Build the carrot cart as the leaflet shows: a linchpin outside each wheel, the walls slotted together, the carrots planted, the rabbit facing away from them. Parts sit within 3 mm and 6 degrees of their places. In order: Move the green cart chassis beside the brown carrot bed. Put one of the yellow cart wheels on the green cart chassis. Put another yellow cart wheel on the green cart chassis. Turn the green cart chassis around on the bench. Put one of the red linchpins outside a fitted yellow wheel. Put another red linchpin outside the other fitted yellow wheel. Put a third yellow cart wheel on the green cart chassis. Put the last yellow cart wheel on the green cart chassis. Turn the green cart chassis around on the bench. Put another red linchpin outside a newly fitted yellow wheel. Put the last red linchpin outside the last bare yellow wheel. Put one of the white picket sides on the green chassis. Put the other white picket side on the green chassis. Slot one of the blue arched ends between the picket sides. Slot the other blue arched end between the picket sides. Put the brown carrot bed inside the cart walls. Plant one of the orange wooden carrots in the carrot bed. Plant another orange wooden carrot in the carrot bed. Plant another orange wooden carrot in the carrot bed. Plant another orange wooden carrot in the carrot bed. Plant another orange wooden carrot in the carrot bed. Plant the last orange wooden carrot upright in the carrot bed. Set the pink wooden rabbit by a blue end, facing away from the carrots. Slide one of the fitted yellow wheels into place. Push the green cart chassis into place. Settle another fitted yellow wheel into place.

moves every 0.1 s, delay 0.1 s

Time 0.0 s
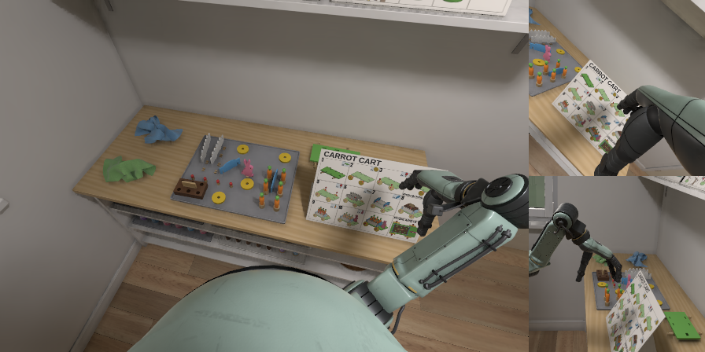C553 R602643329500600500505500600115t519487648i527625649m505626650r484626645e553646268 E503553

hold
B500500502
B500500506
B500500511
B500500517
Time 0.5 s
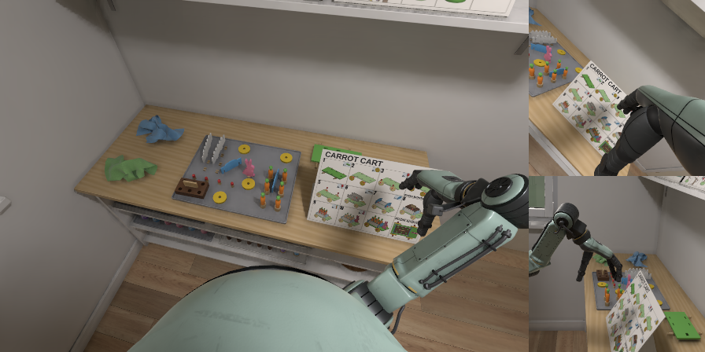C553 R602643329500600500505500600115t519487648i527625649m505626650r484626645e553646268 E503553

B500500523
R499500501 B500500528
B500500533
B500500538
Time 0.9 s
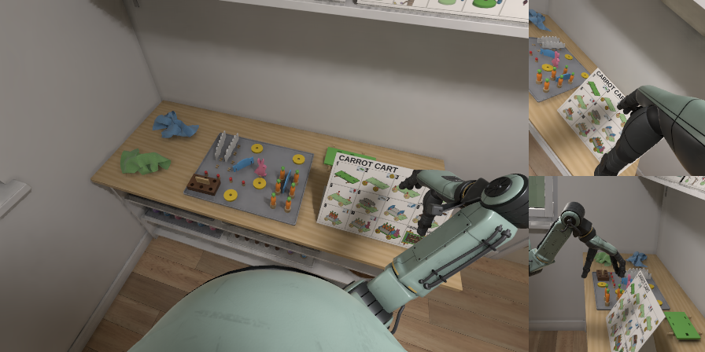C553 R602643329500600500505500600115t519487648i527625649m505626650r484626645e553646268 E503553

B500500543
B500500547
B500500551
R499500500 B500500555
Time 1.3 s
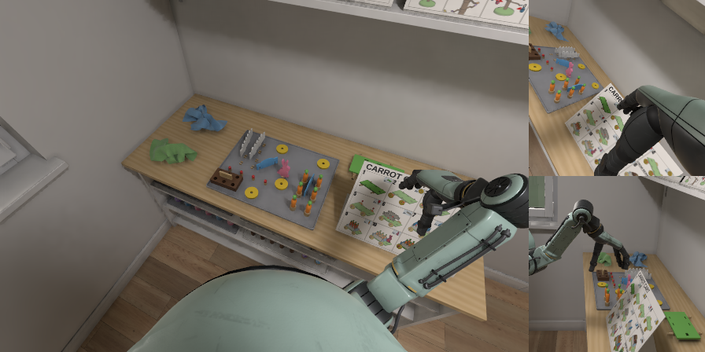C553 R602643329500600500505500600115t519487648i527625649m505626650r484626645e553646268 E503553

B500500558
B500500561
B500500564
B500500566
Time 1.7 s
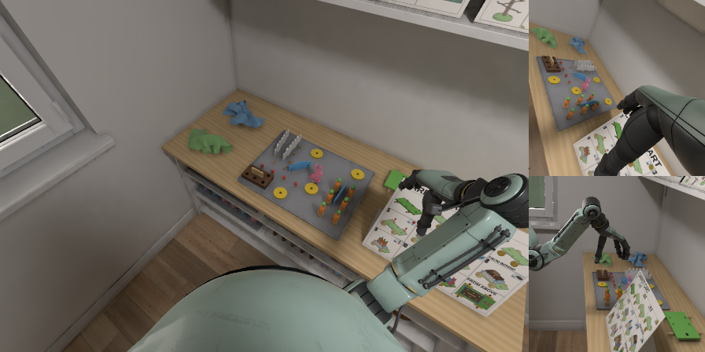C553 R602643329500600500505500600115t519487648i527625649m505626650r484626645e553646268 E503553

B500500567
B500500568
B500500569
B500500569
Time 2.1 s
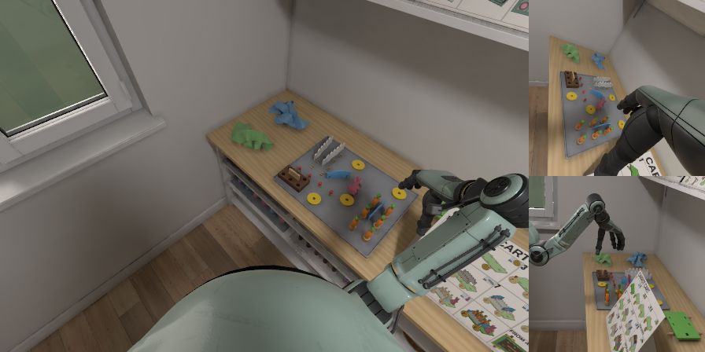C553 R602643329500600500505500600115t519487648i527625649m505626650r484626645e554646267 E503553

B500500569
B500500569
B500500567
B500500565
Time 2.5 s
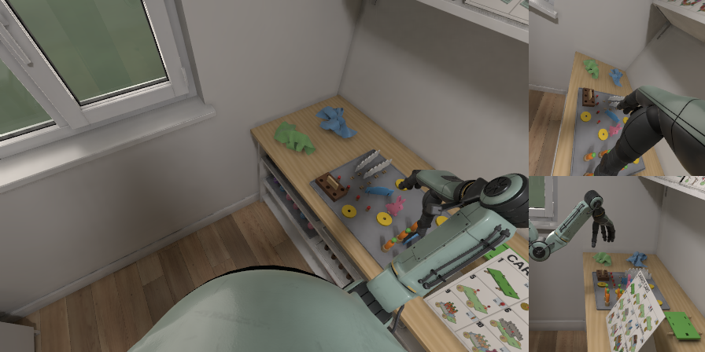C553 R602643329500600500505500600115t519487648i527625649m505626650r484626645e553646268 E503553

B500500563
B500500561
B500500558
B500500555
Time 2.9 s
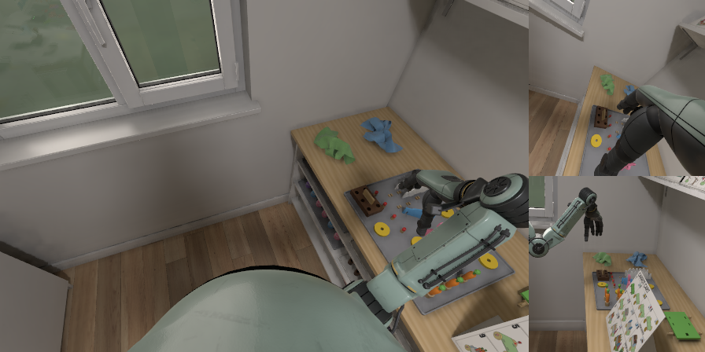C553 R602643329500600500505500600115t519487648i527625649m505626650r484626645e553646268 E503553

B500500551
B500500547
B500500542
B500500538
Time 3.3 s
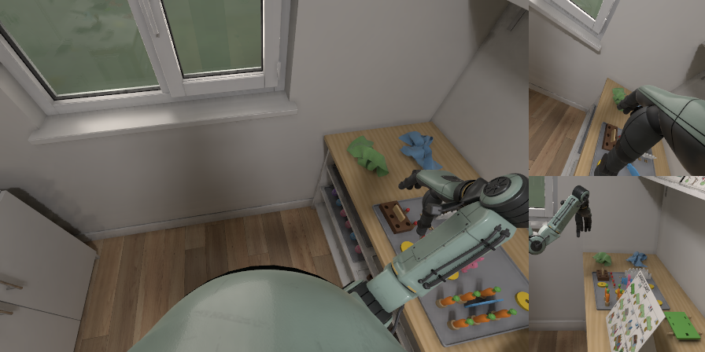C553 R602643329500600500505500600115t519487648i527625649m505626650r484626645e553646268 E503553

B500500533
B500500528
B500500522
R501500499 B500500517
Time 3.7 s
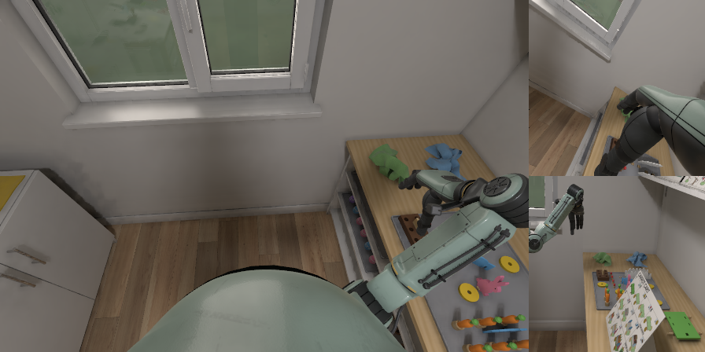C553 R602643329500600500505500600115t519487648i527625649m505626650r484626645e553646268 E503553

B500500511
B500500505
B503500501
B510500500
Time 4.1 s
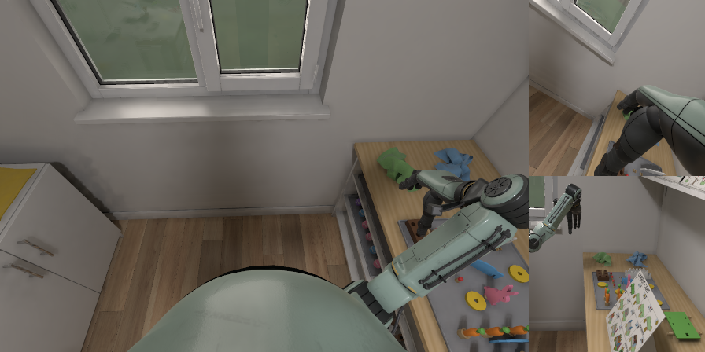C553 R602643329500600500505500600115t519487648i527625649m505626650r484626645e553646269 E503553

R500500501 B519500500
B528500500
B536500501
B543500501
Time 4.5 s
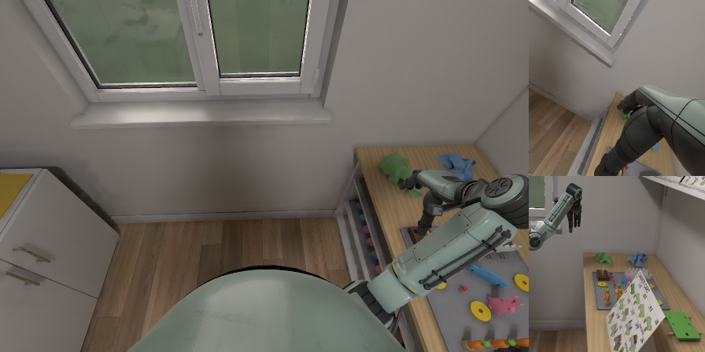C553 R602643329500600500505500600115t519487648i527625649m505626650r484626645e553646269 E503553

B550500501
B555500501
B558500501
B559500501
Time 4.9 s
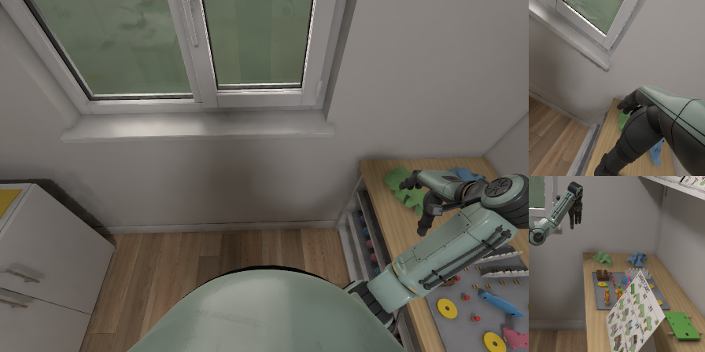C553 R602643329500600500505500600115t519487648i527625649m505626650r484626645e553646268 E503553

B559500501
B558500501
B555500501
B551500501
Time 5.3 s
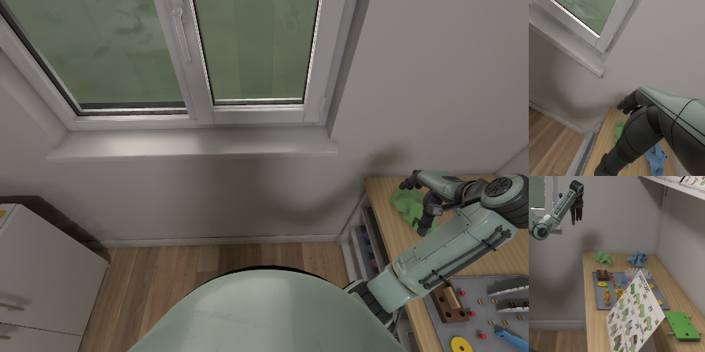C553 R602643329500600500505500600115t519487648i527625649m505626650r484626645e553646268 E503553

B545500501
B538500501
B530500501
B521500501
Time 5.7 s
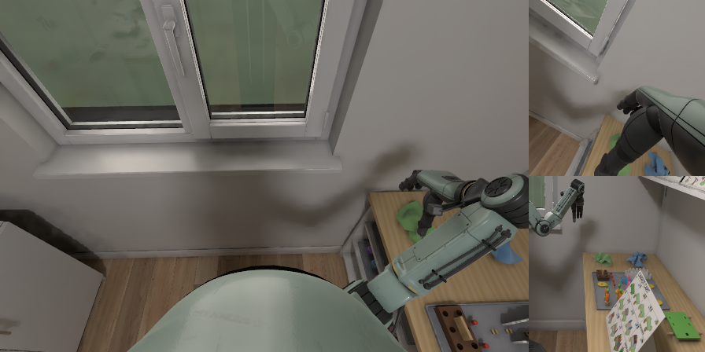C553 R602643328500600499505501600115t519487648i527625649m505626650r484626645e553646268 E503553

B511500500
hold
B500500496
B500500490
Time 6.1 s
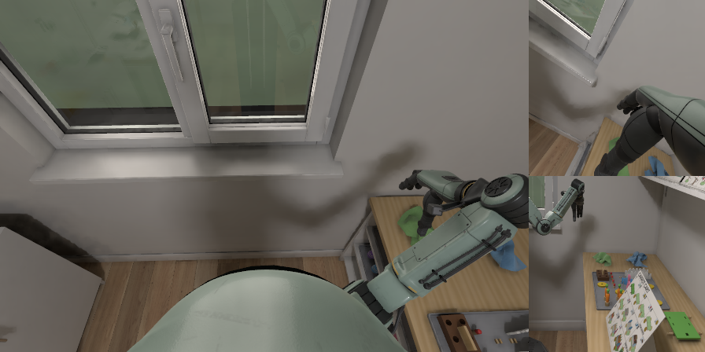C553 R602643329500600500505500600115t519487648i527625649m505626650r484626645e553646269 E503553

B500500484
B500500480
R501500500 B500500476
B500500471
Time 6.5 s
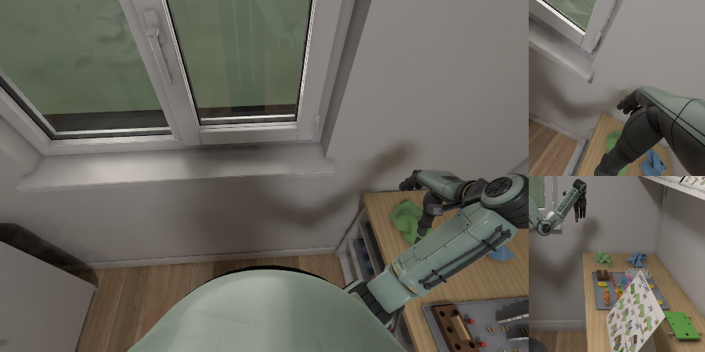C553 R602643328500600500505500600115t519487648i527625649m505626650r484626645e553646268 E503553

B500500466
B500500462
R500500500 B500500458
B500500453
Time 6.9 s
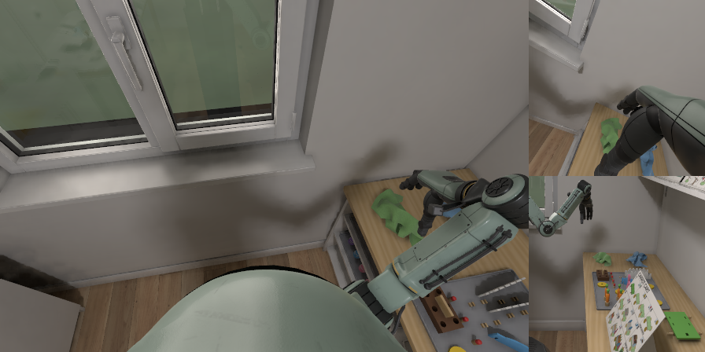C553 R602643328500600500505500600115t519487648i527625649m505626650r484626645e553646268 E503553

B500500449
B500500447
B500500444
R500500500 B500500440
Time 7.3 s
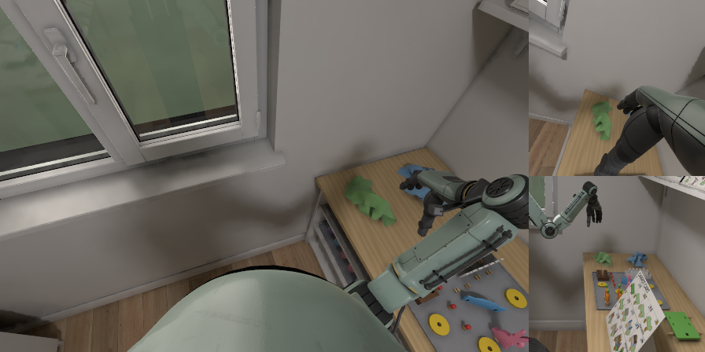C553 R602643328500600500505500600115t519487648i527625649m505626650r484626645e553646268 E503553

B500500438
B500500436
B500500434
B500500432
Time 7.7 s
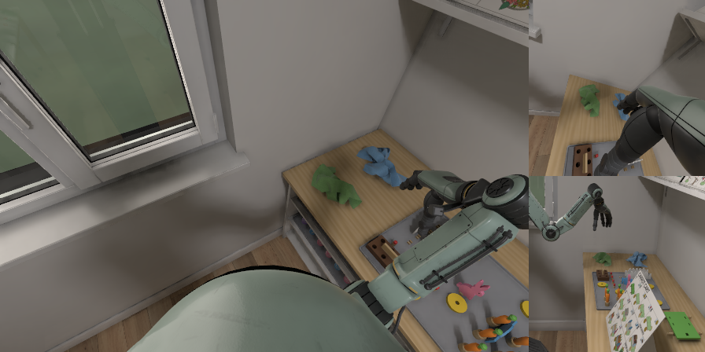C553 R602643328500600500505500600115t519487648i527625649m505626650r484626645e553646268 E503553

B500500431
R500500499 B500500431
B500500430
B500500430
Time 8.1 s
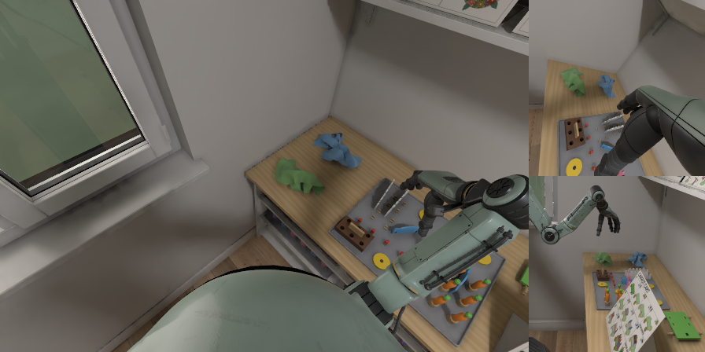C553 R602643328500600500505500600115t519487648i527625649m505626650r484626645e553646268 E503553

B500500431
B500500432
B500500432
B500500434
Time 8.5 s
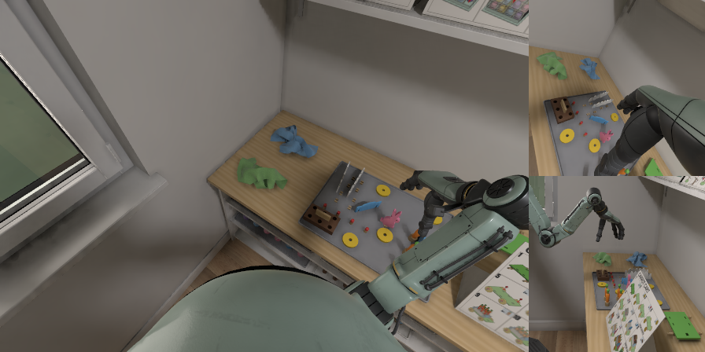C553 R602643328500600500505500600115t519487648i527625649m505626650r484626645e553646268 E503553

B500500436
B500500438
B500500440
B500500443
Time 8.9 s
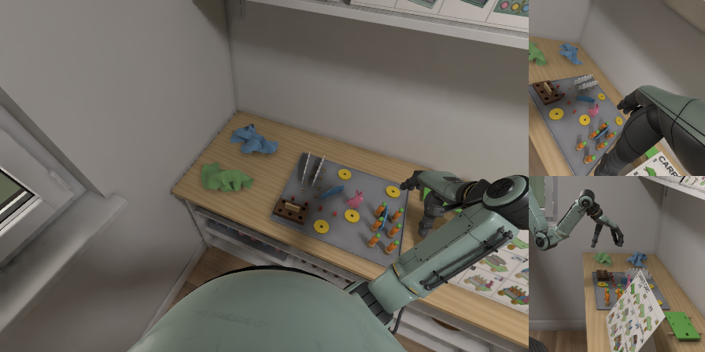C553 R602643328500600500505500600115t519487648i527625649m505626650r484626645e553646268 E503553

B500500447
B500500450
R499500501 B500500454
B500500458
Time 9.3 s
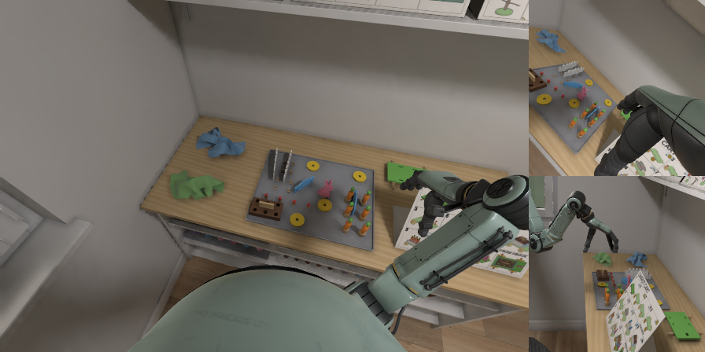C553 R602643328500600500505500600115t519487648i527625649m505626650r484626645e553646268 E503553

B500500462
B500500467
B500500471
B500500476
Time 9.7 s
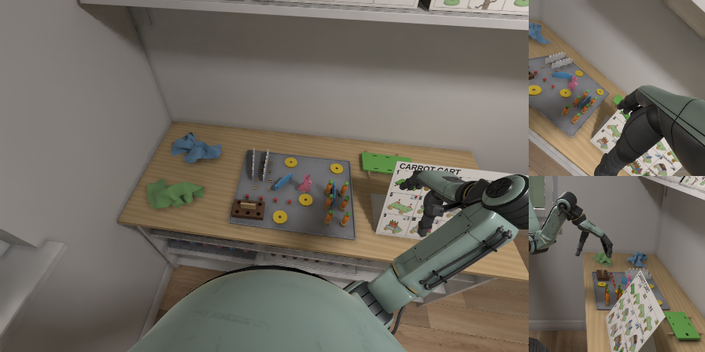C553 R602643328500600500505500600115t519487648i527625649m505626650r484626645e553646268 E503553

B500500481
B500500486
R499499501 B500500491
B500500496
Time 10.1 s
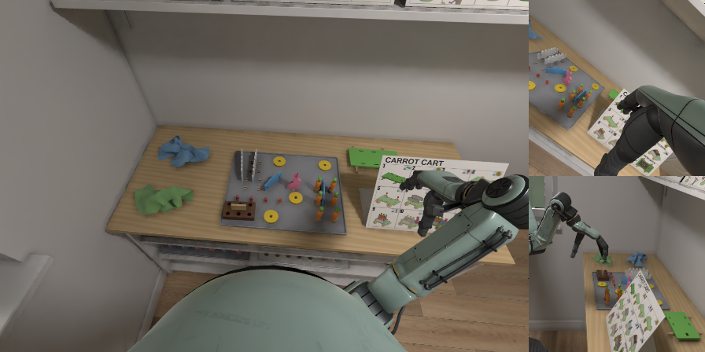C553 R602643328500600500505500600115t519487648i527625649m505626650r484626645e553646268 E503553

B506500499
B518500500
B532500500
B542500500
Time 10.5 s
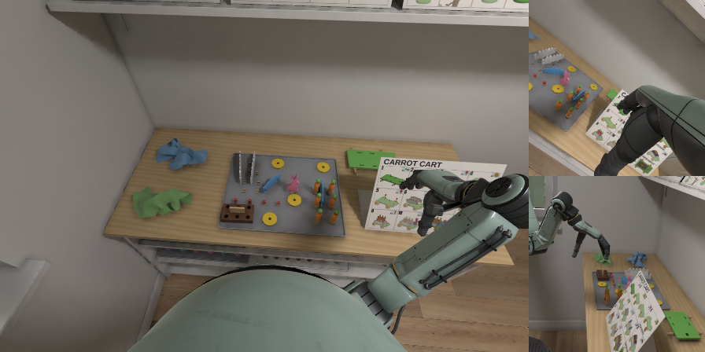C553 R602642329500600500505500600115t519487648i527625649m505626650r484626645e553646268 E503553

B546500500
B545500500
B540500500
B529500500
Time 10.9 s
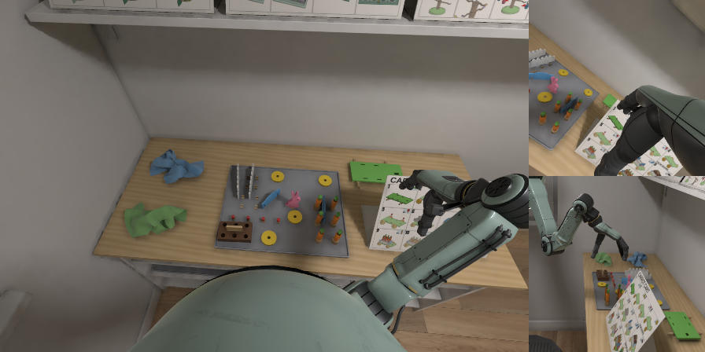C553 R602643328500600500505500600115t519487648i527625649m505626650r484626645e553646268 E503553

B514500500
hold
hold
hold
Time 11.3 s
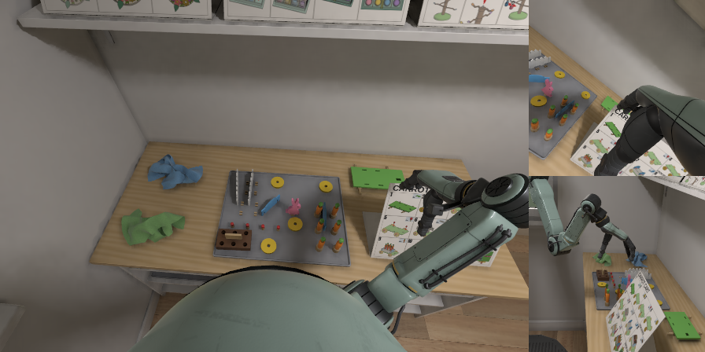C553 R602642329500600500505500600115t519487648i527625649m505626650r484626645e553646269 E503553

hold
hold
hold
hold
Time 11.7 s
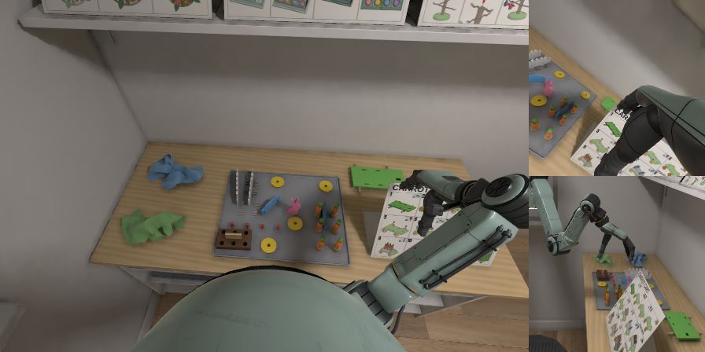C553 R602643328500600500505500600115t519487648i527625649m505626650r484626645e553646268 E503553

hold
E510496
E529487
E546480
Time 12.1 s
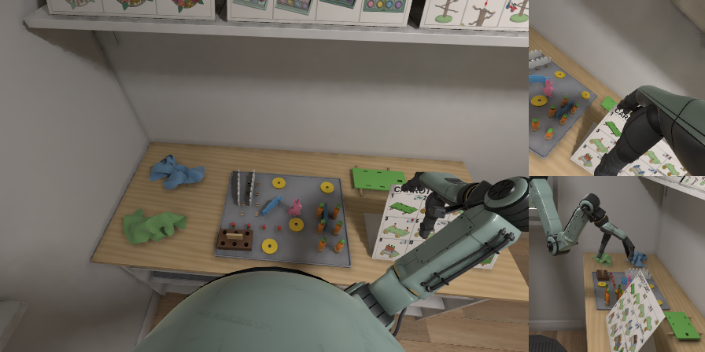C552 R606643324500600500509500600115t519487648i527625649m505626650r484626645e555646266 E505552

E545481
hold
hold
hold
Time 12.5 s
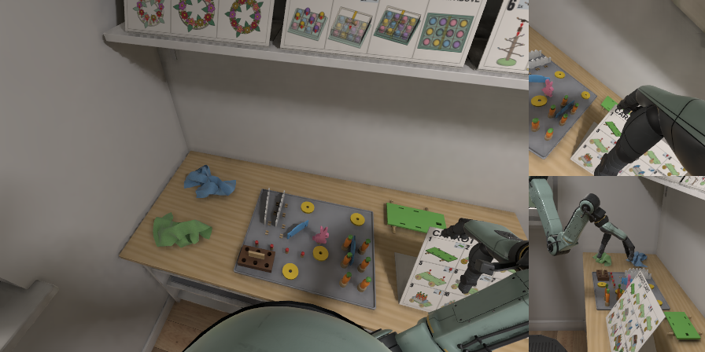C549 R620644306500600500524500597115t519487648i527625649m505626650r484626645e560648257 E514548

hold
hold
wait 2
R487505506
R473511513500499501500
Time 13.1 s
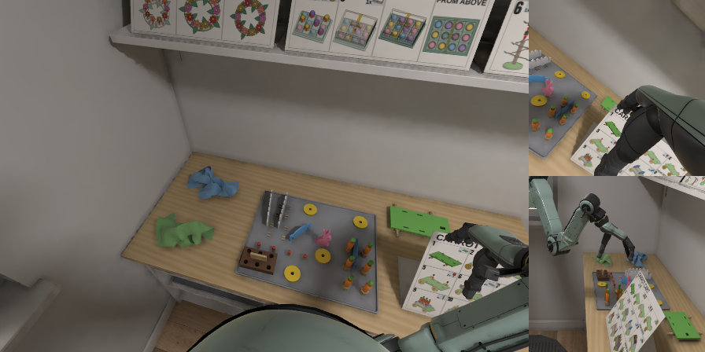C548 R620644306500600500524500597115t519487648i527625649m505626650r484626645e560648256 E514548

R461515517499499502500
R454516519499499502500
R451517521499498502500
R450517521499498503500
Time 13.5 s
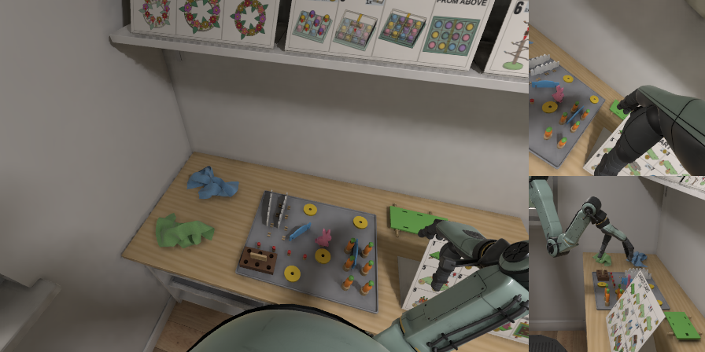C548 R602651314498600499523502597115t519487648i527625649m505626650r484626645e545656258 E514548

R447518520499498503500
R446519519500498502500
R446519517500498502500
R446520515499498502500
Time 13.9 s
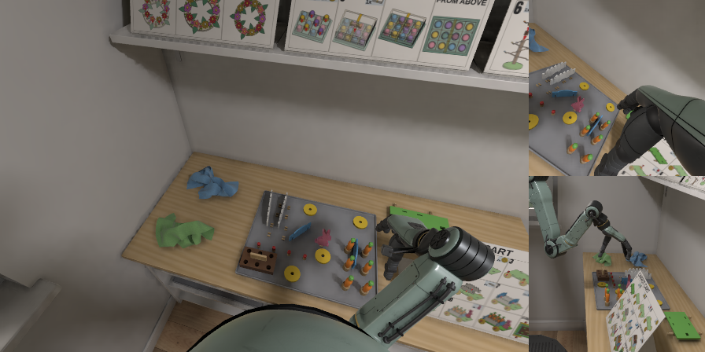C548 R578659322495600497520504598115t519487648i527625649m505626650r484626645e529662256 E514548

R447520514499498502500
R447518513500498502500
R447517512500498501500
R446518511500498501500
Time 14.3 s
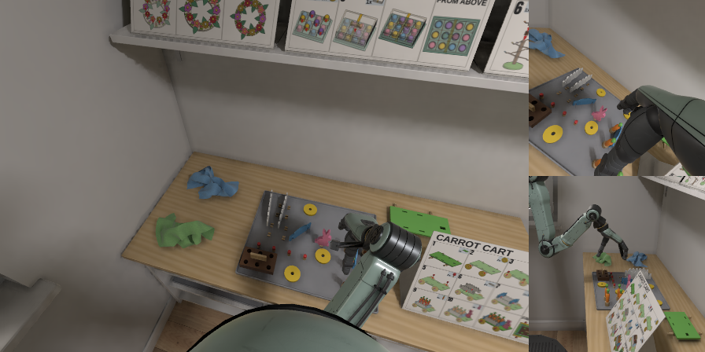C548 R555668329493600495517506598115t519487648i527625649m505626650r484626645e514665250 E514548

R444519510500497501500
R443519509500497501500
R444519509500497501500
R445520508501497501500
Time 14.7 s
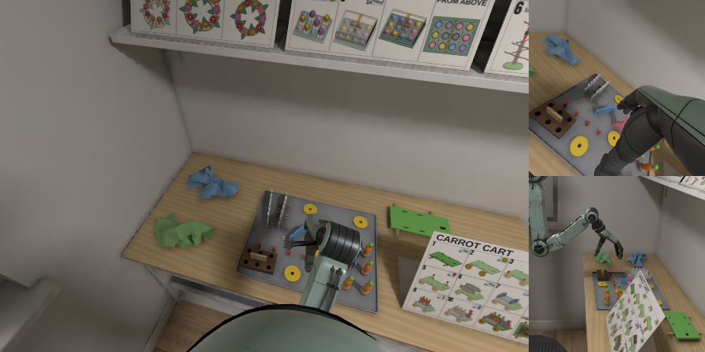C548 R530676333494600494514507599115t519487648i527625649m505626650r484626645e506666241 E514548

R447519507501497501500
R447517505501497501500
R447517503501497501500
R446518501501497501500
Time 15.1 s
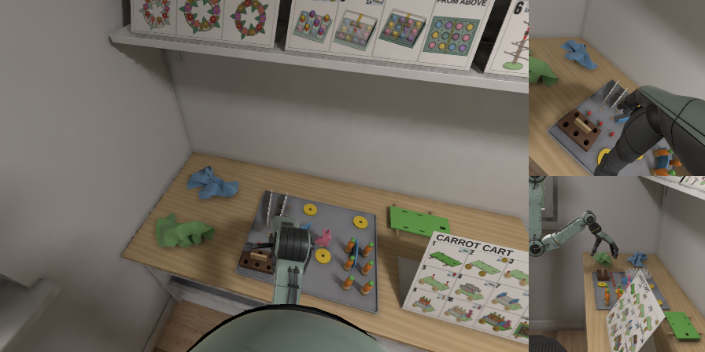C548 R506684336494600494509507599115t519487648i527625649m505626650r484626645e505666233 E514548

R446518499501497501500
R447518499501496501500
R446519498501496501500
R446518497502496501500
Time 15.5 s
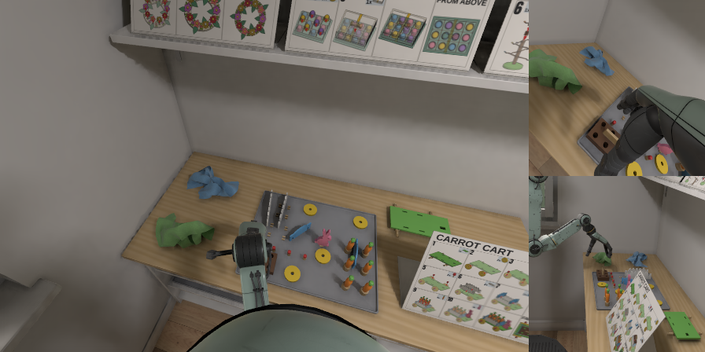C548 R486691336495600494505506600115t519487648i527625649m505626650r484626645e506666231 E514548

R445519496502496501500
R444520495501496501500
R443520495501495501500
R443520496502495501500
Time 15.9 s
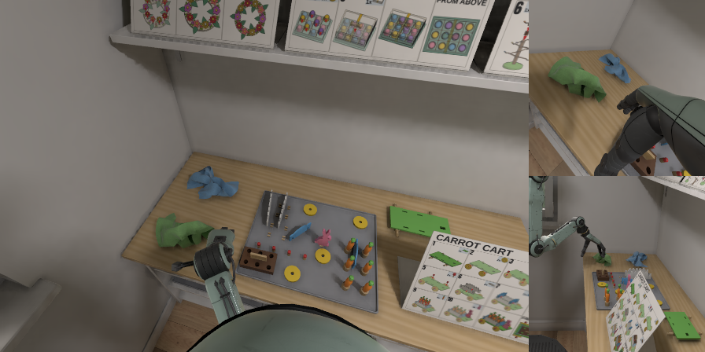C548 R458701334496600496498504600115t519487648i527625649m505626650r484626645e507666235 E514548

R446519496502495501500
R452516495502496501500
R461513495501497501500
R470511496501497502500
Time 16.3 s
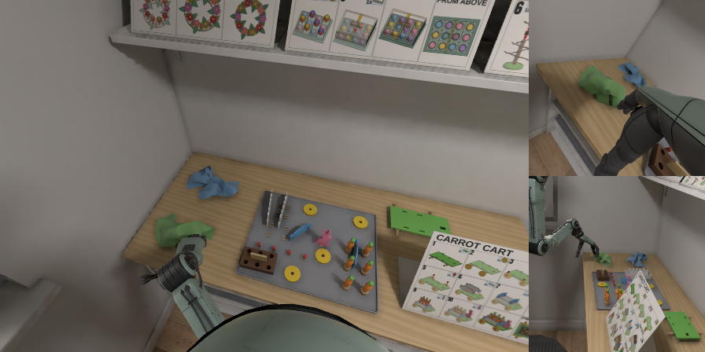C548 R436709331496600499492501600115t519487648i527625649m505626650r484626645e502666241 E514548

R483507498
hold
R500499501
hold
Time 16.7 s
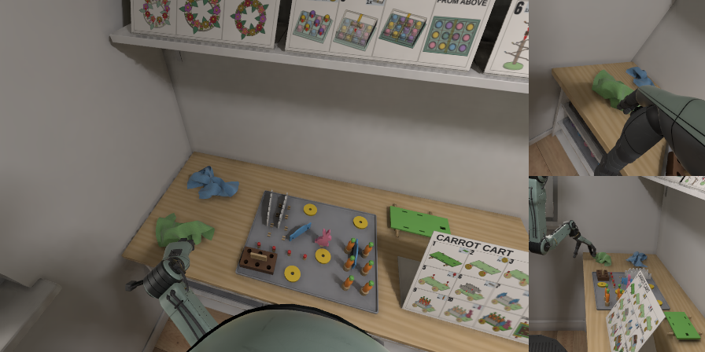C548 R430711331495600500489500599115t519487648i527625649m505626650r484626645e501666242 E514548

R500500500500500500500
hold
R500501500
R500509502
R499519505
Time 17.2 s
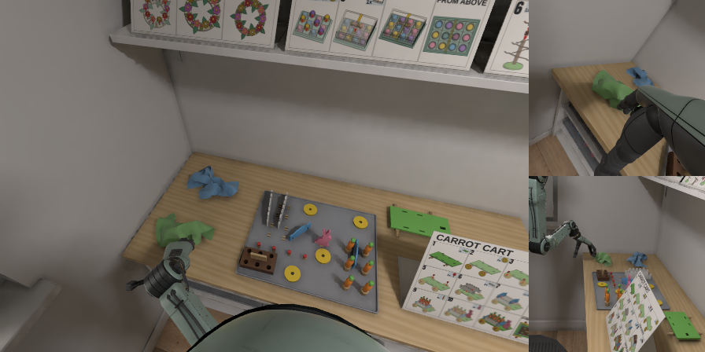C548 R430712331495600500489500599115t519487648i527625649m505626650r484626645e501666242 E514548

R498524506
R498525506
R497519509
R495512512500500500500
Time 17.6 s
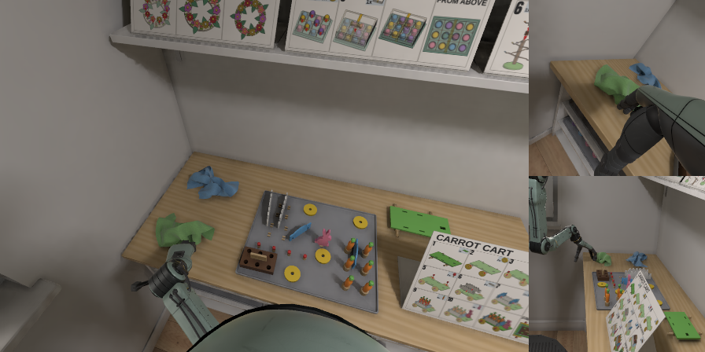C548 R429721333495600499489500599115t519487648i527625649m505626650r484626645e500666243 E514548

R494506514
R494503514
R494501514
R494500513
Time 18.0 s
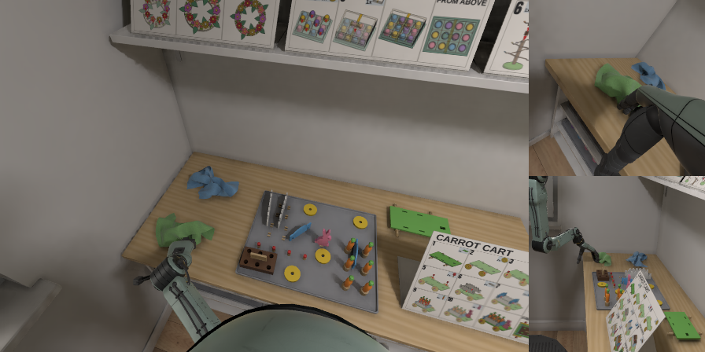C548 R426724340495600500489500599115t519487648i527625649m505625650r484626645e495665249 E514548

R493500513
R494500512
R497500507
R499500503
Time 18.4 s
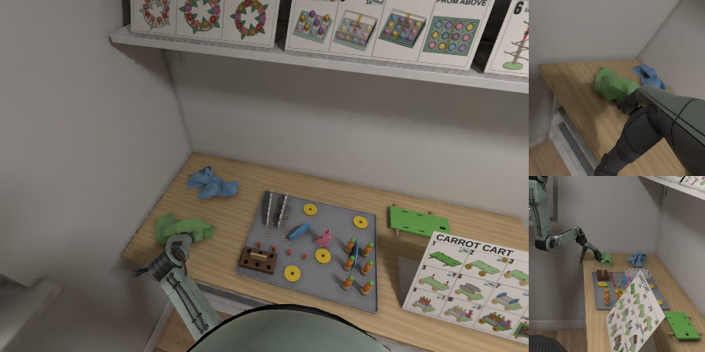C548 R424724345495600499489500599115t519487648i527625649m505625650r484626645e492664252 E514548

Rm500501500
R500500500
hold
R500500503
R500499507
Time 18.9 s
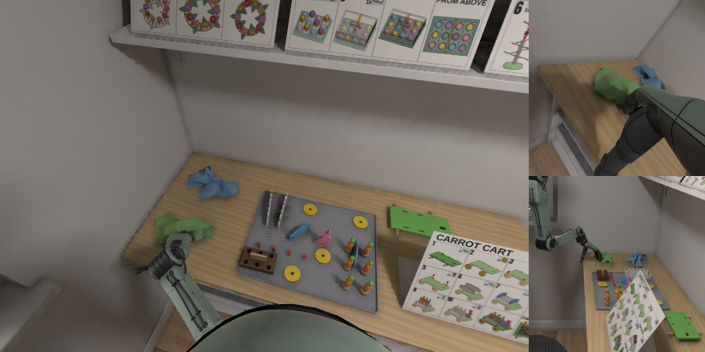C548 R424724345495600499489500599115t519487648i527625649m505626650r484626645e492664253 E514548

R499499508
R498499508
R499500505
hold
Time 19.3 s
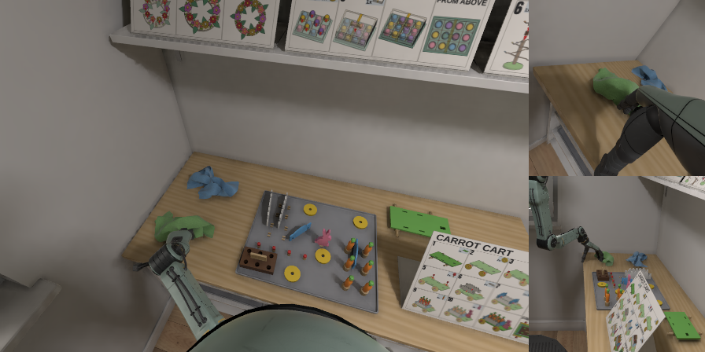C548 R423724348495600499489500599115t519487648i527625649m505626650r484626645e490664255 E514548

hold
hold
hold
R502495495
R503490489
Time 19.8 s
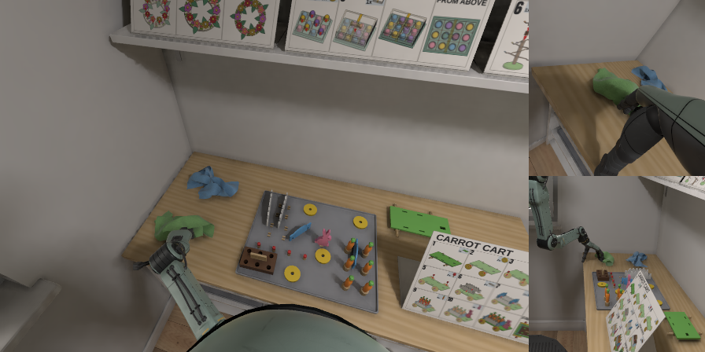C548 R424723348495600499489500599115t519487648i527625649m505626650r484626645e491664254 E514548

R505485488
R507481490
R508478492
R508477494
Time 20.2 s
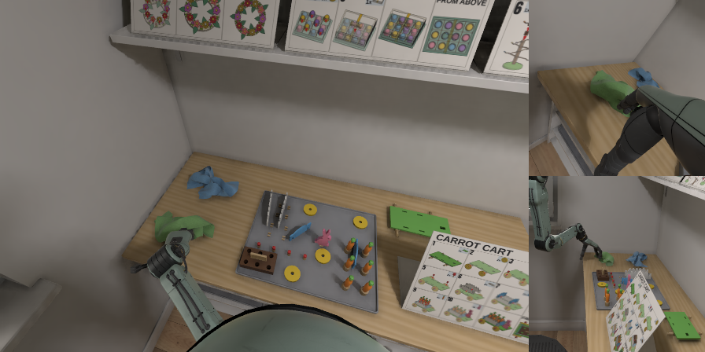C548 R426715343495600500489500599115t519487648i527625649m505626650r484626645e494665250 E514548

R507479495
R506483496
R504490498
hold
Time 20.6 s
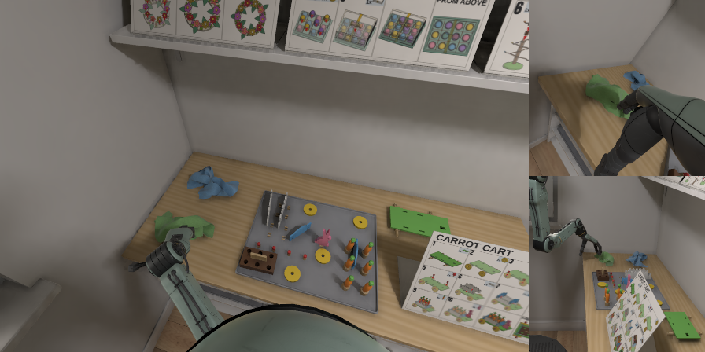C548 R429708342495600500489500599115t519487648i527625649m505626650r484626645e495665249 E514548

hold
hold
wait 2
Ri499500500m500492500r500498500
Ri496500500m500461493r500477500
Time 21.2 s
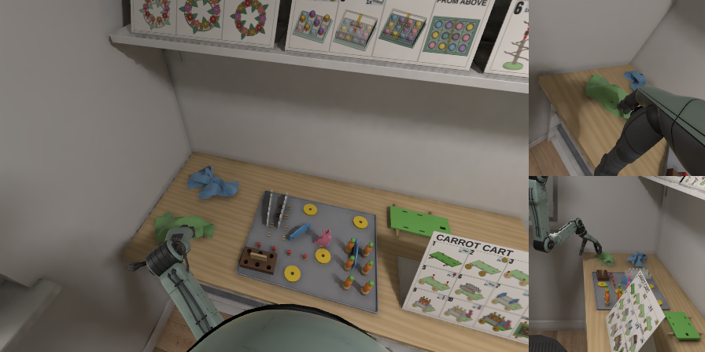C548 R429708342495600499489500599115t519487648i527625649m505626650r484626645e495665249 E514548

Ri494500499m501435467r501439484
Ri494500499m503440447r502427449
Ri497501500m499468454r502451438
Ri494504499m500489473r502484453
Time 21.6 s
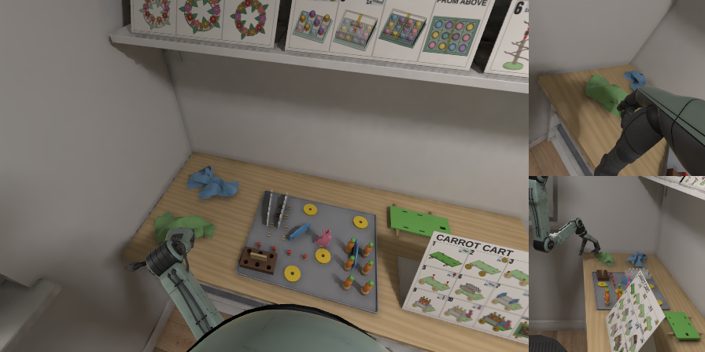C548 R429708342495600499489500599084t519487647i523623649m506557608r485553612e495665249 E514548

Rm501497492r501498485
Rm501499495r501500495
hold
Rr500501497
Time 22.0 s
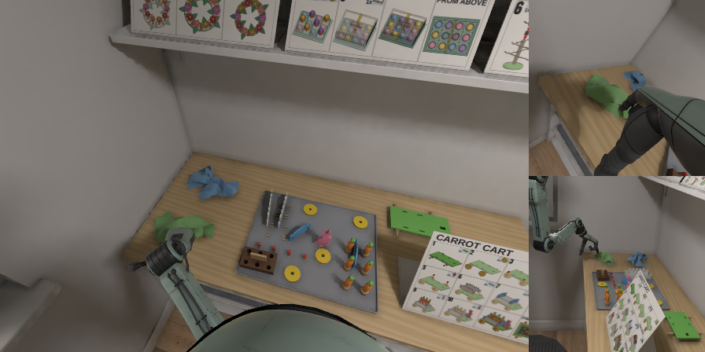C548 R429708342495600499489500599082t520487647i520625648m508552592r487547583e495665249 E514548

hold
Rt500497499i505501500
Rt499493497i508513495
Ri508513495
Ri505509496
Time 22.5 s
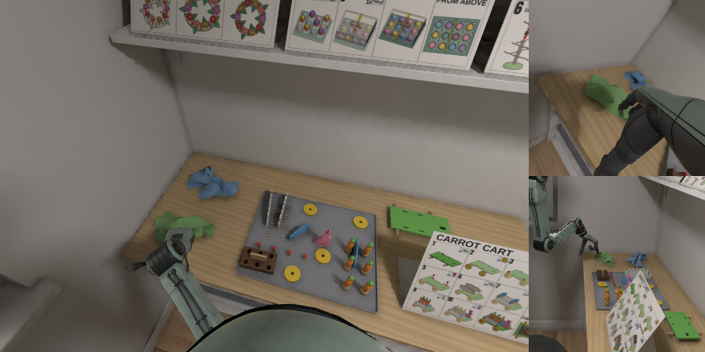C548 R429708342495600499489500599091t519482646i526632646m508552590r487548580e495665249 E514548

Ri502502500
hold
hold
Ri500502499
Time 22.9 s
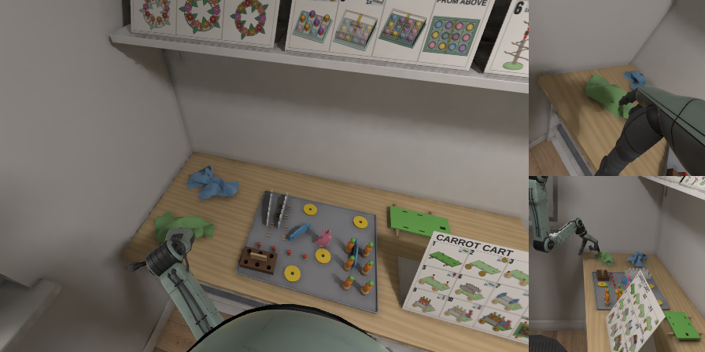C548 R429708342495600499489500599096t518480644i529637644m508552590r487548580e495665249 E514548

hold
hold
R513497503500500498500
R527494507500501496500
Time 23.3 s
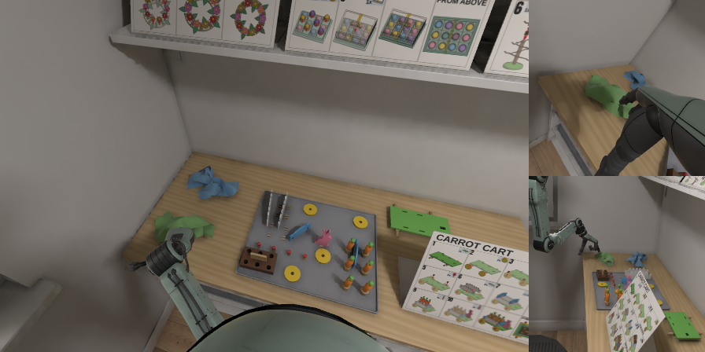C548 R431707342496600500489500599097t519480644i529640643m508552590r487548580e496665249 E514548

R540492510500502495500
R549491512500502493500
R552491513499502492500
R553491514499503492500
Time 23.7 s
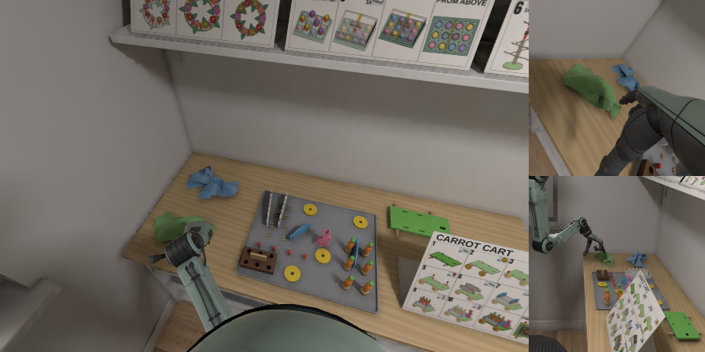C548 R451703347505600499492502600097t519480644i529640643m508552590r487548580e499666247 E514548

R554492513500503492500
R555492512500502492500
R555492512500502492500
R554493513500502492500
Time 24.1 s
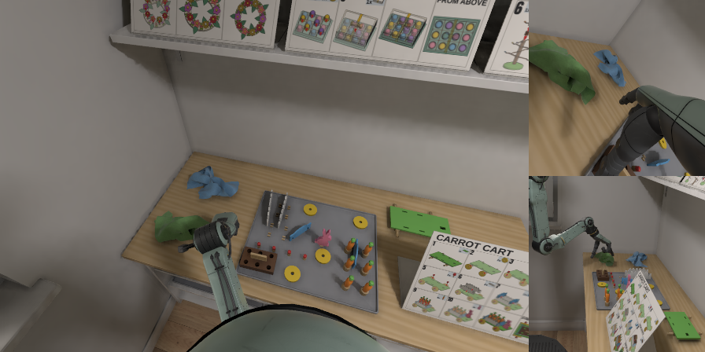C548 R476699353516599498496503600097t519480644i529640643m508552590r487548580e501666247 E514548

R554493513500502491500
R555492513500503491500
R555492514500503491500
R554491515500502492500
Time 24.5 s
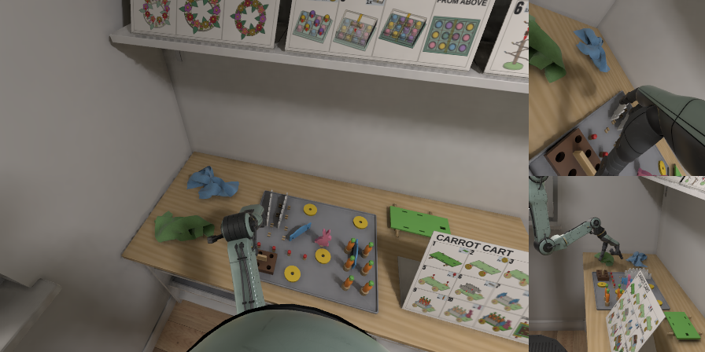C548 R501696358527596497500503600097t519480644i529640643m508552590r487548580e503665250 E514548

R553491514500502492500
R553491513500502491500
R552491513500502491500
R551491514500503492500
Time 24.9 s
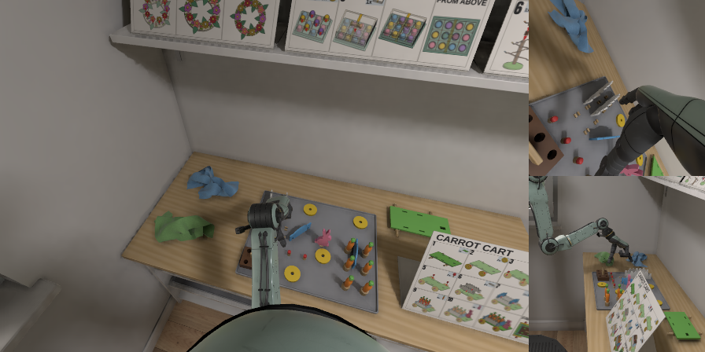C548 R525692364538592495503504600097t519480644i529640643m508552590r487548580e505665255 E514548

R553491515500503492500
R554491515500502491500
R555491514500502491500
R555491514500502492500
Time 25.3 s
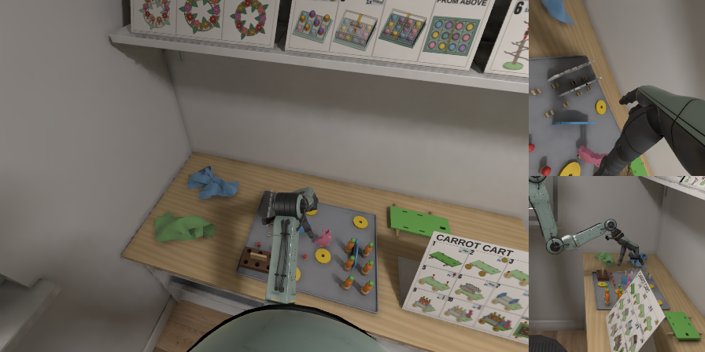C548 R546689369547588493507504600097t519480644i529640643m508552590r487548580e508663262 E514548

R555492515500502492500
R554493516500502492500
R554494515500502492500
R554494514501502491500
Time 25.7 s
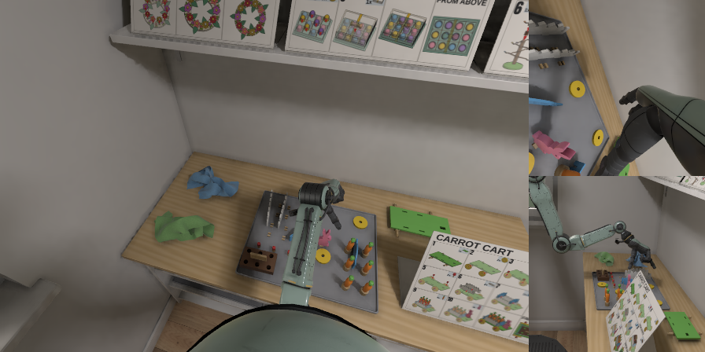C548 R573685376557581490511504599097t519480644i529640643m508552590r487548580e516659273 E514548

R554492514501502491500
R554490514500502492500
R554490514500502492500
R553490514501502492500
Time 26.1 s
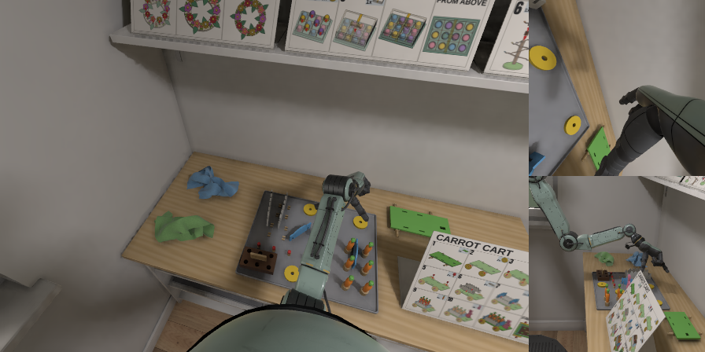C548 R595681381565575488515504599097t519480644i529640643m508552590r487548580e522655280 E514548

R553490514501501492500
R553491514500501492500
R552492514500502492500
R547493514501502493500
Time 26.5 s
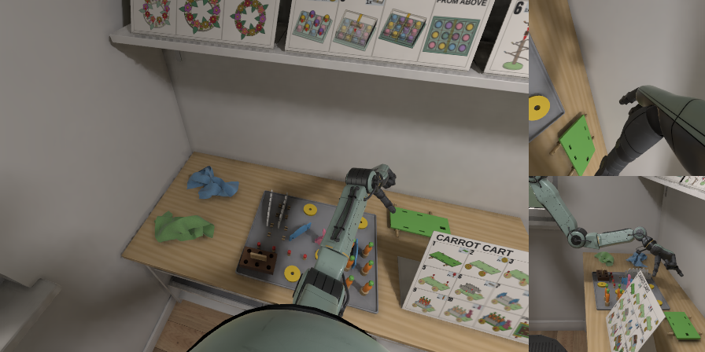C548 R622677387574566485519502598097t519480644i529640643m508552590r487548580e535645291 E514548

R536494511501501494500
R525495508501500496500
R512497505
R503499502500499499500
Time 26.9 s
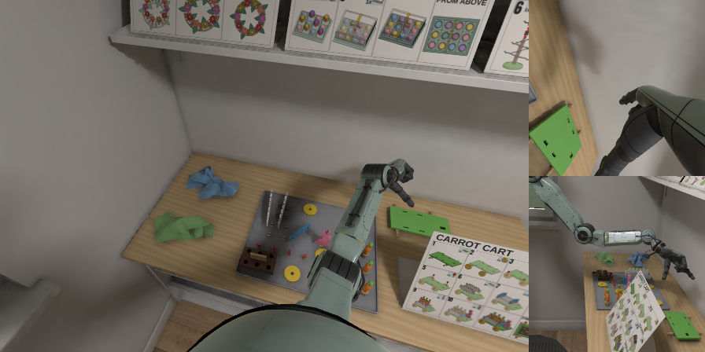C548 R634675390577562484520501598097t519480644i529640643m508552590r487548580e541639296 E514548

hold
hold
hold
R500500500
R500503500e500504500
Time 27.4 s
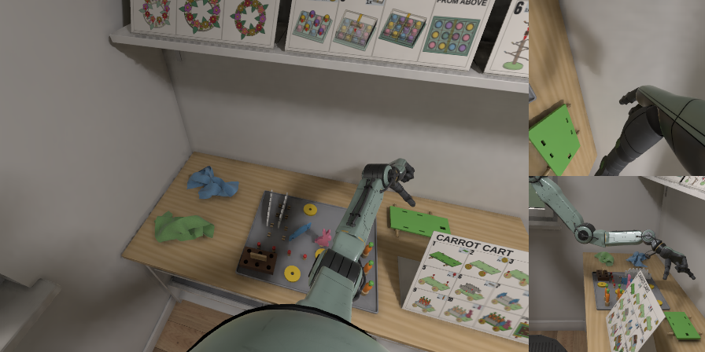C548 R634675390577561484519501598097t519480644i529640643m508552590r487548580e541639296 E514548

R500509500e500510500
R500515500e500516500
R500521500e500520500
R500526500e500521500
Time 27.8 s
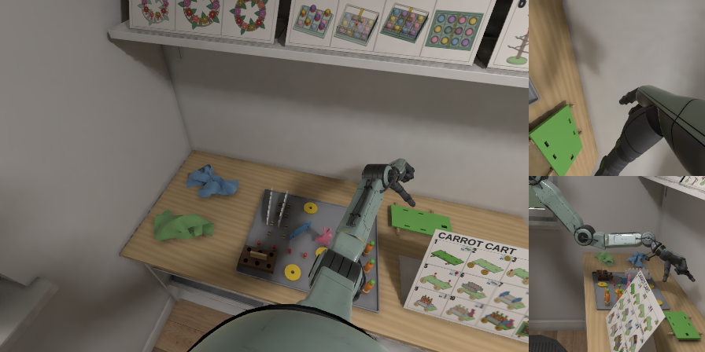C548 R634675390577561484519501598097t519480644i529640643m508552590r487548580e541641296 E514548

R500525500e500521500
R500522500e500521500
R500521500e500521500
R500520500e500521500
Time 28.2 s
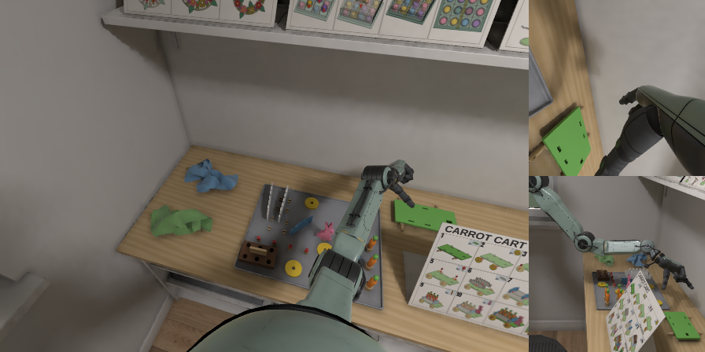C548 R634677390577561484519501598097t519480644i529640643m508552590r487548580e541641296 E514548

R500520500e500521500
R500521500e500521500
R499520500e500521500
R500520500e500521500
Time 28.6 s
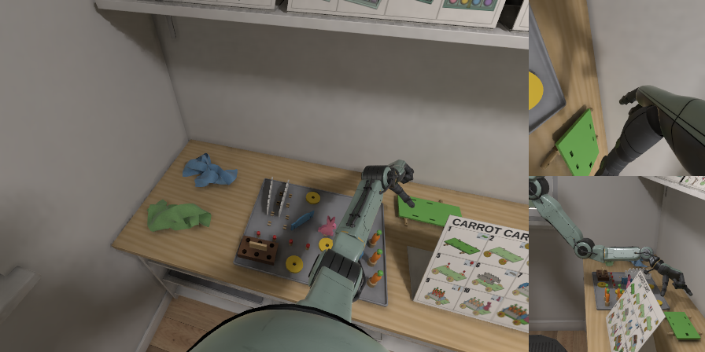C548 R634677390577561484519501598097t519480644i529640643m508552590r487548580e541641296 E514548

R500521500e500521500
R500520500e500521500
R500518500e500521500
R500514500e500521500
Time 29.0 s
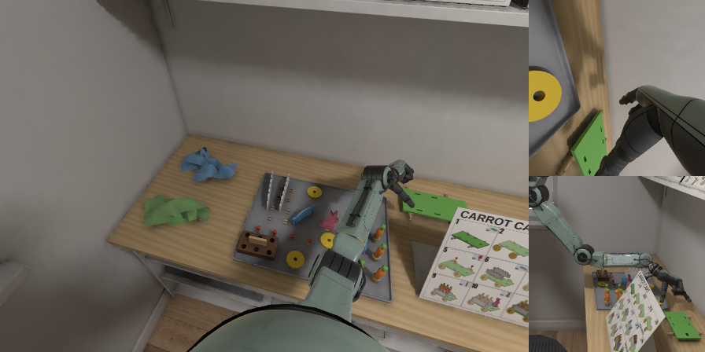C548 R634676390577561484519501598097t519480644i529640643m508552590r487548580e541641296 E514548

R500508500e500513500
hold
hold
hold
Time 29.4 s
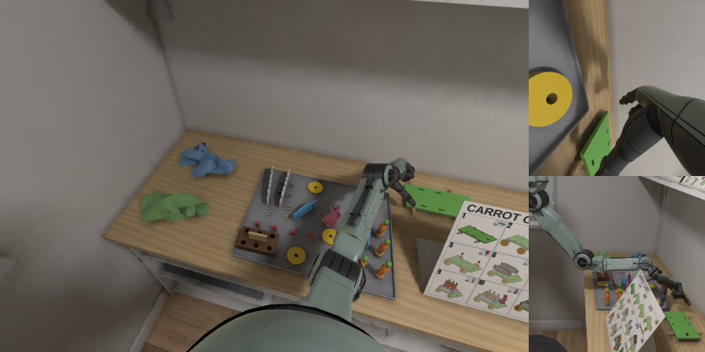C548 R634674390577561484519501598097t519480644i529640643m508552590r487548580e541639296 E514548

hold
R505507498
R510514497
R510516497
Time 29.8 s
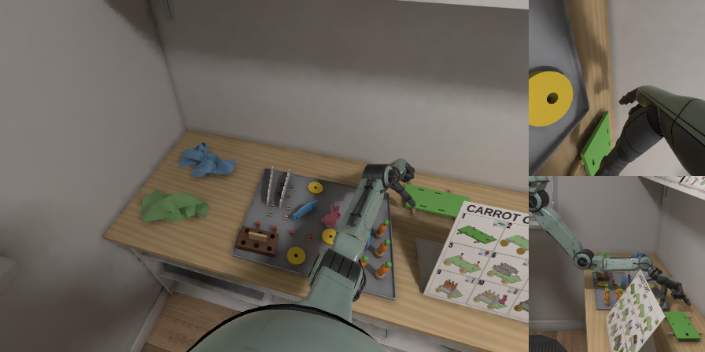C548 R636677389577561484520501598097t519480644i529640643m508552590r487548580e543639296 E514548

R507516498501500500500
R504516499
R501513500
R500508500
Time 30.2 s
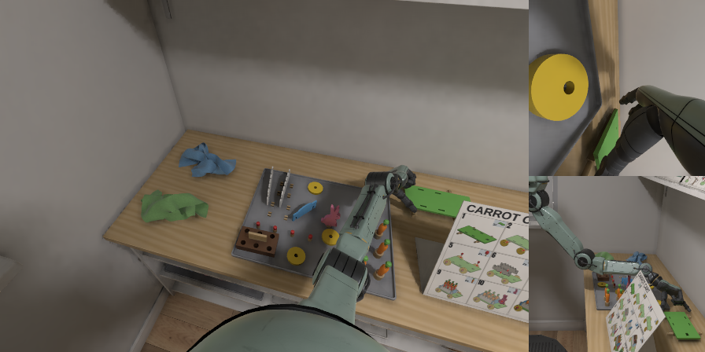C548 R638684389577561484520500598097t519480644i529640643m508552590r487548580e544638297 E514548

hold
hold
hold
Rt501512504i491482506
Rt501513504i491481507
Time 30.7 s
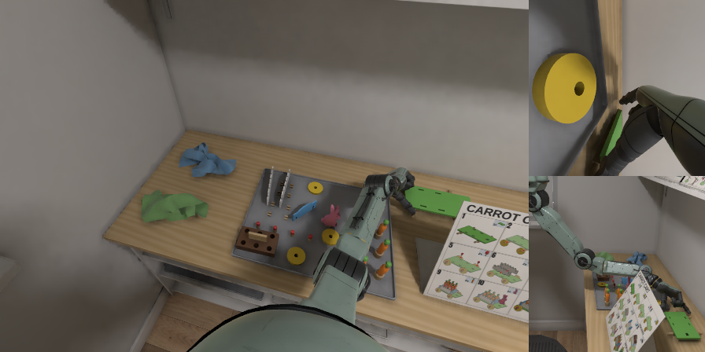C548 R638685389577561484520500598097t519480644i529640643m508552590r487548580e544638297 E514548

Rt501512503i493483505
Rt500501501i498490502
Rt500501501i499495501
Rt501505502i500493502m500500498r500500498
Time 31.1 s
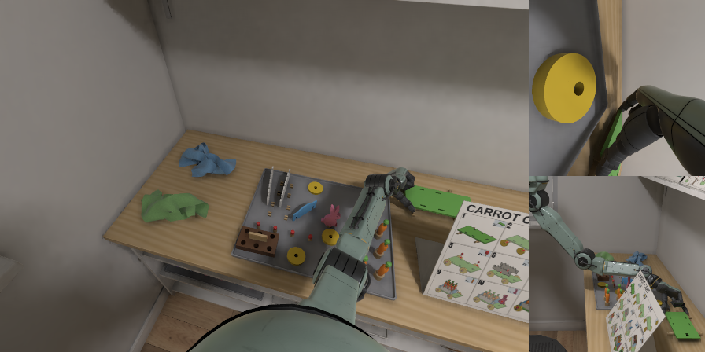C548 R638685389577561484520500598077t519490648i520620649m508552590r487548580e544638297 E514548

Rt501510503i500491503m500499496r500500496
Rt501511503i501489503
Rt500511502i500488502m500500496r500500496
R501500500i501488502m500500496r500500497
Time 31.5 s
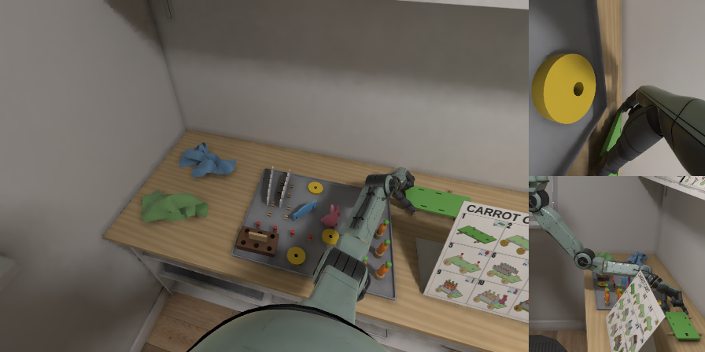C548 R638685389577561485519500598075t519491649i519620650m508551586r487548576e544638297 E514548

Rm500500496r500500497
Rm500500496r500501497
hold
Rm500500496r500501497
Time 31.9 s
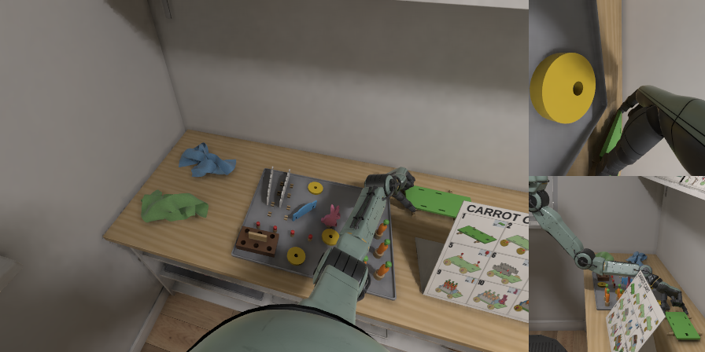C548 R638685389577562485520500598074t519491649i520618650m508552581r487549572e544638297 E514548

hold
Rm500501497r500501497
hold
hold
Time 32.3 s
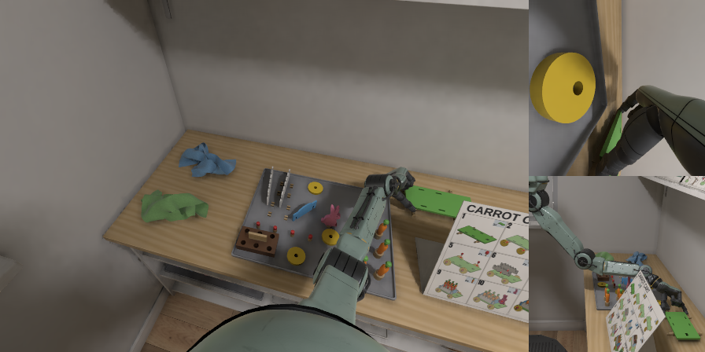C548 R638685389577561485520500598075t519491649i520618650m508552577r487550568e544638297 E514548

R499499502501502505500t499510503m500502498r500501499
R498498505502504511500
R498497507503506514500
R498497506503507514500
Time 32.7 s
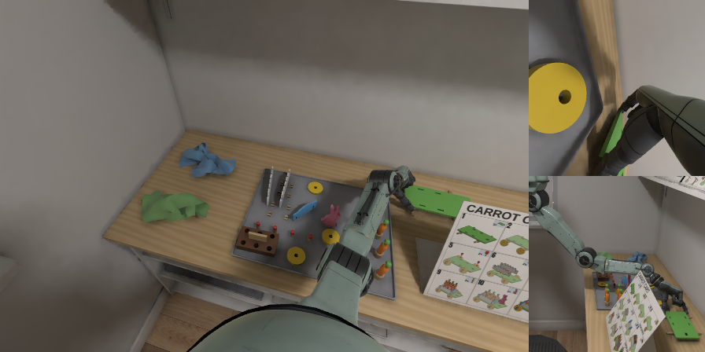C548 R637685391568571483525500597076t518491649i520618650m508554575r487551567e547634300 E514548

R497497504504508513500
R497498503504509513500
R497498501504510513500t502511503
R497498499505510512500
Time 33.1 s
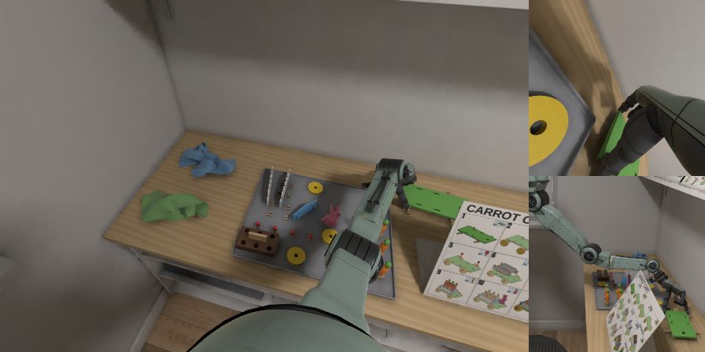C548 R635684392550584479538500593075t517492649i520618650m508554575r487551567e551627304 E514548

R497499497506511511500
R497500496506511511500
R497500496505510509500t504510503
R498500497504508507500
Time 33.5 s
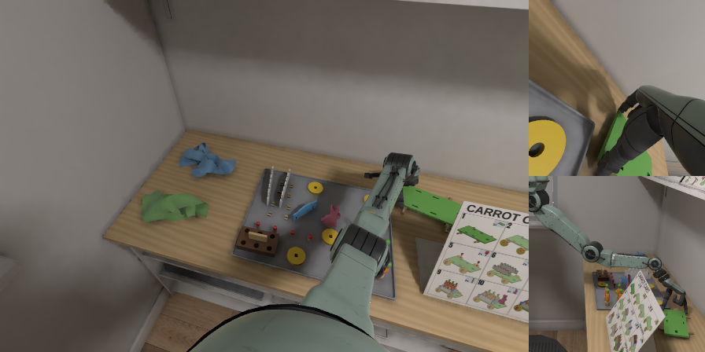C548 R634684391534592480550500586074t516493649i521618650m508554575r487551567e552625304 E514548

hold
R499501499
hold
hold
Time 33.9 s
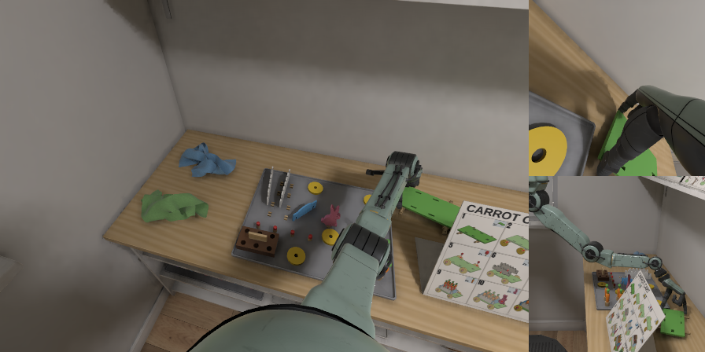C548 R633684390529594481555500584074t517493649i520618650m508554575r487551567e553625304 E514548

Rt502492498i500501500
Rt502489497i501505499
Rt501489497i501505499
Rt500493497i502505498
Rt500497499i503505499
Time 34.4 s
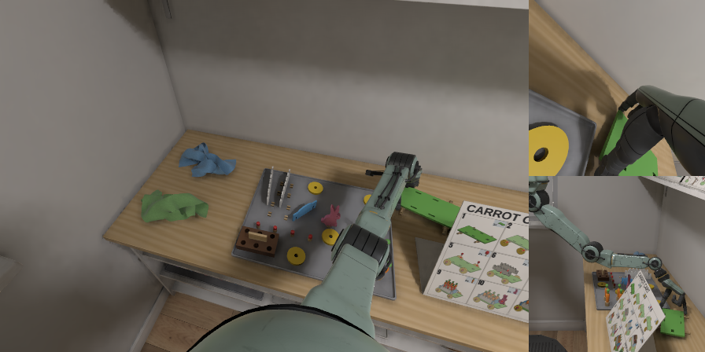C548 R633684390529594481555500584087t518482646i521623649m508554575r487551567e553625304 E514548

Rt500499500i503505499
Rt500499500i503505499
Ri503503499
Ri503502500
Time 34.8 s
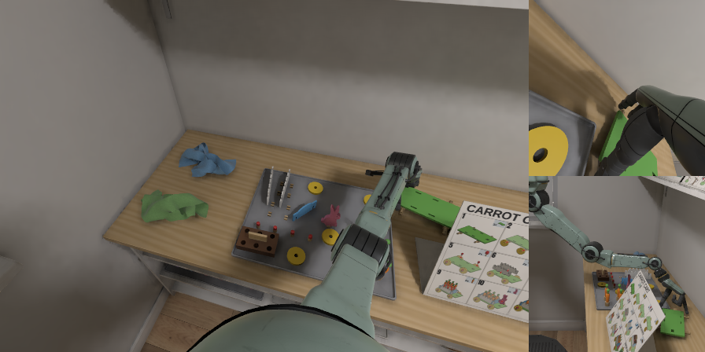C548 R633684390529594481555500584092t519480645i526629648m508554575r487551567e553625304 E514548

Ri502502499
hold
Ri501505498
R500499500i501505498
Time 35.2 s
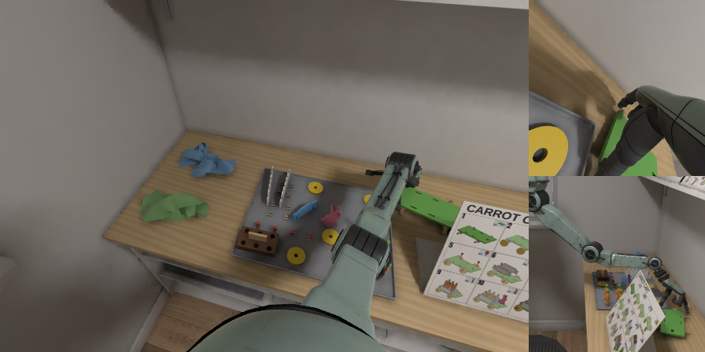C548 R633684390529594481555500584094t519480645i528631646m508554575r487551567e553625304 E514548

R501491500i501505498
R502484500i501505498
R505481497i500504498
R509483493501501500500i500503499
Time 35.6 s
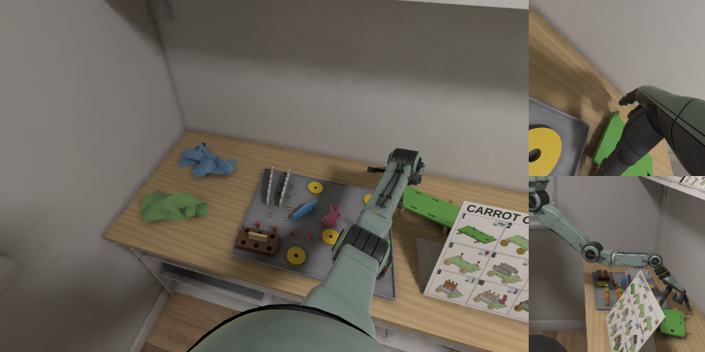C548 R634679390529594481555500584097t519480645i529638644m508554575r487551567e554625304 E514548

R519491486502501500500i500502499
R528499480502501500500
R533502477502502500500
R532502478503502499500
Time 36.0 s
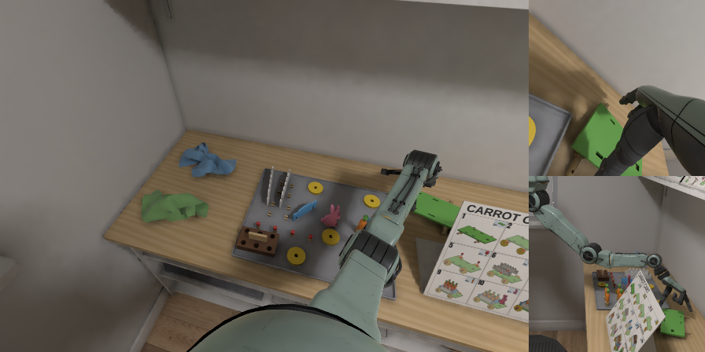C548 R645677382529594483556497583098t519480645i529640643m508554575r487551567e558625299 E514548

R526501481
R518501485502501499500
R510500493
hold
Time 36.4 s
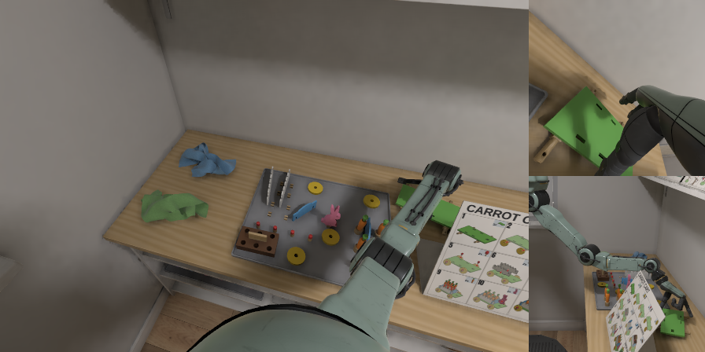C548 R653677376530594486558494581098t519480645i529640643m508554575r487551567e562626296 E514548

R500499500
hold
hold
Rt500501500i501498501m500498505
Rt501503501i501493503m499497525r500500502
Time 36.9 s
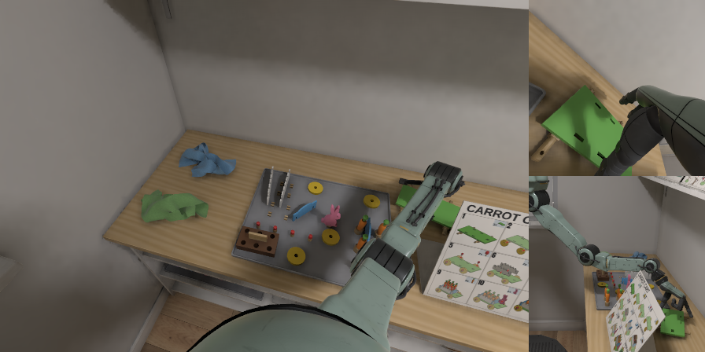C548 R653677376530594486558494581098t519480645i529640643m508554575r487551567e562626296 E514548

Rt501505502i502489505m498517558r500498506
Rt501506503i501489505m499555566r500497509
Rm501565546r500498509
Rr500499507
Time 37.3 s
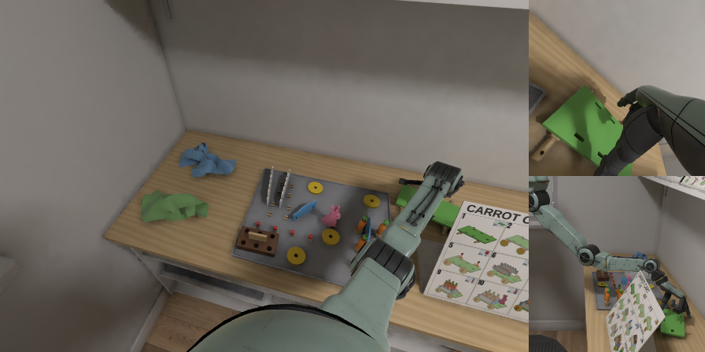C548 R653677376530594486558494581101t520486647i530628648m506584644r487549575e562626296 E514548

Rm501521501
Rm500514499
Rm500510500
hold
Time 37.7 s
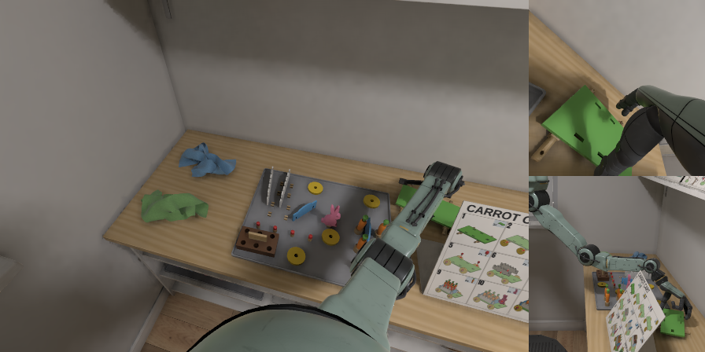C548 R653677376530594486558494581115t520487647i530625649m508619650r487548580e562626296 E514548

hold
hold
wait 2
R499507500500499500500
R498514501500498500500
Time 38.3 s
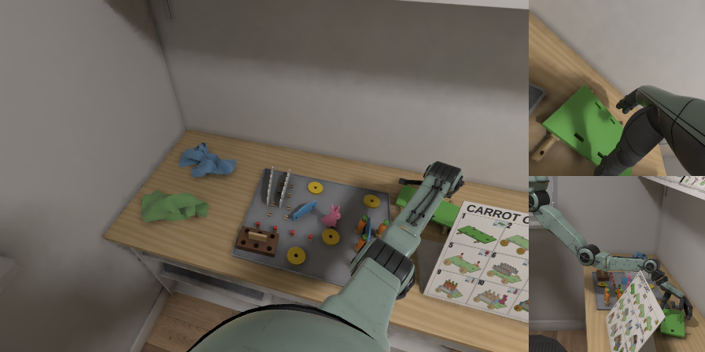C548 R653678376530594486557494582115t520487647i530625649m508626650r487548580e562626296 E514548

R498516501500498500500
R499514500
R500512500
R500510500
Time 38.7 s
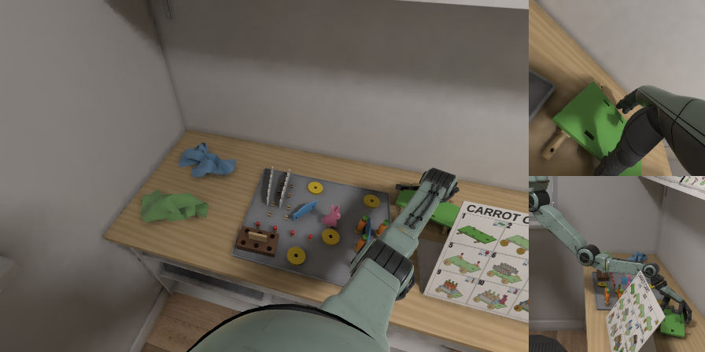C548 R653685376530594486556494583115t520487647i530625649m508626650r487548580e562626295 E514548

R499505500
hold
hold
R500500500
Rt500507502i500499501m500498500
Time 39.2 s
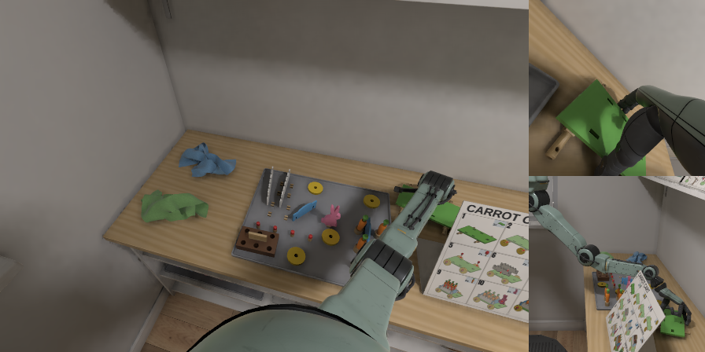C548 R653686376530594486556494583115t520487647i530625649m508626650r487548580e562626295 E514548

Rt500510502i500495501m500495500
hold
Rt500501500m500496499
Ri500499500m500496500
Rt500503501i500498501m500499500
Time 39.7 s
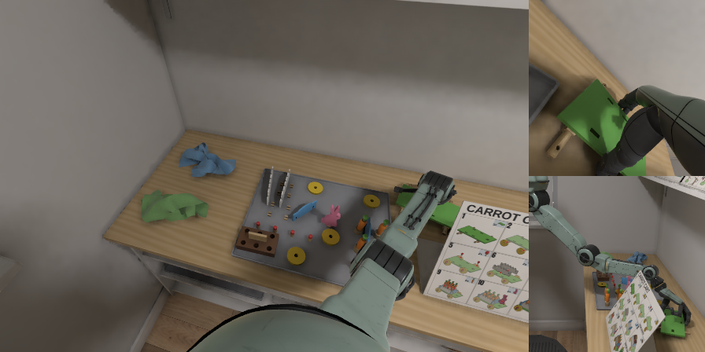C548 R653686376530594486556494583110t520492648i530622650m508620650r487548580e562626295 E514548

Rt500511502i500496501m500498501r500500498
Rt500518503i500493502m500495501r500500496
Rt500518503i500491502m500493501
Rt500517502r500500496
Rt500516502m500492500r500500497
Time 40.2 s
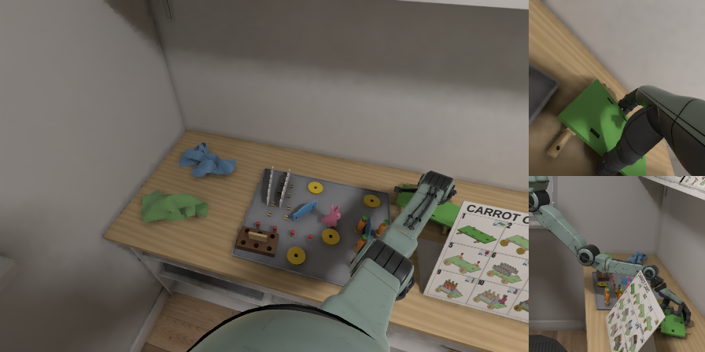C548 R653686376530594486556494583107t520495649i531622650m508620650r487548576e562626295 E514548

Rr500500497
Rr500500497
hold
Rr500501497
R500498500
R500486500r500501497
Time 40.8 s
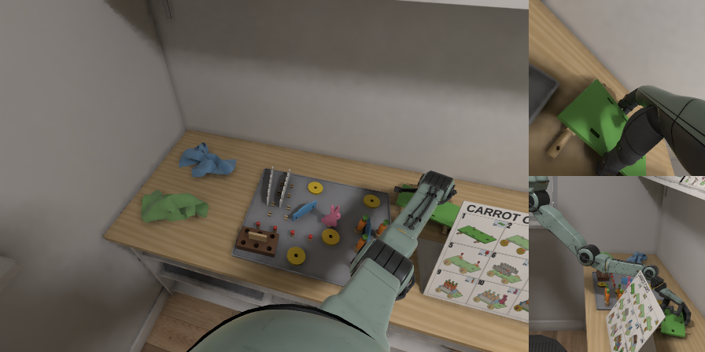C548 R653686376530594486556494583107t520495649i531622650m508620650r487549571e562626295 E514548

R497474501
R486471501500499500500r500501498
R474473500
R464476500499498500500r500502499
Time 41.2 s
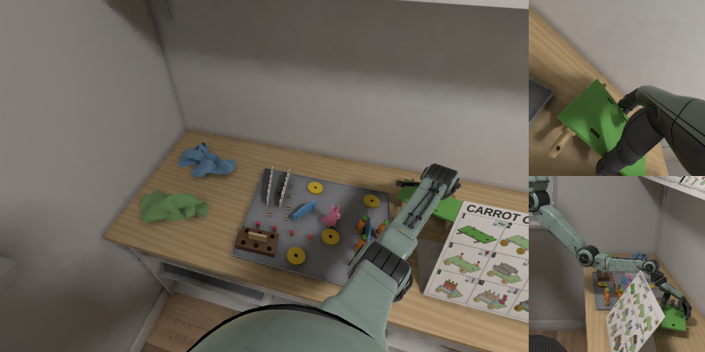C548 R648676376530594487555494583106t520495649i531622650m508620650r487550568e558631294 E514548

R456480500499498500500
R450482500499498500500
R446480500499498501500
R445478499499498501500
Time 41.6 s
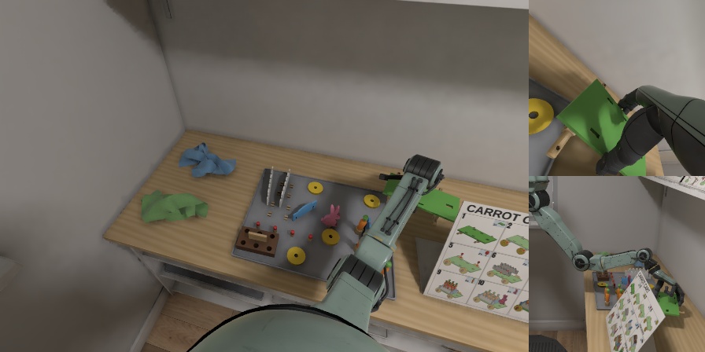C548 R629667376532594488552493585106t520495649i531622650m508620650r487552567e546641291 E514548

R445479499499498501500
R444480499499498501500
R443480499499498501500
R443481498499498501500
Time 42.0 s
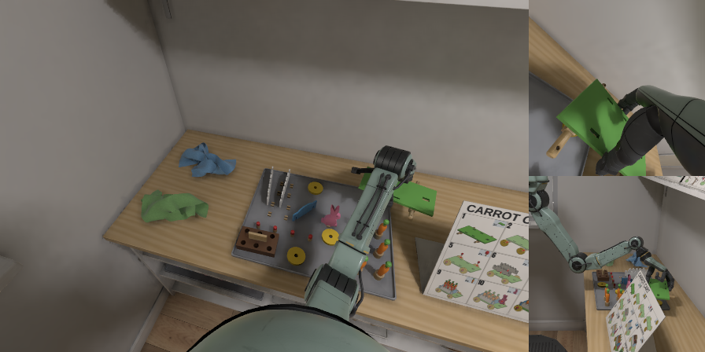C548 R604658376532594489549493587106t520495649i531622650m508620650r487552567e535647289 E514548

R443484497499497501500
R443487496499497500500
R443488495499498501500
R443490494499498501500
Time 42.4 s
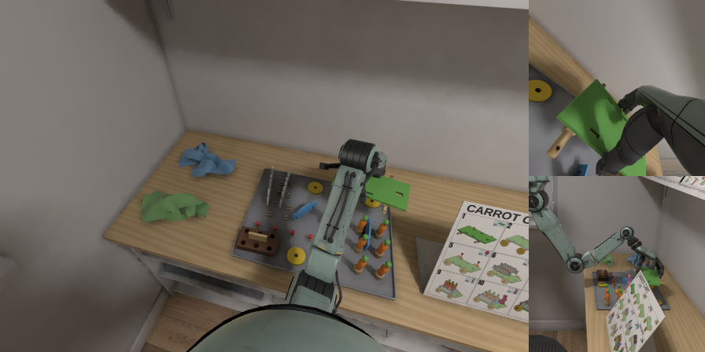C548 R579651374532594491546493589106t520495649i531621650m508620650r487552567e524651288 E514548

R443495492499498501500
R442500491499498501500
R442504491499497500500
R441507490499497500500
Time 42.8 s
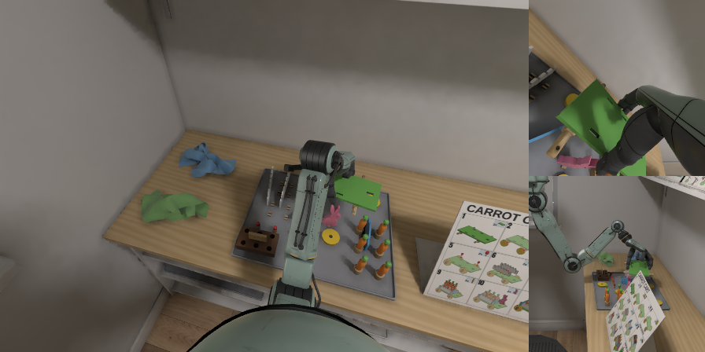C548 R554650371532594492543493590106t520495649i531621650m508620650r487552567e513655284 E514548

R442508487499498501500
R442508485499498501500
R442509485499498501500t501515502i499491502
R442510485500498501500
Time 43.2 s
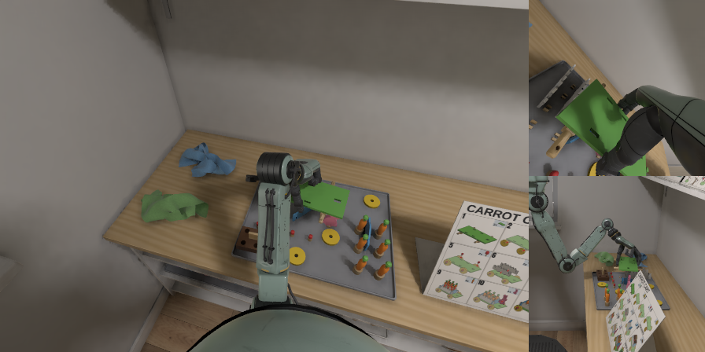C548 R529653365533594493539494592106t520495649i531621650m508620650r487552567e503659276 E514548

R443510485500498500500
R444510484499497500500
R443509484
R443510484499498501500
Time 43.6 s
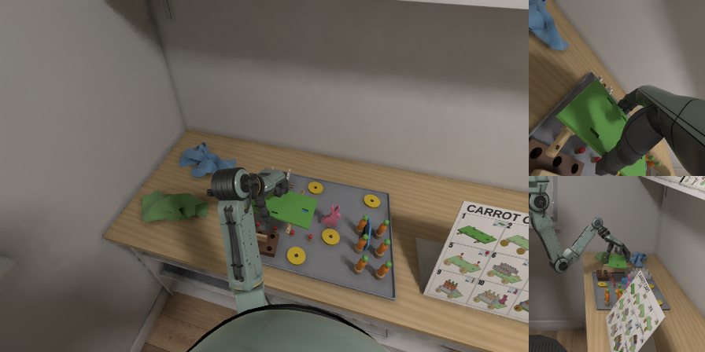C548 R504658358533594494536493593106t521495649i530621650m508620650r487552567e495661269 E514548

R444511484499497501500
R445512483
R446511482500498501500
R445511482500498501500
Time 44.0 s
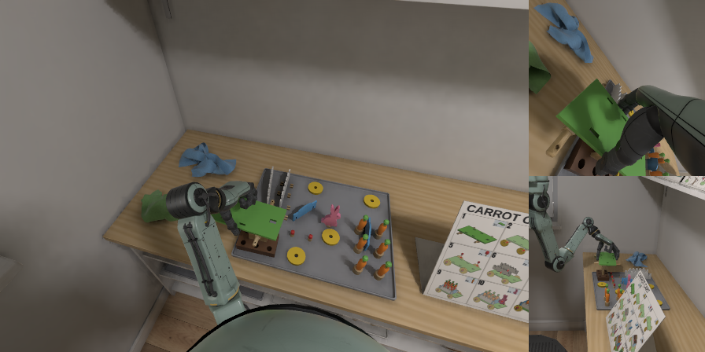C548 R480662351533594495533494594106t521495649i530621650m508620650r487552567e488661265 E514548

R444513481499498500500
R445515480499497500500
R447518480
R452522482499498501500
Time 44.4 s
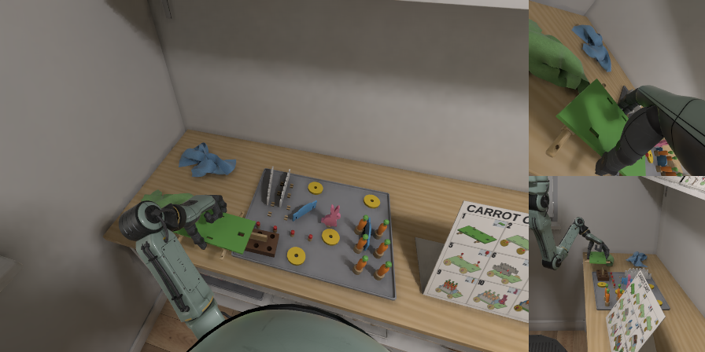C548 R459668344534594496530493595106t521495649i530621650m508620650r487552567e483661262 E514548

R460527486499498501500
R471529490t499515502
R485527495
R495522499
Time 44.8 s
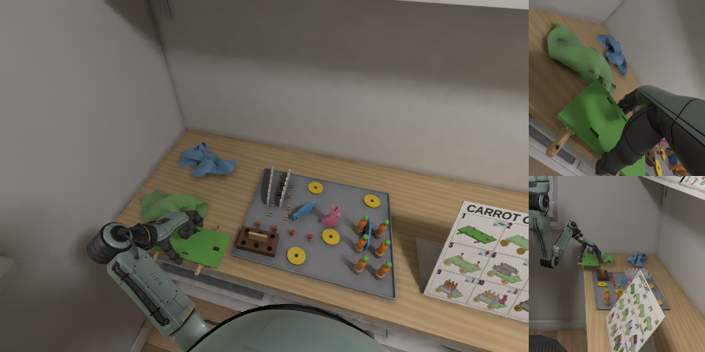C548 R441680337534594496528494596106t521495649i530621650m508620650r487552567e478660259 E514548

R500514500
R501507500
hold
hold
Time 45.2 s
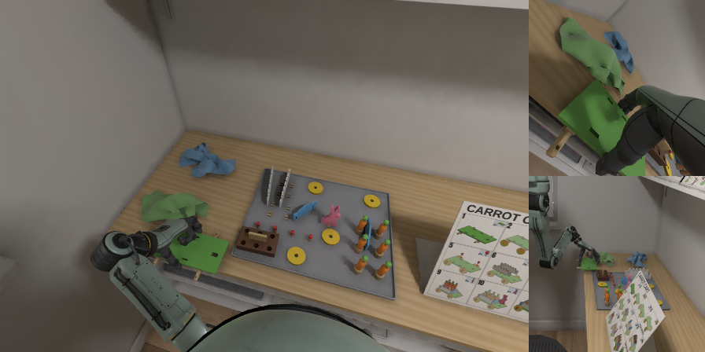C548 R440686337533594496528494596106t520495649i530621650m508620650r487552567e479661258 E514548

Rt499512502i500493502m500494501
Rt500505501i500498501m500498501
R501499500t501500500i500501500m500501500
R501498500t500499500
hold
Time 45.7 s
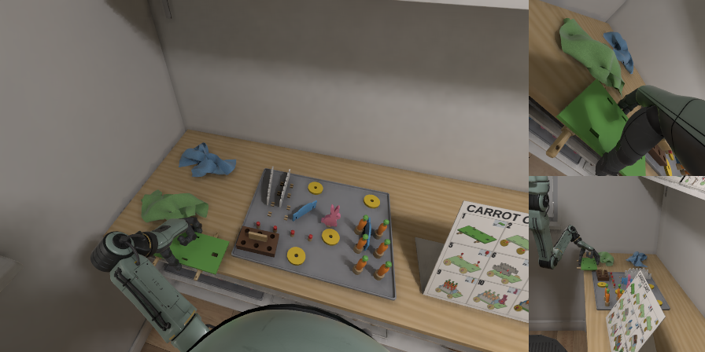C548 R440686337533594496528494596110t521493649i530623650m508621650r487552567e480661258 E514548

R500498500t499500500i499500500m500501500
R500496499t500499500i500502500m500503500
R500493499t500497499m500504500
R500489500t500496499r500500501
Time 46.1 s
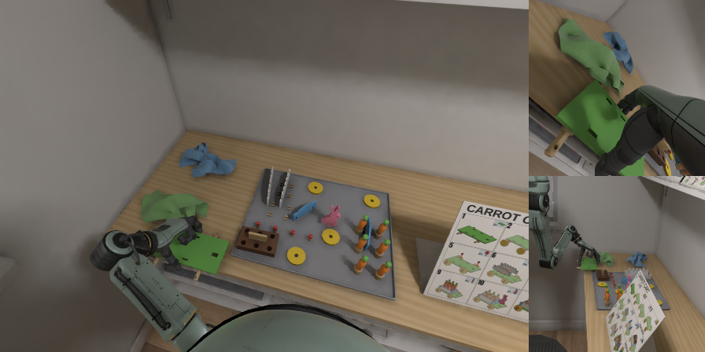C548 R440684337533594496528494596113t520492649i530625649m508623650r487552567e479661259 E514548

R501485501m500502500r500498505
R507477504501502501500t500498500r500497508
R512473506501503502500t500499500r500497508
R509482504500502501500r500499507
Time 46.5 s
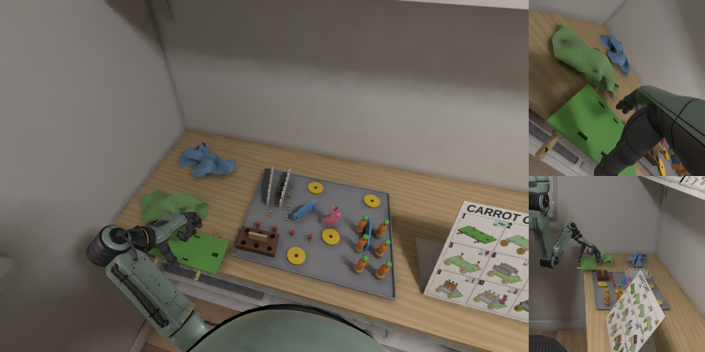C548 R442676338532595496530494595115t520487648i530623650m508625650r487549574e478660261 E514548

hold
R500500500r500500503
R500500500
R504499501500501500500t499501500i501499500m500499499
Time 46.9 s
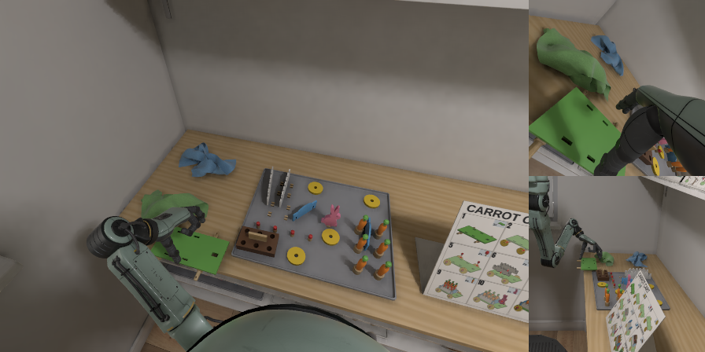C548 R444673339531595496531494595115t520488648i530623650m508626650r487548579e478660261 E514548

R522497509501506502500t499505501i501495500m500495500
R542494516503512505500t500508501i501493500m500492500
R553493518503514506500t500510501i500493499m500490501
R556494516503514505500t500510500m500489500
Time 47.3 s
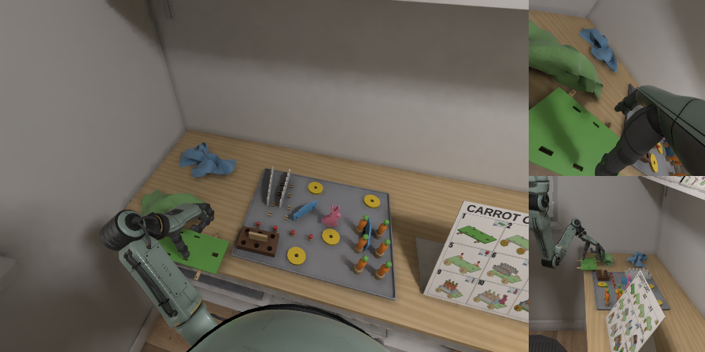C548 R456671343526596495542494590104t520494649i531615652m508619650r487548580e483661263 E514548

R557496511503515505500t500511500i500495499m500489500
R557497505504515505500t500510500i500493500m500489500
R557497499504515505500t500510500i500491500m500490500
R557498495503514505500t500503500i500497500m500495500
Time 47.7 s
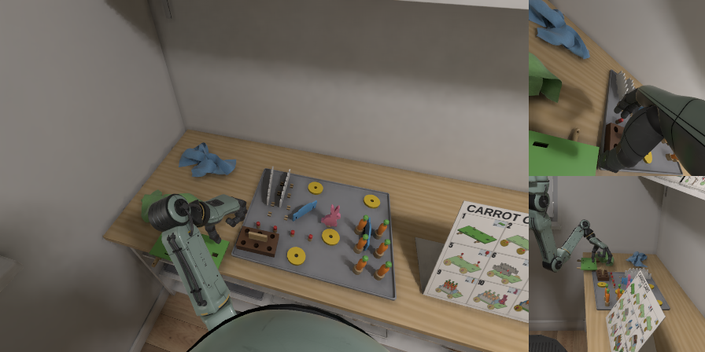C548 R481670347516599495562495578080t520507649i531607650m508605650r487548580e492663261 E514548

R555500490503513504500t500503500i500497500m500497500
R554502486503513504500t500499500i500501500
R553506481503513503500t500503500i500498500m500497500r500500499
R551510477502512503500t500499500i500500499m500499500r500501500
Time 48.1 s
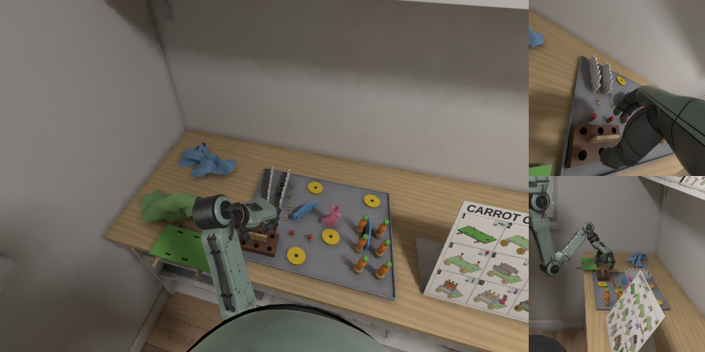C548 R504670342506600497577497564073t520510649i531603650m508601650r487548580e501665254 E514548

R547512477502511503500t500502500i500497500r500500501
R541512479502510503500t500505500i500499500m500498500r500500499
R531511483502507502500t499500500i500498500m500501500r500499500
R522509489501505500500t500501500i500498500m500499500
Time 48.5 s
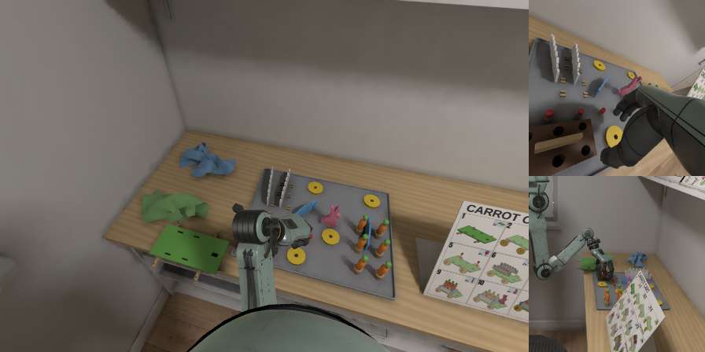C548 R523675333500600499586501551068t520514649i530601650m508599650r487548579e505666242 E514548

R511505495t500498500i500499500m500501500r500500501
hold
hold
R500500500500500500500
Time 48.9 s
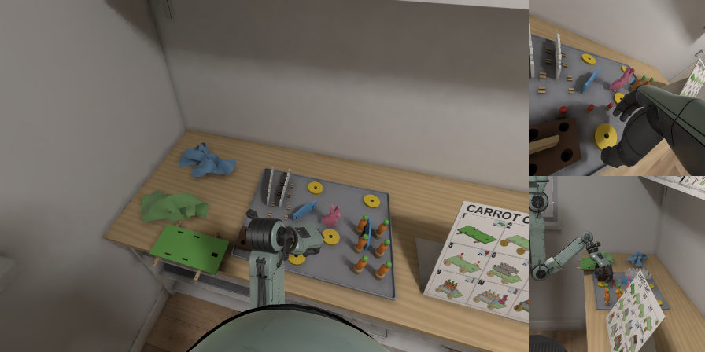C548 R527677330500600500587500548068t519512649i530600650m508600650r487548580e505666240 E514548

hold
hold
R499510500
R499519500
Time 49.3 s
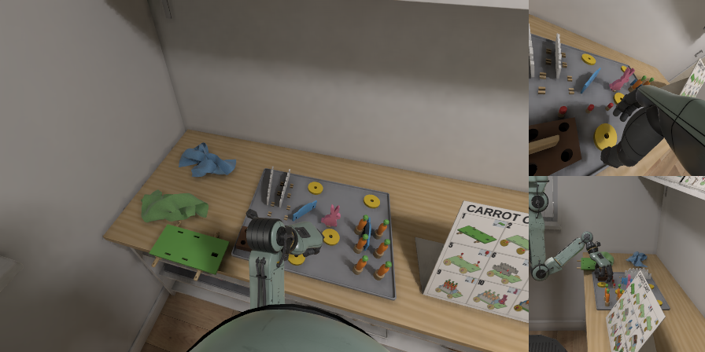C548 R527677331500600500587500548069t519512649i530600650m508600650r487548580e505666240 E514548

R500519500
R500515500
R500509500
R500503500
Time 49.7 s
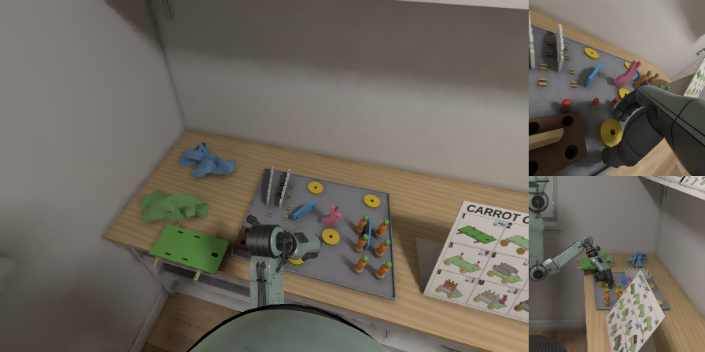C548 R527685331500600499587501548069t520512649i530600650m508600650r487548580e505666236 E514548

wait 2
Rt500503500i500497500m500496500
Rt500504500i500495500m500495500
hold
Rt500504500i500495500m500495500
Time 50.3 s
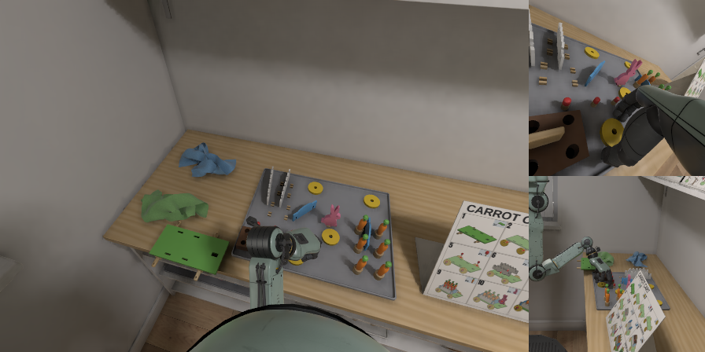C548 R527685331500600500587500548063t520515649i530597650m508596650r487548580e505666235 E514548

Rt500504500i500495500m500495500
R500501500t500504500i500495500m500495500
R500502500t500504500i500495500m500495500
Rt500499500i500499500m500495500
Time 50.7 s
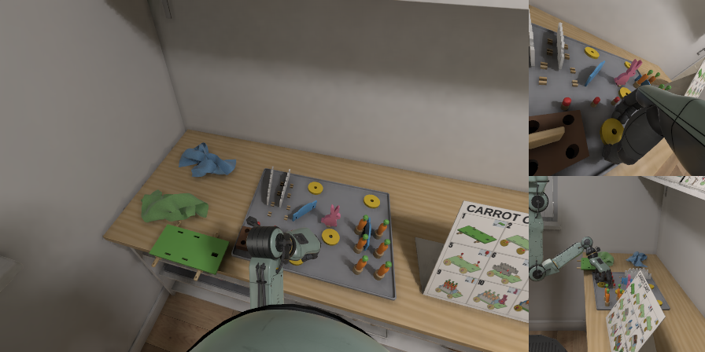C548 R527685331500600500587500548054t520518649i531591650m508591650r487548580e505666236 E514548

Rt500502500i500499500m500499500
R499503500t500506499i500497499m500498499r500500498
Rt500511499i500496499m500497499r500500496
Rt501510499
R500502500t501510499i500495500m500495499r500500496
Rr500500497
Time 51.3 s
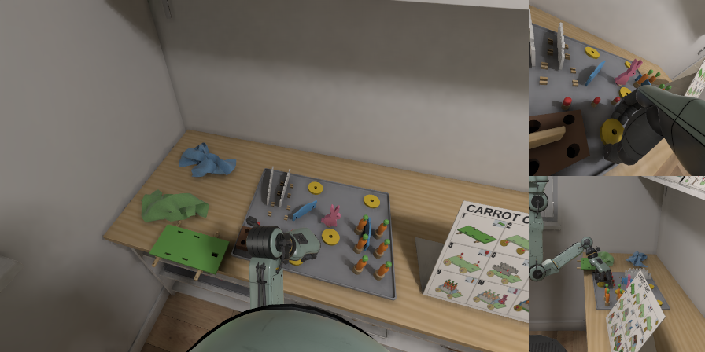C548 R527686331500600500587500548052t519519649i531590650m508590650r487548576e505666236 E514548

Rr500500497
Rr500500497
hold
Rr500501497
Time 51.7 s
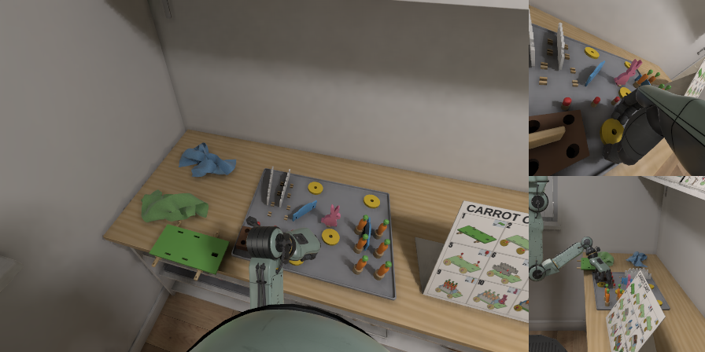C548 R527685331500600500588500548052t520519649i531590650m508590650r487548572e505666235 E514548

hold
R500501500r500501497
R500500500
R501498500t501510499i499495499r500501498
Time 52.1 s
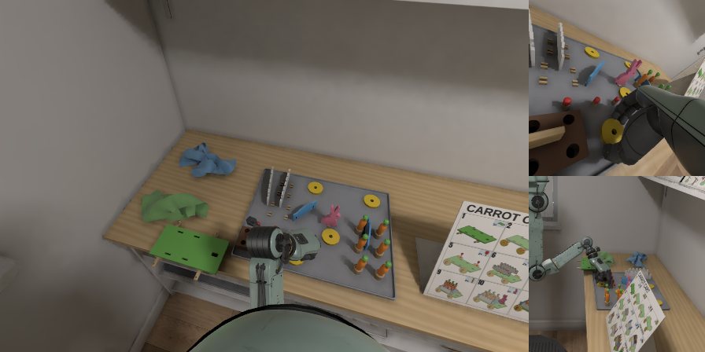C548 R527685331500600500588500548052t520519649i531590650m508590650r487549569e505666235 E514548

R500496500
R500493500r500502499
R500491500
R500492500
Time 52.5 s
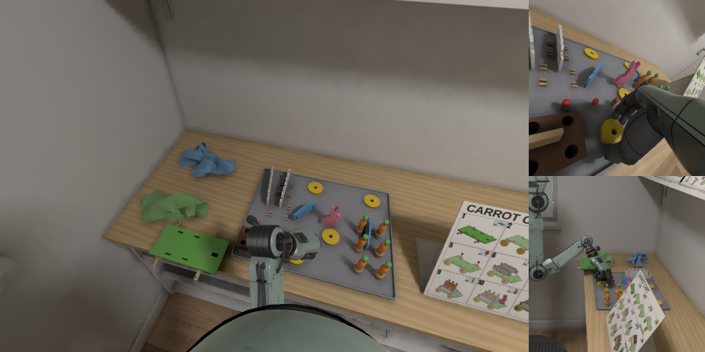C548 R527683330500600500587500548052t520519649i531590650m508590650r487551567e505666237 E514548

hold
hold
hold
R492499488
R485499476
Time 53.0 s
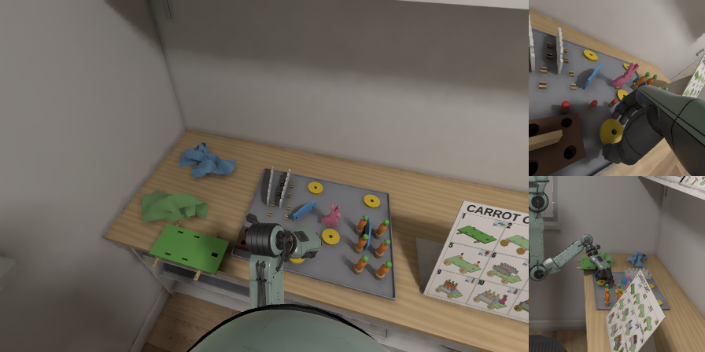C548 R527682330500600500588500548052t520519649i531590650m508590650r487552567e505666235 E514548

R485502473
R488505477
R493507487
R497509496
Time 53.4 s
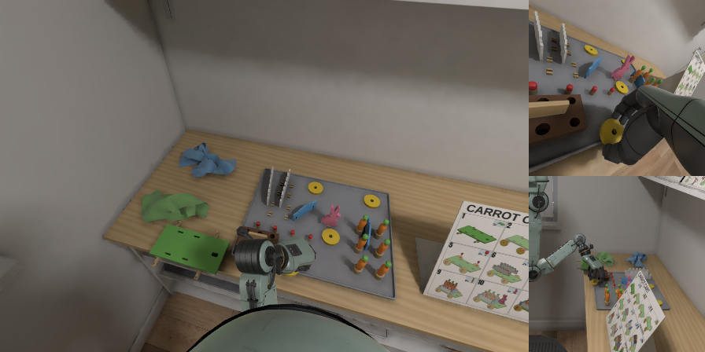C548 R521683320500600500587500548052t520519649i531590650m508590650r487552567e507665225 E514548

R499508500
R499508500
R500505500
hold
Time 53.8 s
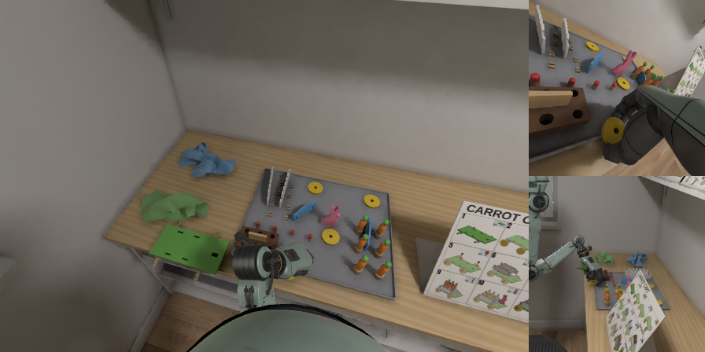C548 R520686319500600500587500548052t520519649i531589650m508590650r487552567e507665224 E514548

hold
R500489500t501513498i499494499m500495499
R500475501t501514498m500494499
R499464502499499500500
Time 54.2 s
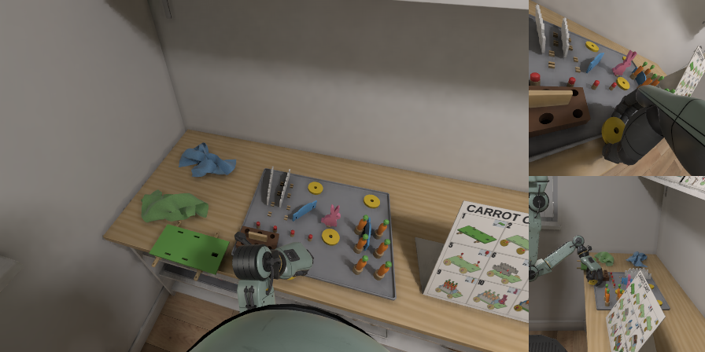C548 R520682319500600500587500548051t520519649i531590650m508590650r487552567e506666227 E514548

R497462502498497499500
R490473502496490497500
R483488503494483496500
R483497503494484496500
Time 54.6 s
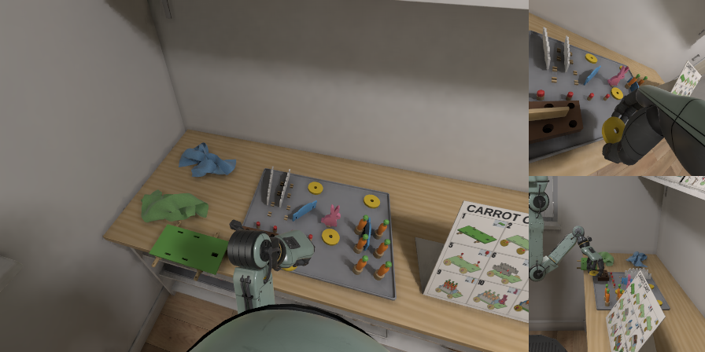C548 R517669320503600496582500558051t520520649i531590650m508590650r487552567e505666236 E514548

R490500502496491498500
hold
hold
hold
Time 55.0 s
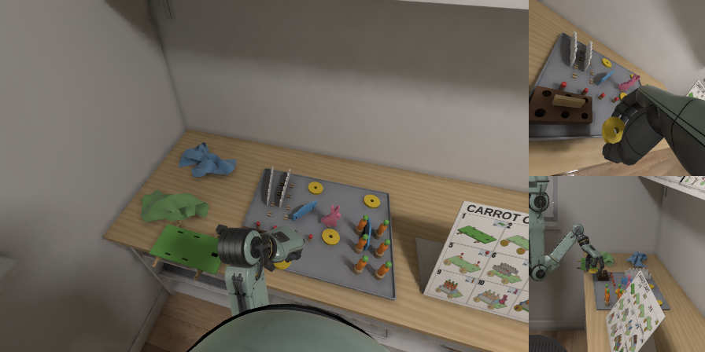C548 R514669320507599492574501567051t520520649i531590650m508590650r487552567e505666237 E514548

hold
Re501496497
Re502492493
R500501500e502489490
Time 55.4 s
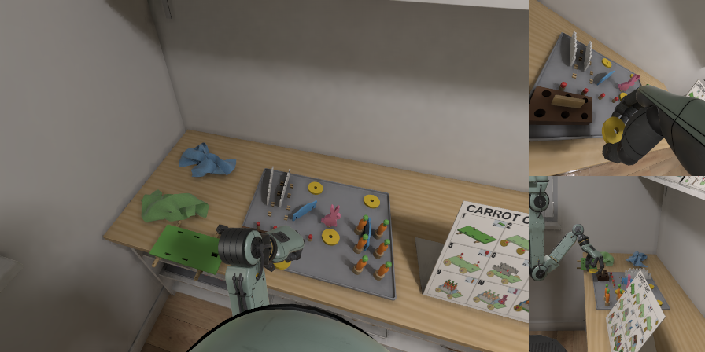C548 R514670320506599492575501567051t520520649i531590650m508590650r487552567e505666236 E514548

Re503486489
Re503483487
Re503481486
Re503480486
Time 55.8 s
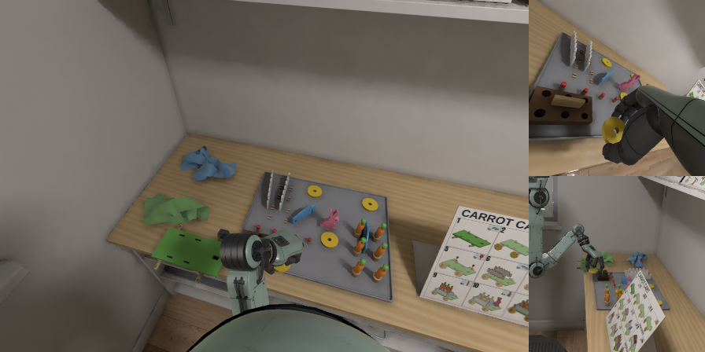C548 R514677320506599492575501567051t520520649i531590650m508590650r487552567e506665231 E514548

Re503479487
Re503479488
Re503480489
Rt500513498i499493499m501493498e502482491
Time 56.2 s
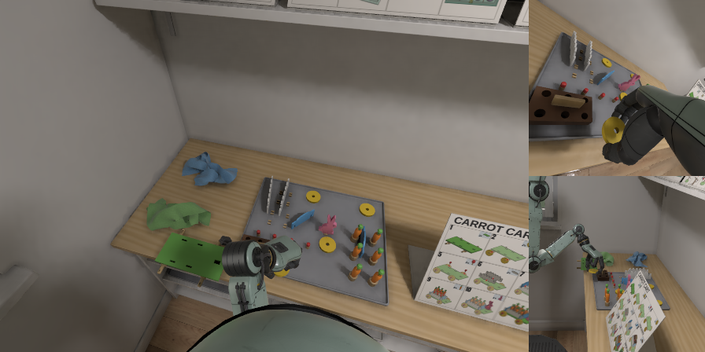C548 R514685320506599491575501567051t520520649i531590650m508590650r487552567e507665226 E514548

R500499500e502485493
Re501488494
hold
hold
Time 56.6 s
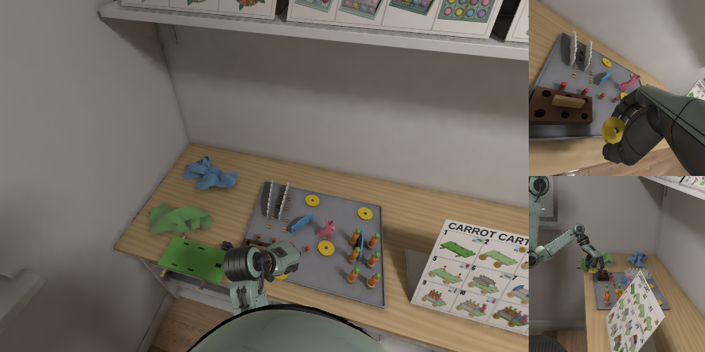C548 R514691320506599492575501567051t520519649i531590650m508590650r487552567e508665224 E514548

hold
hold
R499499500500499500500
R495499501498495498500
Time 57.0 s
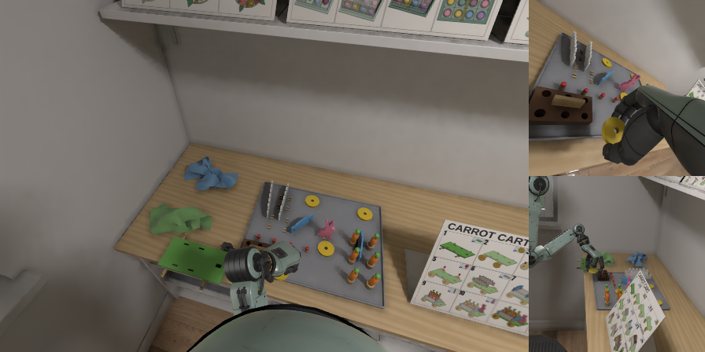C548 R514691320506599492574501567051t520519649i531590650m508590650r487552567e508665224 E514548

R489499502495490496500
R485499502492486496500
R483500502491484496500
R482499502491483495500
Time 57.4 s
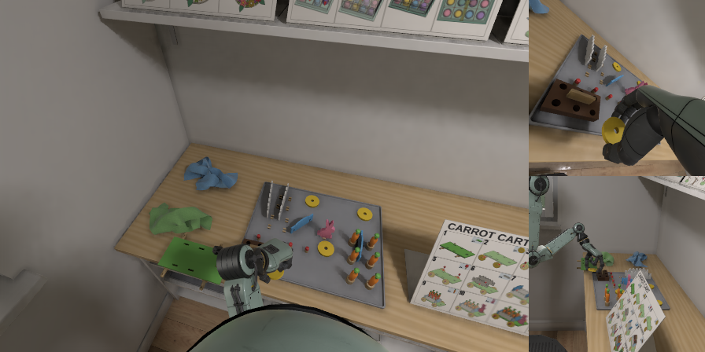C548 R508691321515597484560504580051t520519649i531590650m508590650r487552567e508666228 E514548

R481498502490482494500
R481499502490481494500
R480499502491481495500
R480500501490481495500
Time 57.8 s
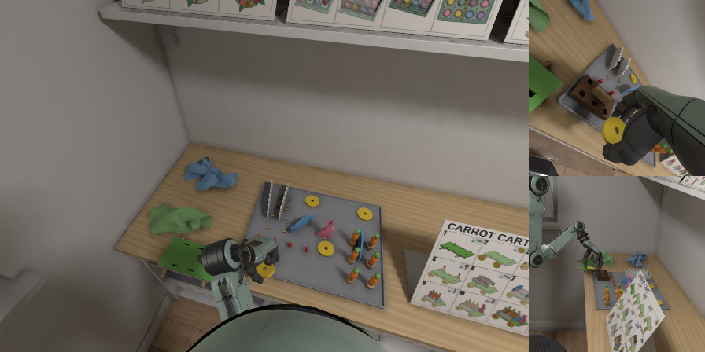C548 R501690321530592476536512593051t520519649i531590650m508590650r487552567e507666233 E514548

R481500501490482495500
R481500502491482495500
R481500502491481494500
R480500501491481494500
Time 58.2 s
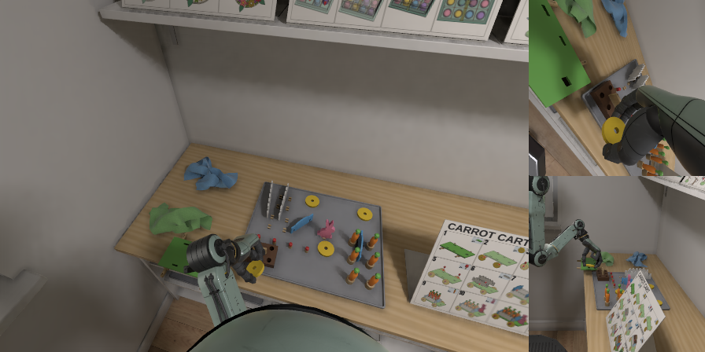C548 R493689322546585474510524597051t520519649i531590650m508590650r487552567e504666239 E514548

R480500500491482494500
R480500500491482494500
R480501499491481494500
R480501499491481495500
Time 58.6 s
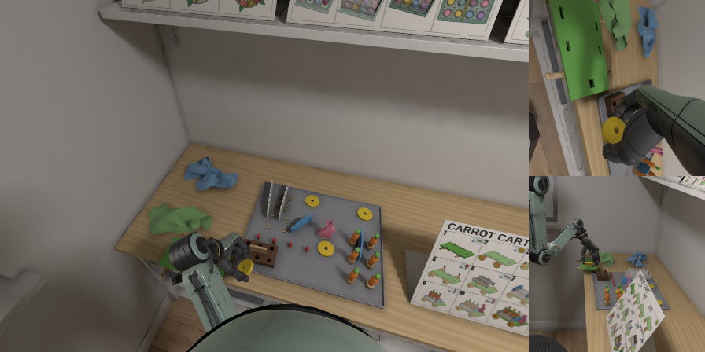C548 R485689322561576479485537592051t520519649i531590650m508590650r487552567e501666243 E514548

R480501499491482495500
R480501499492482494500
R480501499492481494500
R480501499491481494500
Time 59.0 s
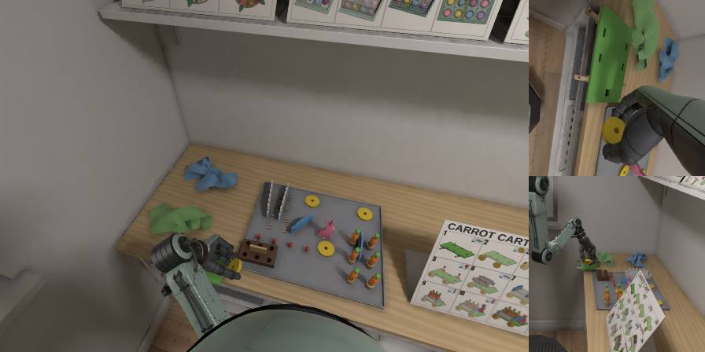C548 R477689322572568487467549580051t520519649i531590650m508590650r487552567e499666246 E514548

R480501499491482494500
R481501498492482494500
R481501498492481494500
R481500498492481494500
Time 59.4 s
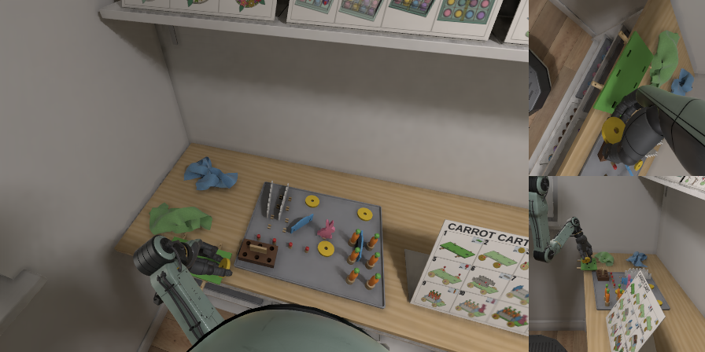C548 R468689322581559503451565558051t520519649i531590650m508590650r487552567e494665249 E514548

R480500498492481493500
R479501498493481493500
R479501497493481494500
R480501497492481494500
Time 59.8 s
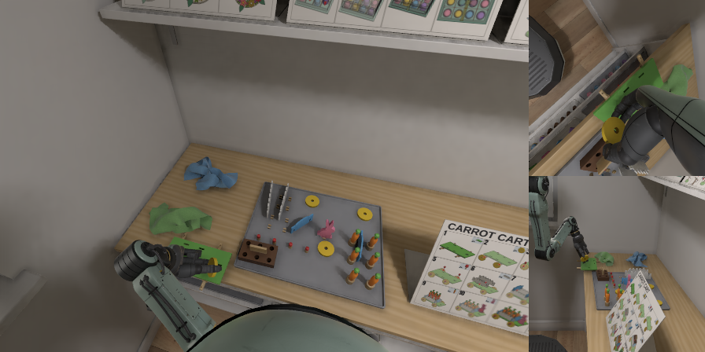C548 R459689322583551521445576534051t520519649i531590650m508590650r487552567e489664251 E514548

R480500497492481493500
R481501496493482493500
R481501496493482494500
R481501496493481494500
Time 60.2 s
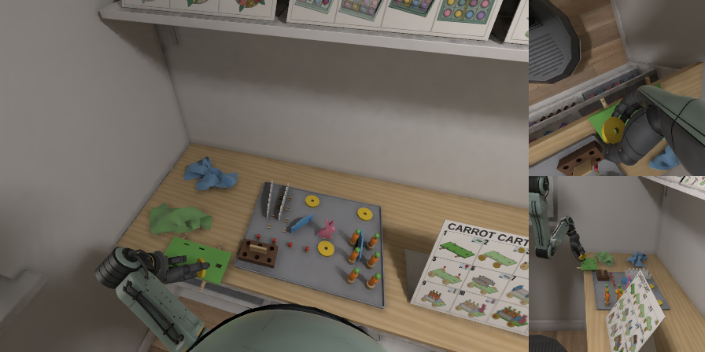C548 R450689322580546540447584509051t520519649i531590650m508590650r487552567e485663252 E514548

R481502496493480493500
R480505495493481493500
R478506495493481493500
R478508494493481493500
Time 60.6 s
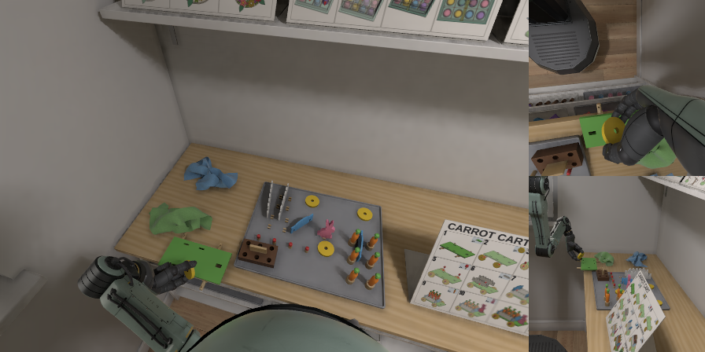C548 R440691321570542558458589485051t520519649i531590650m508590650r487552567e481662253 E514548

R478511493494481493500t502514498
R478512493494481493500
R478512493493481493500
R479513492493481493500
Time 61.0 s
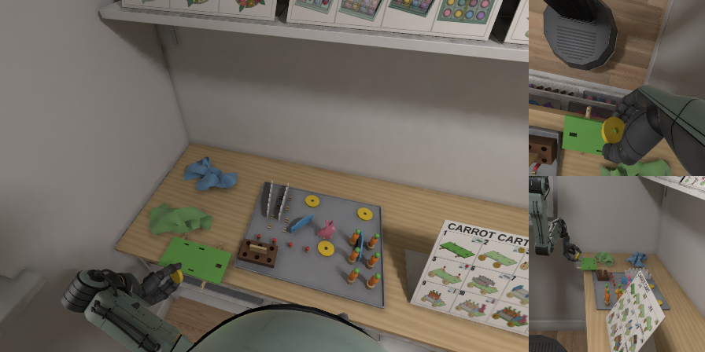C548 R430696318556542572475591466051t521519649i531590650m508590650r487552567e476661252 E514548

R479514492494480493500
R478514492494480493500
R478514492494481493500
R480514494494482494500
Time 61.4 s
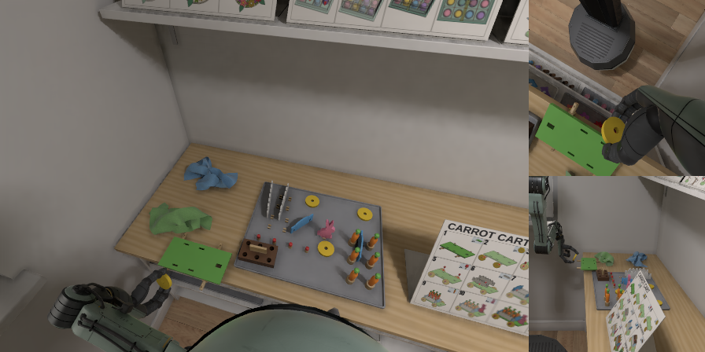C548 R419703315537543582498589454051t521519649i531590650m508590650r487552567e472660251 E514548

R484514498494484494500
R491512508496489496500t500513498
R499509515498495499500
R502505511499498500500
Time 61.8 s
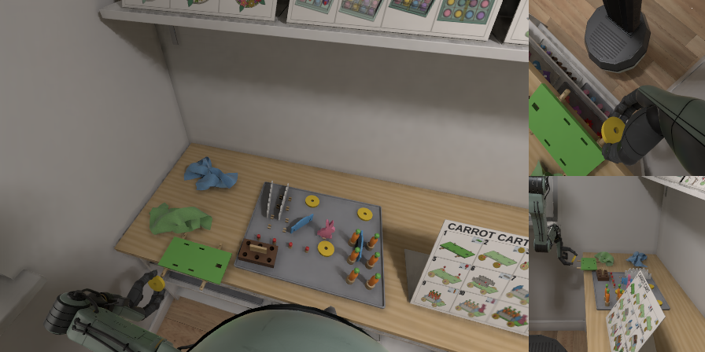C548 R414708318526546585512586450051t521519649i531590650m508590650r487552567e470659253 E514548

R501501504
hold
hold
R501499499
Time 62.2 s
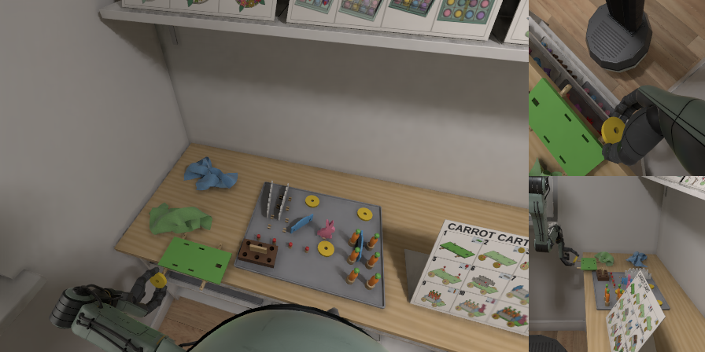C548 R414708319526546585512586450051t520519649i531590650m508590650r487552567e470659253 E514548

R501499499
hold
hold
R500499500
R501499502
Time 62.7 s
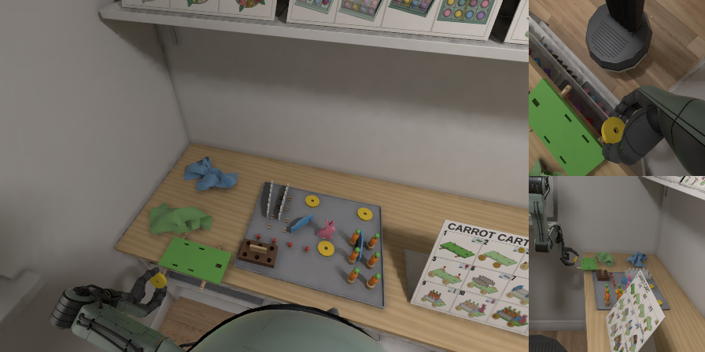C548 R414708319526546585512586450051t520519649i531590650m508590650r487552567e470659253 E514548

R501499504500501500500
R501500504
R501501504
R501501503
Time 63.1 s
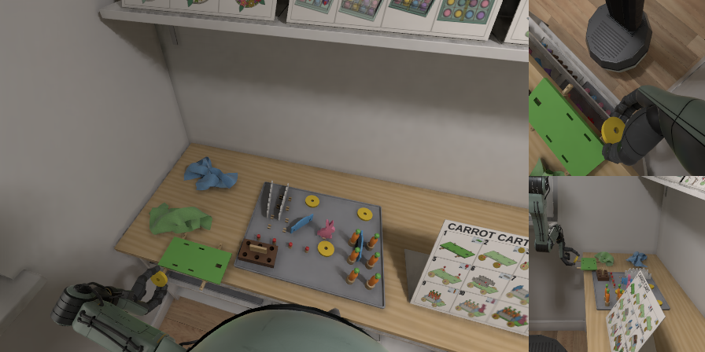C548 R415708321526546585512586450051t520519649i531590650m508590650r487552567e470659253 E514548

R501502502
R501503502
R500503502
R500503501
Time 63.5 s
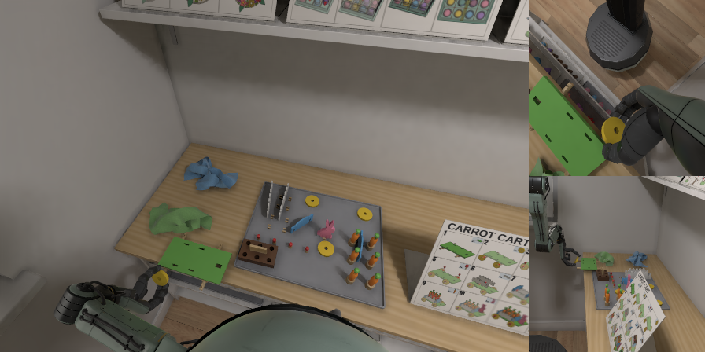C548 R415709322526546585512586450051t520519649i531590650m508590650r487552567e470659254 E514548

hold
hold
hold
R500502500507500498500
R500505500514499496500
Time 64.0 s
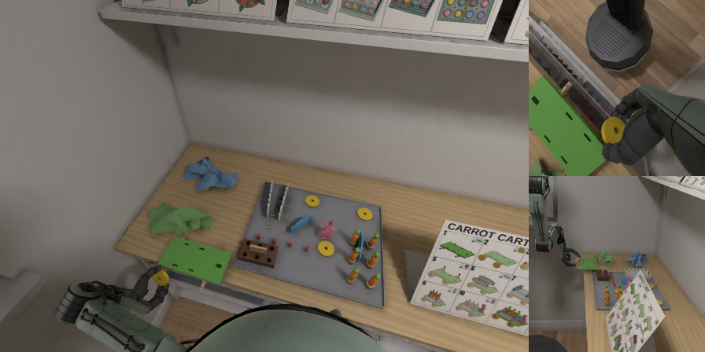C548 R415710322526546585512586450051t520519649i531590650m508590650r487552567e470659254 E514548

R500505499516499495500
R500504499515500495500
R500504500515500496500
R500504501515499496500t499514498i499494499
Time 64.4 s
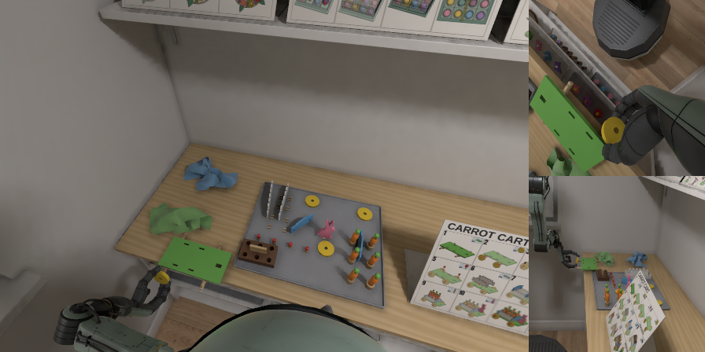C548 R415711322529522593519594472051t520519648i531589650m508589649r487552567e468659250 E514548

R501504502515500496500
R501504503514500496500
R501503504508500497500
R501502504
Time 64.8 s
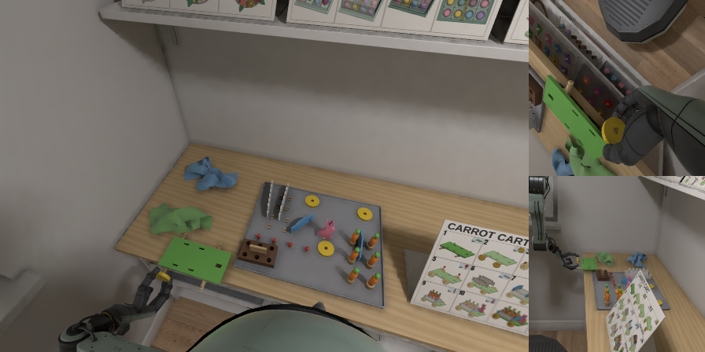C548 R416711323529499596526596493051t519519648i531589650m508589649r487552567e465657249 E514548

R502500505
R502500504
R501500503
hold
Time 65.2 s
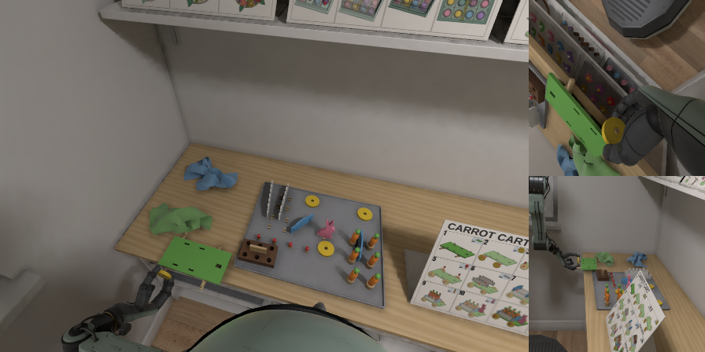C548 R416711325530499596526596493051t519519648i531589650m508589649r487552567e465657250 E514548

hold
Rt502514499
hold
hold
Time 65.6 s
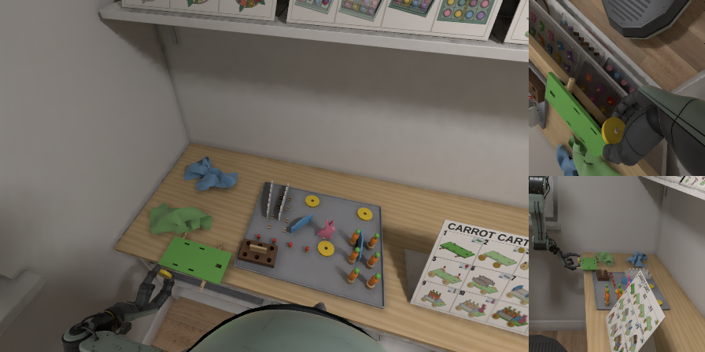C548 R416711325530499596526596493052t520518649i531589650m508589649r487552567e465657250 E514548

hold
Rt500507500i500497500m500497500
R500500501t499500500i500499500m500500501
R500500502i500501500m500501500
R500500502t500500499
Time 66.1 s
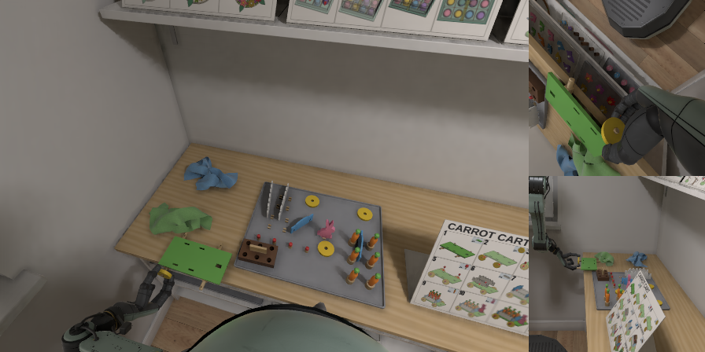C548 R416711325530499596526596493053t520517649i531589650m508590650r487552567e465657250 E514548

Rt500500499i500501500m500501499
Rt500499500i500502500m500502500
R499500496t500495500i500506500m500505500r500500501
R497499490t500492500i500510500m500509500r500498506
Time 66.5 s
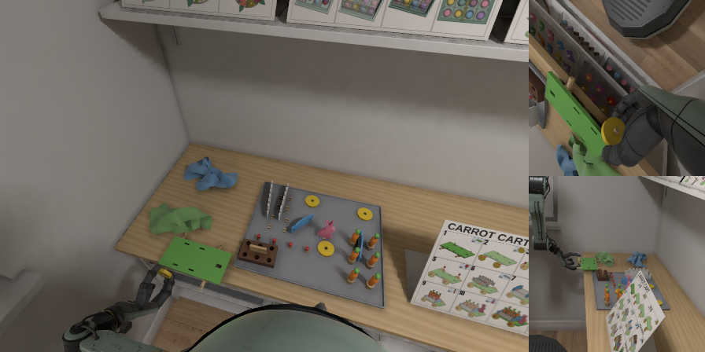C548 R416711325530499596526596493057t520516649i531591650m508592649r487552567e465657250 E514548

R495498485t500495500m500508500r500497508
R495498485499501501500t500499500r500497508
R497498492r500499506
R499499498r500500504
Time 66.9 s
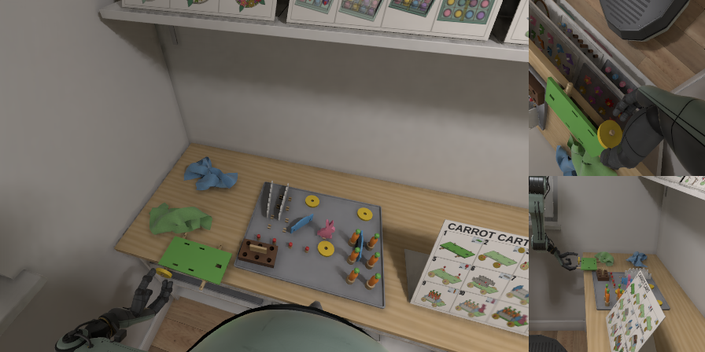C548 R414711320530500595525597492071t519510649i531600650m508600650r487548576e464657248 E514548

Rt500501500
hold
Rt500502500i500498500m500498500r500500501
R500500499t500506500i500494500m500495500
R500499499t500509500i500491500m500492500
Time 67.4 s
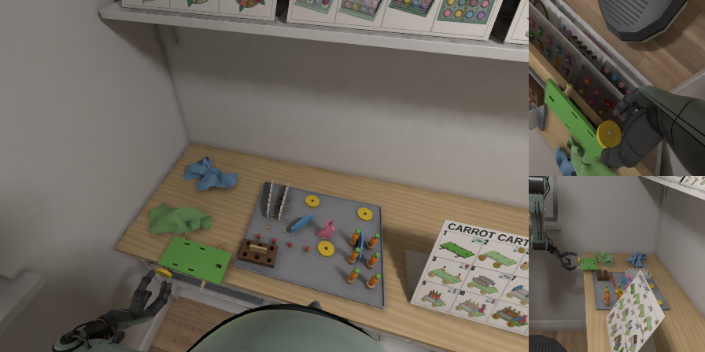C548 R414711319530500595525597492068t520512649i531600650m508599650r487549579e464657248 E514548

Rt500511500i500489500m500490500
Rt500511500i500489500m500489500
R500500501t500510500i500489500m500489500
R501500502t500509500i500490500m500489500
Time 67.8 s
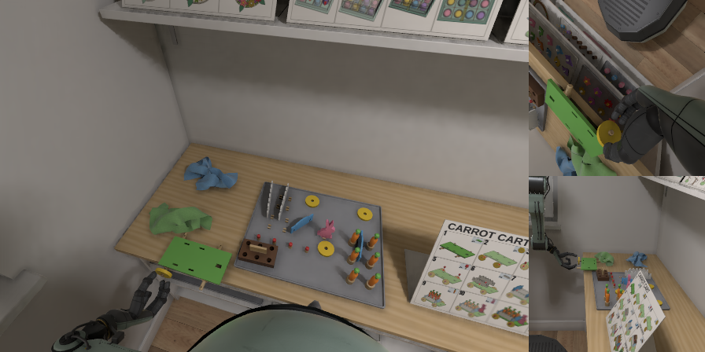C548 R414711319530500595525597492043t520525649i531586650m508587650r487549580e464657248 E514548

R501500503t500508500i500495500m500495500
R501500503t500503500i500496500m500496500
R501500504t500503500
R501500504
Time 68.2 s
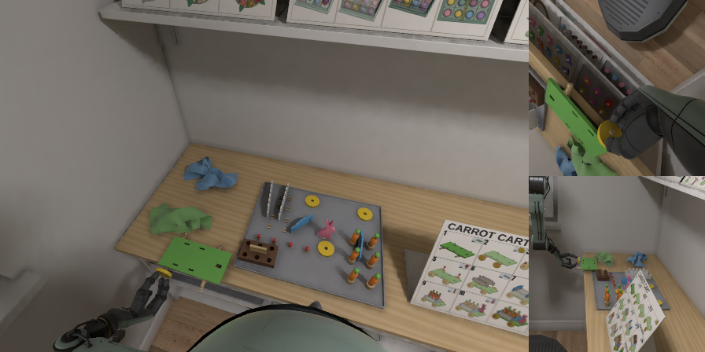C548 R414711321530500595525597492027t520533649i531578650m508579650r487549580e464657249 E514548

R502500505t500506498i499497499m500496499r500500498
R502500506t499500500i499500500m499500500r500500501
R502499506t500503500i500498500m500499500r500500499
R502499504t500505499i500497499m500498499r500500497
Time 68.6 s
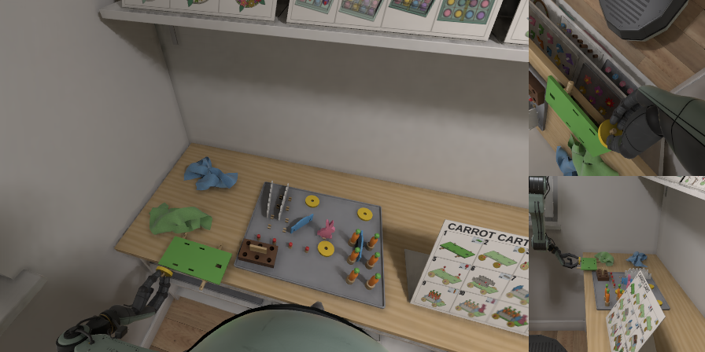C548 R415711323530500595525597492022t519536648i530577650m508577649r487548579e465657250 E514548

R501500502t501507498m500497499
Rt500504499i500499500m500498500r500500496
R500500501t500494501i500504501m500503501r500500503
Rt499493502
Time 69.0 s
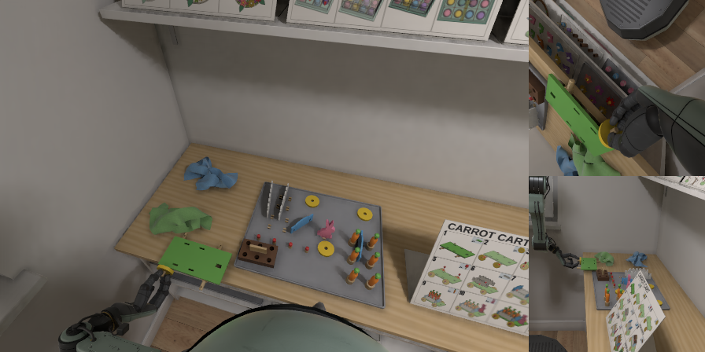C548 R416710324530500595525597492014t520541647i530574649m508574649r487549575e465657250 E514548

R500500500
hold
hold
hold
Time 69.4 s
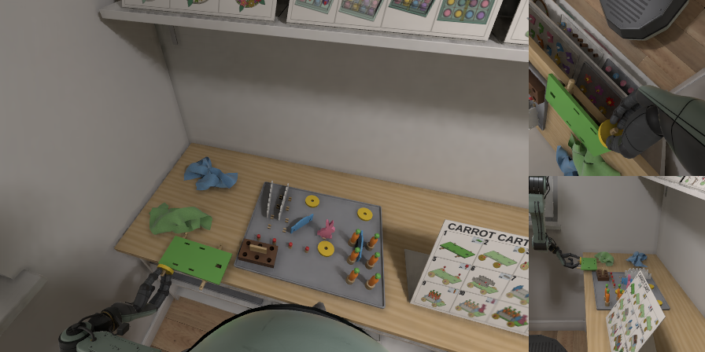C548 R416711324530500595525597492024t519534649i530578650m508578650r487549579e465657250 E514548

hold
R500500499
hold
hold
hold
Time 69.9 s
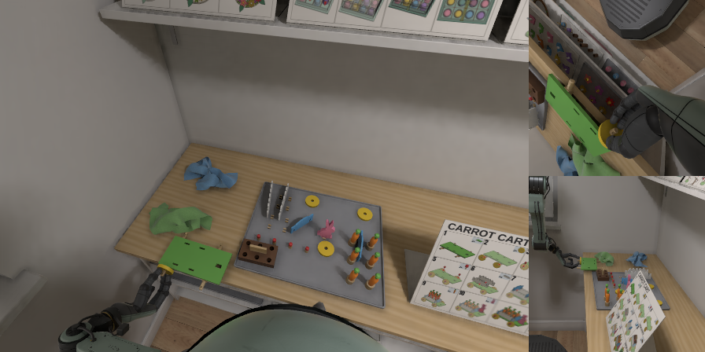C548 R416711324530500595525597492024t519534649i530578650m508578650r487549579e465657250 E514548

R497499489t500497500i500504500m500504500
R495495479t500493500i500507500m500507500
R496480481500501501500t500490500i500510500m500510500
R499466490501503502500t500489500i500510500m500511500
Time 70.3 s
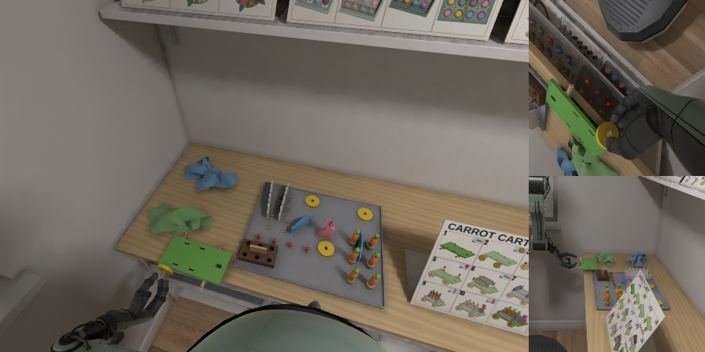C548 R414709318530500595525597492034t519530649i530583650m508583650r487549579e465657248 E514548

R506460503503508506500t500489500i500511500m500511500
R513460514504513510500t500489500i500511500m500511500
R517464521505516512500t500490500i500509500m500509500
R518470523507517512500m500505500
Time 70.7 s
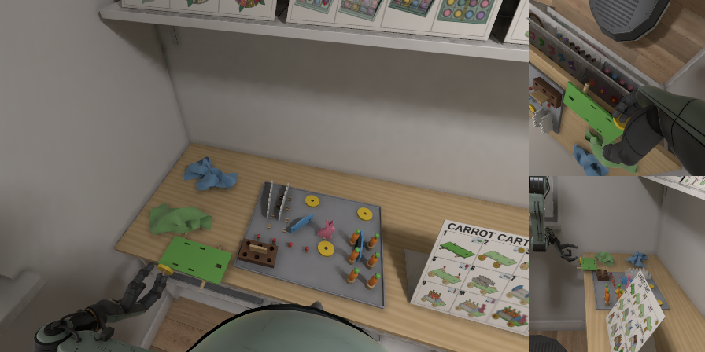C548 R419690321546501589510599494064t519515649i530598650m508598650r487549579e468659249 E514548

R519477523507517512500
R519483523507517513500
R520489522507518513500
R521495521507518512500
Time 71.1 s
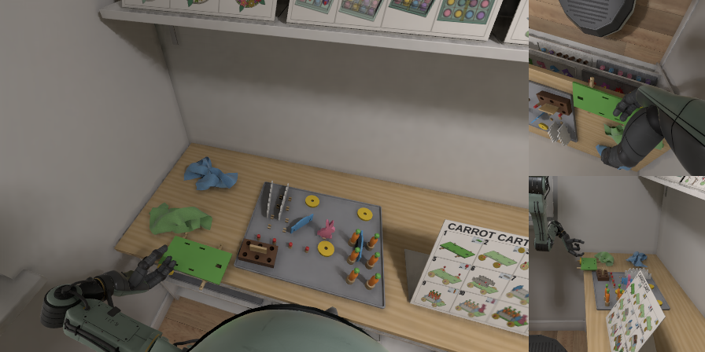C548 R429682330567504574489599504069t519512649i530600650m508600650r487549579e468658255 E514548

R521498521508517511500
R520499520508516511500
R520499520508517511500
R520499520509517511500
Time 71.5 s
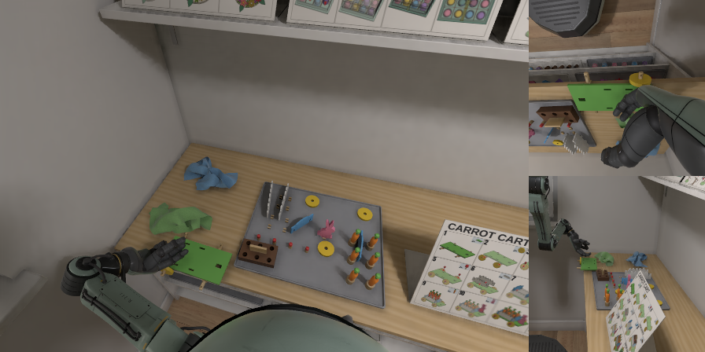C548 R439682339583509555476595520069t519512649i530600650m508600650r487549579e469657260 E514548

R520499520509517510500
R521498519509517510500
R521498519509516510500
R522498519509516511500
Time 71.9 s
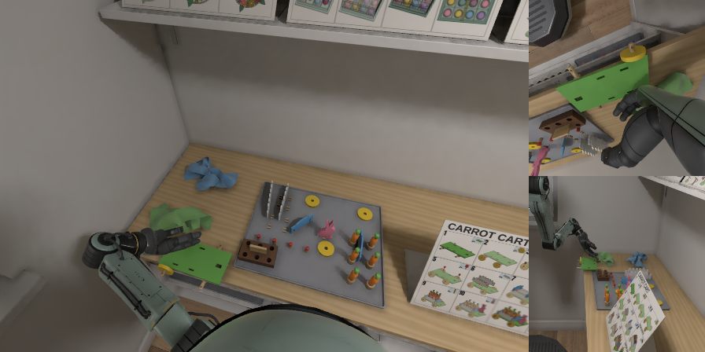C548 R449682346593517533470586541069t519512649i530600650m508600650r487549579e470656266 E514548

R522498520509517511500
R522498520509517510500
R523499519509517510500
R524499518509516510500
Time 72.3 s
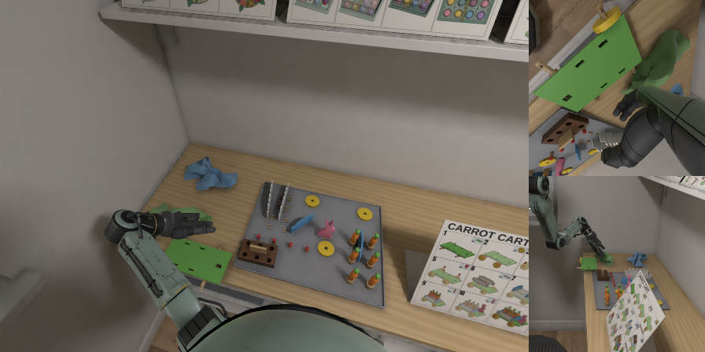C548 R458682353595528514470576558069t519512649i530600650m508600650r487549579e471655271 E514548

R524498518509516509500
R524498519510517509500
R525498519510517509500
R526498519510517509500
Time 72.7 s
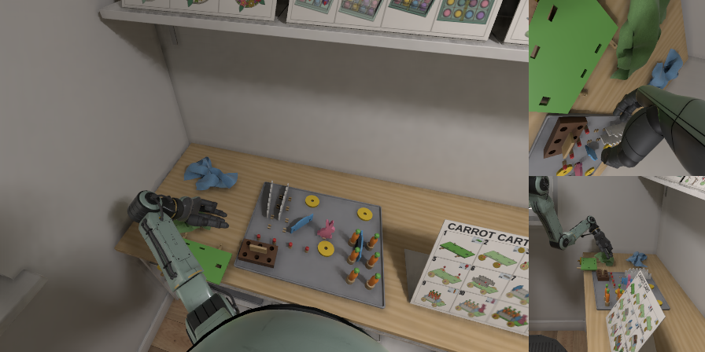C548 R470682361590542491479560577069t519512649i530600650m508600650r487549579e476653278 E514548

R525498519510517509500
R525498518510517508500
R526498517511517508500
R527498517511517508500
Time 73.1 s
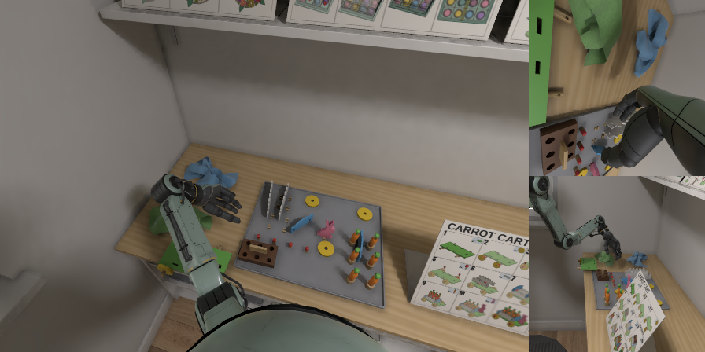C548 R480682368579556476494545589069t519512649i530600650m508600650r487549579e480652284 E514548

R528498517511517508500
R528498516510517507500
R529498516510518507500
R529499517511518507500
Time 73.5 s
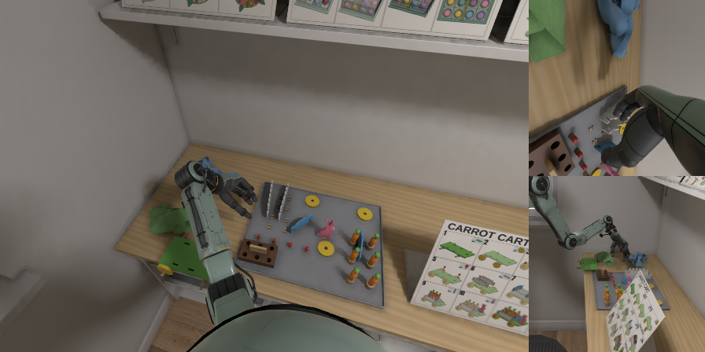C548 R491681374566568467512533594069t519512649i530600650m508600650r487549579e483651288 E514548

R529499516511517506500
R530499515511517506500
R530499515511517507500
R530500514511518507500
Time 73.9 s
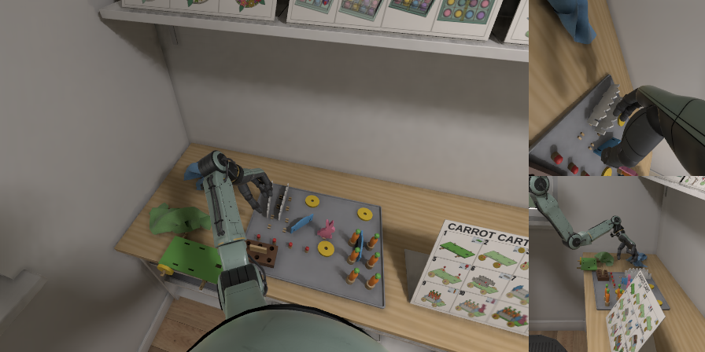C548 R503682381549580464536520591069t519512649i530600650m508600650r487549579e489649293 E514548

R530500514511518506500
R530500514511518506500
R530500514511517506500
R531501513511517505500
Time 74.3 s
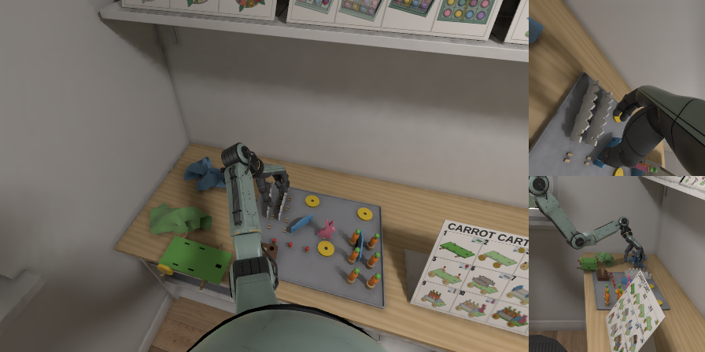C548 R517682388528590467561510579069t519512649i530600650m508600650r487549579e497646298 E514548

R533504512511518505500
R533508512511518505500
R534512510512518504500
R532514508511517503500
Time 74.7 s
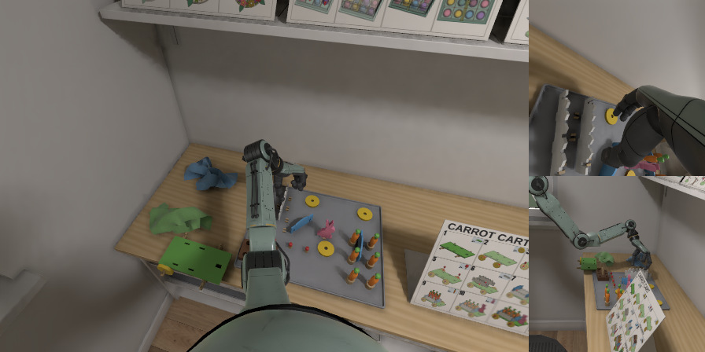C548 R531686394513597478580503560069t519512649i530600650m508600650r487549579e504644301 E514548

R519509504507510502500
R506502502
hold
hold
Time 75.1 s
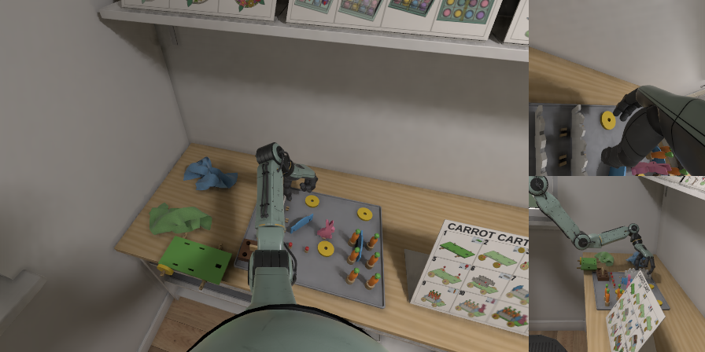C548 R536688395509598483585501553069t519512649i530600650m508600650r487549579e506644301 E514548

R515509503505508501500
R530517507509516503500
R533519507510517504500
R529516506509514503500
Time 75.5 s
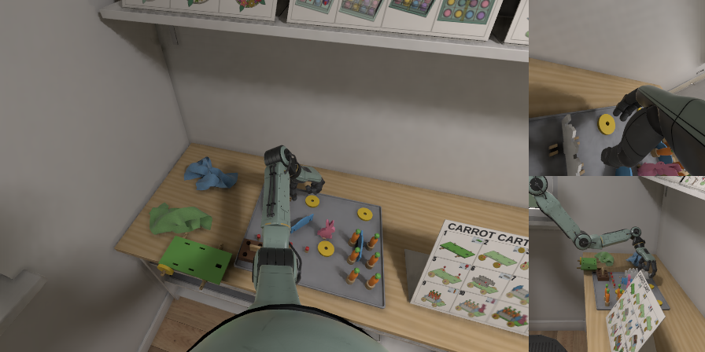C548 R545694398503600492593500536069t519512649i530600650m508600650r487549579e510643302 E514548

R522513504507511502500
R515508503506509502500
R508504502
hold
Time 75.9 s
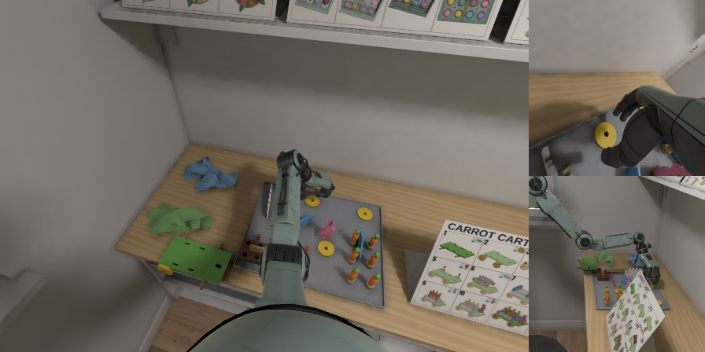C548 R552698400500600499597501524069t519512649i530600650m508600650r487549579e513642303 E514548

hold
hold
hold
R501511500
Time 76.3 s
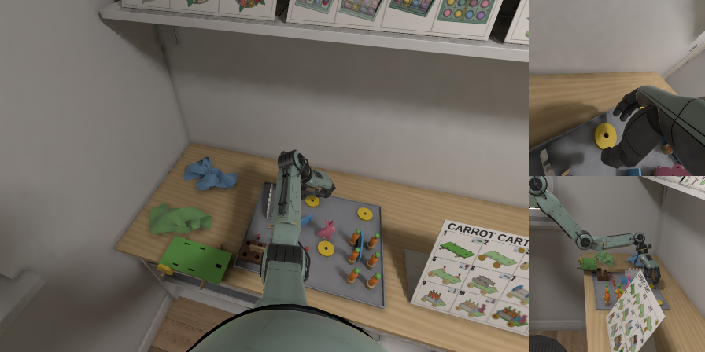C548 R552698400500600500597500524069t519512649i530600650m508600650r487549579e513642303 E514548

R502520500
R502521500
R501515501
R500508500
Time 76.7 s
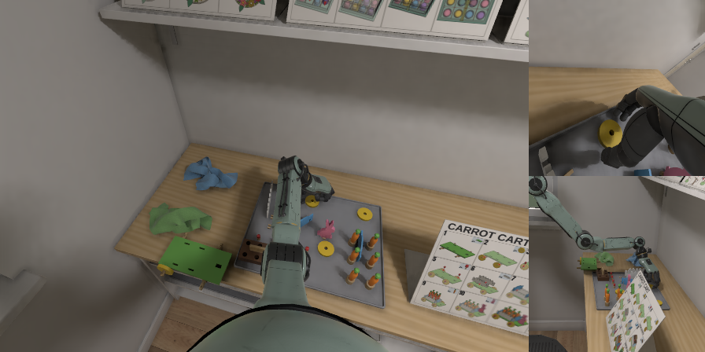C548 R553707400500600499597500524069t519512649i530600650m508600650r487549579e514641304 E514548

hold
hold
R500500500
Rt500503500i500498500m500498500
Rt500507500i500495500m500495500
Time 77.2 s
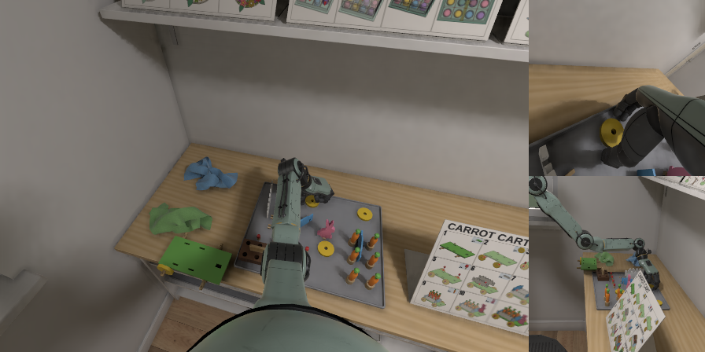C548 R553707400500600500597500524068t519512649i530600650m508600650r487549579e514641304 E514548

hold
Ri500495500m500495500
Rt500504500i500495500m500495500
R500501500i500495500m500495500
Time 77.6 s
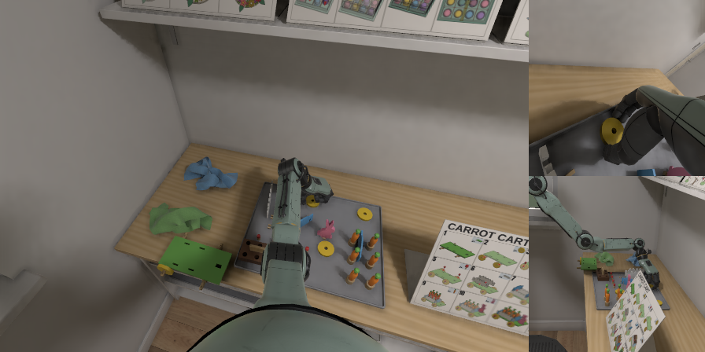C548 R553707400500600500597500524056t519518649i530593650m508593650r487549579e514641304 E514548

Rt500499500i500495500m500495500
R500502500t501502500i501500500m500499500
Rt501507499i500499500m500499499r500500498
R500503499t501511499i500499500m500498499r500500496
Ri499498500
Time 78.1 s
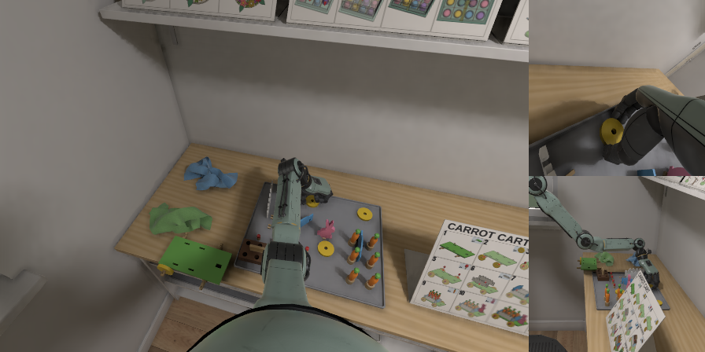C548 R553707400500600500597500524054t519519649i531592650m508592650r487549578e514641304 E514548

Rt501510499i499496499m500495499r500500496
R500503500i499495499r500500497
Rr500500497
Rr500501497
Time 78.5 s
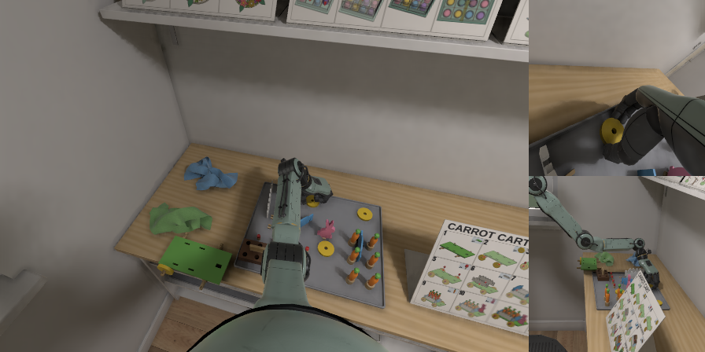C548 R553707400500600500597501524053t519519649i530591649m508591649r487549573e514641304 E514548

hold
Ri500496500r500501497
hold
Rr500501497
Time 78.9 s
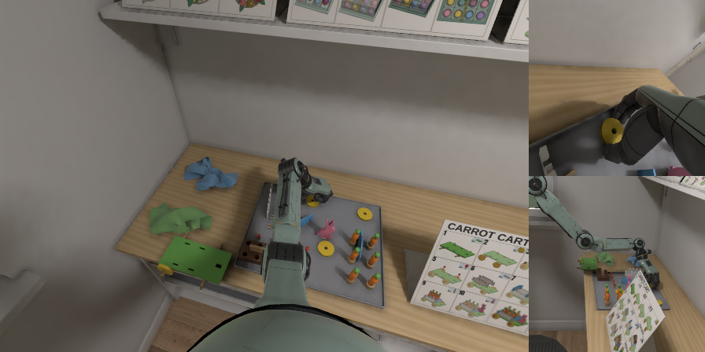C548 R553707400500600500597501524053t519519649i531591650m508591649r487550570e514641304 E514548

hold
hold
R500501500
R500499500
R500496500
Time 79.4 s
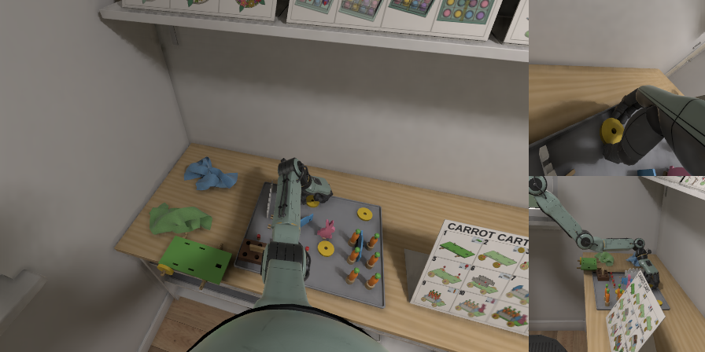C548 R553707400500600500597500524053t519519649i531591650m508591649r487551568e514641304 E514548

R500492500
R500490499
R500493499
R500498500
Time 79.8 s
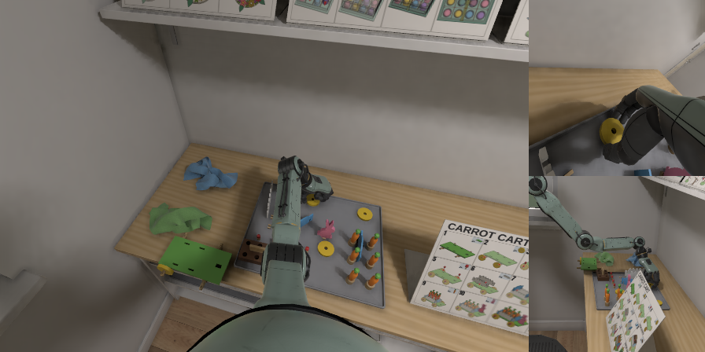C548 R553705400500600500597500524053t519520649i531591650m508591649r487551568e514642304 E514548

hold
hold
R495499509500496500500
R489498519500492500500
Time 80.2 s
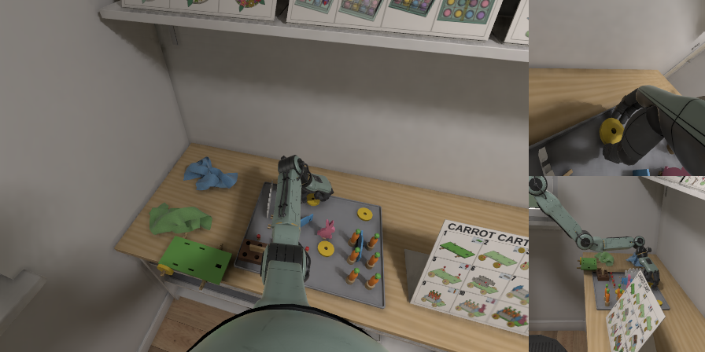C548 R553704400500600500597500525053t519520649i531591650m508591649r487551568e513641304 E514548

R484498527500488500500
R482500530500486500500
R484502526501487500500
R488503518501491500500
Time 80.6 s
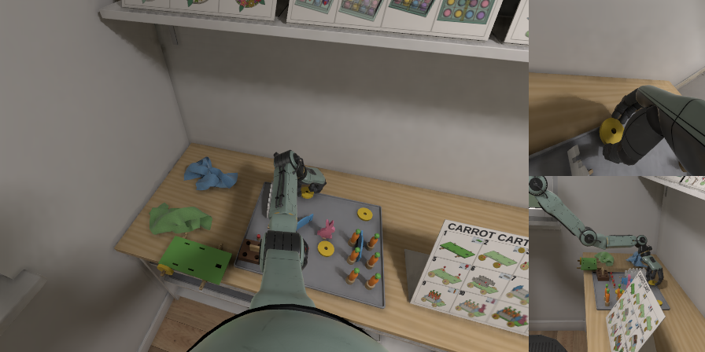C548 R546704412500600499591500542053t519520649i531591650m508591649r487551568e512634312 E514548

R493505509501495500500
R497507503
R500508500
R500508500
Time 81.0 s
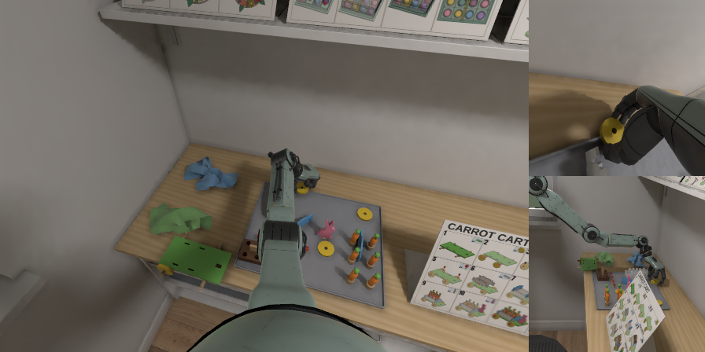C548 R543706416500600500588500548053t519520649i531592650m508591649r487551568e512632314 E514548

hold
R500502500
hold
hold
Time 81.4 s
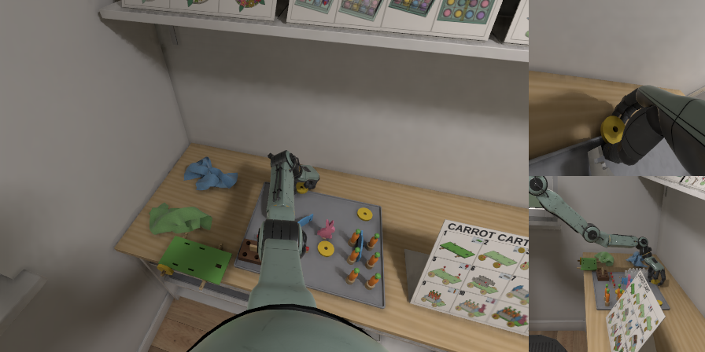C548 R543707416500600500588500548052t519520649i531592650m508590649r487551568e512632314 E514548

R500488499t501512499i499493499m500496500r500501500
R498474497499499500500t501513498
R493461496498496499500t501514498i499492499m500494499
R486457493496492498500t501513498
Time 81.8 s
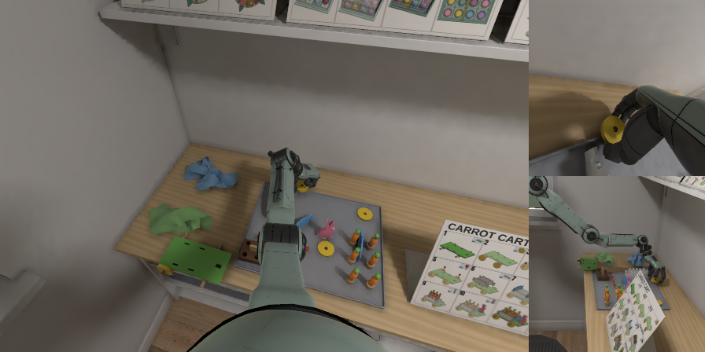C548 R542700415500600499587500549052t519520649i531592650m508591650r487552568e511635311 E514548

R477461490493488497500
R469470486490484496500
R466482484490482496500
R465492483490481495500
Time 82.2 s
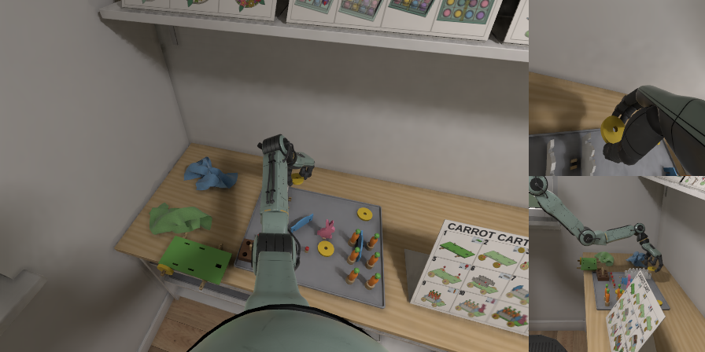C548 R534686410506599491578501563051t519520649i531592650m508590650r487552568e507638308 E514548

R466497481489481495500
R467498481489481495500
R468499480490481495500
R470500479490481495500
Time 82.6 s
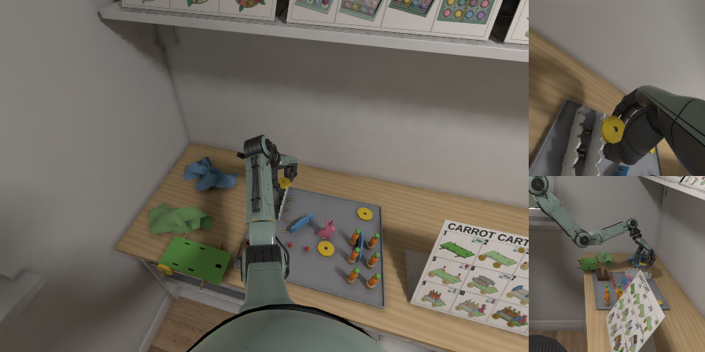C548 R518683401519596479554508584051t519520649i531592650m508590650r487552568e500644301 E514548

R472500479490481495500
R473501478490481495500
R474501478490481494500
R474502478491481494500
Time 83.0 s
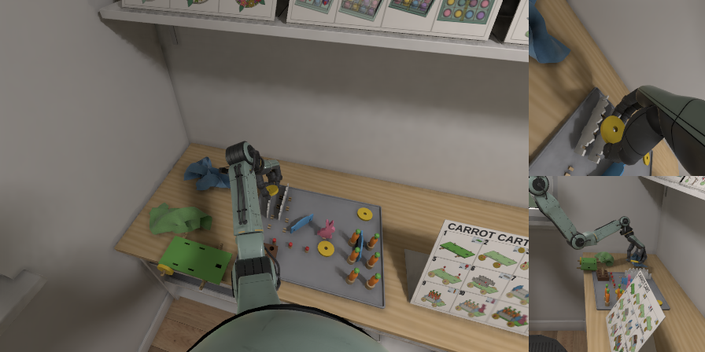C548 R508683392532591474532516594051t519520649i531592650m508590650r487552568e496647296 E514548

R474501477491482495500
R475502476491482495500
R475502477491481494500
R476503477491481494500
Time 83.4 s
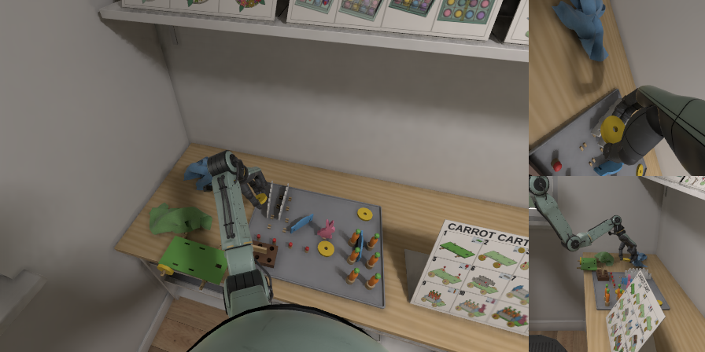C548 R496683381550583474502528596051t519520649i531592650m508590650r487552568e491652288 E514548

R477503476491481494500
R478503475491481494500
R479503475491482494500
R479503476491482494500
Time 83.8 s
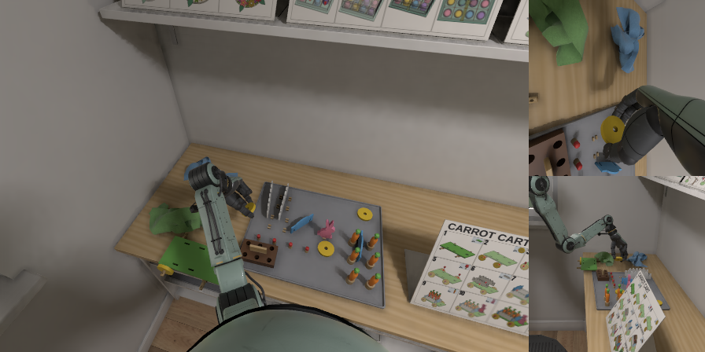C548 R486684370565574482478541588051t519520649i531592650m508590650r487552568e488655280 E514548

R480503476491481494500
R481503476492481494500
R482503475492482494500
R482502475492482493500
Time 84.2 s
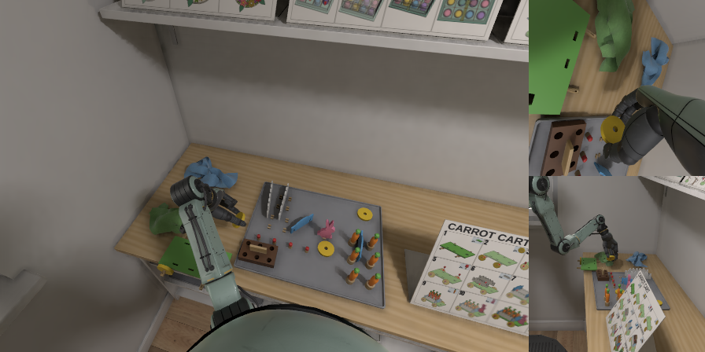C548 R478685360575566494459554573051t519520649i531592650m508590650r487552568e486658273 E514548

R483502475492481493500
R484502475492481494500
R485503476493481494500
R486503477493481493500
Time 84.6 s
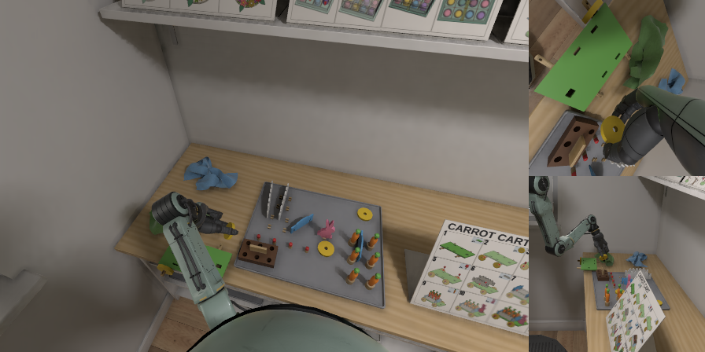C548 R471685350581558510446567552051t519520649i531592650m508590650r487552568e486661265 E514548

R486502476493481493500
R486501476493481493500
R487502476493481493500
R488503476493482493500
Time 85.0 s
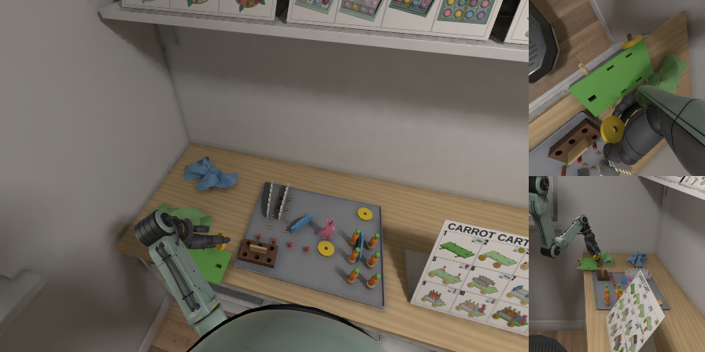C548 R464686341581551530442577527051t519520649i531592650m508590650r487552568e487663258 E514548

R489504475493482493500
R489503476493481493500
R490502476493481493500
R490502476493481493500
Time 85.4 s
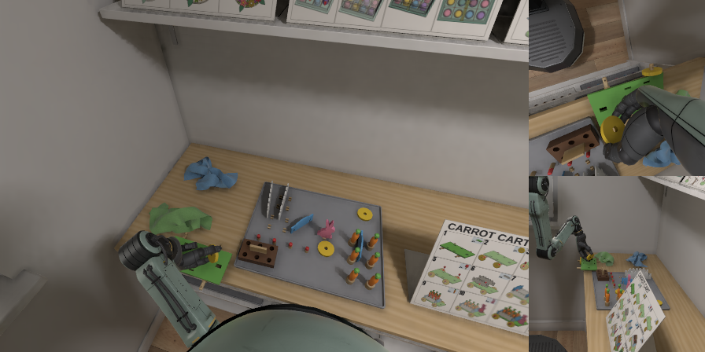C548 R459687331575546548447585502051t519520649i531592650m508590650r487552568e489664252 E514548

R490503476493481493500
R490505476493481493500
R491507477494481493500
R492508478494481493500
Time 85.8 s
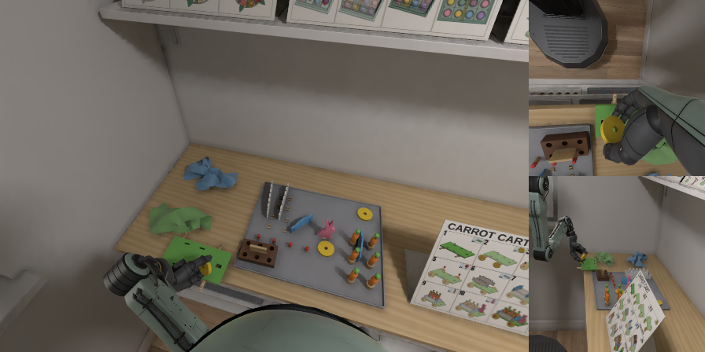C548 R453688321562544564459589479051t519520649i531592650m508590650r487552568e493665246 E514548

R494509479494481493500
R495512479494481493500
R495519479495480493500
R496523480495482493500
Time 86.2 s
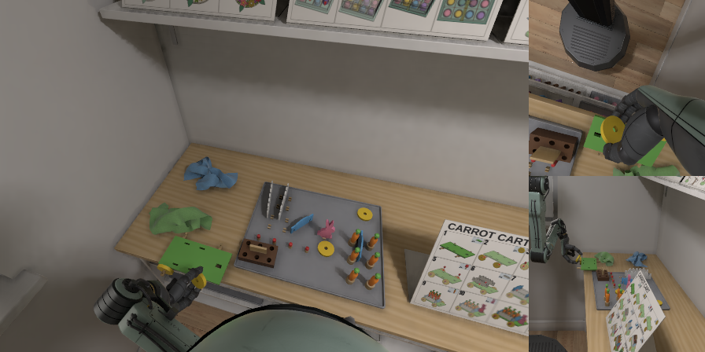C548 R450693312546544577478590462051t519520649i531592650m508590650r487552568e499666241 E514548

R498515488497489496500
R500505496
hold
hold
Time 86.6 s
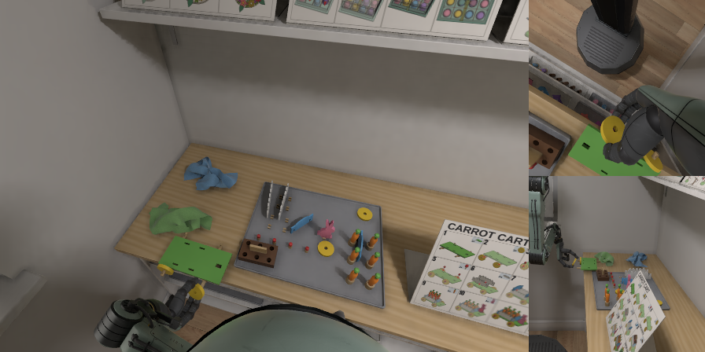C548 R448699308537545582488589456051t519520649i531592650m508590650r487552568e501666240 E514548

R499512493497493498500
R499524489496487495500
R502522499497490496500
R504514511498495499500
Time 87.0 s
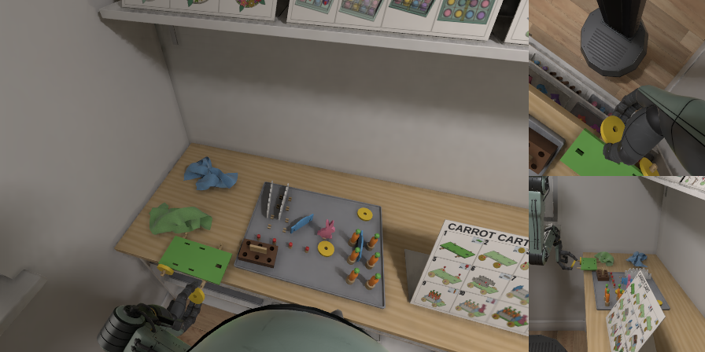C548 R448705305530546584498588452051t519520649i531592650m508590650r487552568e504666238 E514548

R503507511499498500500
hold
R500500500
hold
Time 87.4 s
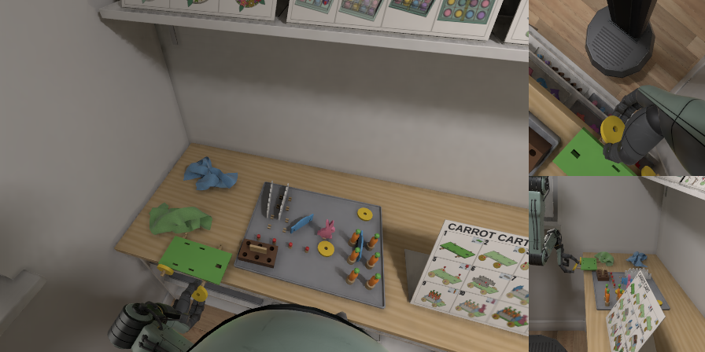C548 R449708309527547584499587451051t519520649i531592650m508590650r487552568e504666238 E514548

hold
hold
R499499501
R498499502500501500500
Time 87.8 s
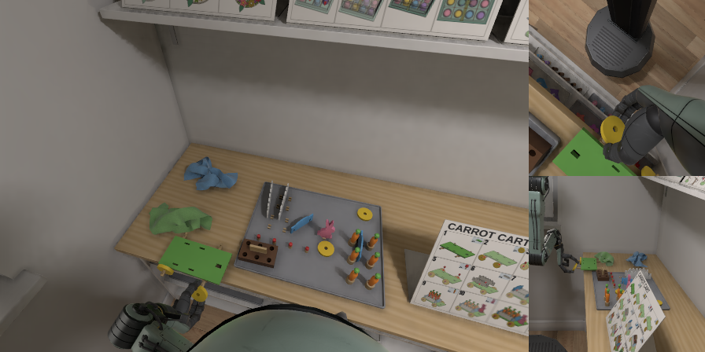C548 R449708309527547584499587451051t519520649i531592650m508590650r487552568e504666238 E514548

R499500503
R500501504
R501501504
R502501504
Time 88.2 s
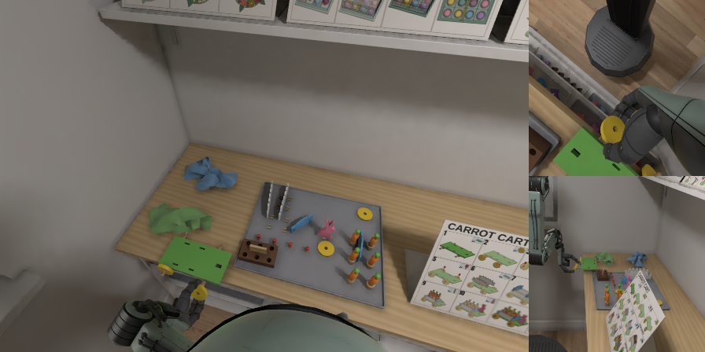C548 R449708310528547584499587451051t519520649i531592650m508590650r487552568e503666239 E514548

R501502503
R500503501
R500504501
R501503501
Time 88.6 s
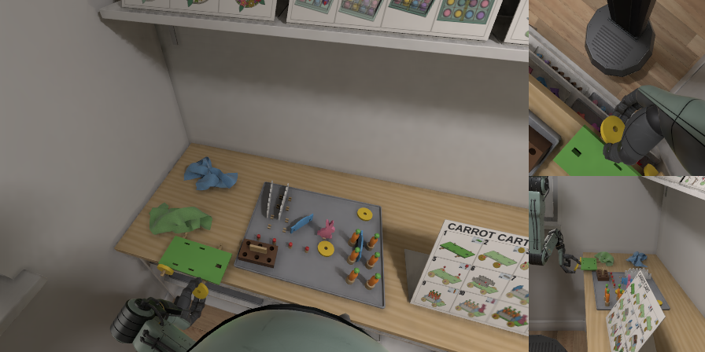C548 R449709311528547584499587451051t519520649i531592650m508590650r487552568e503666239 E514548

R501502501
hold
hold
hold
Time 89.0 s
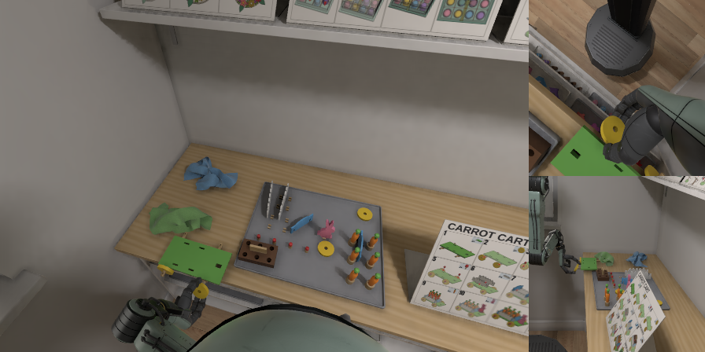C548 R449710312528547584499587451051t519520648i531591650m508590650r487552568e503666239 E514548

R500502500505500498500
R500504501510500496500
R500505501514500496500
R500505500516500495500
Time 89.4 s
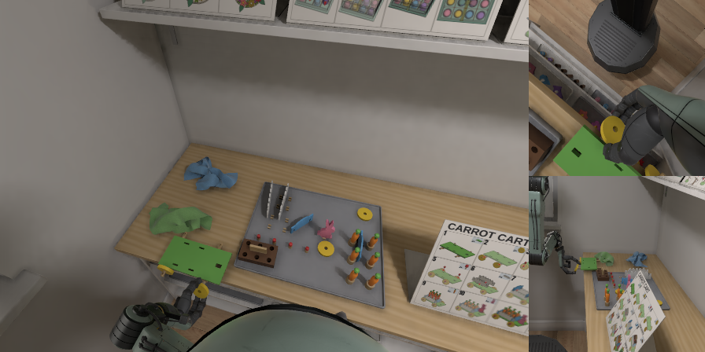C548 R449711312530537588502592460051t519520648i531591650m508590650r487552568e504666238 E514548

R501505500516499495500
R501505501516499495500
R501505502516500495500
R501504503514500495500
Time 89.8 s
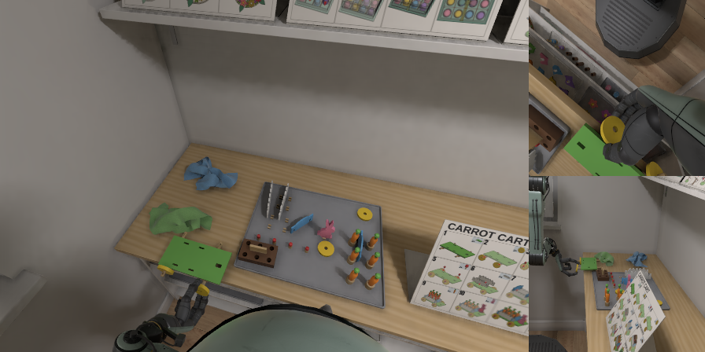C548 R449712312532511594510598485051t519520648i531591650m508590650r487552568e504666238 E514548

R502502504509500497500
R502501505
R501500504
R501500504
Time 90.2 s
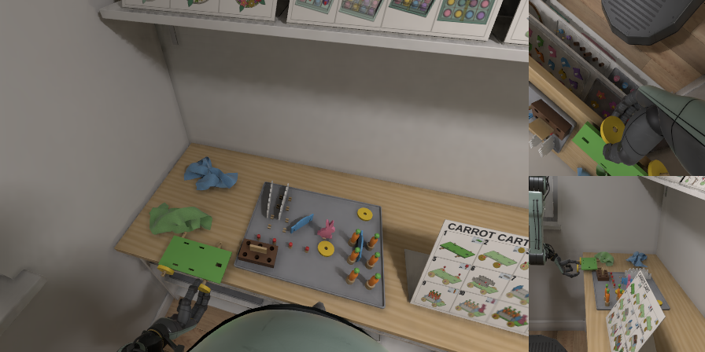C548 R450712314532499595514599496051t519520648i531591650m508589650r487552568e503666238 E514548

hold
hold
hold
R501500502500497500500
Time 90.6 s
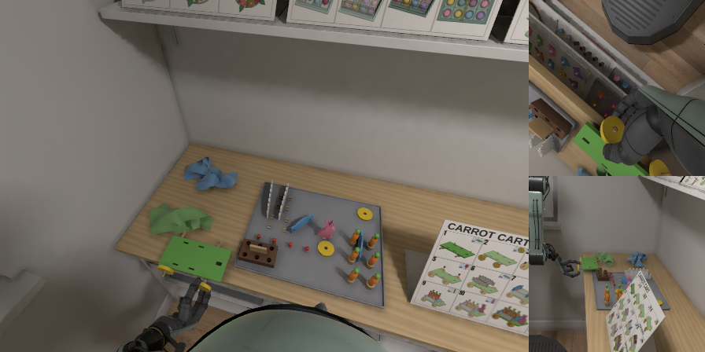C548 R450712315532499595514599496051t519520648i531591650m508589649r487552568e503666238 E514548

R502500503500496500500
R502501504500497500500
R502501504
hold
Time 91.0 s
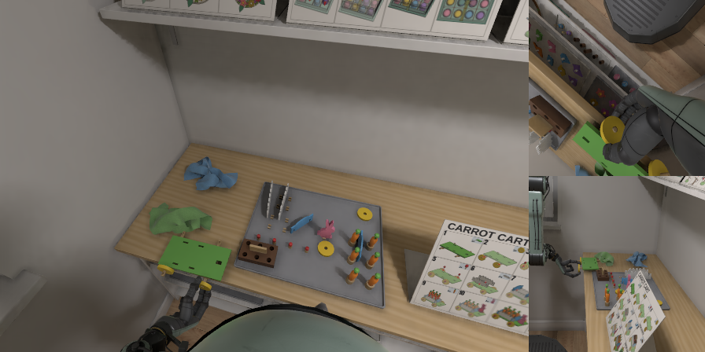C548 R450712316528499596514599497051t519519648i531591650m508589649r487552568e506666238 E514548

hold
hold
R500501502500498500500
R501500503500497500500
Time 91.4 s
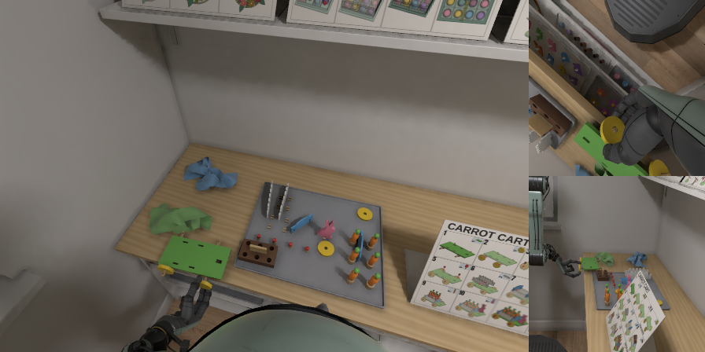C548 R451712316527499596514599497051t519519648i531591650m508589649r487552568e506666238 E514548

R501500504500497500500
R501501504
hold
Rm500497500
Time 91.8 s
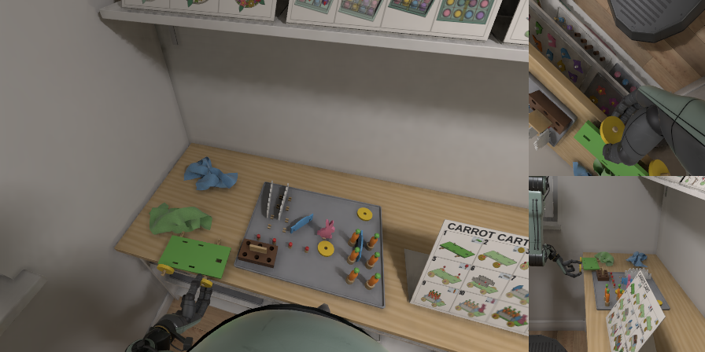C548 R451711318524499597515599498051t520519648i531590650m508589649r487552568e507666237 E514548

hold
hold
R500501501t500507499i499496499m500498499
Rt500499500i500499500m500500499
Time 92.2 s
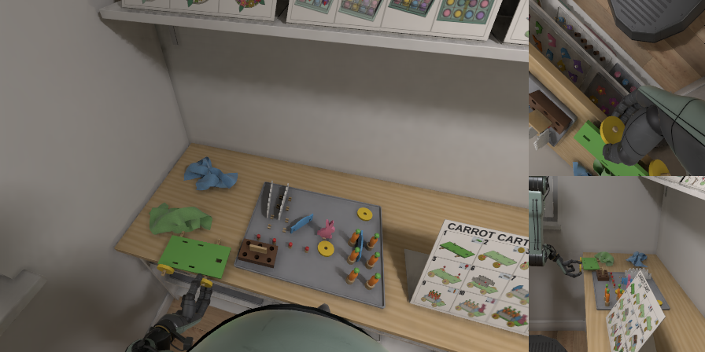C548 R451711318524499597515599498052t519519648i531590650m508589650r487552568e508666237 E514548

R500501502i500501500m500501500
hold
R500500502t500501500i500502500m500502500
R501500500t501500500i500502500m500502500
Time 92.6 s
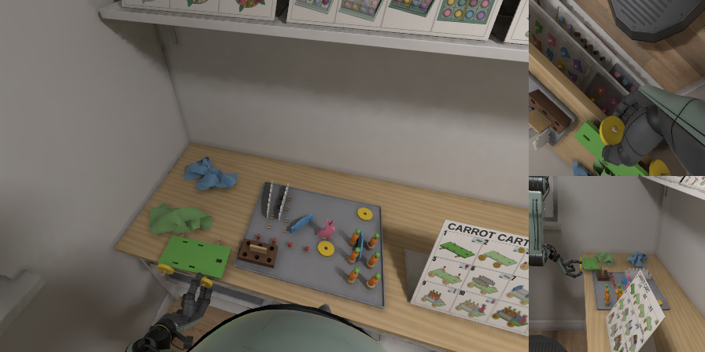C548 R451712318524499597515599498055t519516649i531592650m508590650r487552568e507666237 E514548

R500500494t500496500i500506500m500505500r500500501
R499499488t500492500i500508500m500510500r500498505
R499499485499499500500r500499506
R500499485499498500500t500498500r500499506
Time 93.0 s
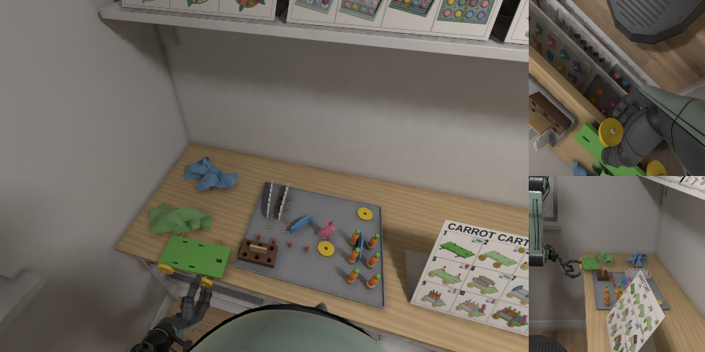C548 R451711314523500597514599497070t519510649i531599650m508599649r487550572e509666237 E514548

R501499491r500499506
Rt500502500r500498505
Rr500499504
hold
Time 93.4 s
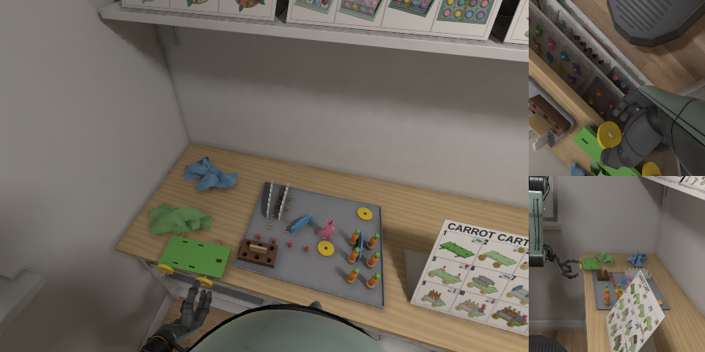C548 R451711312522500597514599497070t519511649i531600650m508601649r487548578e510666236 E514548

Rt500502500i500498500m500499500
R500500499t500506500i500495500m500495500
Rt500509500i500491500m500492500
Rt500511500i500489500m500489500
R500500501t500511500i500489500m500489500
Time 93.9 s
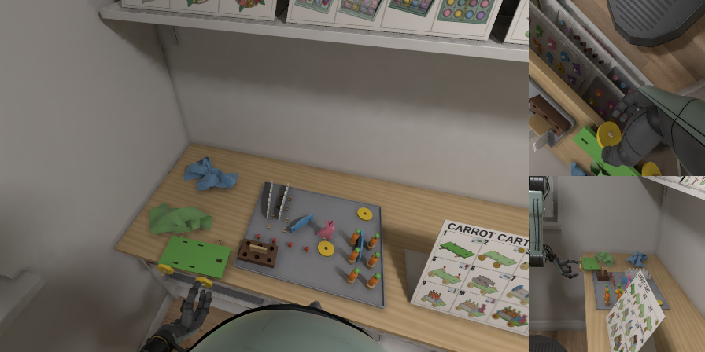C548 R451711311522500597514599497057t519518649i531593650m508595649r487549579e510666236 E514548

Rt500510500i500489500m500489500
R500500501t500509500i500490500m500489500
R500500502t500508500i500495500m500496500
R500500503t500503500i500496500m500496500
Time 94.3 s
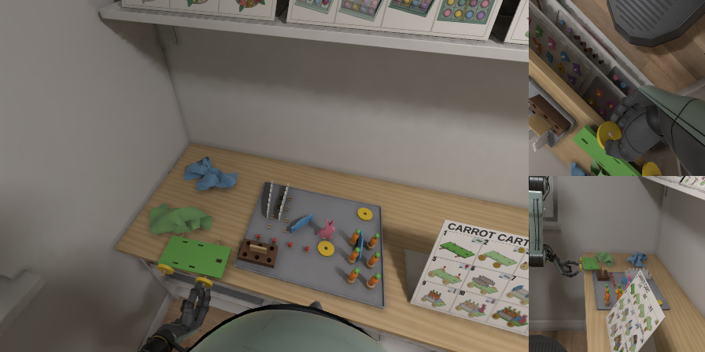C548 R451711312522500597515599497034t520529649i531581650m508582650r487549579e510666236 E514548

R501500504t500503500m500498500
R501500505
R501499506t500501500
R501499506t500502500i500499500
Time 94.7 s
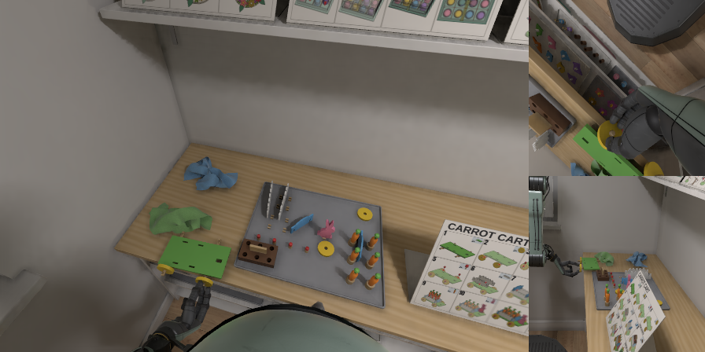C548 R451711314522500597514599497025t520533649i531577650m508578650r487549579e510666236 E514548

R502500504t500506498i500497499m500498499r500500499
R502500503t500509498i499496499m500496499r500500496
R501500503t500506498i500498499
Rt500501500m500499500r500500496
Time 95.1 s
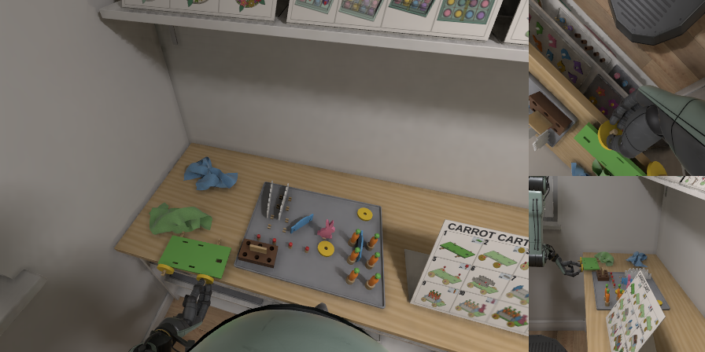C548 R452711316522500597515599497016t520540647i530574649m508575649r487549577e510666236 E514548

R500500501t500499501r500500497
Rt500493502i500504501m500503501r500500505
R500500500t500493502
Ri500503501r500500505
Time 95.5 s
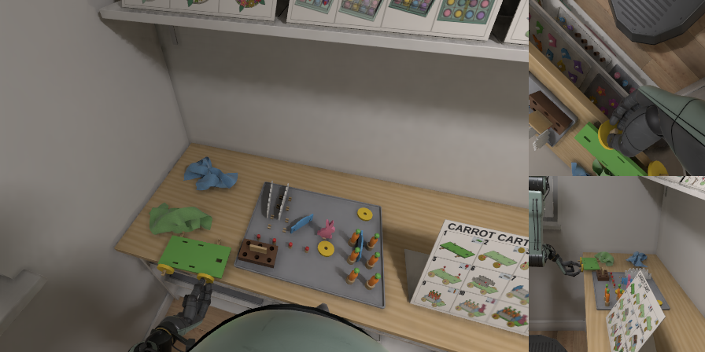C548 R452711316522500597515599497018t520538648i531575649m508576649r487549575e510666236 E514548

hold
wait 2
Rt500500499
hold
Rt500501499
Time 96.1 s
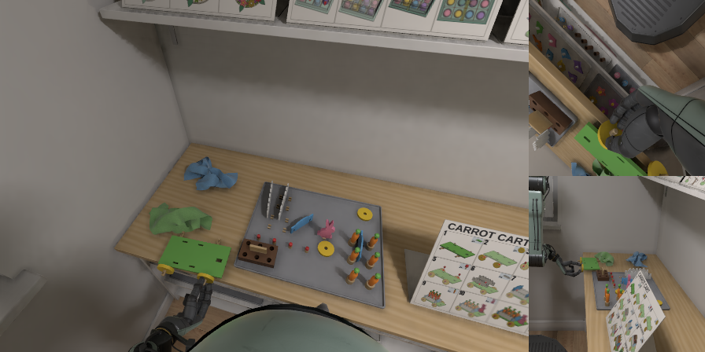C548 R452711316522500597515599497025t520533649i531578650m508577649r487549580e510666236 E514548

Rt500501500
R501499499
R501499500
hold
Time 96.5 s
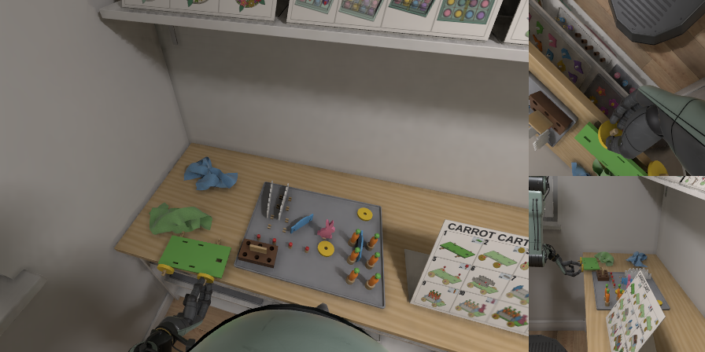C548 R452711316522500597514599497024t520534649i531578650m508577649r487549580e510666236 E514548

hold
R499500493t500499500i500501500m500502500
R497498485t500496500i500505500m500505500
R497492483t500492500i500508500m500508500
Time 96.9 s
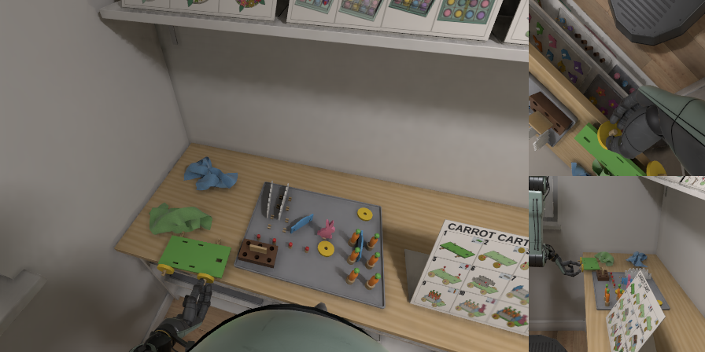C548 R451710313522500597514599497027t520533649i531579650m508579649r487549580e511666236 E514548

R497485486t500490500i500510500m500510500
R498483489t500489500i500511500m500511500
R499485492t500489500i500511500m500511500
R499491496t500489500i500511500m500511500
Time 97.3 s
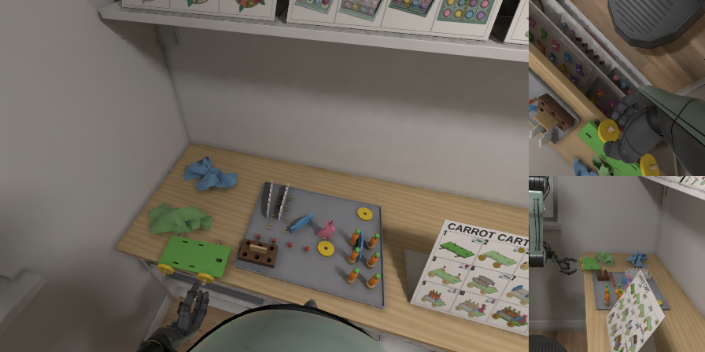C548 R450704308522500598514599496053t520520649i531593650m508593650r487549580e512666236 E514548

Rt500492500
Rt500495500
hold
hold
R500496500e501495500
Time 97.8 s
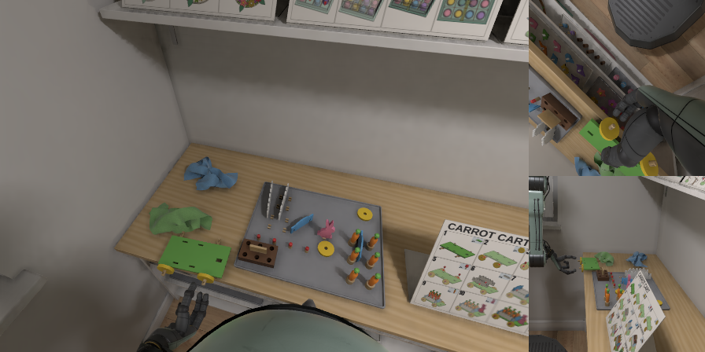C548 R450703307522500597514599497068t519512649i531600650m508600649r487549580e512666236 E514548

R500488500e501488500
R500480500e501482500
R500475500e501480500
R500475500e501480500
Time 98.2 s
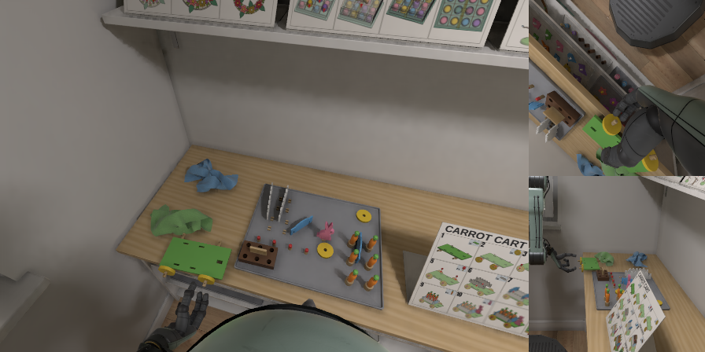C548 R450702307522500598515599497068t519512649i531600650m508600649r487549580e512665236 E514548

R500479500e501480500
R500481500e501480500
R500481500e501480500
R500482500e501480500
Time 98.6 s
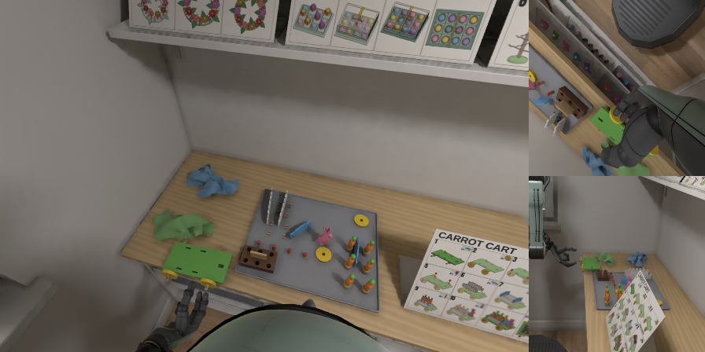C548 R450701307522500597514599497068t519512649i531600650m508600649r487549580e512665236 E514548

R500487500e500480500
R500494500e500488500
hold
hold
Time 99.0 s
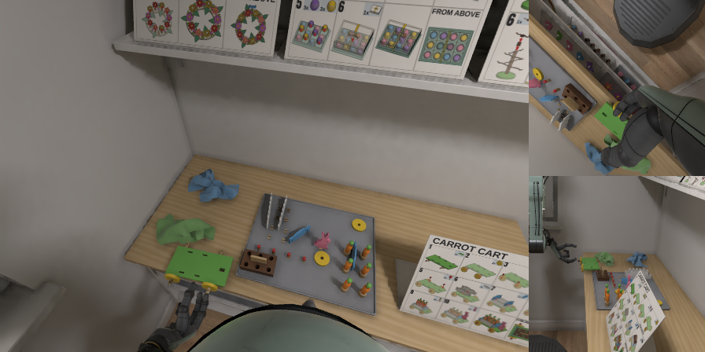C548 R450704307522500597514599497068t519512649i531600650m508600649r487549580e512666236 E514548

hold
hold
R499500502502504504500t500499500i500501500m500501500
R497500505504508509500t500496500i500505500m500505500
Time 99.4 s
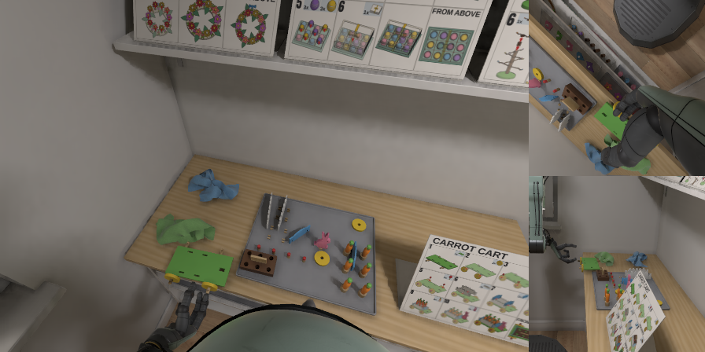C548 R450703308525499597512599498069t519512649i531600650m508600649r487549580e511666237 E514548

R495499508505511512500t500492500i500508500m500508500
R494499509506513513500t500490500i500510500m500510500
R494500509507514514500t500489500i500511500m500511500
R495500509507514515500t500489500i500511500m500511500
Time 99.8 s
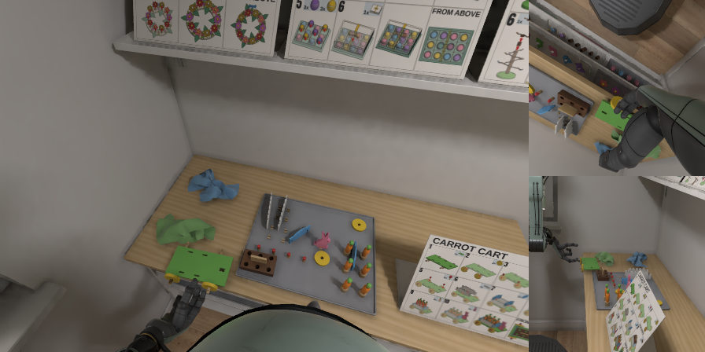C548 R449703311543497590493599507090t519502649i531611650m508611650r487549580e504666238 E514548

R496499509507514515500t500489499i500506500m500511500
R496498509507514515500t500489499i500510499m500511500
R495500509506514515500
R494500510506514515500
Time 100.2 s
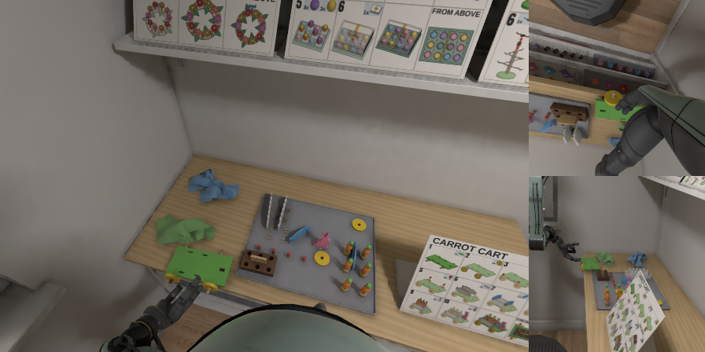C548 R448703315562500578474594521115t519488648i531624649m509625650r487549580e498666240 E514548

R495500510507514514500
R496500510507514515500
R496501510506514515500
R496502510506514515500
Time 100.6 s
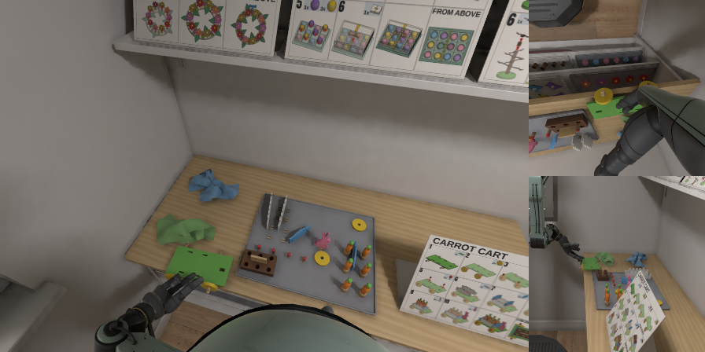C548 R447704318578508563460583538115t519487647i531625649m509626650r487549580e491665243 E514548

R496502510507514515500
R497501509507514514500
R497501510507514514500
R497502510507514515500
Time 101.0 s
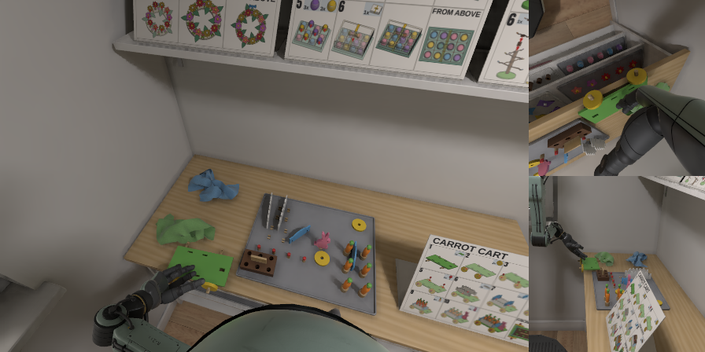C548 R446705322586519548454571554115t519487647i531625649m509626650r487549580e488664245 E514548

R497502510507514515500
R497502511507514515500
R497503511507514515500
R497503510507514514500
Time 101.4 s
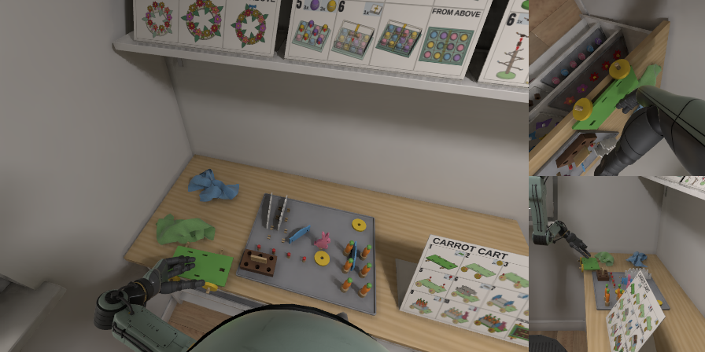C548 R444707326588537529455551573115t519487647i531625649m509626650r487549580e483663249 E514548

R498503510507514514500
R499504510507514515500
R499505510507514515500
R499505510507514515500
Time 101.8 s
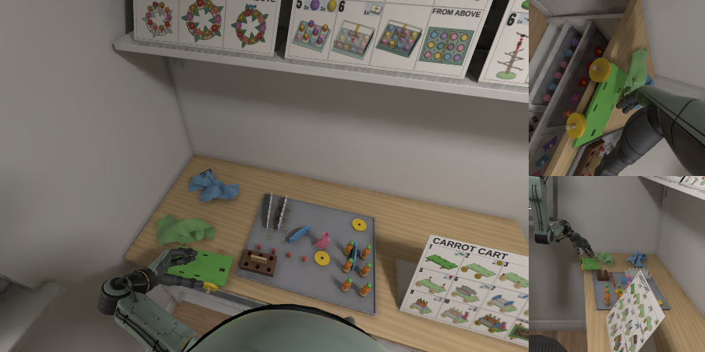C548 R443710330583554514464533587115t519487647i531625649m509626650r487549580e482662252 E514548

R499505510507514515500
R500505509507514514500
R500506509507514514500
R499506509507514515500
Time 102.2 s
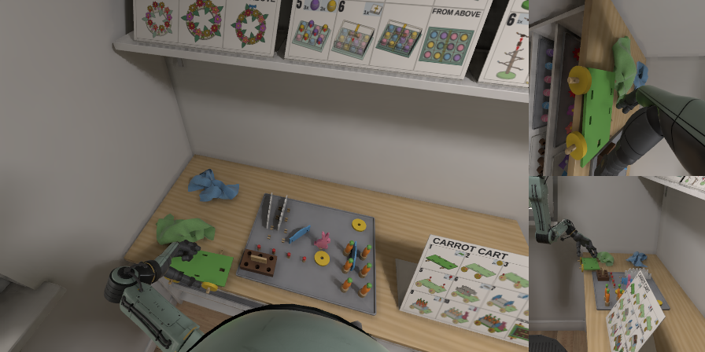C548 R443713333571570504479516596115t519487647i531625649m509626650r487549580e481662254 E514548

R499505508507514515500
R499505508507514515500
R500506509507514514500
R501506509507514514500
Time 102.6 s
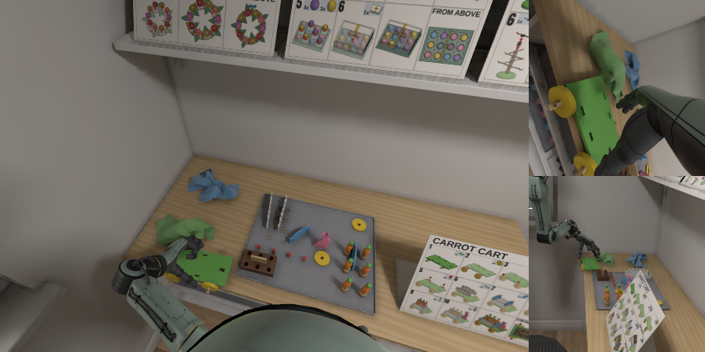C548 R441716337554584498499503600115t519487647i531625649m509626650r487549580e482662255 E514548

R501506508507513514500
R501505506506513513500
R500504505505510511500
R499503505504507508500
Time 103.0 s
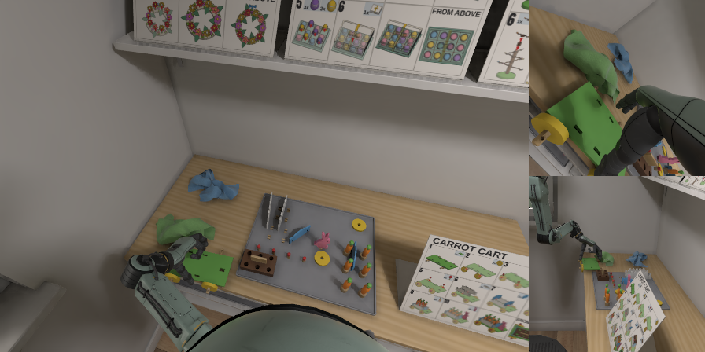C548 R441719340536593498518496598115t519487647i531625649m509626650r487549580e484663255 E514548

hold
R500500501501501501500
hold
hold
hold
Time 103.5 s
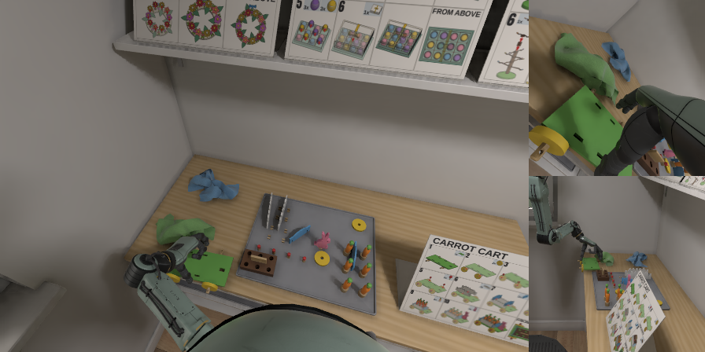C548 R441720341533594499521494598115t519487647i531625649m509626650r487549580e485663255 E514548

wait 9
R500507499
R499514498
R499515498
R500512499
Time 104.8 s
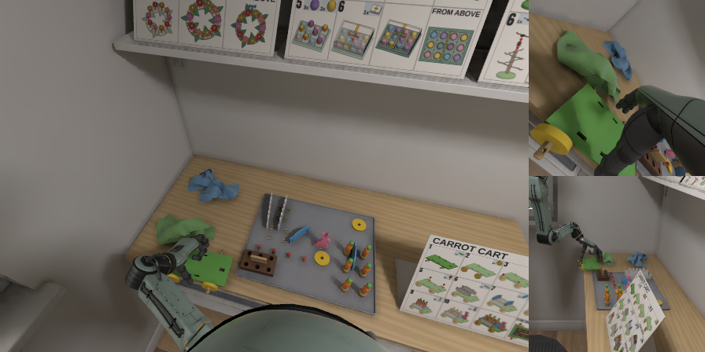C548 R440724340533594498521494598115t519487647i531625649m509626650r487549580e484663255 E514548

R500511499500500500500
R500510499
R500505500
hold
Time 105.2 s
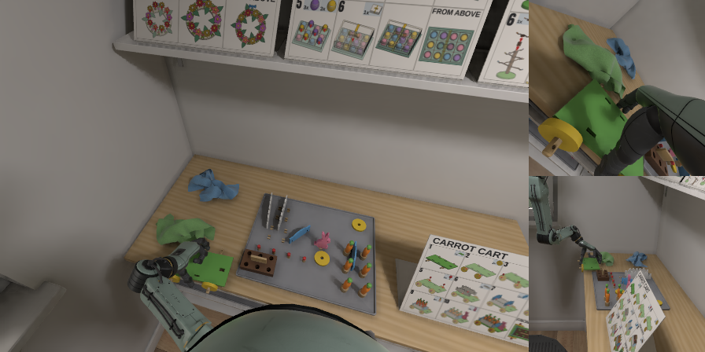C548 R440728340533594498521494598115t519487647i531625649m509626650r487549580e484662256 E514548

R500500500
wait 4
Rt500503501i500498501m500499500
Rt500508501i500494501m500496500
Rt500509501i500493501m500495500
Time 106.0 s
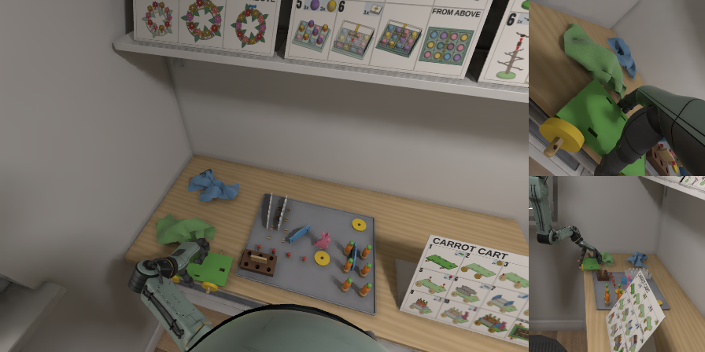C548 R440728340533594499521494598115t519490648i531623650m509624650r487549580e484662256 E514548

Rt500503500i500501499m500494500
Rt500501501m500494500
Rm500494500
Rm500494500
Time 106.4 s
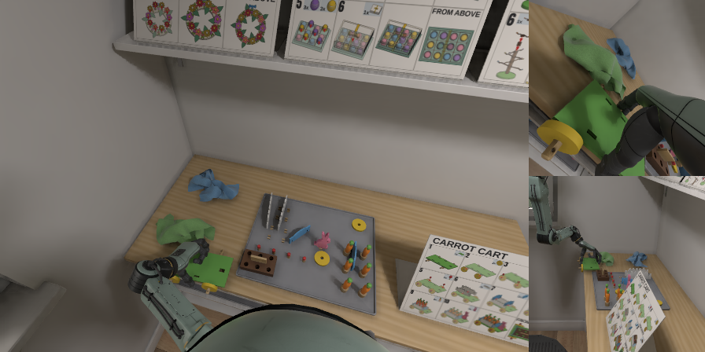C548 R440728340533594499521494598112t519489648i530622650m508618650r487549580e484662256 E514548

Rt501508502i501500500m500498500
Rt501514503i500497501m500496501r500500497
Rt501520504i500494502m500493501r500500496
Rt500519503m500492501
R500500501m500491500r500500497
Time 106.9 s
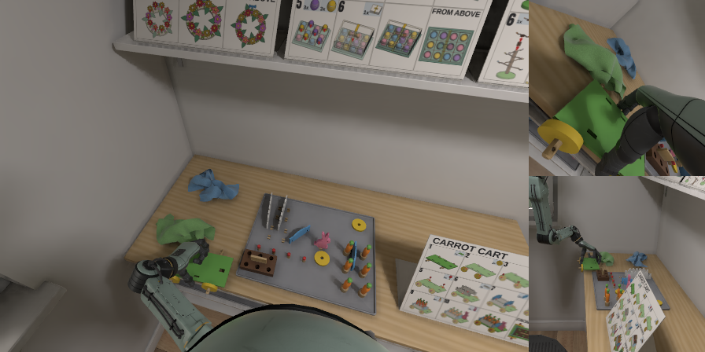C548 R440728340533594498521494598109t519492649i531621651m509618650r487549577e484662256 E514548

Ri500493502r500500497
Rt500515502m499490500r500500497
Rr500500497
Rr500501497
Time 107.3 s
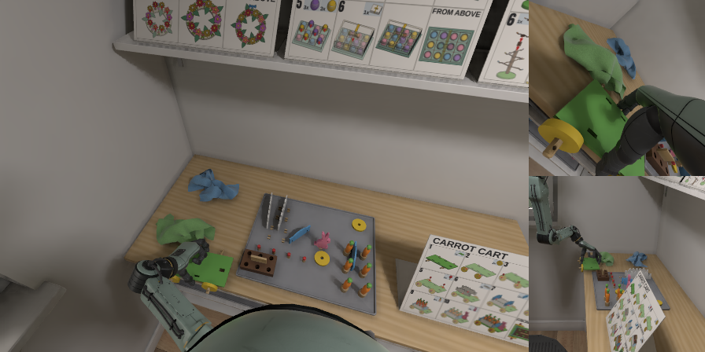C548 R440728340533594499521494598108t519493649i531621651m508618650r487549573e484662256 E514548

R500495501499500500500
R500486501497500501500r500501497
R500481501496498501500
R500482501496495500500
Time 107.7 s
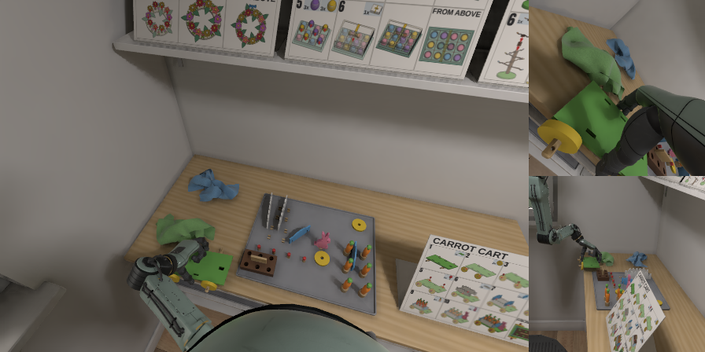C548 R440723340532595496520497598107t520493649i531621651m508618650r487550569e484662256 E514548

R499488500495489500500m500491500r500501498
R497495498494483500500
R497499497494480500500
R497499496495479500500
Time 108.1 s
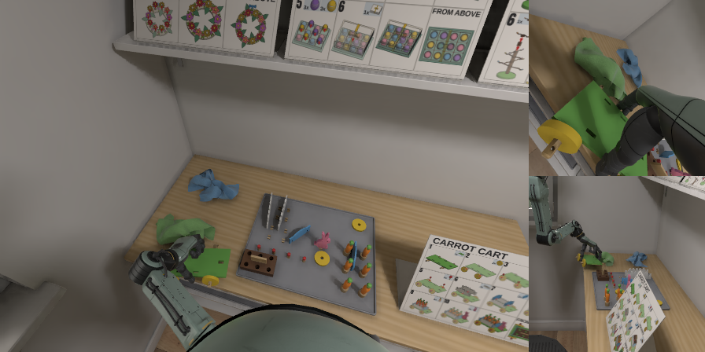C548 R439721339534594496497506600107t520493649i531621651m508618650r487551567e488664253 E514548

R497498496495478500500
R497499495495478499500
R497500495496478499500
R498501495497478499500t498515502r499501500
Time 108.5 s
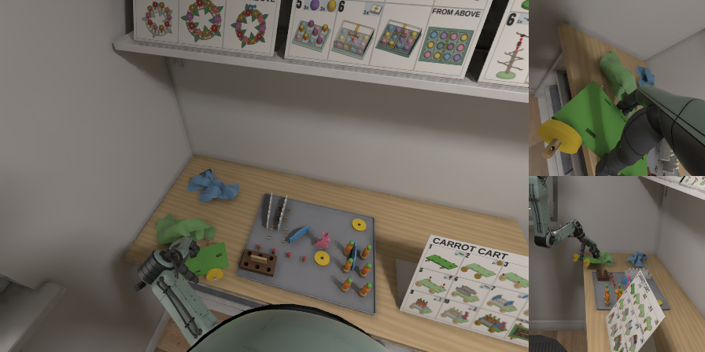C548 R438720338536593501464513592107t520493649i531621651m508618650r487551567e493665250 E514548

R498499495497478500500
R498499495498478500500
R498499495499477500500
R499499495500477500500
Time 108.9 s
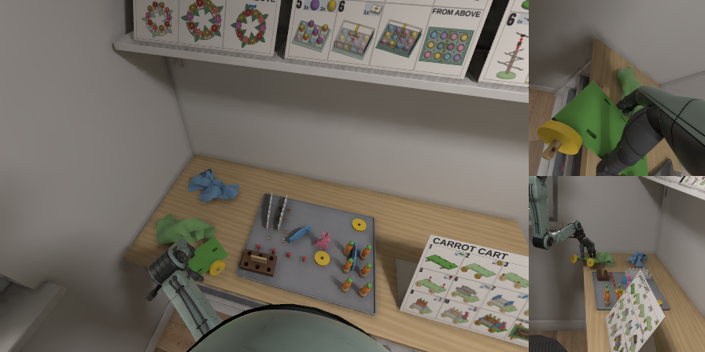C548 R437720336534593511434516574107t518493649i531620651m508618650r486552567e497665247 E514548

R500499495500478500500
R501499496500478500500
R501499496500478500500t501515503i499494502
R501499496499478500500
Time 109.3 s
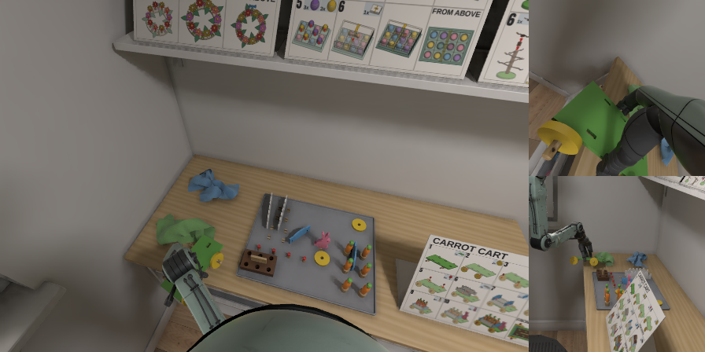C548 R437720335529593522413516547107t518493649i531620651m508618650r486552567e500666244 E514548

R501499496499478500500
R502500497500477500500t501513501m500495500
R503501497500477500500t501507499i500500499m500498500
R500500500500502500500t500505499i500500499m500498500
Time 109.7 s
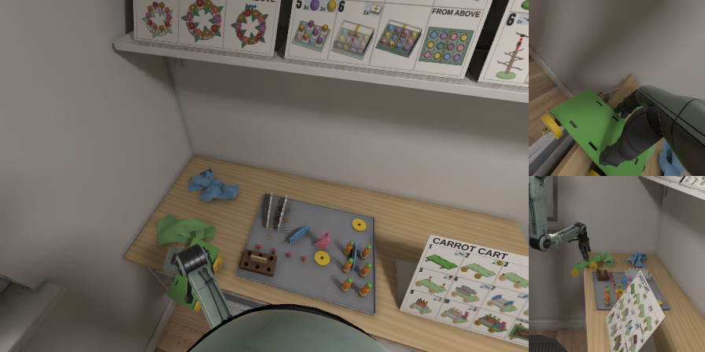C548 R437720334519593531402516514080t520511651i530612653m508609650r486552567e501666244 E514548

Rt500504499i501499499m500497500
Rt500504499i501499498m500495500
Rt500504500i501500498m500495500
Rt500505499i500498497m500494499
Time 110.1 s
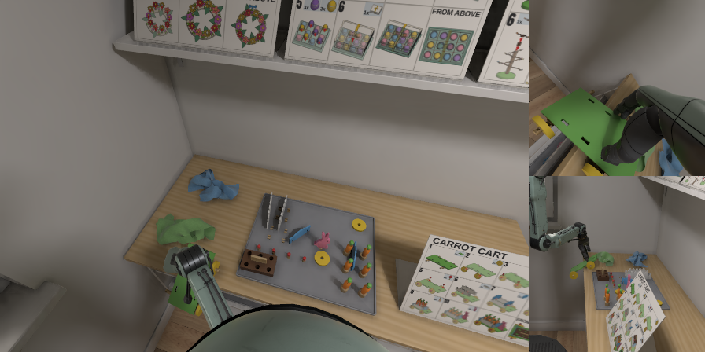C548 R437720334522593529404515524071t520516650i530607652m508604650r486552567e501666244 E514548

Rt500507499i500495498m500492499
Rt500508498i500493499m500492499
Rt500509498i500491499m500490500
Rt500510498i500491499m500490500
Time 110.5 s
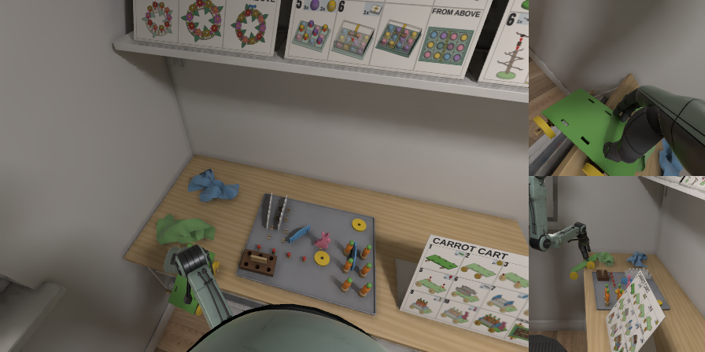C548 R437720334522593529404515524053t520525648i530599650m508595649r486552567e501666244 E514548

Rt500509499i500491499m500490500
Rt500509499i500492499m500491499
Rt500508499i500492499m500492499
Rt500507499i500493500m500493500
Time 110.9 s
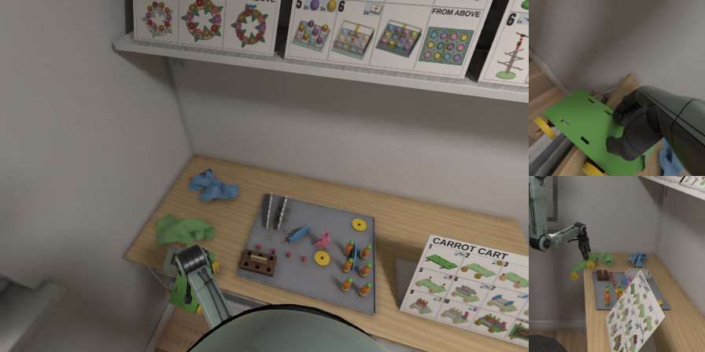C548 R437720334522593529404516524030t520536647i530588649m508582648r486552567e501666244 E514548

Rt500506499i500494500m500494500
Rt500505499i500495500m499495500
Rt500505499i500495499m499495499
Rt500505499i500495499m500496499
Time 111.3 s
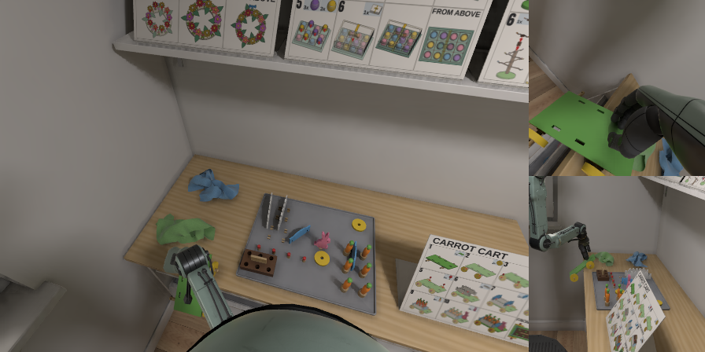C548 R437720334523593529404516524017t520543646i530581649m508575647r486552567e501666244 E514548

Ri500496500m500496500
Rt500503500i500497500
Rt500503500i500497500m500497500
Rt500504500i500497500m500497500
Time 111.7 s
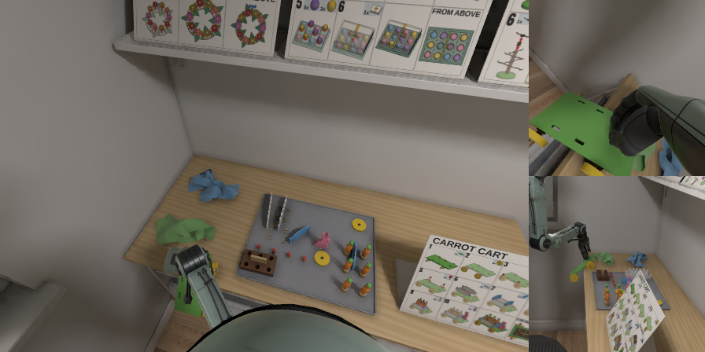C548 R437720334522593529404516524009t520546645i530577649m508571647r486552567e501666244 E514548

Ri500497500m500497500
Rt500503499i500497499m500497500
Rt500503499i500497499m500497500
Ri500497500m500497500
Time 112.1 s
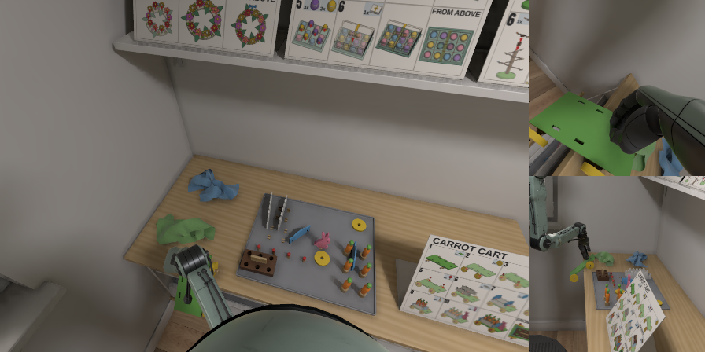C548 R437720334523593529404516524000t521551644i530573648m508567647r486552567e501666244 E514548

Rt500502500
Rt500502500
Rt500502500i499498500m500498500
Rt500503500i499498500
Ri500498500m500498500
Rt500503500i500498500m500497500
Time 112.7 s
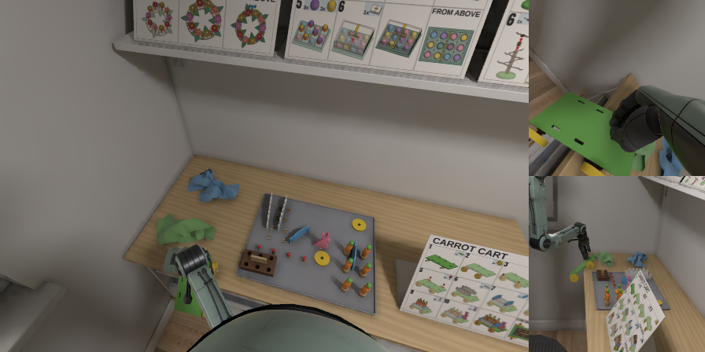C548 R437720334523593529404516524000t521553645i529569648m508565647r486552567e501666244 E514548

Rt500503499i500497499
Rt500504499m500496499
Ri500497499
Ri500498500
R500496500t499493503i501508503m500508503r501499502
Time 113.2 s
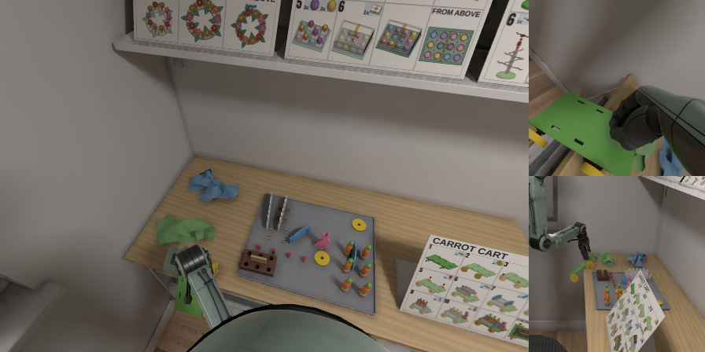C548 R437720334523593529404516524000t521554645i530568648m508563648r486552567e501666244 E514548

R500491500t498465507i503530506m501535506r501497507
R500489501t497443504i500543504m502550505r500498507
R500489501t500447500i499542499m500551500r500497509
R500493500t501464495i499529495m498537495r500499507
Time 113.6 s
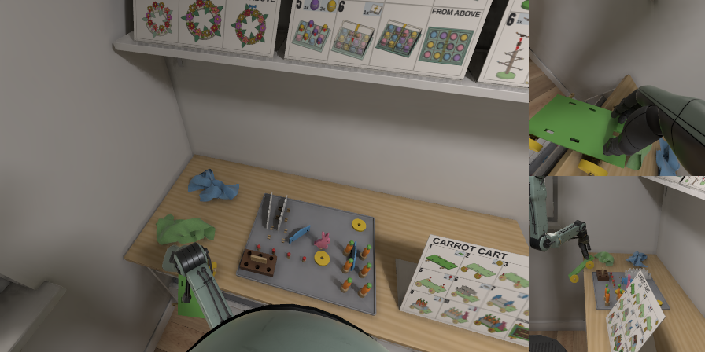C548 R437716334522593529404516524073t518512652i532604654m510603654r486549574e501666244 E514548

Rm497526493
Ri500507498
Rm499503498
Rm501493502
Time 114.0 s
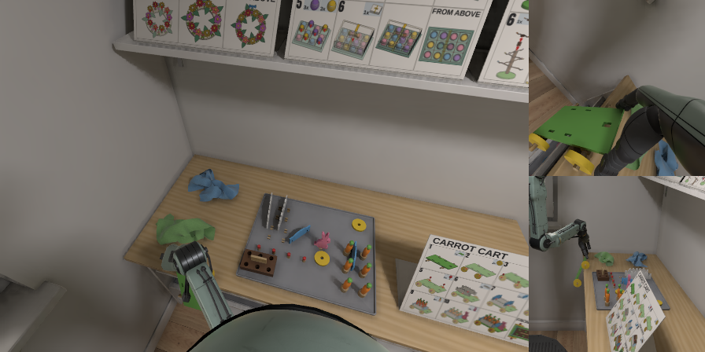C548 R437715334522593529404516524115t519487648i531626649m507635647r487548580e501666244 E514548

Rm501491503
hold
hold
Ri499498500
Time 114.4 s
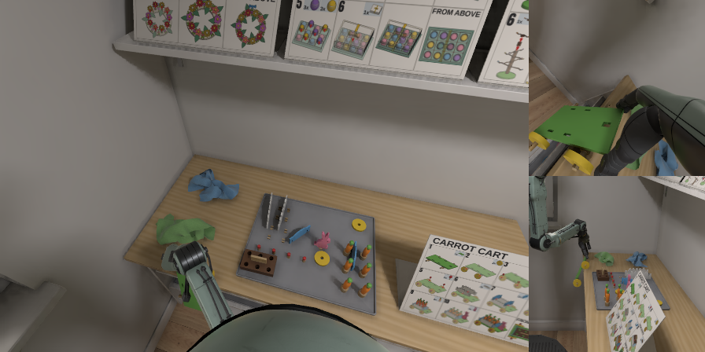C548 R437715334522593529404516524115t519487647i531626649m508627649r487548580e501666244 E514548

Rm501498500
hold
Ri499497501m500499500
Ri499495502
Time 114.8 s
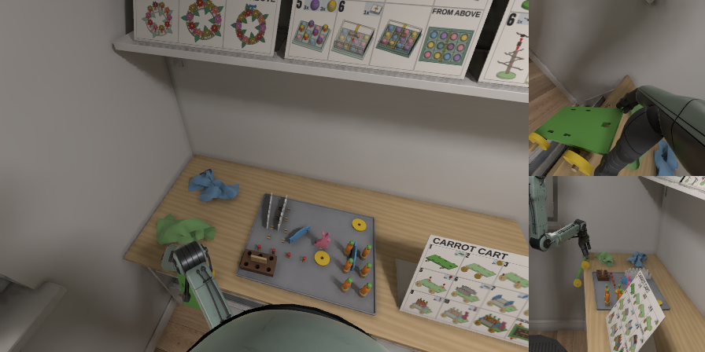C548 R437715334522593529404516524115t519487647i531626648m508626649r487548580e501666244 E514548

Rt500503501m500505499
Rt501500500m501507499
Ri499497501m501507499
Rm501507498
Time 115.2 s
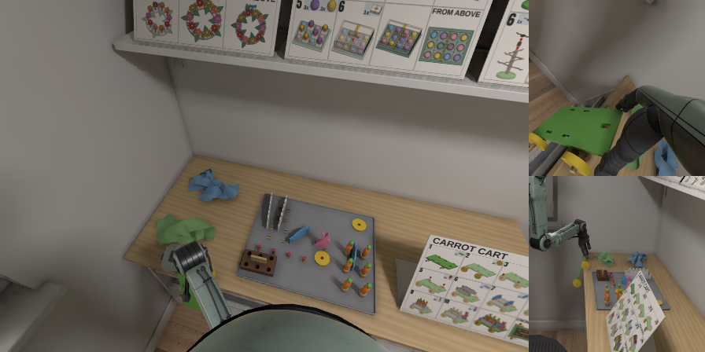C548 R437715334522593529404516524115t520487648i531623650m509632649r487548580e501666244 E514548

Rt500498499m500507498
Rm500506499
Rt499498499
Rt499498500m500503500
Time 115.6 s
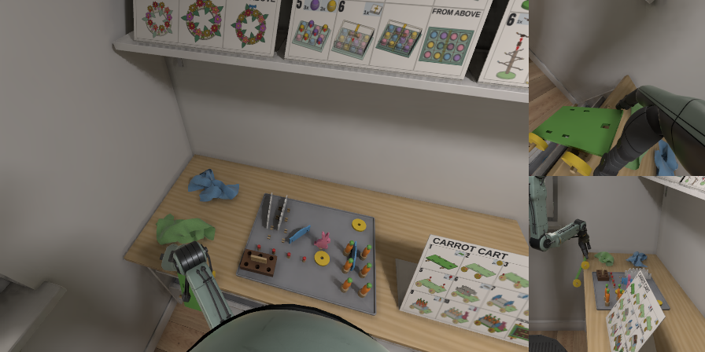C548 R437715334522593529404516524115t520485646i530623650m509639647r487548580e501666244 E514548

Rt500498500m500503500
Rm500503500
Rt500501500m500503499
Rt500501500
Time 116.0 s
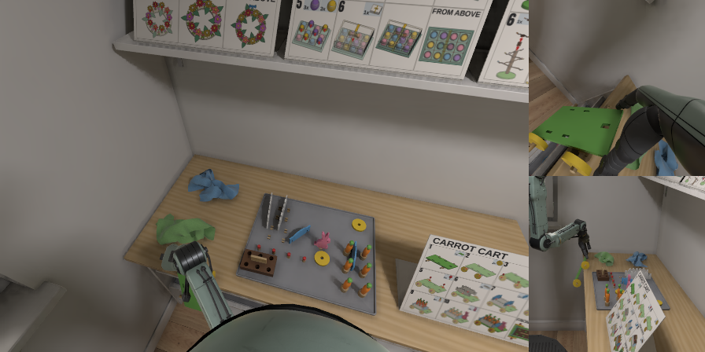C548 R437715334522593529404516524115t520483646i530623650m509643647r487548580e501666244 E514548

Rt500498500
Rt500498500
R501500500500501501500
R502501500501501502500t500504501
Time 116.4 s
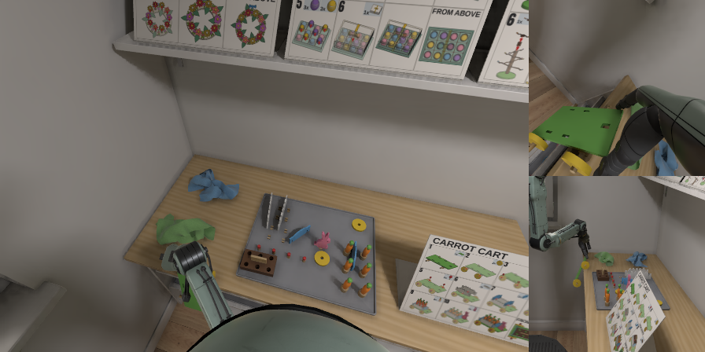C548 R437715334522593528404515524115t520482646i530623650m509644646r487548580e501666244 E514548

R503502499501501503500t500502501
R503502499501502504500t500499500
R503502499502502504500t500498500
R502502499502502504500
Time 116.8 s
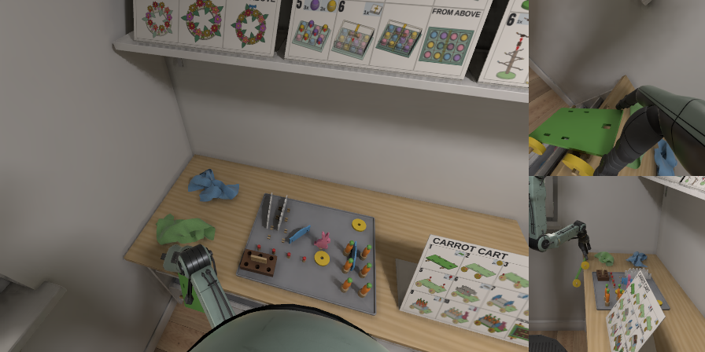C548 R438715334518594529404510527115t520484646i530623650m509644646r487548580e503666242 E514548

R501502499t500501500
Rt500498500
hold
Rt500498500
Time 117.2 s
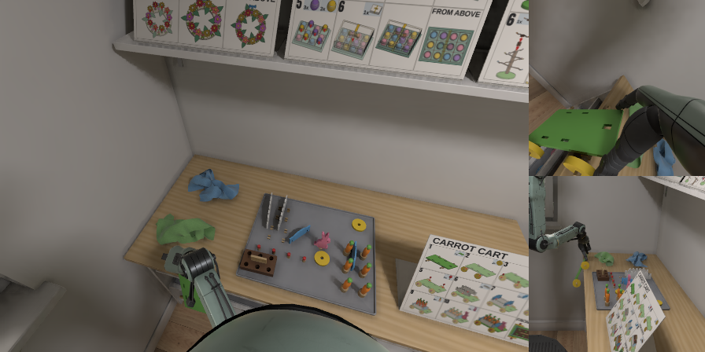C548 R438716334516594530404507528115t520482646i530623650m509644646r487548580e504666239 E514548

R501500500t501508502i497501499
Rt501508502
Rt501508503
Rt500498500
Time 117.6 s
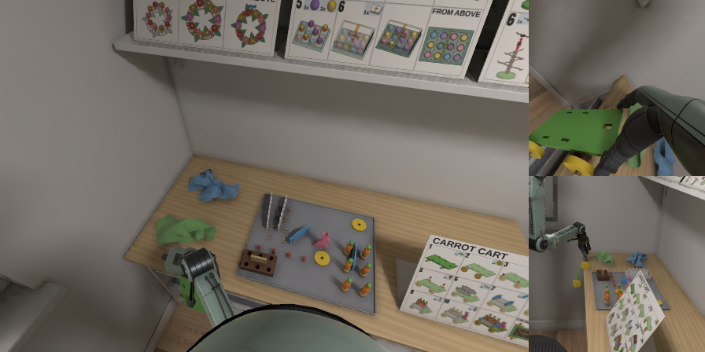C548 R438716333516594530404507528115t521489648i528625649m509644646r487548580e504666239 E514548

Rt500498500i499497501
Rt500504501i499496501
Rt501508502
Rt501509502
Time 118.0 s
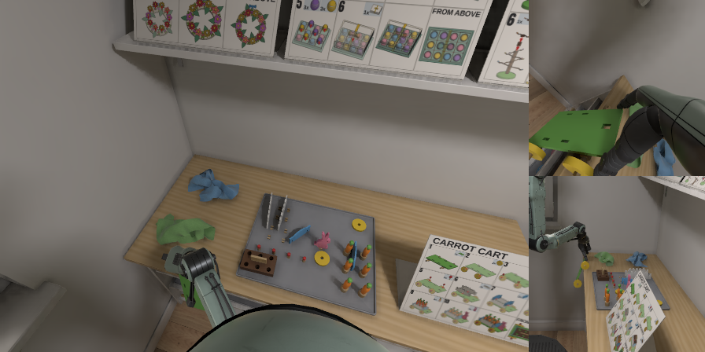C548 R438716333516594530404507528115t521492649i527623649m509644646r487548580e504666239 E514548

Rt501510502
Rt502513502
Rt502513502
Rt503513502
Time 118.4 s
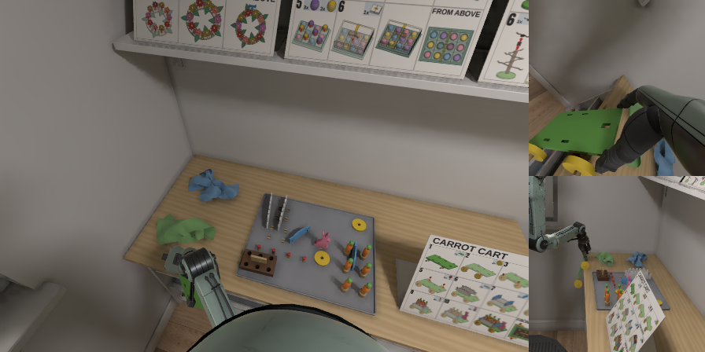C548 R438716333516594530404507528115t522499650i528626648m509644646r487548580e504666239 E514548

Rt503513501
Rt503513501
R500501500i498493502
R500502500500501499500
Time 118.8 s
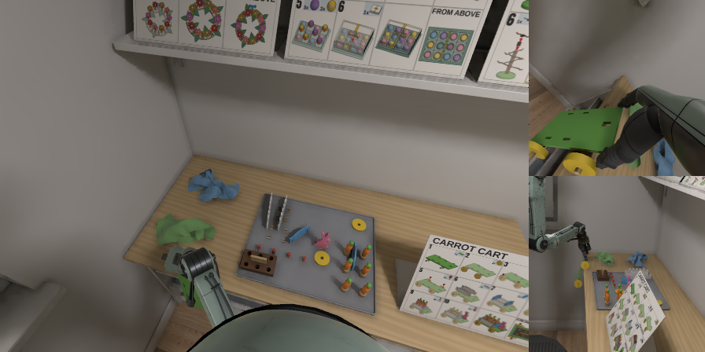C548 R438716334516594530404508528115t523503651i528628647m509644646r487548580e504666239 E514548

R500503500500501498500
R500504501499500498500
R500505501499500498500
R500505501499501497500
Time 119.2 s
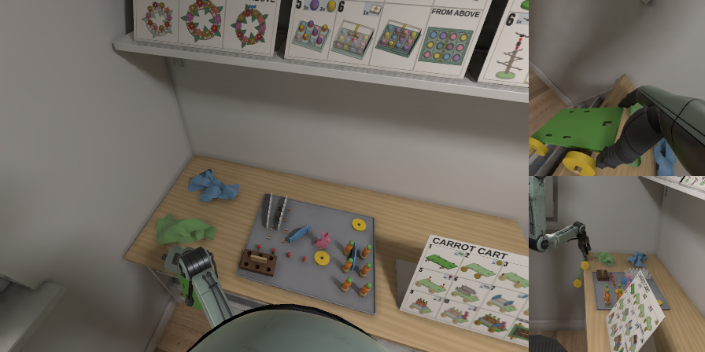C548 R438717334519593530405511528115t523503651i527629647m509644646r487548580e503666241 E514548

R500506500499501497500
R500506500499500498500
R500505500499500498500
hold
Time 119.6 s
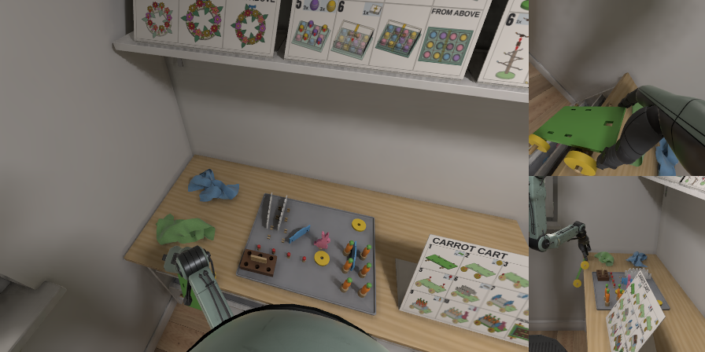C548 R438717334523593529405514528115t522502650i526629647m509644646r487548580e502666243 E514548

hold
R501502501
R501500502499501500500
R502500505496501501500
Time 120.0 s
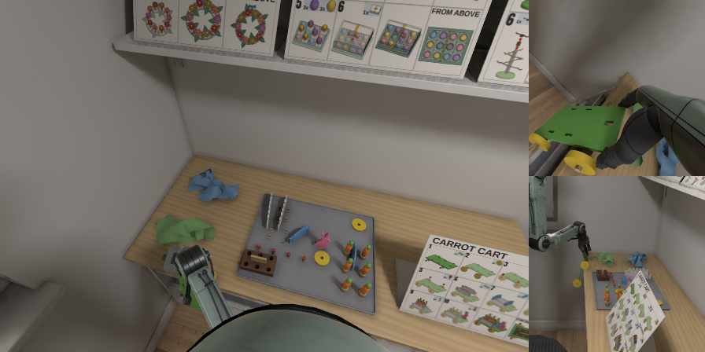C548 R438717334523593528405515528115t524502650i527629647m509644646r487548580e502666243 E514548

R502500508493500503500t501510501
R503500511490500504500
R503500512489500504500
R503500513489500503500
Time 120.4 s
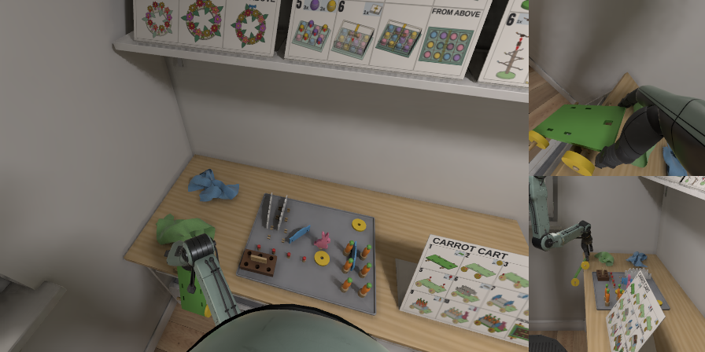C548 R439717337517597515404513525115t525502651i527629647m509644646r487548580e499665250 E514548

R504501513489500503500
R505502514488501503500
R505503514488501503500
R505503514489500503500
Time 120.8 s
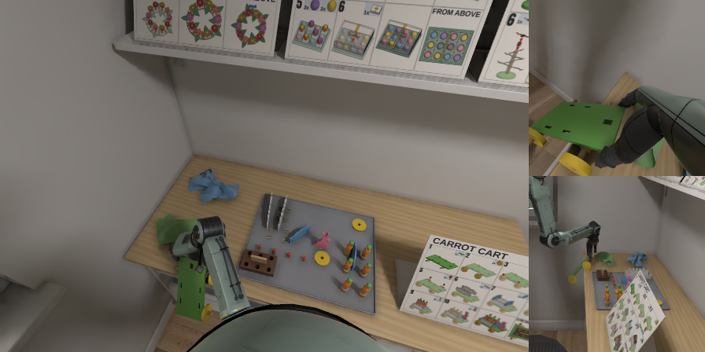C548 R441719342512599498404513523115t525503651i527629647m509644646r487548580e496663262 E514548

R506504514490500503500
R505505514491499502500
R504506514491499501500
R504506513491500501500
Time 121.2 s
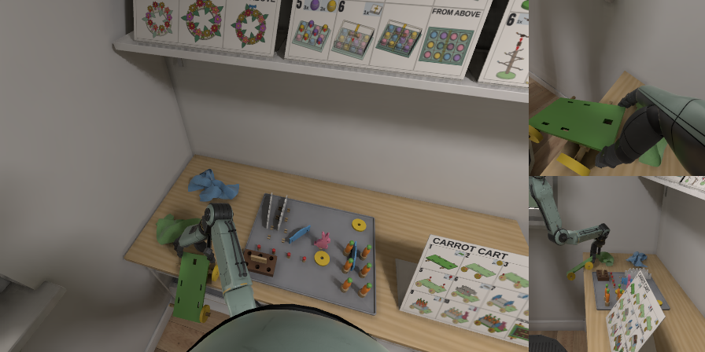C548 R443721348509598483403512519115t525503651i527629647m509644646r487548580e494659274 E514548

R504506510493500501500
R503504505496500501500
hold
R500500499500500499500
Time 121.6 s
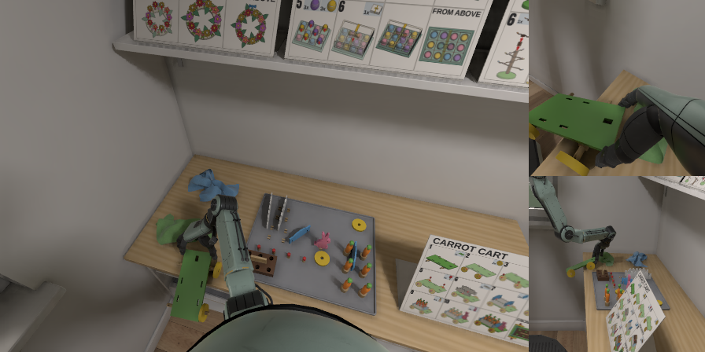C548 R444722350507597476402511518115t525503651i527629647m509644646r487548580e493656280 E514548

hold
hold
R498497500502500495500
R496493500503500491500
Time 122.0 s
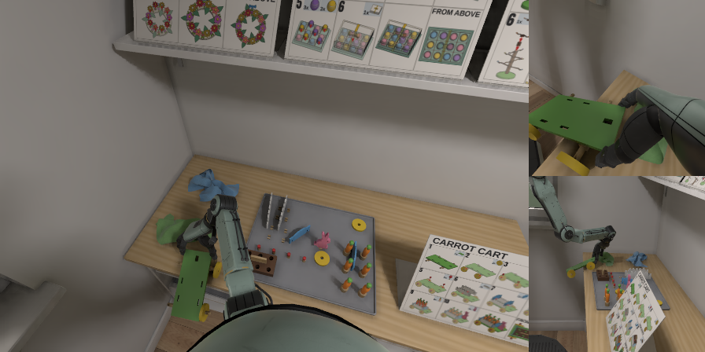C548 R443721350509597477403514518115t525503651i527629647m509644646r487548580e492656280 E514548

R495491500504499488500
R494490501504499487500
R494490502503499487500
R495491504502499487500
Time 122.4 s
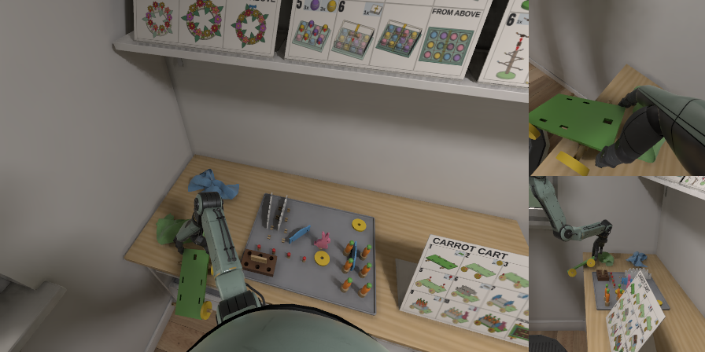C548 R442718350525595482406528518115t525503651i527630647m509644646r487548580e489656280 E514548

R495491506501499487500
R495492506501499486500
R496492507500499486500
R496493508500499487500
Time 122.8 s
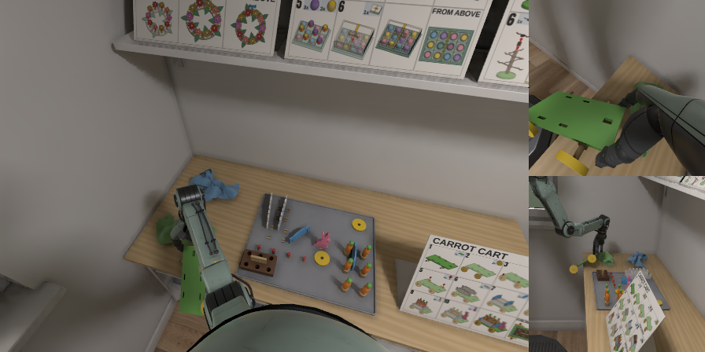C548 R441714353546587484414548517115t525503651i527629647m509644646r487548580e481651285 E514548

R497494507500499489500
R498495506500499492500
R499497503500500495500
hold
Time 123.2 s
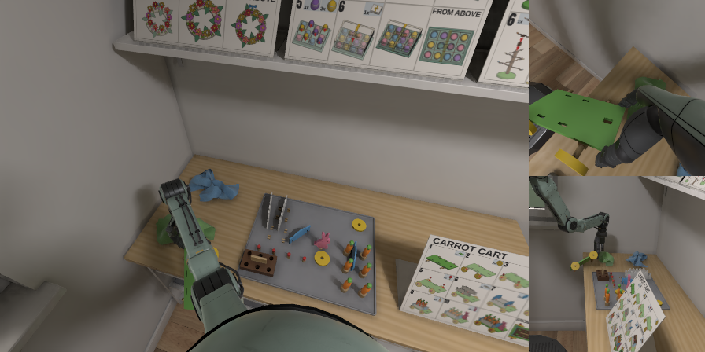C548 R440711355556581484421559516115t525503651i527629647m509644646r487548580e475647290 E514548

hold
R499497502501499495500
R498495504502499489500
R496494505502499486500
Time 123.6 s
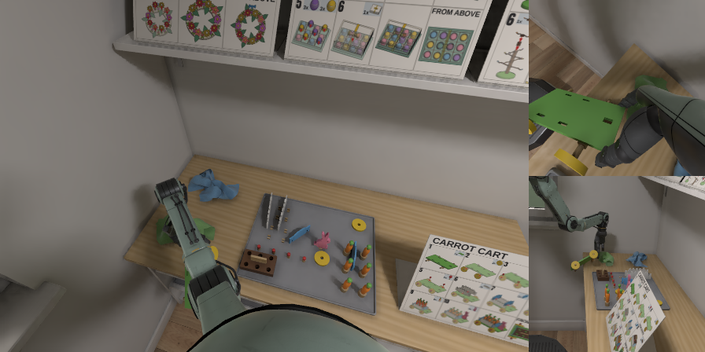C548 R440710356563576485425565517115t525503651i526630647m509644646r487548580e472645291 E514548

R496494506502499485500
R497494506503498484500
R499494505503498485500
R499495504503498487500
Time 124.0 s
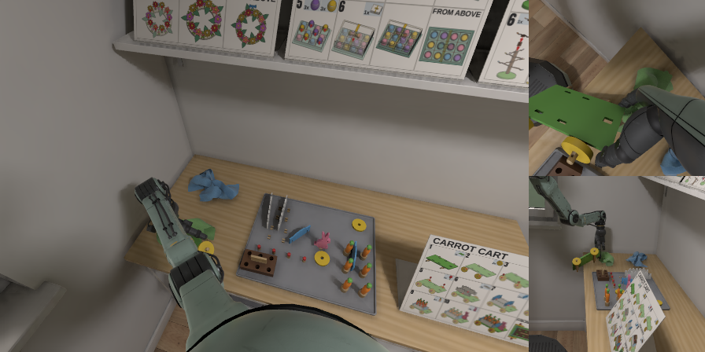C548 R440707359579560489442579518115t525503651i526630647m509644646r487548580e463637295 E514548

R499496503503497490500
R499498502502498495500
hold
hold
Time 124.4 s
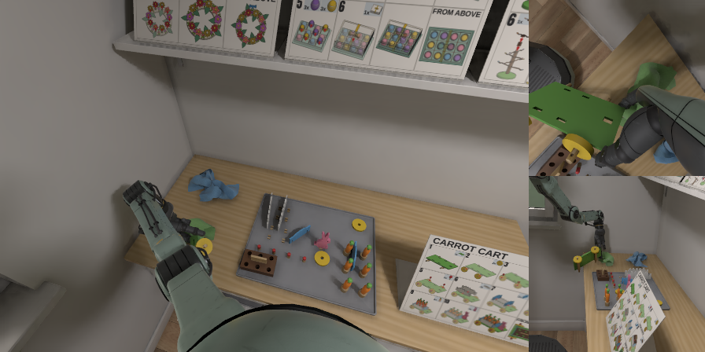C548 R440706360585553492449584519114t525503651i526629647m509644646r487548580e459634296 E514548

hold
R500501501499496503500
R499502502497492507500
R499503503497490509500
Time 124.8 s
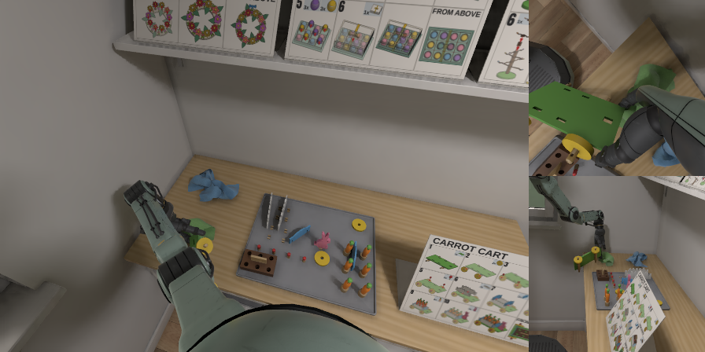C548 R439706360582557496444581515114t525503651i526629647m509644646r487548580e461636295 E514548

R500504504497490510500
R500504505497490511500
R500504505497489511500
R499504505497489510500
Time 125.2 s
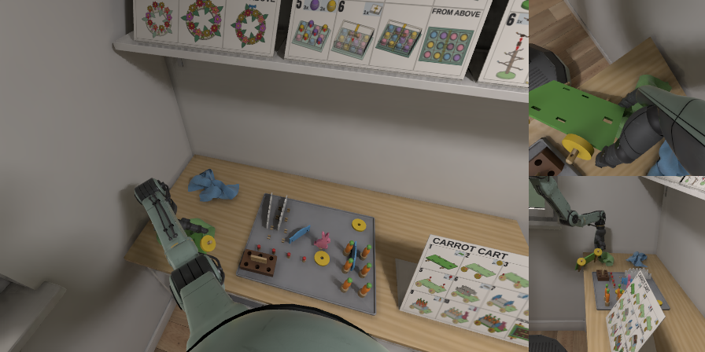C548 R438709363571570506430571501114t525503651i527629647m509644646r487548580e467641293 E514548

R499504505497489509500
R498503506497489509500
R498503507497489510500
R498503506498489510500
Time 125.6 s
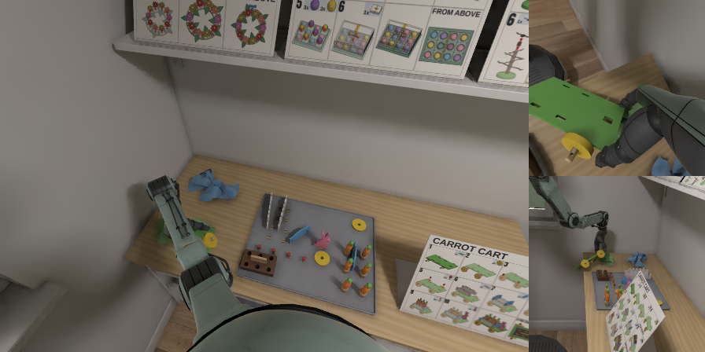C548 R437711365560579513422561487114t525503651i526629647m509644646r487548580e470642294 E514548

R498503505498489510500
R499503503496491511500
R500504502496492512500
R500505502496493513500
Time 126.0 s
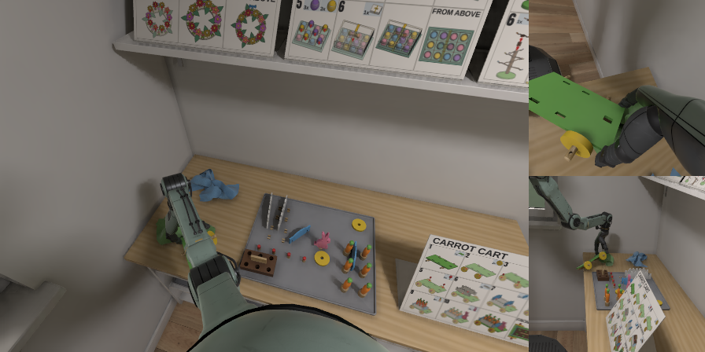C548 R436713367541590518416544470114t525503651i526629647m509644646r487548580e475643295 E514548

R501505501495493513500
R500502501496492513500
R499500500497492512500
R499499499497493510500
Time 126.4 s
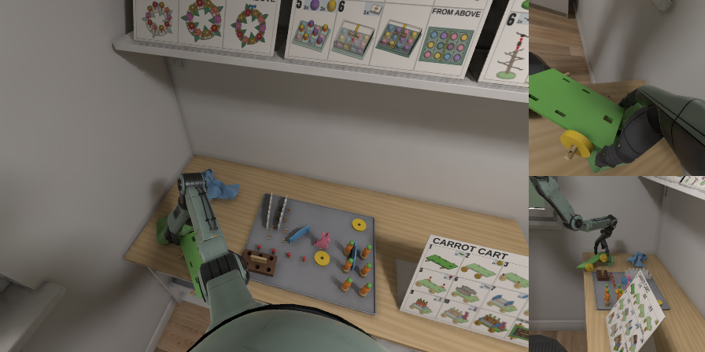C548 R434715368521597516413525458114t525503651i526629647m509644646r487548580e480643297 E514548

R499499499498494508500
R500499500499497505500
hold
R500500499m498500500
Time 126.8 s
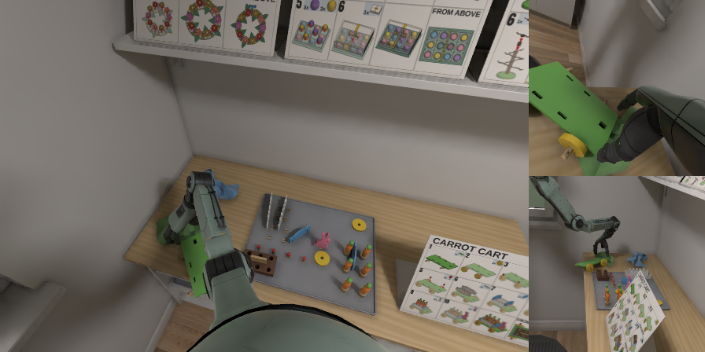C548 R434715368512598515414517453102t525511651i526621650m509644646r487548580e482643298 E514548

R500500500m497500501
hold
Rm498500500
Rm499500500
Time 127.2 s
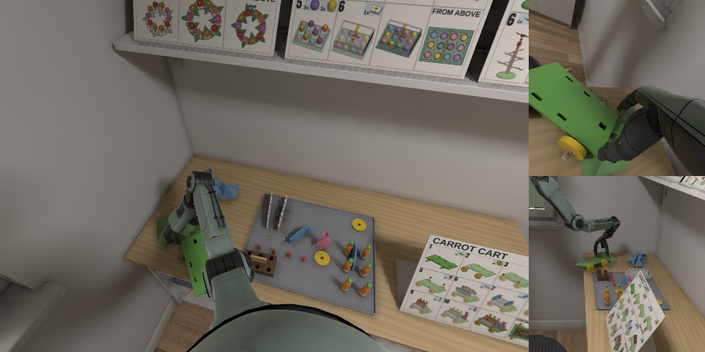C548 R434715368512598515414518453101t525512651i526621650m506644647r487548580e482643298 E514548

hold
hold
R500500499
R500501499
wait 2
R504497492t498492499i504500500m501488502
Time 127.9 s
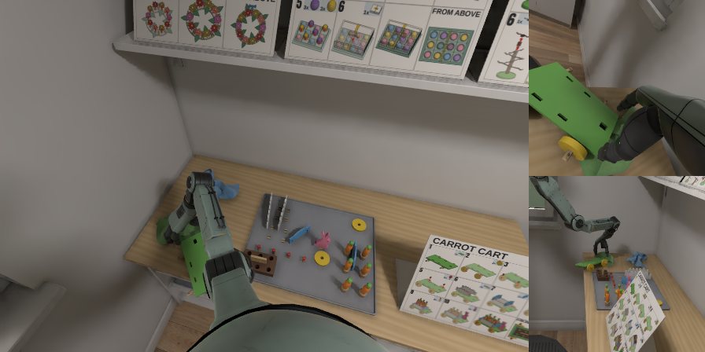C548 R434715367512598515414518453101t525512651i526621650m506644647r487548580e482643298 E514548

R508495483501500501500t495476496i505502500m502480503
R510497477502500502500t495476496i504503500m502484503
R511500474503501503500
R512503472504501505500i500503500
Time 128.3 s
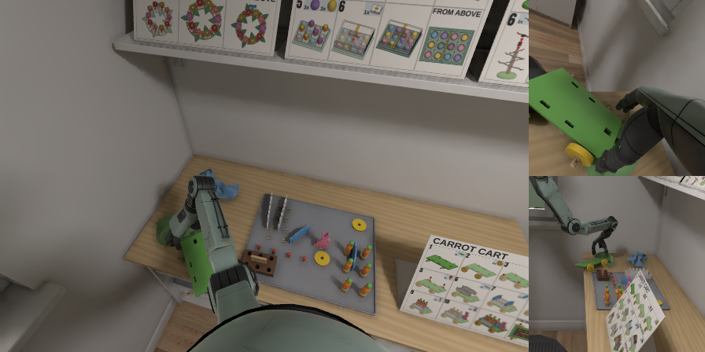C548 R436713361510598517413517453113t521493649i530623650m507627649r487548580e485649290 E514548

R511506472504501506500
R511507471505501506500
R511507471505501506500
R509506475504501505500
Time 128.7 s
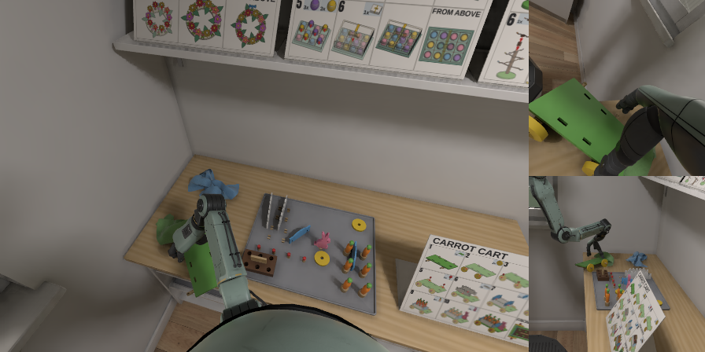C548 R441716348501597525411512456115t520487647i530624650m508626650r487548580e494661268 E514548

R507505482503501503500
R504503491
R501501498500500501500
hold
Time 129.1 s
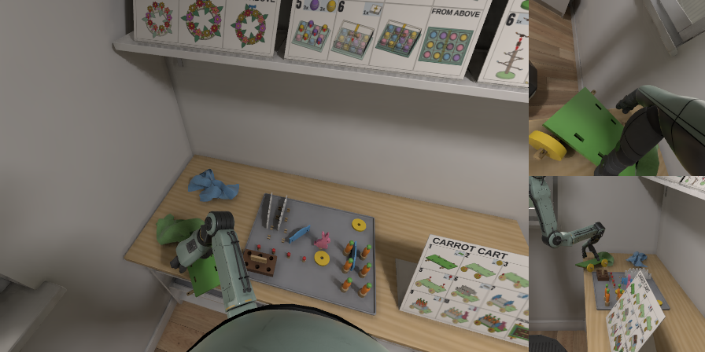C548 R443717342497596528410510457115t520487647i530624650m508626650r487548580e497663261 E514548

hold
R502507500
R503513500
R503515501
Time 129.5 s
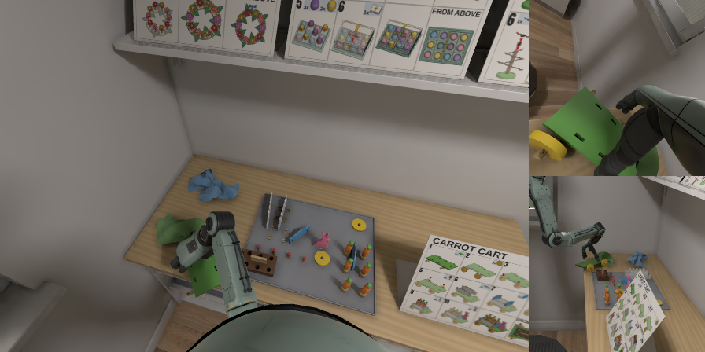C548 R444719342497596528410510457115t520487647i530624650m508626650r487548580e497663261 E514548

R502513501501500500500
R501511501
R501510501
R501505501
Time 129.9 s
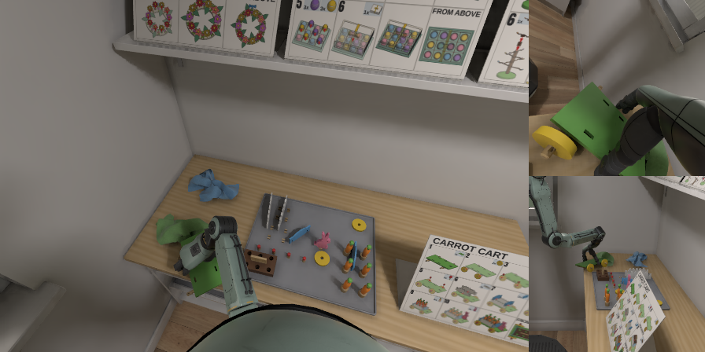C548 R445725342497596529410510457115t520487647i530624650m508626650r487548580e497663261 E514548

hold
hold
Rt500507502i501500500m500498500
Rt500510502m500495500
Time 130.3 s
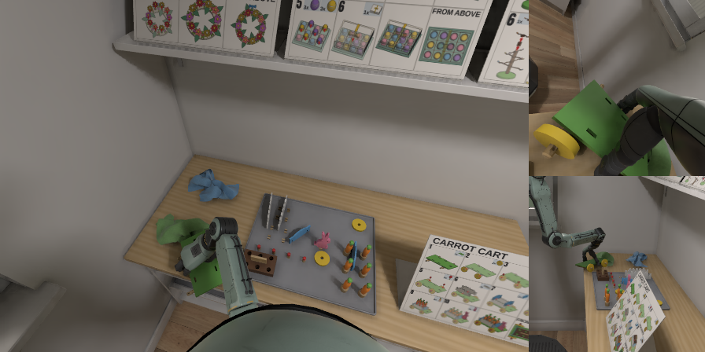C548 R445726342497596529410510457115t520488648i530624650m508625650r487548580e497663261 E514548

Rt500509501
Rt500501500i500501500m500496500
Rm500496500
Rt500503501i500499501m500499500
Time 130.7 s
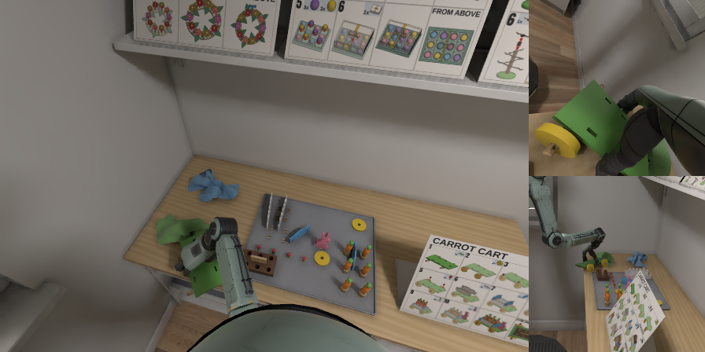C548 R445726342497596529410510457112t520492648i531625649m508621650r487548580e498663261 E514548

Rt500512502i500496501m500497500r500500498
R500500500t500519502i499492502m500495500r500500496
Rt500520502i499492502m500492500
Rr500500496
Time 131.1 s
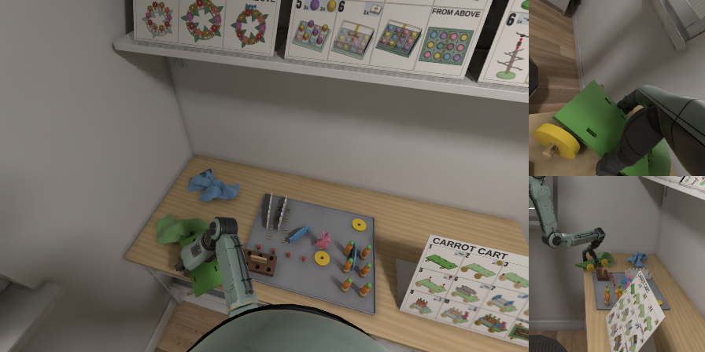C548 R445726342497596529410510457108t519495649i531623650m508620650r487548576e497663261 E514548

Rt501518502r500500497
Rr500500497
Ri500493502r500501497
hold
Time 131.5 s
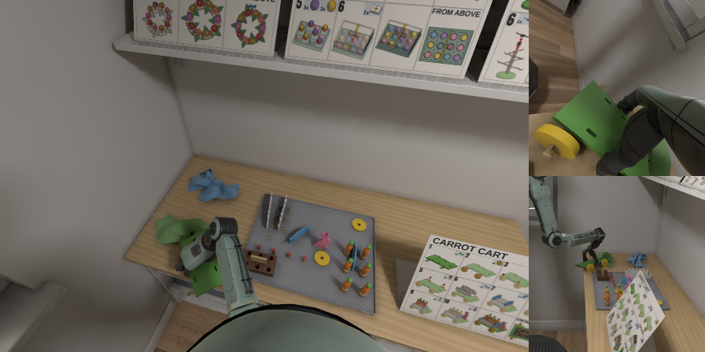C548 R445726342497596529410510457107t519495649i531623650m508620650r487549573e497663261 E514548

Rr500501497
R499500501500500499500
R498495500502500495500r500501497
R497489498504500490500
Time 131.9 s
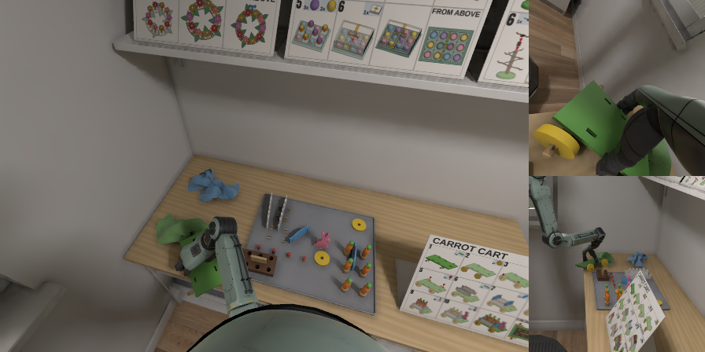C548 R445725342498596529410511457107t520495649i531623650m508620650r487550570e497663262 E514548

R496488496506497487500
R496489496507494487500t500518502i500495501m500493501r500502499
R497489496508493487500
R497490496508492487500
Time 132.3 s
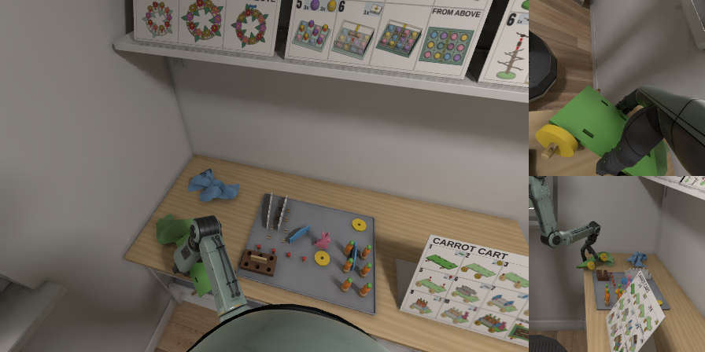C548 R444720341516590540418535454098t520500650i531619651m508617650r487552568e494663260 E514548

R497492495507491488500t500515501i500495501m500494500
R498495496507490489500
R500498496505487492500t499509499i500498499m500495499
R501498496502485496500t499507499i500499499m500496500
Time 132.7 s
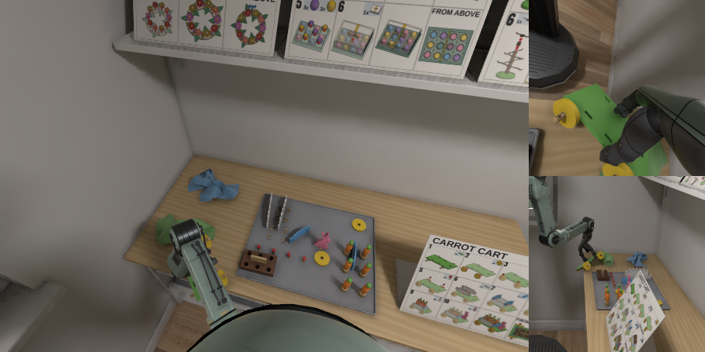C548 R443716340522583552433551446076t520515650i530609653m508611650r487552567e493663258 E514548

R503500495501484499500t500505499i500500498m500495500
R503501495499484500500t500507498i500498497m500493499
R499500501500504500500t500508498i501495497m500492499
R498499504t500509498i501493498m500491499
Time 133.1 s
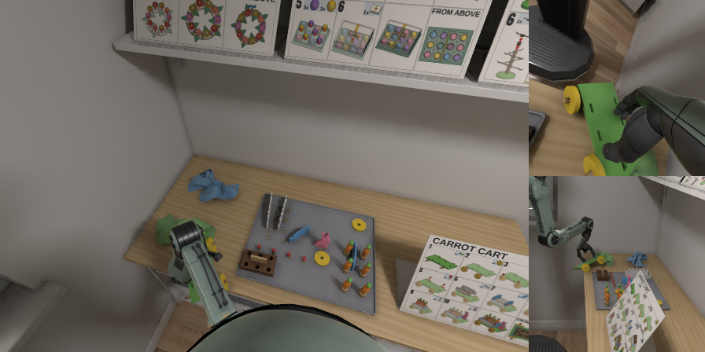C548 R443716339515583554441552438061t520524648i530604651m508603649r487552567e493664257 E514548

R499500502t500509498i500491499m500490499
Rt500509498i500490499m500490499
Rt500509498i500491499m500491499
Rt500508499i500492499m500492500
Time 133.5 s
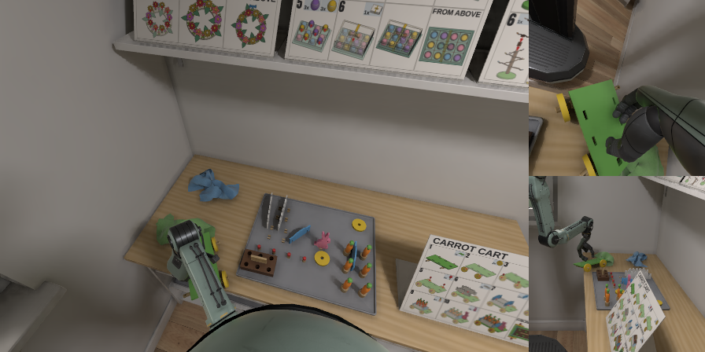C548 R443716339518582554439552440041t520533646i530594650m508592648r487552567e493664257 E514548

Rt501507500i500493500m500493500
Rt499490503i501500501m500502502r500496512
Rt499492503i501499501m500501502
Rt499496502i500496500m500497501
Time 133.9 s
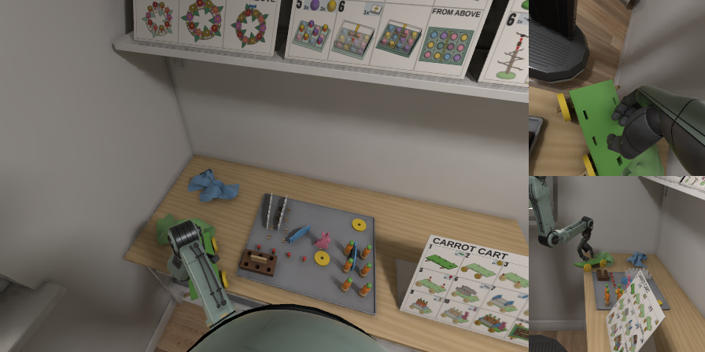C548 R443716339518582554439552441038t520532648i531589650m508588650r487548577e493664257 E514548

Ri500494500r500500503
Rt500504500i500494500m500495500
Rt500504500i500495500m501495500
Ri500494500m501495500
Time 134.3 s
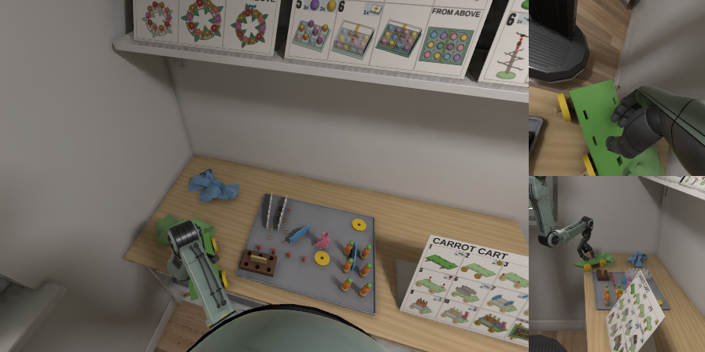C548 R443716339518582554439552441027t520535649i531581650m508581650r487548580e493664257 E514548

Rt500503500i500494500m500495500
Rt500503500i500495500m500495500
Rt500504500i500494500m500495500
Rt500504500i500494500m500495500
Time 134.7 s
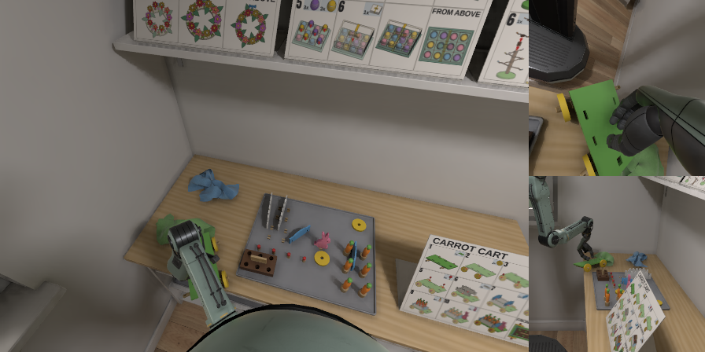C548 R443716339518582554439552441017t520539649i531574650m508575650r487548580e493664257 E514548

Rt500504500i500494500m500495500
Rt500504500i500494500m500495500
Rt500504500i500494500m500495500
Rt500504500i500494500m500495500
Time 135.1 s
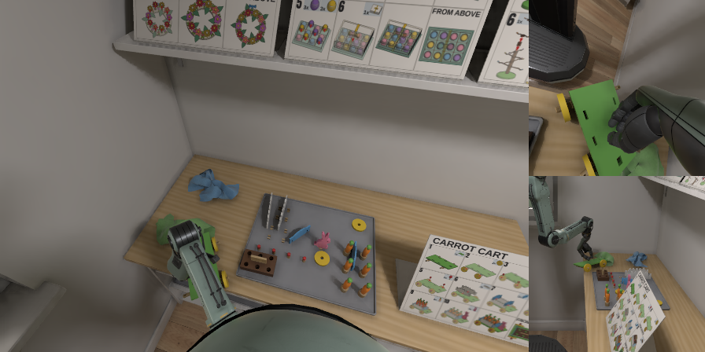C548 R443716339518582554439552441005t520544649i531567650m508569650r487548580e493664257 E514548

R500499500t500504500i500495500m500494500
R499494500t499504500m500495500
R498489499t499504500
R498491499t500505498i499496498m500497498r500500499
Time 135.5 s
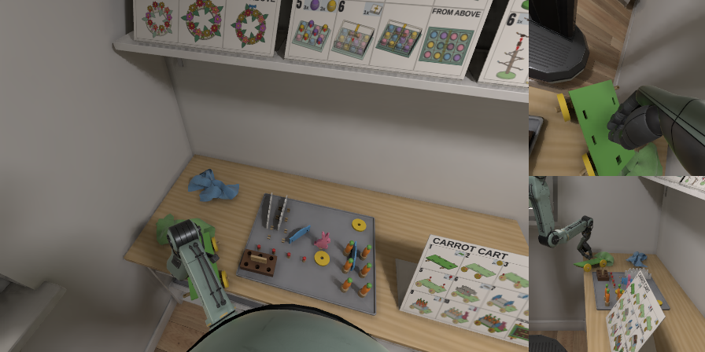C548 R443714339517582554439552441000t519548649i531562651m508563650r487548580e493664257 E514548

Rt501511496i498494497m499494497r500500497
Rt502516494i498492497m499492496r500500496
Ri498493497r500500496
R500500500499501500500r500500497
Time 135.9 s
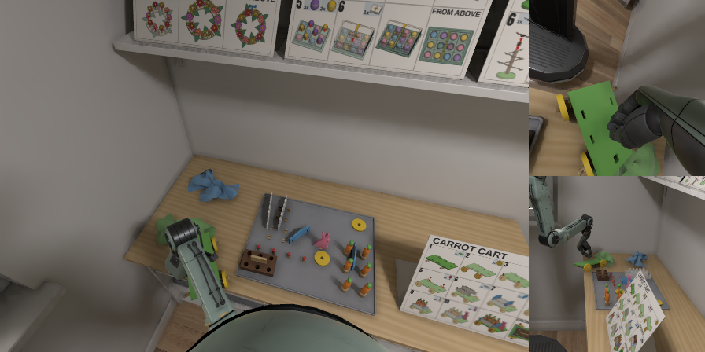C548 R442713339518582554439552440000t519551648i530561650m508561649r487548576e492663258 E514548

R500500501498503501500t501499501i501507502m500508502r500500499
R500500501497505502500t500465504i503531505m502538505r500500503
R500500501495506503500t499450503i502552503m501553503r500500505
R500500501495507504500t500444498i500547499m500552498
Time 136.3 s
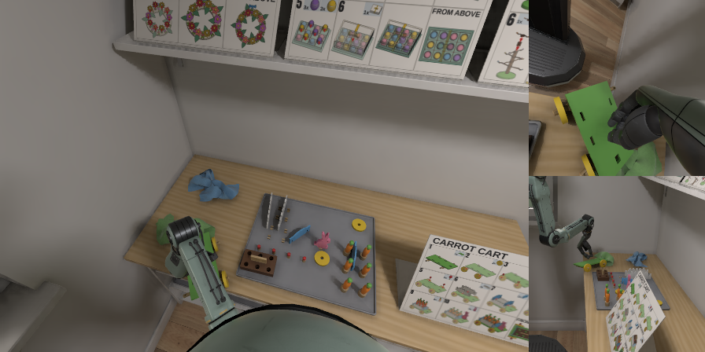C548 R442713339519585549434547442050t519523652i533590655m510594654r487548577e492663259 E514548

R500500501495507504500t500464495i497532495
R500501500495507503500i498517496m499514497r500500501
R501501500495507503500
R501500501495507504500i500504499
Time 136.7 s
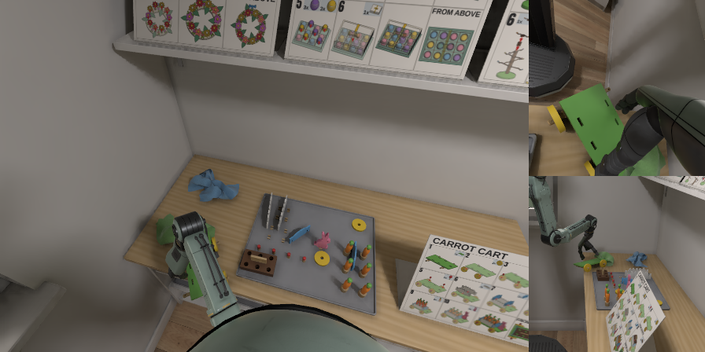C548 R443714339519590540425539447115t519488647i531625649m508625650r487548580e492663261 E514548

R500500501495507503500
R500500501495507503500
R500500501495507504500
R500501500495507504500
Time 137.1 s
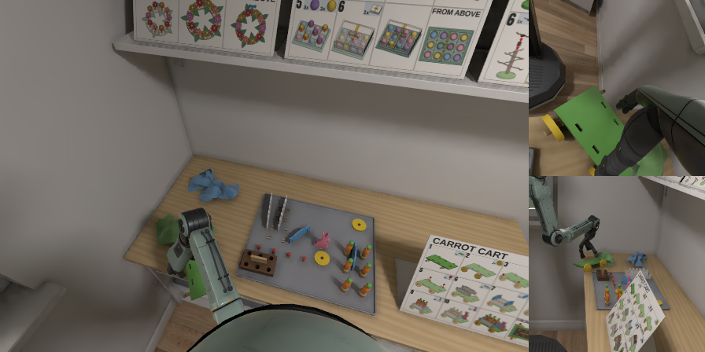C548 R443714339518594531418531453115t519487647i531625649m508625650r487548580e492662263 E514548

R500501500496507503500
R501501501496507503500
R501501501495507503500
R500501501495507503500
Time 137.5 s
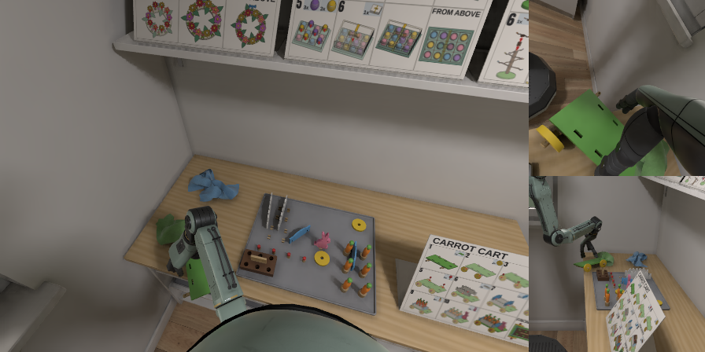C548 R443714339516596523412525459115t519487647i531625649m508625650r487548580e493662264 E514548

R500501501495507504500
R501501502496506503500
R501502501497504502500
R501504500
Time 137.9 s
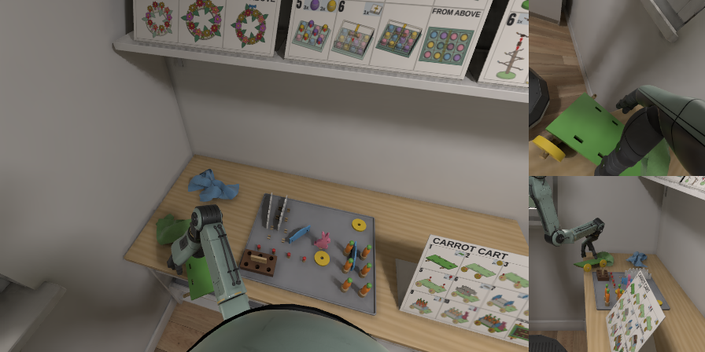C548 R443715339513598515407518467115t519487647i531625649m508625650r487548580e493662266 E514548

R501505500500501501500
R501504501
R500503500
R500501500
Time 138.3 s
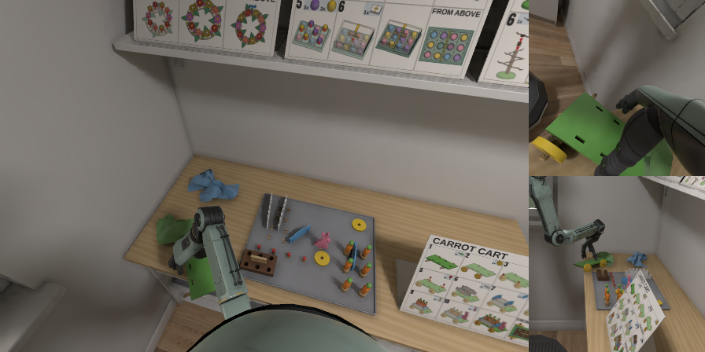C548 R443717339513598514407517468115t519487647i531625649m508625650r487548580e494662266 E514548

hold
hold
R501507500499500500500
R502514500499500501500
R502515501
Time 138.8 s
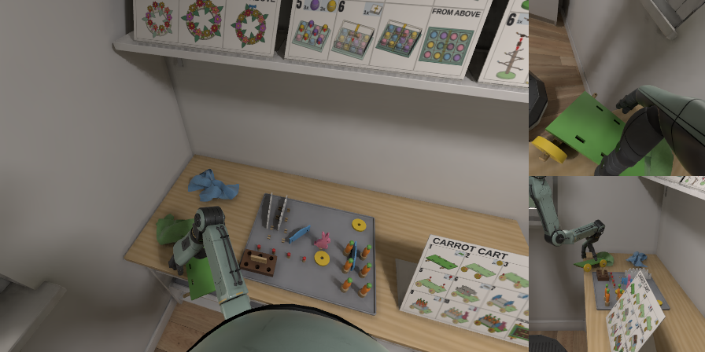C548 R443719339512598514407516467115t519487647i531625649m508625650r487548580e494662266 E514548

R503513501500500501500
R502511501
R502509500
R501505500
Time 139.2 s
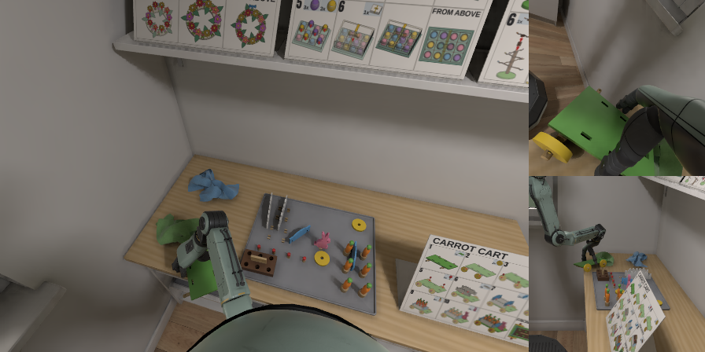C548 R444725339511598513407515467115t519487647i531625649m508625650r487548580e494662266 E514548

hold
hold
Rt500507502i500498501m500499500
Rt500510502i500495501m500495500
Rt500509501
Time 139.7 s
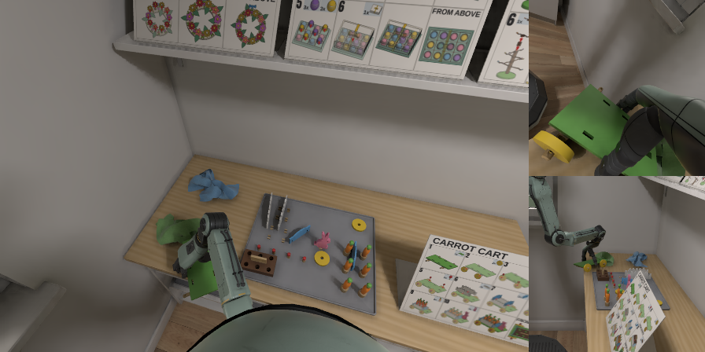C548 R444726339511598514407515467115t519490648i531624650m508625650r487548580e495662266 E514548

Rt500501500i500499500m500495500
Rm500500499
Rt500506501i500496501m500498500r500500499
Rt500513502i500494501m500496500r500500497
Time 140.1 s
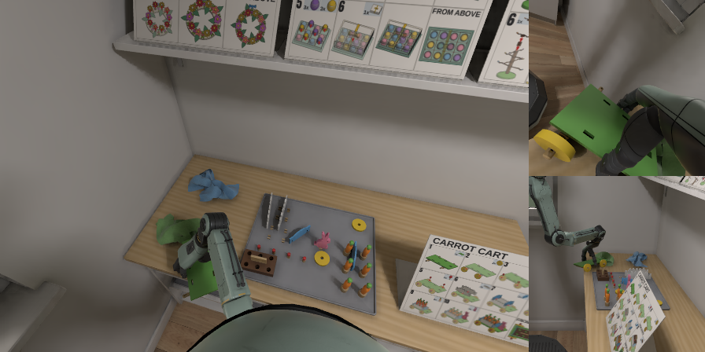C548 R444726339511598513407515467110t519492648i531623650m508621649r487548580e495662266 E514548

Rt500517502i500492502m500493501r500500496
hold
Rt500516502i499491502m500492501r500500497
Rt500515502r500500497
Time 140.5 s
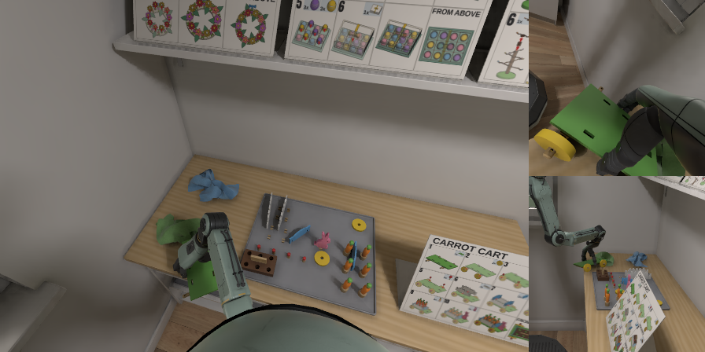C548 R444726339511598513407515467106t519496649i531622650m508621650r487548576e495662266 E514548

R500500501r500500497
Rr500501497
Rt501516502i500493502r500501497
hold
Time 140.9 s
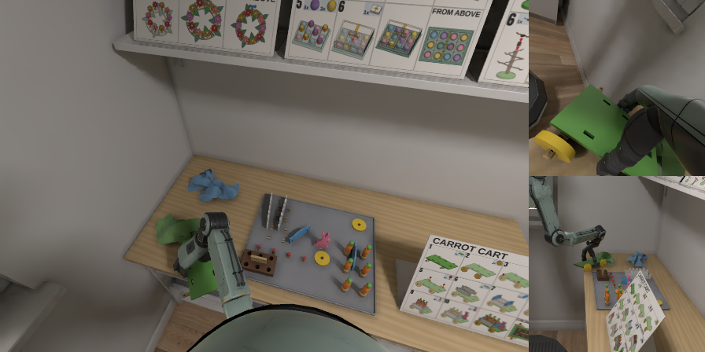C548 R444726339511598513407515467106t519495649i531620650m508620650r487549572e495662266 E514548

Rr500501497
R500500499502499499500
R501500498503497498500
R501500499503494499500i499491502r500502499
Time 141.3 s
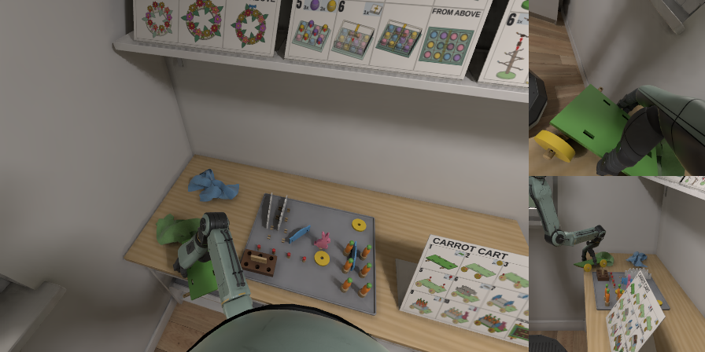C548 R444726339512598515407516466106t519495649i531621650m508620650r487550569e495662265 E514548

R500500500502492499500
R499500500501490499500
R498500501500488500500
R498500501500487500500
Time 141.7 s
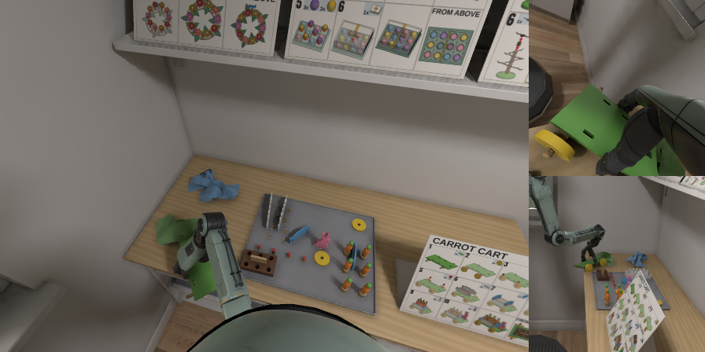C548 R444726339511598519412518457106t520495649i530621650m508620650r487552568e494662266 E514548

R499500500500487500500
R500500499500487500500
R500500499500487500500
R499500499500487499500
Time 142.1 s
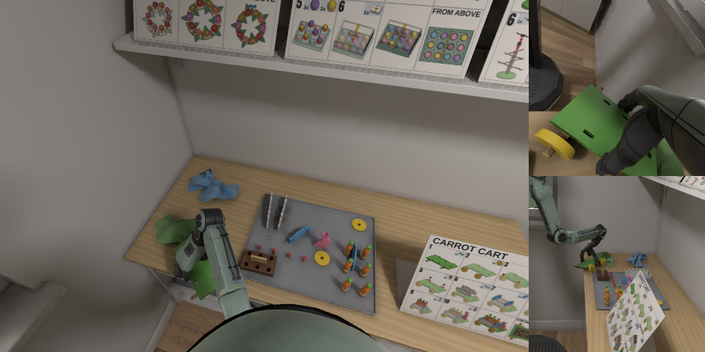C548 R444726340506598521423518439106t520495649i530621650m508620650r487552568e492660271 E514548

R499500499500487499500
R500501499500487499500
R501501499500487500500
R502501499500487499500
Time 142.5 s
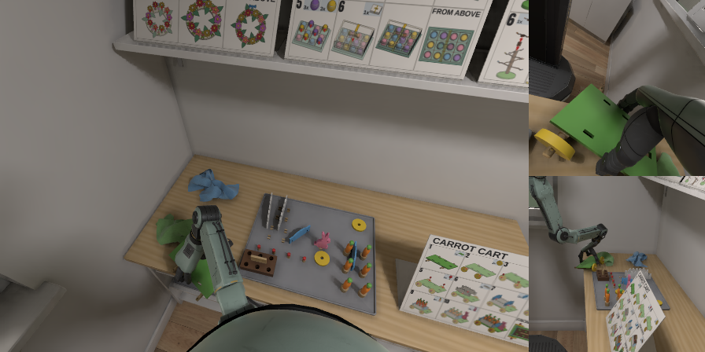C548 R443726339502597522437519425106t520495649i530621650m508620650r487552568e490659274 E514548

R502501499501487499500t498516501i500492501
R502500498501488499500
R502500497500488498500
R502499498501487498500
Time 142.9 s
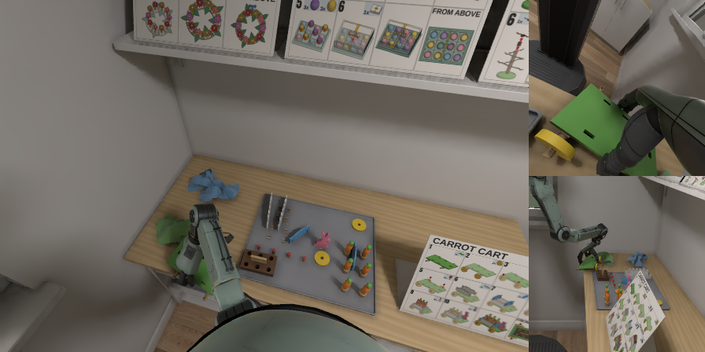C548 R444726338499597523453520414105t519496648i530620650m508620650r487552568e488658275 E514548

R503499499501487498500
R502499499501489497500t501515502i500493502
R502499499501491497500
hold
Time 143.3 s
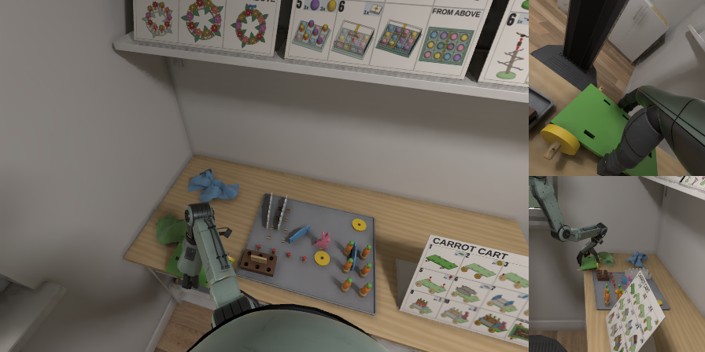C548 R445726338498597524470522407106t519496648i531621650m508620650r487552568e487657276 E514548

hold
hold
R499498498505499498500
R498496496510499497500
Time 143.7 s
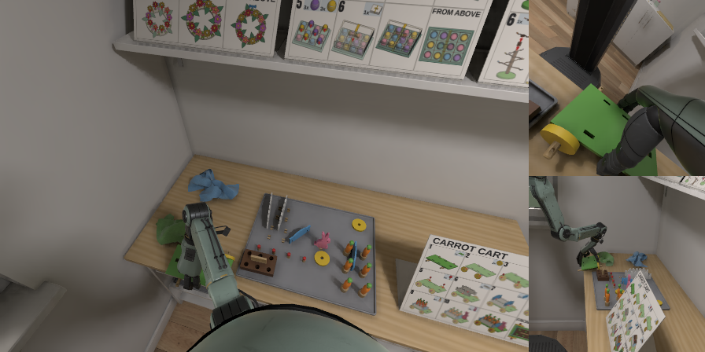C548 R445726338498597525472524407106t519496648i531621650m508620650r487552568e487657275 E514548

R498496494513500496500
R498496493515500496500
R498496493515500496500
R498497493515500496500
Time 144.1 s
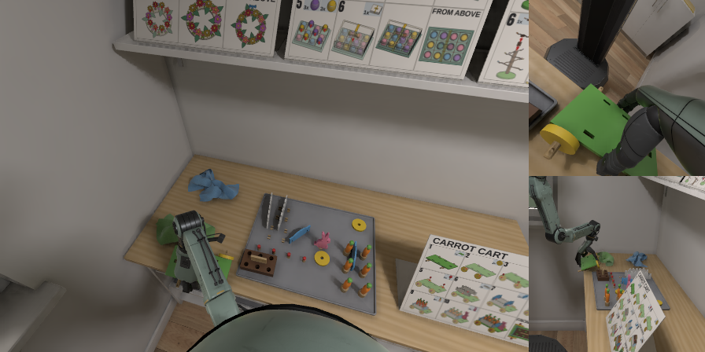C548 R444724336503591541475541412106t519496648i531621650m508620650r487552568e488661267 E514548

R498498492515500496500
R498498492514500496500
R498499494512500496500
R499499495510500497500
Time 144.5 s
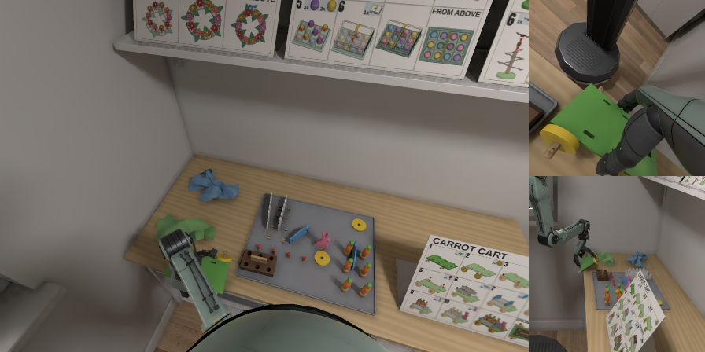C548 R443722334509578562478562425106t519496649i531621650m508620650r487552568e492664254 E514548

hold
R500499499
hold
hold
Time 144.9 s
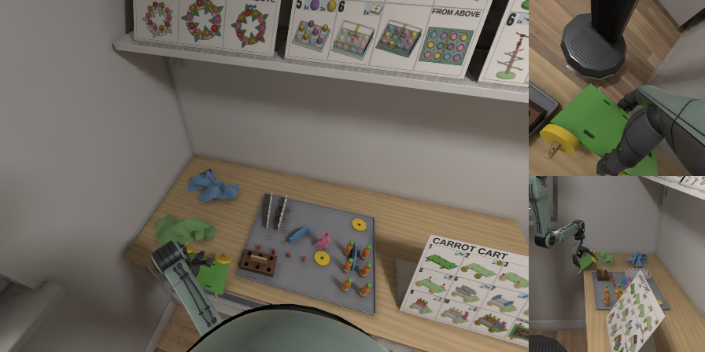C548 R443721333511574567480567429106t519496649i531621650m508620650r487552568e493665252 E514548

R500500500501500500500
hold
hold
R501500503495500502500
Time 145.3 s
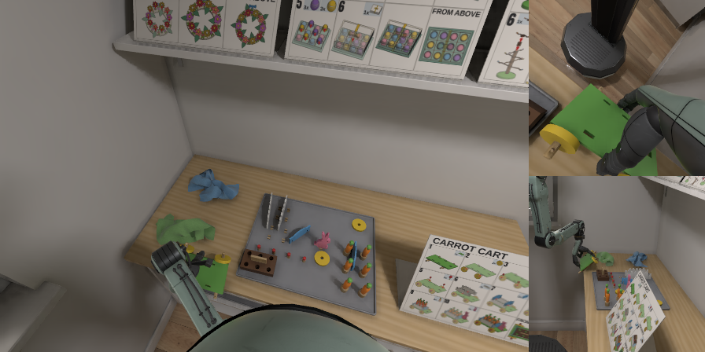C548 R443721333511573567480568429106t519496649i531621650m508620650r487552568e493665252 E514548

R502501505489500503500
R502502506486500503500
R502503506485500504500t501515502m499492500
R501503505485500505500
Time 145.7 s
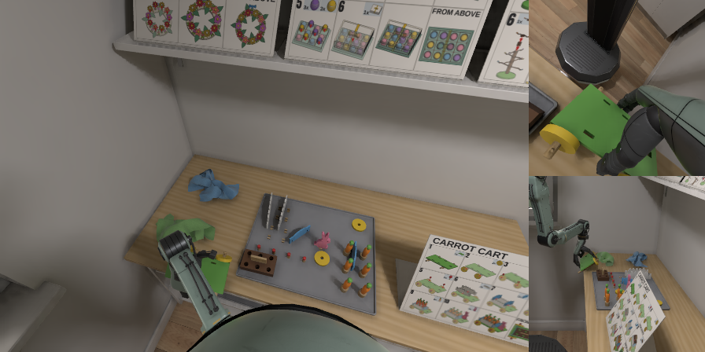C548 R444723334507584554477554419106t519496649i531621650m508620650r487552568e490663260 E514548

R501503505485500504500
R502503505486500504500
R502503504487500504500
R501503503489500503500
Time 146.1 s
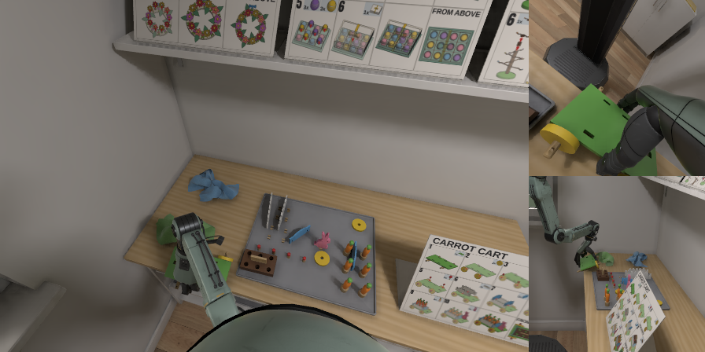C548 R444725335501594534474533409106t520496649i531621650m508620650r487552568e488659270 E514548

R500501502492500502500
R500500501495500502500
R500500501497500501500
R500499500498500500500
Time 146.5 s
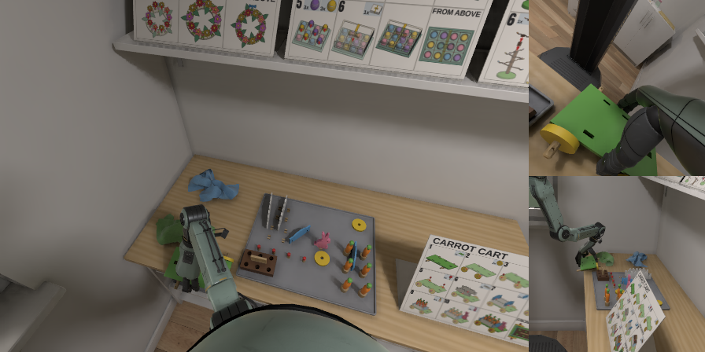C548 R444726336497597523473522406106t520495649i531621650m508620650r487552568e486657276 E514548

R500499500
hold
hold
R501500500t500512501i500494501m500495500
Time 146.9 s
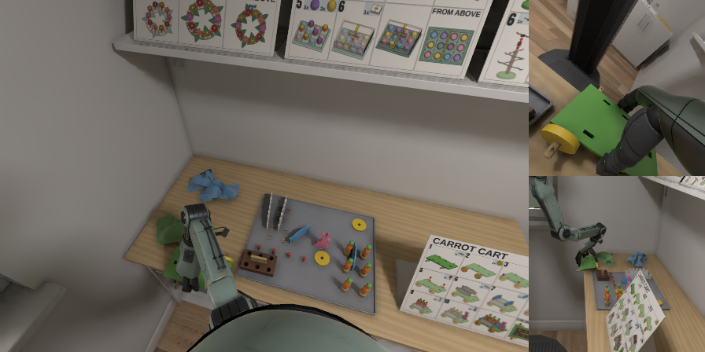C548 R444726336498598522473521406106t520495649i531621650m508620650r487552568e486657276 E514548

Rt500504500i500498500m500498500
Rt500499500i500501500m500501500
R500499500
Rt500499500m500501500
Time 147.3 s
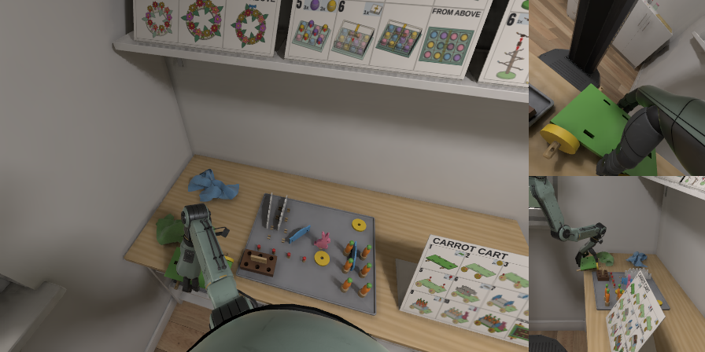C548 R444726336498597522473521406109t519494648i531622649m508621650r487552568e486657276 E514548

Ri500500501m500501500
Rt500498500i500502499m500503500
Rt500494499m500504500r500499503
Rt500494499i500503499r500499506
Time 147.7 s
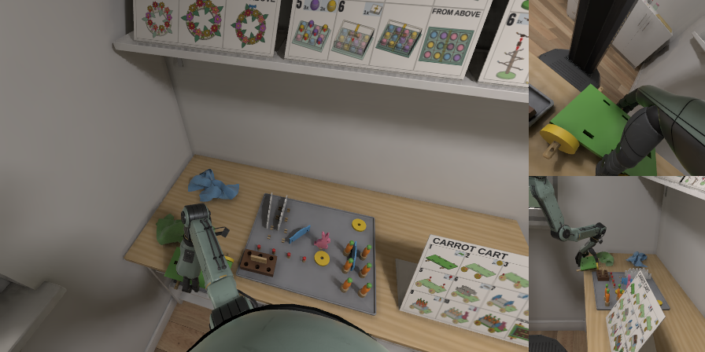C548 R444726336498597522473521406114t519491648i531624649m508624650r487552568e486657276 E514548

Ri500501500r500499506
Rr500499506
Rr500498505
Rr500498505
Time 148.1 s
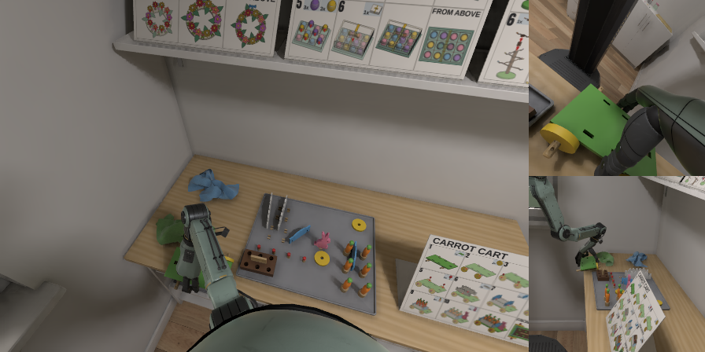C548 R444726336498597522473521406115t519487647i531625649m508626650r487550576e486657276 E514548

hold
hold
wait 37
R500499500
R500498500
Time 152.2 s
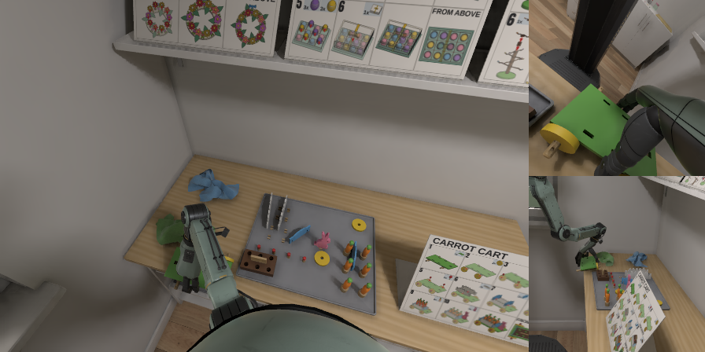C548 R444726336498597522473521406115t519487647i531625649m508626650r487548579e486657276 E514548

R500497499
R500495499
R500492498
R500486497
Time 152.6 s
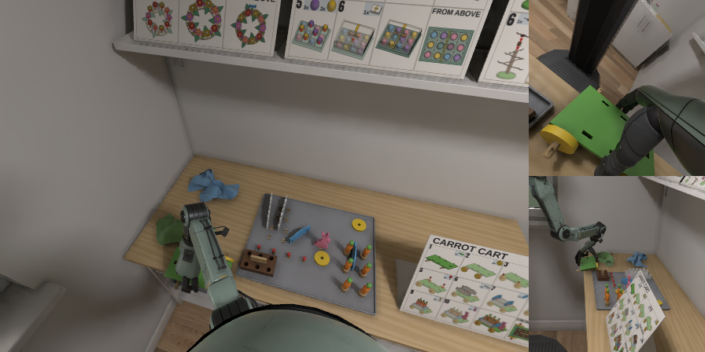C548 R444724336498597522473521406115t519487647i531625649m508626650r487548579e486657276 E514548

R499482496
R499479497
R499480497
R499488498
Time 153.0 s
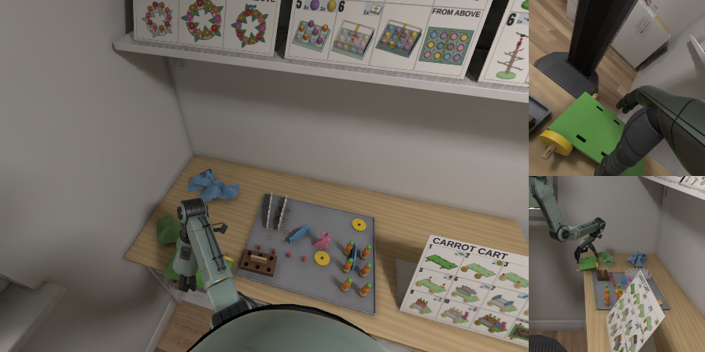C548 R444715334498597523473521406115t519487647i531625649m508626650r487548579e487658274 E514548

hold
hold
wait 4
Ri499500500m500497500
Ri496500500m499477497
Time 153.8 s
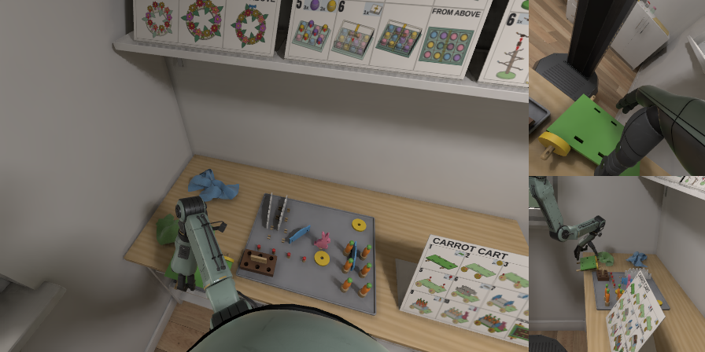C548 R444714334498597522473521406115t519487647i531625649m508626650r487548579e487658275 E514548

Ri492500500m498445480
Ri492500500m499435452
Ri493500499m501454447
Rm502482462
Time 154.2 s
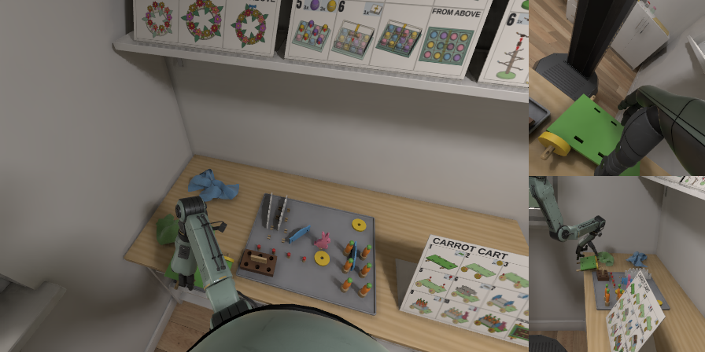C548 R444714334498597522473521406087t519487647i523625649m506561616r487548579e487658275 E514548

Ri498501499
hold
hold
Rm500500499
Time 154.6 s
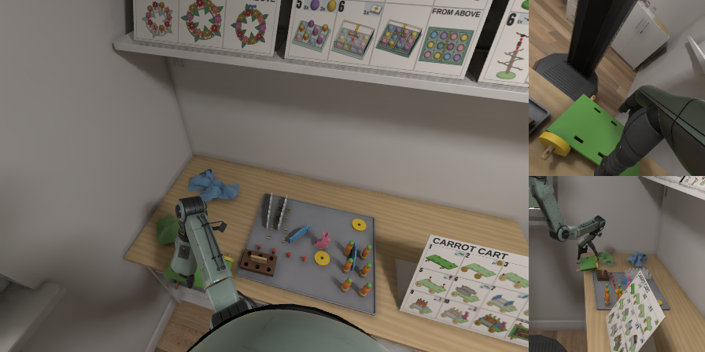C548 R444714334498597522473521406080t519487647i520620650m508552590r487548579e487658275 E514548

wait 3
R506498503499505501500t500508502i499500500
R512496506499511501500t500511502i500496500
R519495509498516501500t500513501i500493500
R523495511498518502500t500512500i500491499
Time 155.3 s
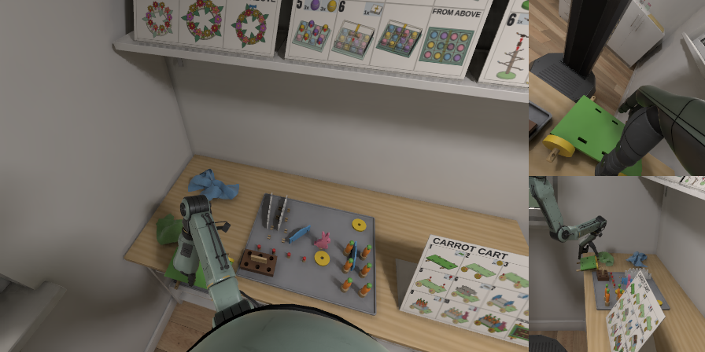C548 R446713335499598521466520408073t520493649i519618650m508552590r487548579e488658275 E514548

R525496512498520502500t500510500i500491500
R524496511497521502500t500510500i500490500
R524497512497521502500t500510500i500490500
R524497513498521502500t500510500i500489500
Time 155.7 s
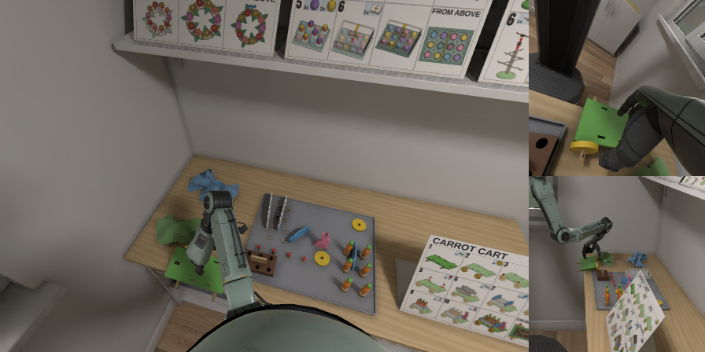C548 R458711340502599517436514424051t520508649i520604650m508552590r487548579e496659275 E514548

R524497512498520502500t500510500i500489500
R525498512498521502500t500510500i500489500
R525499512498521502500t500509500i500489500
R525499511498521502500t500509500i500495500
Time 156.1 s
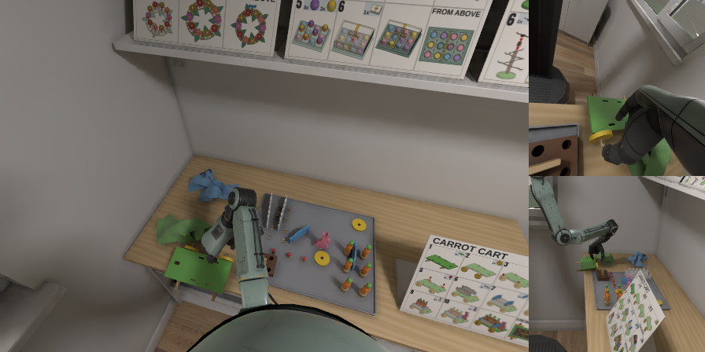C548 R469710346503599512415509449031t520521649i520590650m508552590r487548579e501660273 E514548

R525499511497520501500t500503500i500494500
R525500512497520501500t500503500
R525503512498521502500t500500499i500498500
R525505512498521502500t500505499i500495499m500500499r500500499
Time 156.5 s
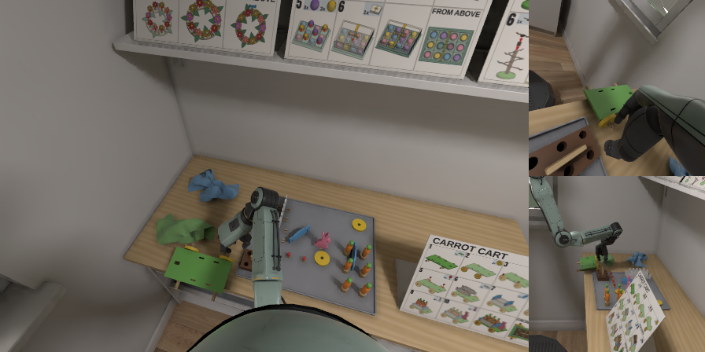C548 R481710350503600507403505478022t519526649i520584650m508552589r487548579e506660272 E514548

R525507512498521501500t500501500i500499500m499500500r500500501
R524509513498521501500i500498499
R523512511498519501500t500505499i501494499m500500499r500500499
R521512510499517501500t500501500i500501500m500500501r500500499
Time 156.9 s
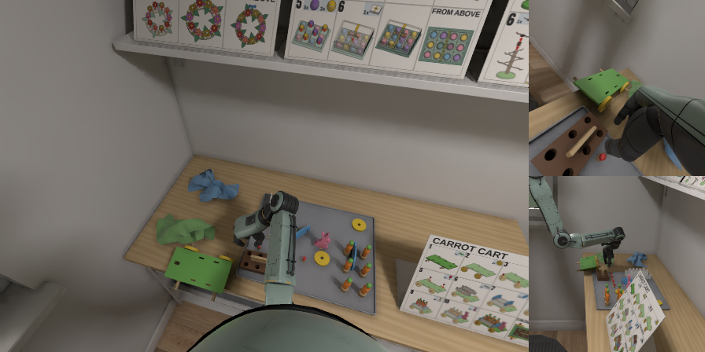C548 R491714355502600502400501510019t519528649i520581650m507552589r487548580e510660271 E514548

R516510508499513501500r499500500
R511508505500509501500r500500501
R506504503500505500500
hold
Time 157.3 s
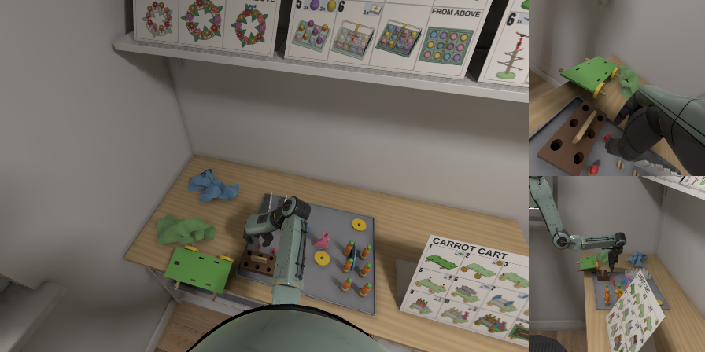C548 R498718358500600500404500527019t519530648i520582650m508552590r486548580e511661271 E514548

hold
hold
R501507500t500504500i500498500
R502515501t500505500i500496500
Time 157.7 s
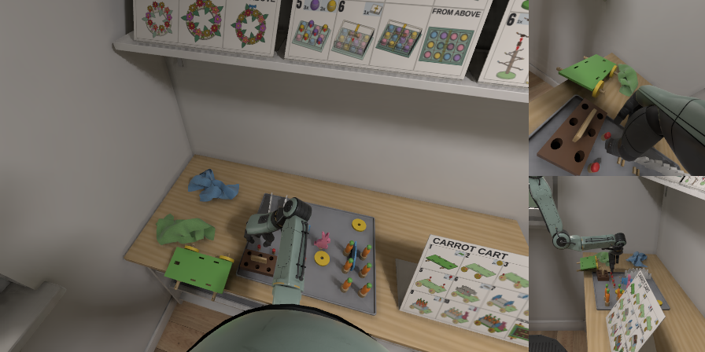C548 R498718358500600500404500528019t519529649i520582650m508552590r487548580e512661271 E514548

R502516501t500505500
R501513500t500504500i500496500
R500508499t500504500i500496500
Ri500496500
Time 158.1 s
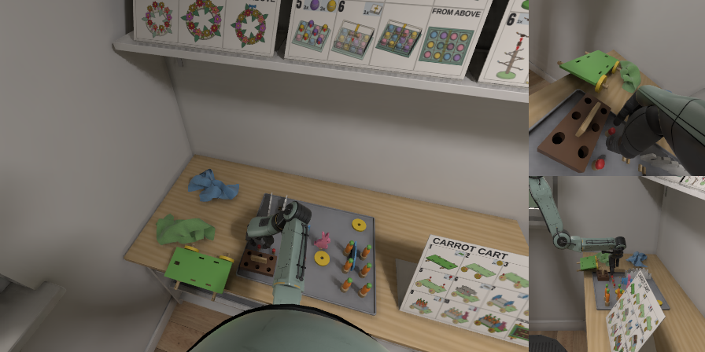C548 R498725358500600499404500528011t520535649i521578650m508552590r487548580e512660271 E514548

Rt500504500i501496500
Rt500504500i501496500
Rt500504500i501496500
Rt500504500i500496500
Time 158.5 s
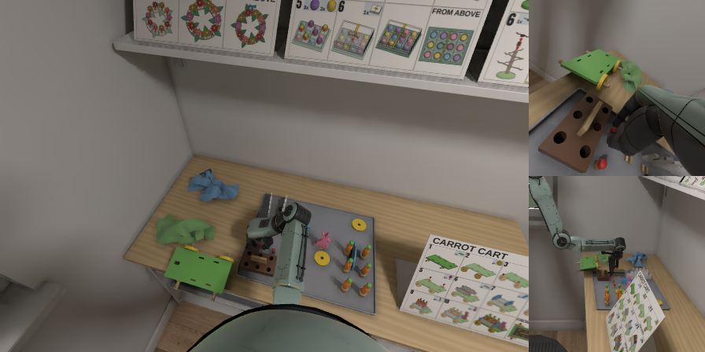C548 R498725358500600500404500528004t520540649i522573650m508552590r487548580e512660271 E514548

Rt500504500i500496500
Rt500499500i499500500
Rt500503499i500496499m500500499r500500499
Rt500507497i501492497m500500496r500500496
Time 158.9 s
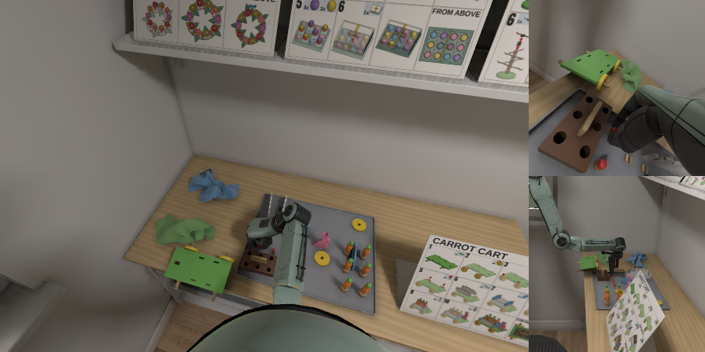C548 R498725358500600500404500528001t520541649i521572651m508552590r487548580e512660271 E514548

Rt500509497i501491497
Ri501491497m500500496r500500496
Rm500500496r500500497
Rt501508498r500500497
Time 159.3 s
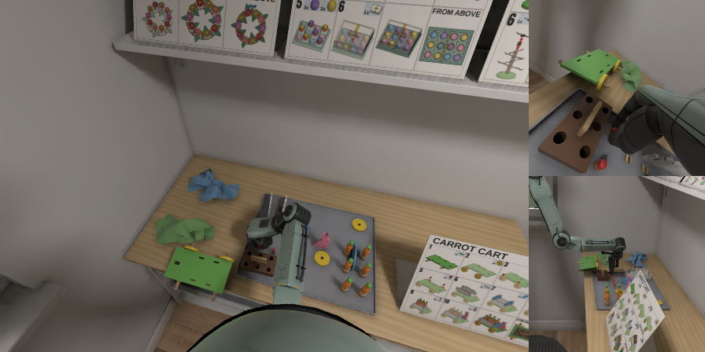C548 R498725358500600500404500528000t519543648i521570650m508552586r487549576e512660271 E514548

Rm500500496r500500497
Rm500500496r500501497
R500499500
R500496500m500500496r500501497
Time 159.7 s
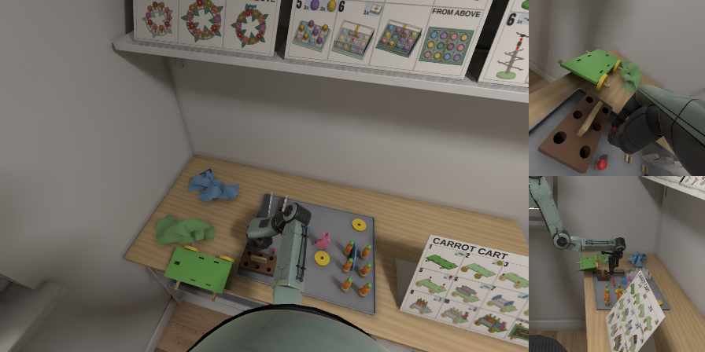C548 R498725358500600500404500528000t520543648i521570650m508553581r487549572e512660271 E514548

R500493500
R500491500
R500490500m500501498r500501498
R498484501
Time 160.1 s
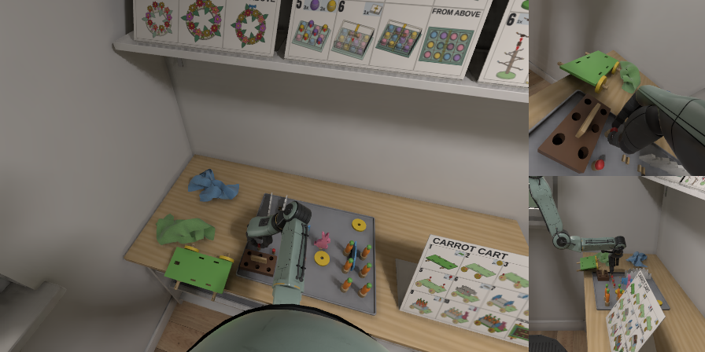C548 R498722358500600500404500528000t520543648i521570650m508553577r487550569e512660271 E514548

R494478503
R479478510501500500500
R463481517
R453483519501500499500
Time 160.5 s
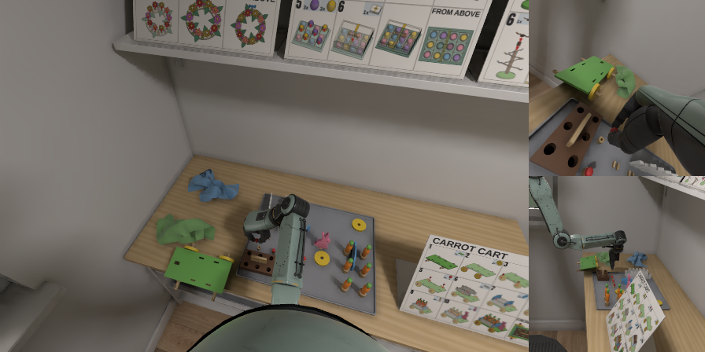C548 R492713362500600501404500528000t520543648i521570650m508554576r487551567e509660274 E514548

R449484520
R446487516502500500500
R445490512503500501500
R444492503503500501500
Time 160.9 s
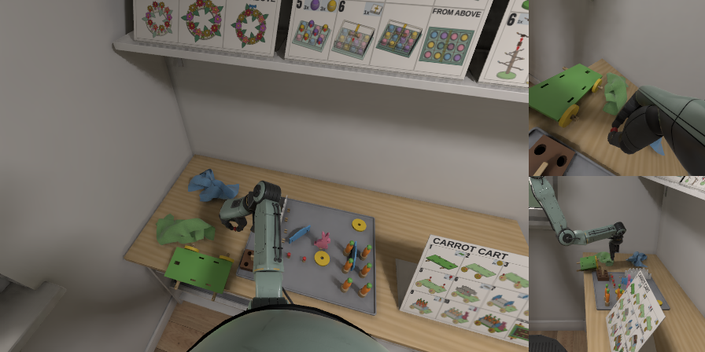C548 R472707369502600502404501528000t520543648i521570650m508554576r487551567e504658279 E514548

R443492494503500500500
R445496483
R450502476502500500500
R459513474502500500500
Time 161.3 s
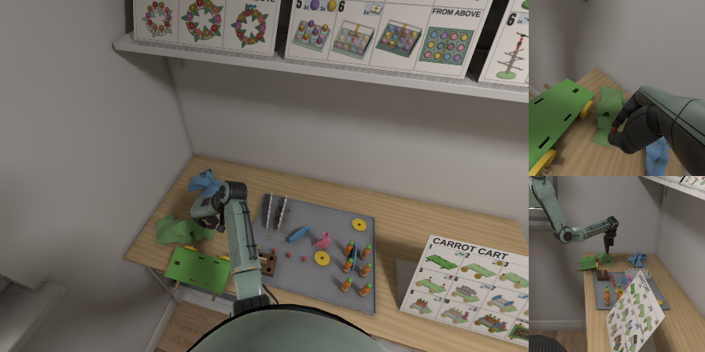C548 R445704366503600505404501528000t520543648i521570650m508554576r487551567e494658275 E514548

R469521477502499501500
R483525486
R494523495501500501500
R500514499
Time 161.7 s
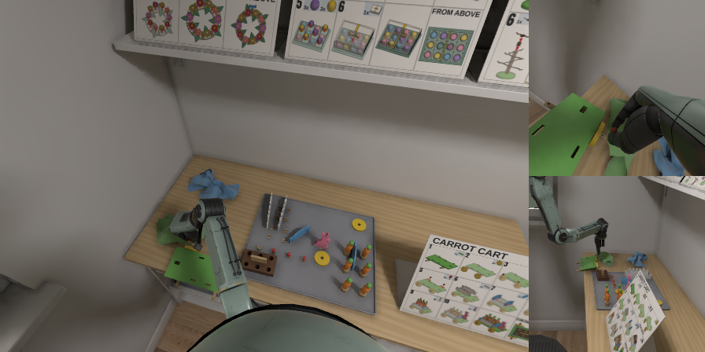C548 R433713358503600508404501527000t520543648i521570650m508554576r487551567e493660270 E514548

hold
hold
hold
hold
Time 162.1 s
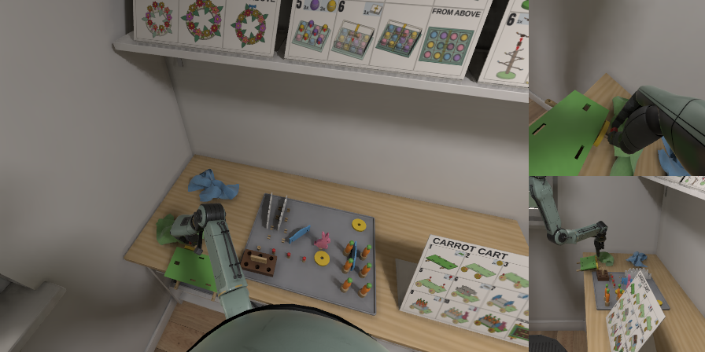C548 R433715358502600508404500527000t520543648i521570650m508554576r487551567e493660270 E514548

R500502500500500502500
R501504499500500503500
R501504499500500503500
R500502500
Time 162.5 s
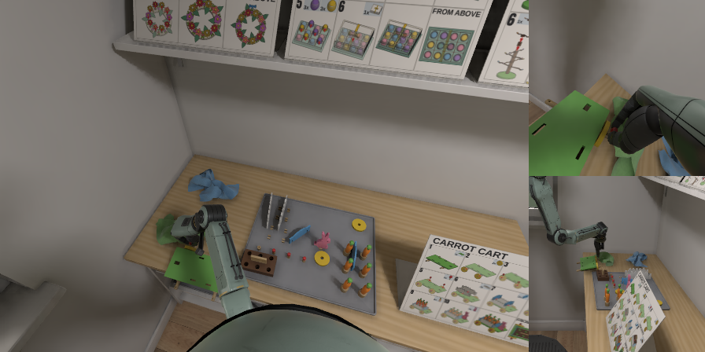C548 R433717357500600508404497527000t520543648i521570650m508554576r487551567e494661269 E514548

R500503501500500500500
R500503501
hold
hold
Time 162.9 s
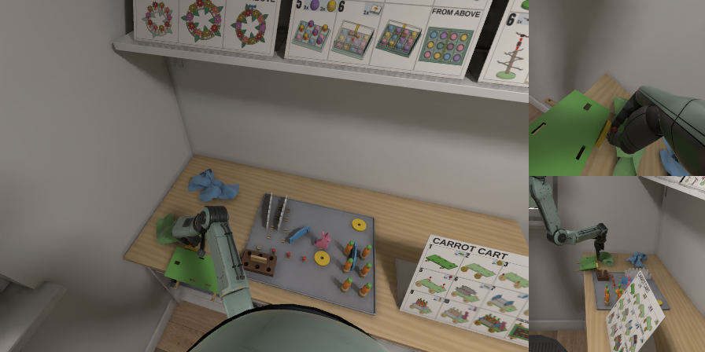C548 R433717358499600508404497527000t520543648i521570650m508554576r487551567e494661269 E514548

hold
hold
hold
R500499500
R500498499
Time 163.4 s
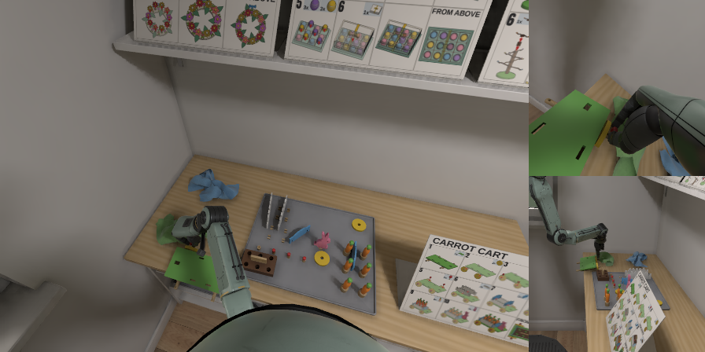C548 R433717358499600508404497527000t520543648i521570650m508554576r487551567e494661269 E514548

R500498500
hold
R500499500
hold
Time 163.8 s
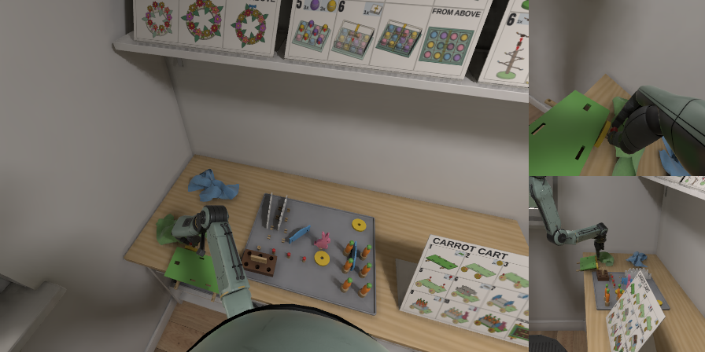C548 R433717358499600508404497527000t520543648i521570650m508554576r487551567e494661269 E514548

hold
R501500499
R501499497500501500500
R501500498
R501502499
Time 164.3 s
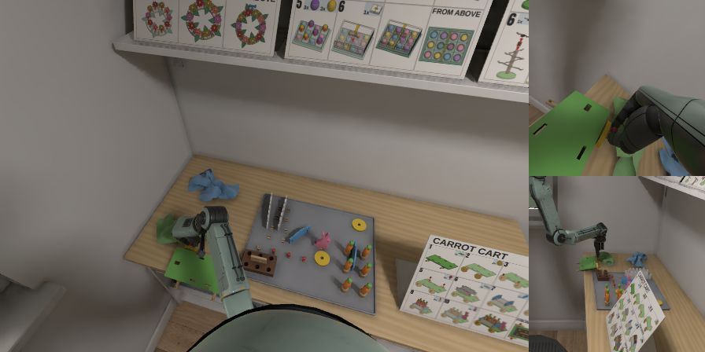C548 R434716357499600508404497528000t520543648i521570650m508554576r487551567e494661268 E514548

R501504500
R500504501
R500502501t500506498i501493498r500501500
Rt500507498i501492498
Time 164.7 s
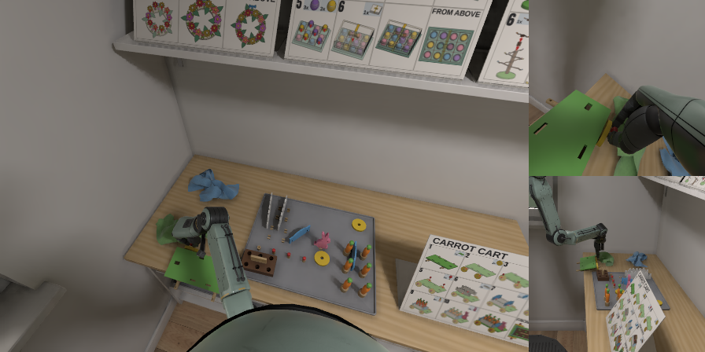C548 R434718357499600508404497528000t519543648i521570650m508554576r487551567e494661268 E514548

hold
Rt501508498
hold
hold
R500499499
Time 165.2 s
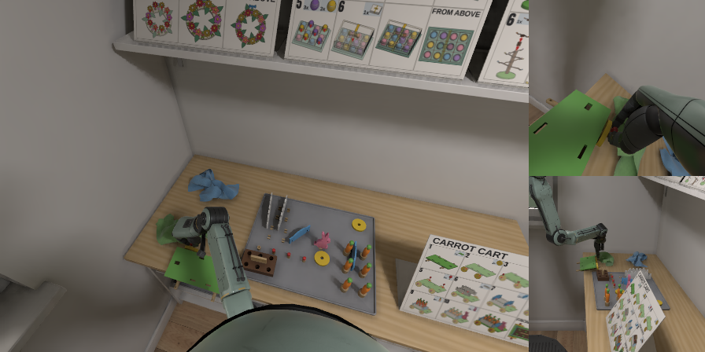C548 R434717357499600508404497528000t519543648i521570650m508554576r487552567e494661268 E514548

R500496499
Rt501506499i501493498
Rt501505499i501494498r500500501
Rm500500501
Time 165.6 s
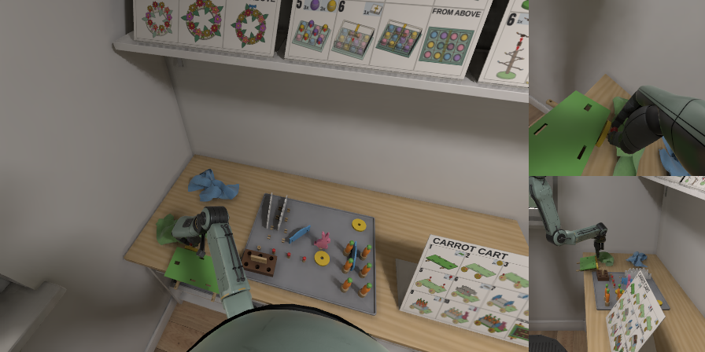C548 R434716357499600508404497528000t519543648i521570650m508554576r487552567e494661268 E514548

hold
Rr500499501
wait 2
R500499501
R500499502
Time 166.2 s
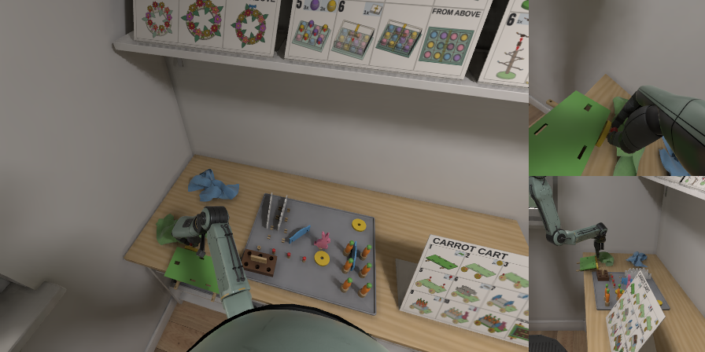C548 R434716357499600508404497528000t519543649i522570650m508554577r487551569e494661268 E514548

R500500502
R500502501
R500503501
R500504501501500500500
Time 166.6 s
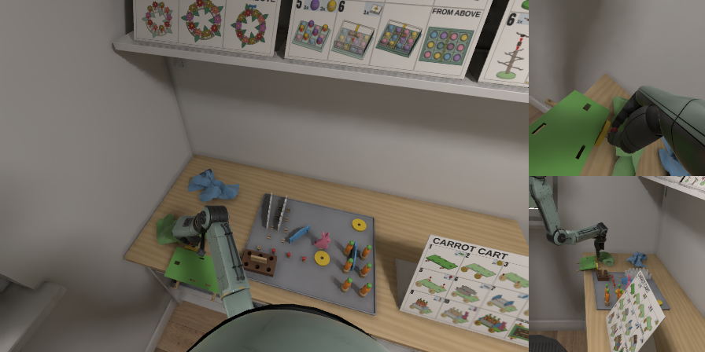C548 R434717358499600508404497528000t519543649i522570650m508554577r487551569e494661269 E514548

hold
hold
hold
hold
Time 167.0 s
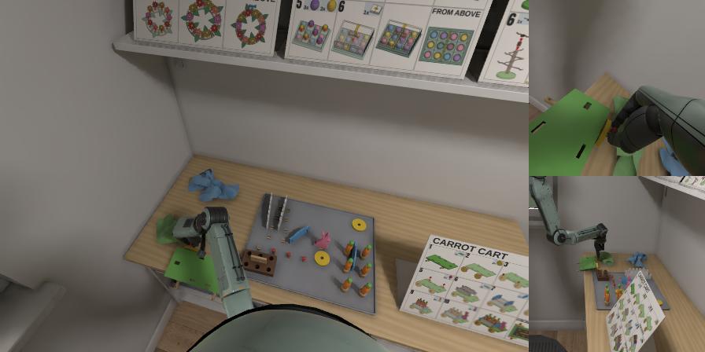C548 R434718358499600509404497528000t519543649i522570650m508554577r487551569e494661268 E514548

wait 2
R500501499
R500502499500501500500
R500502500
R500502500501500500500
R499502499502500499500
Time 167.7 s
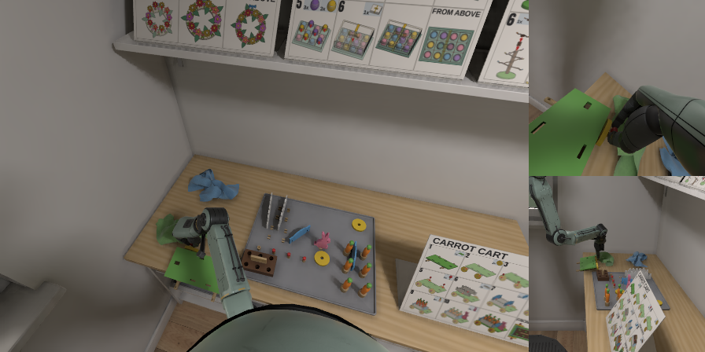C548 R434718358499600509404497529000t519543649i522570650m508554577r487551569e494661268 E514548

R499503499503500499500
R500503499504500499500
R500503499504500499500
R500504499504500499500t501504499i500496499m500500502r500500501
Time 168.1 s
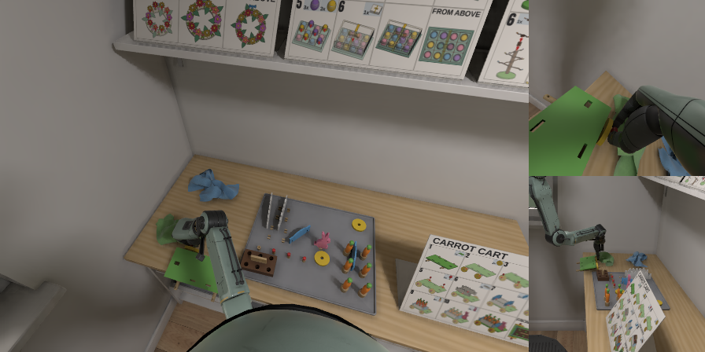C548 R434720358501599514404497529000t519543649i522570650m508554577r487551569e494662265 E514548

R500503499504500499500t501503499i500497499m500500503r500500502
R500502499m500499503r500499502
R500501500501500499500m500499503r500499502
R500501500
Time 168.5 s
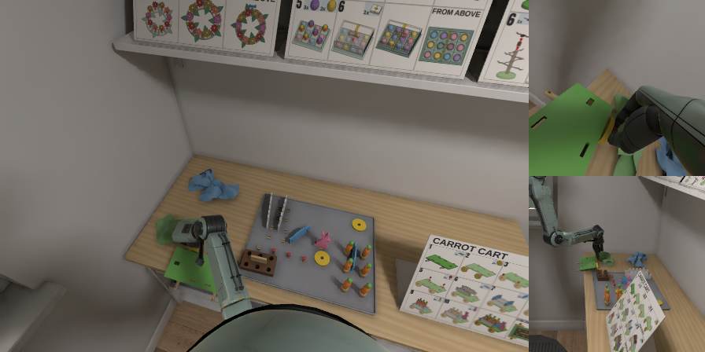C548 R434721358502598518404497528000t520542649i521570650m508553580r487550571e495662264 E514548

hold
hold
Rt500502500i500498500
Rt500499500i500499500
Ri500501500
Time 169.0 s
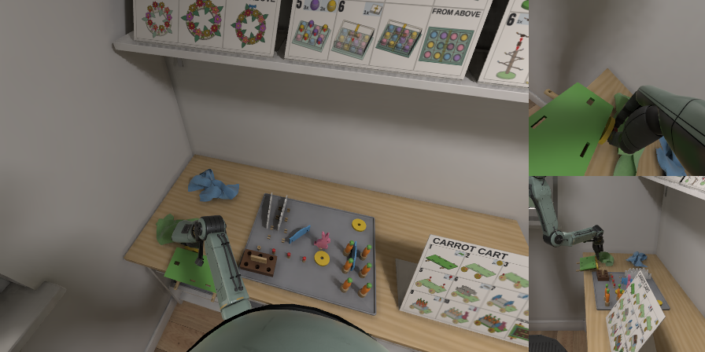C548 R434721357503598518404497528001t520542649i521571650m508552581r487550572e495662264 E514548

hold
Rt500499500i500502500
R500498500
R500495500t500495500i499505500
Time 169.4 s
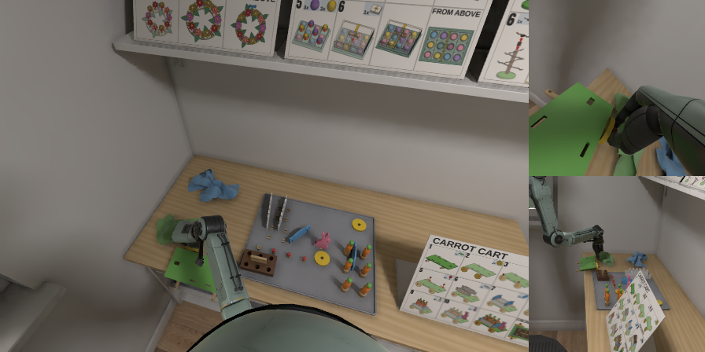C548 R434721357503598518404497528002t520541649i521572650m508553581r487550572e495662264 E514548

R501491500t500491500i499508500m500500503r500499504
R503482499t500490500i499509500m500500506r500499506
R508477498m500500506r500499506
R526483499498500501500m500499504r500500504
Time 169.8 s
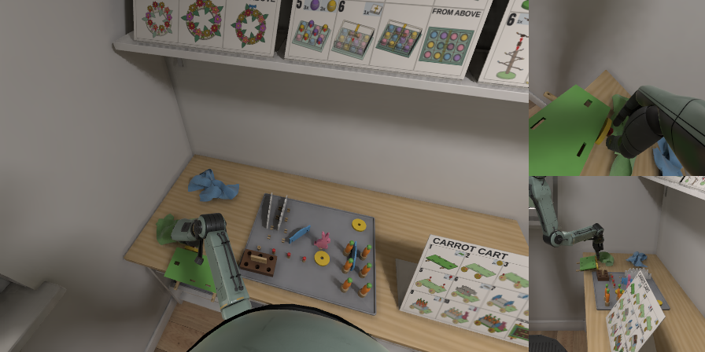C548 R434716357503598518404497528014t519533649i521579650m508552584r487549575e495662263 E514548

R545493500496500501500m500500502r500500502
R555500500496500500500m500500502
R557503499496500500500r500500501
R557503499496500500500
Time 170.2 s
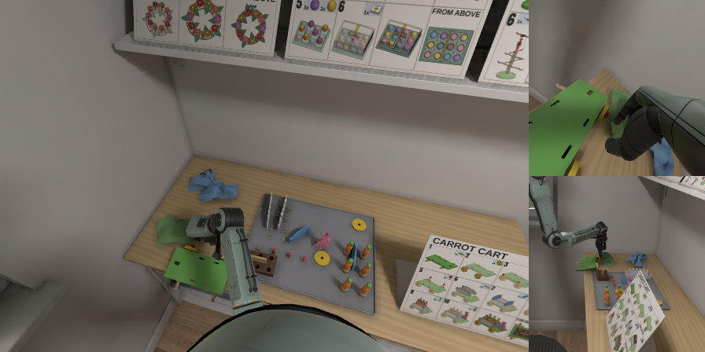C548 R454712356501599514404497528018t519530649i520582650m508552589r487549579e501664260 E514548

R556503499495499499500
R557503499495499499500
R557503499496500500500
R557504498496500500500
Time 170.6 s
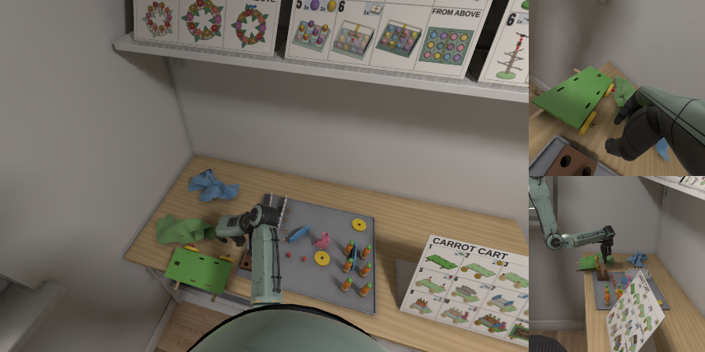C548 R479713356500600509404498528019t519530649i520582650m508552590r487549580e507663262 E514548

R556504498495500499500
R554504499495500499500
R550505499496500499500
R539510500497500499500
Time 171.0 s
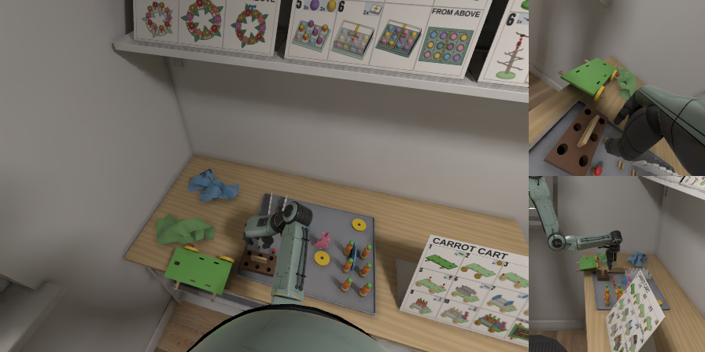C548 R503715354500600503404499528019t519530649i520582650m508552590r487549580e513662267 E514548

R526513500
R513509500
R504503500499500499500
hold
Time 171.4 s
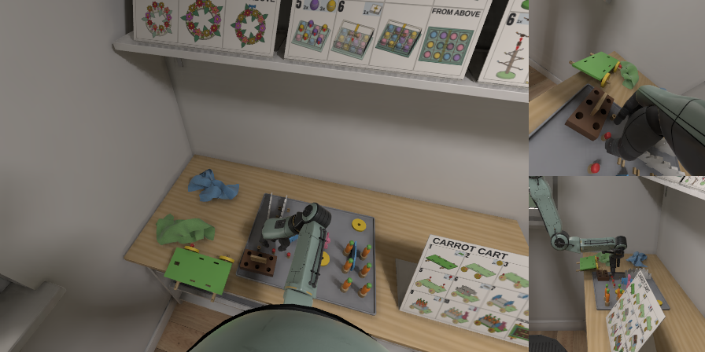C548 R512719354500600500404500528019t519530649i520582650m508552590r487549580e515661269 E514548

hold
R500507501t500502500i500497500
R500513501t500505500i500494500
R500514500t500505500
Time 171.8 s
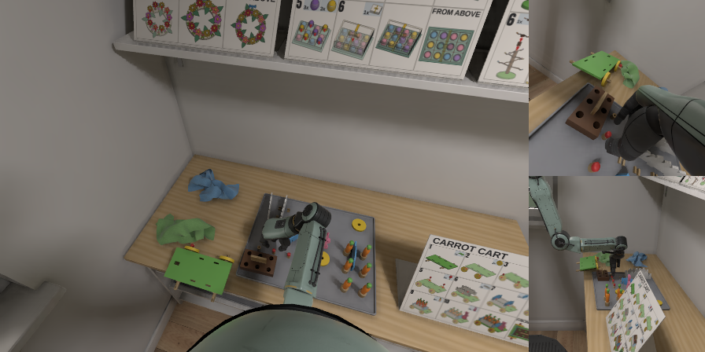C548 R512721354500600500404500528017t519530649i520581650m508552590r487549580e515661269 E514548

R500511500t500505500i500494500
R500507500t500504500i501494500
Rt500504500i501494500
Rt500504500i501494500
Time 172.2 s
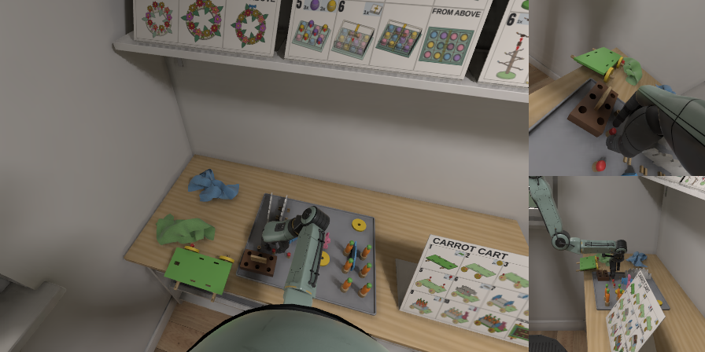C548 R512725354500600500404501528007t520536649i521573650m508552590r487549580e515661270 E514548

Rt500504500i501494500
Rt500505500i501494500
Rt500501500i500498500
Rt500504499i500494498m500500499r500500499
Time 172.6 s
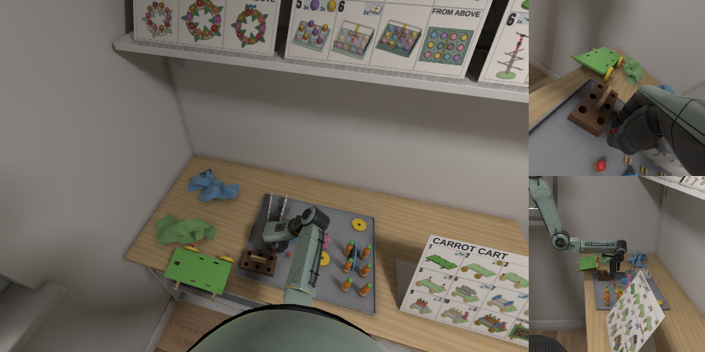C548 R512725354501600500404501528002t520540649i522569651m508552590r487549580e515661269 E514548

Rt500508497i501491496m500500496r500500496
Rt501509497i502490496
Rt501510497i502489496m500500496r500500496
Ri502489497m500500496r500500497
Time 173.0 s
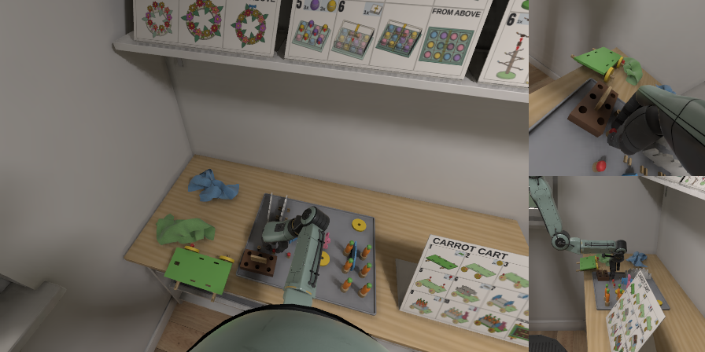C548 R512725354501600500404501528000t519541648i522568650m508552586r487549576e515661269 E514548

Rm500500496r500500497
Rm500500496r500500497
Rm500500496r500501497
hold
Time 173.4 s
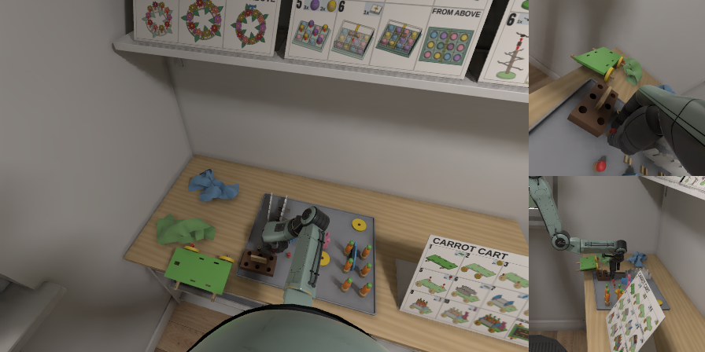C548 R512725354500600500404500528000t519541648i522568651m508552582r487549573e515661269 E514548

R501499500m500500496r500501497
R501496500
R501493501
R501492501m500502499r500501498
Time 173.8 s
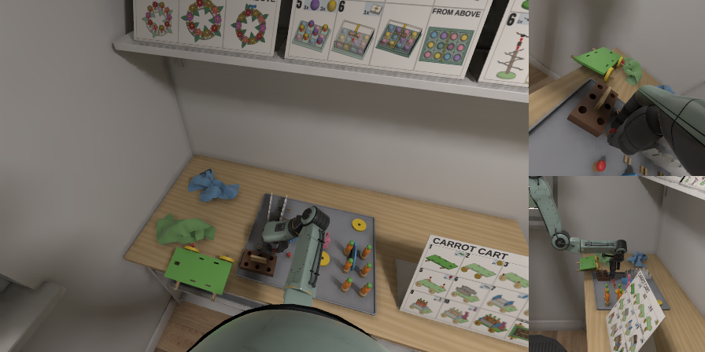C548 R512724354500600500404500528000t520541648i522568651m508552577r487550569e516661269 E514548

R501490501
R500483501
R496478504
R486480519
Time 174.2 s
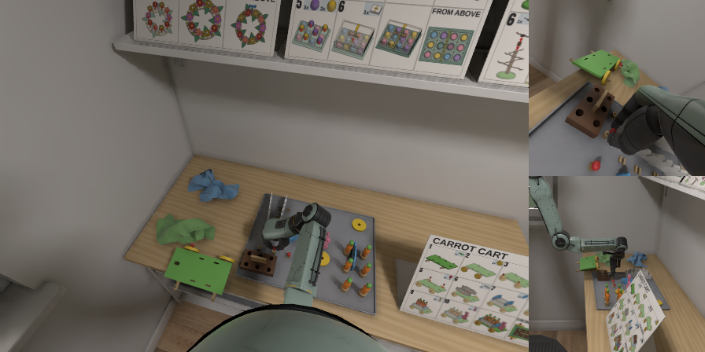C548 R512717355501600500404500528001t520541648i522568651m508554576r487551567e515660270 E514548

R477483533500500499500
R470485541501500499500
R466486544
R464487542502500499500
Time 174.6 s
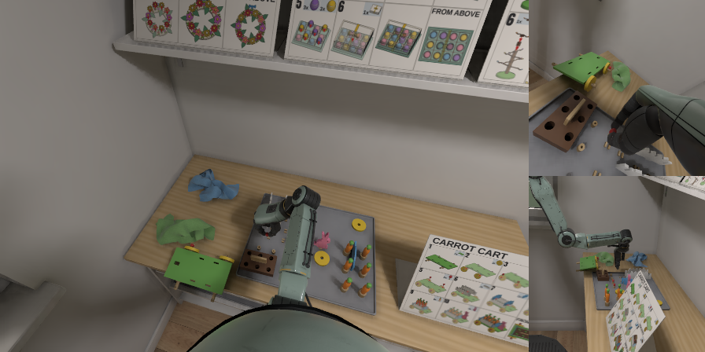C548 R502710370502600501404502528001t520541648i522568651m508554576r487551567e513655284 E514548

R461488536
R456490515503500500500
R454491491504500500500
R461495467
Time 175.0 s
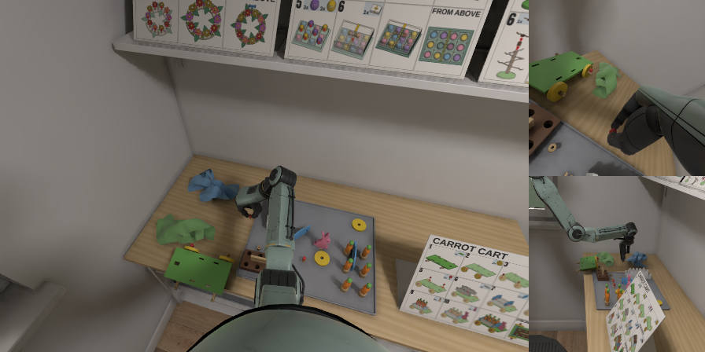C549 R484705380503600503404502528001t520541648i522568651m508554576r487551567e507653288 E514548

R471498452503500501500
R479503447
R483507448502500501500
R487513454
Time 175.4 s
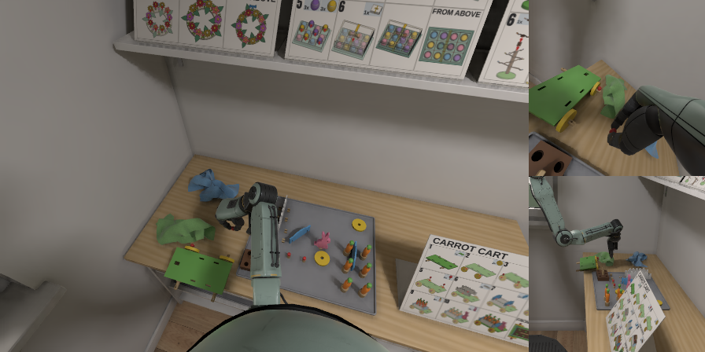C548 R471705361503600507404501528001t520541648i522568651m508554576r487551567e503662266 E514548

R492519463
R496523477
R498522491
R499514498
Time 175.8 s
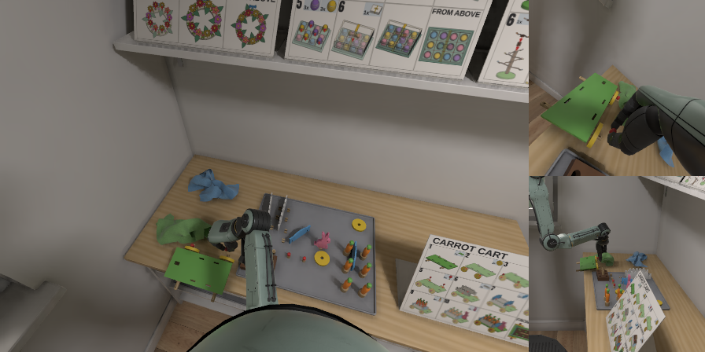C548 R468713348503600508404501528001t520541648i522568651m508554576r487551567e504665255 E514548

hold
hold
hold
hold
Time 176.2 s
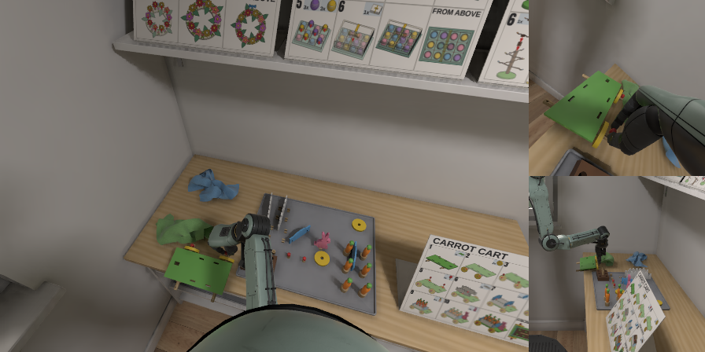C548 R468715348503600508404500528001t520541648i522568651m508554576r487551567e504665254 E514548

R501502499501500502500t502509498r500501500
R502503498502501504500
R503503498
R502502499
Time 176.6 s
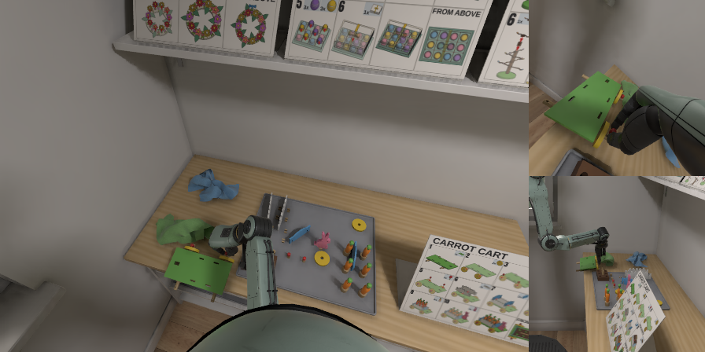C548 R468716347499600509404497529001t520541649i522568651m508554576r487552567e504665252 E514548

R500503501
R499504501
hold
hold
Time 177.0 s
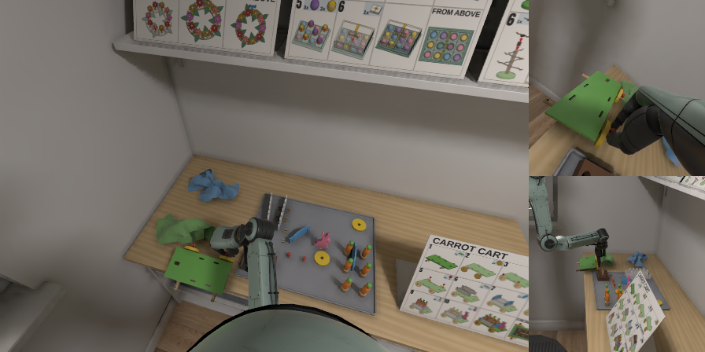C548 R468717347499600509404497529001t521541649i522568651m508554576r487552567e504665252 E514548

hold
hold
hold
R500501500
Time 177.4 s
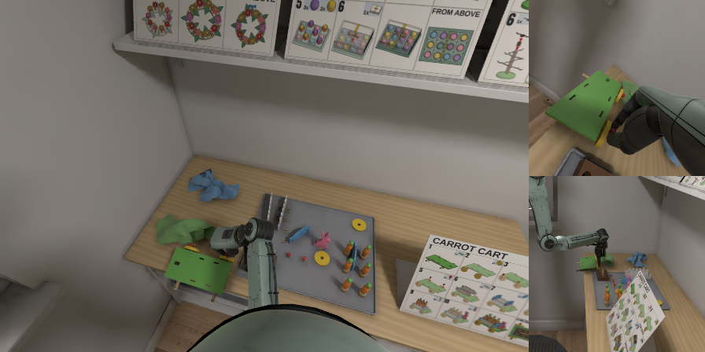C548 R468717347499600510404497529001t521541649i522568651m508554576r487552567e504665252 E514548

R501502500500499500500
hold
R500501501
R500502500501500500500
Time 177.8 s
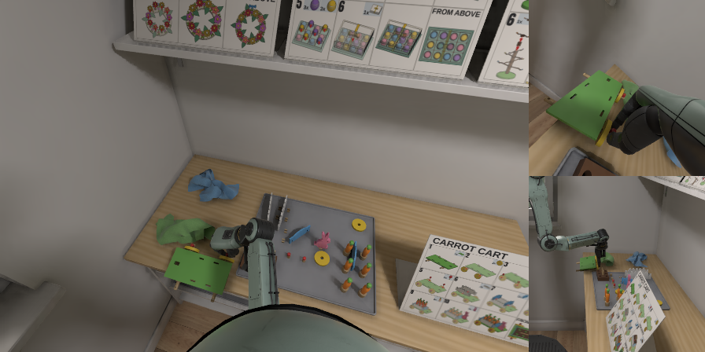C548 R468718347499600510404497528001t521541649i522568651m508554576r487552567e504665253 E514548

R500502500502500500500
R500503499503500499500
R500503499504500499500
R500503499505500499500
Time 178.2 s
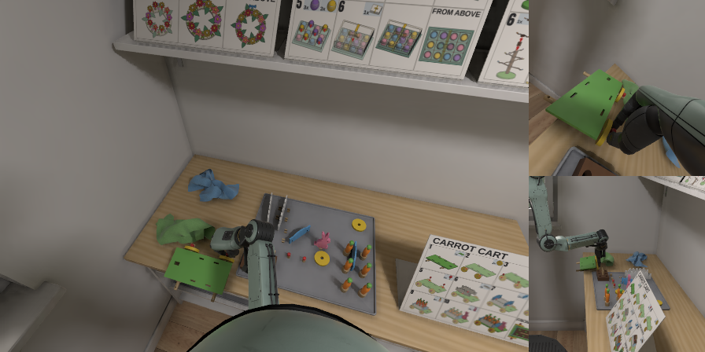C548 R468719347500599513404496528001t521541649i522568651m508554576r487552567e504665250 E514548

R500503499504500499500
R500503499503500499500
R500503500502500499500
R500502500502500499500
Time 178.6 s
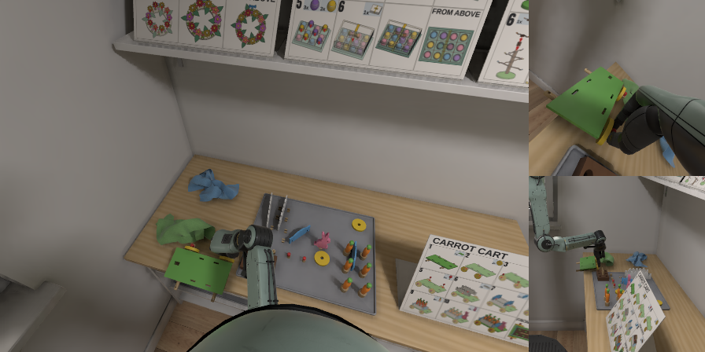C548 R468720347501598518404496527001t521541649i522568651m508554576r487552567e504666248 E514548

hold
hold
hold
hold
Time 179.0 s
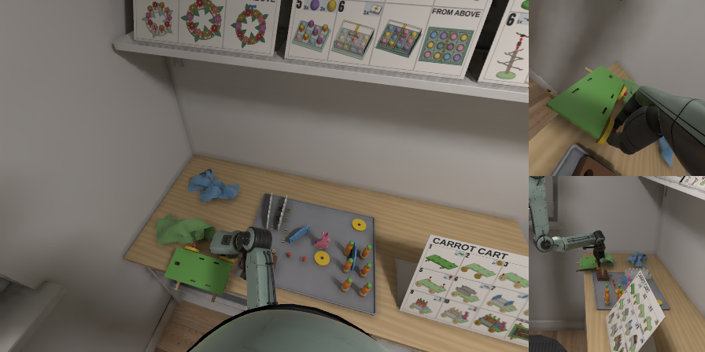C548 R468720347502598520404497527001t521541649i522567651m508554576r487552567e504666247 E514548

R500501500t500505499i501495499
R500502500t500501500i500499500
Rt500499500i500501500
hold
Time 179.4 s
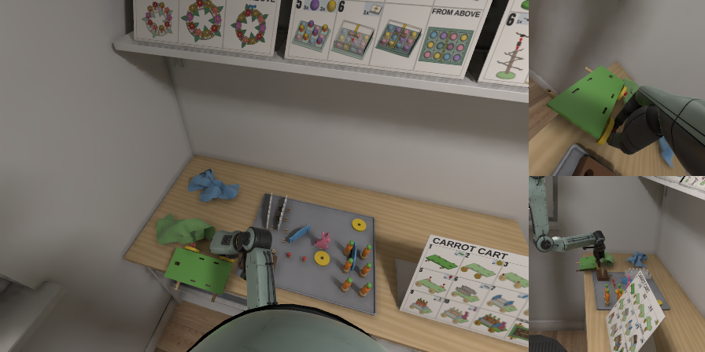C548 R468721347502598520404497527003t520540649i522568651m508554576r487552567e504666247 E514548

Rt500499500i500501500
Ri500501500
Rt500495499i499505499m500500501r500500501
Rt500492499i498512498m500501504r500498505
Rt500490500i498513499m500498508r500497508
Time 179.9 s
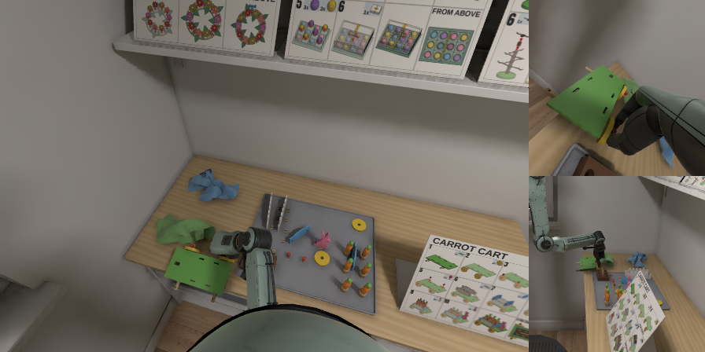C548 R468721347502598520404497527007t520537649i522571650m508554577r487552568e504666247 E514548

Rt500494500i499509500m500496507r500497508
Rt499498500m500498507r500499506
Rt500501500i500500501m500500506r500500504
Ri500499500r500500503
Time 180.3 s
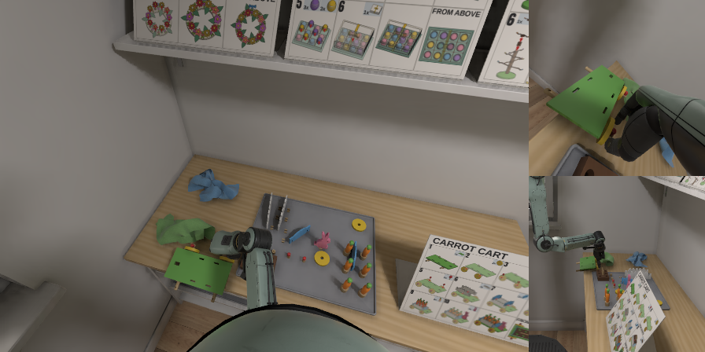C548 R468721347502598520404497527019t520529648i520583650m508552586r487548577e504666247 E514548

Rt500501500
R500499500
R500498500
R500497499
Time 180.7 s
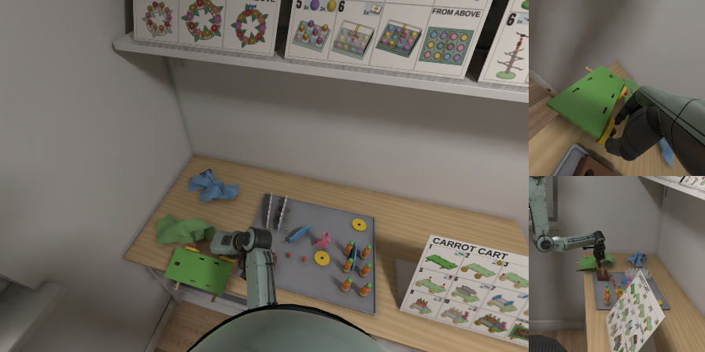C548 R468721347502598520404497527017t520530648i521581650m508552589r487548580e504666247 E514548

R500496499
R500492499
R500487499
R500482499
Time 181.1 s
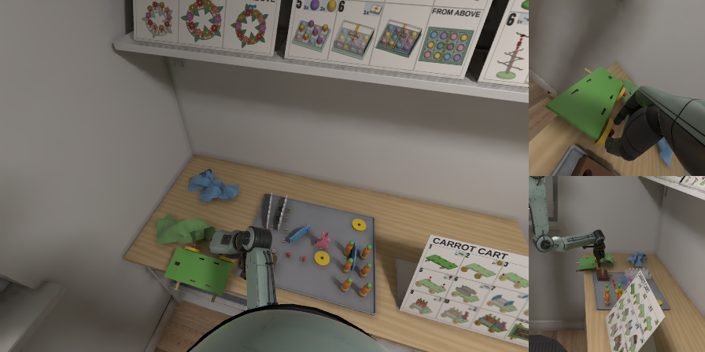C548 R468718347502598520404497527017t520530648i521581650m508552589r487548580e504666246 E514548

R499480499
R499484499
hold
hold
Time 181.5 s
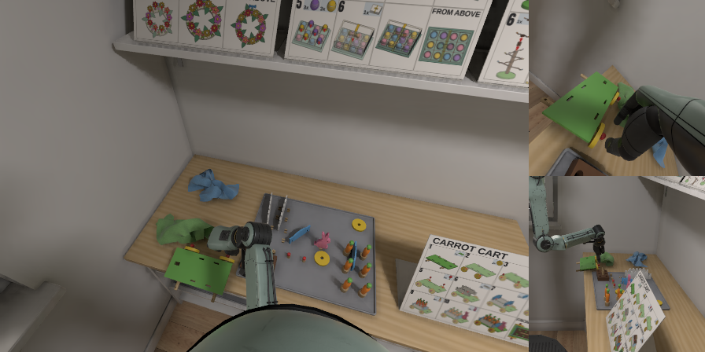C548 R468711346502598520404497527017t520530648i521581650m508552589r487548580e504666247 E514548

hold
hold
Rt499499501i500503501m499500502
Rt499490502i500513503m499501514
Rt499475502i503527502m498511537
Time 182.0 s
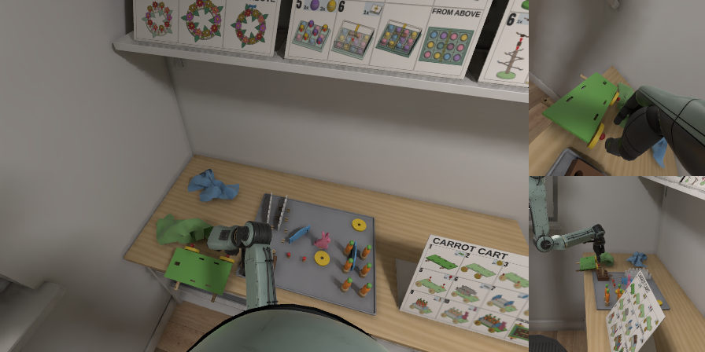C548 R468711346502598520404497527022t519528649i521586651m508552593r487548580e504666247 E514548

Rt500468500i507535499m498545554
Rt501468497i507527497m498568544
Rt501479497i507517497m502560521
hold
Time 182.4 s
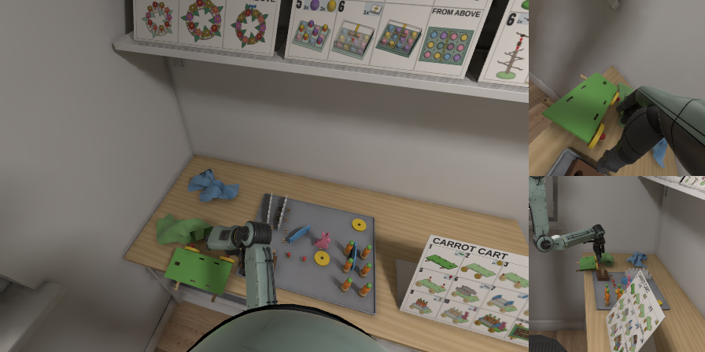C548 R468711346502598520404497527109t520491648i528622650m506614651r487548580e504666247 E514548

Rm502511499
hold
R504497503500502501500t500503501i501494501m500495500
R512492507499506501500t500506501i500491501m500491500
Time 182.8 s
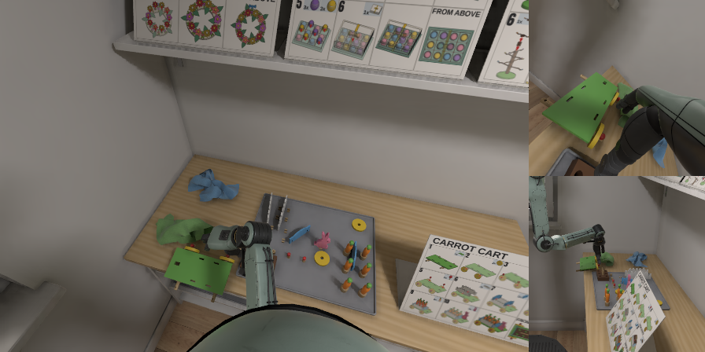C548 R469710347502598520404496528115t520488648i531624650m508624650r487548580e504666247 E514548

R522489513499510501500t500509501i500489500m500489500
R530489518500514501500t500511500i500490500m500489500
R537492521500517501500t500511500i500490500m500489500
R543496523499520502500t500511500i500490500m500489500
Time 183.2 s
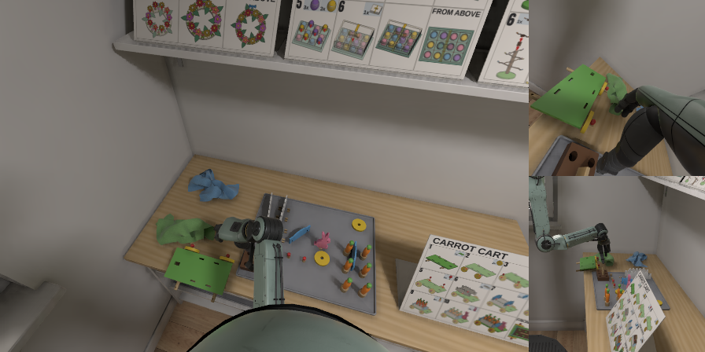C548 R481706354503598518412494547089t520501649i531609650m508609650r487548580e505666249 E514548

R545499524499521502500t500510500i500491500m500495500
R545501524500521501500t500504500i500496500m500495500
R545501524500522501500t500504500i500497500
R545502524499522501500t499500500i500499500m500499500
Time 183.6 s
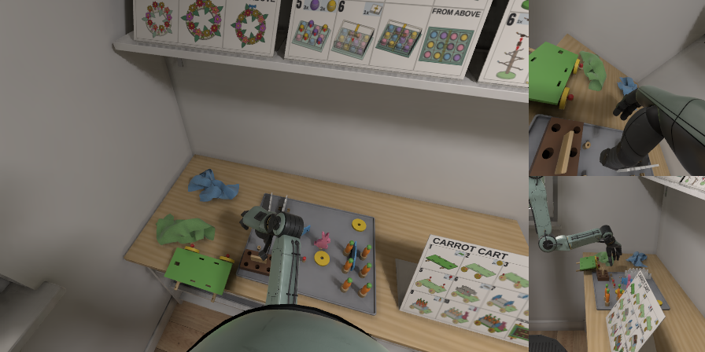C548 R501706364505599515432492573073t520509649i530601650m508602650r487548580e508665253 E514548

R545501522500521501500t500505500i500497500m500498500r500500499
R545501520500521501500t500501500i500499500r500500501
R545501518500522501500t500502500i500499500r499500500
R545502518500522501500i500501500r500500501
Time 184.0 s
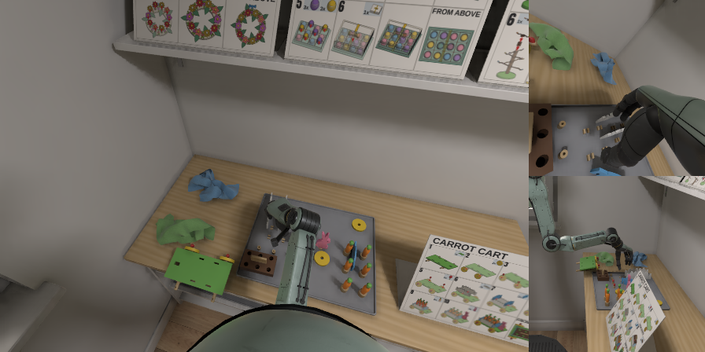C548 R519707372506599512455492589069t520512649i530599650m508600650r487548580e510664257 E514548

R544503518500521501500
R543504517499521501500
R543503514499522501500
R543503512500522501500
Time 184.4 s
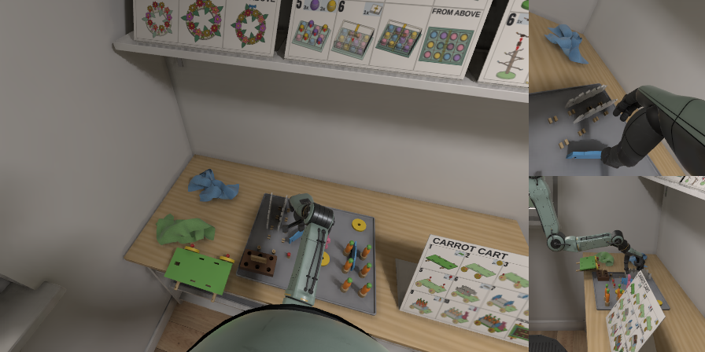C548 R541708379507599508491493599069t519512649i530600650m508600650r487548580e515662265 E514548

R542504509500521501500
R542505508500521501500
R541505507500522501500
R540505506500522501500
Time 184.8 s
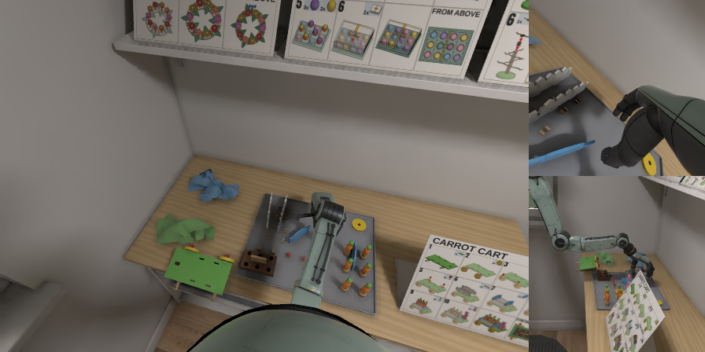C548 R559710383505600505524494597069t519512649i530600650m508600650r487548580e519660271 E514548

R540506505499521501500
R541507503499521501500
R541508502500521501500
R540509502500521501500
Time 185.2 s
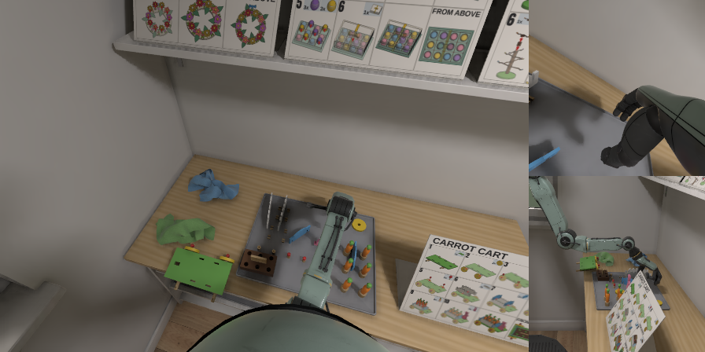C548 R577713384503600503553496585069t519512649i530600650m508600650r487548580e525656278 E514548

R540509502499522501500
R539509502499522501500
R537508501499520501500
R533507499499517501500
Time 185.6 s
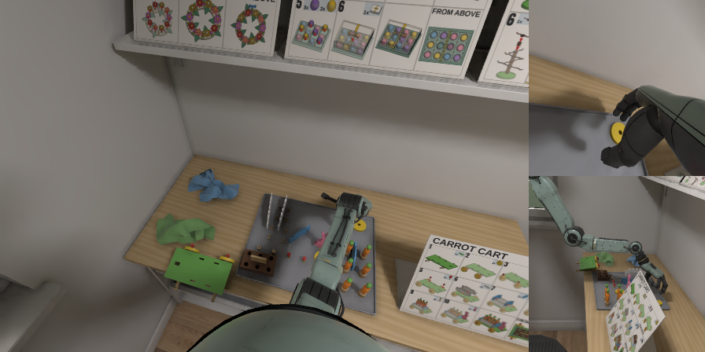C548 R594717384500600501577499563069t519512649i530600650m508600650r487548580e532649287 E514548

R527506499499514500500
R520505499500511500500
R513502500500508500500
R505501500
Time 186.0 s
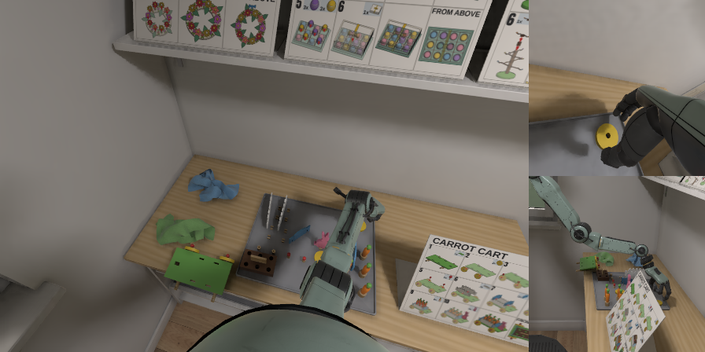C548 R603719384499600500587501549069t519512649i530600650m508600650r487548580e537644293 E514548

hold
hold
hold
R500510500
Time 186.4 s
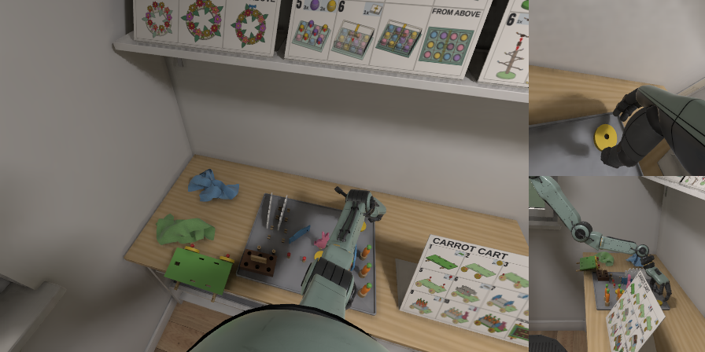C548 R603719384499600500588501548069t519512649i530600650m508600650r487548580e537644293 E514548

R501519499500500499500
R501521499
R500517500
R500508500
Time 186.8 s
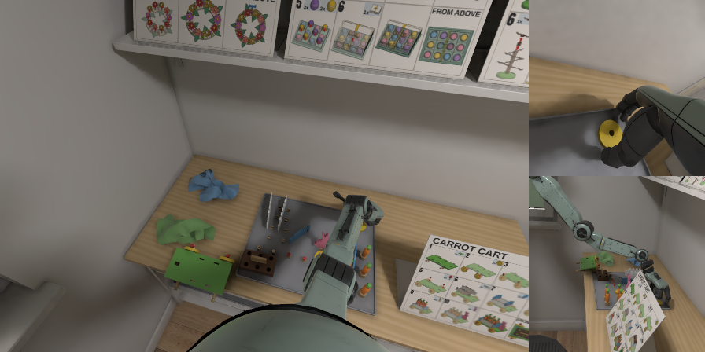C548 R604728384500600500588500548069t519512649i530600650m508600650r487548580e539641296 E514548

hold
R499500499
hold
Rt500501500i500499500m500498500
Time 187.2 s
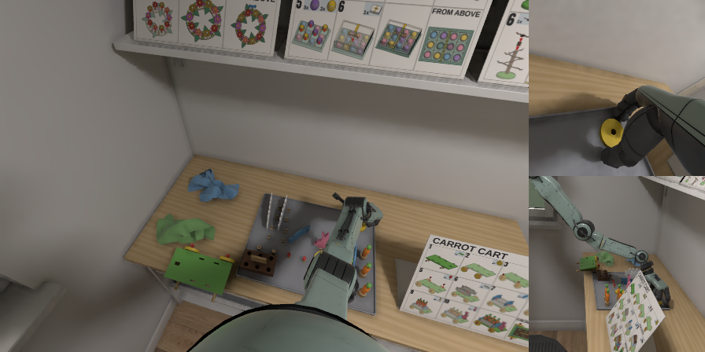C548 R603728384500600500588500548069t519512649i530600650m508600650r487548580e539641296 E514548

Rt500505500i500495500m500495500
hold
Ri500495500m501495500
Rt500504500i500495500m501495500
Rt500504500i500495500m500495500
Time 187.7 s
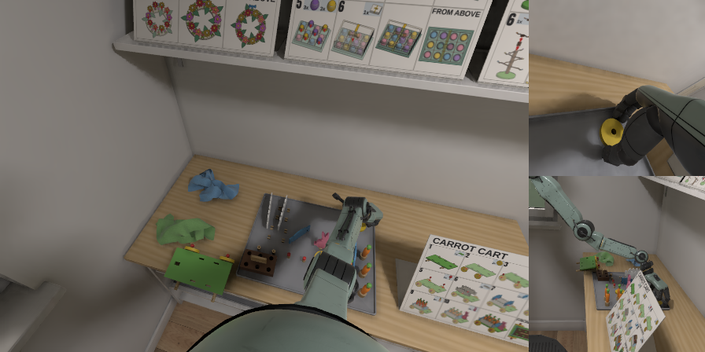C548 R603728384500600500588500548060t519516649i530595650m508595650r487548580e539641296 E514548

Rt500504500i500495500m500495500
Rt500499500i500494500m500495500
R500502500t500502500i500499500m500499500r500500499
R500503500t500507499i500498499m500499499r500500498
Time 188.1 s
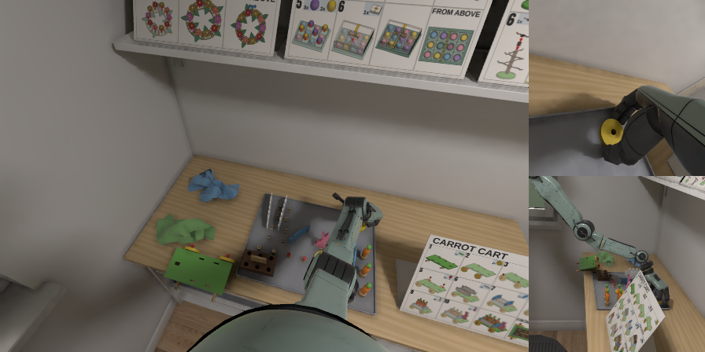C548 R604728384500600500588500548054t519516649i531589650m508589650r487548580e539641296 E514548

Rt501512499i500498499m500499499r500500496
Rm500498499
R501503500i500496500m500496500r500500496
Rr500500497
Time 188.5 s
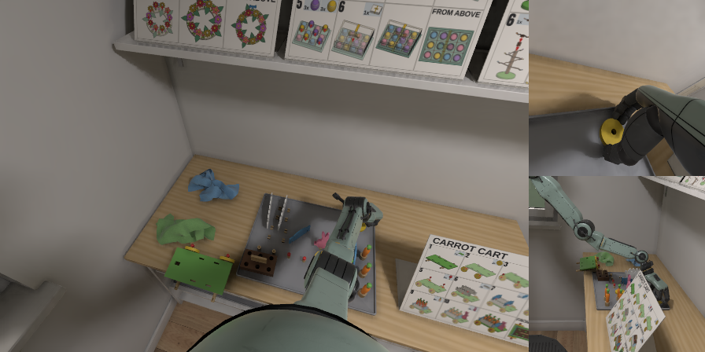C548 R604728384500600500588500548053t519518649i531590650m508590649r487548576e539641296 E514548

Rr500500497
Rt501511499m500496499r500500497
hold
Ri499496499r500501497
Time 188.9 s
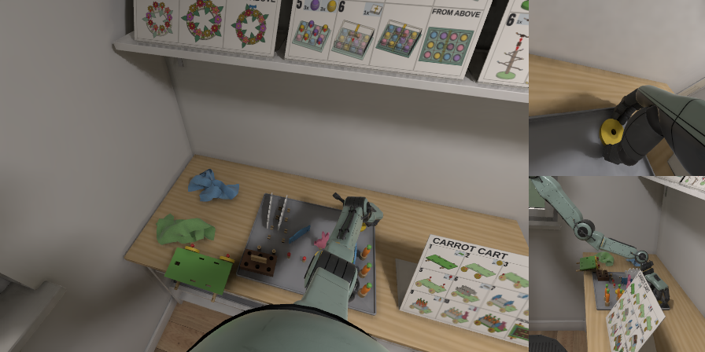C548 R604728384500600500588500548052t519518649i531589650m508589650r487548572e539641297 E514548

hold
Rr500501497
R500502499
R499500499r500501498
R499498500
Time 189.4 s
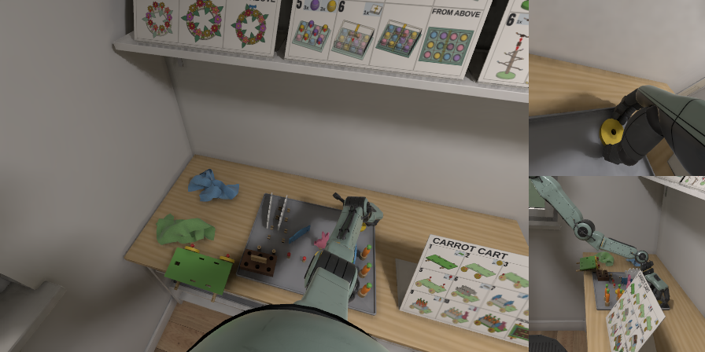C548 R604728384500600500588500548052t519518649i531589650m508589650r487550568e539641296 E514548

R500495501t501511499r500502499
R500492501
R500491500
R500494500
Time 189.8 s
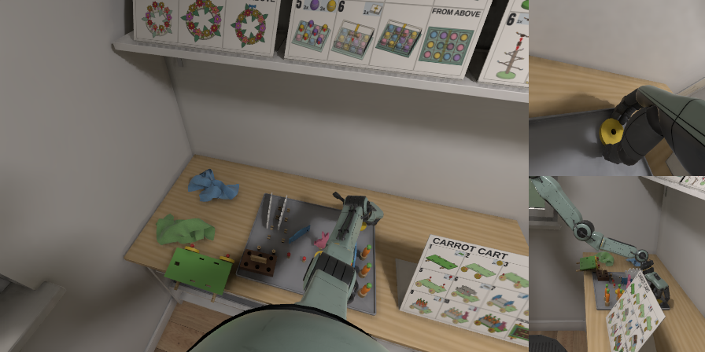C548 R603726384500600500588500548052t520518649i531590650m508589650r487552567e538642295 E514548

hold
hold
R511499495
R521499490
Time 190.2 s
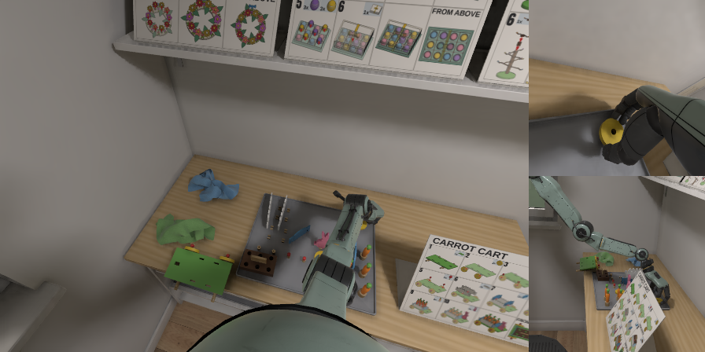C548 R604725384500600500588500548052t520518649i531590650m508589650r487552567e539642294 E514548

R527499487
R528499485
R521502489
R510507493
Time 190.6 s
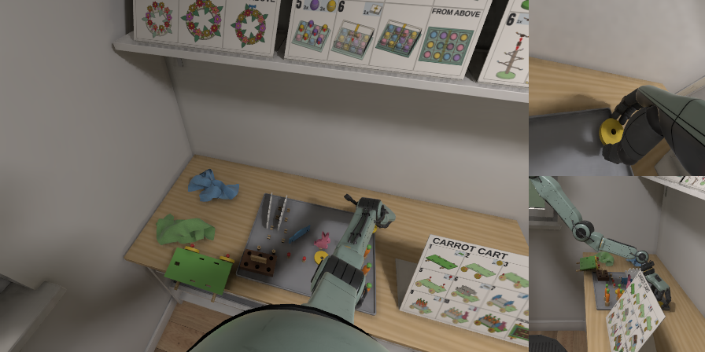C548 R615724378500600500588500548052t520518649i531590650m508589650r487552567e544640293 E514548

R504508496
R501507499
R500508499
R500508500
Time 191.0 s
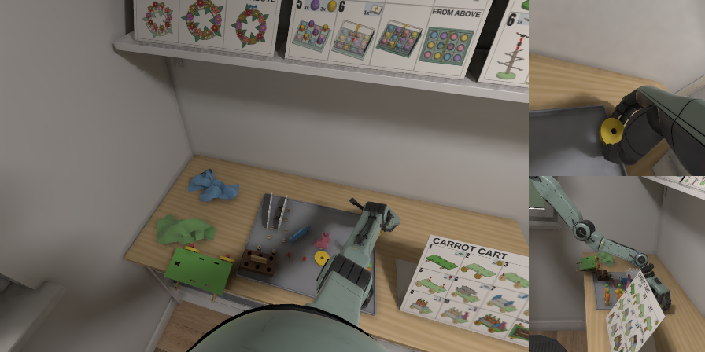C548 R618727377500600500588500548052t520519649i531590650m508589650r487552567e546639294 E514548

hold
hold
R497491499499499500500t501512499i499494500m500495499
R493479500498498499500t501514498i499493499
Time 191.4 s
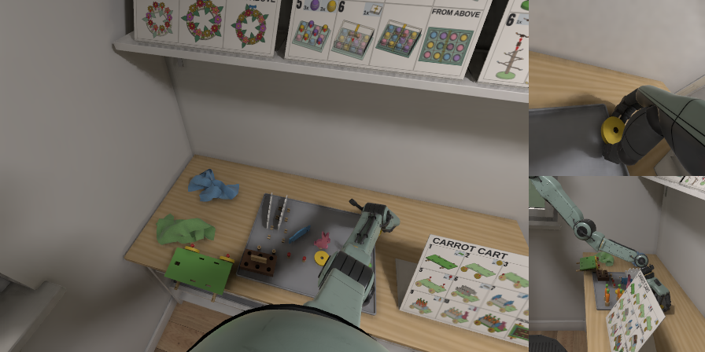C548 R617728377500600500587500548052t520519649i531590650m508589650r487552567e546640293 E514548

R479477503497493498500m500494498
R463483505495487497500
R452488506493483496500
R447490507492481495500
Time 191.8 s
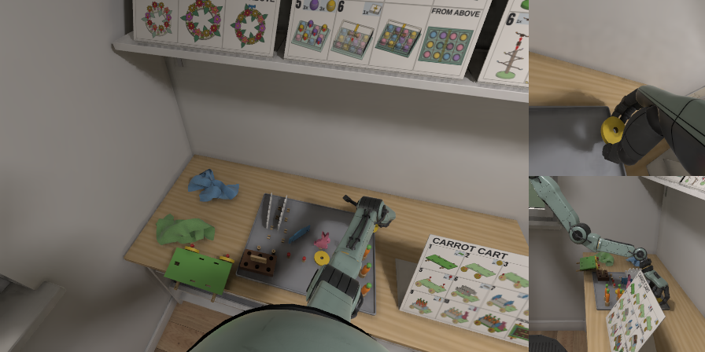C548 R606719378504600494580500560051t520519649i531590650m508589649r487552567e535648288 E514548

R443491507492480495500
R441491506492480495500
R440490503491480495500
R440489501491480495500
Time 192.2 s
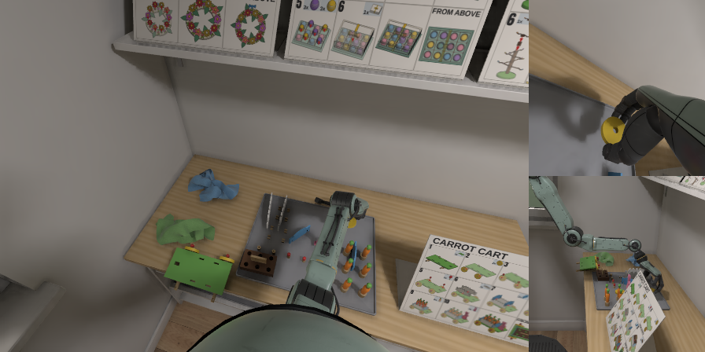C548 R582715380516598485559503581051t520519649i531590650m508589649r487552567e523654282 E514548

R441490501492479495500
R442491500492479495500
R443492498492480494500
R443493497492480494500
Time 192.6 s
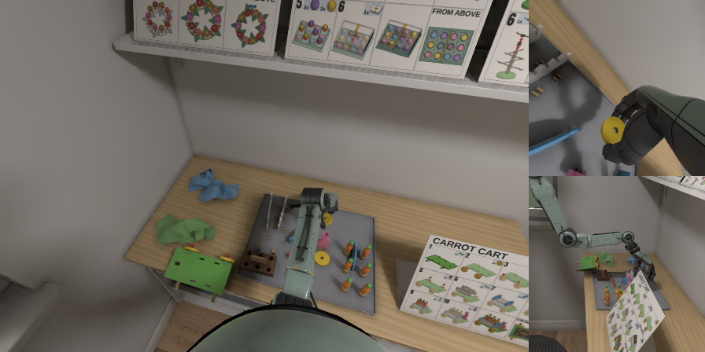C548 R557711380530593481532509594051t520519649i531590650m508589649r487552567e513658277 E514548

R443493495492480494500
R444493493493480494500
R445495491493480493500
R447495489493480493500
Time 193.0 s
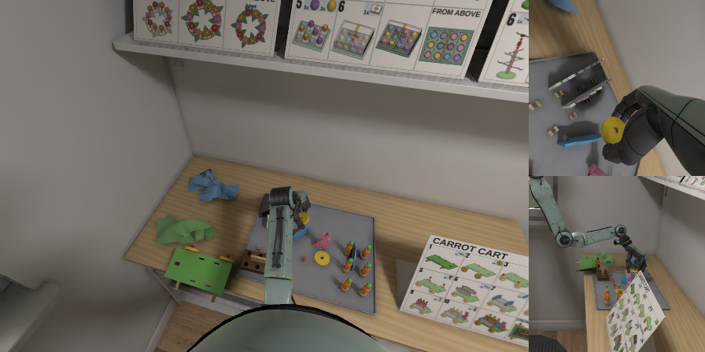C548 R534707377545587483504518598051t520519649i531590650m508589649r487552567e506660272 E514548

R448495488493479493500
R448497487493479493500
R449499484494480493500
R450500482495480493500
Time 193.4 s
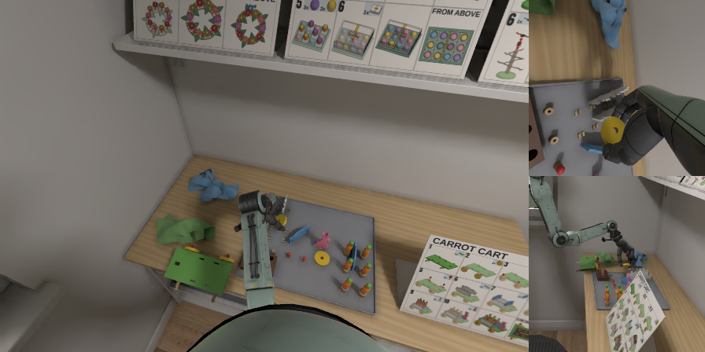C548 R512705372560580491476528593051t520519649i531590650m508589649r487552567e500662266 E514548

R452500480495480492500
R453501477495480491500
R455501476496480491500
R457502475496480491500
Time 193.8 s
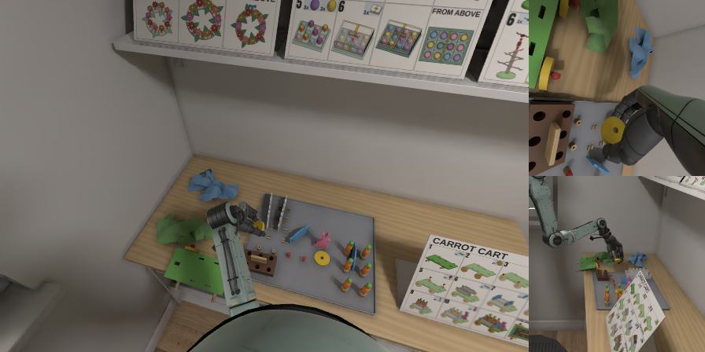C548 R491705364570571506454539580051t520519649i531590650m508589649r487552567e497664259 E514548

R458501475496480491500
R458501474496480491500
R458501474497480491500
R459502474497480491500
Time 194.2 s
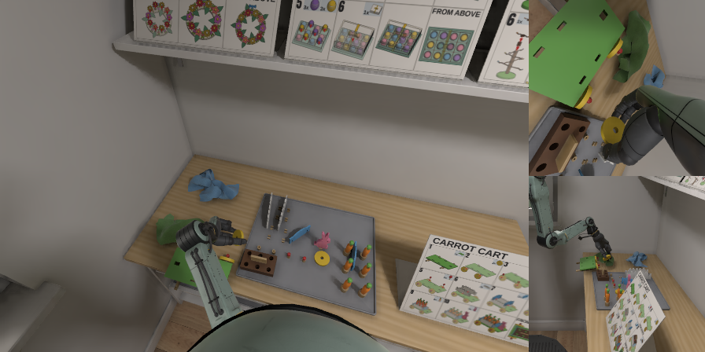C548 R473705354575561525439550561051t520519649i531590650m508589649r487552567e495665252 E514548

R460503474497480491500
R461503474497480491500
R463504473497480491500
R465504472498481491500
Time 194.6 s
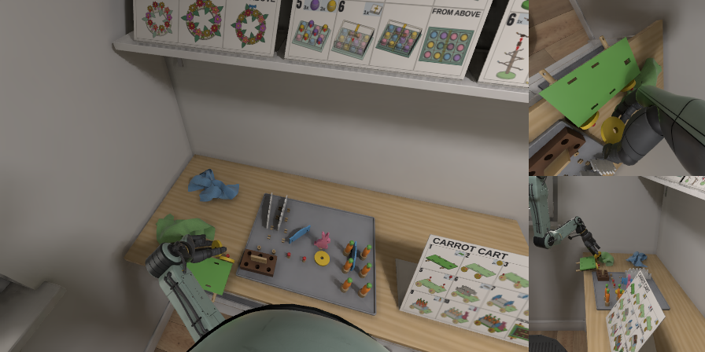C548 R455706344572551546431562539051t520519649i531590650m508589649r487552567e494665248 E514548

R467506471499481490500
R469507470499480490500
R471508470499480491500
R472510470500480491500
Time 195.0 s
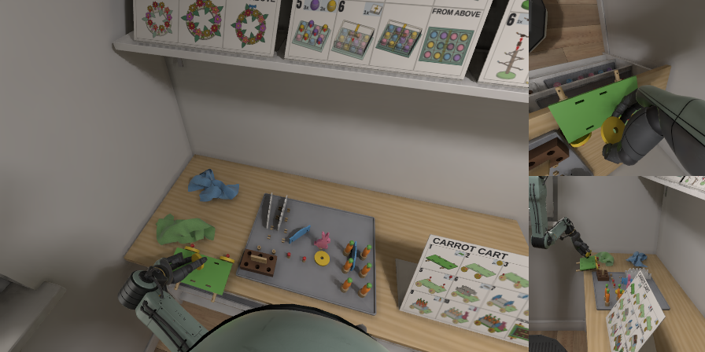C548 R441708332563542566434573517051t520519649i531590650m508589649r487552567e494665245 E514548

R473514469500480490500
R474519469501480490500
R477530471501481491500
R481540473501482492500
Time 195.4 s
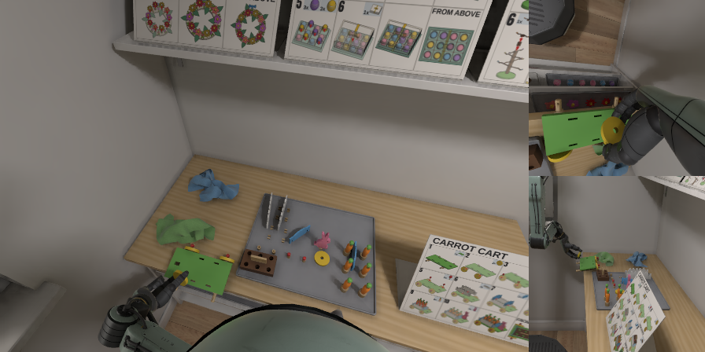C548 R428715319545532583443582499051t520519649i531590650m508589649r487552567e495666242 E514548

R483542476501484493500
R486538482501487494500
R492527498500491496500
R499515512499495498500
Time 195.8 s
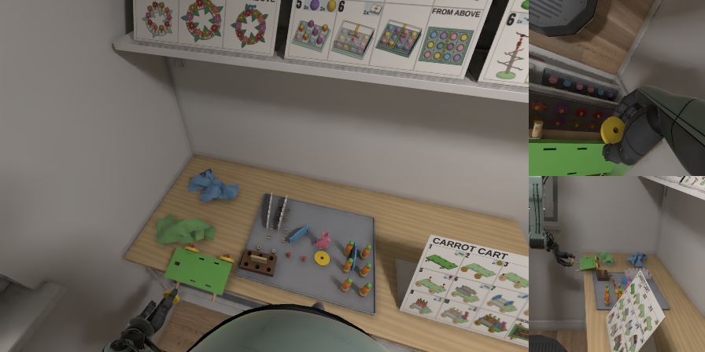C548 R420732311530525592454588491051t520519649i531590650m508589649r487552567e492665241 E514548

R502506511
Rt500514498m500495499
hold
hold
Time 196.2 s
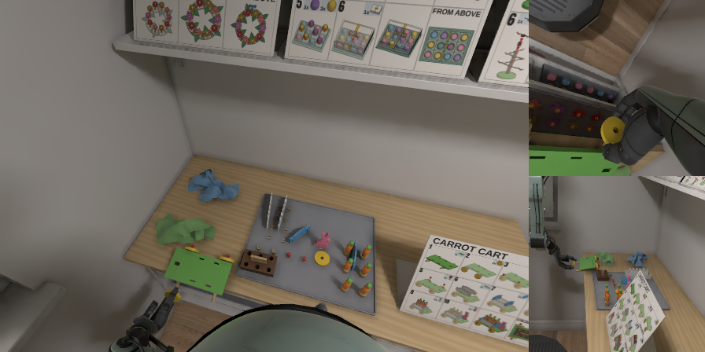C548 R420734314528526593455589489051t520519649i531590650m508589649r487552567e492665242 E514548

hold
hold
R501498505500501500500
R501495508500502500500
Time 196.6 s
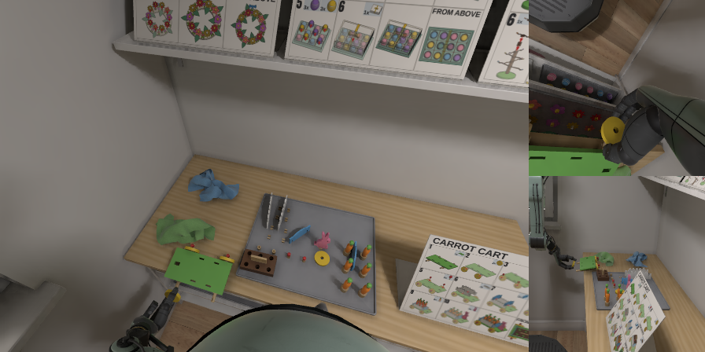C548 R420734314528526592455589488051t519519649i531590650m508589650r487552567e492665242 E514548

R500496507
R500498505
R501499505
R501500504
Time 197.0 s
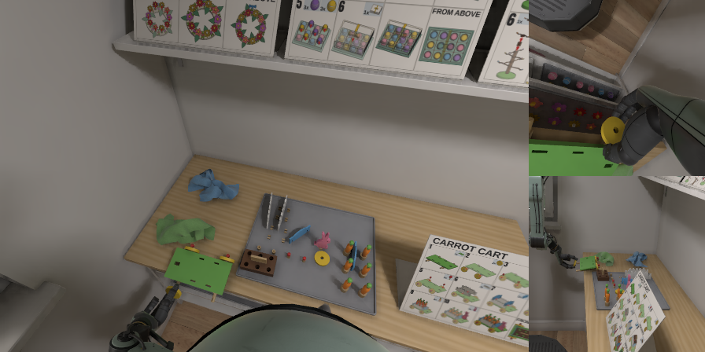C548 R421733317529526592455589489051t519519649i531590650m508589650r487552567e491665243 E514548

R501502503
R501503502
R501503502
R501503502
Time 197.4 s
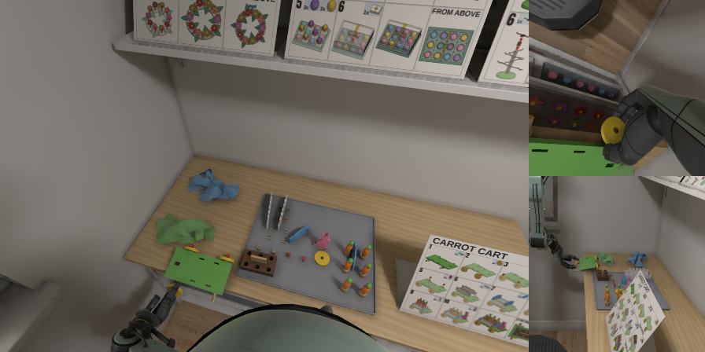C548 R421734319529526592455589489051t519519649i531590650m508589650r487552567e491665243 E514548

hold
hold
hold
R501501501506500498500
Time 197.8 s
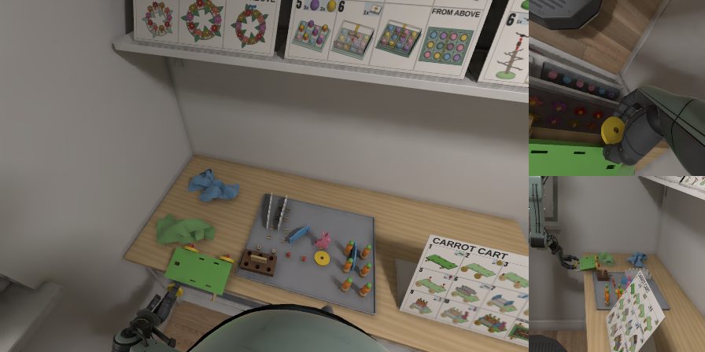C548 R421734319529526592455589489051t519519649i531590650m508589650r487552567e491665243 E514548

R501502501511501497500
R500504501514501496500
R501505502516500495500
R501504502516499495500
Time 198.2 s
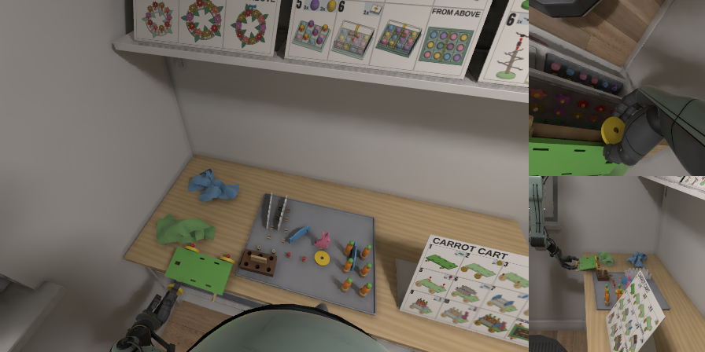C548 R422734320531508595459591506051t519519649i531590650m508589650r487552567e486664243 E514548

R501504502515500495500
R500504503514500496500
R500504503512500497500t503514498m500494499
R501503503509500497500
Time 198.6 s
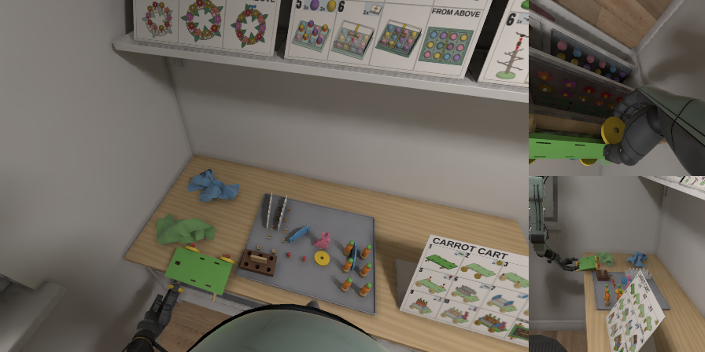C548 R422735320531486594465591525051t518519649i531589650m508589650r487552567e477662244 E514548

R501500503505500498500
R501499504
R501499504
R501499503
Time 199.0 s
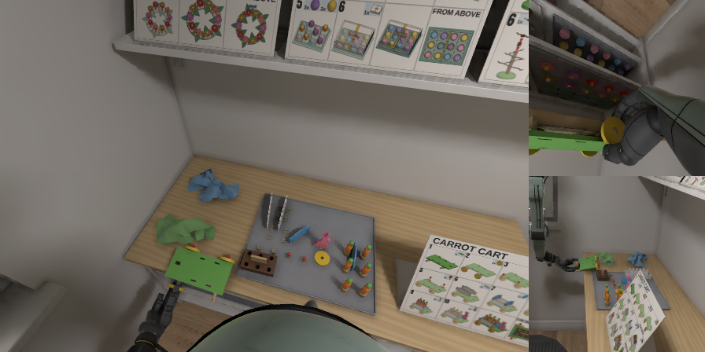C548 R422735321530476592468589533051t520519649i531589650m508589650r487552567e470660246 E514548

R501500502
hold
hold
hold
R501500501t501510499i499495499m500496499
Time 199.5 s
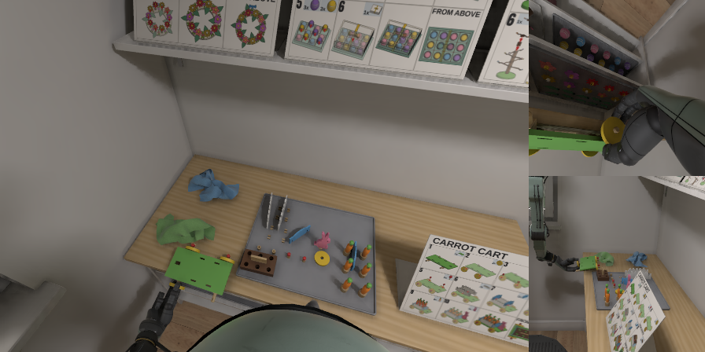C548 R422734322530477592468589533051t520519649i531589650m508589650r487552567e471660246 E514548

R501500502t500503500i500499500m500499500
Rt500499500i500501500m500501500
R501500502
Rt500499500i500501500m500501500
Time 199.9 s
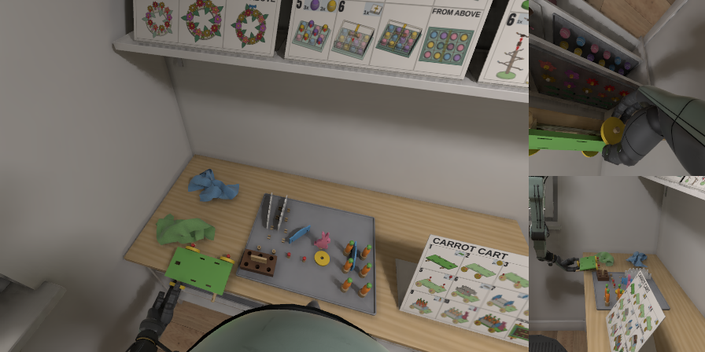C548 R423734323530477592468589533054t520517649i531590650m508590650r487552567e471660246 E514548

Ri500501500m500501500
R499501495t500497500i500504500m500504500
R497502488t500494500i500508500m500509500r500498504
R496502485t500494500i500508500m500509500r500497507
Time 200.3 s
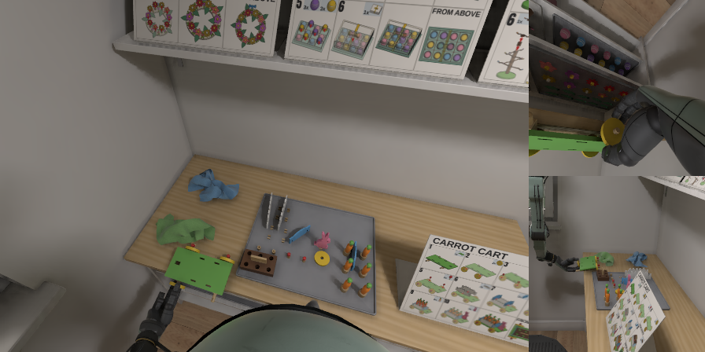C548 R422735321530477592468589533059t520515649i531593650m508593650r487552567e471660246 E514548

R496501485499499500500t500497500i500506500r500497508
R498500491r500499507
Rt500501500r500500505
Rr500500504
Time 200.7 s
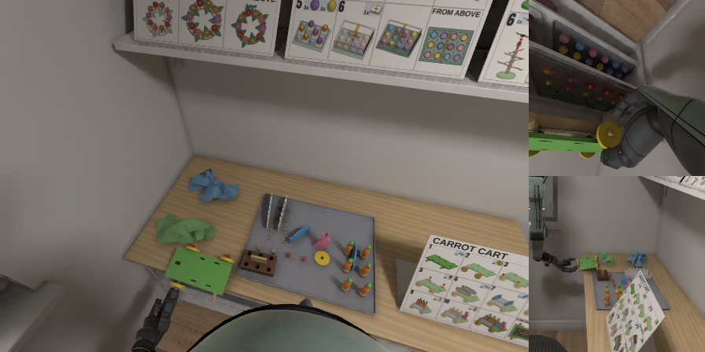C548 R421735317529478593468589531071t519511649i531600650m508600650r487549577e471660244 E514548

hold
Rt500502500i500498500m500498500
R500500499t500506500i500494500m500495500
Rt500509500i500491500m500491500
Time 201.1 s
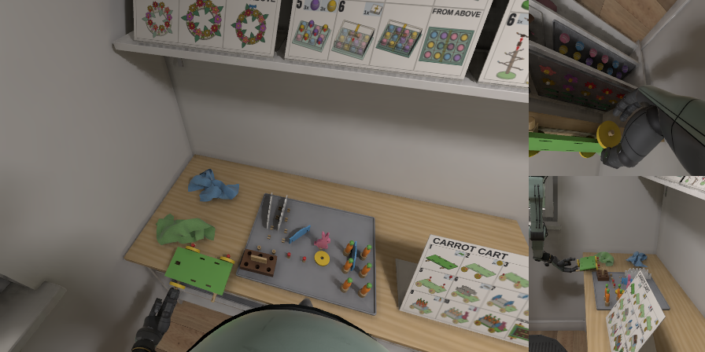C548 R421735316529478593468589532066t519513649i531598650m508598650r487548580e471660244 E514548

R500501500t500511500i500490500m500490500
Rt500511500i500489500m500489500
R500500501t500510500i500489500m500489500
Rt500509500i500489500m500489500
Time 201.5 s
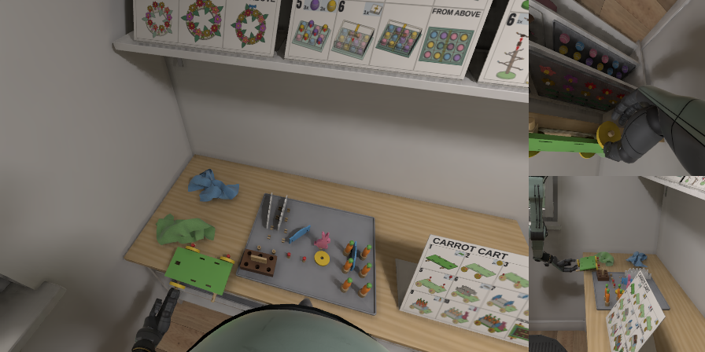C548 R421735317529478593468589532040t520526649i531585650m508585650r487548580e471660244 E514548

R500499502t500508500i500495500m500495500
R501499503t500503500i500496500m500496500
R502499505t500503500
R502499505t500502499i500497499m500497499r500500499
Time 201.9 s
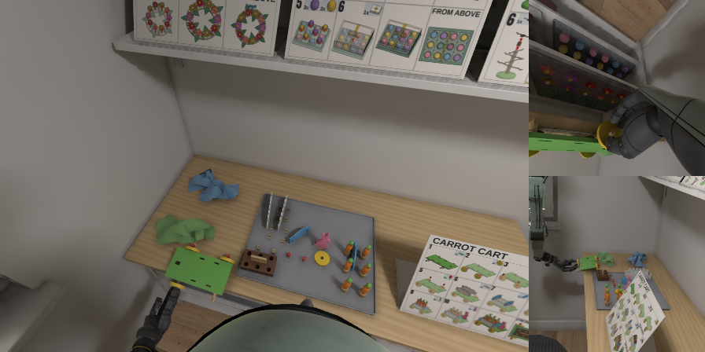C548 R422735318530478593468589532026t520533649i531578650m508578650r487548580e471660244 E514548

R501499505t500501500i500499500m500499500r499500500
R501499505t500501500m500501500r500500501
R502498505i500501500m500501500
R502499505t500505499i499498499m500498499r500500499
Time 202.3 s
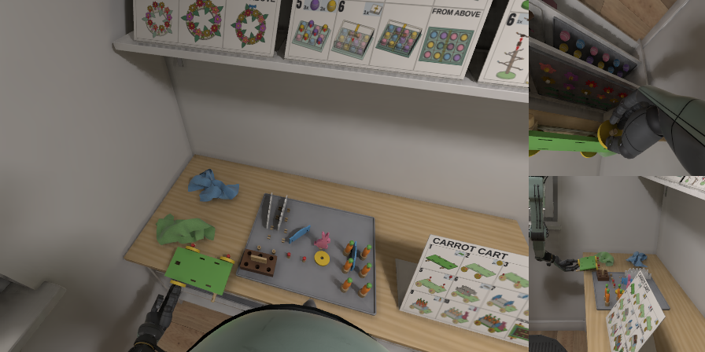C548 R422734320530478593468589532024t520534649i531577650m508578650r487548580e473661245 E514548

R501499503t500506498r500500496
R500499502t500504499
Rt500501500r500500496
Rr500500497
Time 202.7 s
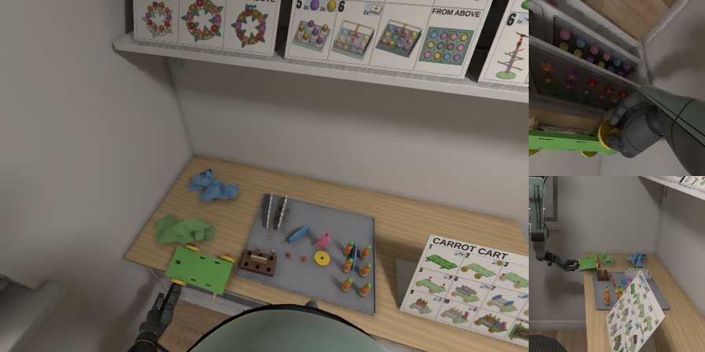C548 R422734321530478593468589532017t520539647i530575649m508575649r487548576e473661245 E514548

Rr500501497
Rt500498501i501501501m500501501
R500500498
R497501489t500492501i501507501m500507501r500500501
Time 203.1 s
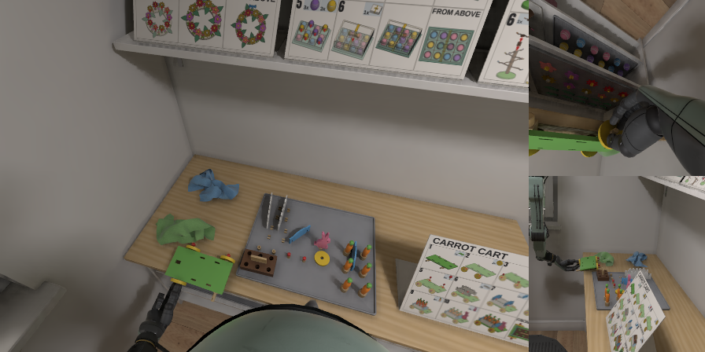C548 R422734321529478593468589532020t520537648i531576650m508576650r486549573e473661245 E514548

R494500481t500483501i500516501m500516501r500499504
R495489483500501501500t500477500i500521500m500521500r500499506
R499478489500502501500t500481500i500517500m500517500
R502473493500503502500r500500503
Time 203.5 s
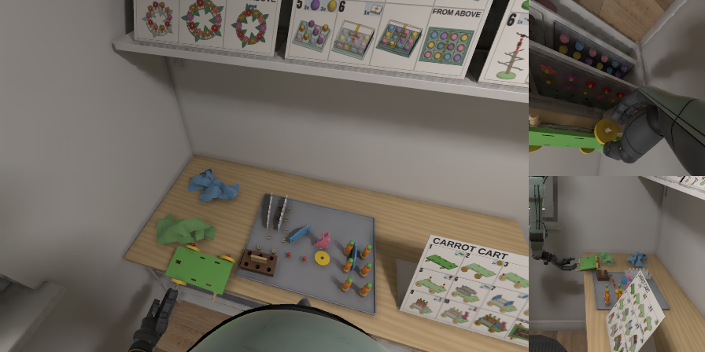C548 R421730314531478593467589532061t520516649i531596650m508597650r487548579e477662242 E514548

R507470498500505504500i500504500
R511466502500507505500
R514465503501509506500
R519470505501512510500
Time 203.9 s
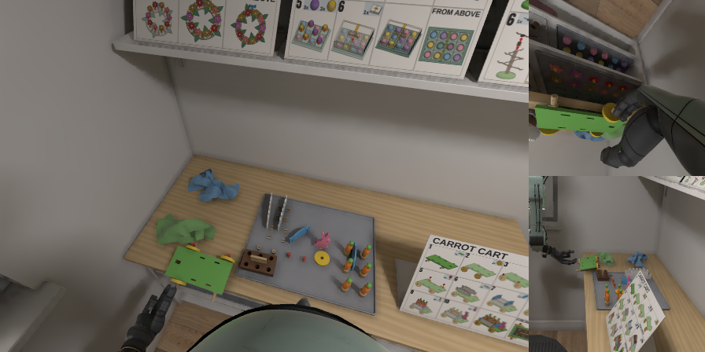C548 R425716314541482590463587534069t520512649i531600650m508600650r487548580e487665241 E514548

R524476506501515513500
R526483506501517514500
R527488506502518513500
R527491505502518513500
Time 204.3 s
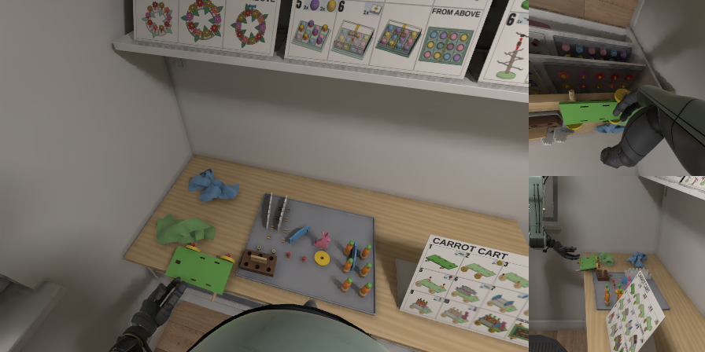C548 R437708316564492577456578544069t520511649i531600650m508600650r487548580e492665241 E514548

R526494505502517514500
R527495505503517514500
R528495505504518513500
R527495505504517513500
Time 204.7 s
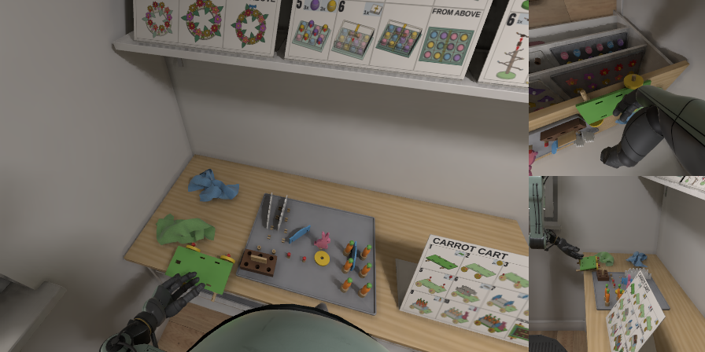C548 R450706317582506557454566559069t520511649i531600650m508600650r487548580e495666241 E514548

R527495506504517513500
R527495505504517512500
R527494505505517512500
R527495505506517512500
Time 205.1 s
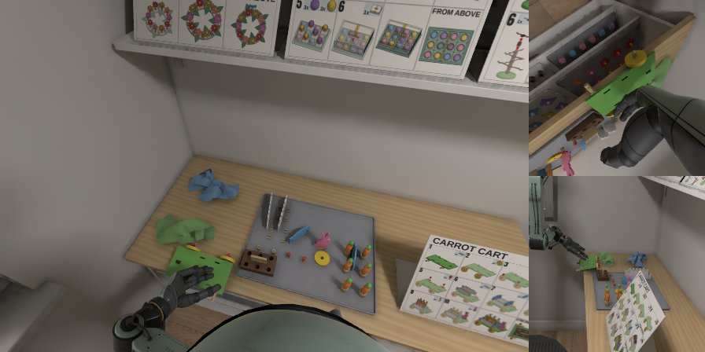C548 R463705318592520535460553575069t520511649i531600650m508600650r487548580e499666241 E514548

R527496506506517512500
R527497506506518511500
R527496507506518511500
R527496507507517511500
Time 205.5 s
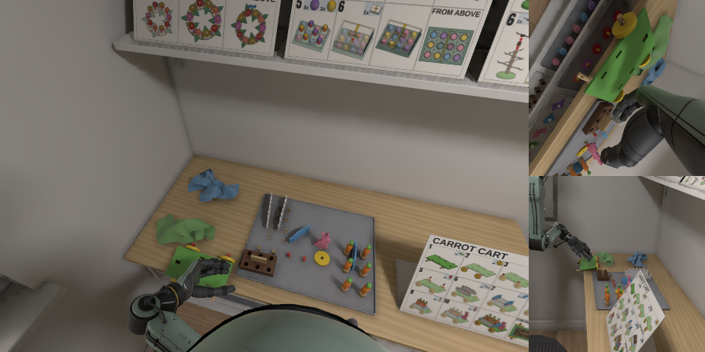C548 R474704319593533514472541587069t520511649i531600650m508600650r487548580e501666240 E514548

R528496506507517511500
R528496505507517510500
R528496506507517510500
R528496507508517510500
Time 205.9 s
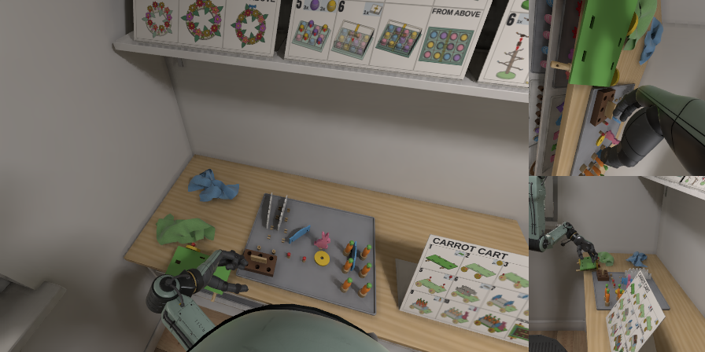C548 R486703321587548494491528595069t520511649i531600650m508600650r487548580e503666239 E514548

R529496508508517510500
R529497509508517510500
R528497510508517509500
R527497510509518508500
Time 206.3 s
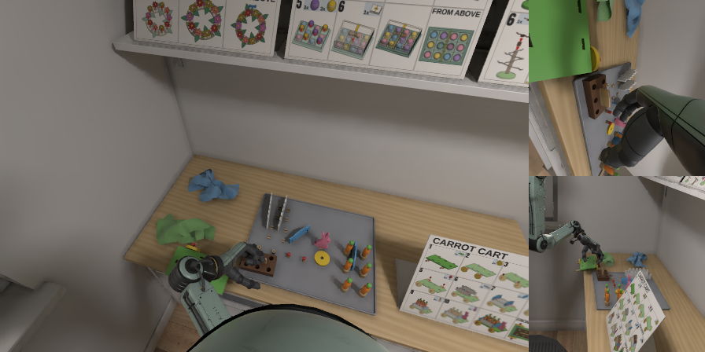C548 R498702324574563479514517598069t520511649i531600650m508600650r487548580e505666238 E514548

R527498511510518508500
R528498511510517507500
R527498511510517507500
R527498511510518507500
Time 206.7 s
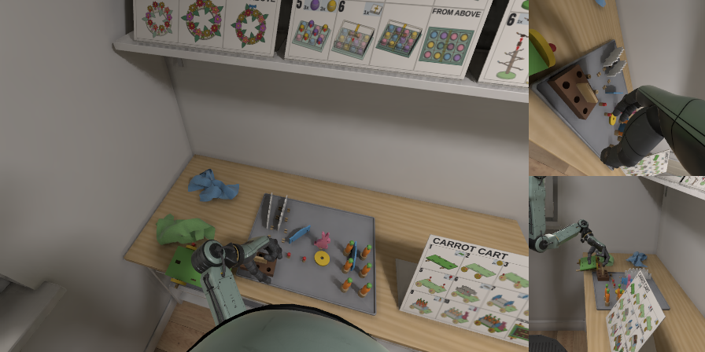C548 R511702328556577469542506591069t520511649i531600650m508600650r487548580e504666240 E514548

R527499511510518506500
R528500510510518506500
R528499510510518506500
R528498510510518506500
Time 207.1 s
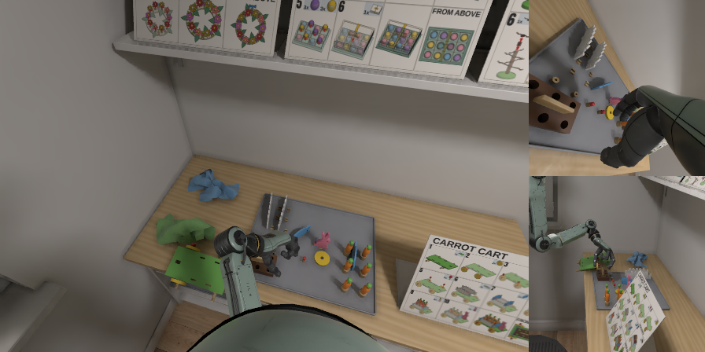C548 R522702333538587468566499575069t520511649i531600650m508600650r487548580e503666244 E514548

R528498510510518506500
R527499510510518506500
R527499510510518505500
R528499510510518505500
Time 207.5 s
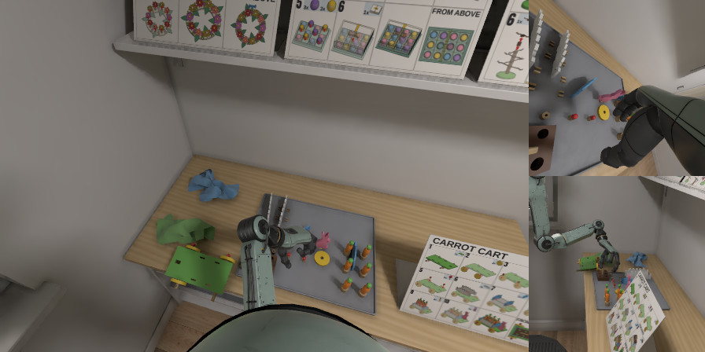C548 R534702337520594474585497553069t520511649i531600650m508600650r487548580e504666249 E514548

R529499511510518504500
R529501511510518504500
R528503511511518504500
R527508510511518503500
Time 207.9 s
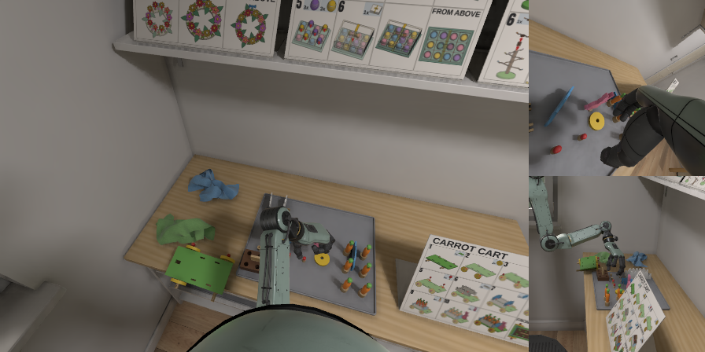C548 R544703342508598483595497530069t520511649i531600650m508600650r487548580e506665254 E514548

R525511510510517503500
R515508505506511502500
R505502502
hold
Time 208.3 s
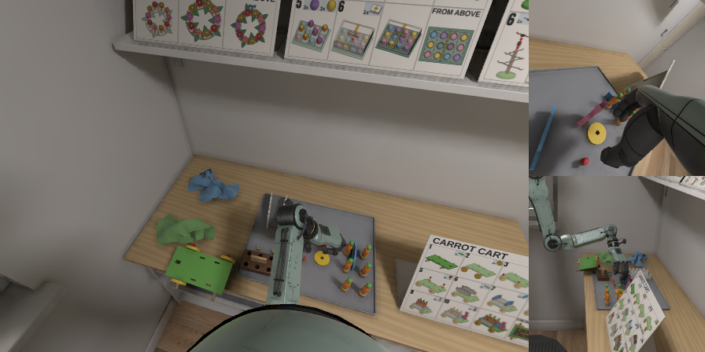C548 R553706346502600493599499510069t520512649i531600650m508600650r487548580e508664259 E514548

R499500500
R500503500500501500500
R507517501502505500500
R513530503505508501500
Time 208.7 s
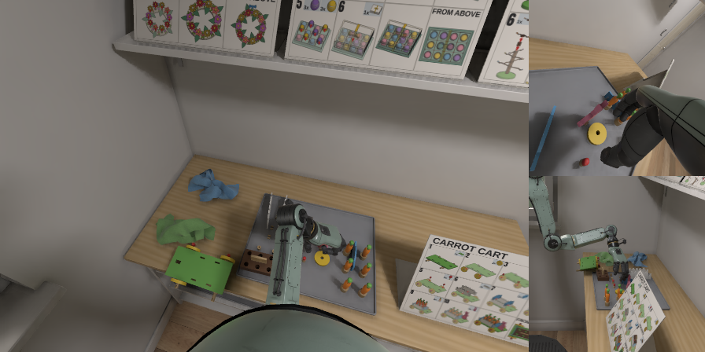C548 R554709346502600495600499507069t520512649i531600650m508600650r487548580e509664259 E514548

R512531503505508502500
R509523502503506501500
R504512501
R501503500
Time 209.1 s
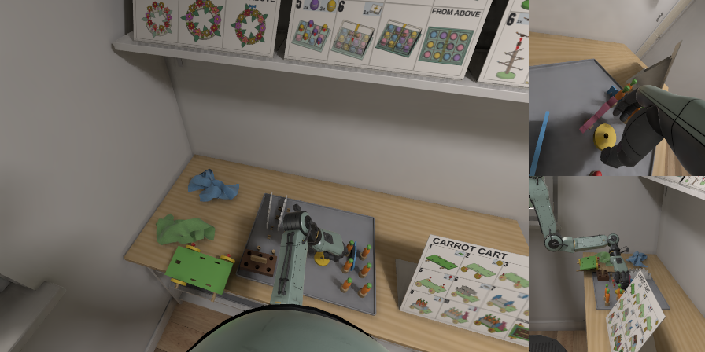C548 R558720347500600499600500498069t520512649i531600650m508600650r487548580e510664260 E514548

hold
R500500500501500500500
hold
hold
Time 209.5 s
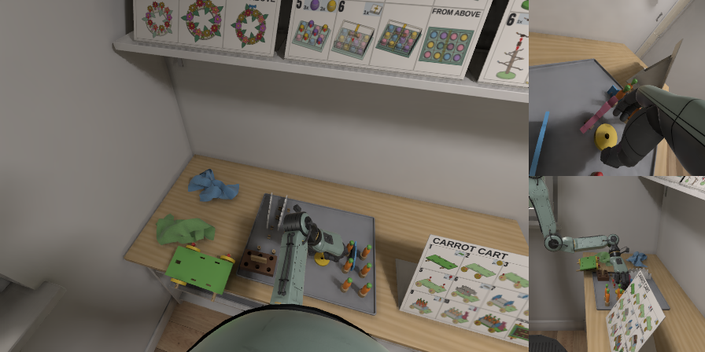C548 R558720348500600500600500498069t520512649i531600650m508600650r487548580e510664260 E514548

R501510499
R501519499
R501520499
R501516499
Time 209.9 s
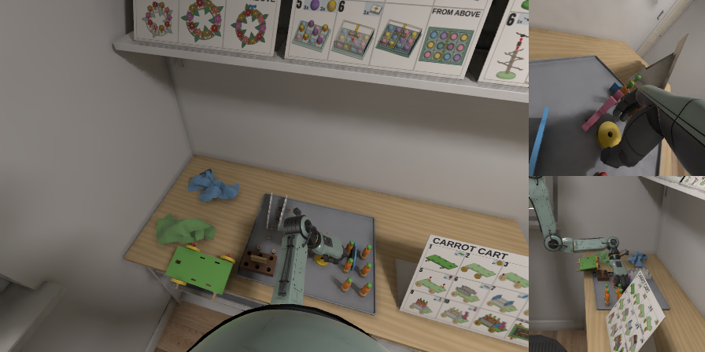C548 R558726347500600500600500498069t520512649i531600650m508600650r487548580e510664260 E514548

R500509499
hold
Rm500501500
hold
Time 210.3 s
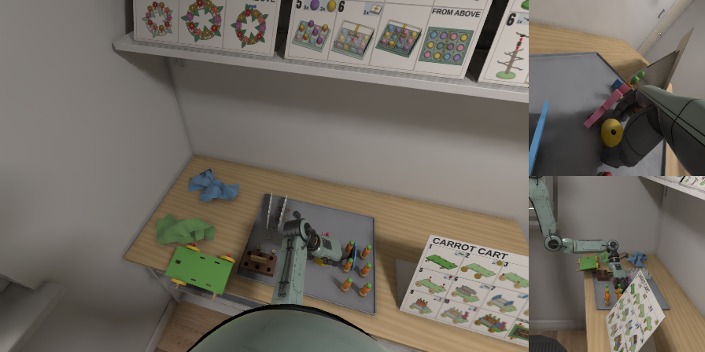C548 R558728347500600500600500498069t520512649i531600650m508600650r487548580e510664260 E514548

Rt500502500i500499500m500498500
Rt500505500i500495500m500495500
hold
Rt500504500i500495500m500495500
Rt500504500i500495500m500495500
Rt500504500i500495500m500495500
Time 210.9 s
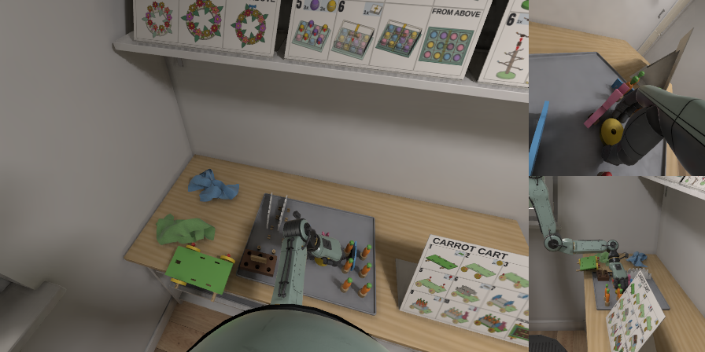C548 R558728347500600500600500498059t520516649i531595650m508595650r487548580e510664260 E514548

Rt500504500i500494500m500495500
R500501500t500499500i500499500m500499500
R500502500t500504499i500498499m500499499r500500499
R500503500t500508499i499497499m500497499r500500497
Rt500511499i499496499r500500496
Ri499496500m500496500
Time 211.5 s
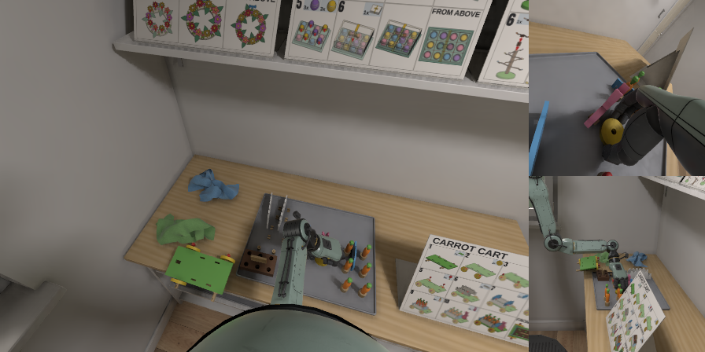C548 R558728347500600500600500498054t519518649i531591650m508591650r487548578e510664260 E514548

Rt501510499i500495500r500500497
Rm500496499r500500497
Rr500500497
Rr500501497
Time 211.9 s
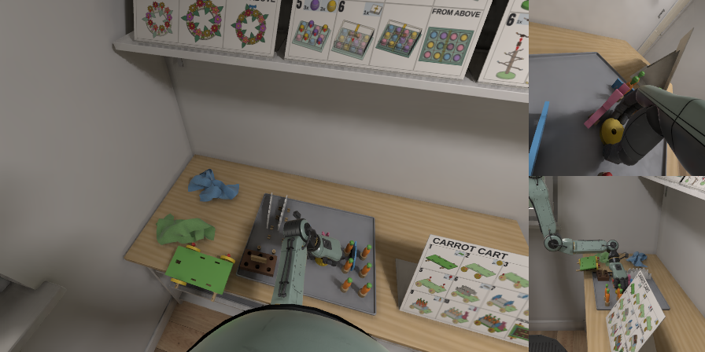C548 R558728347500600500600500498053t519518649i531590650m508590650r487548574e510664260 E514548

Rr500501497
hold
Rr500501497
hold
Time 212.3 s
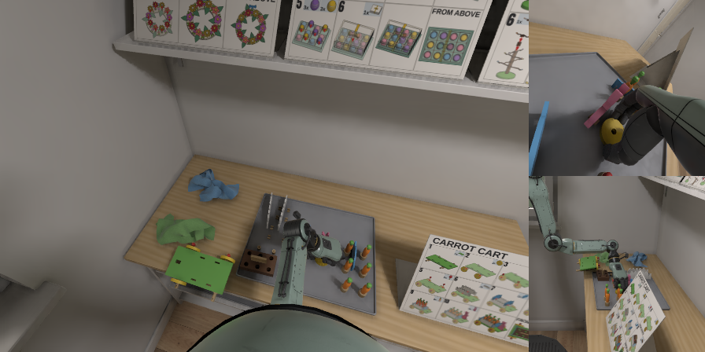C548 R558728347500600500600500498053t519518649i531590650m508590650r487549571e510664260 E514548

R500502500
R500500500r500501498
R500498500
R500495500
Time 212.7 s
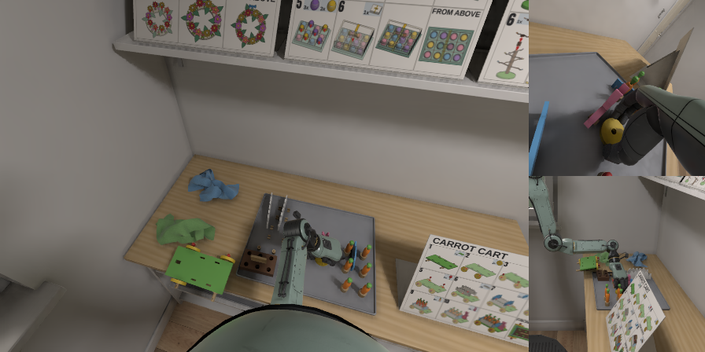C548 R558728347500600500600500498053t519519649i531590650m508590650r486551568e510664260 E514548

R500492500
R499491500
hold
R500499500
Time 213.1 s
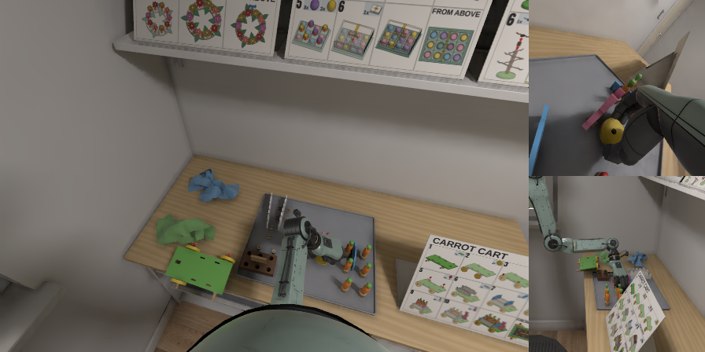C548 R558725347500600500600500498053t519519649i531590650m508590650r486551567e510664260 E514548

hold
hold
R496486501
R491471503
R486461505
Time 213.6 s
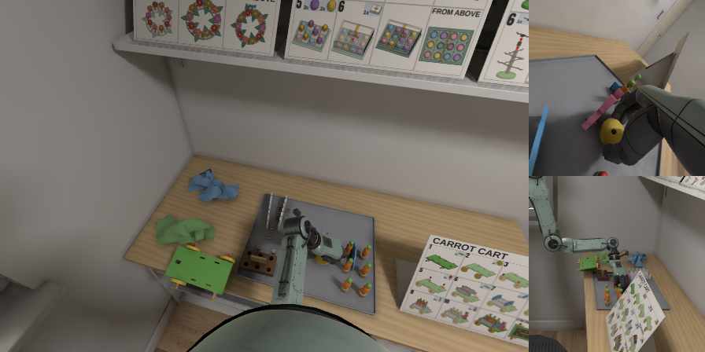C548 R557721347500600500600500498053t519519649i531590650m508590650r486551567e509664260 E514548

R481458506
R470466508499500500500
R458479510
R451496513
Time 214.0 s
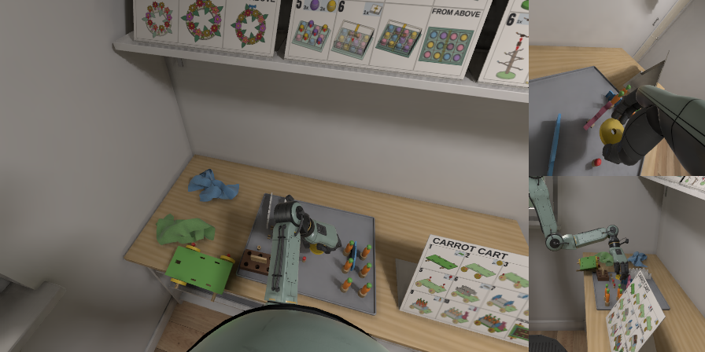C548 R546705351500600500600500498053t519519649i531590650m508590650r486551567e507663263 E514548

R449509515
R449514516
R449515516
R450517516t502510499i499495499r500501500
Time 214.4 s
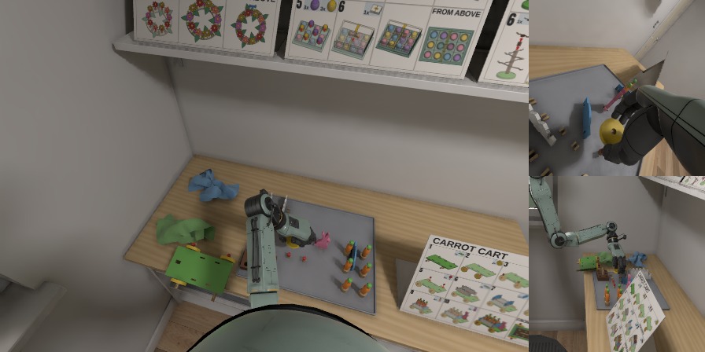C548 R524709357501600500600499498053t519519649i531590650m508590650r486551567e501661270 E514548

R450517515
R450516514
R451516513
R453516512
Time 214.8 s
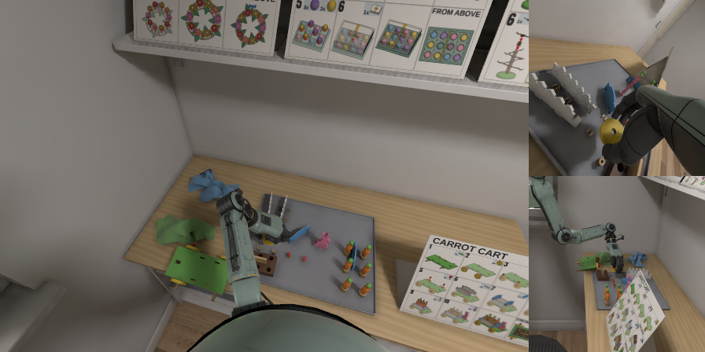C548 R505715363501600499600499498053t521519649i531590650m508590649r486552567e495658276 E514548

R458516510
R471518506
R486519502
R496514500500500501500
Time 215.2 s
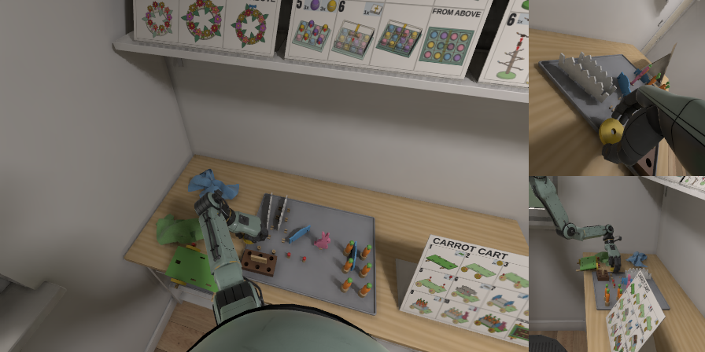C548 R487724367501600499600499498053t521519649i531590650m508590649r486552567e487653285 E514548

R499508500
R500508500
R500508500
R500505500
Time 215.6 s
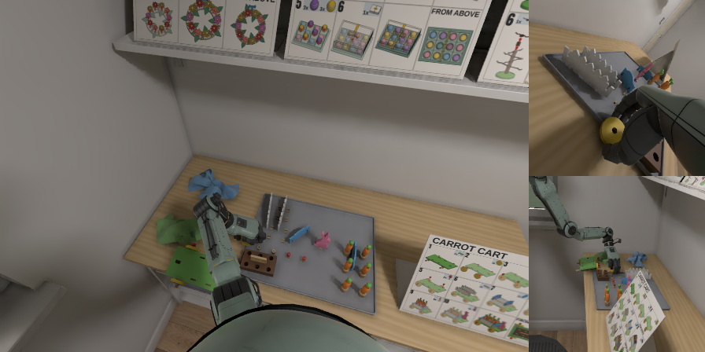C548 R486728368500600499600500498052t520519649i531591650m508590649r486552567e486652286 E514548

hold
Rt500509499m500497500
hold
R500500499t500511499i500494500
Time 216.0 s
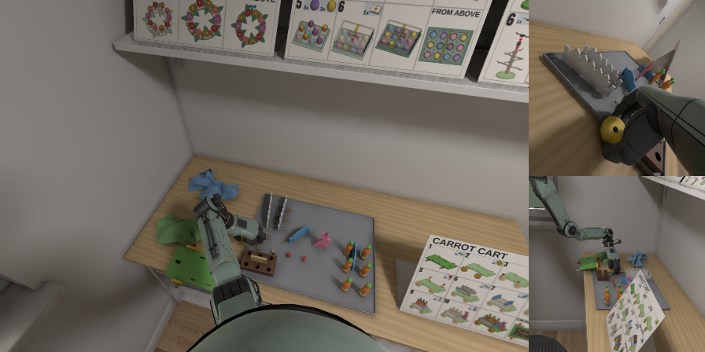C548 R486728368500600500600500498052t520519649i531591650m508590650r486552567e486652286 E514548

R500489499499499500500t500513498i500493499m500495499
R498478497498497500500i499492499
R493476494495491500500t500514499i499491499m500494499
R489481489491486499500
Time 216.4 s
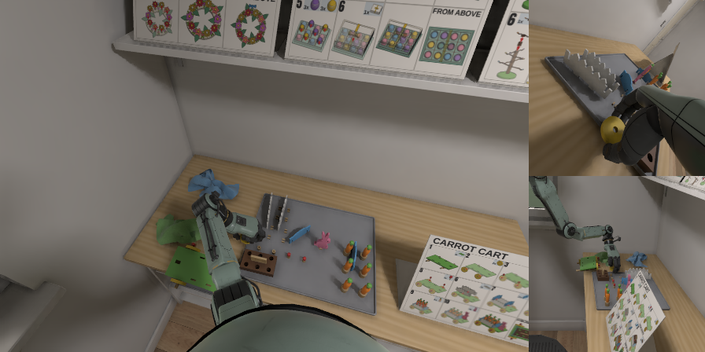C548 R484721366500600496600500505052t519520649i531591650m508590650r486552567e486654283 E514548

R488485487489483499500
R488487486489481499500
R488488486488480499500
R487489486488481499500
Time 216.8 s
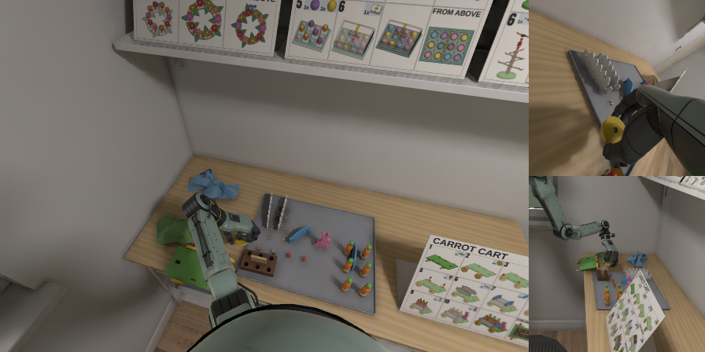C548 R479715359505598480595501532052t519519649i531590650m508590650r486552567e486655279 E514548

R487489485488481499500t502514498
R487490485488481499500
R488492484488481499500
R490494484489481498500
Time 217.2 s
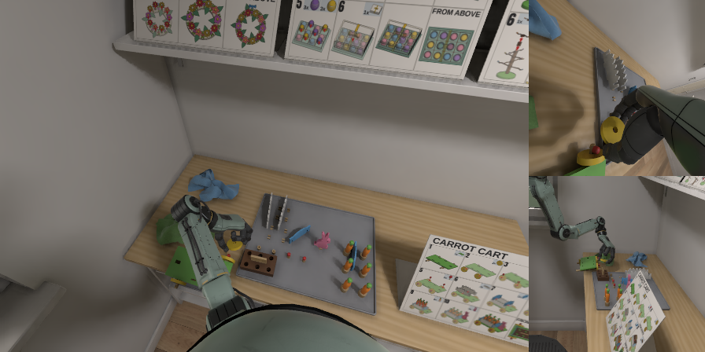C548 R474710351515593466581508558052t520519649i531591650m508590650r486552567e484657275 E514548

R490495484489481498500
R490495485488481498500
R491495484488482498500
R491495484489482497500
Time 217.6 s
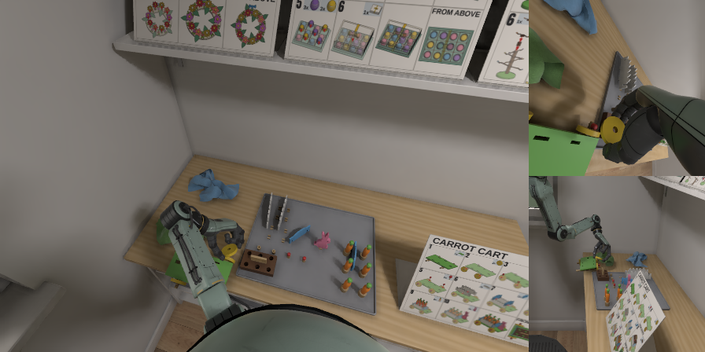C548 R470707344530585457562517577052t520519649i531591650m508590650r486552567e484658271 E514548

R492496484489481497500
R493498485488481497500
R494500485488481496500
R495502485488482496500
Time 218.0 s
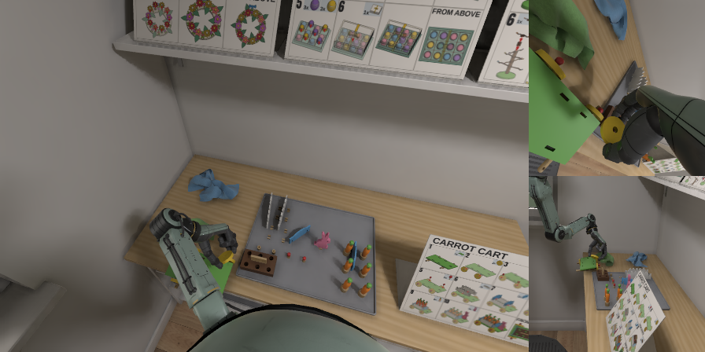C548 R468706337548575454538529588051t520519649i531591650m508590650r486552567e483659267 E514548

R495503485489482496500
R495502485489482496500
R495502485489481496500
R496503486488481496500
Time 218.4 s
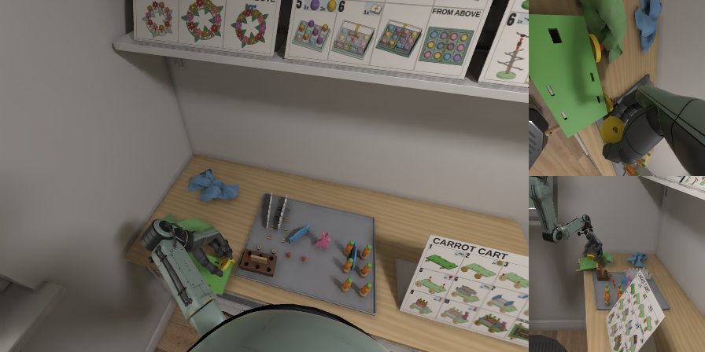C548 R467706331565564459515543589051t520519649i531591650m508590650r486552567e484661263 E514548

R496504486488482496500
R495505486489482496500
R496505486489482496500
R496504486489482495500
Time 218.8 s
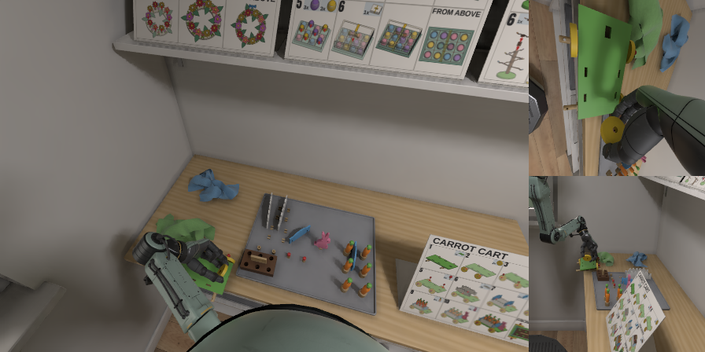C548 R465708325579552469494558581051t520519649i531591650m508590650r486552567e484662259 E514548

R496503487489482495500
R496503487489481495500
R497503487489481495500
R498503488489482494500
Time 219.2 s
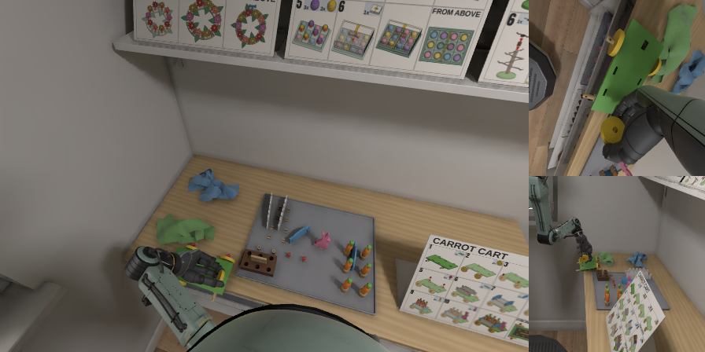C548 R464709320590542486477571566051t520519649i531591650m508590650r486552567e486663255 E514548

R498504489490482494500
R497504489490482494500
R497503488489482494500
R499504488489482494500
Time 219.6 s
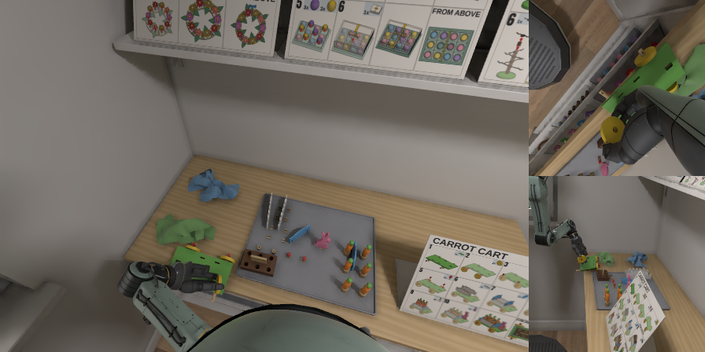C548 R463710316594532507468583546051t520519649i531591650m508590650r486552567e487664251 E514548

R499504489490482493500
R498503489490481493500
R498504489490482493500
R498505490490482493500
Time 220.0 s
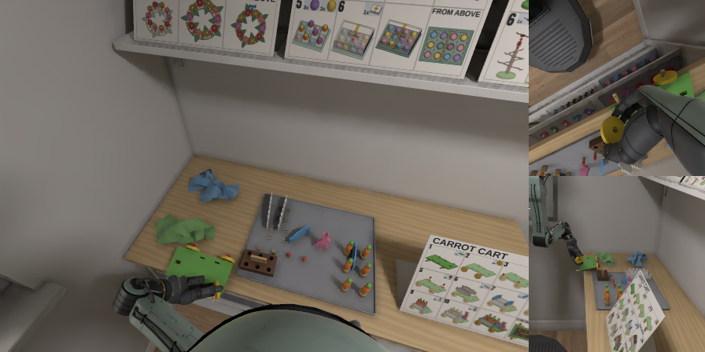C548 R462711312592525530468592523051t520519649i531591650m508590650r486552567e490665247 E514548

R498505491490482493500
R498506490490482493500
R498506490490482492500
R498506491491482492500
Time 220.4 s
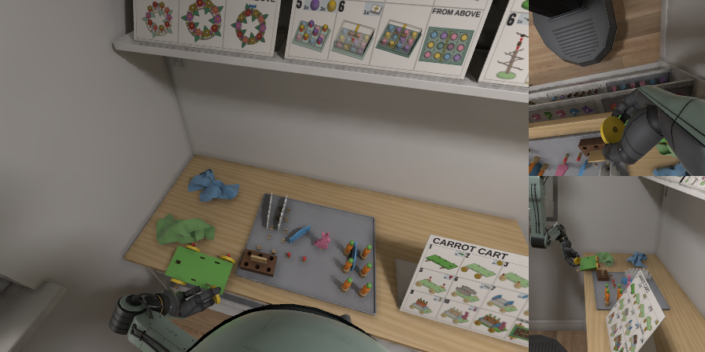C548 R461713309583521552476597500051t520519649i531591650m508590650r486552567e493665244 E514548

R498507491491482492500
R498508491491481492500
R498511491491481491500
R498512491492483492500
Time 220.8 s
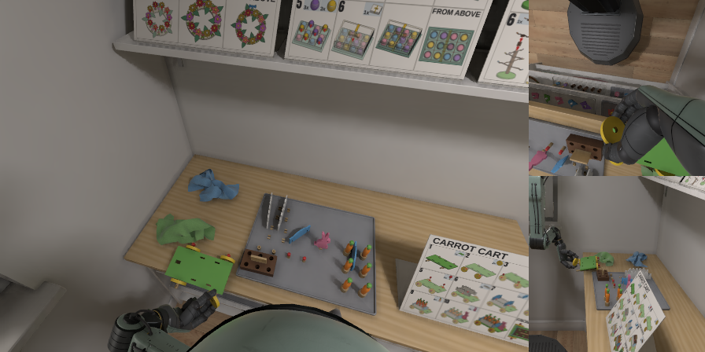C548 R459717306570520569489598483051t520519649i531591650m508590650r486552567e496666242 E514548

R498508495495490495500
hold
hold
hold
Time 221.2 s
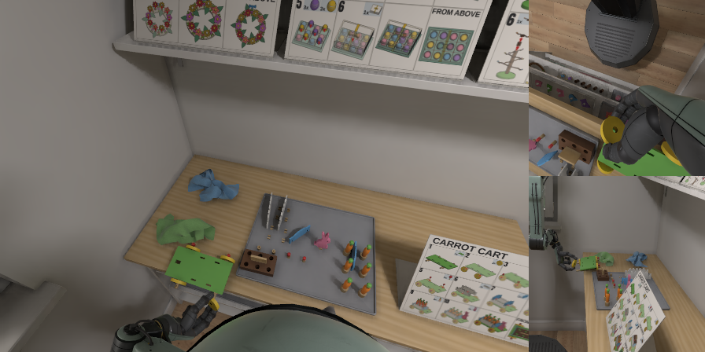C548 R458719305562520576498597477051t520519649i531591650m508590650r486552567e498666240 E514548

R498507496496492496500
R497514491493484492500
R497517490492482491500t503514498
R497518492492482491500
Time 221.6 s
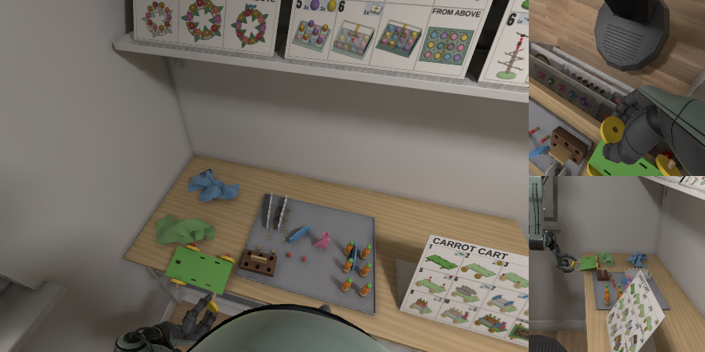C548 R456725302549521585512594469051t520519649i531591650m508589650r486552567e500666240 E514548

R497518495492482491500
R498517499493484492500
R502513508495489495500
R505507515497494498500
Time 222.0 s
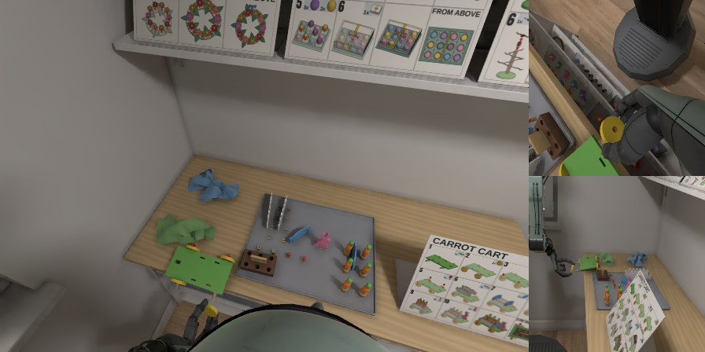C548 R455732303531525592531589465051t521519649i531591650m508589650r486552567e502666239 E514548

R504503511t500514498
hold
hold
hold
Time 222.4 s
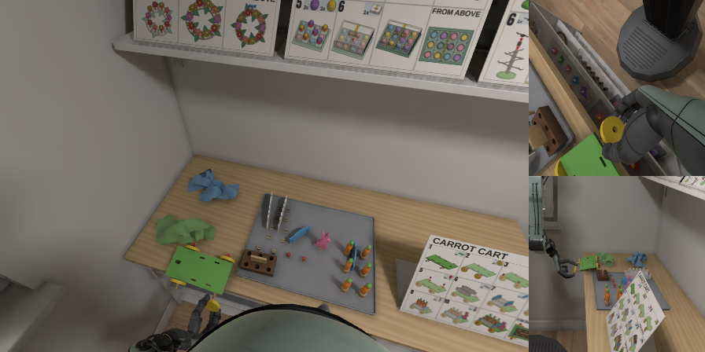C548 R456733306529526592531588465051t521519649i531591650m508589650r486552567e502666239 E514548

hold
hold
R498500501500500499500
R496501502500501499500
R497500503
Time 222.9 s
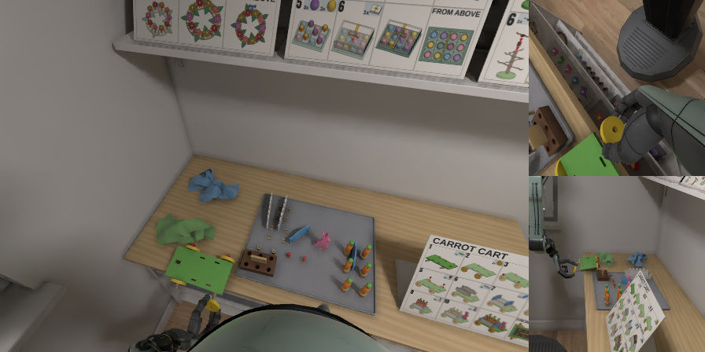C548 R455733306530526592532588465051t521519649i531591650m508589650r486552567e500666239 E514548

R500500504
R501500504
R501500504
R501502503
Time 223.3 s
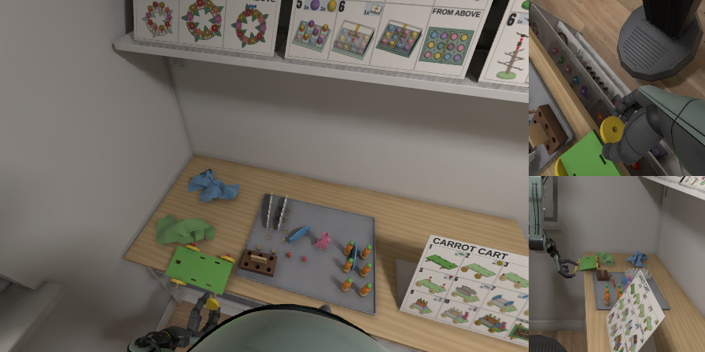C548 R455733308531526592532588465051t521519649i531591650m508589650r486552567e500666240 E514548

R501504502
R500503502
R500502502
hold
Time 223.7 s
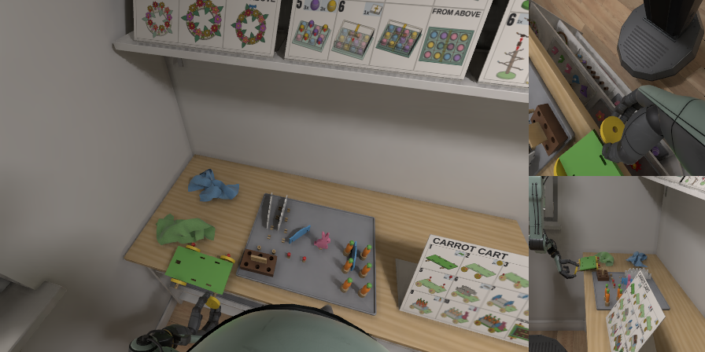C548 R455734309531526592532588465051t521519649i531591650m508589650r486552567e499666240 E514548

Rt500514498
hold
hold
R500502500506499498500
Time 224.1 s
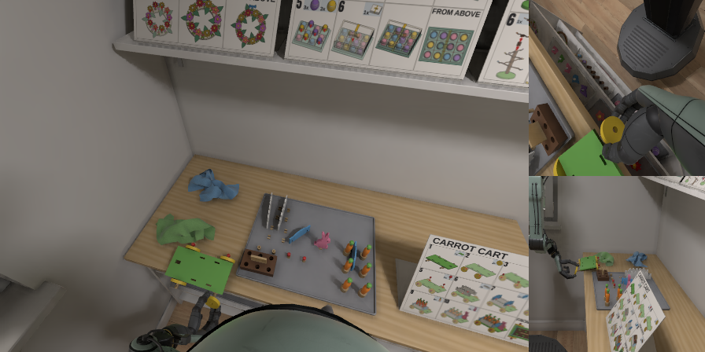C548 R455734309530526592532588465051t520519649i531590650m508589650r486552567e499666240 E514548

R500503500513499496500
R500504501515500495500
R500505502515500495500
R501504502515500496500
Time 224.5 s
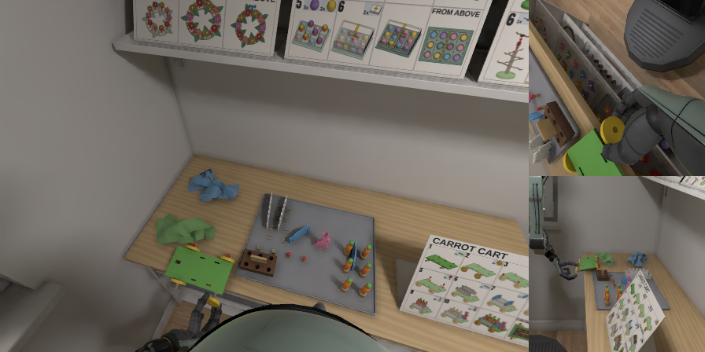C548 R455735309531503595539591484051t520519649i531590650m508589650r486552567e494666241 E514548

R501504502514500496500
R501504503513500496500
R500503503512500496500
R500502503508500498500
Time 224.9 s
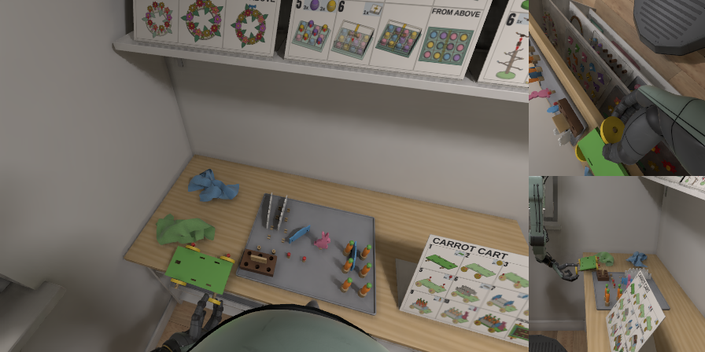C548 R456735310531481593545589504051t520519649i531590650m508589650r486552567e482663243 E514548

R501500504503500499500
R501499505
R501499504
R501500503
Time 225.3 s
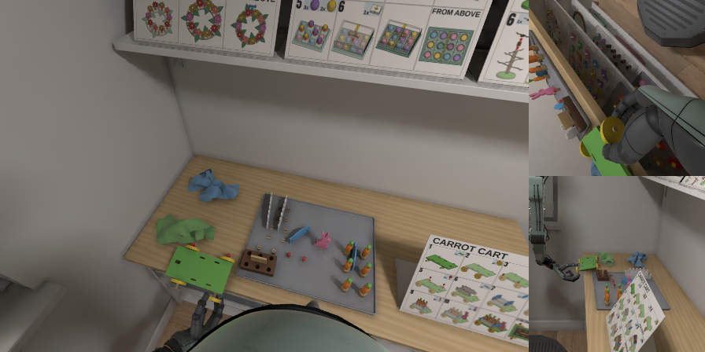C548 R456735312530478593546589506051t520519649i531590650m508589650r486552567e480663244 E514548

R501500502
hold
hold
R501500501501500500500t500511499i499494499m500497499
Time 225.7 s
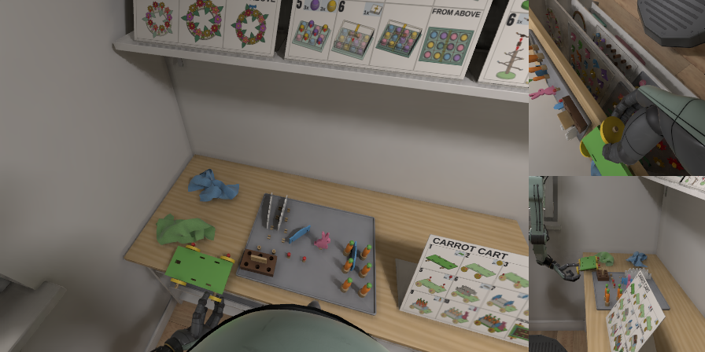C548 R456735312530478593546589506051t520519649i531590650m508589650r486552567e481663244 E514548

Rt500504500i500498500m500499500
R500500501t500499500i500501500m500501500
R500500502
Ri500501500m500501500
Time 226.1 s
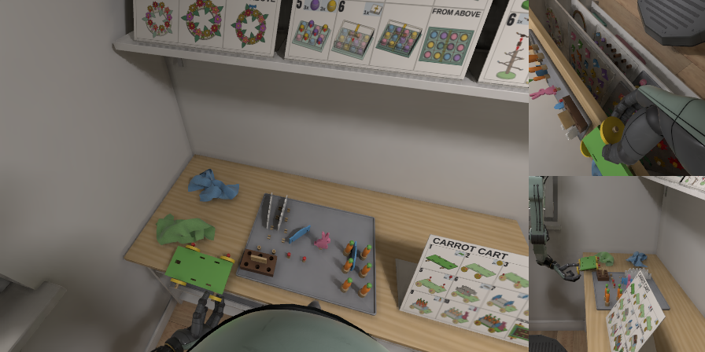C548 R456735312530477592546589507054t520517649i531591650m508590650r486552567e480663244 E514548

R500500500t500499500i500501500m500501500
R499501494t500497500i500503500m500503500
R497502489t500494500i500507500m500508500r500498504
R496502485t500493500i500509500m500509500r500497507
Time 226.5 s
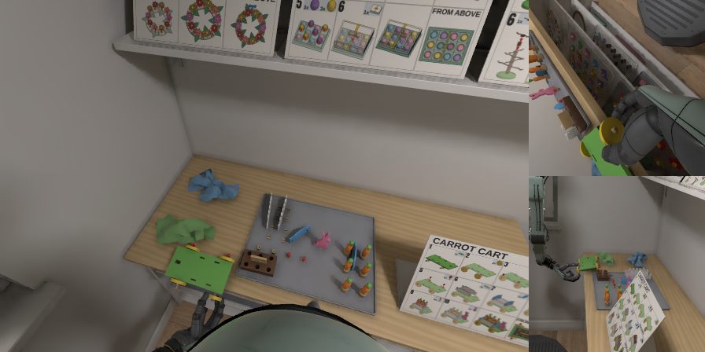C548 R456735310530477592546589507061t520514649i531595650m508594650r486552568e480663243 E514548

R496501485499499500500t500496500i500506500r500497508
R498500491t500499500r500499507
Rt500501500r500499505
Rr500500504
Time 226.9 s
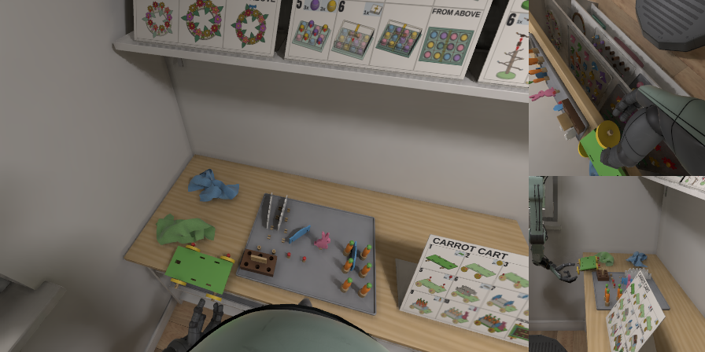C548 R455736306529478593546589507071t519511649i531601650m508600650r487549577e480663242 E514548

hold
Rt500501500m500498500
R500500499t500504500i499496500m500494500
Rt500508500i499493500m500491500
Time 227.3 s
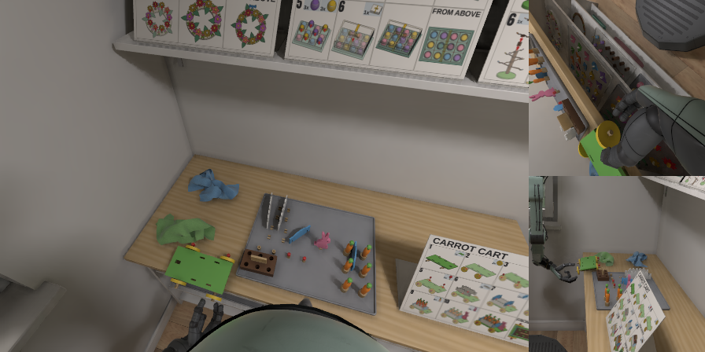C548 R455736306529478593546589507068t519512649i531600650m508598650r487549580e480663242 E514548

Rt500510500i500490500m500490500
R501500501t500511500i500489500m500489500
Rt500510500i500489500m500489500
R501500501t500510500i500489500m500493500
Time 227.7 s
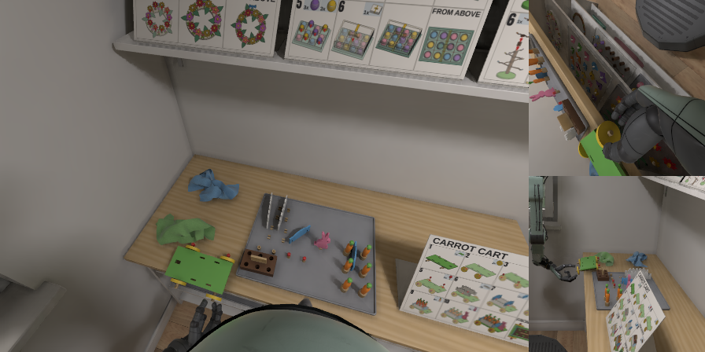C548 R455736306529478593546589507042t520524649i531587651m508584650r487549580e480663242 E514548

R501499502t500510500m500494500
R501499503t500504500i500494500m500496500
R501499504t500504499i500497499
R501499505t500504499i500496499m500497499
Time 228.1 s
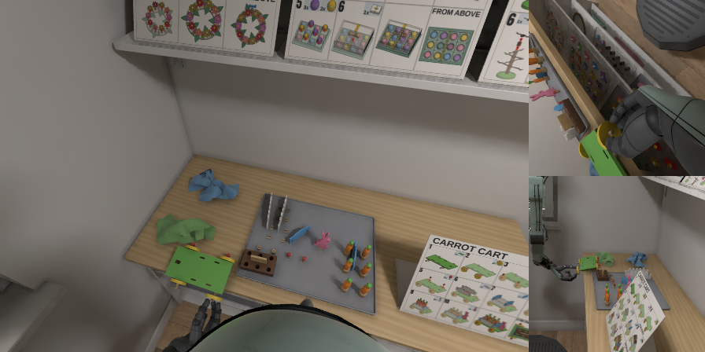C548 R455735307529478593546589507027t520532649i531579651m508578650r487549580e481663242 E514548

R501498506t500502500i500500499m500499500
R502498506i500501500
R502498505m500501500
R501499503
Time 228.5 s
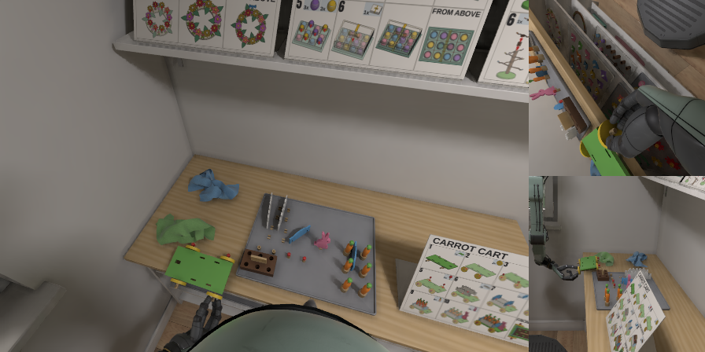C548 R456735310530478593546589507024t520534649i531578650m508577650r486549580e482663243 E514548

R501499502
hold
hold
hold
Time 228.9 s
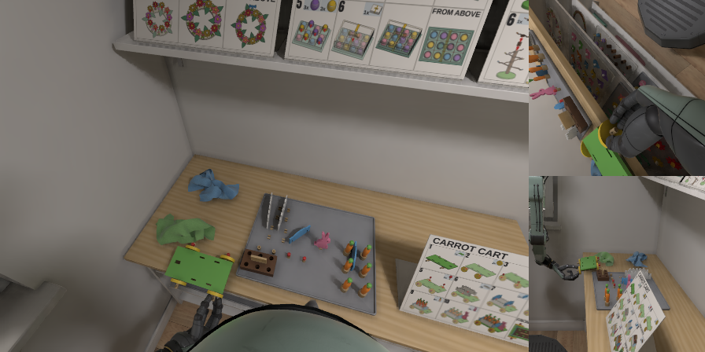C548 R456734310529478593546589507024t520534649i531578650m508578650r487549580e483664243 E514548

R497501490t500497500i500503500m500503500
R494500481500501501500t500493500i500507500m500507500
R495488483501501502500t500490500i500509500m500510500
R497476489501501503500t500489500i500511500m500511500
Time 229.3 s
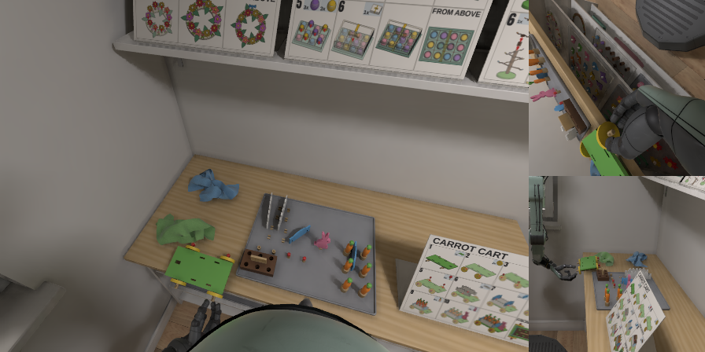C548 R455732305530478593544589507037t520528649i531584650m508584650r487549580e484664241 E514548

R499474493501501502500t500489500i500511500m500511500
R500484496501501501500t500489500i500511500m500511500
R500495499t500490500i500509500m500509500
hold
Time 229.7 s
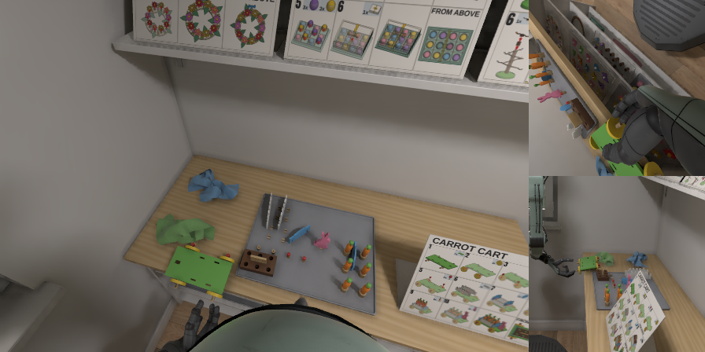C548 R454726302532479592542590506064t519515649i531598650m508598650r487549580e490665240 E514548

hold
hold
R501485503503504508500
R500472506506507516500t500496500i500504500m500504500
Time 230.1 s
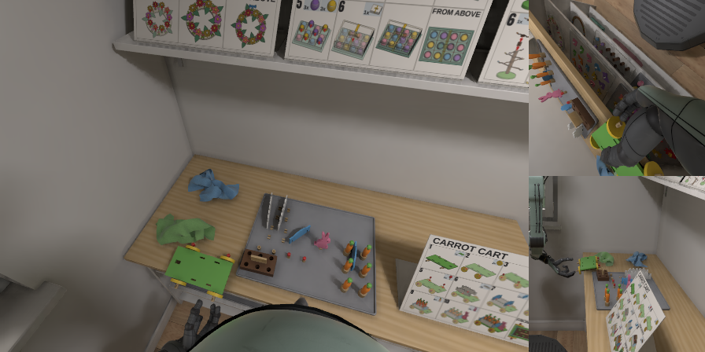C548 R454723303535478591538592508069t519512649i531600650m508600650r486549580e491665240 E514548

R500474506507509518500t500493500i500507500m500507500
R501480505507509518500t500490500i500510500m500510500
R501484505508509519500t500489500i500511500m500511500
R501487505508509519500t500489500i500511500m500511500
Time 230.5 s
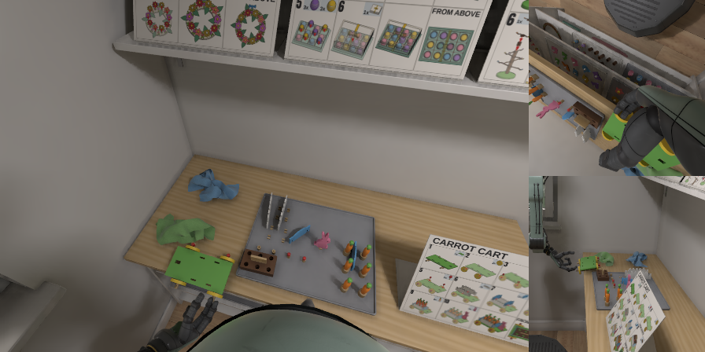C548 R456713305553482583512598514090t519502649i531611650m508610650r486549580e497666239 E514548

R499489506508510518500t500489499i500509500m500511500
R499490506507510518500t500490499i500510500m500511500
R499491506507510518500t500492499i500507500m500509500
R499492506507510518500i500505499m500508499
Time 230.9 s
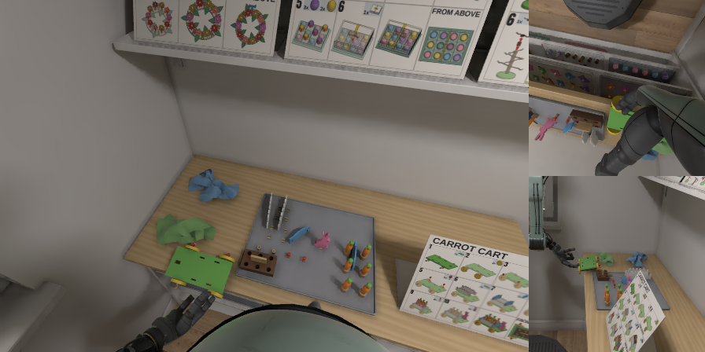C548 R456709307569491572487596525115t519488648i531624649m509623650r486549580e498666240 E514548

R499493506508510518500
R499493506508510518500m500501500
R499494507507511518500m500498500
R499495507507511518500i500503499
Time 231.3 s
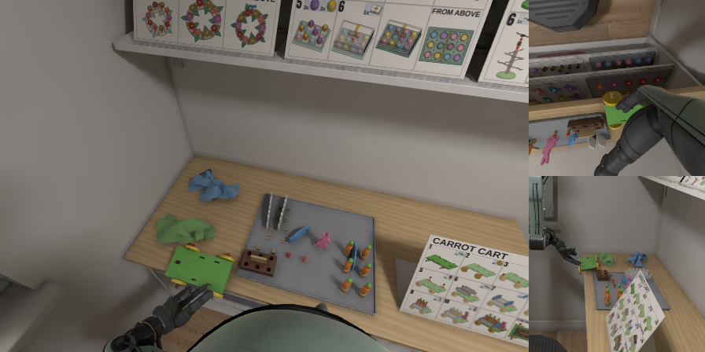C548 R456707309581505559466586539115t519487647i531622650m509627649r486549580e498666240 E514548

R498497507507511517500m500499500
R498498507507511517500
R497498507507511518500
R497499507507511518500
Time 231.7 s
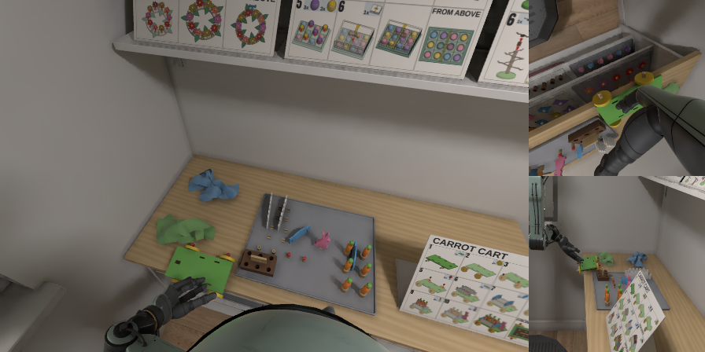C548 R456707312586520547455572553115t519487647i531623650m509626649r486549580e498666240 E514548

R497500507507511517500
R497500508507511517500
R496500508506511517500
R496501508506511517500
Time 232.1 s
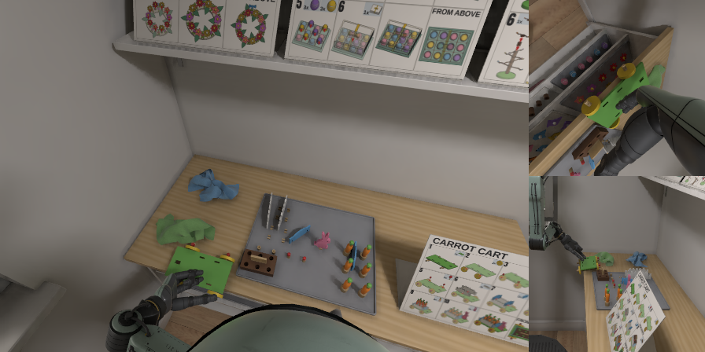C548 R454708315585541533449550570115t519487647i531623650m509626649r486549580e499666241 E514548

R496501508507512518500
R496500509507512518500
R497500509506512517500
R497501508506512517500
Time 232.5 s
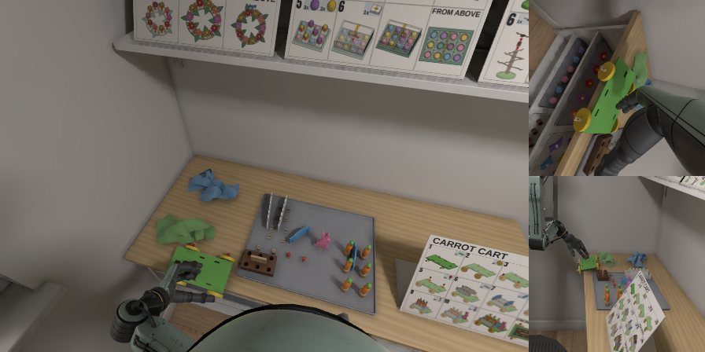C548 R452709318577560523453529583115t519487647i531623650m509626649r486549580e499666241 E514548

R497501508507512517500
R497502509507511517500
R498502509506511518500
R498502509506512518500
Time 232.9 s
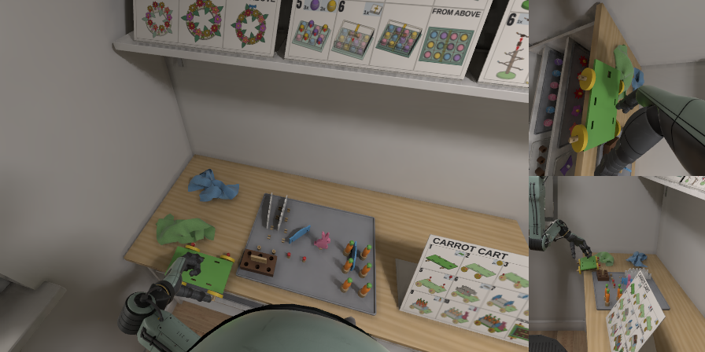C548 R450711321561577517464508593115t519487647i531623650m509626649r486549580e501666240 E514548

R498502510506512517500
R498503510506512517500
R498503510506512517500
R498503509506512518500
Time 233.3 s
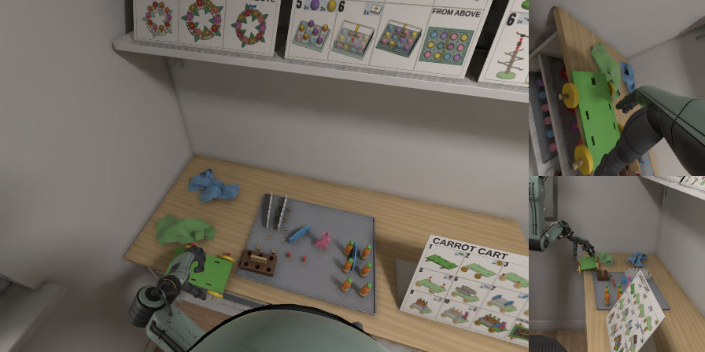C548 R448712326542590514483493598115t519487647i531623650m509626649r486549580e503666239 E514548

R499504509507512518500
R499504509507512517500
R499505510506512517500
R499505510506512517500
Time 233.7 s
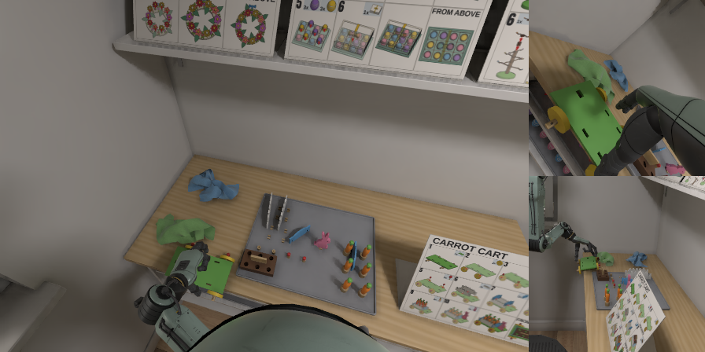C548 R447715330520596517505481598115t519487647i531623650m509626649r486549580e505666237 E514548

R499505509505511516500
R500505507505509515500
R500505506505508513500
R499504506504507510500
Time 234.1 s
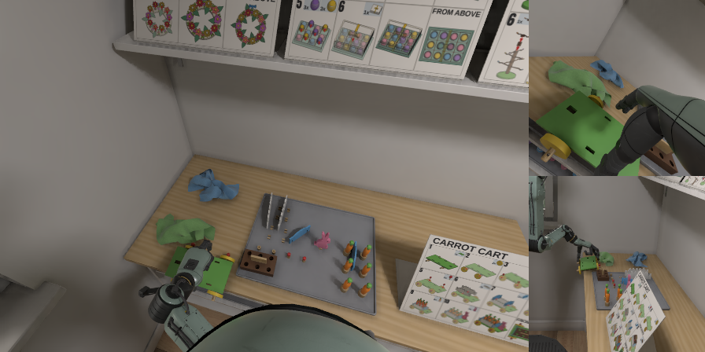C548 R445717334501597523524477594115t519487647i531623650m509626649r486549580e507666236 E514548

R499502504502504506500
R500500501
hold
hold
R499508498499500500500
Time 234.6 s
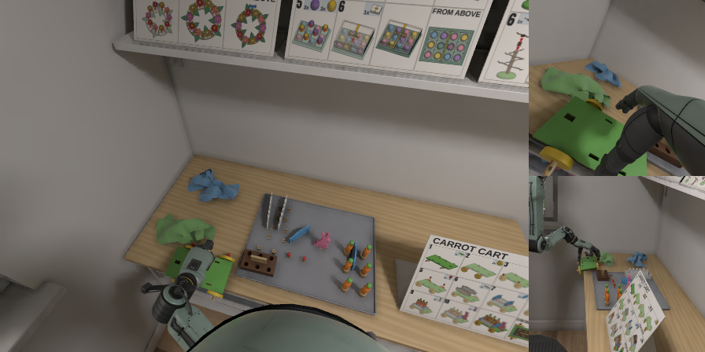C548 R445717335496597525529477593115t519487647i531623650m509626649r486549580e508666235 E514548

R498515497499499499500
R498516499499499499500
R499514500
R500512501
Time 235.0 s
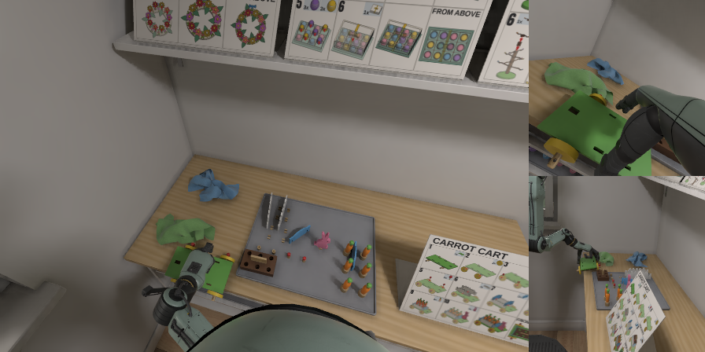C548 R444722334497597524528478594115t519487647i531623650m509626649r486549580e507666236 E514548

R500510502
R501506502
hold
hold
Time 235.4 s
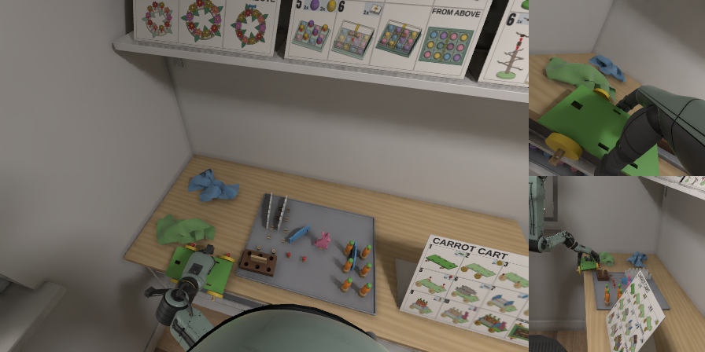C548 R444727335497597523528478594115t519487647i531624650m509626649r486549580e506666236 E514548

hold
hold
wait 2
Rt500502500i500498500m500497500
Rt500505501i500496500m500494500
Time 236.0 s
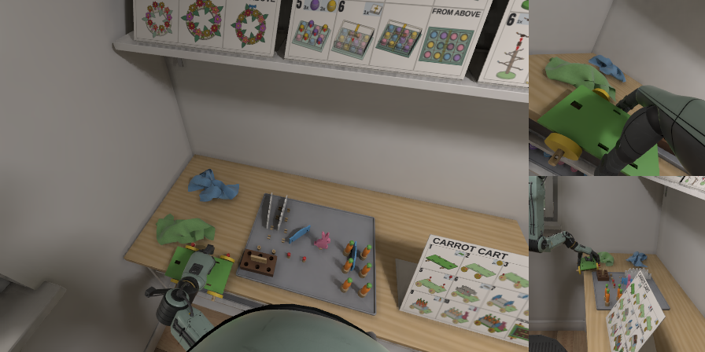C548 R445727335497597523528478594115t519487647i531623650m509626649r486549580e506666236 E514548

Rt500505501i500499500m500494500
Rt500504501i500504499m500494500
Rm500494500
Rm500494500
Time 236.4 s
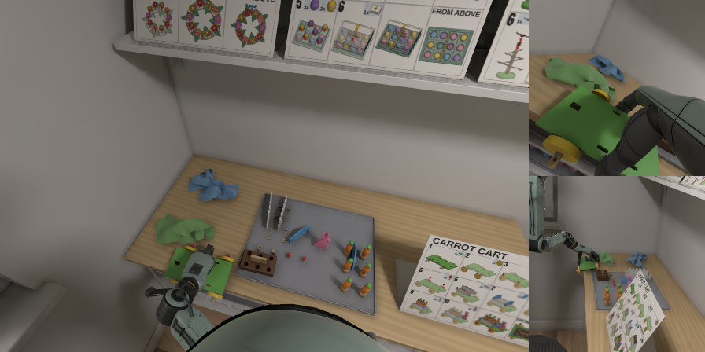C548 R444727335497597524528478594112t519489648i530621651m508619649r486549580e506666236 E514548

Rt500504501m500499501
Rt500510502i500497501m500497501r500500499
Rt500516503i500494502m500494501r500500496
R500500500t500519503i500492502m500490500
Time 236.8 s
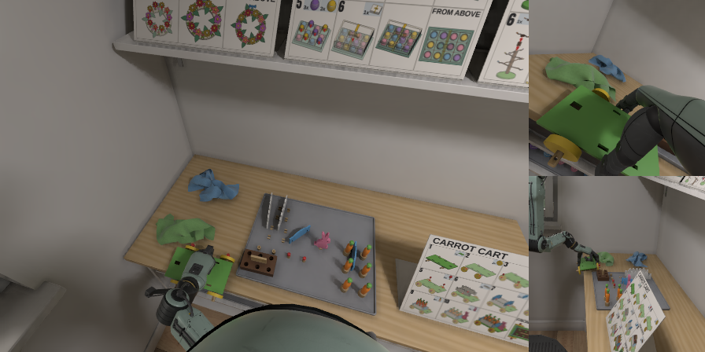C548 R444727335497597523528478594109t519492648i530622650m508618650r486549579e506666236 E514548

Rt500517503r500500496
Rr500500497
Rr500500497
Rr500501497
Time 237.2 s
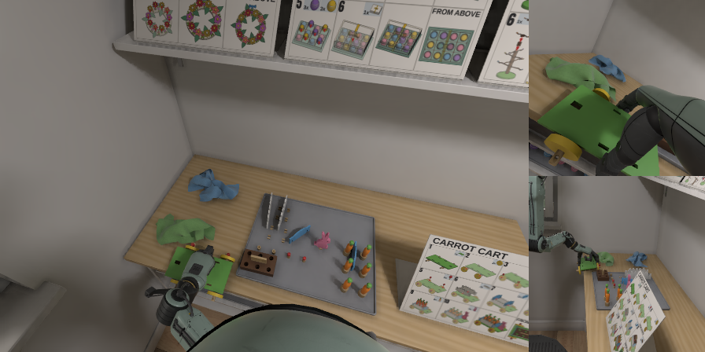C548 R444727335497597523528479594107t519493649i531620651m509617650r487549574e506666236 E514548

hold
R500499500499500500500r500501497
R501497502496500501500
R501495504493500503500r500501497
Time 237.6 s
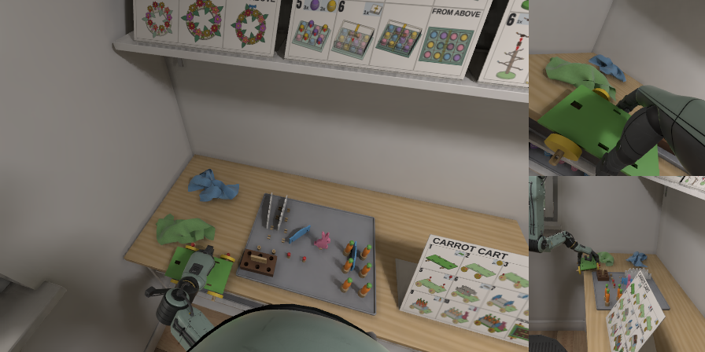C548 R445727335497598521528480594107t519493649i531620651m509617650r486550570e506666237 E514548

R501493504492500503500
R501493504491500503500
R501491504491500503500r500501499
R501491504491500502500
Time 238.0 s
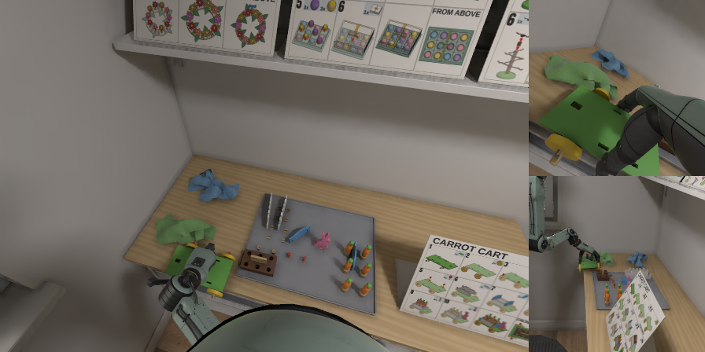C548 R445724336491599509529494596106t519493649i531621651m509617650r486551568e504666239 E514548

R501491505492500502500
R502493504493500502500
R501495502496500501500
R500497501
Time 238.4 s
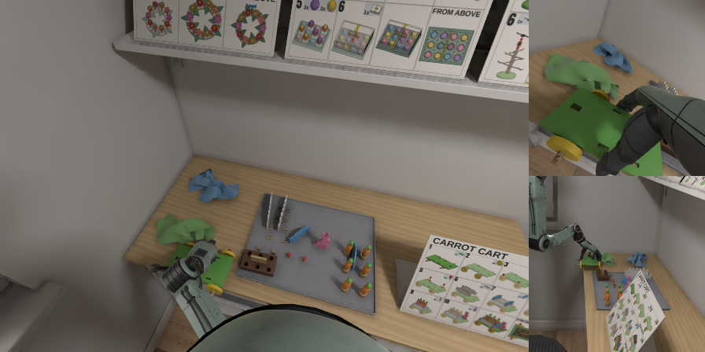C548 R445721337488599498529506596106t519494649i531621650m508617650r486552568e502666242 E514548

hold
hold
hold
R502496504500505502500
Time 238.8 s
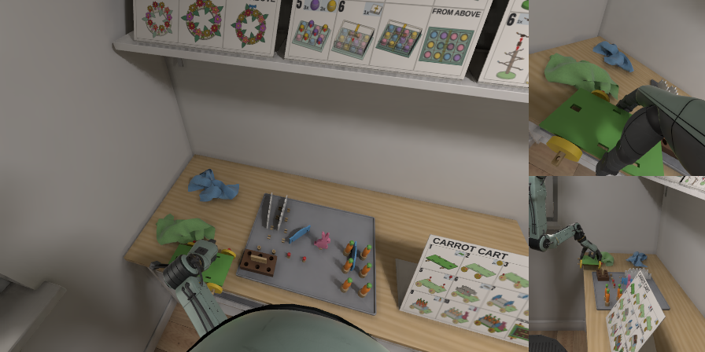C548 R445721337488599497529506596106t519494649i531621650m508617650r486552568e501666242 E514548

R504492508500510504500
R505489510500513506500
R506489510500515506500
R506489510500516505500
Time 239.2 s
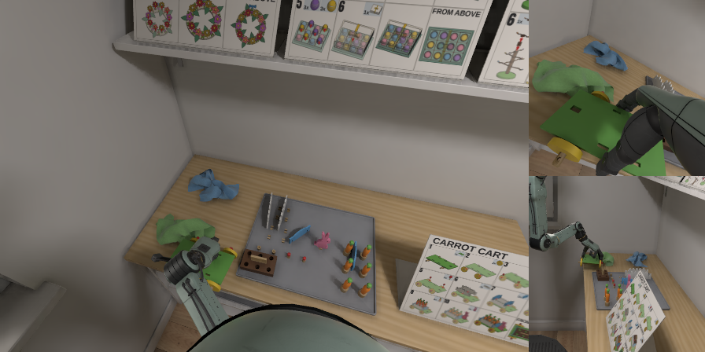C548 R447717341481598500543509590105t519494649i531621650m508616650r486552568e500666244 E514548

R506490510500517504500t501514502i499493502
R506493509500517503500
R507496508500517501500
R507497508500517500500
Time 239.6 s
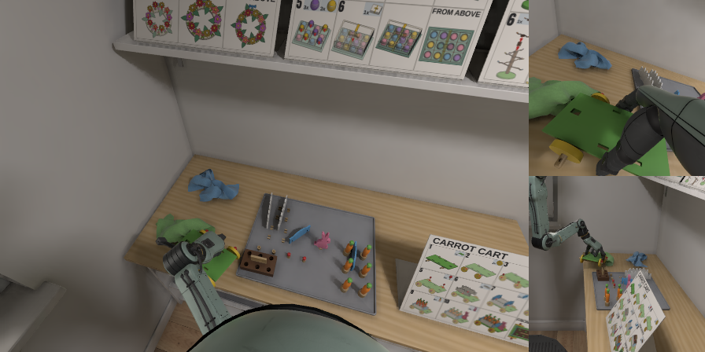C548 R449714345476597505564512576105t519494649i531622650m508615650r486552568e497665248 E514548

R506497507500517499500
R506497507500517499500
R506497507500517499500
R506498509500517500500
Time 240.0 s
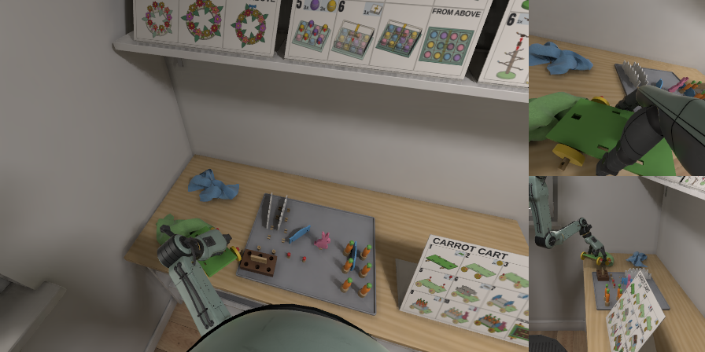C548 R452713349479597512582511557104t519494649i531621650m508614650r486552568e493664254 E514548

R506499510500517500500
R507499512500517500500
R508499513500517500500
R508500513500517499500
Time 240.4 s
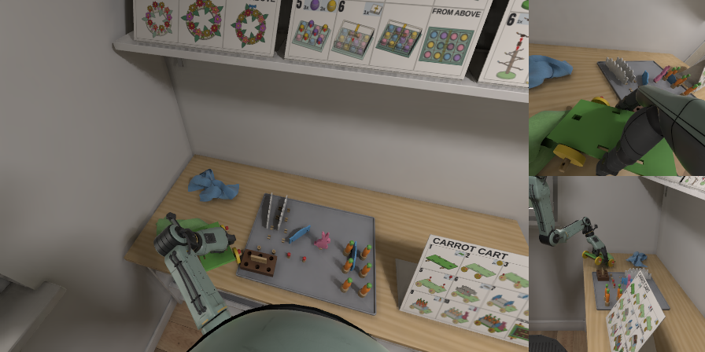C548 R455713354482597517594512533104t519494649i531621651m508614650r486552568e488662262 E514548

R508500513500517499500
R508499514500517499500i498492502m500494500
R508499515500517499500
R507501517500517499500
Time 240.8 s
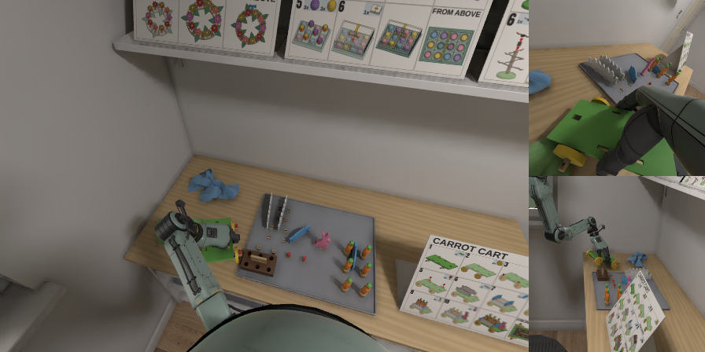C548 R458713360487597521599511511104t519494649i531621651m508614650r486552568e484659269 E514548

R507503518500517499500
R507504519499517498500
R506506519499515497500
R504509515500511497500
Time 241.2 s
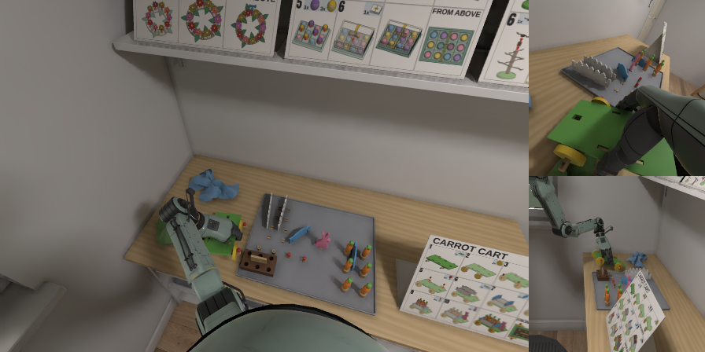C548 R462716369496597523598508481104t519494649i530621651m508614650r486552568e477650286 E514548

R503511510500507498500
R502507505500504499500
hold
hold
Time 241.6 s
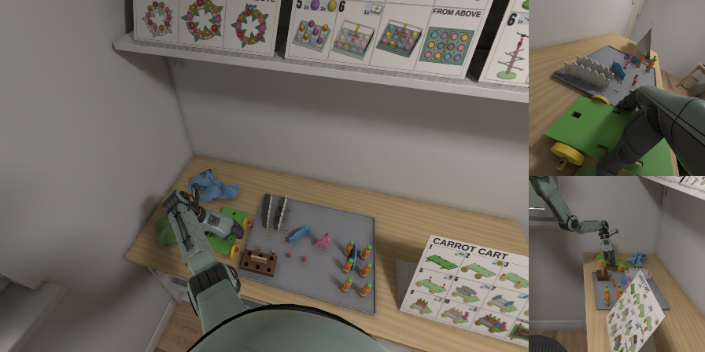C548 R464719373502597523596505472104t519494649i530621651m508614650r486552568e474645291 E514548

hold
hold
hold
hold
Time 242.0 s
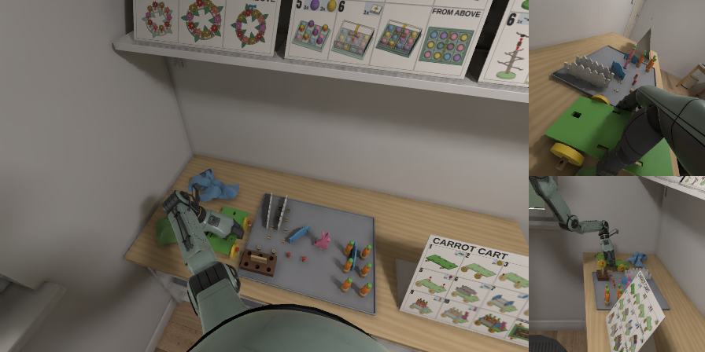C548 R463719373501597523596505472104t519494649i530621651m508614650r486552568e474645291 E514548

R500501498502500499500
R500503497505500498500
R499504497507500498500
R499504497507500498500
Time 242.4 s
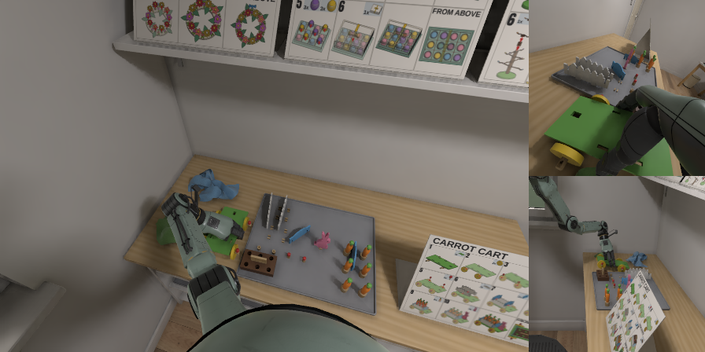C548 R463720372503596528596505472104t519494649i530621651m508614650r486552568e474647288 E514548

R499505497507501498500
R499505498506501498500
R500505498505500498500
R500504498505500499500
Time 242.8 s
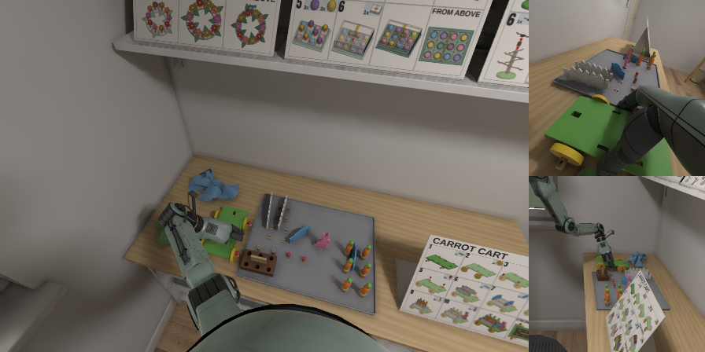C548 R463722372507593537596505472104t520494649i530621651m508614650r486552568e474649285 E514548

R500503498505500499500t499514502m502495500
R500503499504500499500
R500503499
hold
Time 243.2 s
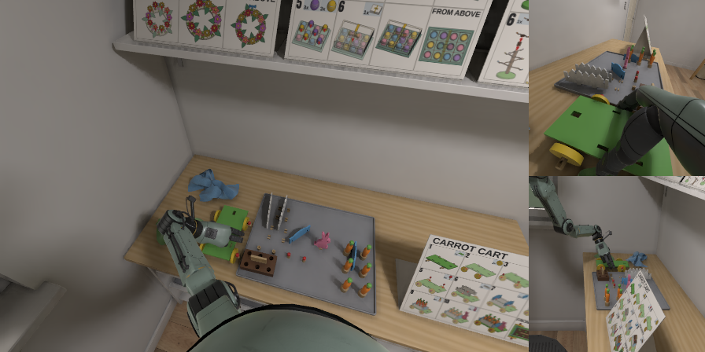C548 R463723372508590544596505472104t520494649i530621650m509614650r486552568e475651283 E514548

hold
R500500500
hold
R500500500500500500500
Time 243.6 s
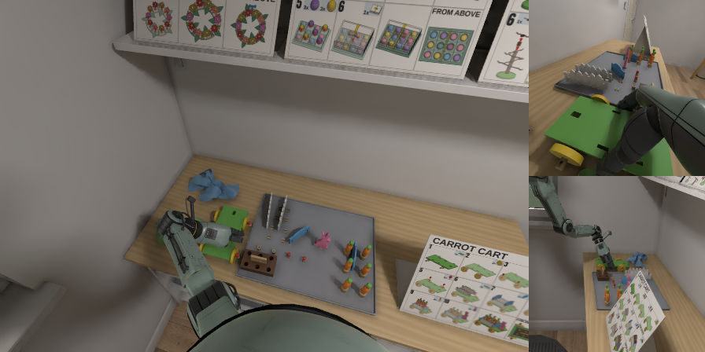C548 R463723372508590544596505472104t519494649i530621650m509614650r486552568e475651282 E514548

hold
R500501500t499512502i499493502m500495500
Rt500505501i500497501m500498500
Rt500499500i500501500m500501500
R500502500
Rm500501500
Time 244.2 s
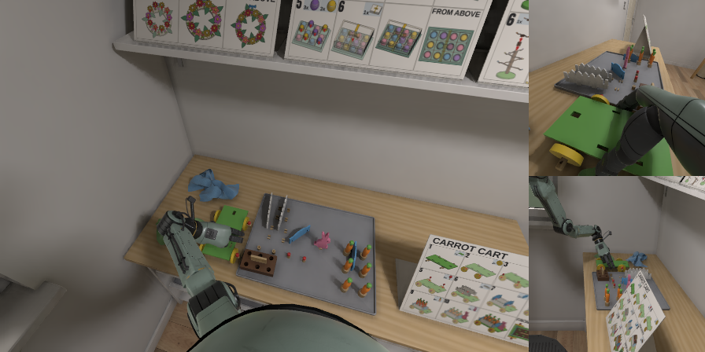C548 R463724372508589544596505472108t520491649i531622650m509615650r486552568e475651283 E514548

Rt500501500i500501500m500501500
Rt500499500m500503500
R500500500t500496499m500507500r500499502
Rt500495499i499501500m500510500r500498506
Rt500497499i500502499r500499506
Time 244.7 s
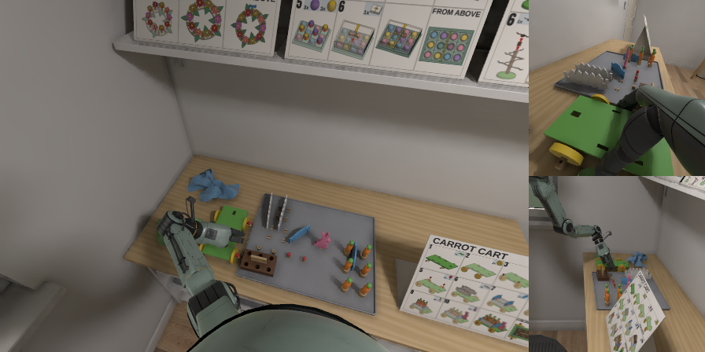C548 R463724371508590544596505472115t520488648i531624650m509622650r486550570e475651282 E514548

Rr500499507
Rr500499506
Rr500499505
Ri500505498r500499503
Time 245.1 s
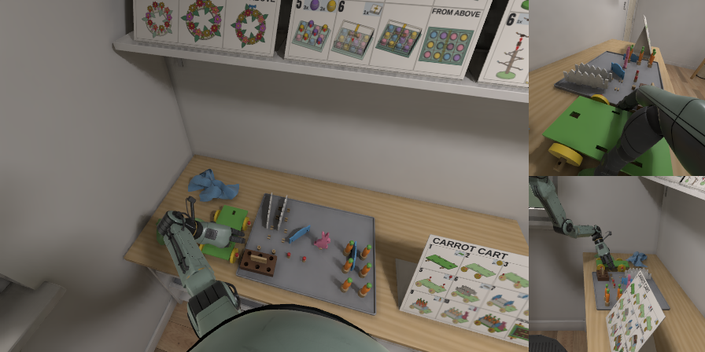C548 R463724372508590544596505472115t520486647i531622650m509626650r487549578e475651283 E514548

hold
Ri500506498
hold
R500498500
R500496500i500501500
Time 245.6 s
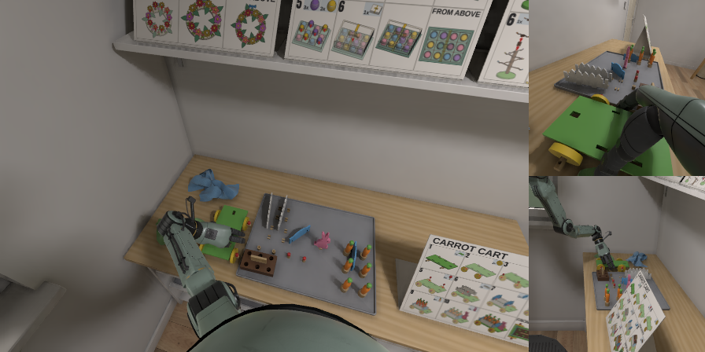C548 R463724372508590544596505472115t519487647i531625649m509626650r487548579e475651283 E514548

R500494500i500499500
R500491501
R500487501
R499483500
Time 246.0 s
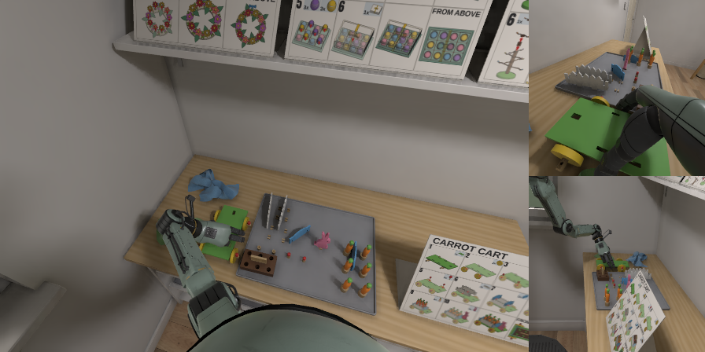C548 R463720372508590544596505472115t519486647i530625649m509626650r487548579e475651282 E514548

R499480499
R500479499
R501486499
hold
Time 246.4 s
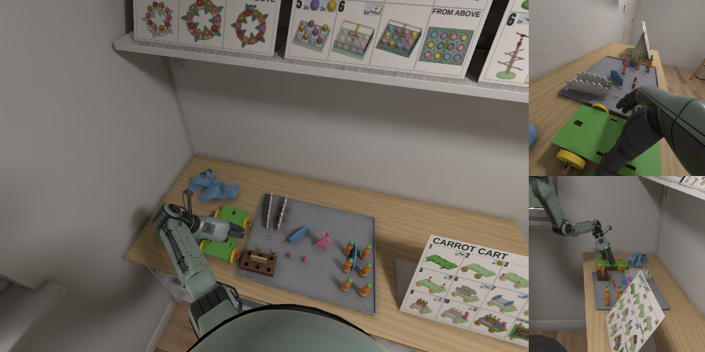C548 R463712372508590544596505472115t519486647i531625649m509626650r487548579e476652280 E514548

R500500500
hold
hold
Ri499500500m499496500
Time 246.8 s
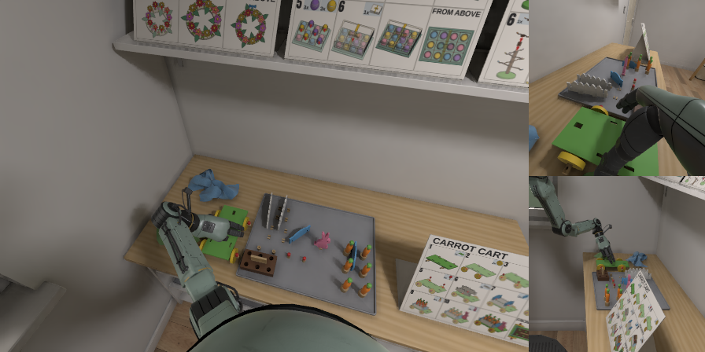C548 R463711371508590544596505472115t519486647i531625649m509626650r487548579e476652280 E514548

Ri496500500m498475495
Ri492500500m498443477
Ri492500499m500435449
Ri493499499m501458449
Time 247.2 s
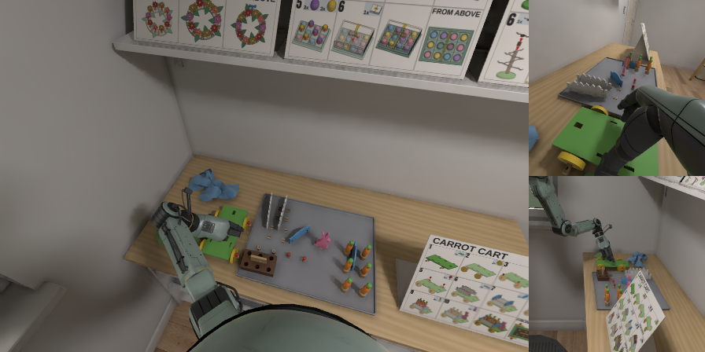C548 R463711371508590544596505472091t519486647i523625649m506568626r487548579e476652280 E514548

Rm501484468
hold
Ri500501500m500499494
hold
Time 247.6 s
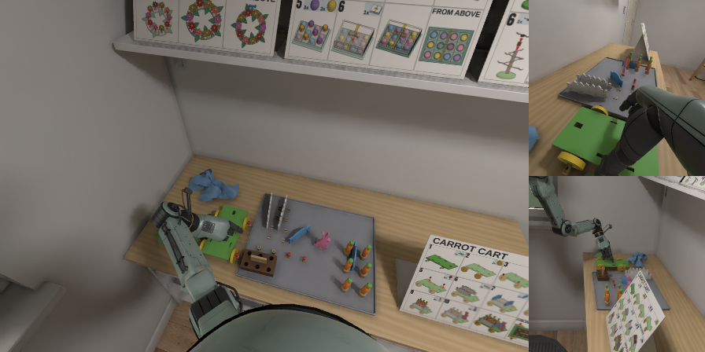C548 R463711371508590544596505472083t519487647i519625648m507553593r487548579e476652280 E514548

hold
hold
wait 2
R511501497497498500500t500508501i500490502
R524503494494497500500t500512501i500486502
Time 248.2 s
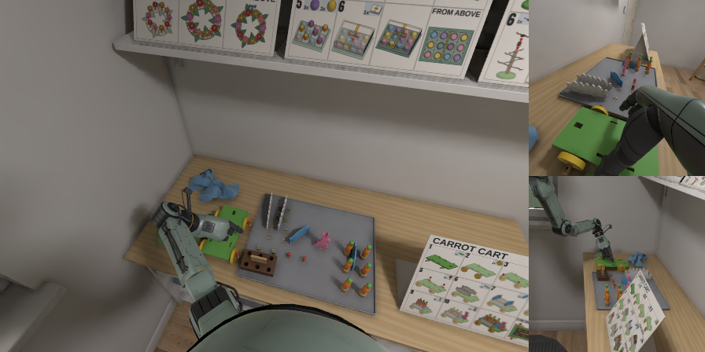C548 R463711371508590543596505473083t519487647i520625648m508553589r487548579e477653280 E514548

R536504490492496500500t500514501i500485501
R545505486490495500500t500512500i500488500
R550505484489494501500t500511500i500490500
R552505484489494501500t500511500i500490500
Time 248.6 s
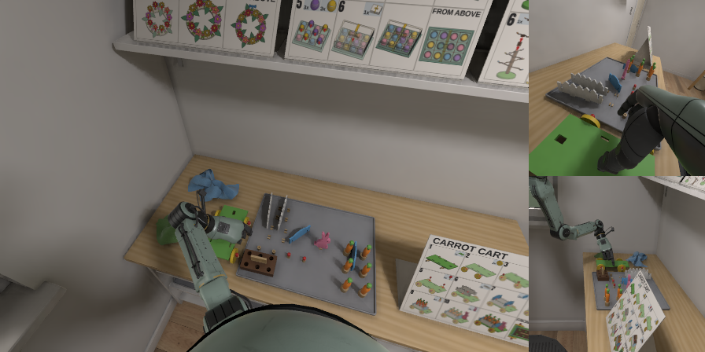C548 R477713366505594533598502478060t520502649i520608650m508553589r487548579e485657275 E514548

R552506484488494500500t500511500i500489500
R551507485488494500500t500511500i500489500
R550506486488494500500t500511500i500489500
R550505487489494499500t500510500i500489500
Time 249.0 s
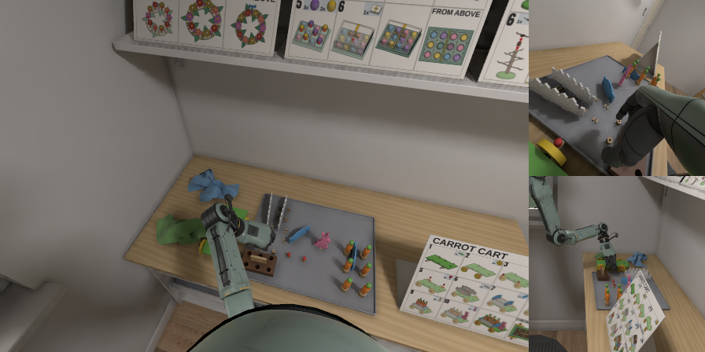C548 R503716358500599513599502489037t520517649i520593650m508553589r487548579e497662266 E514548

R547505487490495499500t500509500i500496500
R541506486490496499500t500508500i500496500
R531504489492496499500t500502500i500496500
R522502494495497499500t500503500i500496500
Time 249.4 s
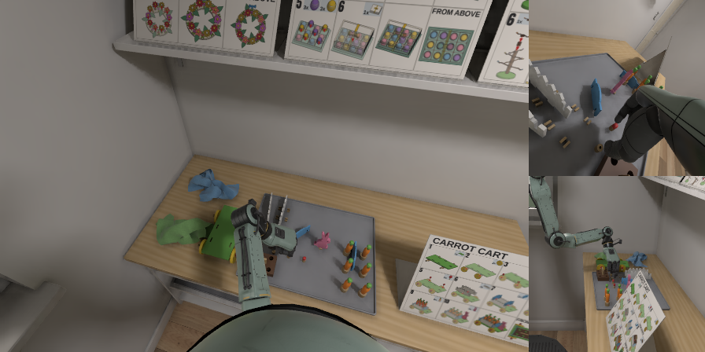C548 R522719351499600497600501496022t519528649i520586650m508553589r487548579e502663264 E514548

R512501497
Rt500508499i500493499m500500498r500500498
Rt500501500i500499500m500500501r500500501
R499500501500500500500t500503499i500496499m501500500r500500499
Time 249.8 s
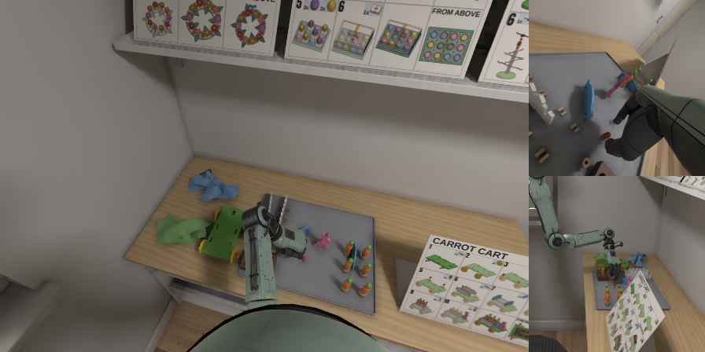C548 R526719349500600495600500498015t520532648i520580650m508553588r487548579e503663263 E514548

R499501501t500499501i500501501m500500501r500500501
R499506501t500503501i500497501
R498512501
R497513500t500505500i501494500
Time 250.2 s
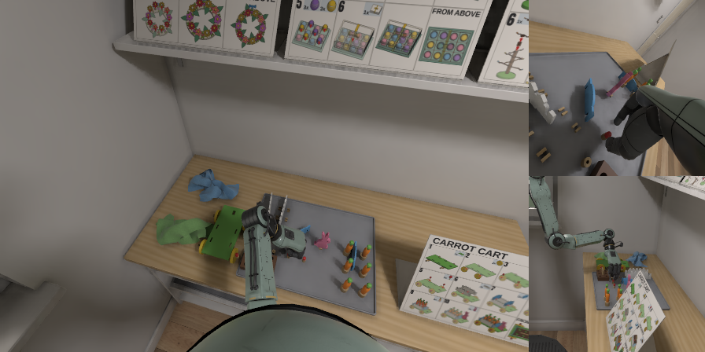C548 R526721350500600494600500498014t520533649i520580651m508552589r487548579e503663264 E514548

R498511500t500506500i501493500
Rt500506500i501493500
R500502500t500505500i500494500
Rt500506500i501493500
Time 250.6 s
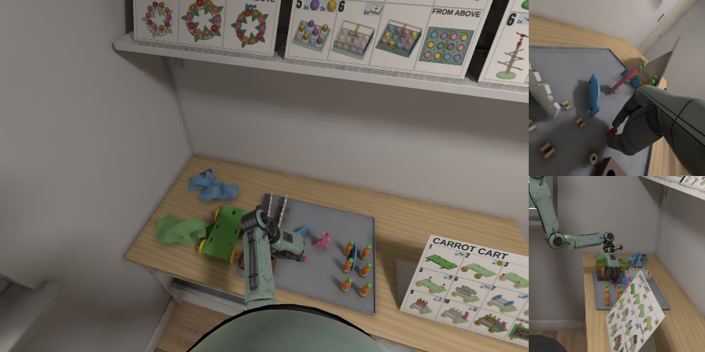C548 R525725350500600494600500498005t520539649i521573651m508552589r487548579e503663264 E514548

Rt500506500
Rt500502499i501496499
Rt501505498i501492497m500500499r500500499
Rt501509496i501489495m500500496r500500496
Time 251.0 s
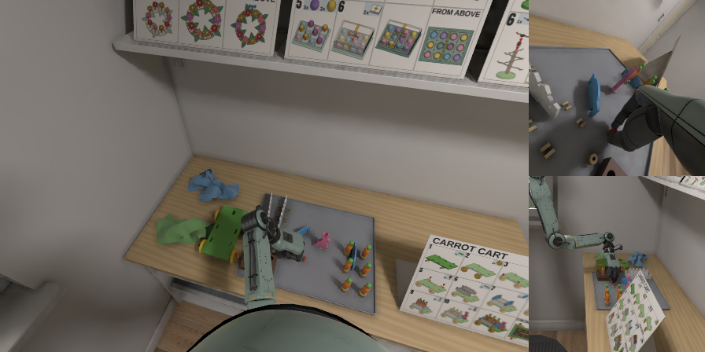C548 R525725350500600495600500498000t519542649i522570651m508552589r487548579e503663264 E514548

Ri501489496
Rm500500496r500500496
Ri502490497m500500496r500500497
Rm500500496r500500497
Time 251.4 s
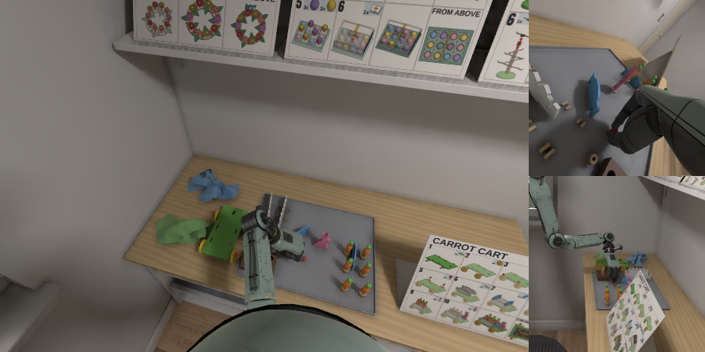C548 R525725350500600495600500498000t520542648i521569650m508553584r487548575e503663264 E514548

Rt501508498m500500496r500501497
hold
Ri501490497m500500496r500501497
hold
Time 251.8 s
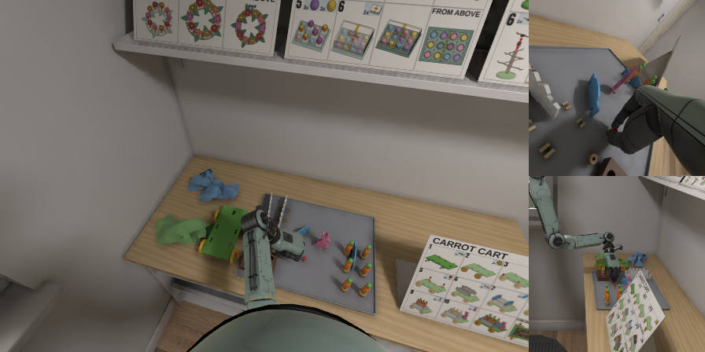C548 R525725350500600495600500498000t520542648i522569650m508553580r487549571e503663264 E514548

R500499500m500501497r500501497
R499496500
R499492500
R499490501m500500499r500502499
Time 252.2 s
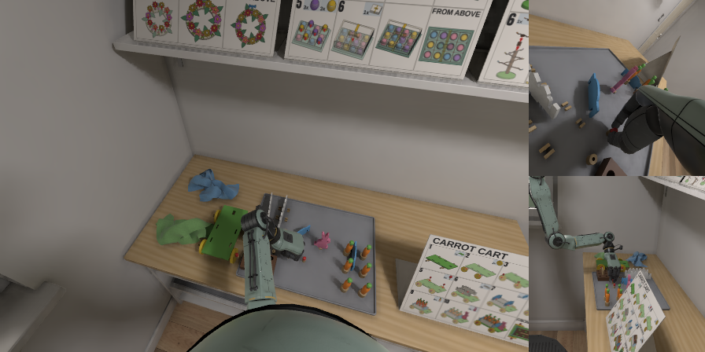C548 R525724350500600495600500498000t520542648i521569651m508554577r487550568e503663264 E514548

R499488500
R498484501
R496479504500498500500
R489479515499494500500
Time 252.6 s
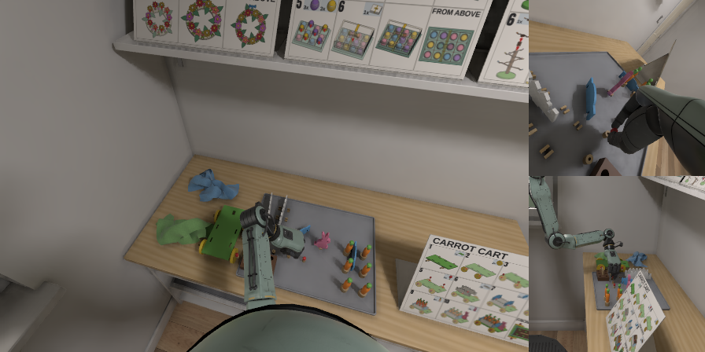C548 R525718350500600495600500499000t520542649i522569650m508554576r487552567e502663264 E514548

R480481527498489499500
R471481536498485499500
R466482540498483499500
R464482542499481499500
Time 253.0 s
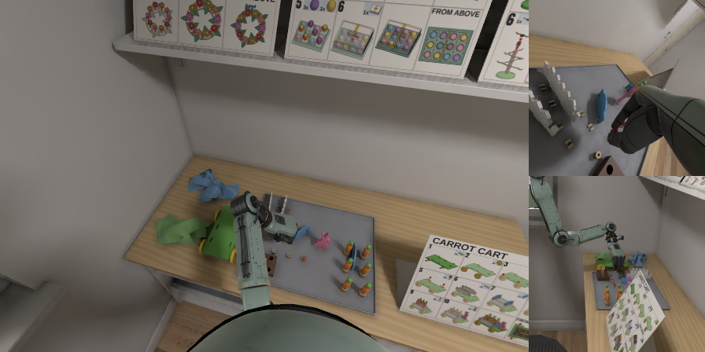C548 R515709363502600492599499517000t520542649i522569650m508554576r487552567e498659275 E514548

R463482542499481499500
R461483541499481499500
R460486541499480499500
R458491539499479500500
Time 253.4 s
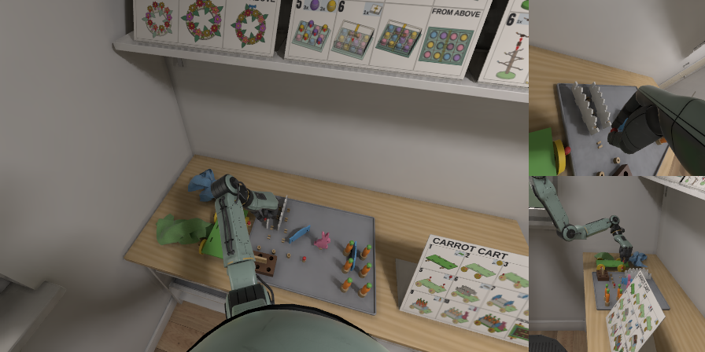C548 R498701381507599491589498545000t520542649i522569650m508554576r487552567e491652288 E514548

R455495536499478500500
R453498531499478499500
R451500523499478499500
R447502509499478500500
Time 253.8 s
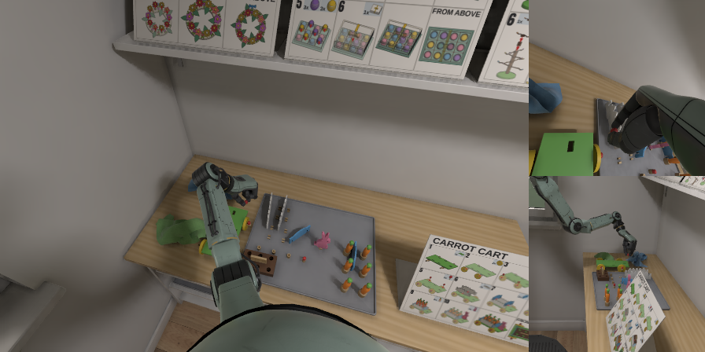C548 R479699396513599490570498571000t520542649i522569650m508554576r487552567e482644297 E514548

R445503495499478500500
R449504479499481500500
R455506466499484500500
R461508457499487500500
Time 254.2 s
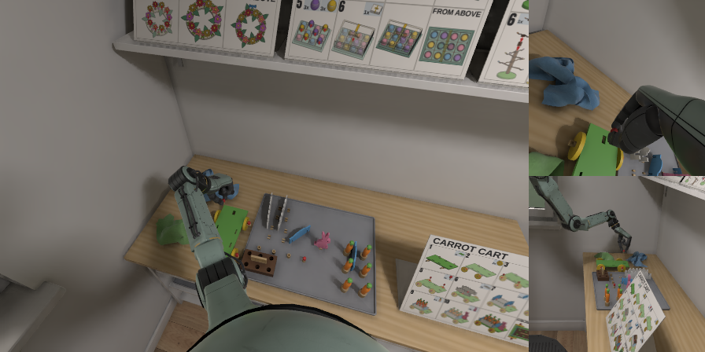C548 R456701392517598492545499589000t520542649i522569650m508554576r487552567e477648289 E514548

R466509453499490500500
R470511451499492500500
R474514451499494500500
R481518456499496500500
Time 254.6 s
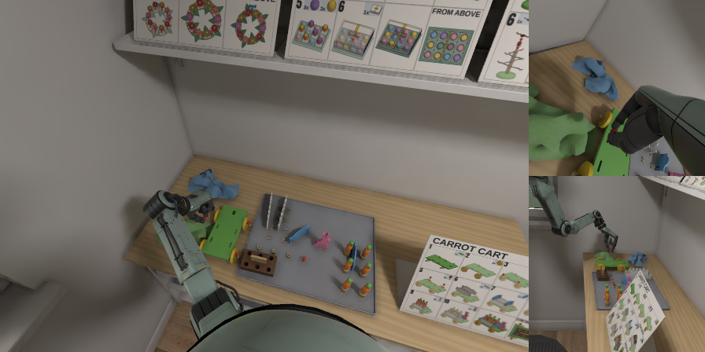C548 R441704371518598495531499595000t520542649i522569650m508554576r487552567e477655274 E514548

R488522465499497500500
R497524480
R503522493
R504513499
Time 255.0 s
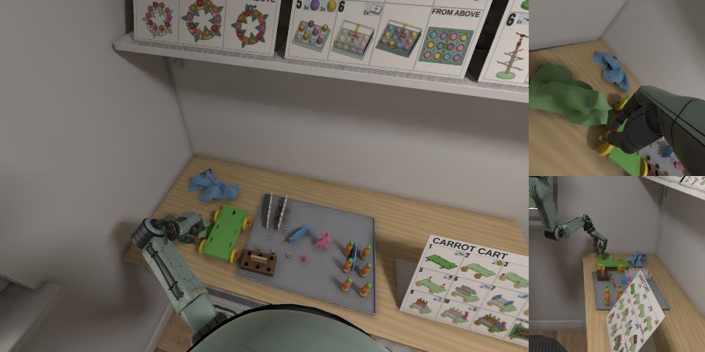C548 R437714359519598495527500596000t520542649i522569650m508554576r487552567e479658267 E514548

hold
R500500500
hold
hold
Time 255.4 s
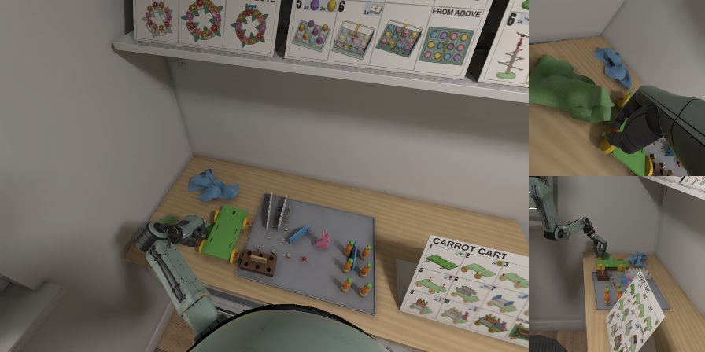C548 R438716359519598494528500596000t520542649i522569650m508554576r487552567e479658267 E514548

Rt502509498
hold
R503501499502500500500
R505503499503500500500
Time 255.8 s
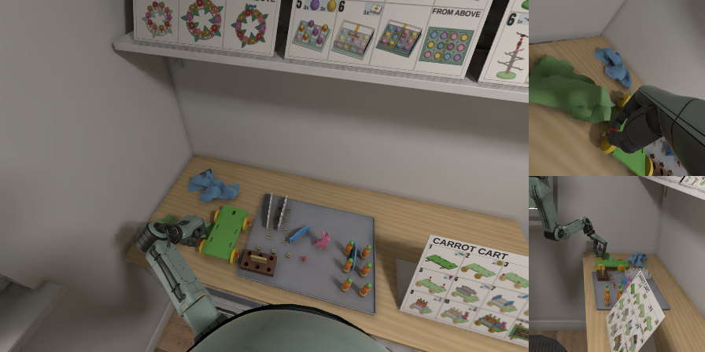C548 R438716359519598495528499596000t520542649i522569650m508554576r487552567e480659266 E514548

R504504499502500499500
R501504499
R499504500
R500503500
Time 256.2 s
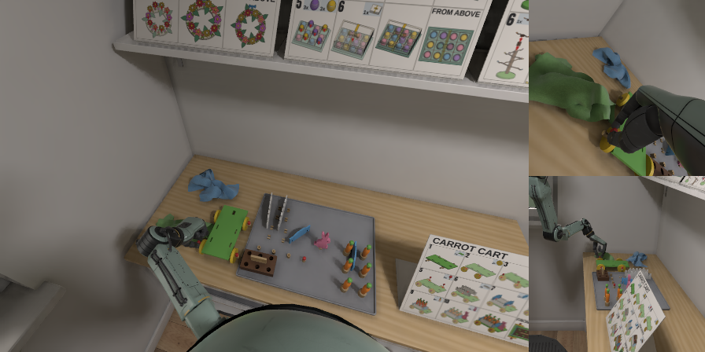C548 R439718359520598497528497596000t520542649i522569650m508554576r487552567e480659266 E514548

R501502500
hold
hold
hold
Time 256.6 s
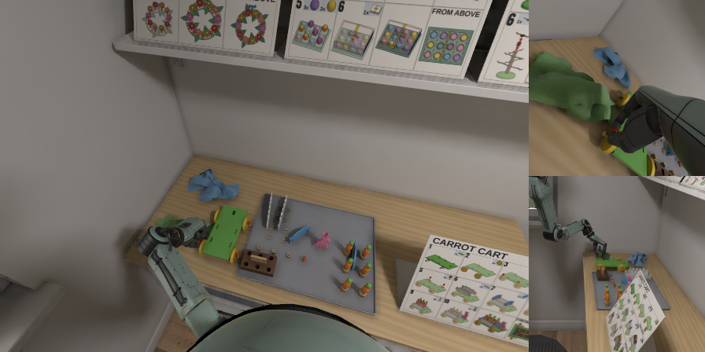C548 R439718359519598497528497596000t520542649i522568650m508554576r487552567e480659266 E514548

hold
R500499499
R500497500
hold
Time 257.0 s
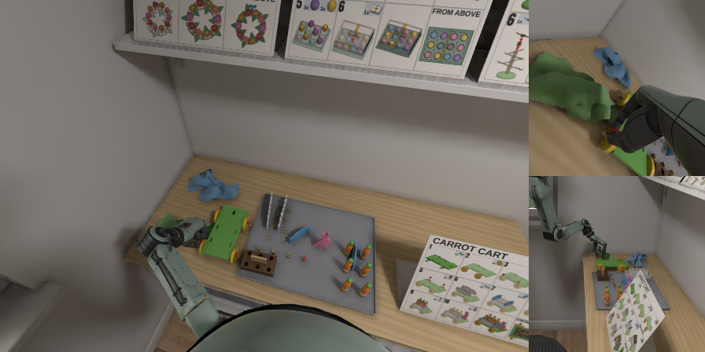C548 R439718359520598497528497596000t520542649i522568650m508554576r487552567e480659266 E514548

hold
hold
R499499500
R499498500501501500500
R499499500
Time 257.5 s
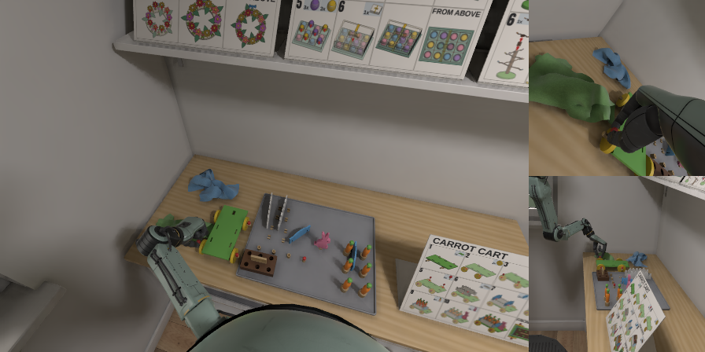C548 R439717359520598498528497596000t520543649i522568650m508554576r487552567e480659266 E514548

R500501500
R500503500
R501504499
hold
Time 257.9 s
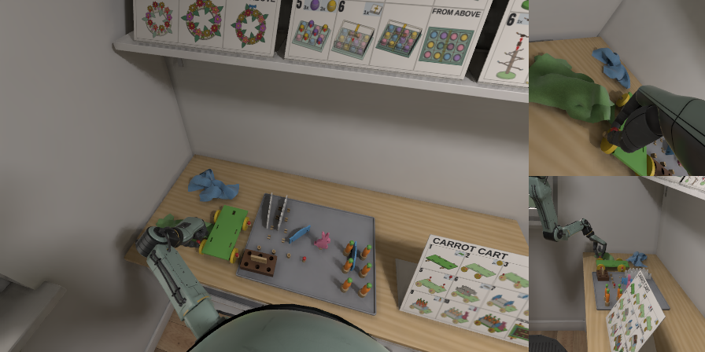C548 R439718359520598498529496596000t520543649i522567650m508554576r487552567e480659266 E514548

hold
hold
hold
hold
R500501500
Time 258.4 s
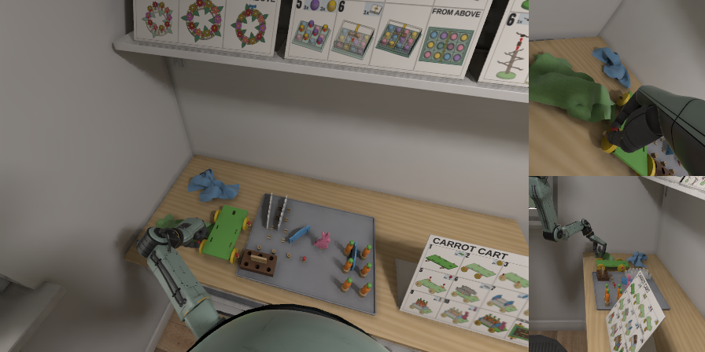C548 R439718359520598498529496596000t520543649i522567650m508554576r487552567e480659266 E514548

R500502500500499500500
R500503500
R500503501
R500502501500500502500
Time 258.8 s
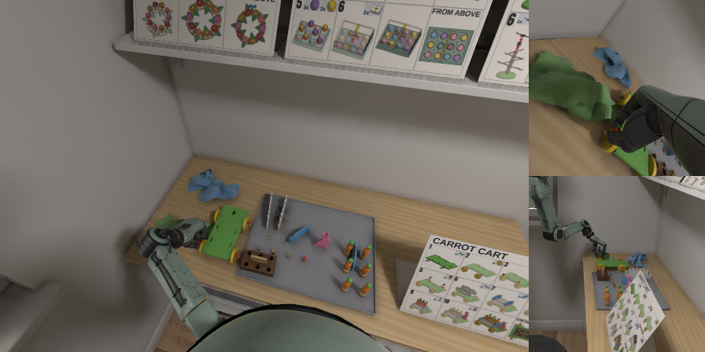C548 R439719359520598498528497596000t520543649i522567650m508554576r487552567e480659266 E514548

R501502500501500503500
R502502499501500503500
R502503499501500504500
R502503500501500505500
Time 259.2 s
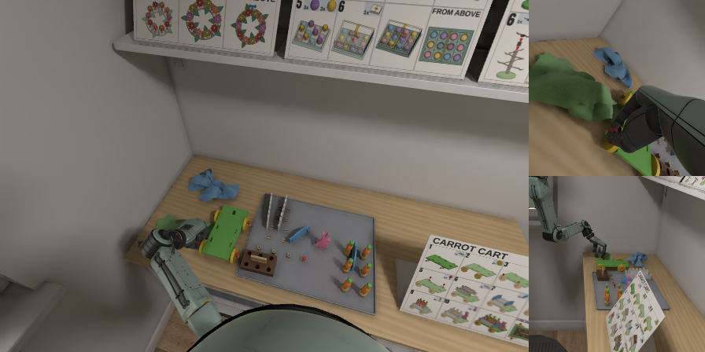C548 R439720359516599499528497596000t520542649i522568650m508554576r487552567e482660265 E514548

R502503499501500504500
R502502499501500503500
R501502500501500502500
hold
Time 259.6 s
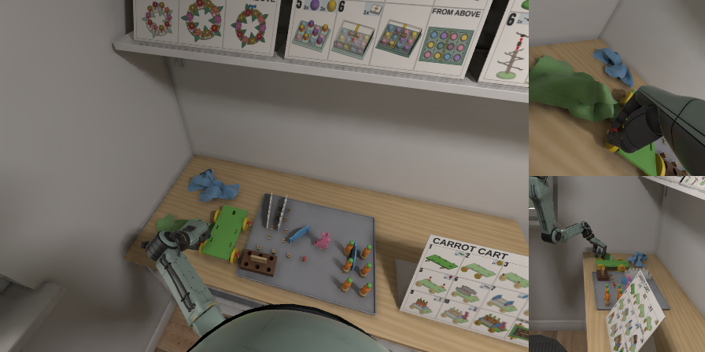C548 R440722359510600500528497596000t520542649i522568650m508554576r487552567e485661262 E514548

R500501500500500501500
hold
hold
Rt500507498i501493498
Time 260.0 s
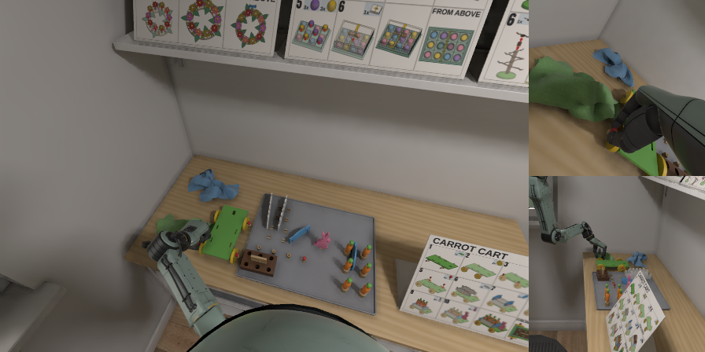C548 R440722359509600500528497596000t520542649i522568650m508554576r487552567e485661262 E514548

Rt500502499i500498499
Rt500499500i500501500
hold
R500499500t500499500i500501500
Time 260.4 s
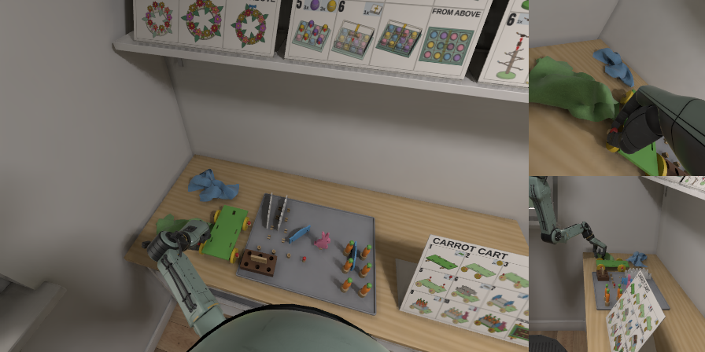C548 R440722358509600500528497596002t520540649i521570651m508554576r487552567e485661262 E514548

R500498500i500501500
R500494501t500497500i499503500
R499488501t500494500i499507500m500499503r500498503
R499478501500501500500t500492500i499509500m500500505r500497507
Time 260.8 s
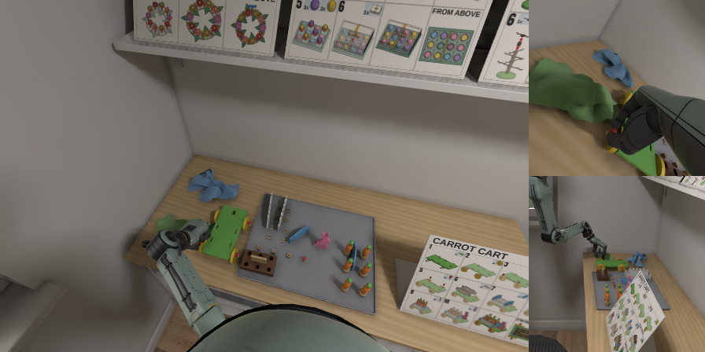C548 R439719359509600501528497596007t520537649i521573651m508553576r487552568e485661262 E514548

R503471500500503500500t500491500i499510500m500497507r500497508
R521476498500509500500t500495500m500499508r500498508
R541487496500515500500m500501505
R554494495500519500500m500502504r500500503
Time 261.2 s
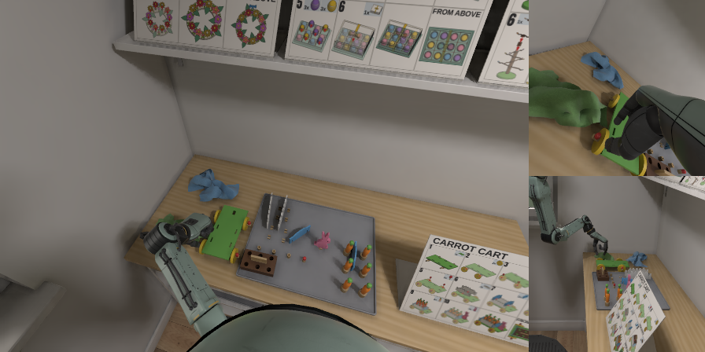C548 R448709358508600500540497592019t520530649i520583651m508552585r487548578e488662261 E514548

R559496494500521501500m500500503r500500502
R560498493499522500500m500500503
R559499493499522500500
R558499494500522500500m500500502
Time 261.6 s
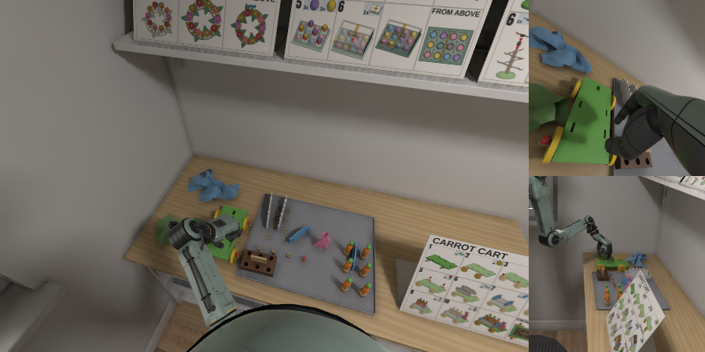C548 R473708355506600497567498574019t520530649i520583651m508553589r487548580e494664257 E514548

R559500494500522500500
R560501493500522499500
R560503492499522499500
R559507491499522500500
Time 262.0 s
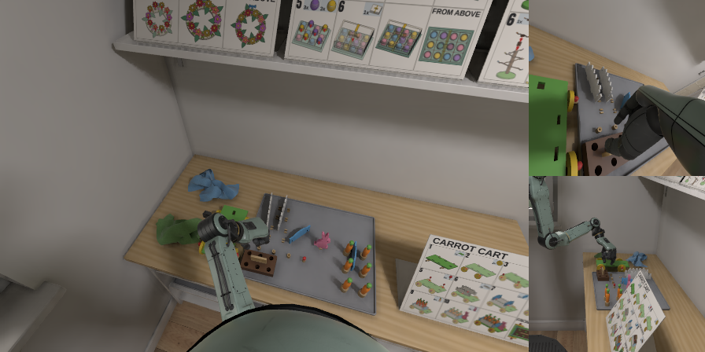C548 R499708352504600495587499548019t520530649i520583651m508552590r487548580e499665255 E514548

R558511491500521500500
R558513492500521499500
R557513493500521499500
R553512493500519500500
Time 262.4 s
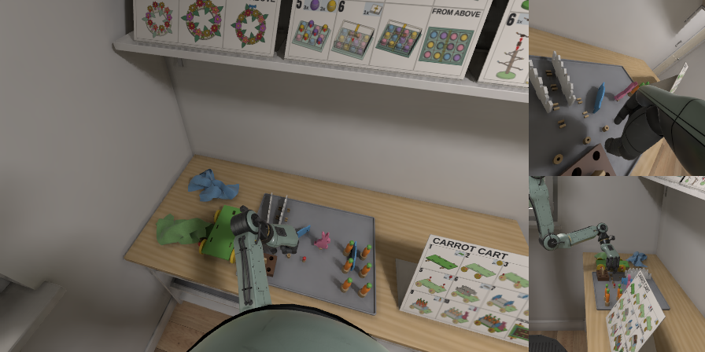C548 R524713348501600495598500518019t520530649i520583651m508552590r487548580e503664256 E514548

R546512493500516500500
R534512495500512499500
R523510497500509499500
R512506499
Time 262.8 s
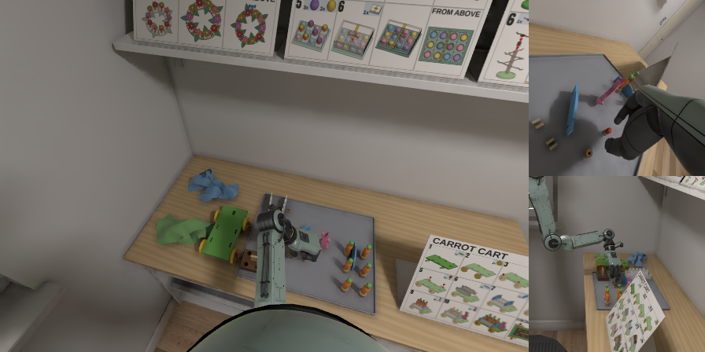C548 R538718346499600494600501501019t520530649i520583651m508552590r487548580e505664258 E514548

hold
hold
R500500499
hold
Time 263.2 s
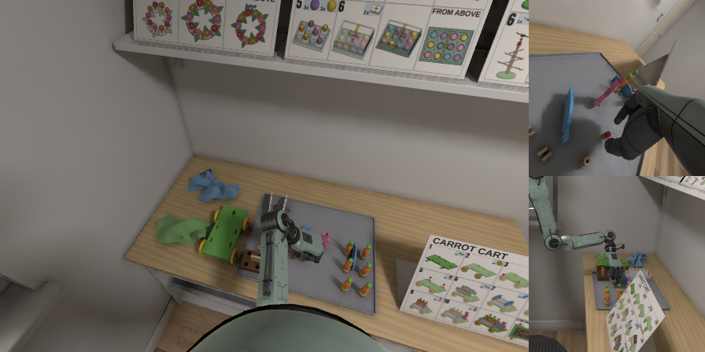C548 R540719346499600494600501498019t520530649i520583651m508552590r487548580e506664259 E514548

hold
R499507501t500505500i501494500
R498514501t500507500i501493500
R498516500i501493500
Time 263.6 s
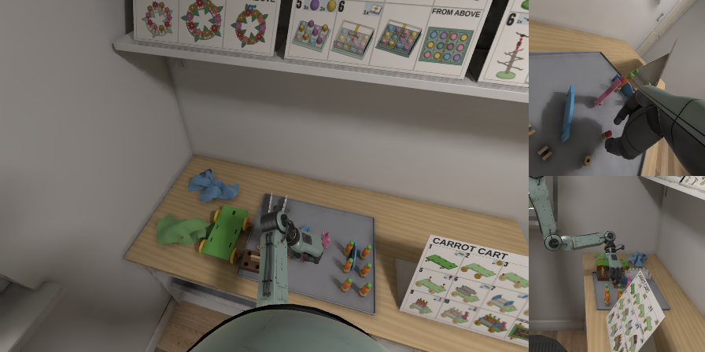C548 R540722346499600494600501498013t520533649i521579651m508552590r487548580e506664259 E514548

R499512500t499506500i500493500
R500507500t499505500i500493500
Rt500506500i501493500
Rt500506499i501493499
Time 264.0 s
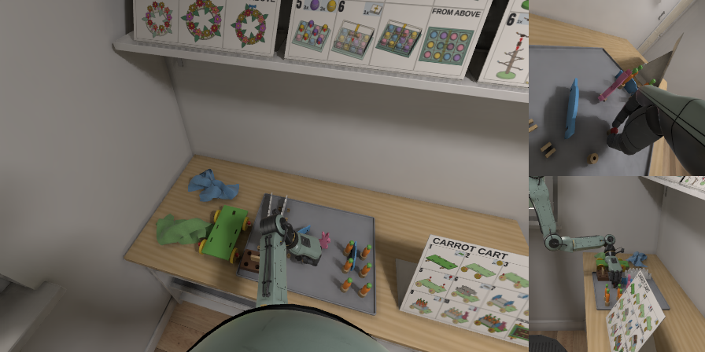C548 R540725346499600494600501498002t519540649i521571651m508552590r487548580e506664259 E514548

Rt500506499i500498499
Rt500503499i500495499
Rt501506498i501491497m500500497r500501498
Rt501509497i502487496m500499496r500500496
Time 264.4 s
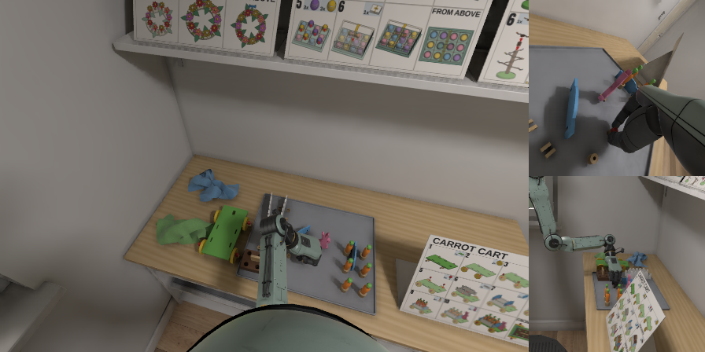C548 R540725346499600494600501498000t519542649i521570651m508552589r487548579e506664259 E514548

hold
Rm500500496r500500496
Rm500500496r500500497
Rm500500496r500500497
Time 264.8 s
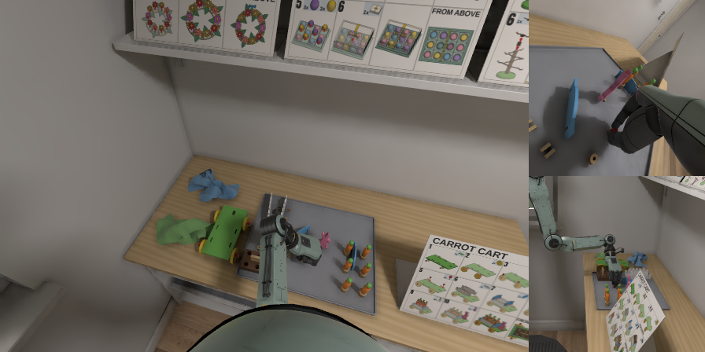C548 R540725346499600494600501498000t519543648i521569651m508552584r487549574e506664259 E514548

Rm500500496r500501497
hold
Rm500500496r500501497
hold
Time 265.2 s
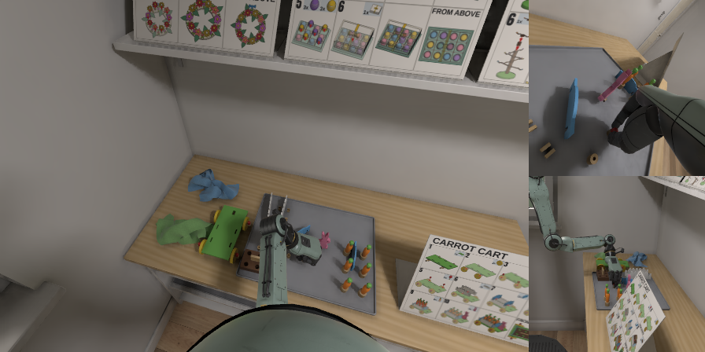C548 R540725346499600494600501498000t519543648i521569651m508552580r487550571e506664259 E514548

R499499500m500501497r500501497
R499496500
R499492500
R499490500m500501499r500501499
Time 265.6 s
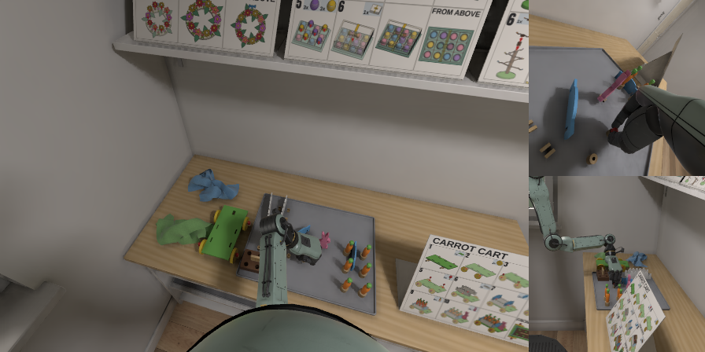C548 R539723346499600494600501498000t519543649i521569651m508553577r487551568e506664259 E514548

R499489500
R499484501
R497479505
R487478517500499500500
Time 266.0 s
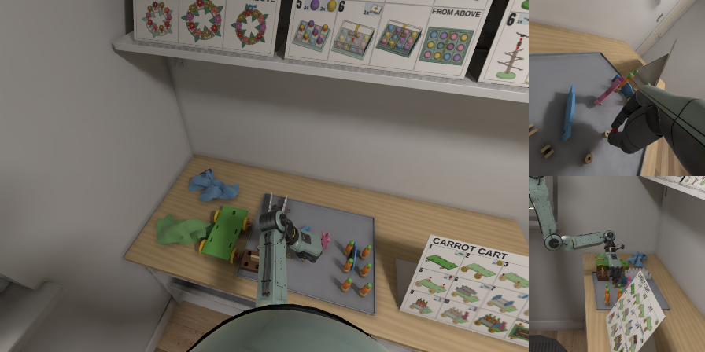C548 R539716347499600495600501498000t519542649i521569651m508554576r487551567e506664260 E514548

R476478530499497500500
R467477538499496500500
R463476541499495500500
R462476540499494500500
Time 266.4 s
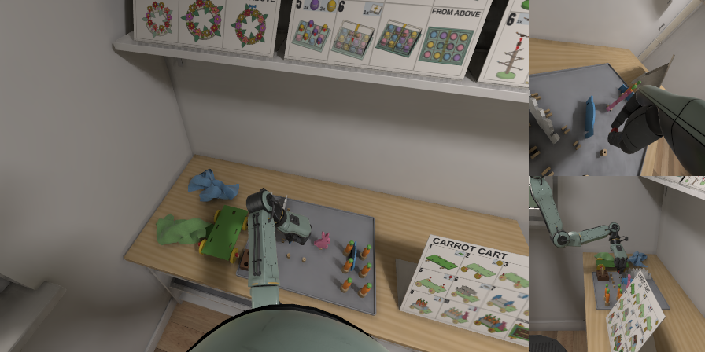C548 R526706362500600494600500504000t519542649i521569651m508554576r487551567e502659275 E514548

R462478538500493500500
R460483537500491500500
R457488536499489500500
R453493533499486500500
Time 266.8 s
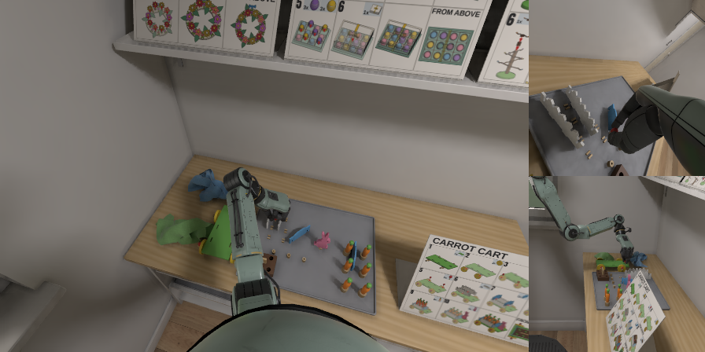C548 R510699377502600493599499515000t519542649i521569651m508554576r487551567e497654286 E514548

R450497530499483500500
R451501524499481500500
R452503519499479500500
R453503514498477500500
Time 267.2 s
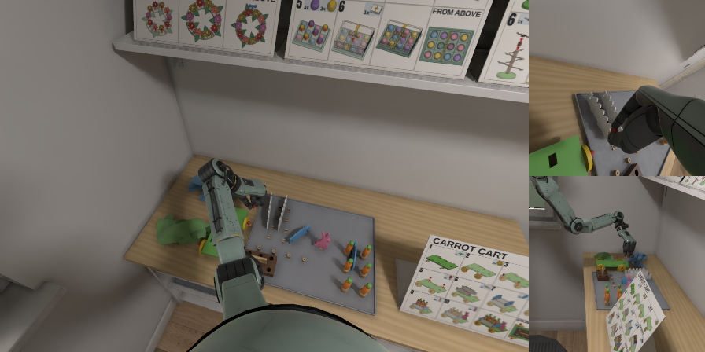C548 R489698388505599490591499540000t519542649i521569651m508554576r487551567e487646296 E514548

R454502511499477500500
R457505508499477499500
R459507506499477499500
R461509504499477499500
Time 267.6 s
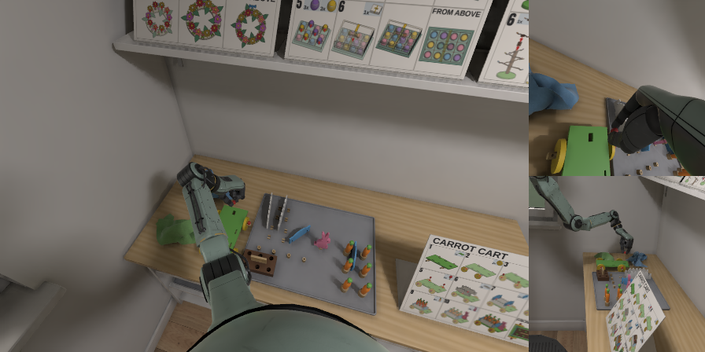C548 R468700394512599490569499572000t519542649i521569651m508554576r487551567e479644296 E514548

R463510502499478499500
R464511500499478500500
R465513500499478500500
R473518498499481499500
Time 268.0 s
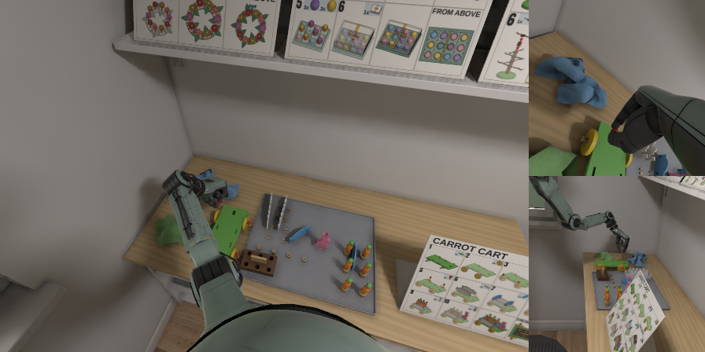C548 R452705394517598492541500591000t519542649i521569651m508554576r487551567e474644294 E514548

R482521498500485499500
R493524498500492500500
R502522498500497501500
R504513498
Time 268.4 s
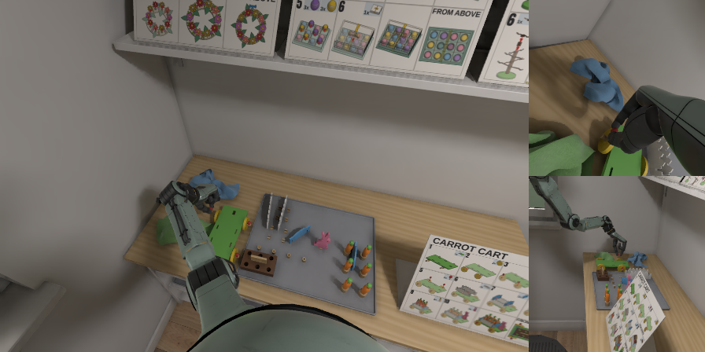C548 R447715394519598494528501596000t519542649i521569650m508554576r487551567e474644293 E514548

R502505499
hold
hold
hold
R503502500502500500500t502509498
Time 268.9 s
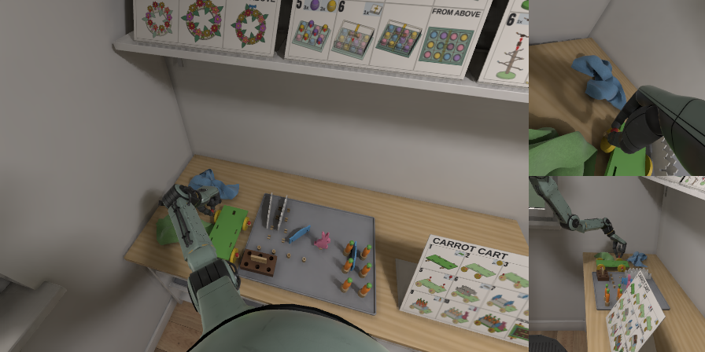C548 R448716393519598494528501596000t519542649i521569651m508554576r487551567e474644293 E514548

R504505499504499499500
R503505499
R501503500501500500500
R500503500
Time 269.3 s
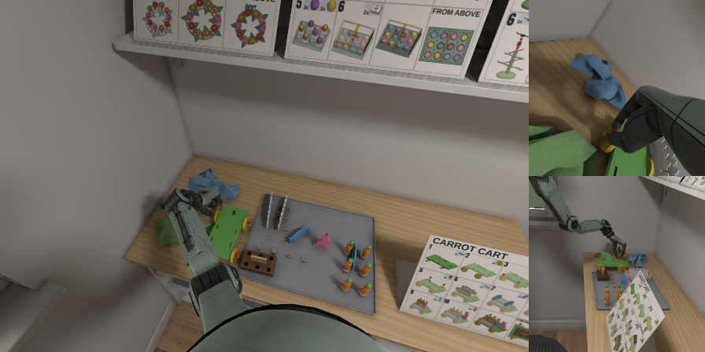C548 R449717393519598498527497596000t519542649i522569650m508554576r487551567e475646291 E514548

R500505500
hold
hold
hold
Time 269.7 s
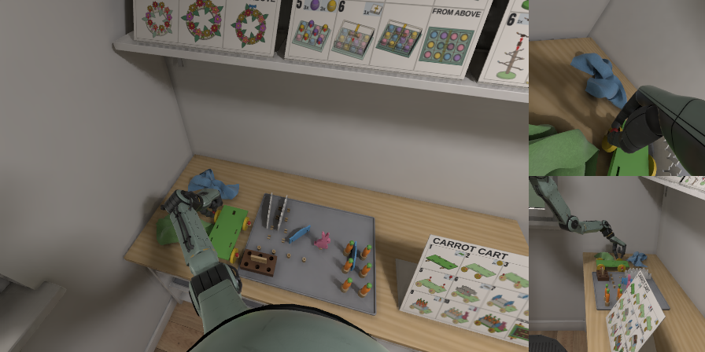C548 R449719393519598498527497596000t519542649i522569650m508554576r487551567e475646291 E514548

hold
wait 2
R500501501
R500502501
R500502500
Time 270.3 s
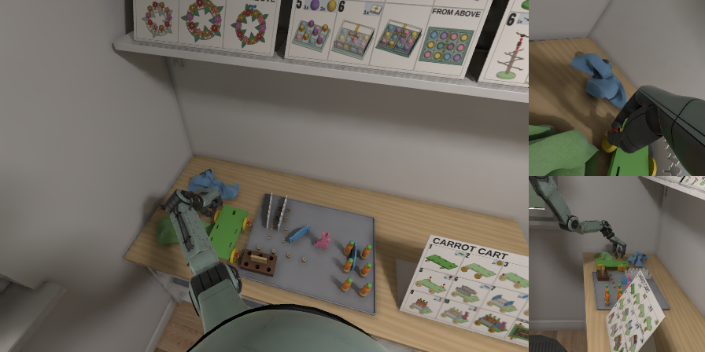C548 R449719394519598498527497596000t519542649i522569650m508554576r487551567e475645292 E514548

R500502499501501501500
R501502499501500502500
R502503500501500503500
R502503500501500504500
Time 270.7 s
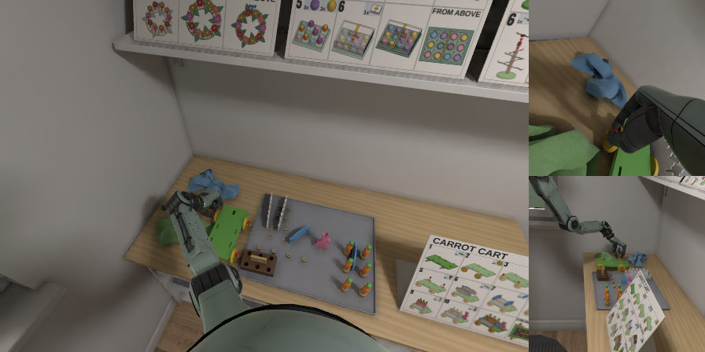C548 R449720393517598499527497596000t519542649i522569650m508554576r487551567e476647291 E514548

R502503500501500505500
R502504499501500504500
R501503499501500503500
R501502500501500503500
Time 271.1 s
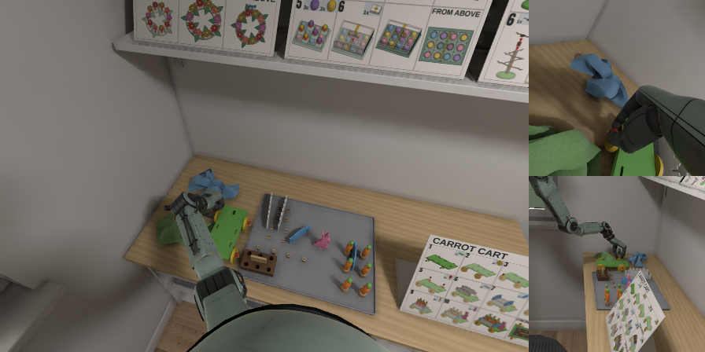C548 R449721393511599500528497596000t520542649i522569650m508554576r487551567e478649289 E514548

hold
hold
hold
Ri502490497
Rt501505499i501495499
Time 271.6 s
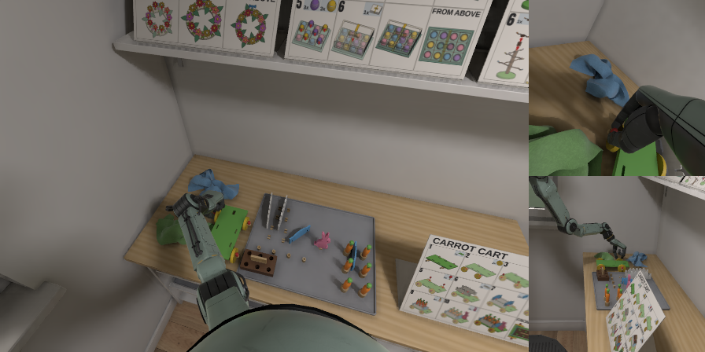C548 R450722393509600501528497596000t520542649i522569650m508554576r487551567e479649288 E514548

R500500500t501500500i499500500
Rt500499500i499500500
Ri500501500
Rt500499500
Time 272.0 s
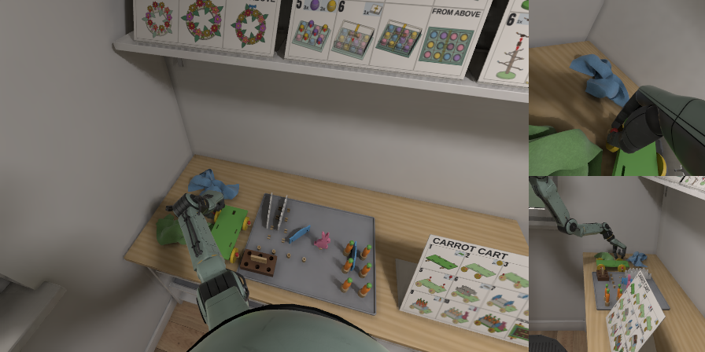C548 R449722393509600501528497596002t520540649i521570651m508554576r487551567e479649288 E514548

Rt500499500i500501500
R500498500t500495499i499505499m500500501r500500501
R500496500t500492499i499508499m500501504r500498506
R500492500t500491499i499511499m500500506r500499506
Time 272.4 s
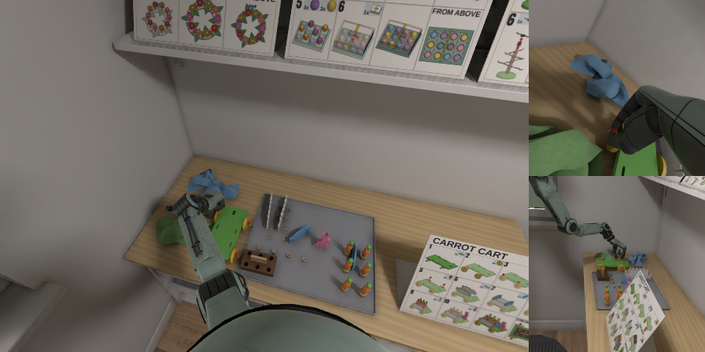C548 R449721393509600501528497596007t520537649i521572650m508554577r487551568e479649288 E514548

R498487500t500494500m500499509r500499506
R497482500r500499506
R496479501m500500503r500499505
R497484501m499500503r500499504
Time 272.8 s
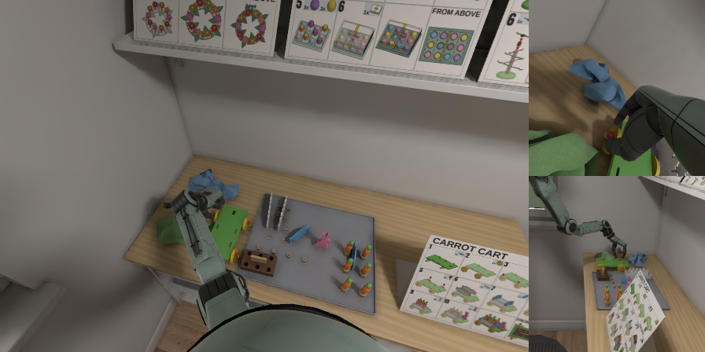C548 R449715393509600501528496596018t519530648i520582650m508553586r487549577e479650287 E514548

R499492500t500501500
R500499500
Rm500500502
hold
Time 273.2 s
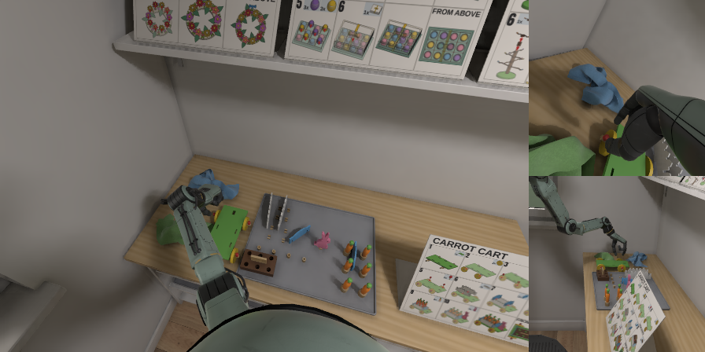C548 R448712394509600501528497596018t519531648i520583650m508553588r487548579e479649287 E514548

Rt500499501i500501501m500500502
Rt500490502i501509502m499501514
Rt500474502i504525502m498512537
Rt500465500i508535500m498546555
Rt500467497i508531498m500569544
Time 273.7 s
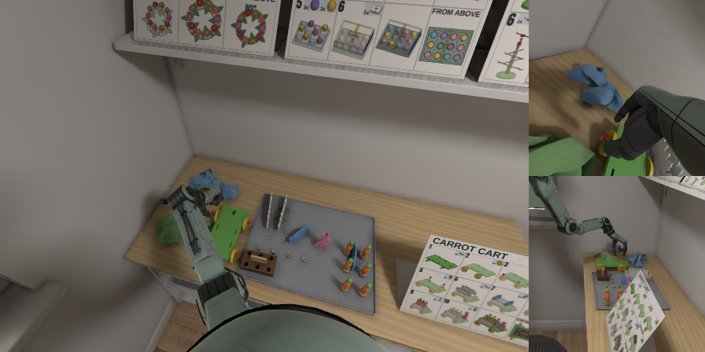C548 R448712394509600501528497596046t519514651i523600652m507557617r487548579e479649287 E514548

Ri506518497m502551522
Rm503528502
Rm502512499
Ri501501500
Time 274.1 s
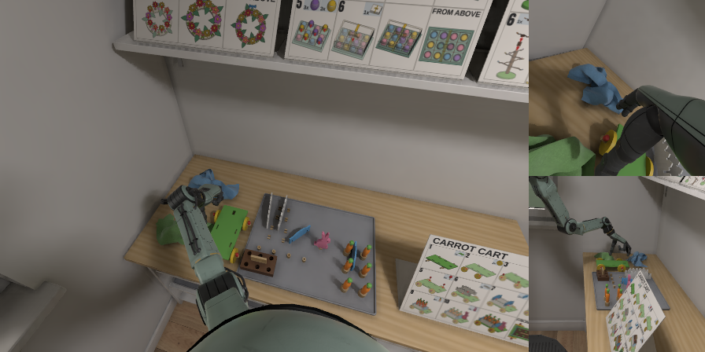C548 R448712394509600501528497596115t519488648i530625649m508619650r487548579e479649287 E514548

R505499500501502500500t500503501i501495501m500494500
R513499500502507501500t500506501i500491501m500488500
R521498500504512503500t500509501i500489500m500488500
R528497501505516504500t500510500i500493499m500491500
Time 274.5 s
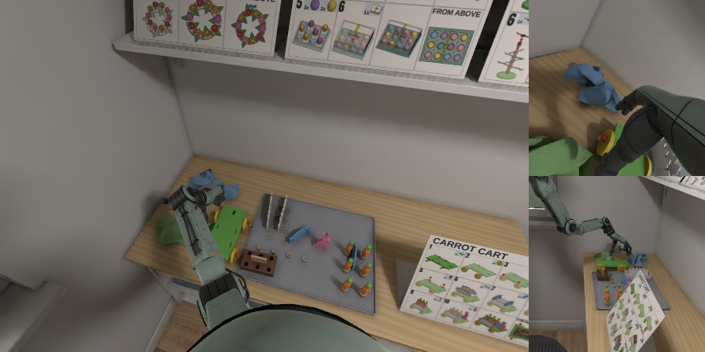C548 R452712394508600502535495594105t519492649i531617651m508615650r487548579e481651286 E514548

R533497500505519504500t500510500i500493499m500491500
R535497501506520503500t500511500i500492500m500489500
R536498501506520503500t500511500i500490500m500489500
R535497501506520504500t500511500i500490500m500489500
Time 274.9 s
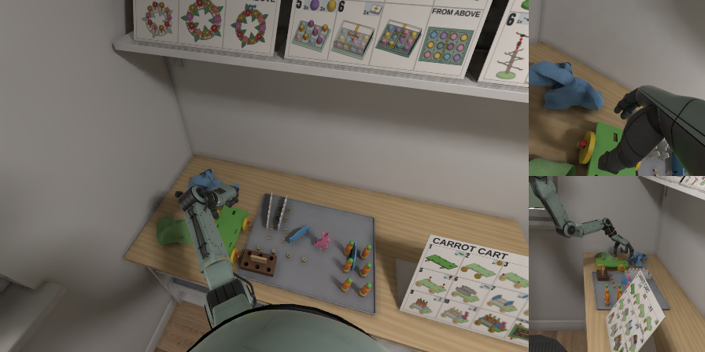C548 R464710394504600509557491581084t519503649i530608650m508605650r487548579e484652284 E514548

R535496501506521504500t500510500i500490500m500489500
R534496501506521503500t500510500i500489500m500489500
R534497500506521503500t500510500i500489500m500489500
R534497499506520503500t500509500i500489500m500490500
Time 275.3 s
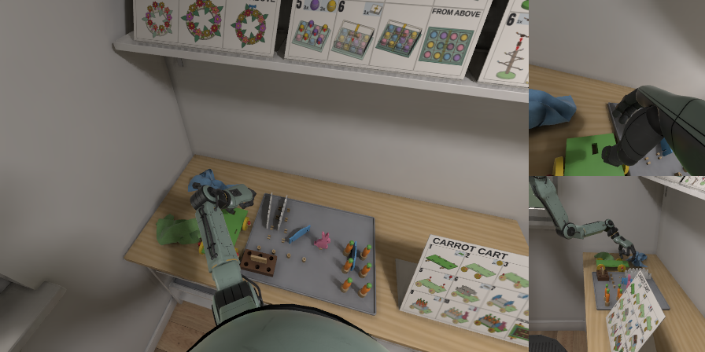C548 R481709395502598518583488555054t519518649i531593650m508589650r487548579e488653284 E514548

R535497499506520503500t500510500i500489500m500495500
R535497500506521503500t500510500i500494500m500497500
R535497500506521504500t500500499i500498500
R534497501506520504500t501503499i500497499m500496499r500500499
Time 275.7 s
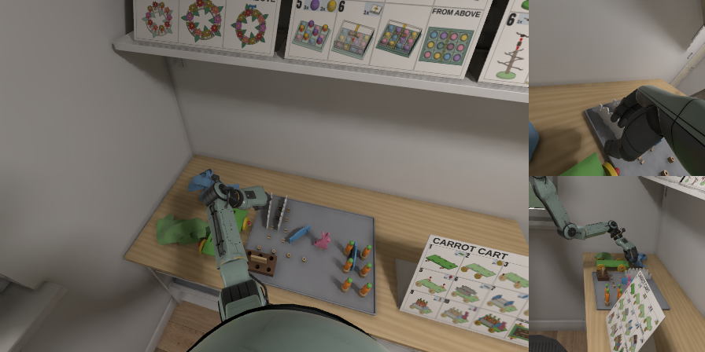C548 R496707395503596527596490525033t519530649i531582650m508581650r487548579e491653286 E514548

R533497501506520503500t500502500i500498500m500499500r500500501
R534498501506521503500t500502500i500498500r500500501
R533502501506520504500t500505500i500497500m500499500r500500498
R530508500506518503500t500501500i500501500m500501500r500499500
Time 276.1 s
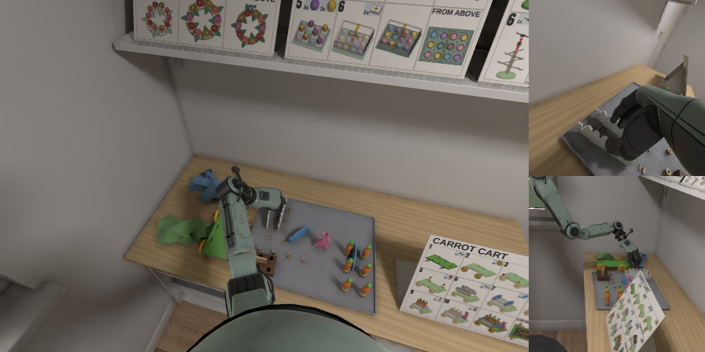C548 R512706396507593535600495493030t520531648i531580650m508580650r487548580e495651291 E514548

R525512500504514502500i500501500r500500501
R518513499503510502500r500500501
R510509499502506501500
R504503499501503500500
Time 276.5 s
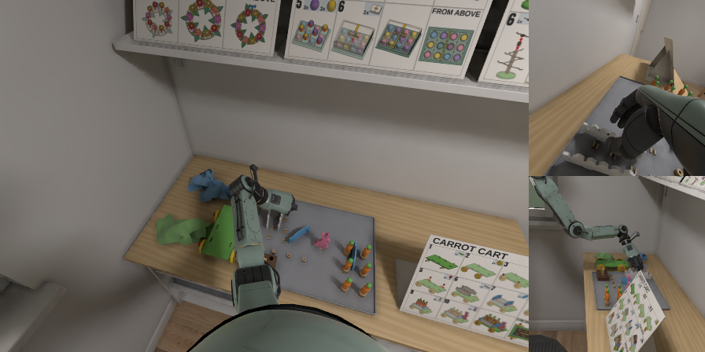C548 R521711396510591539597500474029t520532648i531580650m508580650r487548580e497649294 E514548

R501500500500501500500
hold
hold
R499506499
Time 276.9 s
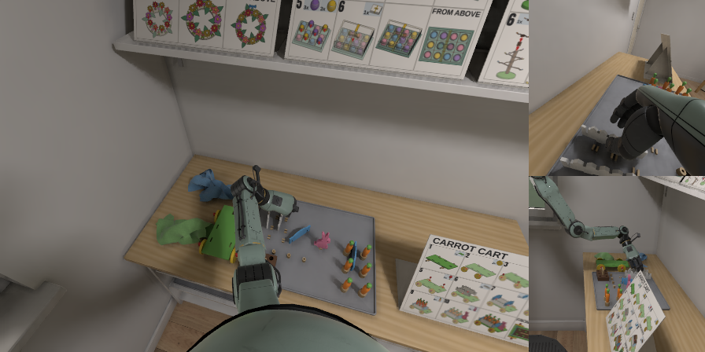C548 R522712396511591539596500473029t520532648i531580650m508580650r487548579e497649294 E514548

R499513499
R499518499
R499518500
R500516500
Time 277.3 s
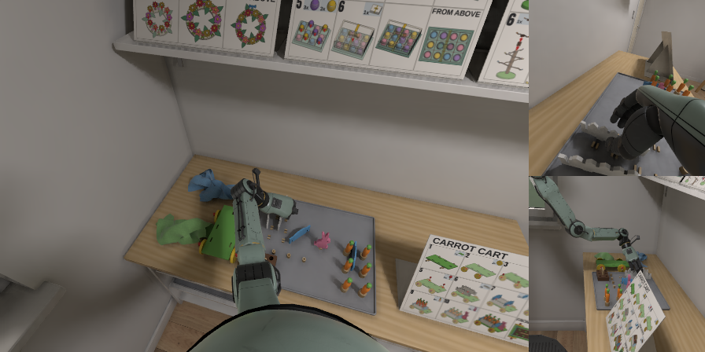C548 R522718396511591539596500473029t520532648i531580650m508580650r487548579e497648296 E514548

R500513500
R500507500
hold
Rr500500501
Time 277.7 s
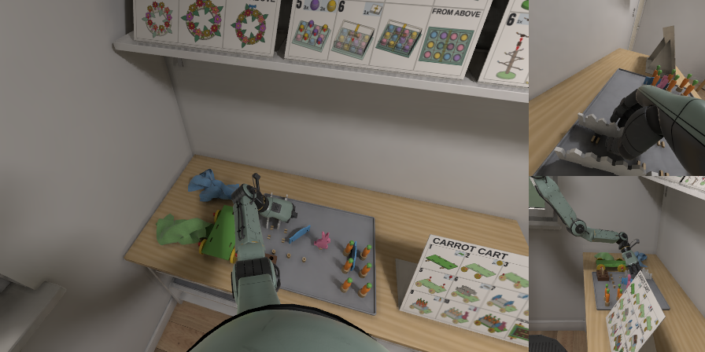C548 R522722396511591539596500473029t520532648i531580650m508580650r487548579e497647297 E514548

hold
Rt500501500i500498500m500499500
Rt500504500i500495500m500495500
Ri500495500
Rt500504500i500495500m500495500
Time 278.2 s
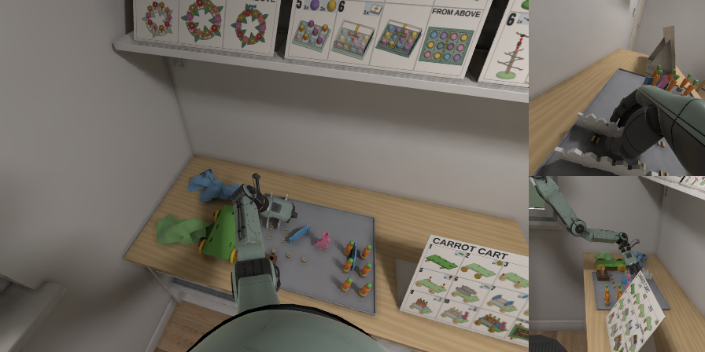C548 R522722396511591539596500473026t520533648i531578650m508579650r487548580e497647297 E514548

Rt500504500i500495500m500495500
Ri500495500m500495500
Rt500504500i500494500m500495500
Rt500504500i500494500m500495500
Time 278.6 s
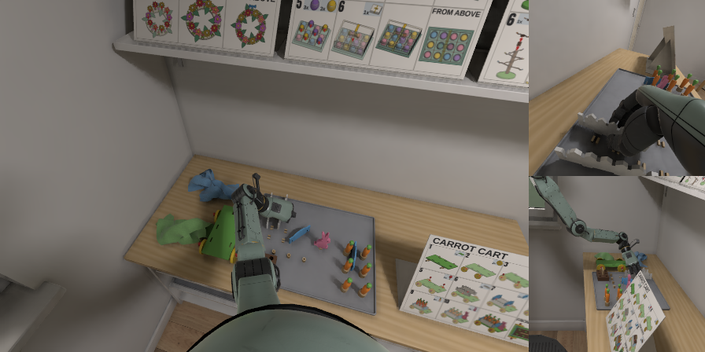C548 R522722396511591539596500473014t520538649i531571650m508571650r487548580e497647297 E514548

Rt500504500i500494500m500495500
Rt499504500i500494500m500495500
Rt499504500m500495500
Rt499500500i500498499m500499500
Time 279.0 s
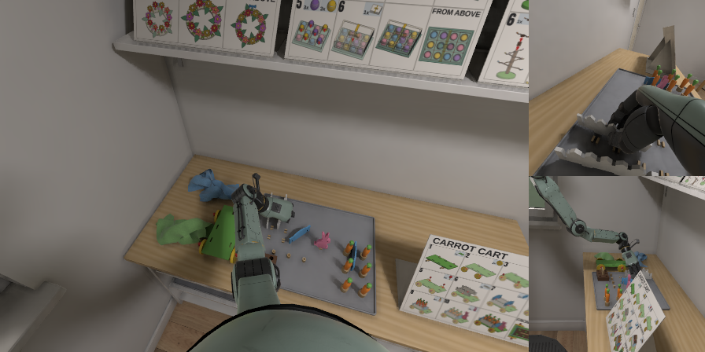C548 R522722396511591539596500473003t520542649i531564651m508565650r487548580e497647297 E514548

Rt501504499i499497499m500499499r500500499
Rt501508497i499496498m499498498r500500496
Rt502509497
Rt501510497i499495498m500496498r500500496
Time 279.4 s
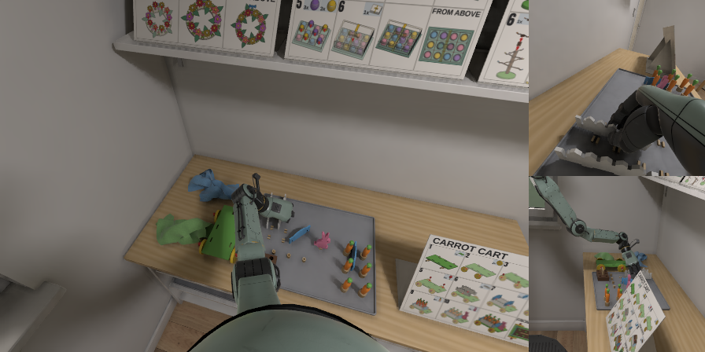C548 R522722396511591539596500473001t519543648i531563650m508565649r487548578e497647297 E514548

Rt501509498r500500497
Rr500500497
Rr500500497
R501499500r500501497
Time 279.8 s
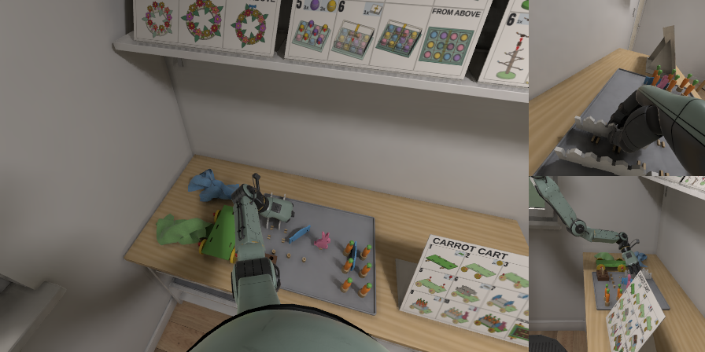C548 R522722396511591539596500473001t519544649i531563650m509565649r487548574e497647297 E514548

R501493500
R500486500r500501497
R497479498
R493474495t502508497r500501497
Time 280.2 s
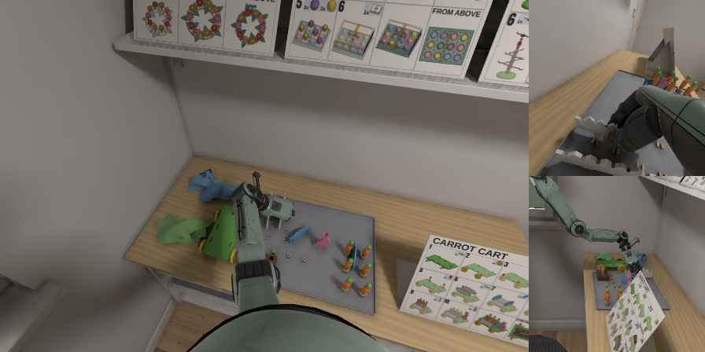C548 R522719396511591539596500473001t519544649i531563650m509565649r487549571e497648295 E514548

R483468488
R473464482
R463471476r500502499
R456482473
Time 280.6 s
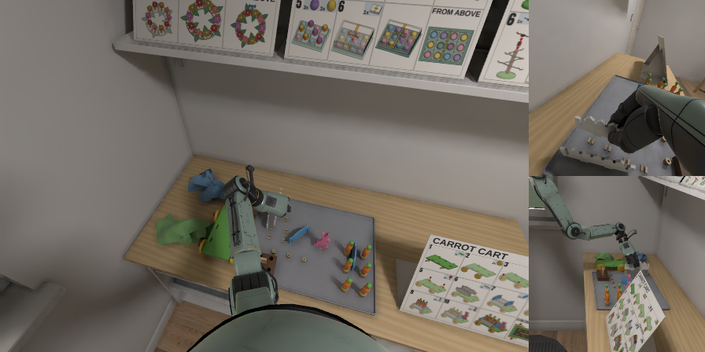C548 R513703390511591540596500473001t520544648i531563650m509565649r487550568e493653287 E514548

R452493471
R450500470
R450504469
R451507469
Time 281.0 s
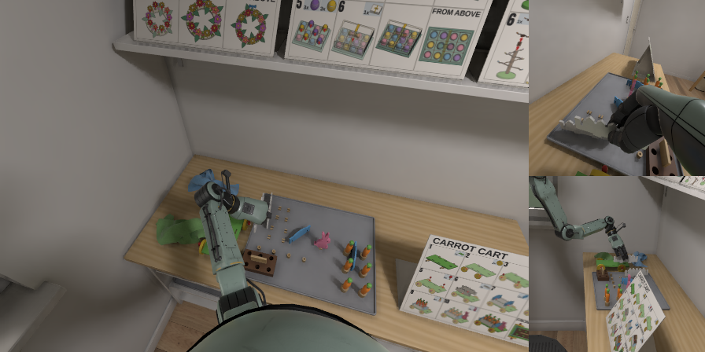C548 R492701377511591540596500473001t520544648i531563650m509565649r487552567e487656279 E514548

R453509472
R459512475
R474519483
R489523491
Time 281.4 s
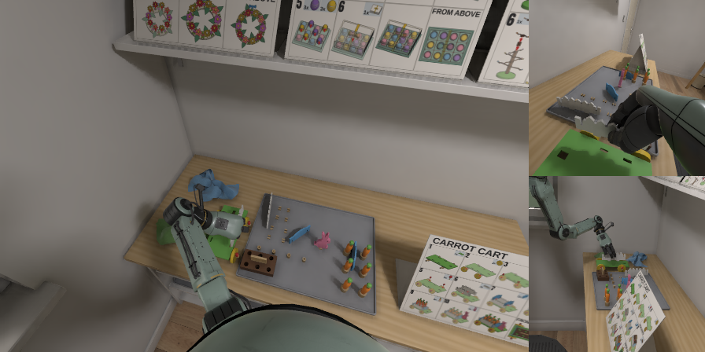C548 R473705366512591540596500473001t520544648i531563650m509565649r487552567e482656275 E514548

R497515496
R499505499
hold
hold
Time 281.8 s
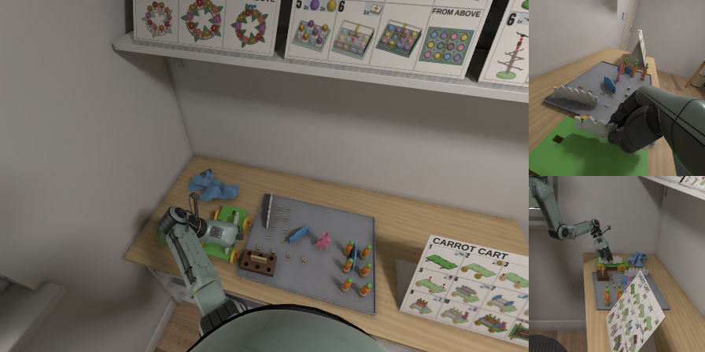C548 R471711364511591539596500473001t520544648i531563650m509565649r487552567e481656274 E514548

hold
hold
R503501497501503505500
R504503494503505509500
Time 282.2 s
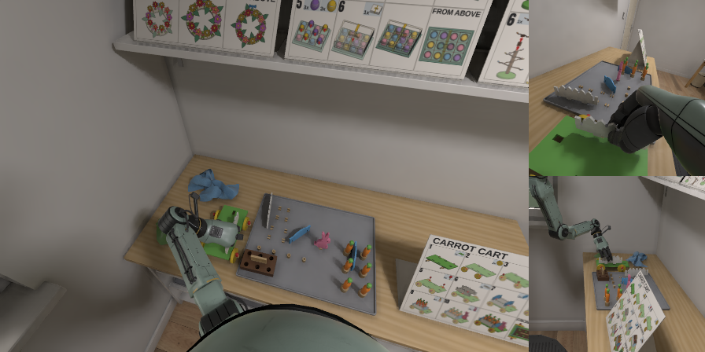C548 R472711364509591540596503471001t520544648i531563650m509565649r487552567e482657274 E514548

R504503494504505510500
R503503495503504509500
R502504498
R501505500501501501500
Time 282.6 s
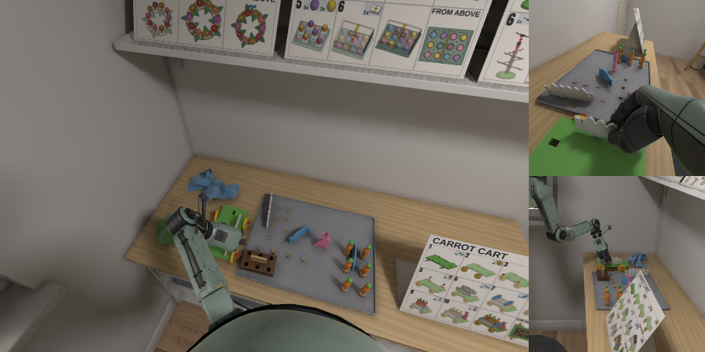C548 R473712362501590543593516466001t520544648i531563650m509565649r487552567e486659270 E514548

hold
R501501499
R502501499499500499500
R502501499499500498500
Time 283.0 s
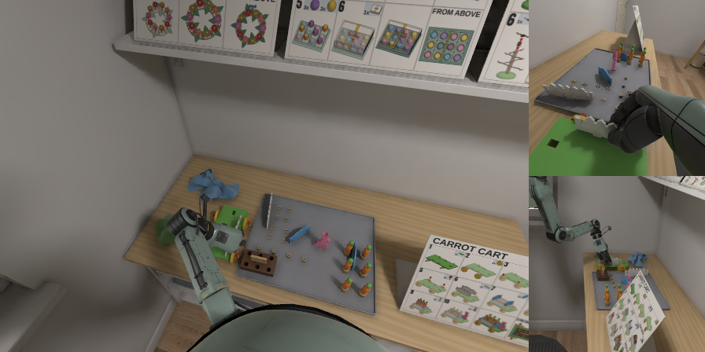C548 R473713362501590544593516466001t520544648i531563650m509565649r487552567e486659270 E514548

R499500500498500494500
R496500500497500491500
R495500501497500490500
R494501501497500491500
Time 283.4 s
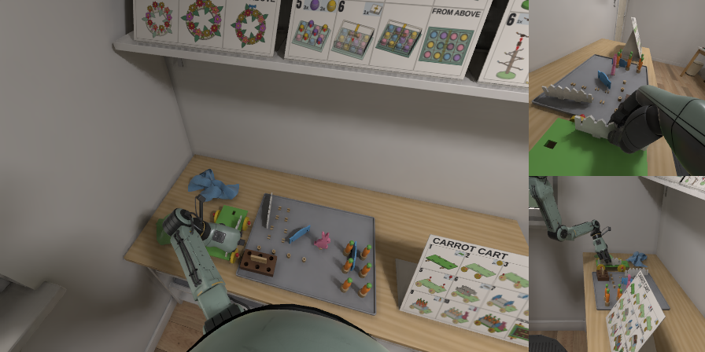C548 R473713362512591540594503465001t520544648i531563650m509564649r487552567e482657273 E514548

R495500501498500494500
R498499501499500497500
R499499501500500499500
hold
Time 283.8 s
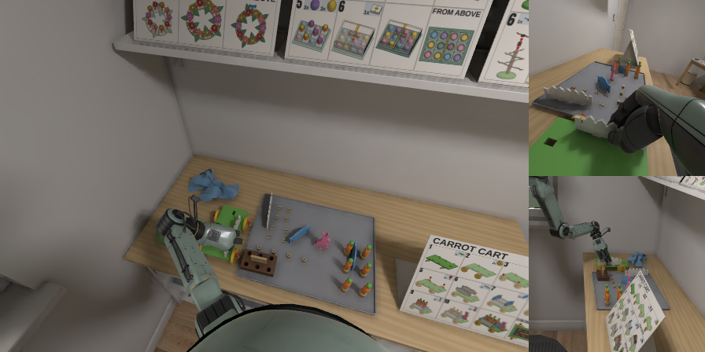C548 R471713362518591538594497465001t520544648i531563650m509565649r487552567e479655276 E514548

hold
hold
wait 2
R500502500
hold
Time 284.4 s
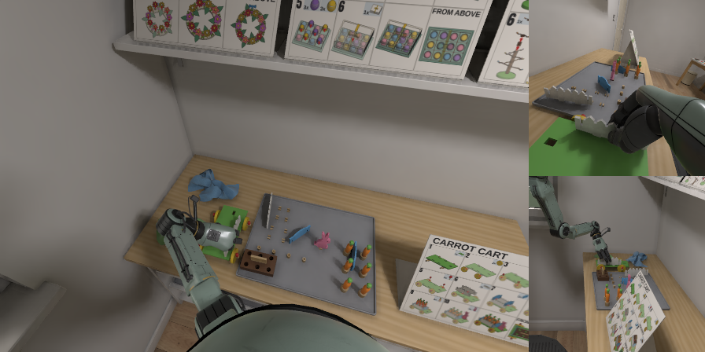C548 R471714362517591538594497465001t520544648i531563650m509565649r487552567e479655276 E514548

R499502500
hold
R500501500
R501501500
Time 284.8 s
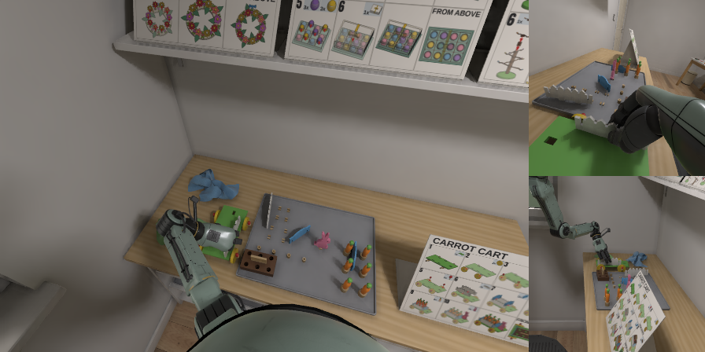C548 R471714362517591539594497465001t520544648i531563650m509565649r487552567e479655276 E514548

R500502500
hold
R500500500
hold
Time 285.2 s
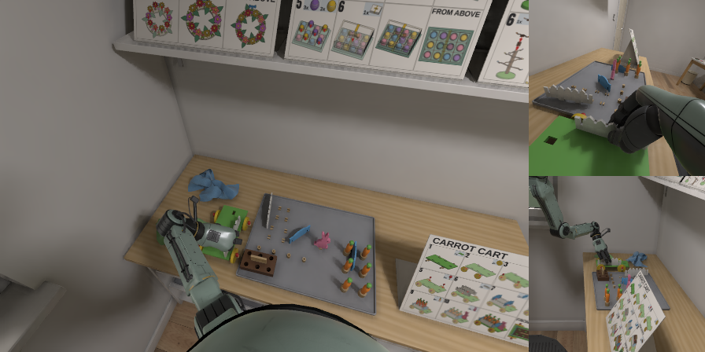C548 R471714362517591539594497465001t520544648i531563650m509565649r487552567e479655277 E514548

hold
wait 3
Rt502507498m499497499
Rt501503499i500498499m500499499
R500499500t500499500i500501500m501500500
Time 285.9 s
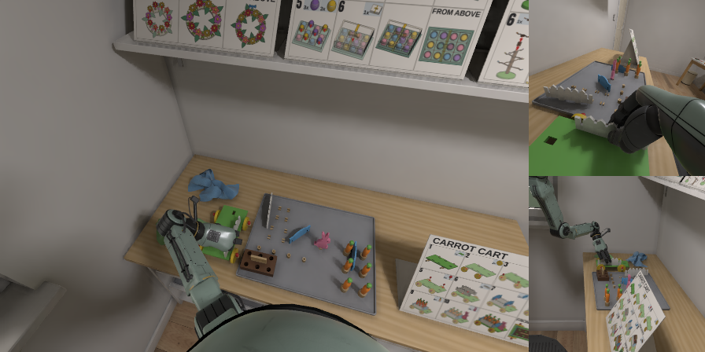C548 R471714362517591539594497465001t520544648i531563650m508565649r487552567e479655277 E514548

Rm500501500
Ri500501500m500501500
Rt500499500i500501500m500501500
Rt500498500i500503500m500502500
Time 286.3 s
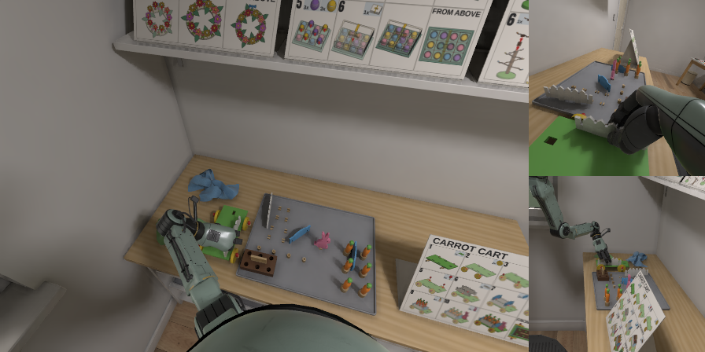C548 R471714362517591538594497465004t520542648i531565650m509566649r487552567e479655276 E514548

Rt500494500i500507500m500507500r500499502
Rt500491500i500513500m500511500r500497507
Rt500490500i500513500m500512500r500497508
Rm499508500r500498508
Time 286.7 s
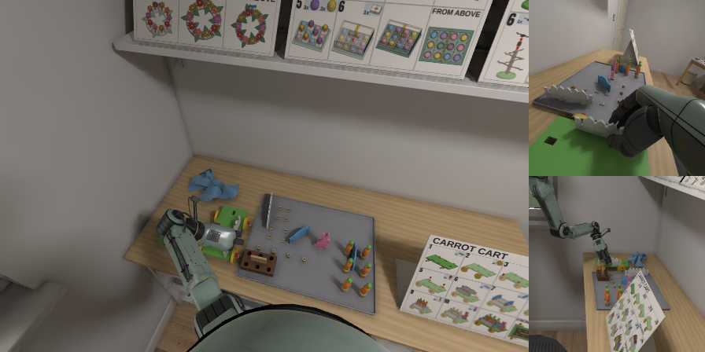C548 R471714362517591538594497465024t520534648i531577650m509577649r487549573e479655276 E514548

Rt500498500r500499506
hold
Rr500500502
Rr500500501
R500499500
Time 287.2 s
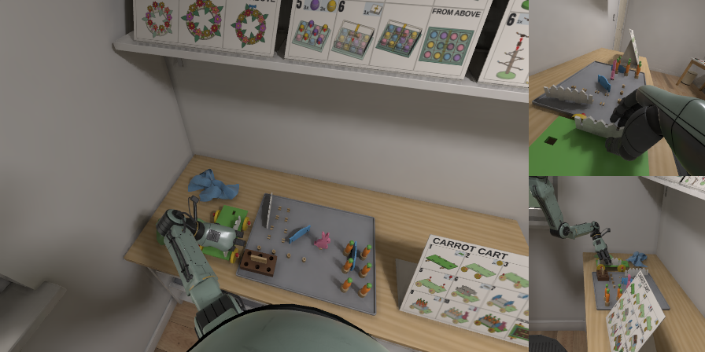C548 R471714362517591539594497465030t520532648i531580650m508580649r487548579e479655276 E514548

R500498500
R501496500
R501494500
R501490500
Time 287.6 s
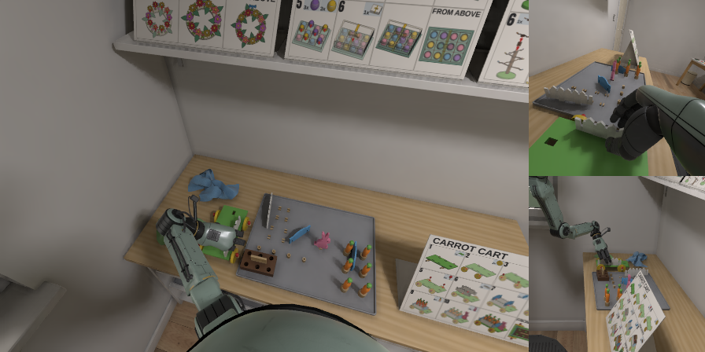C548 R471713362517591538594497465030t520532648i531580650m508580649r487548579e479655276 E514548

R501486500
R503480502
R506475506500499500500
R517483518500497500500
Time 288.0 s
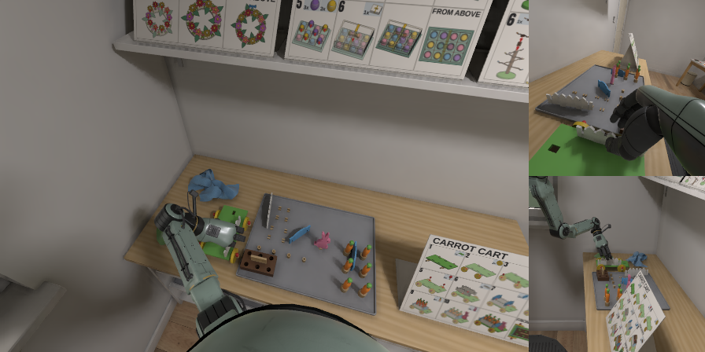C548 R473704364517591539594497466030t520532648i531580650m508580649r487548580e480655276 E514548

R529495531500495500500
R536503538500494501500
R538506539500494501500
R538508539500494501500
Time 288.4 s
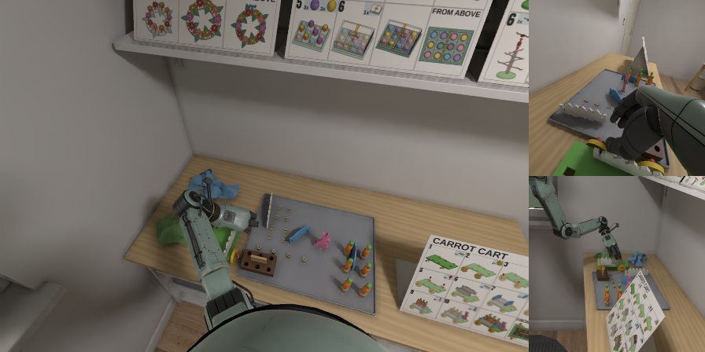C548 R487704378513591539596498474030t520532648i531581650m508580649r487548580e485654282 E514548

R537509538500493501500
R536511535501493501500
R535512533501494501500
R528512526500496500500
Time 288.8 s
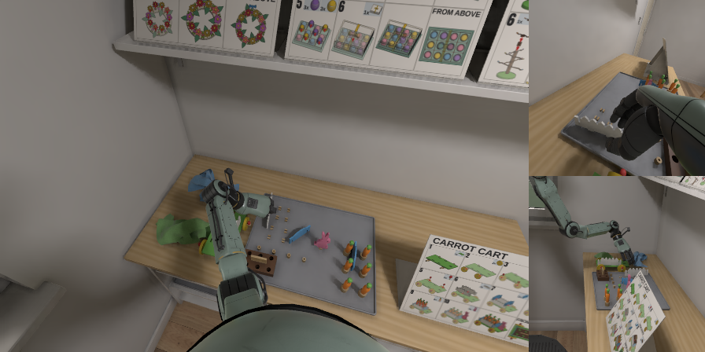C548 R501708392508592539598499482030t520532648i531581650m508580649r487548580e489651288 E514548

R518511519501497500500
R509507510
R503502503
hold
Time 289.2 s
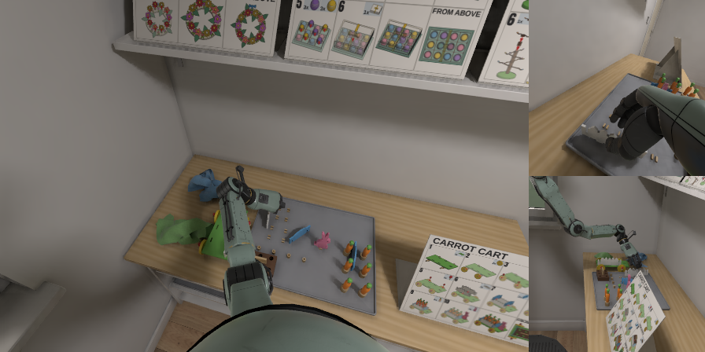C548 R508712399506591540599500486030t520532648i531581650m508580649r487548580e492648294 E514548

hold
R500508500
R500515500
R501518500
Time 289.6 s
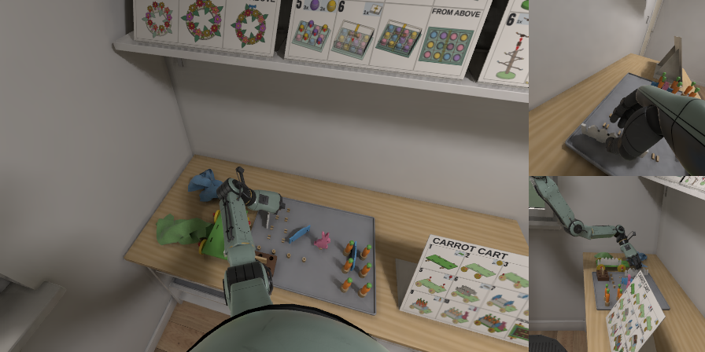C548 R508715399506591540599500486030t520532648i531581650m508580649r487548580e492648295 E514548

R501518500
R501516500
R500512500
R500507500
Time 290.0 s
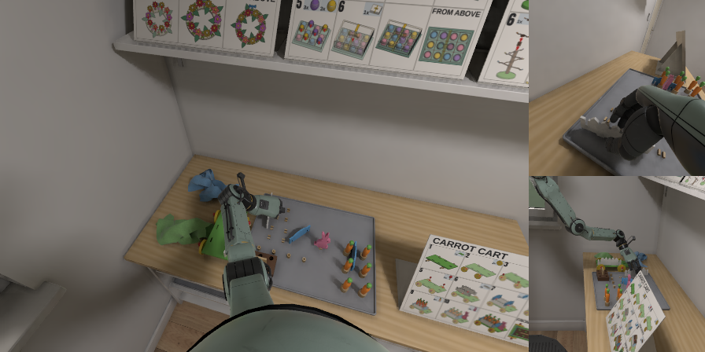C548 R508721400506591540599499486030t520532648i531581650m508580649r487548578e492646297 E514548

Rr500500502
Rr500500503
hold
Ri500498500m500499501
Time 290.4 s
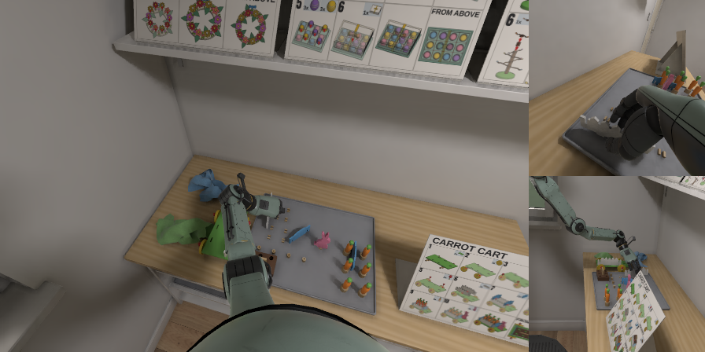C548 R508722400506592540599500486030t520532648i531581650m508580649r487548577e492646298 E514548

Rt500504501i500494500m500496501
Rm500495500r500500502
Rt500504500i500494500m500494500
Rt499506500i500494500m500494500
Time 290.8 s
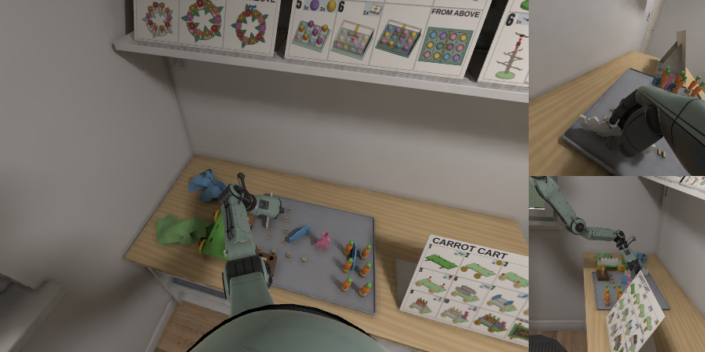C548 R508722400506592540599500486021t520535649i531574650m508576650r487548577e492646298 E514548

Rt499506500i500494500m500495500
Ri499494500m500494500
Rt500506500i499494500m500494500
Rt500506500i500494500m500494500
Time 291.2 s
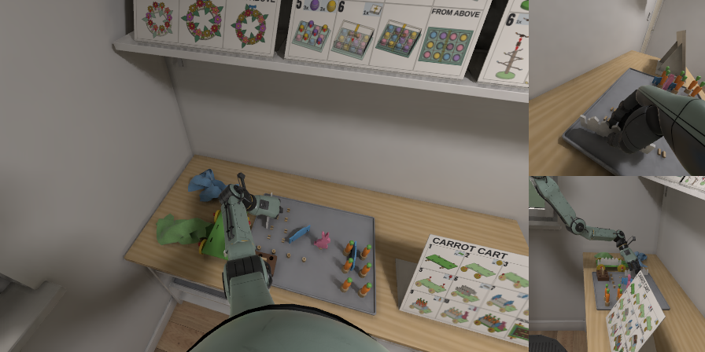C548 R508722400506592540599500486007t519542649i531567650m508568650r487548577e492646298 E514548

Rt500506499i500494499m500494499
Rt500502499i500498499m500499499
Rt501506498i499497499m500498499r500500501
Rt501510497i499496498m500497498r500501498
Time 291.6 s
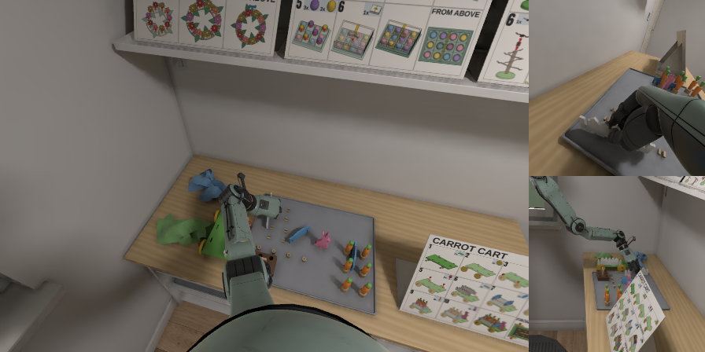C548 R508722400506592540599500486002t519544649i531565650m508565650r487548577e492646298 E514548

Rt501510497r500500497
Rt501510497i499495498m500496498r500500497
R500502499r500500497
R500496499500500500500r500501497
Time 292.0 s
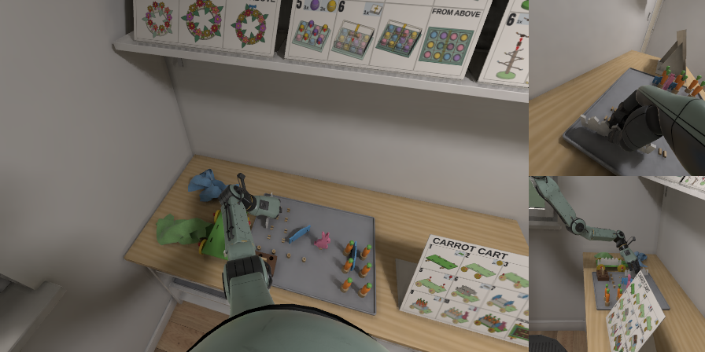C548 R508722400506591540599500486001t520545649i531564650m508565649r487548574e492646297 E514548

R500489499r500501497
R498482499t501507498i499496499m499498499r500501497
R493478496
R480474491500501500500m500497499r500501498
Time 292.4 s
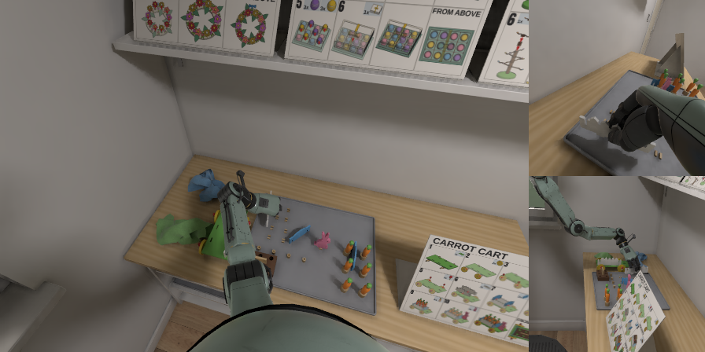C548 R507715399506591540599500486001t519545649i531564650m508565650r487550569e492648294 E514548

R468473485500503500500t501508497i499495498r499501499
R461472480500503500500t501509497m500496498
R459471478500503500500t501510497m499495498r500501499
R459471478499503500500
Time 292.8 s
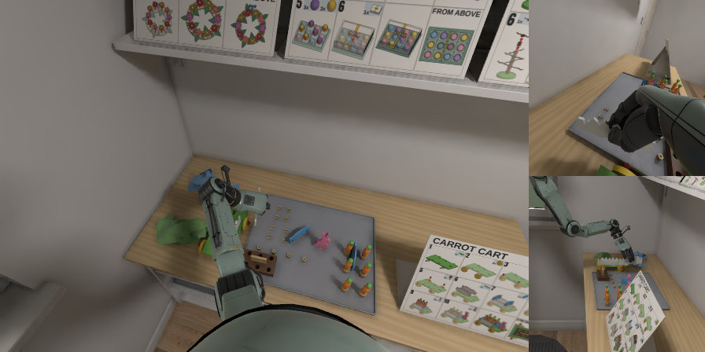C548 R491702391507591540598500482001t519545648i531564650m508565650r486551568e486651289 E514548

R458472478499503500500
R456482477500503500500m500496498
R454495475500504500500
R453508474499504500500
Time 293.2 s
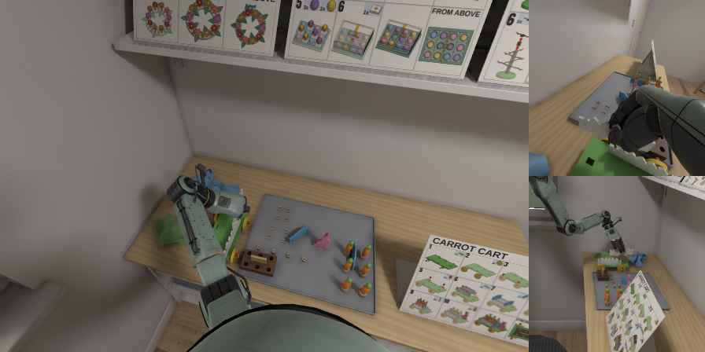C548 R472694380509591540597500477001t519545649i531564650m508565650r487552568e478650286 E514548

R455518475499503500500
R460524478499503500500
R467526482499503501500
R480525489
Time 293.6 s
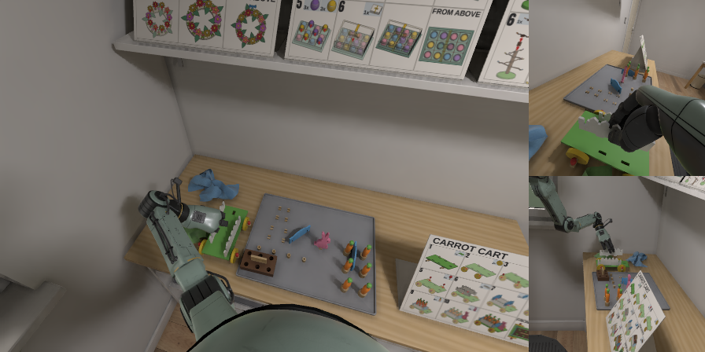C548 R455704371512591539596499472001t519545648i531564650m508565650r487552568e469647285 E514548

R492522495
R499513499
R500504500
Rt502508498
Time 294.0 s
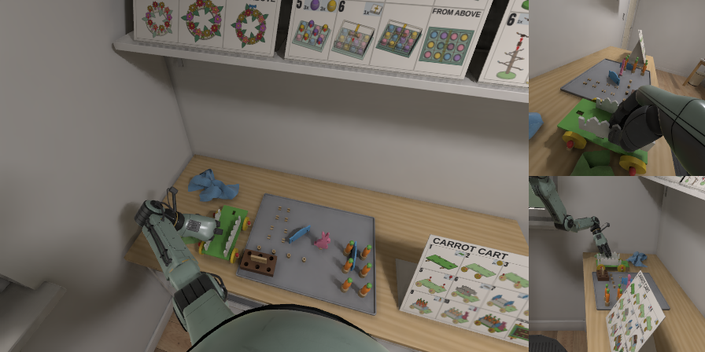C548 R452710370511591539596500472001t519545648i531564650m508565650r487552568e468646285 E514548

Rt502507499i499496499m499497499
Rr500500501
R501500500
Rt501507498
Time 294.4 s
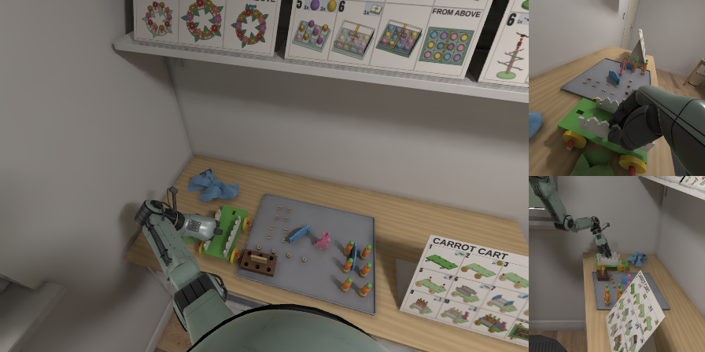C548 R452710370511592539596500472001t520545649i531564651m508566650r487552568e468647285 E514548

hold
R501500500501501502500
R503501500502502507500
R505502500502503510500
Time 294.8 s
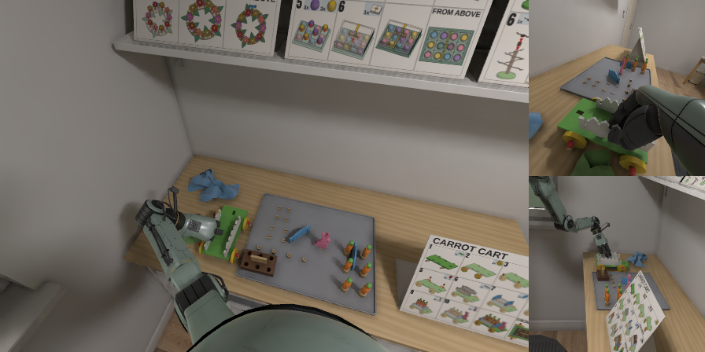C548 R453710370509591539596503471001t520545649i531564651m508566650r487552569e468647285 E514548

R506502499502503511500
R505503500501502508500
R502504500
R500503500
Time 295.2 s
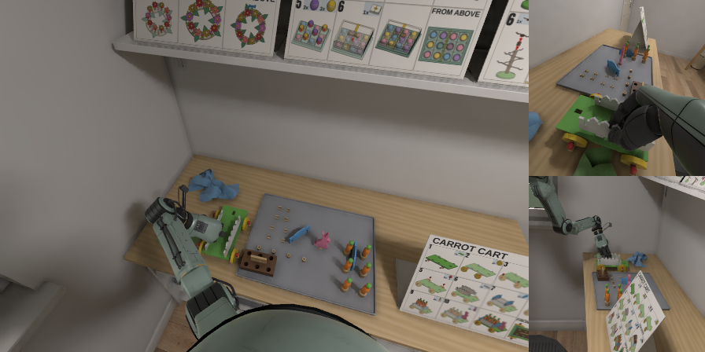C548 R454712370498591541593516468001t520545649i531564650m508566650r487552569e474651282 E514548

R501502500
R502501500
R502501499500500499500
R500501500499500496500
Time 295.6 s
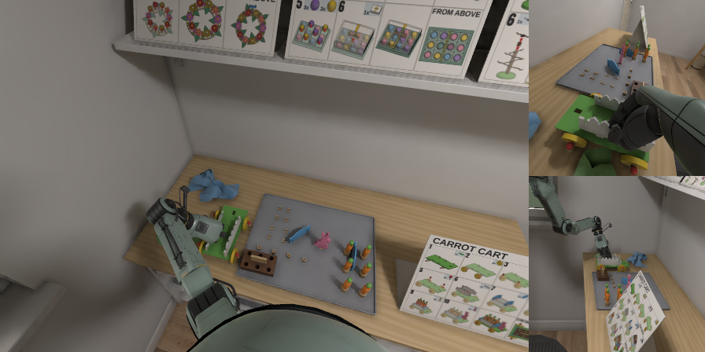C548 R455712370499591541593516468001t520545649i531564651m508565650r487552569e474651282 E514548

R497500501498500492500
R494500501497500490500
R493500501497500490500
R495500501498500492500
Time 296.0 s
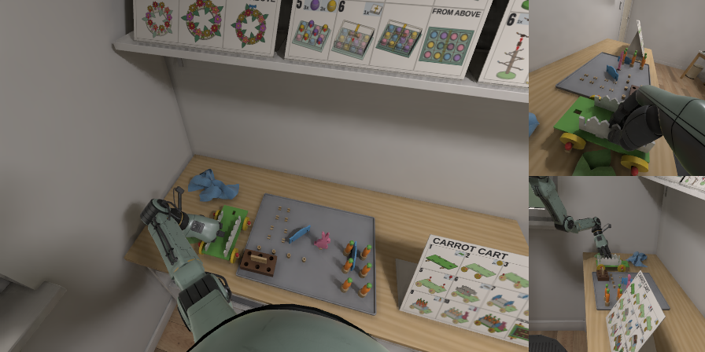C548 R454713370509592538595504468001t520545649i531564651m508565650r487552569e470647285 E514548

R497499501499500495500
R498499501
hold
hold
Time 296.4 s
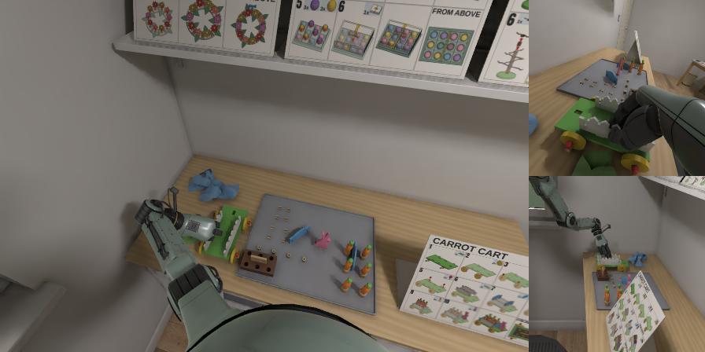C548 R452712370515592537595497468001t520545649i531564651m508565650r487552569e465643289 E514548

hold
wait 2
R500501500
R500502500
R500502500
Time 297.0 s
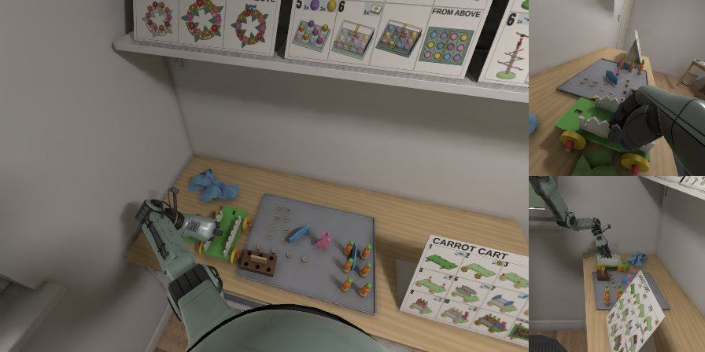C548 R452713370515592537595497468001t520545649i531564651m508565650r487552569e465643289 E514548

R500502500
hold
hold
R500501500
R500502500
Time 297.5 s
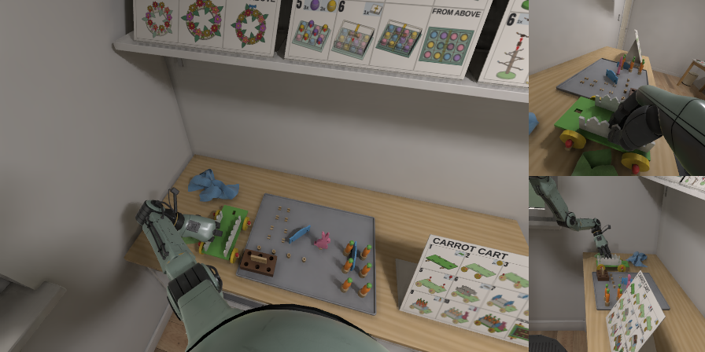C548 R452714370515592537595497468001t520545649i531564651m508565650r487552569e465642290 E514548

hold
R500500500t501508497i498494497
Rm500496498
Ri498494498r500500499
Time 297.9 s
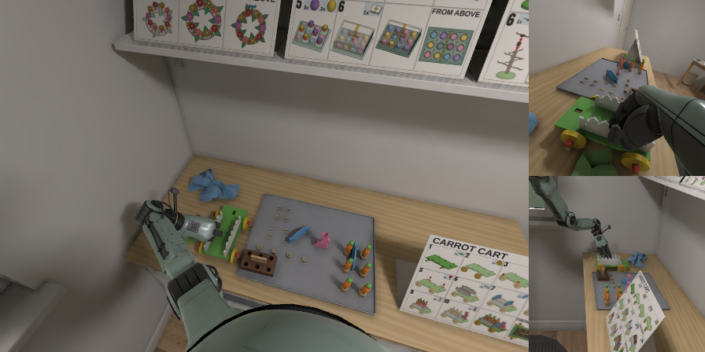C548 R452714370515592537595497468001t520545649i531564650m508565650r487552569e464642290 E514548

Ri499495498m500497498
hold
hold
R501499500t501507498i499496499m500498499
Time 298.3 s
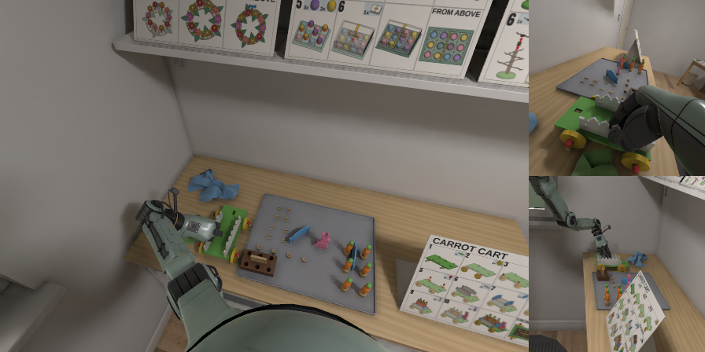C548 R452714370515592537595497468001t520545649i531564650m508565650r487552568e465642290 E514548

Rt500502500i500499500m500499500
R501499500t500499500i499500500m499500500
R500499499i500501500m500501500
R500498499t500499500
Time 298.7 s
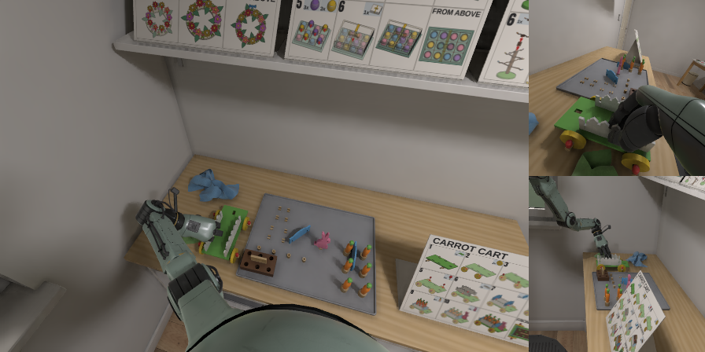C548 R453713370515592537595497468003t519543649i531565650m507566650r487552568e465643289 E514548

Rt500499500i500501500m500501500
R500496500t500497500i500503500m500503500
R500492500t500494500i500508500m500507500r500499503
R500488500t500491500i500512500m500510500r500497507
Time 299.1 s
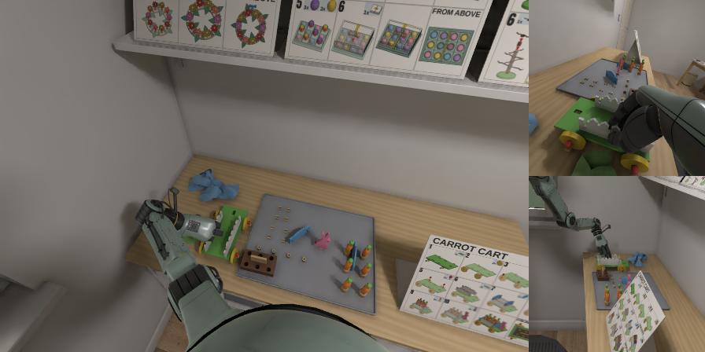C548 R452712370515592537595497468007t519541649i531567650m508568650r487551568e465643289 E514548

R501485500499501500500t500491500i500512500m500511500r500497508
R507480503499502500500t500495500r500498507
R515478508499503501500r500500505
R529483516499506501500
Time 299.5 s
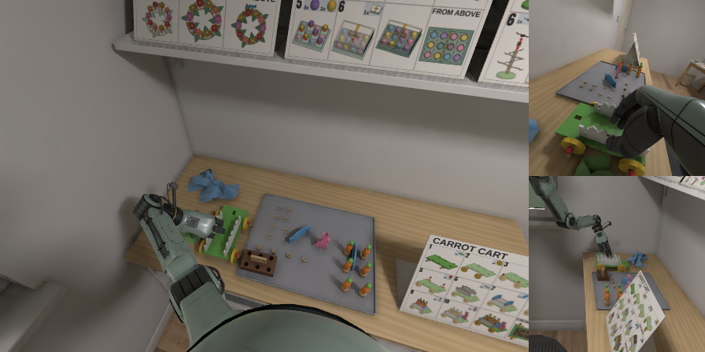C548 R455704371516592536594497466029t519532649i531580650m508580650r487548577e468644289 E514548

R543489522498510502500r500500502
R549496524497511502500
R551501523498511502500
R551504518498511502500
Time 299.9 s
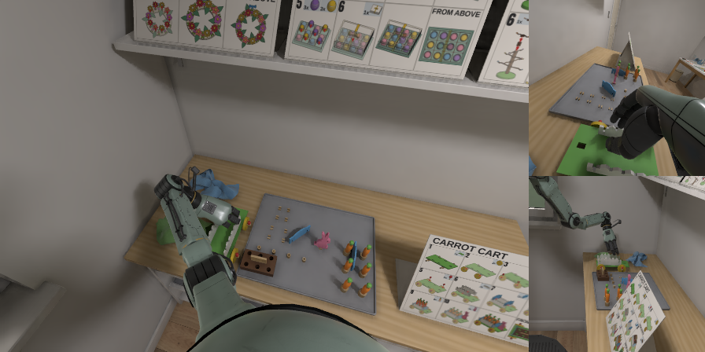C548 R473701380517594530588499453029t519532649i531580650m508580650r487548579e475640299 E514548

R551507512497512502500
R552509505498512502500
R553510499498511503500
R554510493498511503500
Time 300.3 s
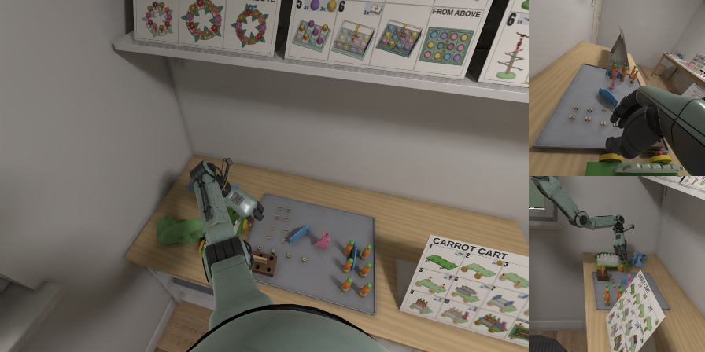C548 R493703384518595524580500440029t519532649i531580650m508580650r487548579e483638305 E514548

R554510489497512502500
R553510486497511502500
R551509485498511502500
R547510483498510502500
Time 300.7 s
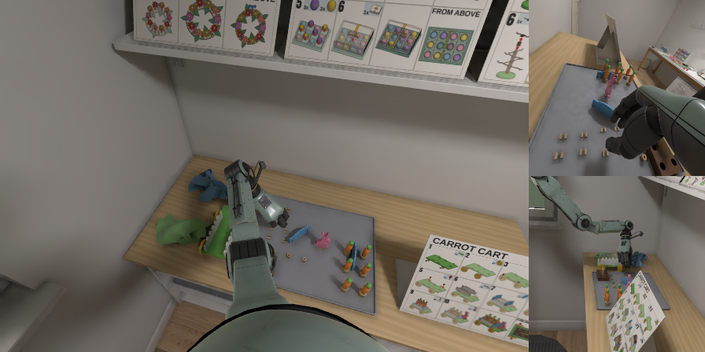C548 R517708380518597517568501427029t519532649i531580650m508580650r487548579e495640305 E514548

R542511482498508501500
R532510485498506501500
R522508490499505500500
R511505495
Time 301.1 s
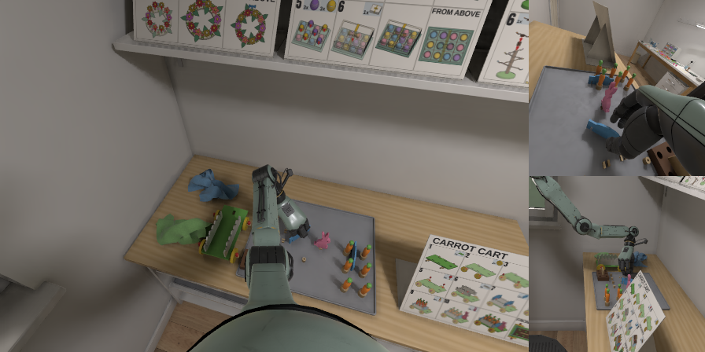C548 R536713372516598512558500418029t519532649i531580650m508580650r487548579e506643303 E514548

hold
hold
hold
R500508500
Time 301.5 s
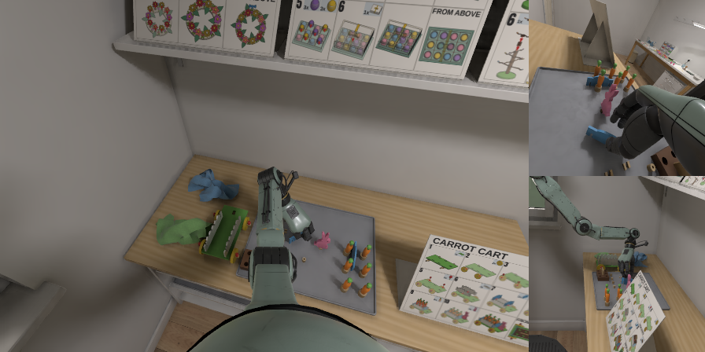C548 R538714371517598512556500417029t519532649i531580650m508580650r487548579e506643302 E514548

R500516501
R500518501
R499516501
R499509500
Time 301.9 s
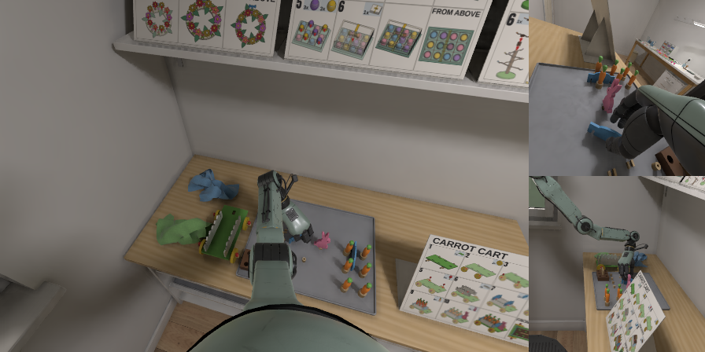C548 R538721371517598511556500417029t519532649i531580650m508580650r487548579e506641305 E514548

R500502500
hold
hold
Rt500503500i500497500m500498500
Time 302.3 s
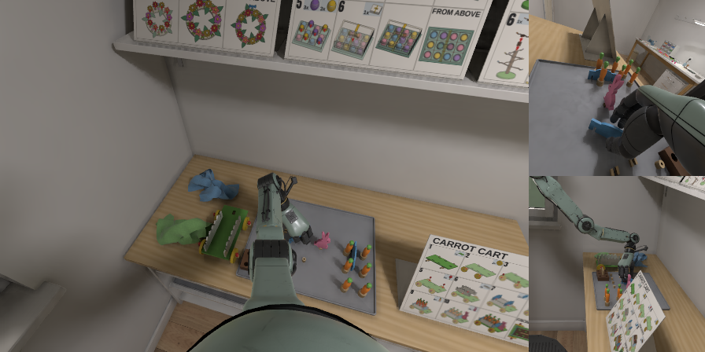C548 R538722371517598512556500417029t519532649i531580650m508580650r487548579e506640306 E514548

Rt500506500i500494500m500495500
Rt500506500i500494500
Rt500506500i500494500m500495500
Rt500505500i500494500m500495500
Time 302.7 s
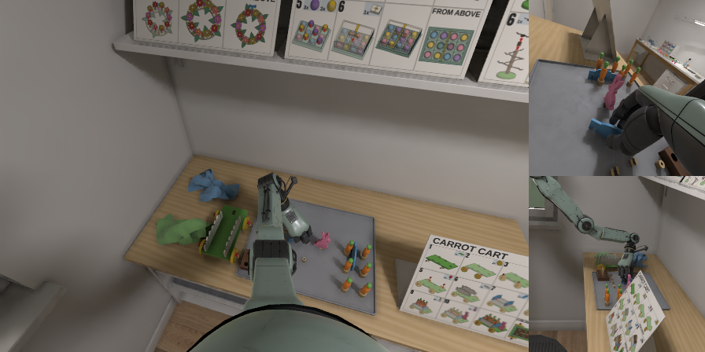C548 R538722371517598512556500417019t519538649i531575650m508576650r487548579e506640306 E514548

Rt500505500i500494500m500495500
Rt500505500i500493500m500495500
Rt500505500i500493500m500495500
Rt500506500i500493500m500495500
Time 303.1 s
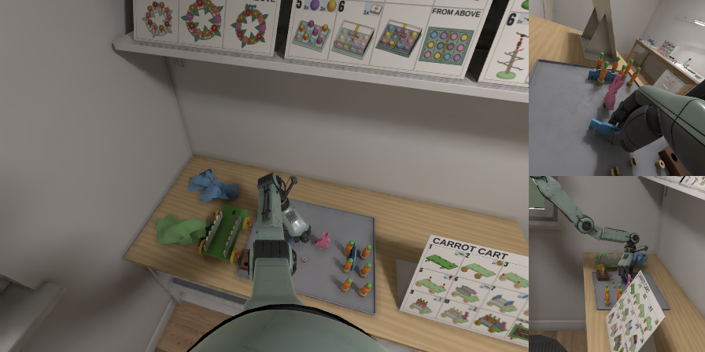C548 R538722371517598512556500417005t519544649i531566651m508569650r487548579e506640306 E514548

Rt500501499i500498499m500495499
Rt500503499i499496499m500499500
Rt501507498i499495498m500498499r500500499
Rt501512497i499494498m500497498r500500497
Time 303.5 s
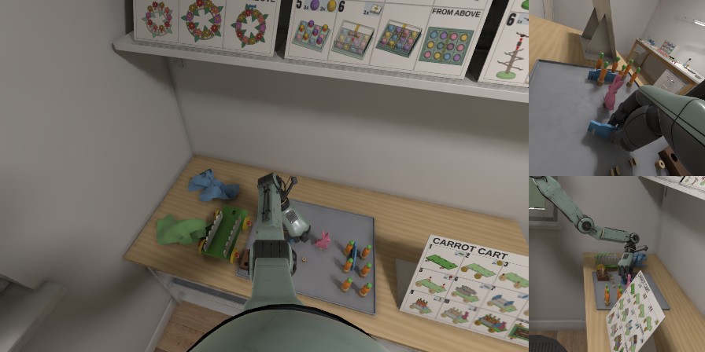C548 R538722371517598512556500417002t519544649i531564651m508567650r487548579e506640306 E514548

Ri499494498r500500496
Rm500496498
R500499500i498494498r500500497
R500494500r500500497
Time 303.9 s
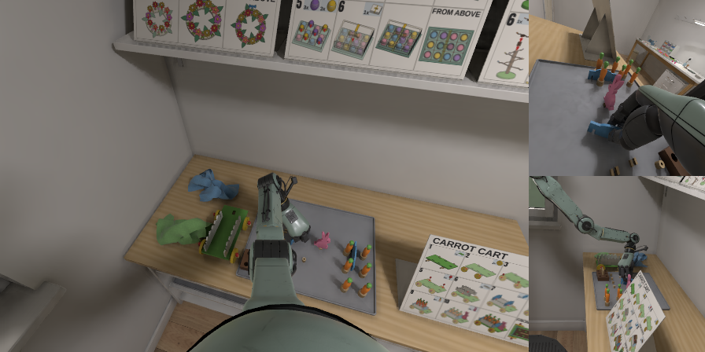C548 R538722371517598512556500417001t519546649i532564651m508567650r487548575e506640306 E514548

R500488499500499501500
R498482499500497501500t502510497r500501497
R494480498500495500500
R485484496500489499500r500501497
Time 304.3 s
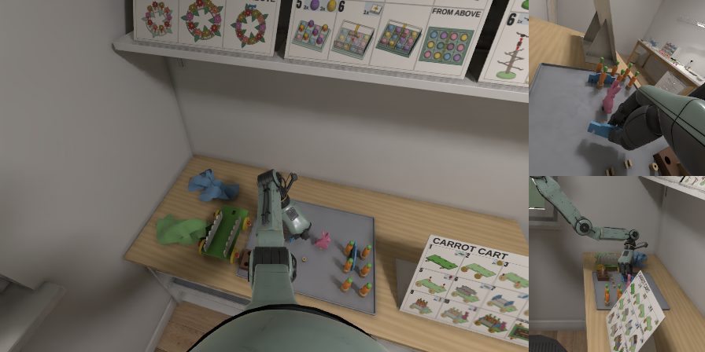C548 R537715371516598513560501420001t519546649i531564651m508567650r487549571e505644301 E514548

R477489494500483499500
R473491493500479500500r500501497
R473490492500477500500
R473489493500477500500
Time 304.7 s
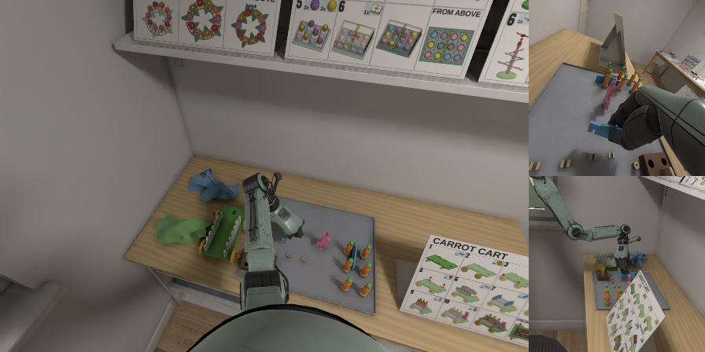C548 R526710368512598517581500441001t519546649i531564651m508567650r487550568e500653287 E514548

R472489493500478500500r500502499
R472490493500478500500
R472490493500477500500
R473489493500477500500
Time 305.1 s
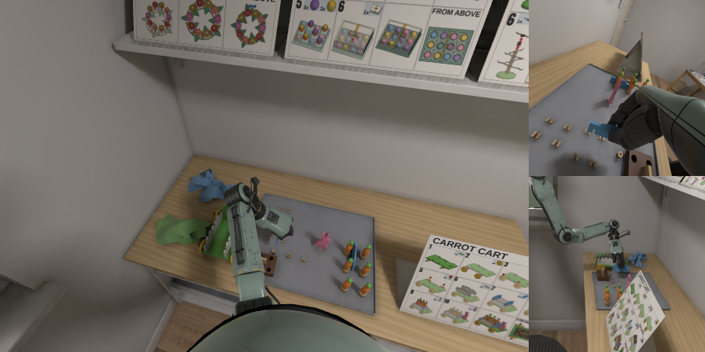C548 R513705365505598519596500472001t519546649i531564651m508567650r487552567e497659274 E514548

R473489494500477500500
R473490494500478500500
R473490493500478500500
R473490493500478500500
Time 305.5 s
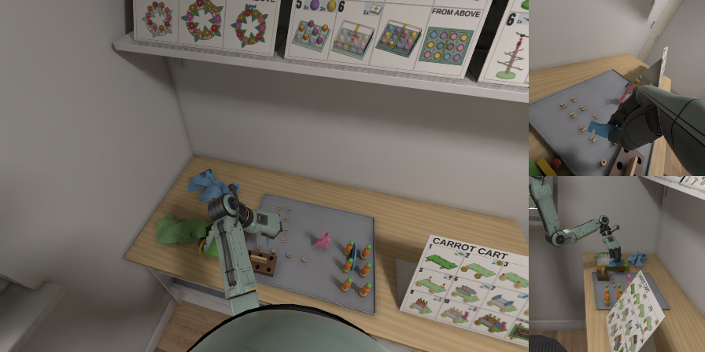C548 R501700362499598520600500506001t519546649i531564651m508567650r487552567e497662264 E514548

R473490494500478501500
R473490494501477501500
R474490493501477501500
R475491493500478500500
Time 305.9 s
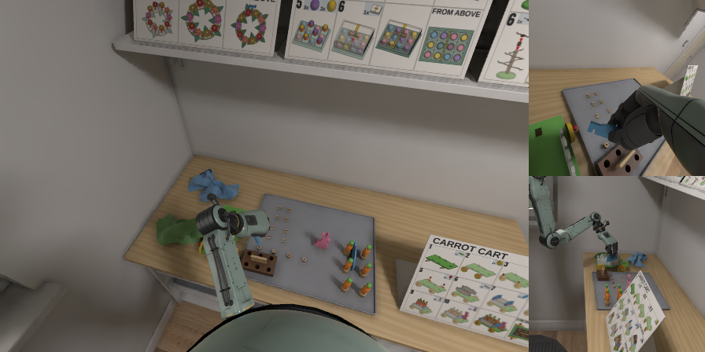C548 R489695359492598519592500540001t519546649i531564651m508567650r487552567e498664255 E514548

R474492494500478500500
R474493494500478501500
R474493494500478501500
R474495494500477501500
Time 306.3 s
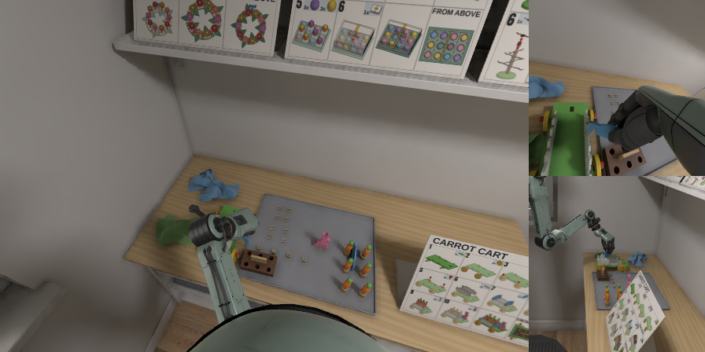C548 R479692356487598515576500565001t519546649i531564651m508567650r487552567e499665251 E514548

R473498494500477501500
R472501493500478501500
R471502494500478501500
R473505495500479501500
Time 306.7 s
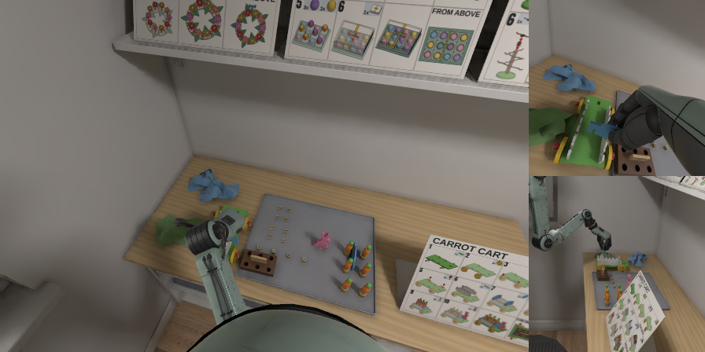C548 R465692353482598509545500589001t519546649i531564651m508567650r487552567e501666246 E514548

R478510495500482501500
R487517496500489501500
R495521499500495501500
R498514500
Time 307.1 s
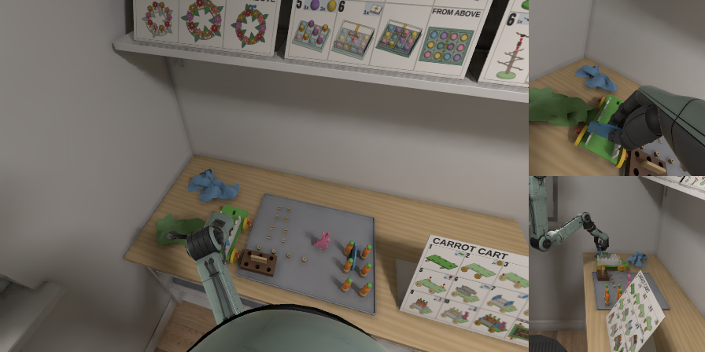C548 R458697351480598505529500596001t519546649i531564651m508567650r487552567e502666245 E514548

R500505500
hold
hold
hold
R501501500501503500500
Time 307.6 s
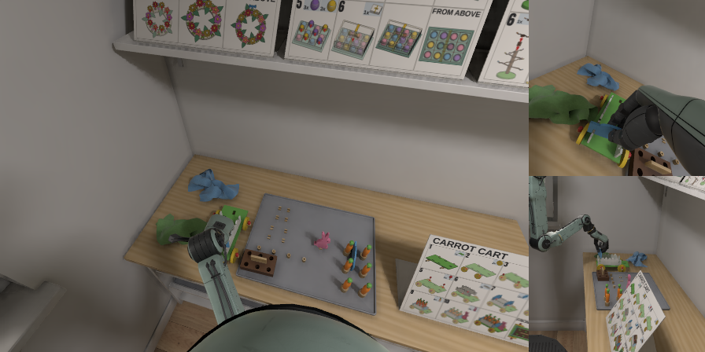C548 R458700351480598505528501596001t519546649i531564651m508567650r487552567e502666244 E514548

R501502500503506501500
R500503500503507501500
R500503500502507501500
R501503500
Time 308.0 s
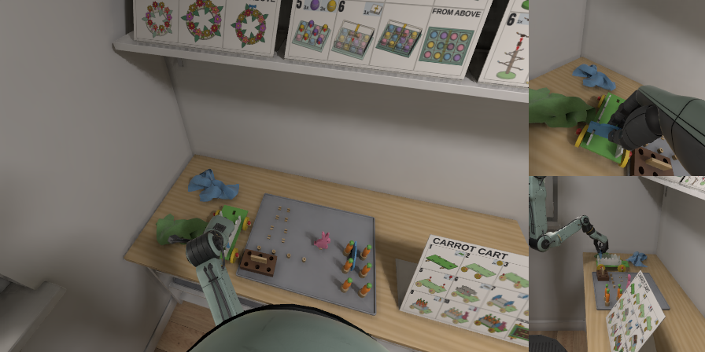C548 R458701351479597510536498593001t519546649i531564651m508567650r487552567e503666242 E514548

R500504500500501500500
R500504500
R500503500t503511497m499495498
R500502500
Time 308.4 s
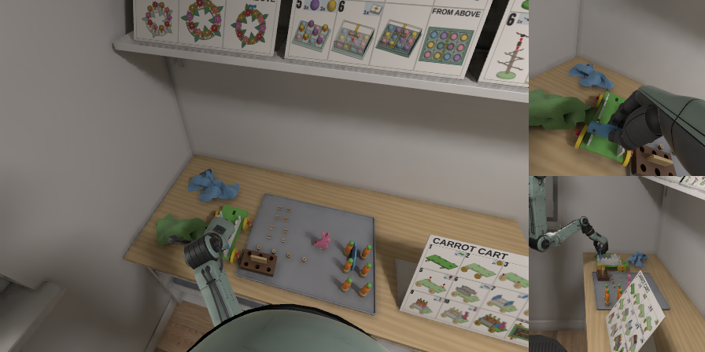C548 R458702351479597511538498592001t519546649i531564651m508567650r487552567e503666242 E514548

hold
hold
hold
R500502500
R500505500
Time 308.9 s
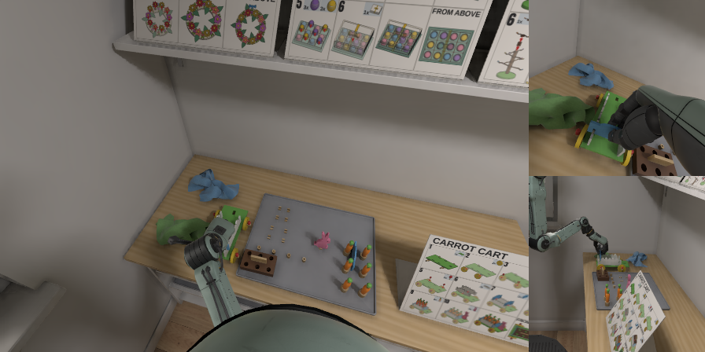C548 R458703351479597511538498592001t519546649i531564651m508567650r487552567e503666242 E514548

R500506500
R500505500
R500505500
R501506499
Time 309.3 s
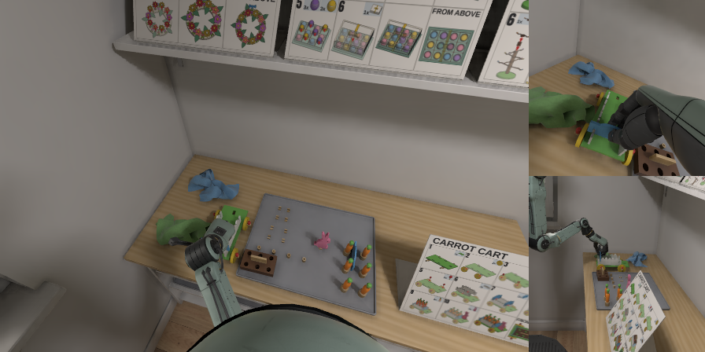C548 R458705352479597511538498592001t519546649i531564651m508567650r487552567e503666241 E514548

R500506499
R500505500
R500505500
R500505500
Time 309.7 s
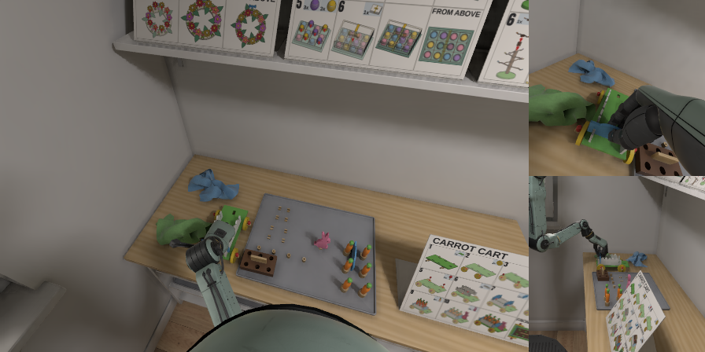C548 R458708351479597511538498592001t520546649i531564651m508567650r487552567e503666241 E514548

R500506501
R500506501
R500505500
R500505499
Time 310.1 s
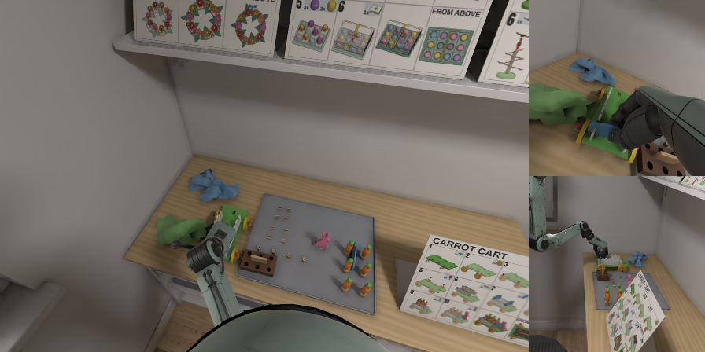C548 R458710352479597511538498592001t520545649i531564651m508566650r487552567e503666241 E514548

R500504500
R501503500
R501503500
R500503500
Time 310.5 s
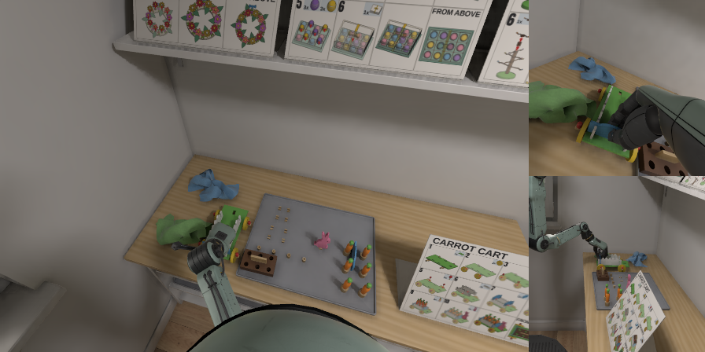C548 R458712352479597511538498592001t520545649i531564651m508566650r487552567e503666241 E514548

hold
R500500500
hold
hold
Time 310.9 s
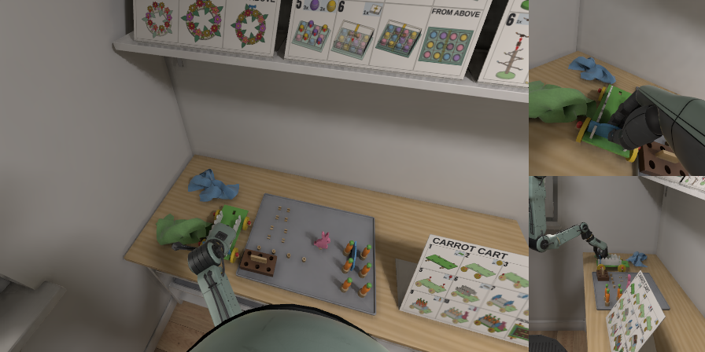C548 R458712352479597511538498592001t520545649i531564651m508566650r487552567e503666241 E514548

hold
hold
hold
R500500500t501505498i499497499m500498499
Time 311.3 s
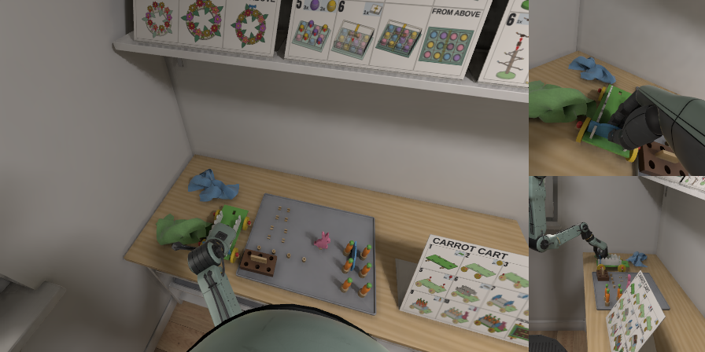C548 R458712352479597511538498592001t520545649i531564651m508566650r487552567e503666241 E514548

R500499500t500499500i500499500m500499500
Ri500501500m500501500
R500498500
Rt501500500i500502500m500502500
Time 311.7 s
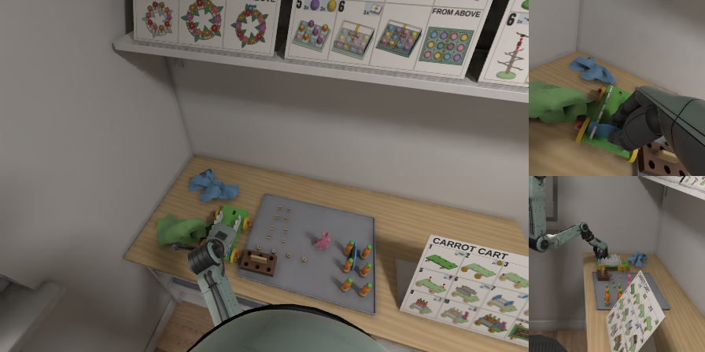C548 R458712352479597511538498592004t519543649i531565651m508567650r487552567e503666241 E514548

R500498500t500499500
R500494500t500495500i500505500m500505500r500500501
R500490500t500493499i500512500m500508499r500498505
R500484500i500512500m500508500r500499506
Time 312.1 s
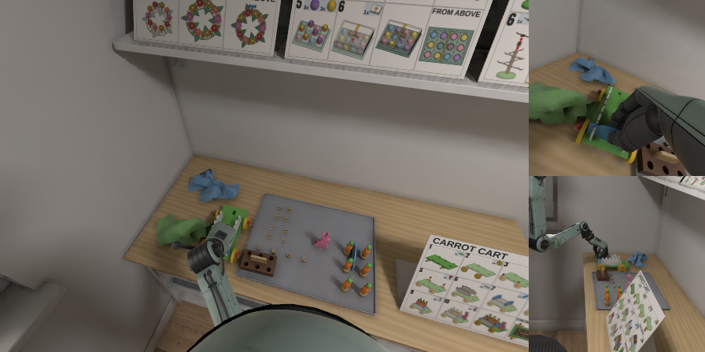C548 R458710352479597511538498592010t519541649i531568651m508571650r487552568e503666241 E514548

R502479501500501500500i500506499m500504500r500499506
R511474505500504500500t500499500r500499506
R523471510499507499500m500499500r500498505
R537473515498511499500r500498505
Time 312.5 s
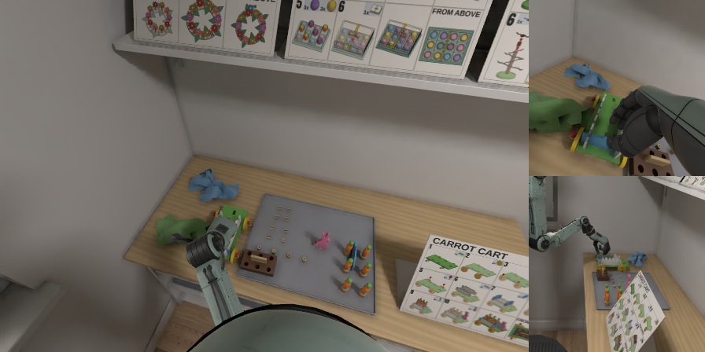C548 R464698354480597512543498590021t519536649i531576650m508576650r487549577e502666243 E514548

R547479518498515499500
R553487518498517499500
R555493517498518499500
R556496515498519499500
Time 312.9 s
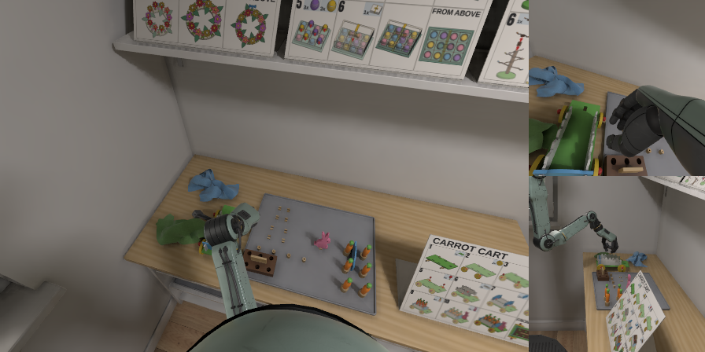C548 R486691361483598513564500577021t519536649i531576650m508576650r487548580e501665250 E514548

R557496512498519499500
R558496510498519498500
R558496508498519498500
R558497505498519498500
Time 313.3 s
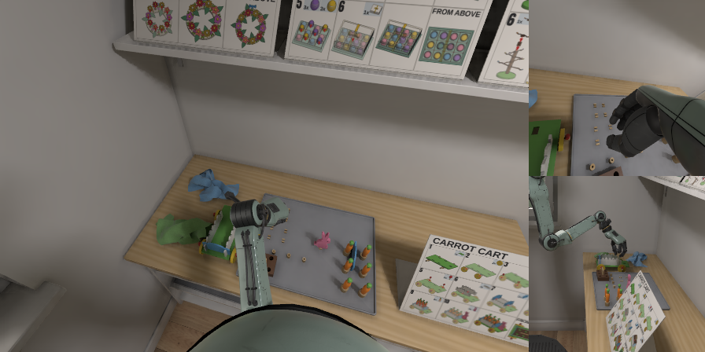C548 R511690366488598514583502556020t519536649i531576650m508576650r487548580e503664257 E514548

R559497502498520498500
R559496497498520498500
R559495492498520498500
R558496488498520499500
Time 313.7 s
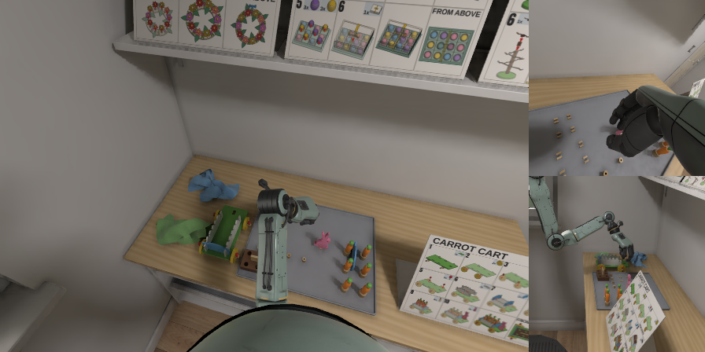C548 R534688365493599514594502533020t519536649i531576650m508576650r487548580e506663262 E514548

R557499485498520499500
R555503481498519498500
R553509477498519498500
R550514475499519498500
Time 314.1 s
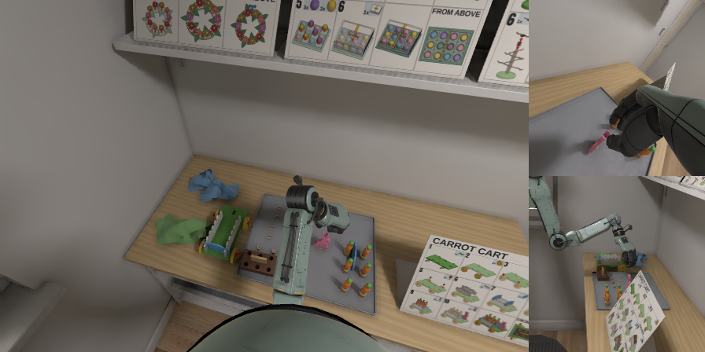C548 R561689356498599513600502500020t519536649i531576650m508576650r487548580e512662266 E514548

R547518475498518498500
R542519476498516499500
R537517478499514499500
R529513481499511498500
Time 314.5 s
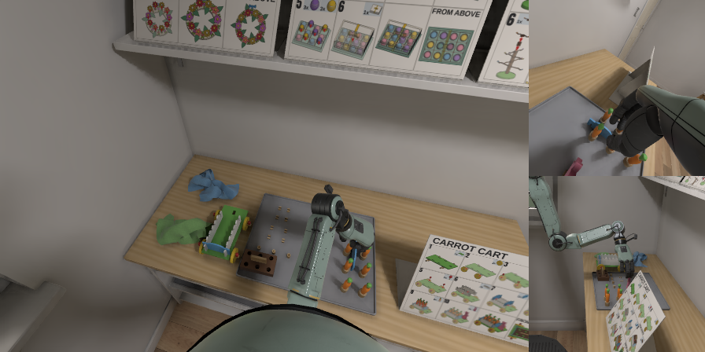C548 R580697346501599511597502476020t519536649i531576650m508576650r487548580e517662266 E514548

R521509485499508499500
R511505492
hold
R500501500
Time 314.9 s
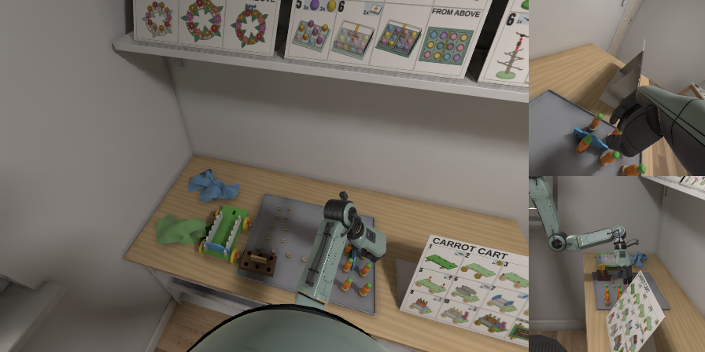C548 R586699342502599510595501469020t519536649i531576650m508576650r487548580e518661266 E514548

hold
Rr500498499
Rr499500502
hold
Rr499500502
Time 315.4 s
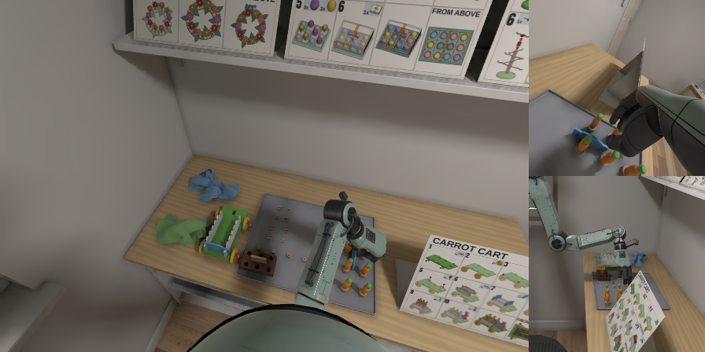C548 R586699342503599510595500469020t519536649i531576650m508576650r486548581e518661266 E514548

Rr499500503
hold
Rr499500503
Rr499500503
hold
Rr500501503
hold
Rr501501503
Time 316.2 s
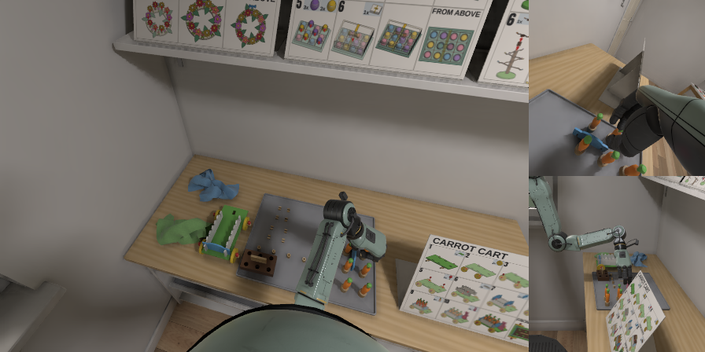C548 R586699342503599510595500469020t519536649i531576650m508576650r484548588e518661265 E514548

Rr500501503
hold
Rr500501503
hold
Rr500501503
Rr500501503
Rr500503506
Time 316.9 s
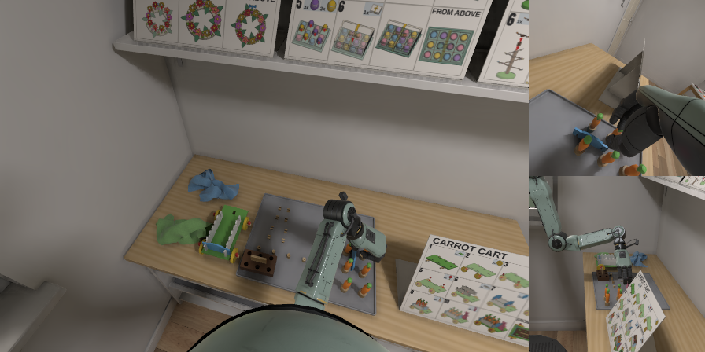C548 R586699342503599510595500469020t519536649i531576650m508576650r485550594e518661265 E514548

Rr500503506
Rr500503506
Rr500504506
Rr500504506
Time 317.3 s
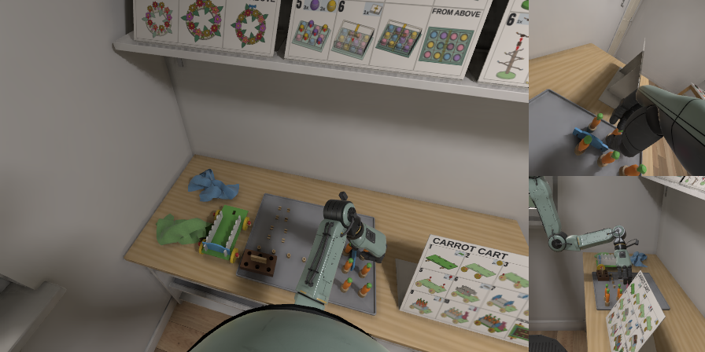C548 R586699342503599510595500469020t519536649i531576650m508576650r485553600e518661265 E514548

Rr500504506
Rr500504506
Rr501495500
Rr500498502
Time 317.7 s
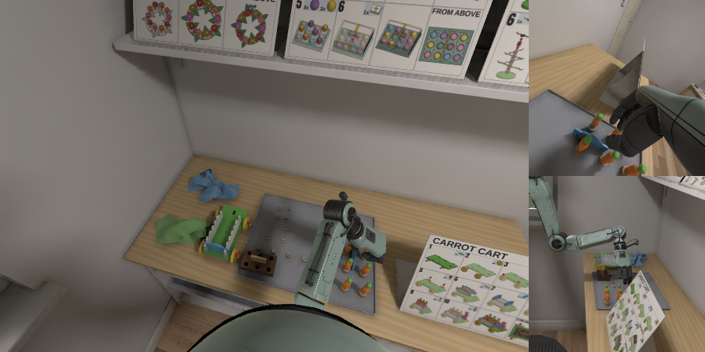C548 R586699342503599510595500469020t519536649i531576650m508576650r485557608e518661265 E514548

Rr500505506
Rr500505506
Rr500505506
Rr500506505
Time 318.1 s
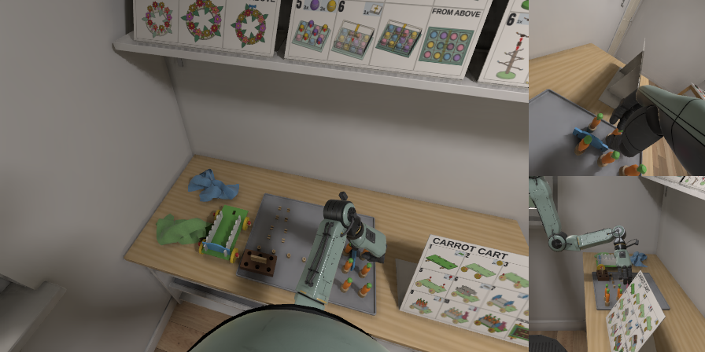C548 R586699342503599510595500469020t519536649i531576650m508576650r485560614e518661265 E514548

Rr500506505
Rr500506505
Rr499507505
Rr499507505
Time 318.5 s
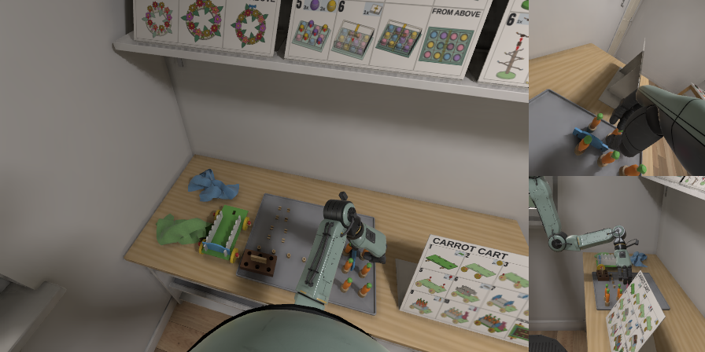C548 R586699342503599510595500469020t520536649i531576650m508576650r485568621e518661265 E514548

Rr499507504
Rr500507504
Rr500508504
Rr500508504
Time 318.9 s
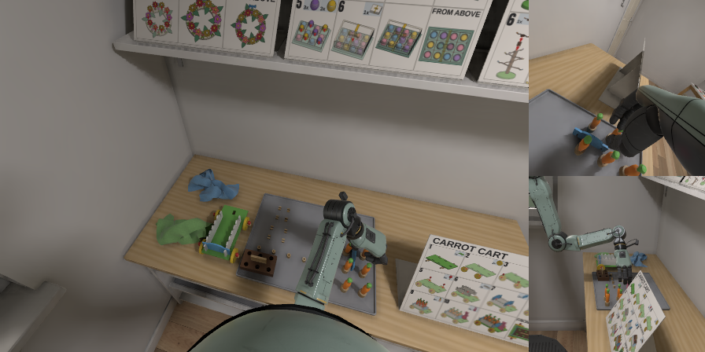C548 R586699342503599510595500469020t520536649i531576650m508576650r484576626e518661265 E514548

Rr500508503
Rr500508503
Rr499509503
Rr499509502
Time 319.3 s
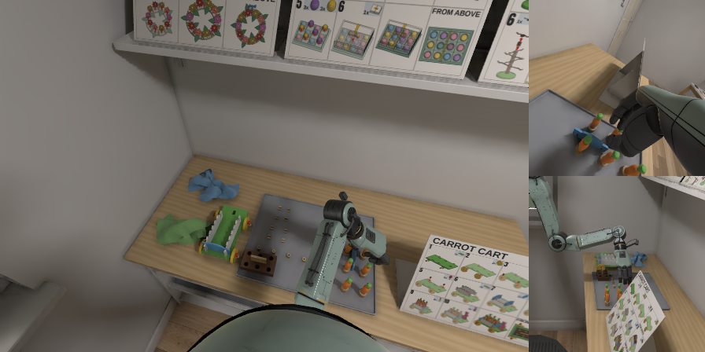C548 R586699342503599510595500469020t519536649i531576650m508576650r484588631e518661265 E514548

Rr499509502
Rr500509502
Rr500509501
Rr500509501
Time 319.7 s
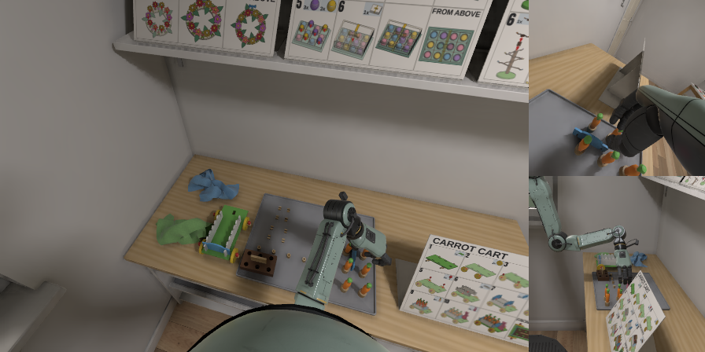C548 R586699342503599510595500469021t519536649i531576650m508576650r483600633e518661265 E514548

Rr499509501
Rr499509500
Rr499510500
Rr499510500
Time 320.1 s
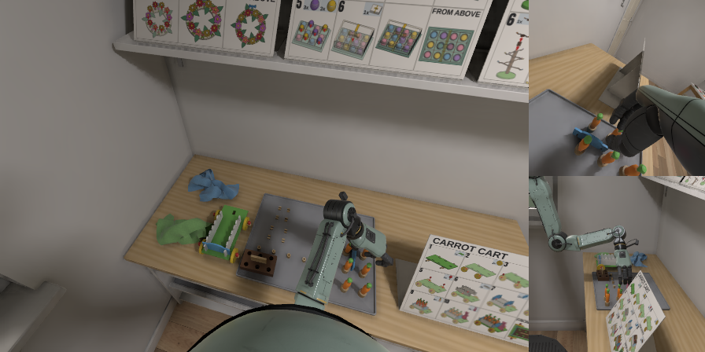C548 R586699342503599510595500469021t519536649i531576650m508576650r482611634e518661265 E514548

Rr499510499
Rr499510499
Rr499510498
Rr500510498
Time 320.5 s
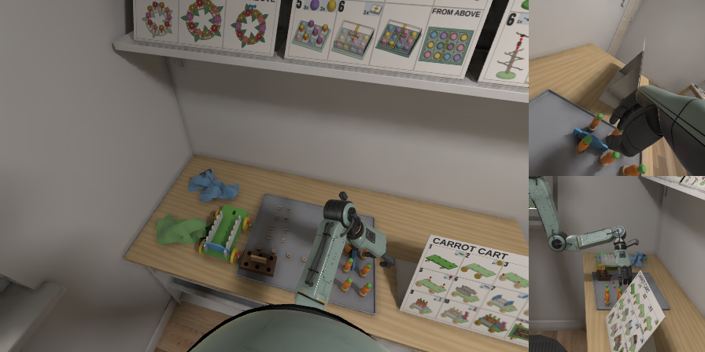C548 R586699342503599510595500469021t519536649i531576650m508576650r481625633e518661265 E514548

Rr500509498
hold
Rr499505500
Rr499504500
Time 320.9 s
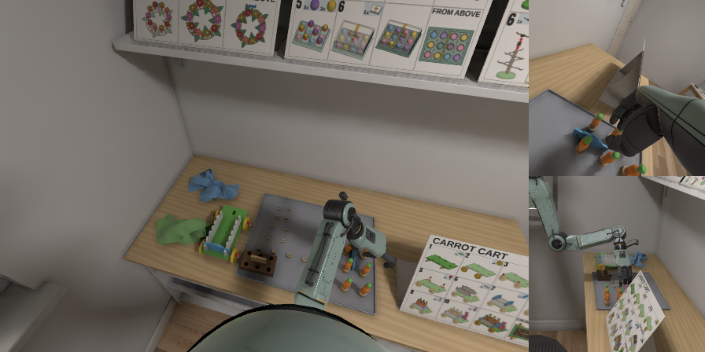C548 R586699342503599510595500469021t519536649i531576650m508576650r480635631e518661265 E514548

Rr500504500
Rr500504500
hold
Rr500503500
Rr500503500
Rr500503500
Rr500503500
Rr500503500
Rr500504499
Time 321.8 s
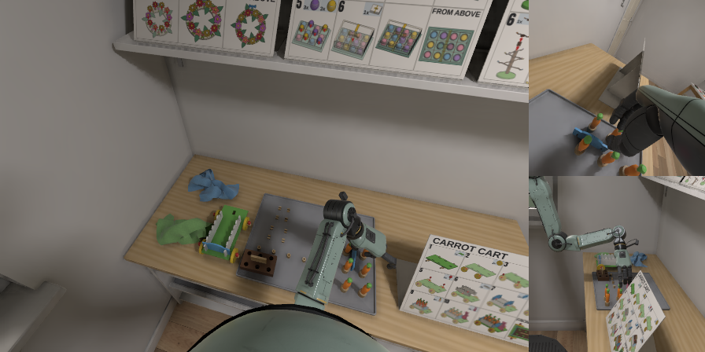C548 R586699342503599510595500469021t519536649i531576650m508576650r480646631e518661265 E514548

Rr499504499
Rr499504499
hold
Rr500503499
Rr500503499
Rr500503499
Rr500503500
Rr500503500
Rr500503499
Rr500504498
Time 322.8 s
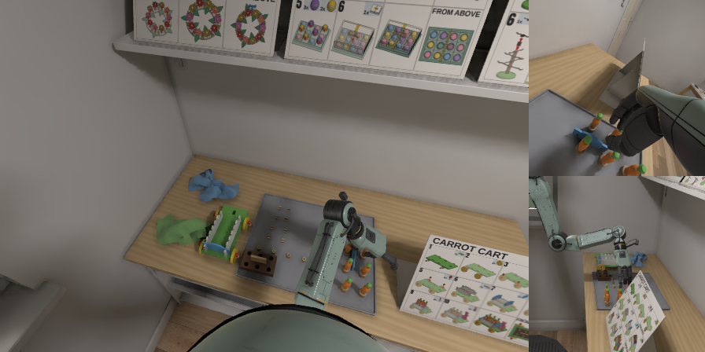C548 R586699342503599510595500469021t519536649i531576650m508576650r479657628e518661265 E514548

Rr500504498
hold
Rr500503499
Rr500503499
Rr499503498
hold
R500506501r500502499
R500513502
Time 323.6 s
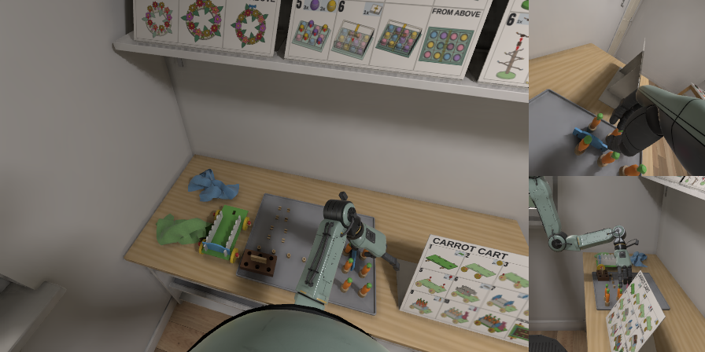C548 R586699342503599510595500469021t519536649i531576650m508576650r478662625e518661266 E514548

R500516503
R501516502r500502499
R501516501500500499500
R500516501r500502498
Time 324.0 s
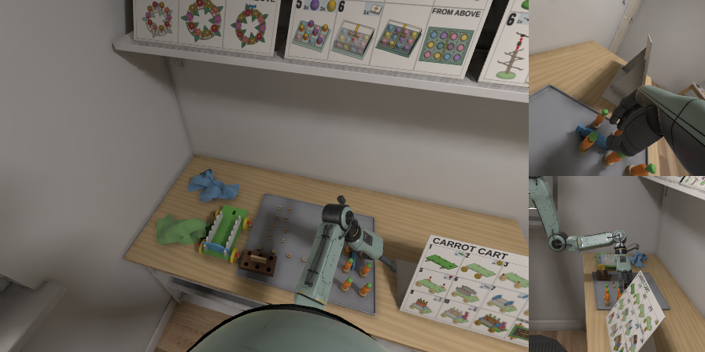C548 R586708343503599510595500469020t519536649i531576650m508576650r478665624e518662265 E514548

R500514501r500502498
R500512501
R500507500r500501500
R500502500r500501500
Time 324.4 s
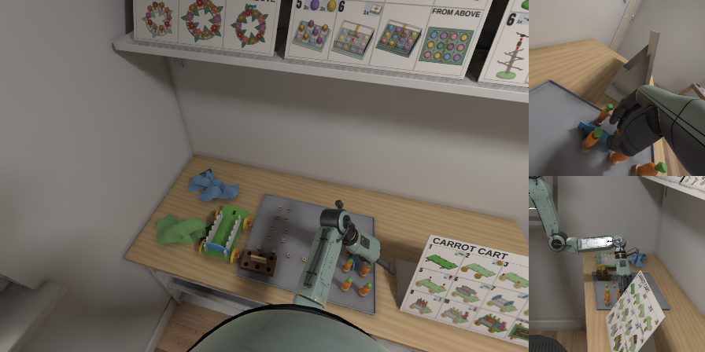C548 R586713343503599510595500469021t519536649i531576650m508576650r478667622e518662265 E514548

Rr500501500
Rr499502498
Rr499503498
Rr499502498
Rr500502498
R500504500r500503497
R500509501r500502498
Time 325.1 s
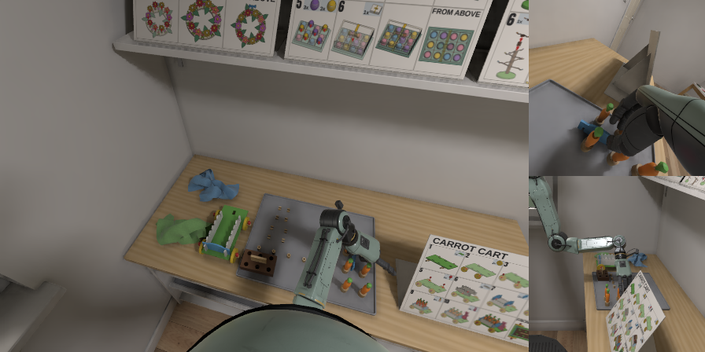C548 R586713343504599510595500469021t519536649i531576650m508576650r477671619e518662265 E514548

R501512501r500502498
R501512502
R500511501
R500510501
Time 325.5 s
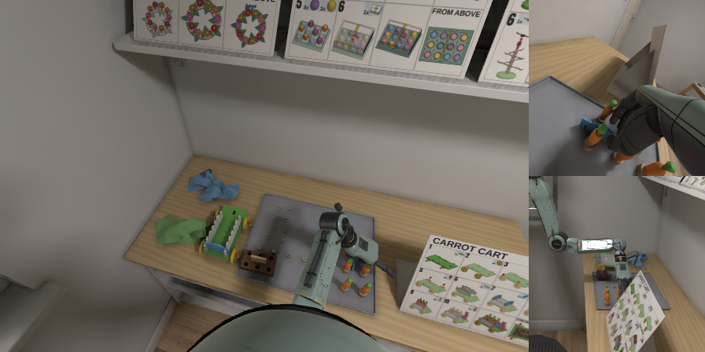C548 R586717344503599510595500469020t519536649i531576650m508576650r477673617e518661266 E514548

R500507500
hold
hold
Rt501508499i498498500m499498500
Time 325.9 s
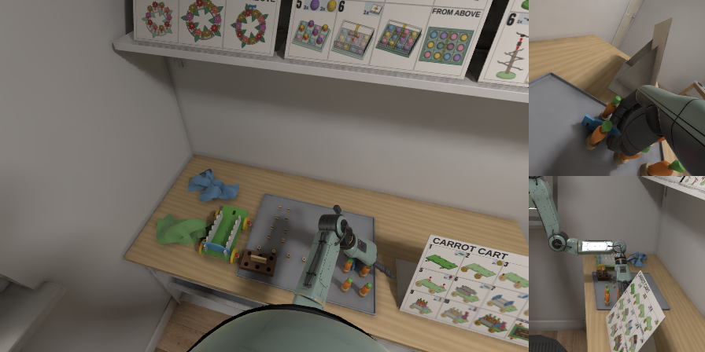C548 R586720344503599510595500469021t519536649i531576650m508576650r477674616e518661266 E514548

Rm499496499
Rt501509498
Rt501509498i499498500m499496499
Rt501508498i499498500m499496499
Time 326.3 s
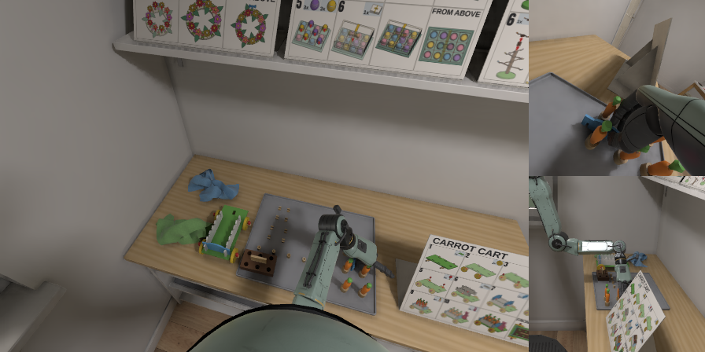C548 R586720344503599510595500469009t521545647i529574650m507572649r477674616e518661266 E514548

Rt501507498i499498500
Rt501506499i499497500m499496499
Rt501509498
Rt501509497i499497499m499496499
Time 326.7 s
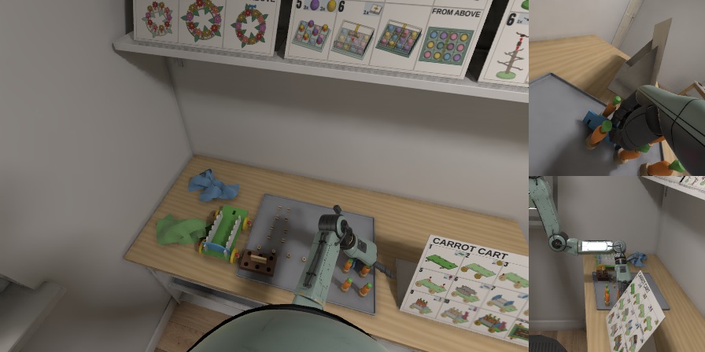C548 R586720344503599510595500469001t521551646i528573650m505569649r477674616e518661266 E514548

Rt500509497i499496499
Rm500495498
Rm501495498
R500499500
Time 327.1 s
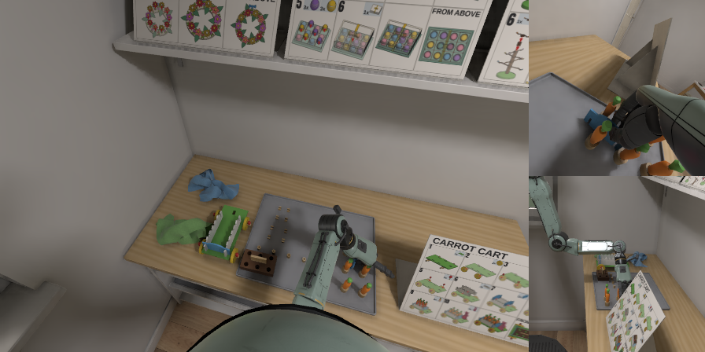C548 R586720344503599510595500469000t521552646i527573651m504569649r477674616e518661266 E514548

R500495500
R500490500
R501485500
R501482500
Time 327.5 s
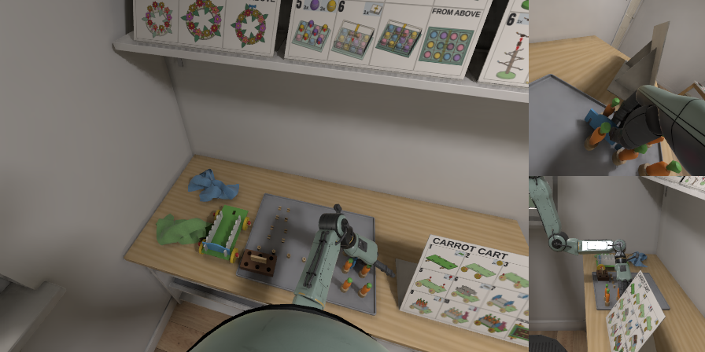C548 R586717344504599510595500470000t521552647i527573651m505568649r477674616e518661266 E514548

R501480500
R501479499
R501476500
R501474501
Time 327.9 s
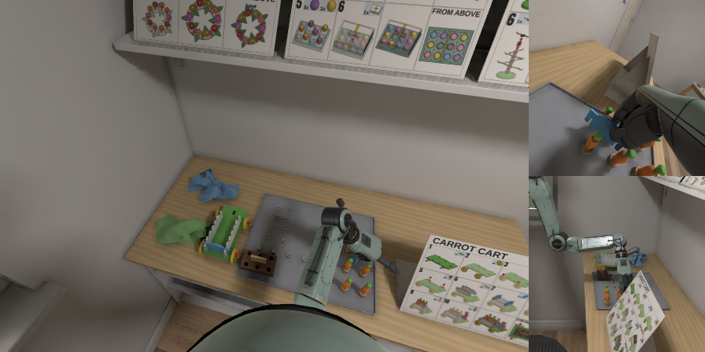C548 R587708344504599510595500469000t521552647i527574651m505568649r477674616e518661266 E514548

R500473500
R500474499
R500476500
R499479500
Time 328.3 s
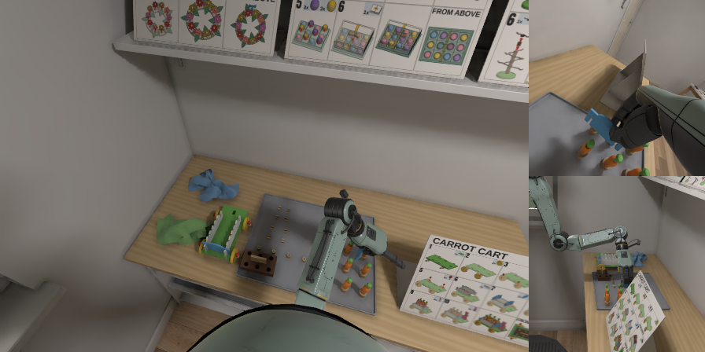C548 R587698344504599510595500469000t521552647i527574651m505568649r477674616e519661267 E514548

R499488500
hold
hold
R493496504500496500500
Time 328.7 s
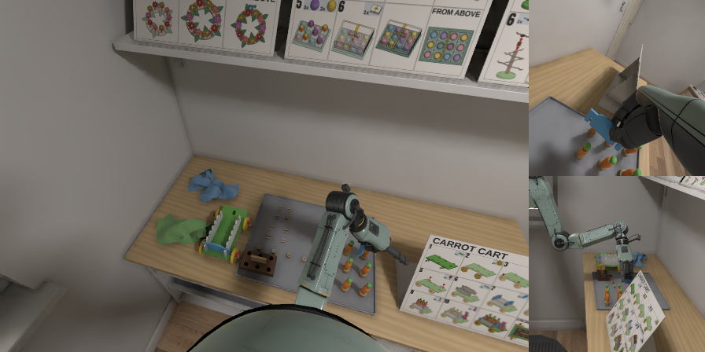C548 R587692344503599510595500469000t521552647i527574651m505568649r477674616e520660269 E514548

R483493509500491500500
R473491513500487499500
R465489515501484499500
R460488518501481500500
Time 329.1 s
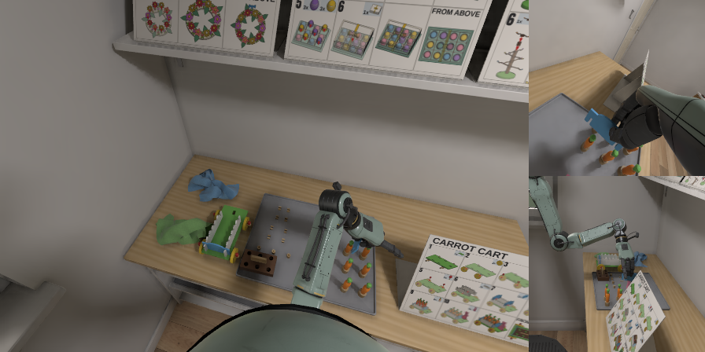C548 R578689348503599510599499484000t521552647i527574651m505568649r477674616e515661267 E514548

R457488519500479500500
R456490519501478499500
R455495519501478499500
R454499518501478499500
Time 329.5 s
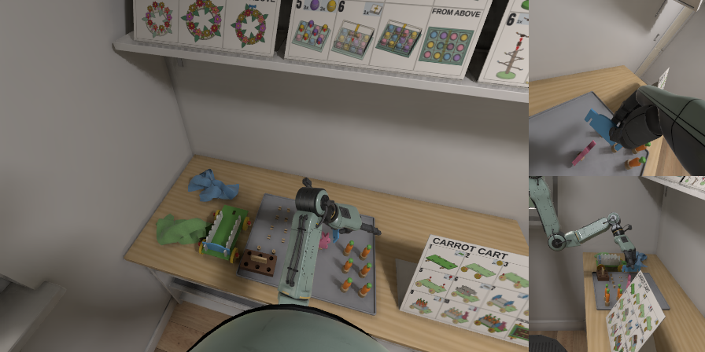C548 R559684356501599512599497516000t521552647i527574651m505568649r477674616e510663263 E514548

R453501518502478499500
R453503516502479499500
R452503515502479499500
R452504515502478499500
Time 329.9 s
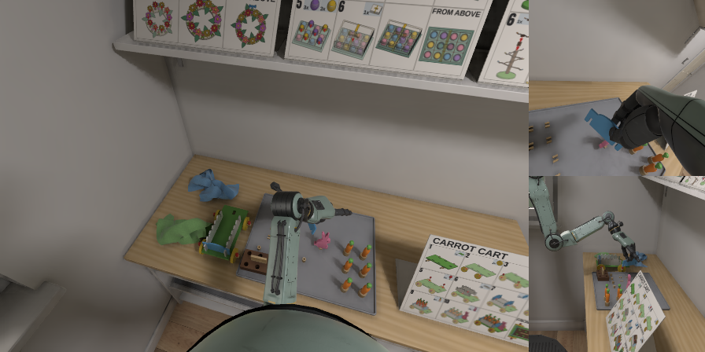C548 R538684364500599514588493547000t521552647i527574651m505568649r477674616e506664259 E514548

R452504514502478499500
R451504513502478499500
R450504513502479499500
R450505513503479498500
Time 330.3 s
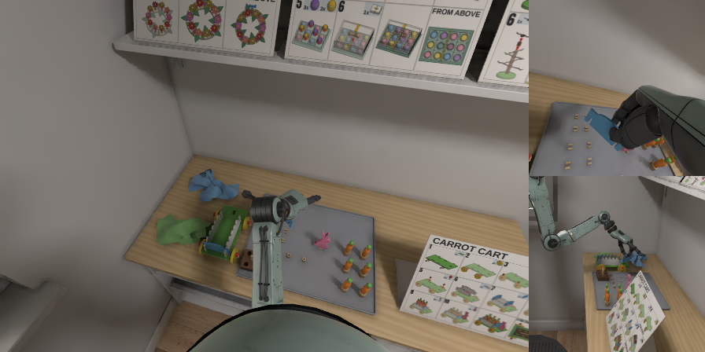C548 R517686370498599515567490573000t521552647i527574651m505568649r477674616e504664257 E514548

R450505513503478498500
R450505512503478499500
R450505512503479499500
R451507511503479498500
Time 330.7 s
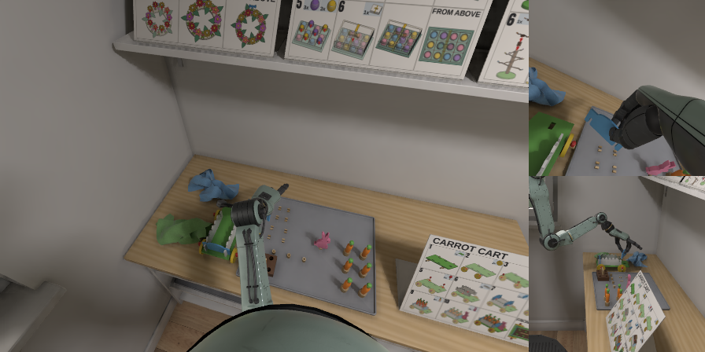C548 R497688375497598518543485589000t521552647i527574651m505568649r477674616e502664256 E514548

R452508510503479498500
R457510508503482499500
R466513506503485500500
R480518504502491500500
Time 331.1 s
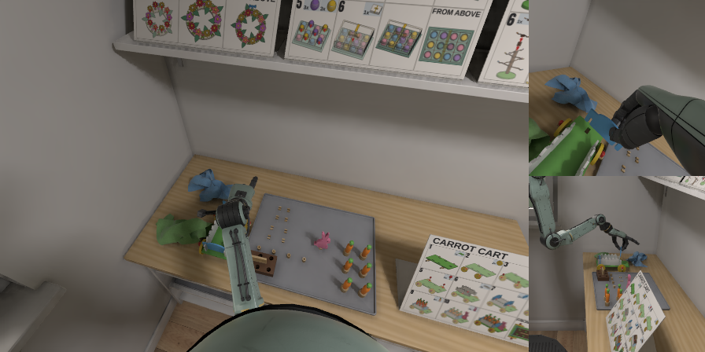C548 R475692380495598521512480597000t521552647i527574651m505568649r477674616e500664258 E514548

R492521502501496501500
R498514501
hold
hold
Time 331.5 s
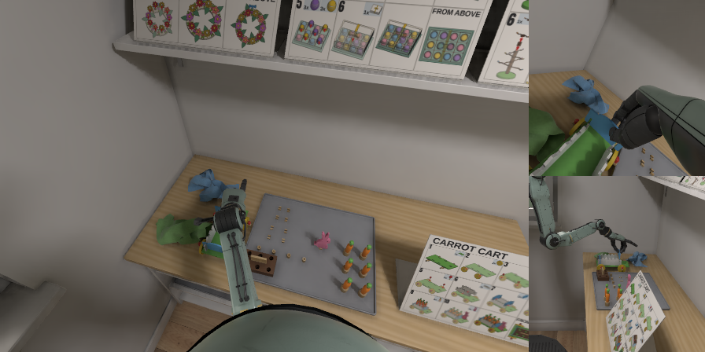C548 R471698381493597521506479598000t521552647i527574651m505568649r477674616e500664257 E514548

hold
R502503501
R503506501500499501500
R502507501
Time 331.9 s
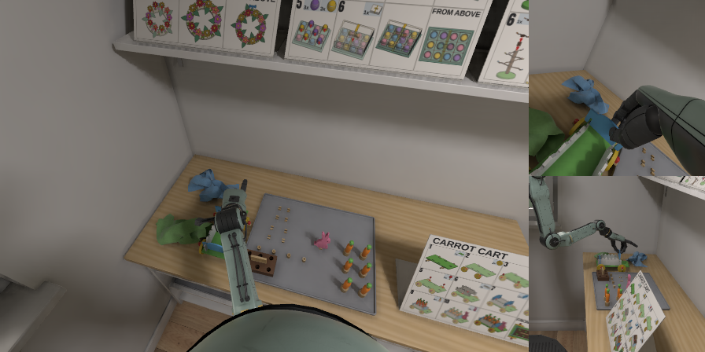C548 R472700381492597522505479598000t521552647i527574651m505568649r477674616e500664257 E514548

R501506501
R500505501
R500503501
R500502500
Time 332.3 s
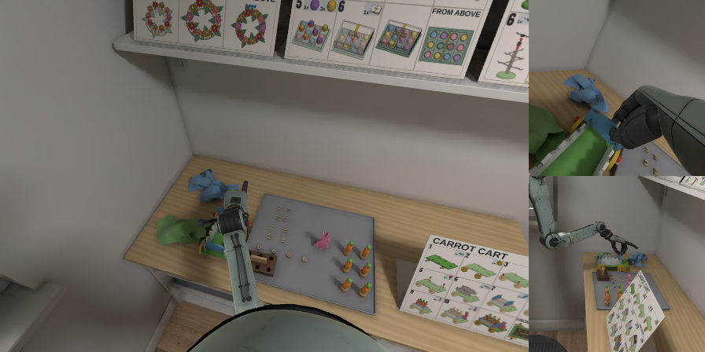C548 R472702382492597522505479598000t521552647i527574651m505568649r477674616e500664257 E514548

hold
hold
hold
R500501500
R500503499
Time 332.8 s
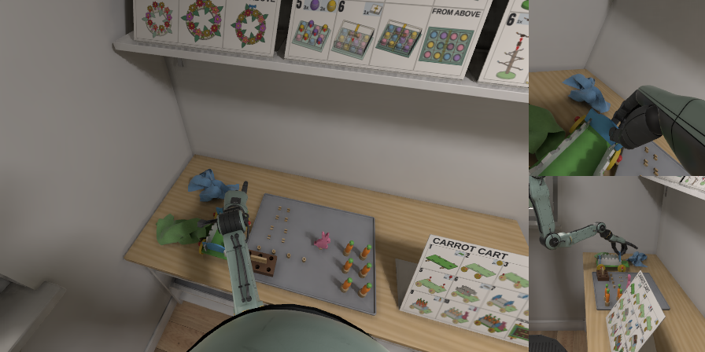C548 R472702382492597522505479598000t521552647i527574651m505568649r477674616e500664257 E514548

R500505499
R500506500
R500506501
R500505500
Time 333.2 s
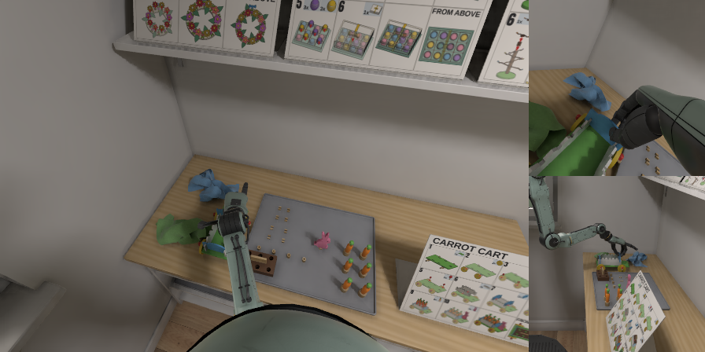C548 R472705382492597522505479598000t521552647i527574651m505568649r477674616e500664257 E514548

R500505499
R500505499
R500500500
hold
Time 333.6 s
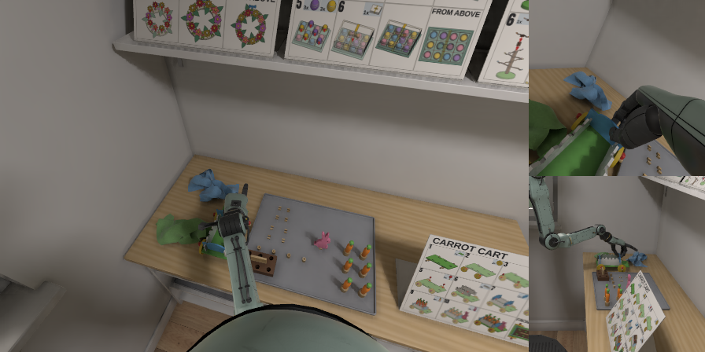C548 R472706382492597522505479598000t522552646i527574651m505568649r477674616e500664257 E514548

hold
hold
hold
hold
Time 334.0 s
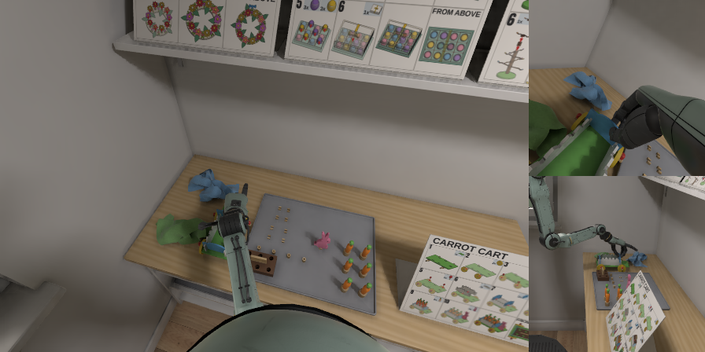C548 R472706382492597522505479598000t522552646i527574651m505568649r477674616e500664257 E514548

R500499500
R500496500
R500494500
R500496500
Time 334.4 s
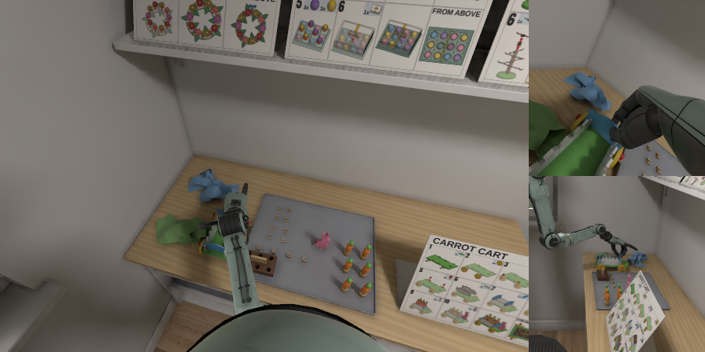C548 R472704381492597522505479598000t522552646i527574651m505568649r477674616e500664257 E514548

hold
hold
R499499500498500499500
R497500499497500498500
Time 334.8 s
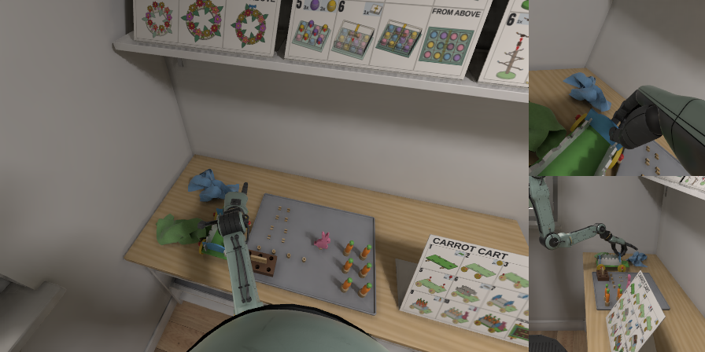C548 R472704381493598520505480598000t522552646i527574651m505568649r477674616e500664258 E514548

R497502499
R499504499
R501504499
R501503500
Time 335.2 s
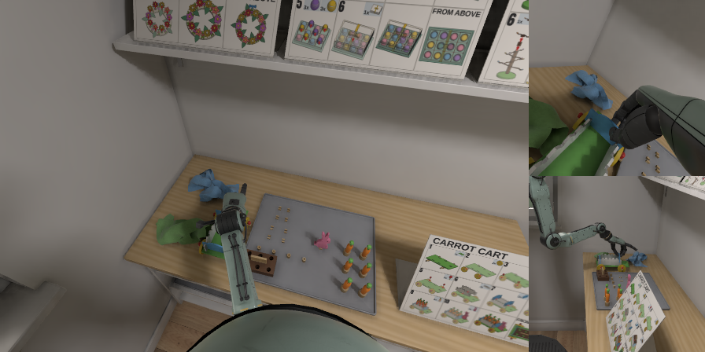C548 R471706381494598519505481598000t522552646i527574651m505568649r477674616e500664258 E514548

R501502500
hold
R500500500
hold
hold
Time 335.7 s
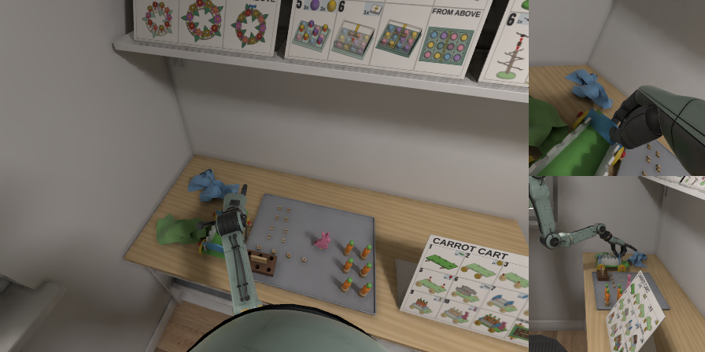C548 R471706381494598519505481598000t522552646i527574651m505568649r477674616e500664258 E514548

R500501500
R500503500
R500505500
R500506500
R500506500
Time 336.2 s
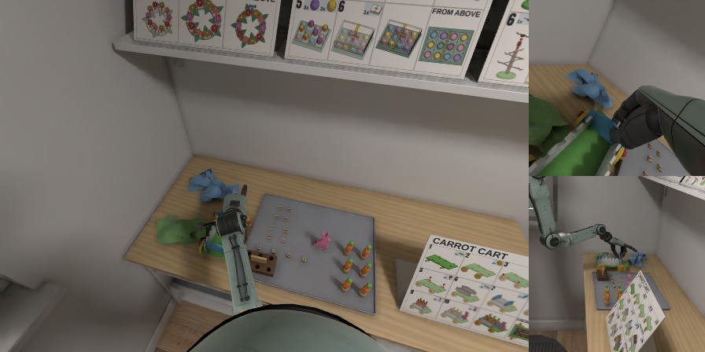C548 R471708381494598519505481598000t522552646i527574651m505568649r477674616e500664258 E514548

R501505500
R501505500
R500506500
R500505500
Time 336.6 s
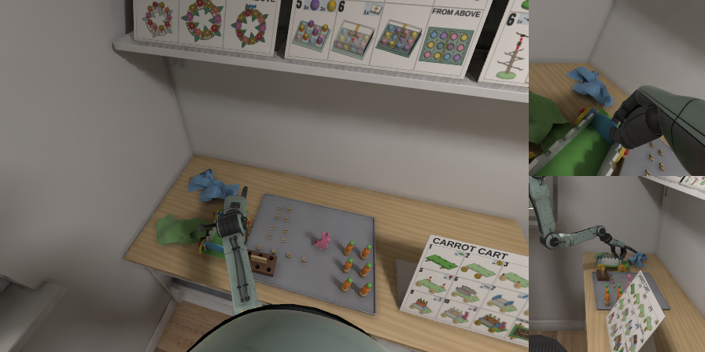C548 R471710381494598519505481598000t522552646i527574651m505568649r477674616e500664258 E514548

R500503500
hold
R500500500
hold
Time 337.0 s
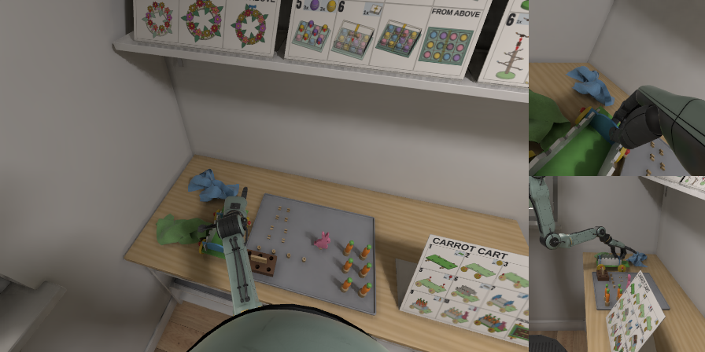C548 R471711381494598519505481598000t522552646i527574651m505568649r477674616e500664258 E514548

hold
hold
hold
hold
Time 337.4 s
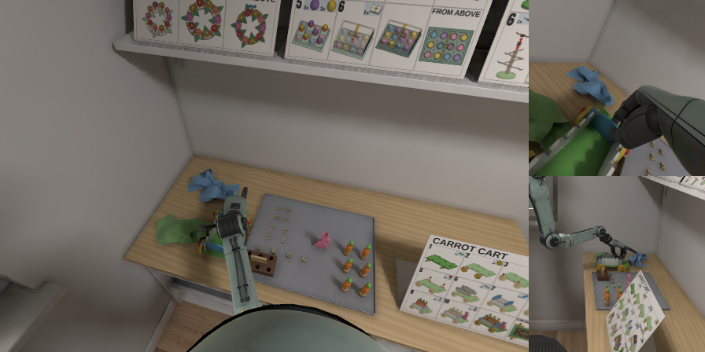C548 R471711381494598519505481598000t522552646i527574651m505568649r477674616e500664258 E514548

Rt499495501i500502500m500502500
Rt500495500i499502500m501503500
Ri499502500
Rt500495500i499502500m501503500
Rt498494501i500502500m500502500
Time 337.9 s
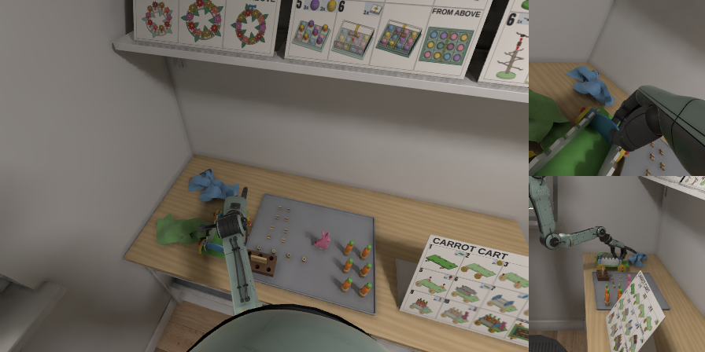C548 R471711381494598519505481598007t521548647i526576651m506571649r477674616e500664258 E514548

Rt497493502i501502500m499502500
Rt497493501i501502500m499503500
Rt498495501i500502500
Rt499496500i500502500m500504501
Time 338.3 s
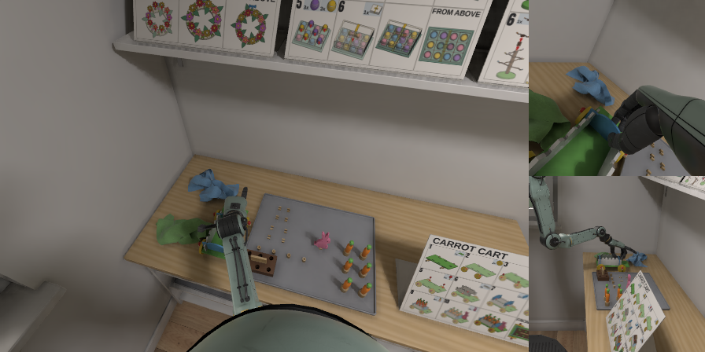C548 R471711381494598519505481598016t519541648i527578651m505574649r477674616e500664258 E514548

Rt500498500i500502500m500504501
Rt500499500i500502500
Ri500502500
R500499500t500501500i500502500m500501500
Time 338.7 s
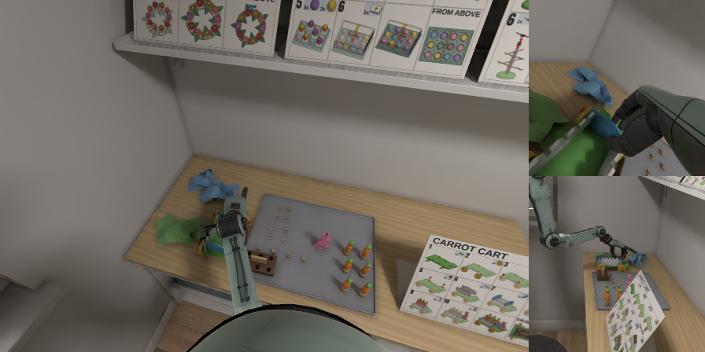C548 R471711381494598519505481598024t518537648i527581651m505579650r477674616e500664258 E514548

R500493499i500502500
R500486499i500502500
R499480500i500502500
R499476500i500502500
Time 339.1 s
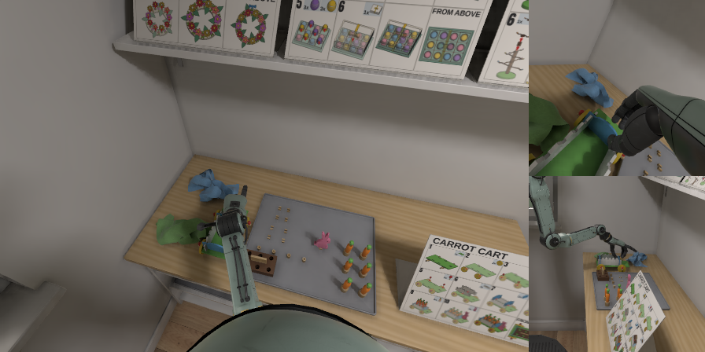C548 R471705381494598519505481598024t518538648i527583651m505579650r477674616e500664258 E514548

R500474500i500502500
R500476500i500502500
R500486500i500502500
Ri500502500
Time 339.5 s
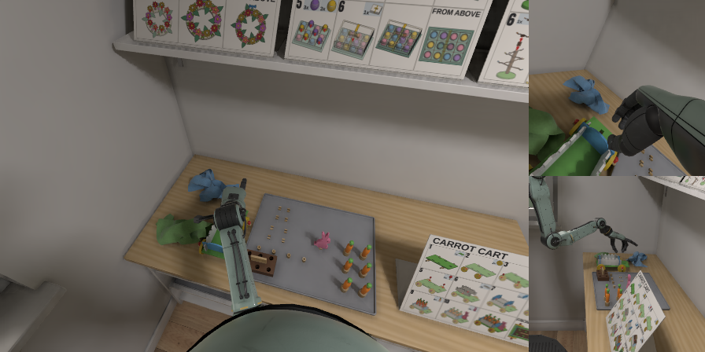C548 R471696381494598519505481598025t518538648i527586651m505579650r477674616e499664259 E514548

R500500500i500502500
hold
R501501498t501493500i504495499m503503500r501473520
R507503490498502499500i504494499r505412523
R514506481497503499500r508382482
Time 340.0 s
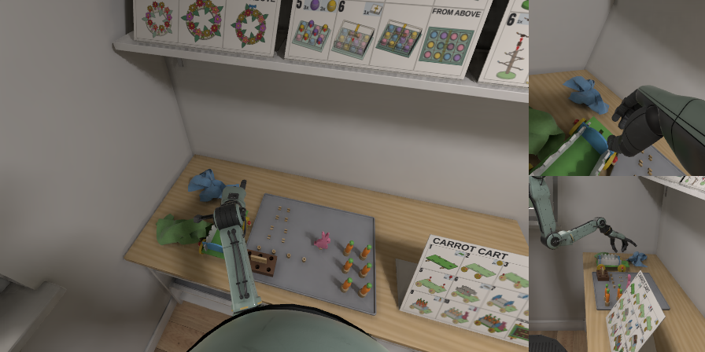C548 R472696380494598519505482598029t519535648i529585650m507581650r478658630e499664259 E514548

R519508475496504499500r508410441
R522509471495505499500r504463442
R524511466495506499500
R526513463494506499500
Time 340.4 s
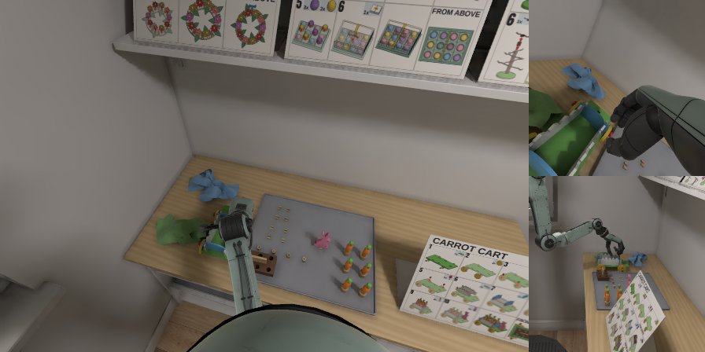C548 R480700368496599513512488599032t519531648i531582650m508582650r487549582e502665251 E514548

R526514462494506498500
R525514462494505498500
R524514465494505498500
R521514471494505499500
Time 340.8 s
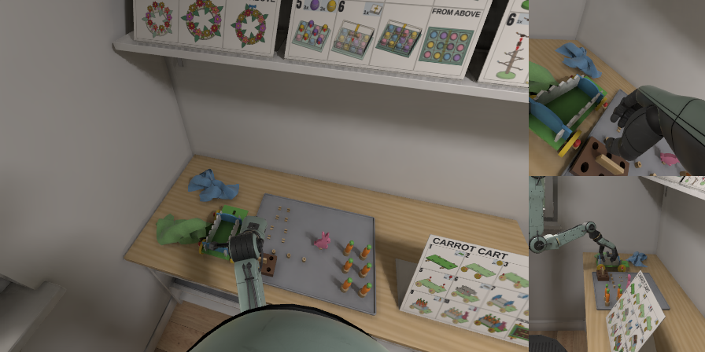C548 R493707349499600504521497598032t519531648i531582650m508582650r486549580e506666234 E514548

R514515480496504499500
R508514487498502499500
R504508494
hold
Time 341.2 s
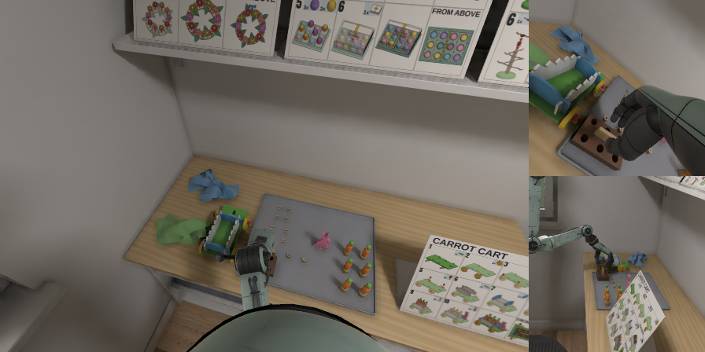C548 R497712342500600500524500597032t519531648i531582650m508582650r486549580e506666228 E514548

hold
hold
R500507500
R501513500
R501515500
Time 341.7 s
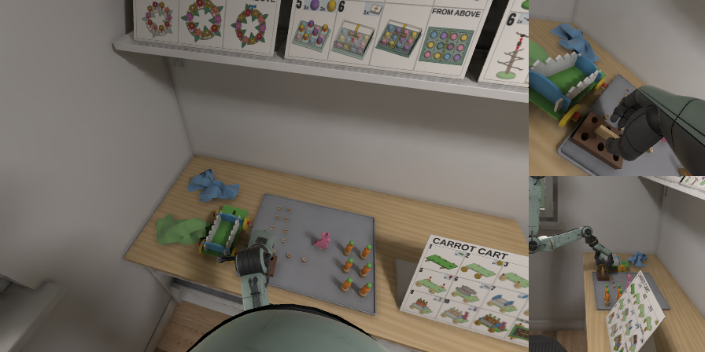C548 R497715342500600500524500597032t519531648i531582650m508582650r486549580e506666228 E514548

R500512500
R499507500
R500502500
hold
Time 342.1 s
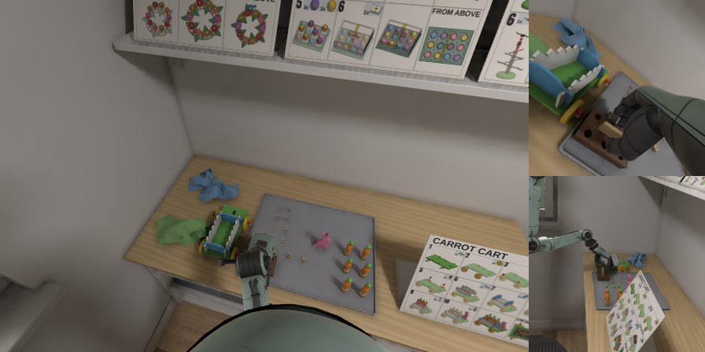C548 R497718342500600500524500597032t519531648i531582650m508582650r486549580e506666228 E514548

hold
Ri500498500m500498500
Rt500503500i500495500m500495500
hold
Rt500503500i500495500m500495500
Rt500503500i500495500m500495500
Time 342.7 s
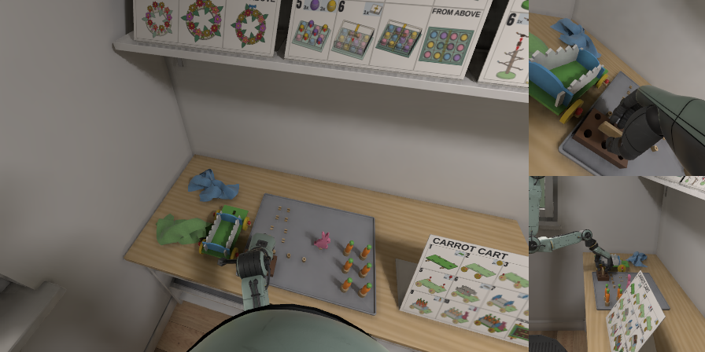C548 R497718342500600500524500597025t519534648i531577650m508578650r486549580e506666227 E514548

Rt500503500i500495500m500495500
Rt500503500i500495500m500495500
Rt500503500i500495500m500495500
Rt500503500i500495500m500495500
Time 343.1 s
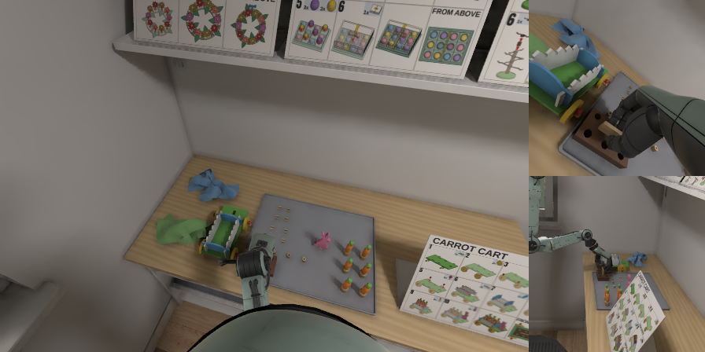C548 R497718342500600500524500597016t519537648i531571650m508571650r486549580e506666227 E514548

Rt500504500i500494500m500495500
Rt500504500i500494500m500495500
Rt500504501i500494500m500495500
Rt500499500i499498499m500498499
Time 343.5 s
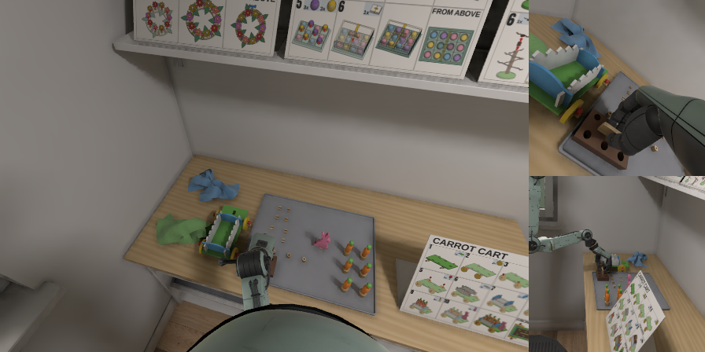C548 R497718342500600500524500597006t520540649i531565651m508566650r486549580e506666227 E514548

Rt501506498i499496498m500497498r500500499
Rt501514495i498494497m499495497r500500496
Rt502519494i498492497m499493497
Rr500500496
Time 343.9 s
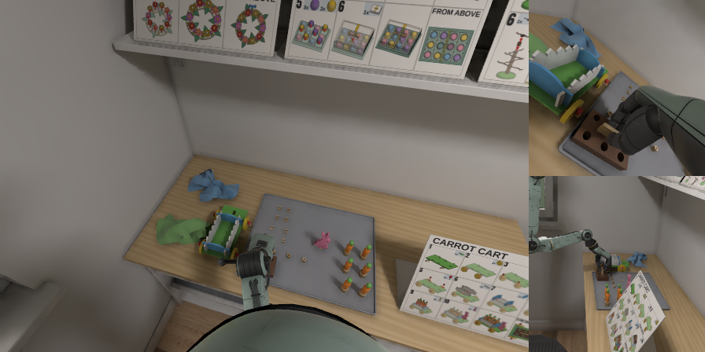C548 R497718342500600500524500597004t519541648i531564650m508564649r486549577e506666227 E514548

Ri498491497m500492496r500500497
Rr500500497
Rr500501497
hold
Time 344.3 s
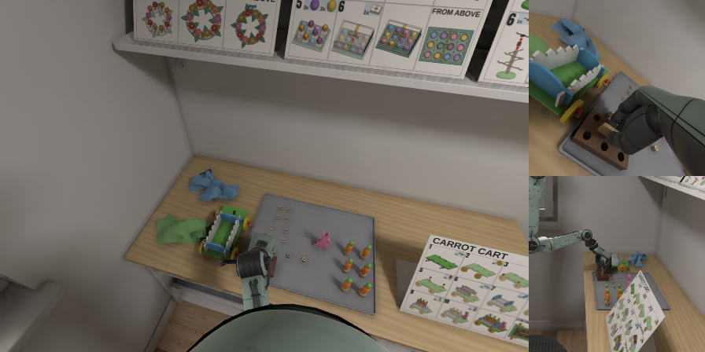C548 R497718342500600500524500597003t519542648i531563650m509564649r487549573e506666227 E514548

Rt501513496i499494498m499495498r500500498
Rt500504499i500498499m500498499r500499500
Rt500499500i500501500m500501500r500499502
hold
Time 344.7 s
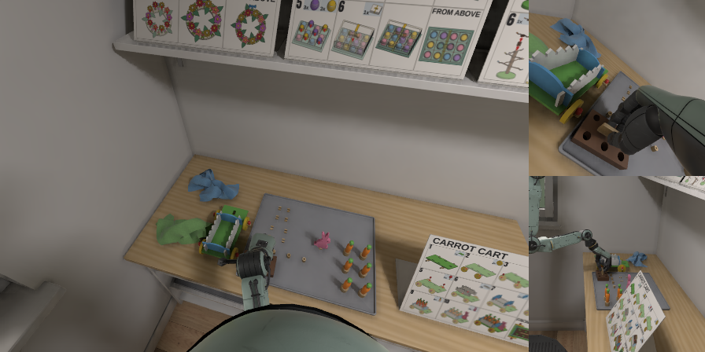C548 R497718342500600500524500597005t519540649i531564650m509565650r487549572e506666227 E514548

Ri499501500m500501500r500500501
Rt500499500i500501500m500501500
Rt500497500i500503500m500503500
Rt500493500i500508500m500508500r500500502
Rt500491500i500514500m500512500r500500504
Rt500491500i500514500m500513500r500500505
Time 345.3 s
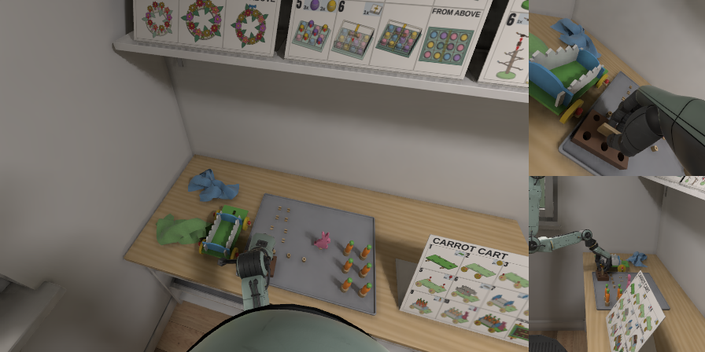C548 R497718342500600500524500597016t519535649i531570650m509571650r487549574e506666227 E514548

Rt500495500r500500504
hold
Rt500501500
Rt500502500r500500501
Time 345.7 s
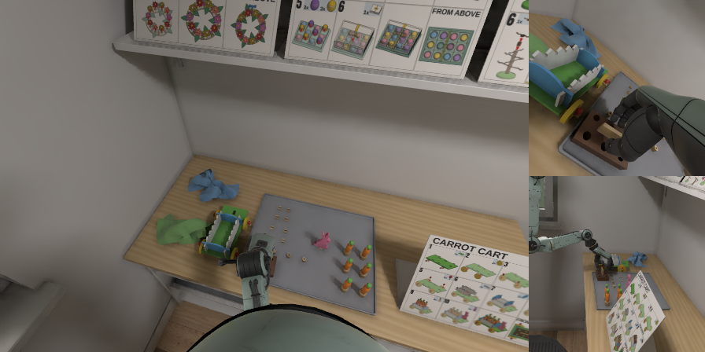C548 R497718342500600500524500597033t519529649i531582650m509582650r486548579e506666227 E514548

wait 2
R500494500
R500487500
R500485500
R500487499
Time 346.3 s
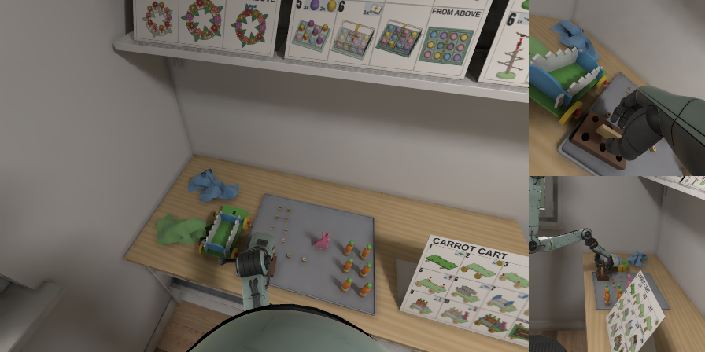C548 R497714342500600500524500597032t519530649i531582650m509582650r486548580e506666228 E514548

R500493499
R499498500
hold
hold
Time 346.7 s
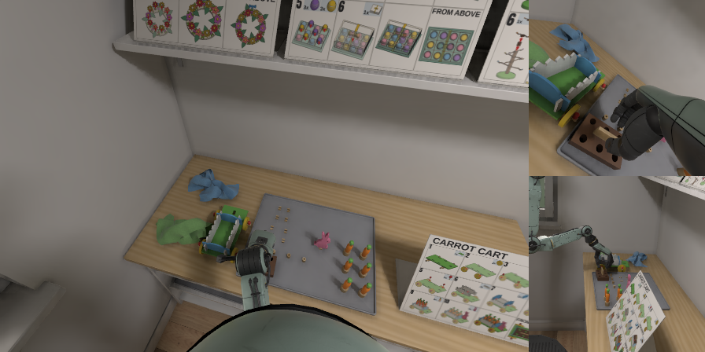C548 R497712342500600500524500597032t519531649i531582650m509582650r486548580e506666228 E514548

R500507498
R500513497
R500514498
R501512500
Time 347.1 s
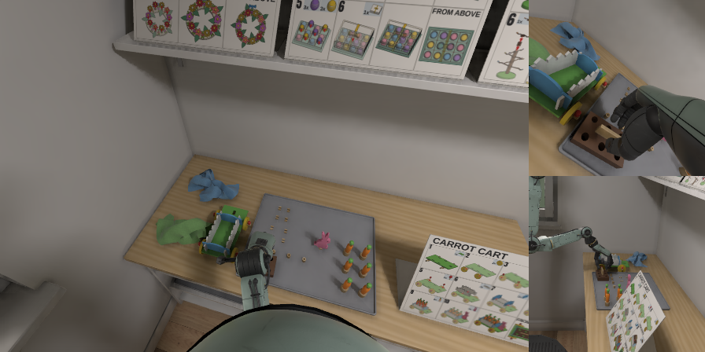C548 R497716341500600500524500597032t519531649i531582650m509582650r486548580e507666227 E514548

R501508501
hold
hold
hold
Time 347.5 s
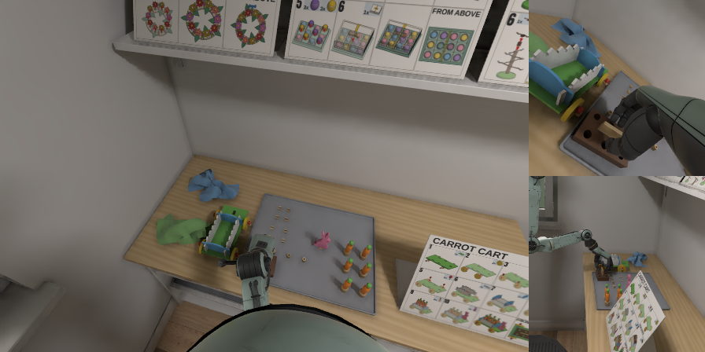C548 R497718342500600500524500597032t519531649i531582650m509582650r486548580e506666227 E514548

Rt500503500i500496500m499497500
Rt500505500i500494500m499495500
Ri500494500m500495500
Rt500504500i500494500m500495500
Rt500504500i500494500m500495500
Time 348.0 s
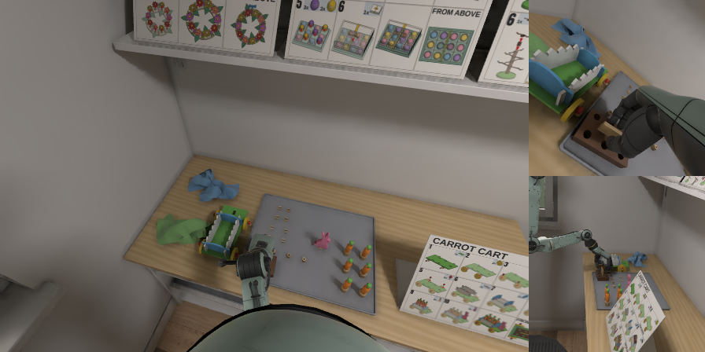C548 R497718342500600500524500597021t519535649i531575650m508576650r486548580e506666227 E514548

Rt500504500i500494500m500495500
Rt500504500i500494500m500495500
Rt500504500i500494500m500495500
Rt500504500i500494500m500495500
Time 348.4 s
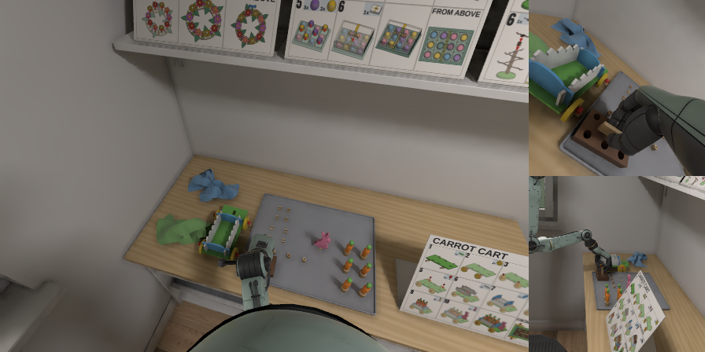C548 R497718342500600500524500597009t520540649i531568650m508570650r486548580e506666227 E514548

Rt500504500i500494499m500495500
Rt500502500i500499499m500495500
Rt500501500i499498499m500499500
Rt501508497i499495498m500498498r500500499
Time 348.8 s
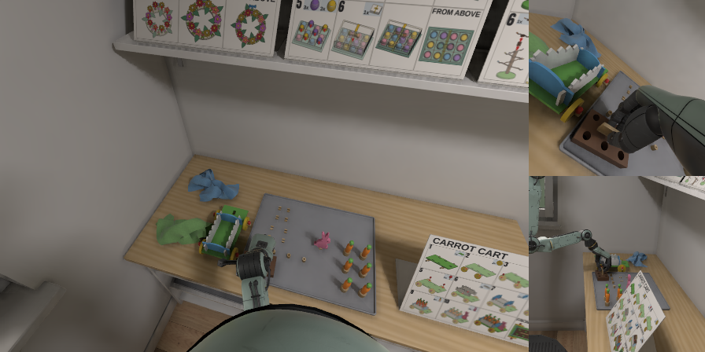C548 R497718342500600500524500597006t519541649i531565650m508566651r486548580e506666227 E514548

Rt501515495i498491497m499495496r500500496
Rt502519494i498490497m499492496
Rt502518494r500500496
Rr500500497
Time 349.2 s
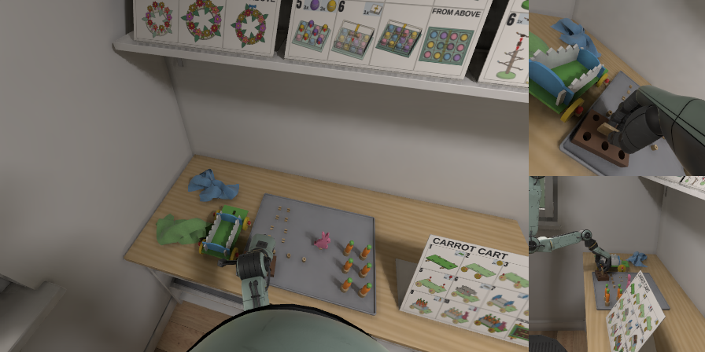C548 R497718342500600500524500597003t519543649i531564650m508566650r486549576e506666227 E514548

Rr500500497
Rr500501497
hold
Rr500501497
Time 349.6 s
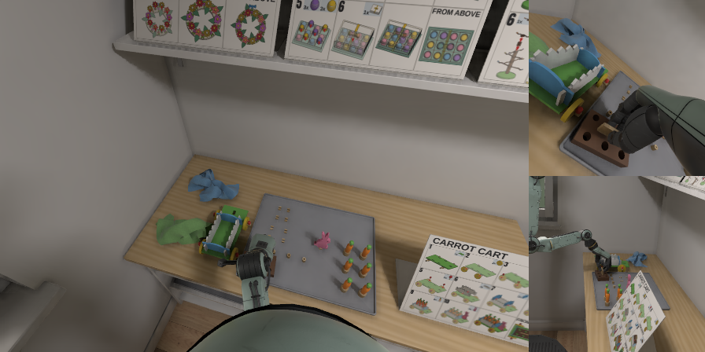C548 R497718342500600500524500597003t519543649i531564650m508566650r486549572e506666227 E514548

Rt501509497i499495498m500496498r500500499
Rt500499500i500499500m500499500r500499501
Ri500501500m500501500
hold
Rt500500499i500501500m500501500
Rt500499500i500502500m500502500
Rt500496500i500507500m500505500r500500501
Rt500492500i499512499m500509500r500500504
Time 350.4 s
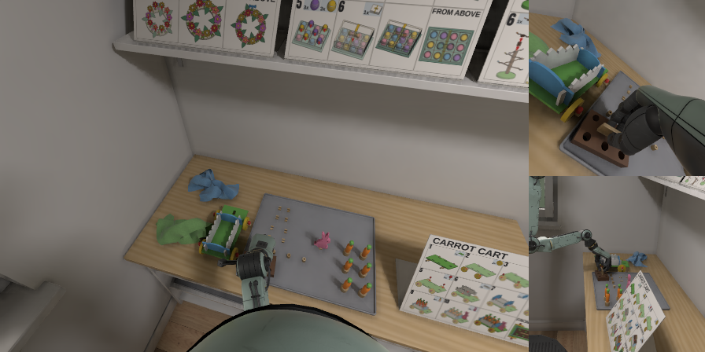C548 R497718342500600500524500597008t519540649i531566650m508568650r486549572e506666227 E514548

Rt500490500i499513500m500511500r500500505
Rt500492500i500511500m500510500r500500505
Rt501496500i500506500r500500504
Rt501500500
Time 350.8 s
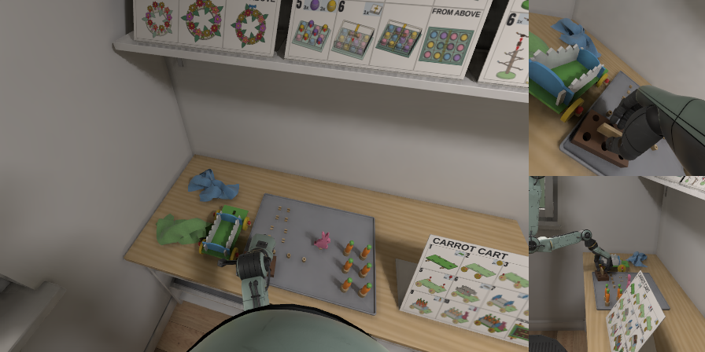C548 R497718342500600500524500597031t519530649i531581650m508580650r486548578e506666227 E514548

hold
Rt500501500
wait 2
R499493500
R499487500
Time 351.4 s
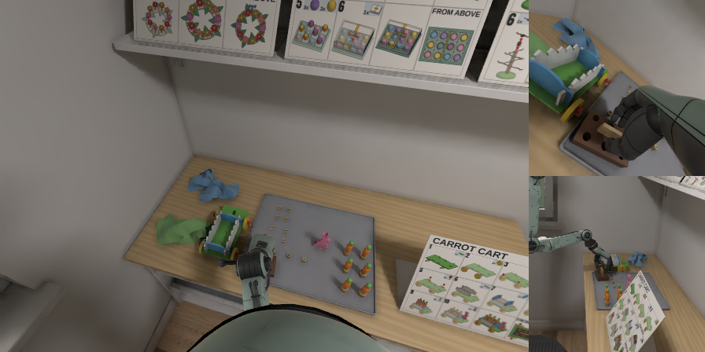C548 R497718342500600500524500597032t520530649i531582650m508582650r486548580e506666227 E514548

R500485500
R500488500
R500493501
hold
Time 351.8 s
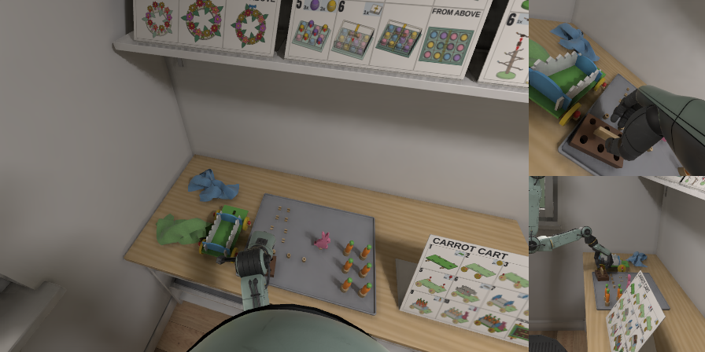C548 R497712342500600500524500597032t520530649i531582650m508582650r486548580e506666227 E514548

R500500500
hold
R500500499499499500500
R500499499499497500500
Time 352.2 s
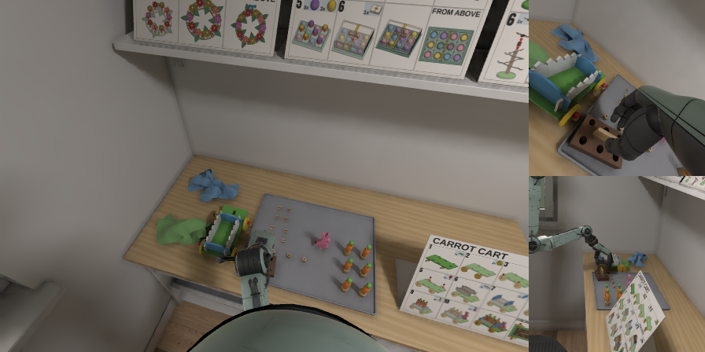C548 R497712342500600499524501597032t520530649i531582650m508582650r486548580e506666228 E514548

R500499499500495500500
R501499498500495500500
R500499498500496500500
R500499499
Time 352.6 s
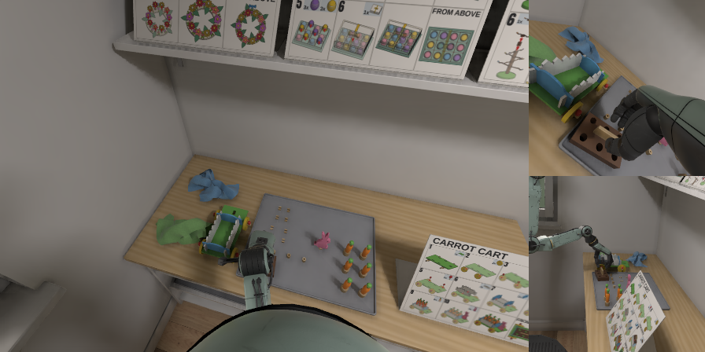C548 R497712341500600499518501598032t520530649i531582650m508582650r486548580e506666227 E514548

hold
hold
R500507500
R499513501
R499515501
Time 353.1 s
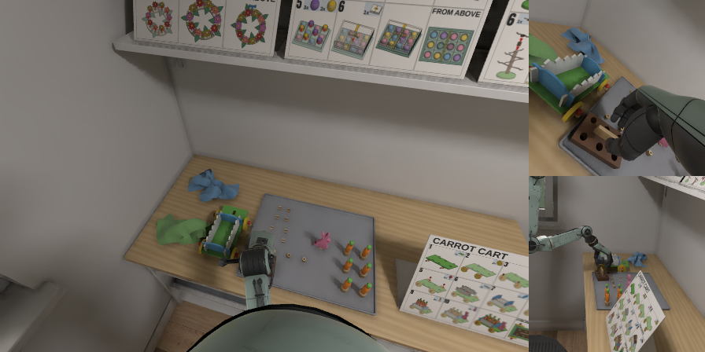C548 R497714341500600499517501599032t520530649i531582650m508582650r486548580e506666226 E514548

R500513500
R500508500
hold
hold
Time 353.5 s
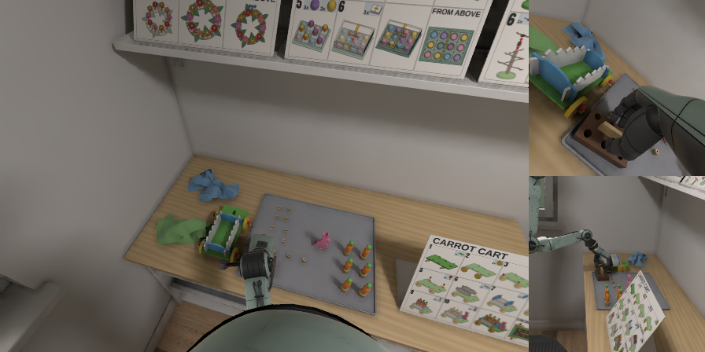C548 R497718341500600499517501599032t520530649i531582650m508582650r486548580e506666226 E514548

hold
Rt500503500i500497500m500497500
Rt500505500i500495500m500495500
Ri500495500
Rt500504500i500495500m500495500
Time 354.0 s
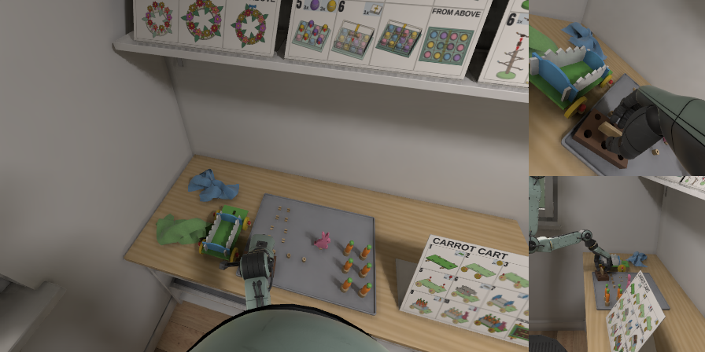C548 R497718341500600499517501599024t520535649i531578650m508578650r486548580e506666226 E514548

Rt500503500i500495500m500495500
Rt500503500i500495500m500495500
Rt500504500i500495500m500495500
Rt500504500i500495500m500495500
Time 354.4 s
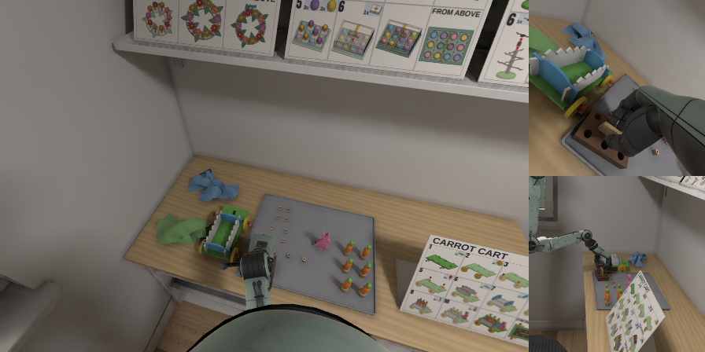C548 R497718341500600499517501599014t520538649i531572650m508572650r486548580e506666226 E514548

Rt500504500i500495500m500495500
Rt499504500i500494500m500495500
Rt499504500i500494500m500495500
Rt499500500i500499500m500499500
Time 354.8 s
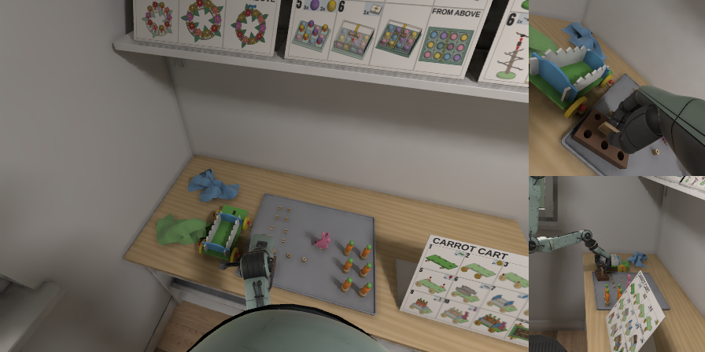C548 R497718341500600499517501599005t519542649i531566651m508567650r486548580e506666226 E514548

Rt501507498i499497498m500497498r500500499
Rt502514495i498494497m500495496r500500496
Rt502518494i498492497m500492496
Ri498492497r500500496
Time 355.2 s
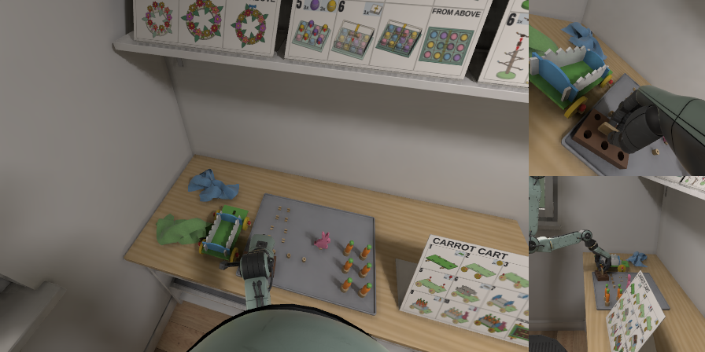C548 R497718341500600499517501599003t520544648i531566650m508566649r486549576e506666226 E514548

Ri498491497r500500497
Rr500500497
Rt502517494r500501497
hold
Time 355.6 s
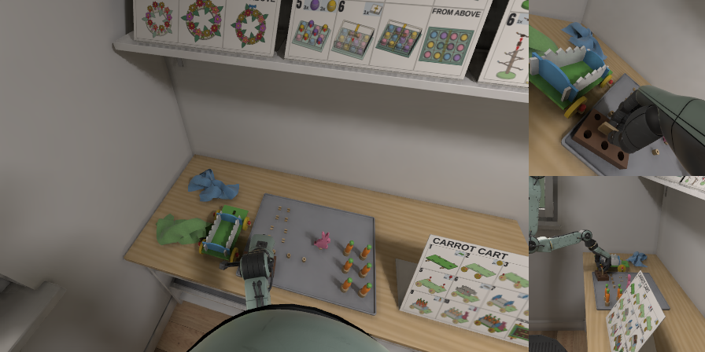C548 R497718341500600499517501599003t520544648i530565650m509566650r486549573e506666226 E514548

Rr500501497
R500496499
R500490499r500501497
R500483501500499500500
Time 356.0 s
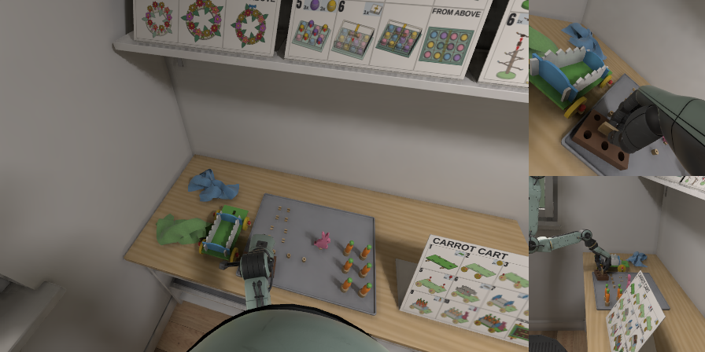C548 R497716341500600499517501599003t520544648i530565650m509566650r486550569e506666226 E514548

R499478502
R496473504500495500500r500501499
R492468507500489500500
R487466510500485500500
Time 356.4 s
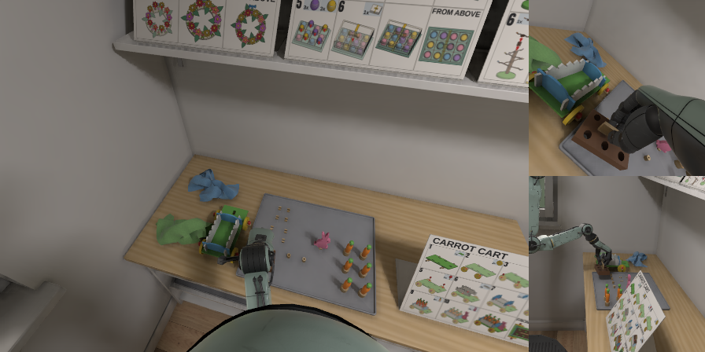C548 R495704343500600500508500600003t520544648i530565650m509566650r486551568e506666229 E514548

R483468512499481500500
R482472513499479500500
R481475514500478501500
R481480514500478501500
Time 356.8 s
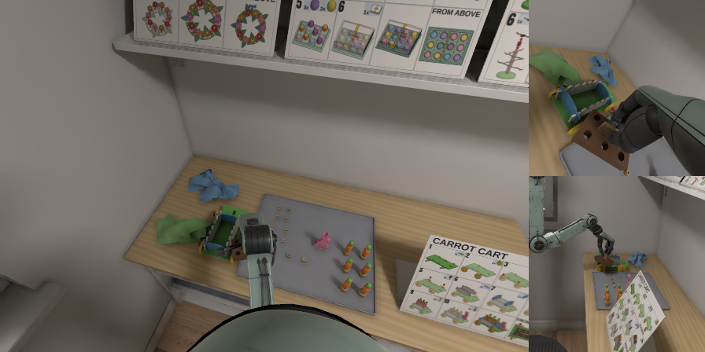C548 R488692348501600500478500597003t520544648i530566650m509566650r486551568e505666241 E514548

R482485514500478500500
R482491514499478500500
R482495514499479501500
R482497514500479501500
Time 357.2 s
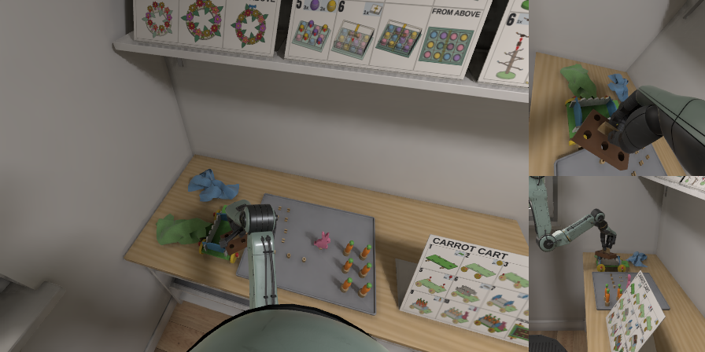C548 R481688354501600499450501587003t520544648i530566650m509566650r486551568e504665251 E514548

R482498514500478501500
R482498514500478501500
R482497513500479501500
R482497512500479501500
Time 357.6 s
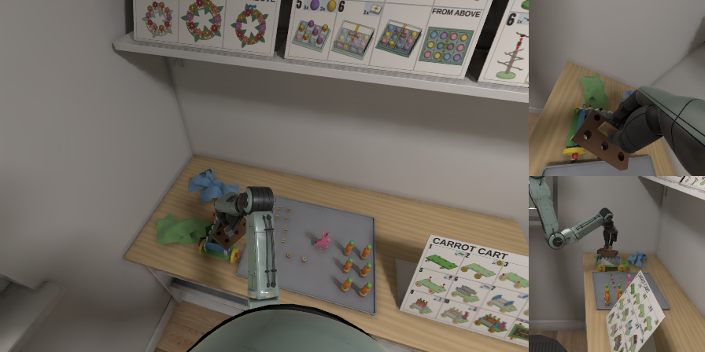C548 R472687361501600500422501562003t520544648i530566650m509566650r486551568e503662267 E514548

R482498513500479501500
R482500512500480500500
R483502511500481500500
R488508508500485501500
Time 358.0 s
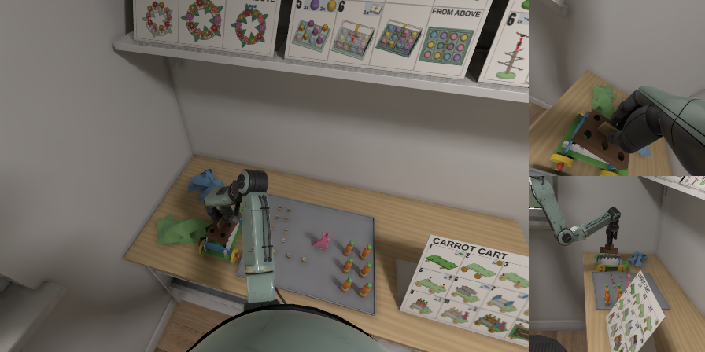C548 R464687366501600500406501535003t520544648i530566650m509566650r486551568e501657280 E514548

R494516504500492501500
R498517501500497500500t503516495m498492496
R500508500
hold
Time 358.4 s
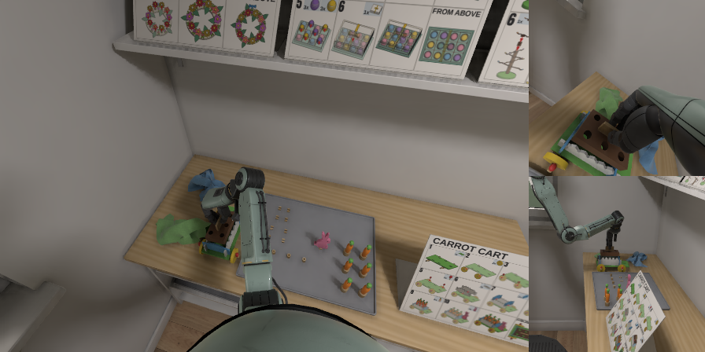C548 R462692368501600500404501527003t520544648i530566650m508566650r486551568e500656282 E514548

hold
hold
R501503500500500503500
R502505501499499506500
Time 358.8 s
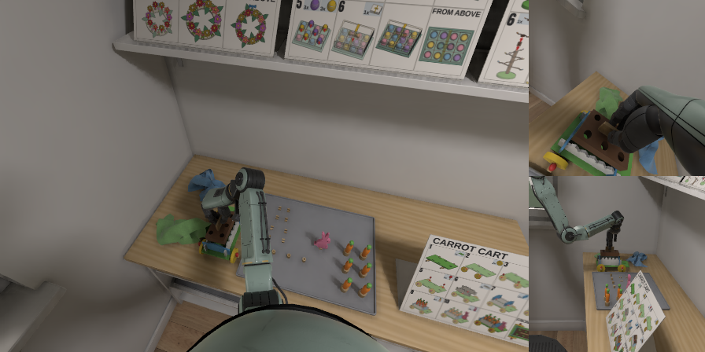C548 R463693368499600500404499528003t520544648i530566650m507566650r486551568e501656281 E514548

R502505501
R501504501500500502500
R500505500
R500504499
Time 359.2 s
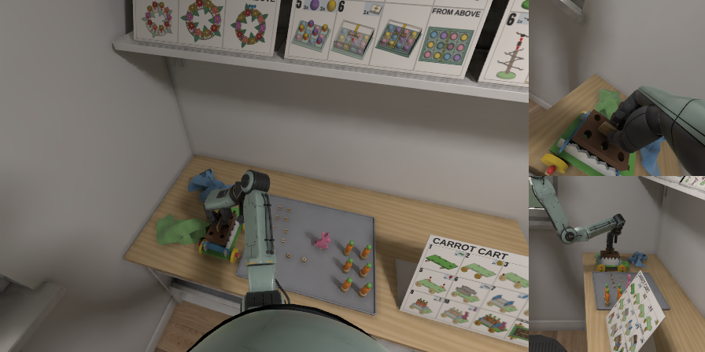C548 R463695368495600499404495527003t520544648i530566650m507566650r486551568e502656281 E514548

R500502499
hold
hold
R500500500
R500502500
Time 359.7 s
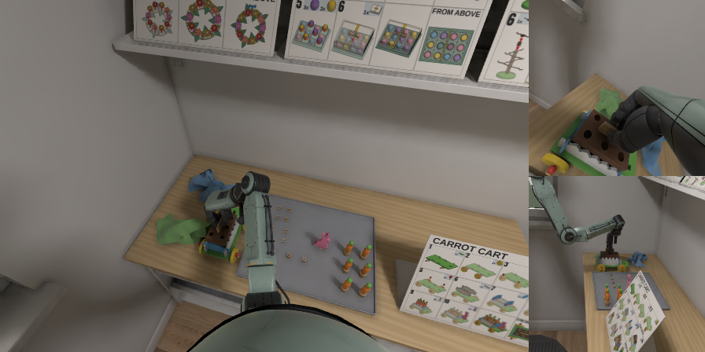C548 R463696368495600499404495527003t520544648i530566650m507566650r486551568e502657281 E514548

R500504500
R500505500
R500505500
R500505500
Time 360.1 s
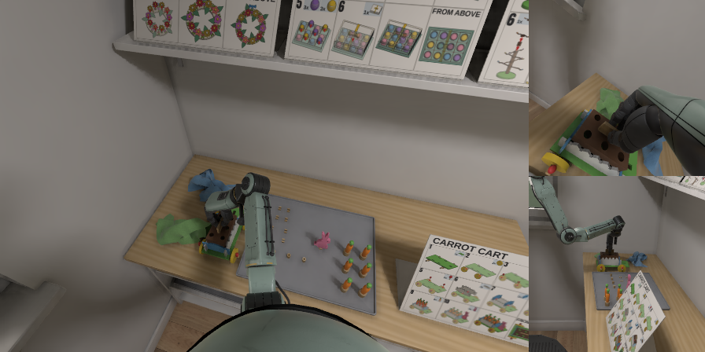C548 R463698368495600499404495527003t520544648i530566650m507566650r486551568e502657281 E514548

R500505500
R500505500
R500505500
R500504500
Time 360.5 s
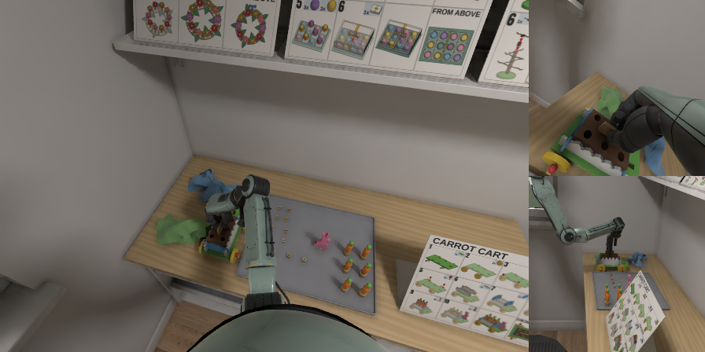C548 R463700368495600499404495527003t520544648i530566650m507566650r486551568e502657280 E514548

R500504500
R501505500
R501506500
R500506500
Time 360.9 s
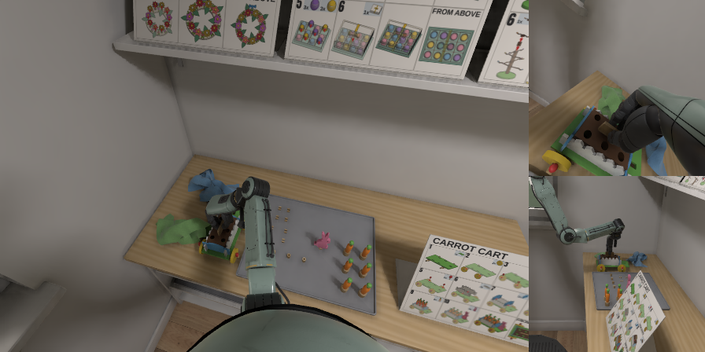C548 R463703368495600499404495527003t520544648i530566650m507566650r486551568e502657280 E514548

R499505500
R499504500t502516494m500493497
R500504500
R500505500
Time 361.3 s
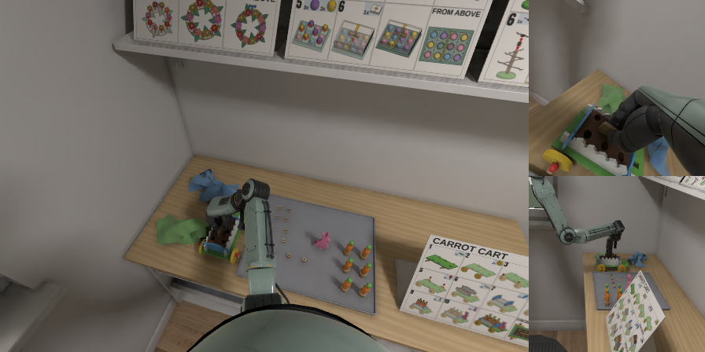C548 R463705368495600499404495527003t520544648i530566650m507566650r486551568e502657280 E514548

R500506500
R499506499
R499505499
R500503500
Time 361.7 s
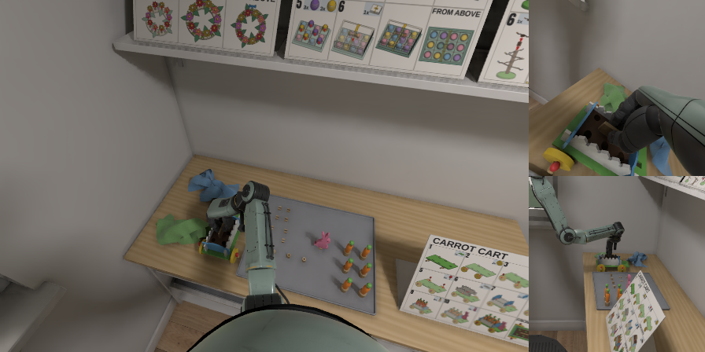C548 R462708368494600499404495527003t520544648i530566650m508566650r486551568e502657279 E514548

R501502500
R500500500
hold
R500500500
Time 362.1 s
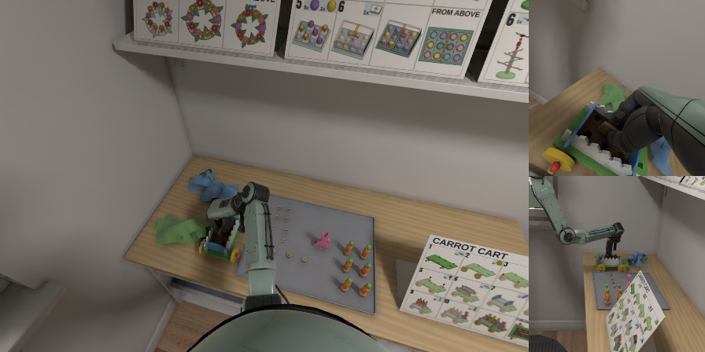C548 R462708368494600499404495527003t520544648i530566650m508566650r486551568e502657280 E514548

hold
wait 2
Rt501508497i499495498m500496498
R500499500t501500500i500499500m500499500
R501498500t500499500i500501500m500501500
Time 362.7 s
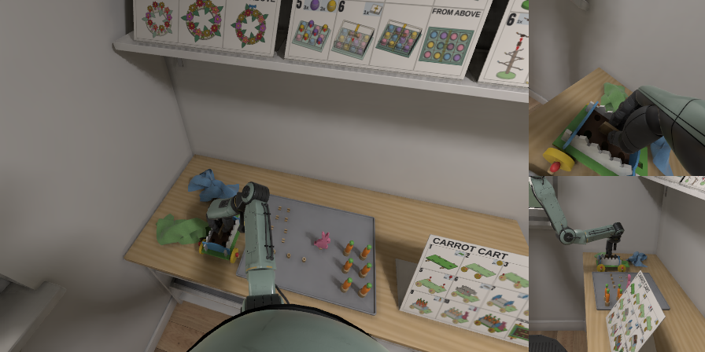C548 R462708368494600499404495527003t520544648i530566650m508566650r486551568e502657279 E514548

hold
R500498500t500500499i500501500m500502500
R500497500i500502500
R500494501t500496500i500505500m500505500r500500501
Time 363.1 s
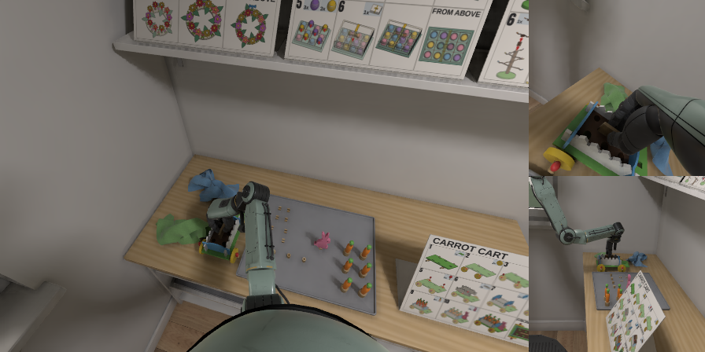C548 R463707368495600499404495527007t520541648i531567650m508568650r486551568e502657279 E514548

R500490501t500491501i500510500m500509500r500498505
R501486500t500488501i500512500m500512500r500499506
R504484498500501500500t500492501r500499506
R515486498500506500500t500497500r500499506
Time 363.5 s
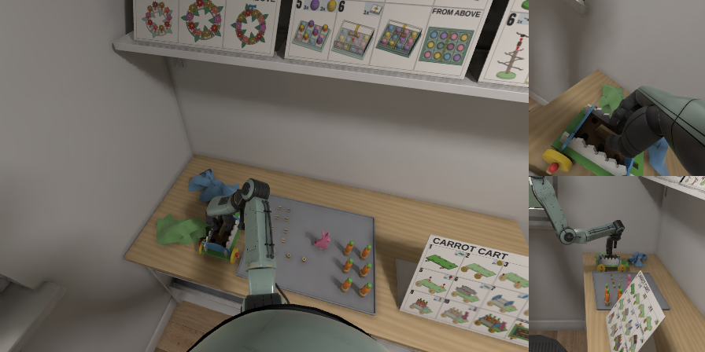C548 R463702368495600500404495527027t520532649i531578650m508578650r486550573e502657279 E514548

R527491497499510499500r500499505
R539495495499515499500t500501500r500499504
R548496494499519499500
R553496493499520499500
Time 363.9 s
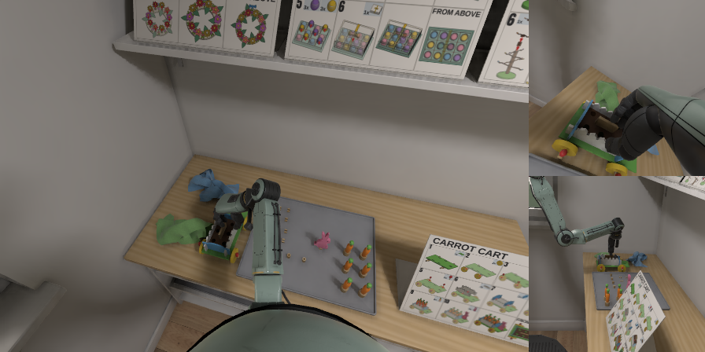C548 R477699366495600500411496545031t520531649i531581650m508581650r486549579e507660272 E514548

R555496494500521499500r500500501
R557497495500522499500
R557497495499521499500
R558497494499521498500
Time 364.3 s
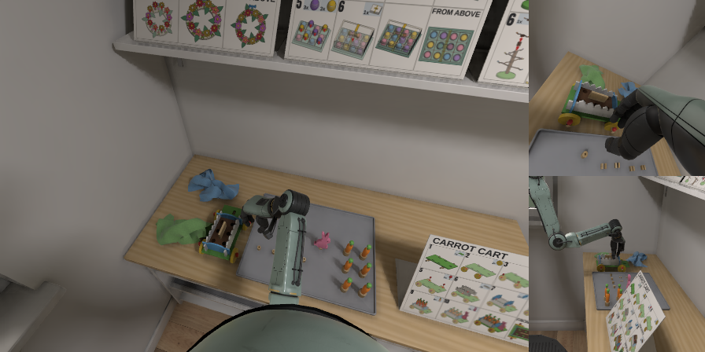C548 R501697363495600501430496571031t520531649i531581650m508581650r486549580e511663263 E514548

R558497494499522498500
R558496494499522498500
R557495494499521498500
R557497494499521498500
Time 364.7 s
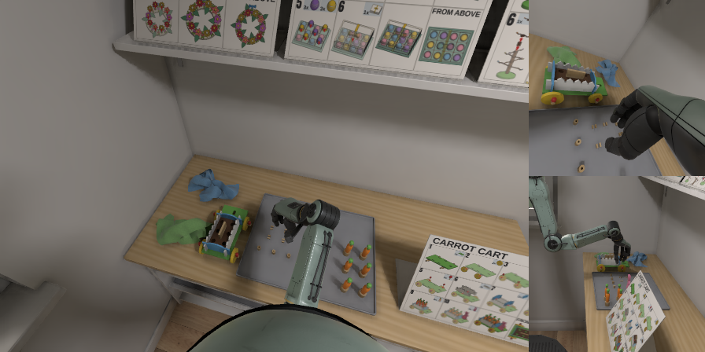C548 R523695361497600501453498588031t520531649i531581650m508581650r486549580e513664260 E514548

R558498494499522498500
R559497493499522498500
R559496493500522498500
R558500494500521498500
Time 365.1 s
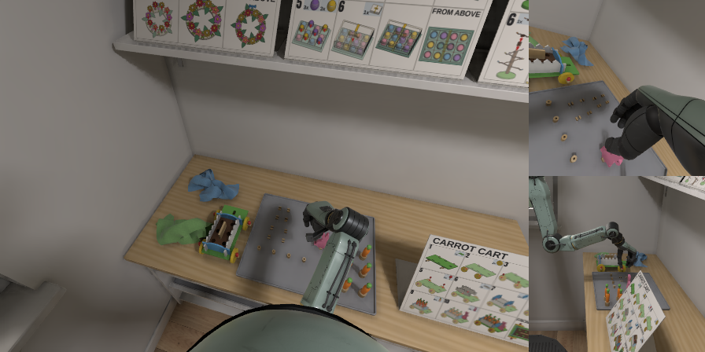C548 R549694357498600500484499599031t520531649i531581650m508581650r486549580e517663258 E514548

R556505494499521498500
R550511494499519499500
R543514495499516499500
R533513496499512498500
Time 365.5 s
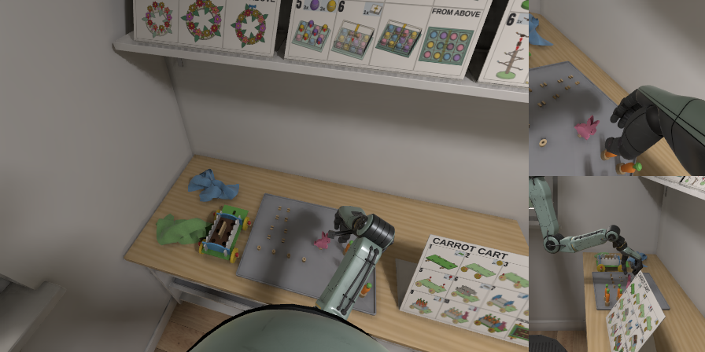C548 R575697354498600500518500598031t520531649i531581650m508581650r486549580e523662260 E514548

R522508498500508498500
R511504499
hold
hold
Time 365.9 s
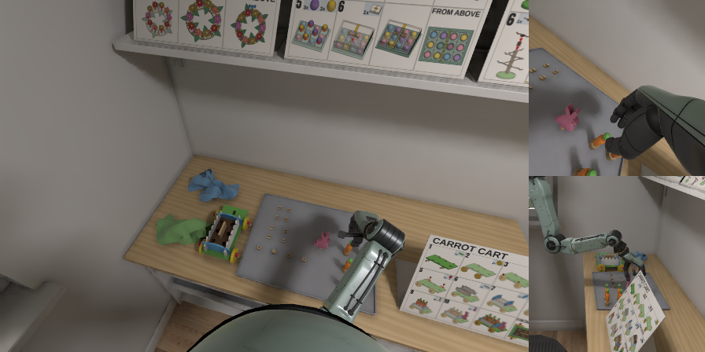C548 R583700353500600500527500596031t520531649i531581650m508581650r486549580e524662260 E514548

hold
R499508499t500504500i500495500m500496500
R499515498t500506500i500494500m500495500
R500516499i500493500m500495500
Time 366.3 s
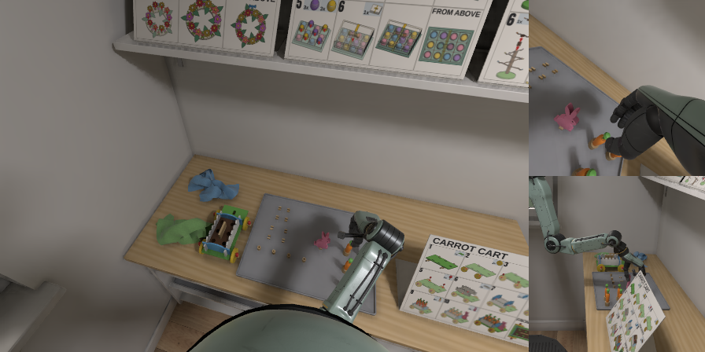C548 R583702352500600500527500596027t520533649i531578650m508579650r486549580e523662259 E514548

R500513500t500505500i500493500m500495500
R500512500t500505500i500493500m500495500
R500510500t500505500i500493500m500495500
R500506500t499505500i500493500m500495500
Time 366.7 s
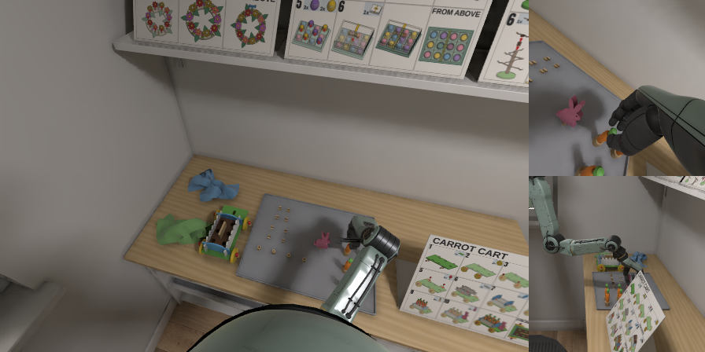C548 R583708352500600500527500596013t520539649i531570651m508572650r486549580e523662258 E514548

Rt499502500i500493500m500495500
Rt500502499i500497499m500499499
Rt501506498i499498498m500498498r500500498
Rt501508497r500500496
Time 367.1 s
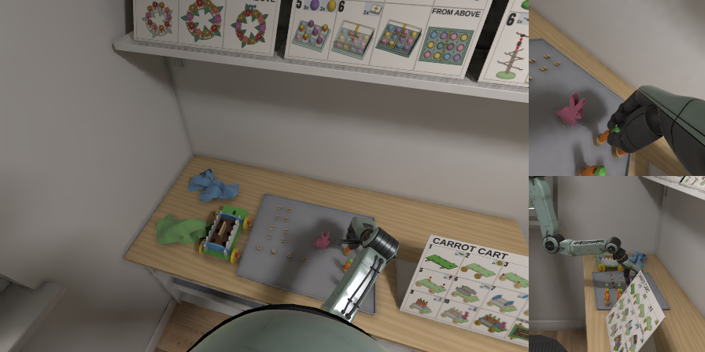C548 R583709352500600500527500596007t519541649i531564651m508569650r486549580e523662258 E514548

Rt501507498i500498499m500497499
Rt500504499i500498500r500500496
Ri500497499m500497499r500500497
Rr500500497
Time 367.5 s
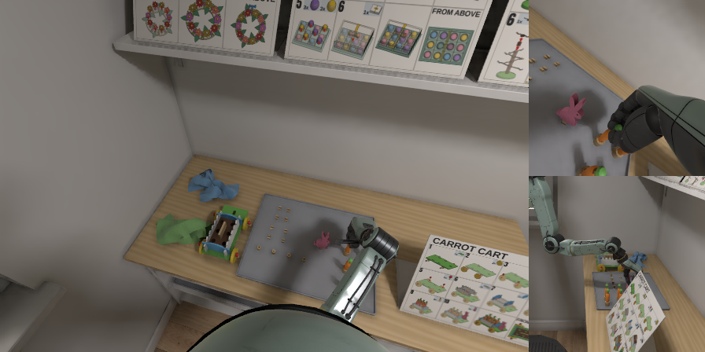C548 R583709352500600500527500596001t520545648i531563649m508569649r486549576e523662258 E514548

Rr500501497
Rr500501497
Rt500501500i500501501r500501498
Rm500498500r500501500
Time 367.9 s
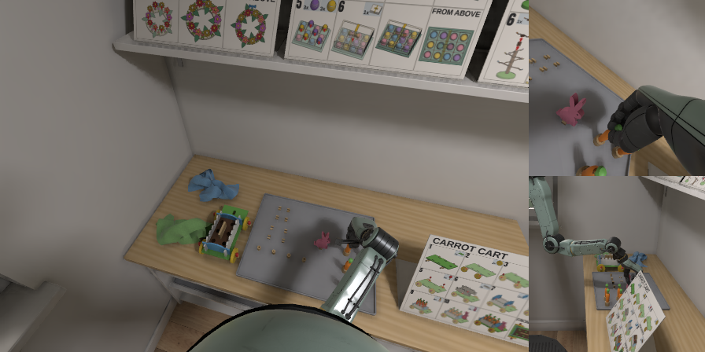C548 R583709352500600500527500596000t520545648i530561649m508569649r486550572e523662258 E514548

Rr500500501
Rt499501500r500500502
Rt499502500i500499500m500498499
hold
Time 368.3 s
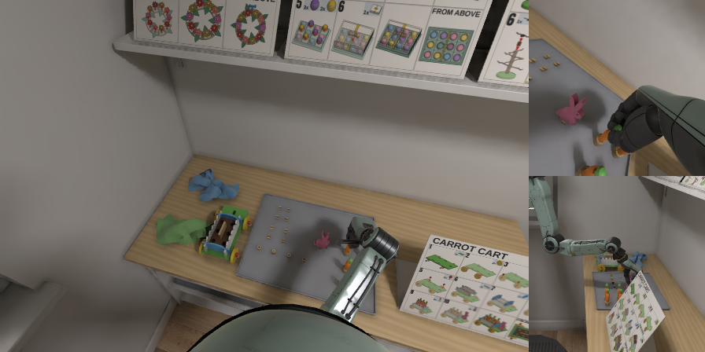C548 R583709352500600500527500596002t520544648i531562650m508568650r486550572e523662258 E514548

Rt500503499
Ri499498499m500498499
Rt500504499
hold
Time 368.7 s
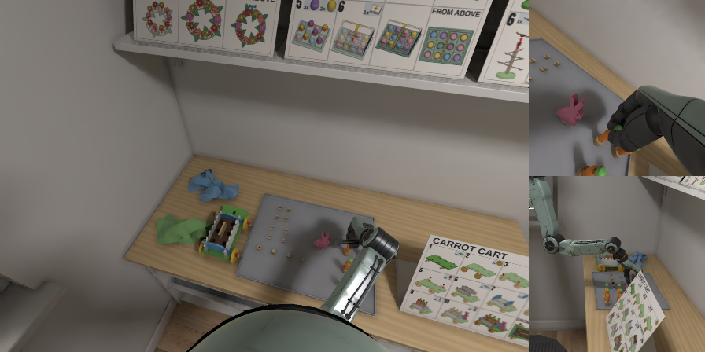C548 R583709352500600500527500596002t520544648i531562650m508568650r486550573e523662258 E514548

hold
R499494500
R499486500m500497499r500500499
R500480500
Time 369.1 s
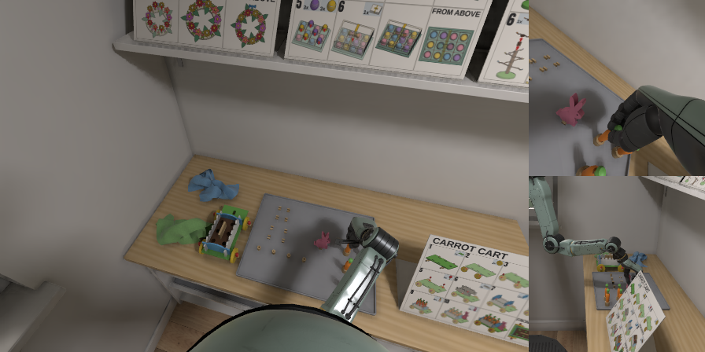C548 R583707352500600500527500596001t520545649i530562649m508568650r486550573e523662258 E514548

R499476500t501504499
R491467501i500498500
R481458503500498500500
R473455506499496500500t500504499i500498499r500500499
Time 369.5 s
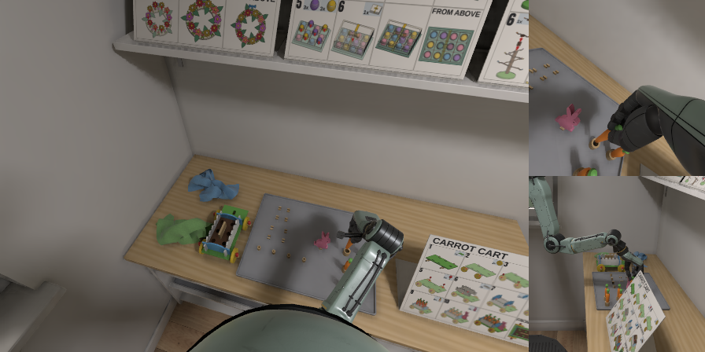C548 R581697353500600500527500596001t520545649i530562650m508568650r486550572e523662259 E514548

R466455508499496501500t500505499i499498499m500497499
R461460510499496501500
R456469511500495500500
R449483511500493501500
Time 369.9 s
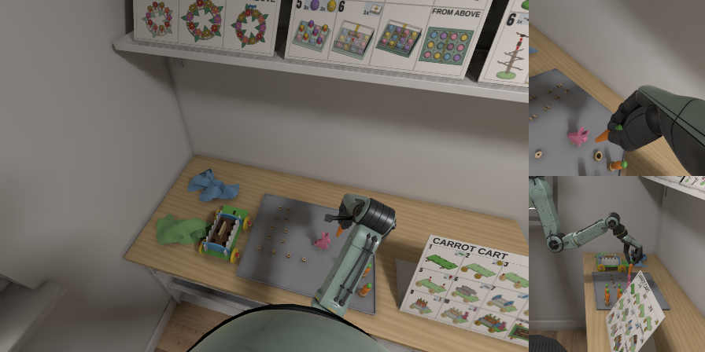C548 R565676356501600500521500598000t520545649i530561650m508568650r487550571e521661264 E514548

R445496510499493501500
R444503510499493501500
R444505511500493501500
R444506512500493501500
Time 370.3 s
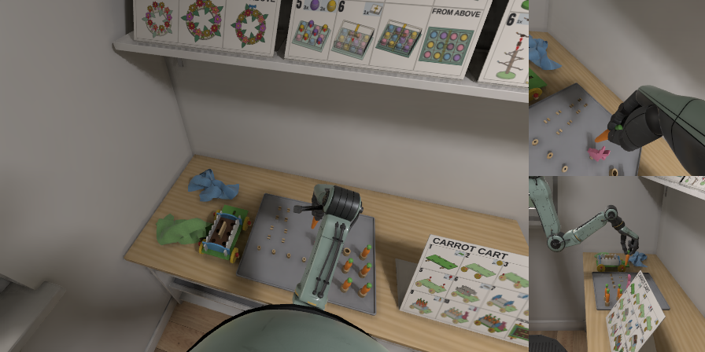C548 R541674361501600499511500599000t520545649i530561650m508568650r487550571e514662264 E514548

R444505513500493501500
R445504513500493501500
R445505512501493501500
R444505511501493501500
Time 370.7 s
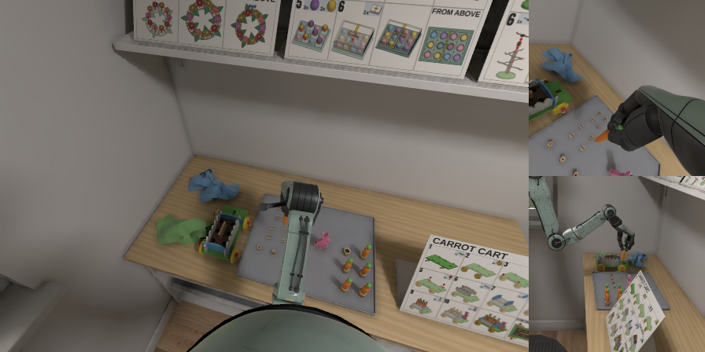C548 R516676367501600499501501600000t520545649i530561650m508568650r487550571e508663265 E514548

R444505511500493501500
R445505512500493501500
R446506512500493500500
R444505512501493501500
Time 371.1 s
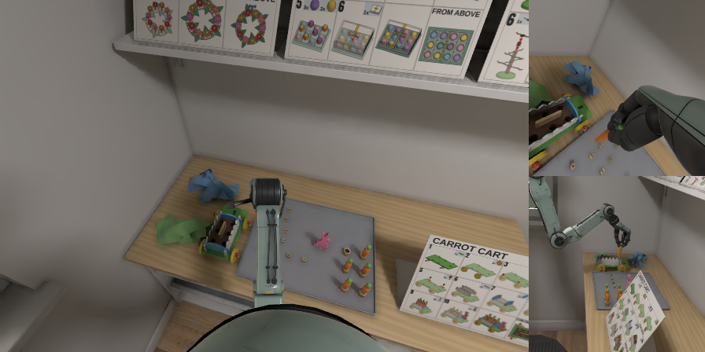C548 R492679372501600499490501599000t520546649i530561650m508568650r487550571e502661268 E514548

R443504513501493501500
R446505511500493501500
R451505509500494501500
R466510506501496501500
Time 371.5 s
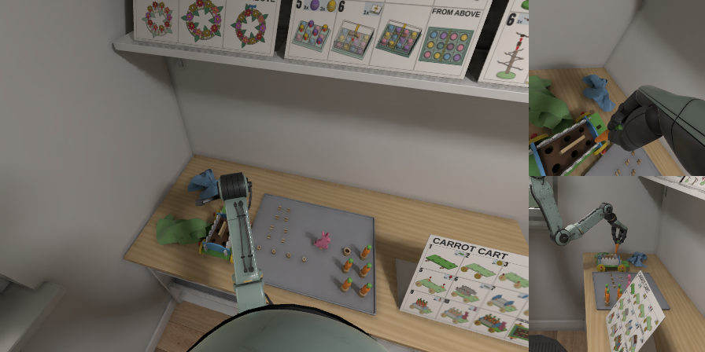C548 R470681377501600499481501598000t520546649i530561650m508568650r487550571e497660273 E514548

R480514503501497501500
R492510500
R499503500
hold
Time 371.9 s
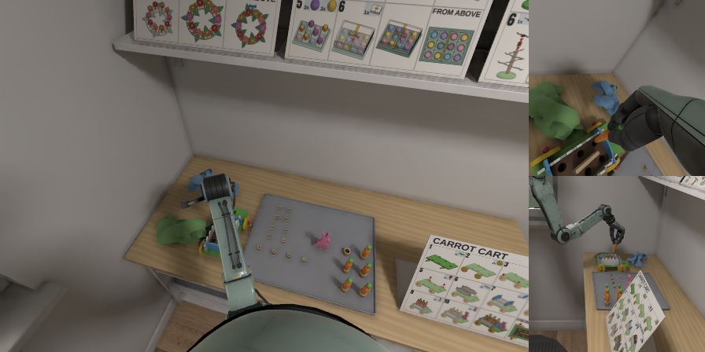C548 R460685378501600499476501597000t520546649i530561650m508568650r487550571e494659274 E514548

hold
hold
R501496500501500500500
R501493500502500499500
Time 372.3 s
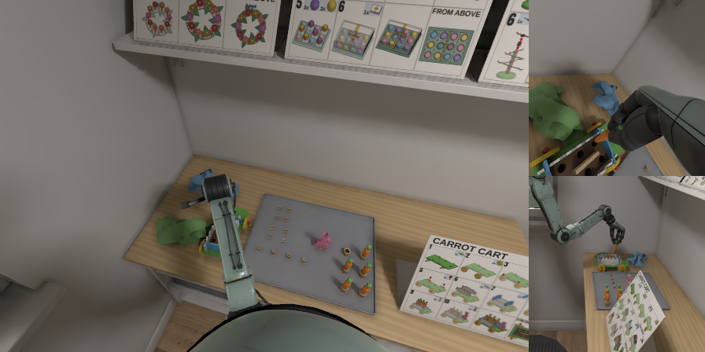C548 R460685379500600500476500597000t520546649i530561650m508568650r487550571e494659274 E514548

R501498499504500497500
R501506499507499495500
R500508499507499495500
R499506499506500496500
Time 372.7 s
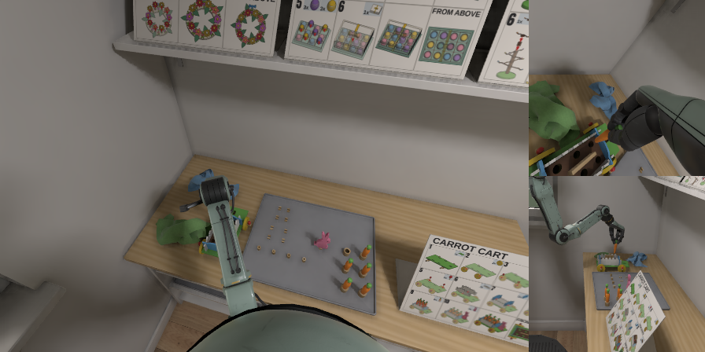C548 R461685379505600507475494597000t520546649i530561650m508568650r487550571e494660270 E514548

R500504499
hold
hold
R500506500499500500500
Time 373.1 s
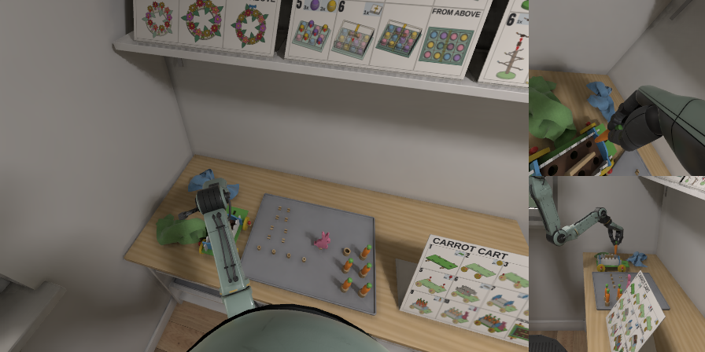C548 R461687379508599511475491597000t520546649i530561650m508568650r487550571e494661268 E514548

R500513501498500501500
R500517501
R501518500
R500515500
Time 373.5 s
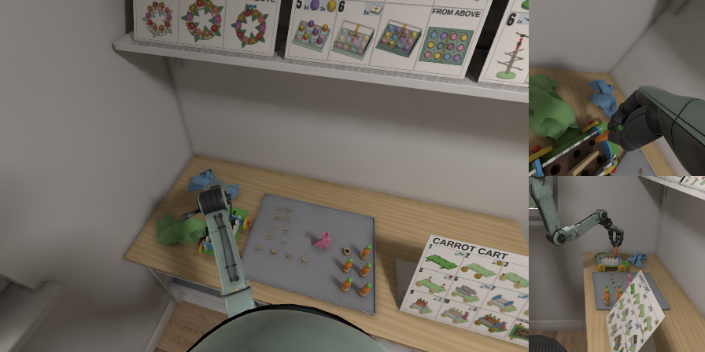C548 R460692379507599509475493597000t520546649i530561650m508568650r487550571e495661267 E514548

R500510500
R500504500500500500500
hold
hold
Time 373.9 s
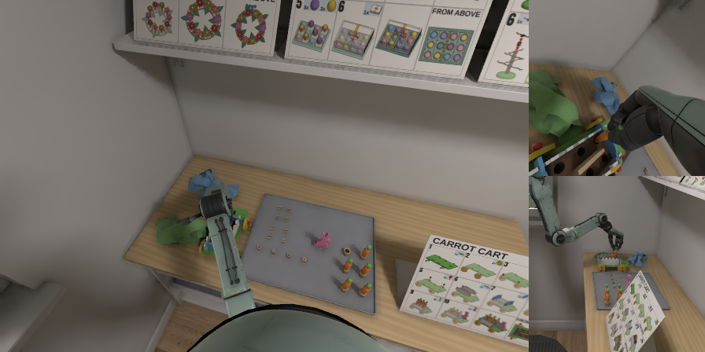C548 R461696379507599509476493597000t520546649i530561650m508568650r487550571e495661267 E514548

R499504499
R499509499
R499510499
R500507500
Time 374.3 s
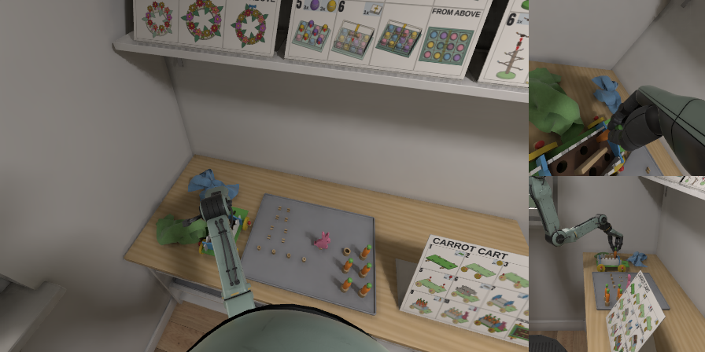C548 R460699379507599509476493597000t520546649i530561650m508568650r487550571e495662266 E514548

R500505499
R500503500
R500502500
hold
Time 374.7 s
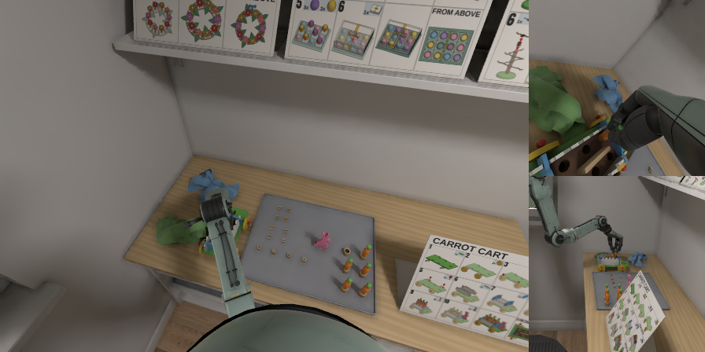C548 R460701379507599509476493597000t520546649i530561650m508568650r487550571e495662266 E514548

hold
hold
R500499500t500502500i500499500m500499500
R500498500t499500500i500499500m500499500
Rt500499500i500501500m500501500
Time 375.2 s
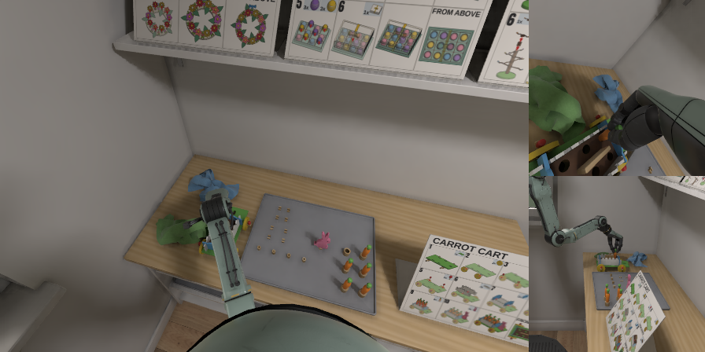C548 R460701379507599509476493597001t520545649i530561650m508568650r487550571e495662266 E514548

R500499500
R501499500t500499500i500502500m500501500
R501498500t500499500i500502500m500501500
R500494500t500495499i500507500m500505499
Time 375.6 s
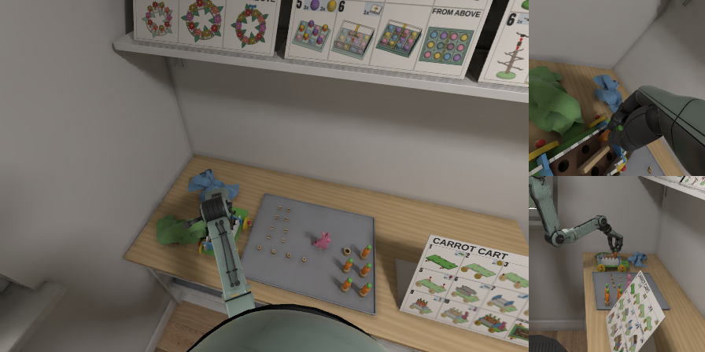C548 R460700379507599509476493597004t520544649i530563650m508570650r487550571e495662266 E514548

R499489500t500492499i500515500m500509499r500499504
R500484500t500490500i500514500m500510500r500499506
R500481500r500499506
R500487499t500497500m500502500r500499505
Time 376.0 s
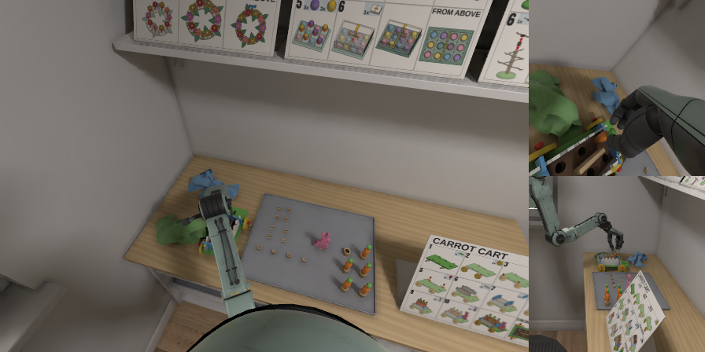C548 R460694379507599509476493597026t520534649i530578650m508580650r487549576e495661267 E514548

Rm500499500
Rr500500502
hold
R502499500500501500500t500497500i500503500m500502500
R513494497500505500500
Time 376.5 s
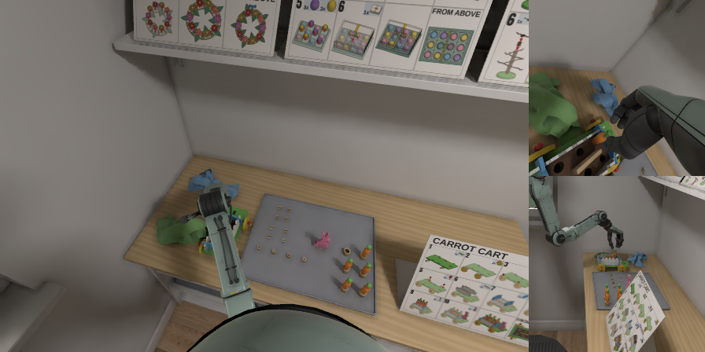C548 R460692378507599509476493597026t520534648i530578650m508579650r487548580e495661267 E514548

R525489492499510501500
R538489487499516502500
R547492485499520502500
R553495482499521502500
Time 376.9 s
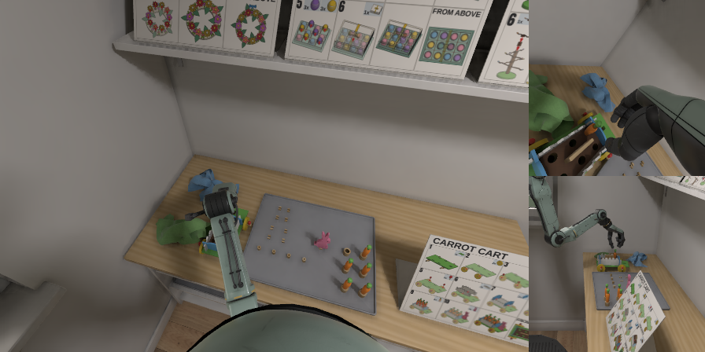C548 R473689374506600507494493600031t520531648i530581650m508581650r487548580e498663262 E514548

R555496481499521502500
R555499481498521501500
R555501481498519501500
R556504481499518501500
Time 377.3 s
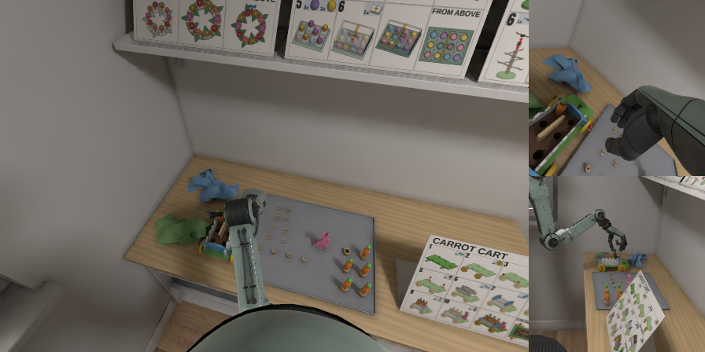C548 R494687367504600504522495597031t520531648i530581650m508581650r487548580e502665256 E514548

R556505481499517501500
R556505481499516501500
R556504481499514500500
R556504480498513500500
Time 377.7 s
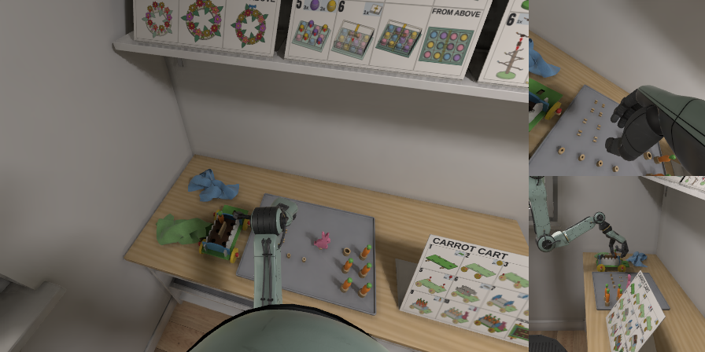C548 R518689358502600503546497589031t520531648i530581650m508581650r487548580e505666249 E514548

R556505479499512500500
R555507479499510500500
R554509479499509500500
R555511480499508500500
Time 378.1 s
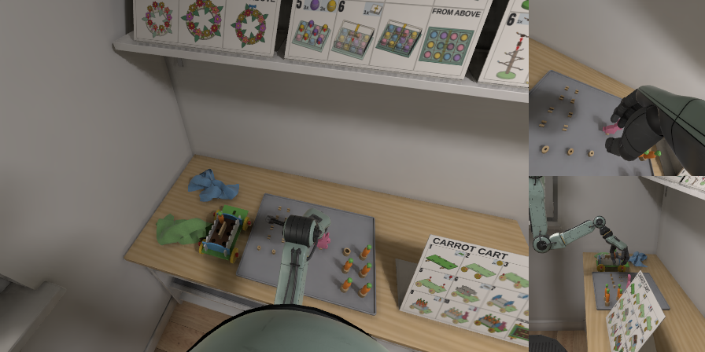C548 R545691348500600501562499578031t520531648i530581650m508581650r487548580e507666244 E514548

R555512480499507499500
R553513481500506499500
R549514483500505499500
R540512487500504499500
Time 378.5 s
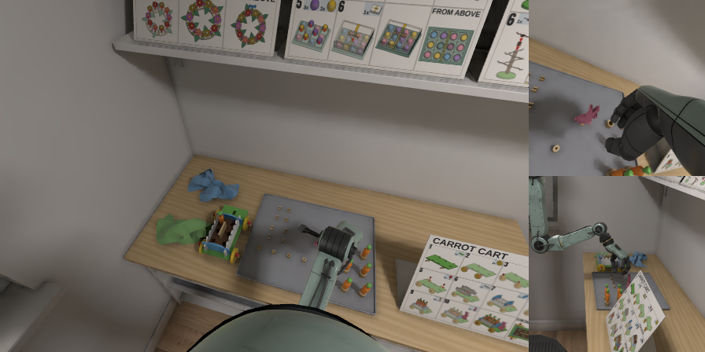C548 R568697339499600500570500572031t520531648i530581650m508581650r487548580e509666244 E514548

R528509491
R514505495500501499500
hold
R500500500
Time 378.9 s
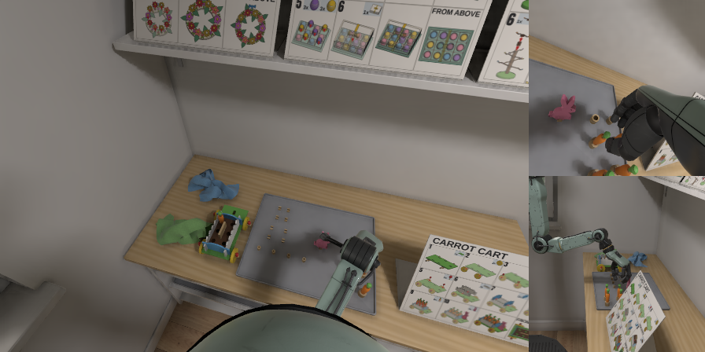C548 R578700335500600500572500569031t520531648i530581650m508581650r487548580e510666245 E514548

hold
R500501500t500501500m500498500
R499508501t500505500i500496500m500495500
R499514501m500495500
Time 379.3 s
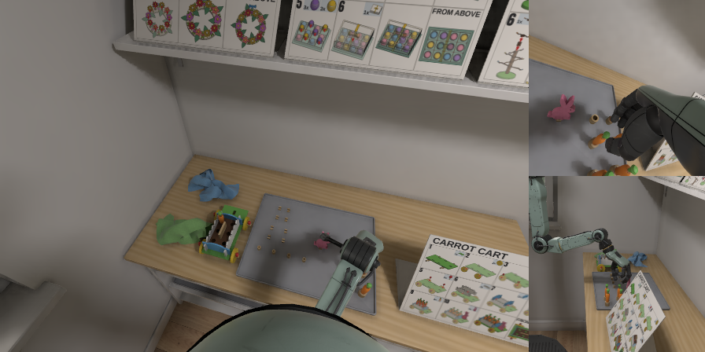C548 R578700335500600500572500569031t520531648i530581650m508581650r487548580e510666245 E514548

R499515501m500495500
R499514501t500503500i500496500m500495500
R499512500500500500500t500503500m500495500
R499510499i500496500m500495500
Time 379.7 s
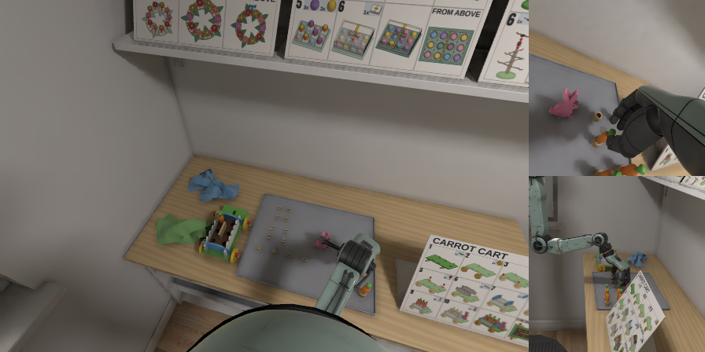C548 R578707336500600500572500569021t520536648i530577650m508574650r487548580e509666244 E514548

R500505500t500503500i500496500m500495500
R500502500t500503500i500496500m500495500
Rt500503500i500496500m500495500
Rt499504500i500496500m500494500
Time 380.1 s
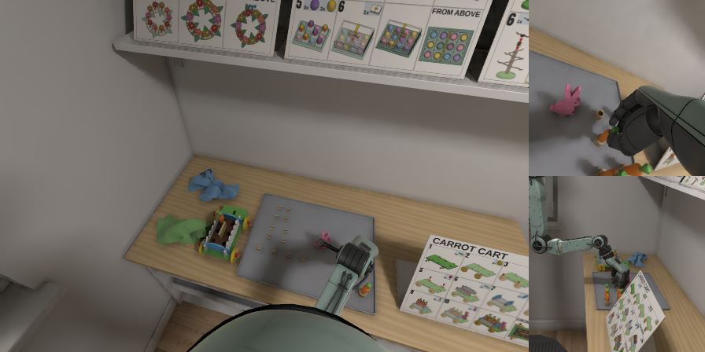C548 R578709336500600500572500569010t520540648i530571650m508567650r487548580e509666243 E514548

Ri500496500
Rt500501500i500499500m500499499
Rt501504499i500498499m500499499r500500498
Rt501505498m500500499r500500496
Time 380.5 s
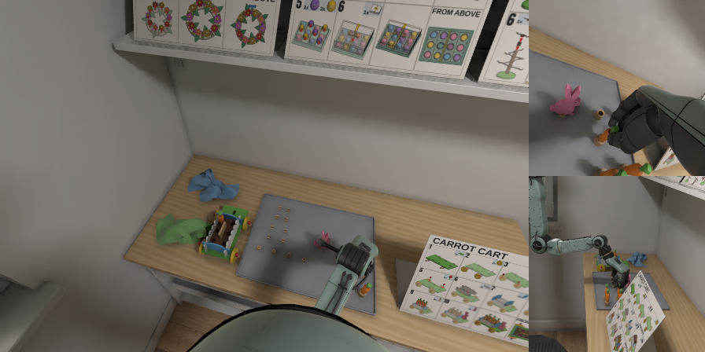C548 R577709336500600500572500569006t519541649i531569650m508563650r487548580e509666243 E514548

Rt501506498i500496499m500498499
Rt501503499i499497499r500500496
Rm500499500r500500497
Ri499497499r500501497
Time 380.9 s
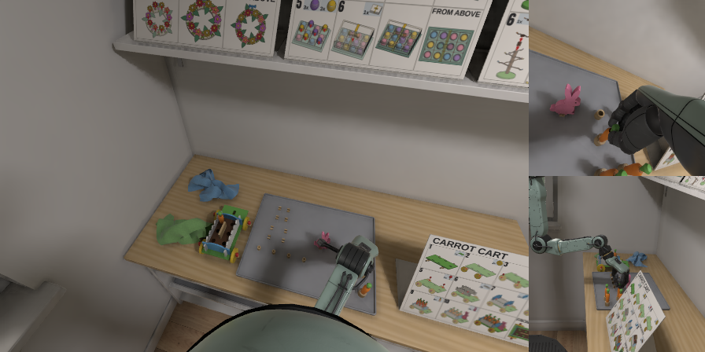C548 R577709336500600500572500569003t520544648i531569650m508562649r487549575e509666243 E514548

hold
hold
R500493500
R499486499
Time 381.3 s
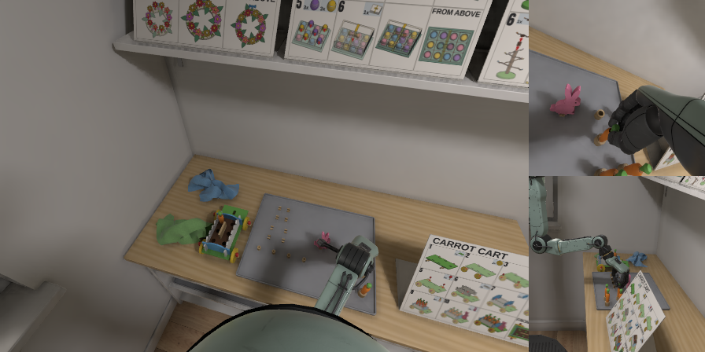C548 R577709336500600500572500569003t520543648i531569650m508562649r487549573e509666243 E514548

R499481500
R498478501
R489478504500496500500
R477482507500490500500
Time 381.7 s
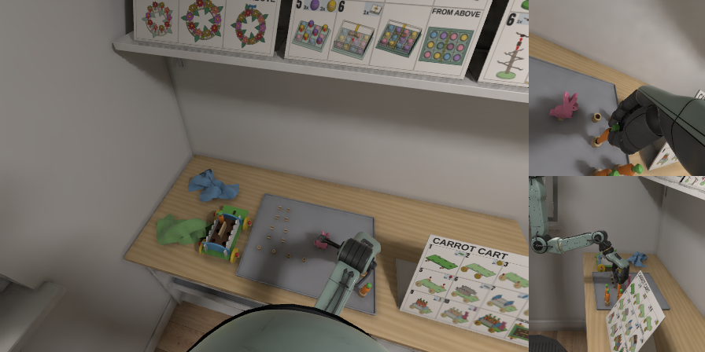C548 R576700336500600500572500570003t520543648i531569650m508562649r487549573e509666244 E514548

R463487510499485500500
R452490513499482501500t501503500i499496499
R448491515500481501500t501504499r500501499
R448491515500481501500
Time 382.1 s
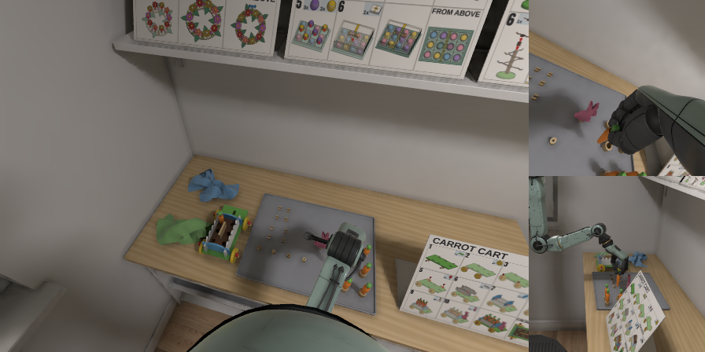C548 R559695341501600499553500585003t520543648i531568650m508562649r487549573e507666242 E514548

R448491515500480501500t501505499m500499500r500501498
R447492515500480501500t501503499
R446492514500480501500
R446492514500480501500t500503499i500497499
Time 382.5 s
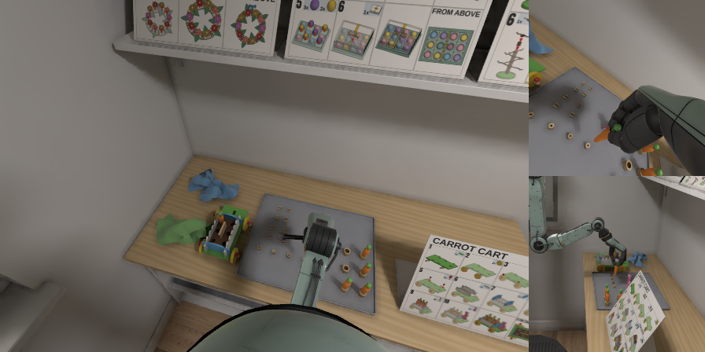C548 R536691347501600499526500596001t520544648i530567650m508562650r487551571e506666243 E514548

R446491514499480502500
R447490514499480502500
R447491513500480502500
R447491513500480501500
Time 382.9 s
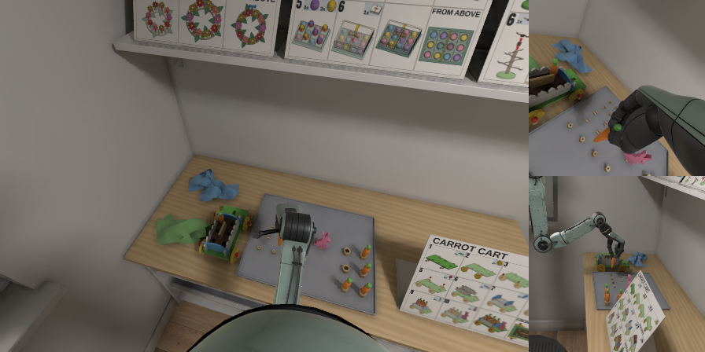C548 R513687353501600498496502600001t520544648i531567650m508562650r487551570e506666249 E514548

R447492515500480501500
R447493517500480502500
R448493517500480502500
R447493516500480501500
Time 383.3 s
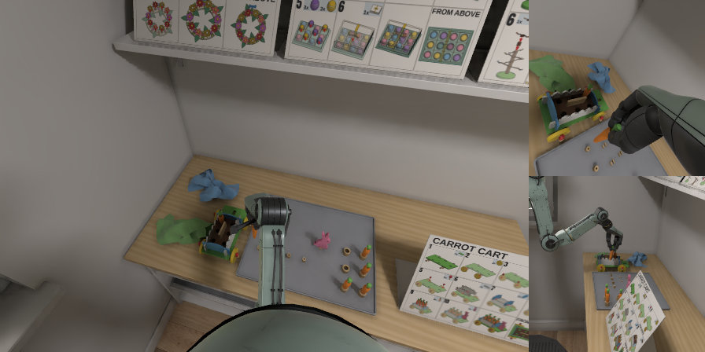C548 R490683360501600498466502594001t520544648i531567650m508562650r487551570e504664259 E514548

R446493515500480501500
R447493515500480501500
R454497514500483501500
R462502511500486502500
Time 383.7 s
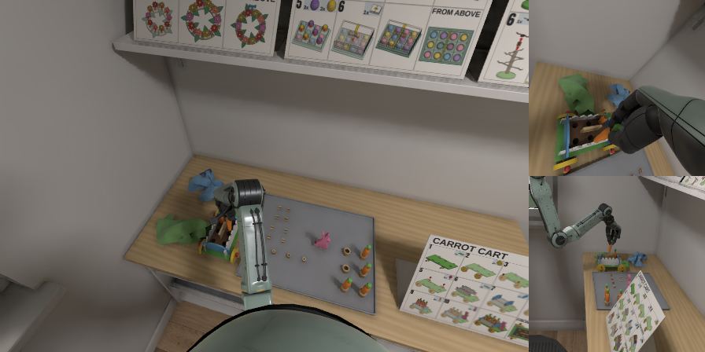C548 R469681366502600498443503582001t520544648i531567650m508562650r487551570e500661269 E514548

R475510507500491502500
R488515503500495501500
R496512501
hold
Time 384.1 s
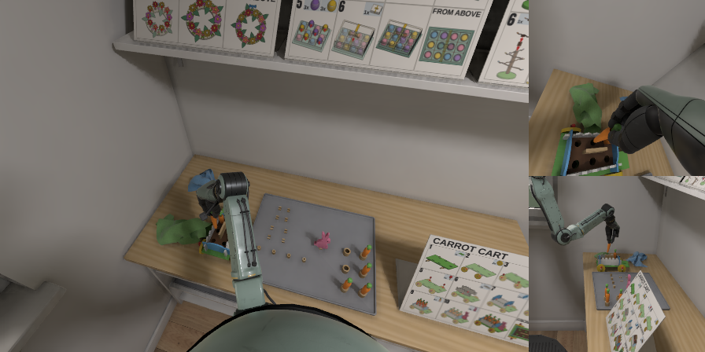C548 R458685369502600498431503572001t520544648i531567650m508562650r487551570e497659274 E514548

hold
hold
R501496500501500501500
R501492500503500501500
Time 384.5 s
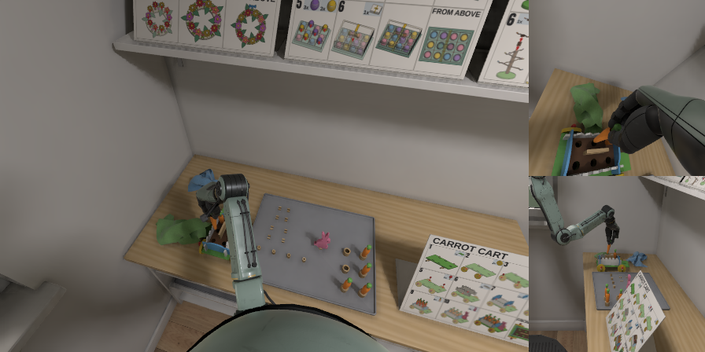C548 R458686369501600498431502572001t520544648i531567650m508562650r487551570e498659274 E514548

R502497499506501500500
R502505498509501500500
R502508498510500500500
R501506499509500500500
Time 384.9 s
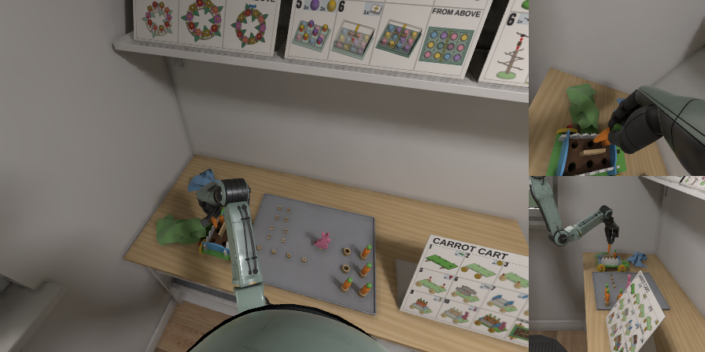C548 R458685369500600509431494572001t520544648i531567650m508562650r487551570e499662267 E514548

R501504499
hold
hold
hold
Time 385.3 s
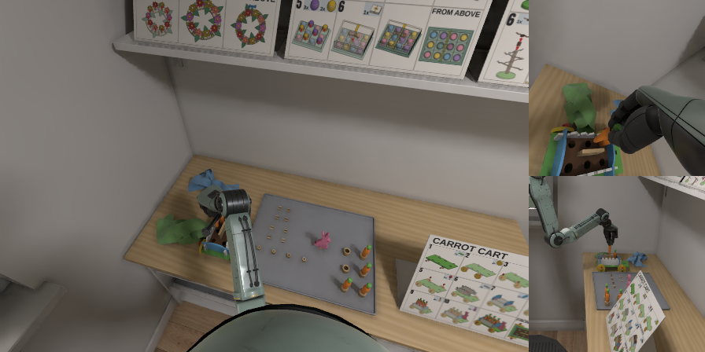C548 R459687369500599515431490572001t520544648i531567650m508562650r487551570e499663264 E514548

hold
R499506499501499501500
R499513499
R500517500501500501500
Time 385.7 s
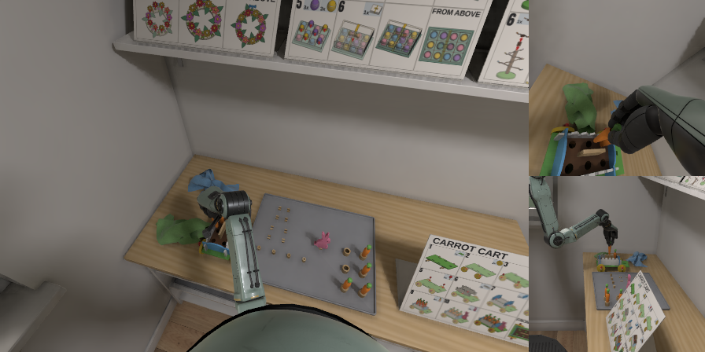C548 R458689369500599515431489571001t520544648i531567650m508562650r487551570e499663263 E514548

R500518500
R500515499
R500510500
R500505500
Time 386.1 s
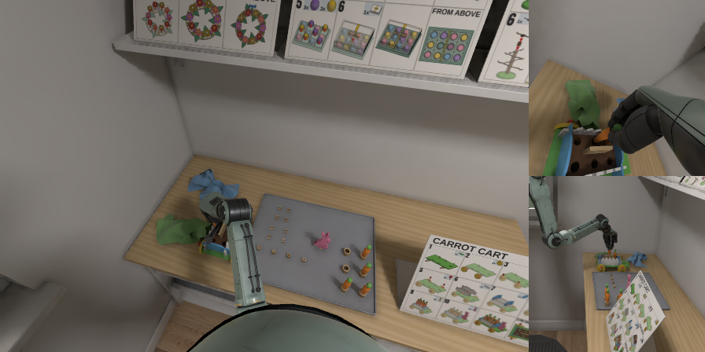C548 R458696369499599516431488571001t520544648i531567650m508562650r487551570e500663261 E514548

hold
hold
R501504500
R502508499
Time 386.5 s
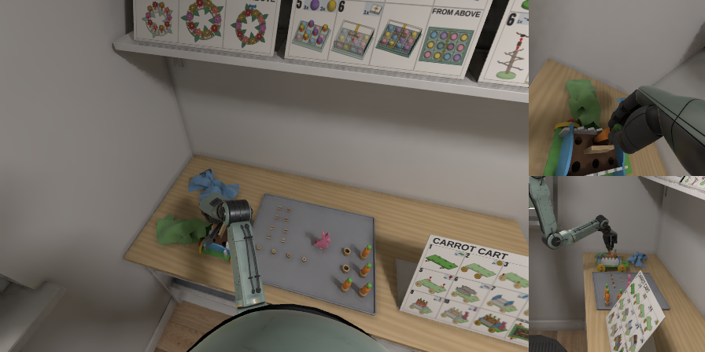C548 R458697369499599516431488571001t520544648i531567650m508562650r487551570e500664260 E514548

R502509499
R501508500
R500506500
R500504500t501502500
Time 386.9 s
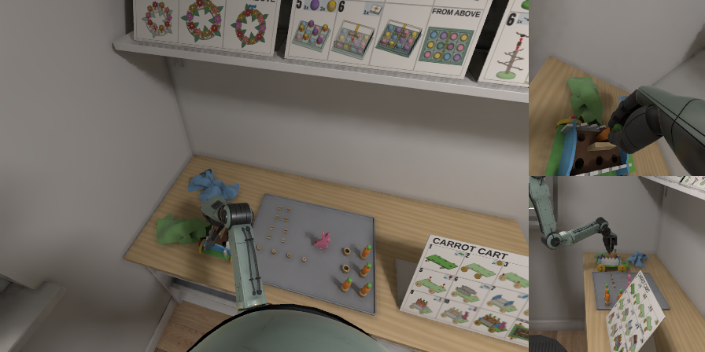C548 R459700369499599516431488571001t520544648i531567650m508562650r487551570e500664260 E514548

Rr500499501
hold
Rr500499502
hold
Ri499498500
Rt500501500i500499500r500500499
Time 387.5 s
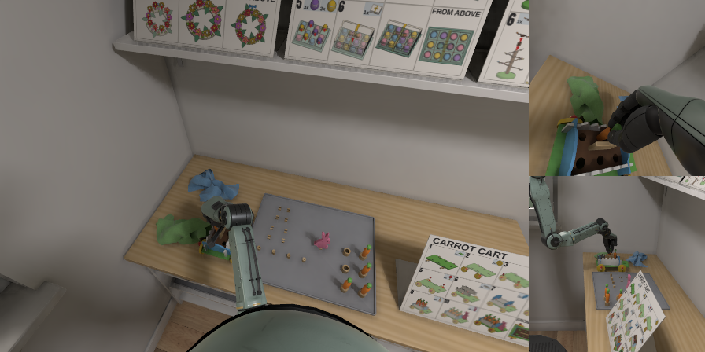C548 R459701369499599516431488571001t520544648i531567650m508562650r487549572e500664259 E514548

R500499500t500499500i500501500m500501500
hold
R500498500t500499500i500501500m500502500
Rt500499500i500501500
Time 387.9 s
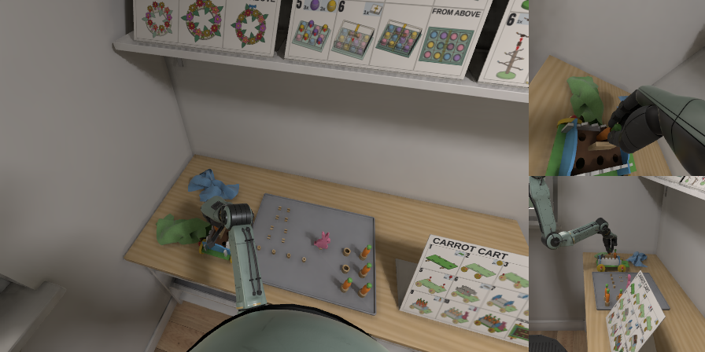C548 R459701369499599516431488571003t520543648i531568650m508562650r487549571e500664259 E514548

R500498500t500497500i500503500m500504500
R500494500t500493500i500507500m500508500r500500502
R501489499t500490500i500510500m500514500r500499505
R501485499r500499506
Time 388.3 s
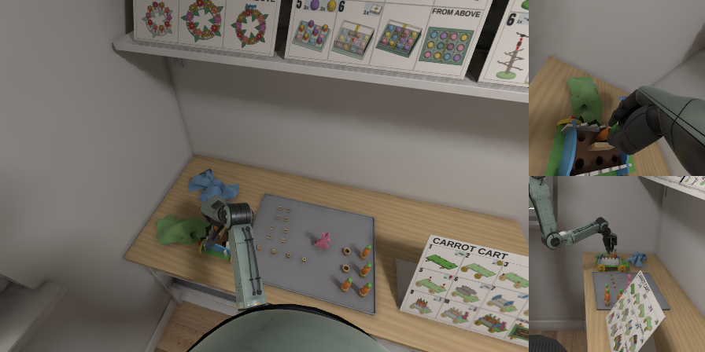C548 R459699369499599516431488571014t520538648i531573650m508569650r487549572e500664260 E514548

R500484500i500504500r500499505
R500489500t499500500r500500503
R500496500m500501500r500500502
Rt500501500
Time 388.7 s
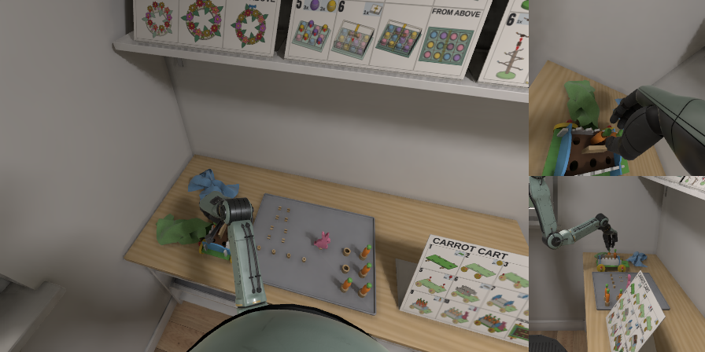C548 R459693369499599516431488571027t520533648i531579650m508578650r487548578e500664261 E514548

Rr500500501
R500497500t500498500i500502500m500502500
R500482500m500503500
R502468499500501500500i500502500m500502500
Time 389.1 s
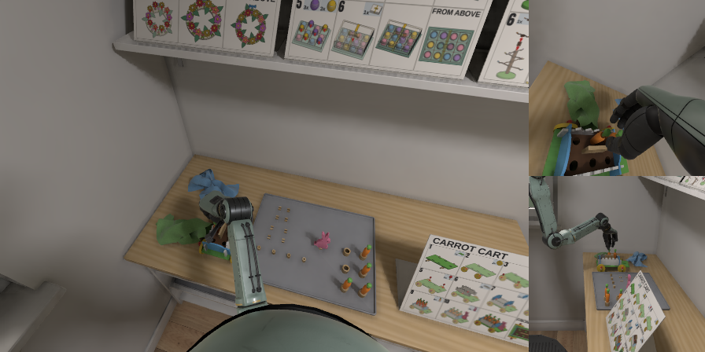C548 R459692369499599516431488571028t519532648i531580650m508580650r487548580e500663261 E514548

R516473493499507500500
R531487487499513501500
R544498482498517501500
R551504479498519501500
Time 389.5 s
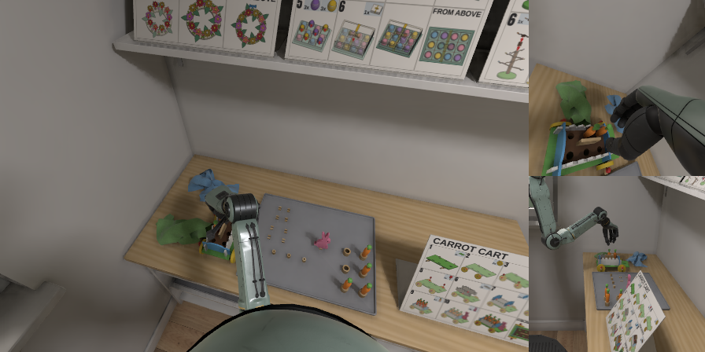C548 R471683364500599515444488582031t519531648i531581650m508581650r487548580e502665256 E514548

R553508478498521501500
R553511478498521501500
R553512478498521501500
R553511478497521501500
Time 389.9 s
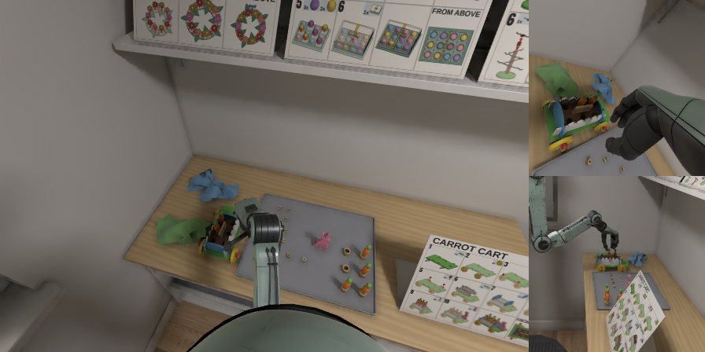C548 R494686354501599512473489596031t519531648i531581650m508581650r487548580e505666240 E514548

R553510477497521500500
R553510477498521500500
R553509476498521500500
R553508475498521500500
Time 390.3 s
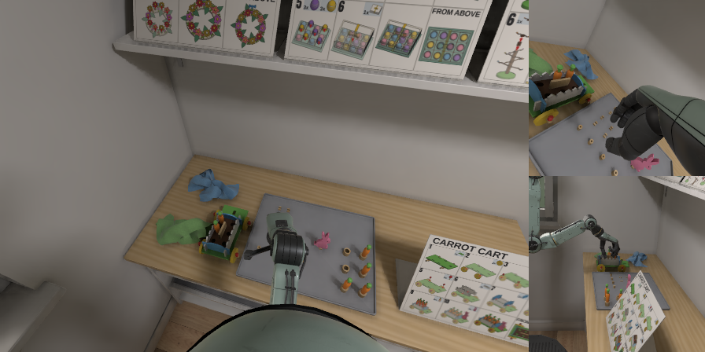C548 R517690343502600508504492600031t519531648i531581650m508581650r487548580e503666230 E514548

R552509475497521501500
R552510477497521501500
R554509478498521500500
R555509478498521500500
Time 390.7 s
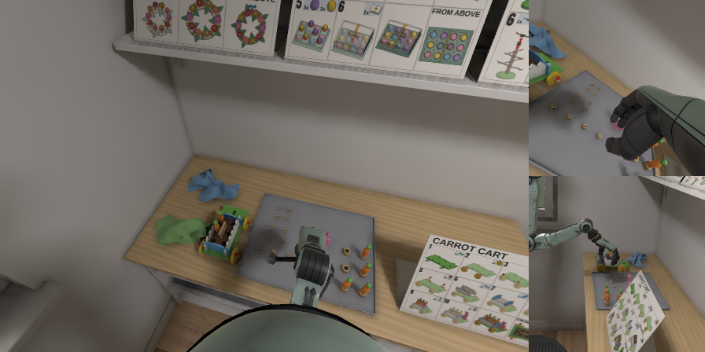C548 R540694333501600505535495593031t519531648i531581650m508581650r487548580e500665226 E514548

R555510477497521500500
R553510478497521500500
R548509480497519500500
R542508483498516500500
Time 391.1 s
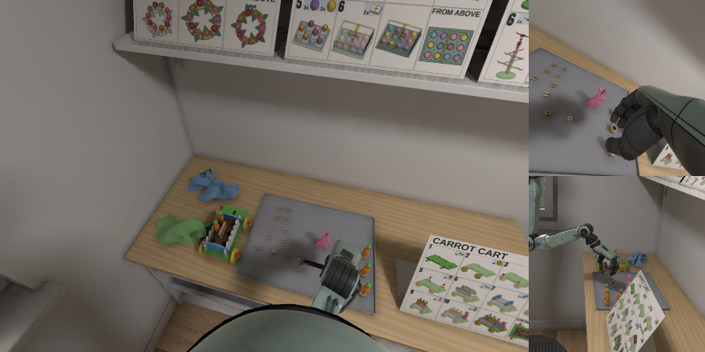C548 R562698323500600501562499579031t519531648i531581650m508581650r487548580e499666230 E514548

R532506487498512499500
R522504491498509499500
R511502496499505499500
hold
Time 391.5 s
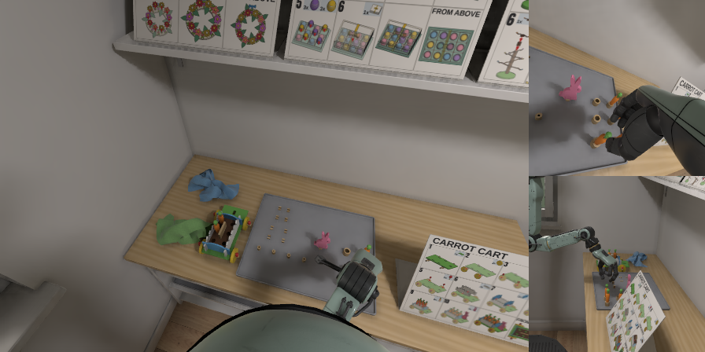C548 R572699319500600500572500569031t519531648i531581650m508581650r487548580e500666232 E514548

R500501500
hold
R500502500t500501500i500499500m500499500
R500508500t500505500i500495500m500495500
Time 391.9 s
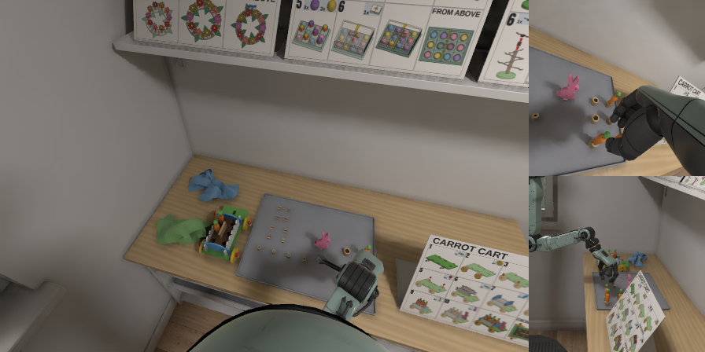C548 R573700319500600500572500569030t519531648i531581650m508581650r487548580e500666232 E514548

R501515500
R501516500t500504500i500495500m500495500
R501515500t500503500i500495500m500495500
R500513500t500503500i500495500m500495500
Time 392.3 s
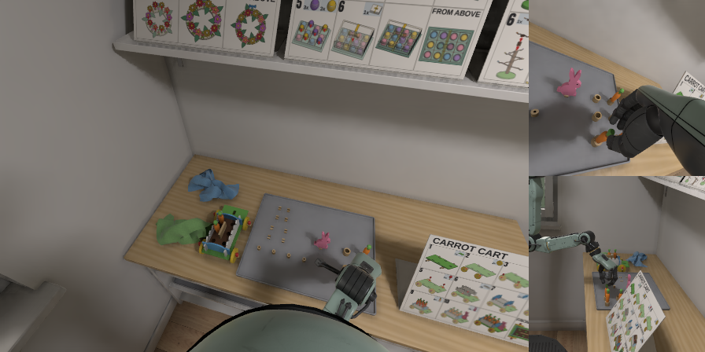C548 R573706319500600499572500569020t519536648i531575650m508576650r487548580e500666232 E514548

R500512500t500503500i500495500m500495500
R500507500t500504500i500495500m500495500
Rt500504500i500495500m500495500
Rt500504500i500495500m500495500
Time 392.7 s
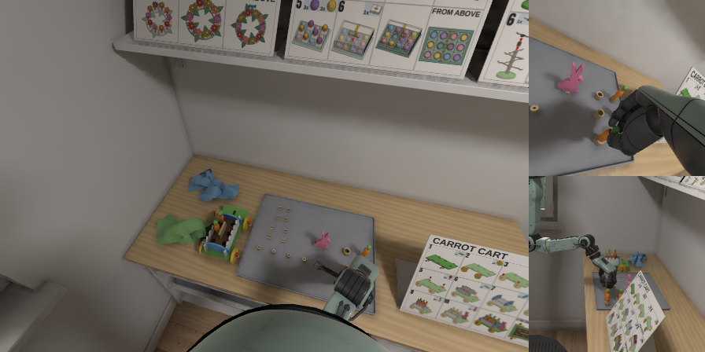C548 R573710319500600499572500569009t520541649i531568650m508568650r487548580e499666231 E514548

Rt500504500i500494500m500495500
Rt500502499i499499499m500499499
Rt500505498i499498498m500499498r500500498
Rr500500496
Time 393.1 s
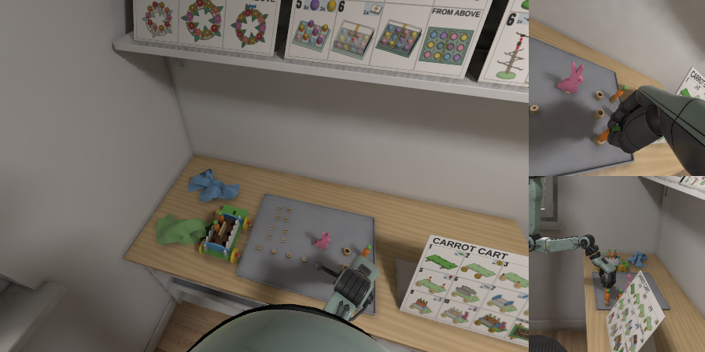C548 R573710319500600500572500569004t520543648i531566650m508566649r487548579e499666231 E514548

Rt500505499i500497500m500498500
Rr500500496
Rr500500497
Rm499497499r500500497
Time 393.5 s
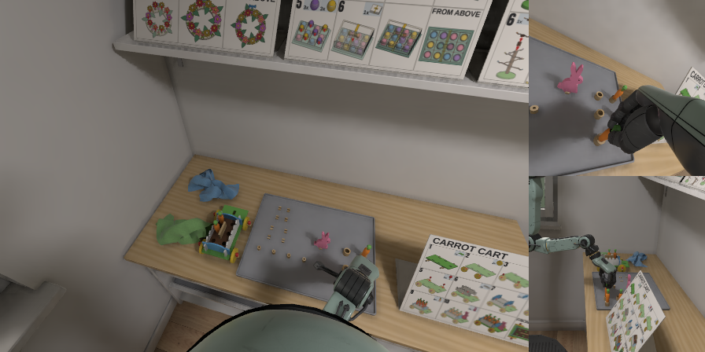C548 R573710319500600500572500569003t519543648i531565650m508566650r487548574e499666231 E514548

R500500500i499498499r500501497
hold
hold
R500494500t500505499i499497499m500497499r500501499
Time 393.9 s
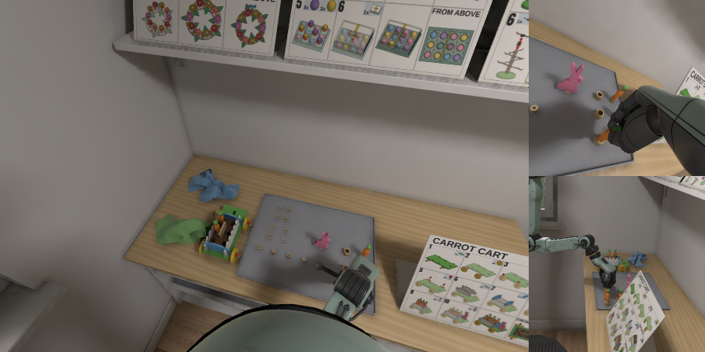C548 R573710319500600500572500569002t520544648i531565650m508565650r487549571e499666231 E514548

R500487501
R500482501
R498479501500499501500
R489479503500495501500
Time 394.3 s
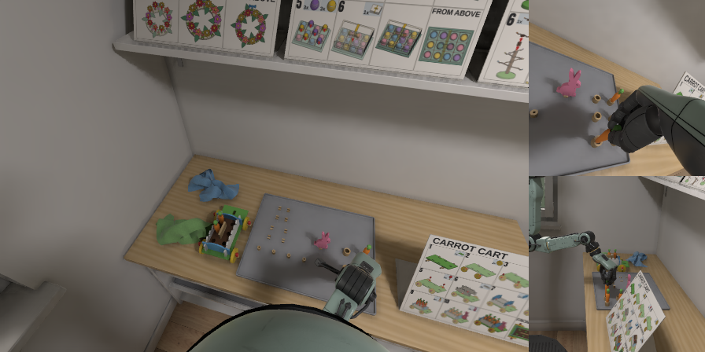C548 R573704319500600500572500569001t519544648i530564650m508565650r487550571e499666231 E514548

R477481507500491500500
R463487511500487500500
R453491515500483500500
R448493516500480501500
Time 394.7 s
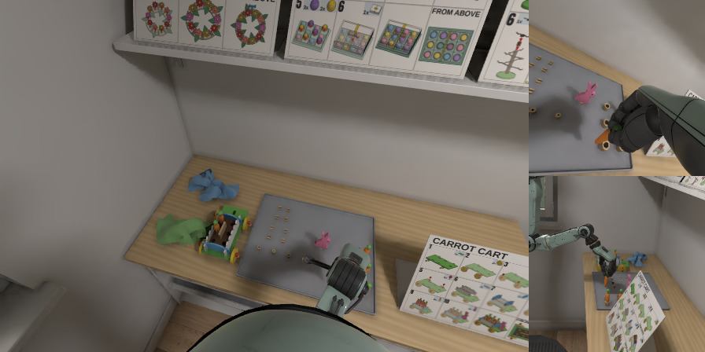C548 R558696324501600500557500582001t519544648i530564650m508565650r487550571e499666229 E514548

R448492517500480501500
R449491517500480501500
R450490517500480501500
R449490518500480501500
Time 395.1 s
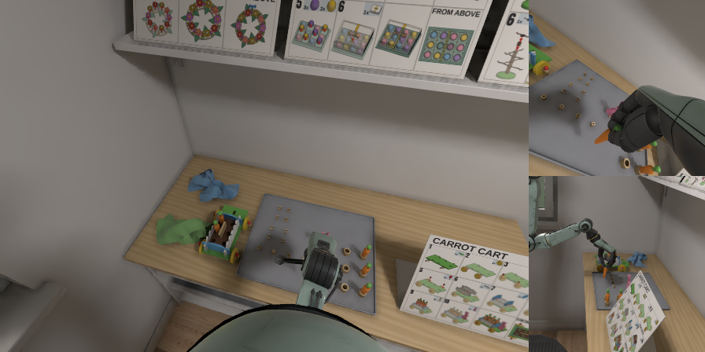C548 R536692331501600499530500595001t519544648i530564650m508565650r487550571e501666227 E514548

R448492518500480502500
R449492518501480502500
R449492518500480501500
R447491517500480501500
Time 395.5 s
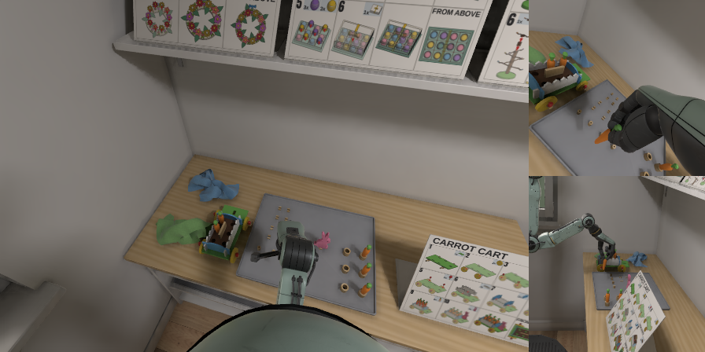C548 R513688339502600500500500600001t519544648i530564650m508565650r487550571e504666232 E514548

R446492516500480502500
R447493517500480502500
R448493517500480501500
R448492517500480501500
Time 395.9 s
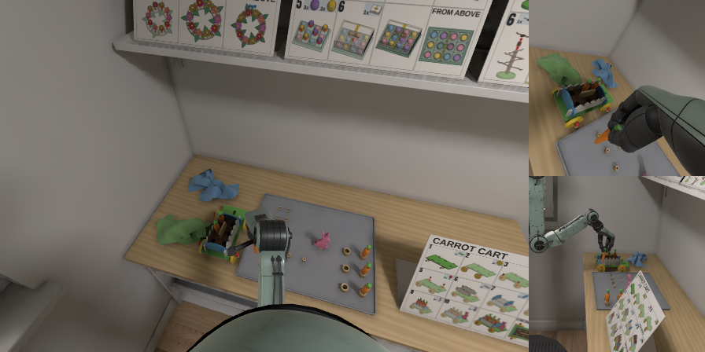C548 R490685346501600500470501596001t519544648i530564650m508565650r487550571e505666243 E514548

R448491517500480502500
R448491518500480502500
R449493519500480501500
R454498517501482501500
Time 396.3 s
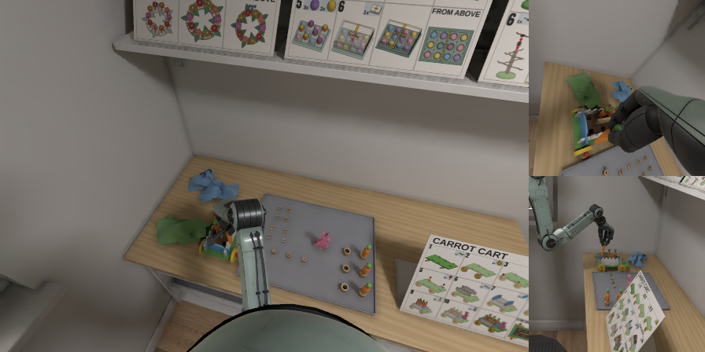C548 R468682354501600499443501582001t519544648i530564650m508565650r487550571e501664258 E514548

R462503514501486501500
R475510509500491502500
R487514505500495502500
R495510503501498501500
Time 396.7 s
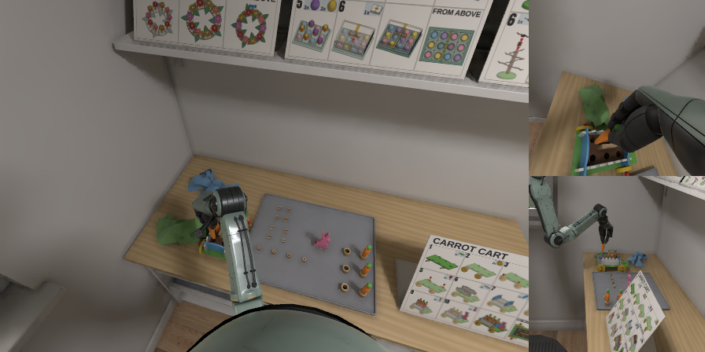C548 R456685358500600500431501573001t519544648i530564650m508565650r487550571e499663264 E514548

R499504501
hold
hold
hold
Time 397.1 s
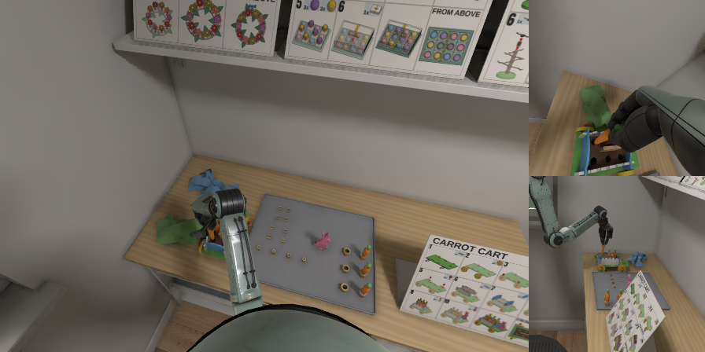C548 R455686359500600500431500572001t519544648i530564650m508565650r487550571e499663263 E514548

R500495501
R500492500502500501500
R500496499505500502500
R500503498508500503500
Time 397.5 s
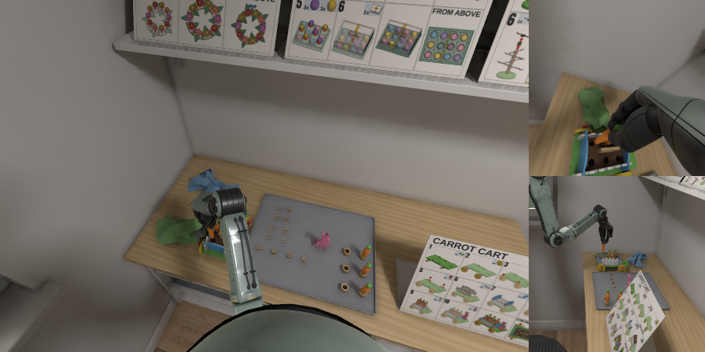C548 R455684359499600504431496572001t519544648i530564650m508565650r487550571e499663262 E514548

R500506498509500503500
R500505498507499502500
R499503499504500501500
hold
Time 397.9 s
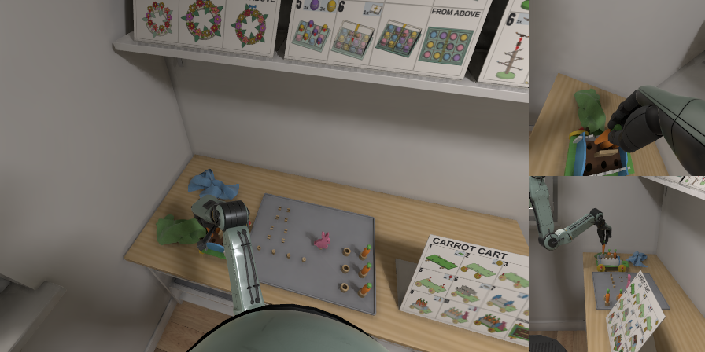C548 R455686359496599514431487571001t519544648i530564650m508565650r487550571e500665256 E514548

R500500500
hold
hold
R501506500
R501513500
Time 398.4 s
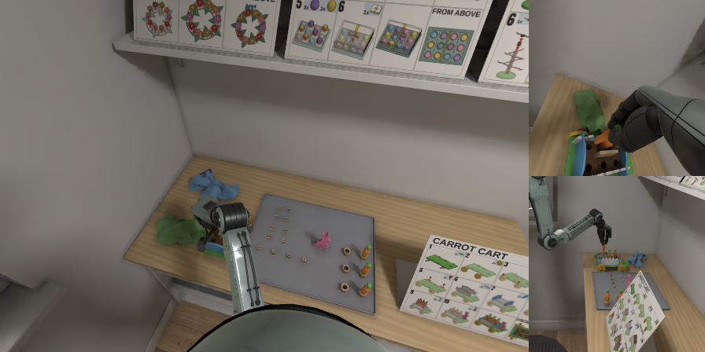C548 R455687359496599514431487571001t519545648i530564650m508565650r487550571e501665254 E514548

R500517500
R500518500
R500515500
R500511500501499500500
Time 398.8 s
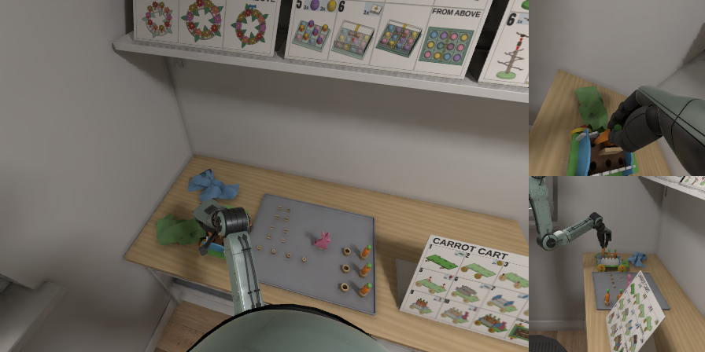C548 R455694359496599514431487571001t519545648i530564650m508565650r487550571e501665252 E514548

R500505500
hold
R500500500
hold
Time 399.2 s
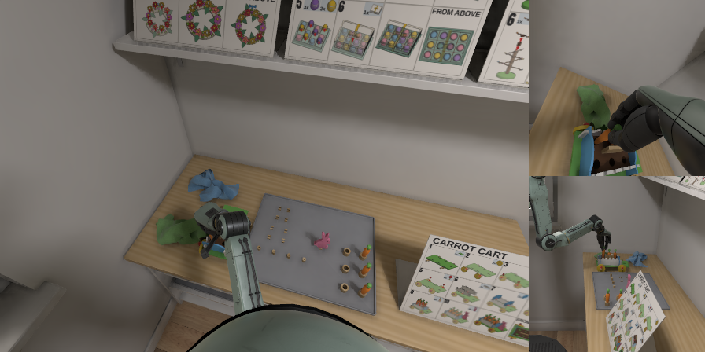C548 R455696359496599515431486571001t519545648i530564650m508565650r487550571e502665252 E514548

hold
hold
R500504500
R499508499
R499509499
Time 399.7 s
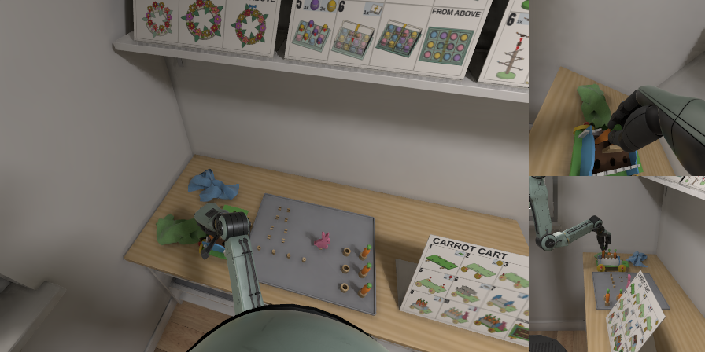C548 R455698358496599515431486571001t519545648i530564650m508565650r487550571e502665251 E514548

R500507500
R500505500
R500504500
hold
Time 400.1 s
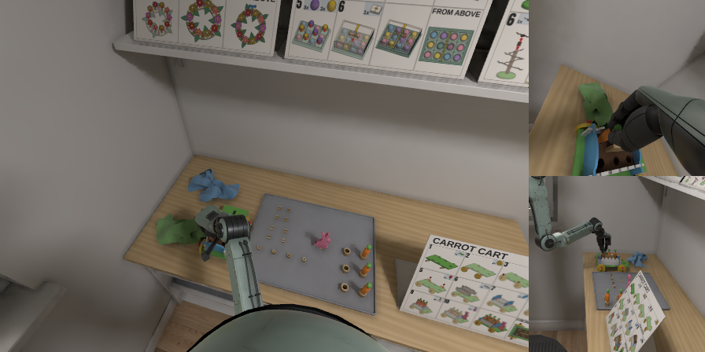C548 R455701359496599515431486571001t519545648i530564650m508564650r487550571e502665251 E514548

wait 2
Rt500503499i500499499m500499499
R500499500t500498500i500505500m501505500r500499504
R501498500t500491500i501514501m501512500r500498508
R501498500t500489500i501514501m500512500r500498508
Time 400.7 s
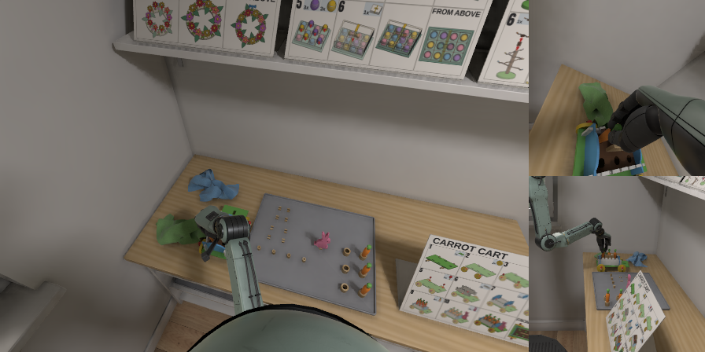C548 R455700359496599515431486571004t519544648i531567650m508567649r487549573e502665251 E514548

Ri500509500m500510500
R500498500m500504500r500500502
R500495500
R500492500
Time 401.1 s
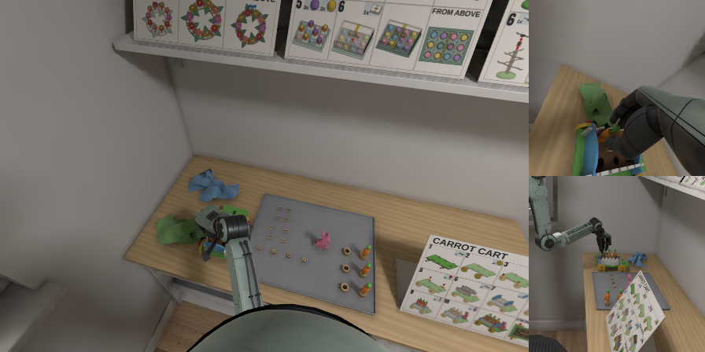C548 R455700359496599515431486571026t519534648i531579650m508579649r487548579e502665251 E514548

R500488500
R499483500
R500474500
R500470500
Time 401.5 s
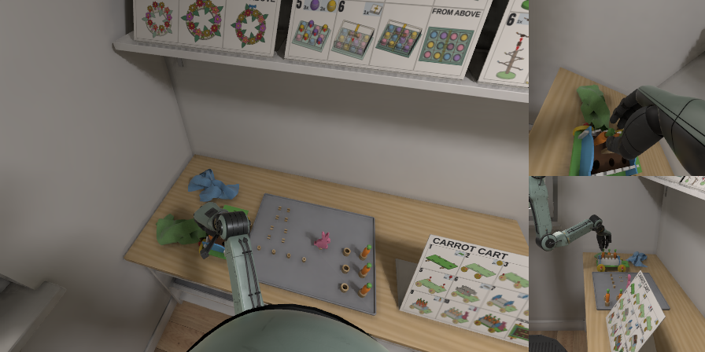C548 R455695358496599515431486571026t519534648i531579650m508579649r487548580e501665252 E514548

R500480500
hold
hold
hold
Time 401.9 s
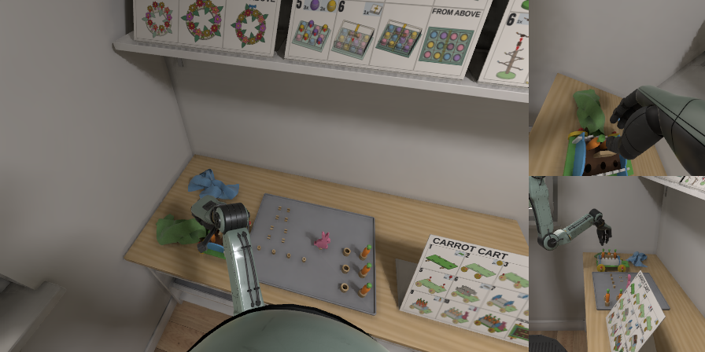C548 R455686358496599515431486571026t520534648i531579650m508579649r487548580e501665254 E514548

R511490498499505500500t500498500i500502500m500503500
R524483496499510501500
R539490494499515501500
R551501491498518501500
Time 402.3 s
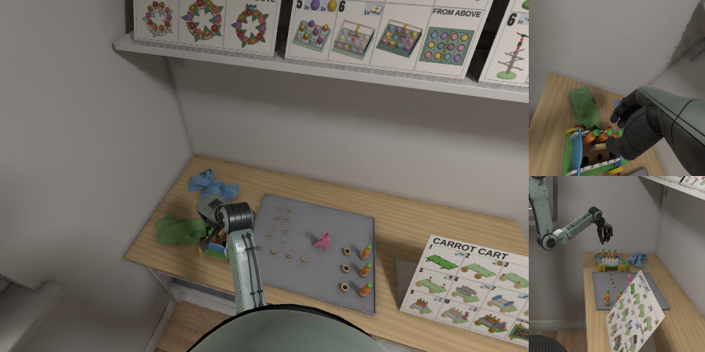C548 R465682357497599514441486580030t519532648i531581650m508581649r487548580e503665251 E514548

R555506490498520501500
R555508489498521500500
R554508489498521500500
R553508489498521500500
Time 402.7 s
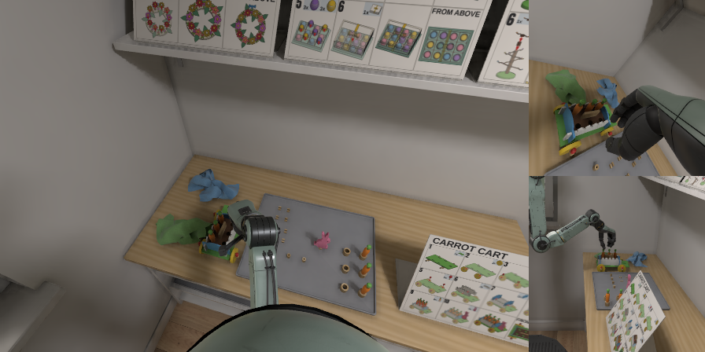C548 R486684352498599512465488593030t519532648i531581650m508582650r487548580e505666242 E514548

R553509489498521500500
R554510490498521500500
R555508491498521500500
R555508491498521500500
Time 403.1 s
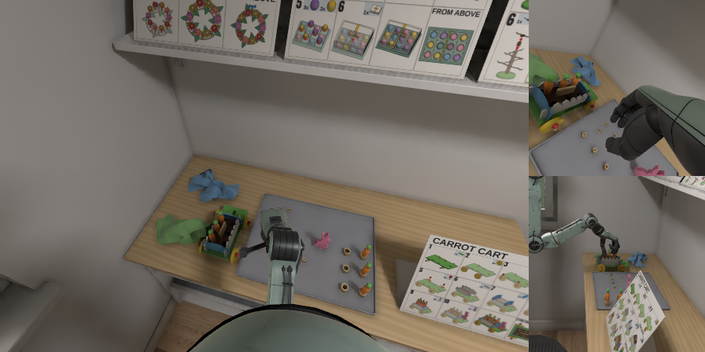C548 R512688347500600510500490600030t519532648i531581650m508582650r487548580e504666233 E514548

R554507491498521500500
R554507490498521499500
R555508490498521499500
R556509491498521500500
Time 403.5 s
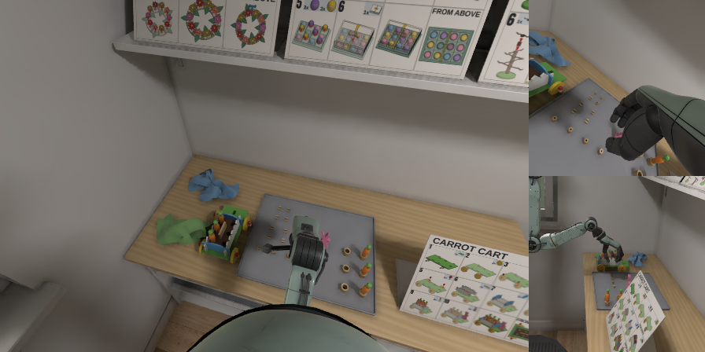C548 R536691342501600507531493595030t519532648i531581650m508582650r487548580e503666233 E514548

R556509492498522500500
R556508491498521500500
R557509490498521500500
R557510490498521500500
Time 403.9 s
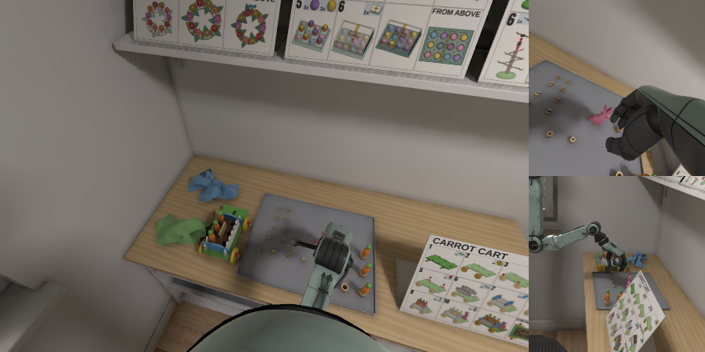C548 R560695338500600504559497581030t519532648i531581650m508582650r487548580e505666238 E514548

R555510489498521499500
R553509490498521499500
R548507491498518500500
R541505493498515500500
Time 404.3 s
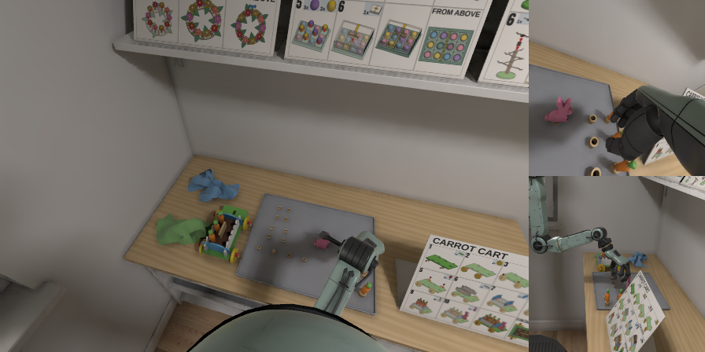C548 R583699333499600501580500560030t519532648i531581650m508582650r487548580e511666246 E514548

R531503495498512499500
R521502497499509499500
R510501499
R503500500
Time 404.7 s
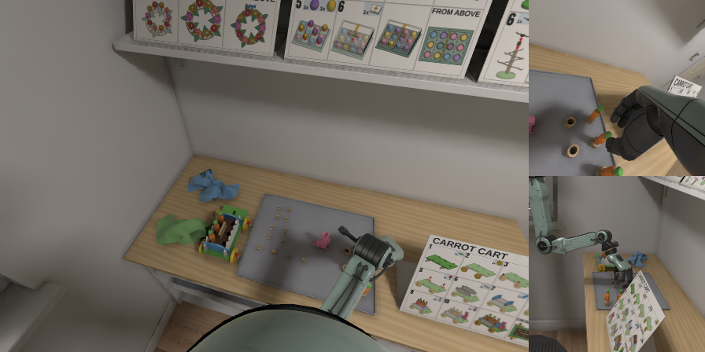C548 R592700332499600500588501548030t519532648i531581650m508582650r487548580e515665250 E514548

hold
hold
R500508500t500501500i500498500m500499500
R500514500t500504500i500495500m500496500
R500515499i500495500
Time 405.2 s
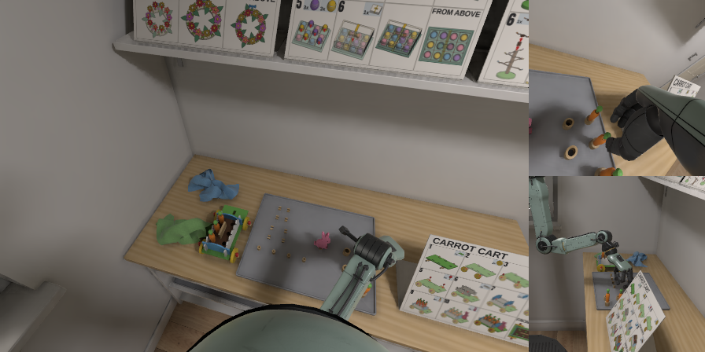C548 R593702332500600500587500549029t519532648i531580650m508581649r487548580e515665249 E514548

R500513499i500495500m500496500
R500512499t500503500i500495500m500496500
R501510500i500495500m500496500
R501506501t500503500i500494500m500496500
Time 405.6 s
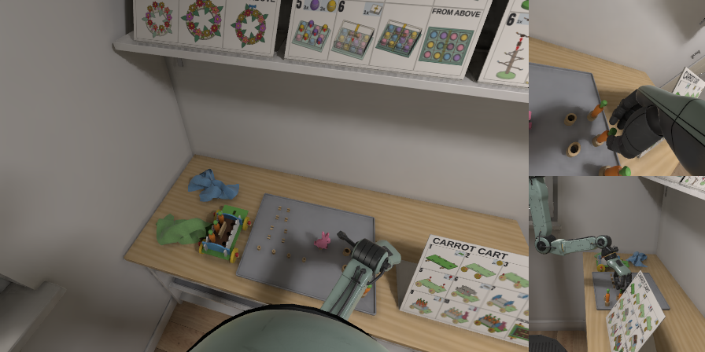C548 R593708331500600500587500549019t520536648i531573650m508576650r487548580e514665249 E514548

R500502500t500503500i500494500m500495500
Rt500503500i500494500m500495500
Rt500503500i500494499m500495500
Rt500503500i500495499m500495500
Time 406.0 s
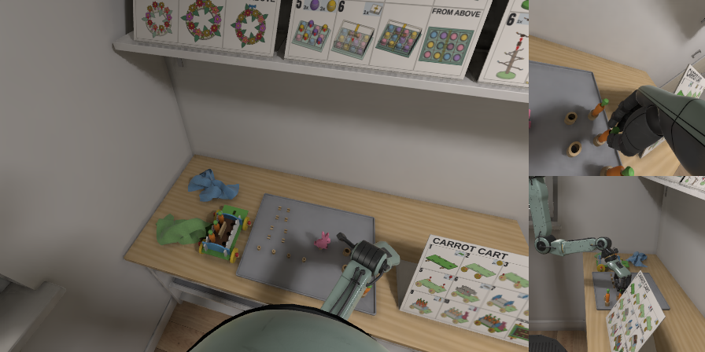C548 R593709331500600500587500549010t520539648i531566650m508570650r487548580e514665248 E514548

Rt500501500i500499500m500499500
Rt500504499i499499500m500499499r500500498
Rt500505498r500500496
Rt500506499i499497499m499497499
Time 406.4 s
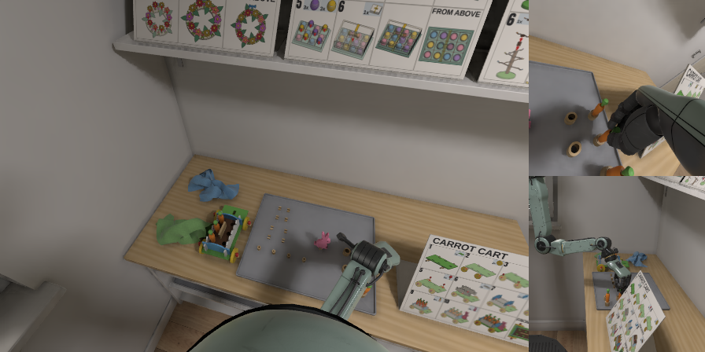C548 R593709331500600500587500549006t520541648i531564650m508568650r487548578e514665248 E514548

Ri499496499r500500496
Rr500500497
Rm500496499r500500497
Rt500503499r500501497
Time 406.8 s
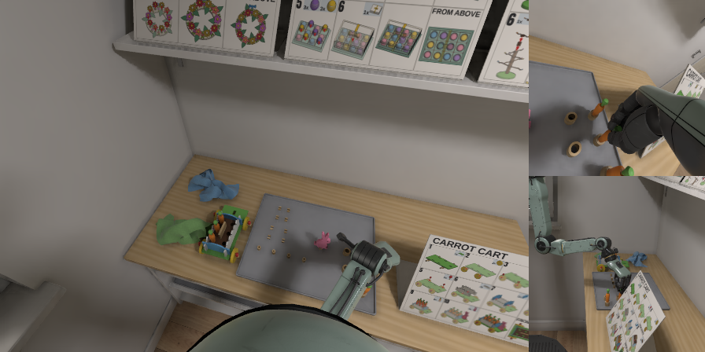C548 R593709331500600500587500549002t520544648i530562650m508567650r487548574e514665248 E514548

Rt500504499i500499500
Rr500501498
R500499500t499504499m500496498r500501499
R500493500r500501499
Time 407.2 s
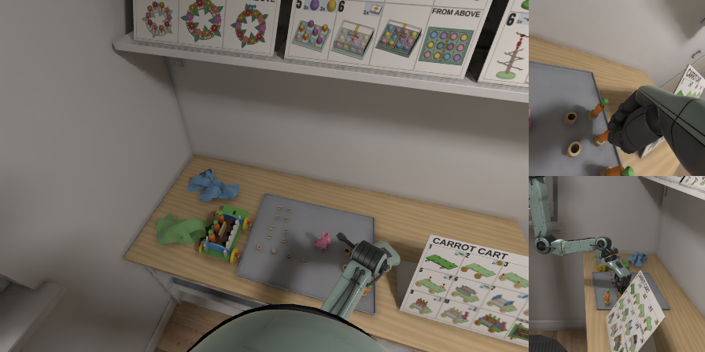C548 R593709331500600500587500549001t520544648i530561650m508567650r487549571e514665248 E514548

R500486500
R499481500
R497479500
R486481504500496500500
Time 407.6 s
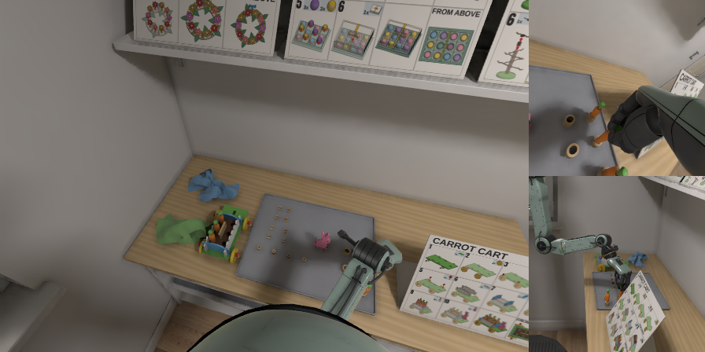C548 R593704331500600500587500548001t520544648i530561650m508566649r487550570e514665249 E514548

R473484510500491499500
R461488515501488499500
R452491518501485499500
R448493519501484499500
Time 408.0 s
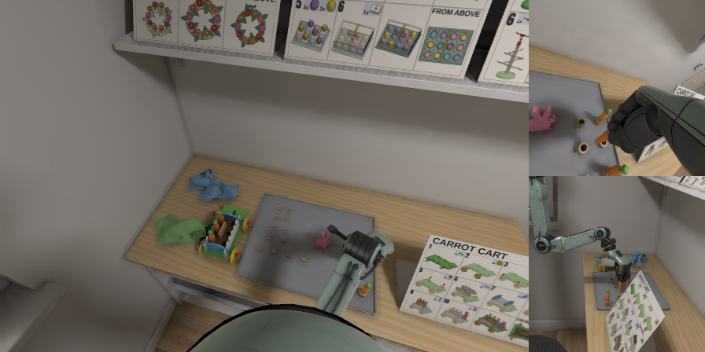C548 R579696336502600501580498560001t520544648i530561650m508566649r487550570e510666246 E514548

R447494519501484500500
R447494518502484500500
R447493518502484500500
R447493518501483500500
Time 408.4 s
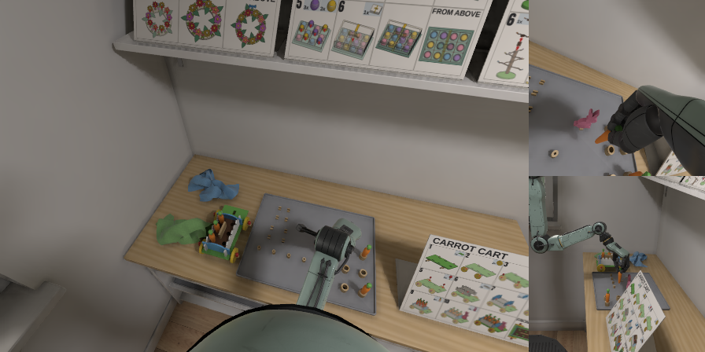C548 R556693345503600503563495578001t520544648i530561650m508566649r487550570e507666242 E514548

R448493518502483500500
R448495518502484500500
R446495518502484499500
R446493519502484499500
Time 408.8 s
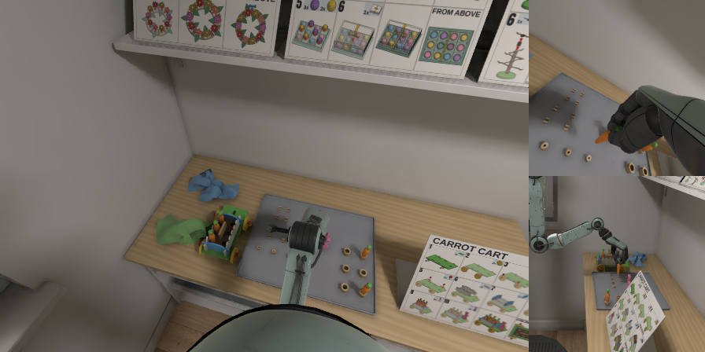C548 R533690353504600506542493591001t519544648i530561650m508566649r487550570e506666242 E514548

R446492519501484500500
R447493519501483500500
R447494519502483500500
R447493518502484500500
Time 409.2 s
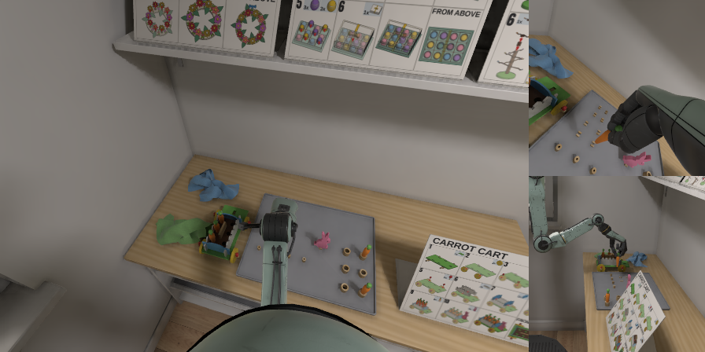C548 R510687361505599509518490598001t519544648i530561650m508566649r487550570e505666247 E514548

R447492517501484500500
R447491518501483500500
R449492519502484500500
R453494519502485500500
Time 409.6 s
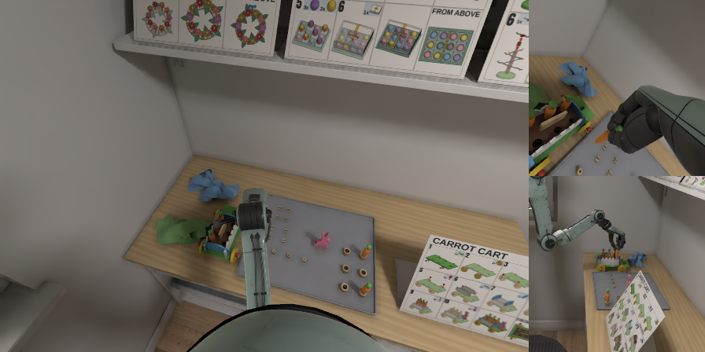C548 R487683369504599512493488599001t519544648i530561650m508566649r487550570e502664256 E514548

R459497517501487500500
R472504512501491500500
R484510507501494501500
R493508503
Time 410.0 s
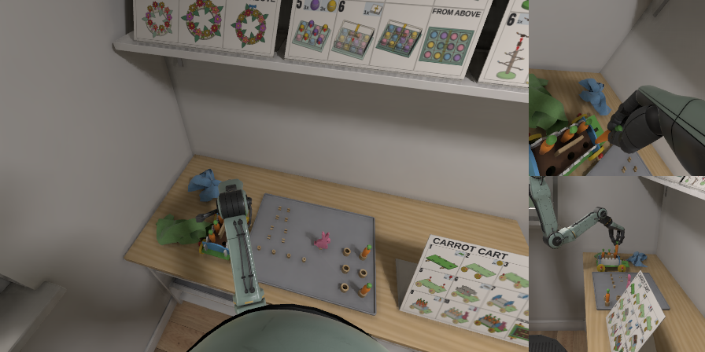C548 R472684375503599514477487596001t519544648i530561650m508566649r487550570e499663262 E514548

hold
R500501500
hold
hold
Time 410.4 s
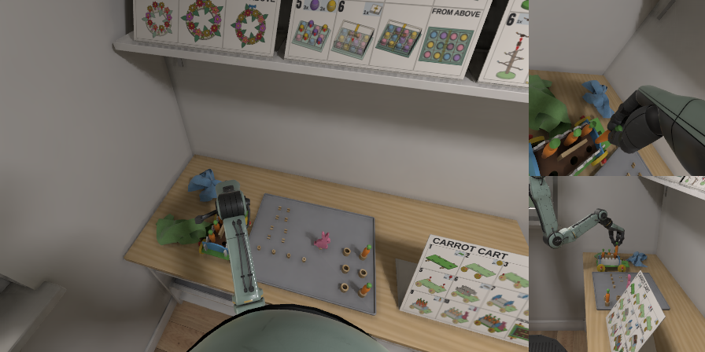C548 R470685376502599514476487596001t519544648i530561650m508566649r487550570e499663262 E514548

hold
R501503501497500498500
R501506501495500497500t498504499i500499500
R500510502496500498500
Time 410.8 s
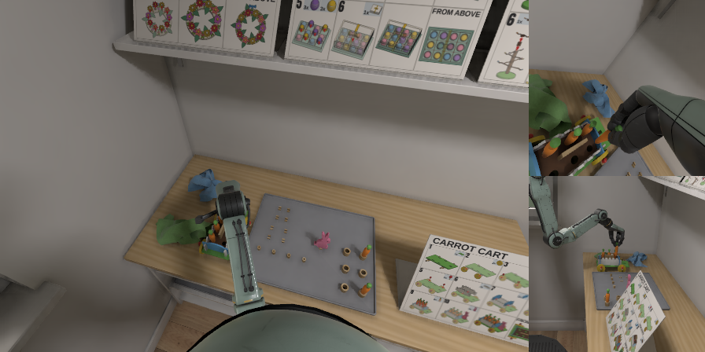C548 R471686376503599511476490596001t519544648i530561650m508566649r487550570e499663264 E514548

R500514502498500498500
R500515500499500499500
R500515499m500497499
R500512499t500503499r500500501
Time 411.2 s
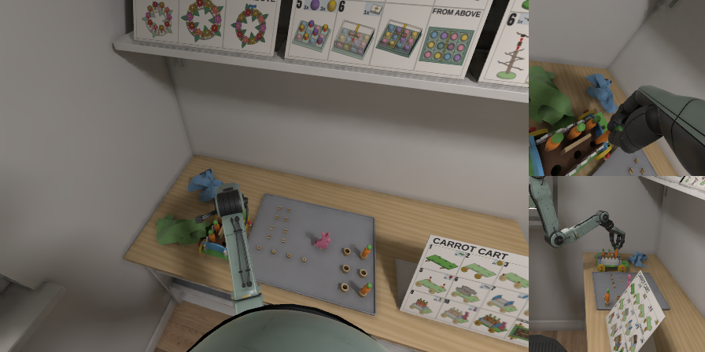C548 R471692376505600508475494597001t518544648i530561650m508566649r487550570e499663264 E514548

R500509500r500500502
R500505500
hold
hold
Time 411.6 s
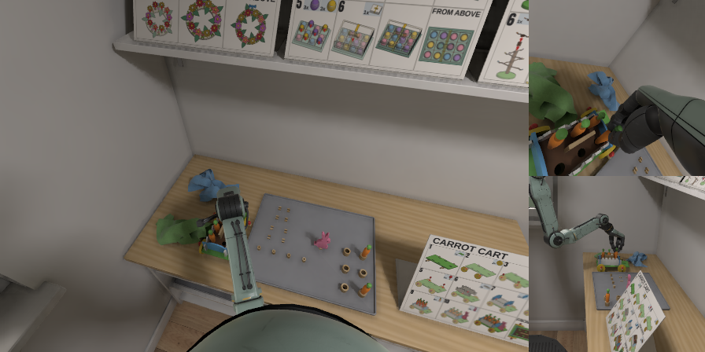C548 R471696376505600508475493597001t519543648i530561650m508566650r487550572e499663263 E514548

hold
R500505500
R500509500
R500510500
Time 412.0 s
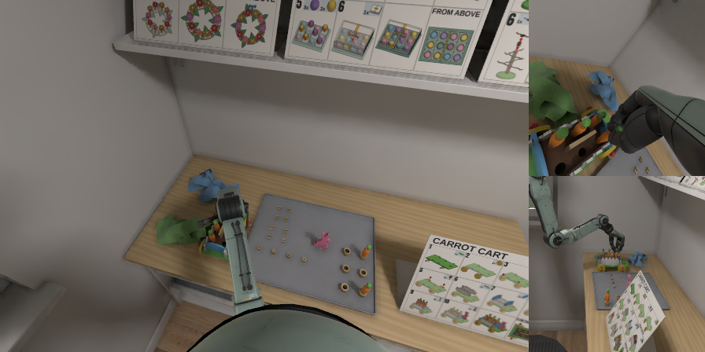C548 R471698376505600508475493597001t519543648i530561650m508566650r487550572e499663263 E514548

R501508499
R501506499
R500504500
hold
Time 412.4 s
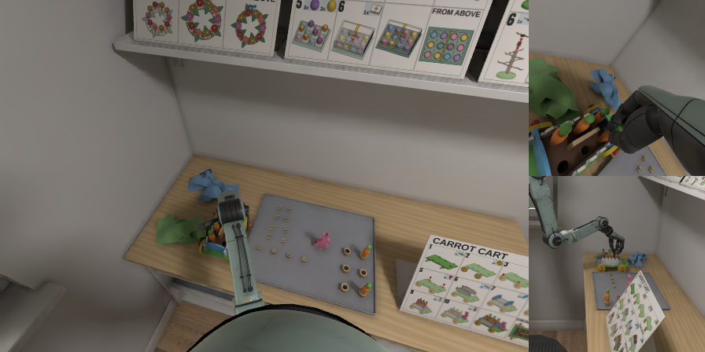C548 R471700376505600508475493597001t519543648i530561650m508566650r487550572e499663262 E514548

hold
R500500500
hold
Rt501503499m500498499
Rt500501500m500499500
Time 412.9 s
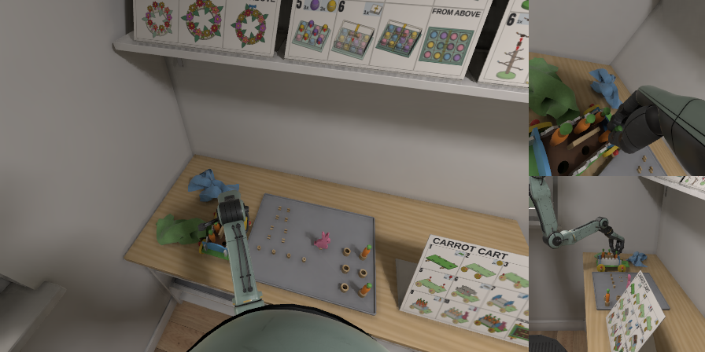C548 R471701376505600508475493597001t519543648i530561650m508566650r487550572e499663262 E514548

R500499500t500499500i500501500m500501500
hold
R500498500t500499500i500502500m500501500
Rt500499500m500501500
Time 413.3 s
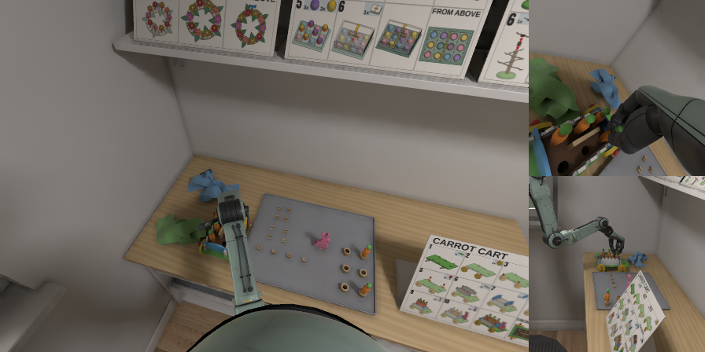C548 R471700376505600508475493597004t519542648i530562650m508568650r487550572e499663262 E514548

R500498500t500497500i500504500m500503500
R500495500t500493500i500509500m500507500r500499502
R500492500t500490500i500517501m500509500r500499505
R500487501i500513500m500508500r500499506
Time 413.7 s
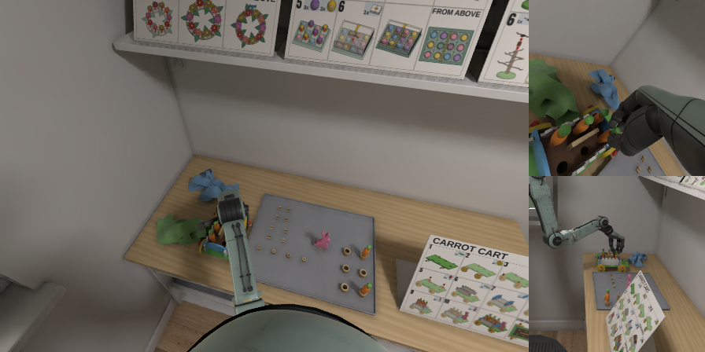C548 R471698376505600508475493597018t519536648i530571650m508574650r487549574e499663262 E514548

R500482500t501496500r500499505
R500475499t501500500
R501471499
R501480499t500502500r500500501
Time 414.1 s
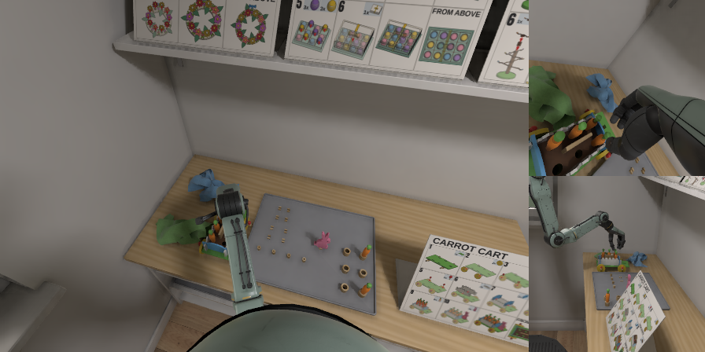C548 R471688376505599509475493597027t519532648i530579650m508579650r487548579e499662265 E514548

hold
R500500500
hold
R502499500500501500500t500498500i500502500m500502500
R511490498500504500500
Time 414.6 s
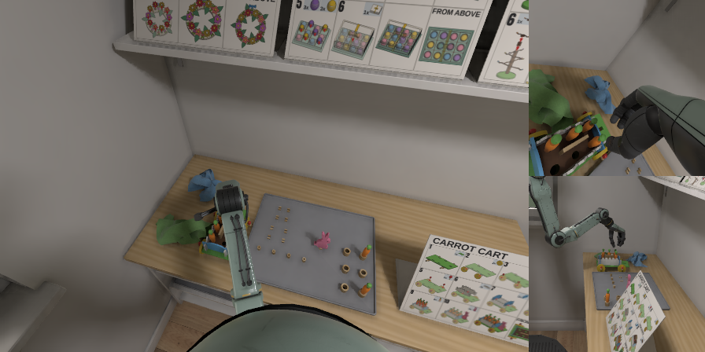C548 R471686376505600508475493597026t520534648i530579650m508579650r487548580e498662265 E514548

R524484496499508500500t500498500m500502500
R539491493499511501500
R550503491500514501500
R555508489500516501500
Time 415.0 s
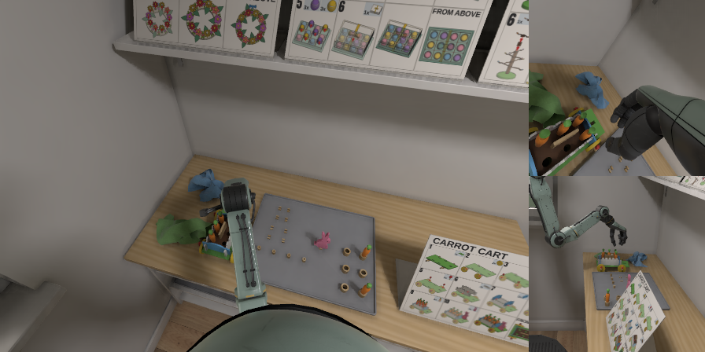C548 R484683373505600507489494599030t519532648i530581650m508581650r487548580e502663262 E514548

R555508489499516501500
R555509489499516501500
R554509490499516500500
R554509489499516500500
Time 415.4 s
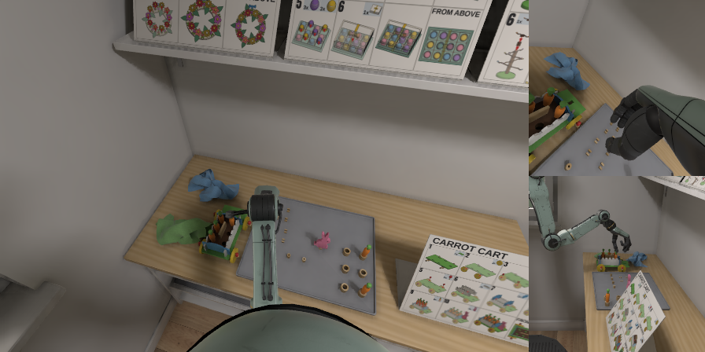C548 R508686368504600505513494599030t519531648i530581650m508581650r487548580e506665256 E514548

R554508488500517500500
R552508488500517500500
R552508489499516500500
R553509490499516500500
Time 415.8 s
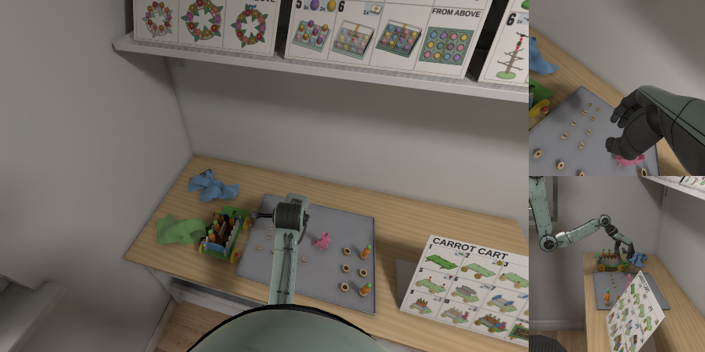C548 R528689364504600504535495594030t519531648i530581650m508581650r487548580e507665253 E514548

R553509490499516500500
R554509489499516500500
R554510488500516500500
R554509487500516500500
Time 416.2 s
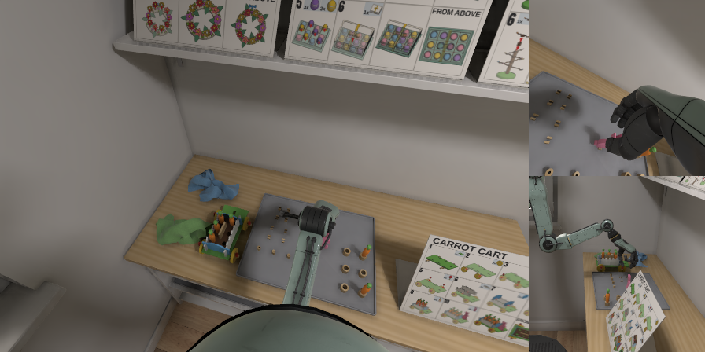C548 R554694358502600501559498581030t519531648i530581650m508581650r487548580e511665254 E514548

R555507487499516500500
R555507489499517500500
R554508490500516500500
R551507490500515500500
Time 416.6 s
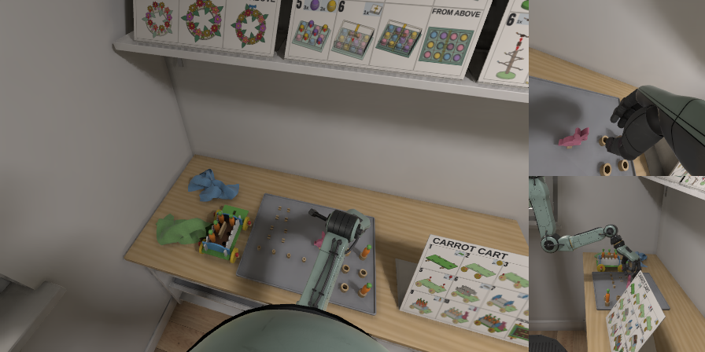C548 R578697352501600500577499564030t519531648i530581650m508581650r487548580e517663258 E514548

R545505491499513500500
R534503493499510500500
R522502495500507499500
R511501497
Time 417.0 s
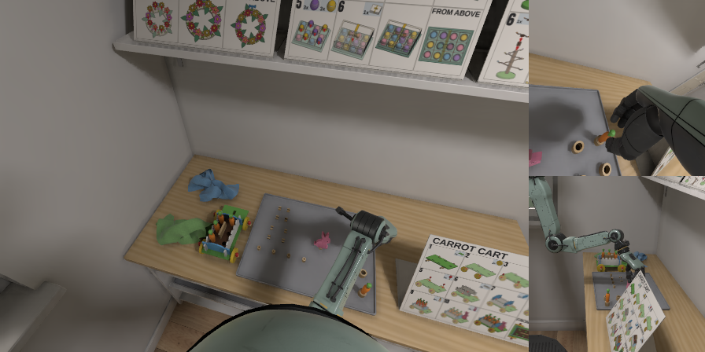C548 R595700348499600500587501550030t519531648i530581650m508581650r487548580e523662262 E514548

hold
hold
hold
R500508500t500502500i500498500m500498500
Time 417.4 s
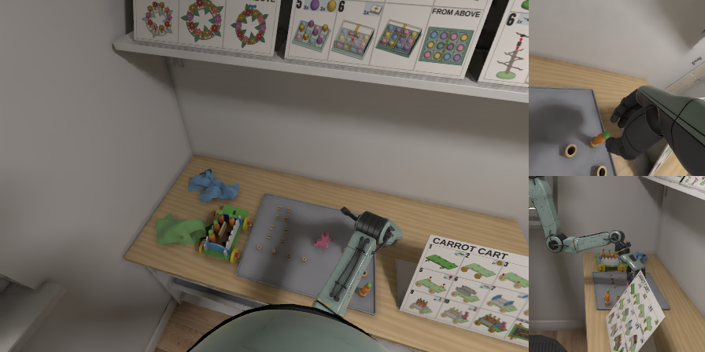C548 R597700348500600500588500548030t519531648i530581650m508581650r487548580e523662262 E514548

R500515500t500505500i500495500m500495500
R500516500m500495500
R500513501t500504500i500495500m500495500
R500512501t500503500i500495500m500495500
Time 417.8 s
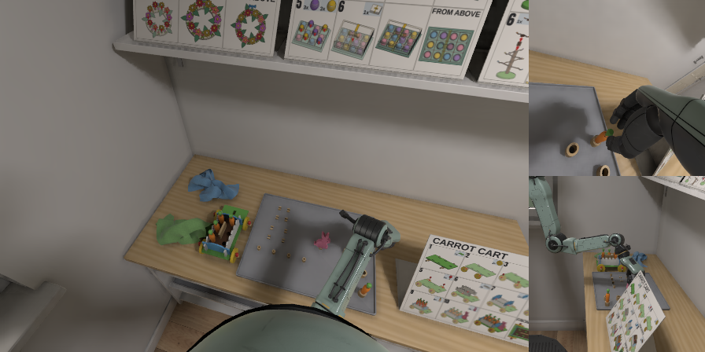C548 R597705348500600500588500548021t519536648i530576650m508576650r487548580e523662262 E514548

R500511500t500503500i500495500m500495500
R500507500t500504500i500495500m500495500
Rt500504500i500495500m500495500
Rt500504500i500495500m500495500
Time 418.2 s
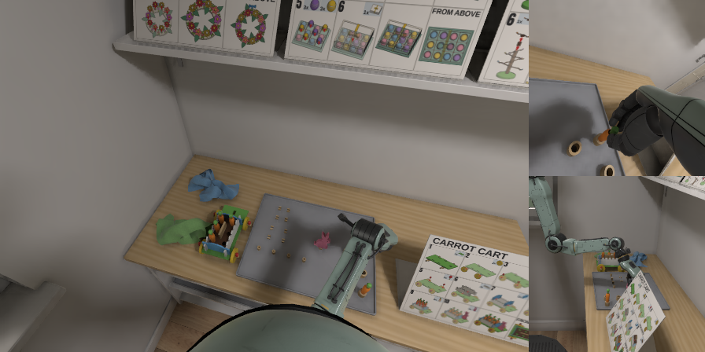C548 R597709348500600500588500548013t520539648i530571650m508571650r487548580e522662261 E514548

Rt500501500i500494500m500494500
Rt500502499i500499499m500499499
Rt500506498i499498498m500499498r500500497
Ri500500499r500500496
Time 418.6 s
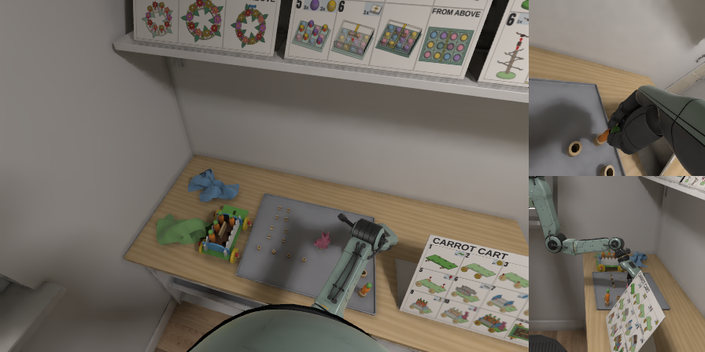C548 R597709348500600500588500548006t520541648i531566650m508566650r487548580e522662261 E514548

Rt500505499i500498500m500498500
Rm500498500r500500497
Ri499497499r500500497
Ri499497499m500497499r500500497
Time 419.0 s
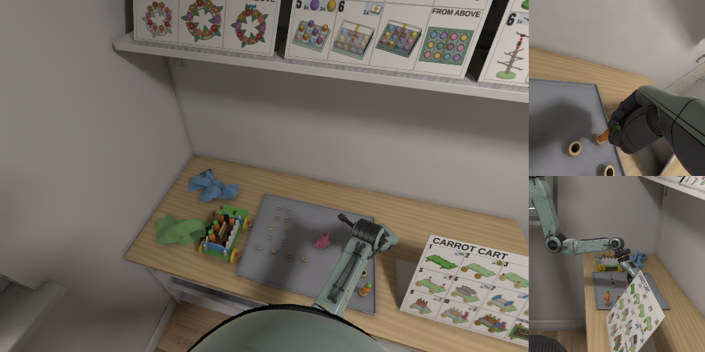C548 R597709348500600500588500548004t520544648i531566650m508567650r487549575e522662261 E514548

Rr500501497
hold
Rr500501498
hold
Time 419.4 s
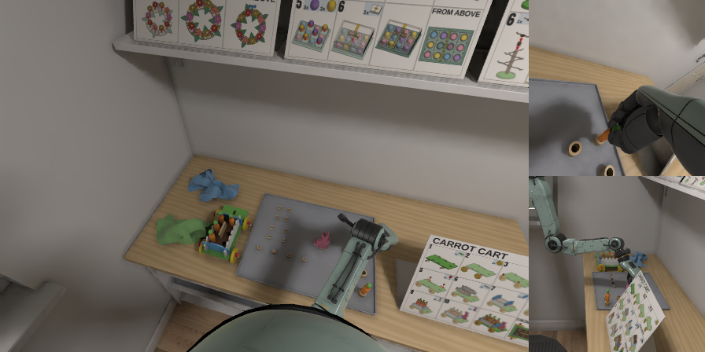C548 R597709348500600500588500548003t520544648i531566650m508566650r487550571e522662261 E514548

R500499500
R500493500
R500487500
R500482500
R498478501
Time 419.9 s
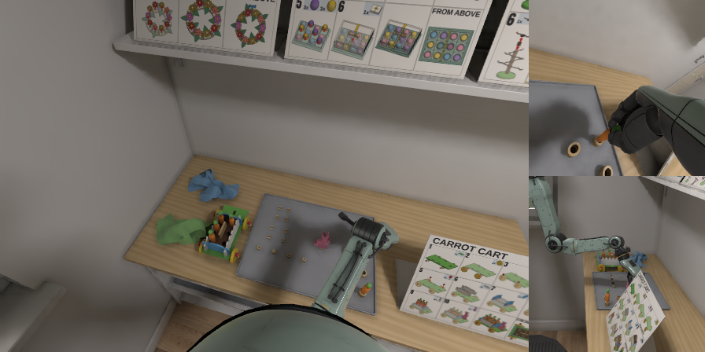C548 R597705348500600500588500548003t520544648i531566650m508566650r487550571e523662262 E514548

R490472503500497500500
R479468505500493500500
R468467508500489500500
R461467510500486501500
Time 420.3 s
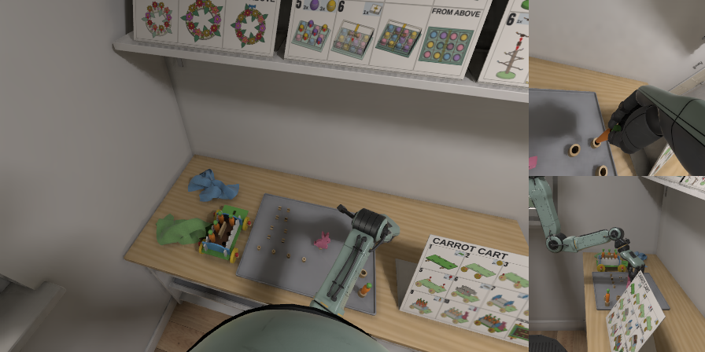C548 R593694349501600500585499553003t520544648i530566650m508566650r487550571e522662262 E514548

R459467510500485501500
R458467511500484501500
R456470512500484501500
R454475513500484500500
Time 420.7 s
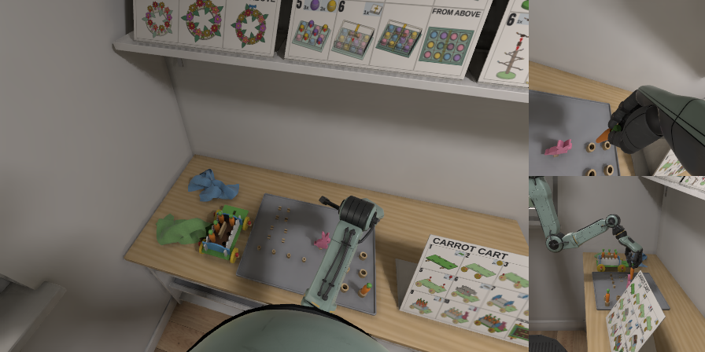C548 R573678355501600501569498572003t520544648i530566650m508566650r487550571e518662263 E514548

R449484512500482500500
R445493511500481501500
R444499509501481501500
R444501508501481501500
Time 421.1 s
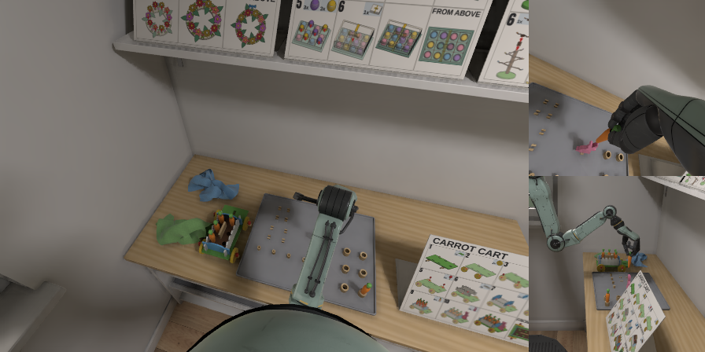C548 R551672360501600502548498588003t520544648i530566650m508566650r487550571e514663262 E514548

R443503507501481500500
R443505507501480500500
R444505507501480501500
R445504507502481501500
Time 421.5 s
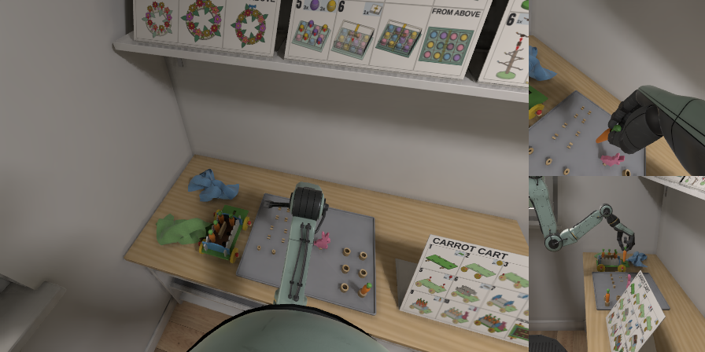C548 R529673363502600503524496597003t520544648i530566650m508566650r487550571e510664260 E514548

R445505505502481501500
R444505503501480500500
R445506503502480500500
R446508502502480501500
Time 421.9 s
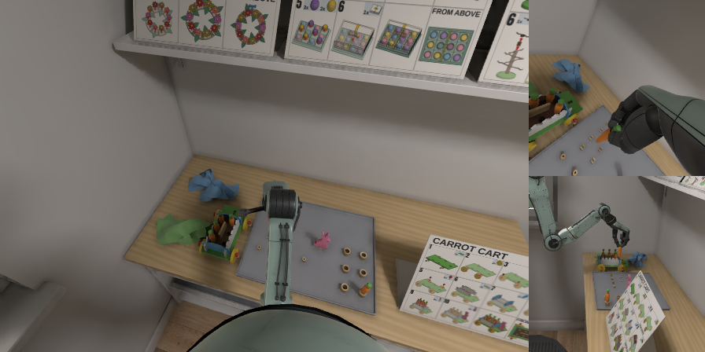C548 R502675365501600506491494599003t520544648i530566650m508566650r487550571e505664259 E514548

R446510501502481501500
R446511500502481500500t501504499r500501499
R452512499502483500500
R460512499502486501500
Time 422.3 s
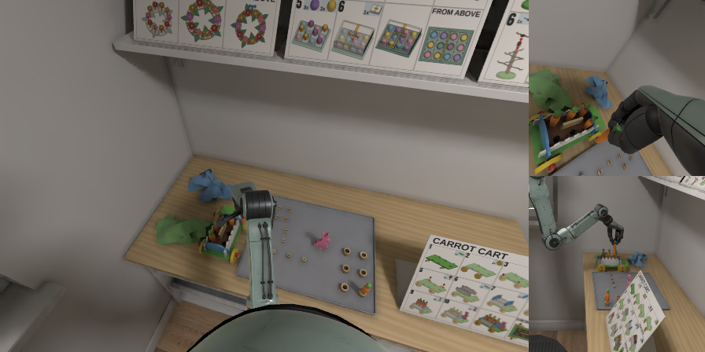C548 R482678366500600509467492594003t520544648i530566650m508566650r487550570e503664259 E514548

R472515499501490501500
R485517500501494501500
R494512500
hold
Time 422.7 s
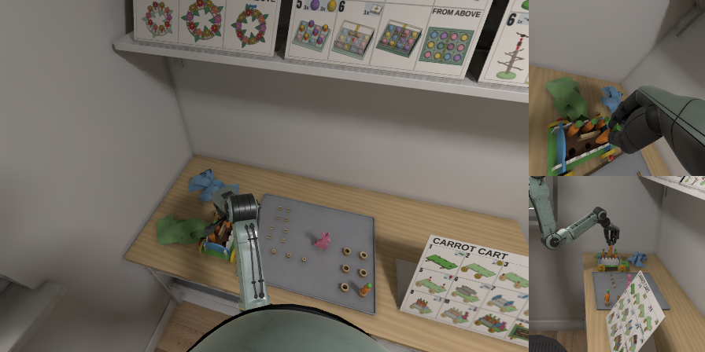C548 R469685366499599510452490587003t520544648i530566650m508565650r487551570e502664258 E514548

hold
R500500500
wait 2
R500507500499500498500
R499515500498499497500
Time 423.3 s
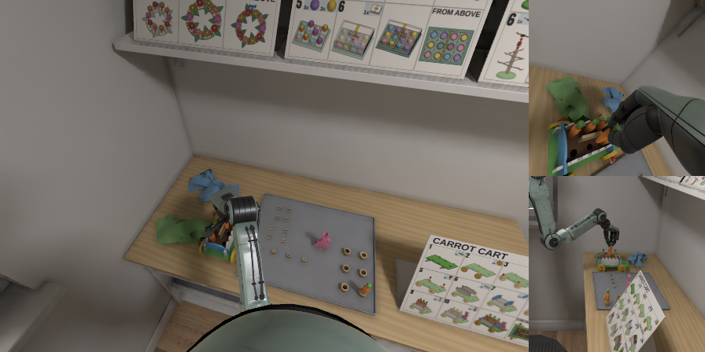C548 R469685366498599511452490587003t520544648i530566650m508565650r487551570e502664258 E514548

R499520500
R499521500
R499517500
R500510500
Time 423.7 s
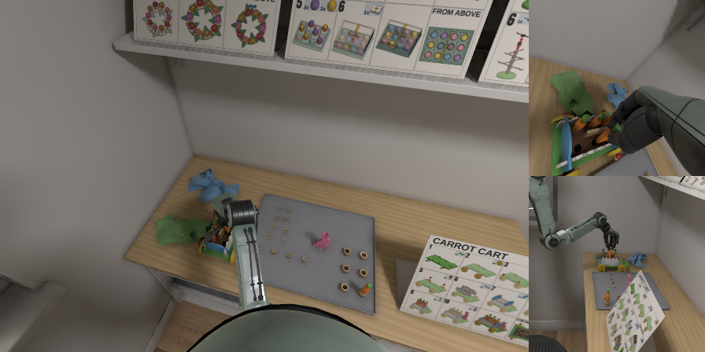C548 R468694366501600509451493587003t520544648i530566650m508565650r487551570e502664256 E514548

R500504500
hold
hold
hold
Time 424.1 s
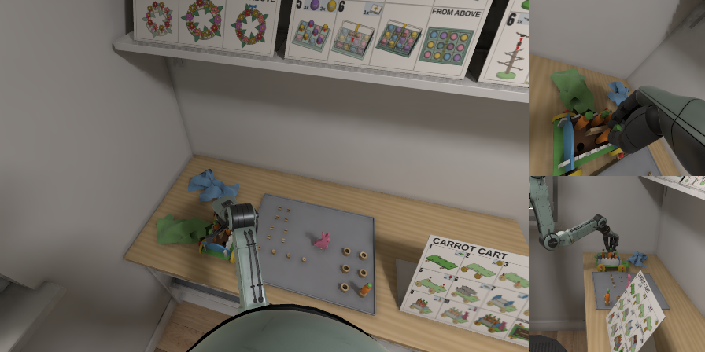C548 R468696366501600509451493587003t520544648i530566650m508565650r487551570e502665256 E514548

R500505500
R500509500
R500509500
R499507500
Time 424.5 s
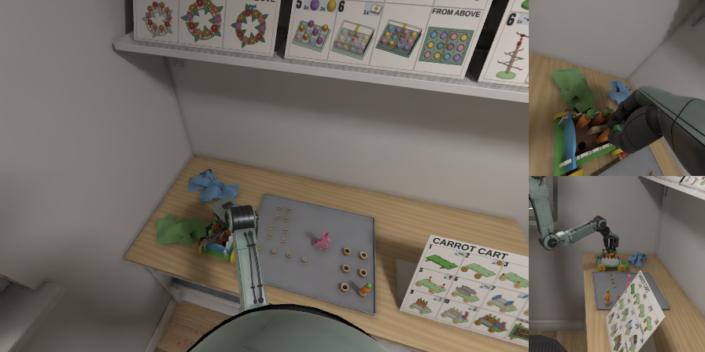C548 R468699366501600509451493587003t520544648i530566650m508565650r487551570e502665255 E514548

R499505500
R500504500
hold
hold
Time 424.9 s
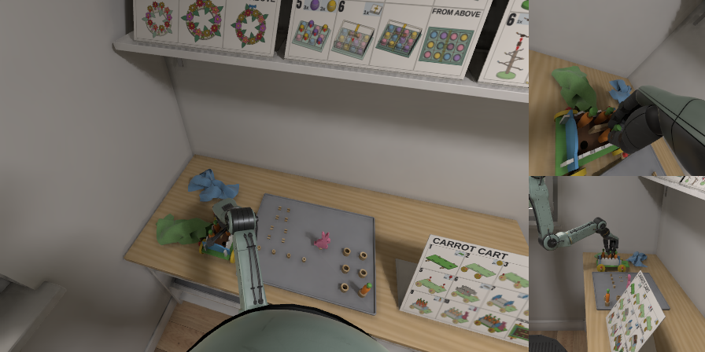C548 R468701366501600509451493587003t520544648i530566650m508565650r487551570e502665255 E514548

hold
R500499500t500502500i500499500m500499500
R500498500t500499500i500499500m500499500
Ri500501500m500501500
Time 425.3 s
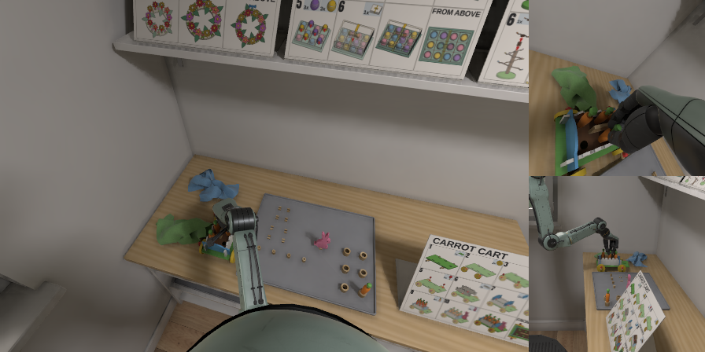C548 R468701366501600509451492587003t520544648i531566650m508565650r487551570e502665255 E514548

R500498500t500499500
Rt500499500i500502500m500502500
R501498500i500502500m500502500
R500495500t500495500i500505500m500506500r500500501
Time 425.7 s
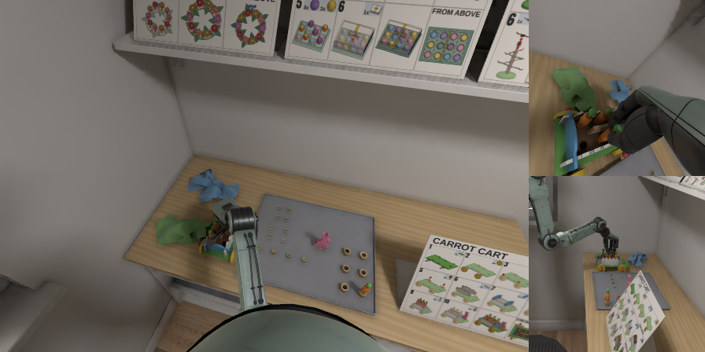C548 R468700366501600509451492587006t520542648i531568650m508567650r487551570e502665255 E514548

R500491500t500491500i500510500m500511500r500499505
R499486500t500491500i500509500m500510500r500499506
R499483500r500499506
R499489500t500498500i500503500r500499505
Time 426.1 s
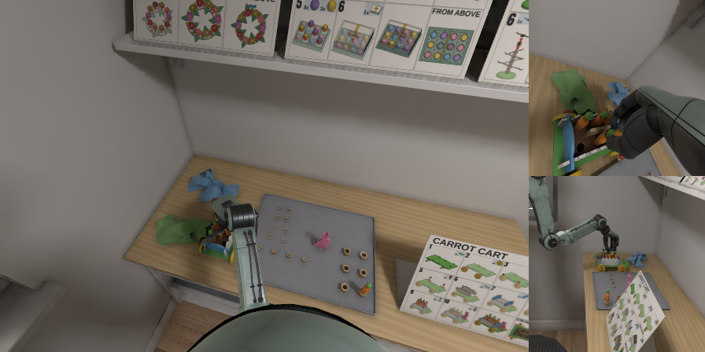C548 R468694366501600509451492587026t520533648i531577650m508578650r487550576e501664256 E514548

Rt500501500
Rr500499502
hold
Rr500500501
R500497500t500498500i500502500m500503500
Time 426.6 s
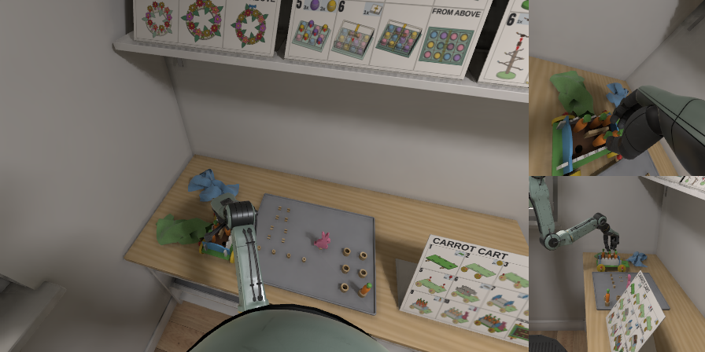C548 R468694366501600509451492587026t520534648i531579650m508578650r487548579e501664257 E514548

R501482499t500497500
R504469498500502500500i500502500
R516471494499507500500
R529482488499513500500
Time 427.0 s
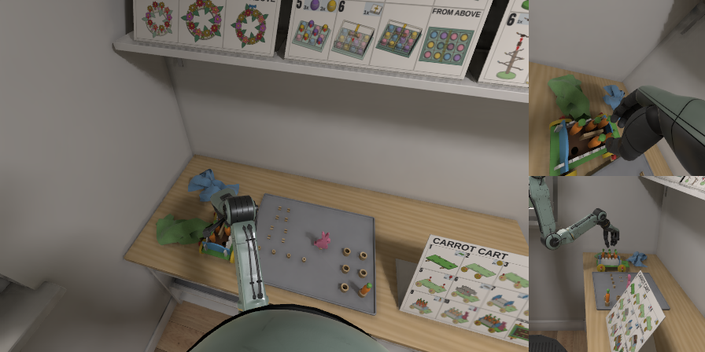C548 R471684365501600509455492589031t520531648i531581650m508581650r487549580e502664258 E514548

R542495483499518501500
R550504479499521501500
R552508478499522500500
R552509479499522500500
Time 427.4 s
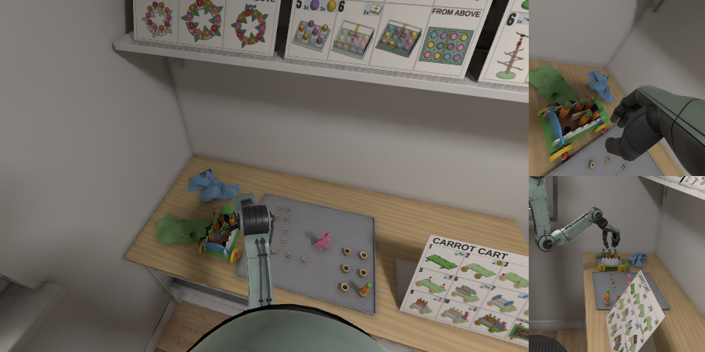C548 R491683356501600507484493598031t520531648i531581650m508581650r487549580e504666246 E514548

R553509479499523500500
R553509478499523500500
R551510478499522500500
R550510478499522500500
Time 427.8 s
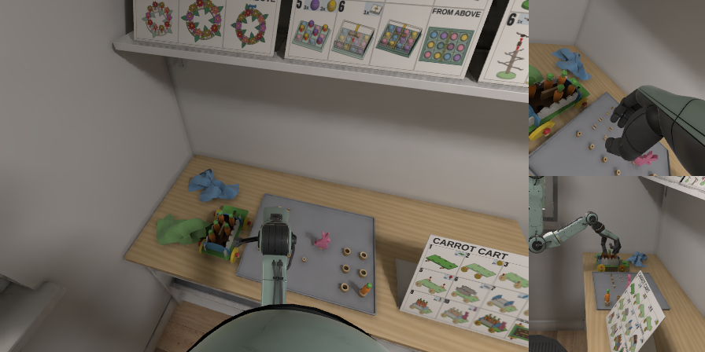C548 R513687346501600506517494598031t520531648i531581650m508581650r487549580e505666234 E514548

R551511479498523500500
R553510480498523500500
R552510480499523499500
R551510479499523499500
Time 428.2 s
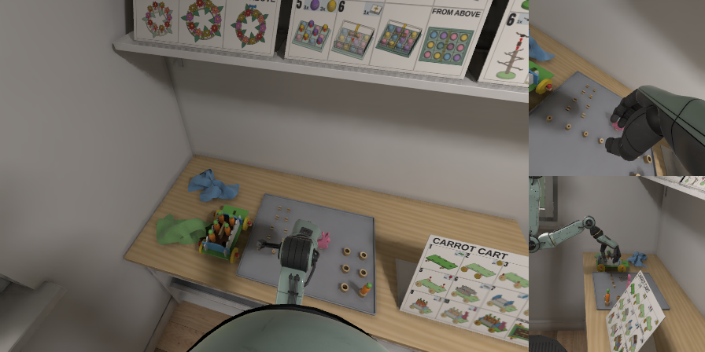C548 R535691337501600504550496587031t520531648i531581650m508581650r487549580e503666229 E514548

R552509478499523500500
R552508477499523500500
R552508478498523500500
R551508479498523500500
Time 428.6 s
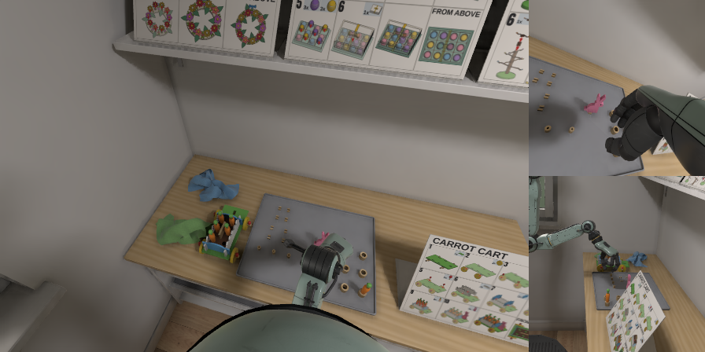C548 R558695327500600502576498565031t520531648i531581650m508581650r487549580e501666231 E514548

R551508479499522499500
R550509479499522499500
R545508481498520500500
R538506484498517500500
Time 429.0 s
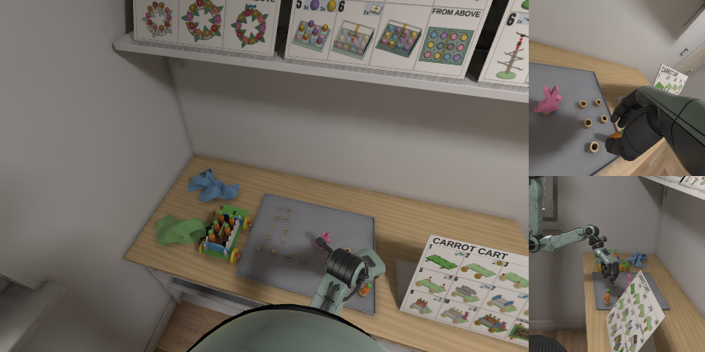C548 R578698319499600501593500538031t520531648i531581650m508581650r487549580e504666237 E514548

R529505489499513499500
R520504492499509499500
R510502496499505499500
hold
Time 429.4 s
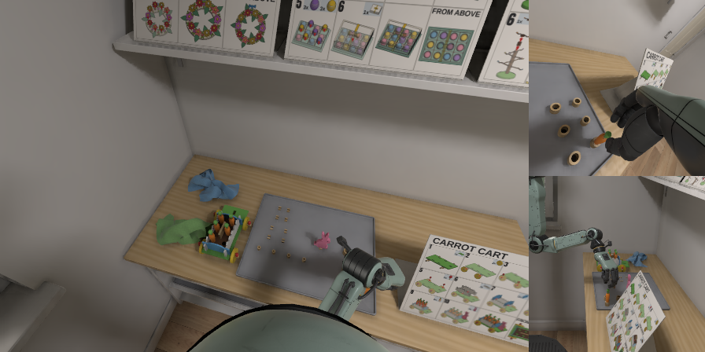C548 R587700315499600500597501524031t520531648i531581650m508581650r487549580e507666240 E514548

hold
R500501500
R500502500t500501500i500499500m500498500
R499507500t500504500i500495500m500495500
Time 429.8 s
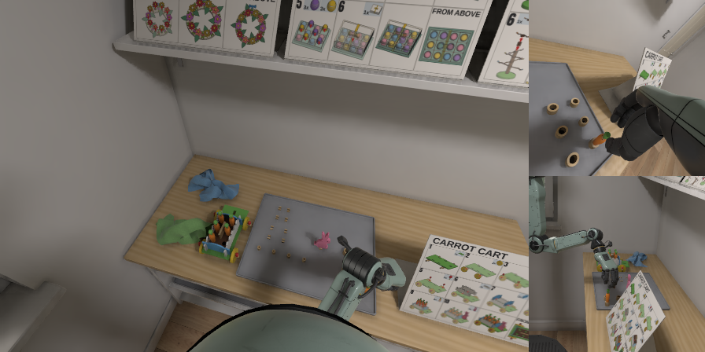C548 R588700315500600500597500524031t520531648i531581650m508581650r487549580e507666240 E514548

R498513500
R498515500t500504500i500495500m500495500
R499514500t500503500i500495500m500495500
R500512500t500503500i500495500m500495500
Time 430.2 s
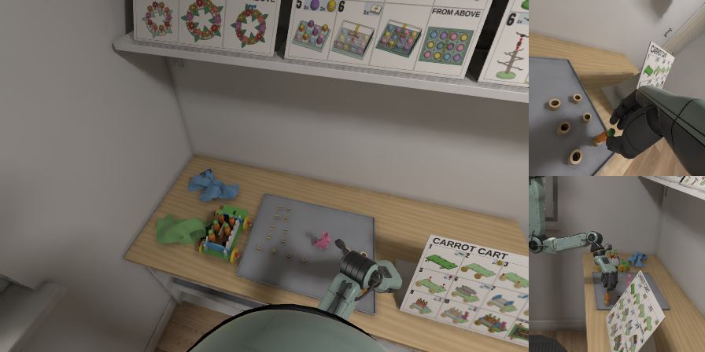C548 R587706315500600499597500524020t520536648i531575650m508575650r487549580e506666239 E514548

R500510499t500503500i500495500m500495500
R500506499t500503500i500495500m500495500
Rt499503500i500495500m500495500
Rt499504500i500495500m500495500
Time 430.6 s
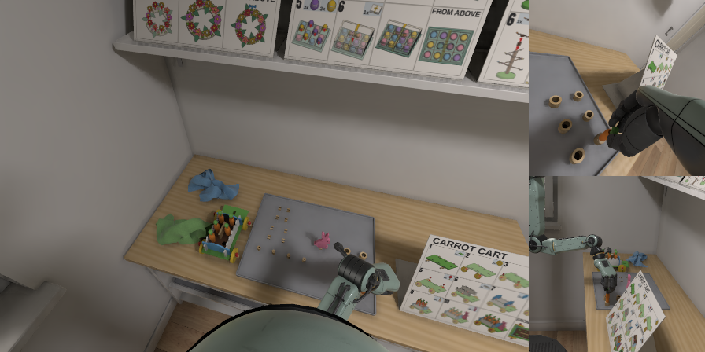C548 R587709315500600499597500524012t520539648i531569650m508569650r487549580e505666238 E514548

Rt500501500i500494500m500495500
Ri500498500m500499500
Rt501505499i499498499m499498499r500500499
Rt501507498m499499498r500500496
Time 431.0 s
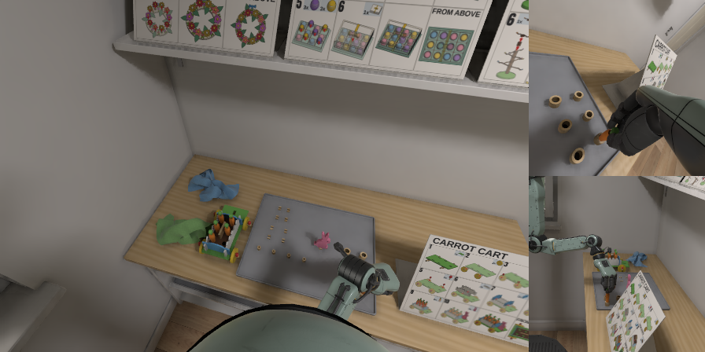C548 R587709315500600500597500524008t520539649i531566650m508566650r487549580e505666238 E514548

Rt500506499m500498499
Ri500498499m500498499r500500496
Rt499502500r500500497
Rr500501497
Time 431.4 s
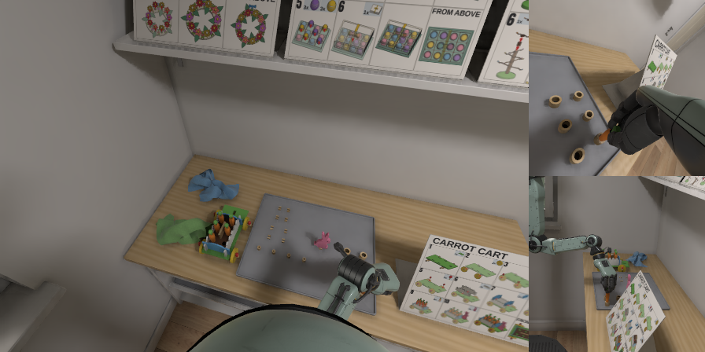C548 R587709315500600499597500524004t520542648i531565650m508565649r487549575e505666238 E514548

hold
hold
R501493500
R501486500t500503499
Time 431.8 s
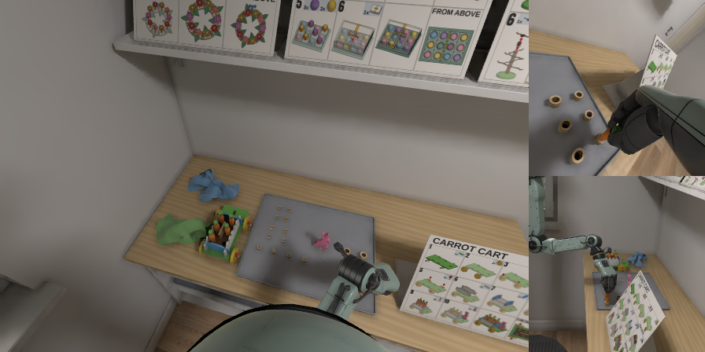C548 R587708315500600500597500524004t519542649i531565649m508565649r487550573e505666238 E514548

R500480500t500504499i499498500m500498500r500500499
R497477501500499500500
R484479505500494500500
R470485509501488500500t500504499i500497499m500498499
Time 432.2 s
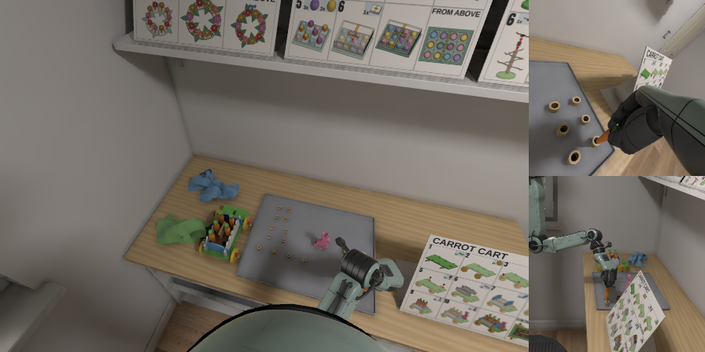C548 R584699315500600500596500527003t519542648i530565650m508565650r487550572e505666238 E514548

R459491514501482500500t500505499m500497499r500501499
R452494517501479499500
R448494518501478499500r500501499
R447493517501477500500r500500499
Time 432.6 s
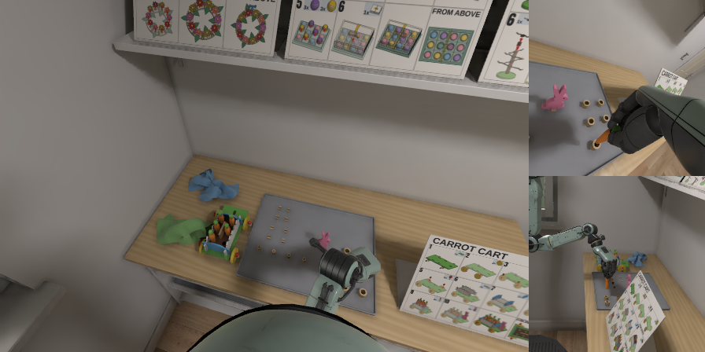C548 R564695322502600501584497554002t519543648i531564650m508564650r487551571e501666231 E514548

R448493517501477501500
R448493517502477501500
R448493517502477500500
R448493517502477500500
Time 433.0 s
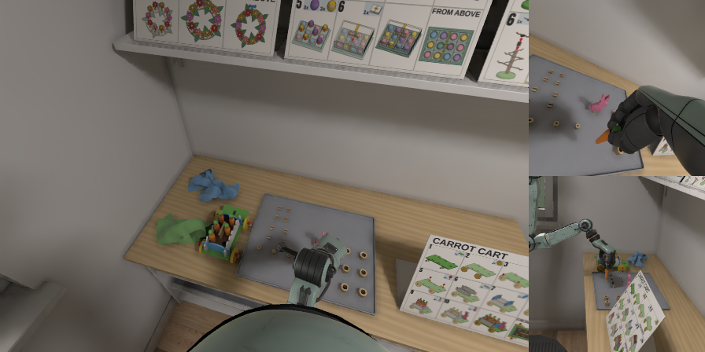C548 R542692330503600503560495580002t519543648i531564650m508564650r487550570e501665225 E514548

R447494518501477500500
R447494518501477501500
R447493518502477501500
R447493517502477501500
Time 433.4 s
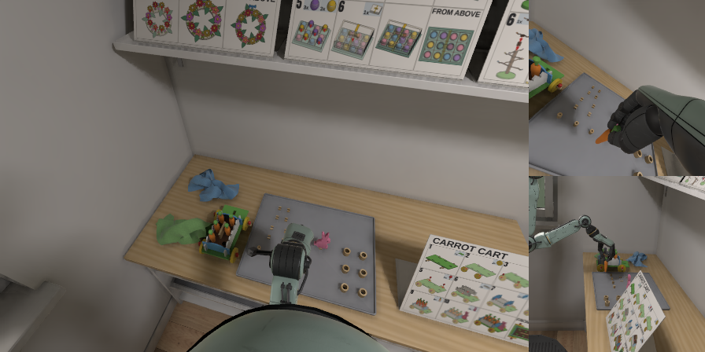C548 R519689338503600506530493595002t519543648i531564650m508564650r487550570e503665225 E514548

R446494516501477500500
R446494517501477500500
R446493518501477501500
R447493518501477501500
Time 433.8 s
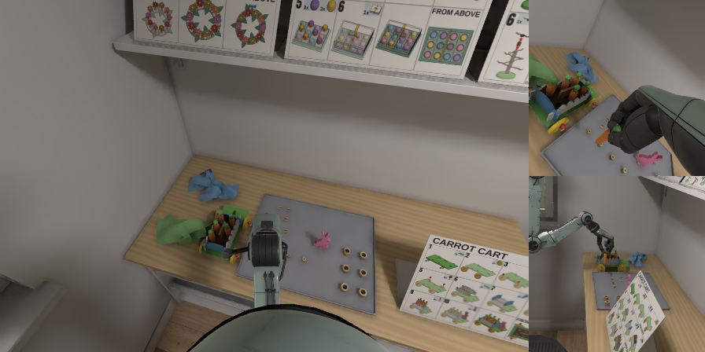C548 R495686345502600508495492600002t519543648i531564650m508564650r487550570e505666233 E514548

R447493518501477500500
R447492517501478500500
R453494516501480501500
R461497513501483501500
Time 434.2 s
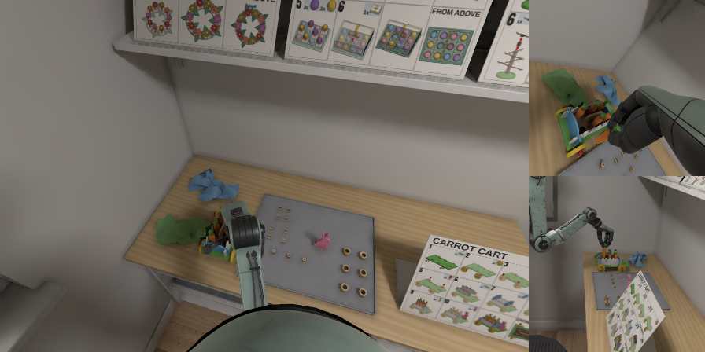C548 R473683353500600510464491593002t519543648i531564650m508564650r487550570e503666246 E514548

R472504509501488501500
R483509505501492501500
R492507502
R498503501
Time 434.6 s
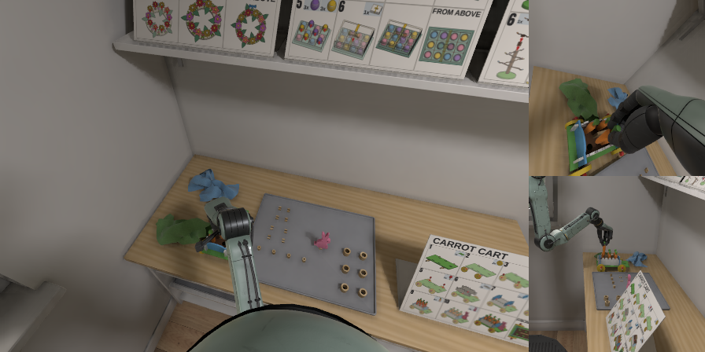C548 R465685356499599510452490587002t519543648i531564650m508564650r487550570e502666249 E514548

hold
hold
hold
R501506500499500500500
R501514501499500499500
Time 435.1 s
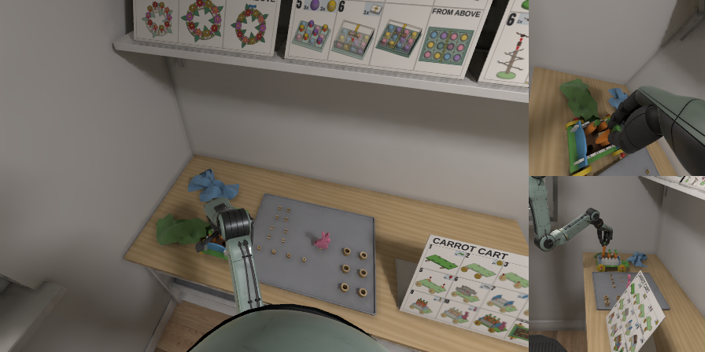C548 R465686356498599510452490587002t519543648i531564650m508564650r487550570e502666249 E514548

R501519500
R501520499
R501516499
R500511499
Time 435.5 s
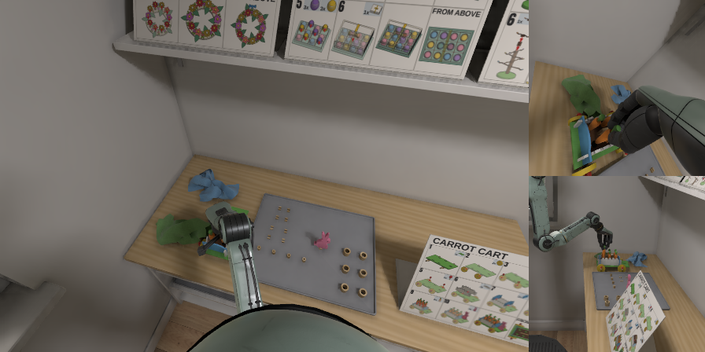C548 R465694356499600509452491587002t519543648i531564650m508564650r487550570e503666247 E514548

hold
R500501500
hold
hold
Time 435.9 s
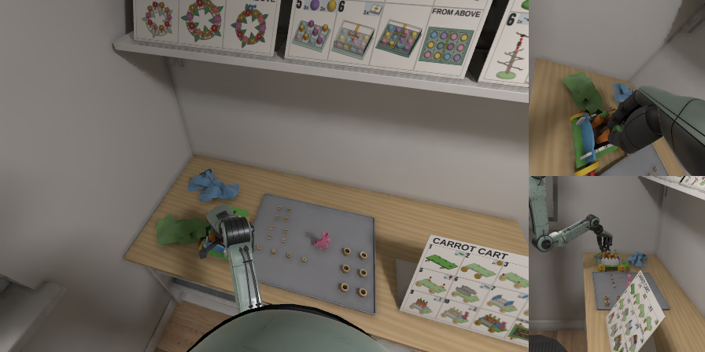C548 R465696355499600510452491587002t519543648i531564650m508564650r487550570e503666246 E514548

R500495500
R500490500
hold
R500498500
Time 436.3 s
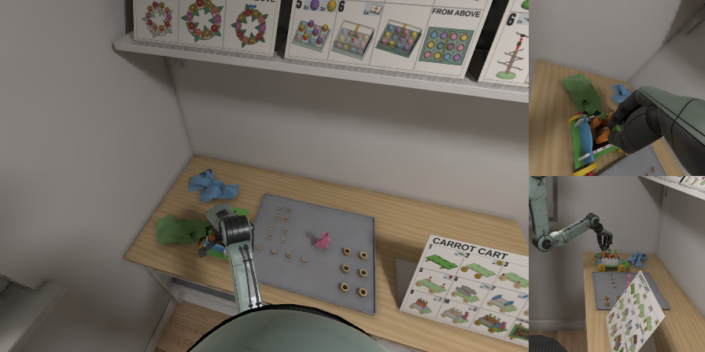C548 R465693356499600510452491587002t519543648i531564650m508564650r487550570e503666247 E514548

hold
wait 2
R501495500501500501500
R501492500503500502500
R502497499507499503500
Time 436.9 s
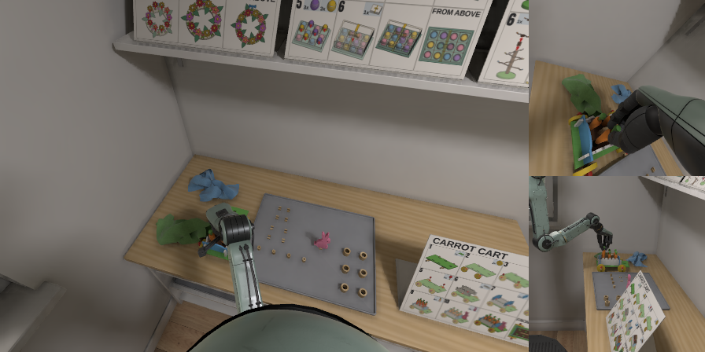C548 R465692356498599511452489587002t519543648i531564650m508564650r487550570e503666246 E514548

R503504498510499504500
R503505498510500505500
R502504499509500505500
R501503500
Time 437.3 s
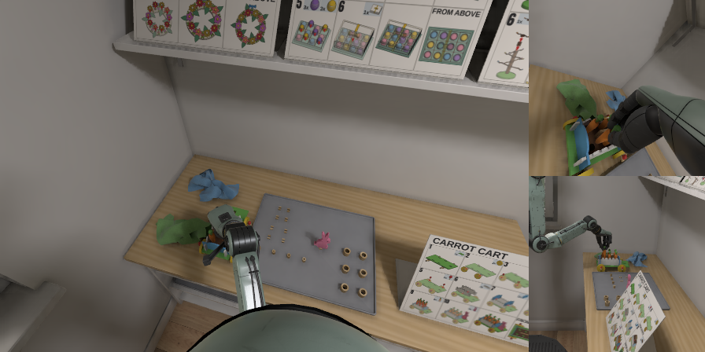C548 R466693356492597524452475584002t519543648i531564650m508564650r487550570e505666237 E514548

Rt501504499i499497499
hold
hold
hold
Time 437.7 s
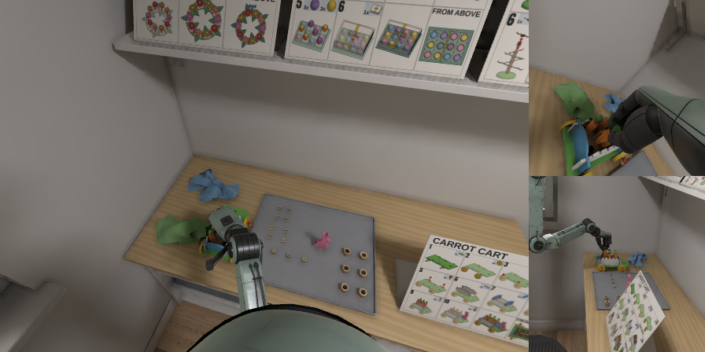C548 R466693356490596527453472584002t519543648i531564650m508564650r487550570e505666236 E514548

R500501500501500500500
R500503501
R500506500
R501507499
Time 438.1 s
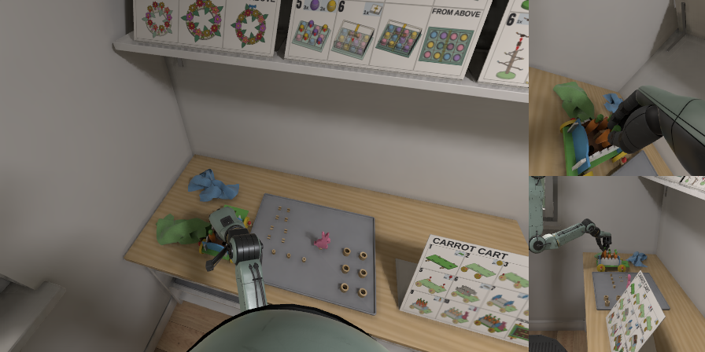C548 R466694356490596527453471583002t519543648i531564650m508564650r487550570e505666235 E514548

R501505499
Rt501506498i499497499m500498499
hold
hold
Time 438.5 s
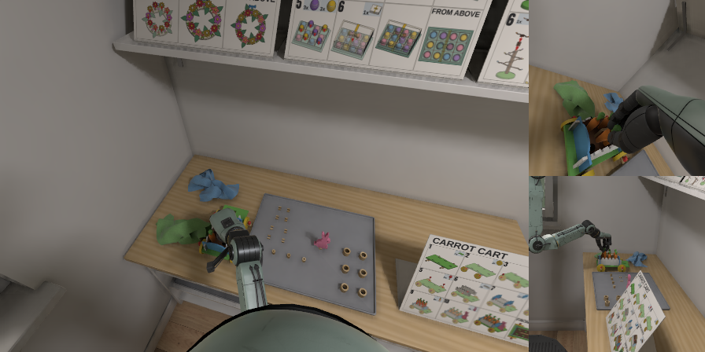C548 R466695356490596528453471583001t520543648i531564650m508563649r487550570e505666235 E514548

R499498500
R499495499
R500495500t500504499
Rt500503500m500499500r500500501
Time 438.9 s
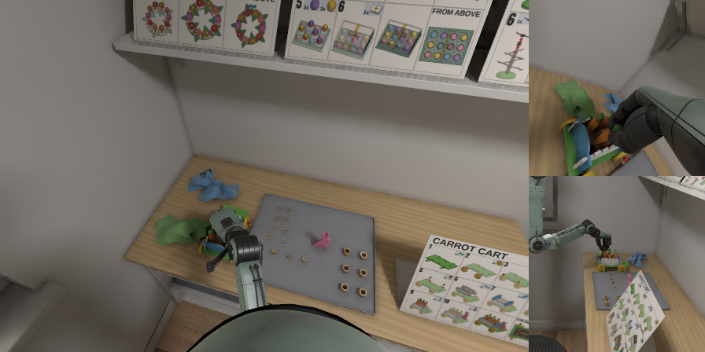C548 R466695356490596527453471583001t520544648i531564650m508563649r487550570e505666235 E514548

hold
Rt500503499r500499502
hold
hold
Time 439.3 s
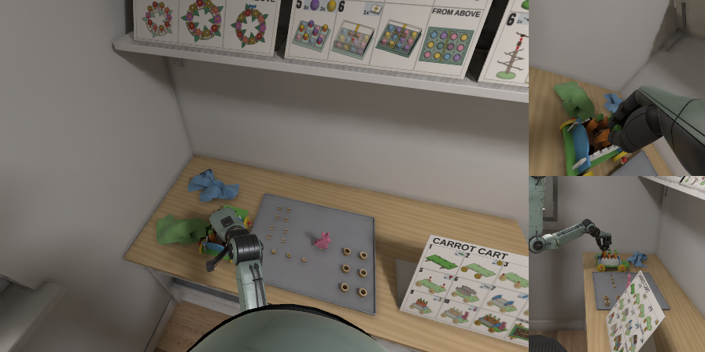C548 R466694356490596527453471583001t519543648i531564650m508563650r487550572e505666235 E514548

R496500500499501496500
R493500500499502491500
R491499501499502490500
R492500501499502492500t500505499
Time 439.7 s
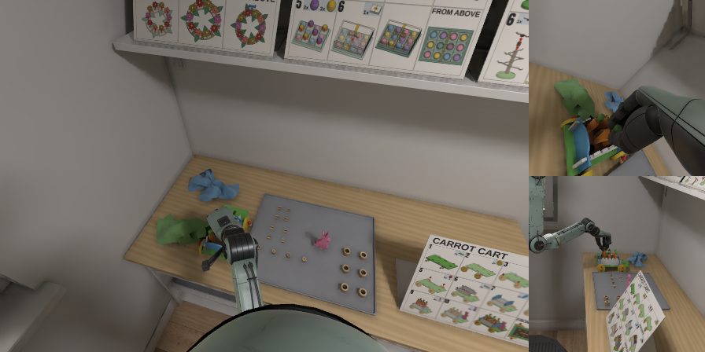C548 R465694356497596527452475584001t519543648i531564650m508563650r487549572e505666237 E514548

R496503500500501495500r500501499
R499506500t500504499
R500504500500500500500
Rt501504499
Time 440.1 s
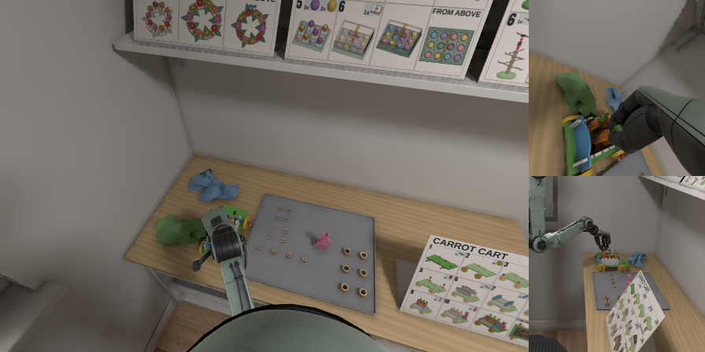C548 R463695356505596526452479585001t519543648i531564650m508563650r487550572e505666239 E514548

hold
Rt501505499i499496499m500498499
Rr500500499
hold
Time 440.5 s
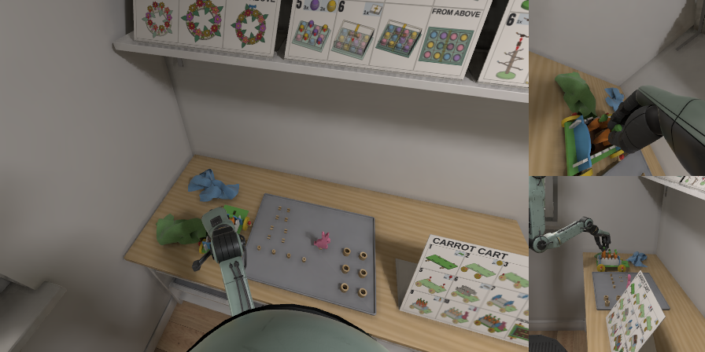C548 R463695356505596526452479585000t519544648i531563650m508563650r487550571e505666239 E514548

Ri499497499
R500500500
R500498500
R501498500
R501498500
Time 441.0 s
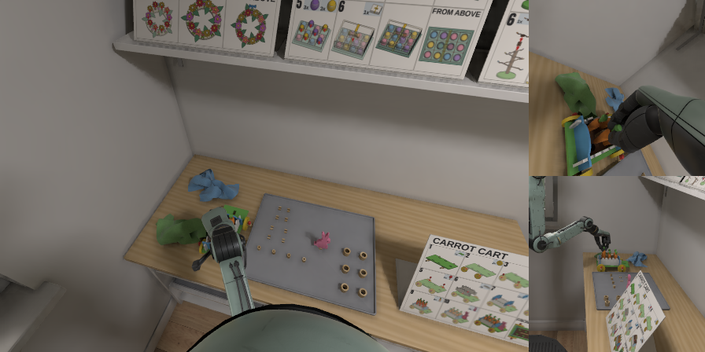C548 R463695356505596526452480585001t519544648i530563650m508563650r487550571e505666239 E514548

R500499500
Rt501503499i500498499m500499500
Rr500500501
hold
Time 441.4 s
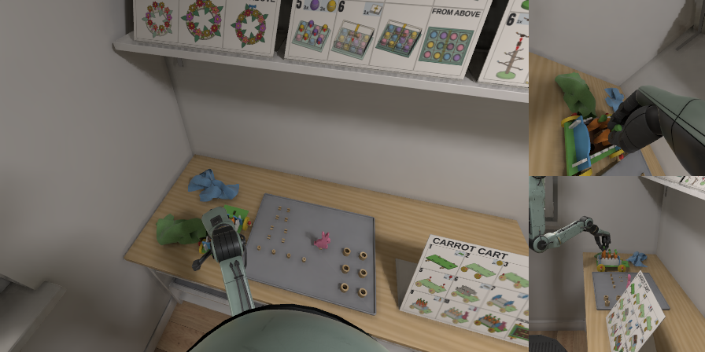C548 R463694356505596526452480585001t519544648i531564650m508563650r487550571e505666239 E514548

R501500500i499497499r500499502
R504499499
R507499498
R508499497
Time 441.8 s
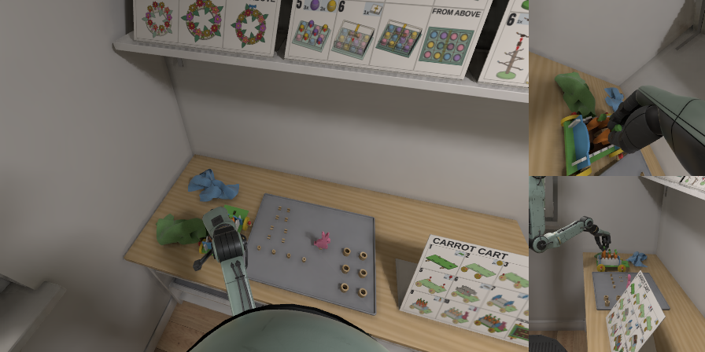C548 R465694356505596526452480585001t519543648i531564650m508563650r487549573e505666238 E514548

R508500497
R505503499
R502505500
R500504500
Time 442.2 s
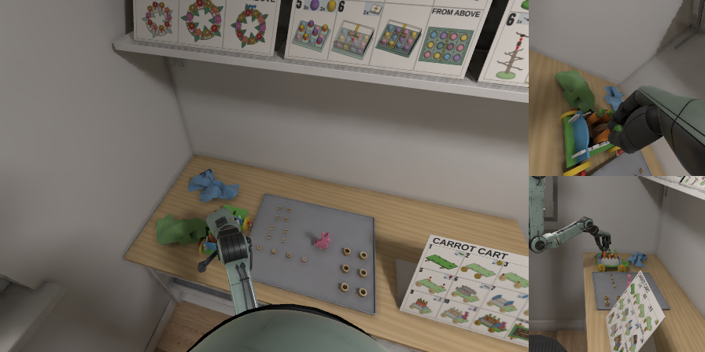C548 R467695355505596526452479585001t519543648i531564650m508563650r487549573e505666237 E514548

hold
Rt501504499m500499499
Rr500500499
Rt501505499i499496499m500498499r500501499
Rr500501498
hold
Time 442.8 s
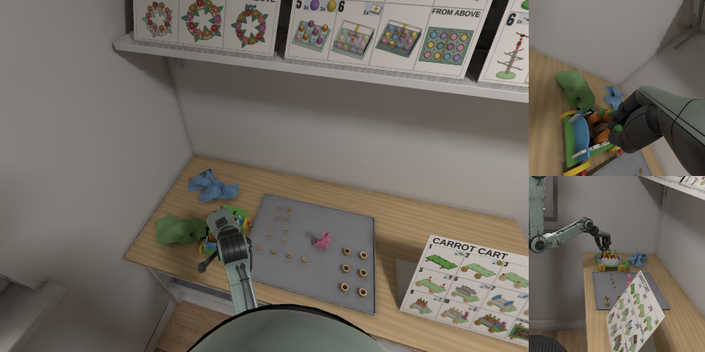C548 R467695355505596526452479585000t519544648i531563650m508563650r487550571e505666237 E514548

R500500500i499497499
R500498500
R500498500
hold
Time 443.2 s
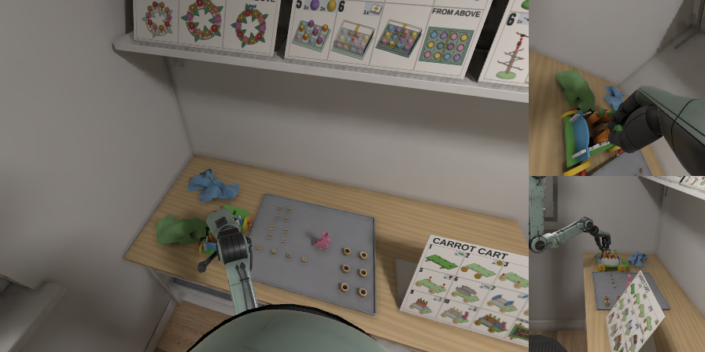C548 R467695355505596526452480585001t519544648i531563650m508563650r487550571e505666237 E514548

R500499500
hold
Rt501503499m500499500
Rr500500501
R500499500
R500495500499500500500r500499502
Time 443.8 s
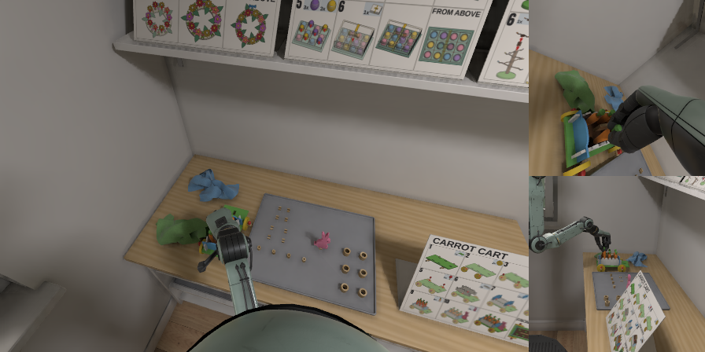C548 R467695355505596526452480585001t519543648i530563650m508563650r487550571e505666237 E514548

R499492500498500500500
R498495502495500501500
R496500503492500501500
R496501504491500501500
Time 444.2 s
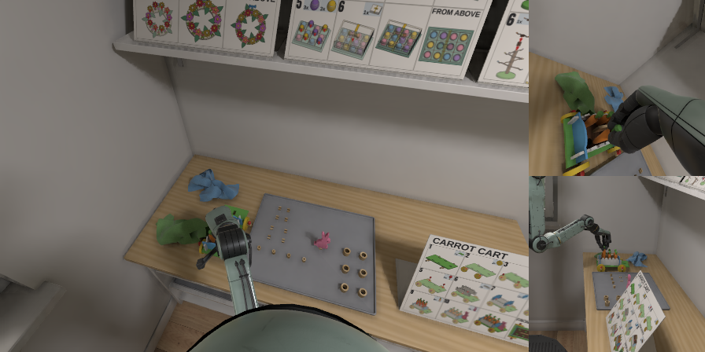C548 R466692355504598521452484586001t519543648i530563650m508563650r487549573e504666242 E514548

R497501504492500501500
hold
R499500500
R500500499
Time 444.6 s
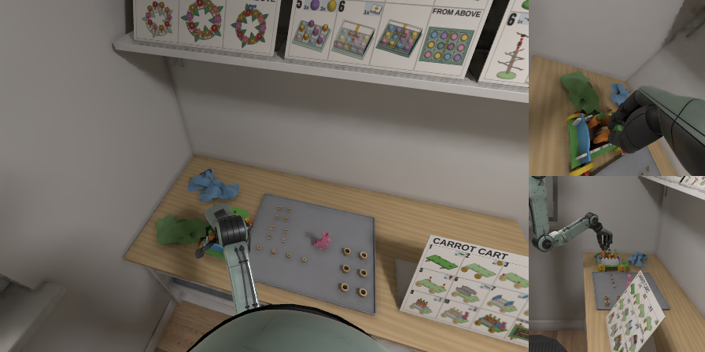C548 R465693356503599512452491587001t519543648i530563650m508563650r487549573e503666246 E514548

hold
hold
hold
R499501497
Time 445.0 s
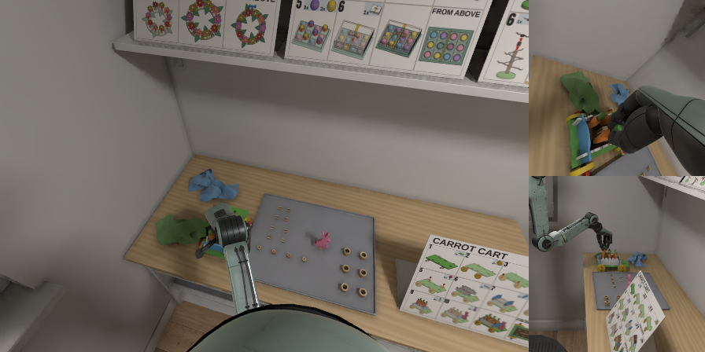C548 R465693356503599512452491587001t519543648i530563650m508563650r487549573e503666246 E514548

R498503493
R499506495
R500507498
R500505500
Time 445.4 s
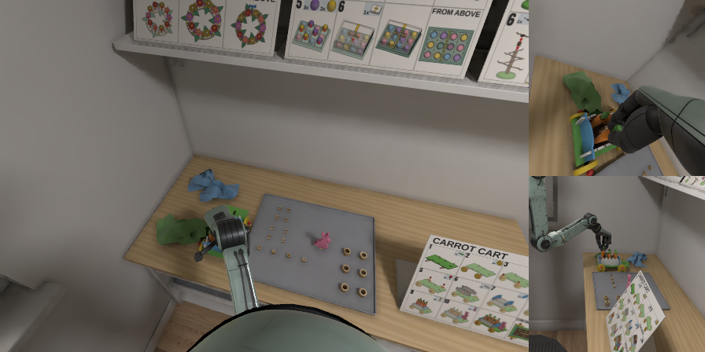C548 R465695354503599512452491587001t519543648i530563650m508563650r487549573e503666244 E514548

hold
Rt501504499m500499499
Rt501505499r500500499
Rr500501499
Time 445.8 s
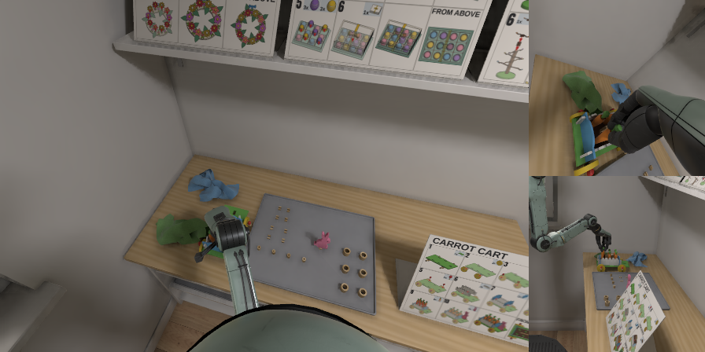C548 R465695354503599512452491587001t519543648i530563650m508563650r487549572e503666244 E514548

Rr500501498
hold
R500500499m500498499
R501497499
R501497500t501504499
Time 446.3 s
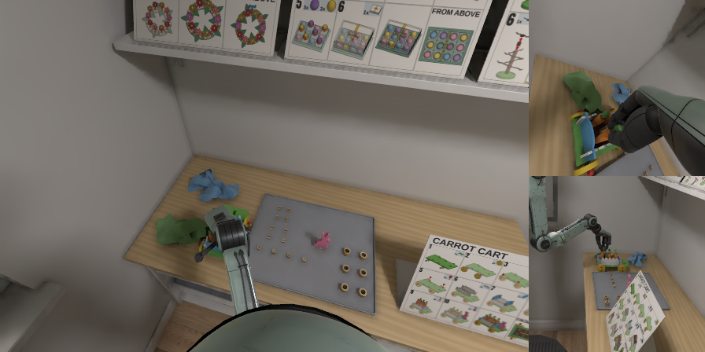C548 R465695354503599512452491587001t519544648i530564650m508563650r487550571e503666244 E514548

Rt501503499m500499500r500500501
hold
hold
R501499504r500499501
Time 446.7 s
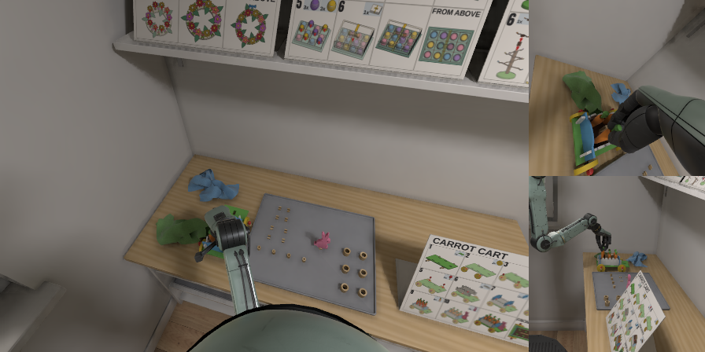C548 R465694354503599512452491587001t519543648i530563650m508563650r487550571e503666244 E514548

R502499507
R502499509
R501499508
R500503505
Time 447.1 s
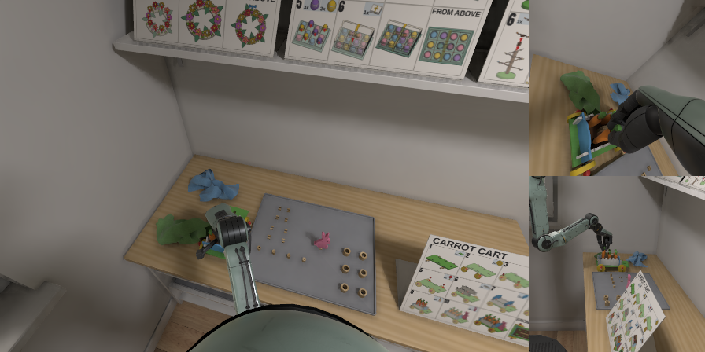C548 R466694357503599512452491587001t519543648i530563650m508563650r487549572e502666247 E514548

R500506501
R500504500
hold
Rt501504499m500499499
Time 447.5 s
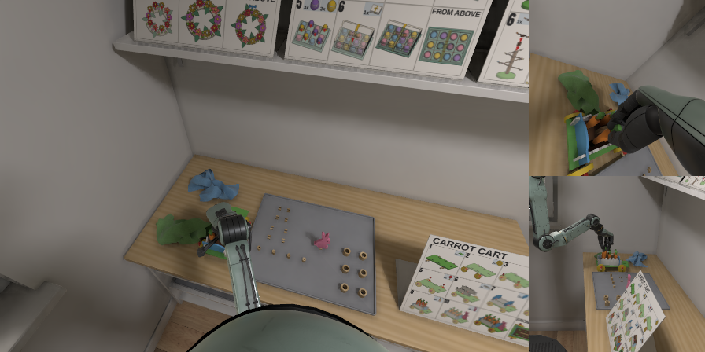C548 R466695358503599512452491587001t519543648i530563650m508563650r487549572e502666248 E514548

Rt501505499
Rr500501499
hold
R500502499m500498499r500501498
R500500499
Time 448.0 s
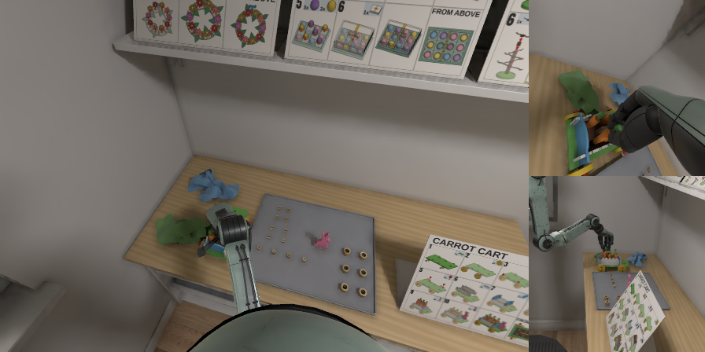C548 R465695358503599512452491587001t519544648i530563650m508563650r487550571e502666248 E514548

R500498499
hold
hold
hold
R500495499501499500500
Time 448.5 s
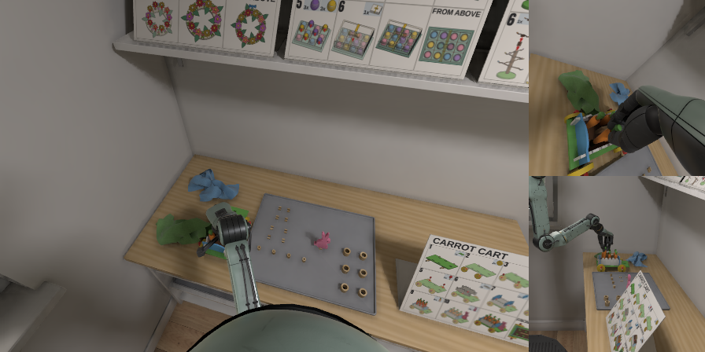C548 R466695358503599512452491587001t519544648i530564650m508563650r487551570e502666247 E514548

R501492499502499500500
R501494497506500500500
R500499496510501500500
R500501495512500501500
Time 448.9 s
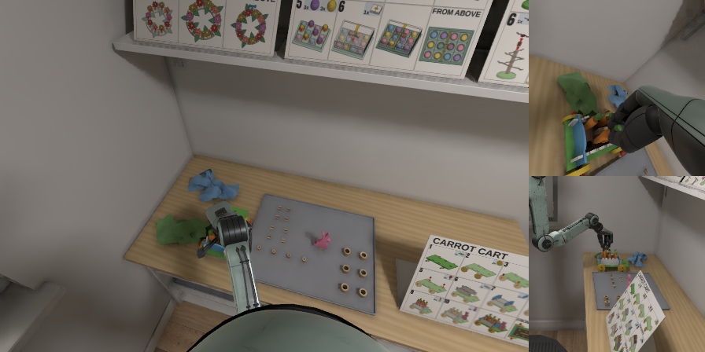C548 R466692357503598519452485586001t519544649i530564650m508563650r487551570e504666242 E514548

R500502495513500501500
R500503496513500500500
R499503496513500500500
R500502496511501501500
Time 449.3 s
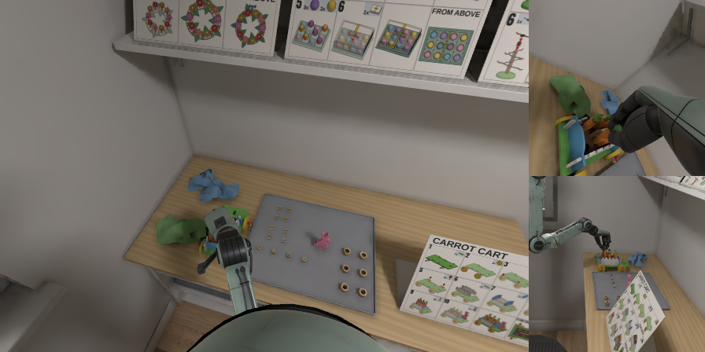C548 R466693356503593537452469582001t519544649i530564650m508563650r487551570e507666231 E514548

R500501496509500501500
hold
hold
hold
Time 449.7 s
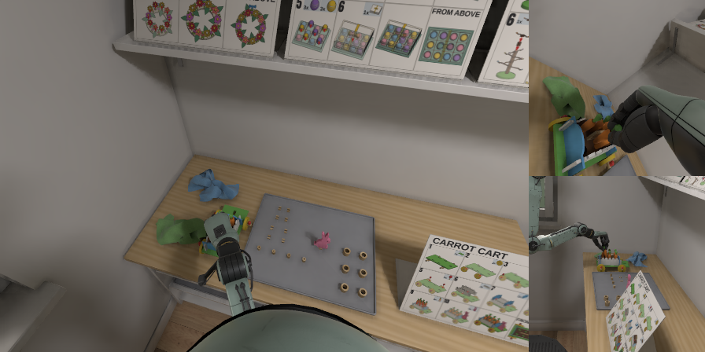C548 R465693355502588547452460578001t519544649i530564650m508563650r487551570e508666227 E514548

R498503502500501500500
R497504502
R498506501
R500506501
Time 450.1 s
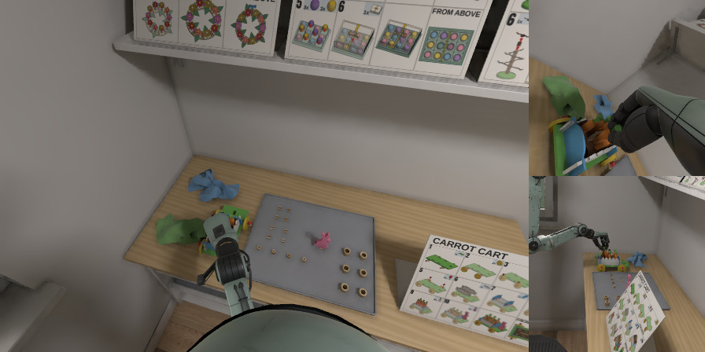C548 R465694356503589546453460579001t519544649i530564650m508563650r487551570e509666227 E514548

R501504500
R500502500
hold
R500500500
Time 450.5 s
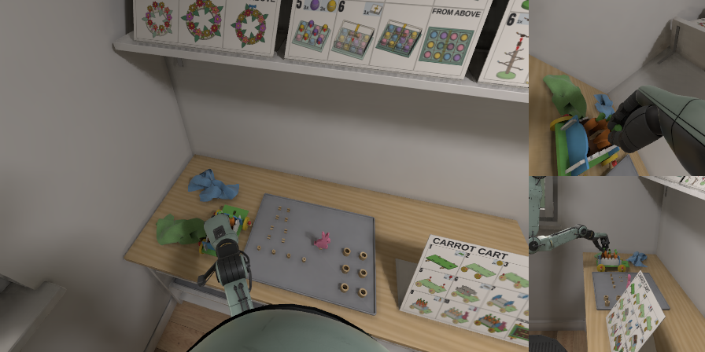C548 R465696356503588547453460579001t519544649i530564650m508563650r487551570e508666227 E514548

hold
hold
R501505499
R502509498
R502512498
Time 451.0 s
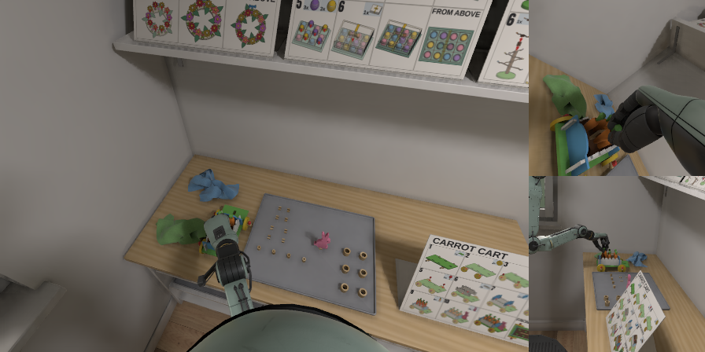C548 R465696356502588547453459578001t519544649i530564650m508563649r487551570e509666227 E514548

R502514499
R501515500t500505498m500500501
R501515501m500498500
R500507503i500496499
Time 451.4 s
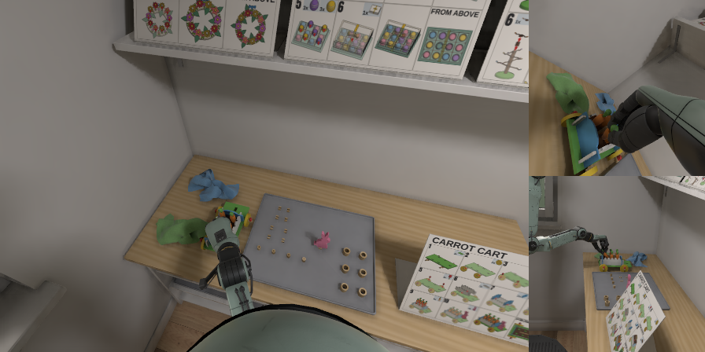C548 R466701355503588547453460579000t519547647i530562650m508562650r487551570e509665225 E514548

hold
hold
hold
hold
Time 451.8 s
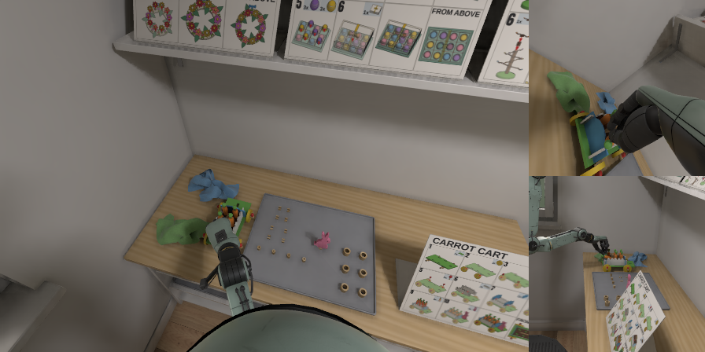C548 R465701356503588547453460579000t520547647i531561650m508561649r487551570e509665226 E514548

R500501501
hold
hold
R500493500
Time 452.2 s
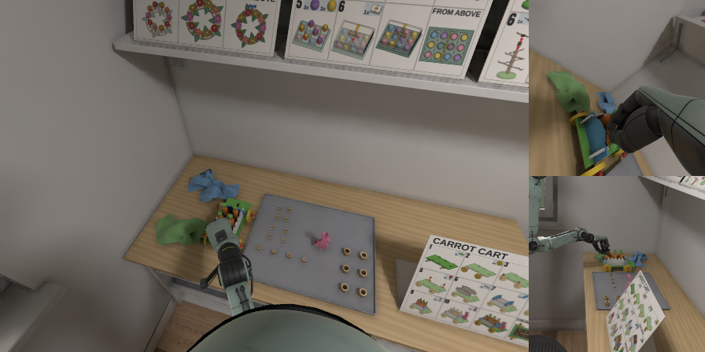C548 R466701356503588546453460579000t520547647i531561650m508561649r487551570e509665226 E514548

R500487500
R500502500
hold
hold
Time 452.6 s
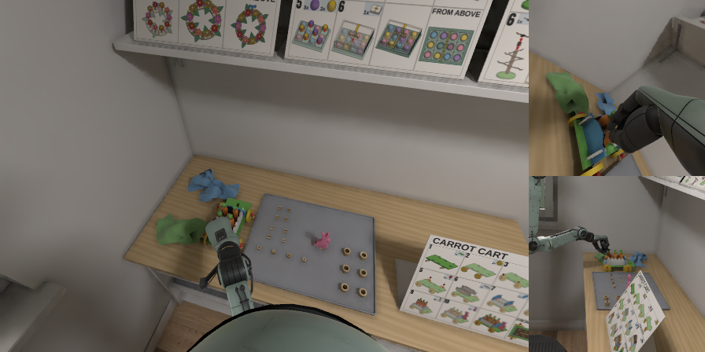C548 R466701356503589546453460579000t520547647i531561650m508561649r487551570e509665226 E514548

hold
hold
R499494501
R499488501499500500500
R499485501497500500500
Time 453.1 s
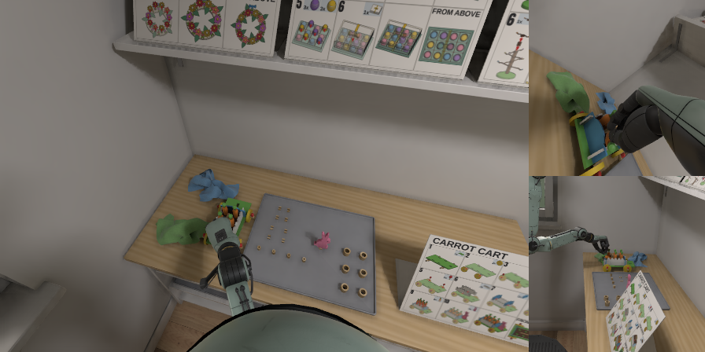C548 R465699356503588546453460579000t520547647i531561650m508561649r487551570e509665226 E514548

R500486501496500500500
R501491502497500500500
hold
R500500500
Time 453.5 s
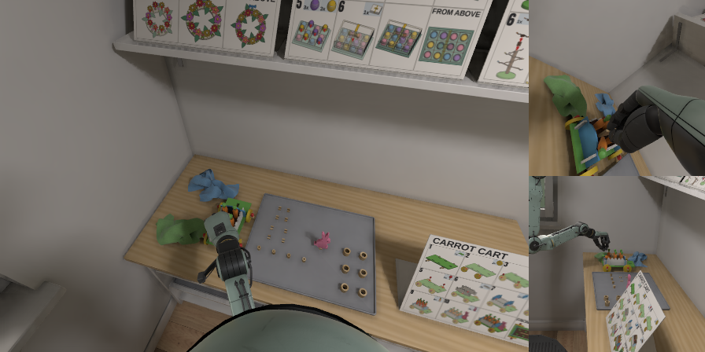C548 R465694356503590542453464580000t520547647i531561650m508561649r487551570e508666229 E514548

hold
R500499500499500500500t500501500
R501496501493500500500t500497501i500504500m500504500r500499502
R503491502487499501500t500490502i500513501m500512501r500499506
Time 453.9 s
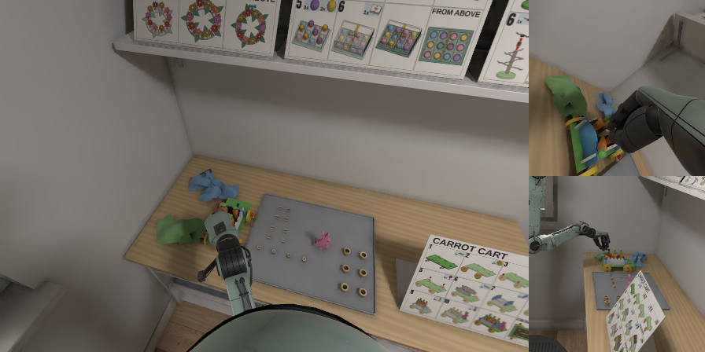C548 R466693356503592538453467582000t520547647i531561649m508562649r487550570e507666231 E514548

R504489503484499501500t500485502i501519501m500517501r500499507
R504489503484499500500t500487501i500517501m500516501r500499507
R503489503484499500500i500509500
R503488502484499500500m500504500
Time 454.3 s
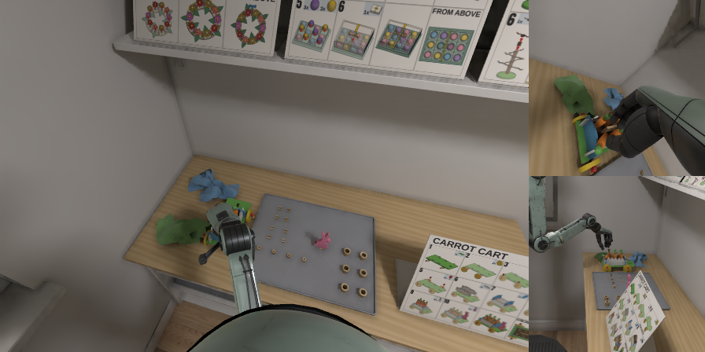C548 R467689356501599516452486586029t519532649i531581650m508580650r487549579e503666245 E514548

R503490502486500500500
R503493502489500500500
R502496501494500500500
hold
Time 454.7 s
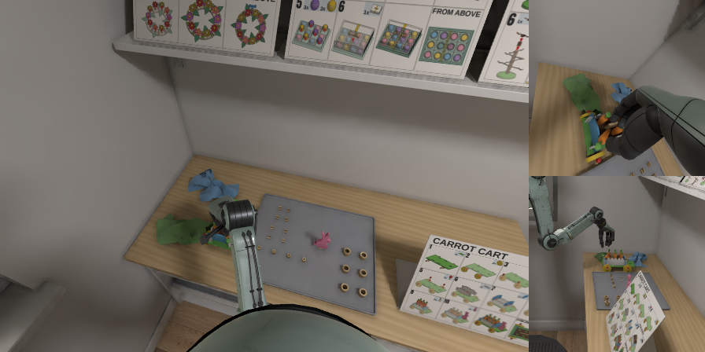C548 R468686356500600500451500587030t520531649i531581650m508581650r487549579e502665255 E514548

hold
hold
hold
R501500498501505502500
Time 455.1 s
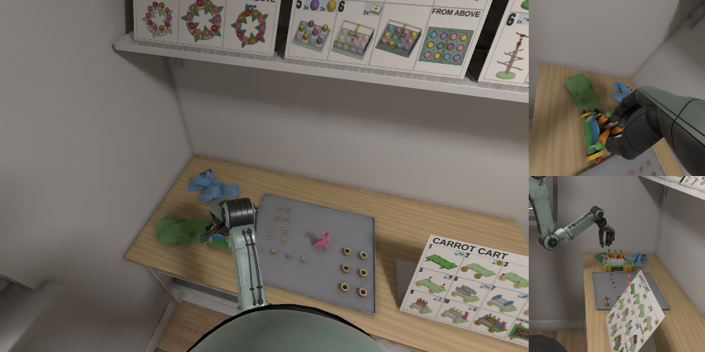C548 R468686356501600500451500587030t520531649i531581650m508581650r487549579e501665256 E514548

R502501496503512504500
R502501494504517504500
R502502492505519505500
R502503492506520506500
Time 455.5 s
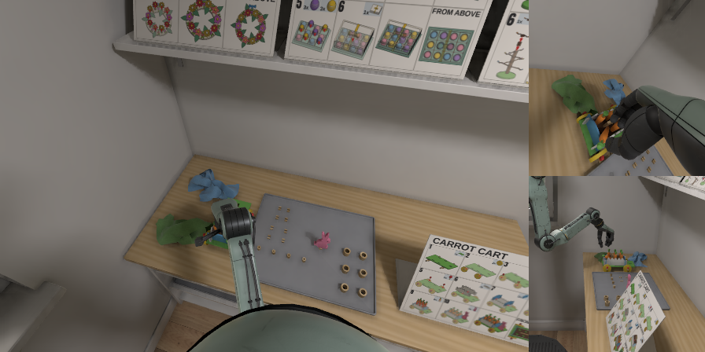C548 R469686354495600505470494595030t520531649i531581650m508581650r487549579e502665250 E514548

R503503492506521506500
R503503492505521505500
R503503492505521505500
R502503492505521506500
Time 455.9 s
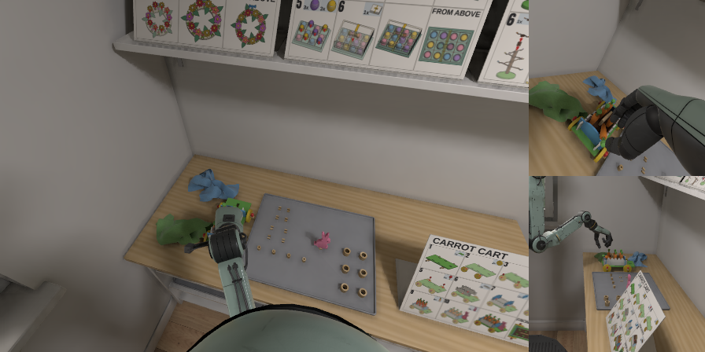C548 R470687351490598517506484598031t520531649i531581650m508581650r487549579e506666235 E514548

R502503492505521506500
R502504492505521505500
R502504493505521505500
R502503492505521506500
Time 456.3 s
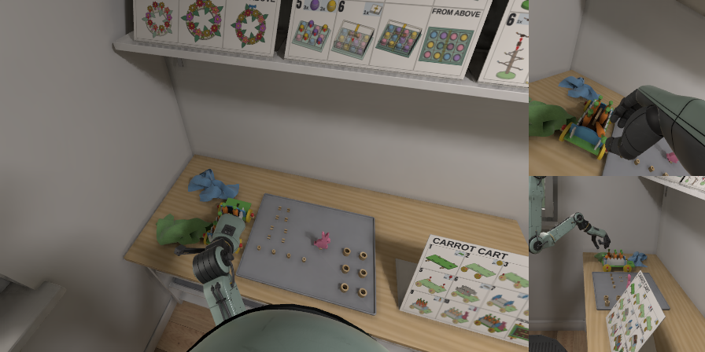C548 R470689348489595528539478589031t520531649i531581650m508581650r487549579e509666231 E514548

R502502492505521506500
R502503493506521506500
R502505493507520506500
R501509494511515508500
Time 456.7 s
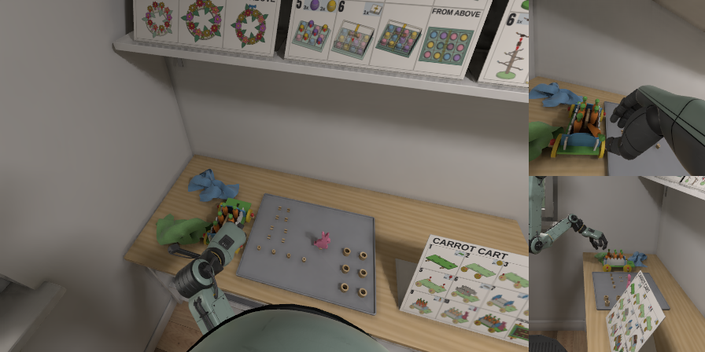C548 R471690345491591541567475570031t520531649i531581650m508581650r487549579e510666231 E514548

R501513496515509509500
R501515496518506508500
R501515496519505508500
R501515497519504509500
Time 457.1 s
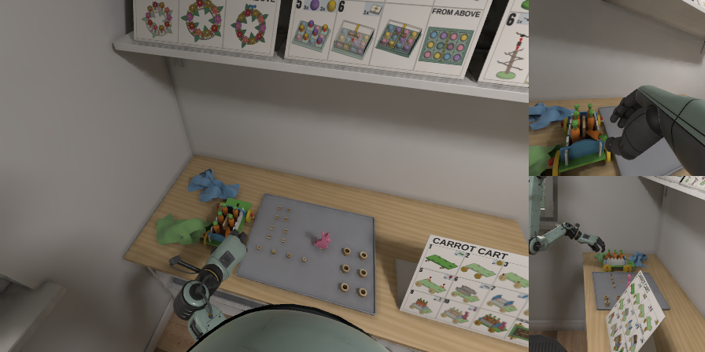C548 R471695344486575565577468554031t520531649i531581650m508581650r487549579e516665225 E514548

R501515498519504509500
R500515498519504508500
R500515498518504508500
R500512498516503508500
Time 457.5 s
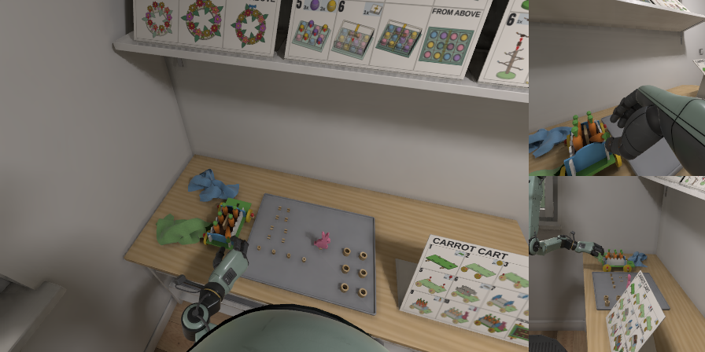C548 R471701344483552584584464540031t520531649i531581650m508581650r487549579e518665225 E514548

R500509499512502506500
R499505500507502504500
hold
R501500500500500500500
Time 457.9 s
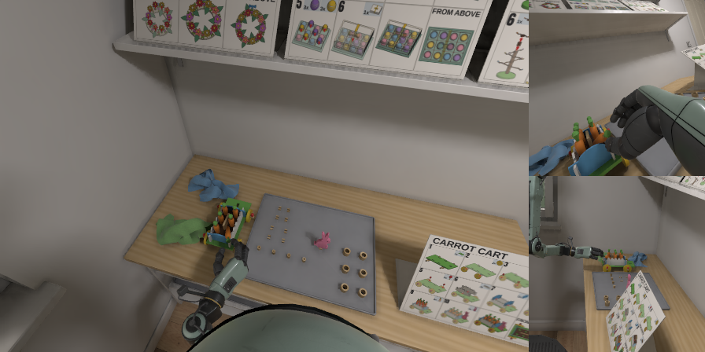C548 R471703344482540590588465533031t520531649i531581650m508581650r487549579e516665227 E514548

hold
hold
hold
R499502506498501500500
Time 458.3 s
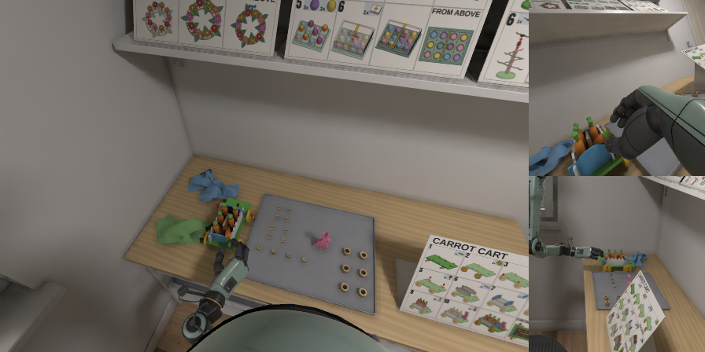C548 R471703344482540590587464533031t520531649i531581650m508581650r487549579e516665227 E514548

R498504512497501500500
R498505514497501500500
R498504512
R498504510
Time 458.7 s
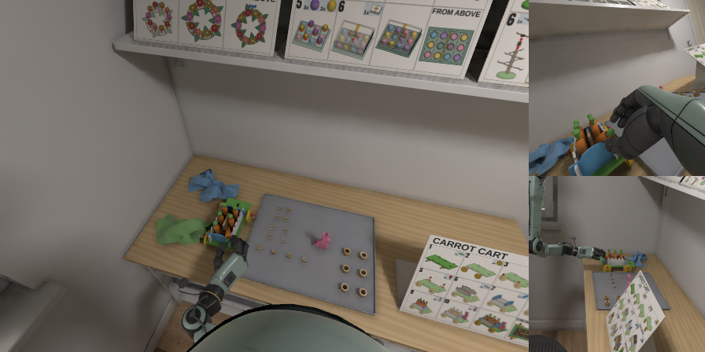C548 R471705349483543589588466533031t520531649i531581650m508581650r487549579e513666230 E514548

R498504509
R499503505
hold
hold
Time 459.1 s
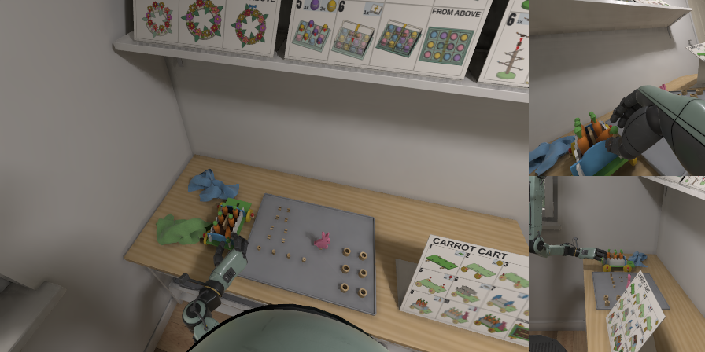C548 R470706352483543589588466533030t520531649i531581650m508581650r487549579e511666232 E514548

Rt500503500i500497500m500498500
Rt500507500i500494500m500495500
Ri500494500m500495500
Rt500505500i500494500m500495500
Rt500505500i500494500m500495500
Rt500504500i500494500m500495500
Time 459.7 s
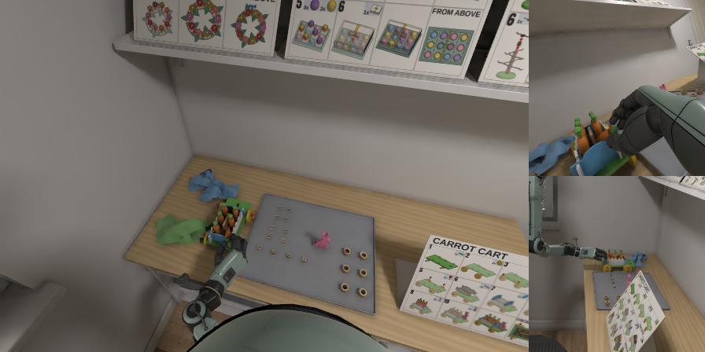C548 R470706352483543589588466533018t520538649i531574650m508576650r487549579e511666232 E514548

Rt500505500i500493500m500495500
Rt500505500i500493500m500495500
Rt500505500i500493500m500495500
Rt500502499i499497499m500499499
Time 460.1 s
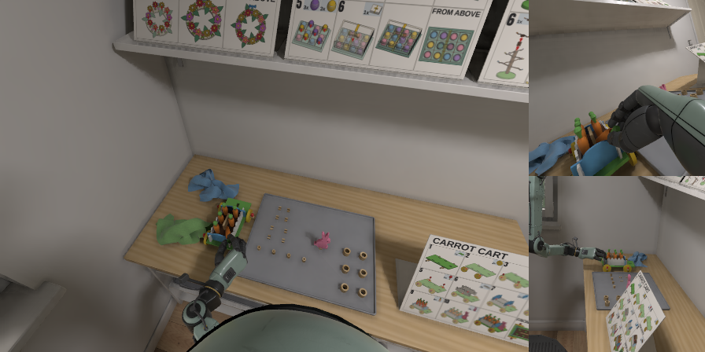C548 R470706352483543589588466533007t520543649i531567651m508570650r487549579e511666232 E514548

Rt500505498i499497498m500498498r500500499
Rt500507497i499498498m500498498r500500496
hold
Rt500504499m500497499r500500496
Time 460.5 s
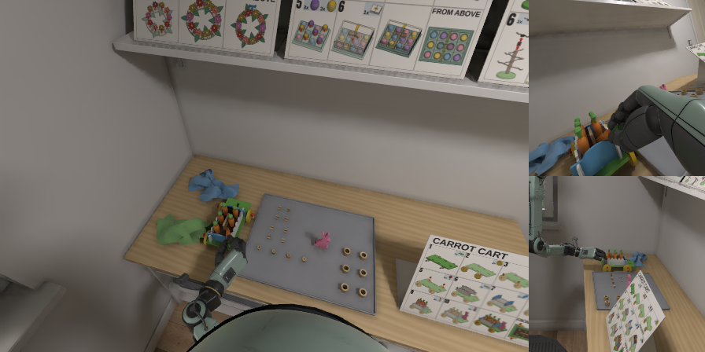C548 R470706352483543589588466533001t520546648i531563649m508569649r487549577e511666232 E514548

Rt500502500r500500497
Rr500501497
hold
hold
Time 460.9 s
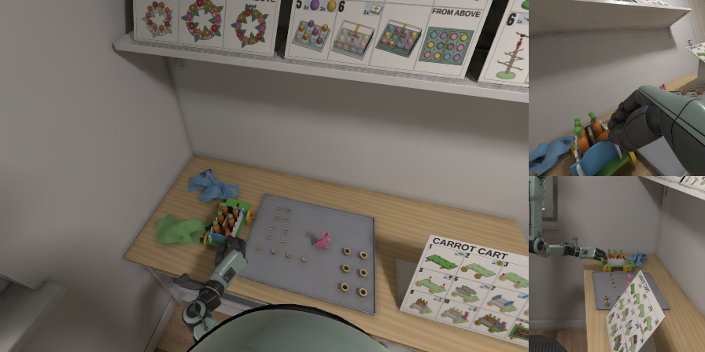C548 R470706352483543589588466533001t520545649i531563649m508568649r487549573e511666232 E514548

hold
R500495499497500500500
R500489499494500500500i500500501
R499486501492500499500
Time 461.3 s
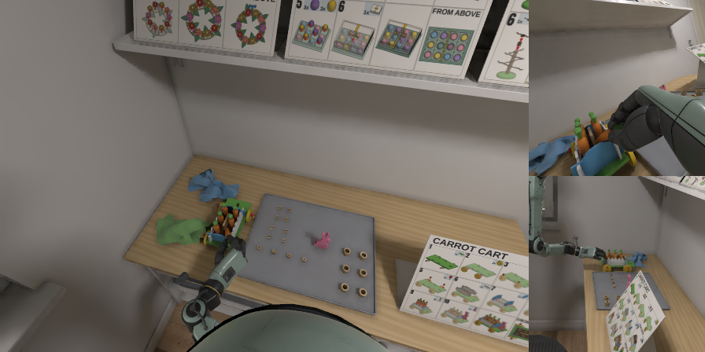C548 R470704352483547587588467535001t520545649i531563650m508568649r487550572e512666231 E514548

R499485504489500497500
R498483507486500496500t499504498i500498499
R498481508484499495500
R498481507482498494500
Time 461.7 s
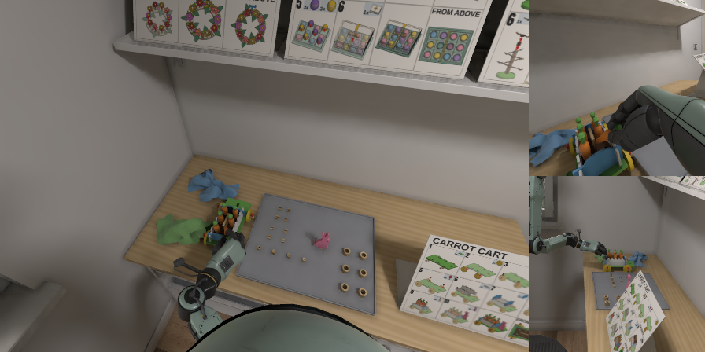C548 R470697354486565575586470542001t520545648i531563650m508568649r487550572e510666232 E514548

R497482507483496493500
R498484507485492491500
R499487507487487489500
R499489507489484488500
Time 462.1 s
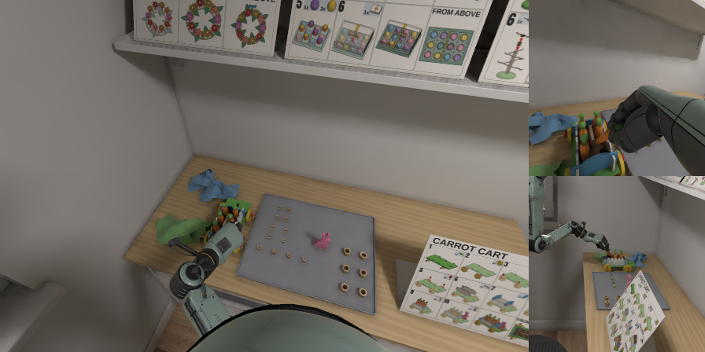C548 R469691355488580558578472555001t519546648i531563650m508568649r487550572e507666235 E514548

R499490507490484489500
R498491507490484489500m499496499
R498491507489483488500t500504500i499500500m499497499r500500499
R498491507489483488500
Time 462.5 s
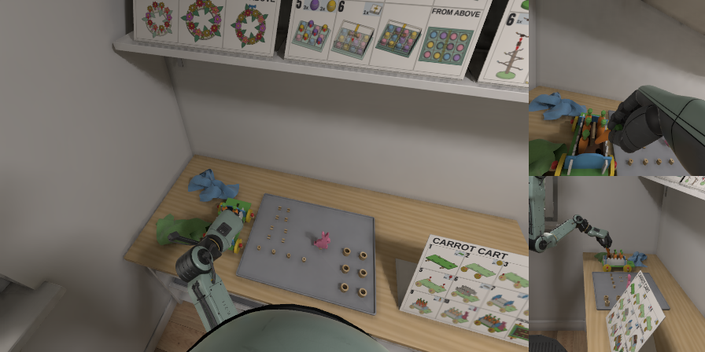C548 R468687358491592538553472580001t519546648i531563650m508568650r487550572e504666239 E514548

R498491507490483489500t500505499i500499500m500497499
R499492507490483490500t500506498r500501499
R499493507491482491500t500504499
R499496506492480493500t500505498i499498499m500496498r500501499
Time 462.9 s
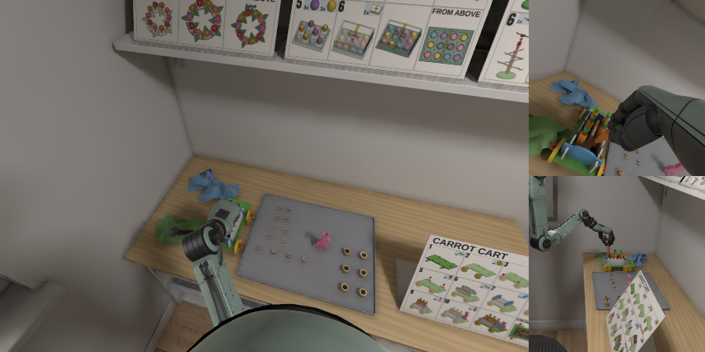C548 R468684360498597522526479594000t520547648i531563650m508568650r487550571e501666246 E514548

R500499506493479495500m500495498r500500499
R500500506494479496500
R499500506494479496500t500505499
R499501505494479496500
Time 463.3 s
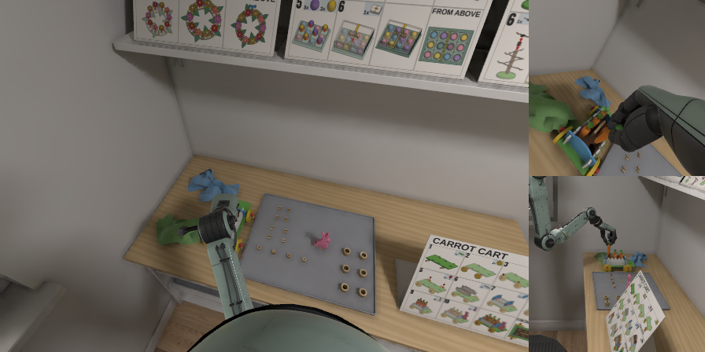C548 R468684363500599512493488599000t520546648i531563650m508568650r487551570e500665252 E514548

R499500506494479497500
R500501505494479497500
R500502504495480497500
R500505502497484498500
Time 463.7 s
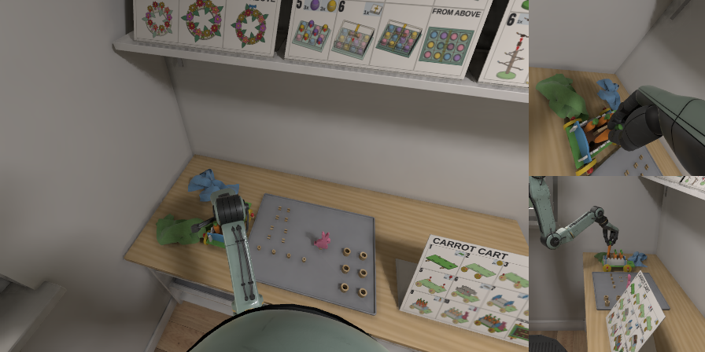C548 R468685364502600504462498592000t520546648i531563650m508568650r487551570e500664260 E514548

R500507501499489499500
R500505500500494500500
hold
Rt499503499i500499500m500496498
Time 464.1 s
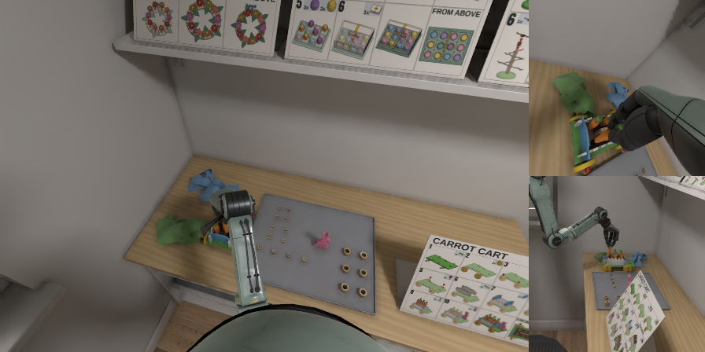C548 R468687365503600503452499587000t520546648i531563650m508568650r487551570e500663262 E514548

Rr500500501
hold
hold
R500502499503500501500
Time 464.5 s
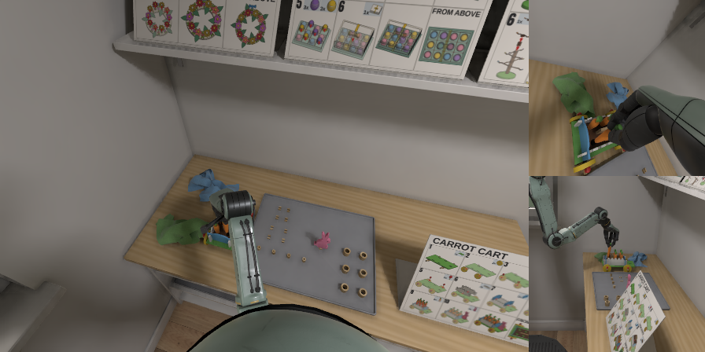C548 R468687365503600503452499588000t520546649i531563650m508568650r487551571e500663261 E514548

R501504498507500502500
R502504497508500502500
R501503498507499501500
R501502499504499501500
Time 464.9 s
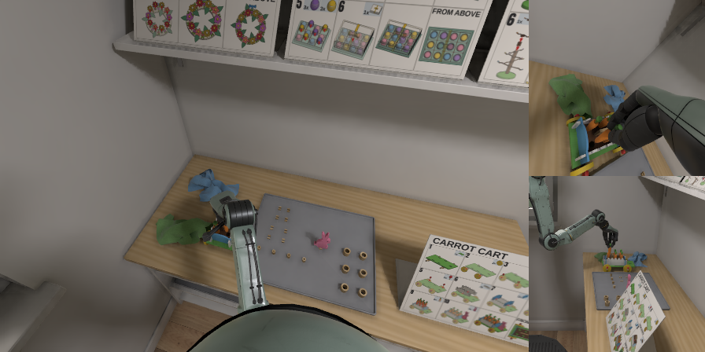C548 R468688364500599513451489587000t519546649i531563650m508568650r487551571e502665254 E514548

R500501500
hold
hold
Rr500499501
hold
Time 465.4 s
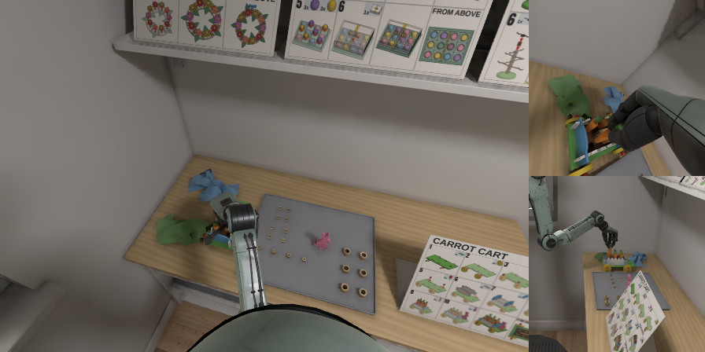C548 R468689364500599514451487586000t519546649i531563650m508568650r487551571e502665253 E514548

R500501500
R500505500500500498500
R500510500
R500513501
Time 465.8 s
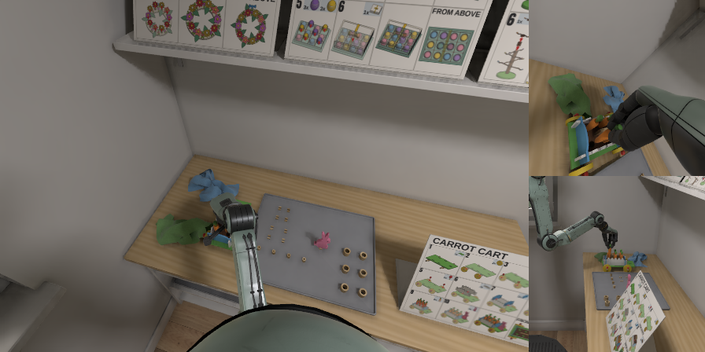C548 R468690364501599514451488586000t519546649i531563650m508568650r487550572e502665253 E514548

R500513501500501499500
R501510500
R500508499
R500504500
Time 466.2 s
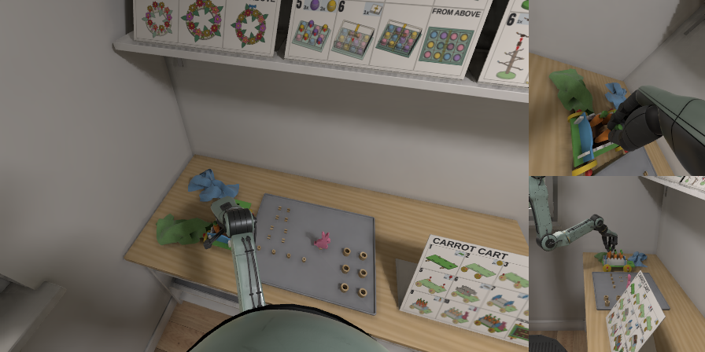C548 R468696364502599514452489587000t519546649i531563650m508568650r487550572e502665252 E514548

hold
hold
hold
R500504500
R500509500
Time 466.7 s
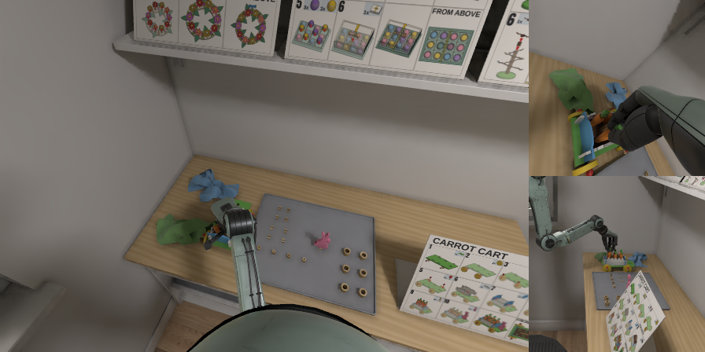C548 R468696364502599514452489587000t519546649i531563650m508568650r487550572e502665251 E514548

R500510501
R500508501
R500506501
R501505500
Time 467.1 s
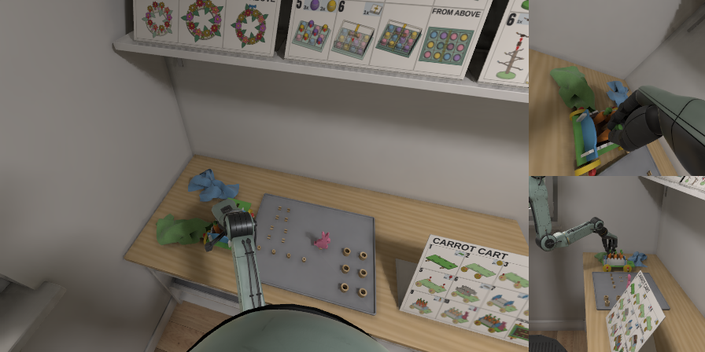C548 R468700365502599514452489587000t519546649i531563650m508567650r487550572e502665251 E514548

hold
hold
hold
R499499500t500502499m500498499
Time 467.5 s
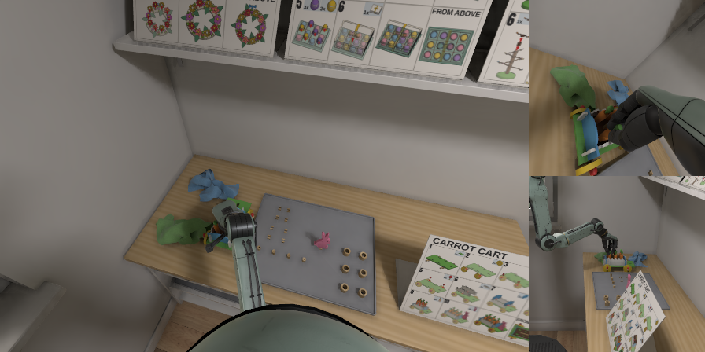C548 R469701365502599514452489587000t519546649i531563650m508567650r487550572e502665251 E514548

Rt500501500i500499500m500499500
Rt500499500i500501500m500501500
R500499500
Rt500499500i500502500m500502500
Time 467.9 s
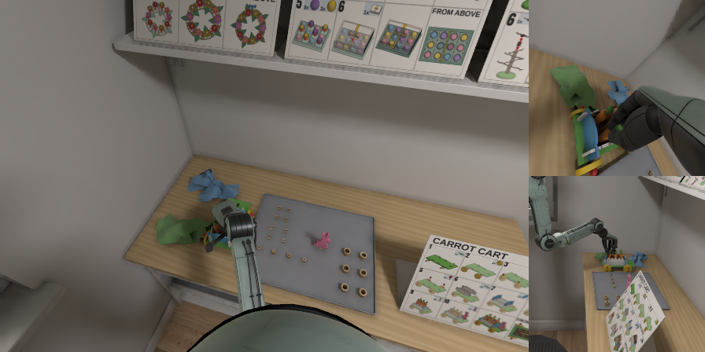C548 R468701365502599514452489587003t519544649i531564650m508569650r487550572e502665251 E514548

R500498500t500499500i500502500
R500496500t500495500i500507500m500505500
R500492500t500492500i500513500m500508500r500499504
R500488499t500490500i500513500m500510500r500499506
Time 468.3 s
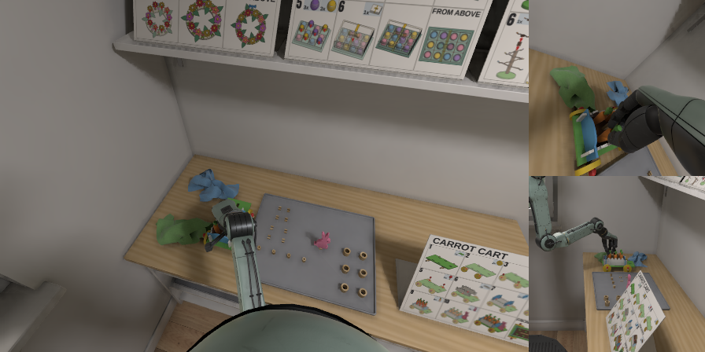C548 R468699365502599514452489587013t519540649i531570650m508574650r487549573e502665251 E514548

R501485500m500506500r500499506
R506481502500501500500t500497500i500503500m500502500r500500504
R511478505499502500500
R509485504499502500500
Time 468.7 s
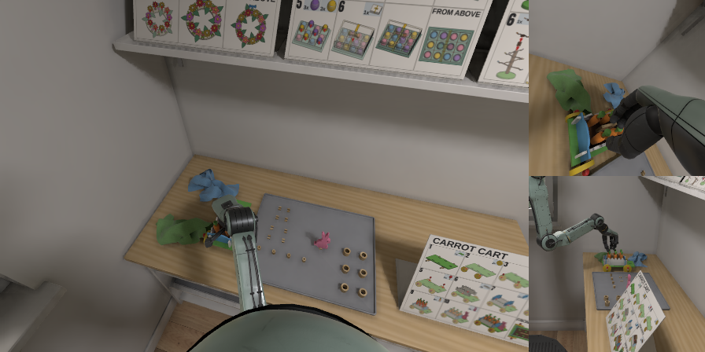C548 R470692365502599514453489587027t519533649i531579650m508580650r487548579e502665252 E514548

Rr500500501
hold
hold
R519494508500505499500t500497500i500503500m500503500
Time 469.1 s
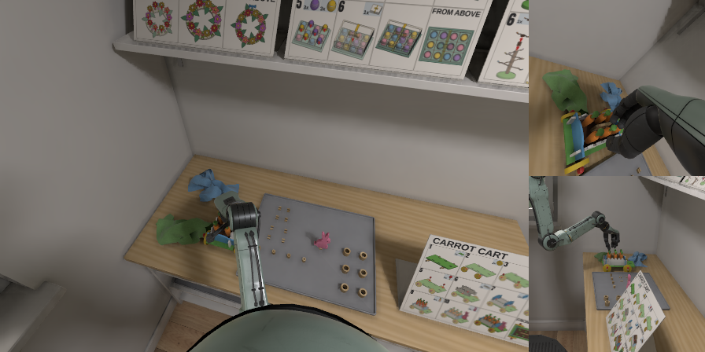C548 R472689366503599513454489588026t519534649i531579650m508579650r487548580e502665254 E514548

R540489516499510498500t500495500i500505500m500505500
R550489517498512498500m500504500
R552492514498512498500
R553494513498512498500
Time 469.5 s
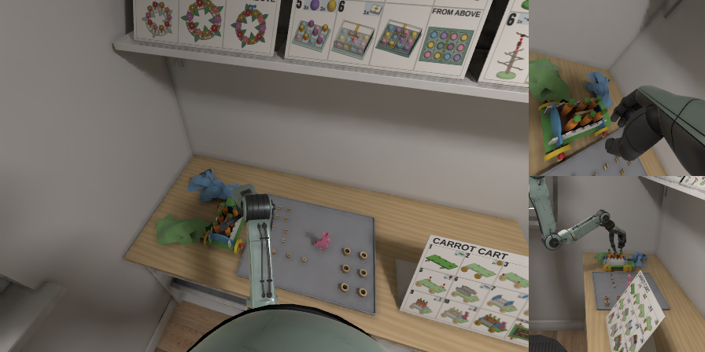C548 R491685372507599511468492595036t519529649i531584650m508584650r487548580e504664260 E514548

R555497511498513498500
R555500507498514497500
R555502503499514497500
R553504498499513497500
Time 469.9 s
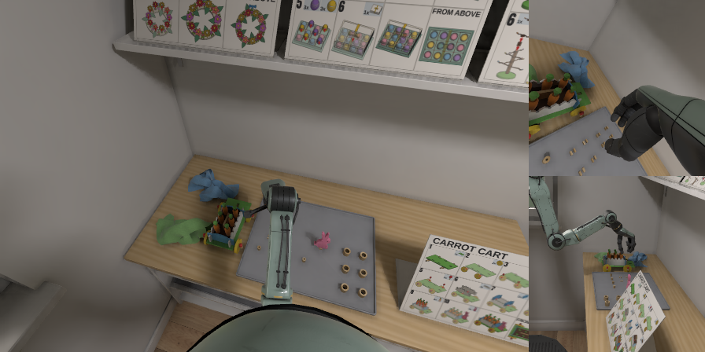C548 R513685375510599506486495599036t519529649i531584650m508584650r487548580e507663264 E514548

R552504493498513498500
R551503488498514497500
R551503485498513497500
R551503482498513497500
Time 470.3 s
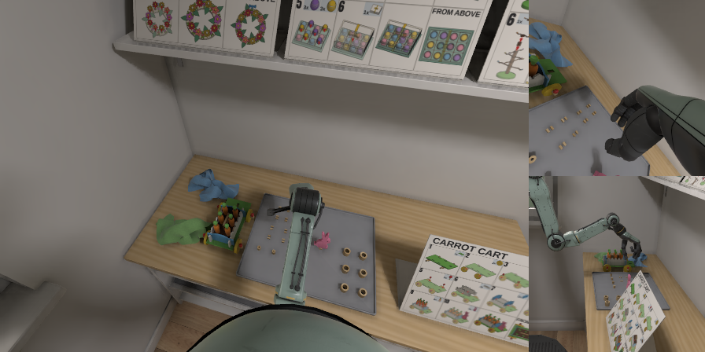C548 R539686370514599501508498600036t519529649i531584650m508584650r487548580e512663263 E514548

R549505480498513498500
R540515481499510498500
R531525483499508498500
R521526487499506498500
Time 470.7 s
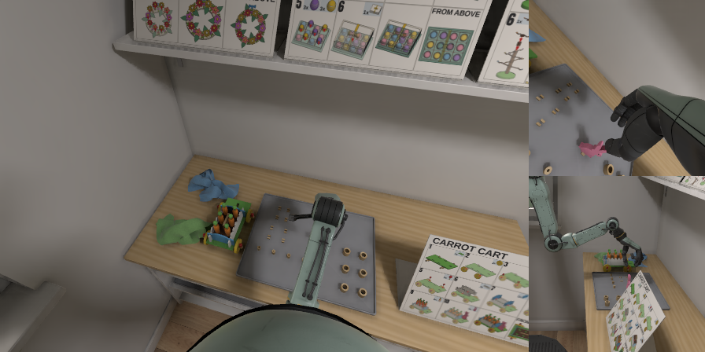C548 R557693362516599496524500597036t519529649i531584650m508584650r487548580e514664259 E514548

R513520492499504498500
R506512496
hold
hold
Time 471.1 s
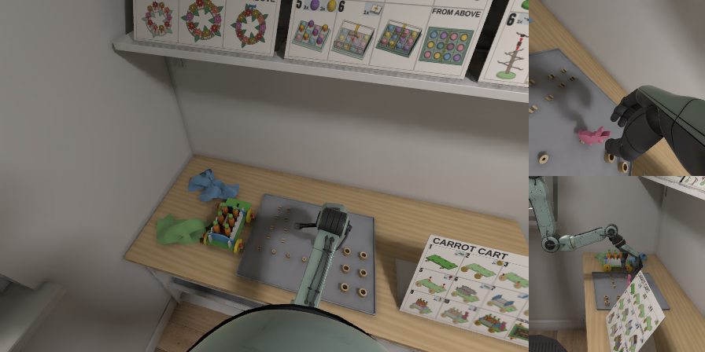C548 R561698359517598495527501596036t519529649i531584650m508584650r487548580e513664257 E514548

hold
hold
R500507499
R500515499
R500520499
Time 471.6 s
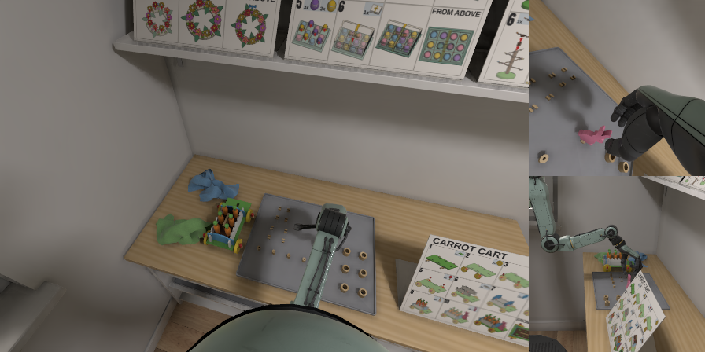C548 R561702359517598494527501596036t519529649i531584650m508584650r487548580e513664256 E514548

R500521499
R500521499
R500520499
R500518499
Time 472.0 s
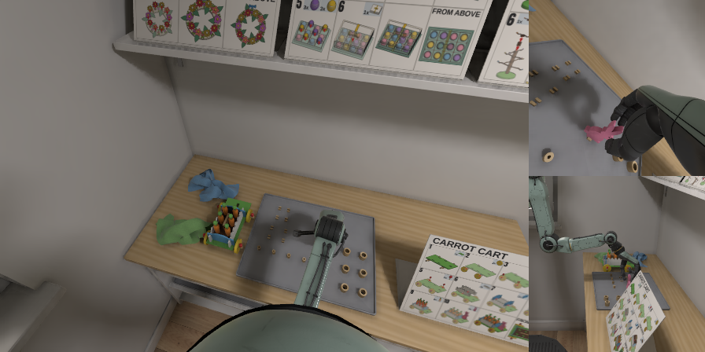C548 R561709359517598494527501596036t519529649i531584650m508584650r487548580e512665255 E514548

R500514499
R501508500
hold
R500500500
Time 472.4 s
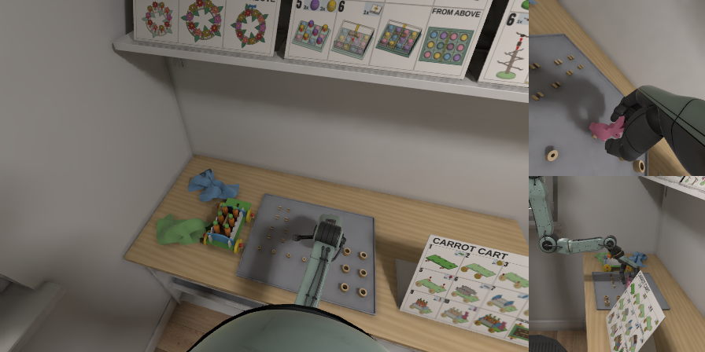C548 R561715359517598495527501596036t519529649i531584650m508584650r487548580e512665254 E514548

hold
Rt500503500i500498500m500498500
Rt500507500i500495500m500494500
Ri500495500
Rt500505500i500495500m500494500
Rt500504500i500495500m500494500
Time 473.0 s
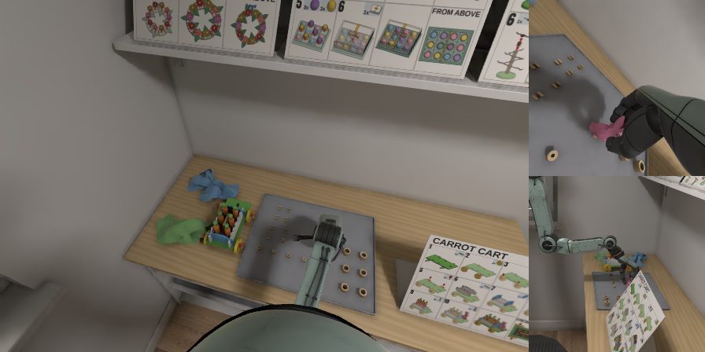C548 R561715359517598495527500596025t519535649i531579650m508578650r487548580e512665254 E514548

Rt500504500i500495500m500494500
Rt500504500i500494500m500494500
Rt500505500i500494500m500494500
Rt500505500i500494500m500494500
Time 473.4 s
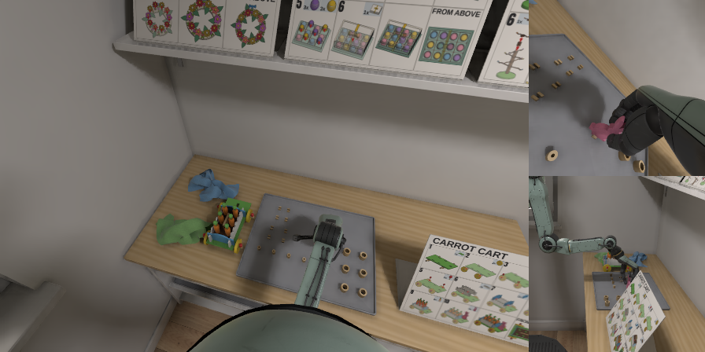C548 R561715359517598495527500596013t519539649i531573650m508571650r487548580e512665254 E514548

Rt500505500i500494500m500494500
Rt500503499i499498499m500498499
Rt501507498i499498499m500498498r500500498
Rt501511496i499497498m499497497r500500496
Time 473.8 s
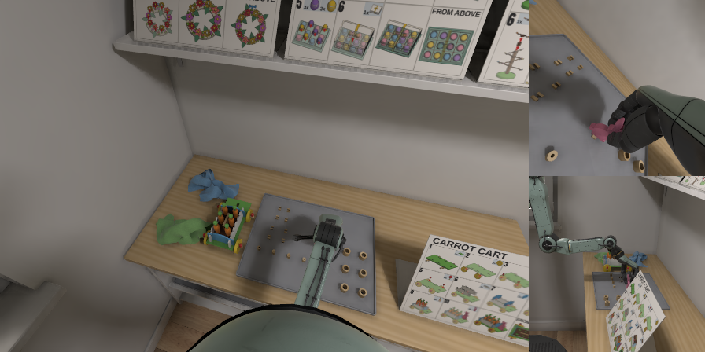C548 R561715359517598495527500596009t519540649i531569650m508568651r487548580e512665254 E514548

Rt501510497
Rt501510497i499494498m499494498r500500496
Rr500500497
Rm500494498r500500497
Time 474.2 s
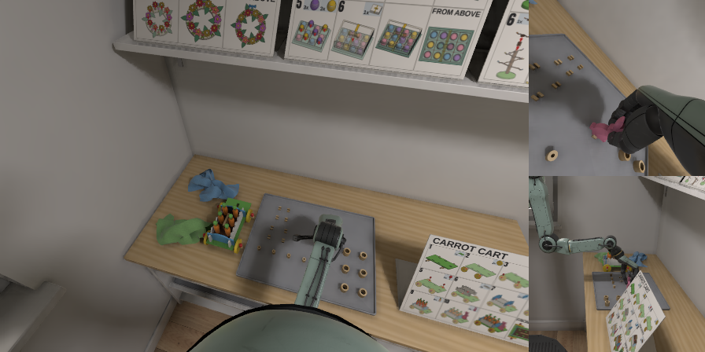C548 R561715359517598495527500596008t519542649i531569650m508568650r487549575e512665254 E514548

R500498500r500500497
R500493500
R500486500r500501497
R500479501
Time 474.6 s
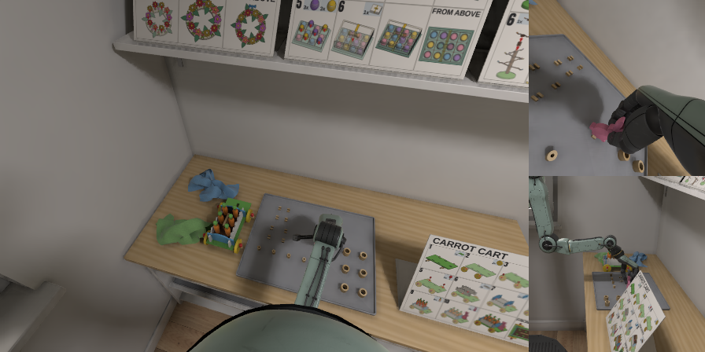C548 R561714358517598495527500596008t519542649i531569650m508568650r487549572e512665254 E514548

R498476503500499500500
R488480512500493500500r500501498
R476485522500488501500
R467489532500484501500
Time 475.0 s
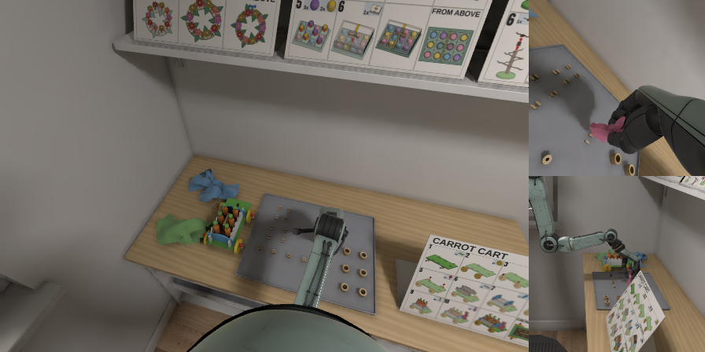C548 R559704361518598496523500597008t519542649i531569650m508568650r487550569e513664256 E514548

R462490538500481500500r499502499
R460491538500479500500
R459491536500478501500
R458490534500478501500
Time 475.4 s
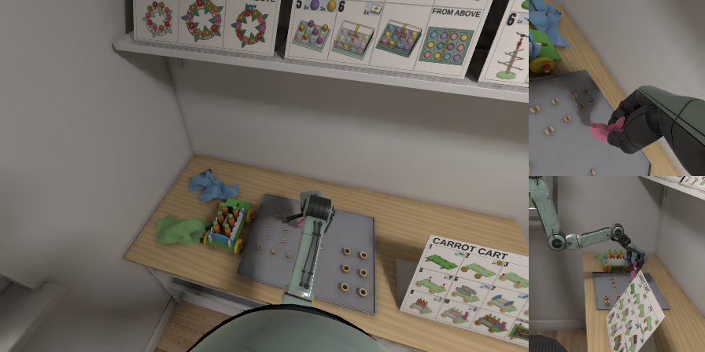C548 R541699378518598501491501600008t519542649i531569650m508568650r486552567e514661270 E514548

R457490532501478501500
R457490530501478501500
R458490528500478501500
R459490525500478501500
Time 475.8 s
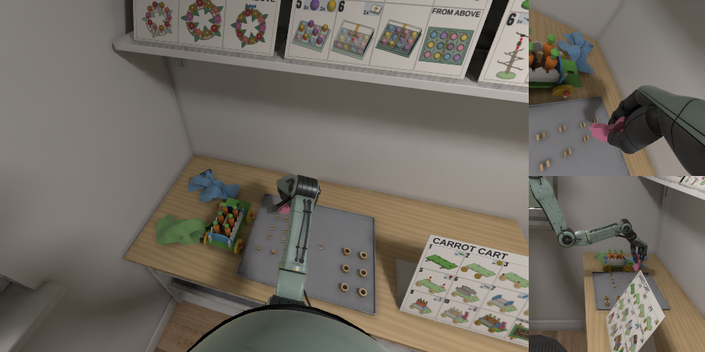C548 R522695393517598507459501591008t519542649i531569650m508568650r486552567e513655283 E514548

R459491521501478501500
R458491516501478501500
R457491513500478501500
R457491511500477501500
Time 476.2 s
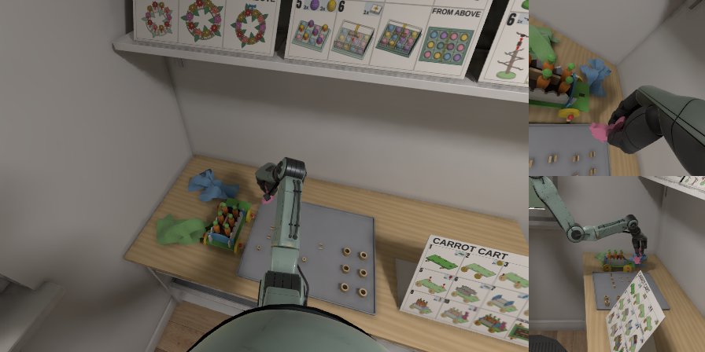C548 R504691402513598512431501572008t519542649i531569650m508568650r486552567e511649294 E514548

R459493510500478501500
R459500508501478501500
R460507505500479501500
R465517502500482500500
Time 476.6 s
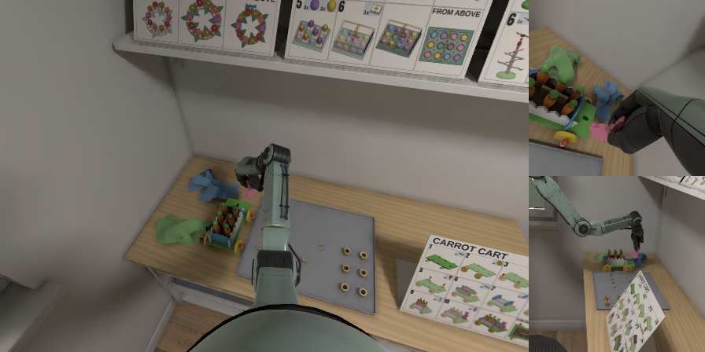C548 R485690406508598516411500545007t519542649i531569650m508568650r486552567e506642304 E514548

R472525501500485500500
R483528499500491501500
R493524500
R499514499
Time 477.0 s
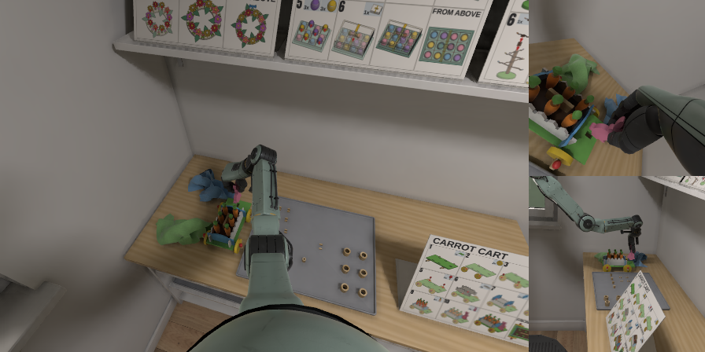C548 R475699407505598517404501528007t519542649i531569650m508568650r486552567e504638308 E514548

hold
R501500499
hold
hold
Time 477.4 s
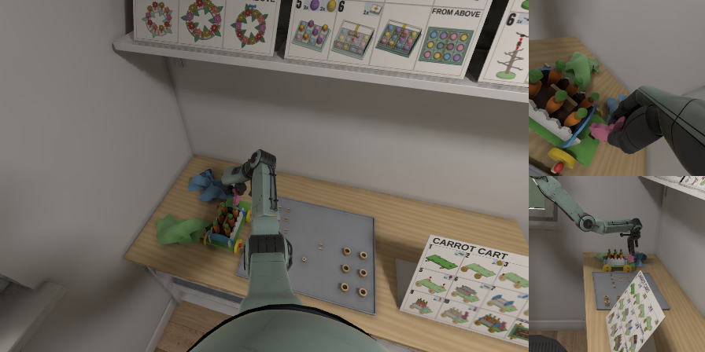C548 R474702407505598517404500528007t519542649i531569650m508568650r486552567e504638308 E514548

hold
R501503499501496501500
R501505499501494501500
R501504499501496501500
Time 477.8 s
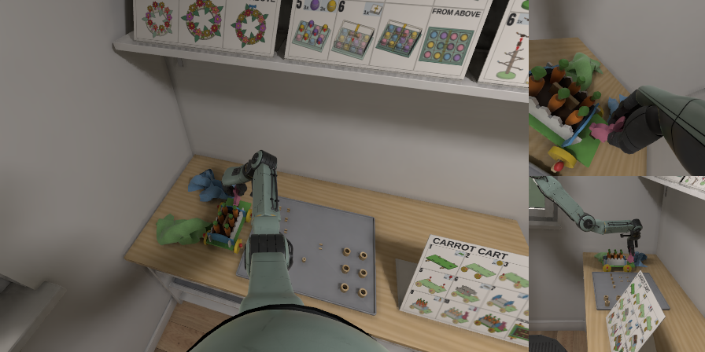C548 R475704407503598518403499524007t519542649i531569650m508568650r486552567e504638309 E514548

R500502500
R500503499
R500504500
hold
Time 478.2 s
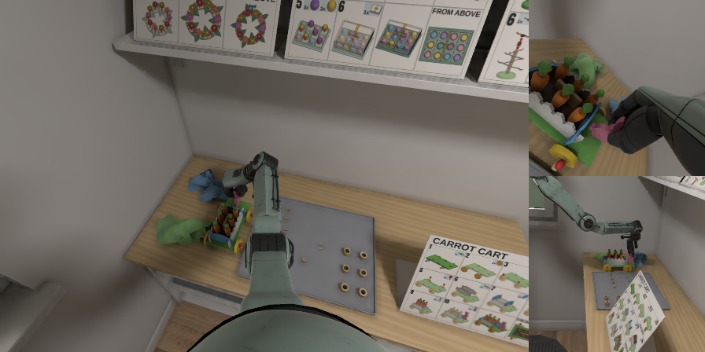C548 R475705407502598519403498523007t519542649i531569650m508568650r486552567e504638309 E514548

hold
hold
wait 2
R500499500
R499497500
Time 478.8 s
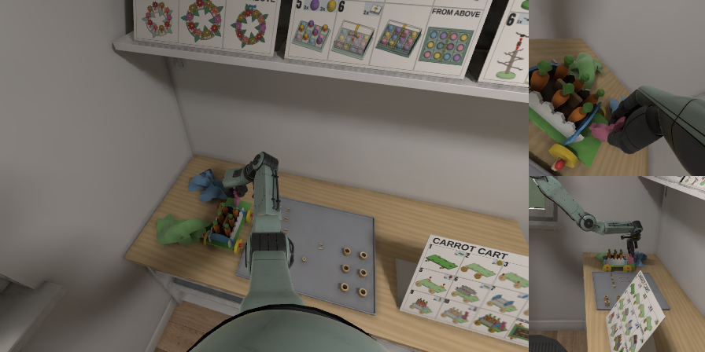C548 R475705407502598519403498523007t519542649i531569650m508568650r486552567e504637309 E514548

R499497500
R500498500
hold
hold
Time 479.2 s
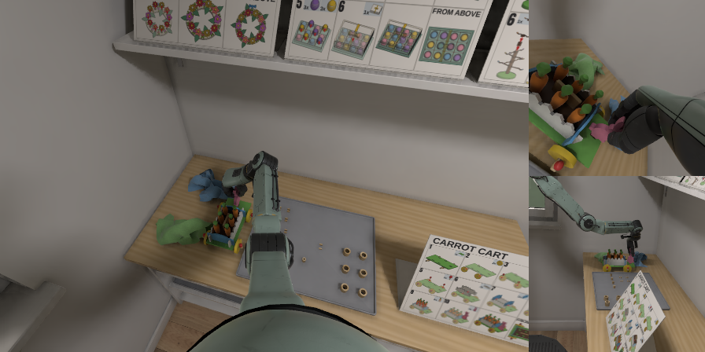C548 R475704407502598519403498523007t519542649i531569650m508568650r486552567e504638309 E514548

hold
R500499499
hold
R500500499
R501502500
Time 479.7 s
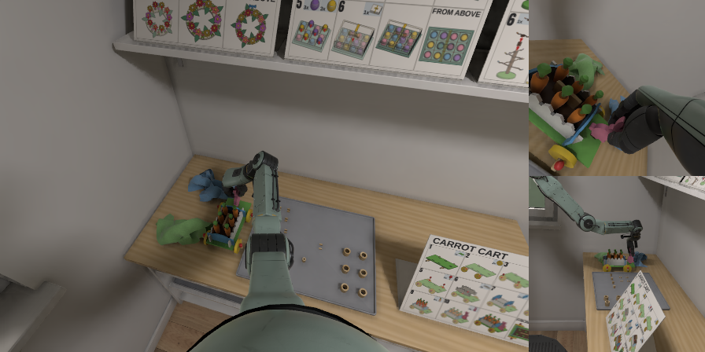C548 R475704406502598519403498523007t519542649i531569650m508568650r486552567e504638308 E514548

R501503500
R500503500
R500502500
Rt500510497i499496499
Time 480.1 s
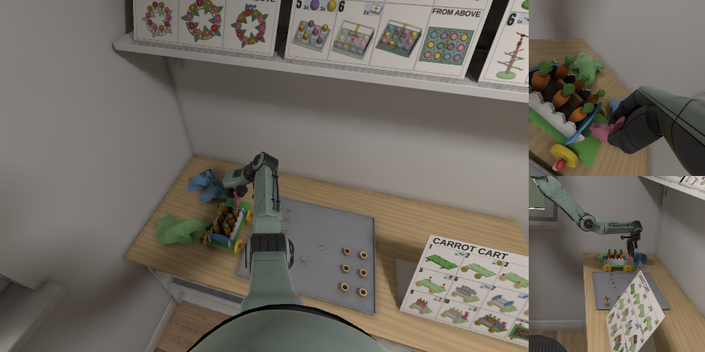C548 R475705406502598518403498523008t519542649i531569650m508568650r486552567e504638308 E514548

R500500500
hold
hold
hold
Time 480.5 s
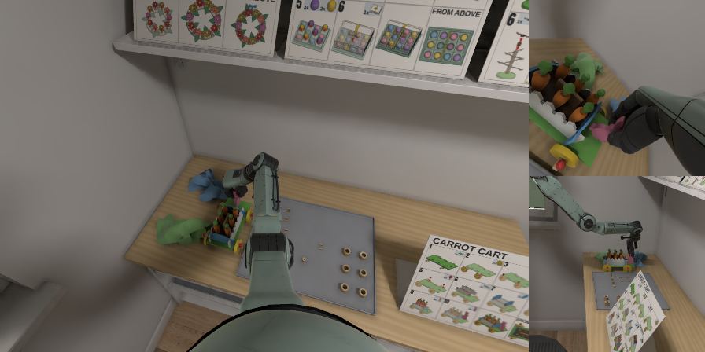C548 R475705406502598519403498523008t519542649i531569650m508568650r486552567e504638309 E514548

R500501500
R500502500
R500502500
R500502500
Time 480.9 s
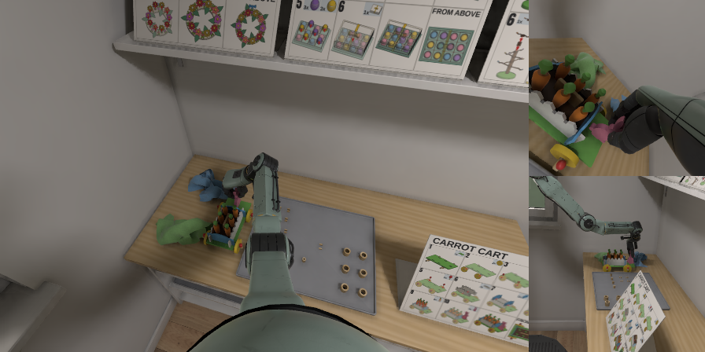C548 R475706406502598519403498523008t519542649i531569650m508568650r486552567e504638309 E514548

R500502500
R500502500
R500502500
R500502499
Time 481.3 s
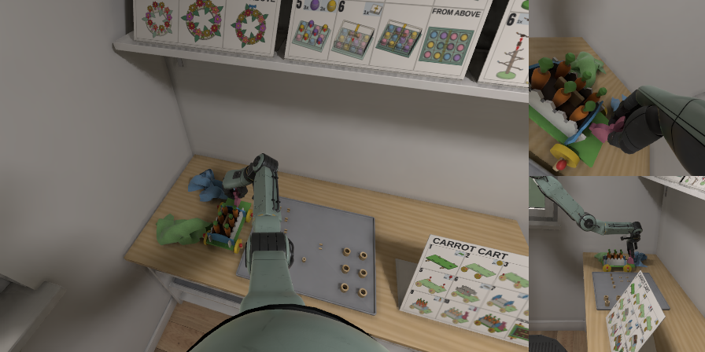C548 R475707407502598519403498523008t519542649i531569650m508568650r486552567e504637309 E514548

hold
R500500500
hold
hold
hold
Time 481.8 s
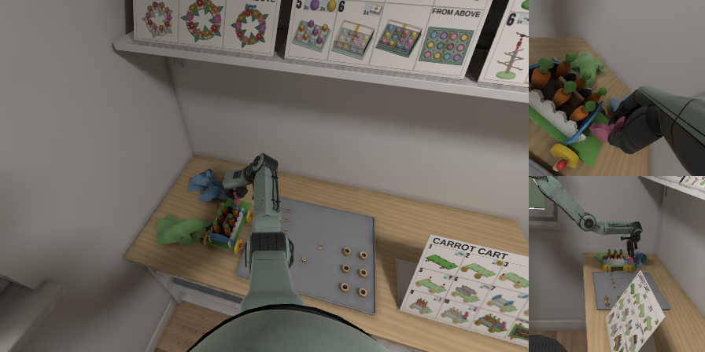C548 R475707406502598519403498523008t519542649i531569650m508568650r486552567e504637309 E514548

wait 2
Rt500509497
Rt500504499i500498499m500497499
R500499500t501500500i500501500m500501500
Rt500499500
R500499500i500501500m500501500
R500499500t500499500i500501500m500501500
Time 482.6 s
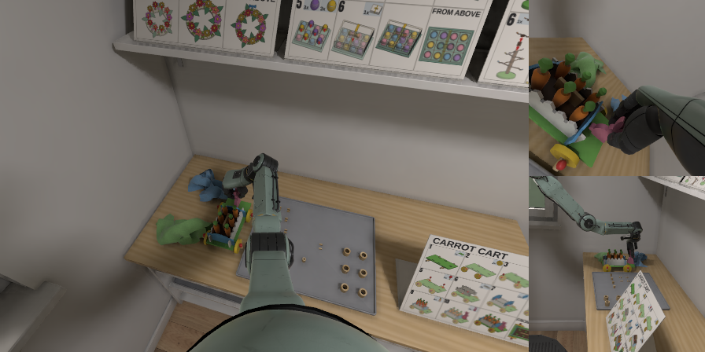C548 R475707406502598519403498523011t519540649i531570650m508569651r486552567e504637309 E514548

R500498500t500499500i500502500m500502500
R500496500t500495500i500505500m500505500r500499501
R500493500t500492500i500508500m500509500r500498505
R500489500t500490500i500510500m500511500r501497508
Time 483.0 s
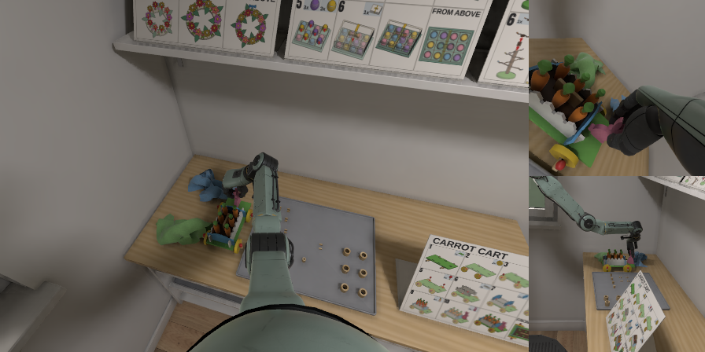C548 R475705406502598519403498523020t519536649i531575650m508575651r486551569e504638309 E514548

R500484500t500492500i500508500m500509499r501497508
R500478499t500496500r500499506
R499473499r500500504
R495471498r500500503
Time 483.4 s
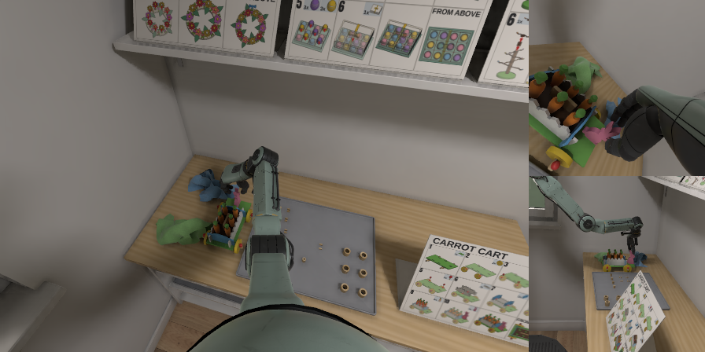C548 R475697406502598519403498523035t519529649i531583650m508583650r486548577e504638308 E514548

R489472497
R480476494
R472480491
R469481489
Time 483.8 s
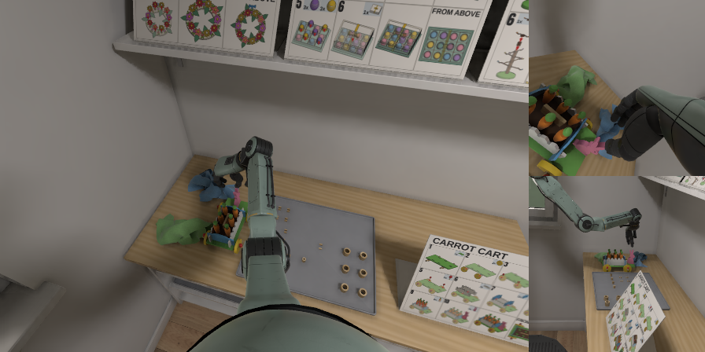C548 R466684404502598519403498523036t519528649i531583650m508583650r487548580e501640306 E514548

R470481489
R475484490
R480488493
R488494496
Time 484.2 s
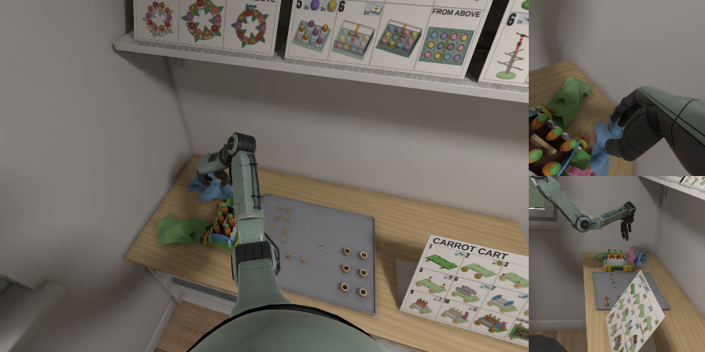C548 R456678400503598519403498523036t519528649i531583650m508584650r487548580e497641304 E514548

R496498499
hold
hold
Ri500501500
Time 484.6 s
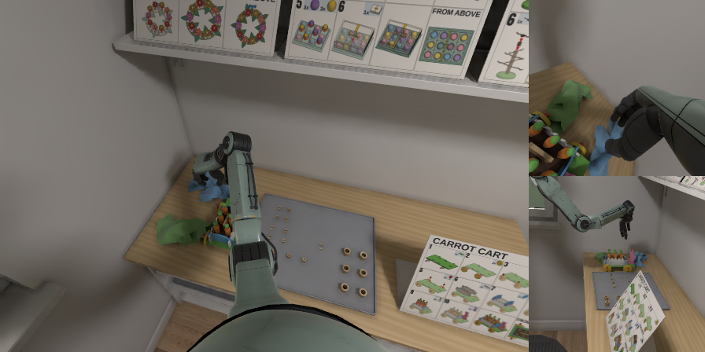C548 R454677399502598519403498523036t519528649i531583650m508584650r487548580e495641304 E514548

Rt500496501i499507501m499496498
Rt500483502i496520502m498480484
Rt501473501i494528501m499473464
Rt501465498i494531498m500477453
Rt500474497i493520497m502490460
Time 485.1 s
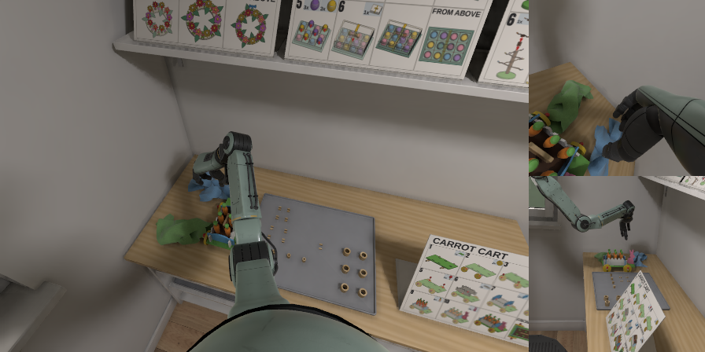C548 R454677399502598519403498523051t519513651i527603652m506563632r487548580e495641304 E514548

Rt500485497i495512497m501497481
Rm500498492
Rm500499495
Ri499502499m500500496
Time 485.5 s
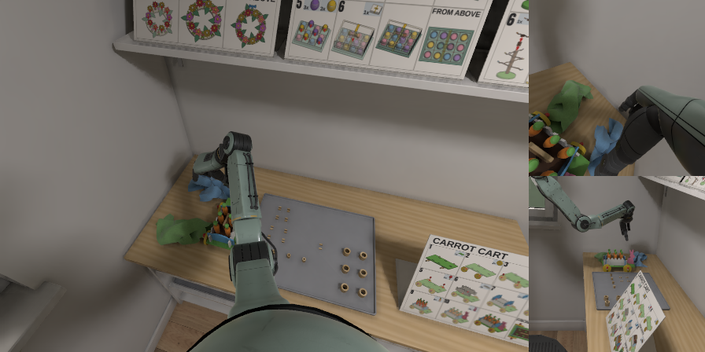C548 R454677399502598519403498523081t519488648i520623649m508553594r487548580e495641304 E514548

hold
hold
hold
hold
R500500501500506499500t500507501i500497500
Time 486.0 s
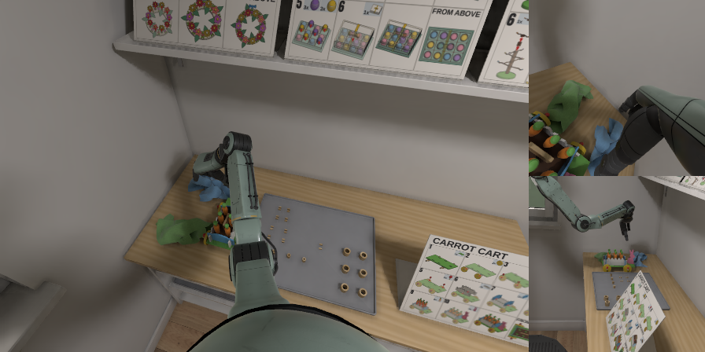C548 R454677399502598519403498523081t519487647i520622649m508553590r487548580e495641304 E514548

R499501501501512499500t500511501i500493500
R498502501502517498500t500513501i500491500
R497503502502520497500t500511500i500493499
R497503503503521497500t500511500i500493499
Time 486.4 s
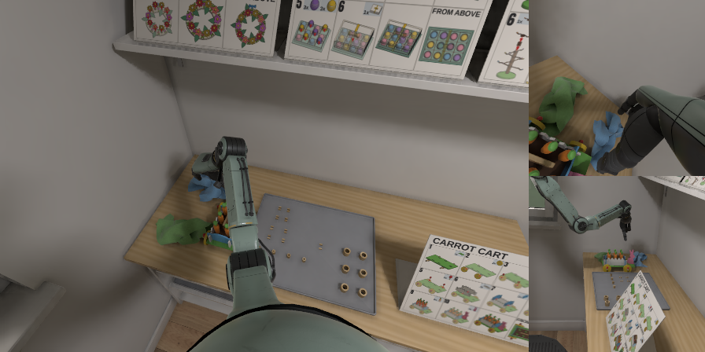C548 R454678400510598518411500545062t520501649i520611650m508553590r487548580e493645299 E514548

R496503502503521497500t500511500i500491500
R497503502503521497500t500511500i500490500
R497504503503521496500t500511500i500489500
R497504502502521496500t500510500i500489500
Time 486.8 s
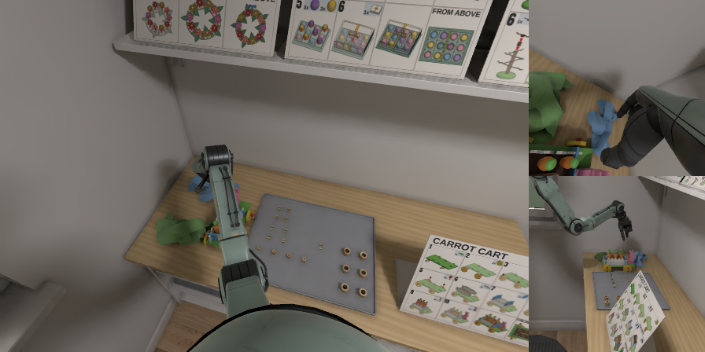C548 R453679401520596517430502571042t520514649i520599650m508553590r487548580e488648294 E514548

R496503502503521497500t500510500i500489500
R497503503503521497500t500509500i500489500
R497503503502521496500t500509500i500489500
R497503503503521496500t500509500i501489500
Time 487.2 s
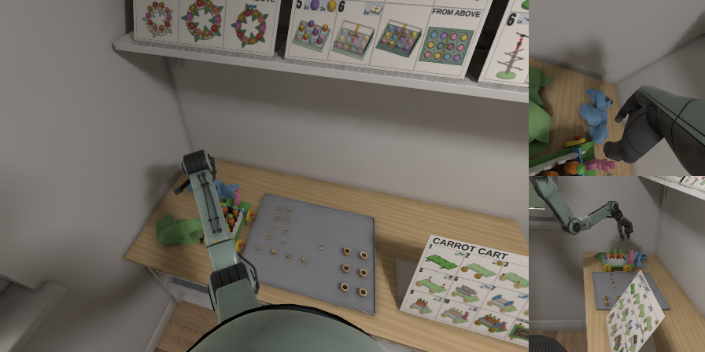C548 R452681402529595512457502590024t519526649i520586650m508553590r487548580e483647293 E514548

R497503503503521497500t500509500i500495500
R497504503502521497500t500503500i500495500
R497503504502521496500i500499500
R497503504502521496500t500503499i501495499m500500499r500500499
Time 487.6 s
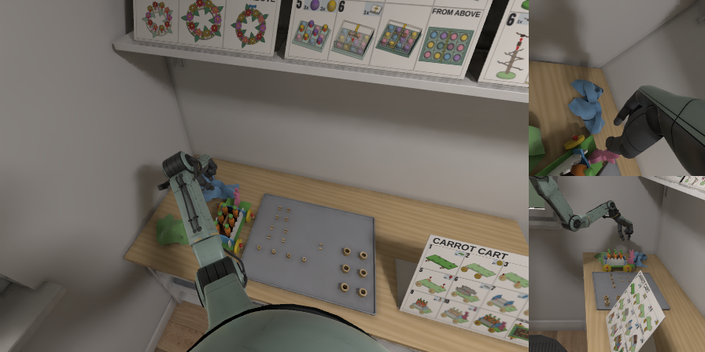C548 R451682403536593504488500599014t519532649i520579650m508553590r487548580e476643296 E514548

R497503504502520497500t500501500i500499500m500499500r500500501
R497503503502520497500t500502500i500498500m500499500r500500501
R498503502502519496500t500504499i500496499m500500498r500500498
R498503502502515497500t500501500i500501500m500501500r500500499
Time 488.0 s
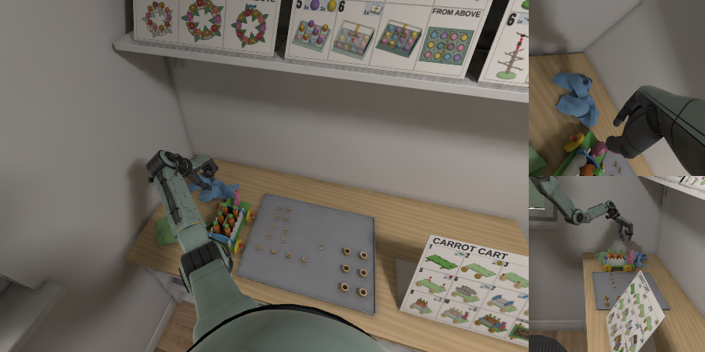C548 R450684404540592496515498599011t520534649i521577650m508552589r487548580e470637300 E514548

R498502501502511498500i500502500
Rr500500501
R500500500500501500500r500500501
hold
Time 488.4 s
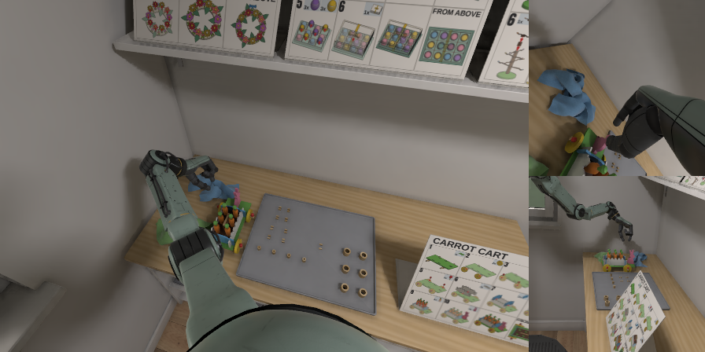C548 R449684404541591492528495596011t519535649i521578650m508553589r487548579e465630305 E514548

hold
hold
R500503500e500503500
R500510500e500510500
R500517500e500517500
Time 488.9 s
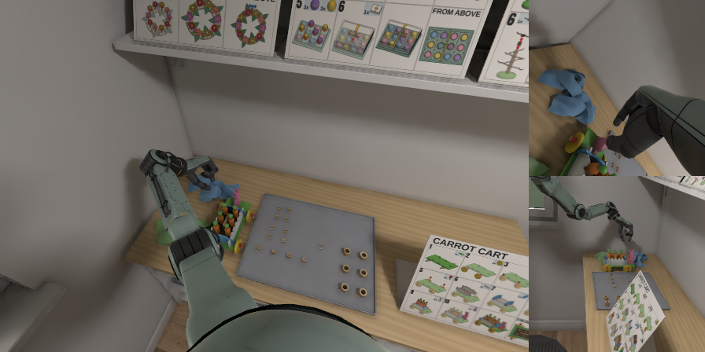C548 R449685404541591492528495596011t519535649i521578650m508553589r487548580e465631305 E514548

R500522500e500520500
R500525500e500520500
R500523500e500519500
R500520500e500519500
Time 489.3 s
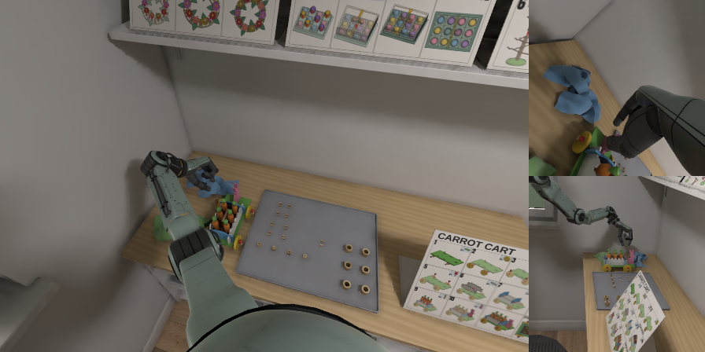C548 R449686404541591492528495596011t519535649i521578650m508553589r487548580e465631305 E514548

R500518500e500519500
R501519500e500520500
R501519500e500520500
R500519499e500520500
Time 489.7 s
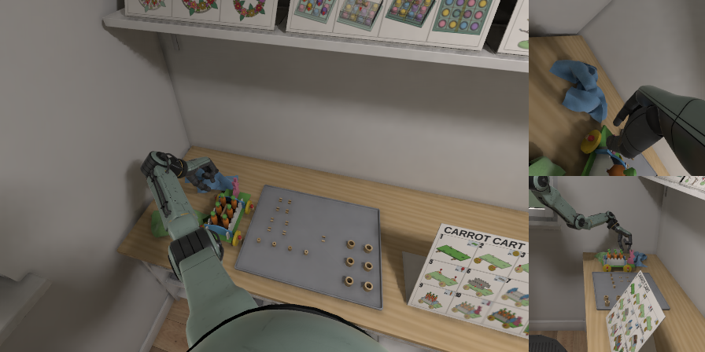C548 R449686404541591492528495596011t519535649i521578650m508553589r487548580e465631305 E514548

R500519499e500519500
R500517500e500518500
R500517500e500518501
R500517500e500519500
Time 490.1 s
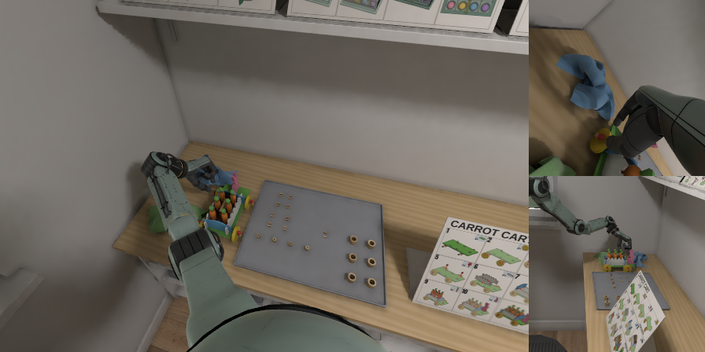C548 R449686404541591492528495596011t519535649i521578650m508553589r487548580e465631305 E514548

R500513500e500519500
R500506500e500513500
hold
hold
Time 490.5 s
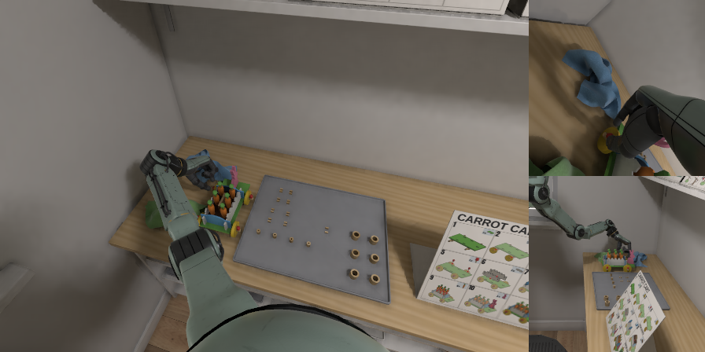C548 R449684404541591492528495596011t519535649i521578650m508553589r487548580e465630305 E514548

hold
hold
R501507500
R501513500
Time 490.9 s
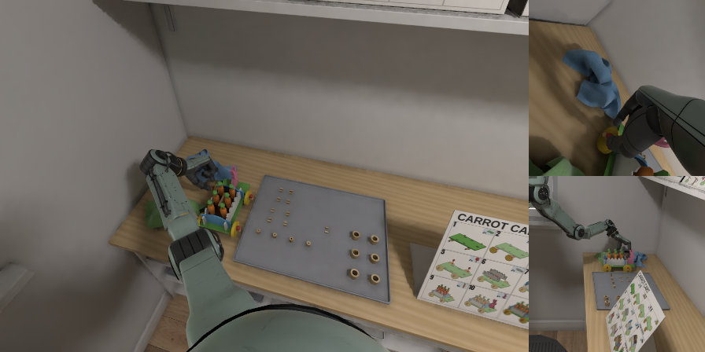C548 R449685404541591492528495596011t519535649i521578650m508553589r487548580e465630305 E514548

R502516499
R501516499
R501516498
R502514498
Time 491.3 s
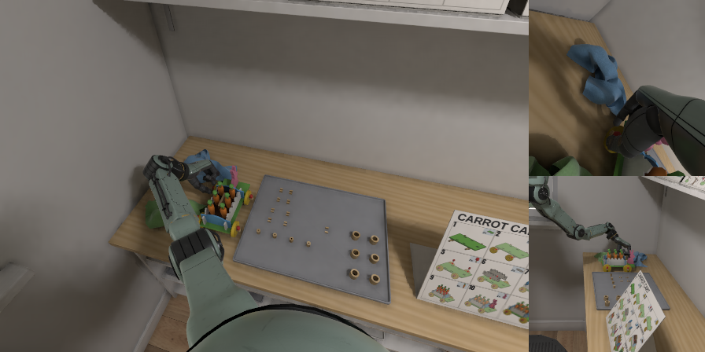C548 R450691404541591492528495596011t519535649i521578650m508553589r487548580e465630305 E514548

R504511498
R505506499
R504503499
R503501499
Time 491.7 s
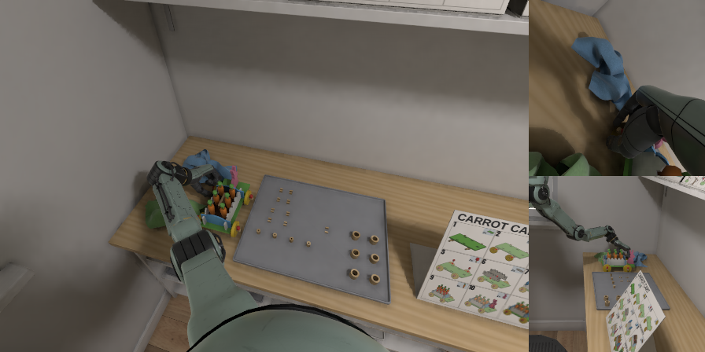C548 R451696403541591492528495596011t519535649i521578650m508553589r487548580e466631304 E514548

R503500499
R503500499
hold
Rt499499500
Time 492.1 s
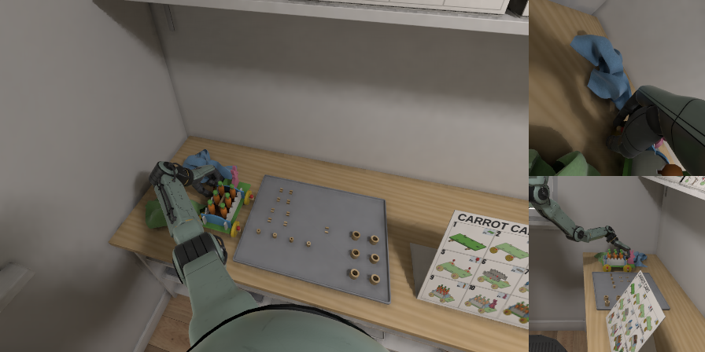C548 R452696403541591492528495596011t520535649i521578650m508553589r487548580e467632303 E514548

Ri499500501
hold
hold
hold
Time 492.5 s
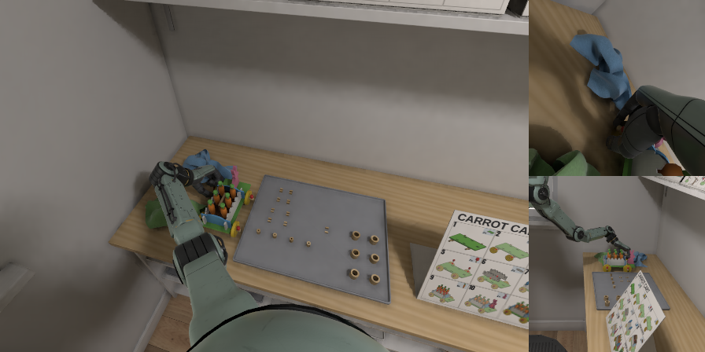C548 R452696403541591492528495596012t520535649i520578651m508553589r487548580e467632303 E514548

R501500500500501500500
R502500501500503500500
R504500501500504500500
R505500501500504500500i499500499
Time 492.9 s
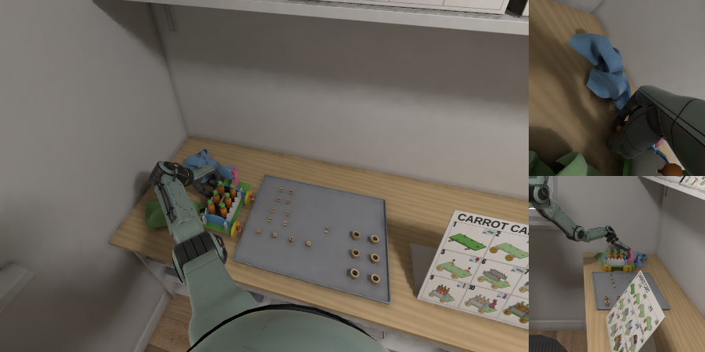C548 R453696403541591491531495595012t520534649i520578651m508553589r487548580e466631305 E514548

R505500502500503500500
R504500502500502500500
R504500501500503500500i499501500
R505500501
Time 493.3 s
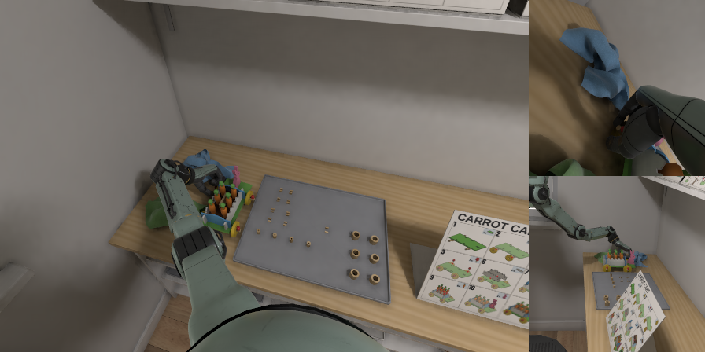C548 R454696404540591489535495593012t520534649i521577650m508553589r487548580e466629307 E514548

R504500501500502499500
R503500500500502500500
R502499500500502500500
R502499500
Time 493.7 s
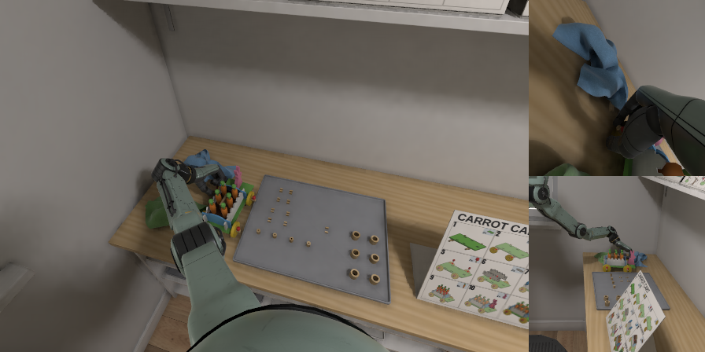C548 R456696404540591488538495592012t519534649i521577650m508553589r487548580e466628307 E514548

R502499500500501500500
R503500499
hold
R502500499i500501500
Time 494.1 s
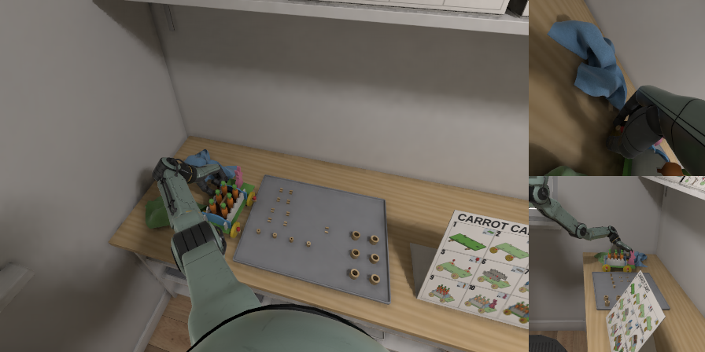C548 R457696404540591487540495592012t519534649i520577650m508553589r487548580e466628308 E514548

Rt500501500
R502500499i499501500
R502500499
R502500499
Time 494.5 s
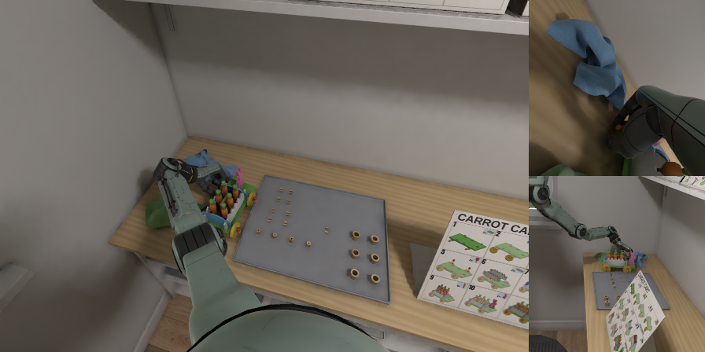C548 R457696403540591487540495592011t520535649i520578650m508553589r487548580e467629307 E514548

R502500499
hold
Rt499499500
hold
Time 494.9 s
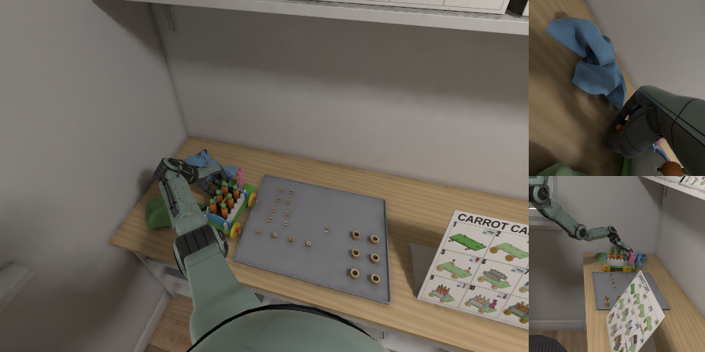C548 R458696403540591487540495592011t520535649i520578650m508553589r487548580e467629307 E514548

hold
R495498502
R489495505
R487487505
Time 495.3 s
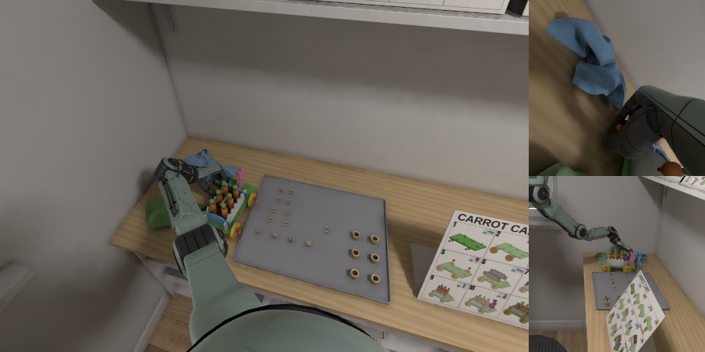C548 R456695404540591487540495592012t519535649i520578650m508553589r487548580e465626309 E514548

R490481502i500499500
R493477497499499499500
R494478492498498498500
R493487483497497496500
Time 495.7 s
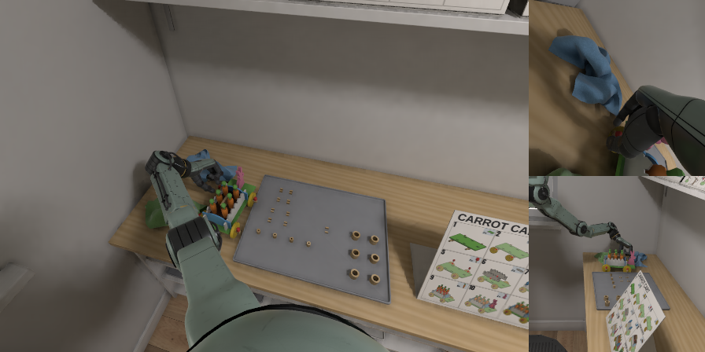C548 R452687404541590487539496592012t519534649i521577650m508553589r487548580e464626308 E514548

R491497475496495493500
R492501472495495492500
R493501473495495493500
R498504478495496495500
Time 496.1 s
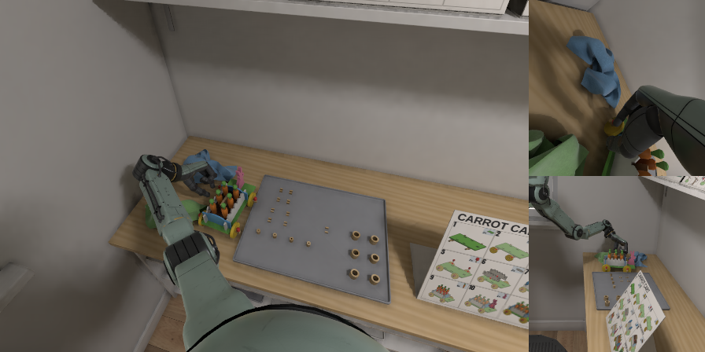C548 R449684393550585485532498595012t519534649i521577650m508553589r487548580e462633300 E514548

R503509483496497496500
R507511490i500501500
R508511495
R506507498
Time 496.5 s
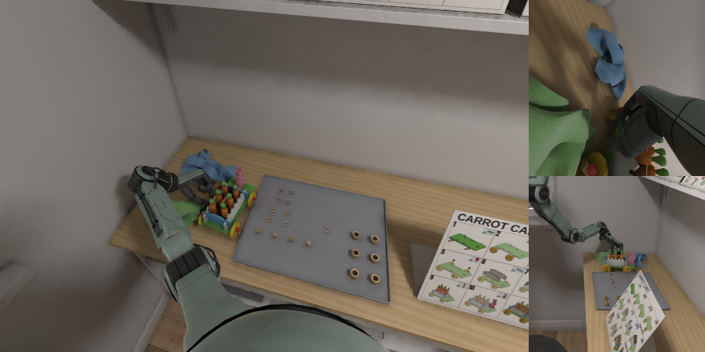C548 R451688387555582484528500596012t519534649i521578650m508553589r487548580e464638296 E514548

hold
Rt501500500
hold
hold
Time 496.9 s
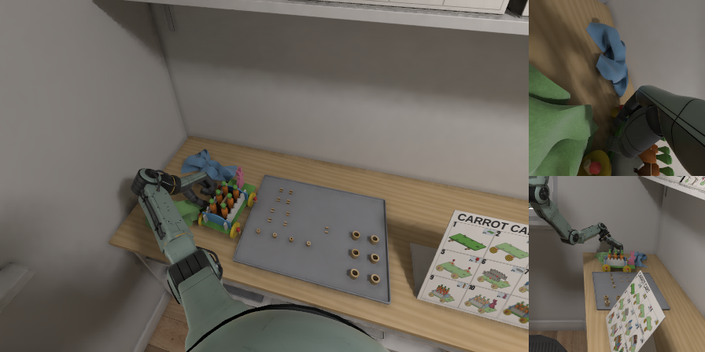C548 R452689387555582483528501596012t519534649i521578650m508553589r487548580e464638296 E514548

R501500500
R502501500
R503502500
R504501499t499500500
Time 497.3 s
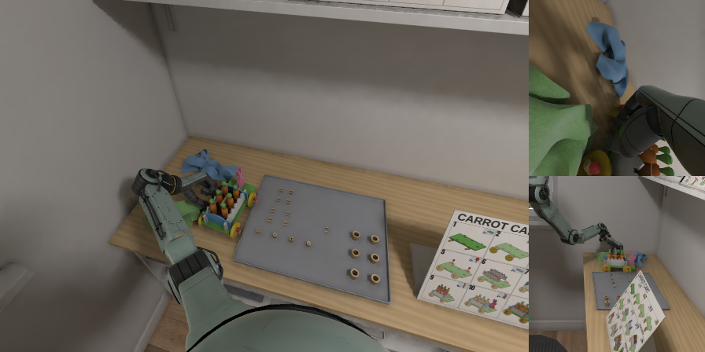C548 R452690387555582483528501596012t520534649i521578650m508553589r487548580e465638296 E514548

R504500499
R505500499
R505500499
R504500499t498501500
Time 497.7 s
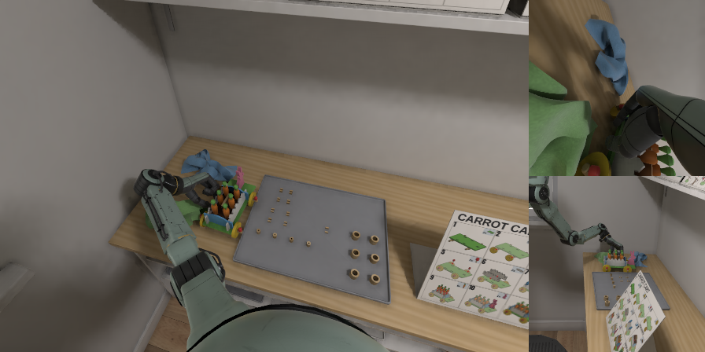C548 R454690386555582483528501596012t521534649i521578650m508553589r487548580e466639295 E514548

R503500499t497501500
R503499499
R503499499
R503500499
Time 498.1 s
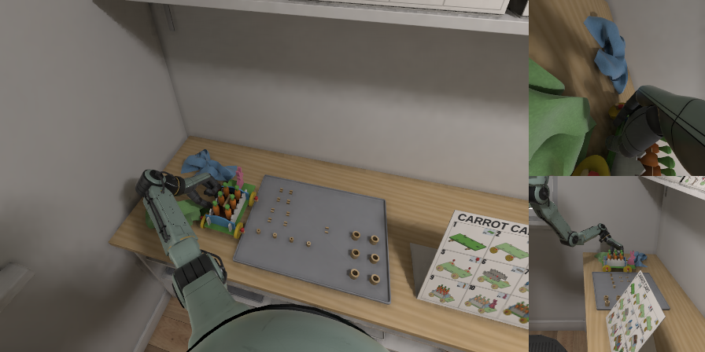C548 R455690386555582483528501596012t521534649i521578650m508553589r487548580e467640294 E514548

Rt497501499
R502500499
R502500499t496502499
R503499499
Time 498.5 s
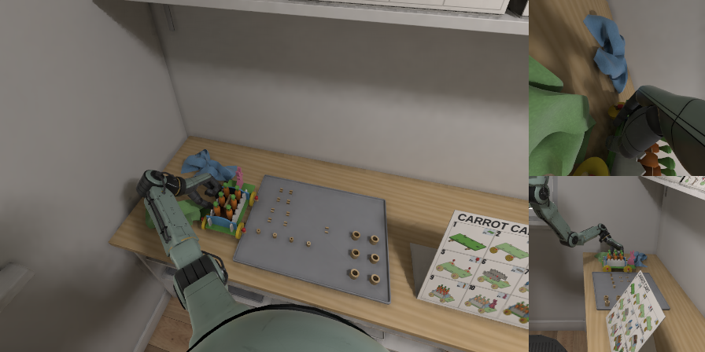C548 R456690385555582483528501596012t520534649i521578650m508553589r487548580e468641294 E514548

hold
R502499500
R502499500
hold
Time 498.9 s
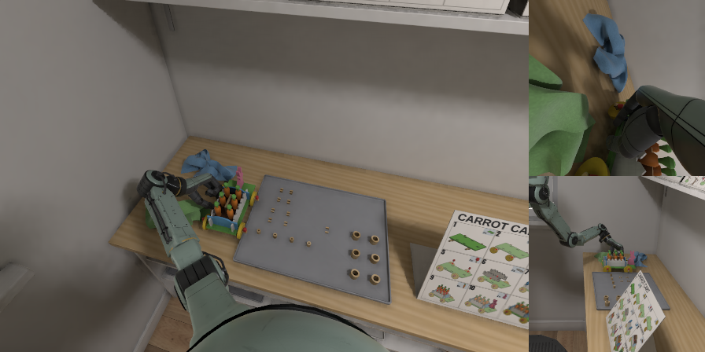C548 R457690385555582483528501596012t520535649i521578650m508553589r487548580e468641293 E514548

hold
R500499500t495501500
R497499501
R492495503
R487489504
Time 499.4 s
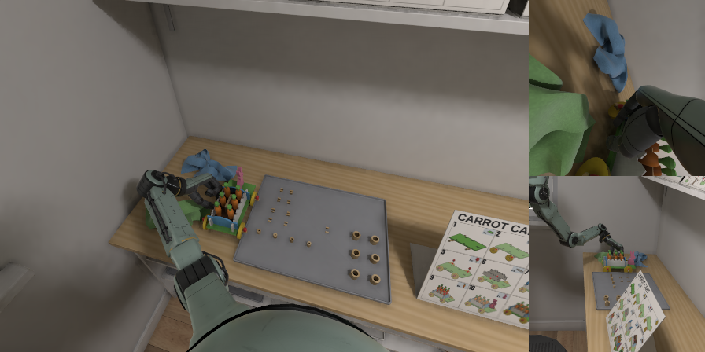C548 R456690385555582483528501596011t519535649i521578650m508553589r487548580e467641294 E514548

R486480504501500504500t500500499
R488471503502500508500t503499500
R490464503503499511500
R493459502504499513500t503499501
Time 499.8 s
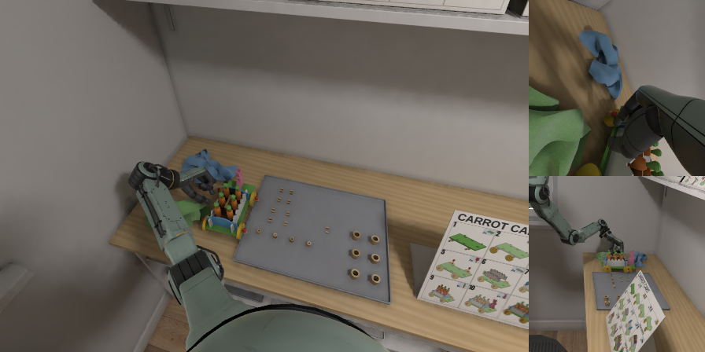C548 R450682387550585485528500596011t517535648i521578650m508553589r487548580e465638295 E514548

R502457499504500513500
R511457496503500513500t501500500
R520458493503500513500
R526460490503501512500
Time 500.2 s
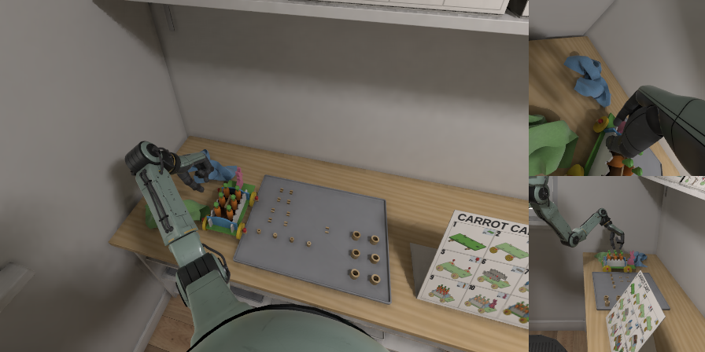C548 R451661387530595492527500596012t520535649i521578650m508553589r487548580e471642295 E514548

R532464487502501512500
R537470486502500511500
R542481487502500509500
R545492488501501507500
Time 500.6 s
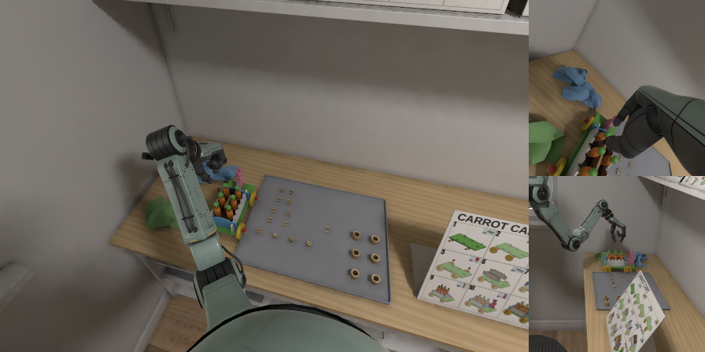C548 R464646381512599497527499596012t520535649i521578650m508553589r487548580e481647293 E514548

R545498489501501506500
R544499488501500506500
R537499489500500504500
R528500491500500503500
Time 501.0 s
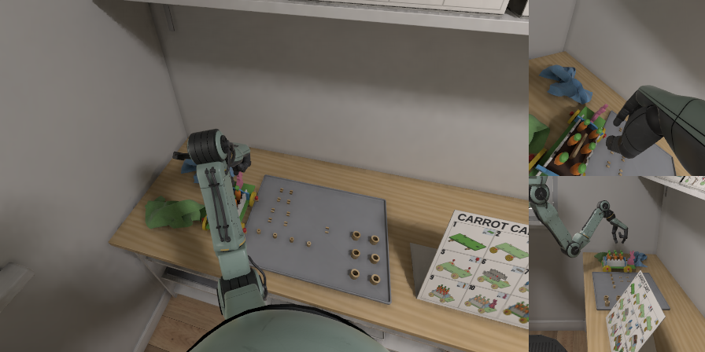C548 R483645376502600500527500596012t520535649i521578650m508553589r487548580e493651289 E514548

R516501495
hold
hold
hold
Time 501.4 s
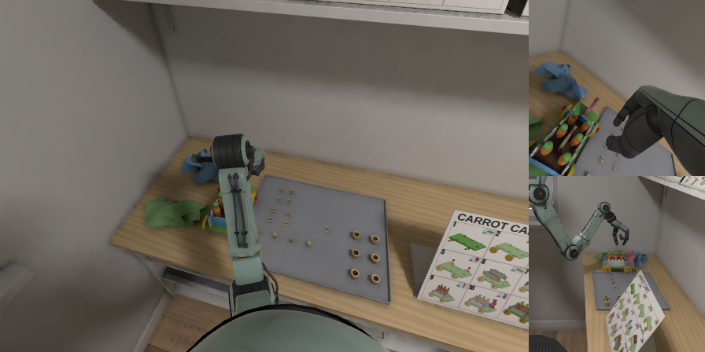C548 R489645374500600500527500596012t520535649i521578650m508553589r487548580e495652288 E514548

hold
hold
R488501500500500498500
R474502499499500496500
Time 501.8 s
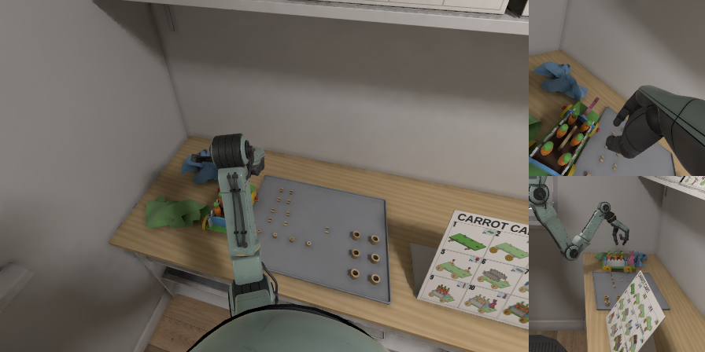C548 R487645374501600500527500596012t520535649i521578650m508553589r487548580e494652288 E514548

R463502499498500494500
R457503499498500492500
R453504499498500492500
R453505497498500492500
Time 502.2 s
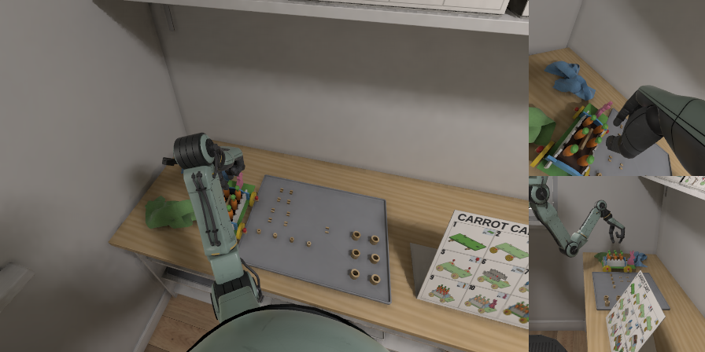C548 R469647374512599497527500596012t520535649i521578650m508553589r487548580e483649289 E514548

R456511495497500491500
R461518494497500490500
R467526493497500489500
R473532492497500489500
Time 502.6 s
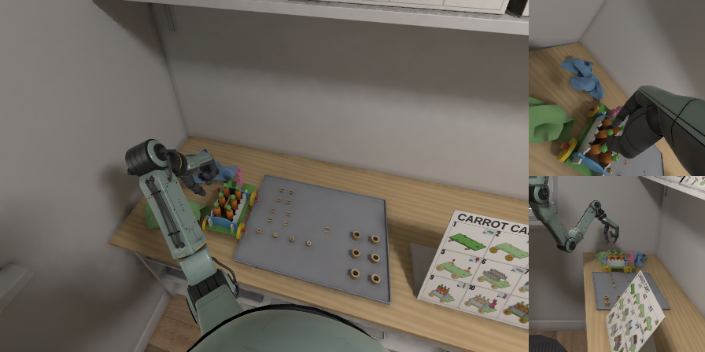C548 R452654371528596492528500596012t520535649i521578650m508553589r487548580e472647287 E514548

R477535493497499489500
R479536494497499489500
R484534495497500491500
R489531496498500493500
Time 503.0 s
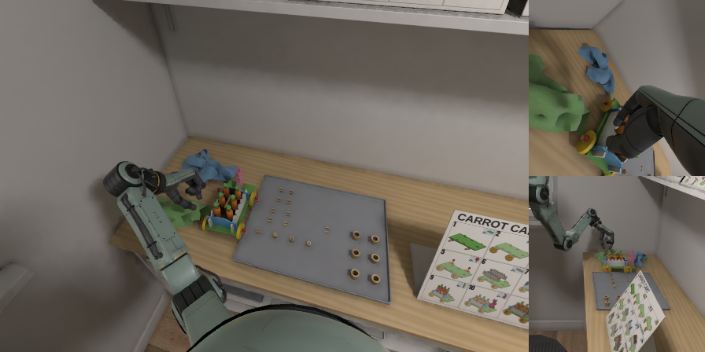C548 R444670368543589487528501596012t520535649i521578650m508553589r487548580e466646284 E514548

R496528497
R502525498500500499500
R504523498
R504519499
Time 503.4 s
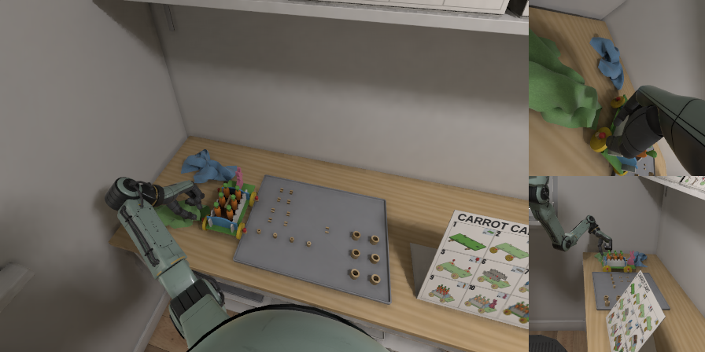C548 R443680367547587486528501596012t520535649i521578650m508553589r487548580e466647282 E514548

R502511500
hold
R500500500
hold
hold
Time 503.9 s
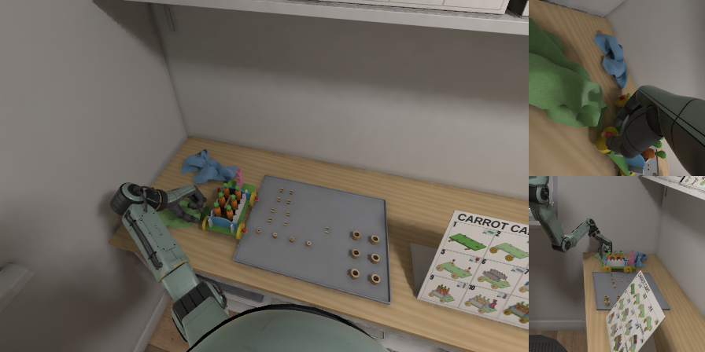C548 R444684367546587486528501596012t520535649i521578650m508553589r487548580e468649281 E514548

R501507499
R502513499
R502515499500499500500
R502514499
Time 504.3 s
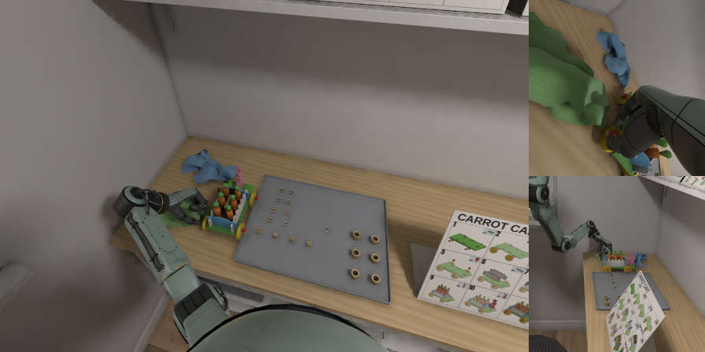C548 R445689367547587486527501596012t520535649i521578650m508553589r487548580e469650280 E514548

R503513498
R504510498
R504506499
R504502499
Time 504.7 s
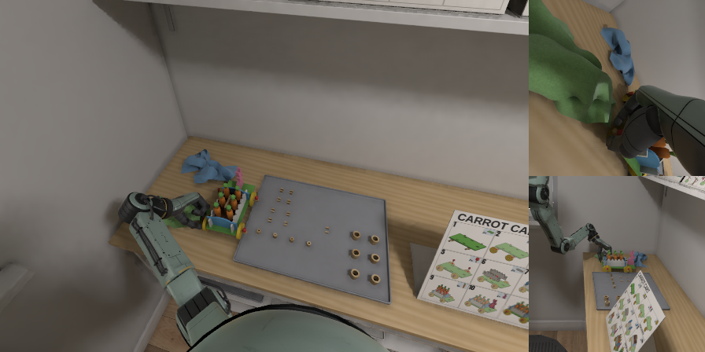C548 R446693366547587487527501596012t520535649i521578650m508553589r487548580e470651279 E514548

R503500499
R503500500
R503500500
R503500499
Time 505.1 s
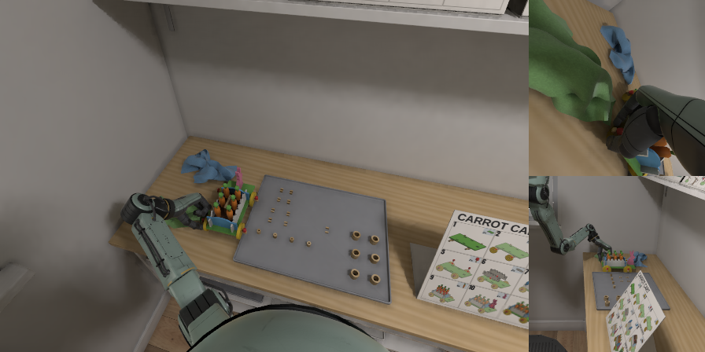C548 R447693366546588487527500596012t520534649i521578650m508553589r487548580e471651278 E514548

Rt499500500
hold
Rt498500500i500499500
hold
Rt497500500i499499500
Ri499500500
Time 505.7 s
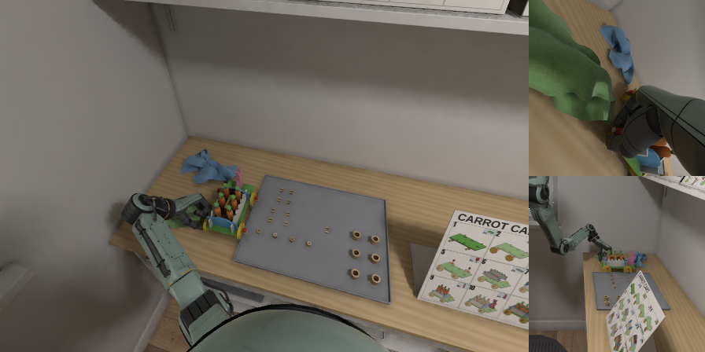C548 R448693366546588487527500596012t521535649i521577650m508553589r487548580e471652278 E514548

hold
Rt497500500
hold
R500500500
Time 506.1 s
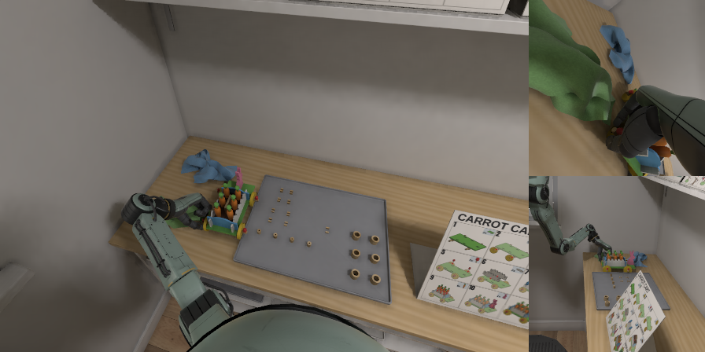C548 R448693366546588487527500596012t520535649i520577650m508553589r487548580e471652278 E514548

R498499500t497500500
R495495501t497500500
R493489501
R492482502501500501500t501500500
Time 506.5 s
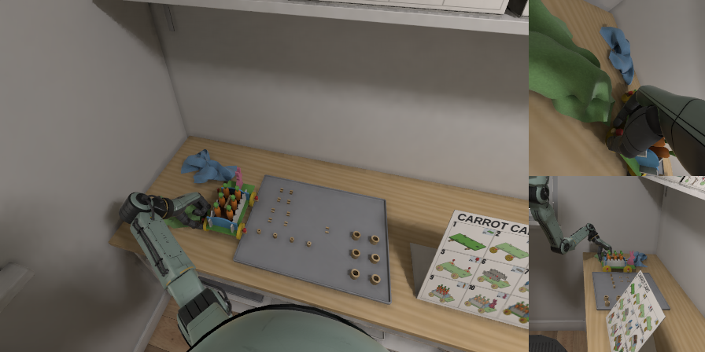C548 R446691366546588487527500596012t517534649i520578650m508553589r487548580e470651279 E514548

R492477502501500502500t502500500
R493469502501500504500
R495462503501499506500
R499459503502499507500t501500500
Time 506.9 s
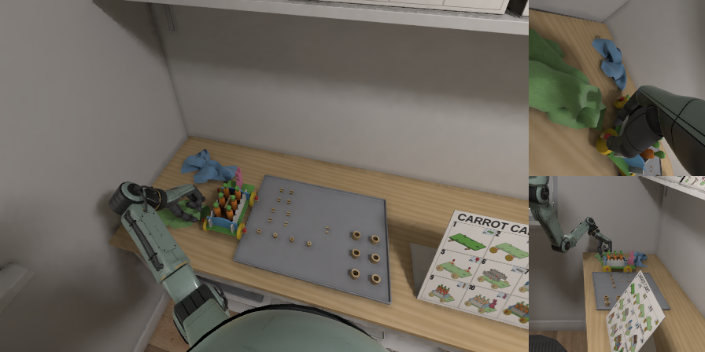C548 R442678367541590489526500597012t519534649i520578650m508553589r487548580e468649281 E514548

R504460504502500508500
R513461508502500509500
R522462512502500510500
R527463514502500510500
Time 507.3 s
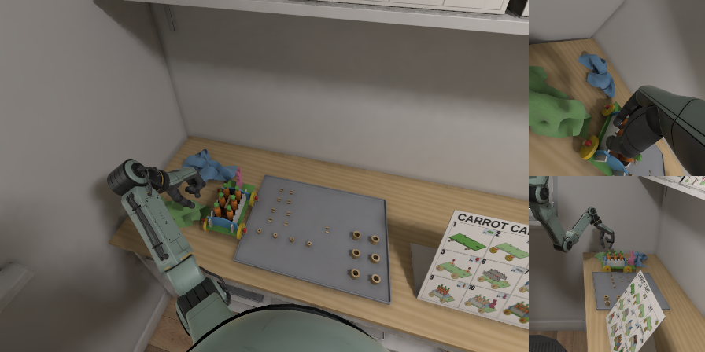C548 R447660371528596493526500597012t519534649i520578650m508553589r487548580e471648285 E514548

R529465513502500510500
R532470512503500509500
R535476510502501509500
R538485508502501508500
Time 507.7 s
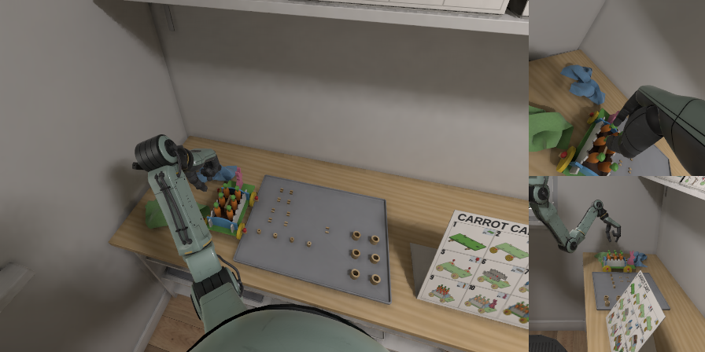C548 R460647376513599496526500597012t519534649i520578650m508553589r487548580e478647291 E514548

R540493507502500507500
R541499506502500506500
R540500506502500506500
R533501505501500505500
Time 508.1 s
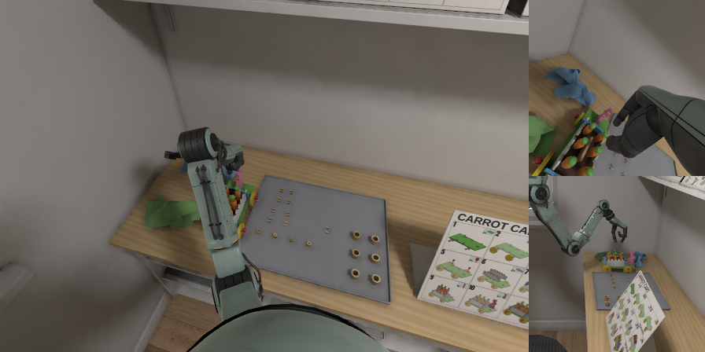C548 R478646379503600499526500597012t519534649i520578650m508553589r487548580e489650292 E514548

R524500504501500503500
R513500502
hold
hold
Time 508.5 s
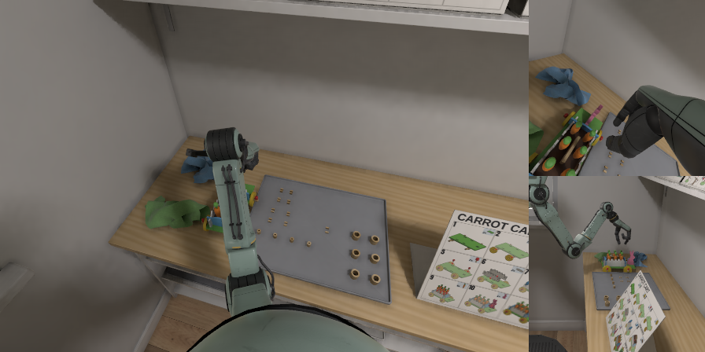C548 R484646380500600500525500597012t519534649i520578650m508553589r487548580e493650291 E514548

hold
hold
R510495500t500499500i500502500
R521490501t500495500i499505500
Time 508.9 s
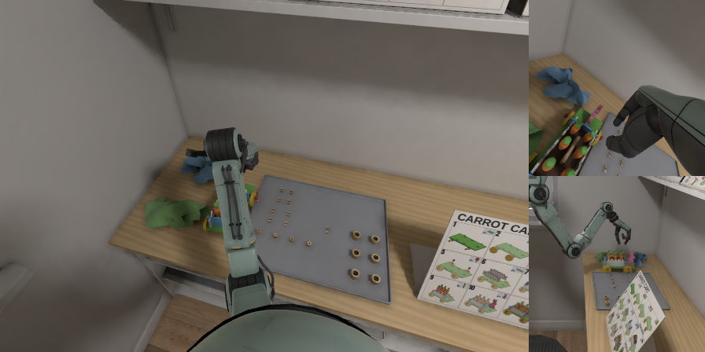C548 R486645380501600500526500597012t520534649i520578650m508553589r487548580e494650292 E514548

R526487501t500492500i499508500
R526487501t500489500i499510500
R524488501t500489500i499511500
R520491500t500489500i500511500
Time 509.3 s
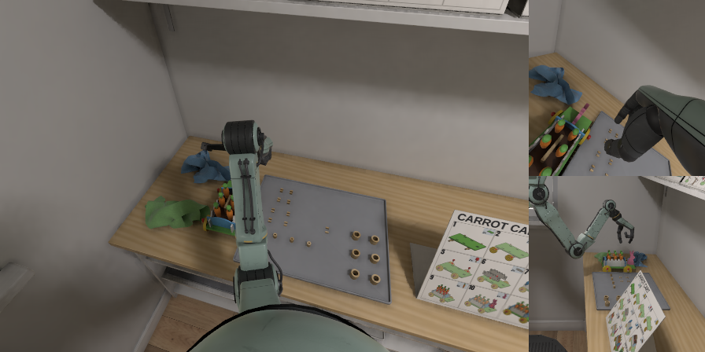C548 R497639380500600500525499597028t519523649i519589650m508553589r487548580e499648295 E514548

R512495500t500489500i500511500
Rt500491500i500508500
Rt500495500
hold
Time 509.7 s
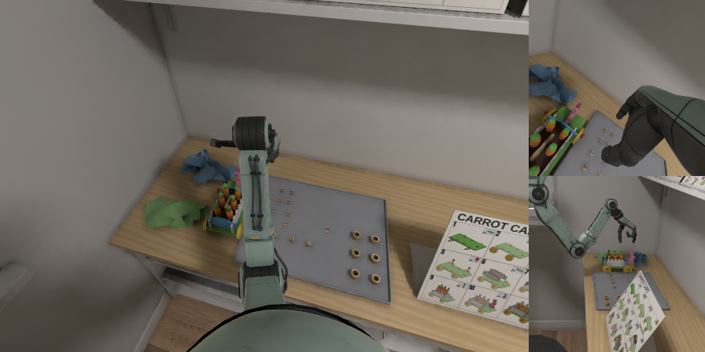C548 R500638380500600500526500597045t519512649i519600650m508553589r487548580e500648296 E514548

hold
hold
hold
hold
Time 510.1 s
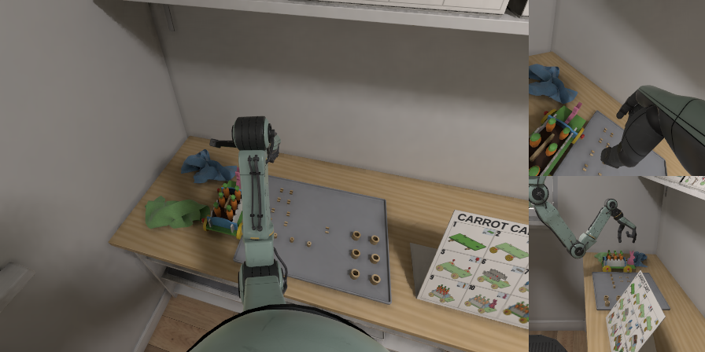C548 R500638380500600500526500597046t519512649i519600650m508553589r487548580e500648296 E514548

hold
hold
hold
hold
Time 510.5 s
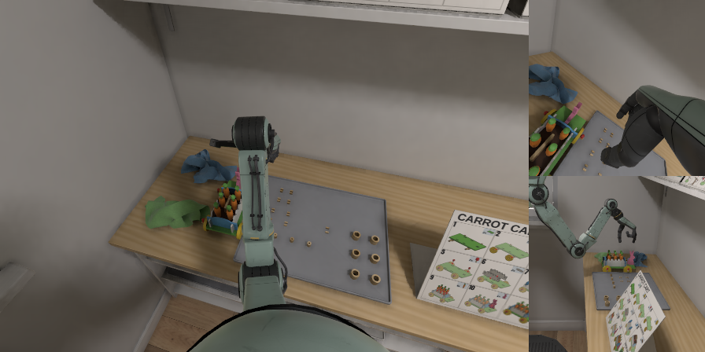C548 R500638380500600500526500597046t519512649i519600650m508553589r487548580e500648296 E514548

done
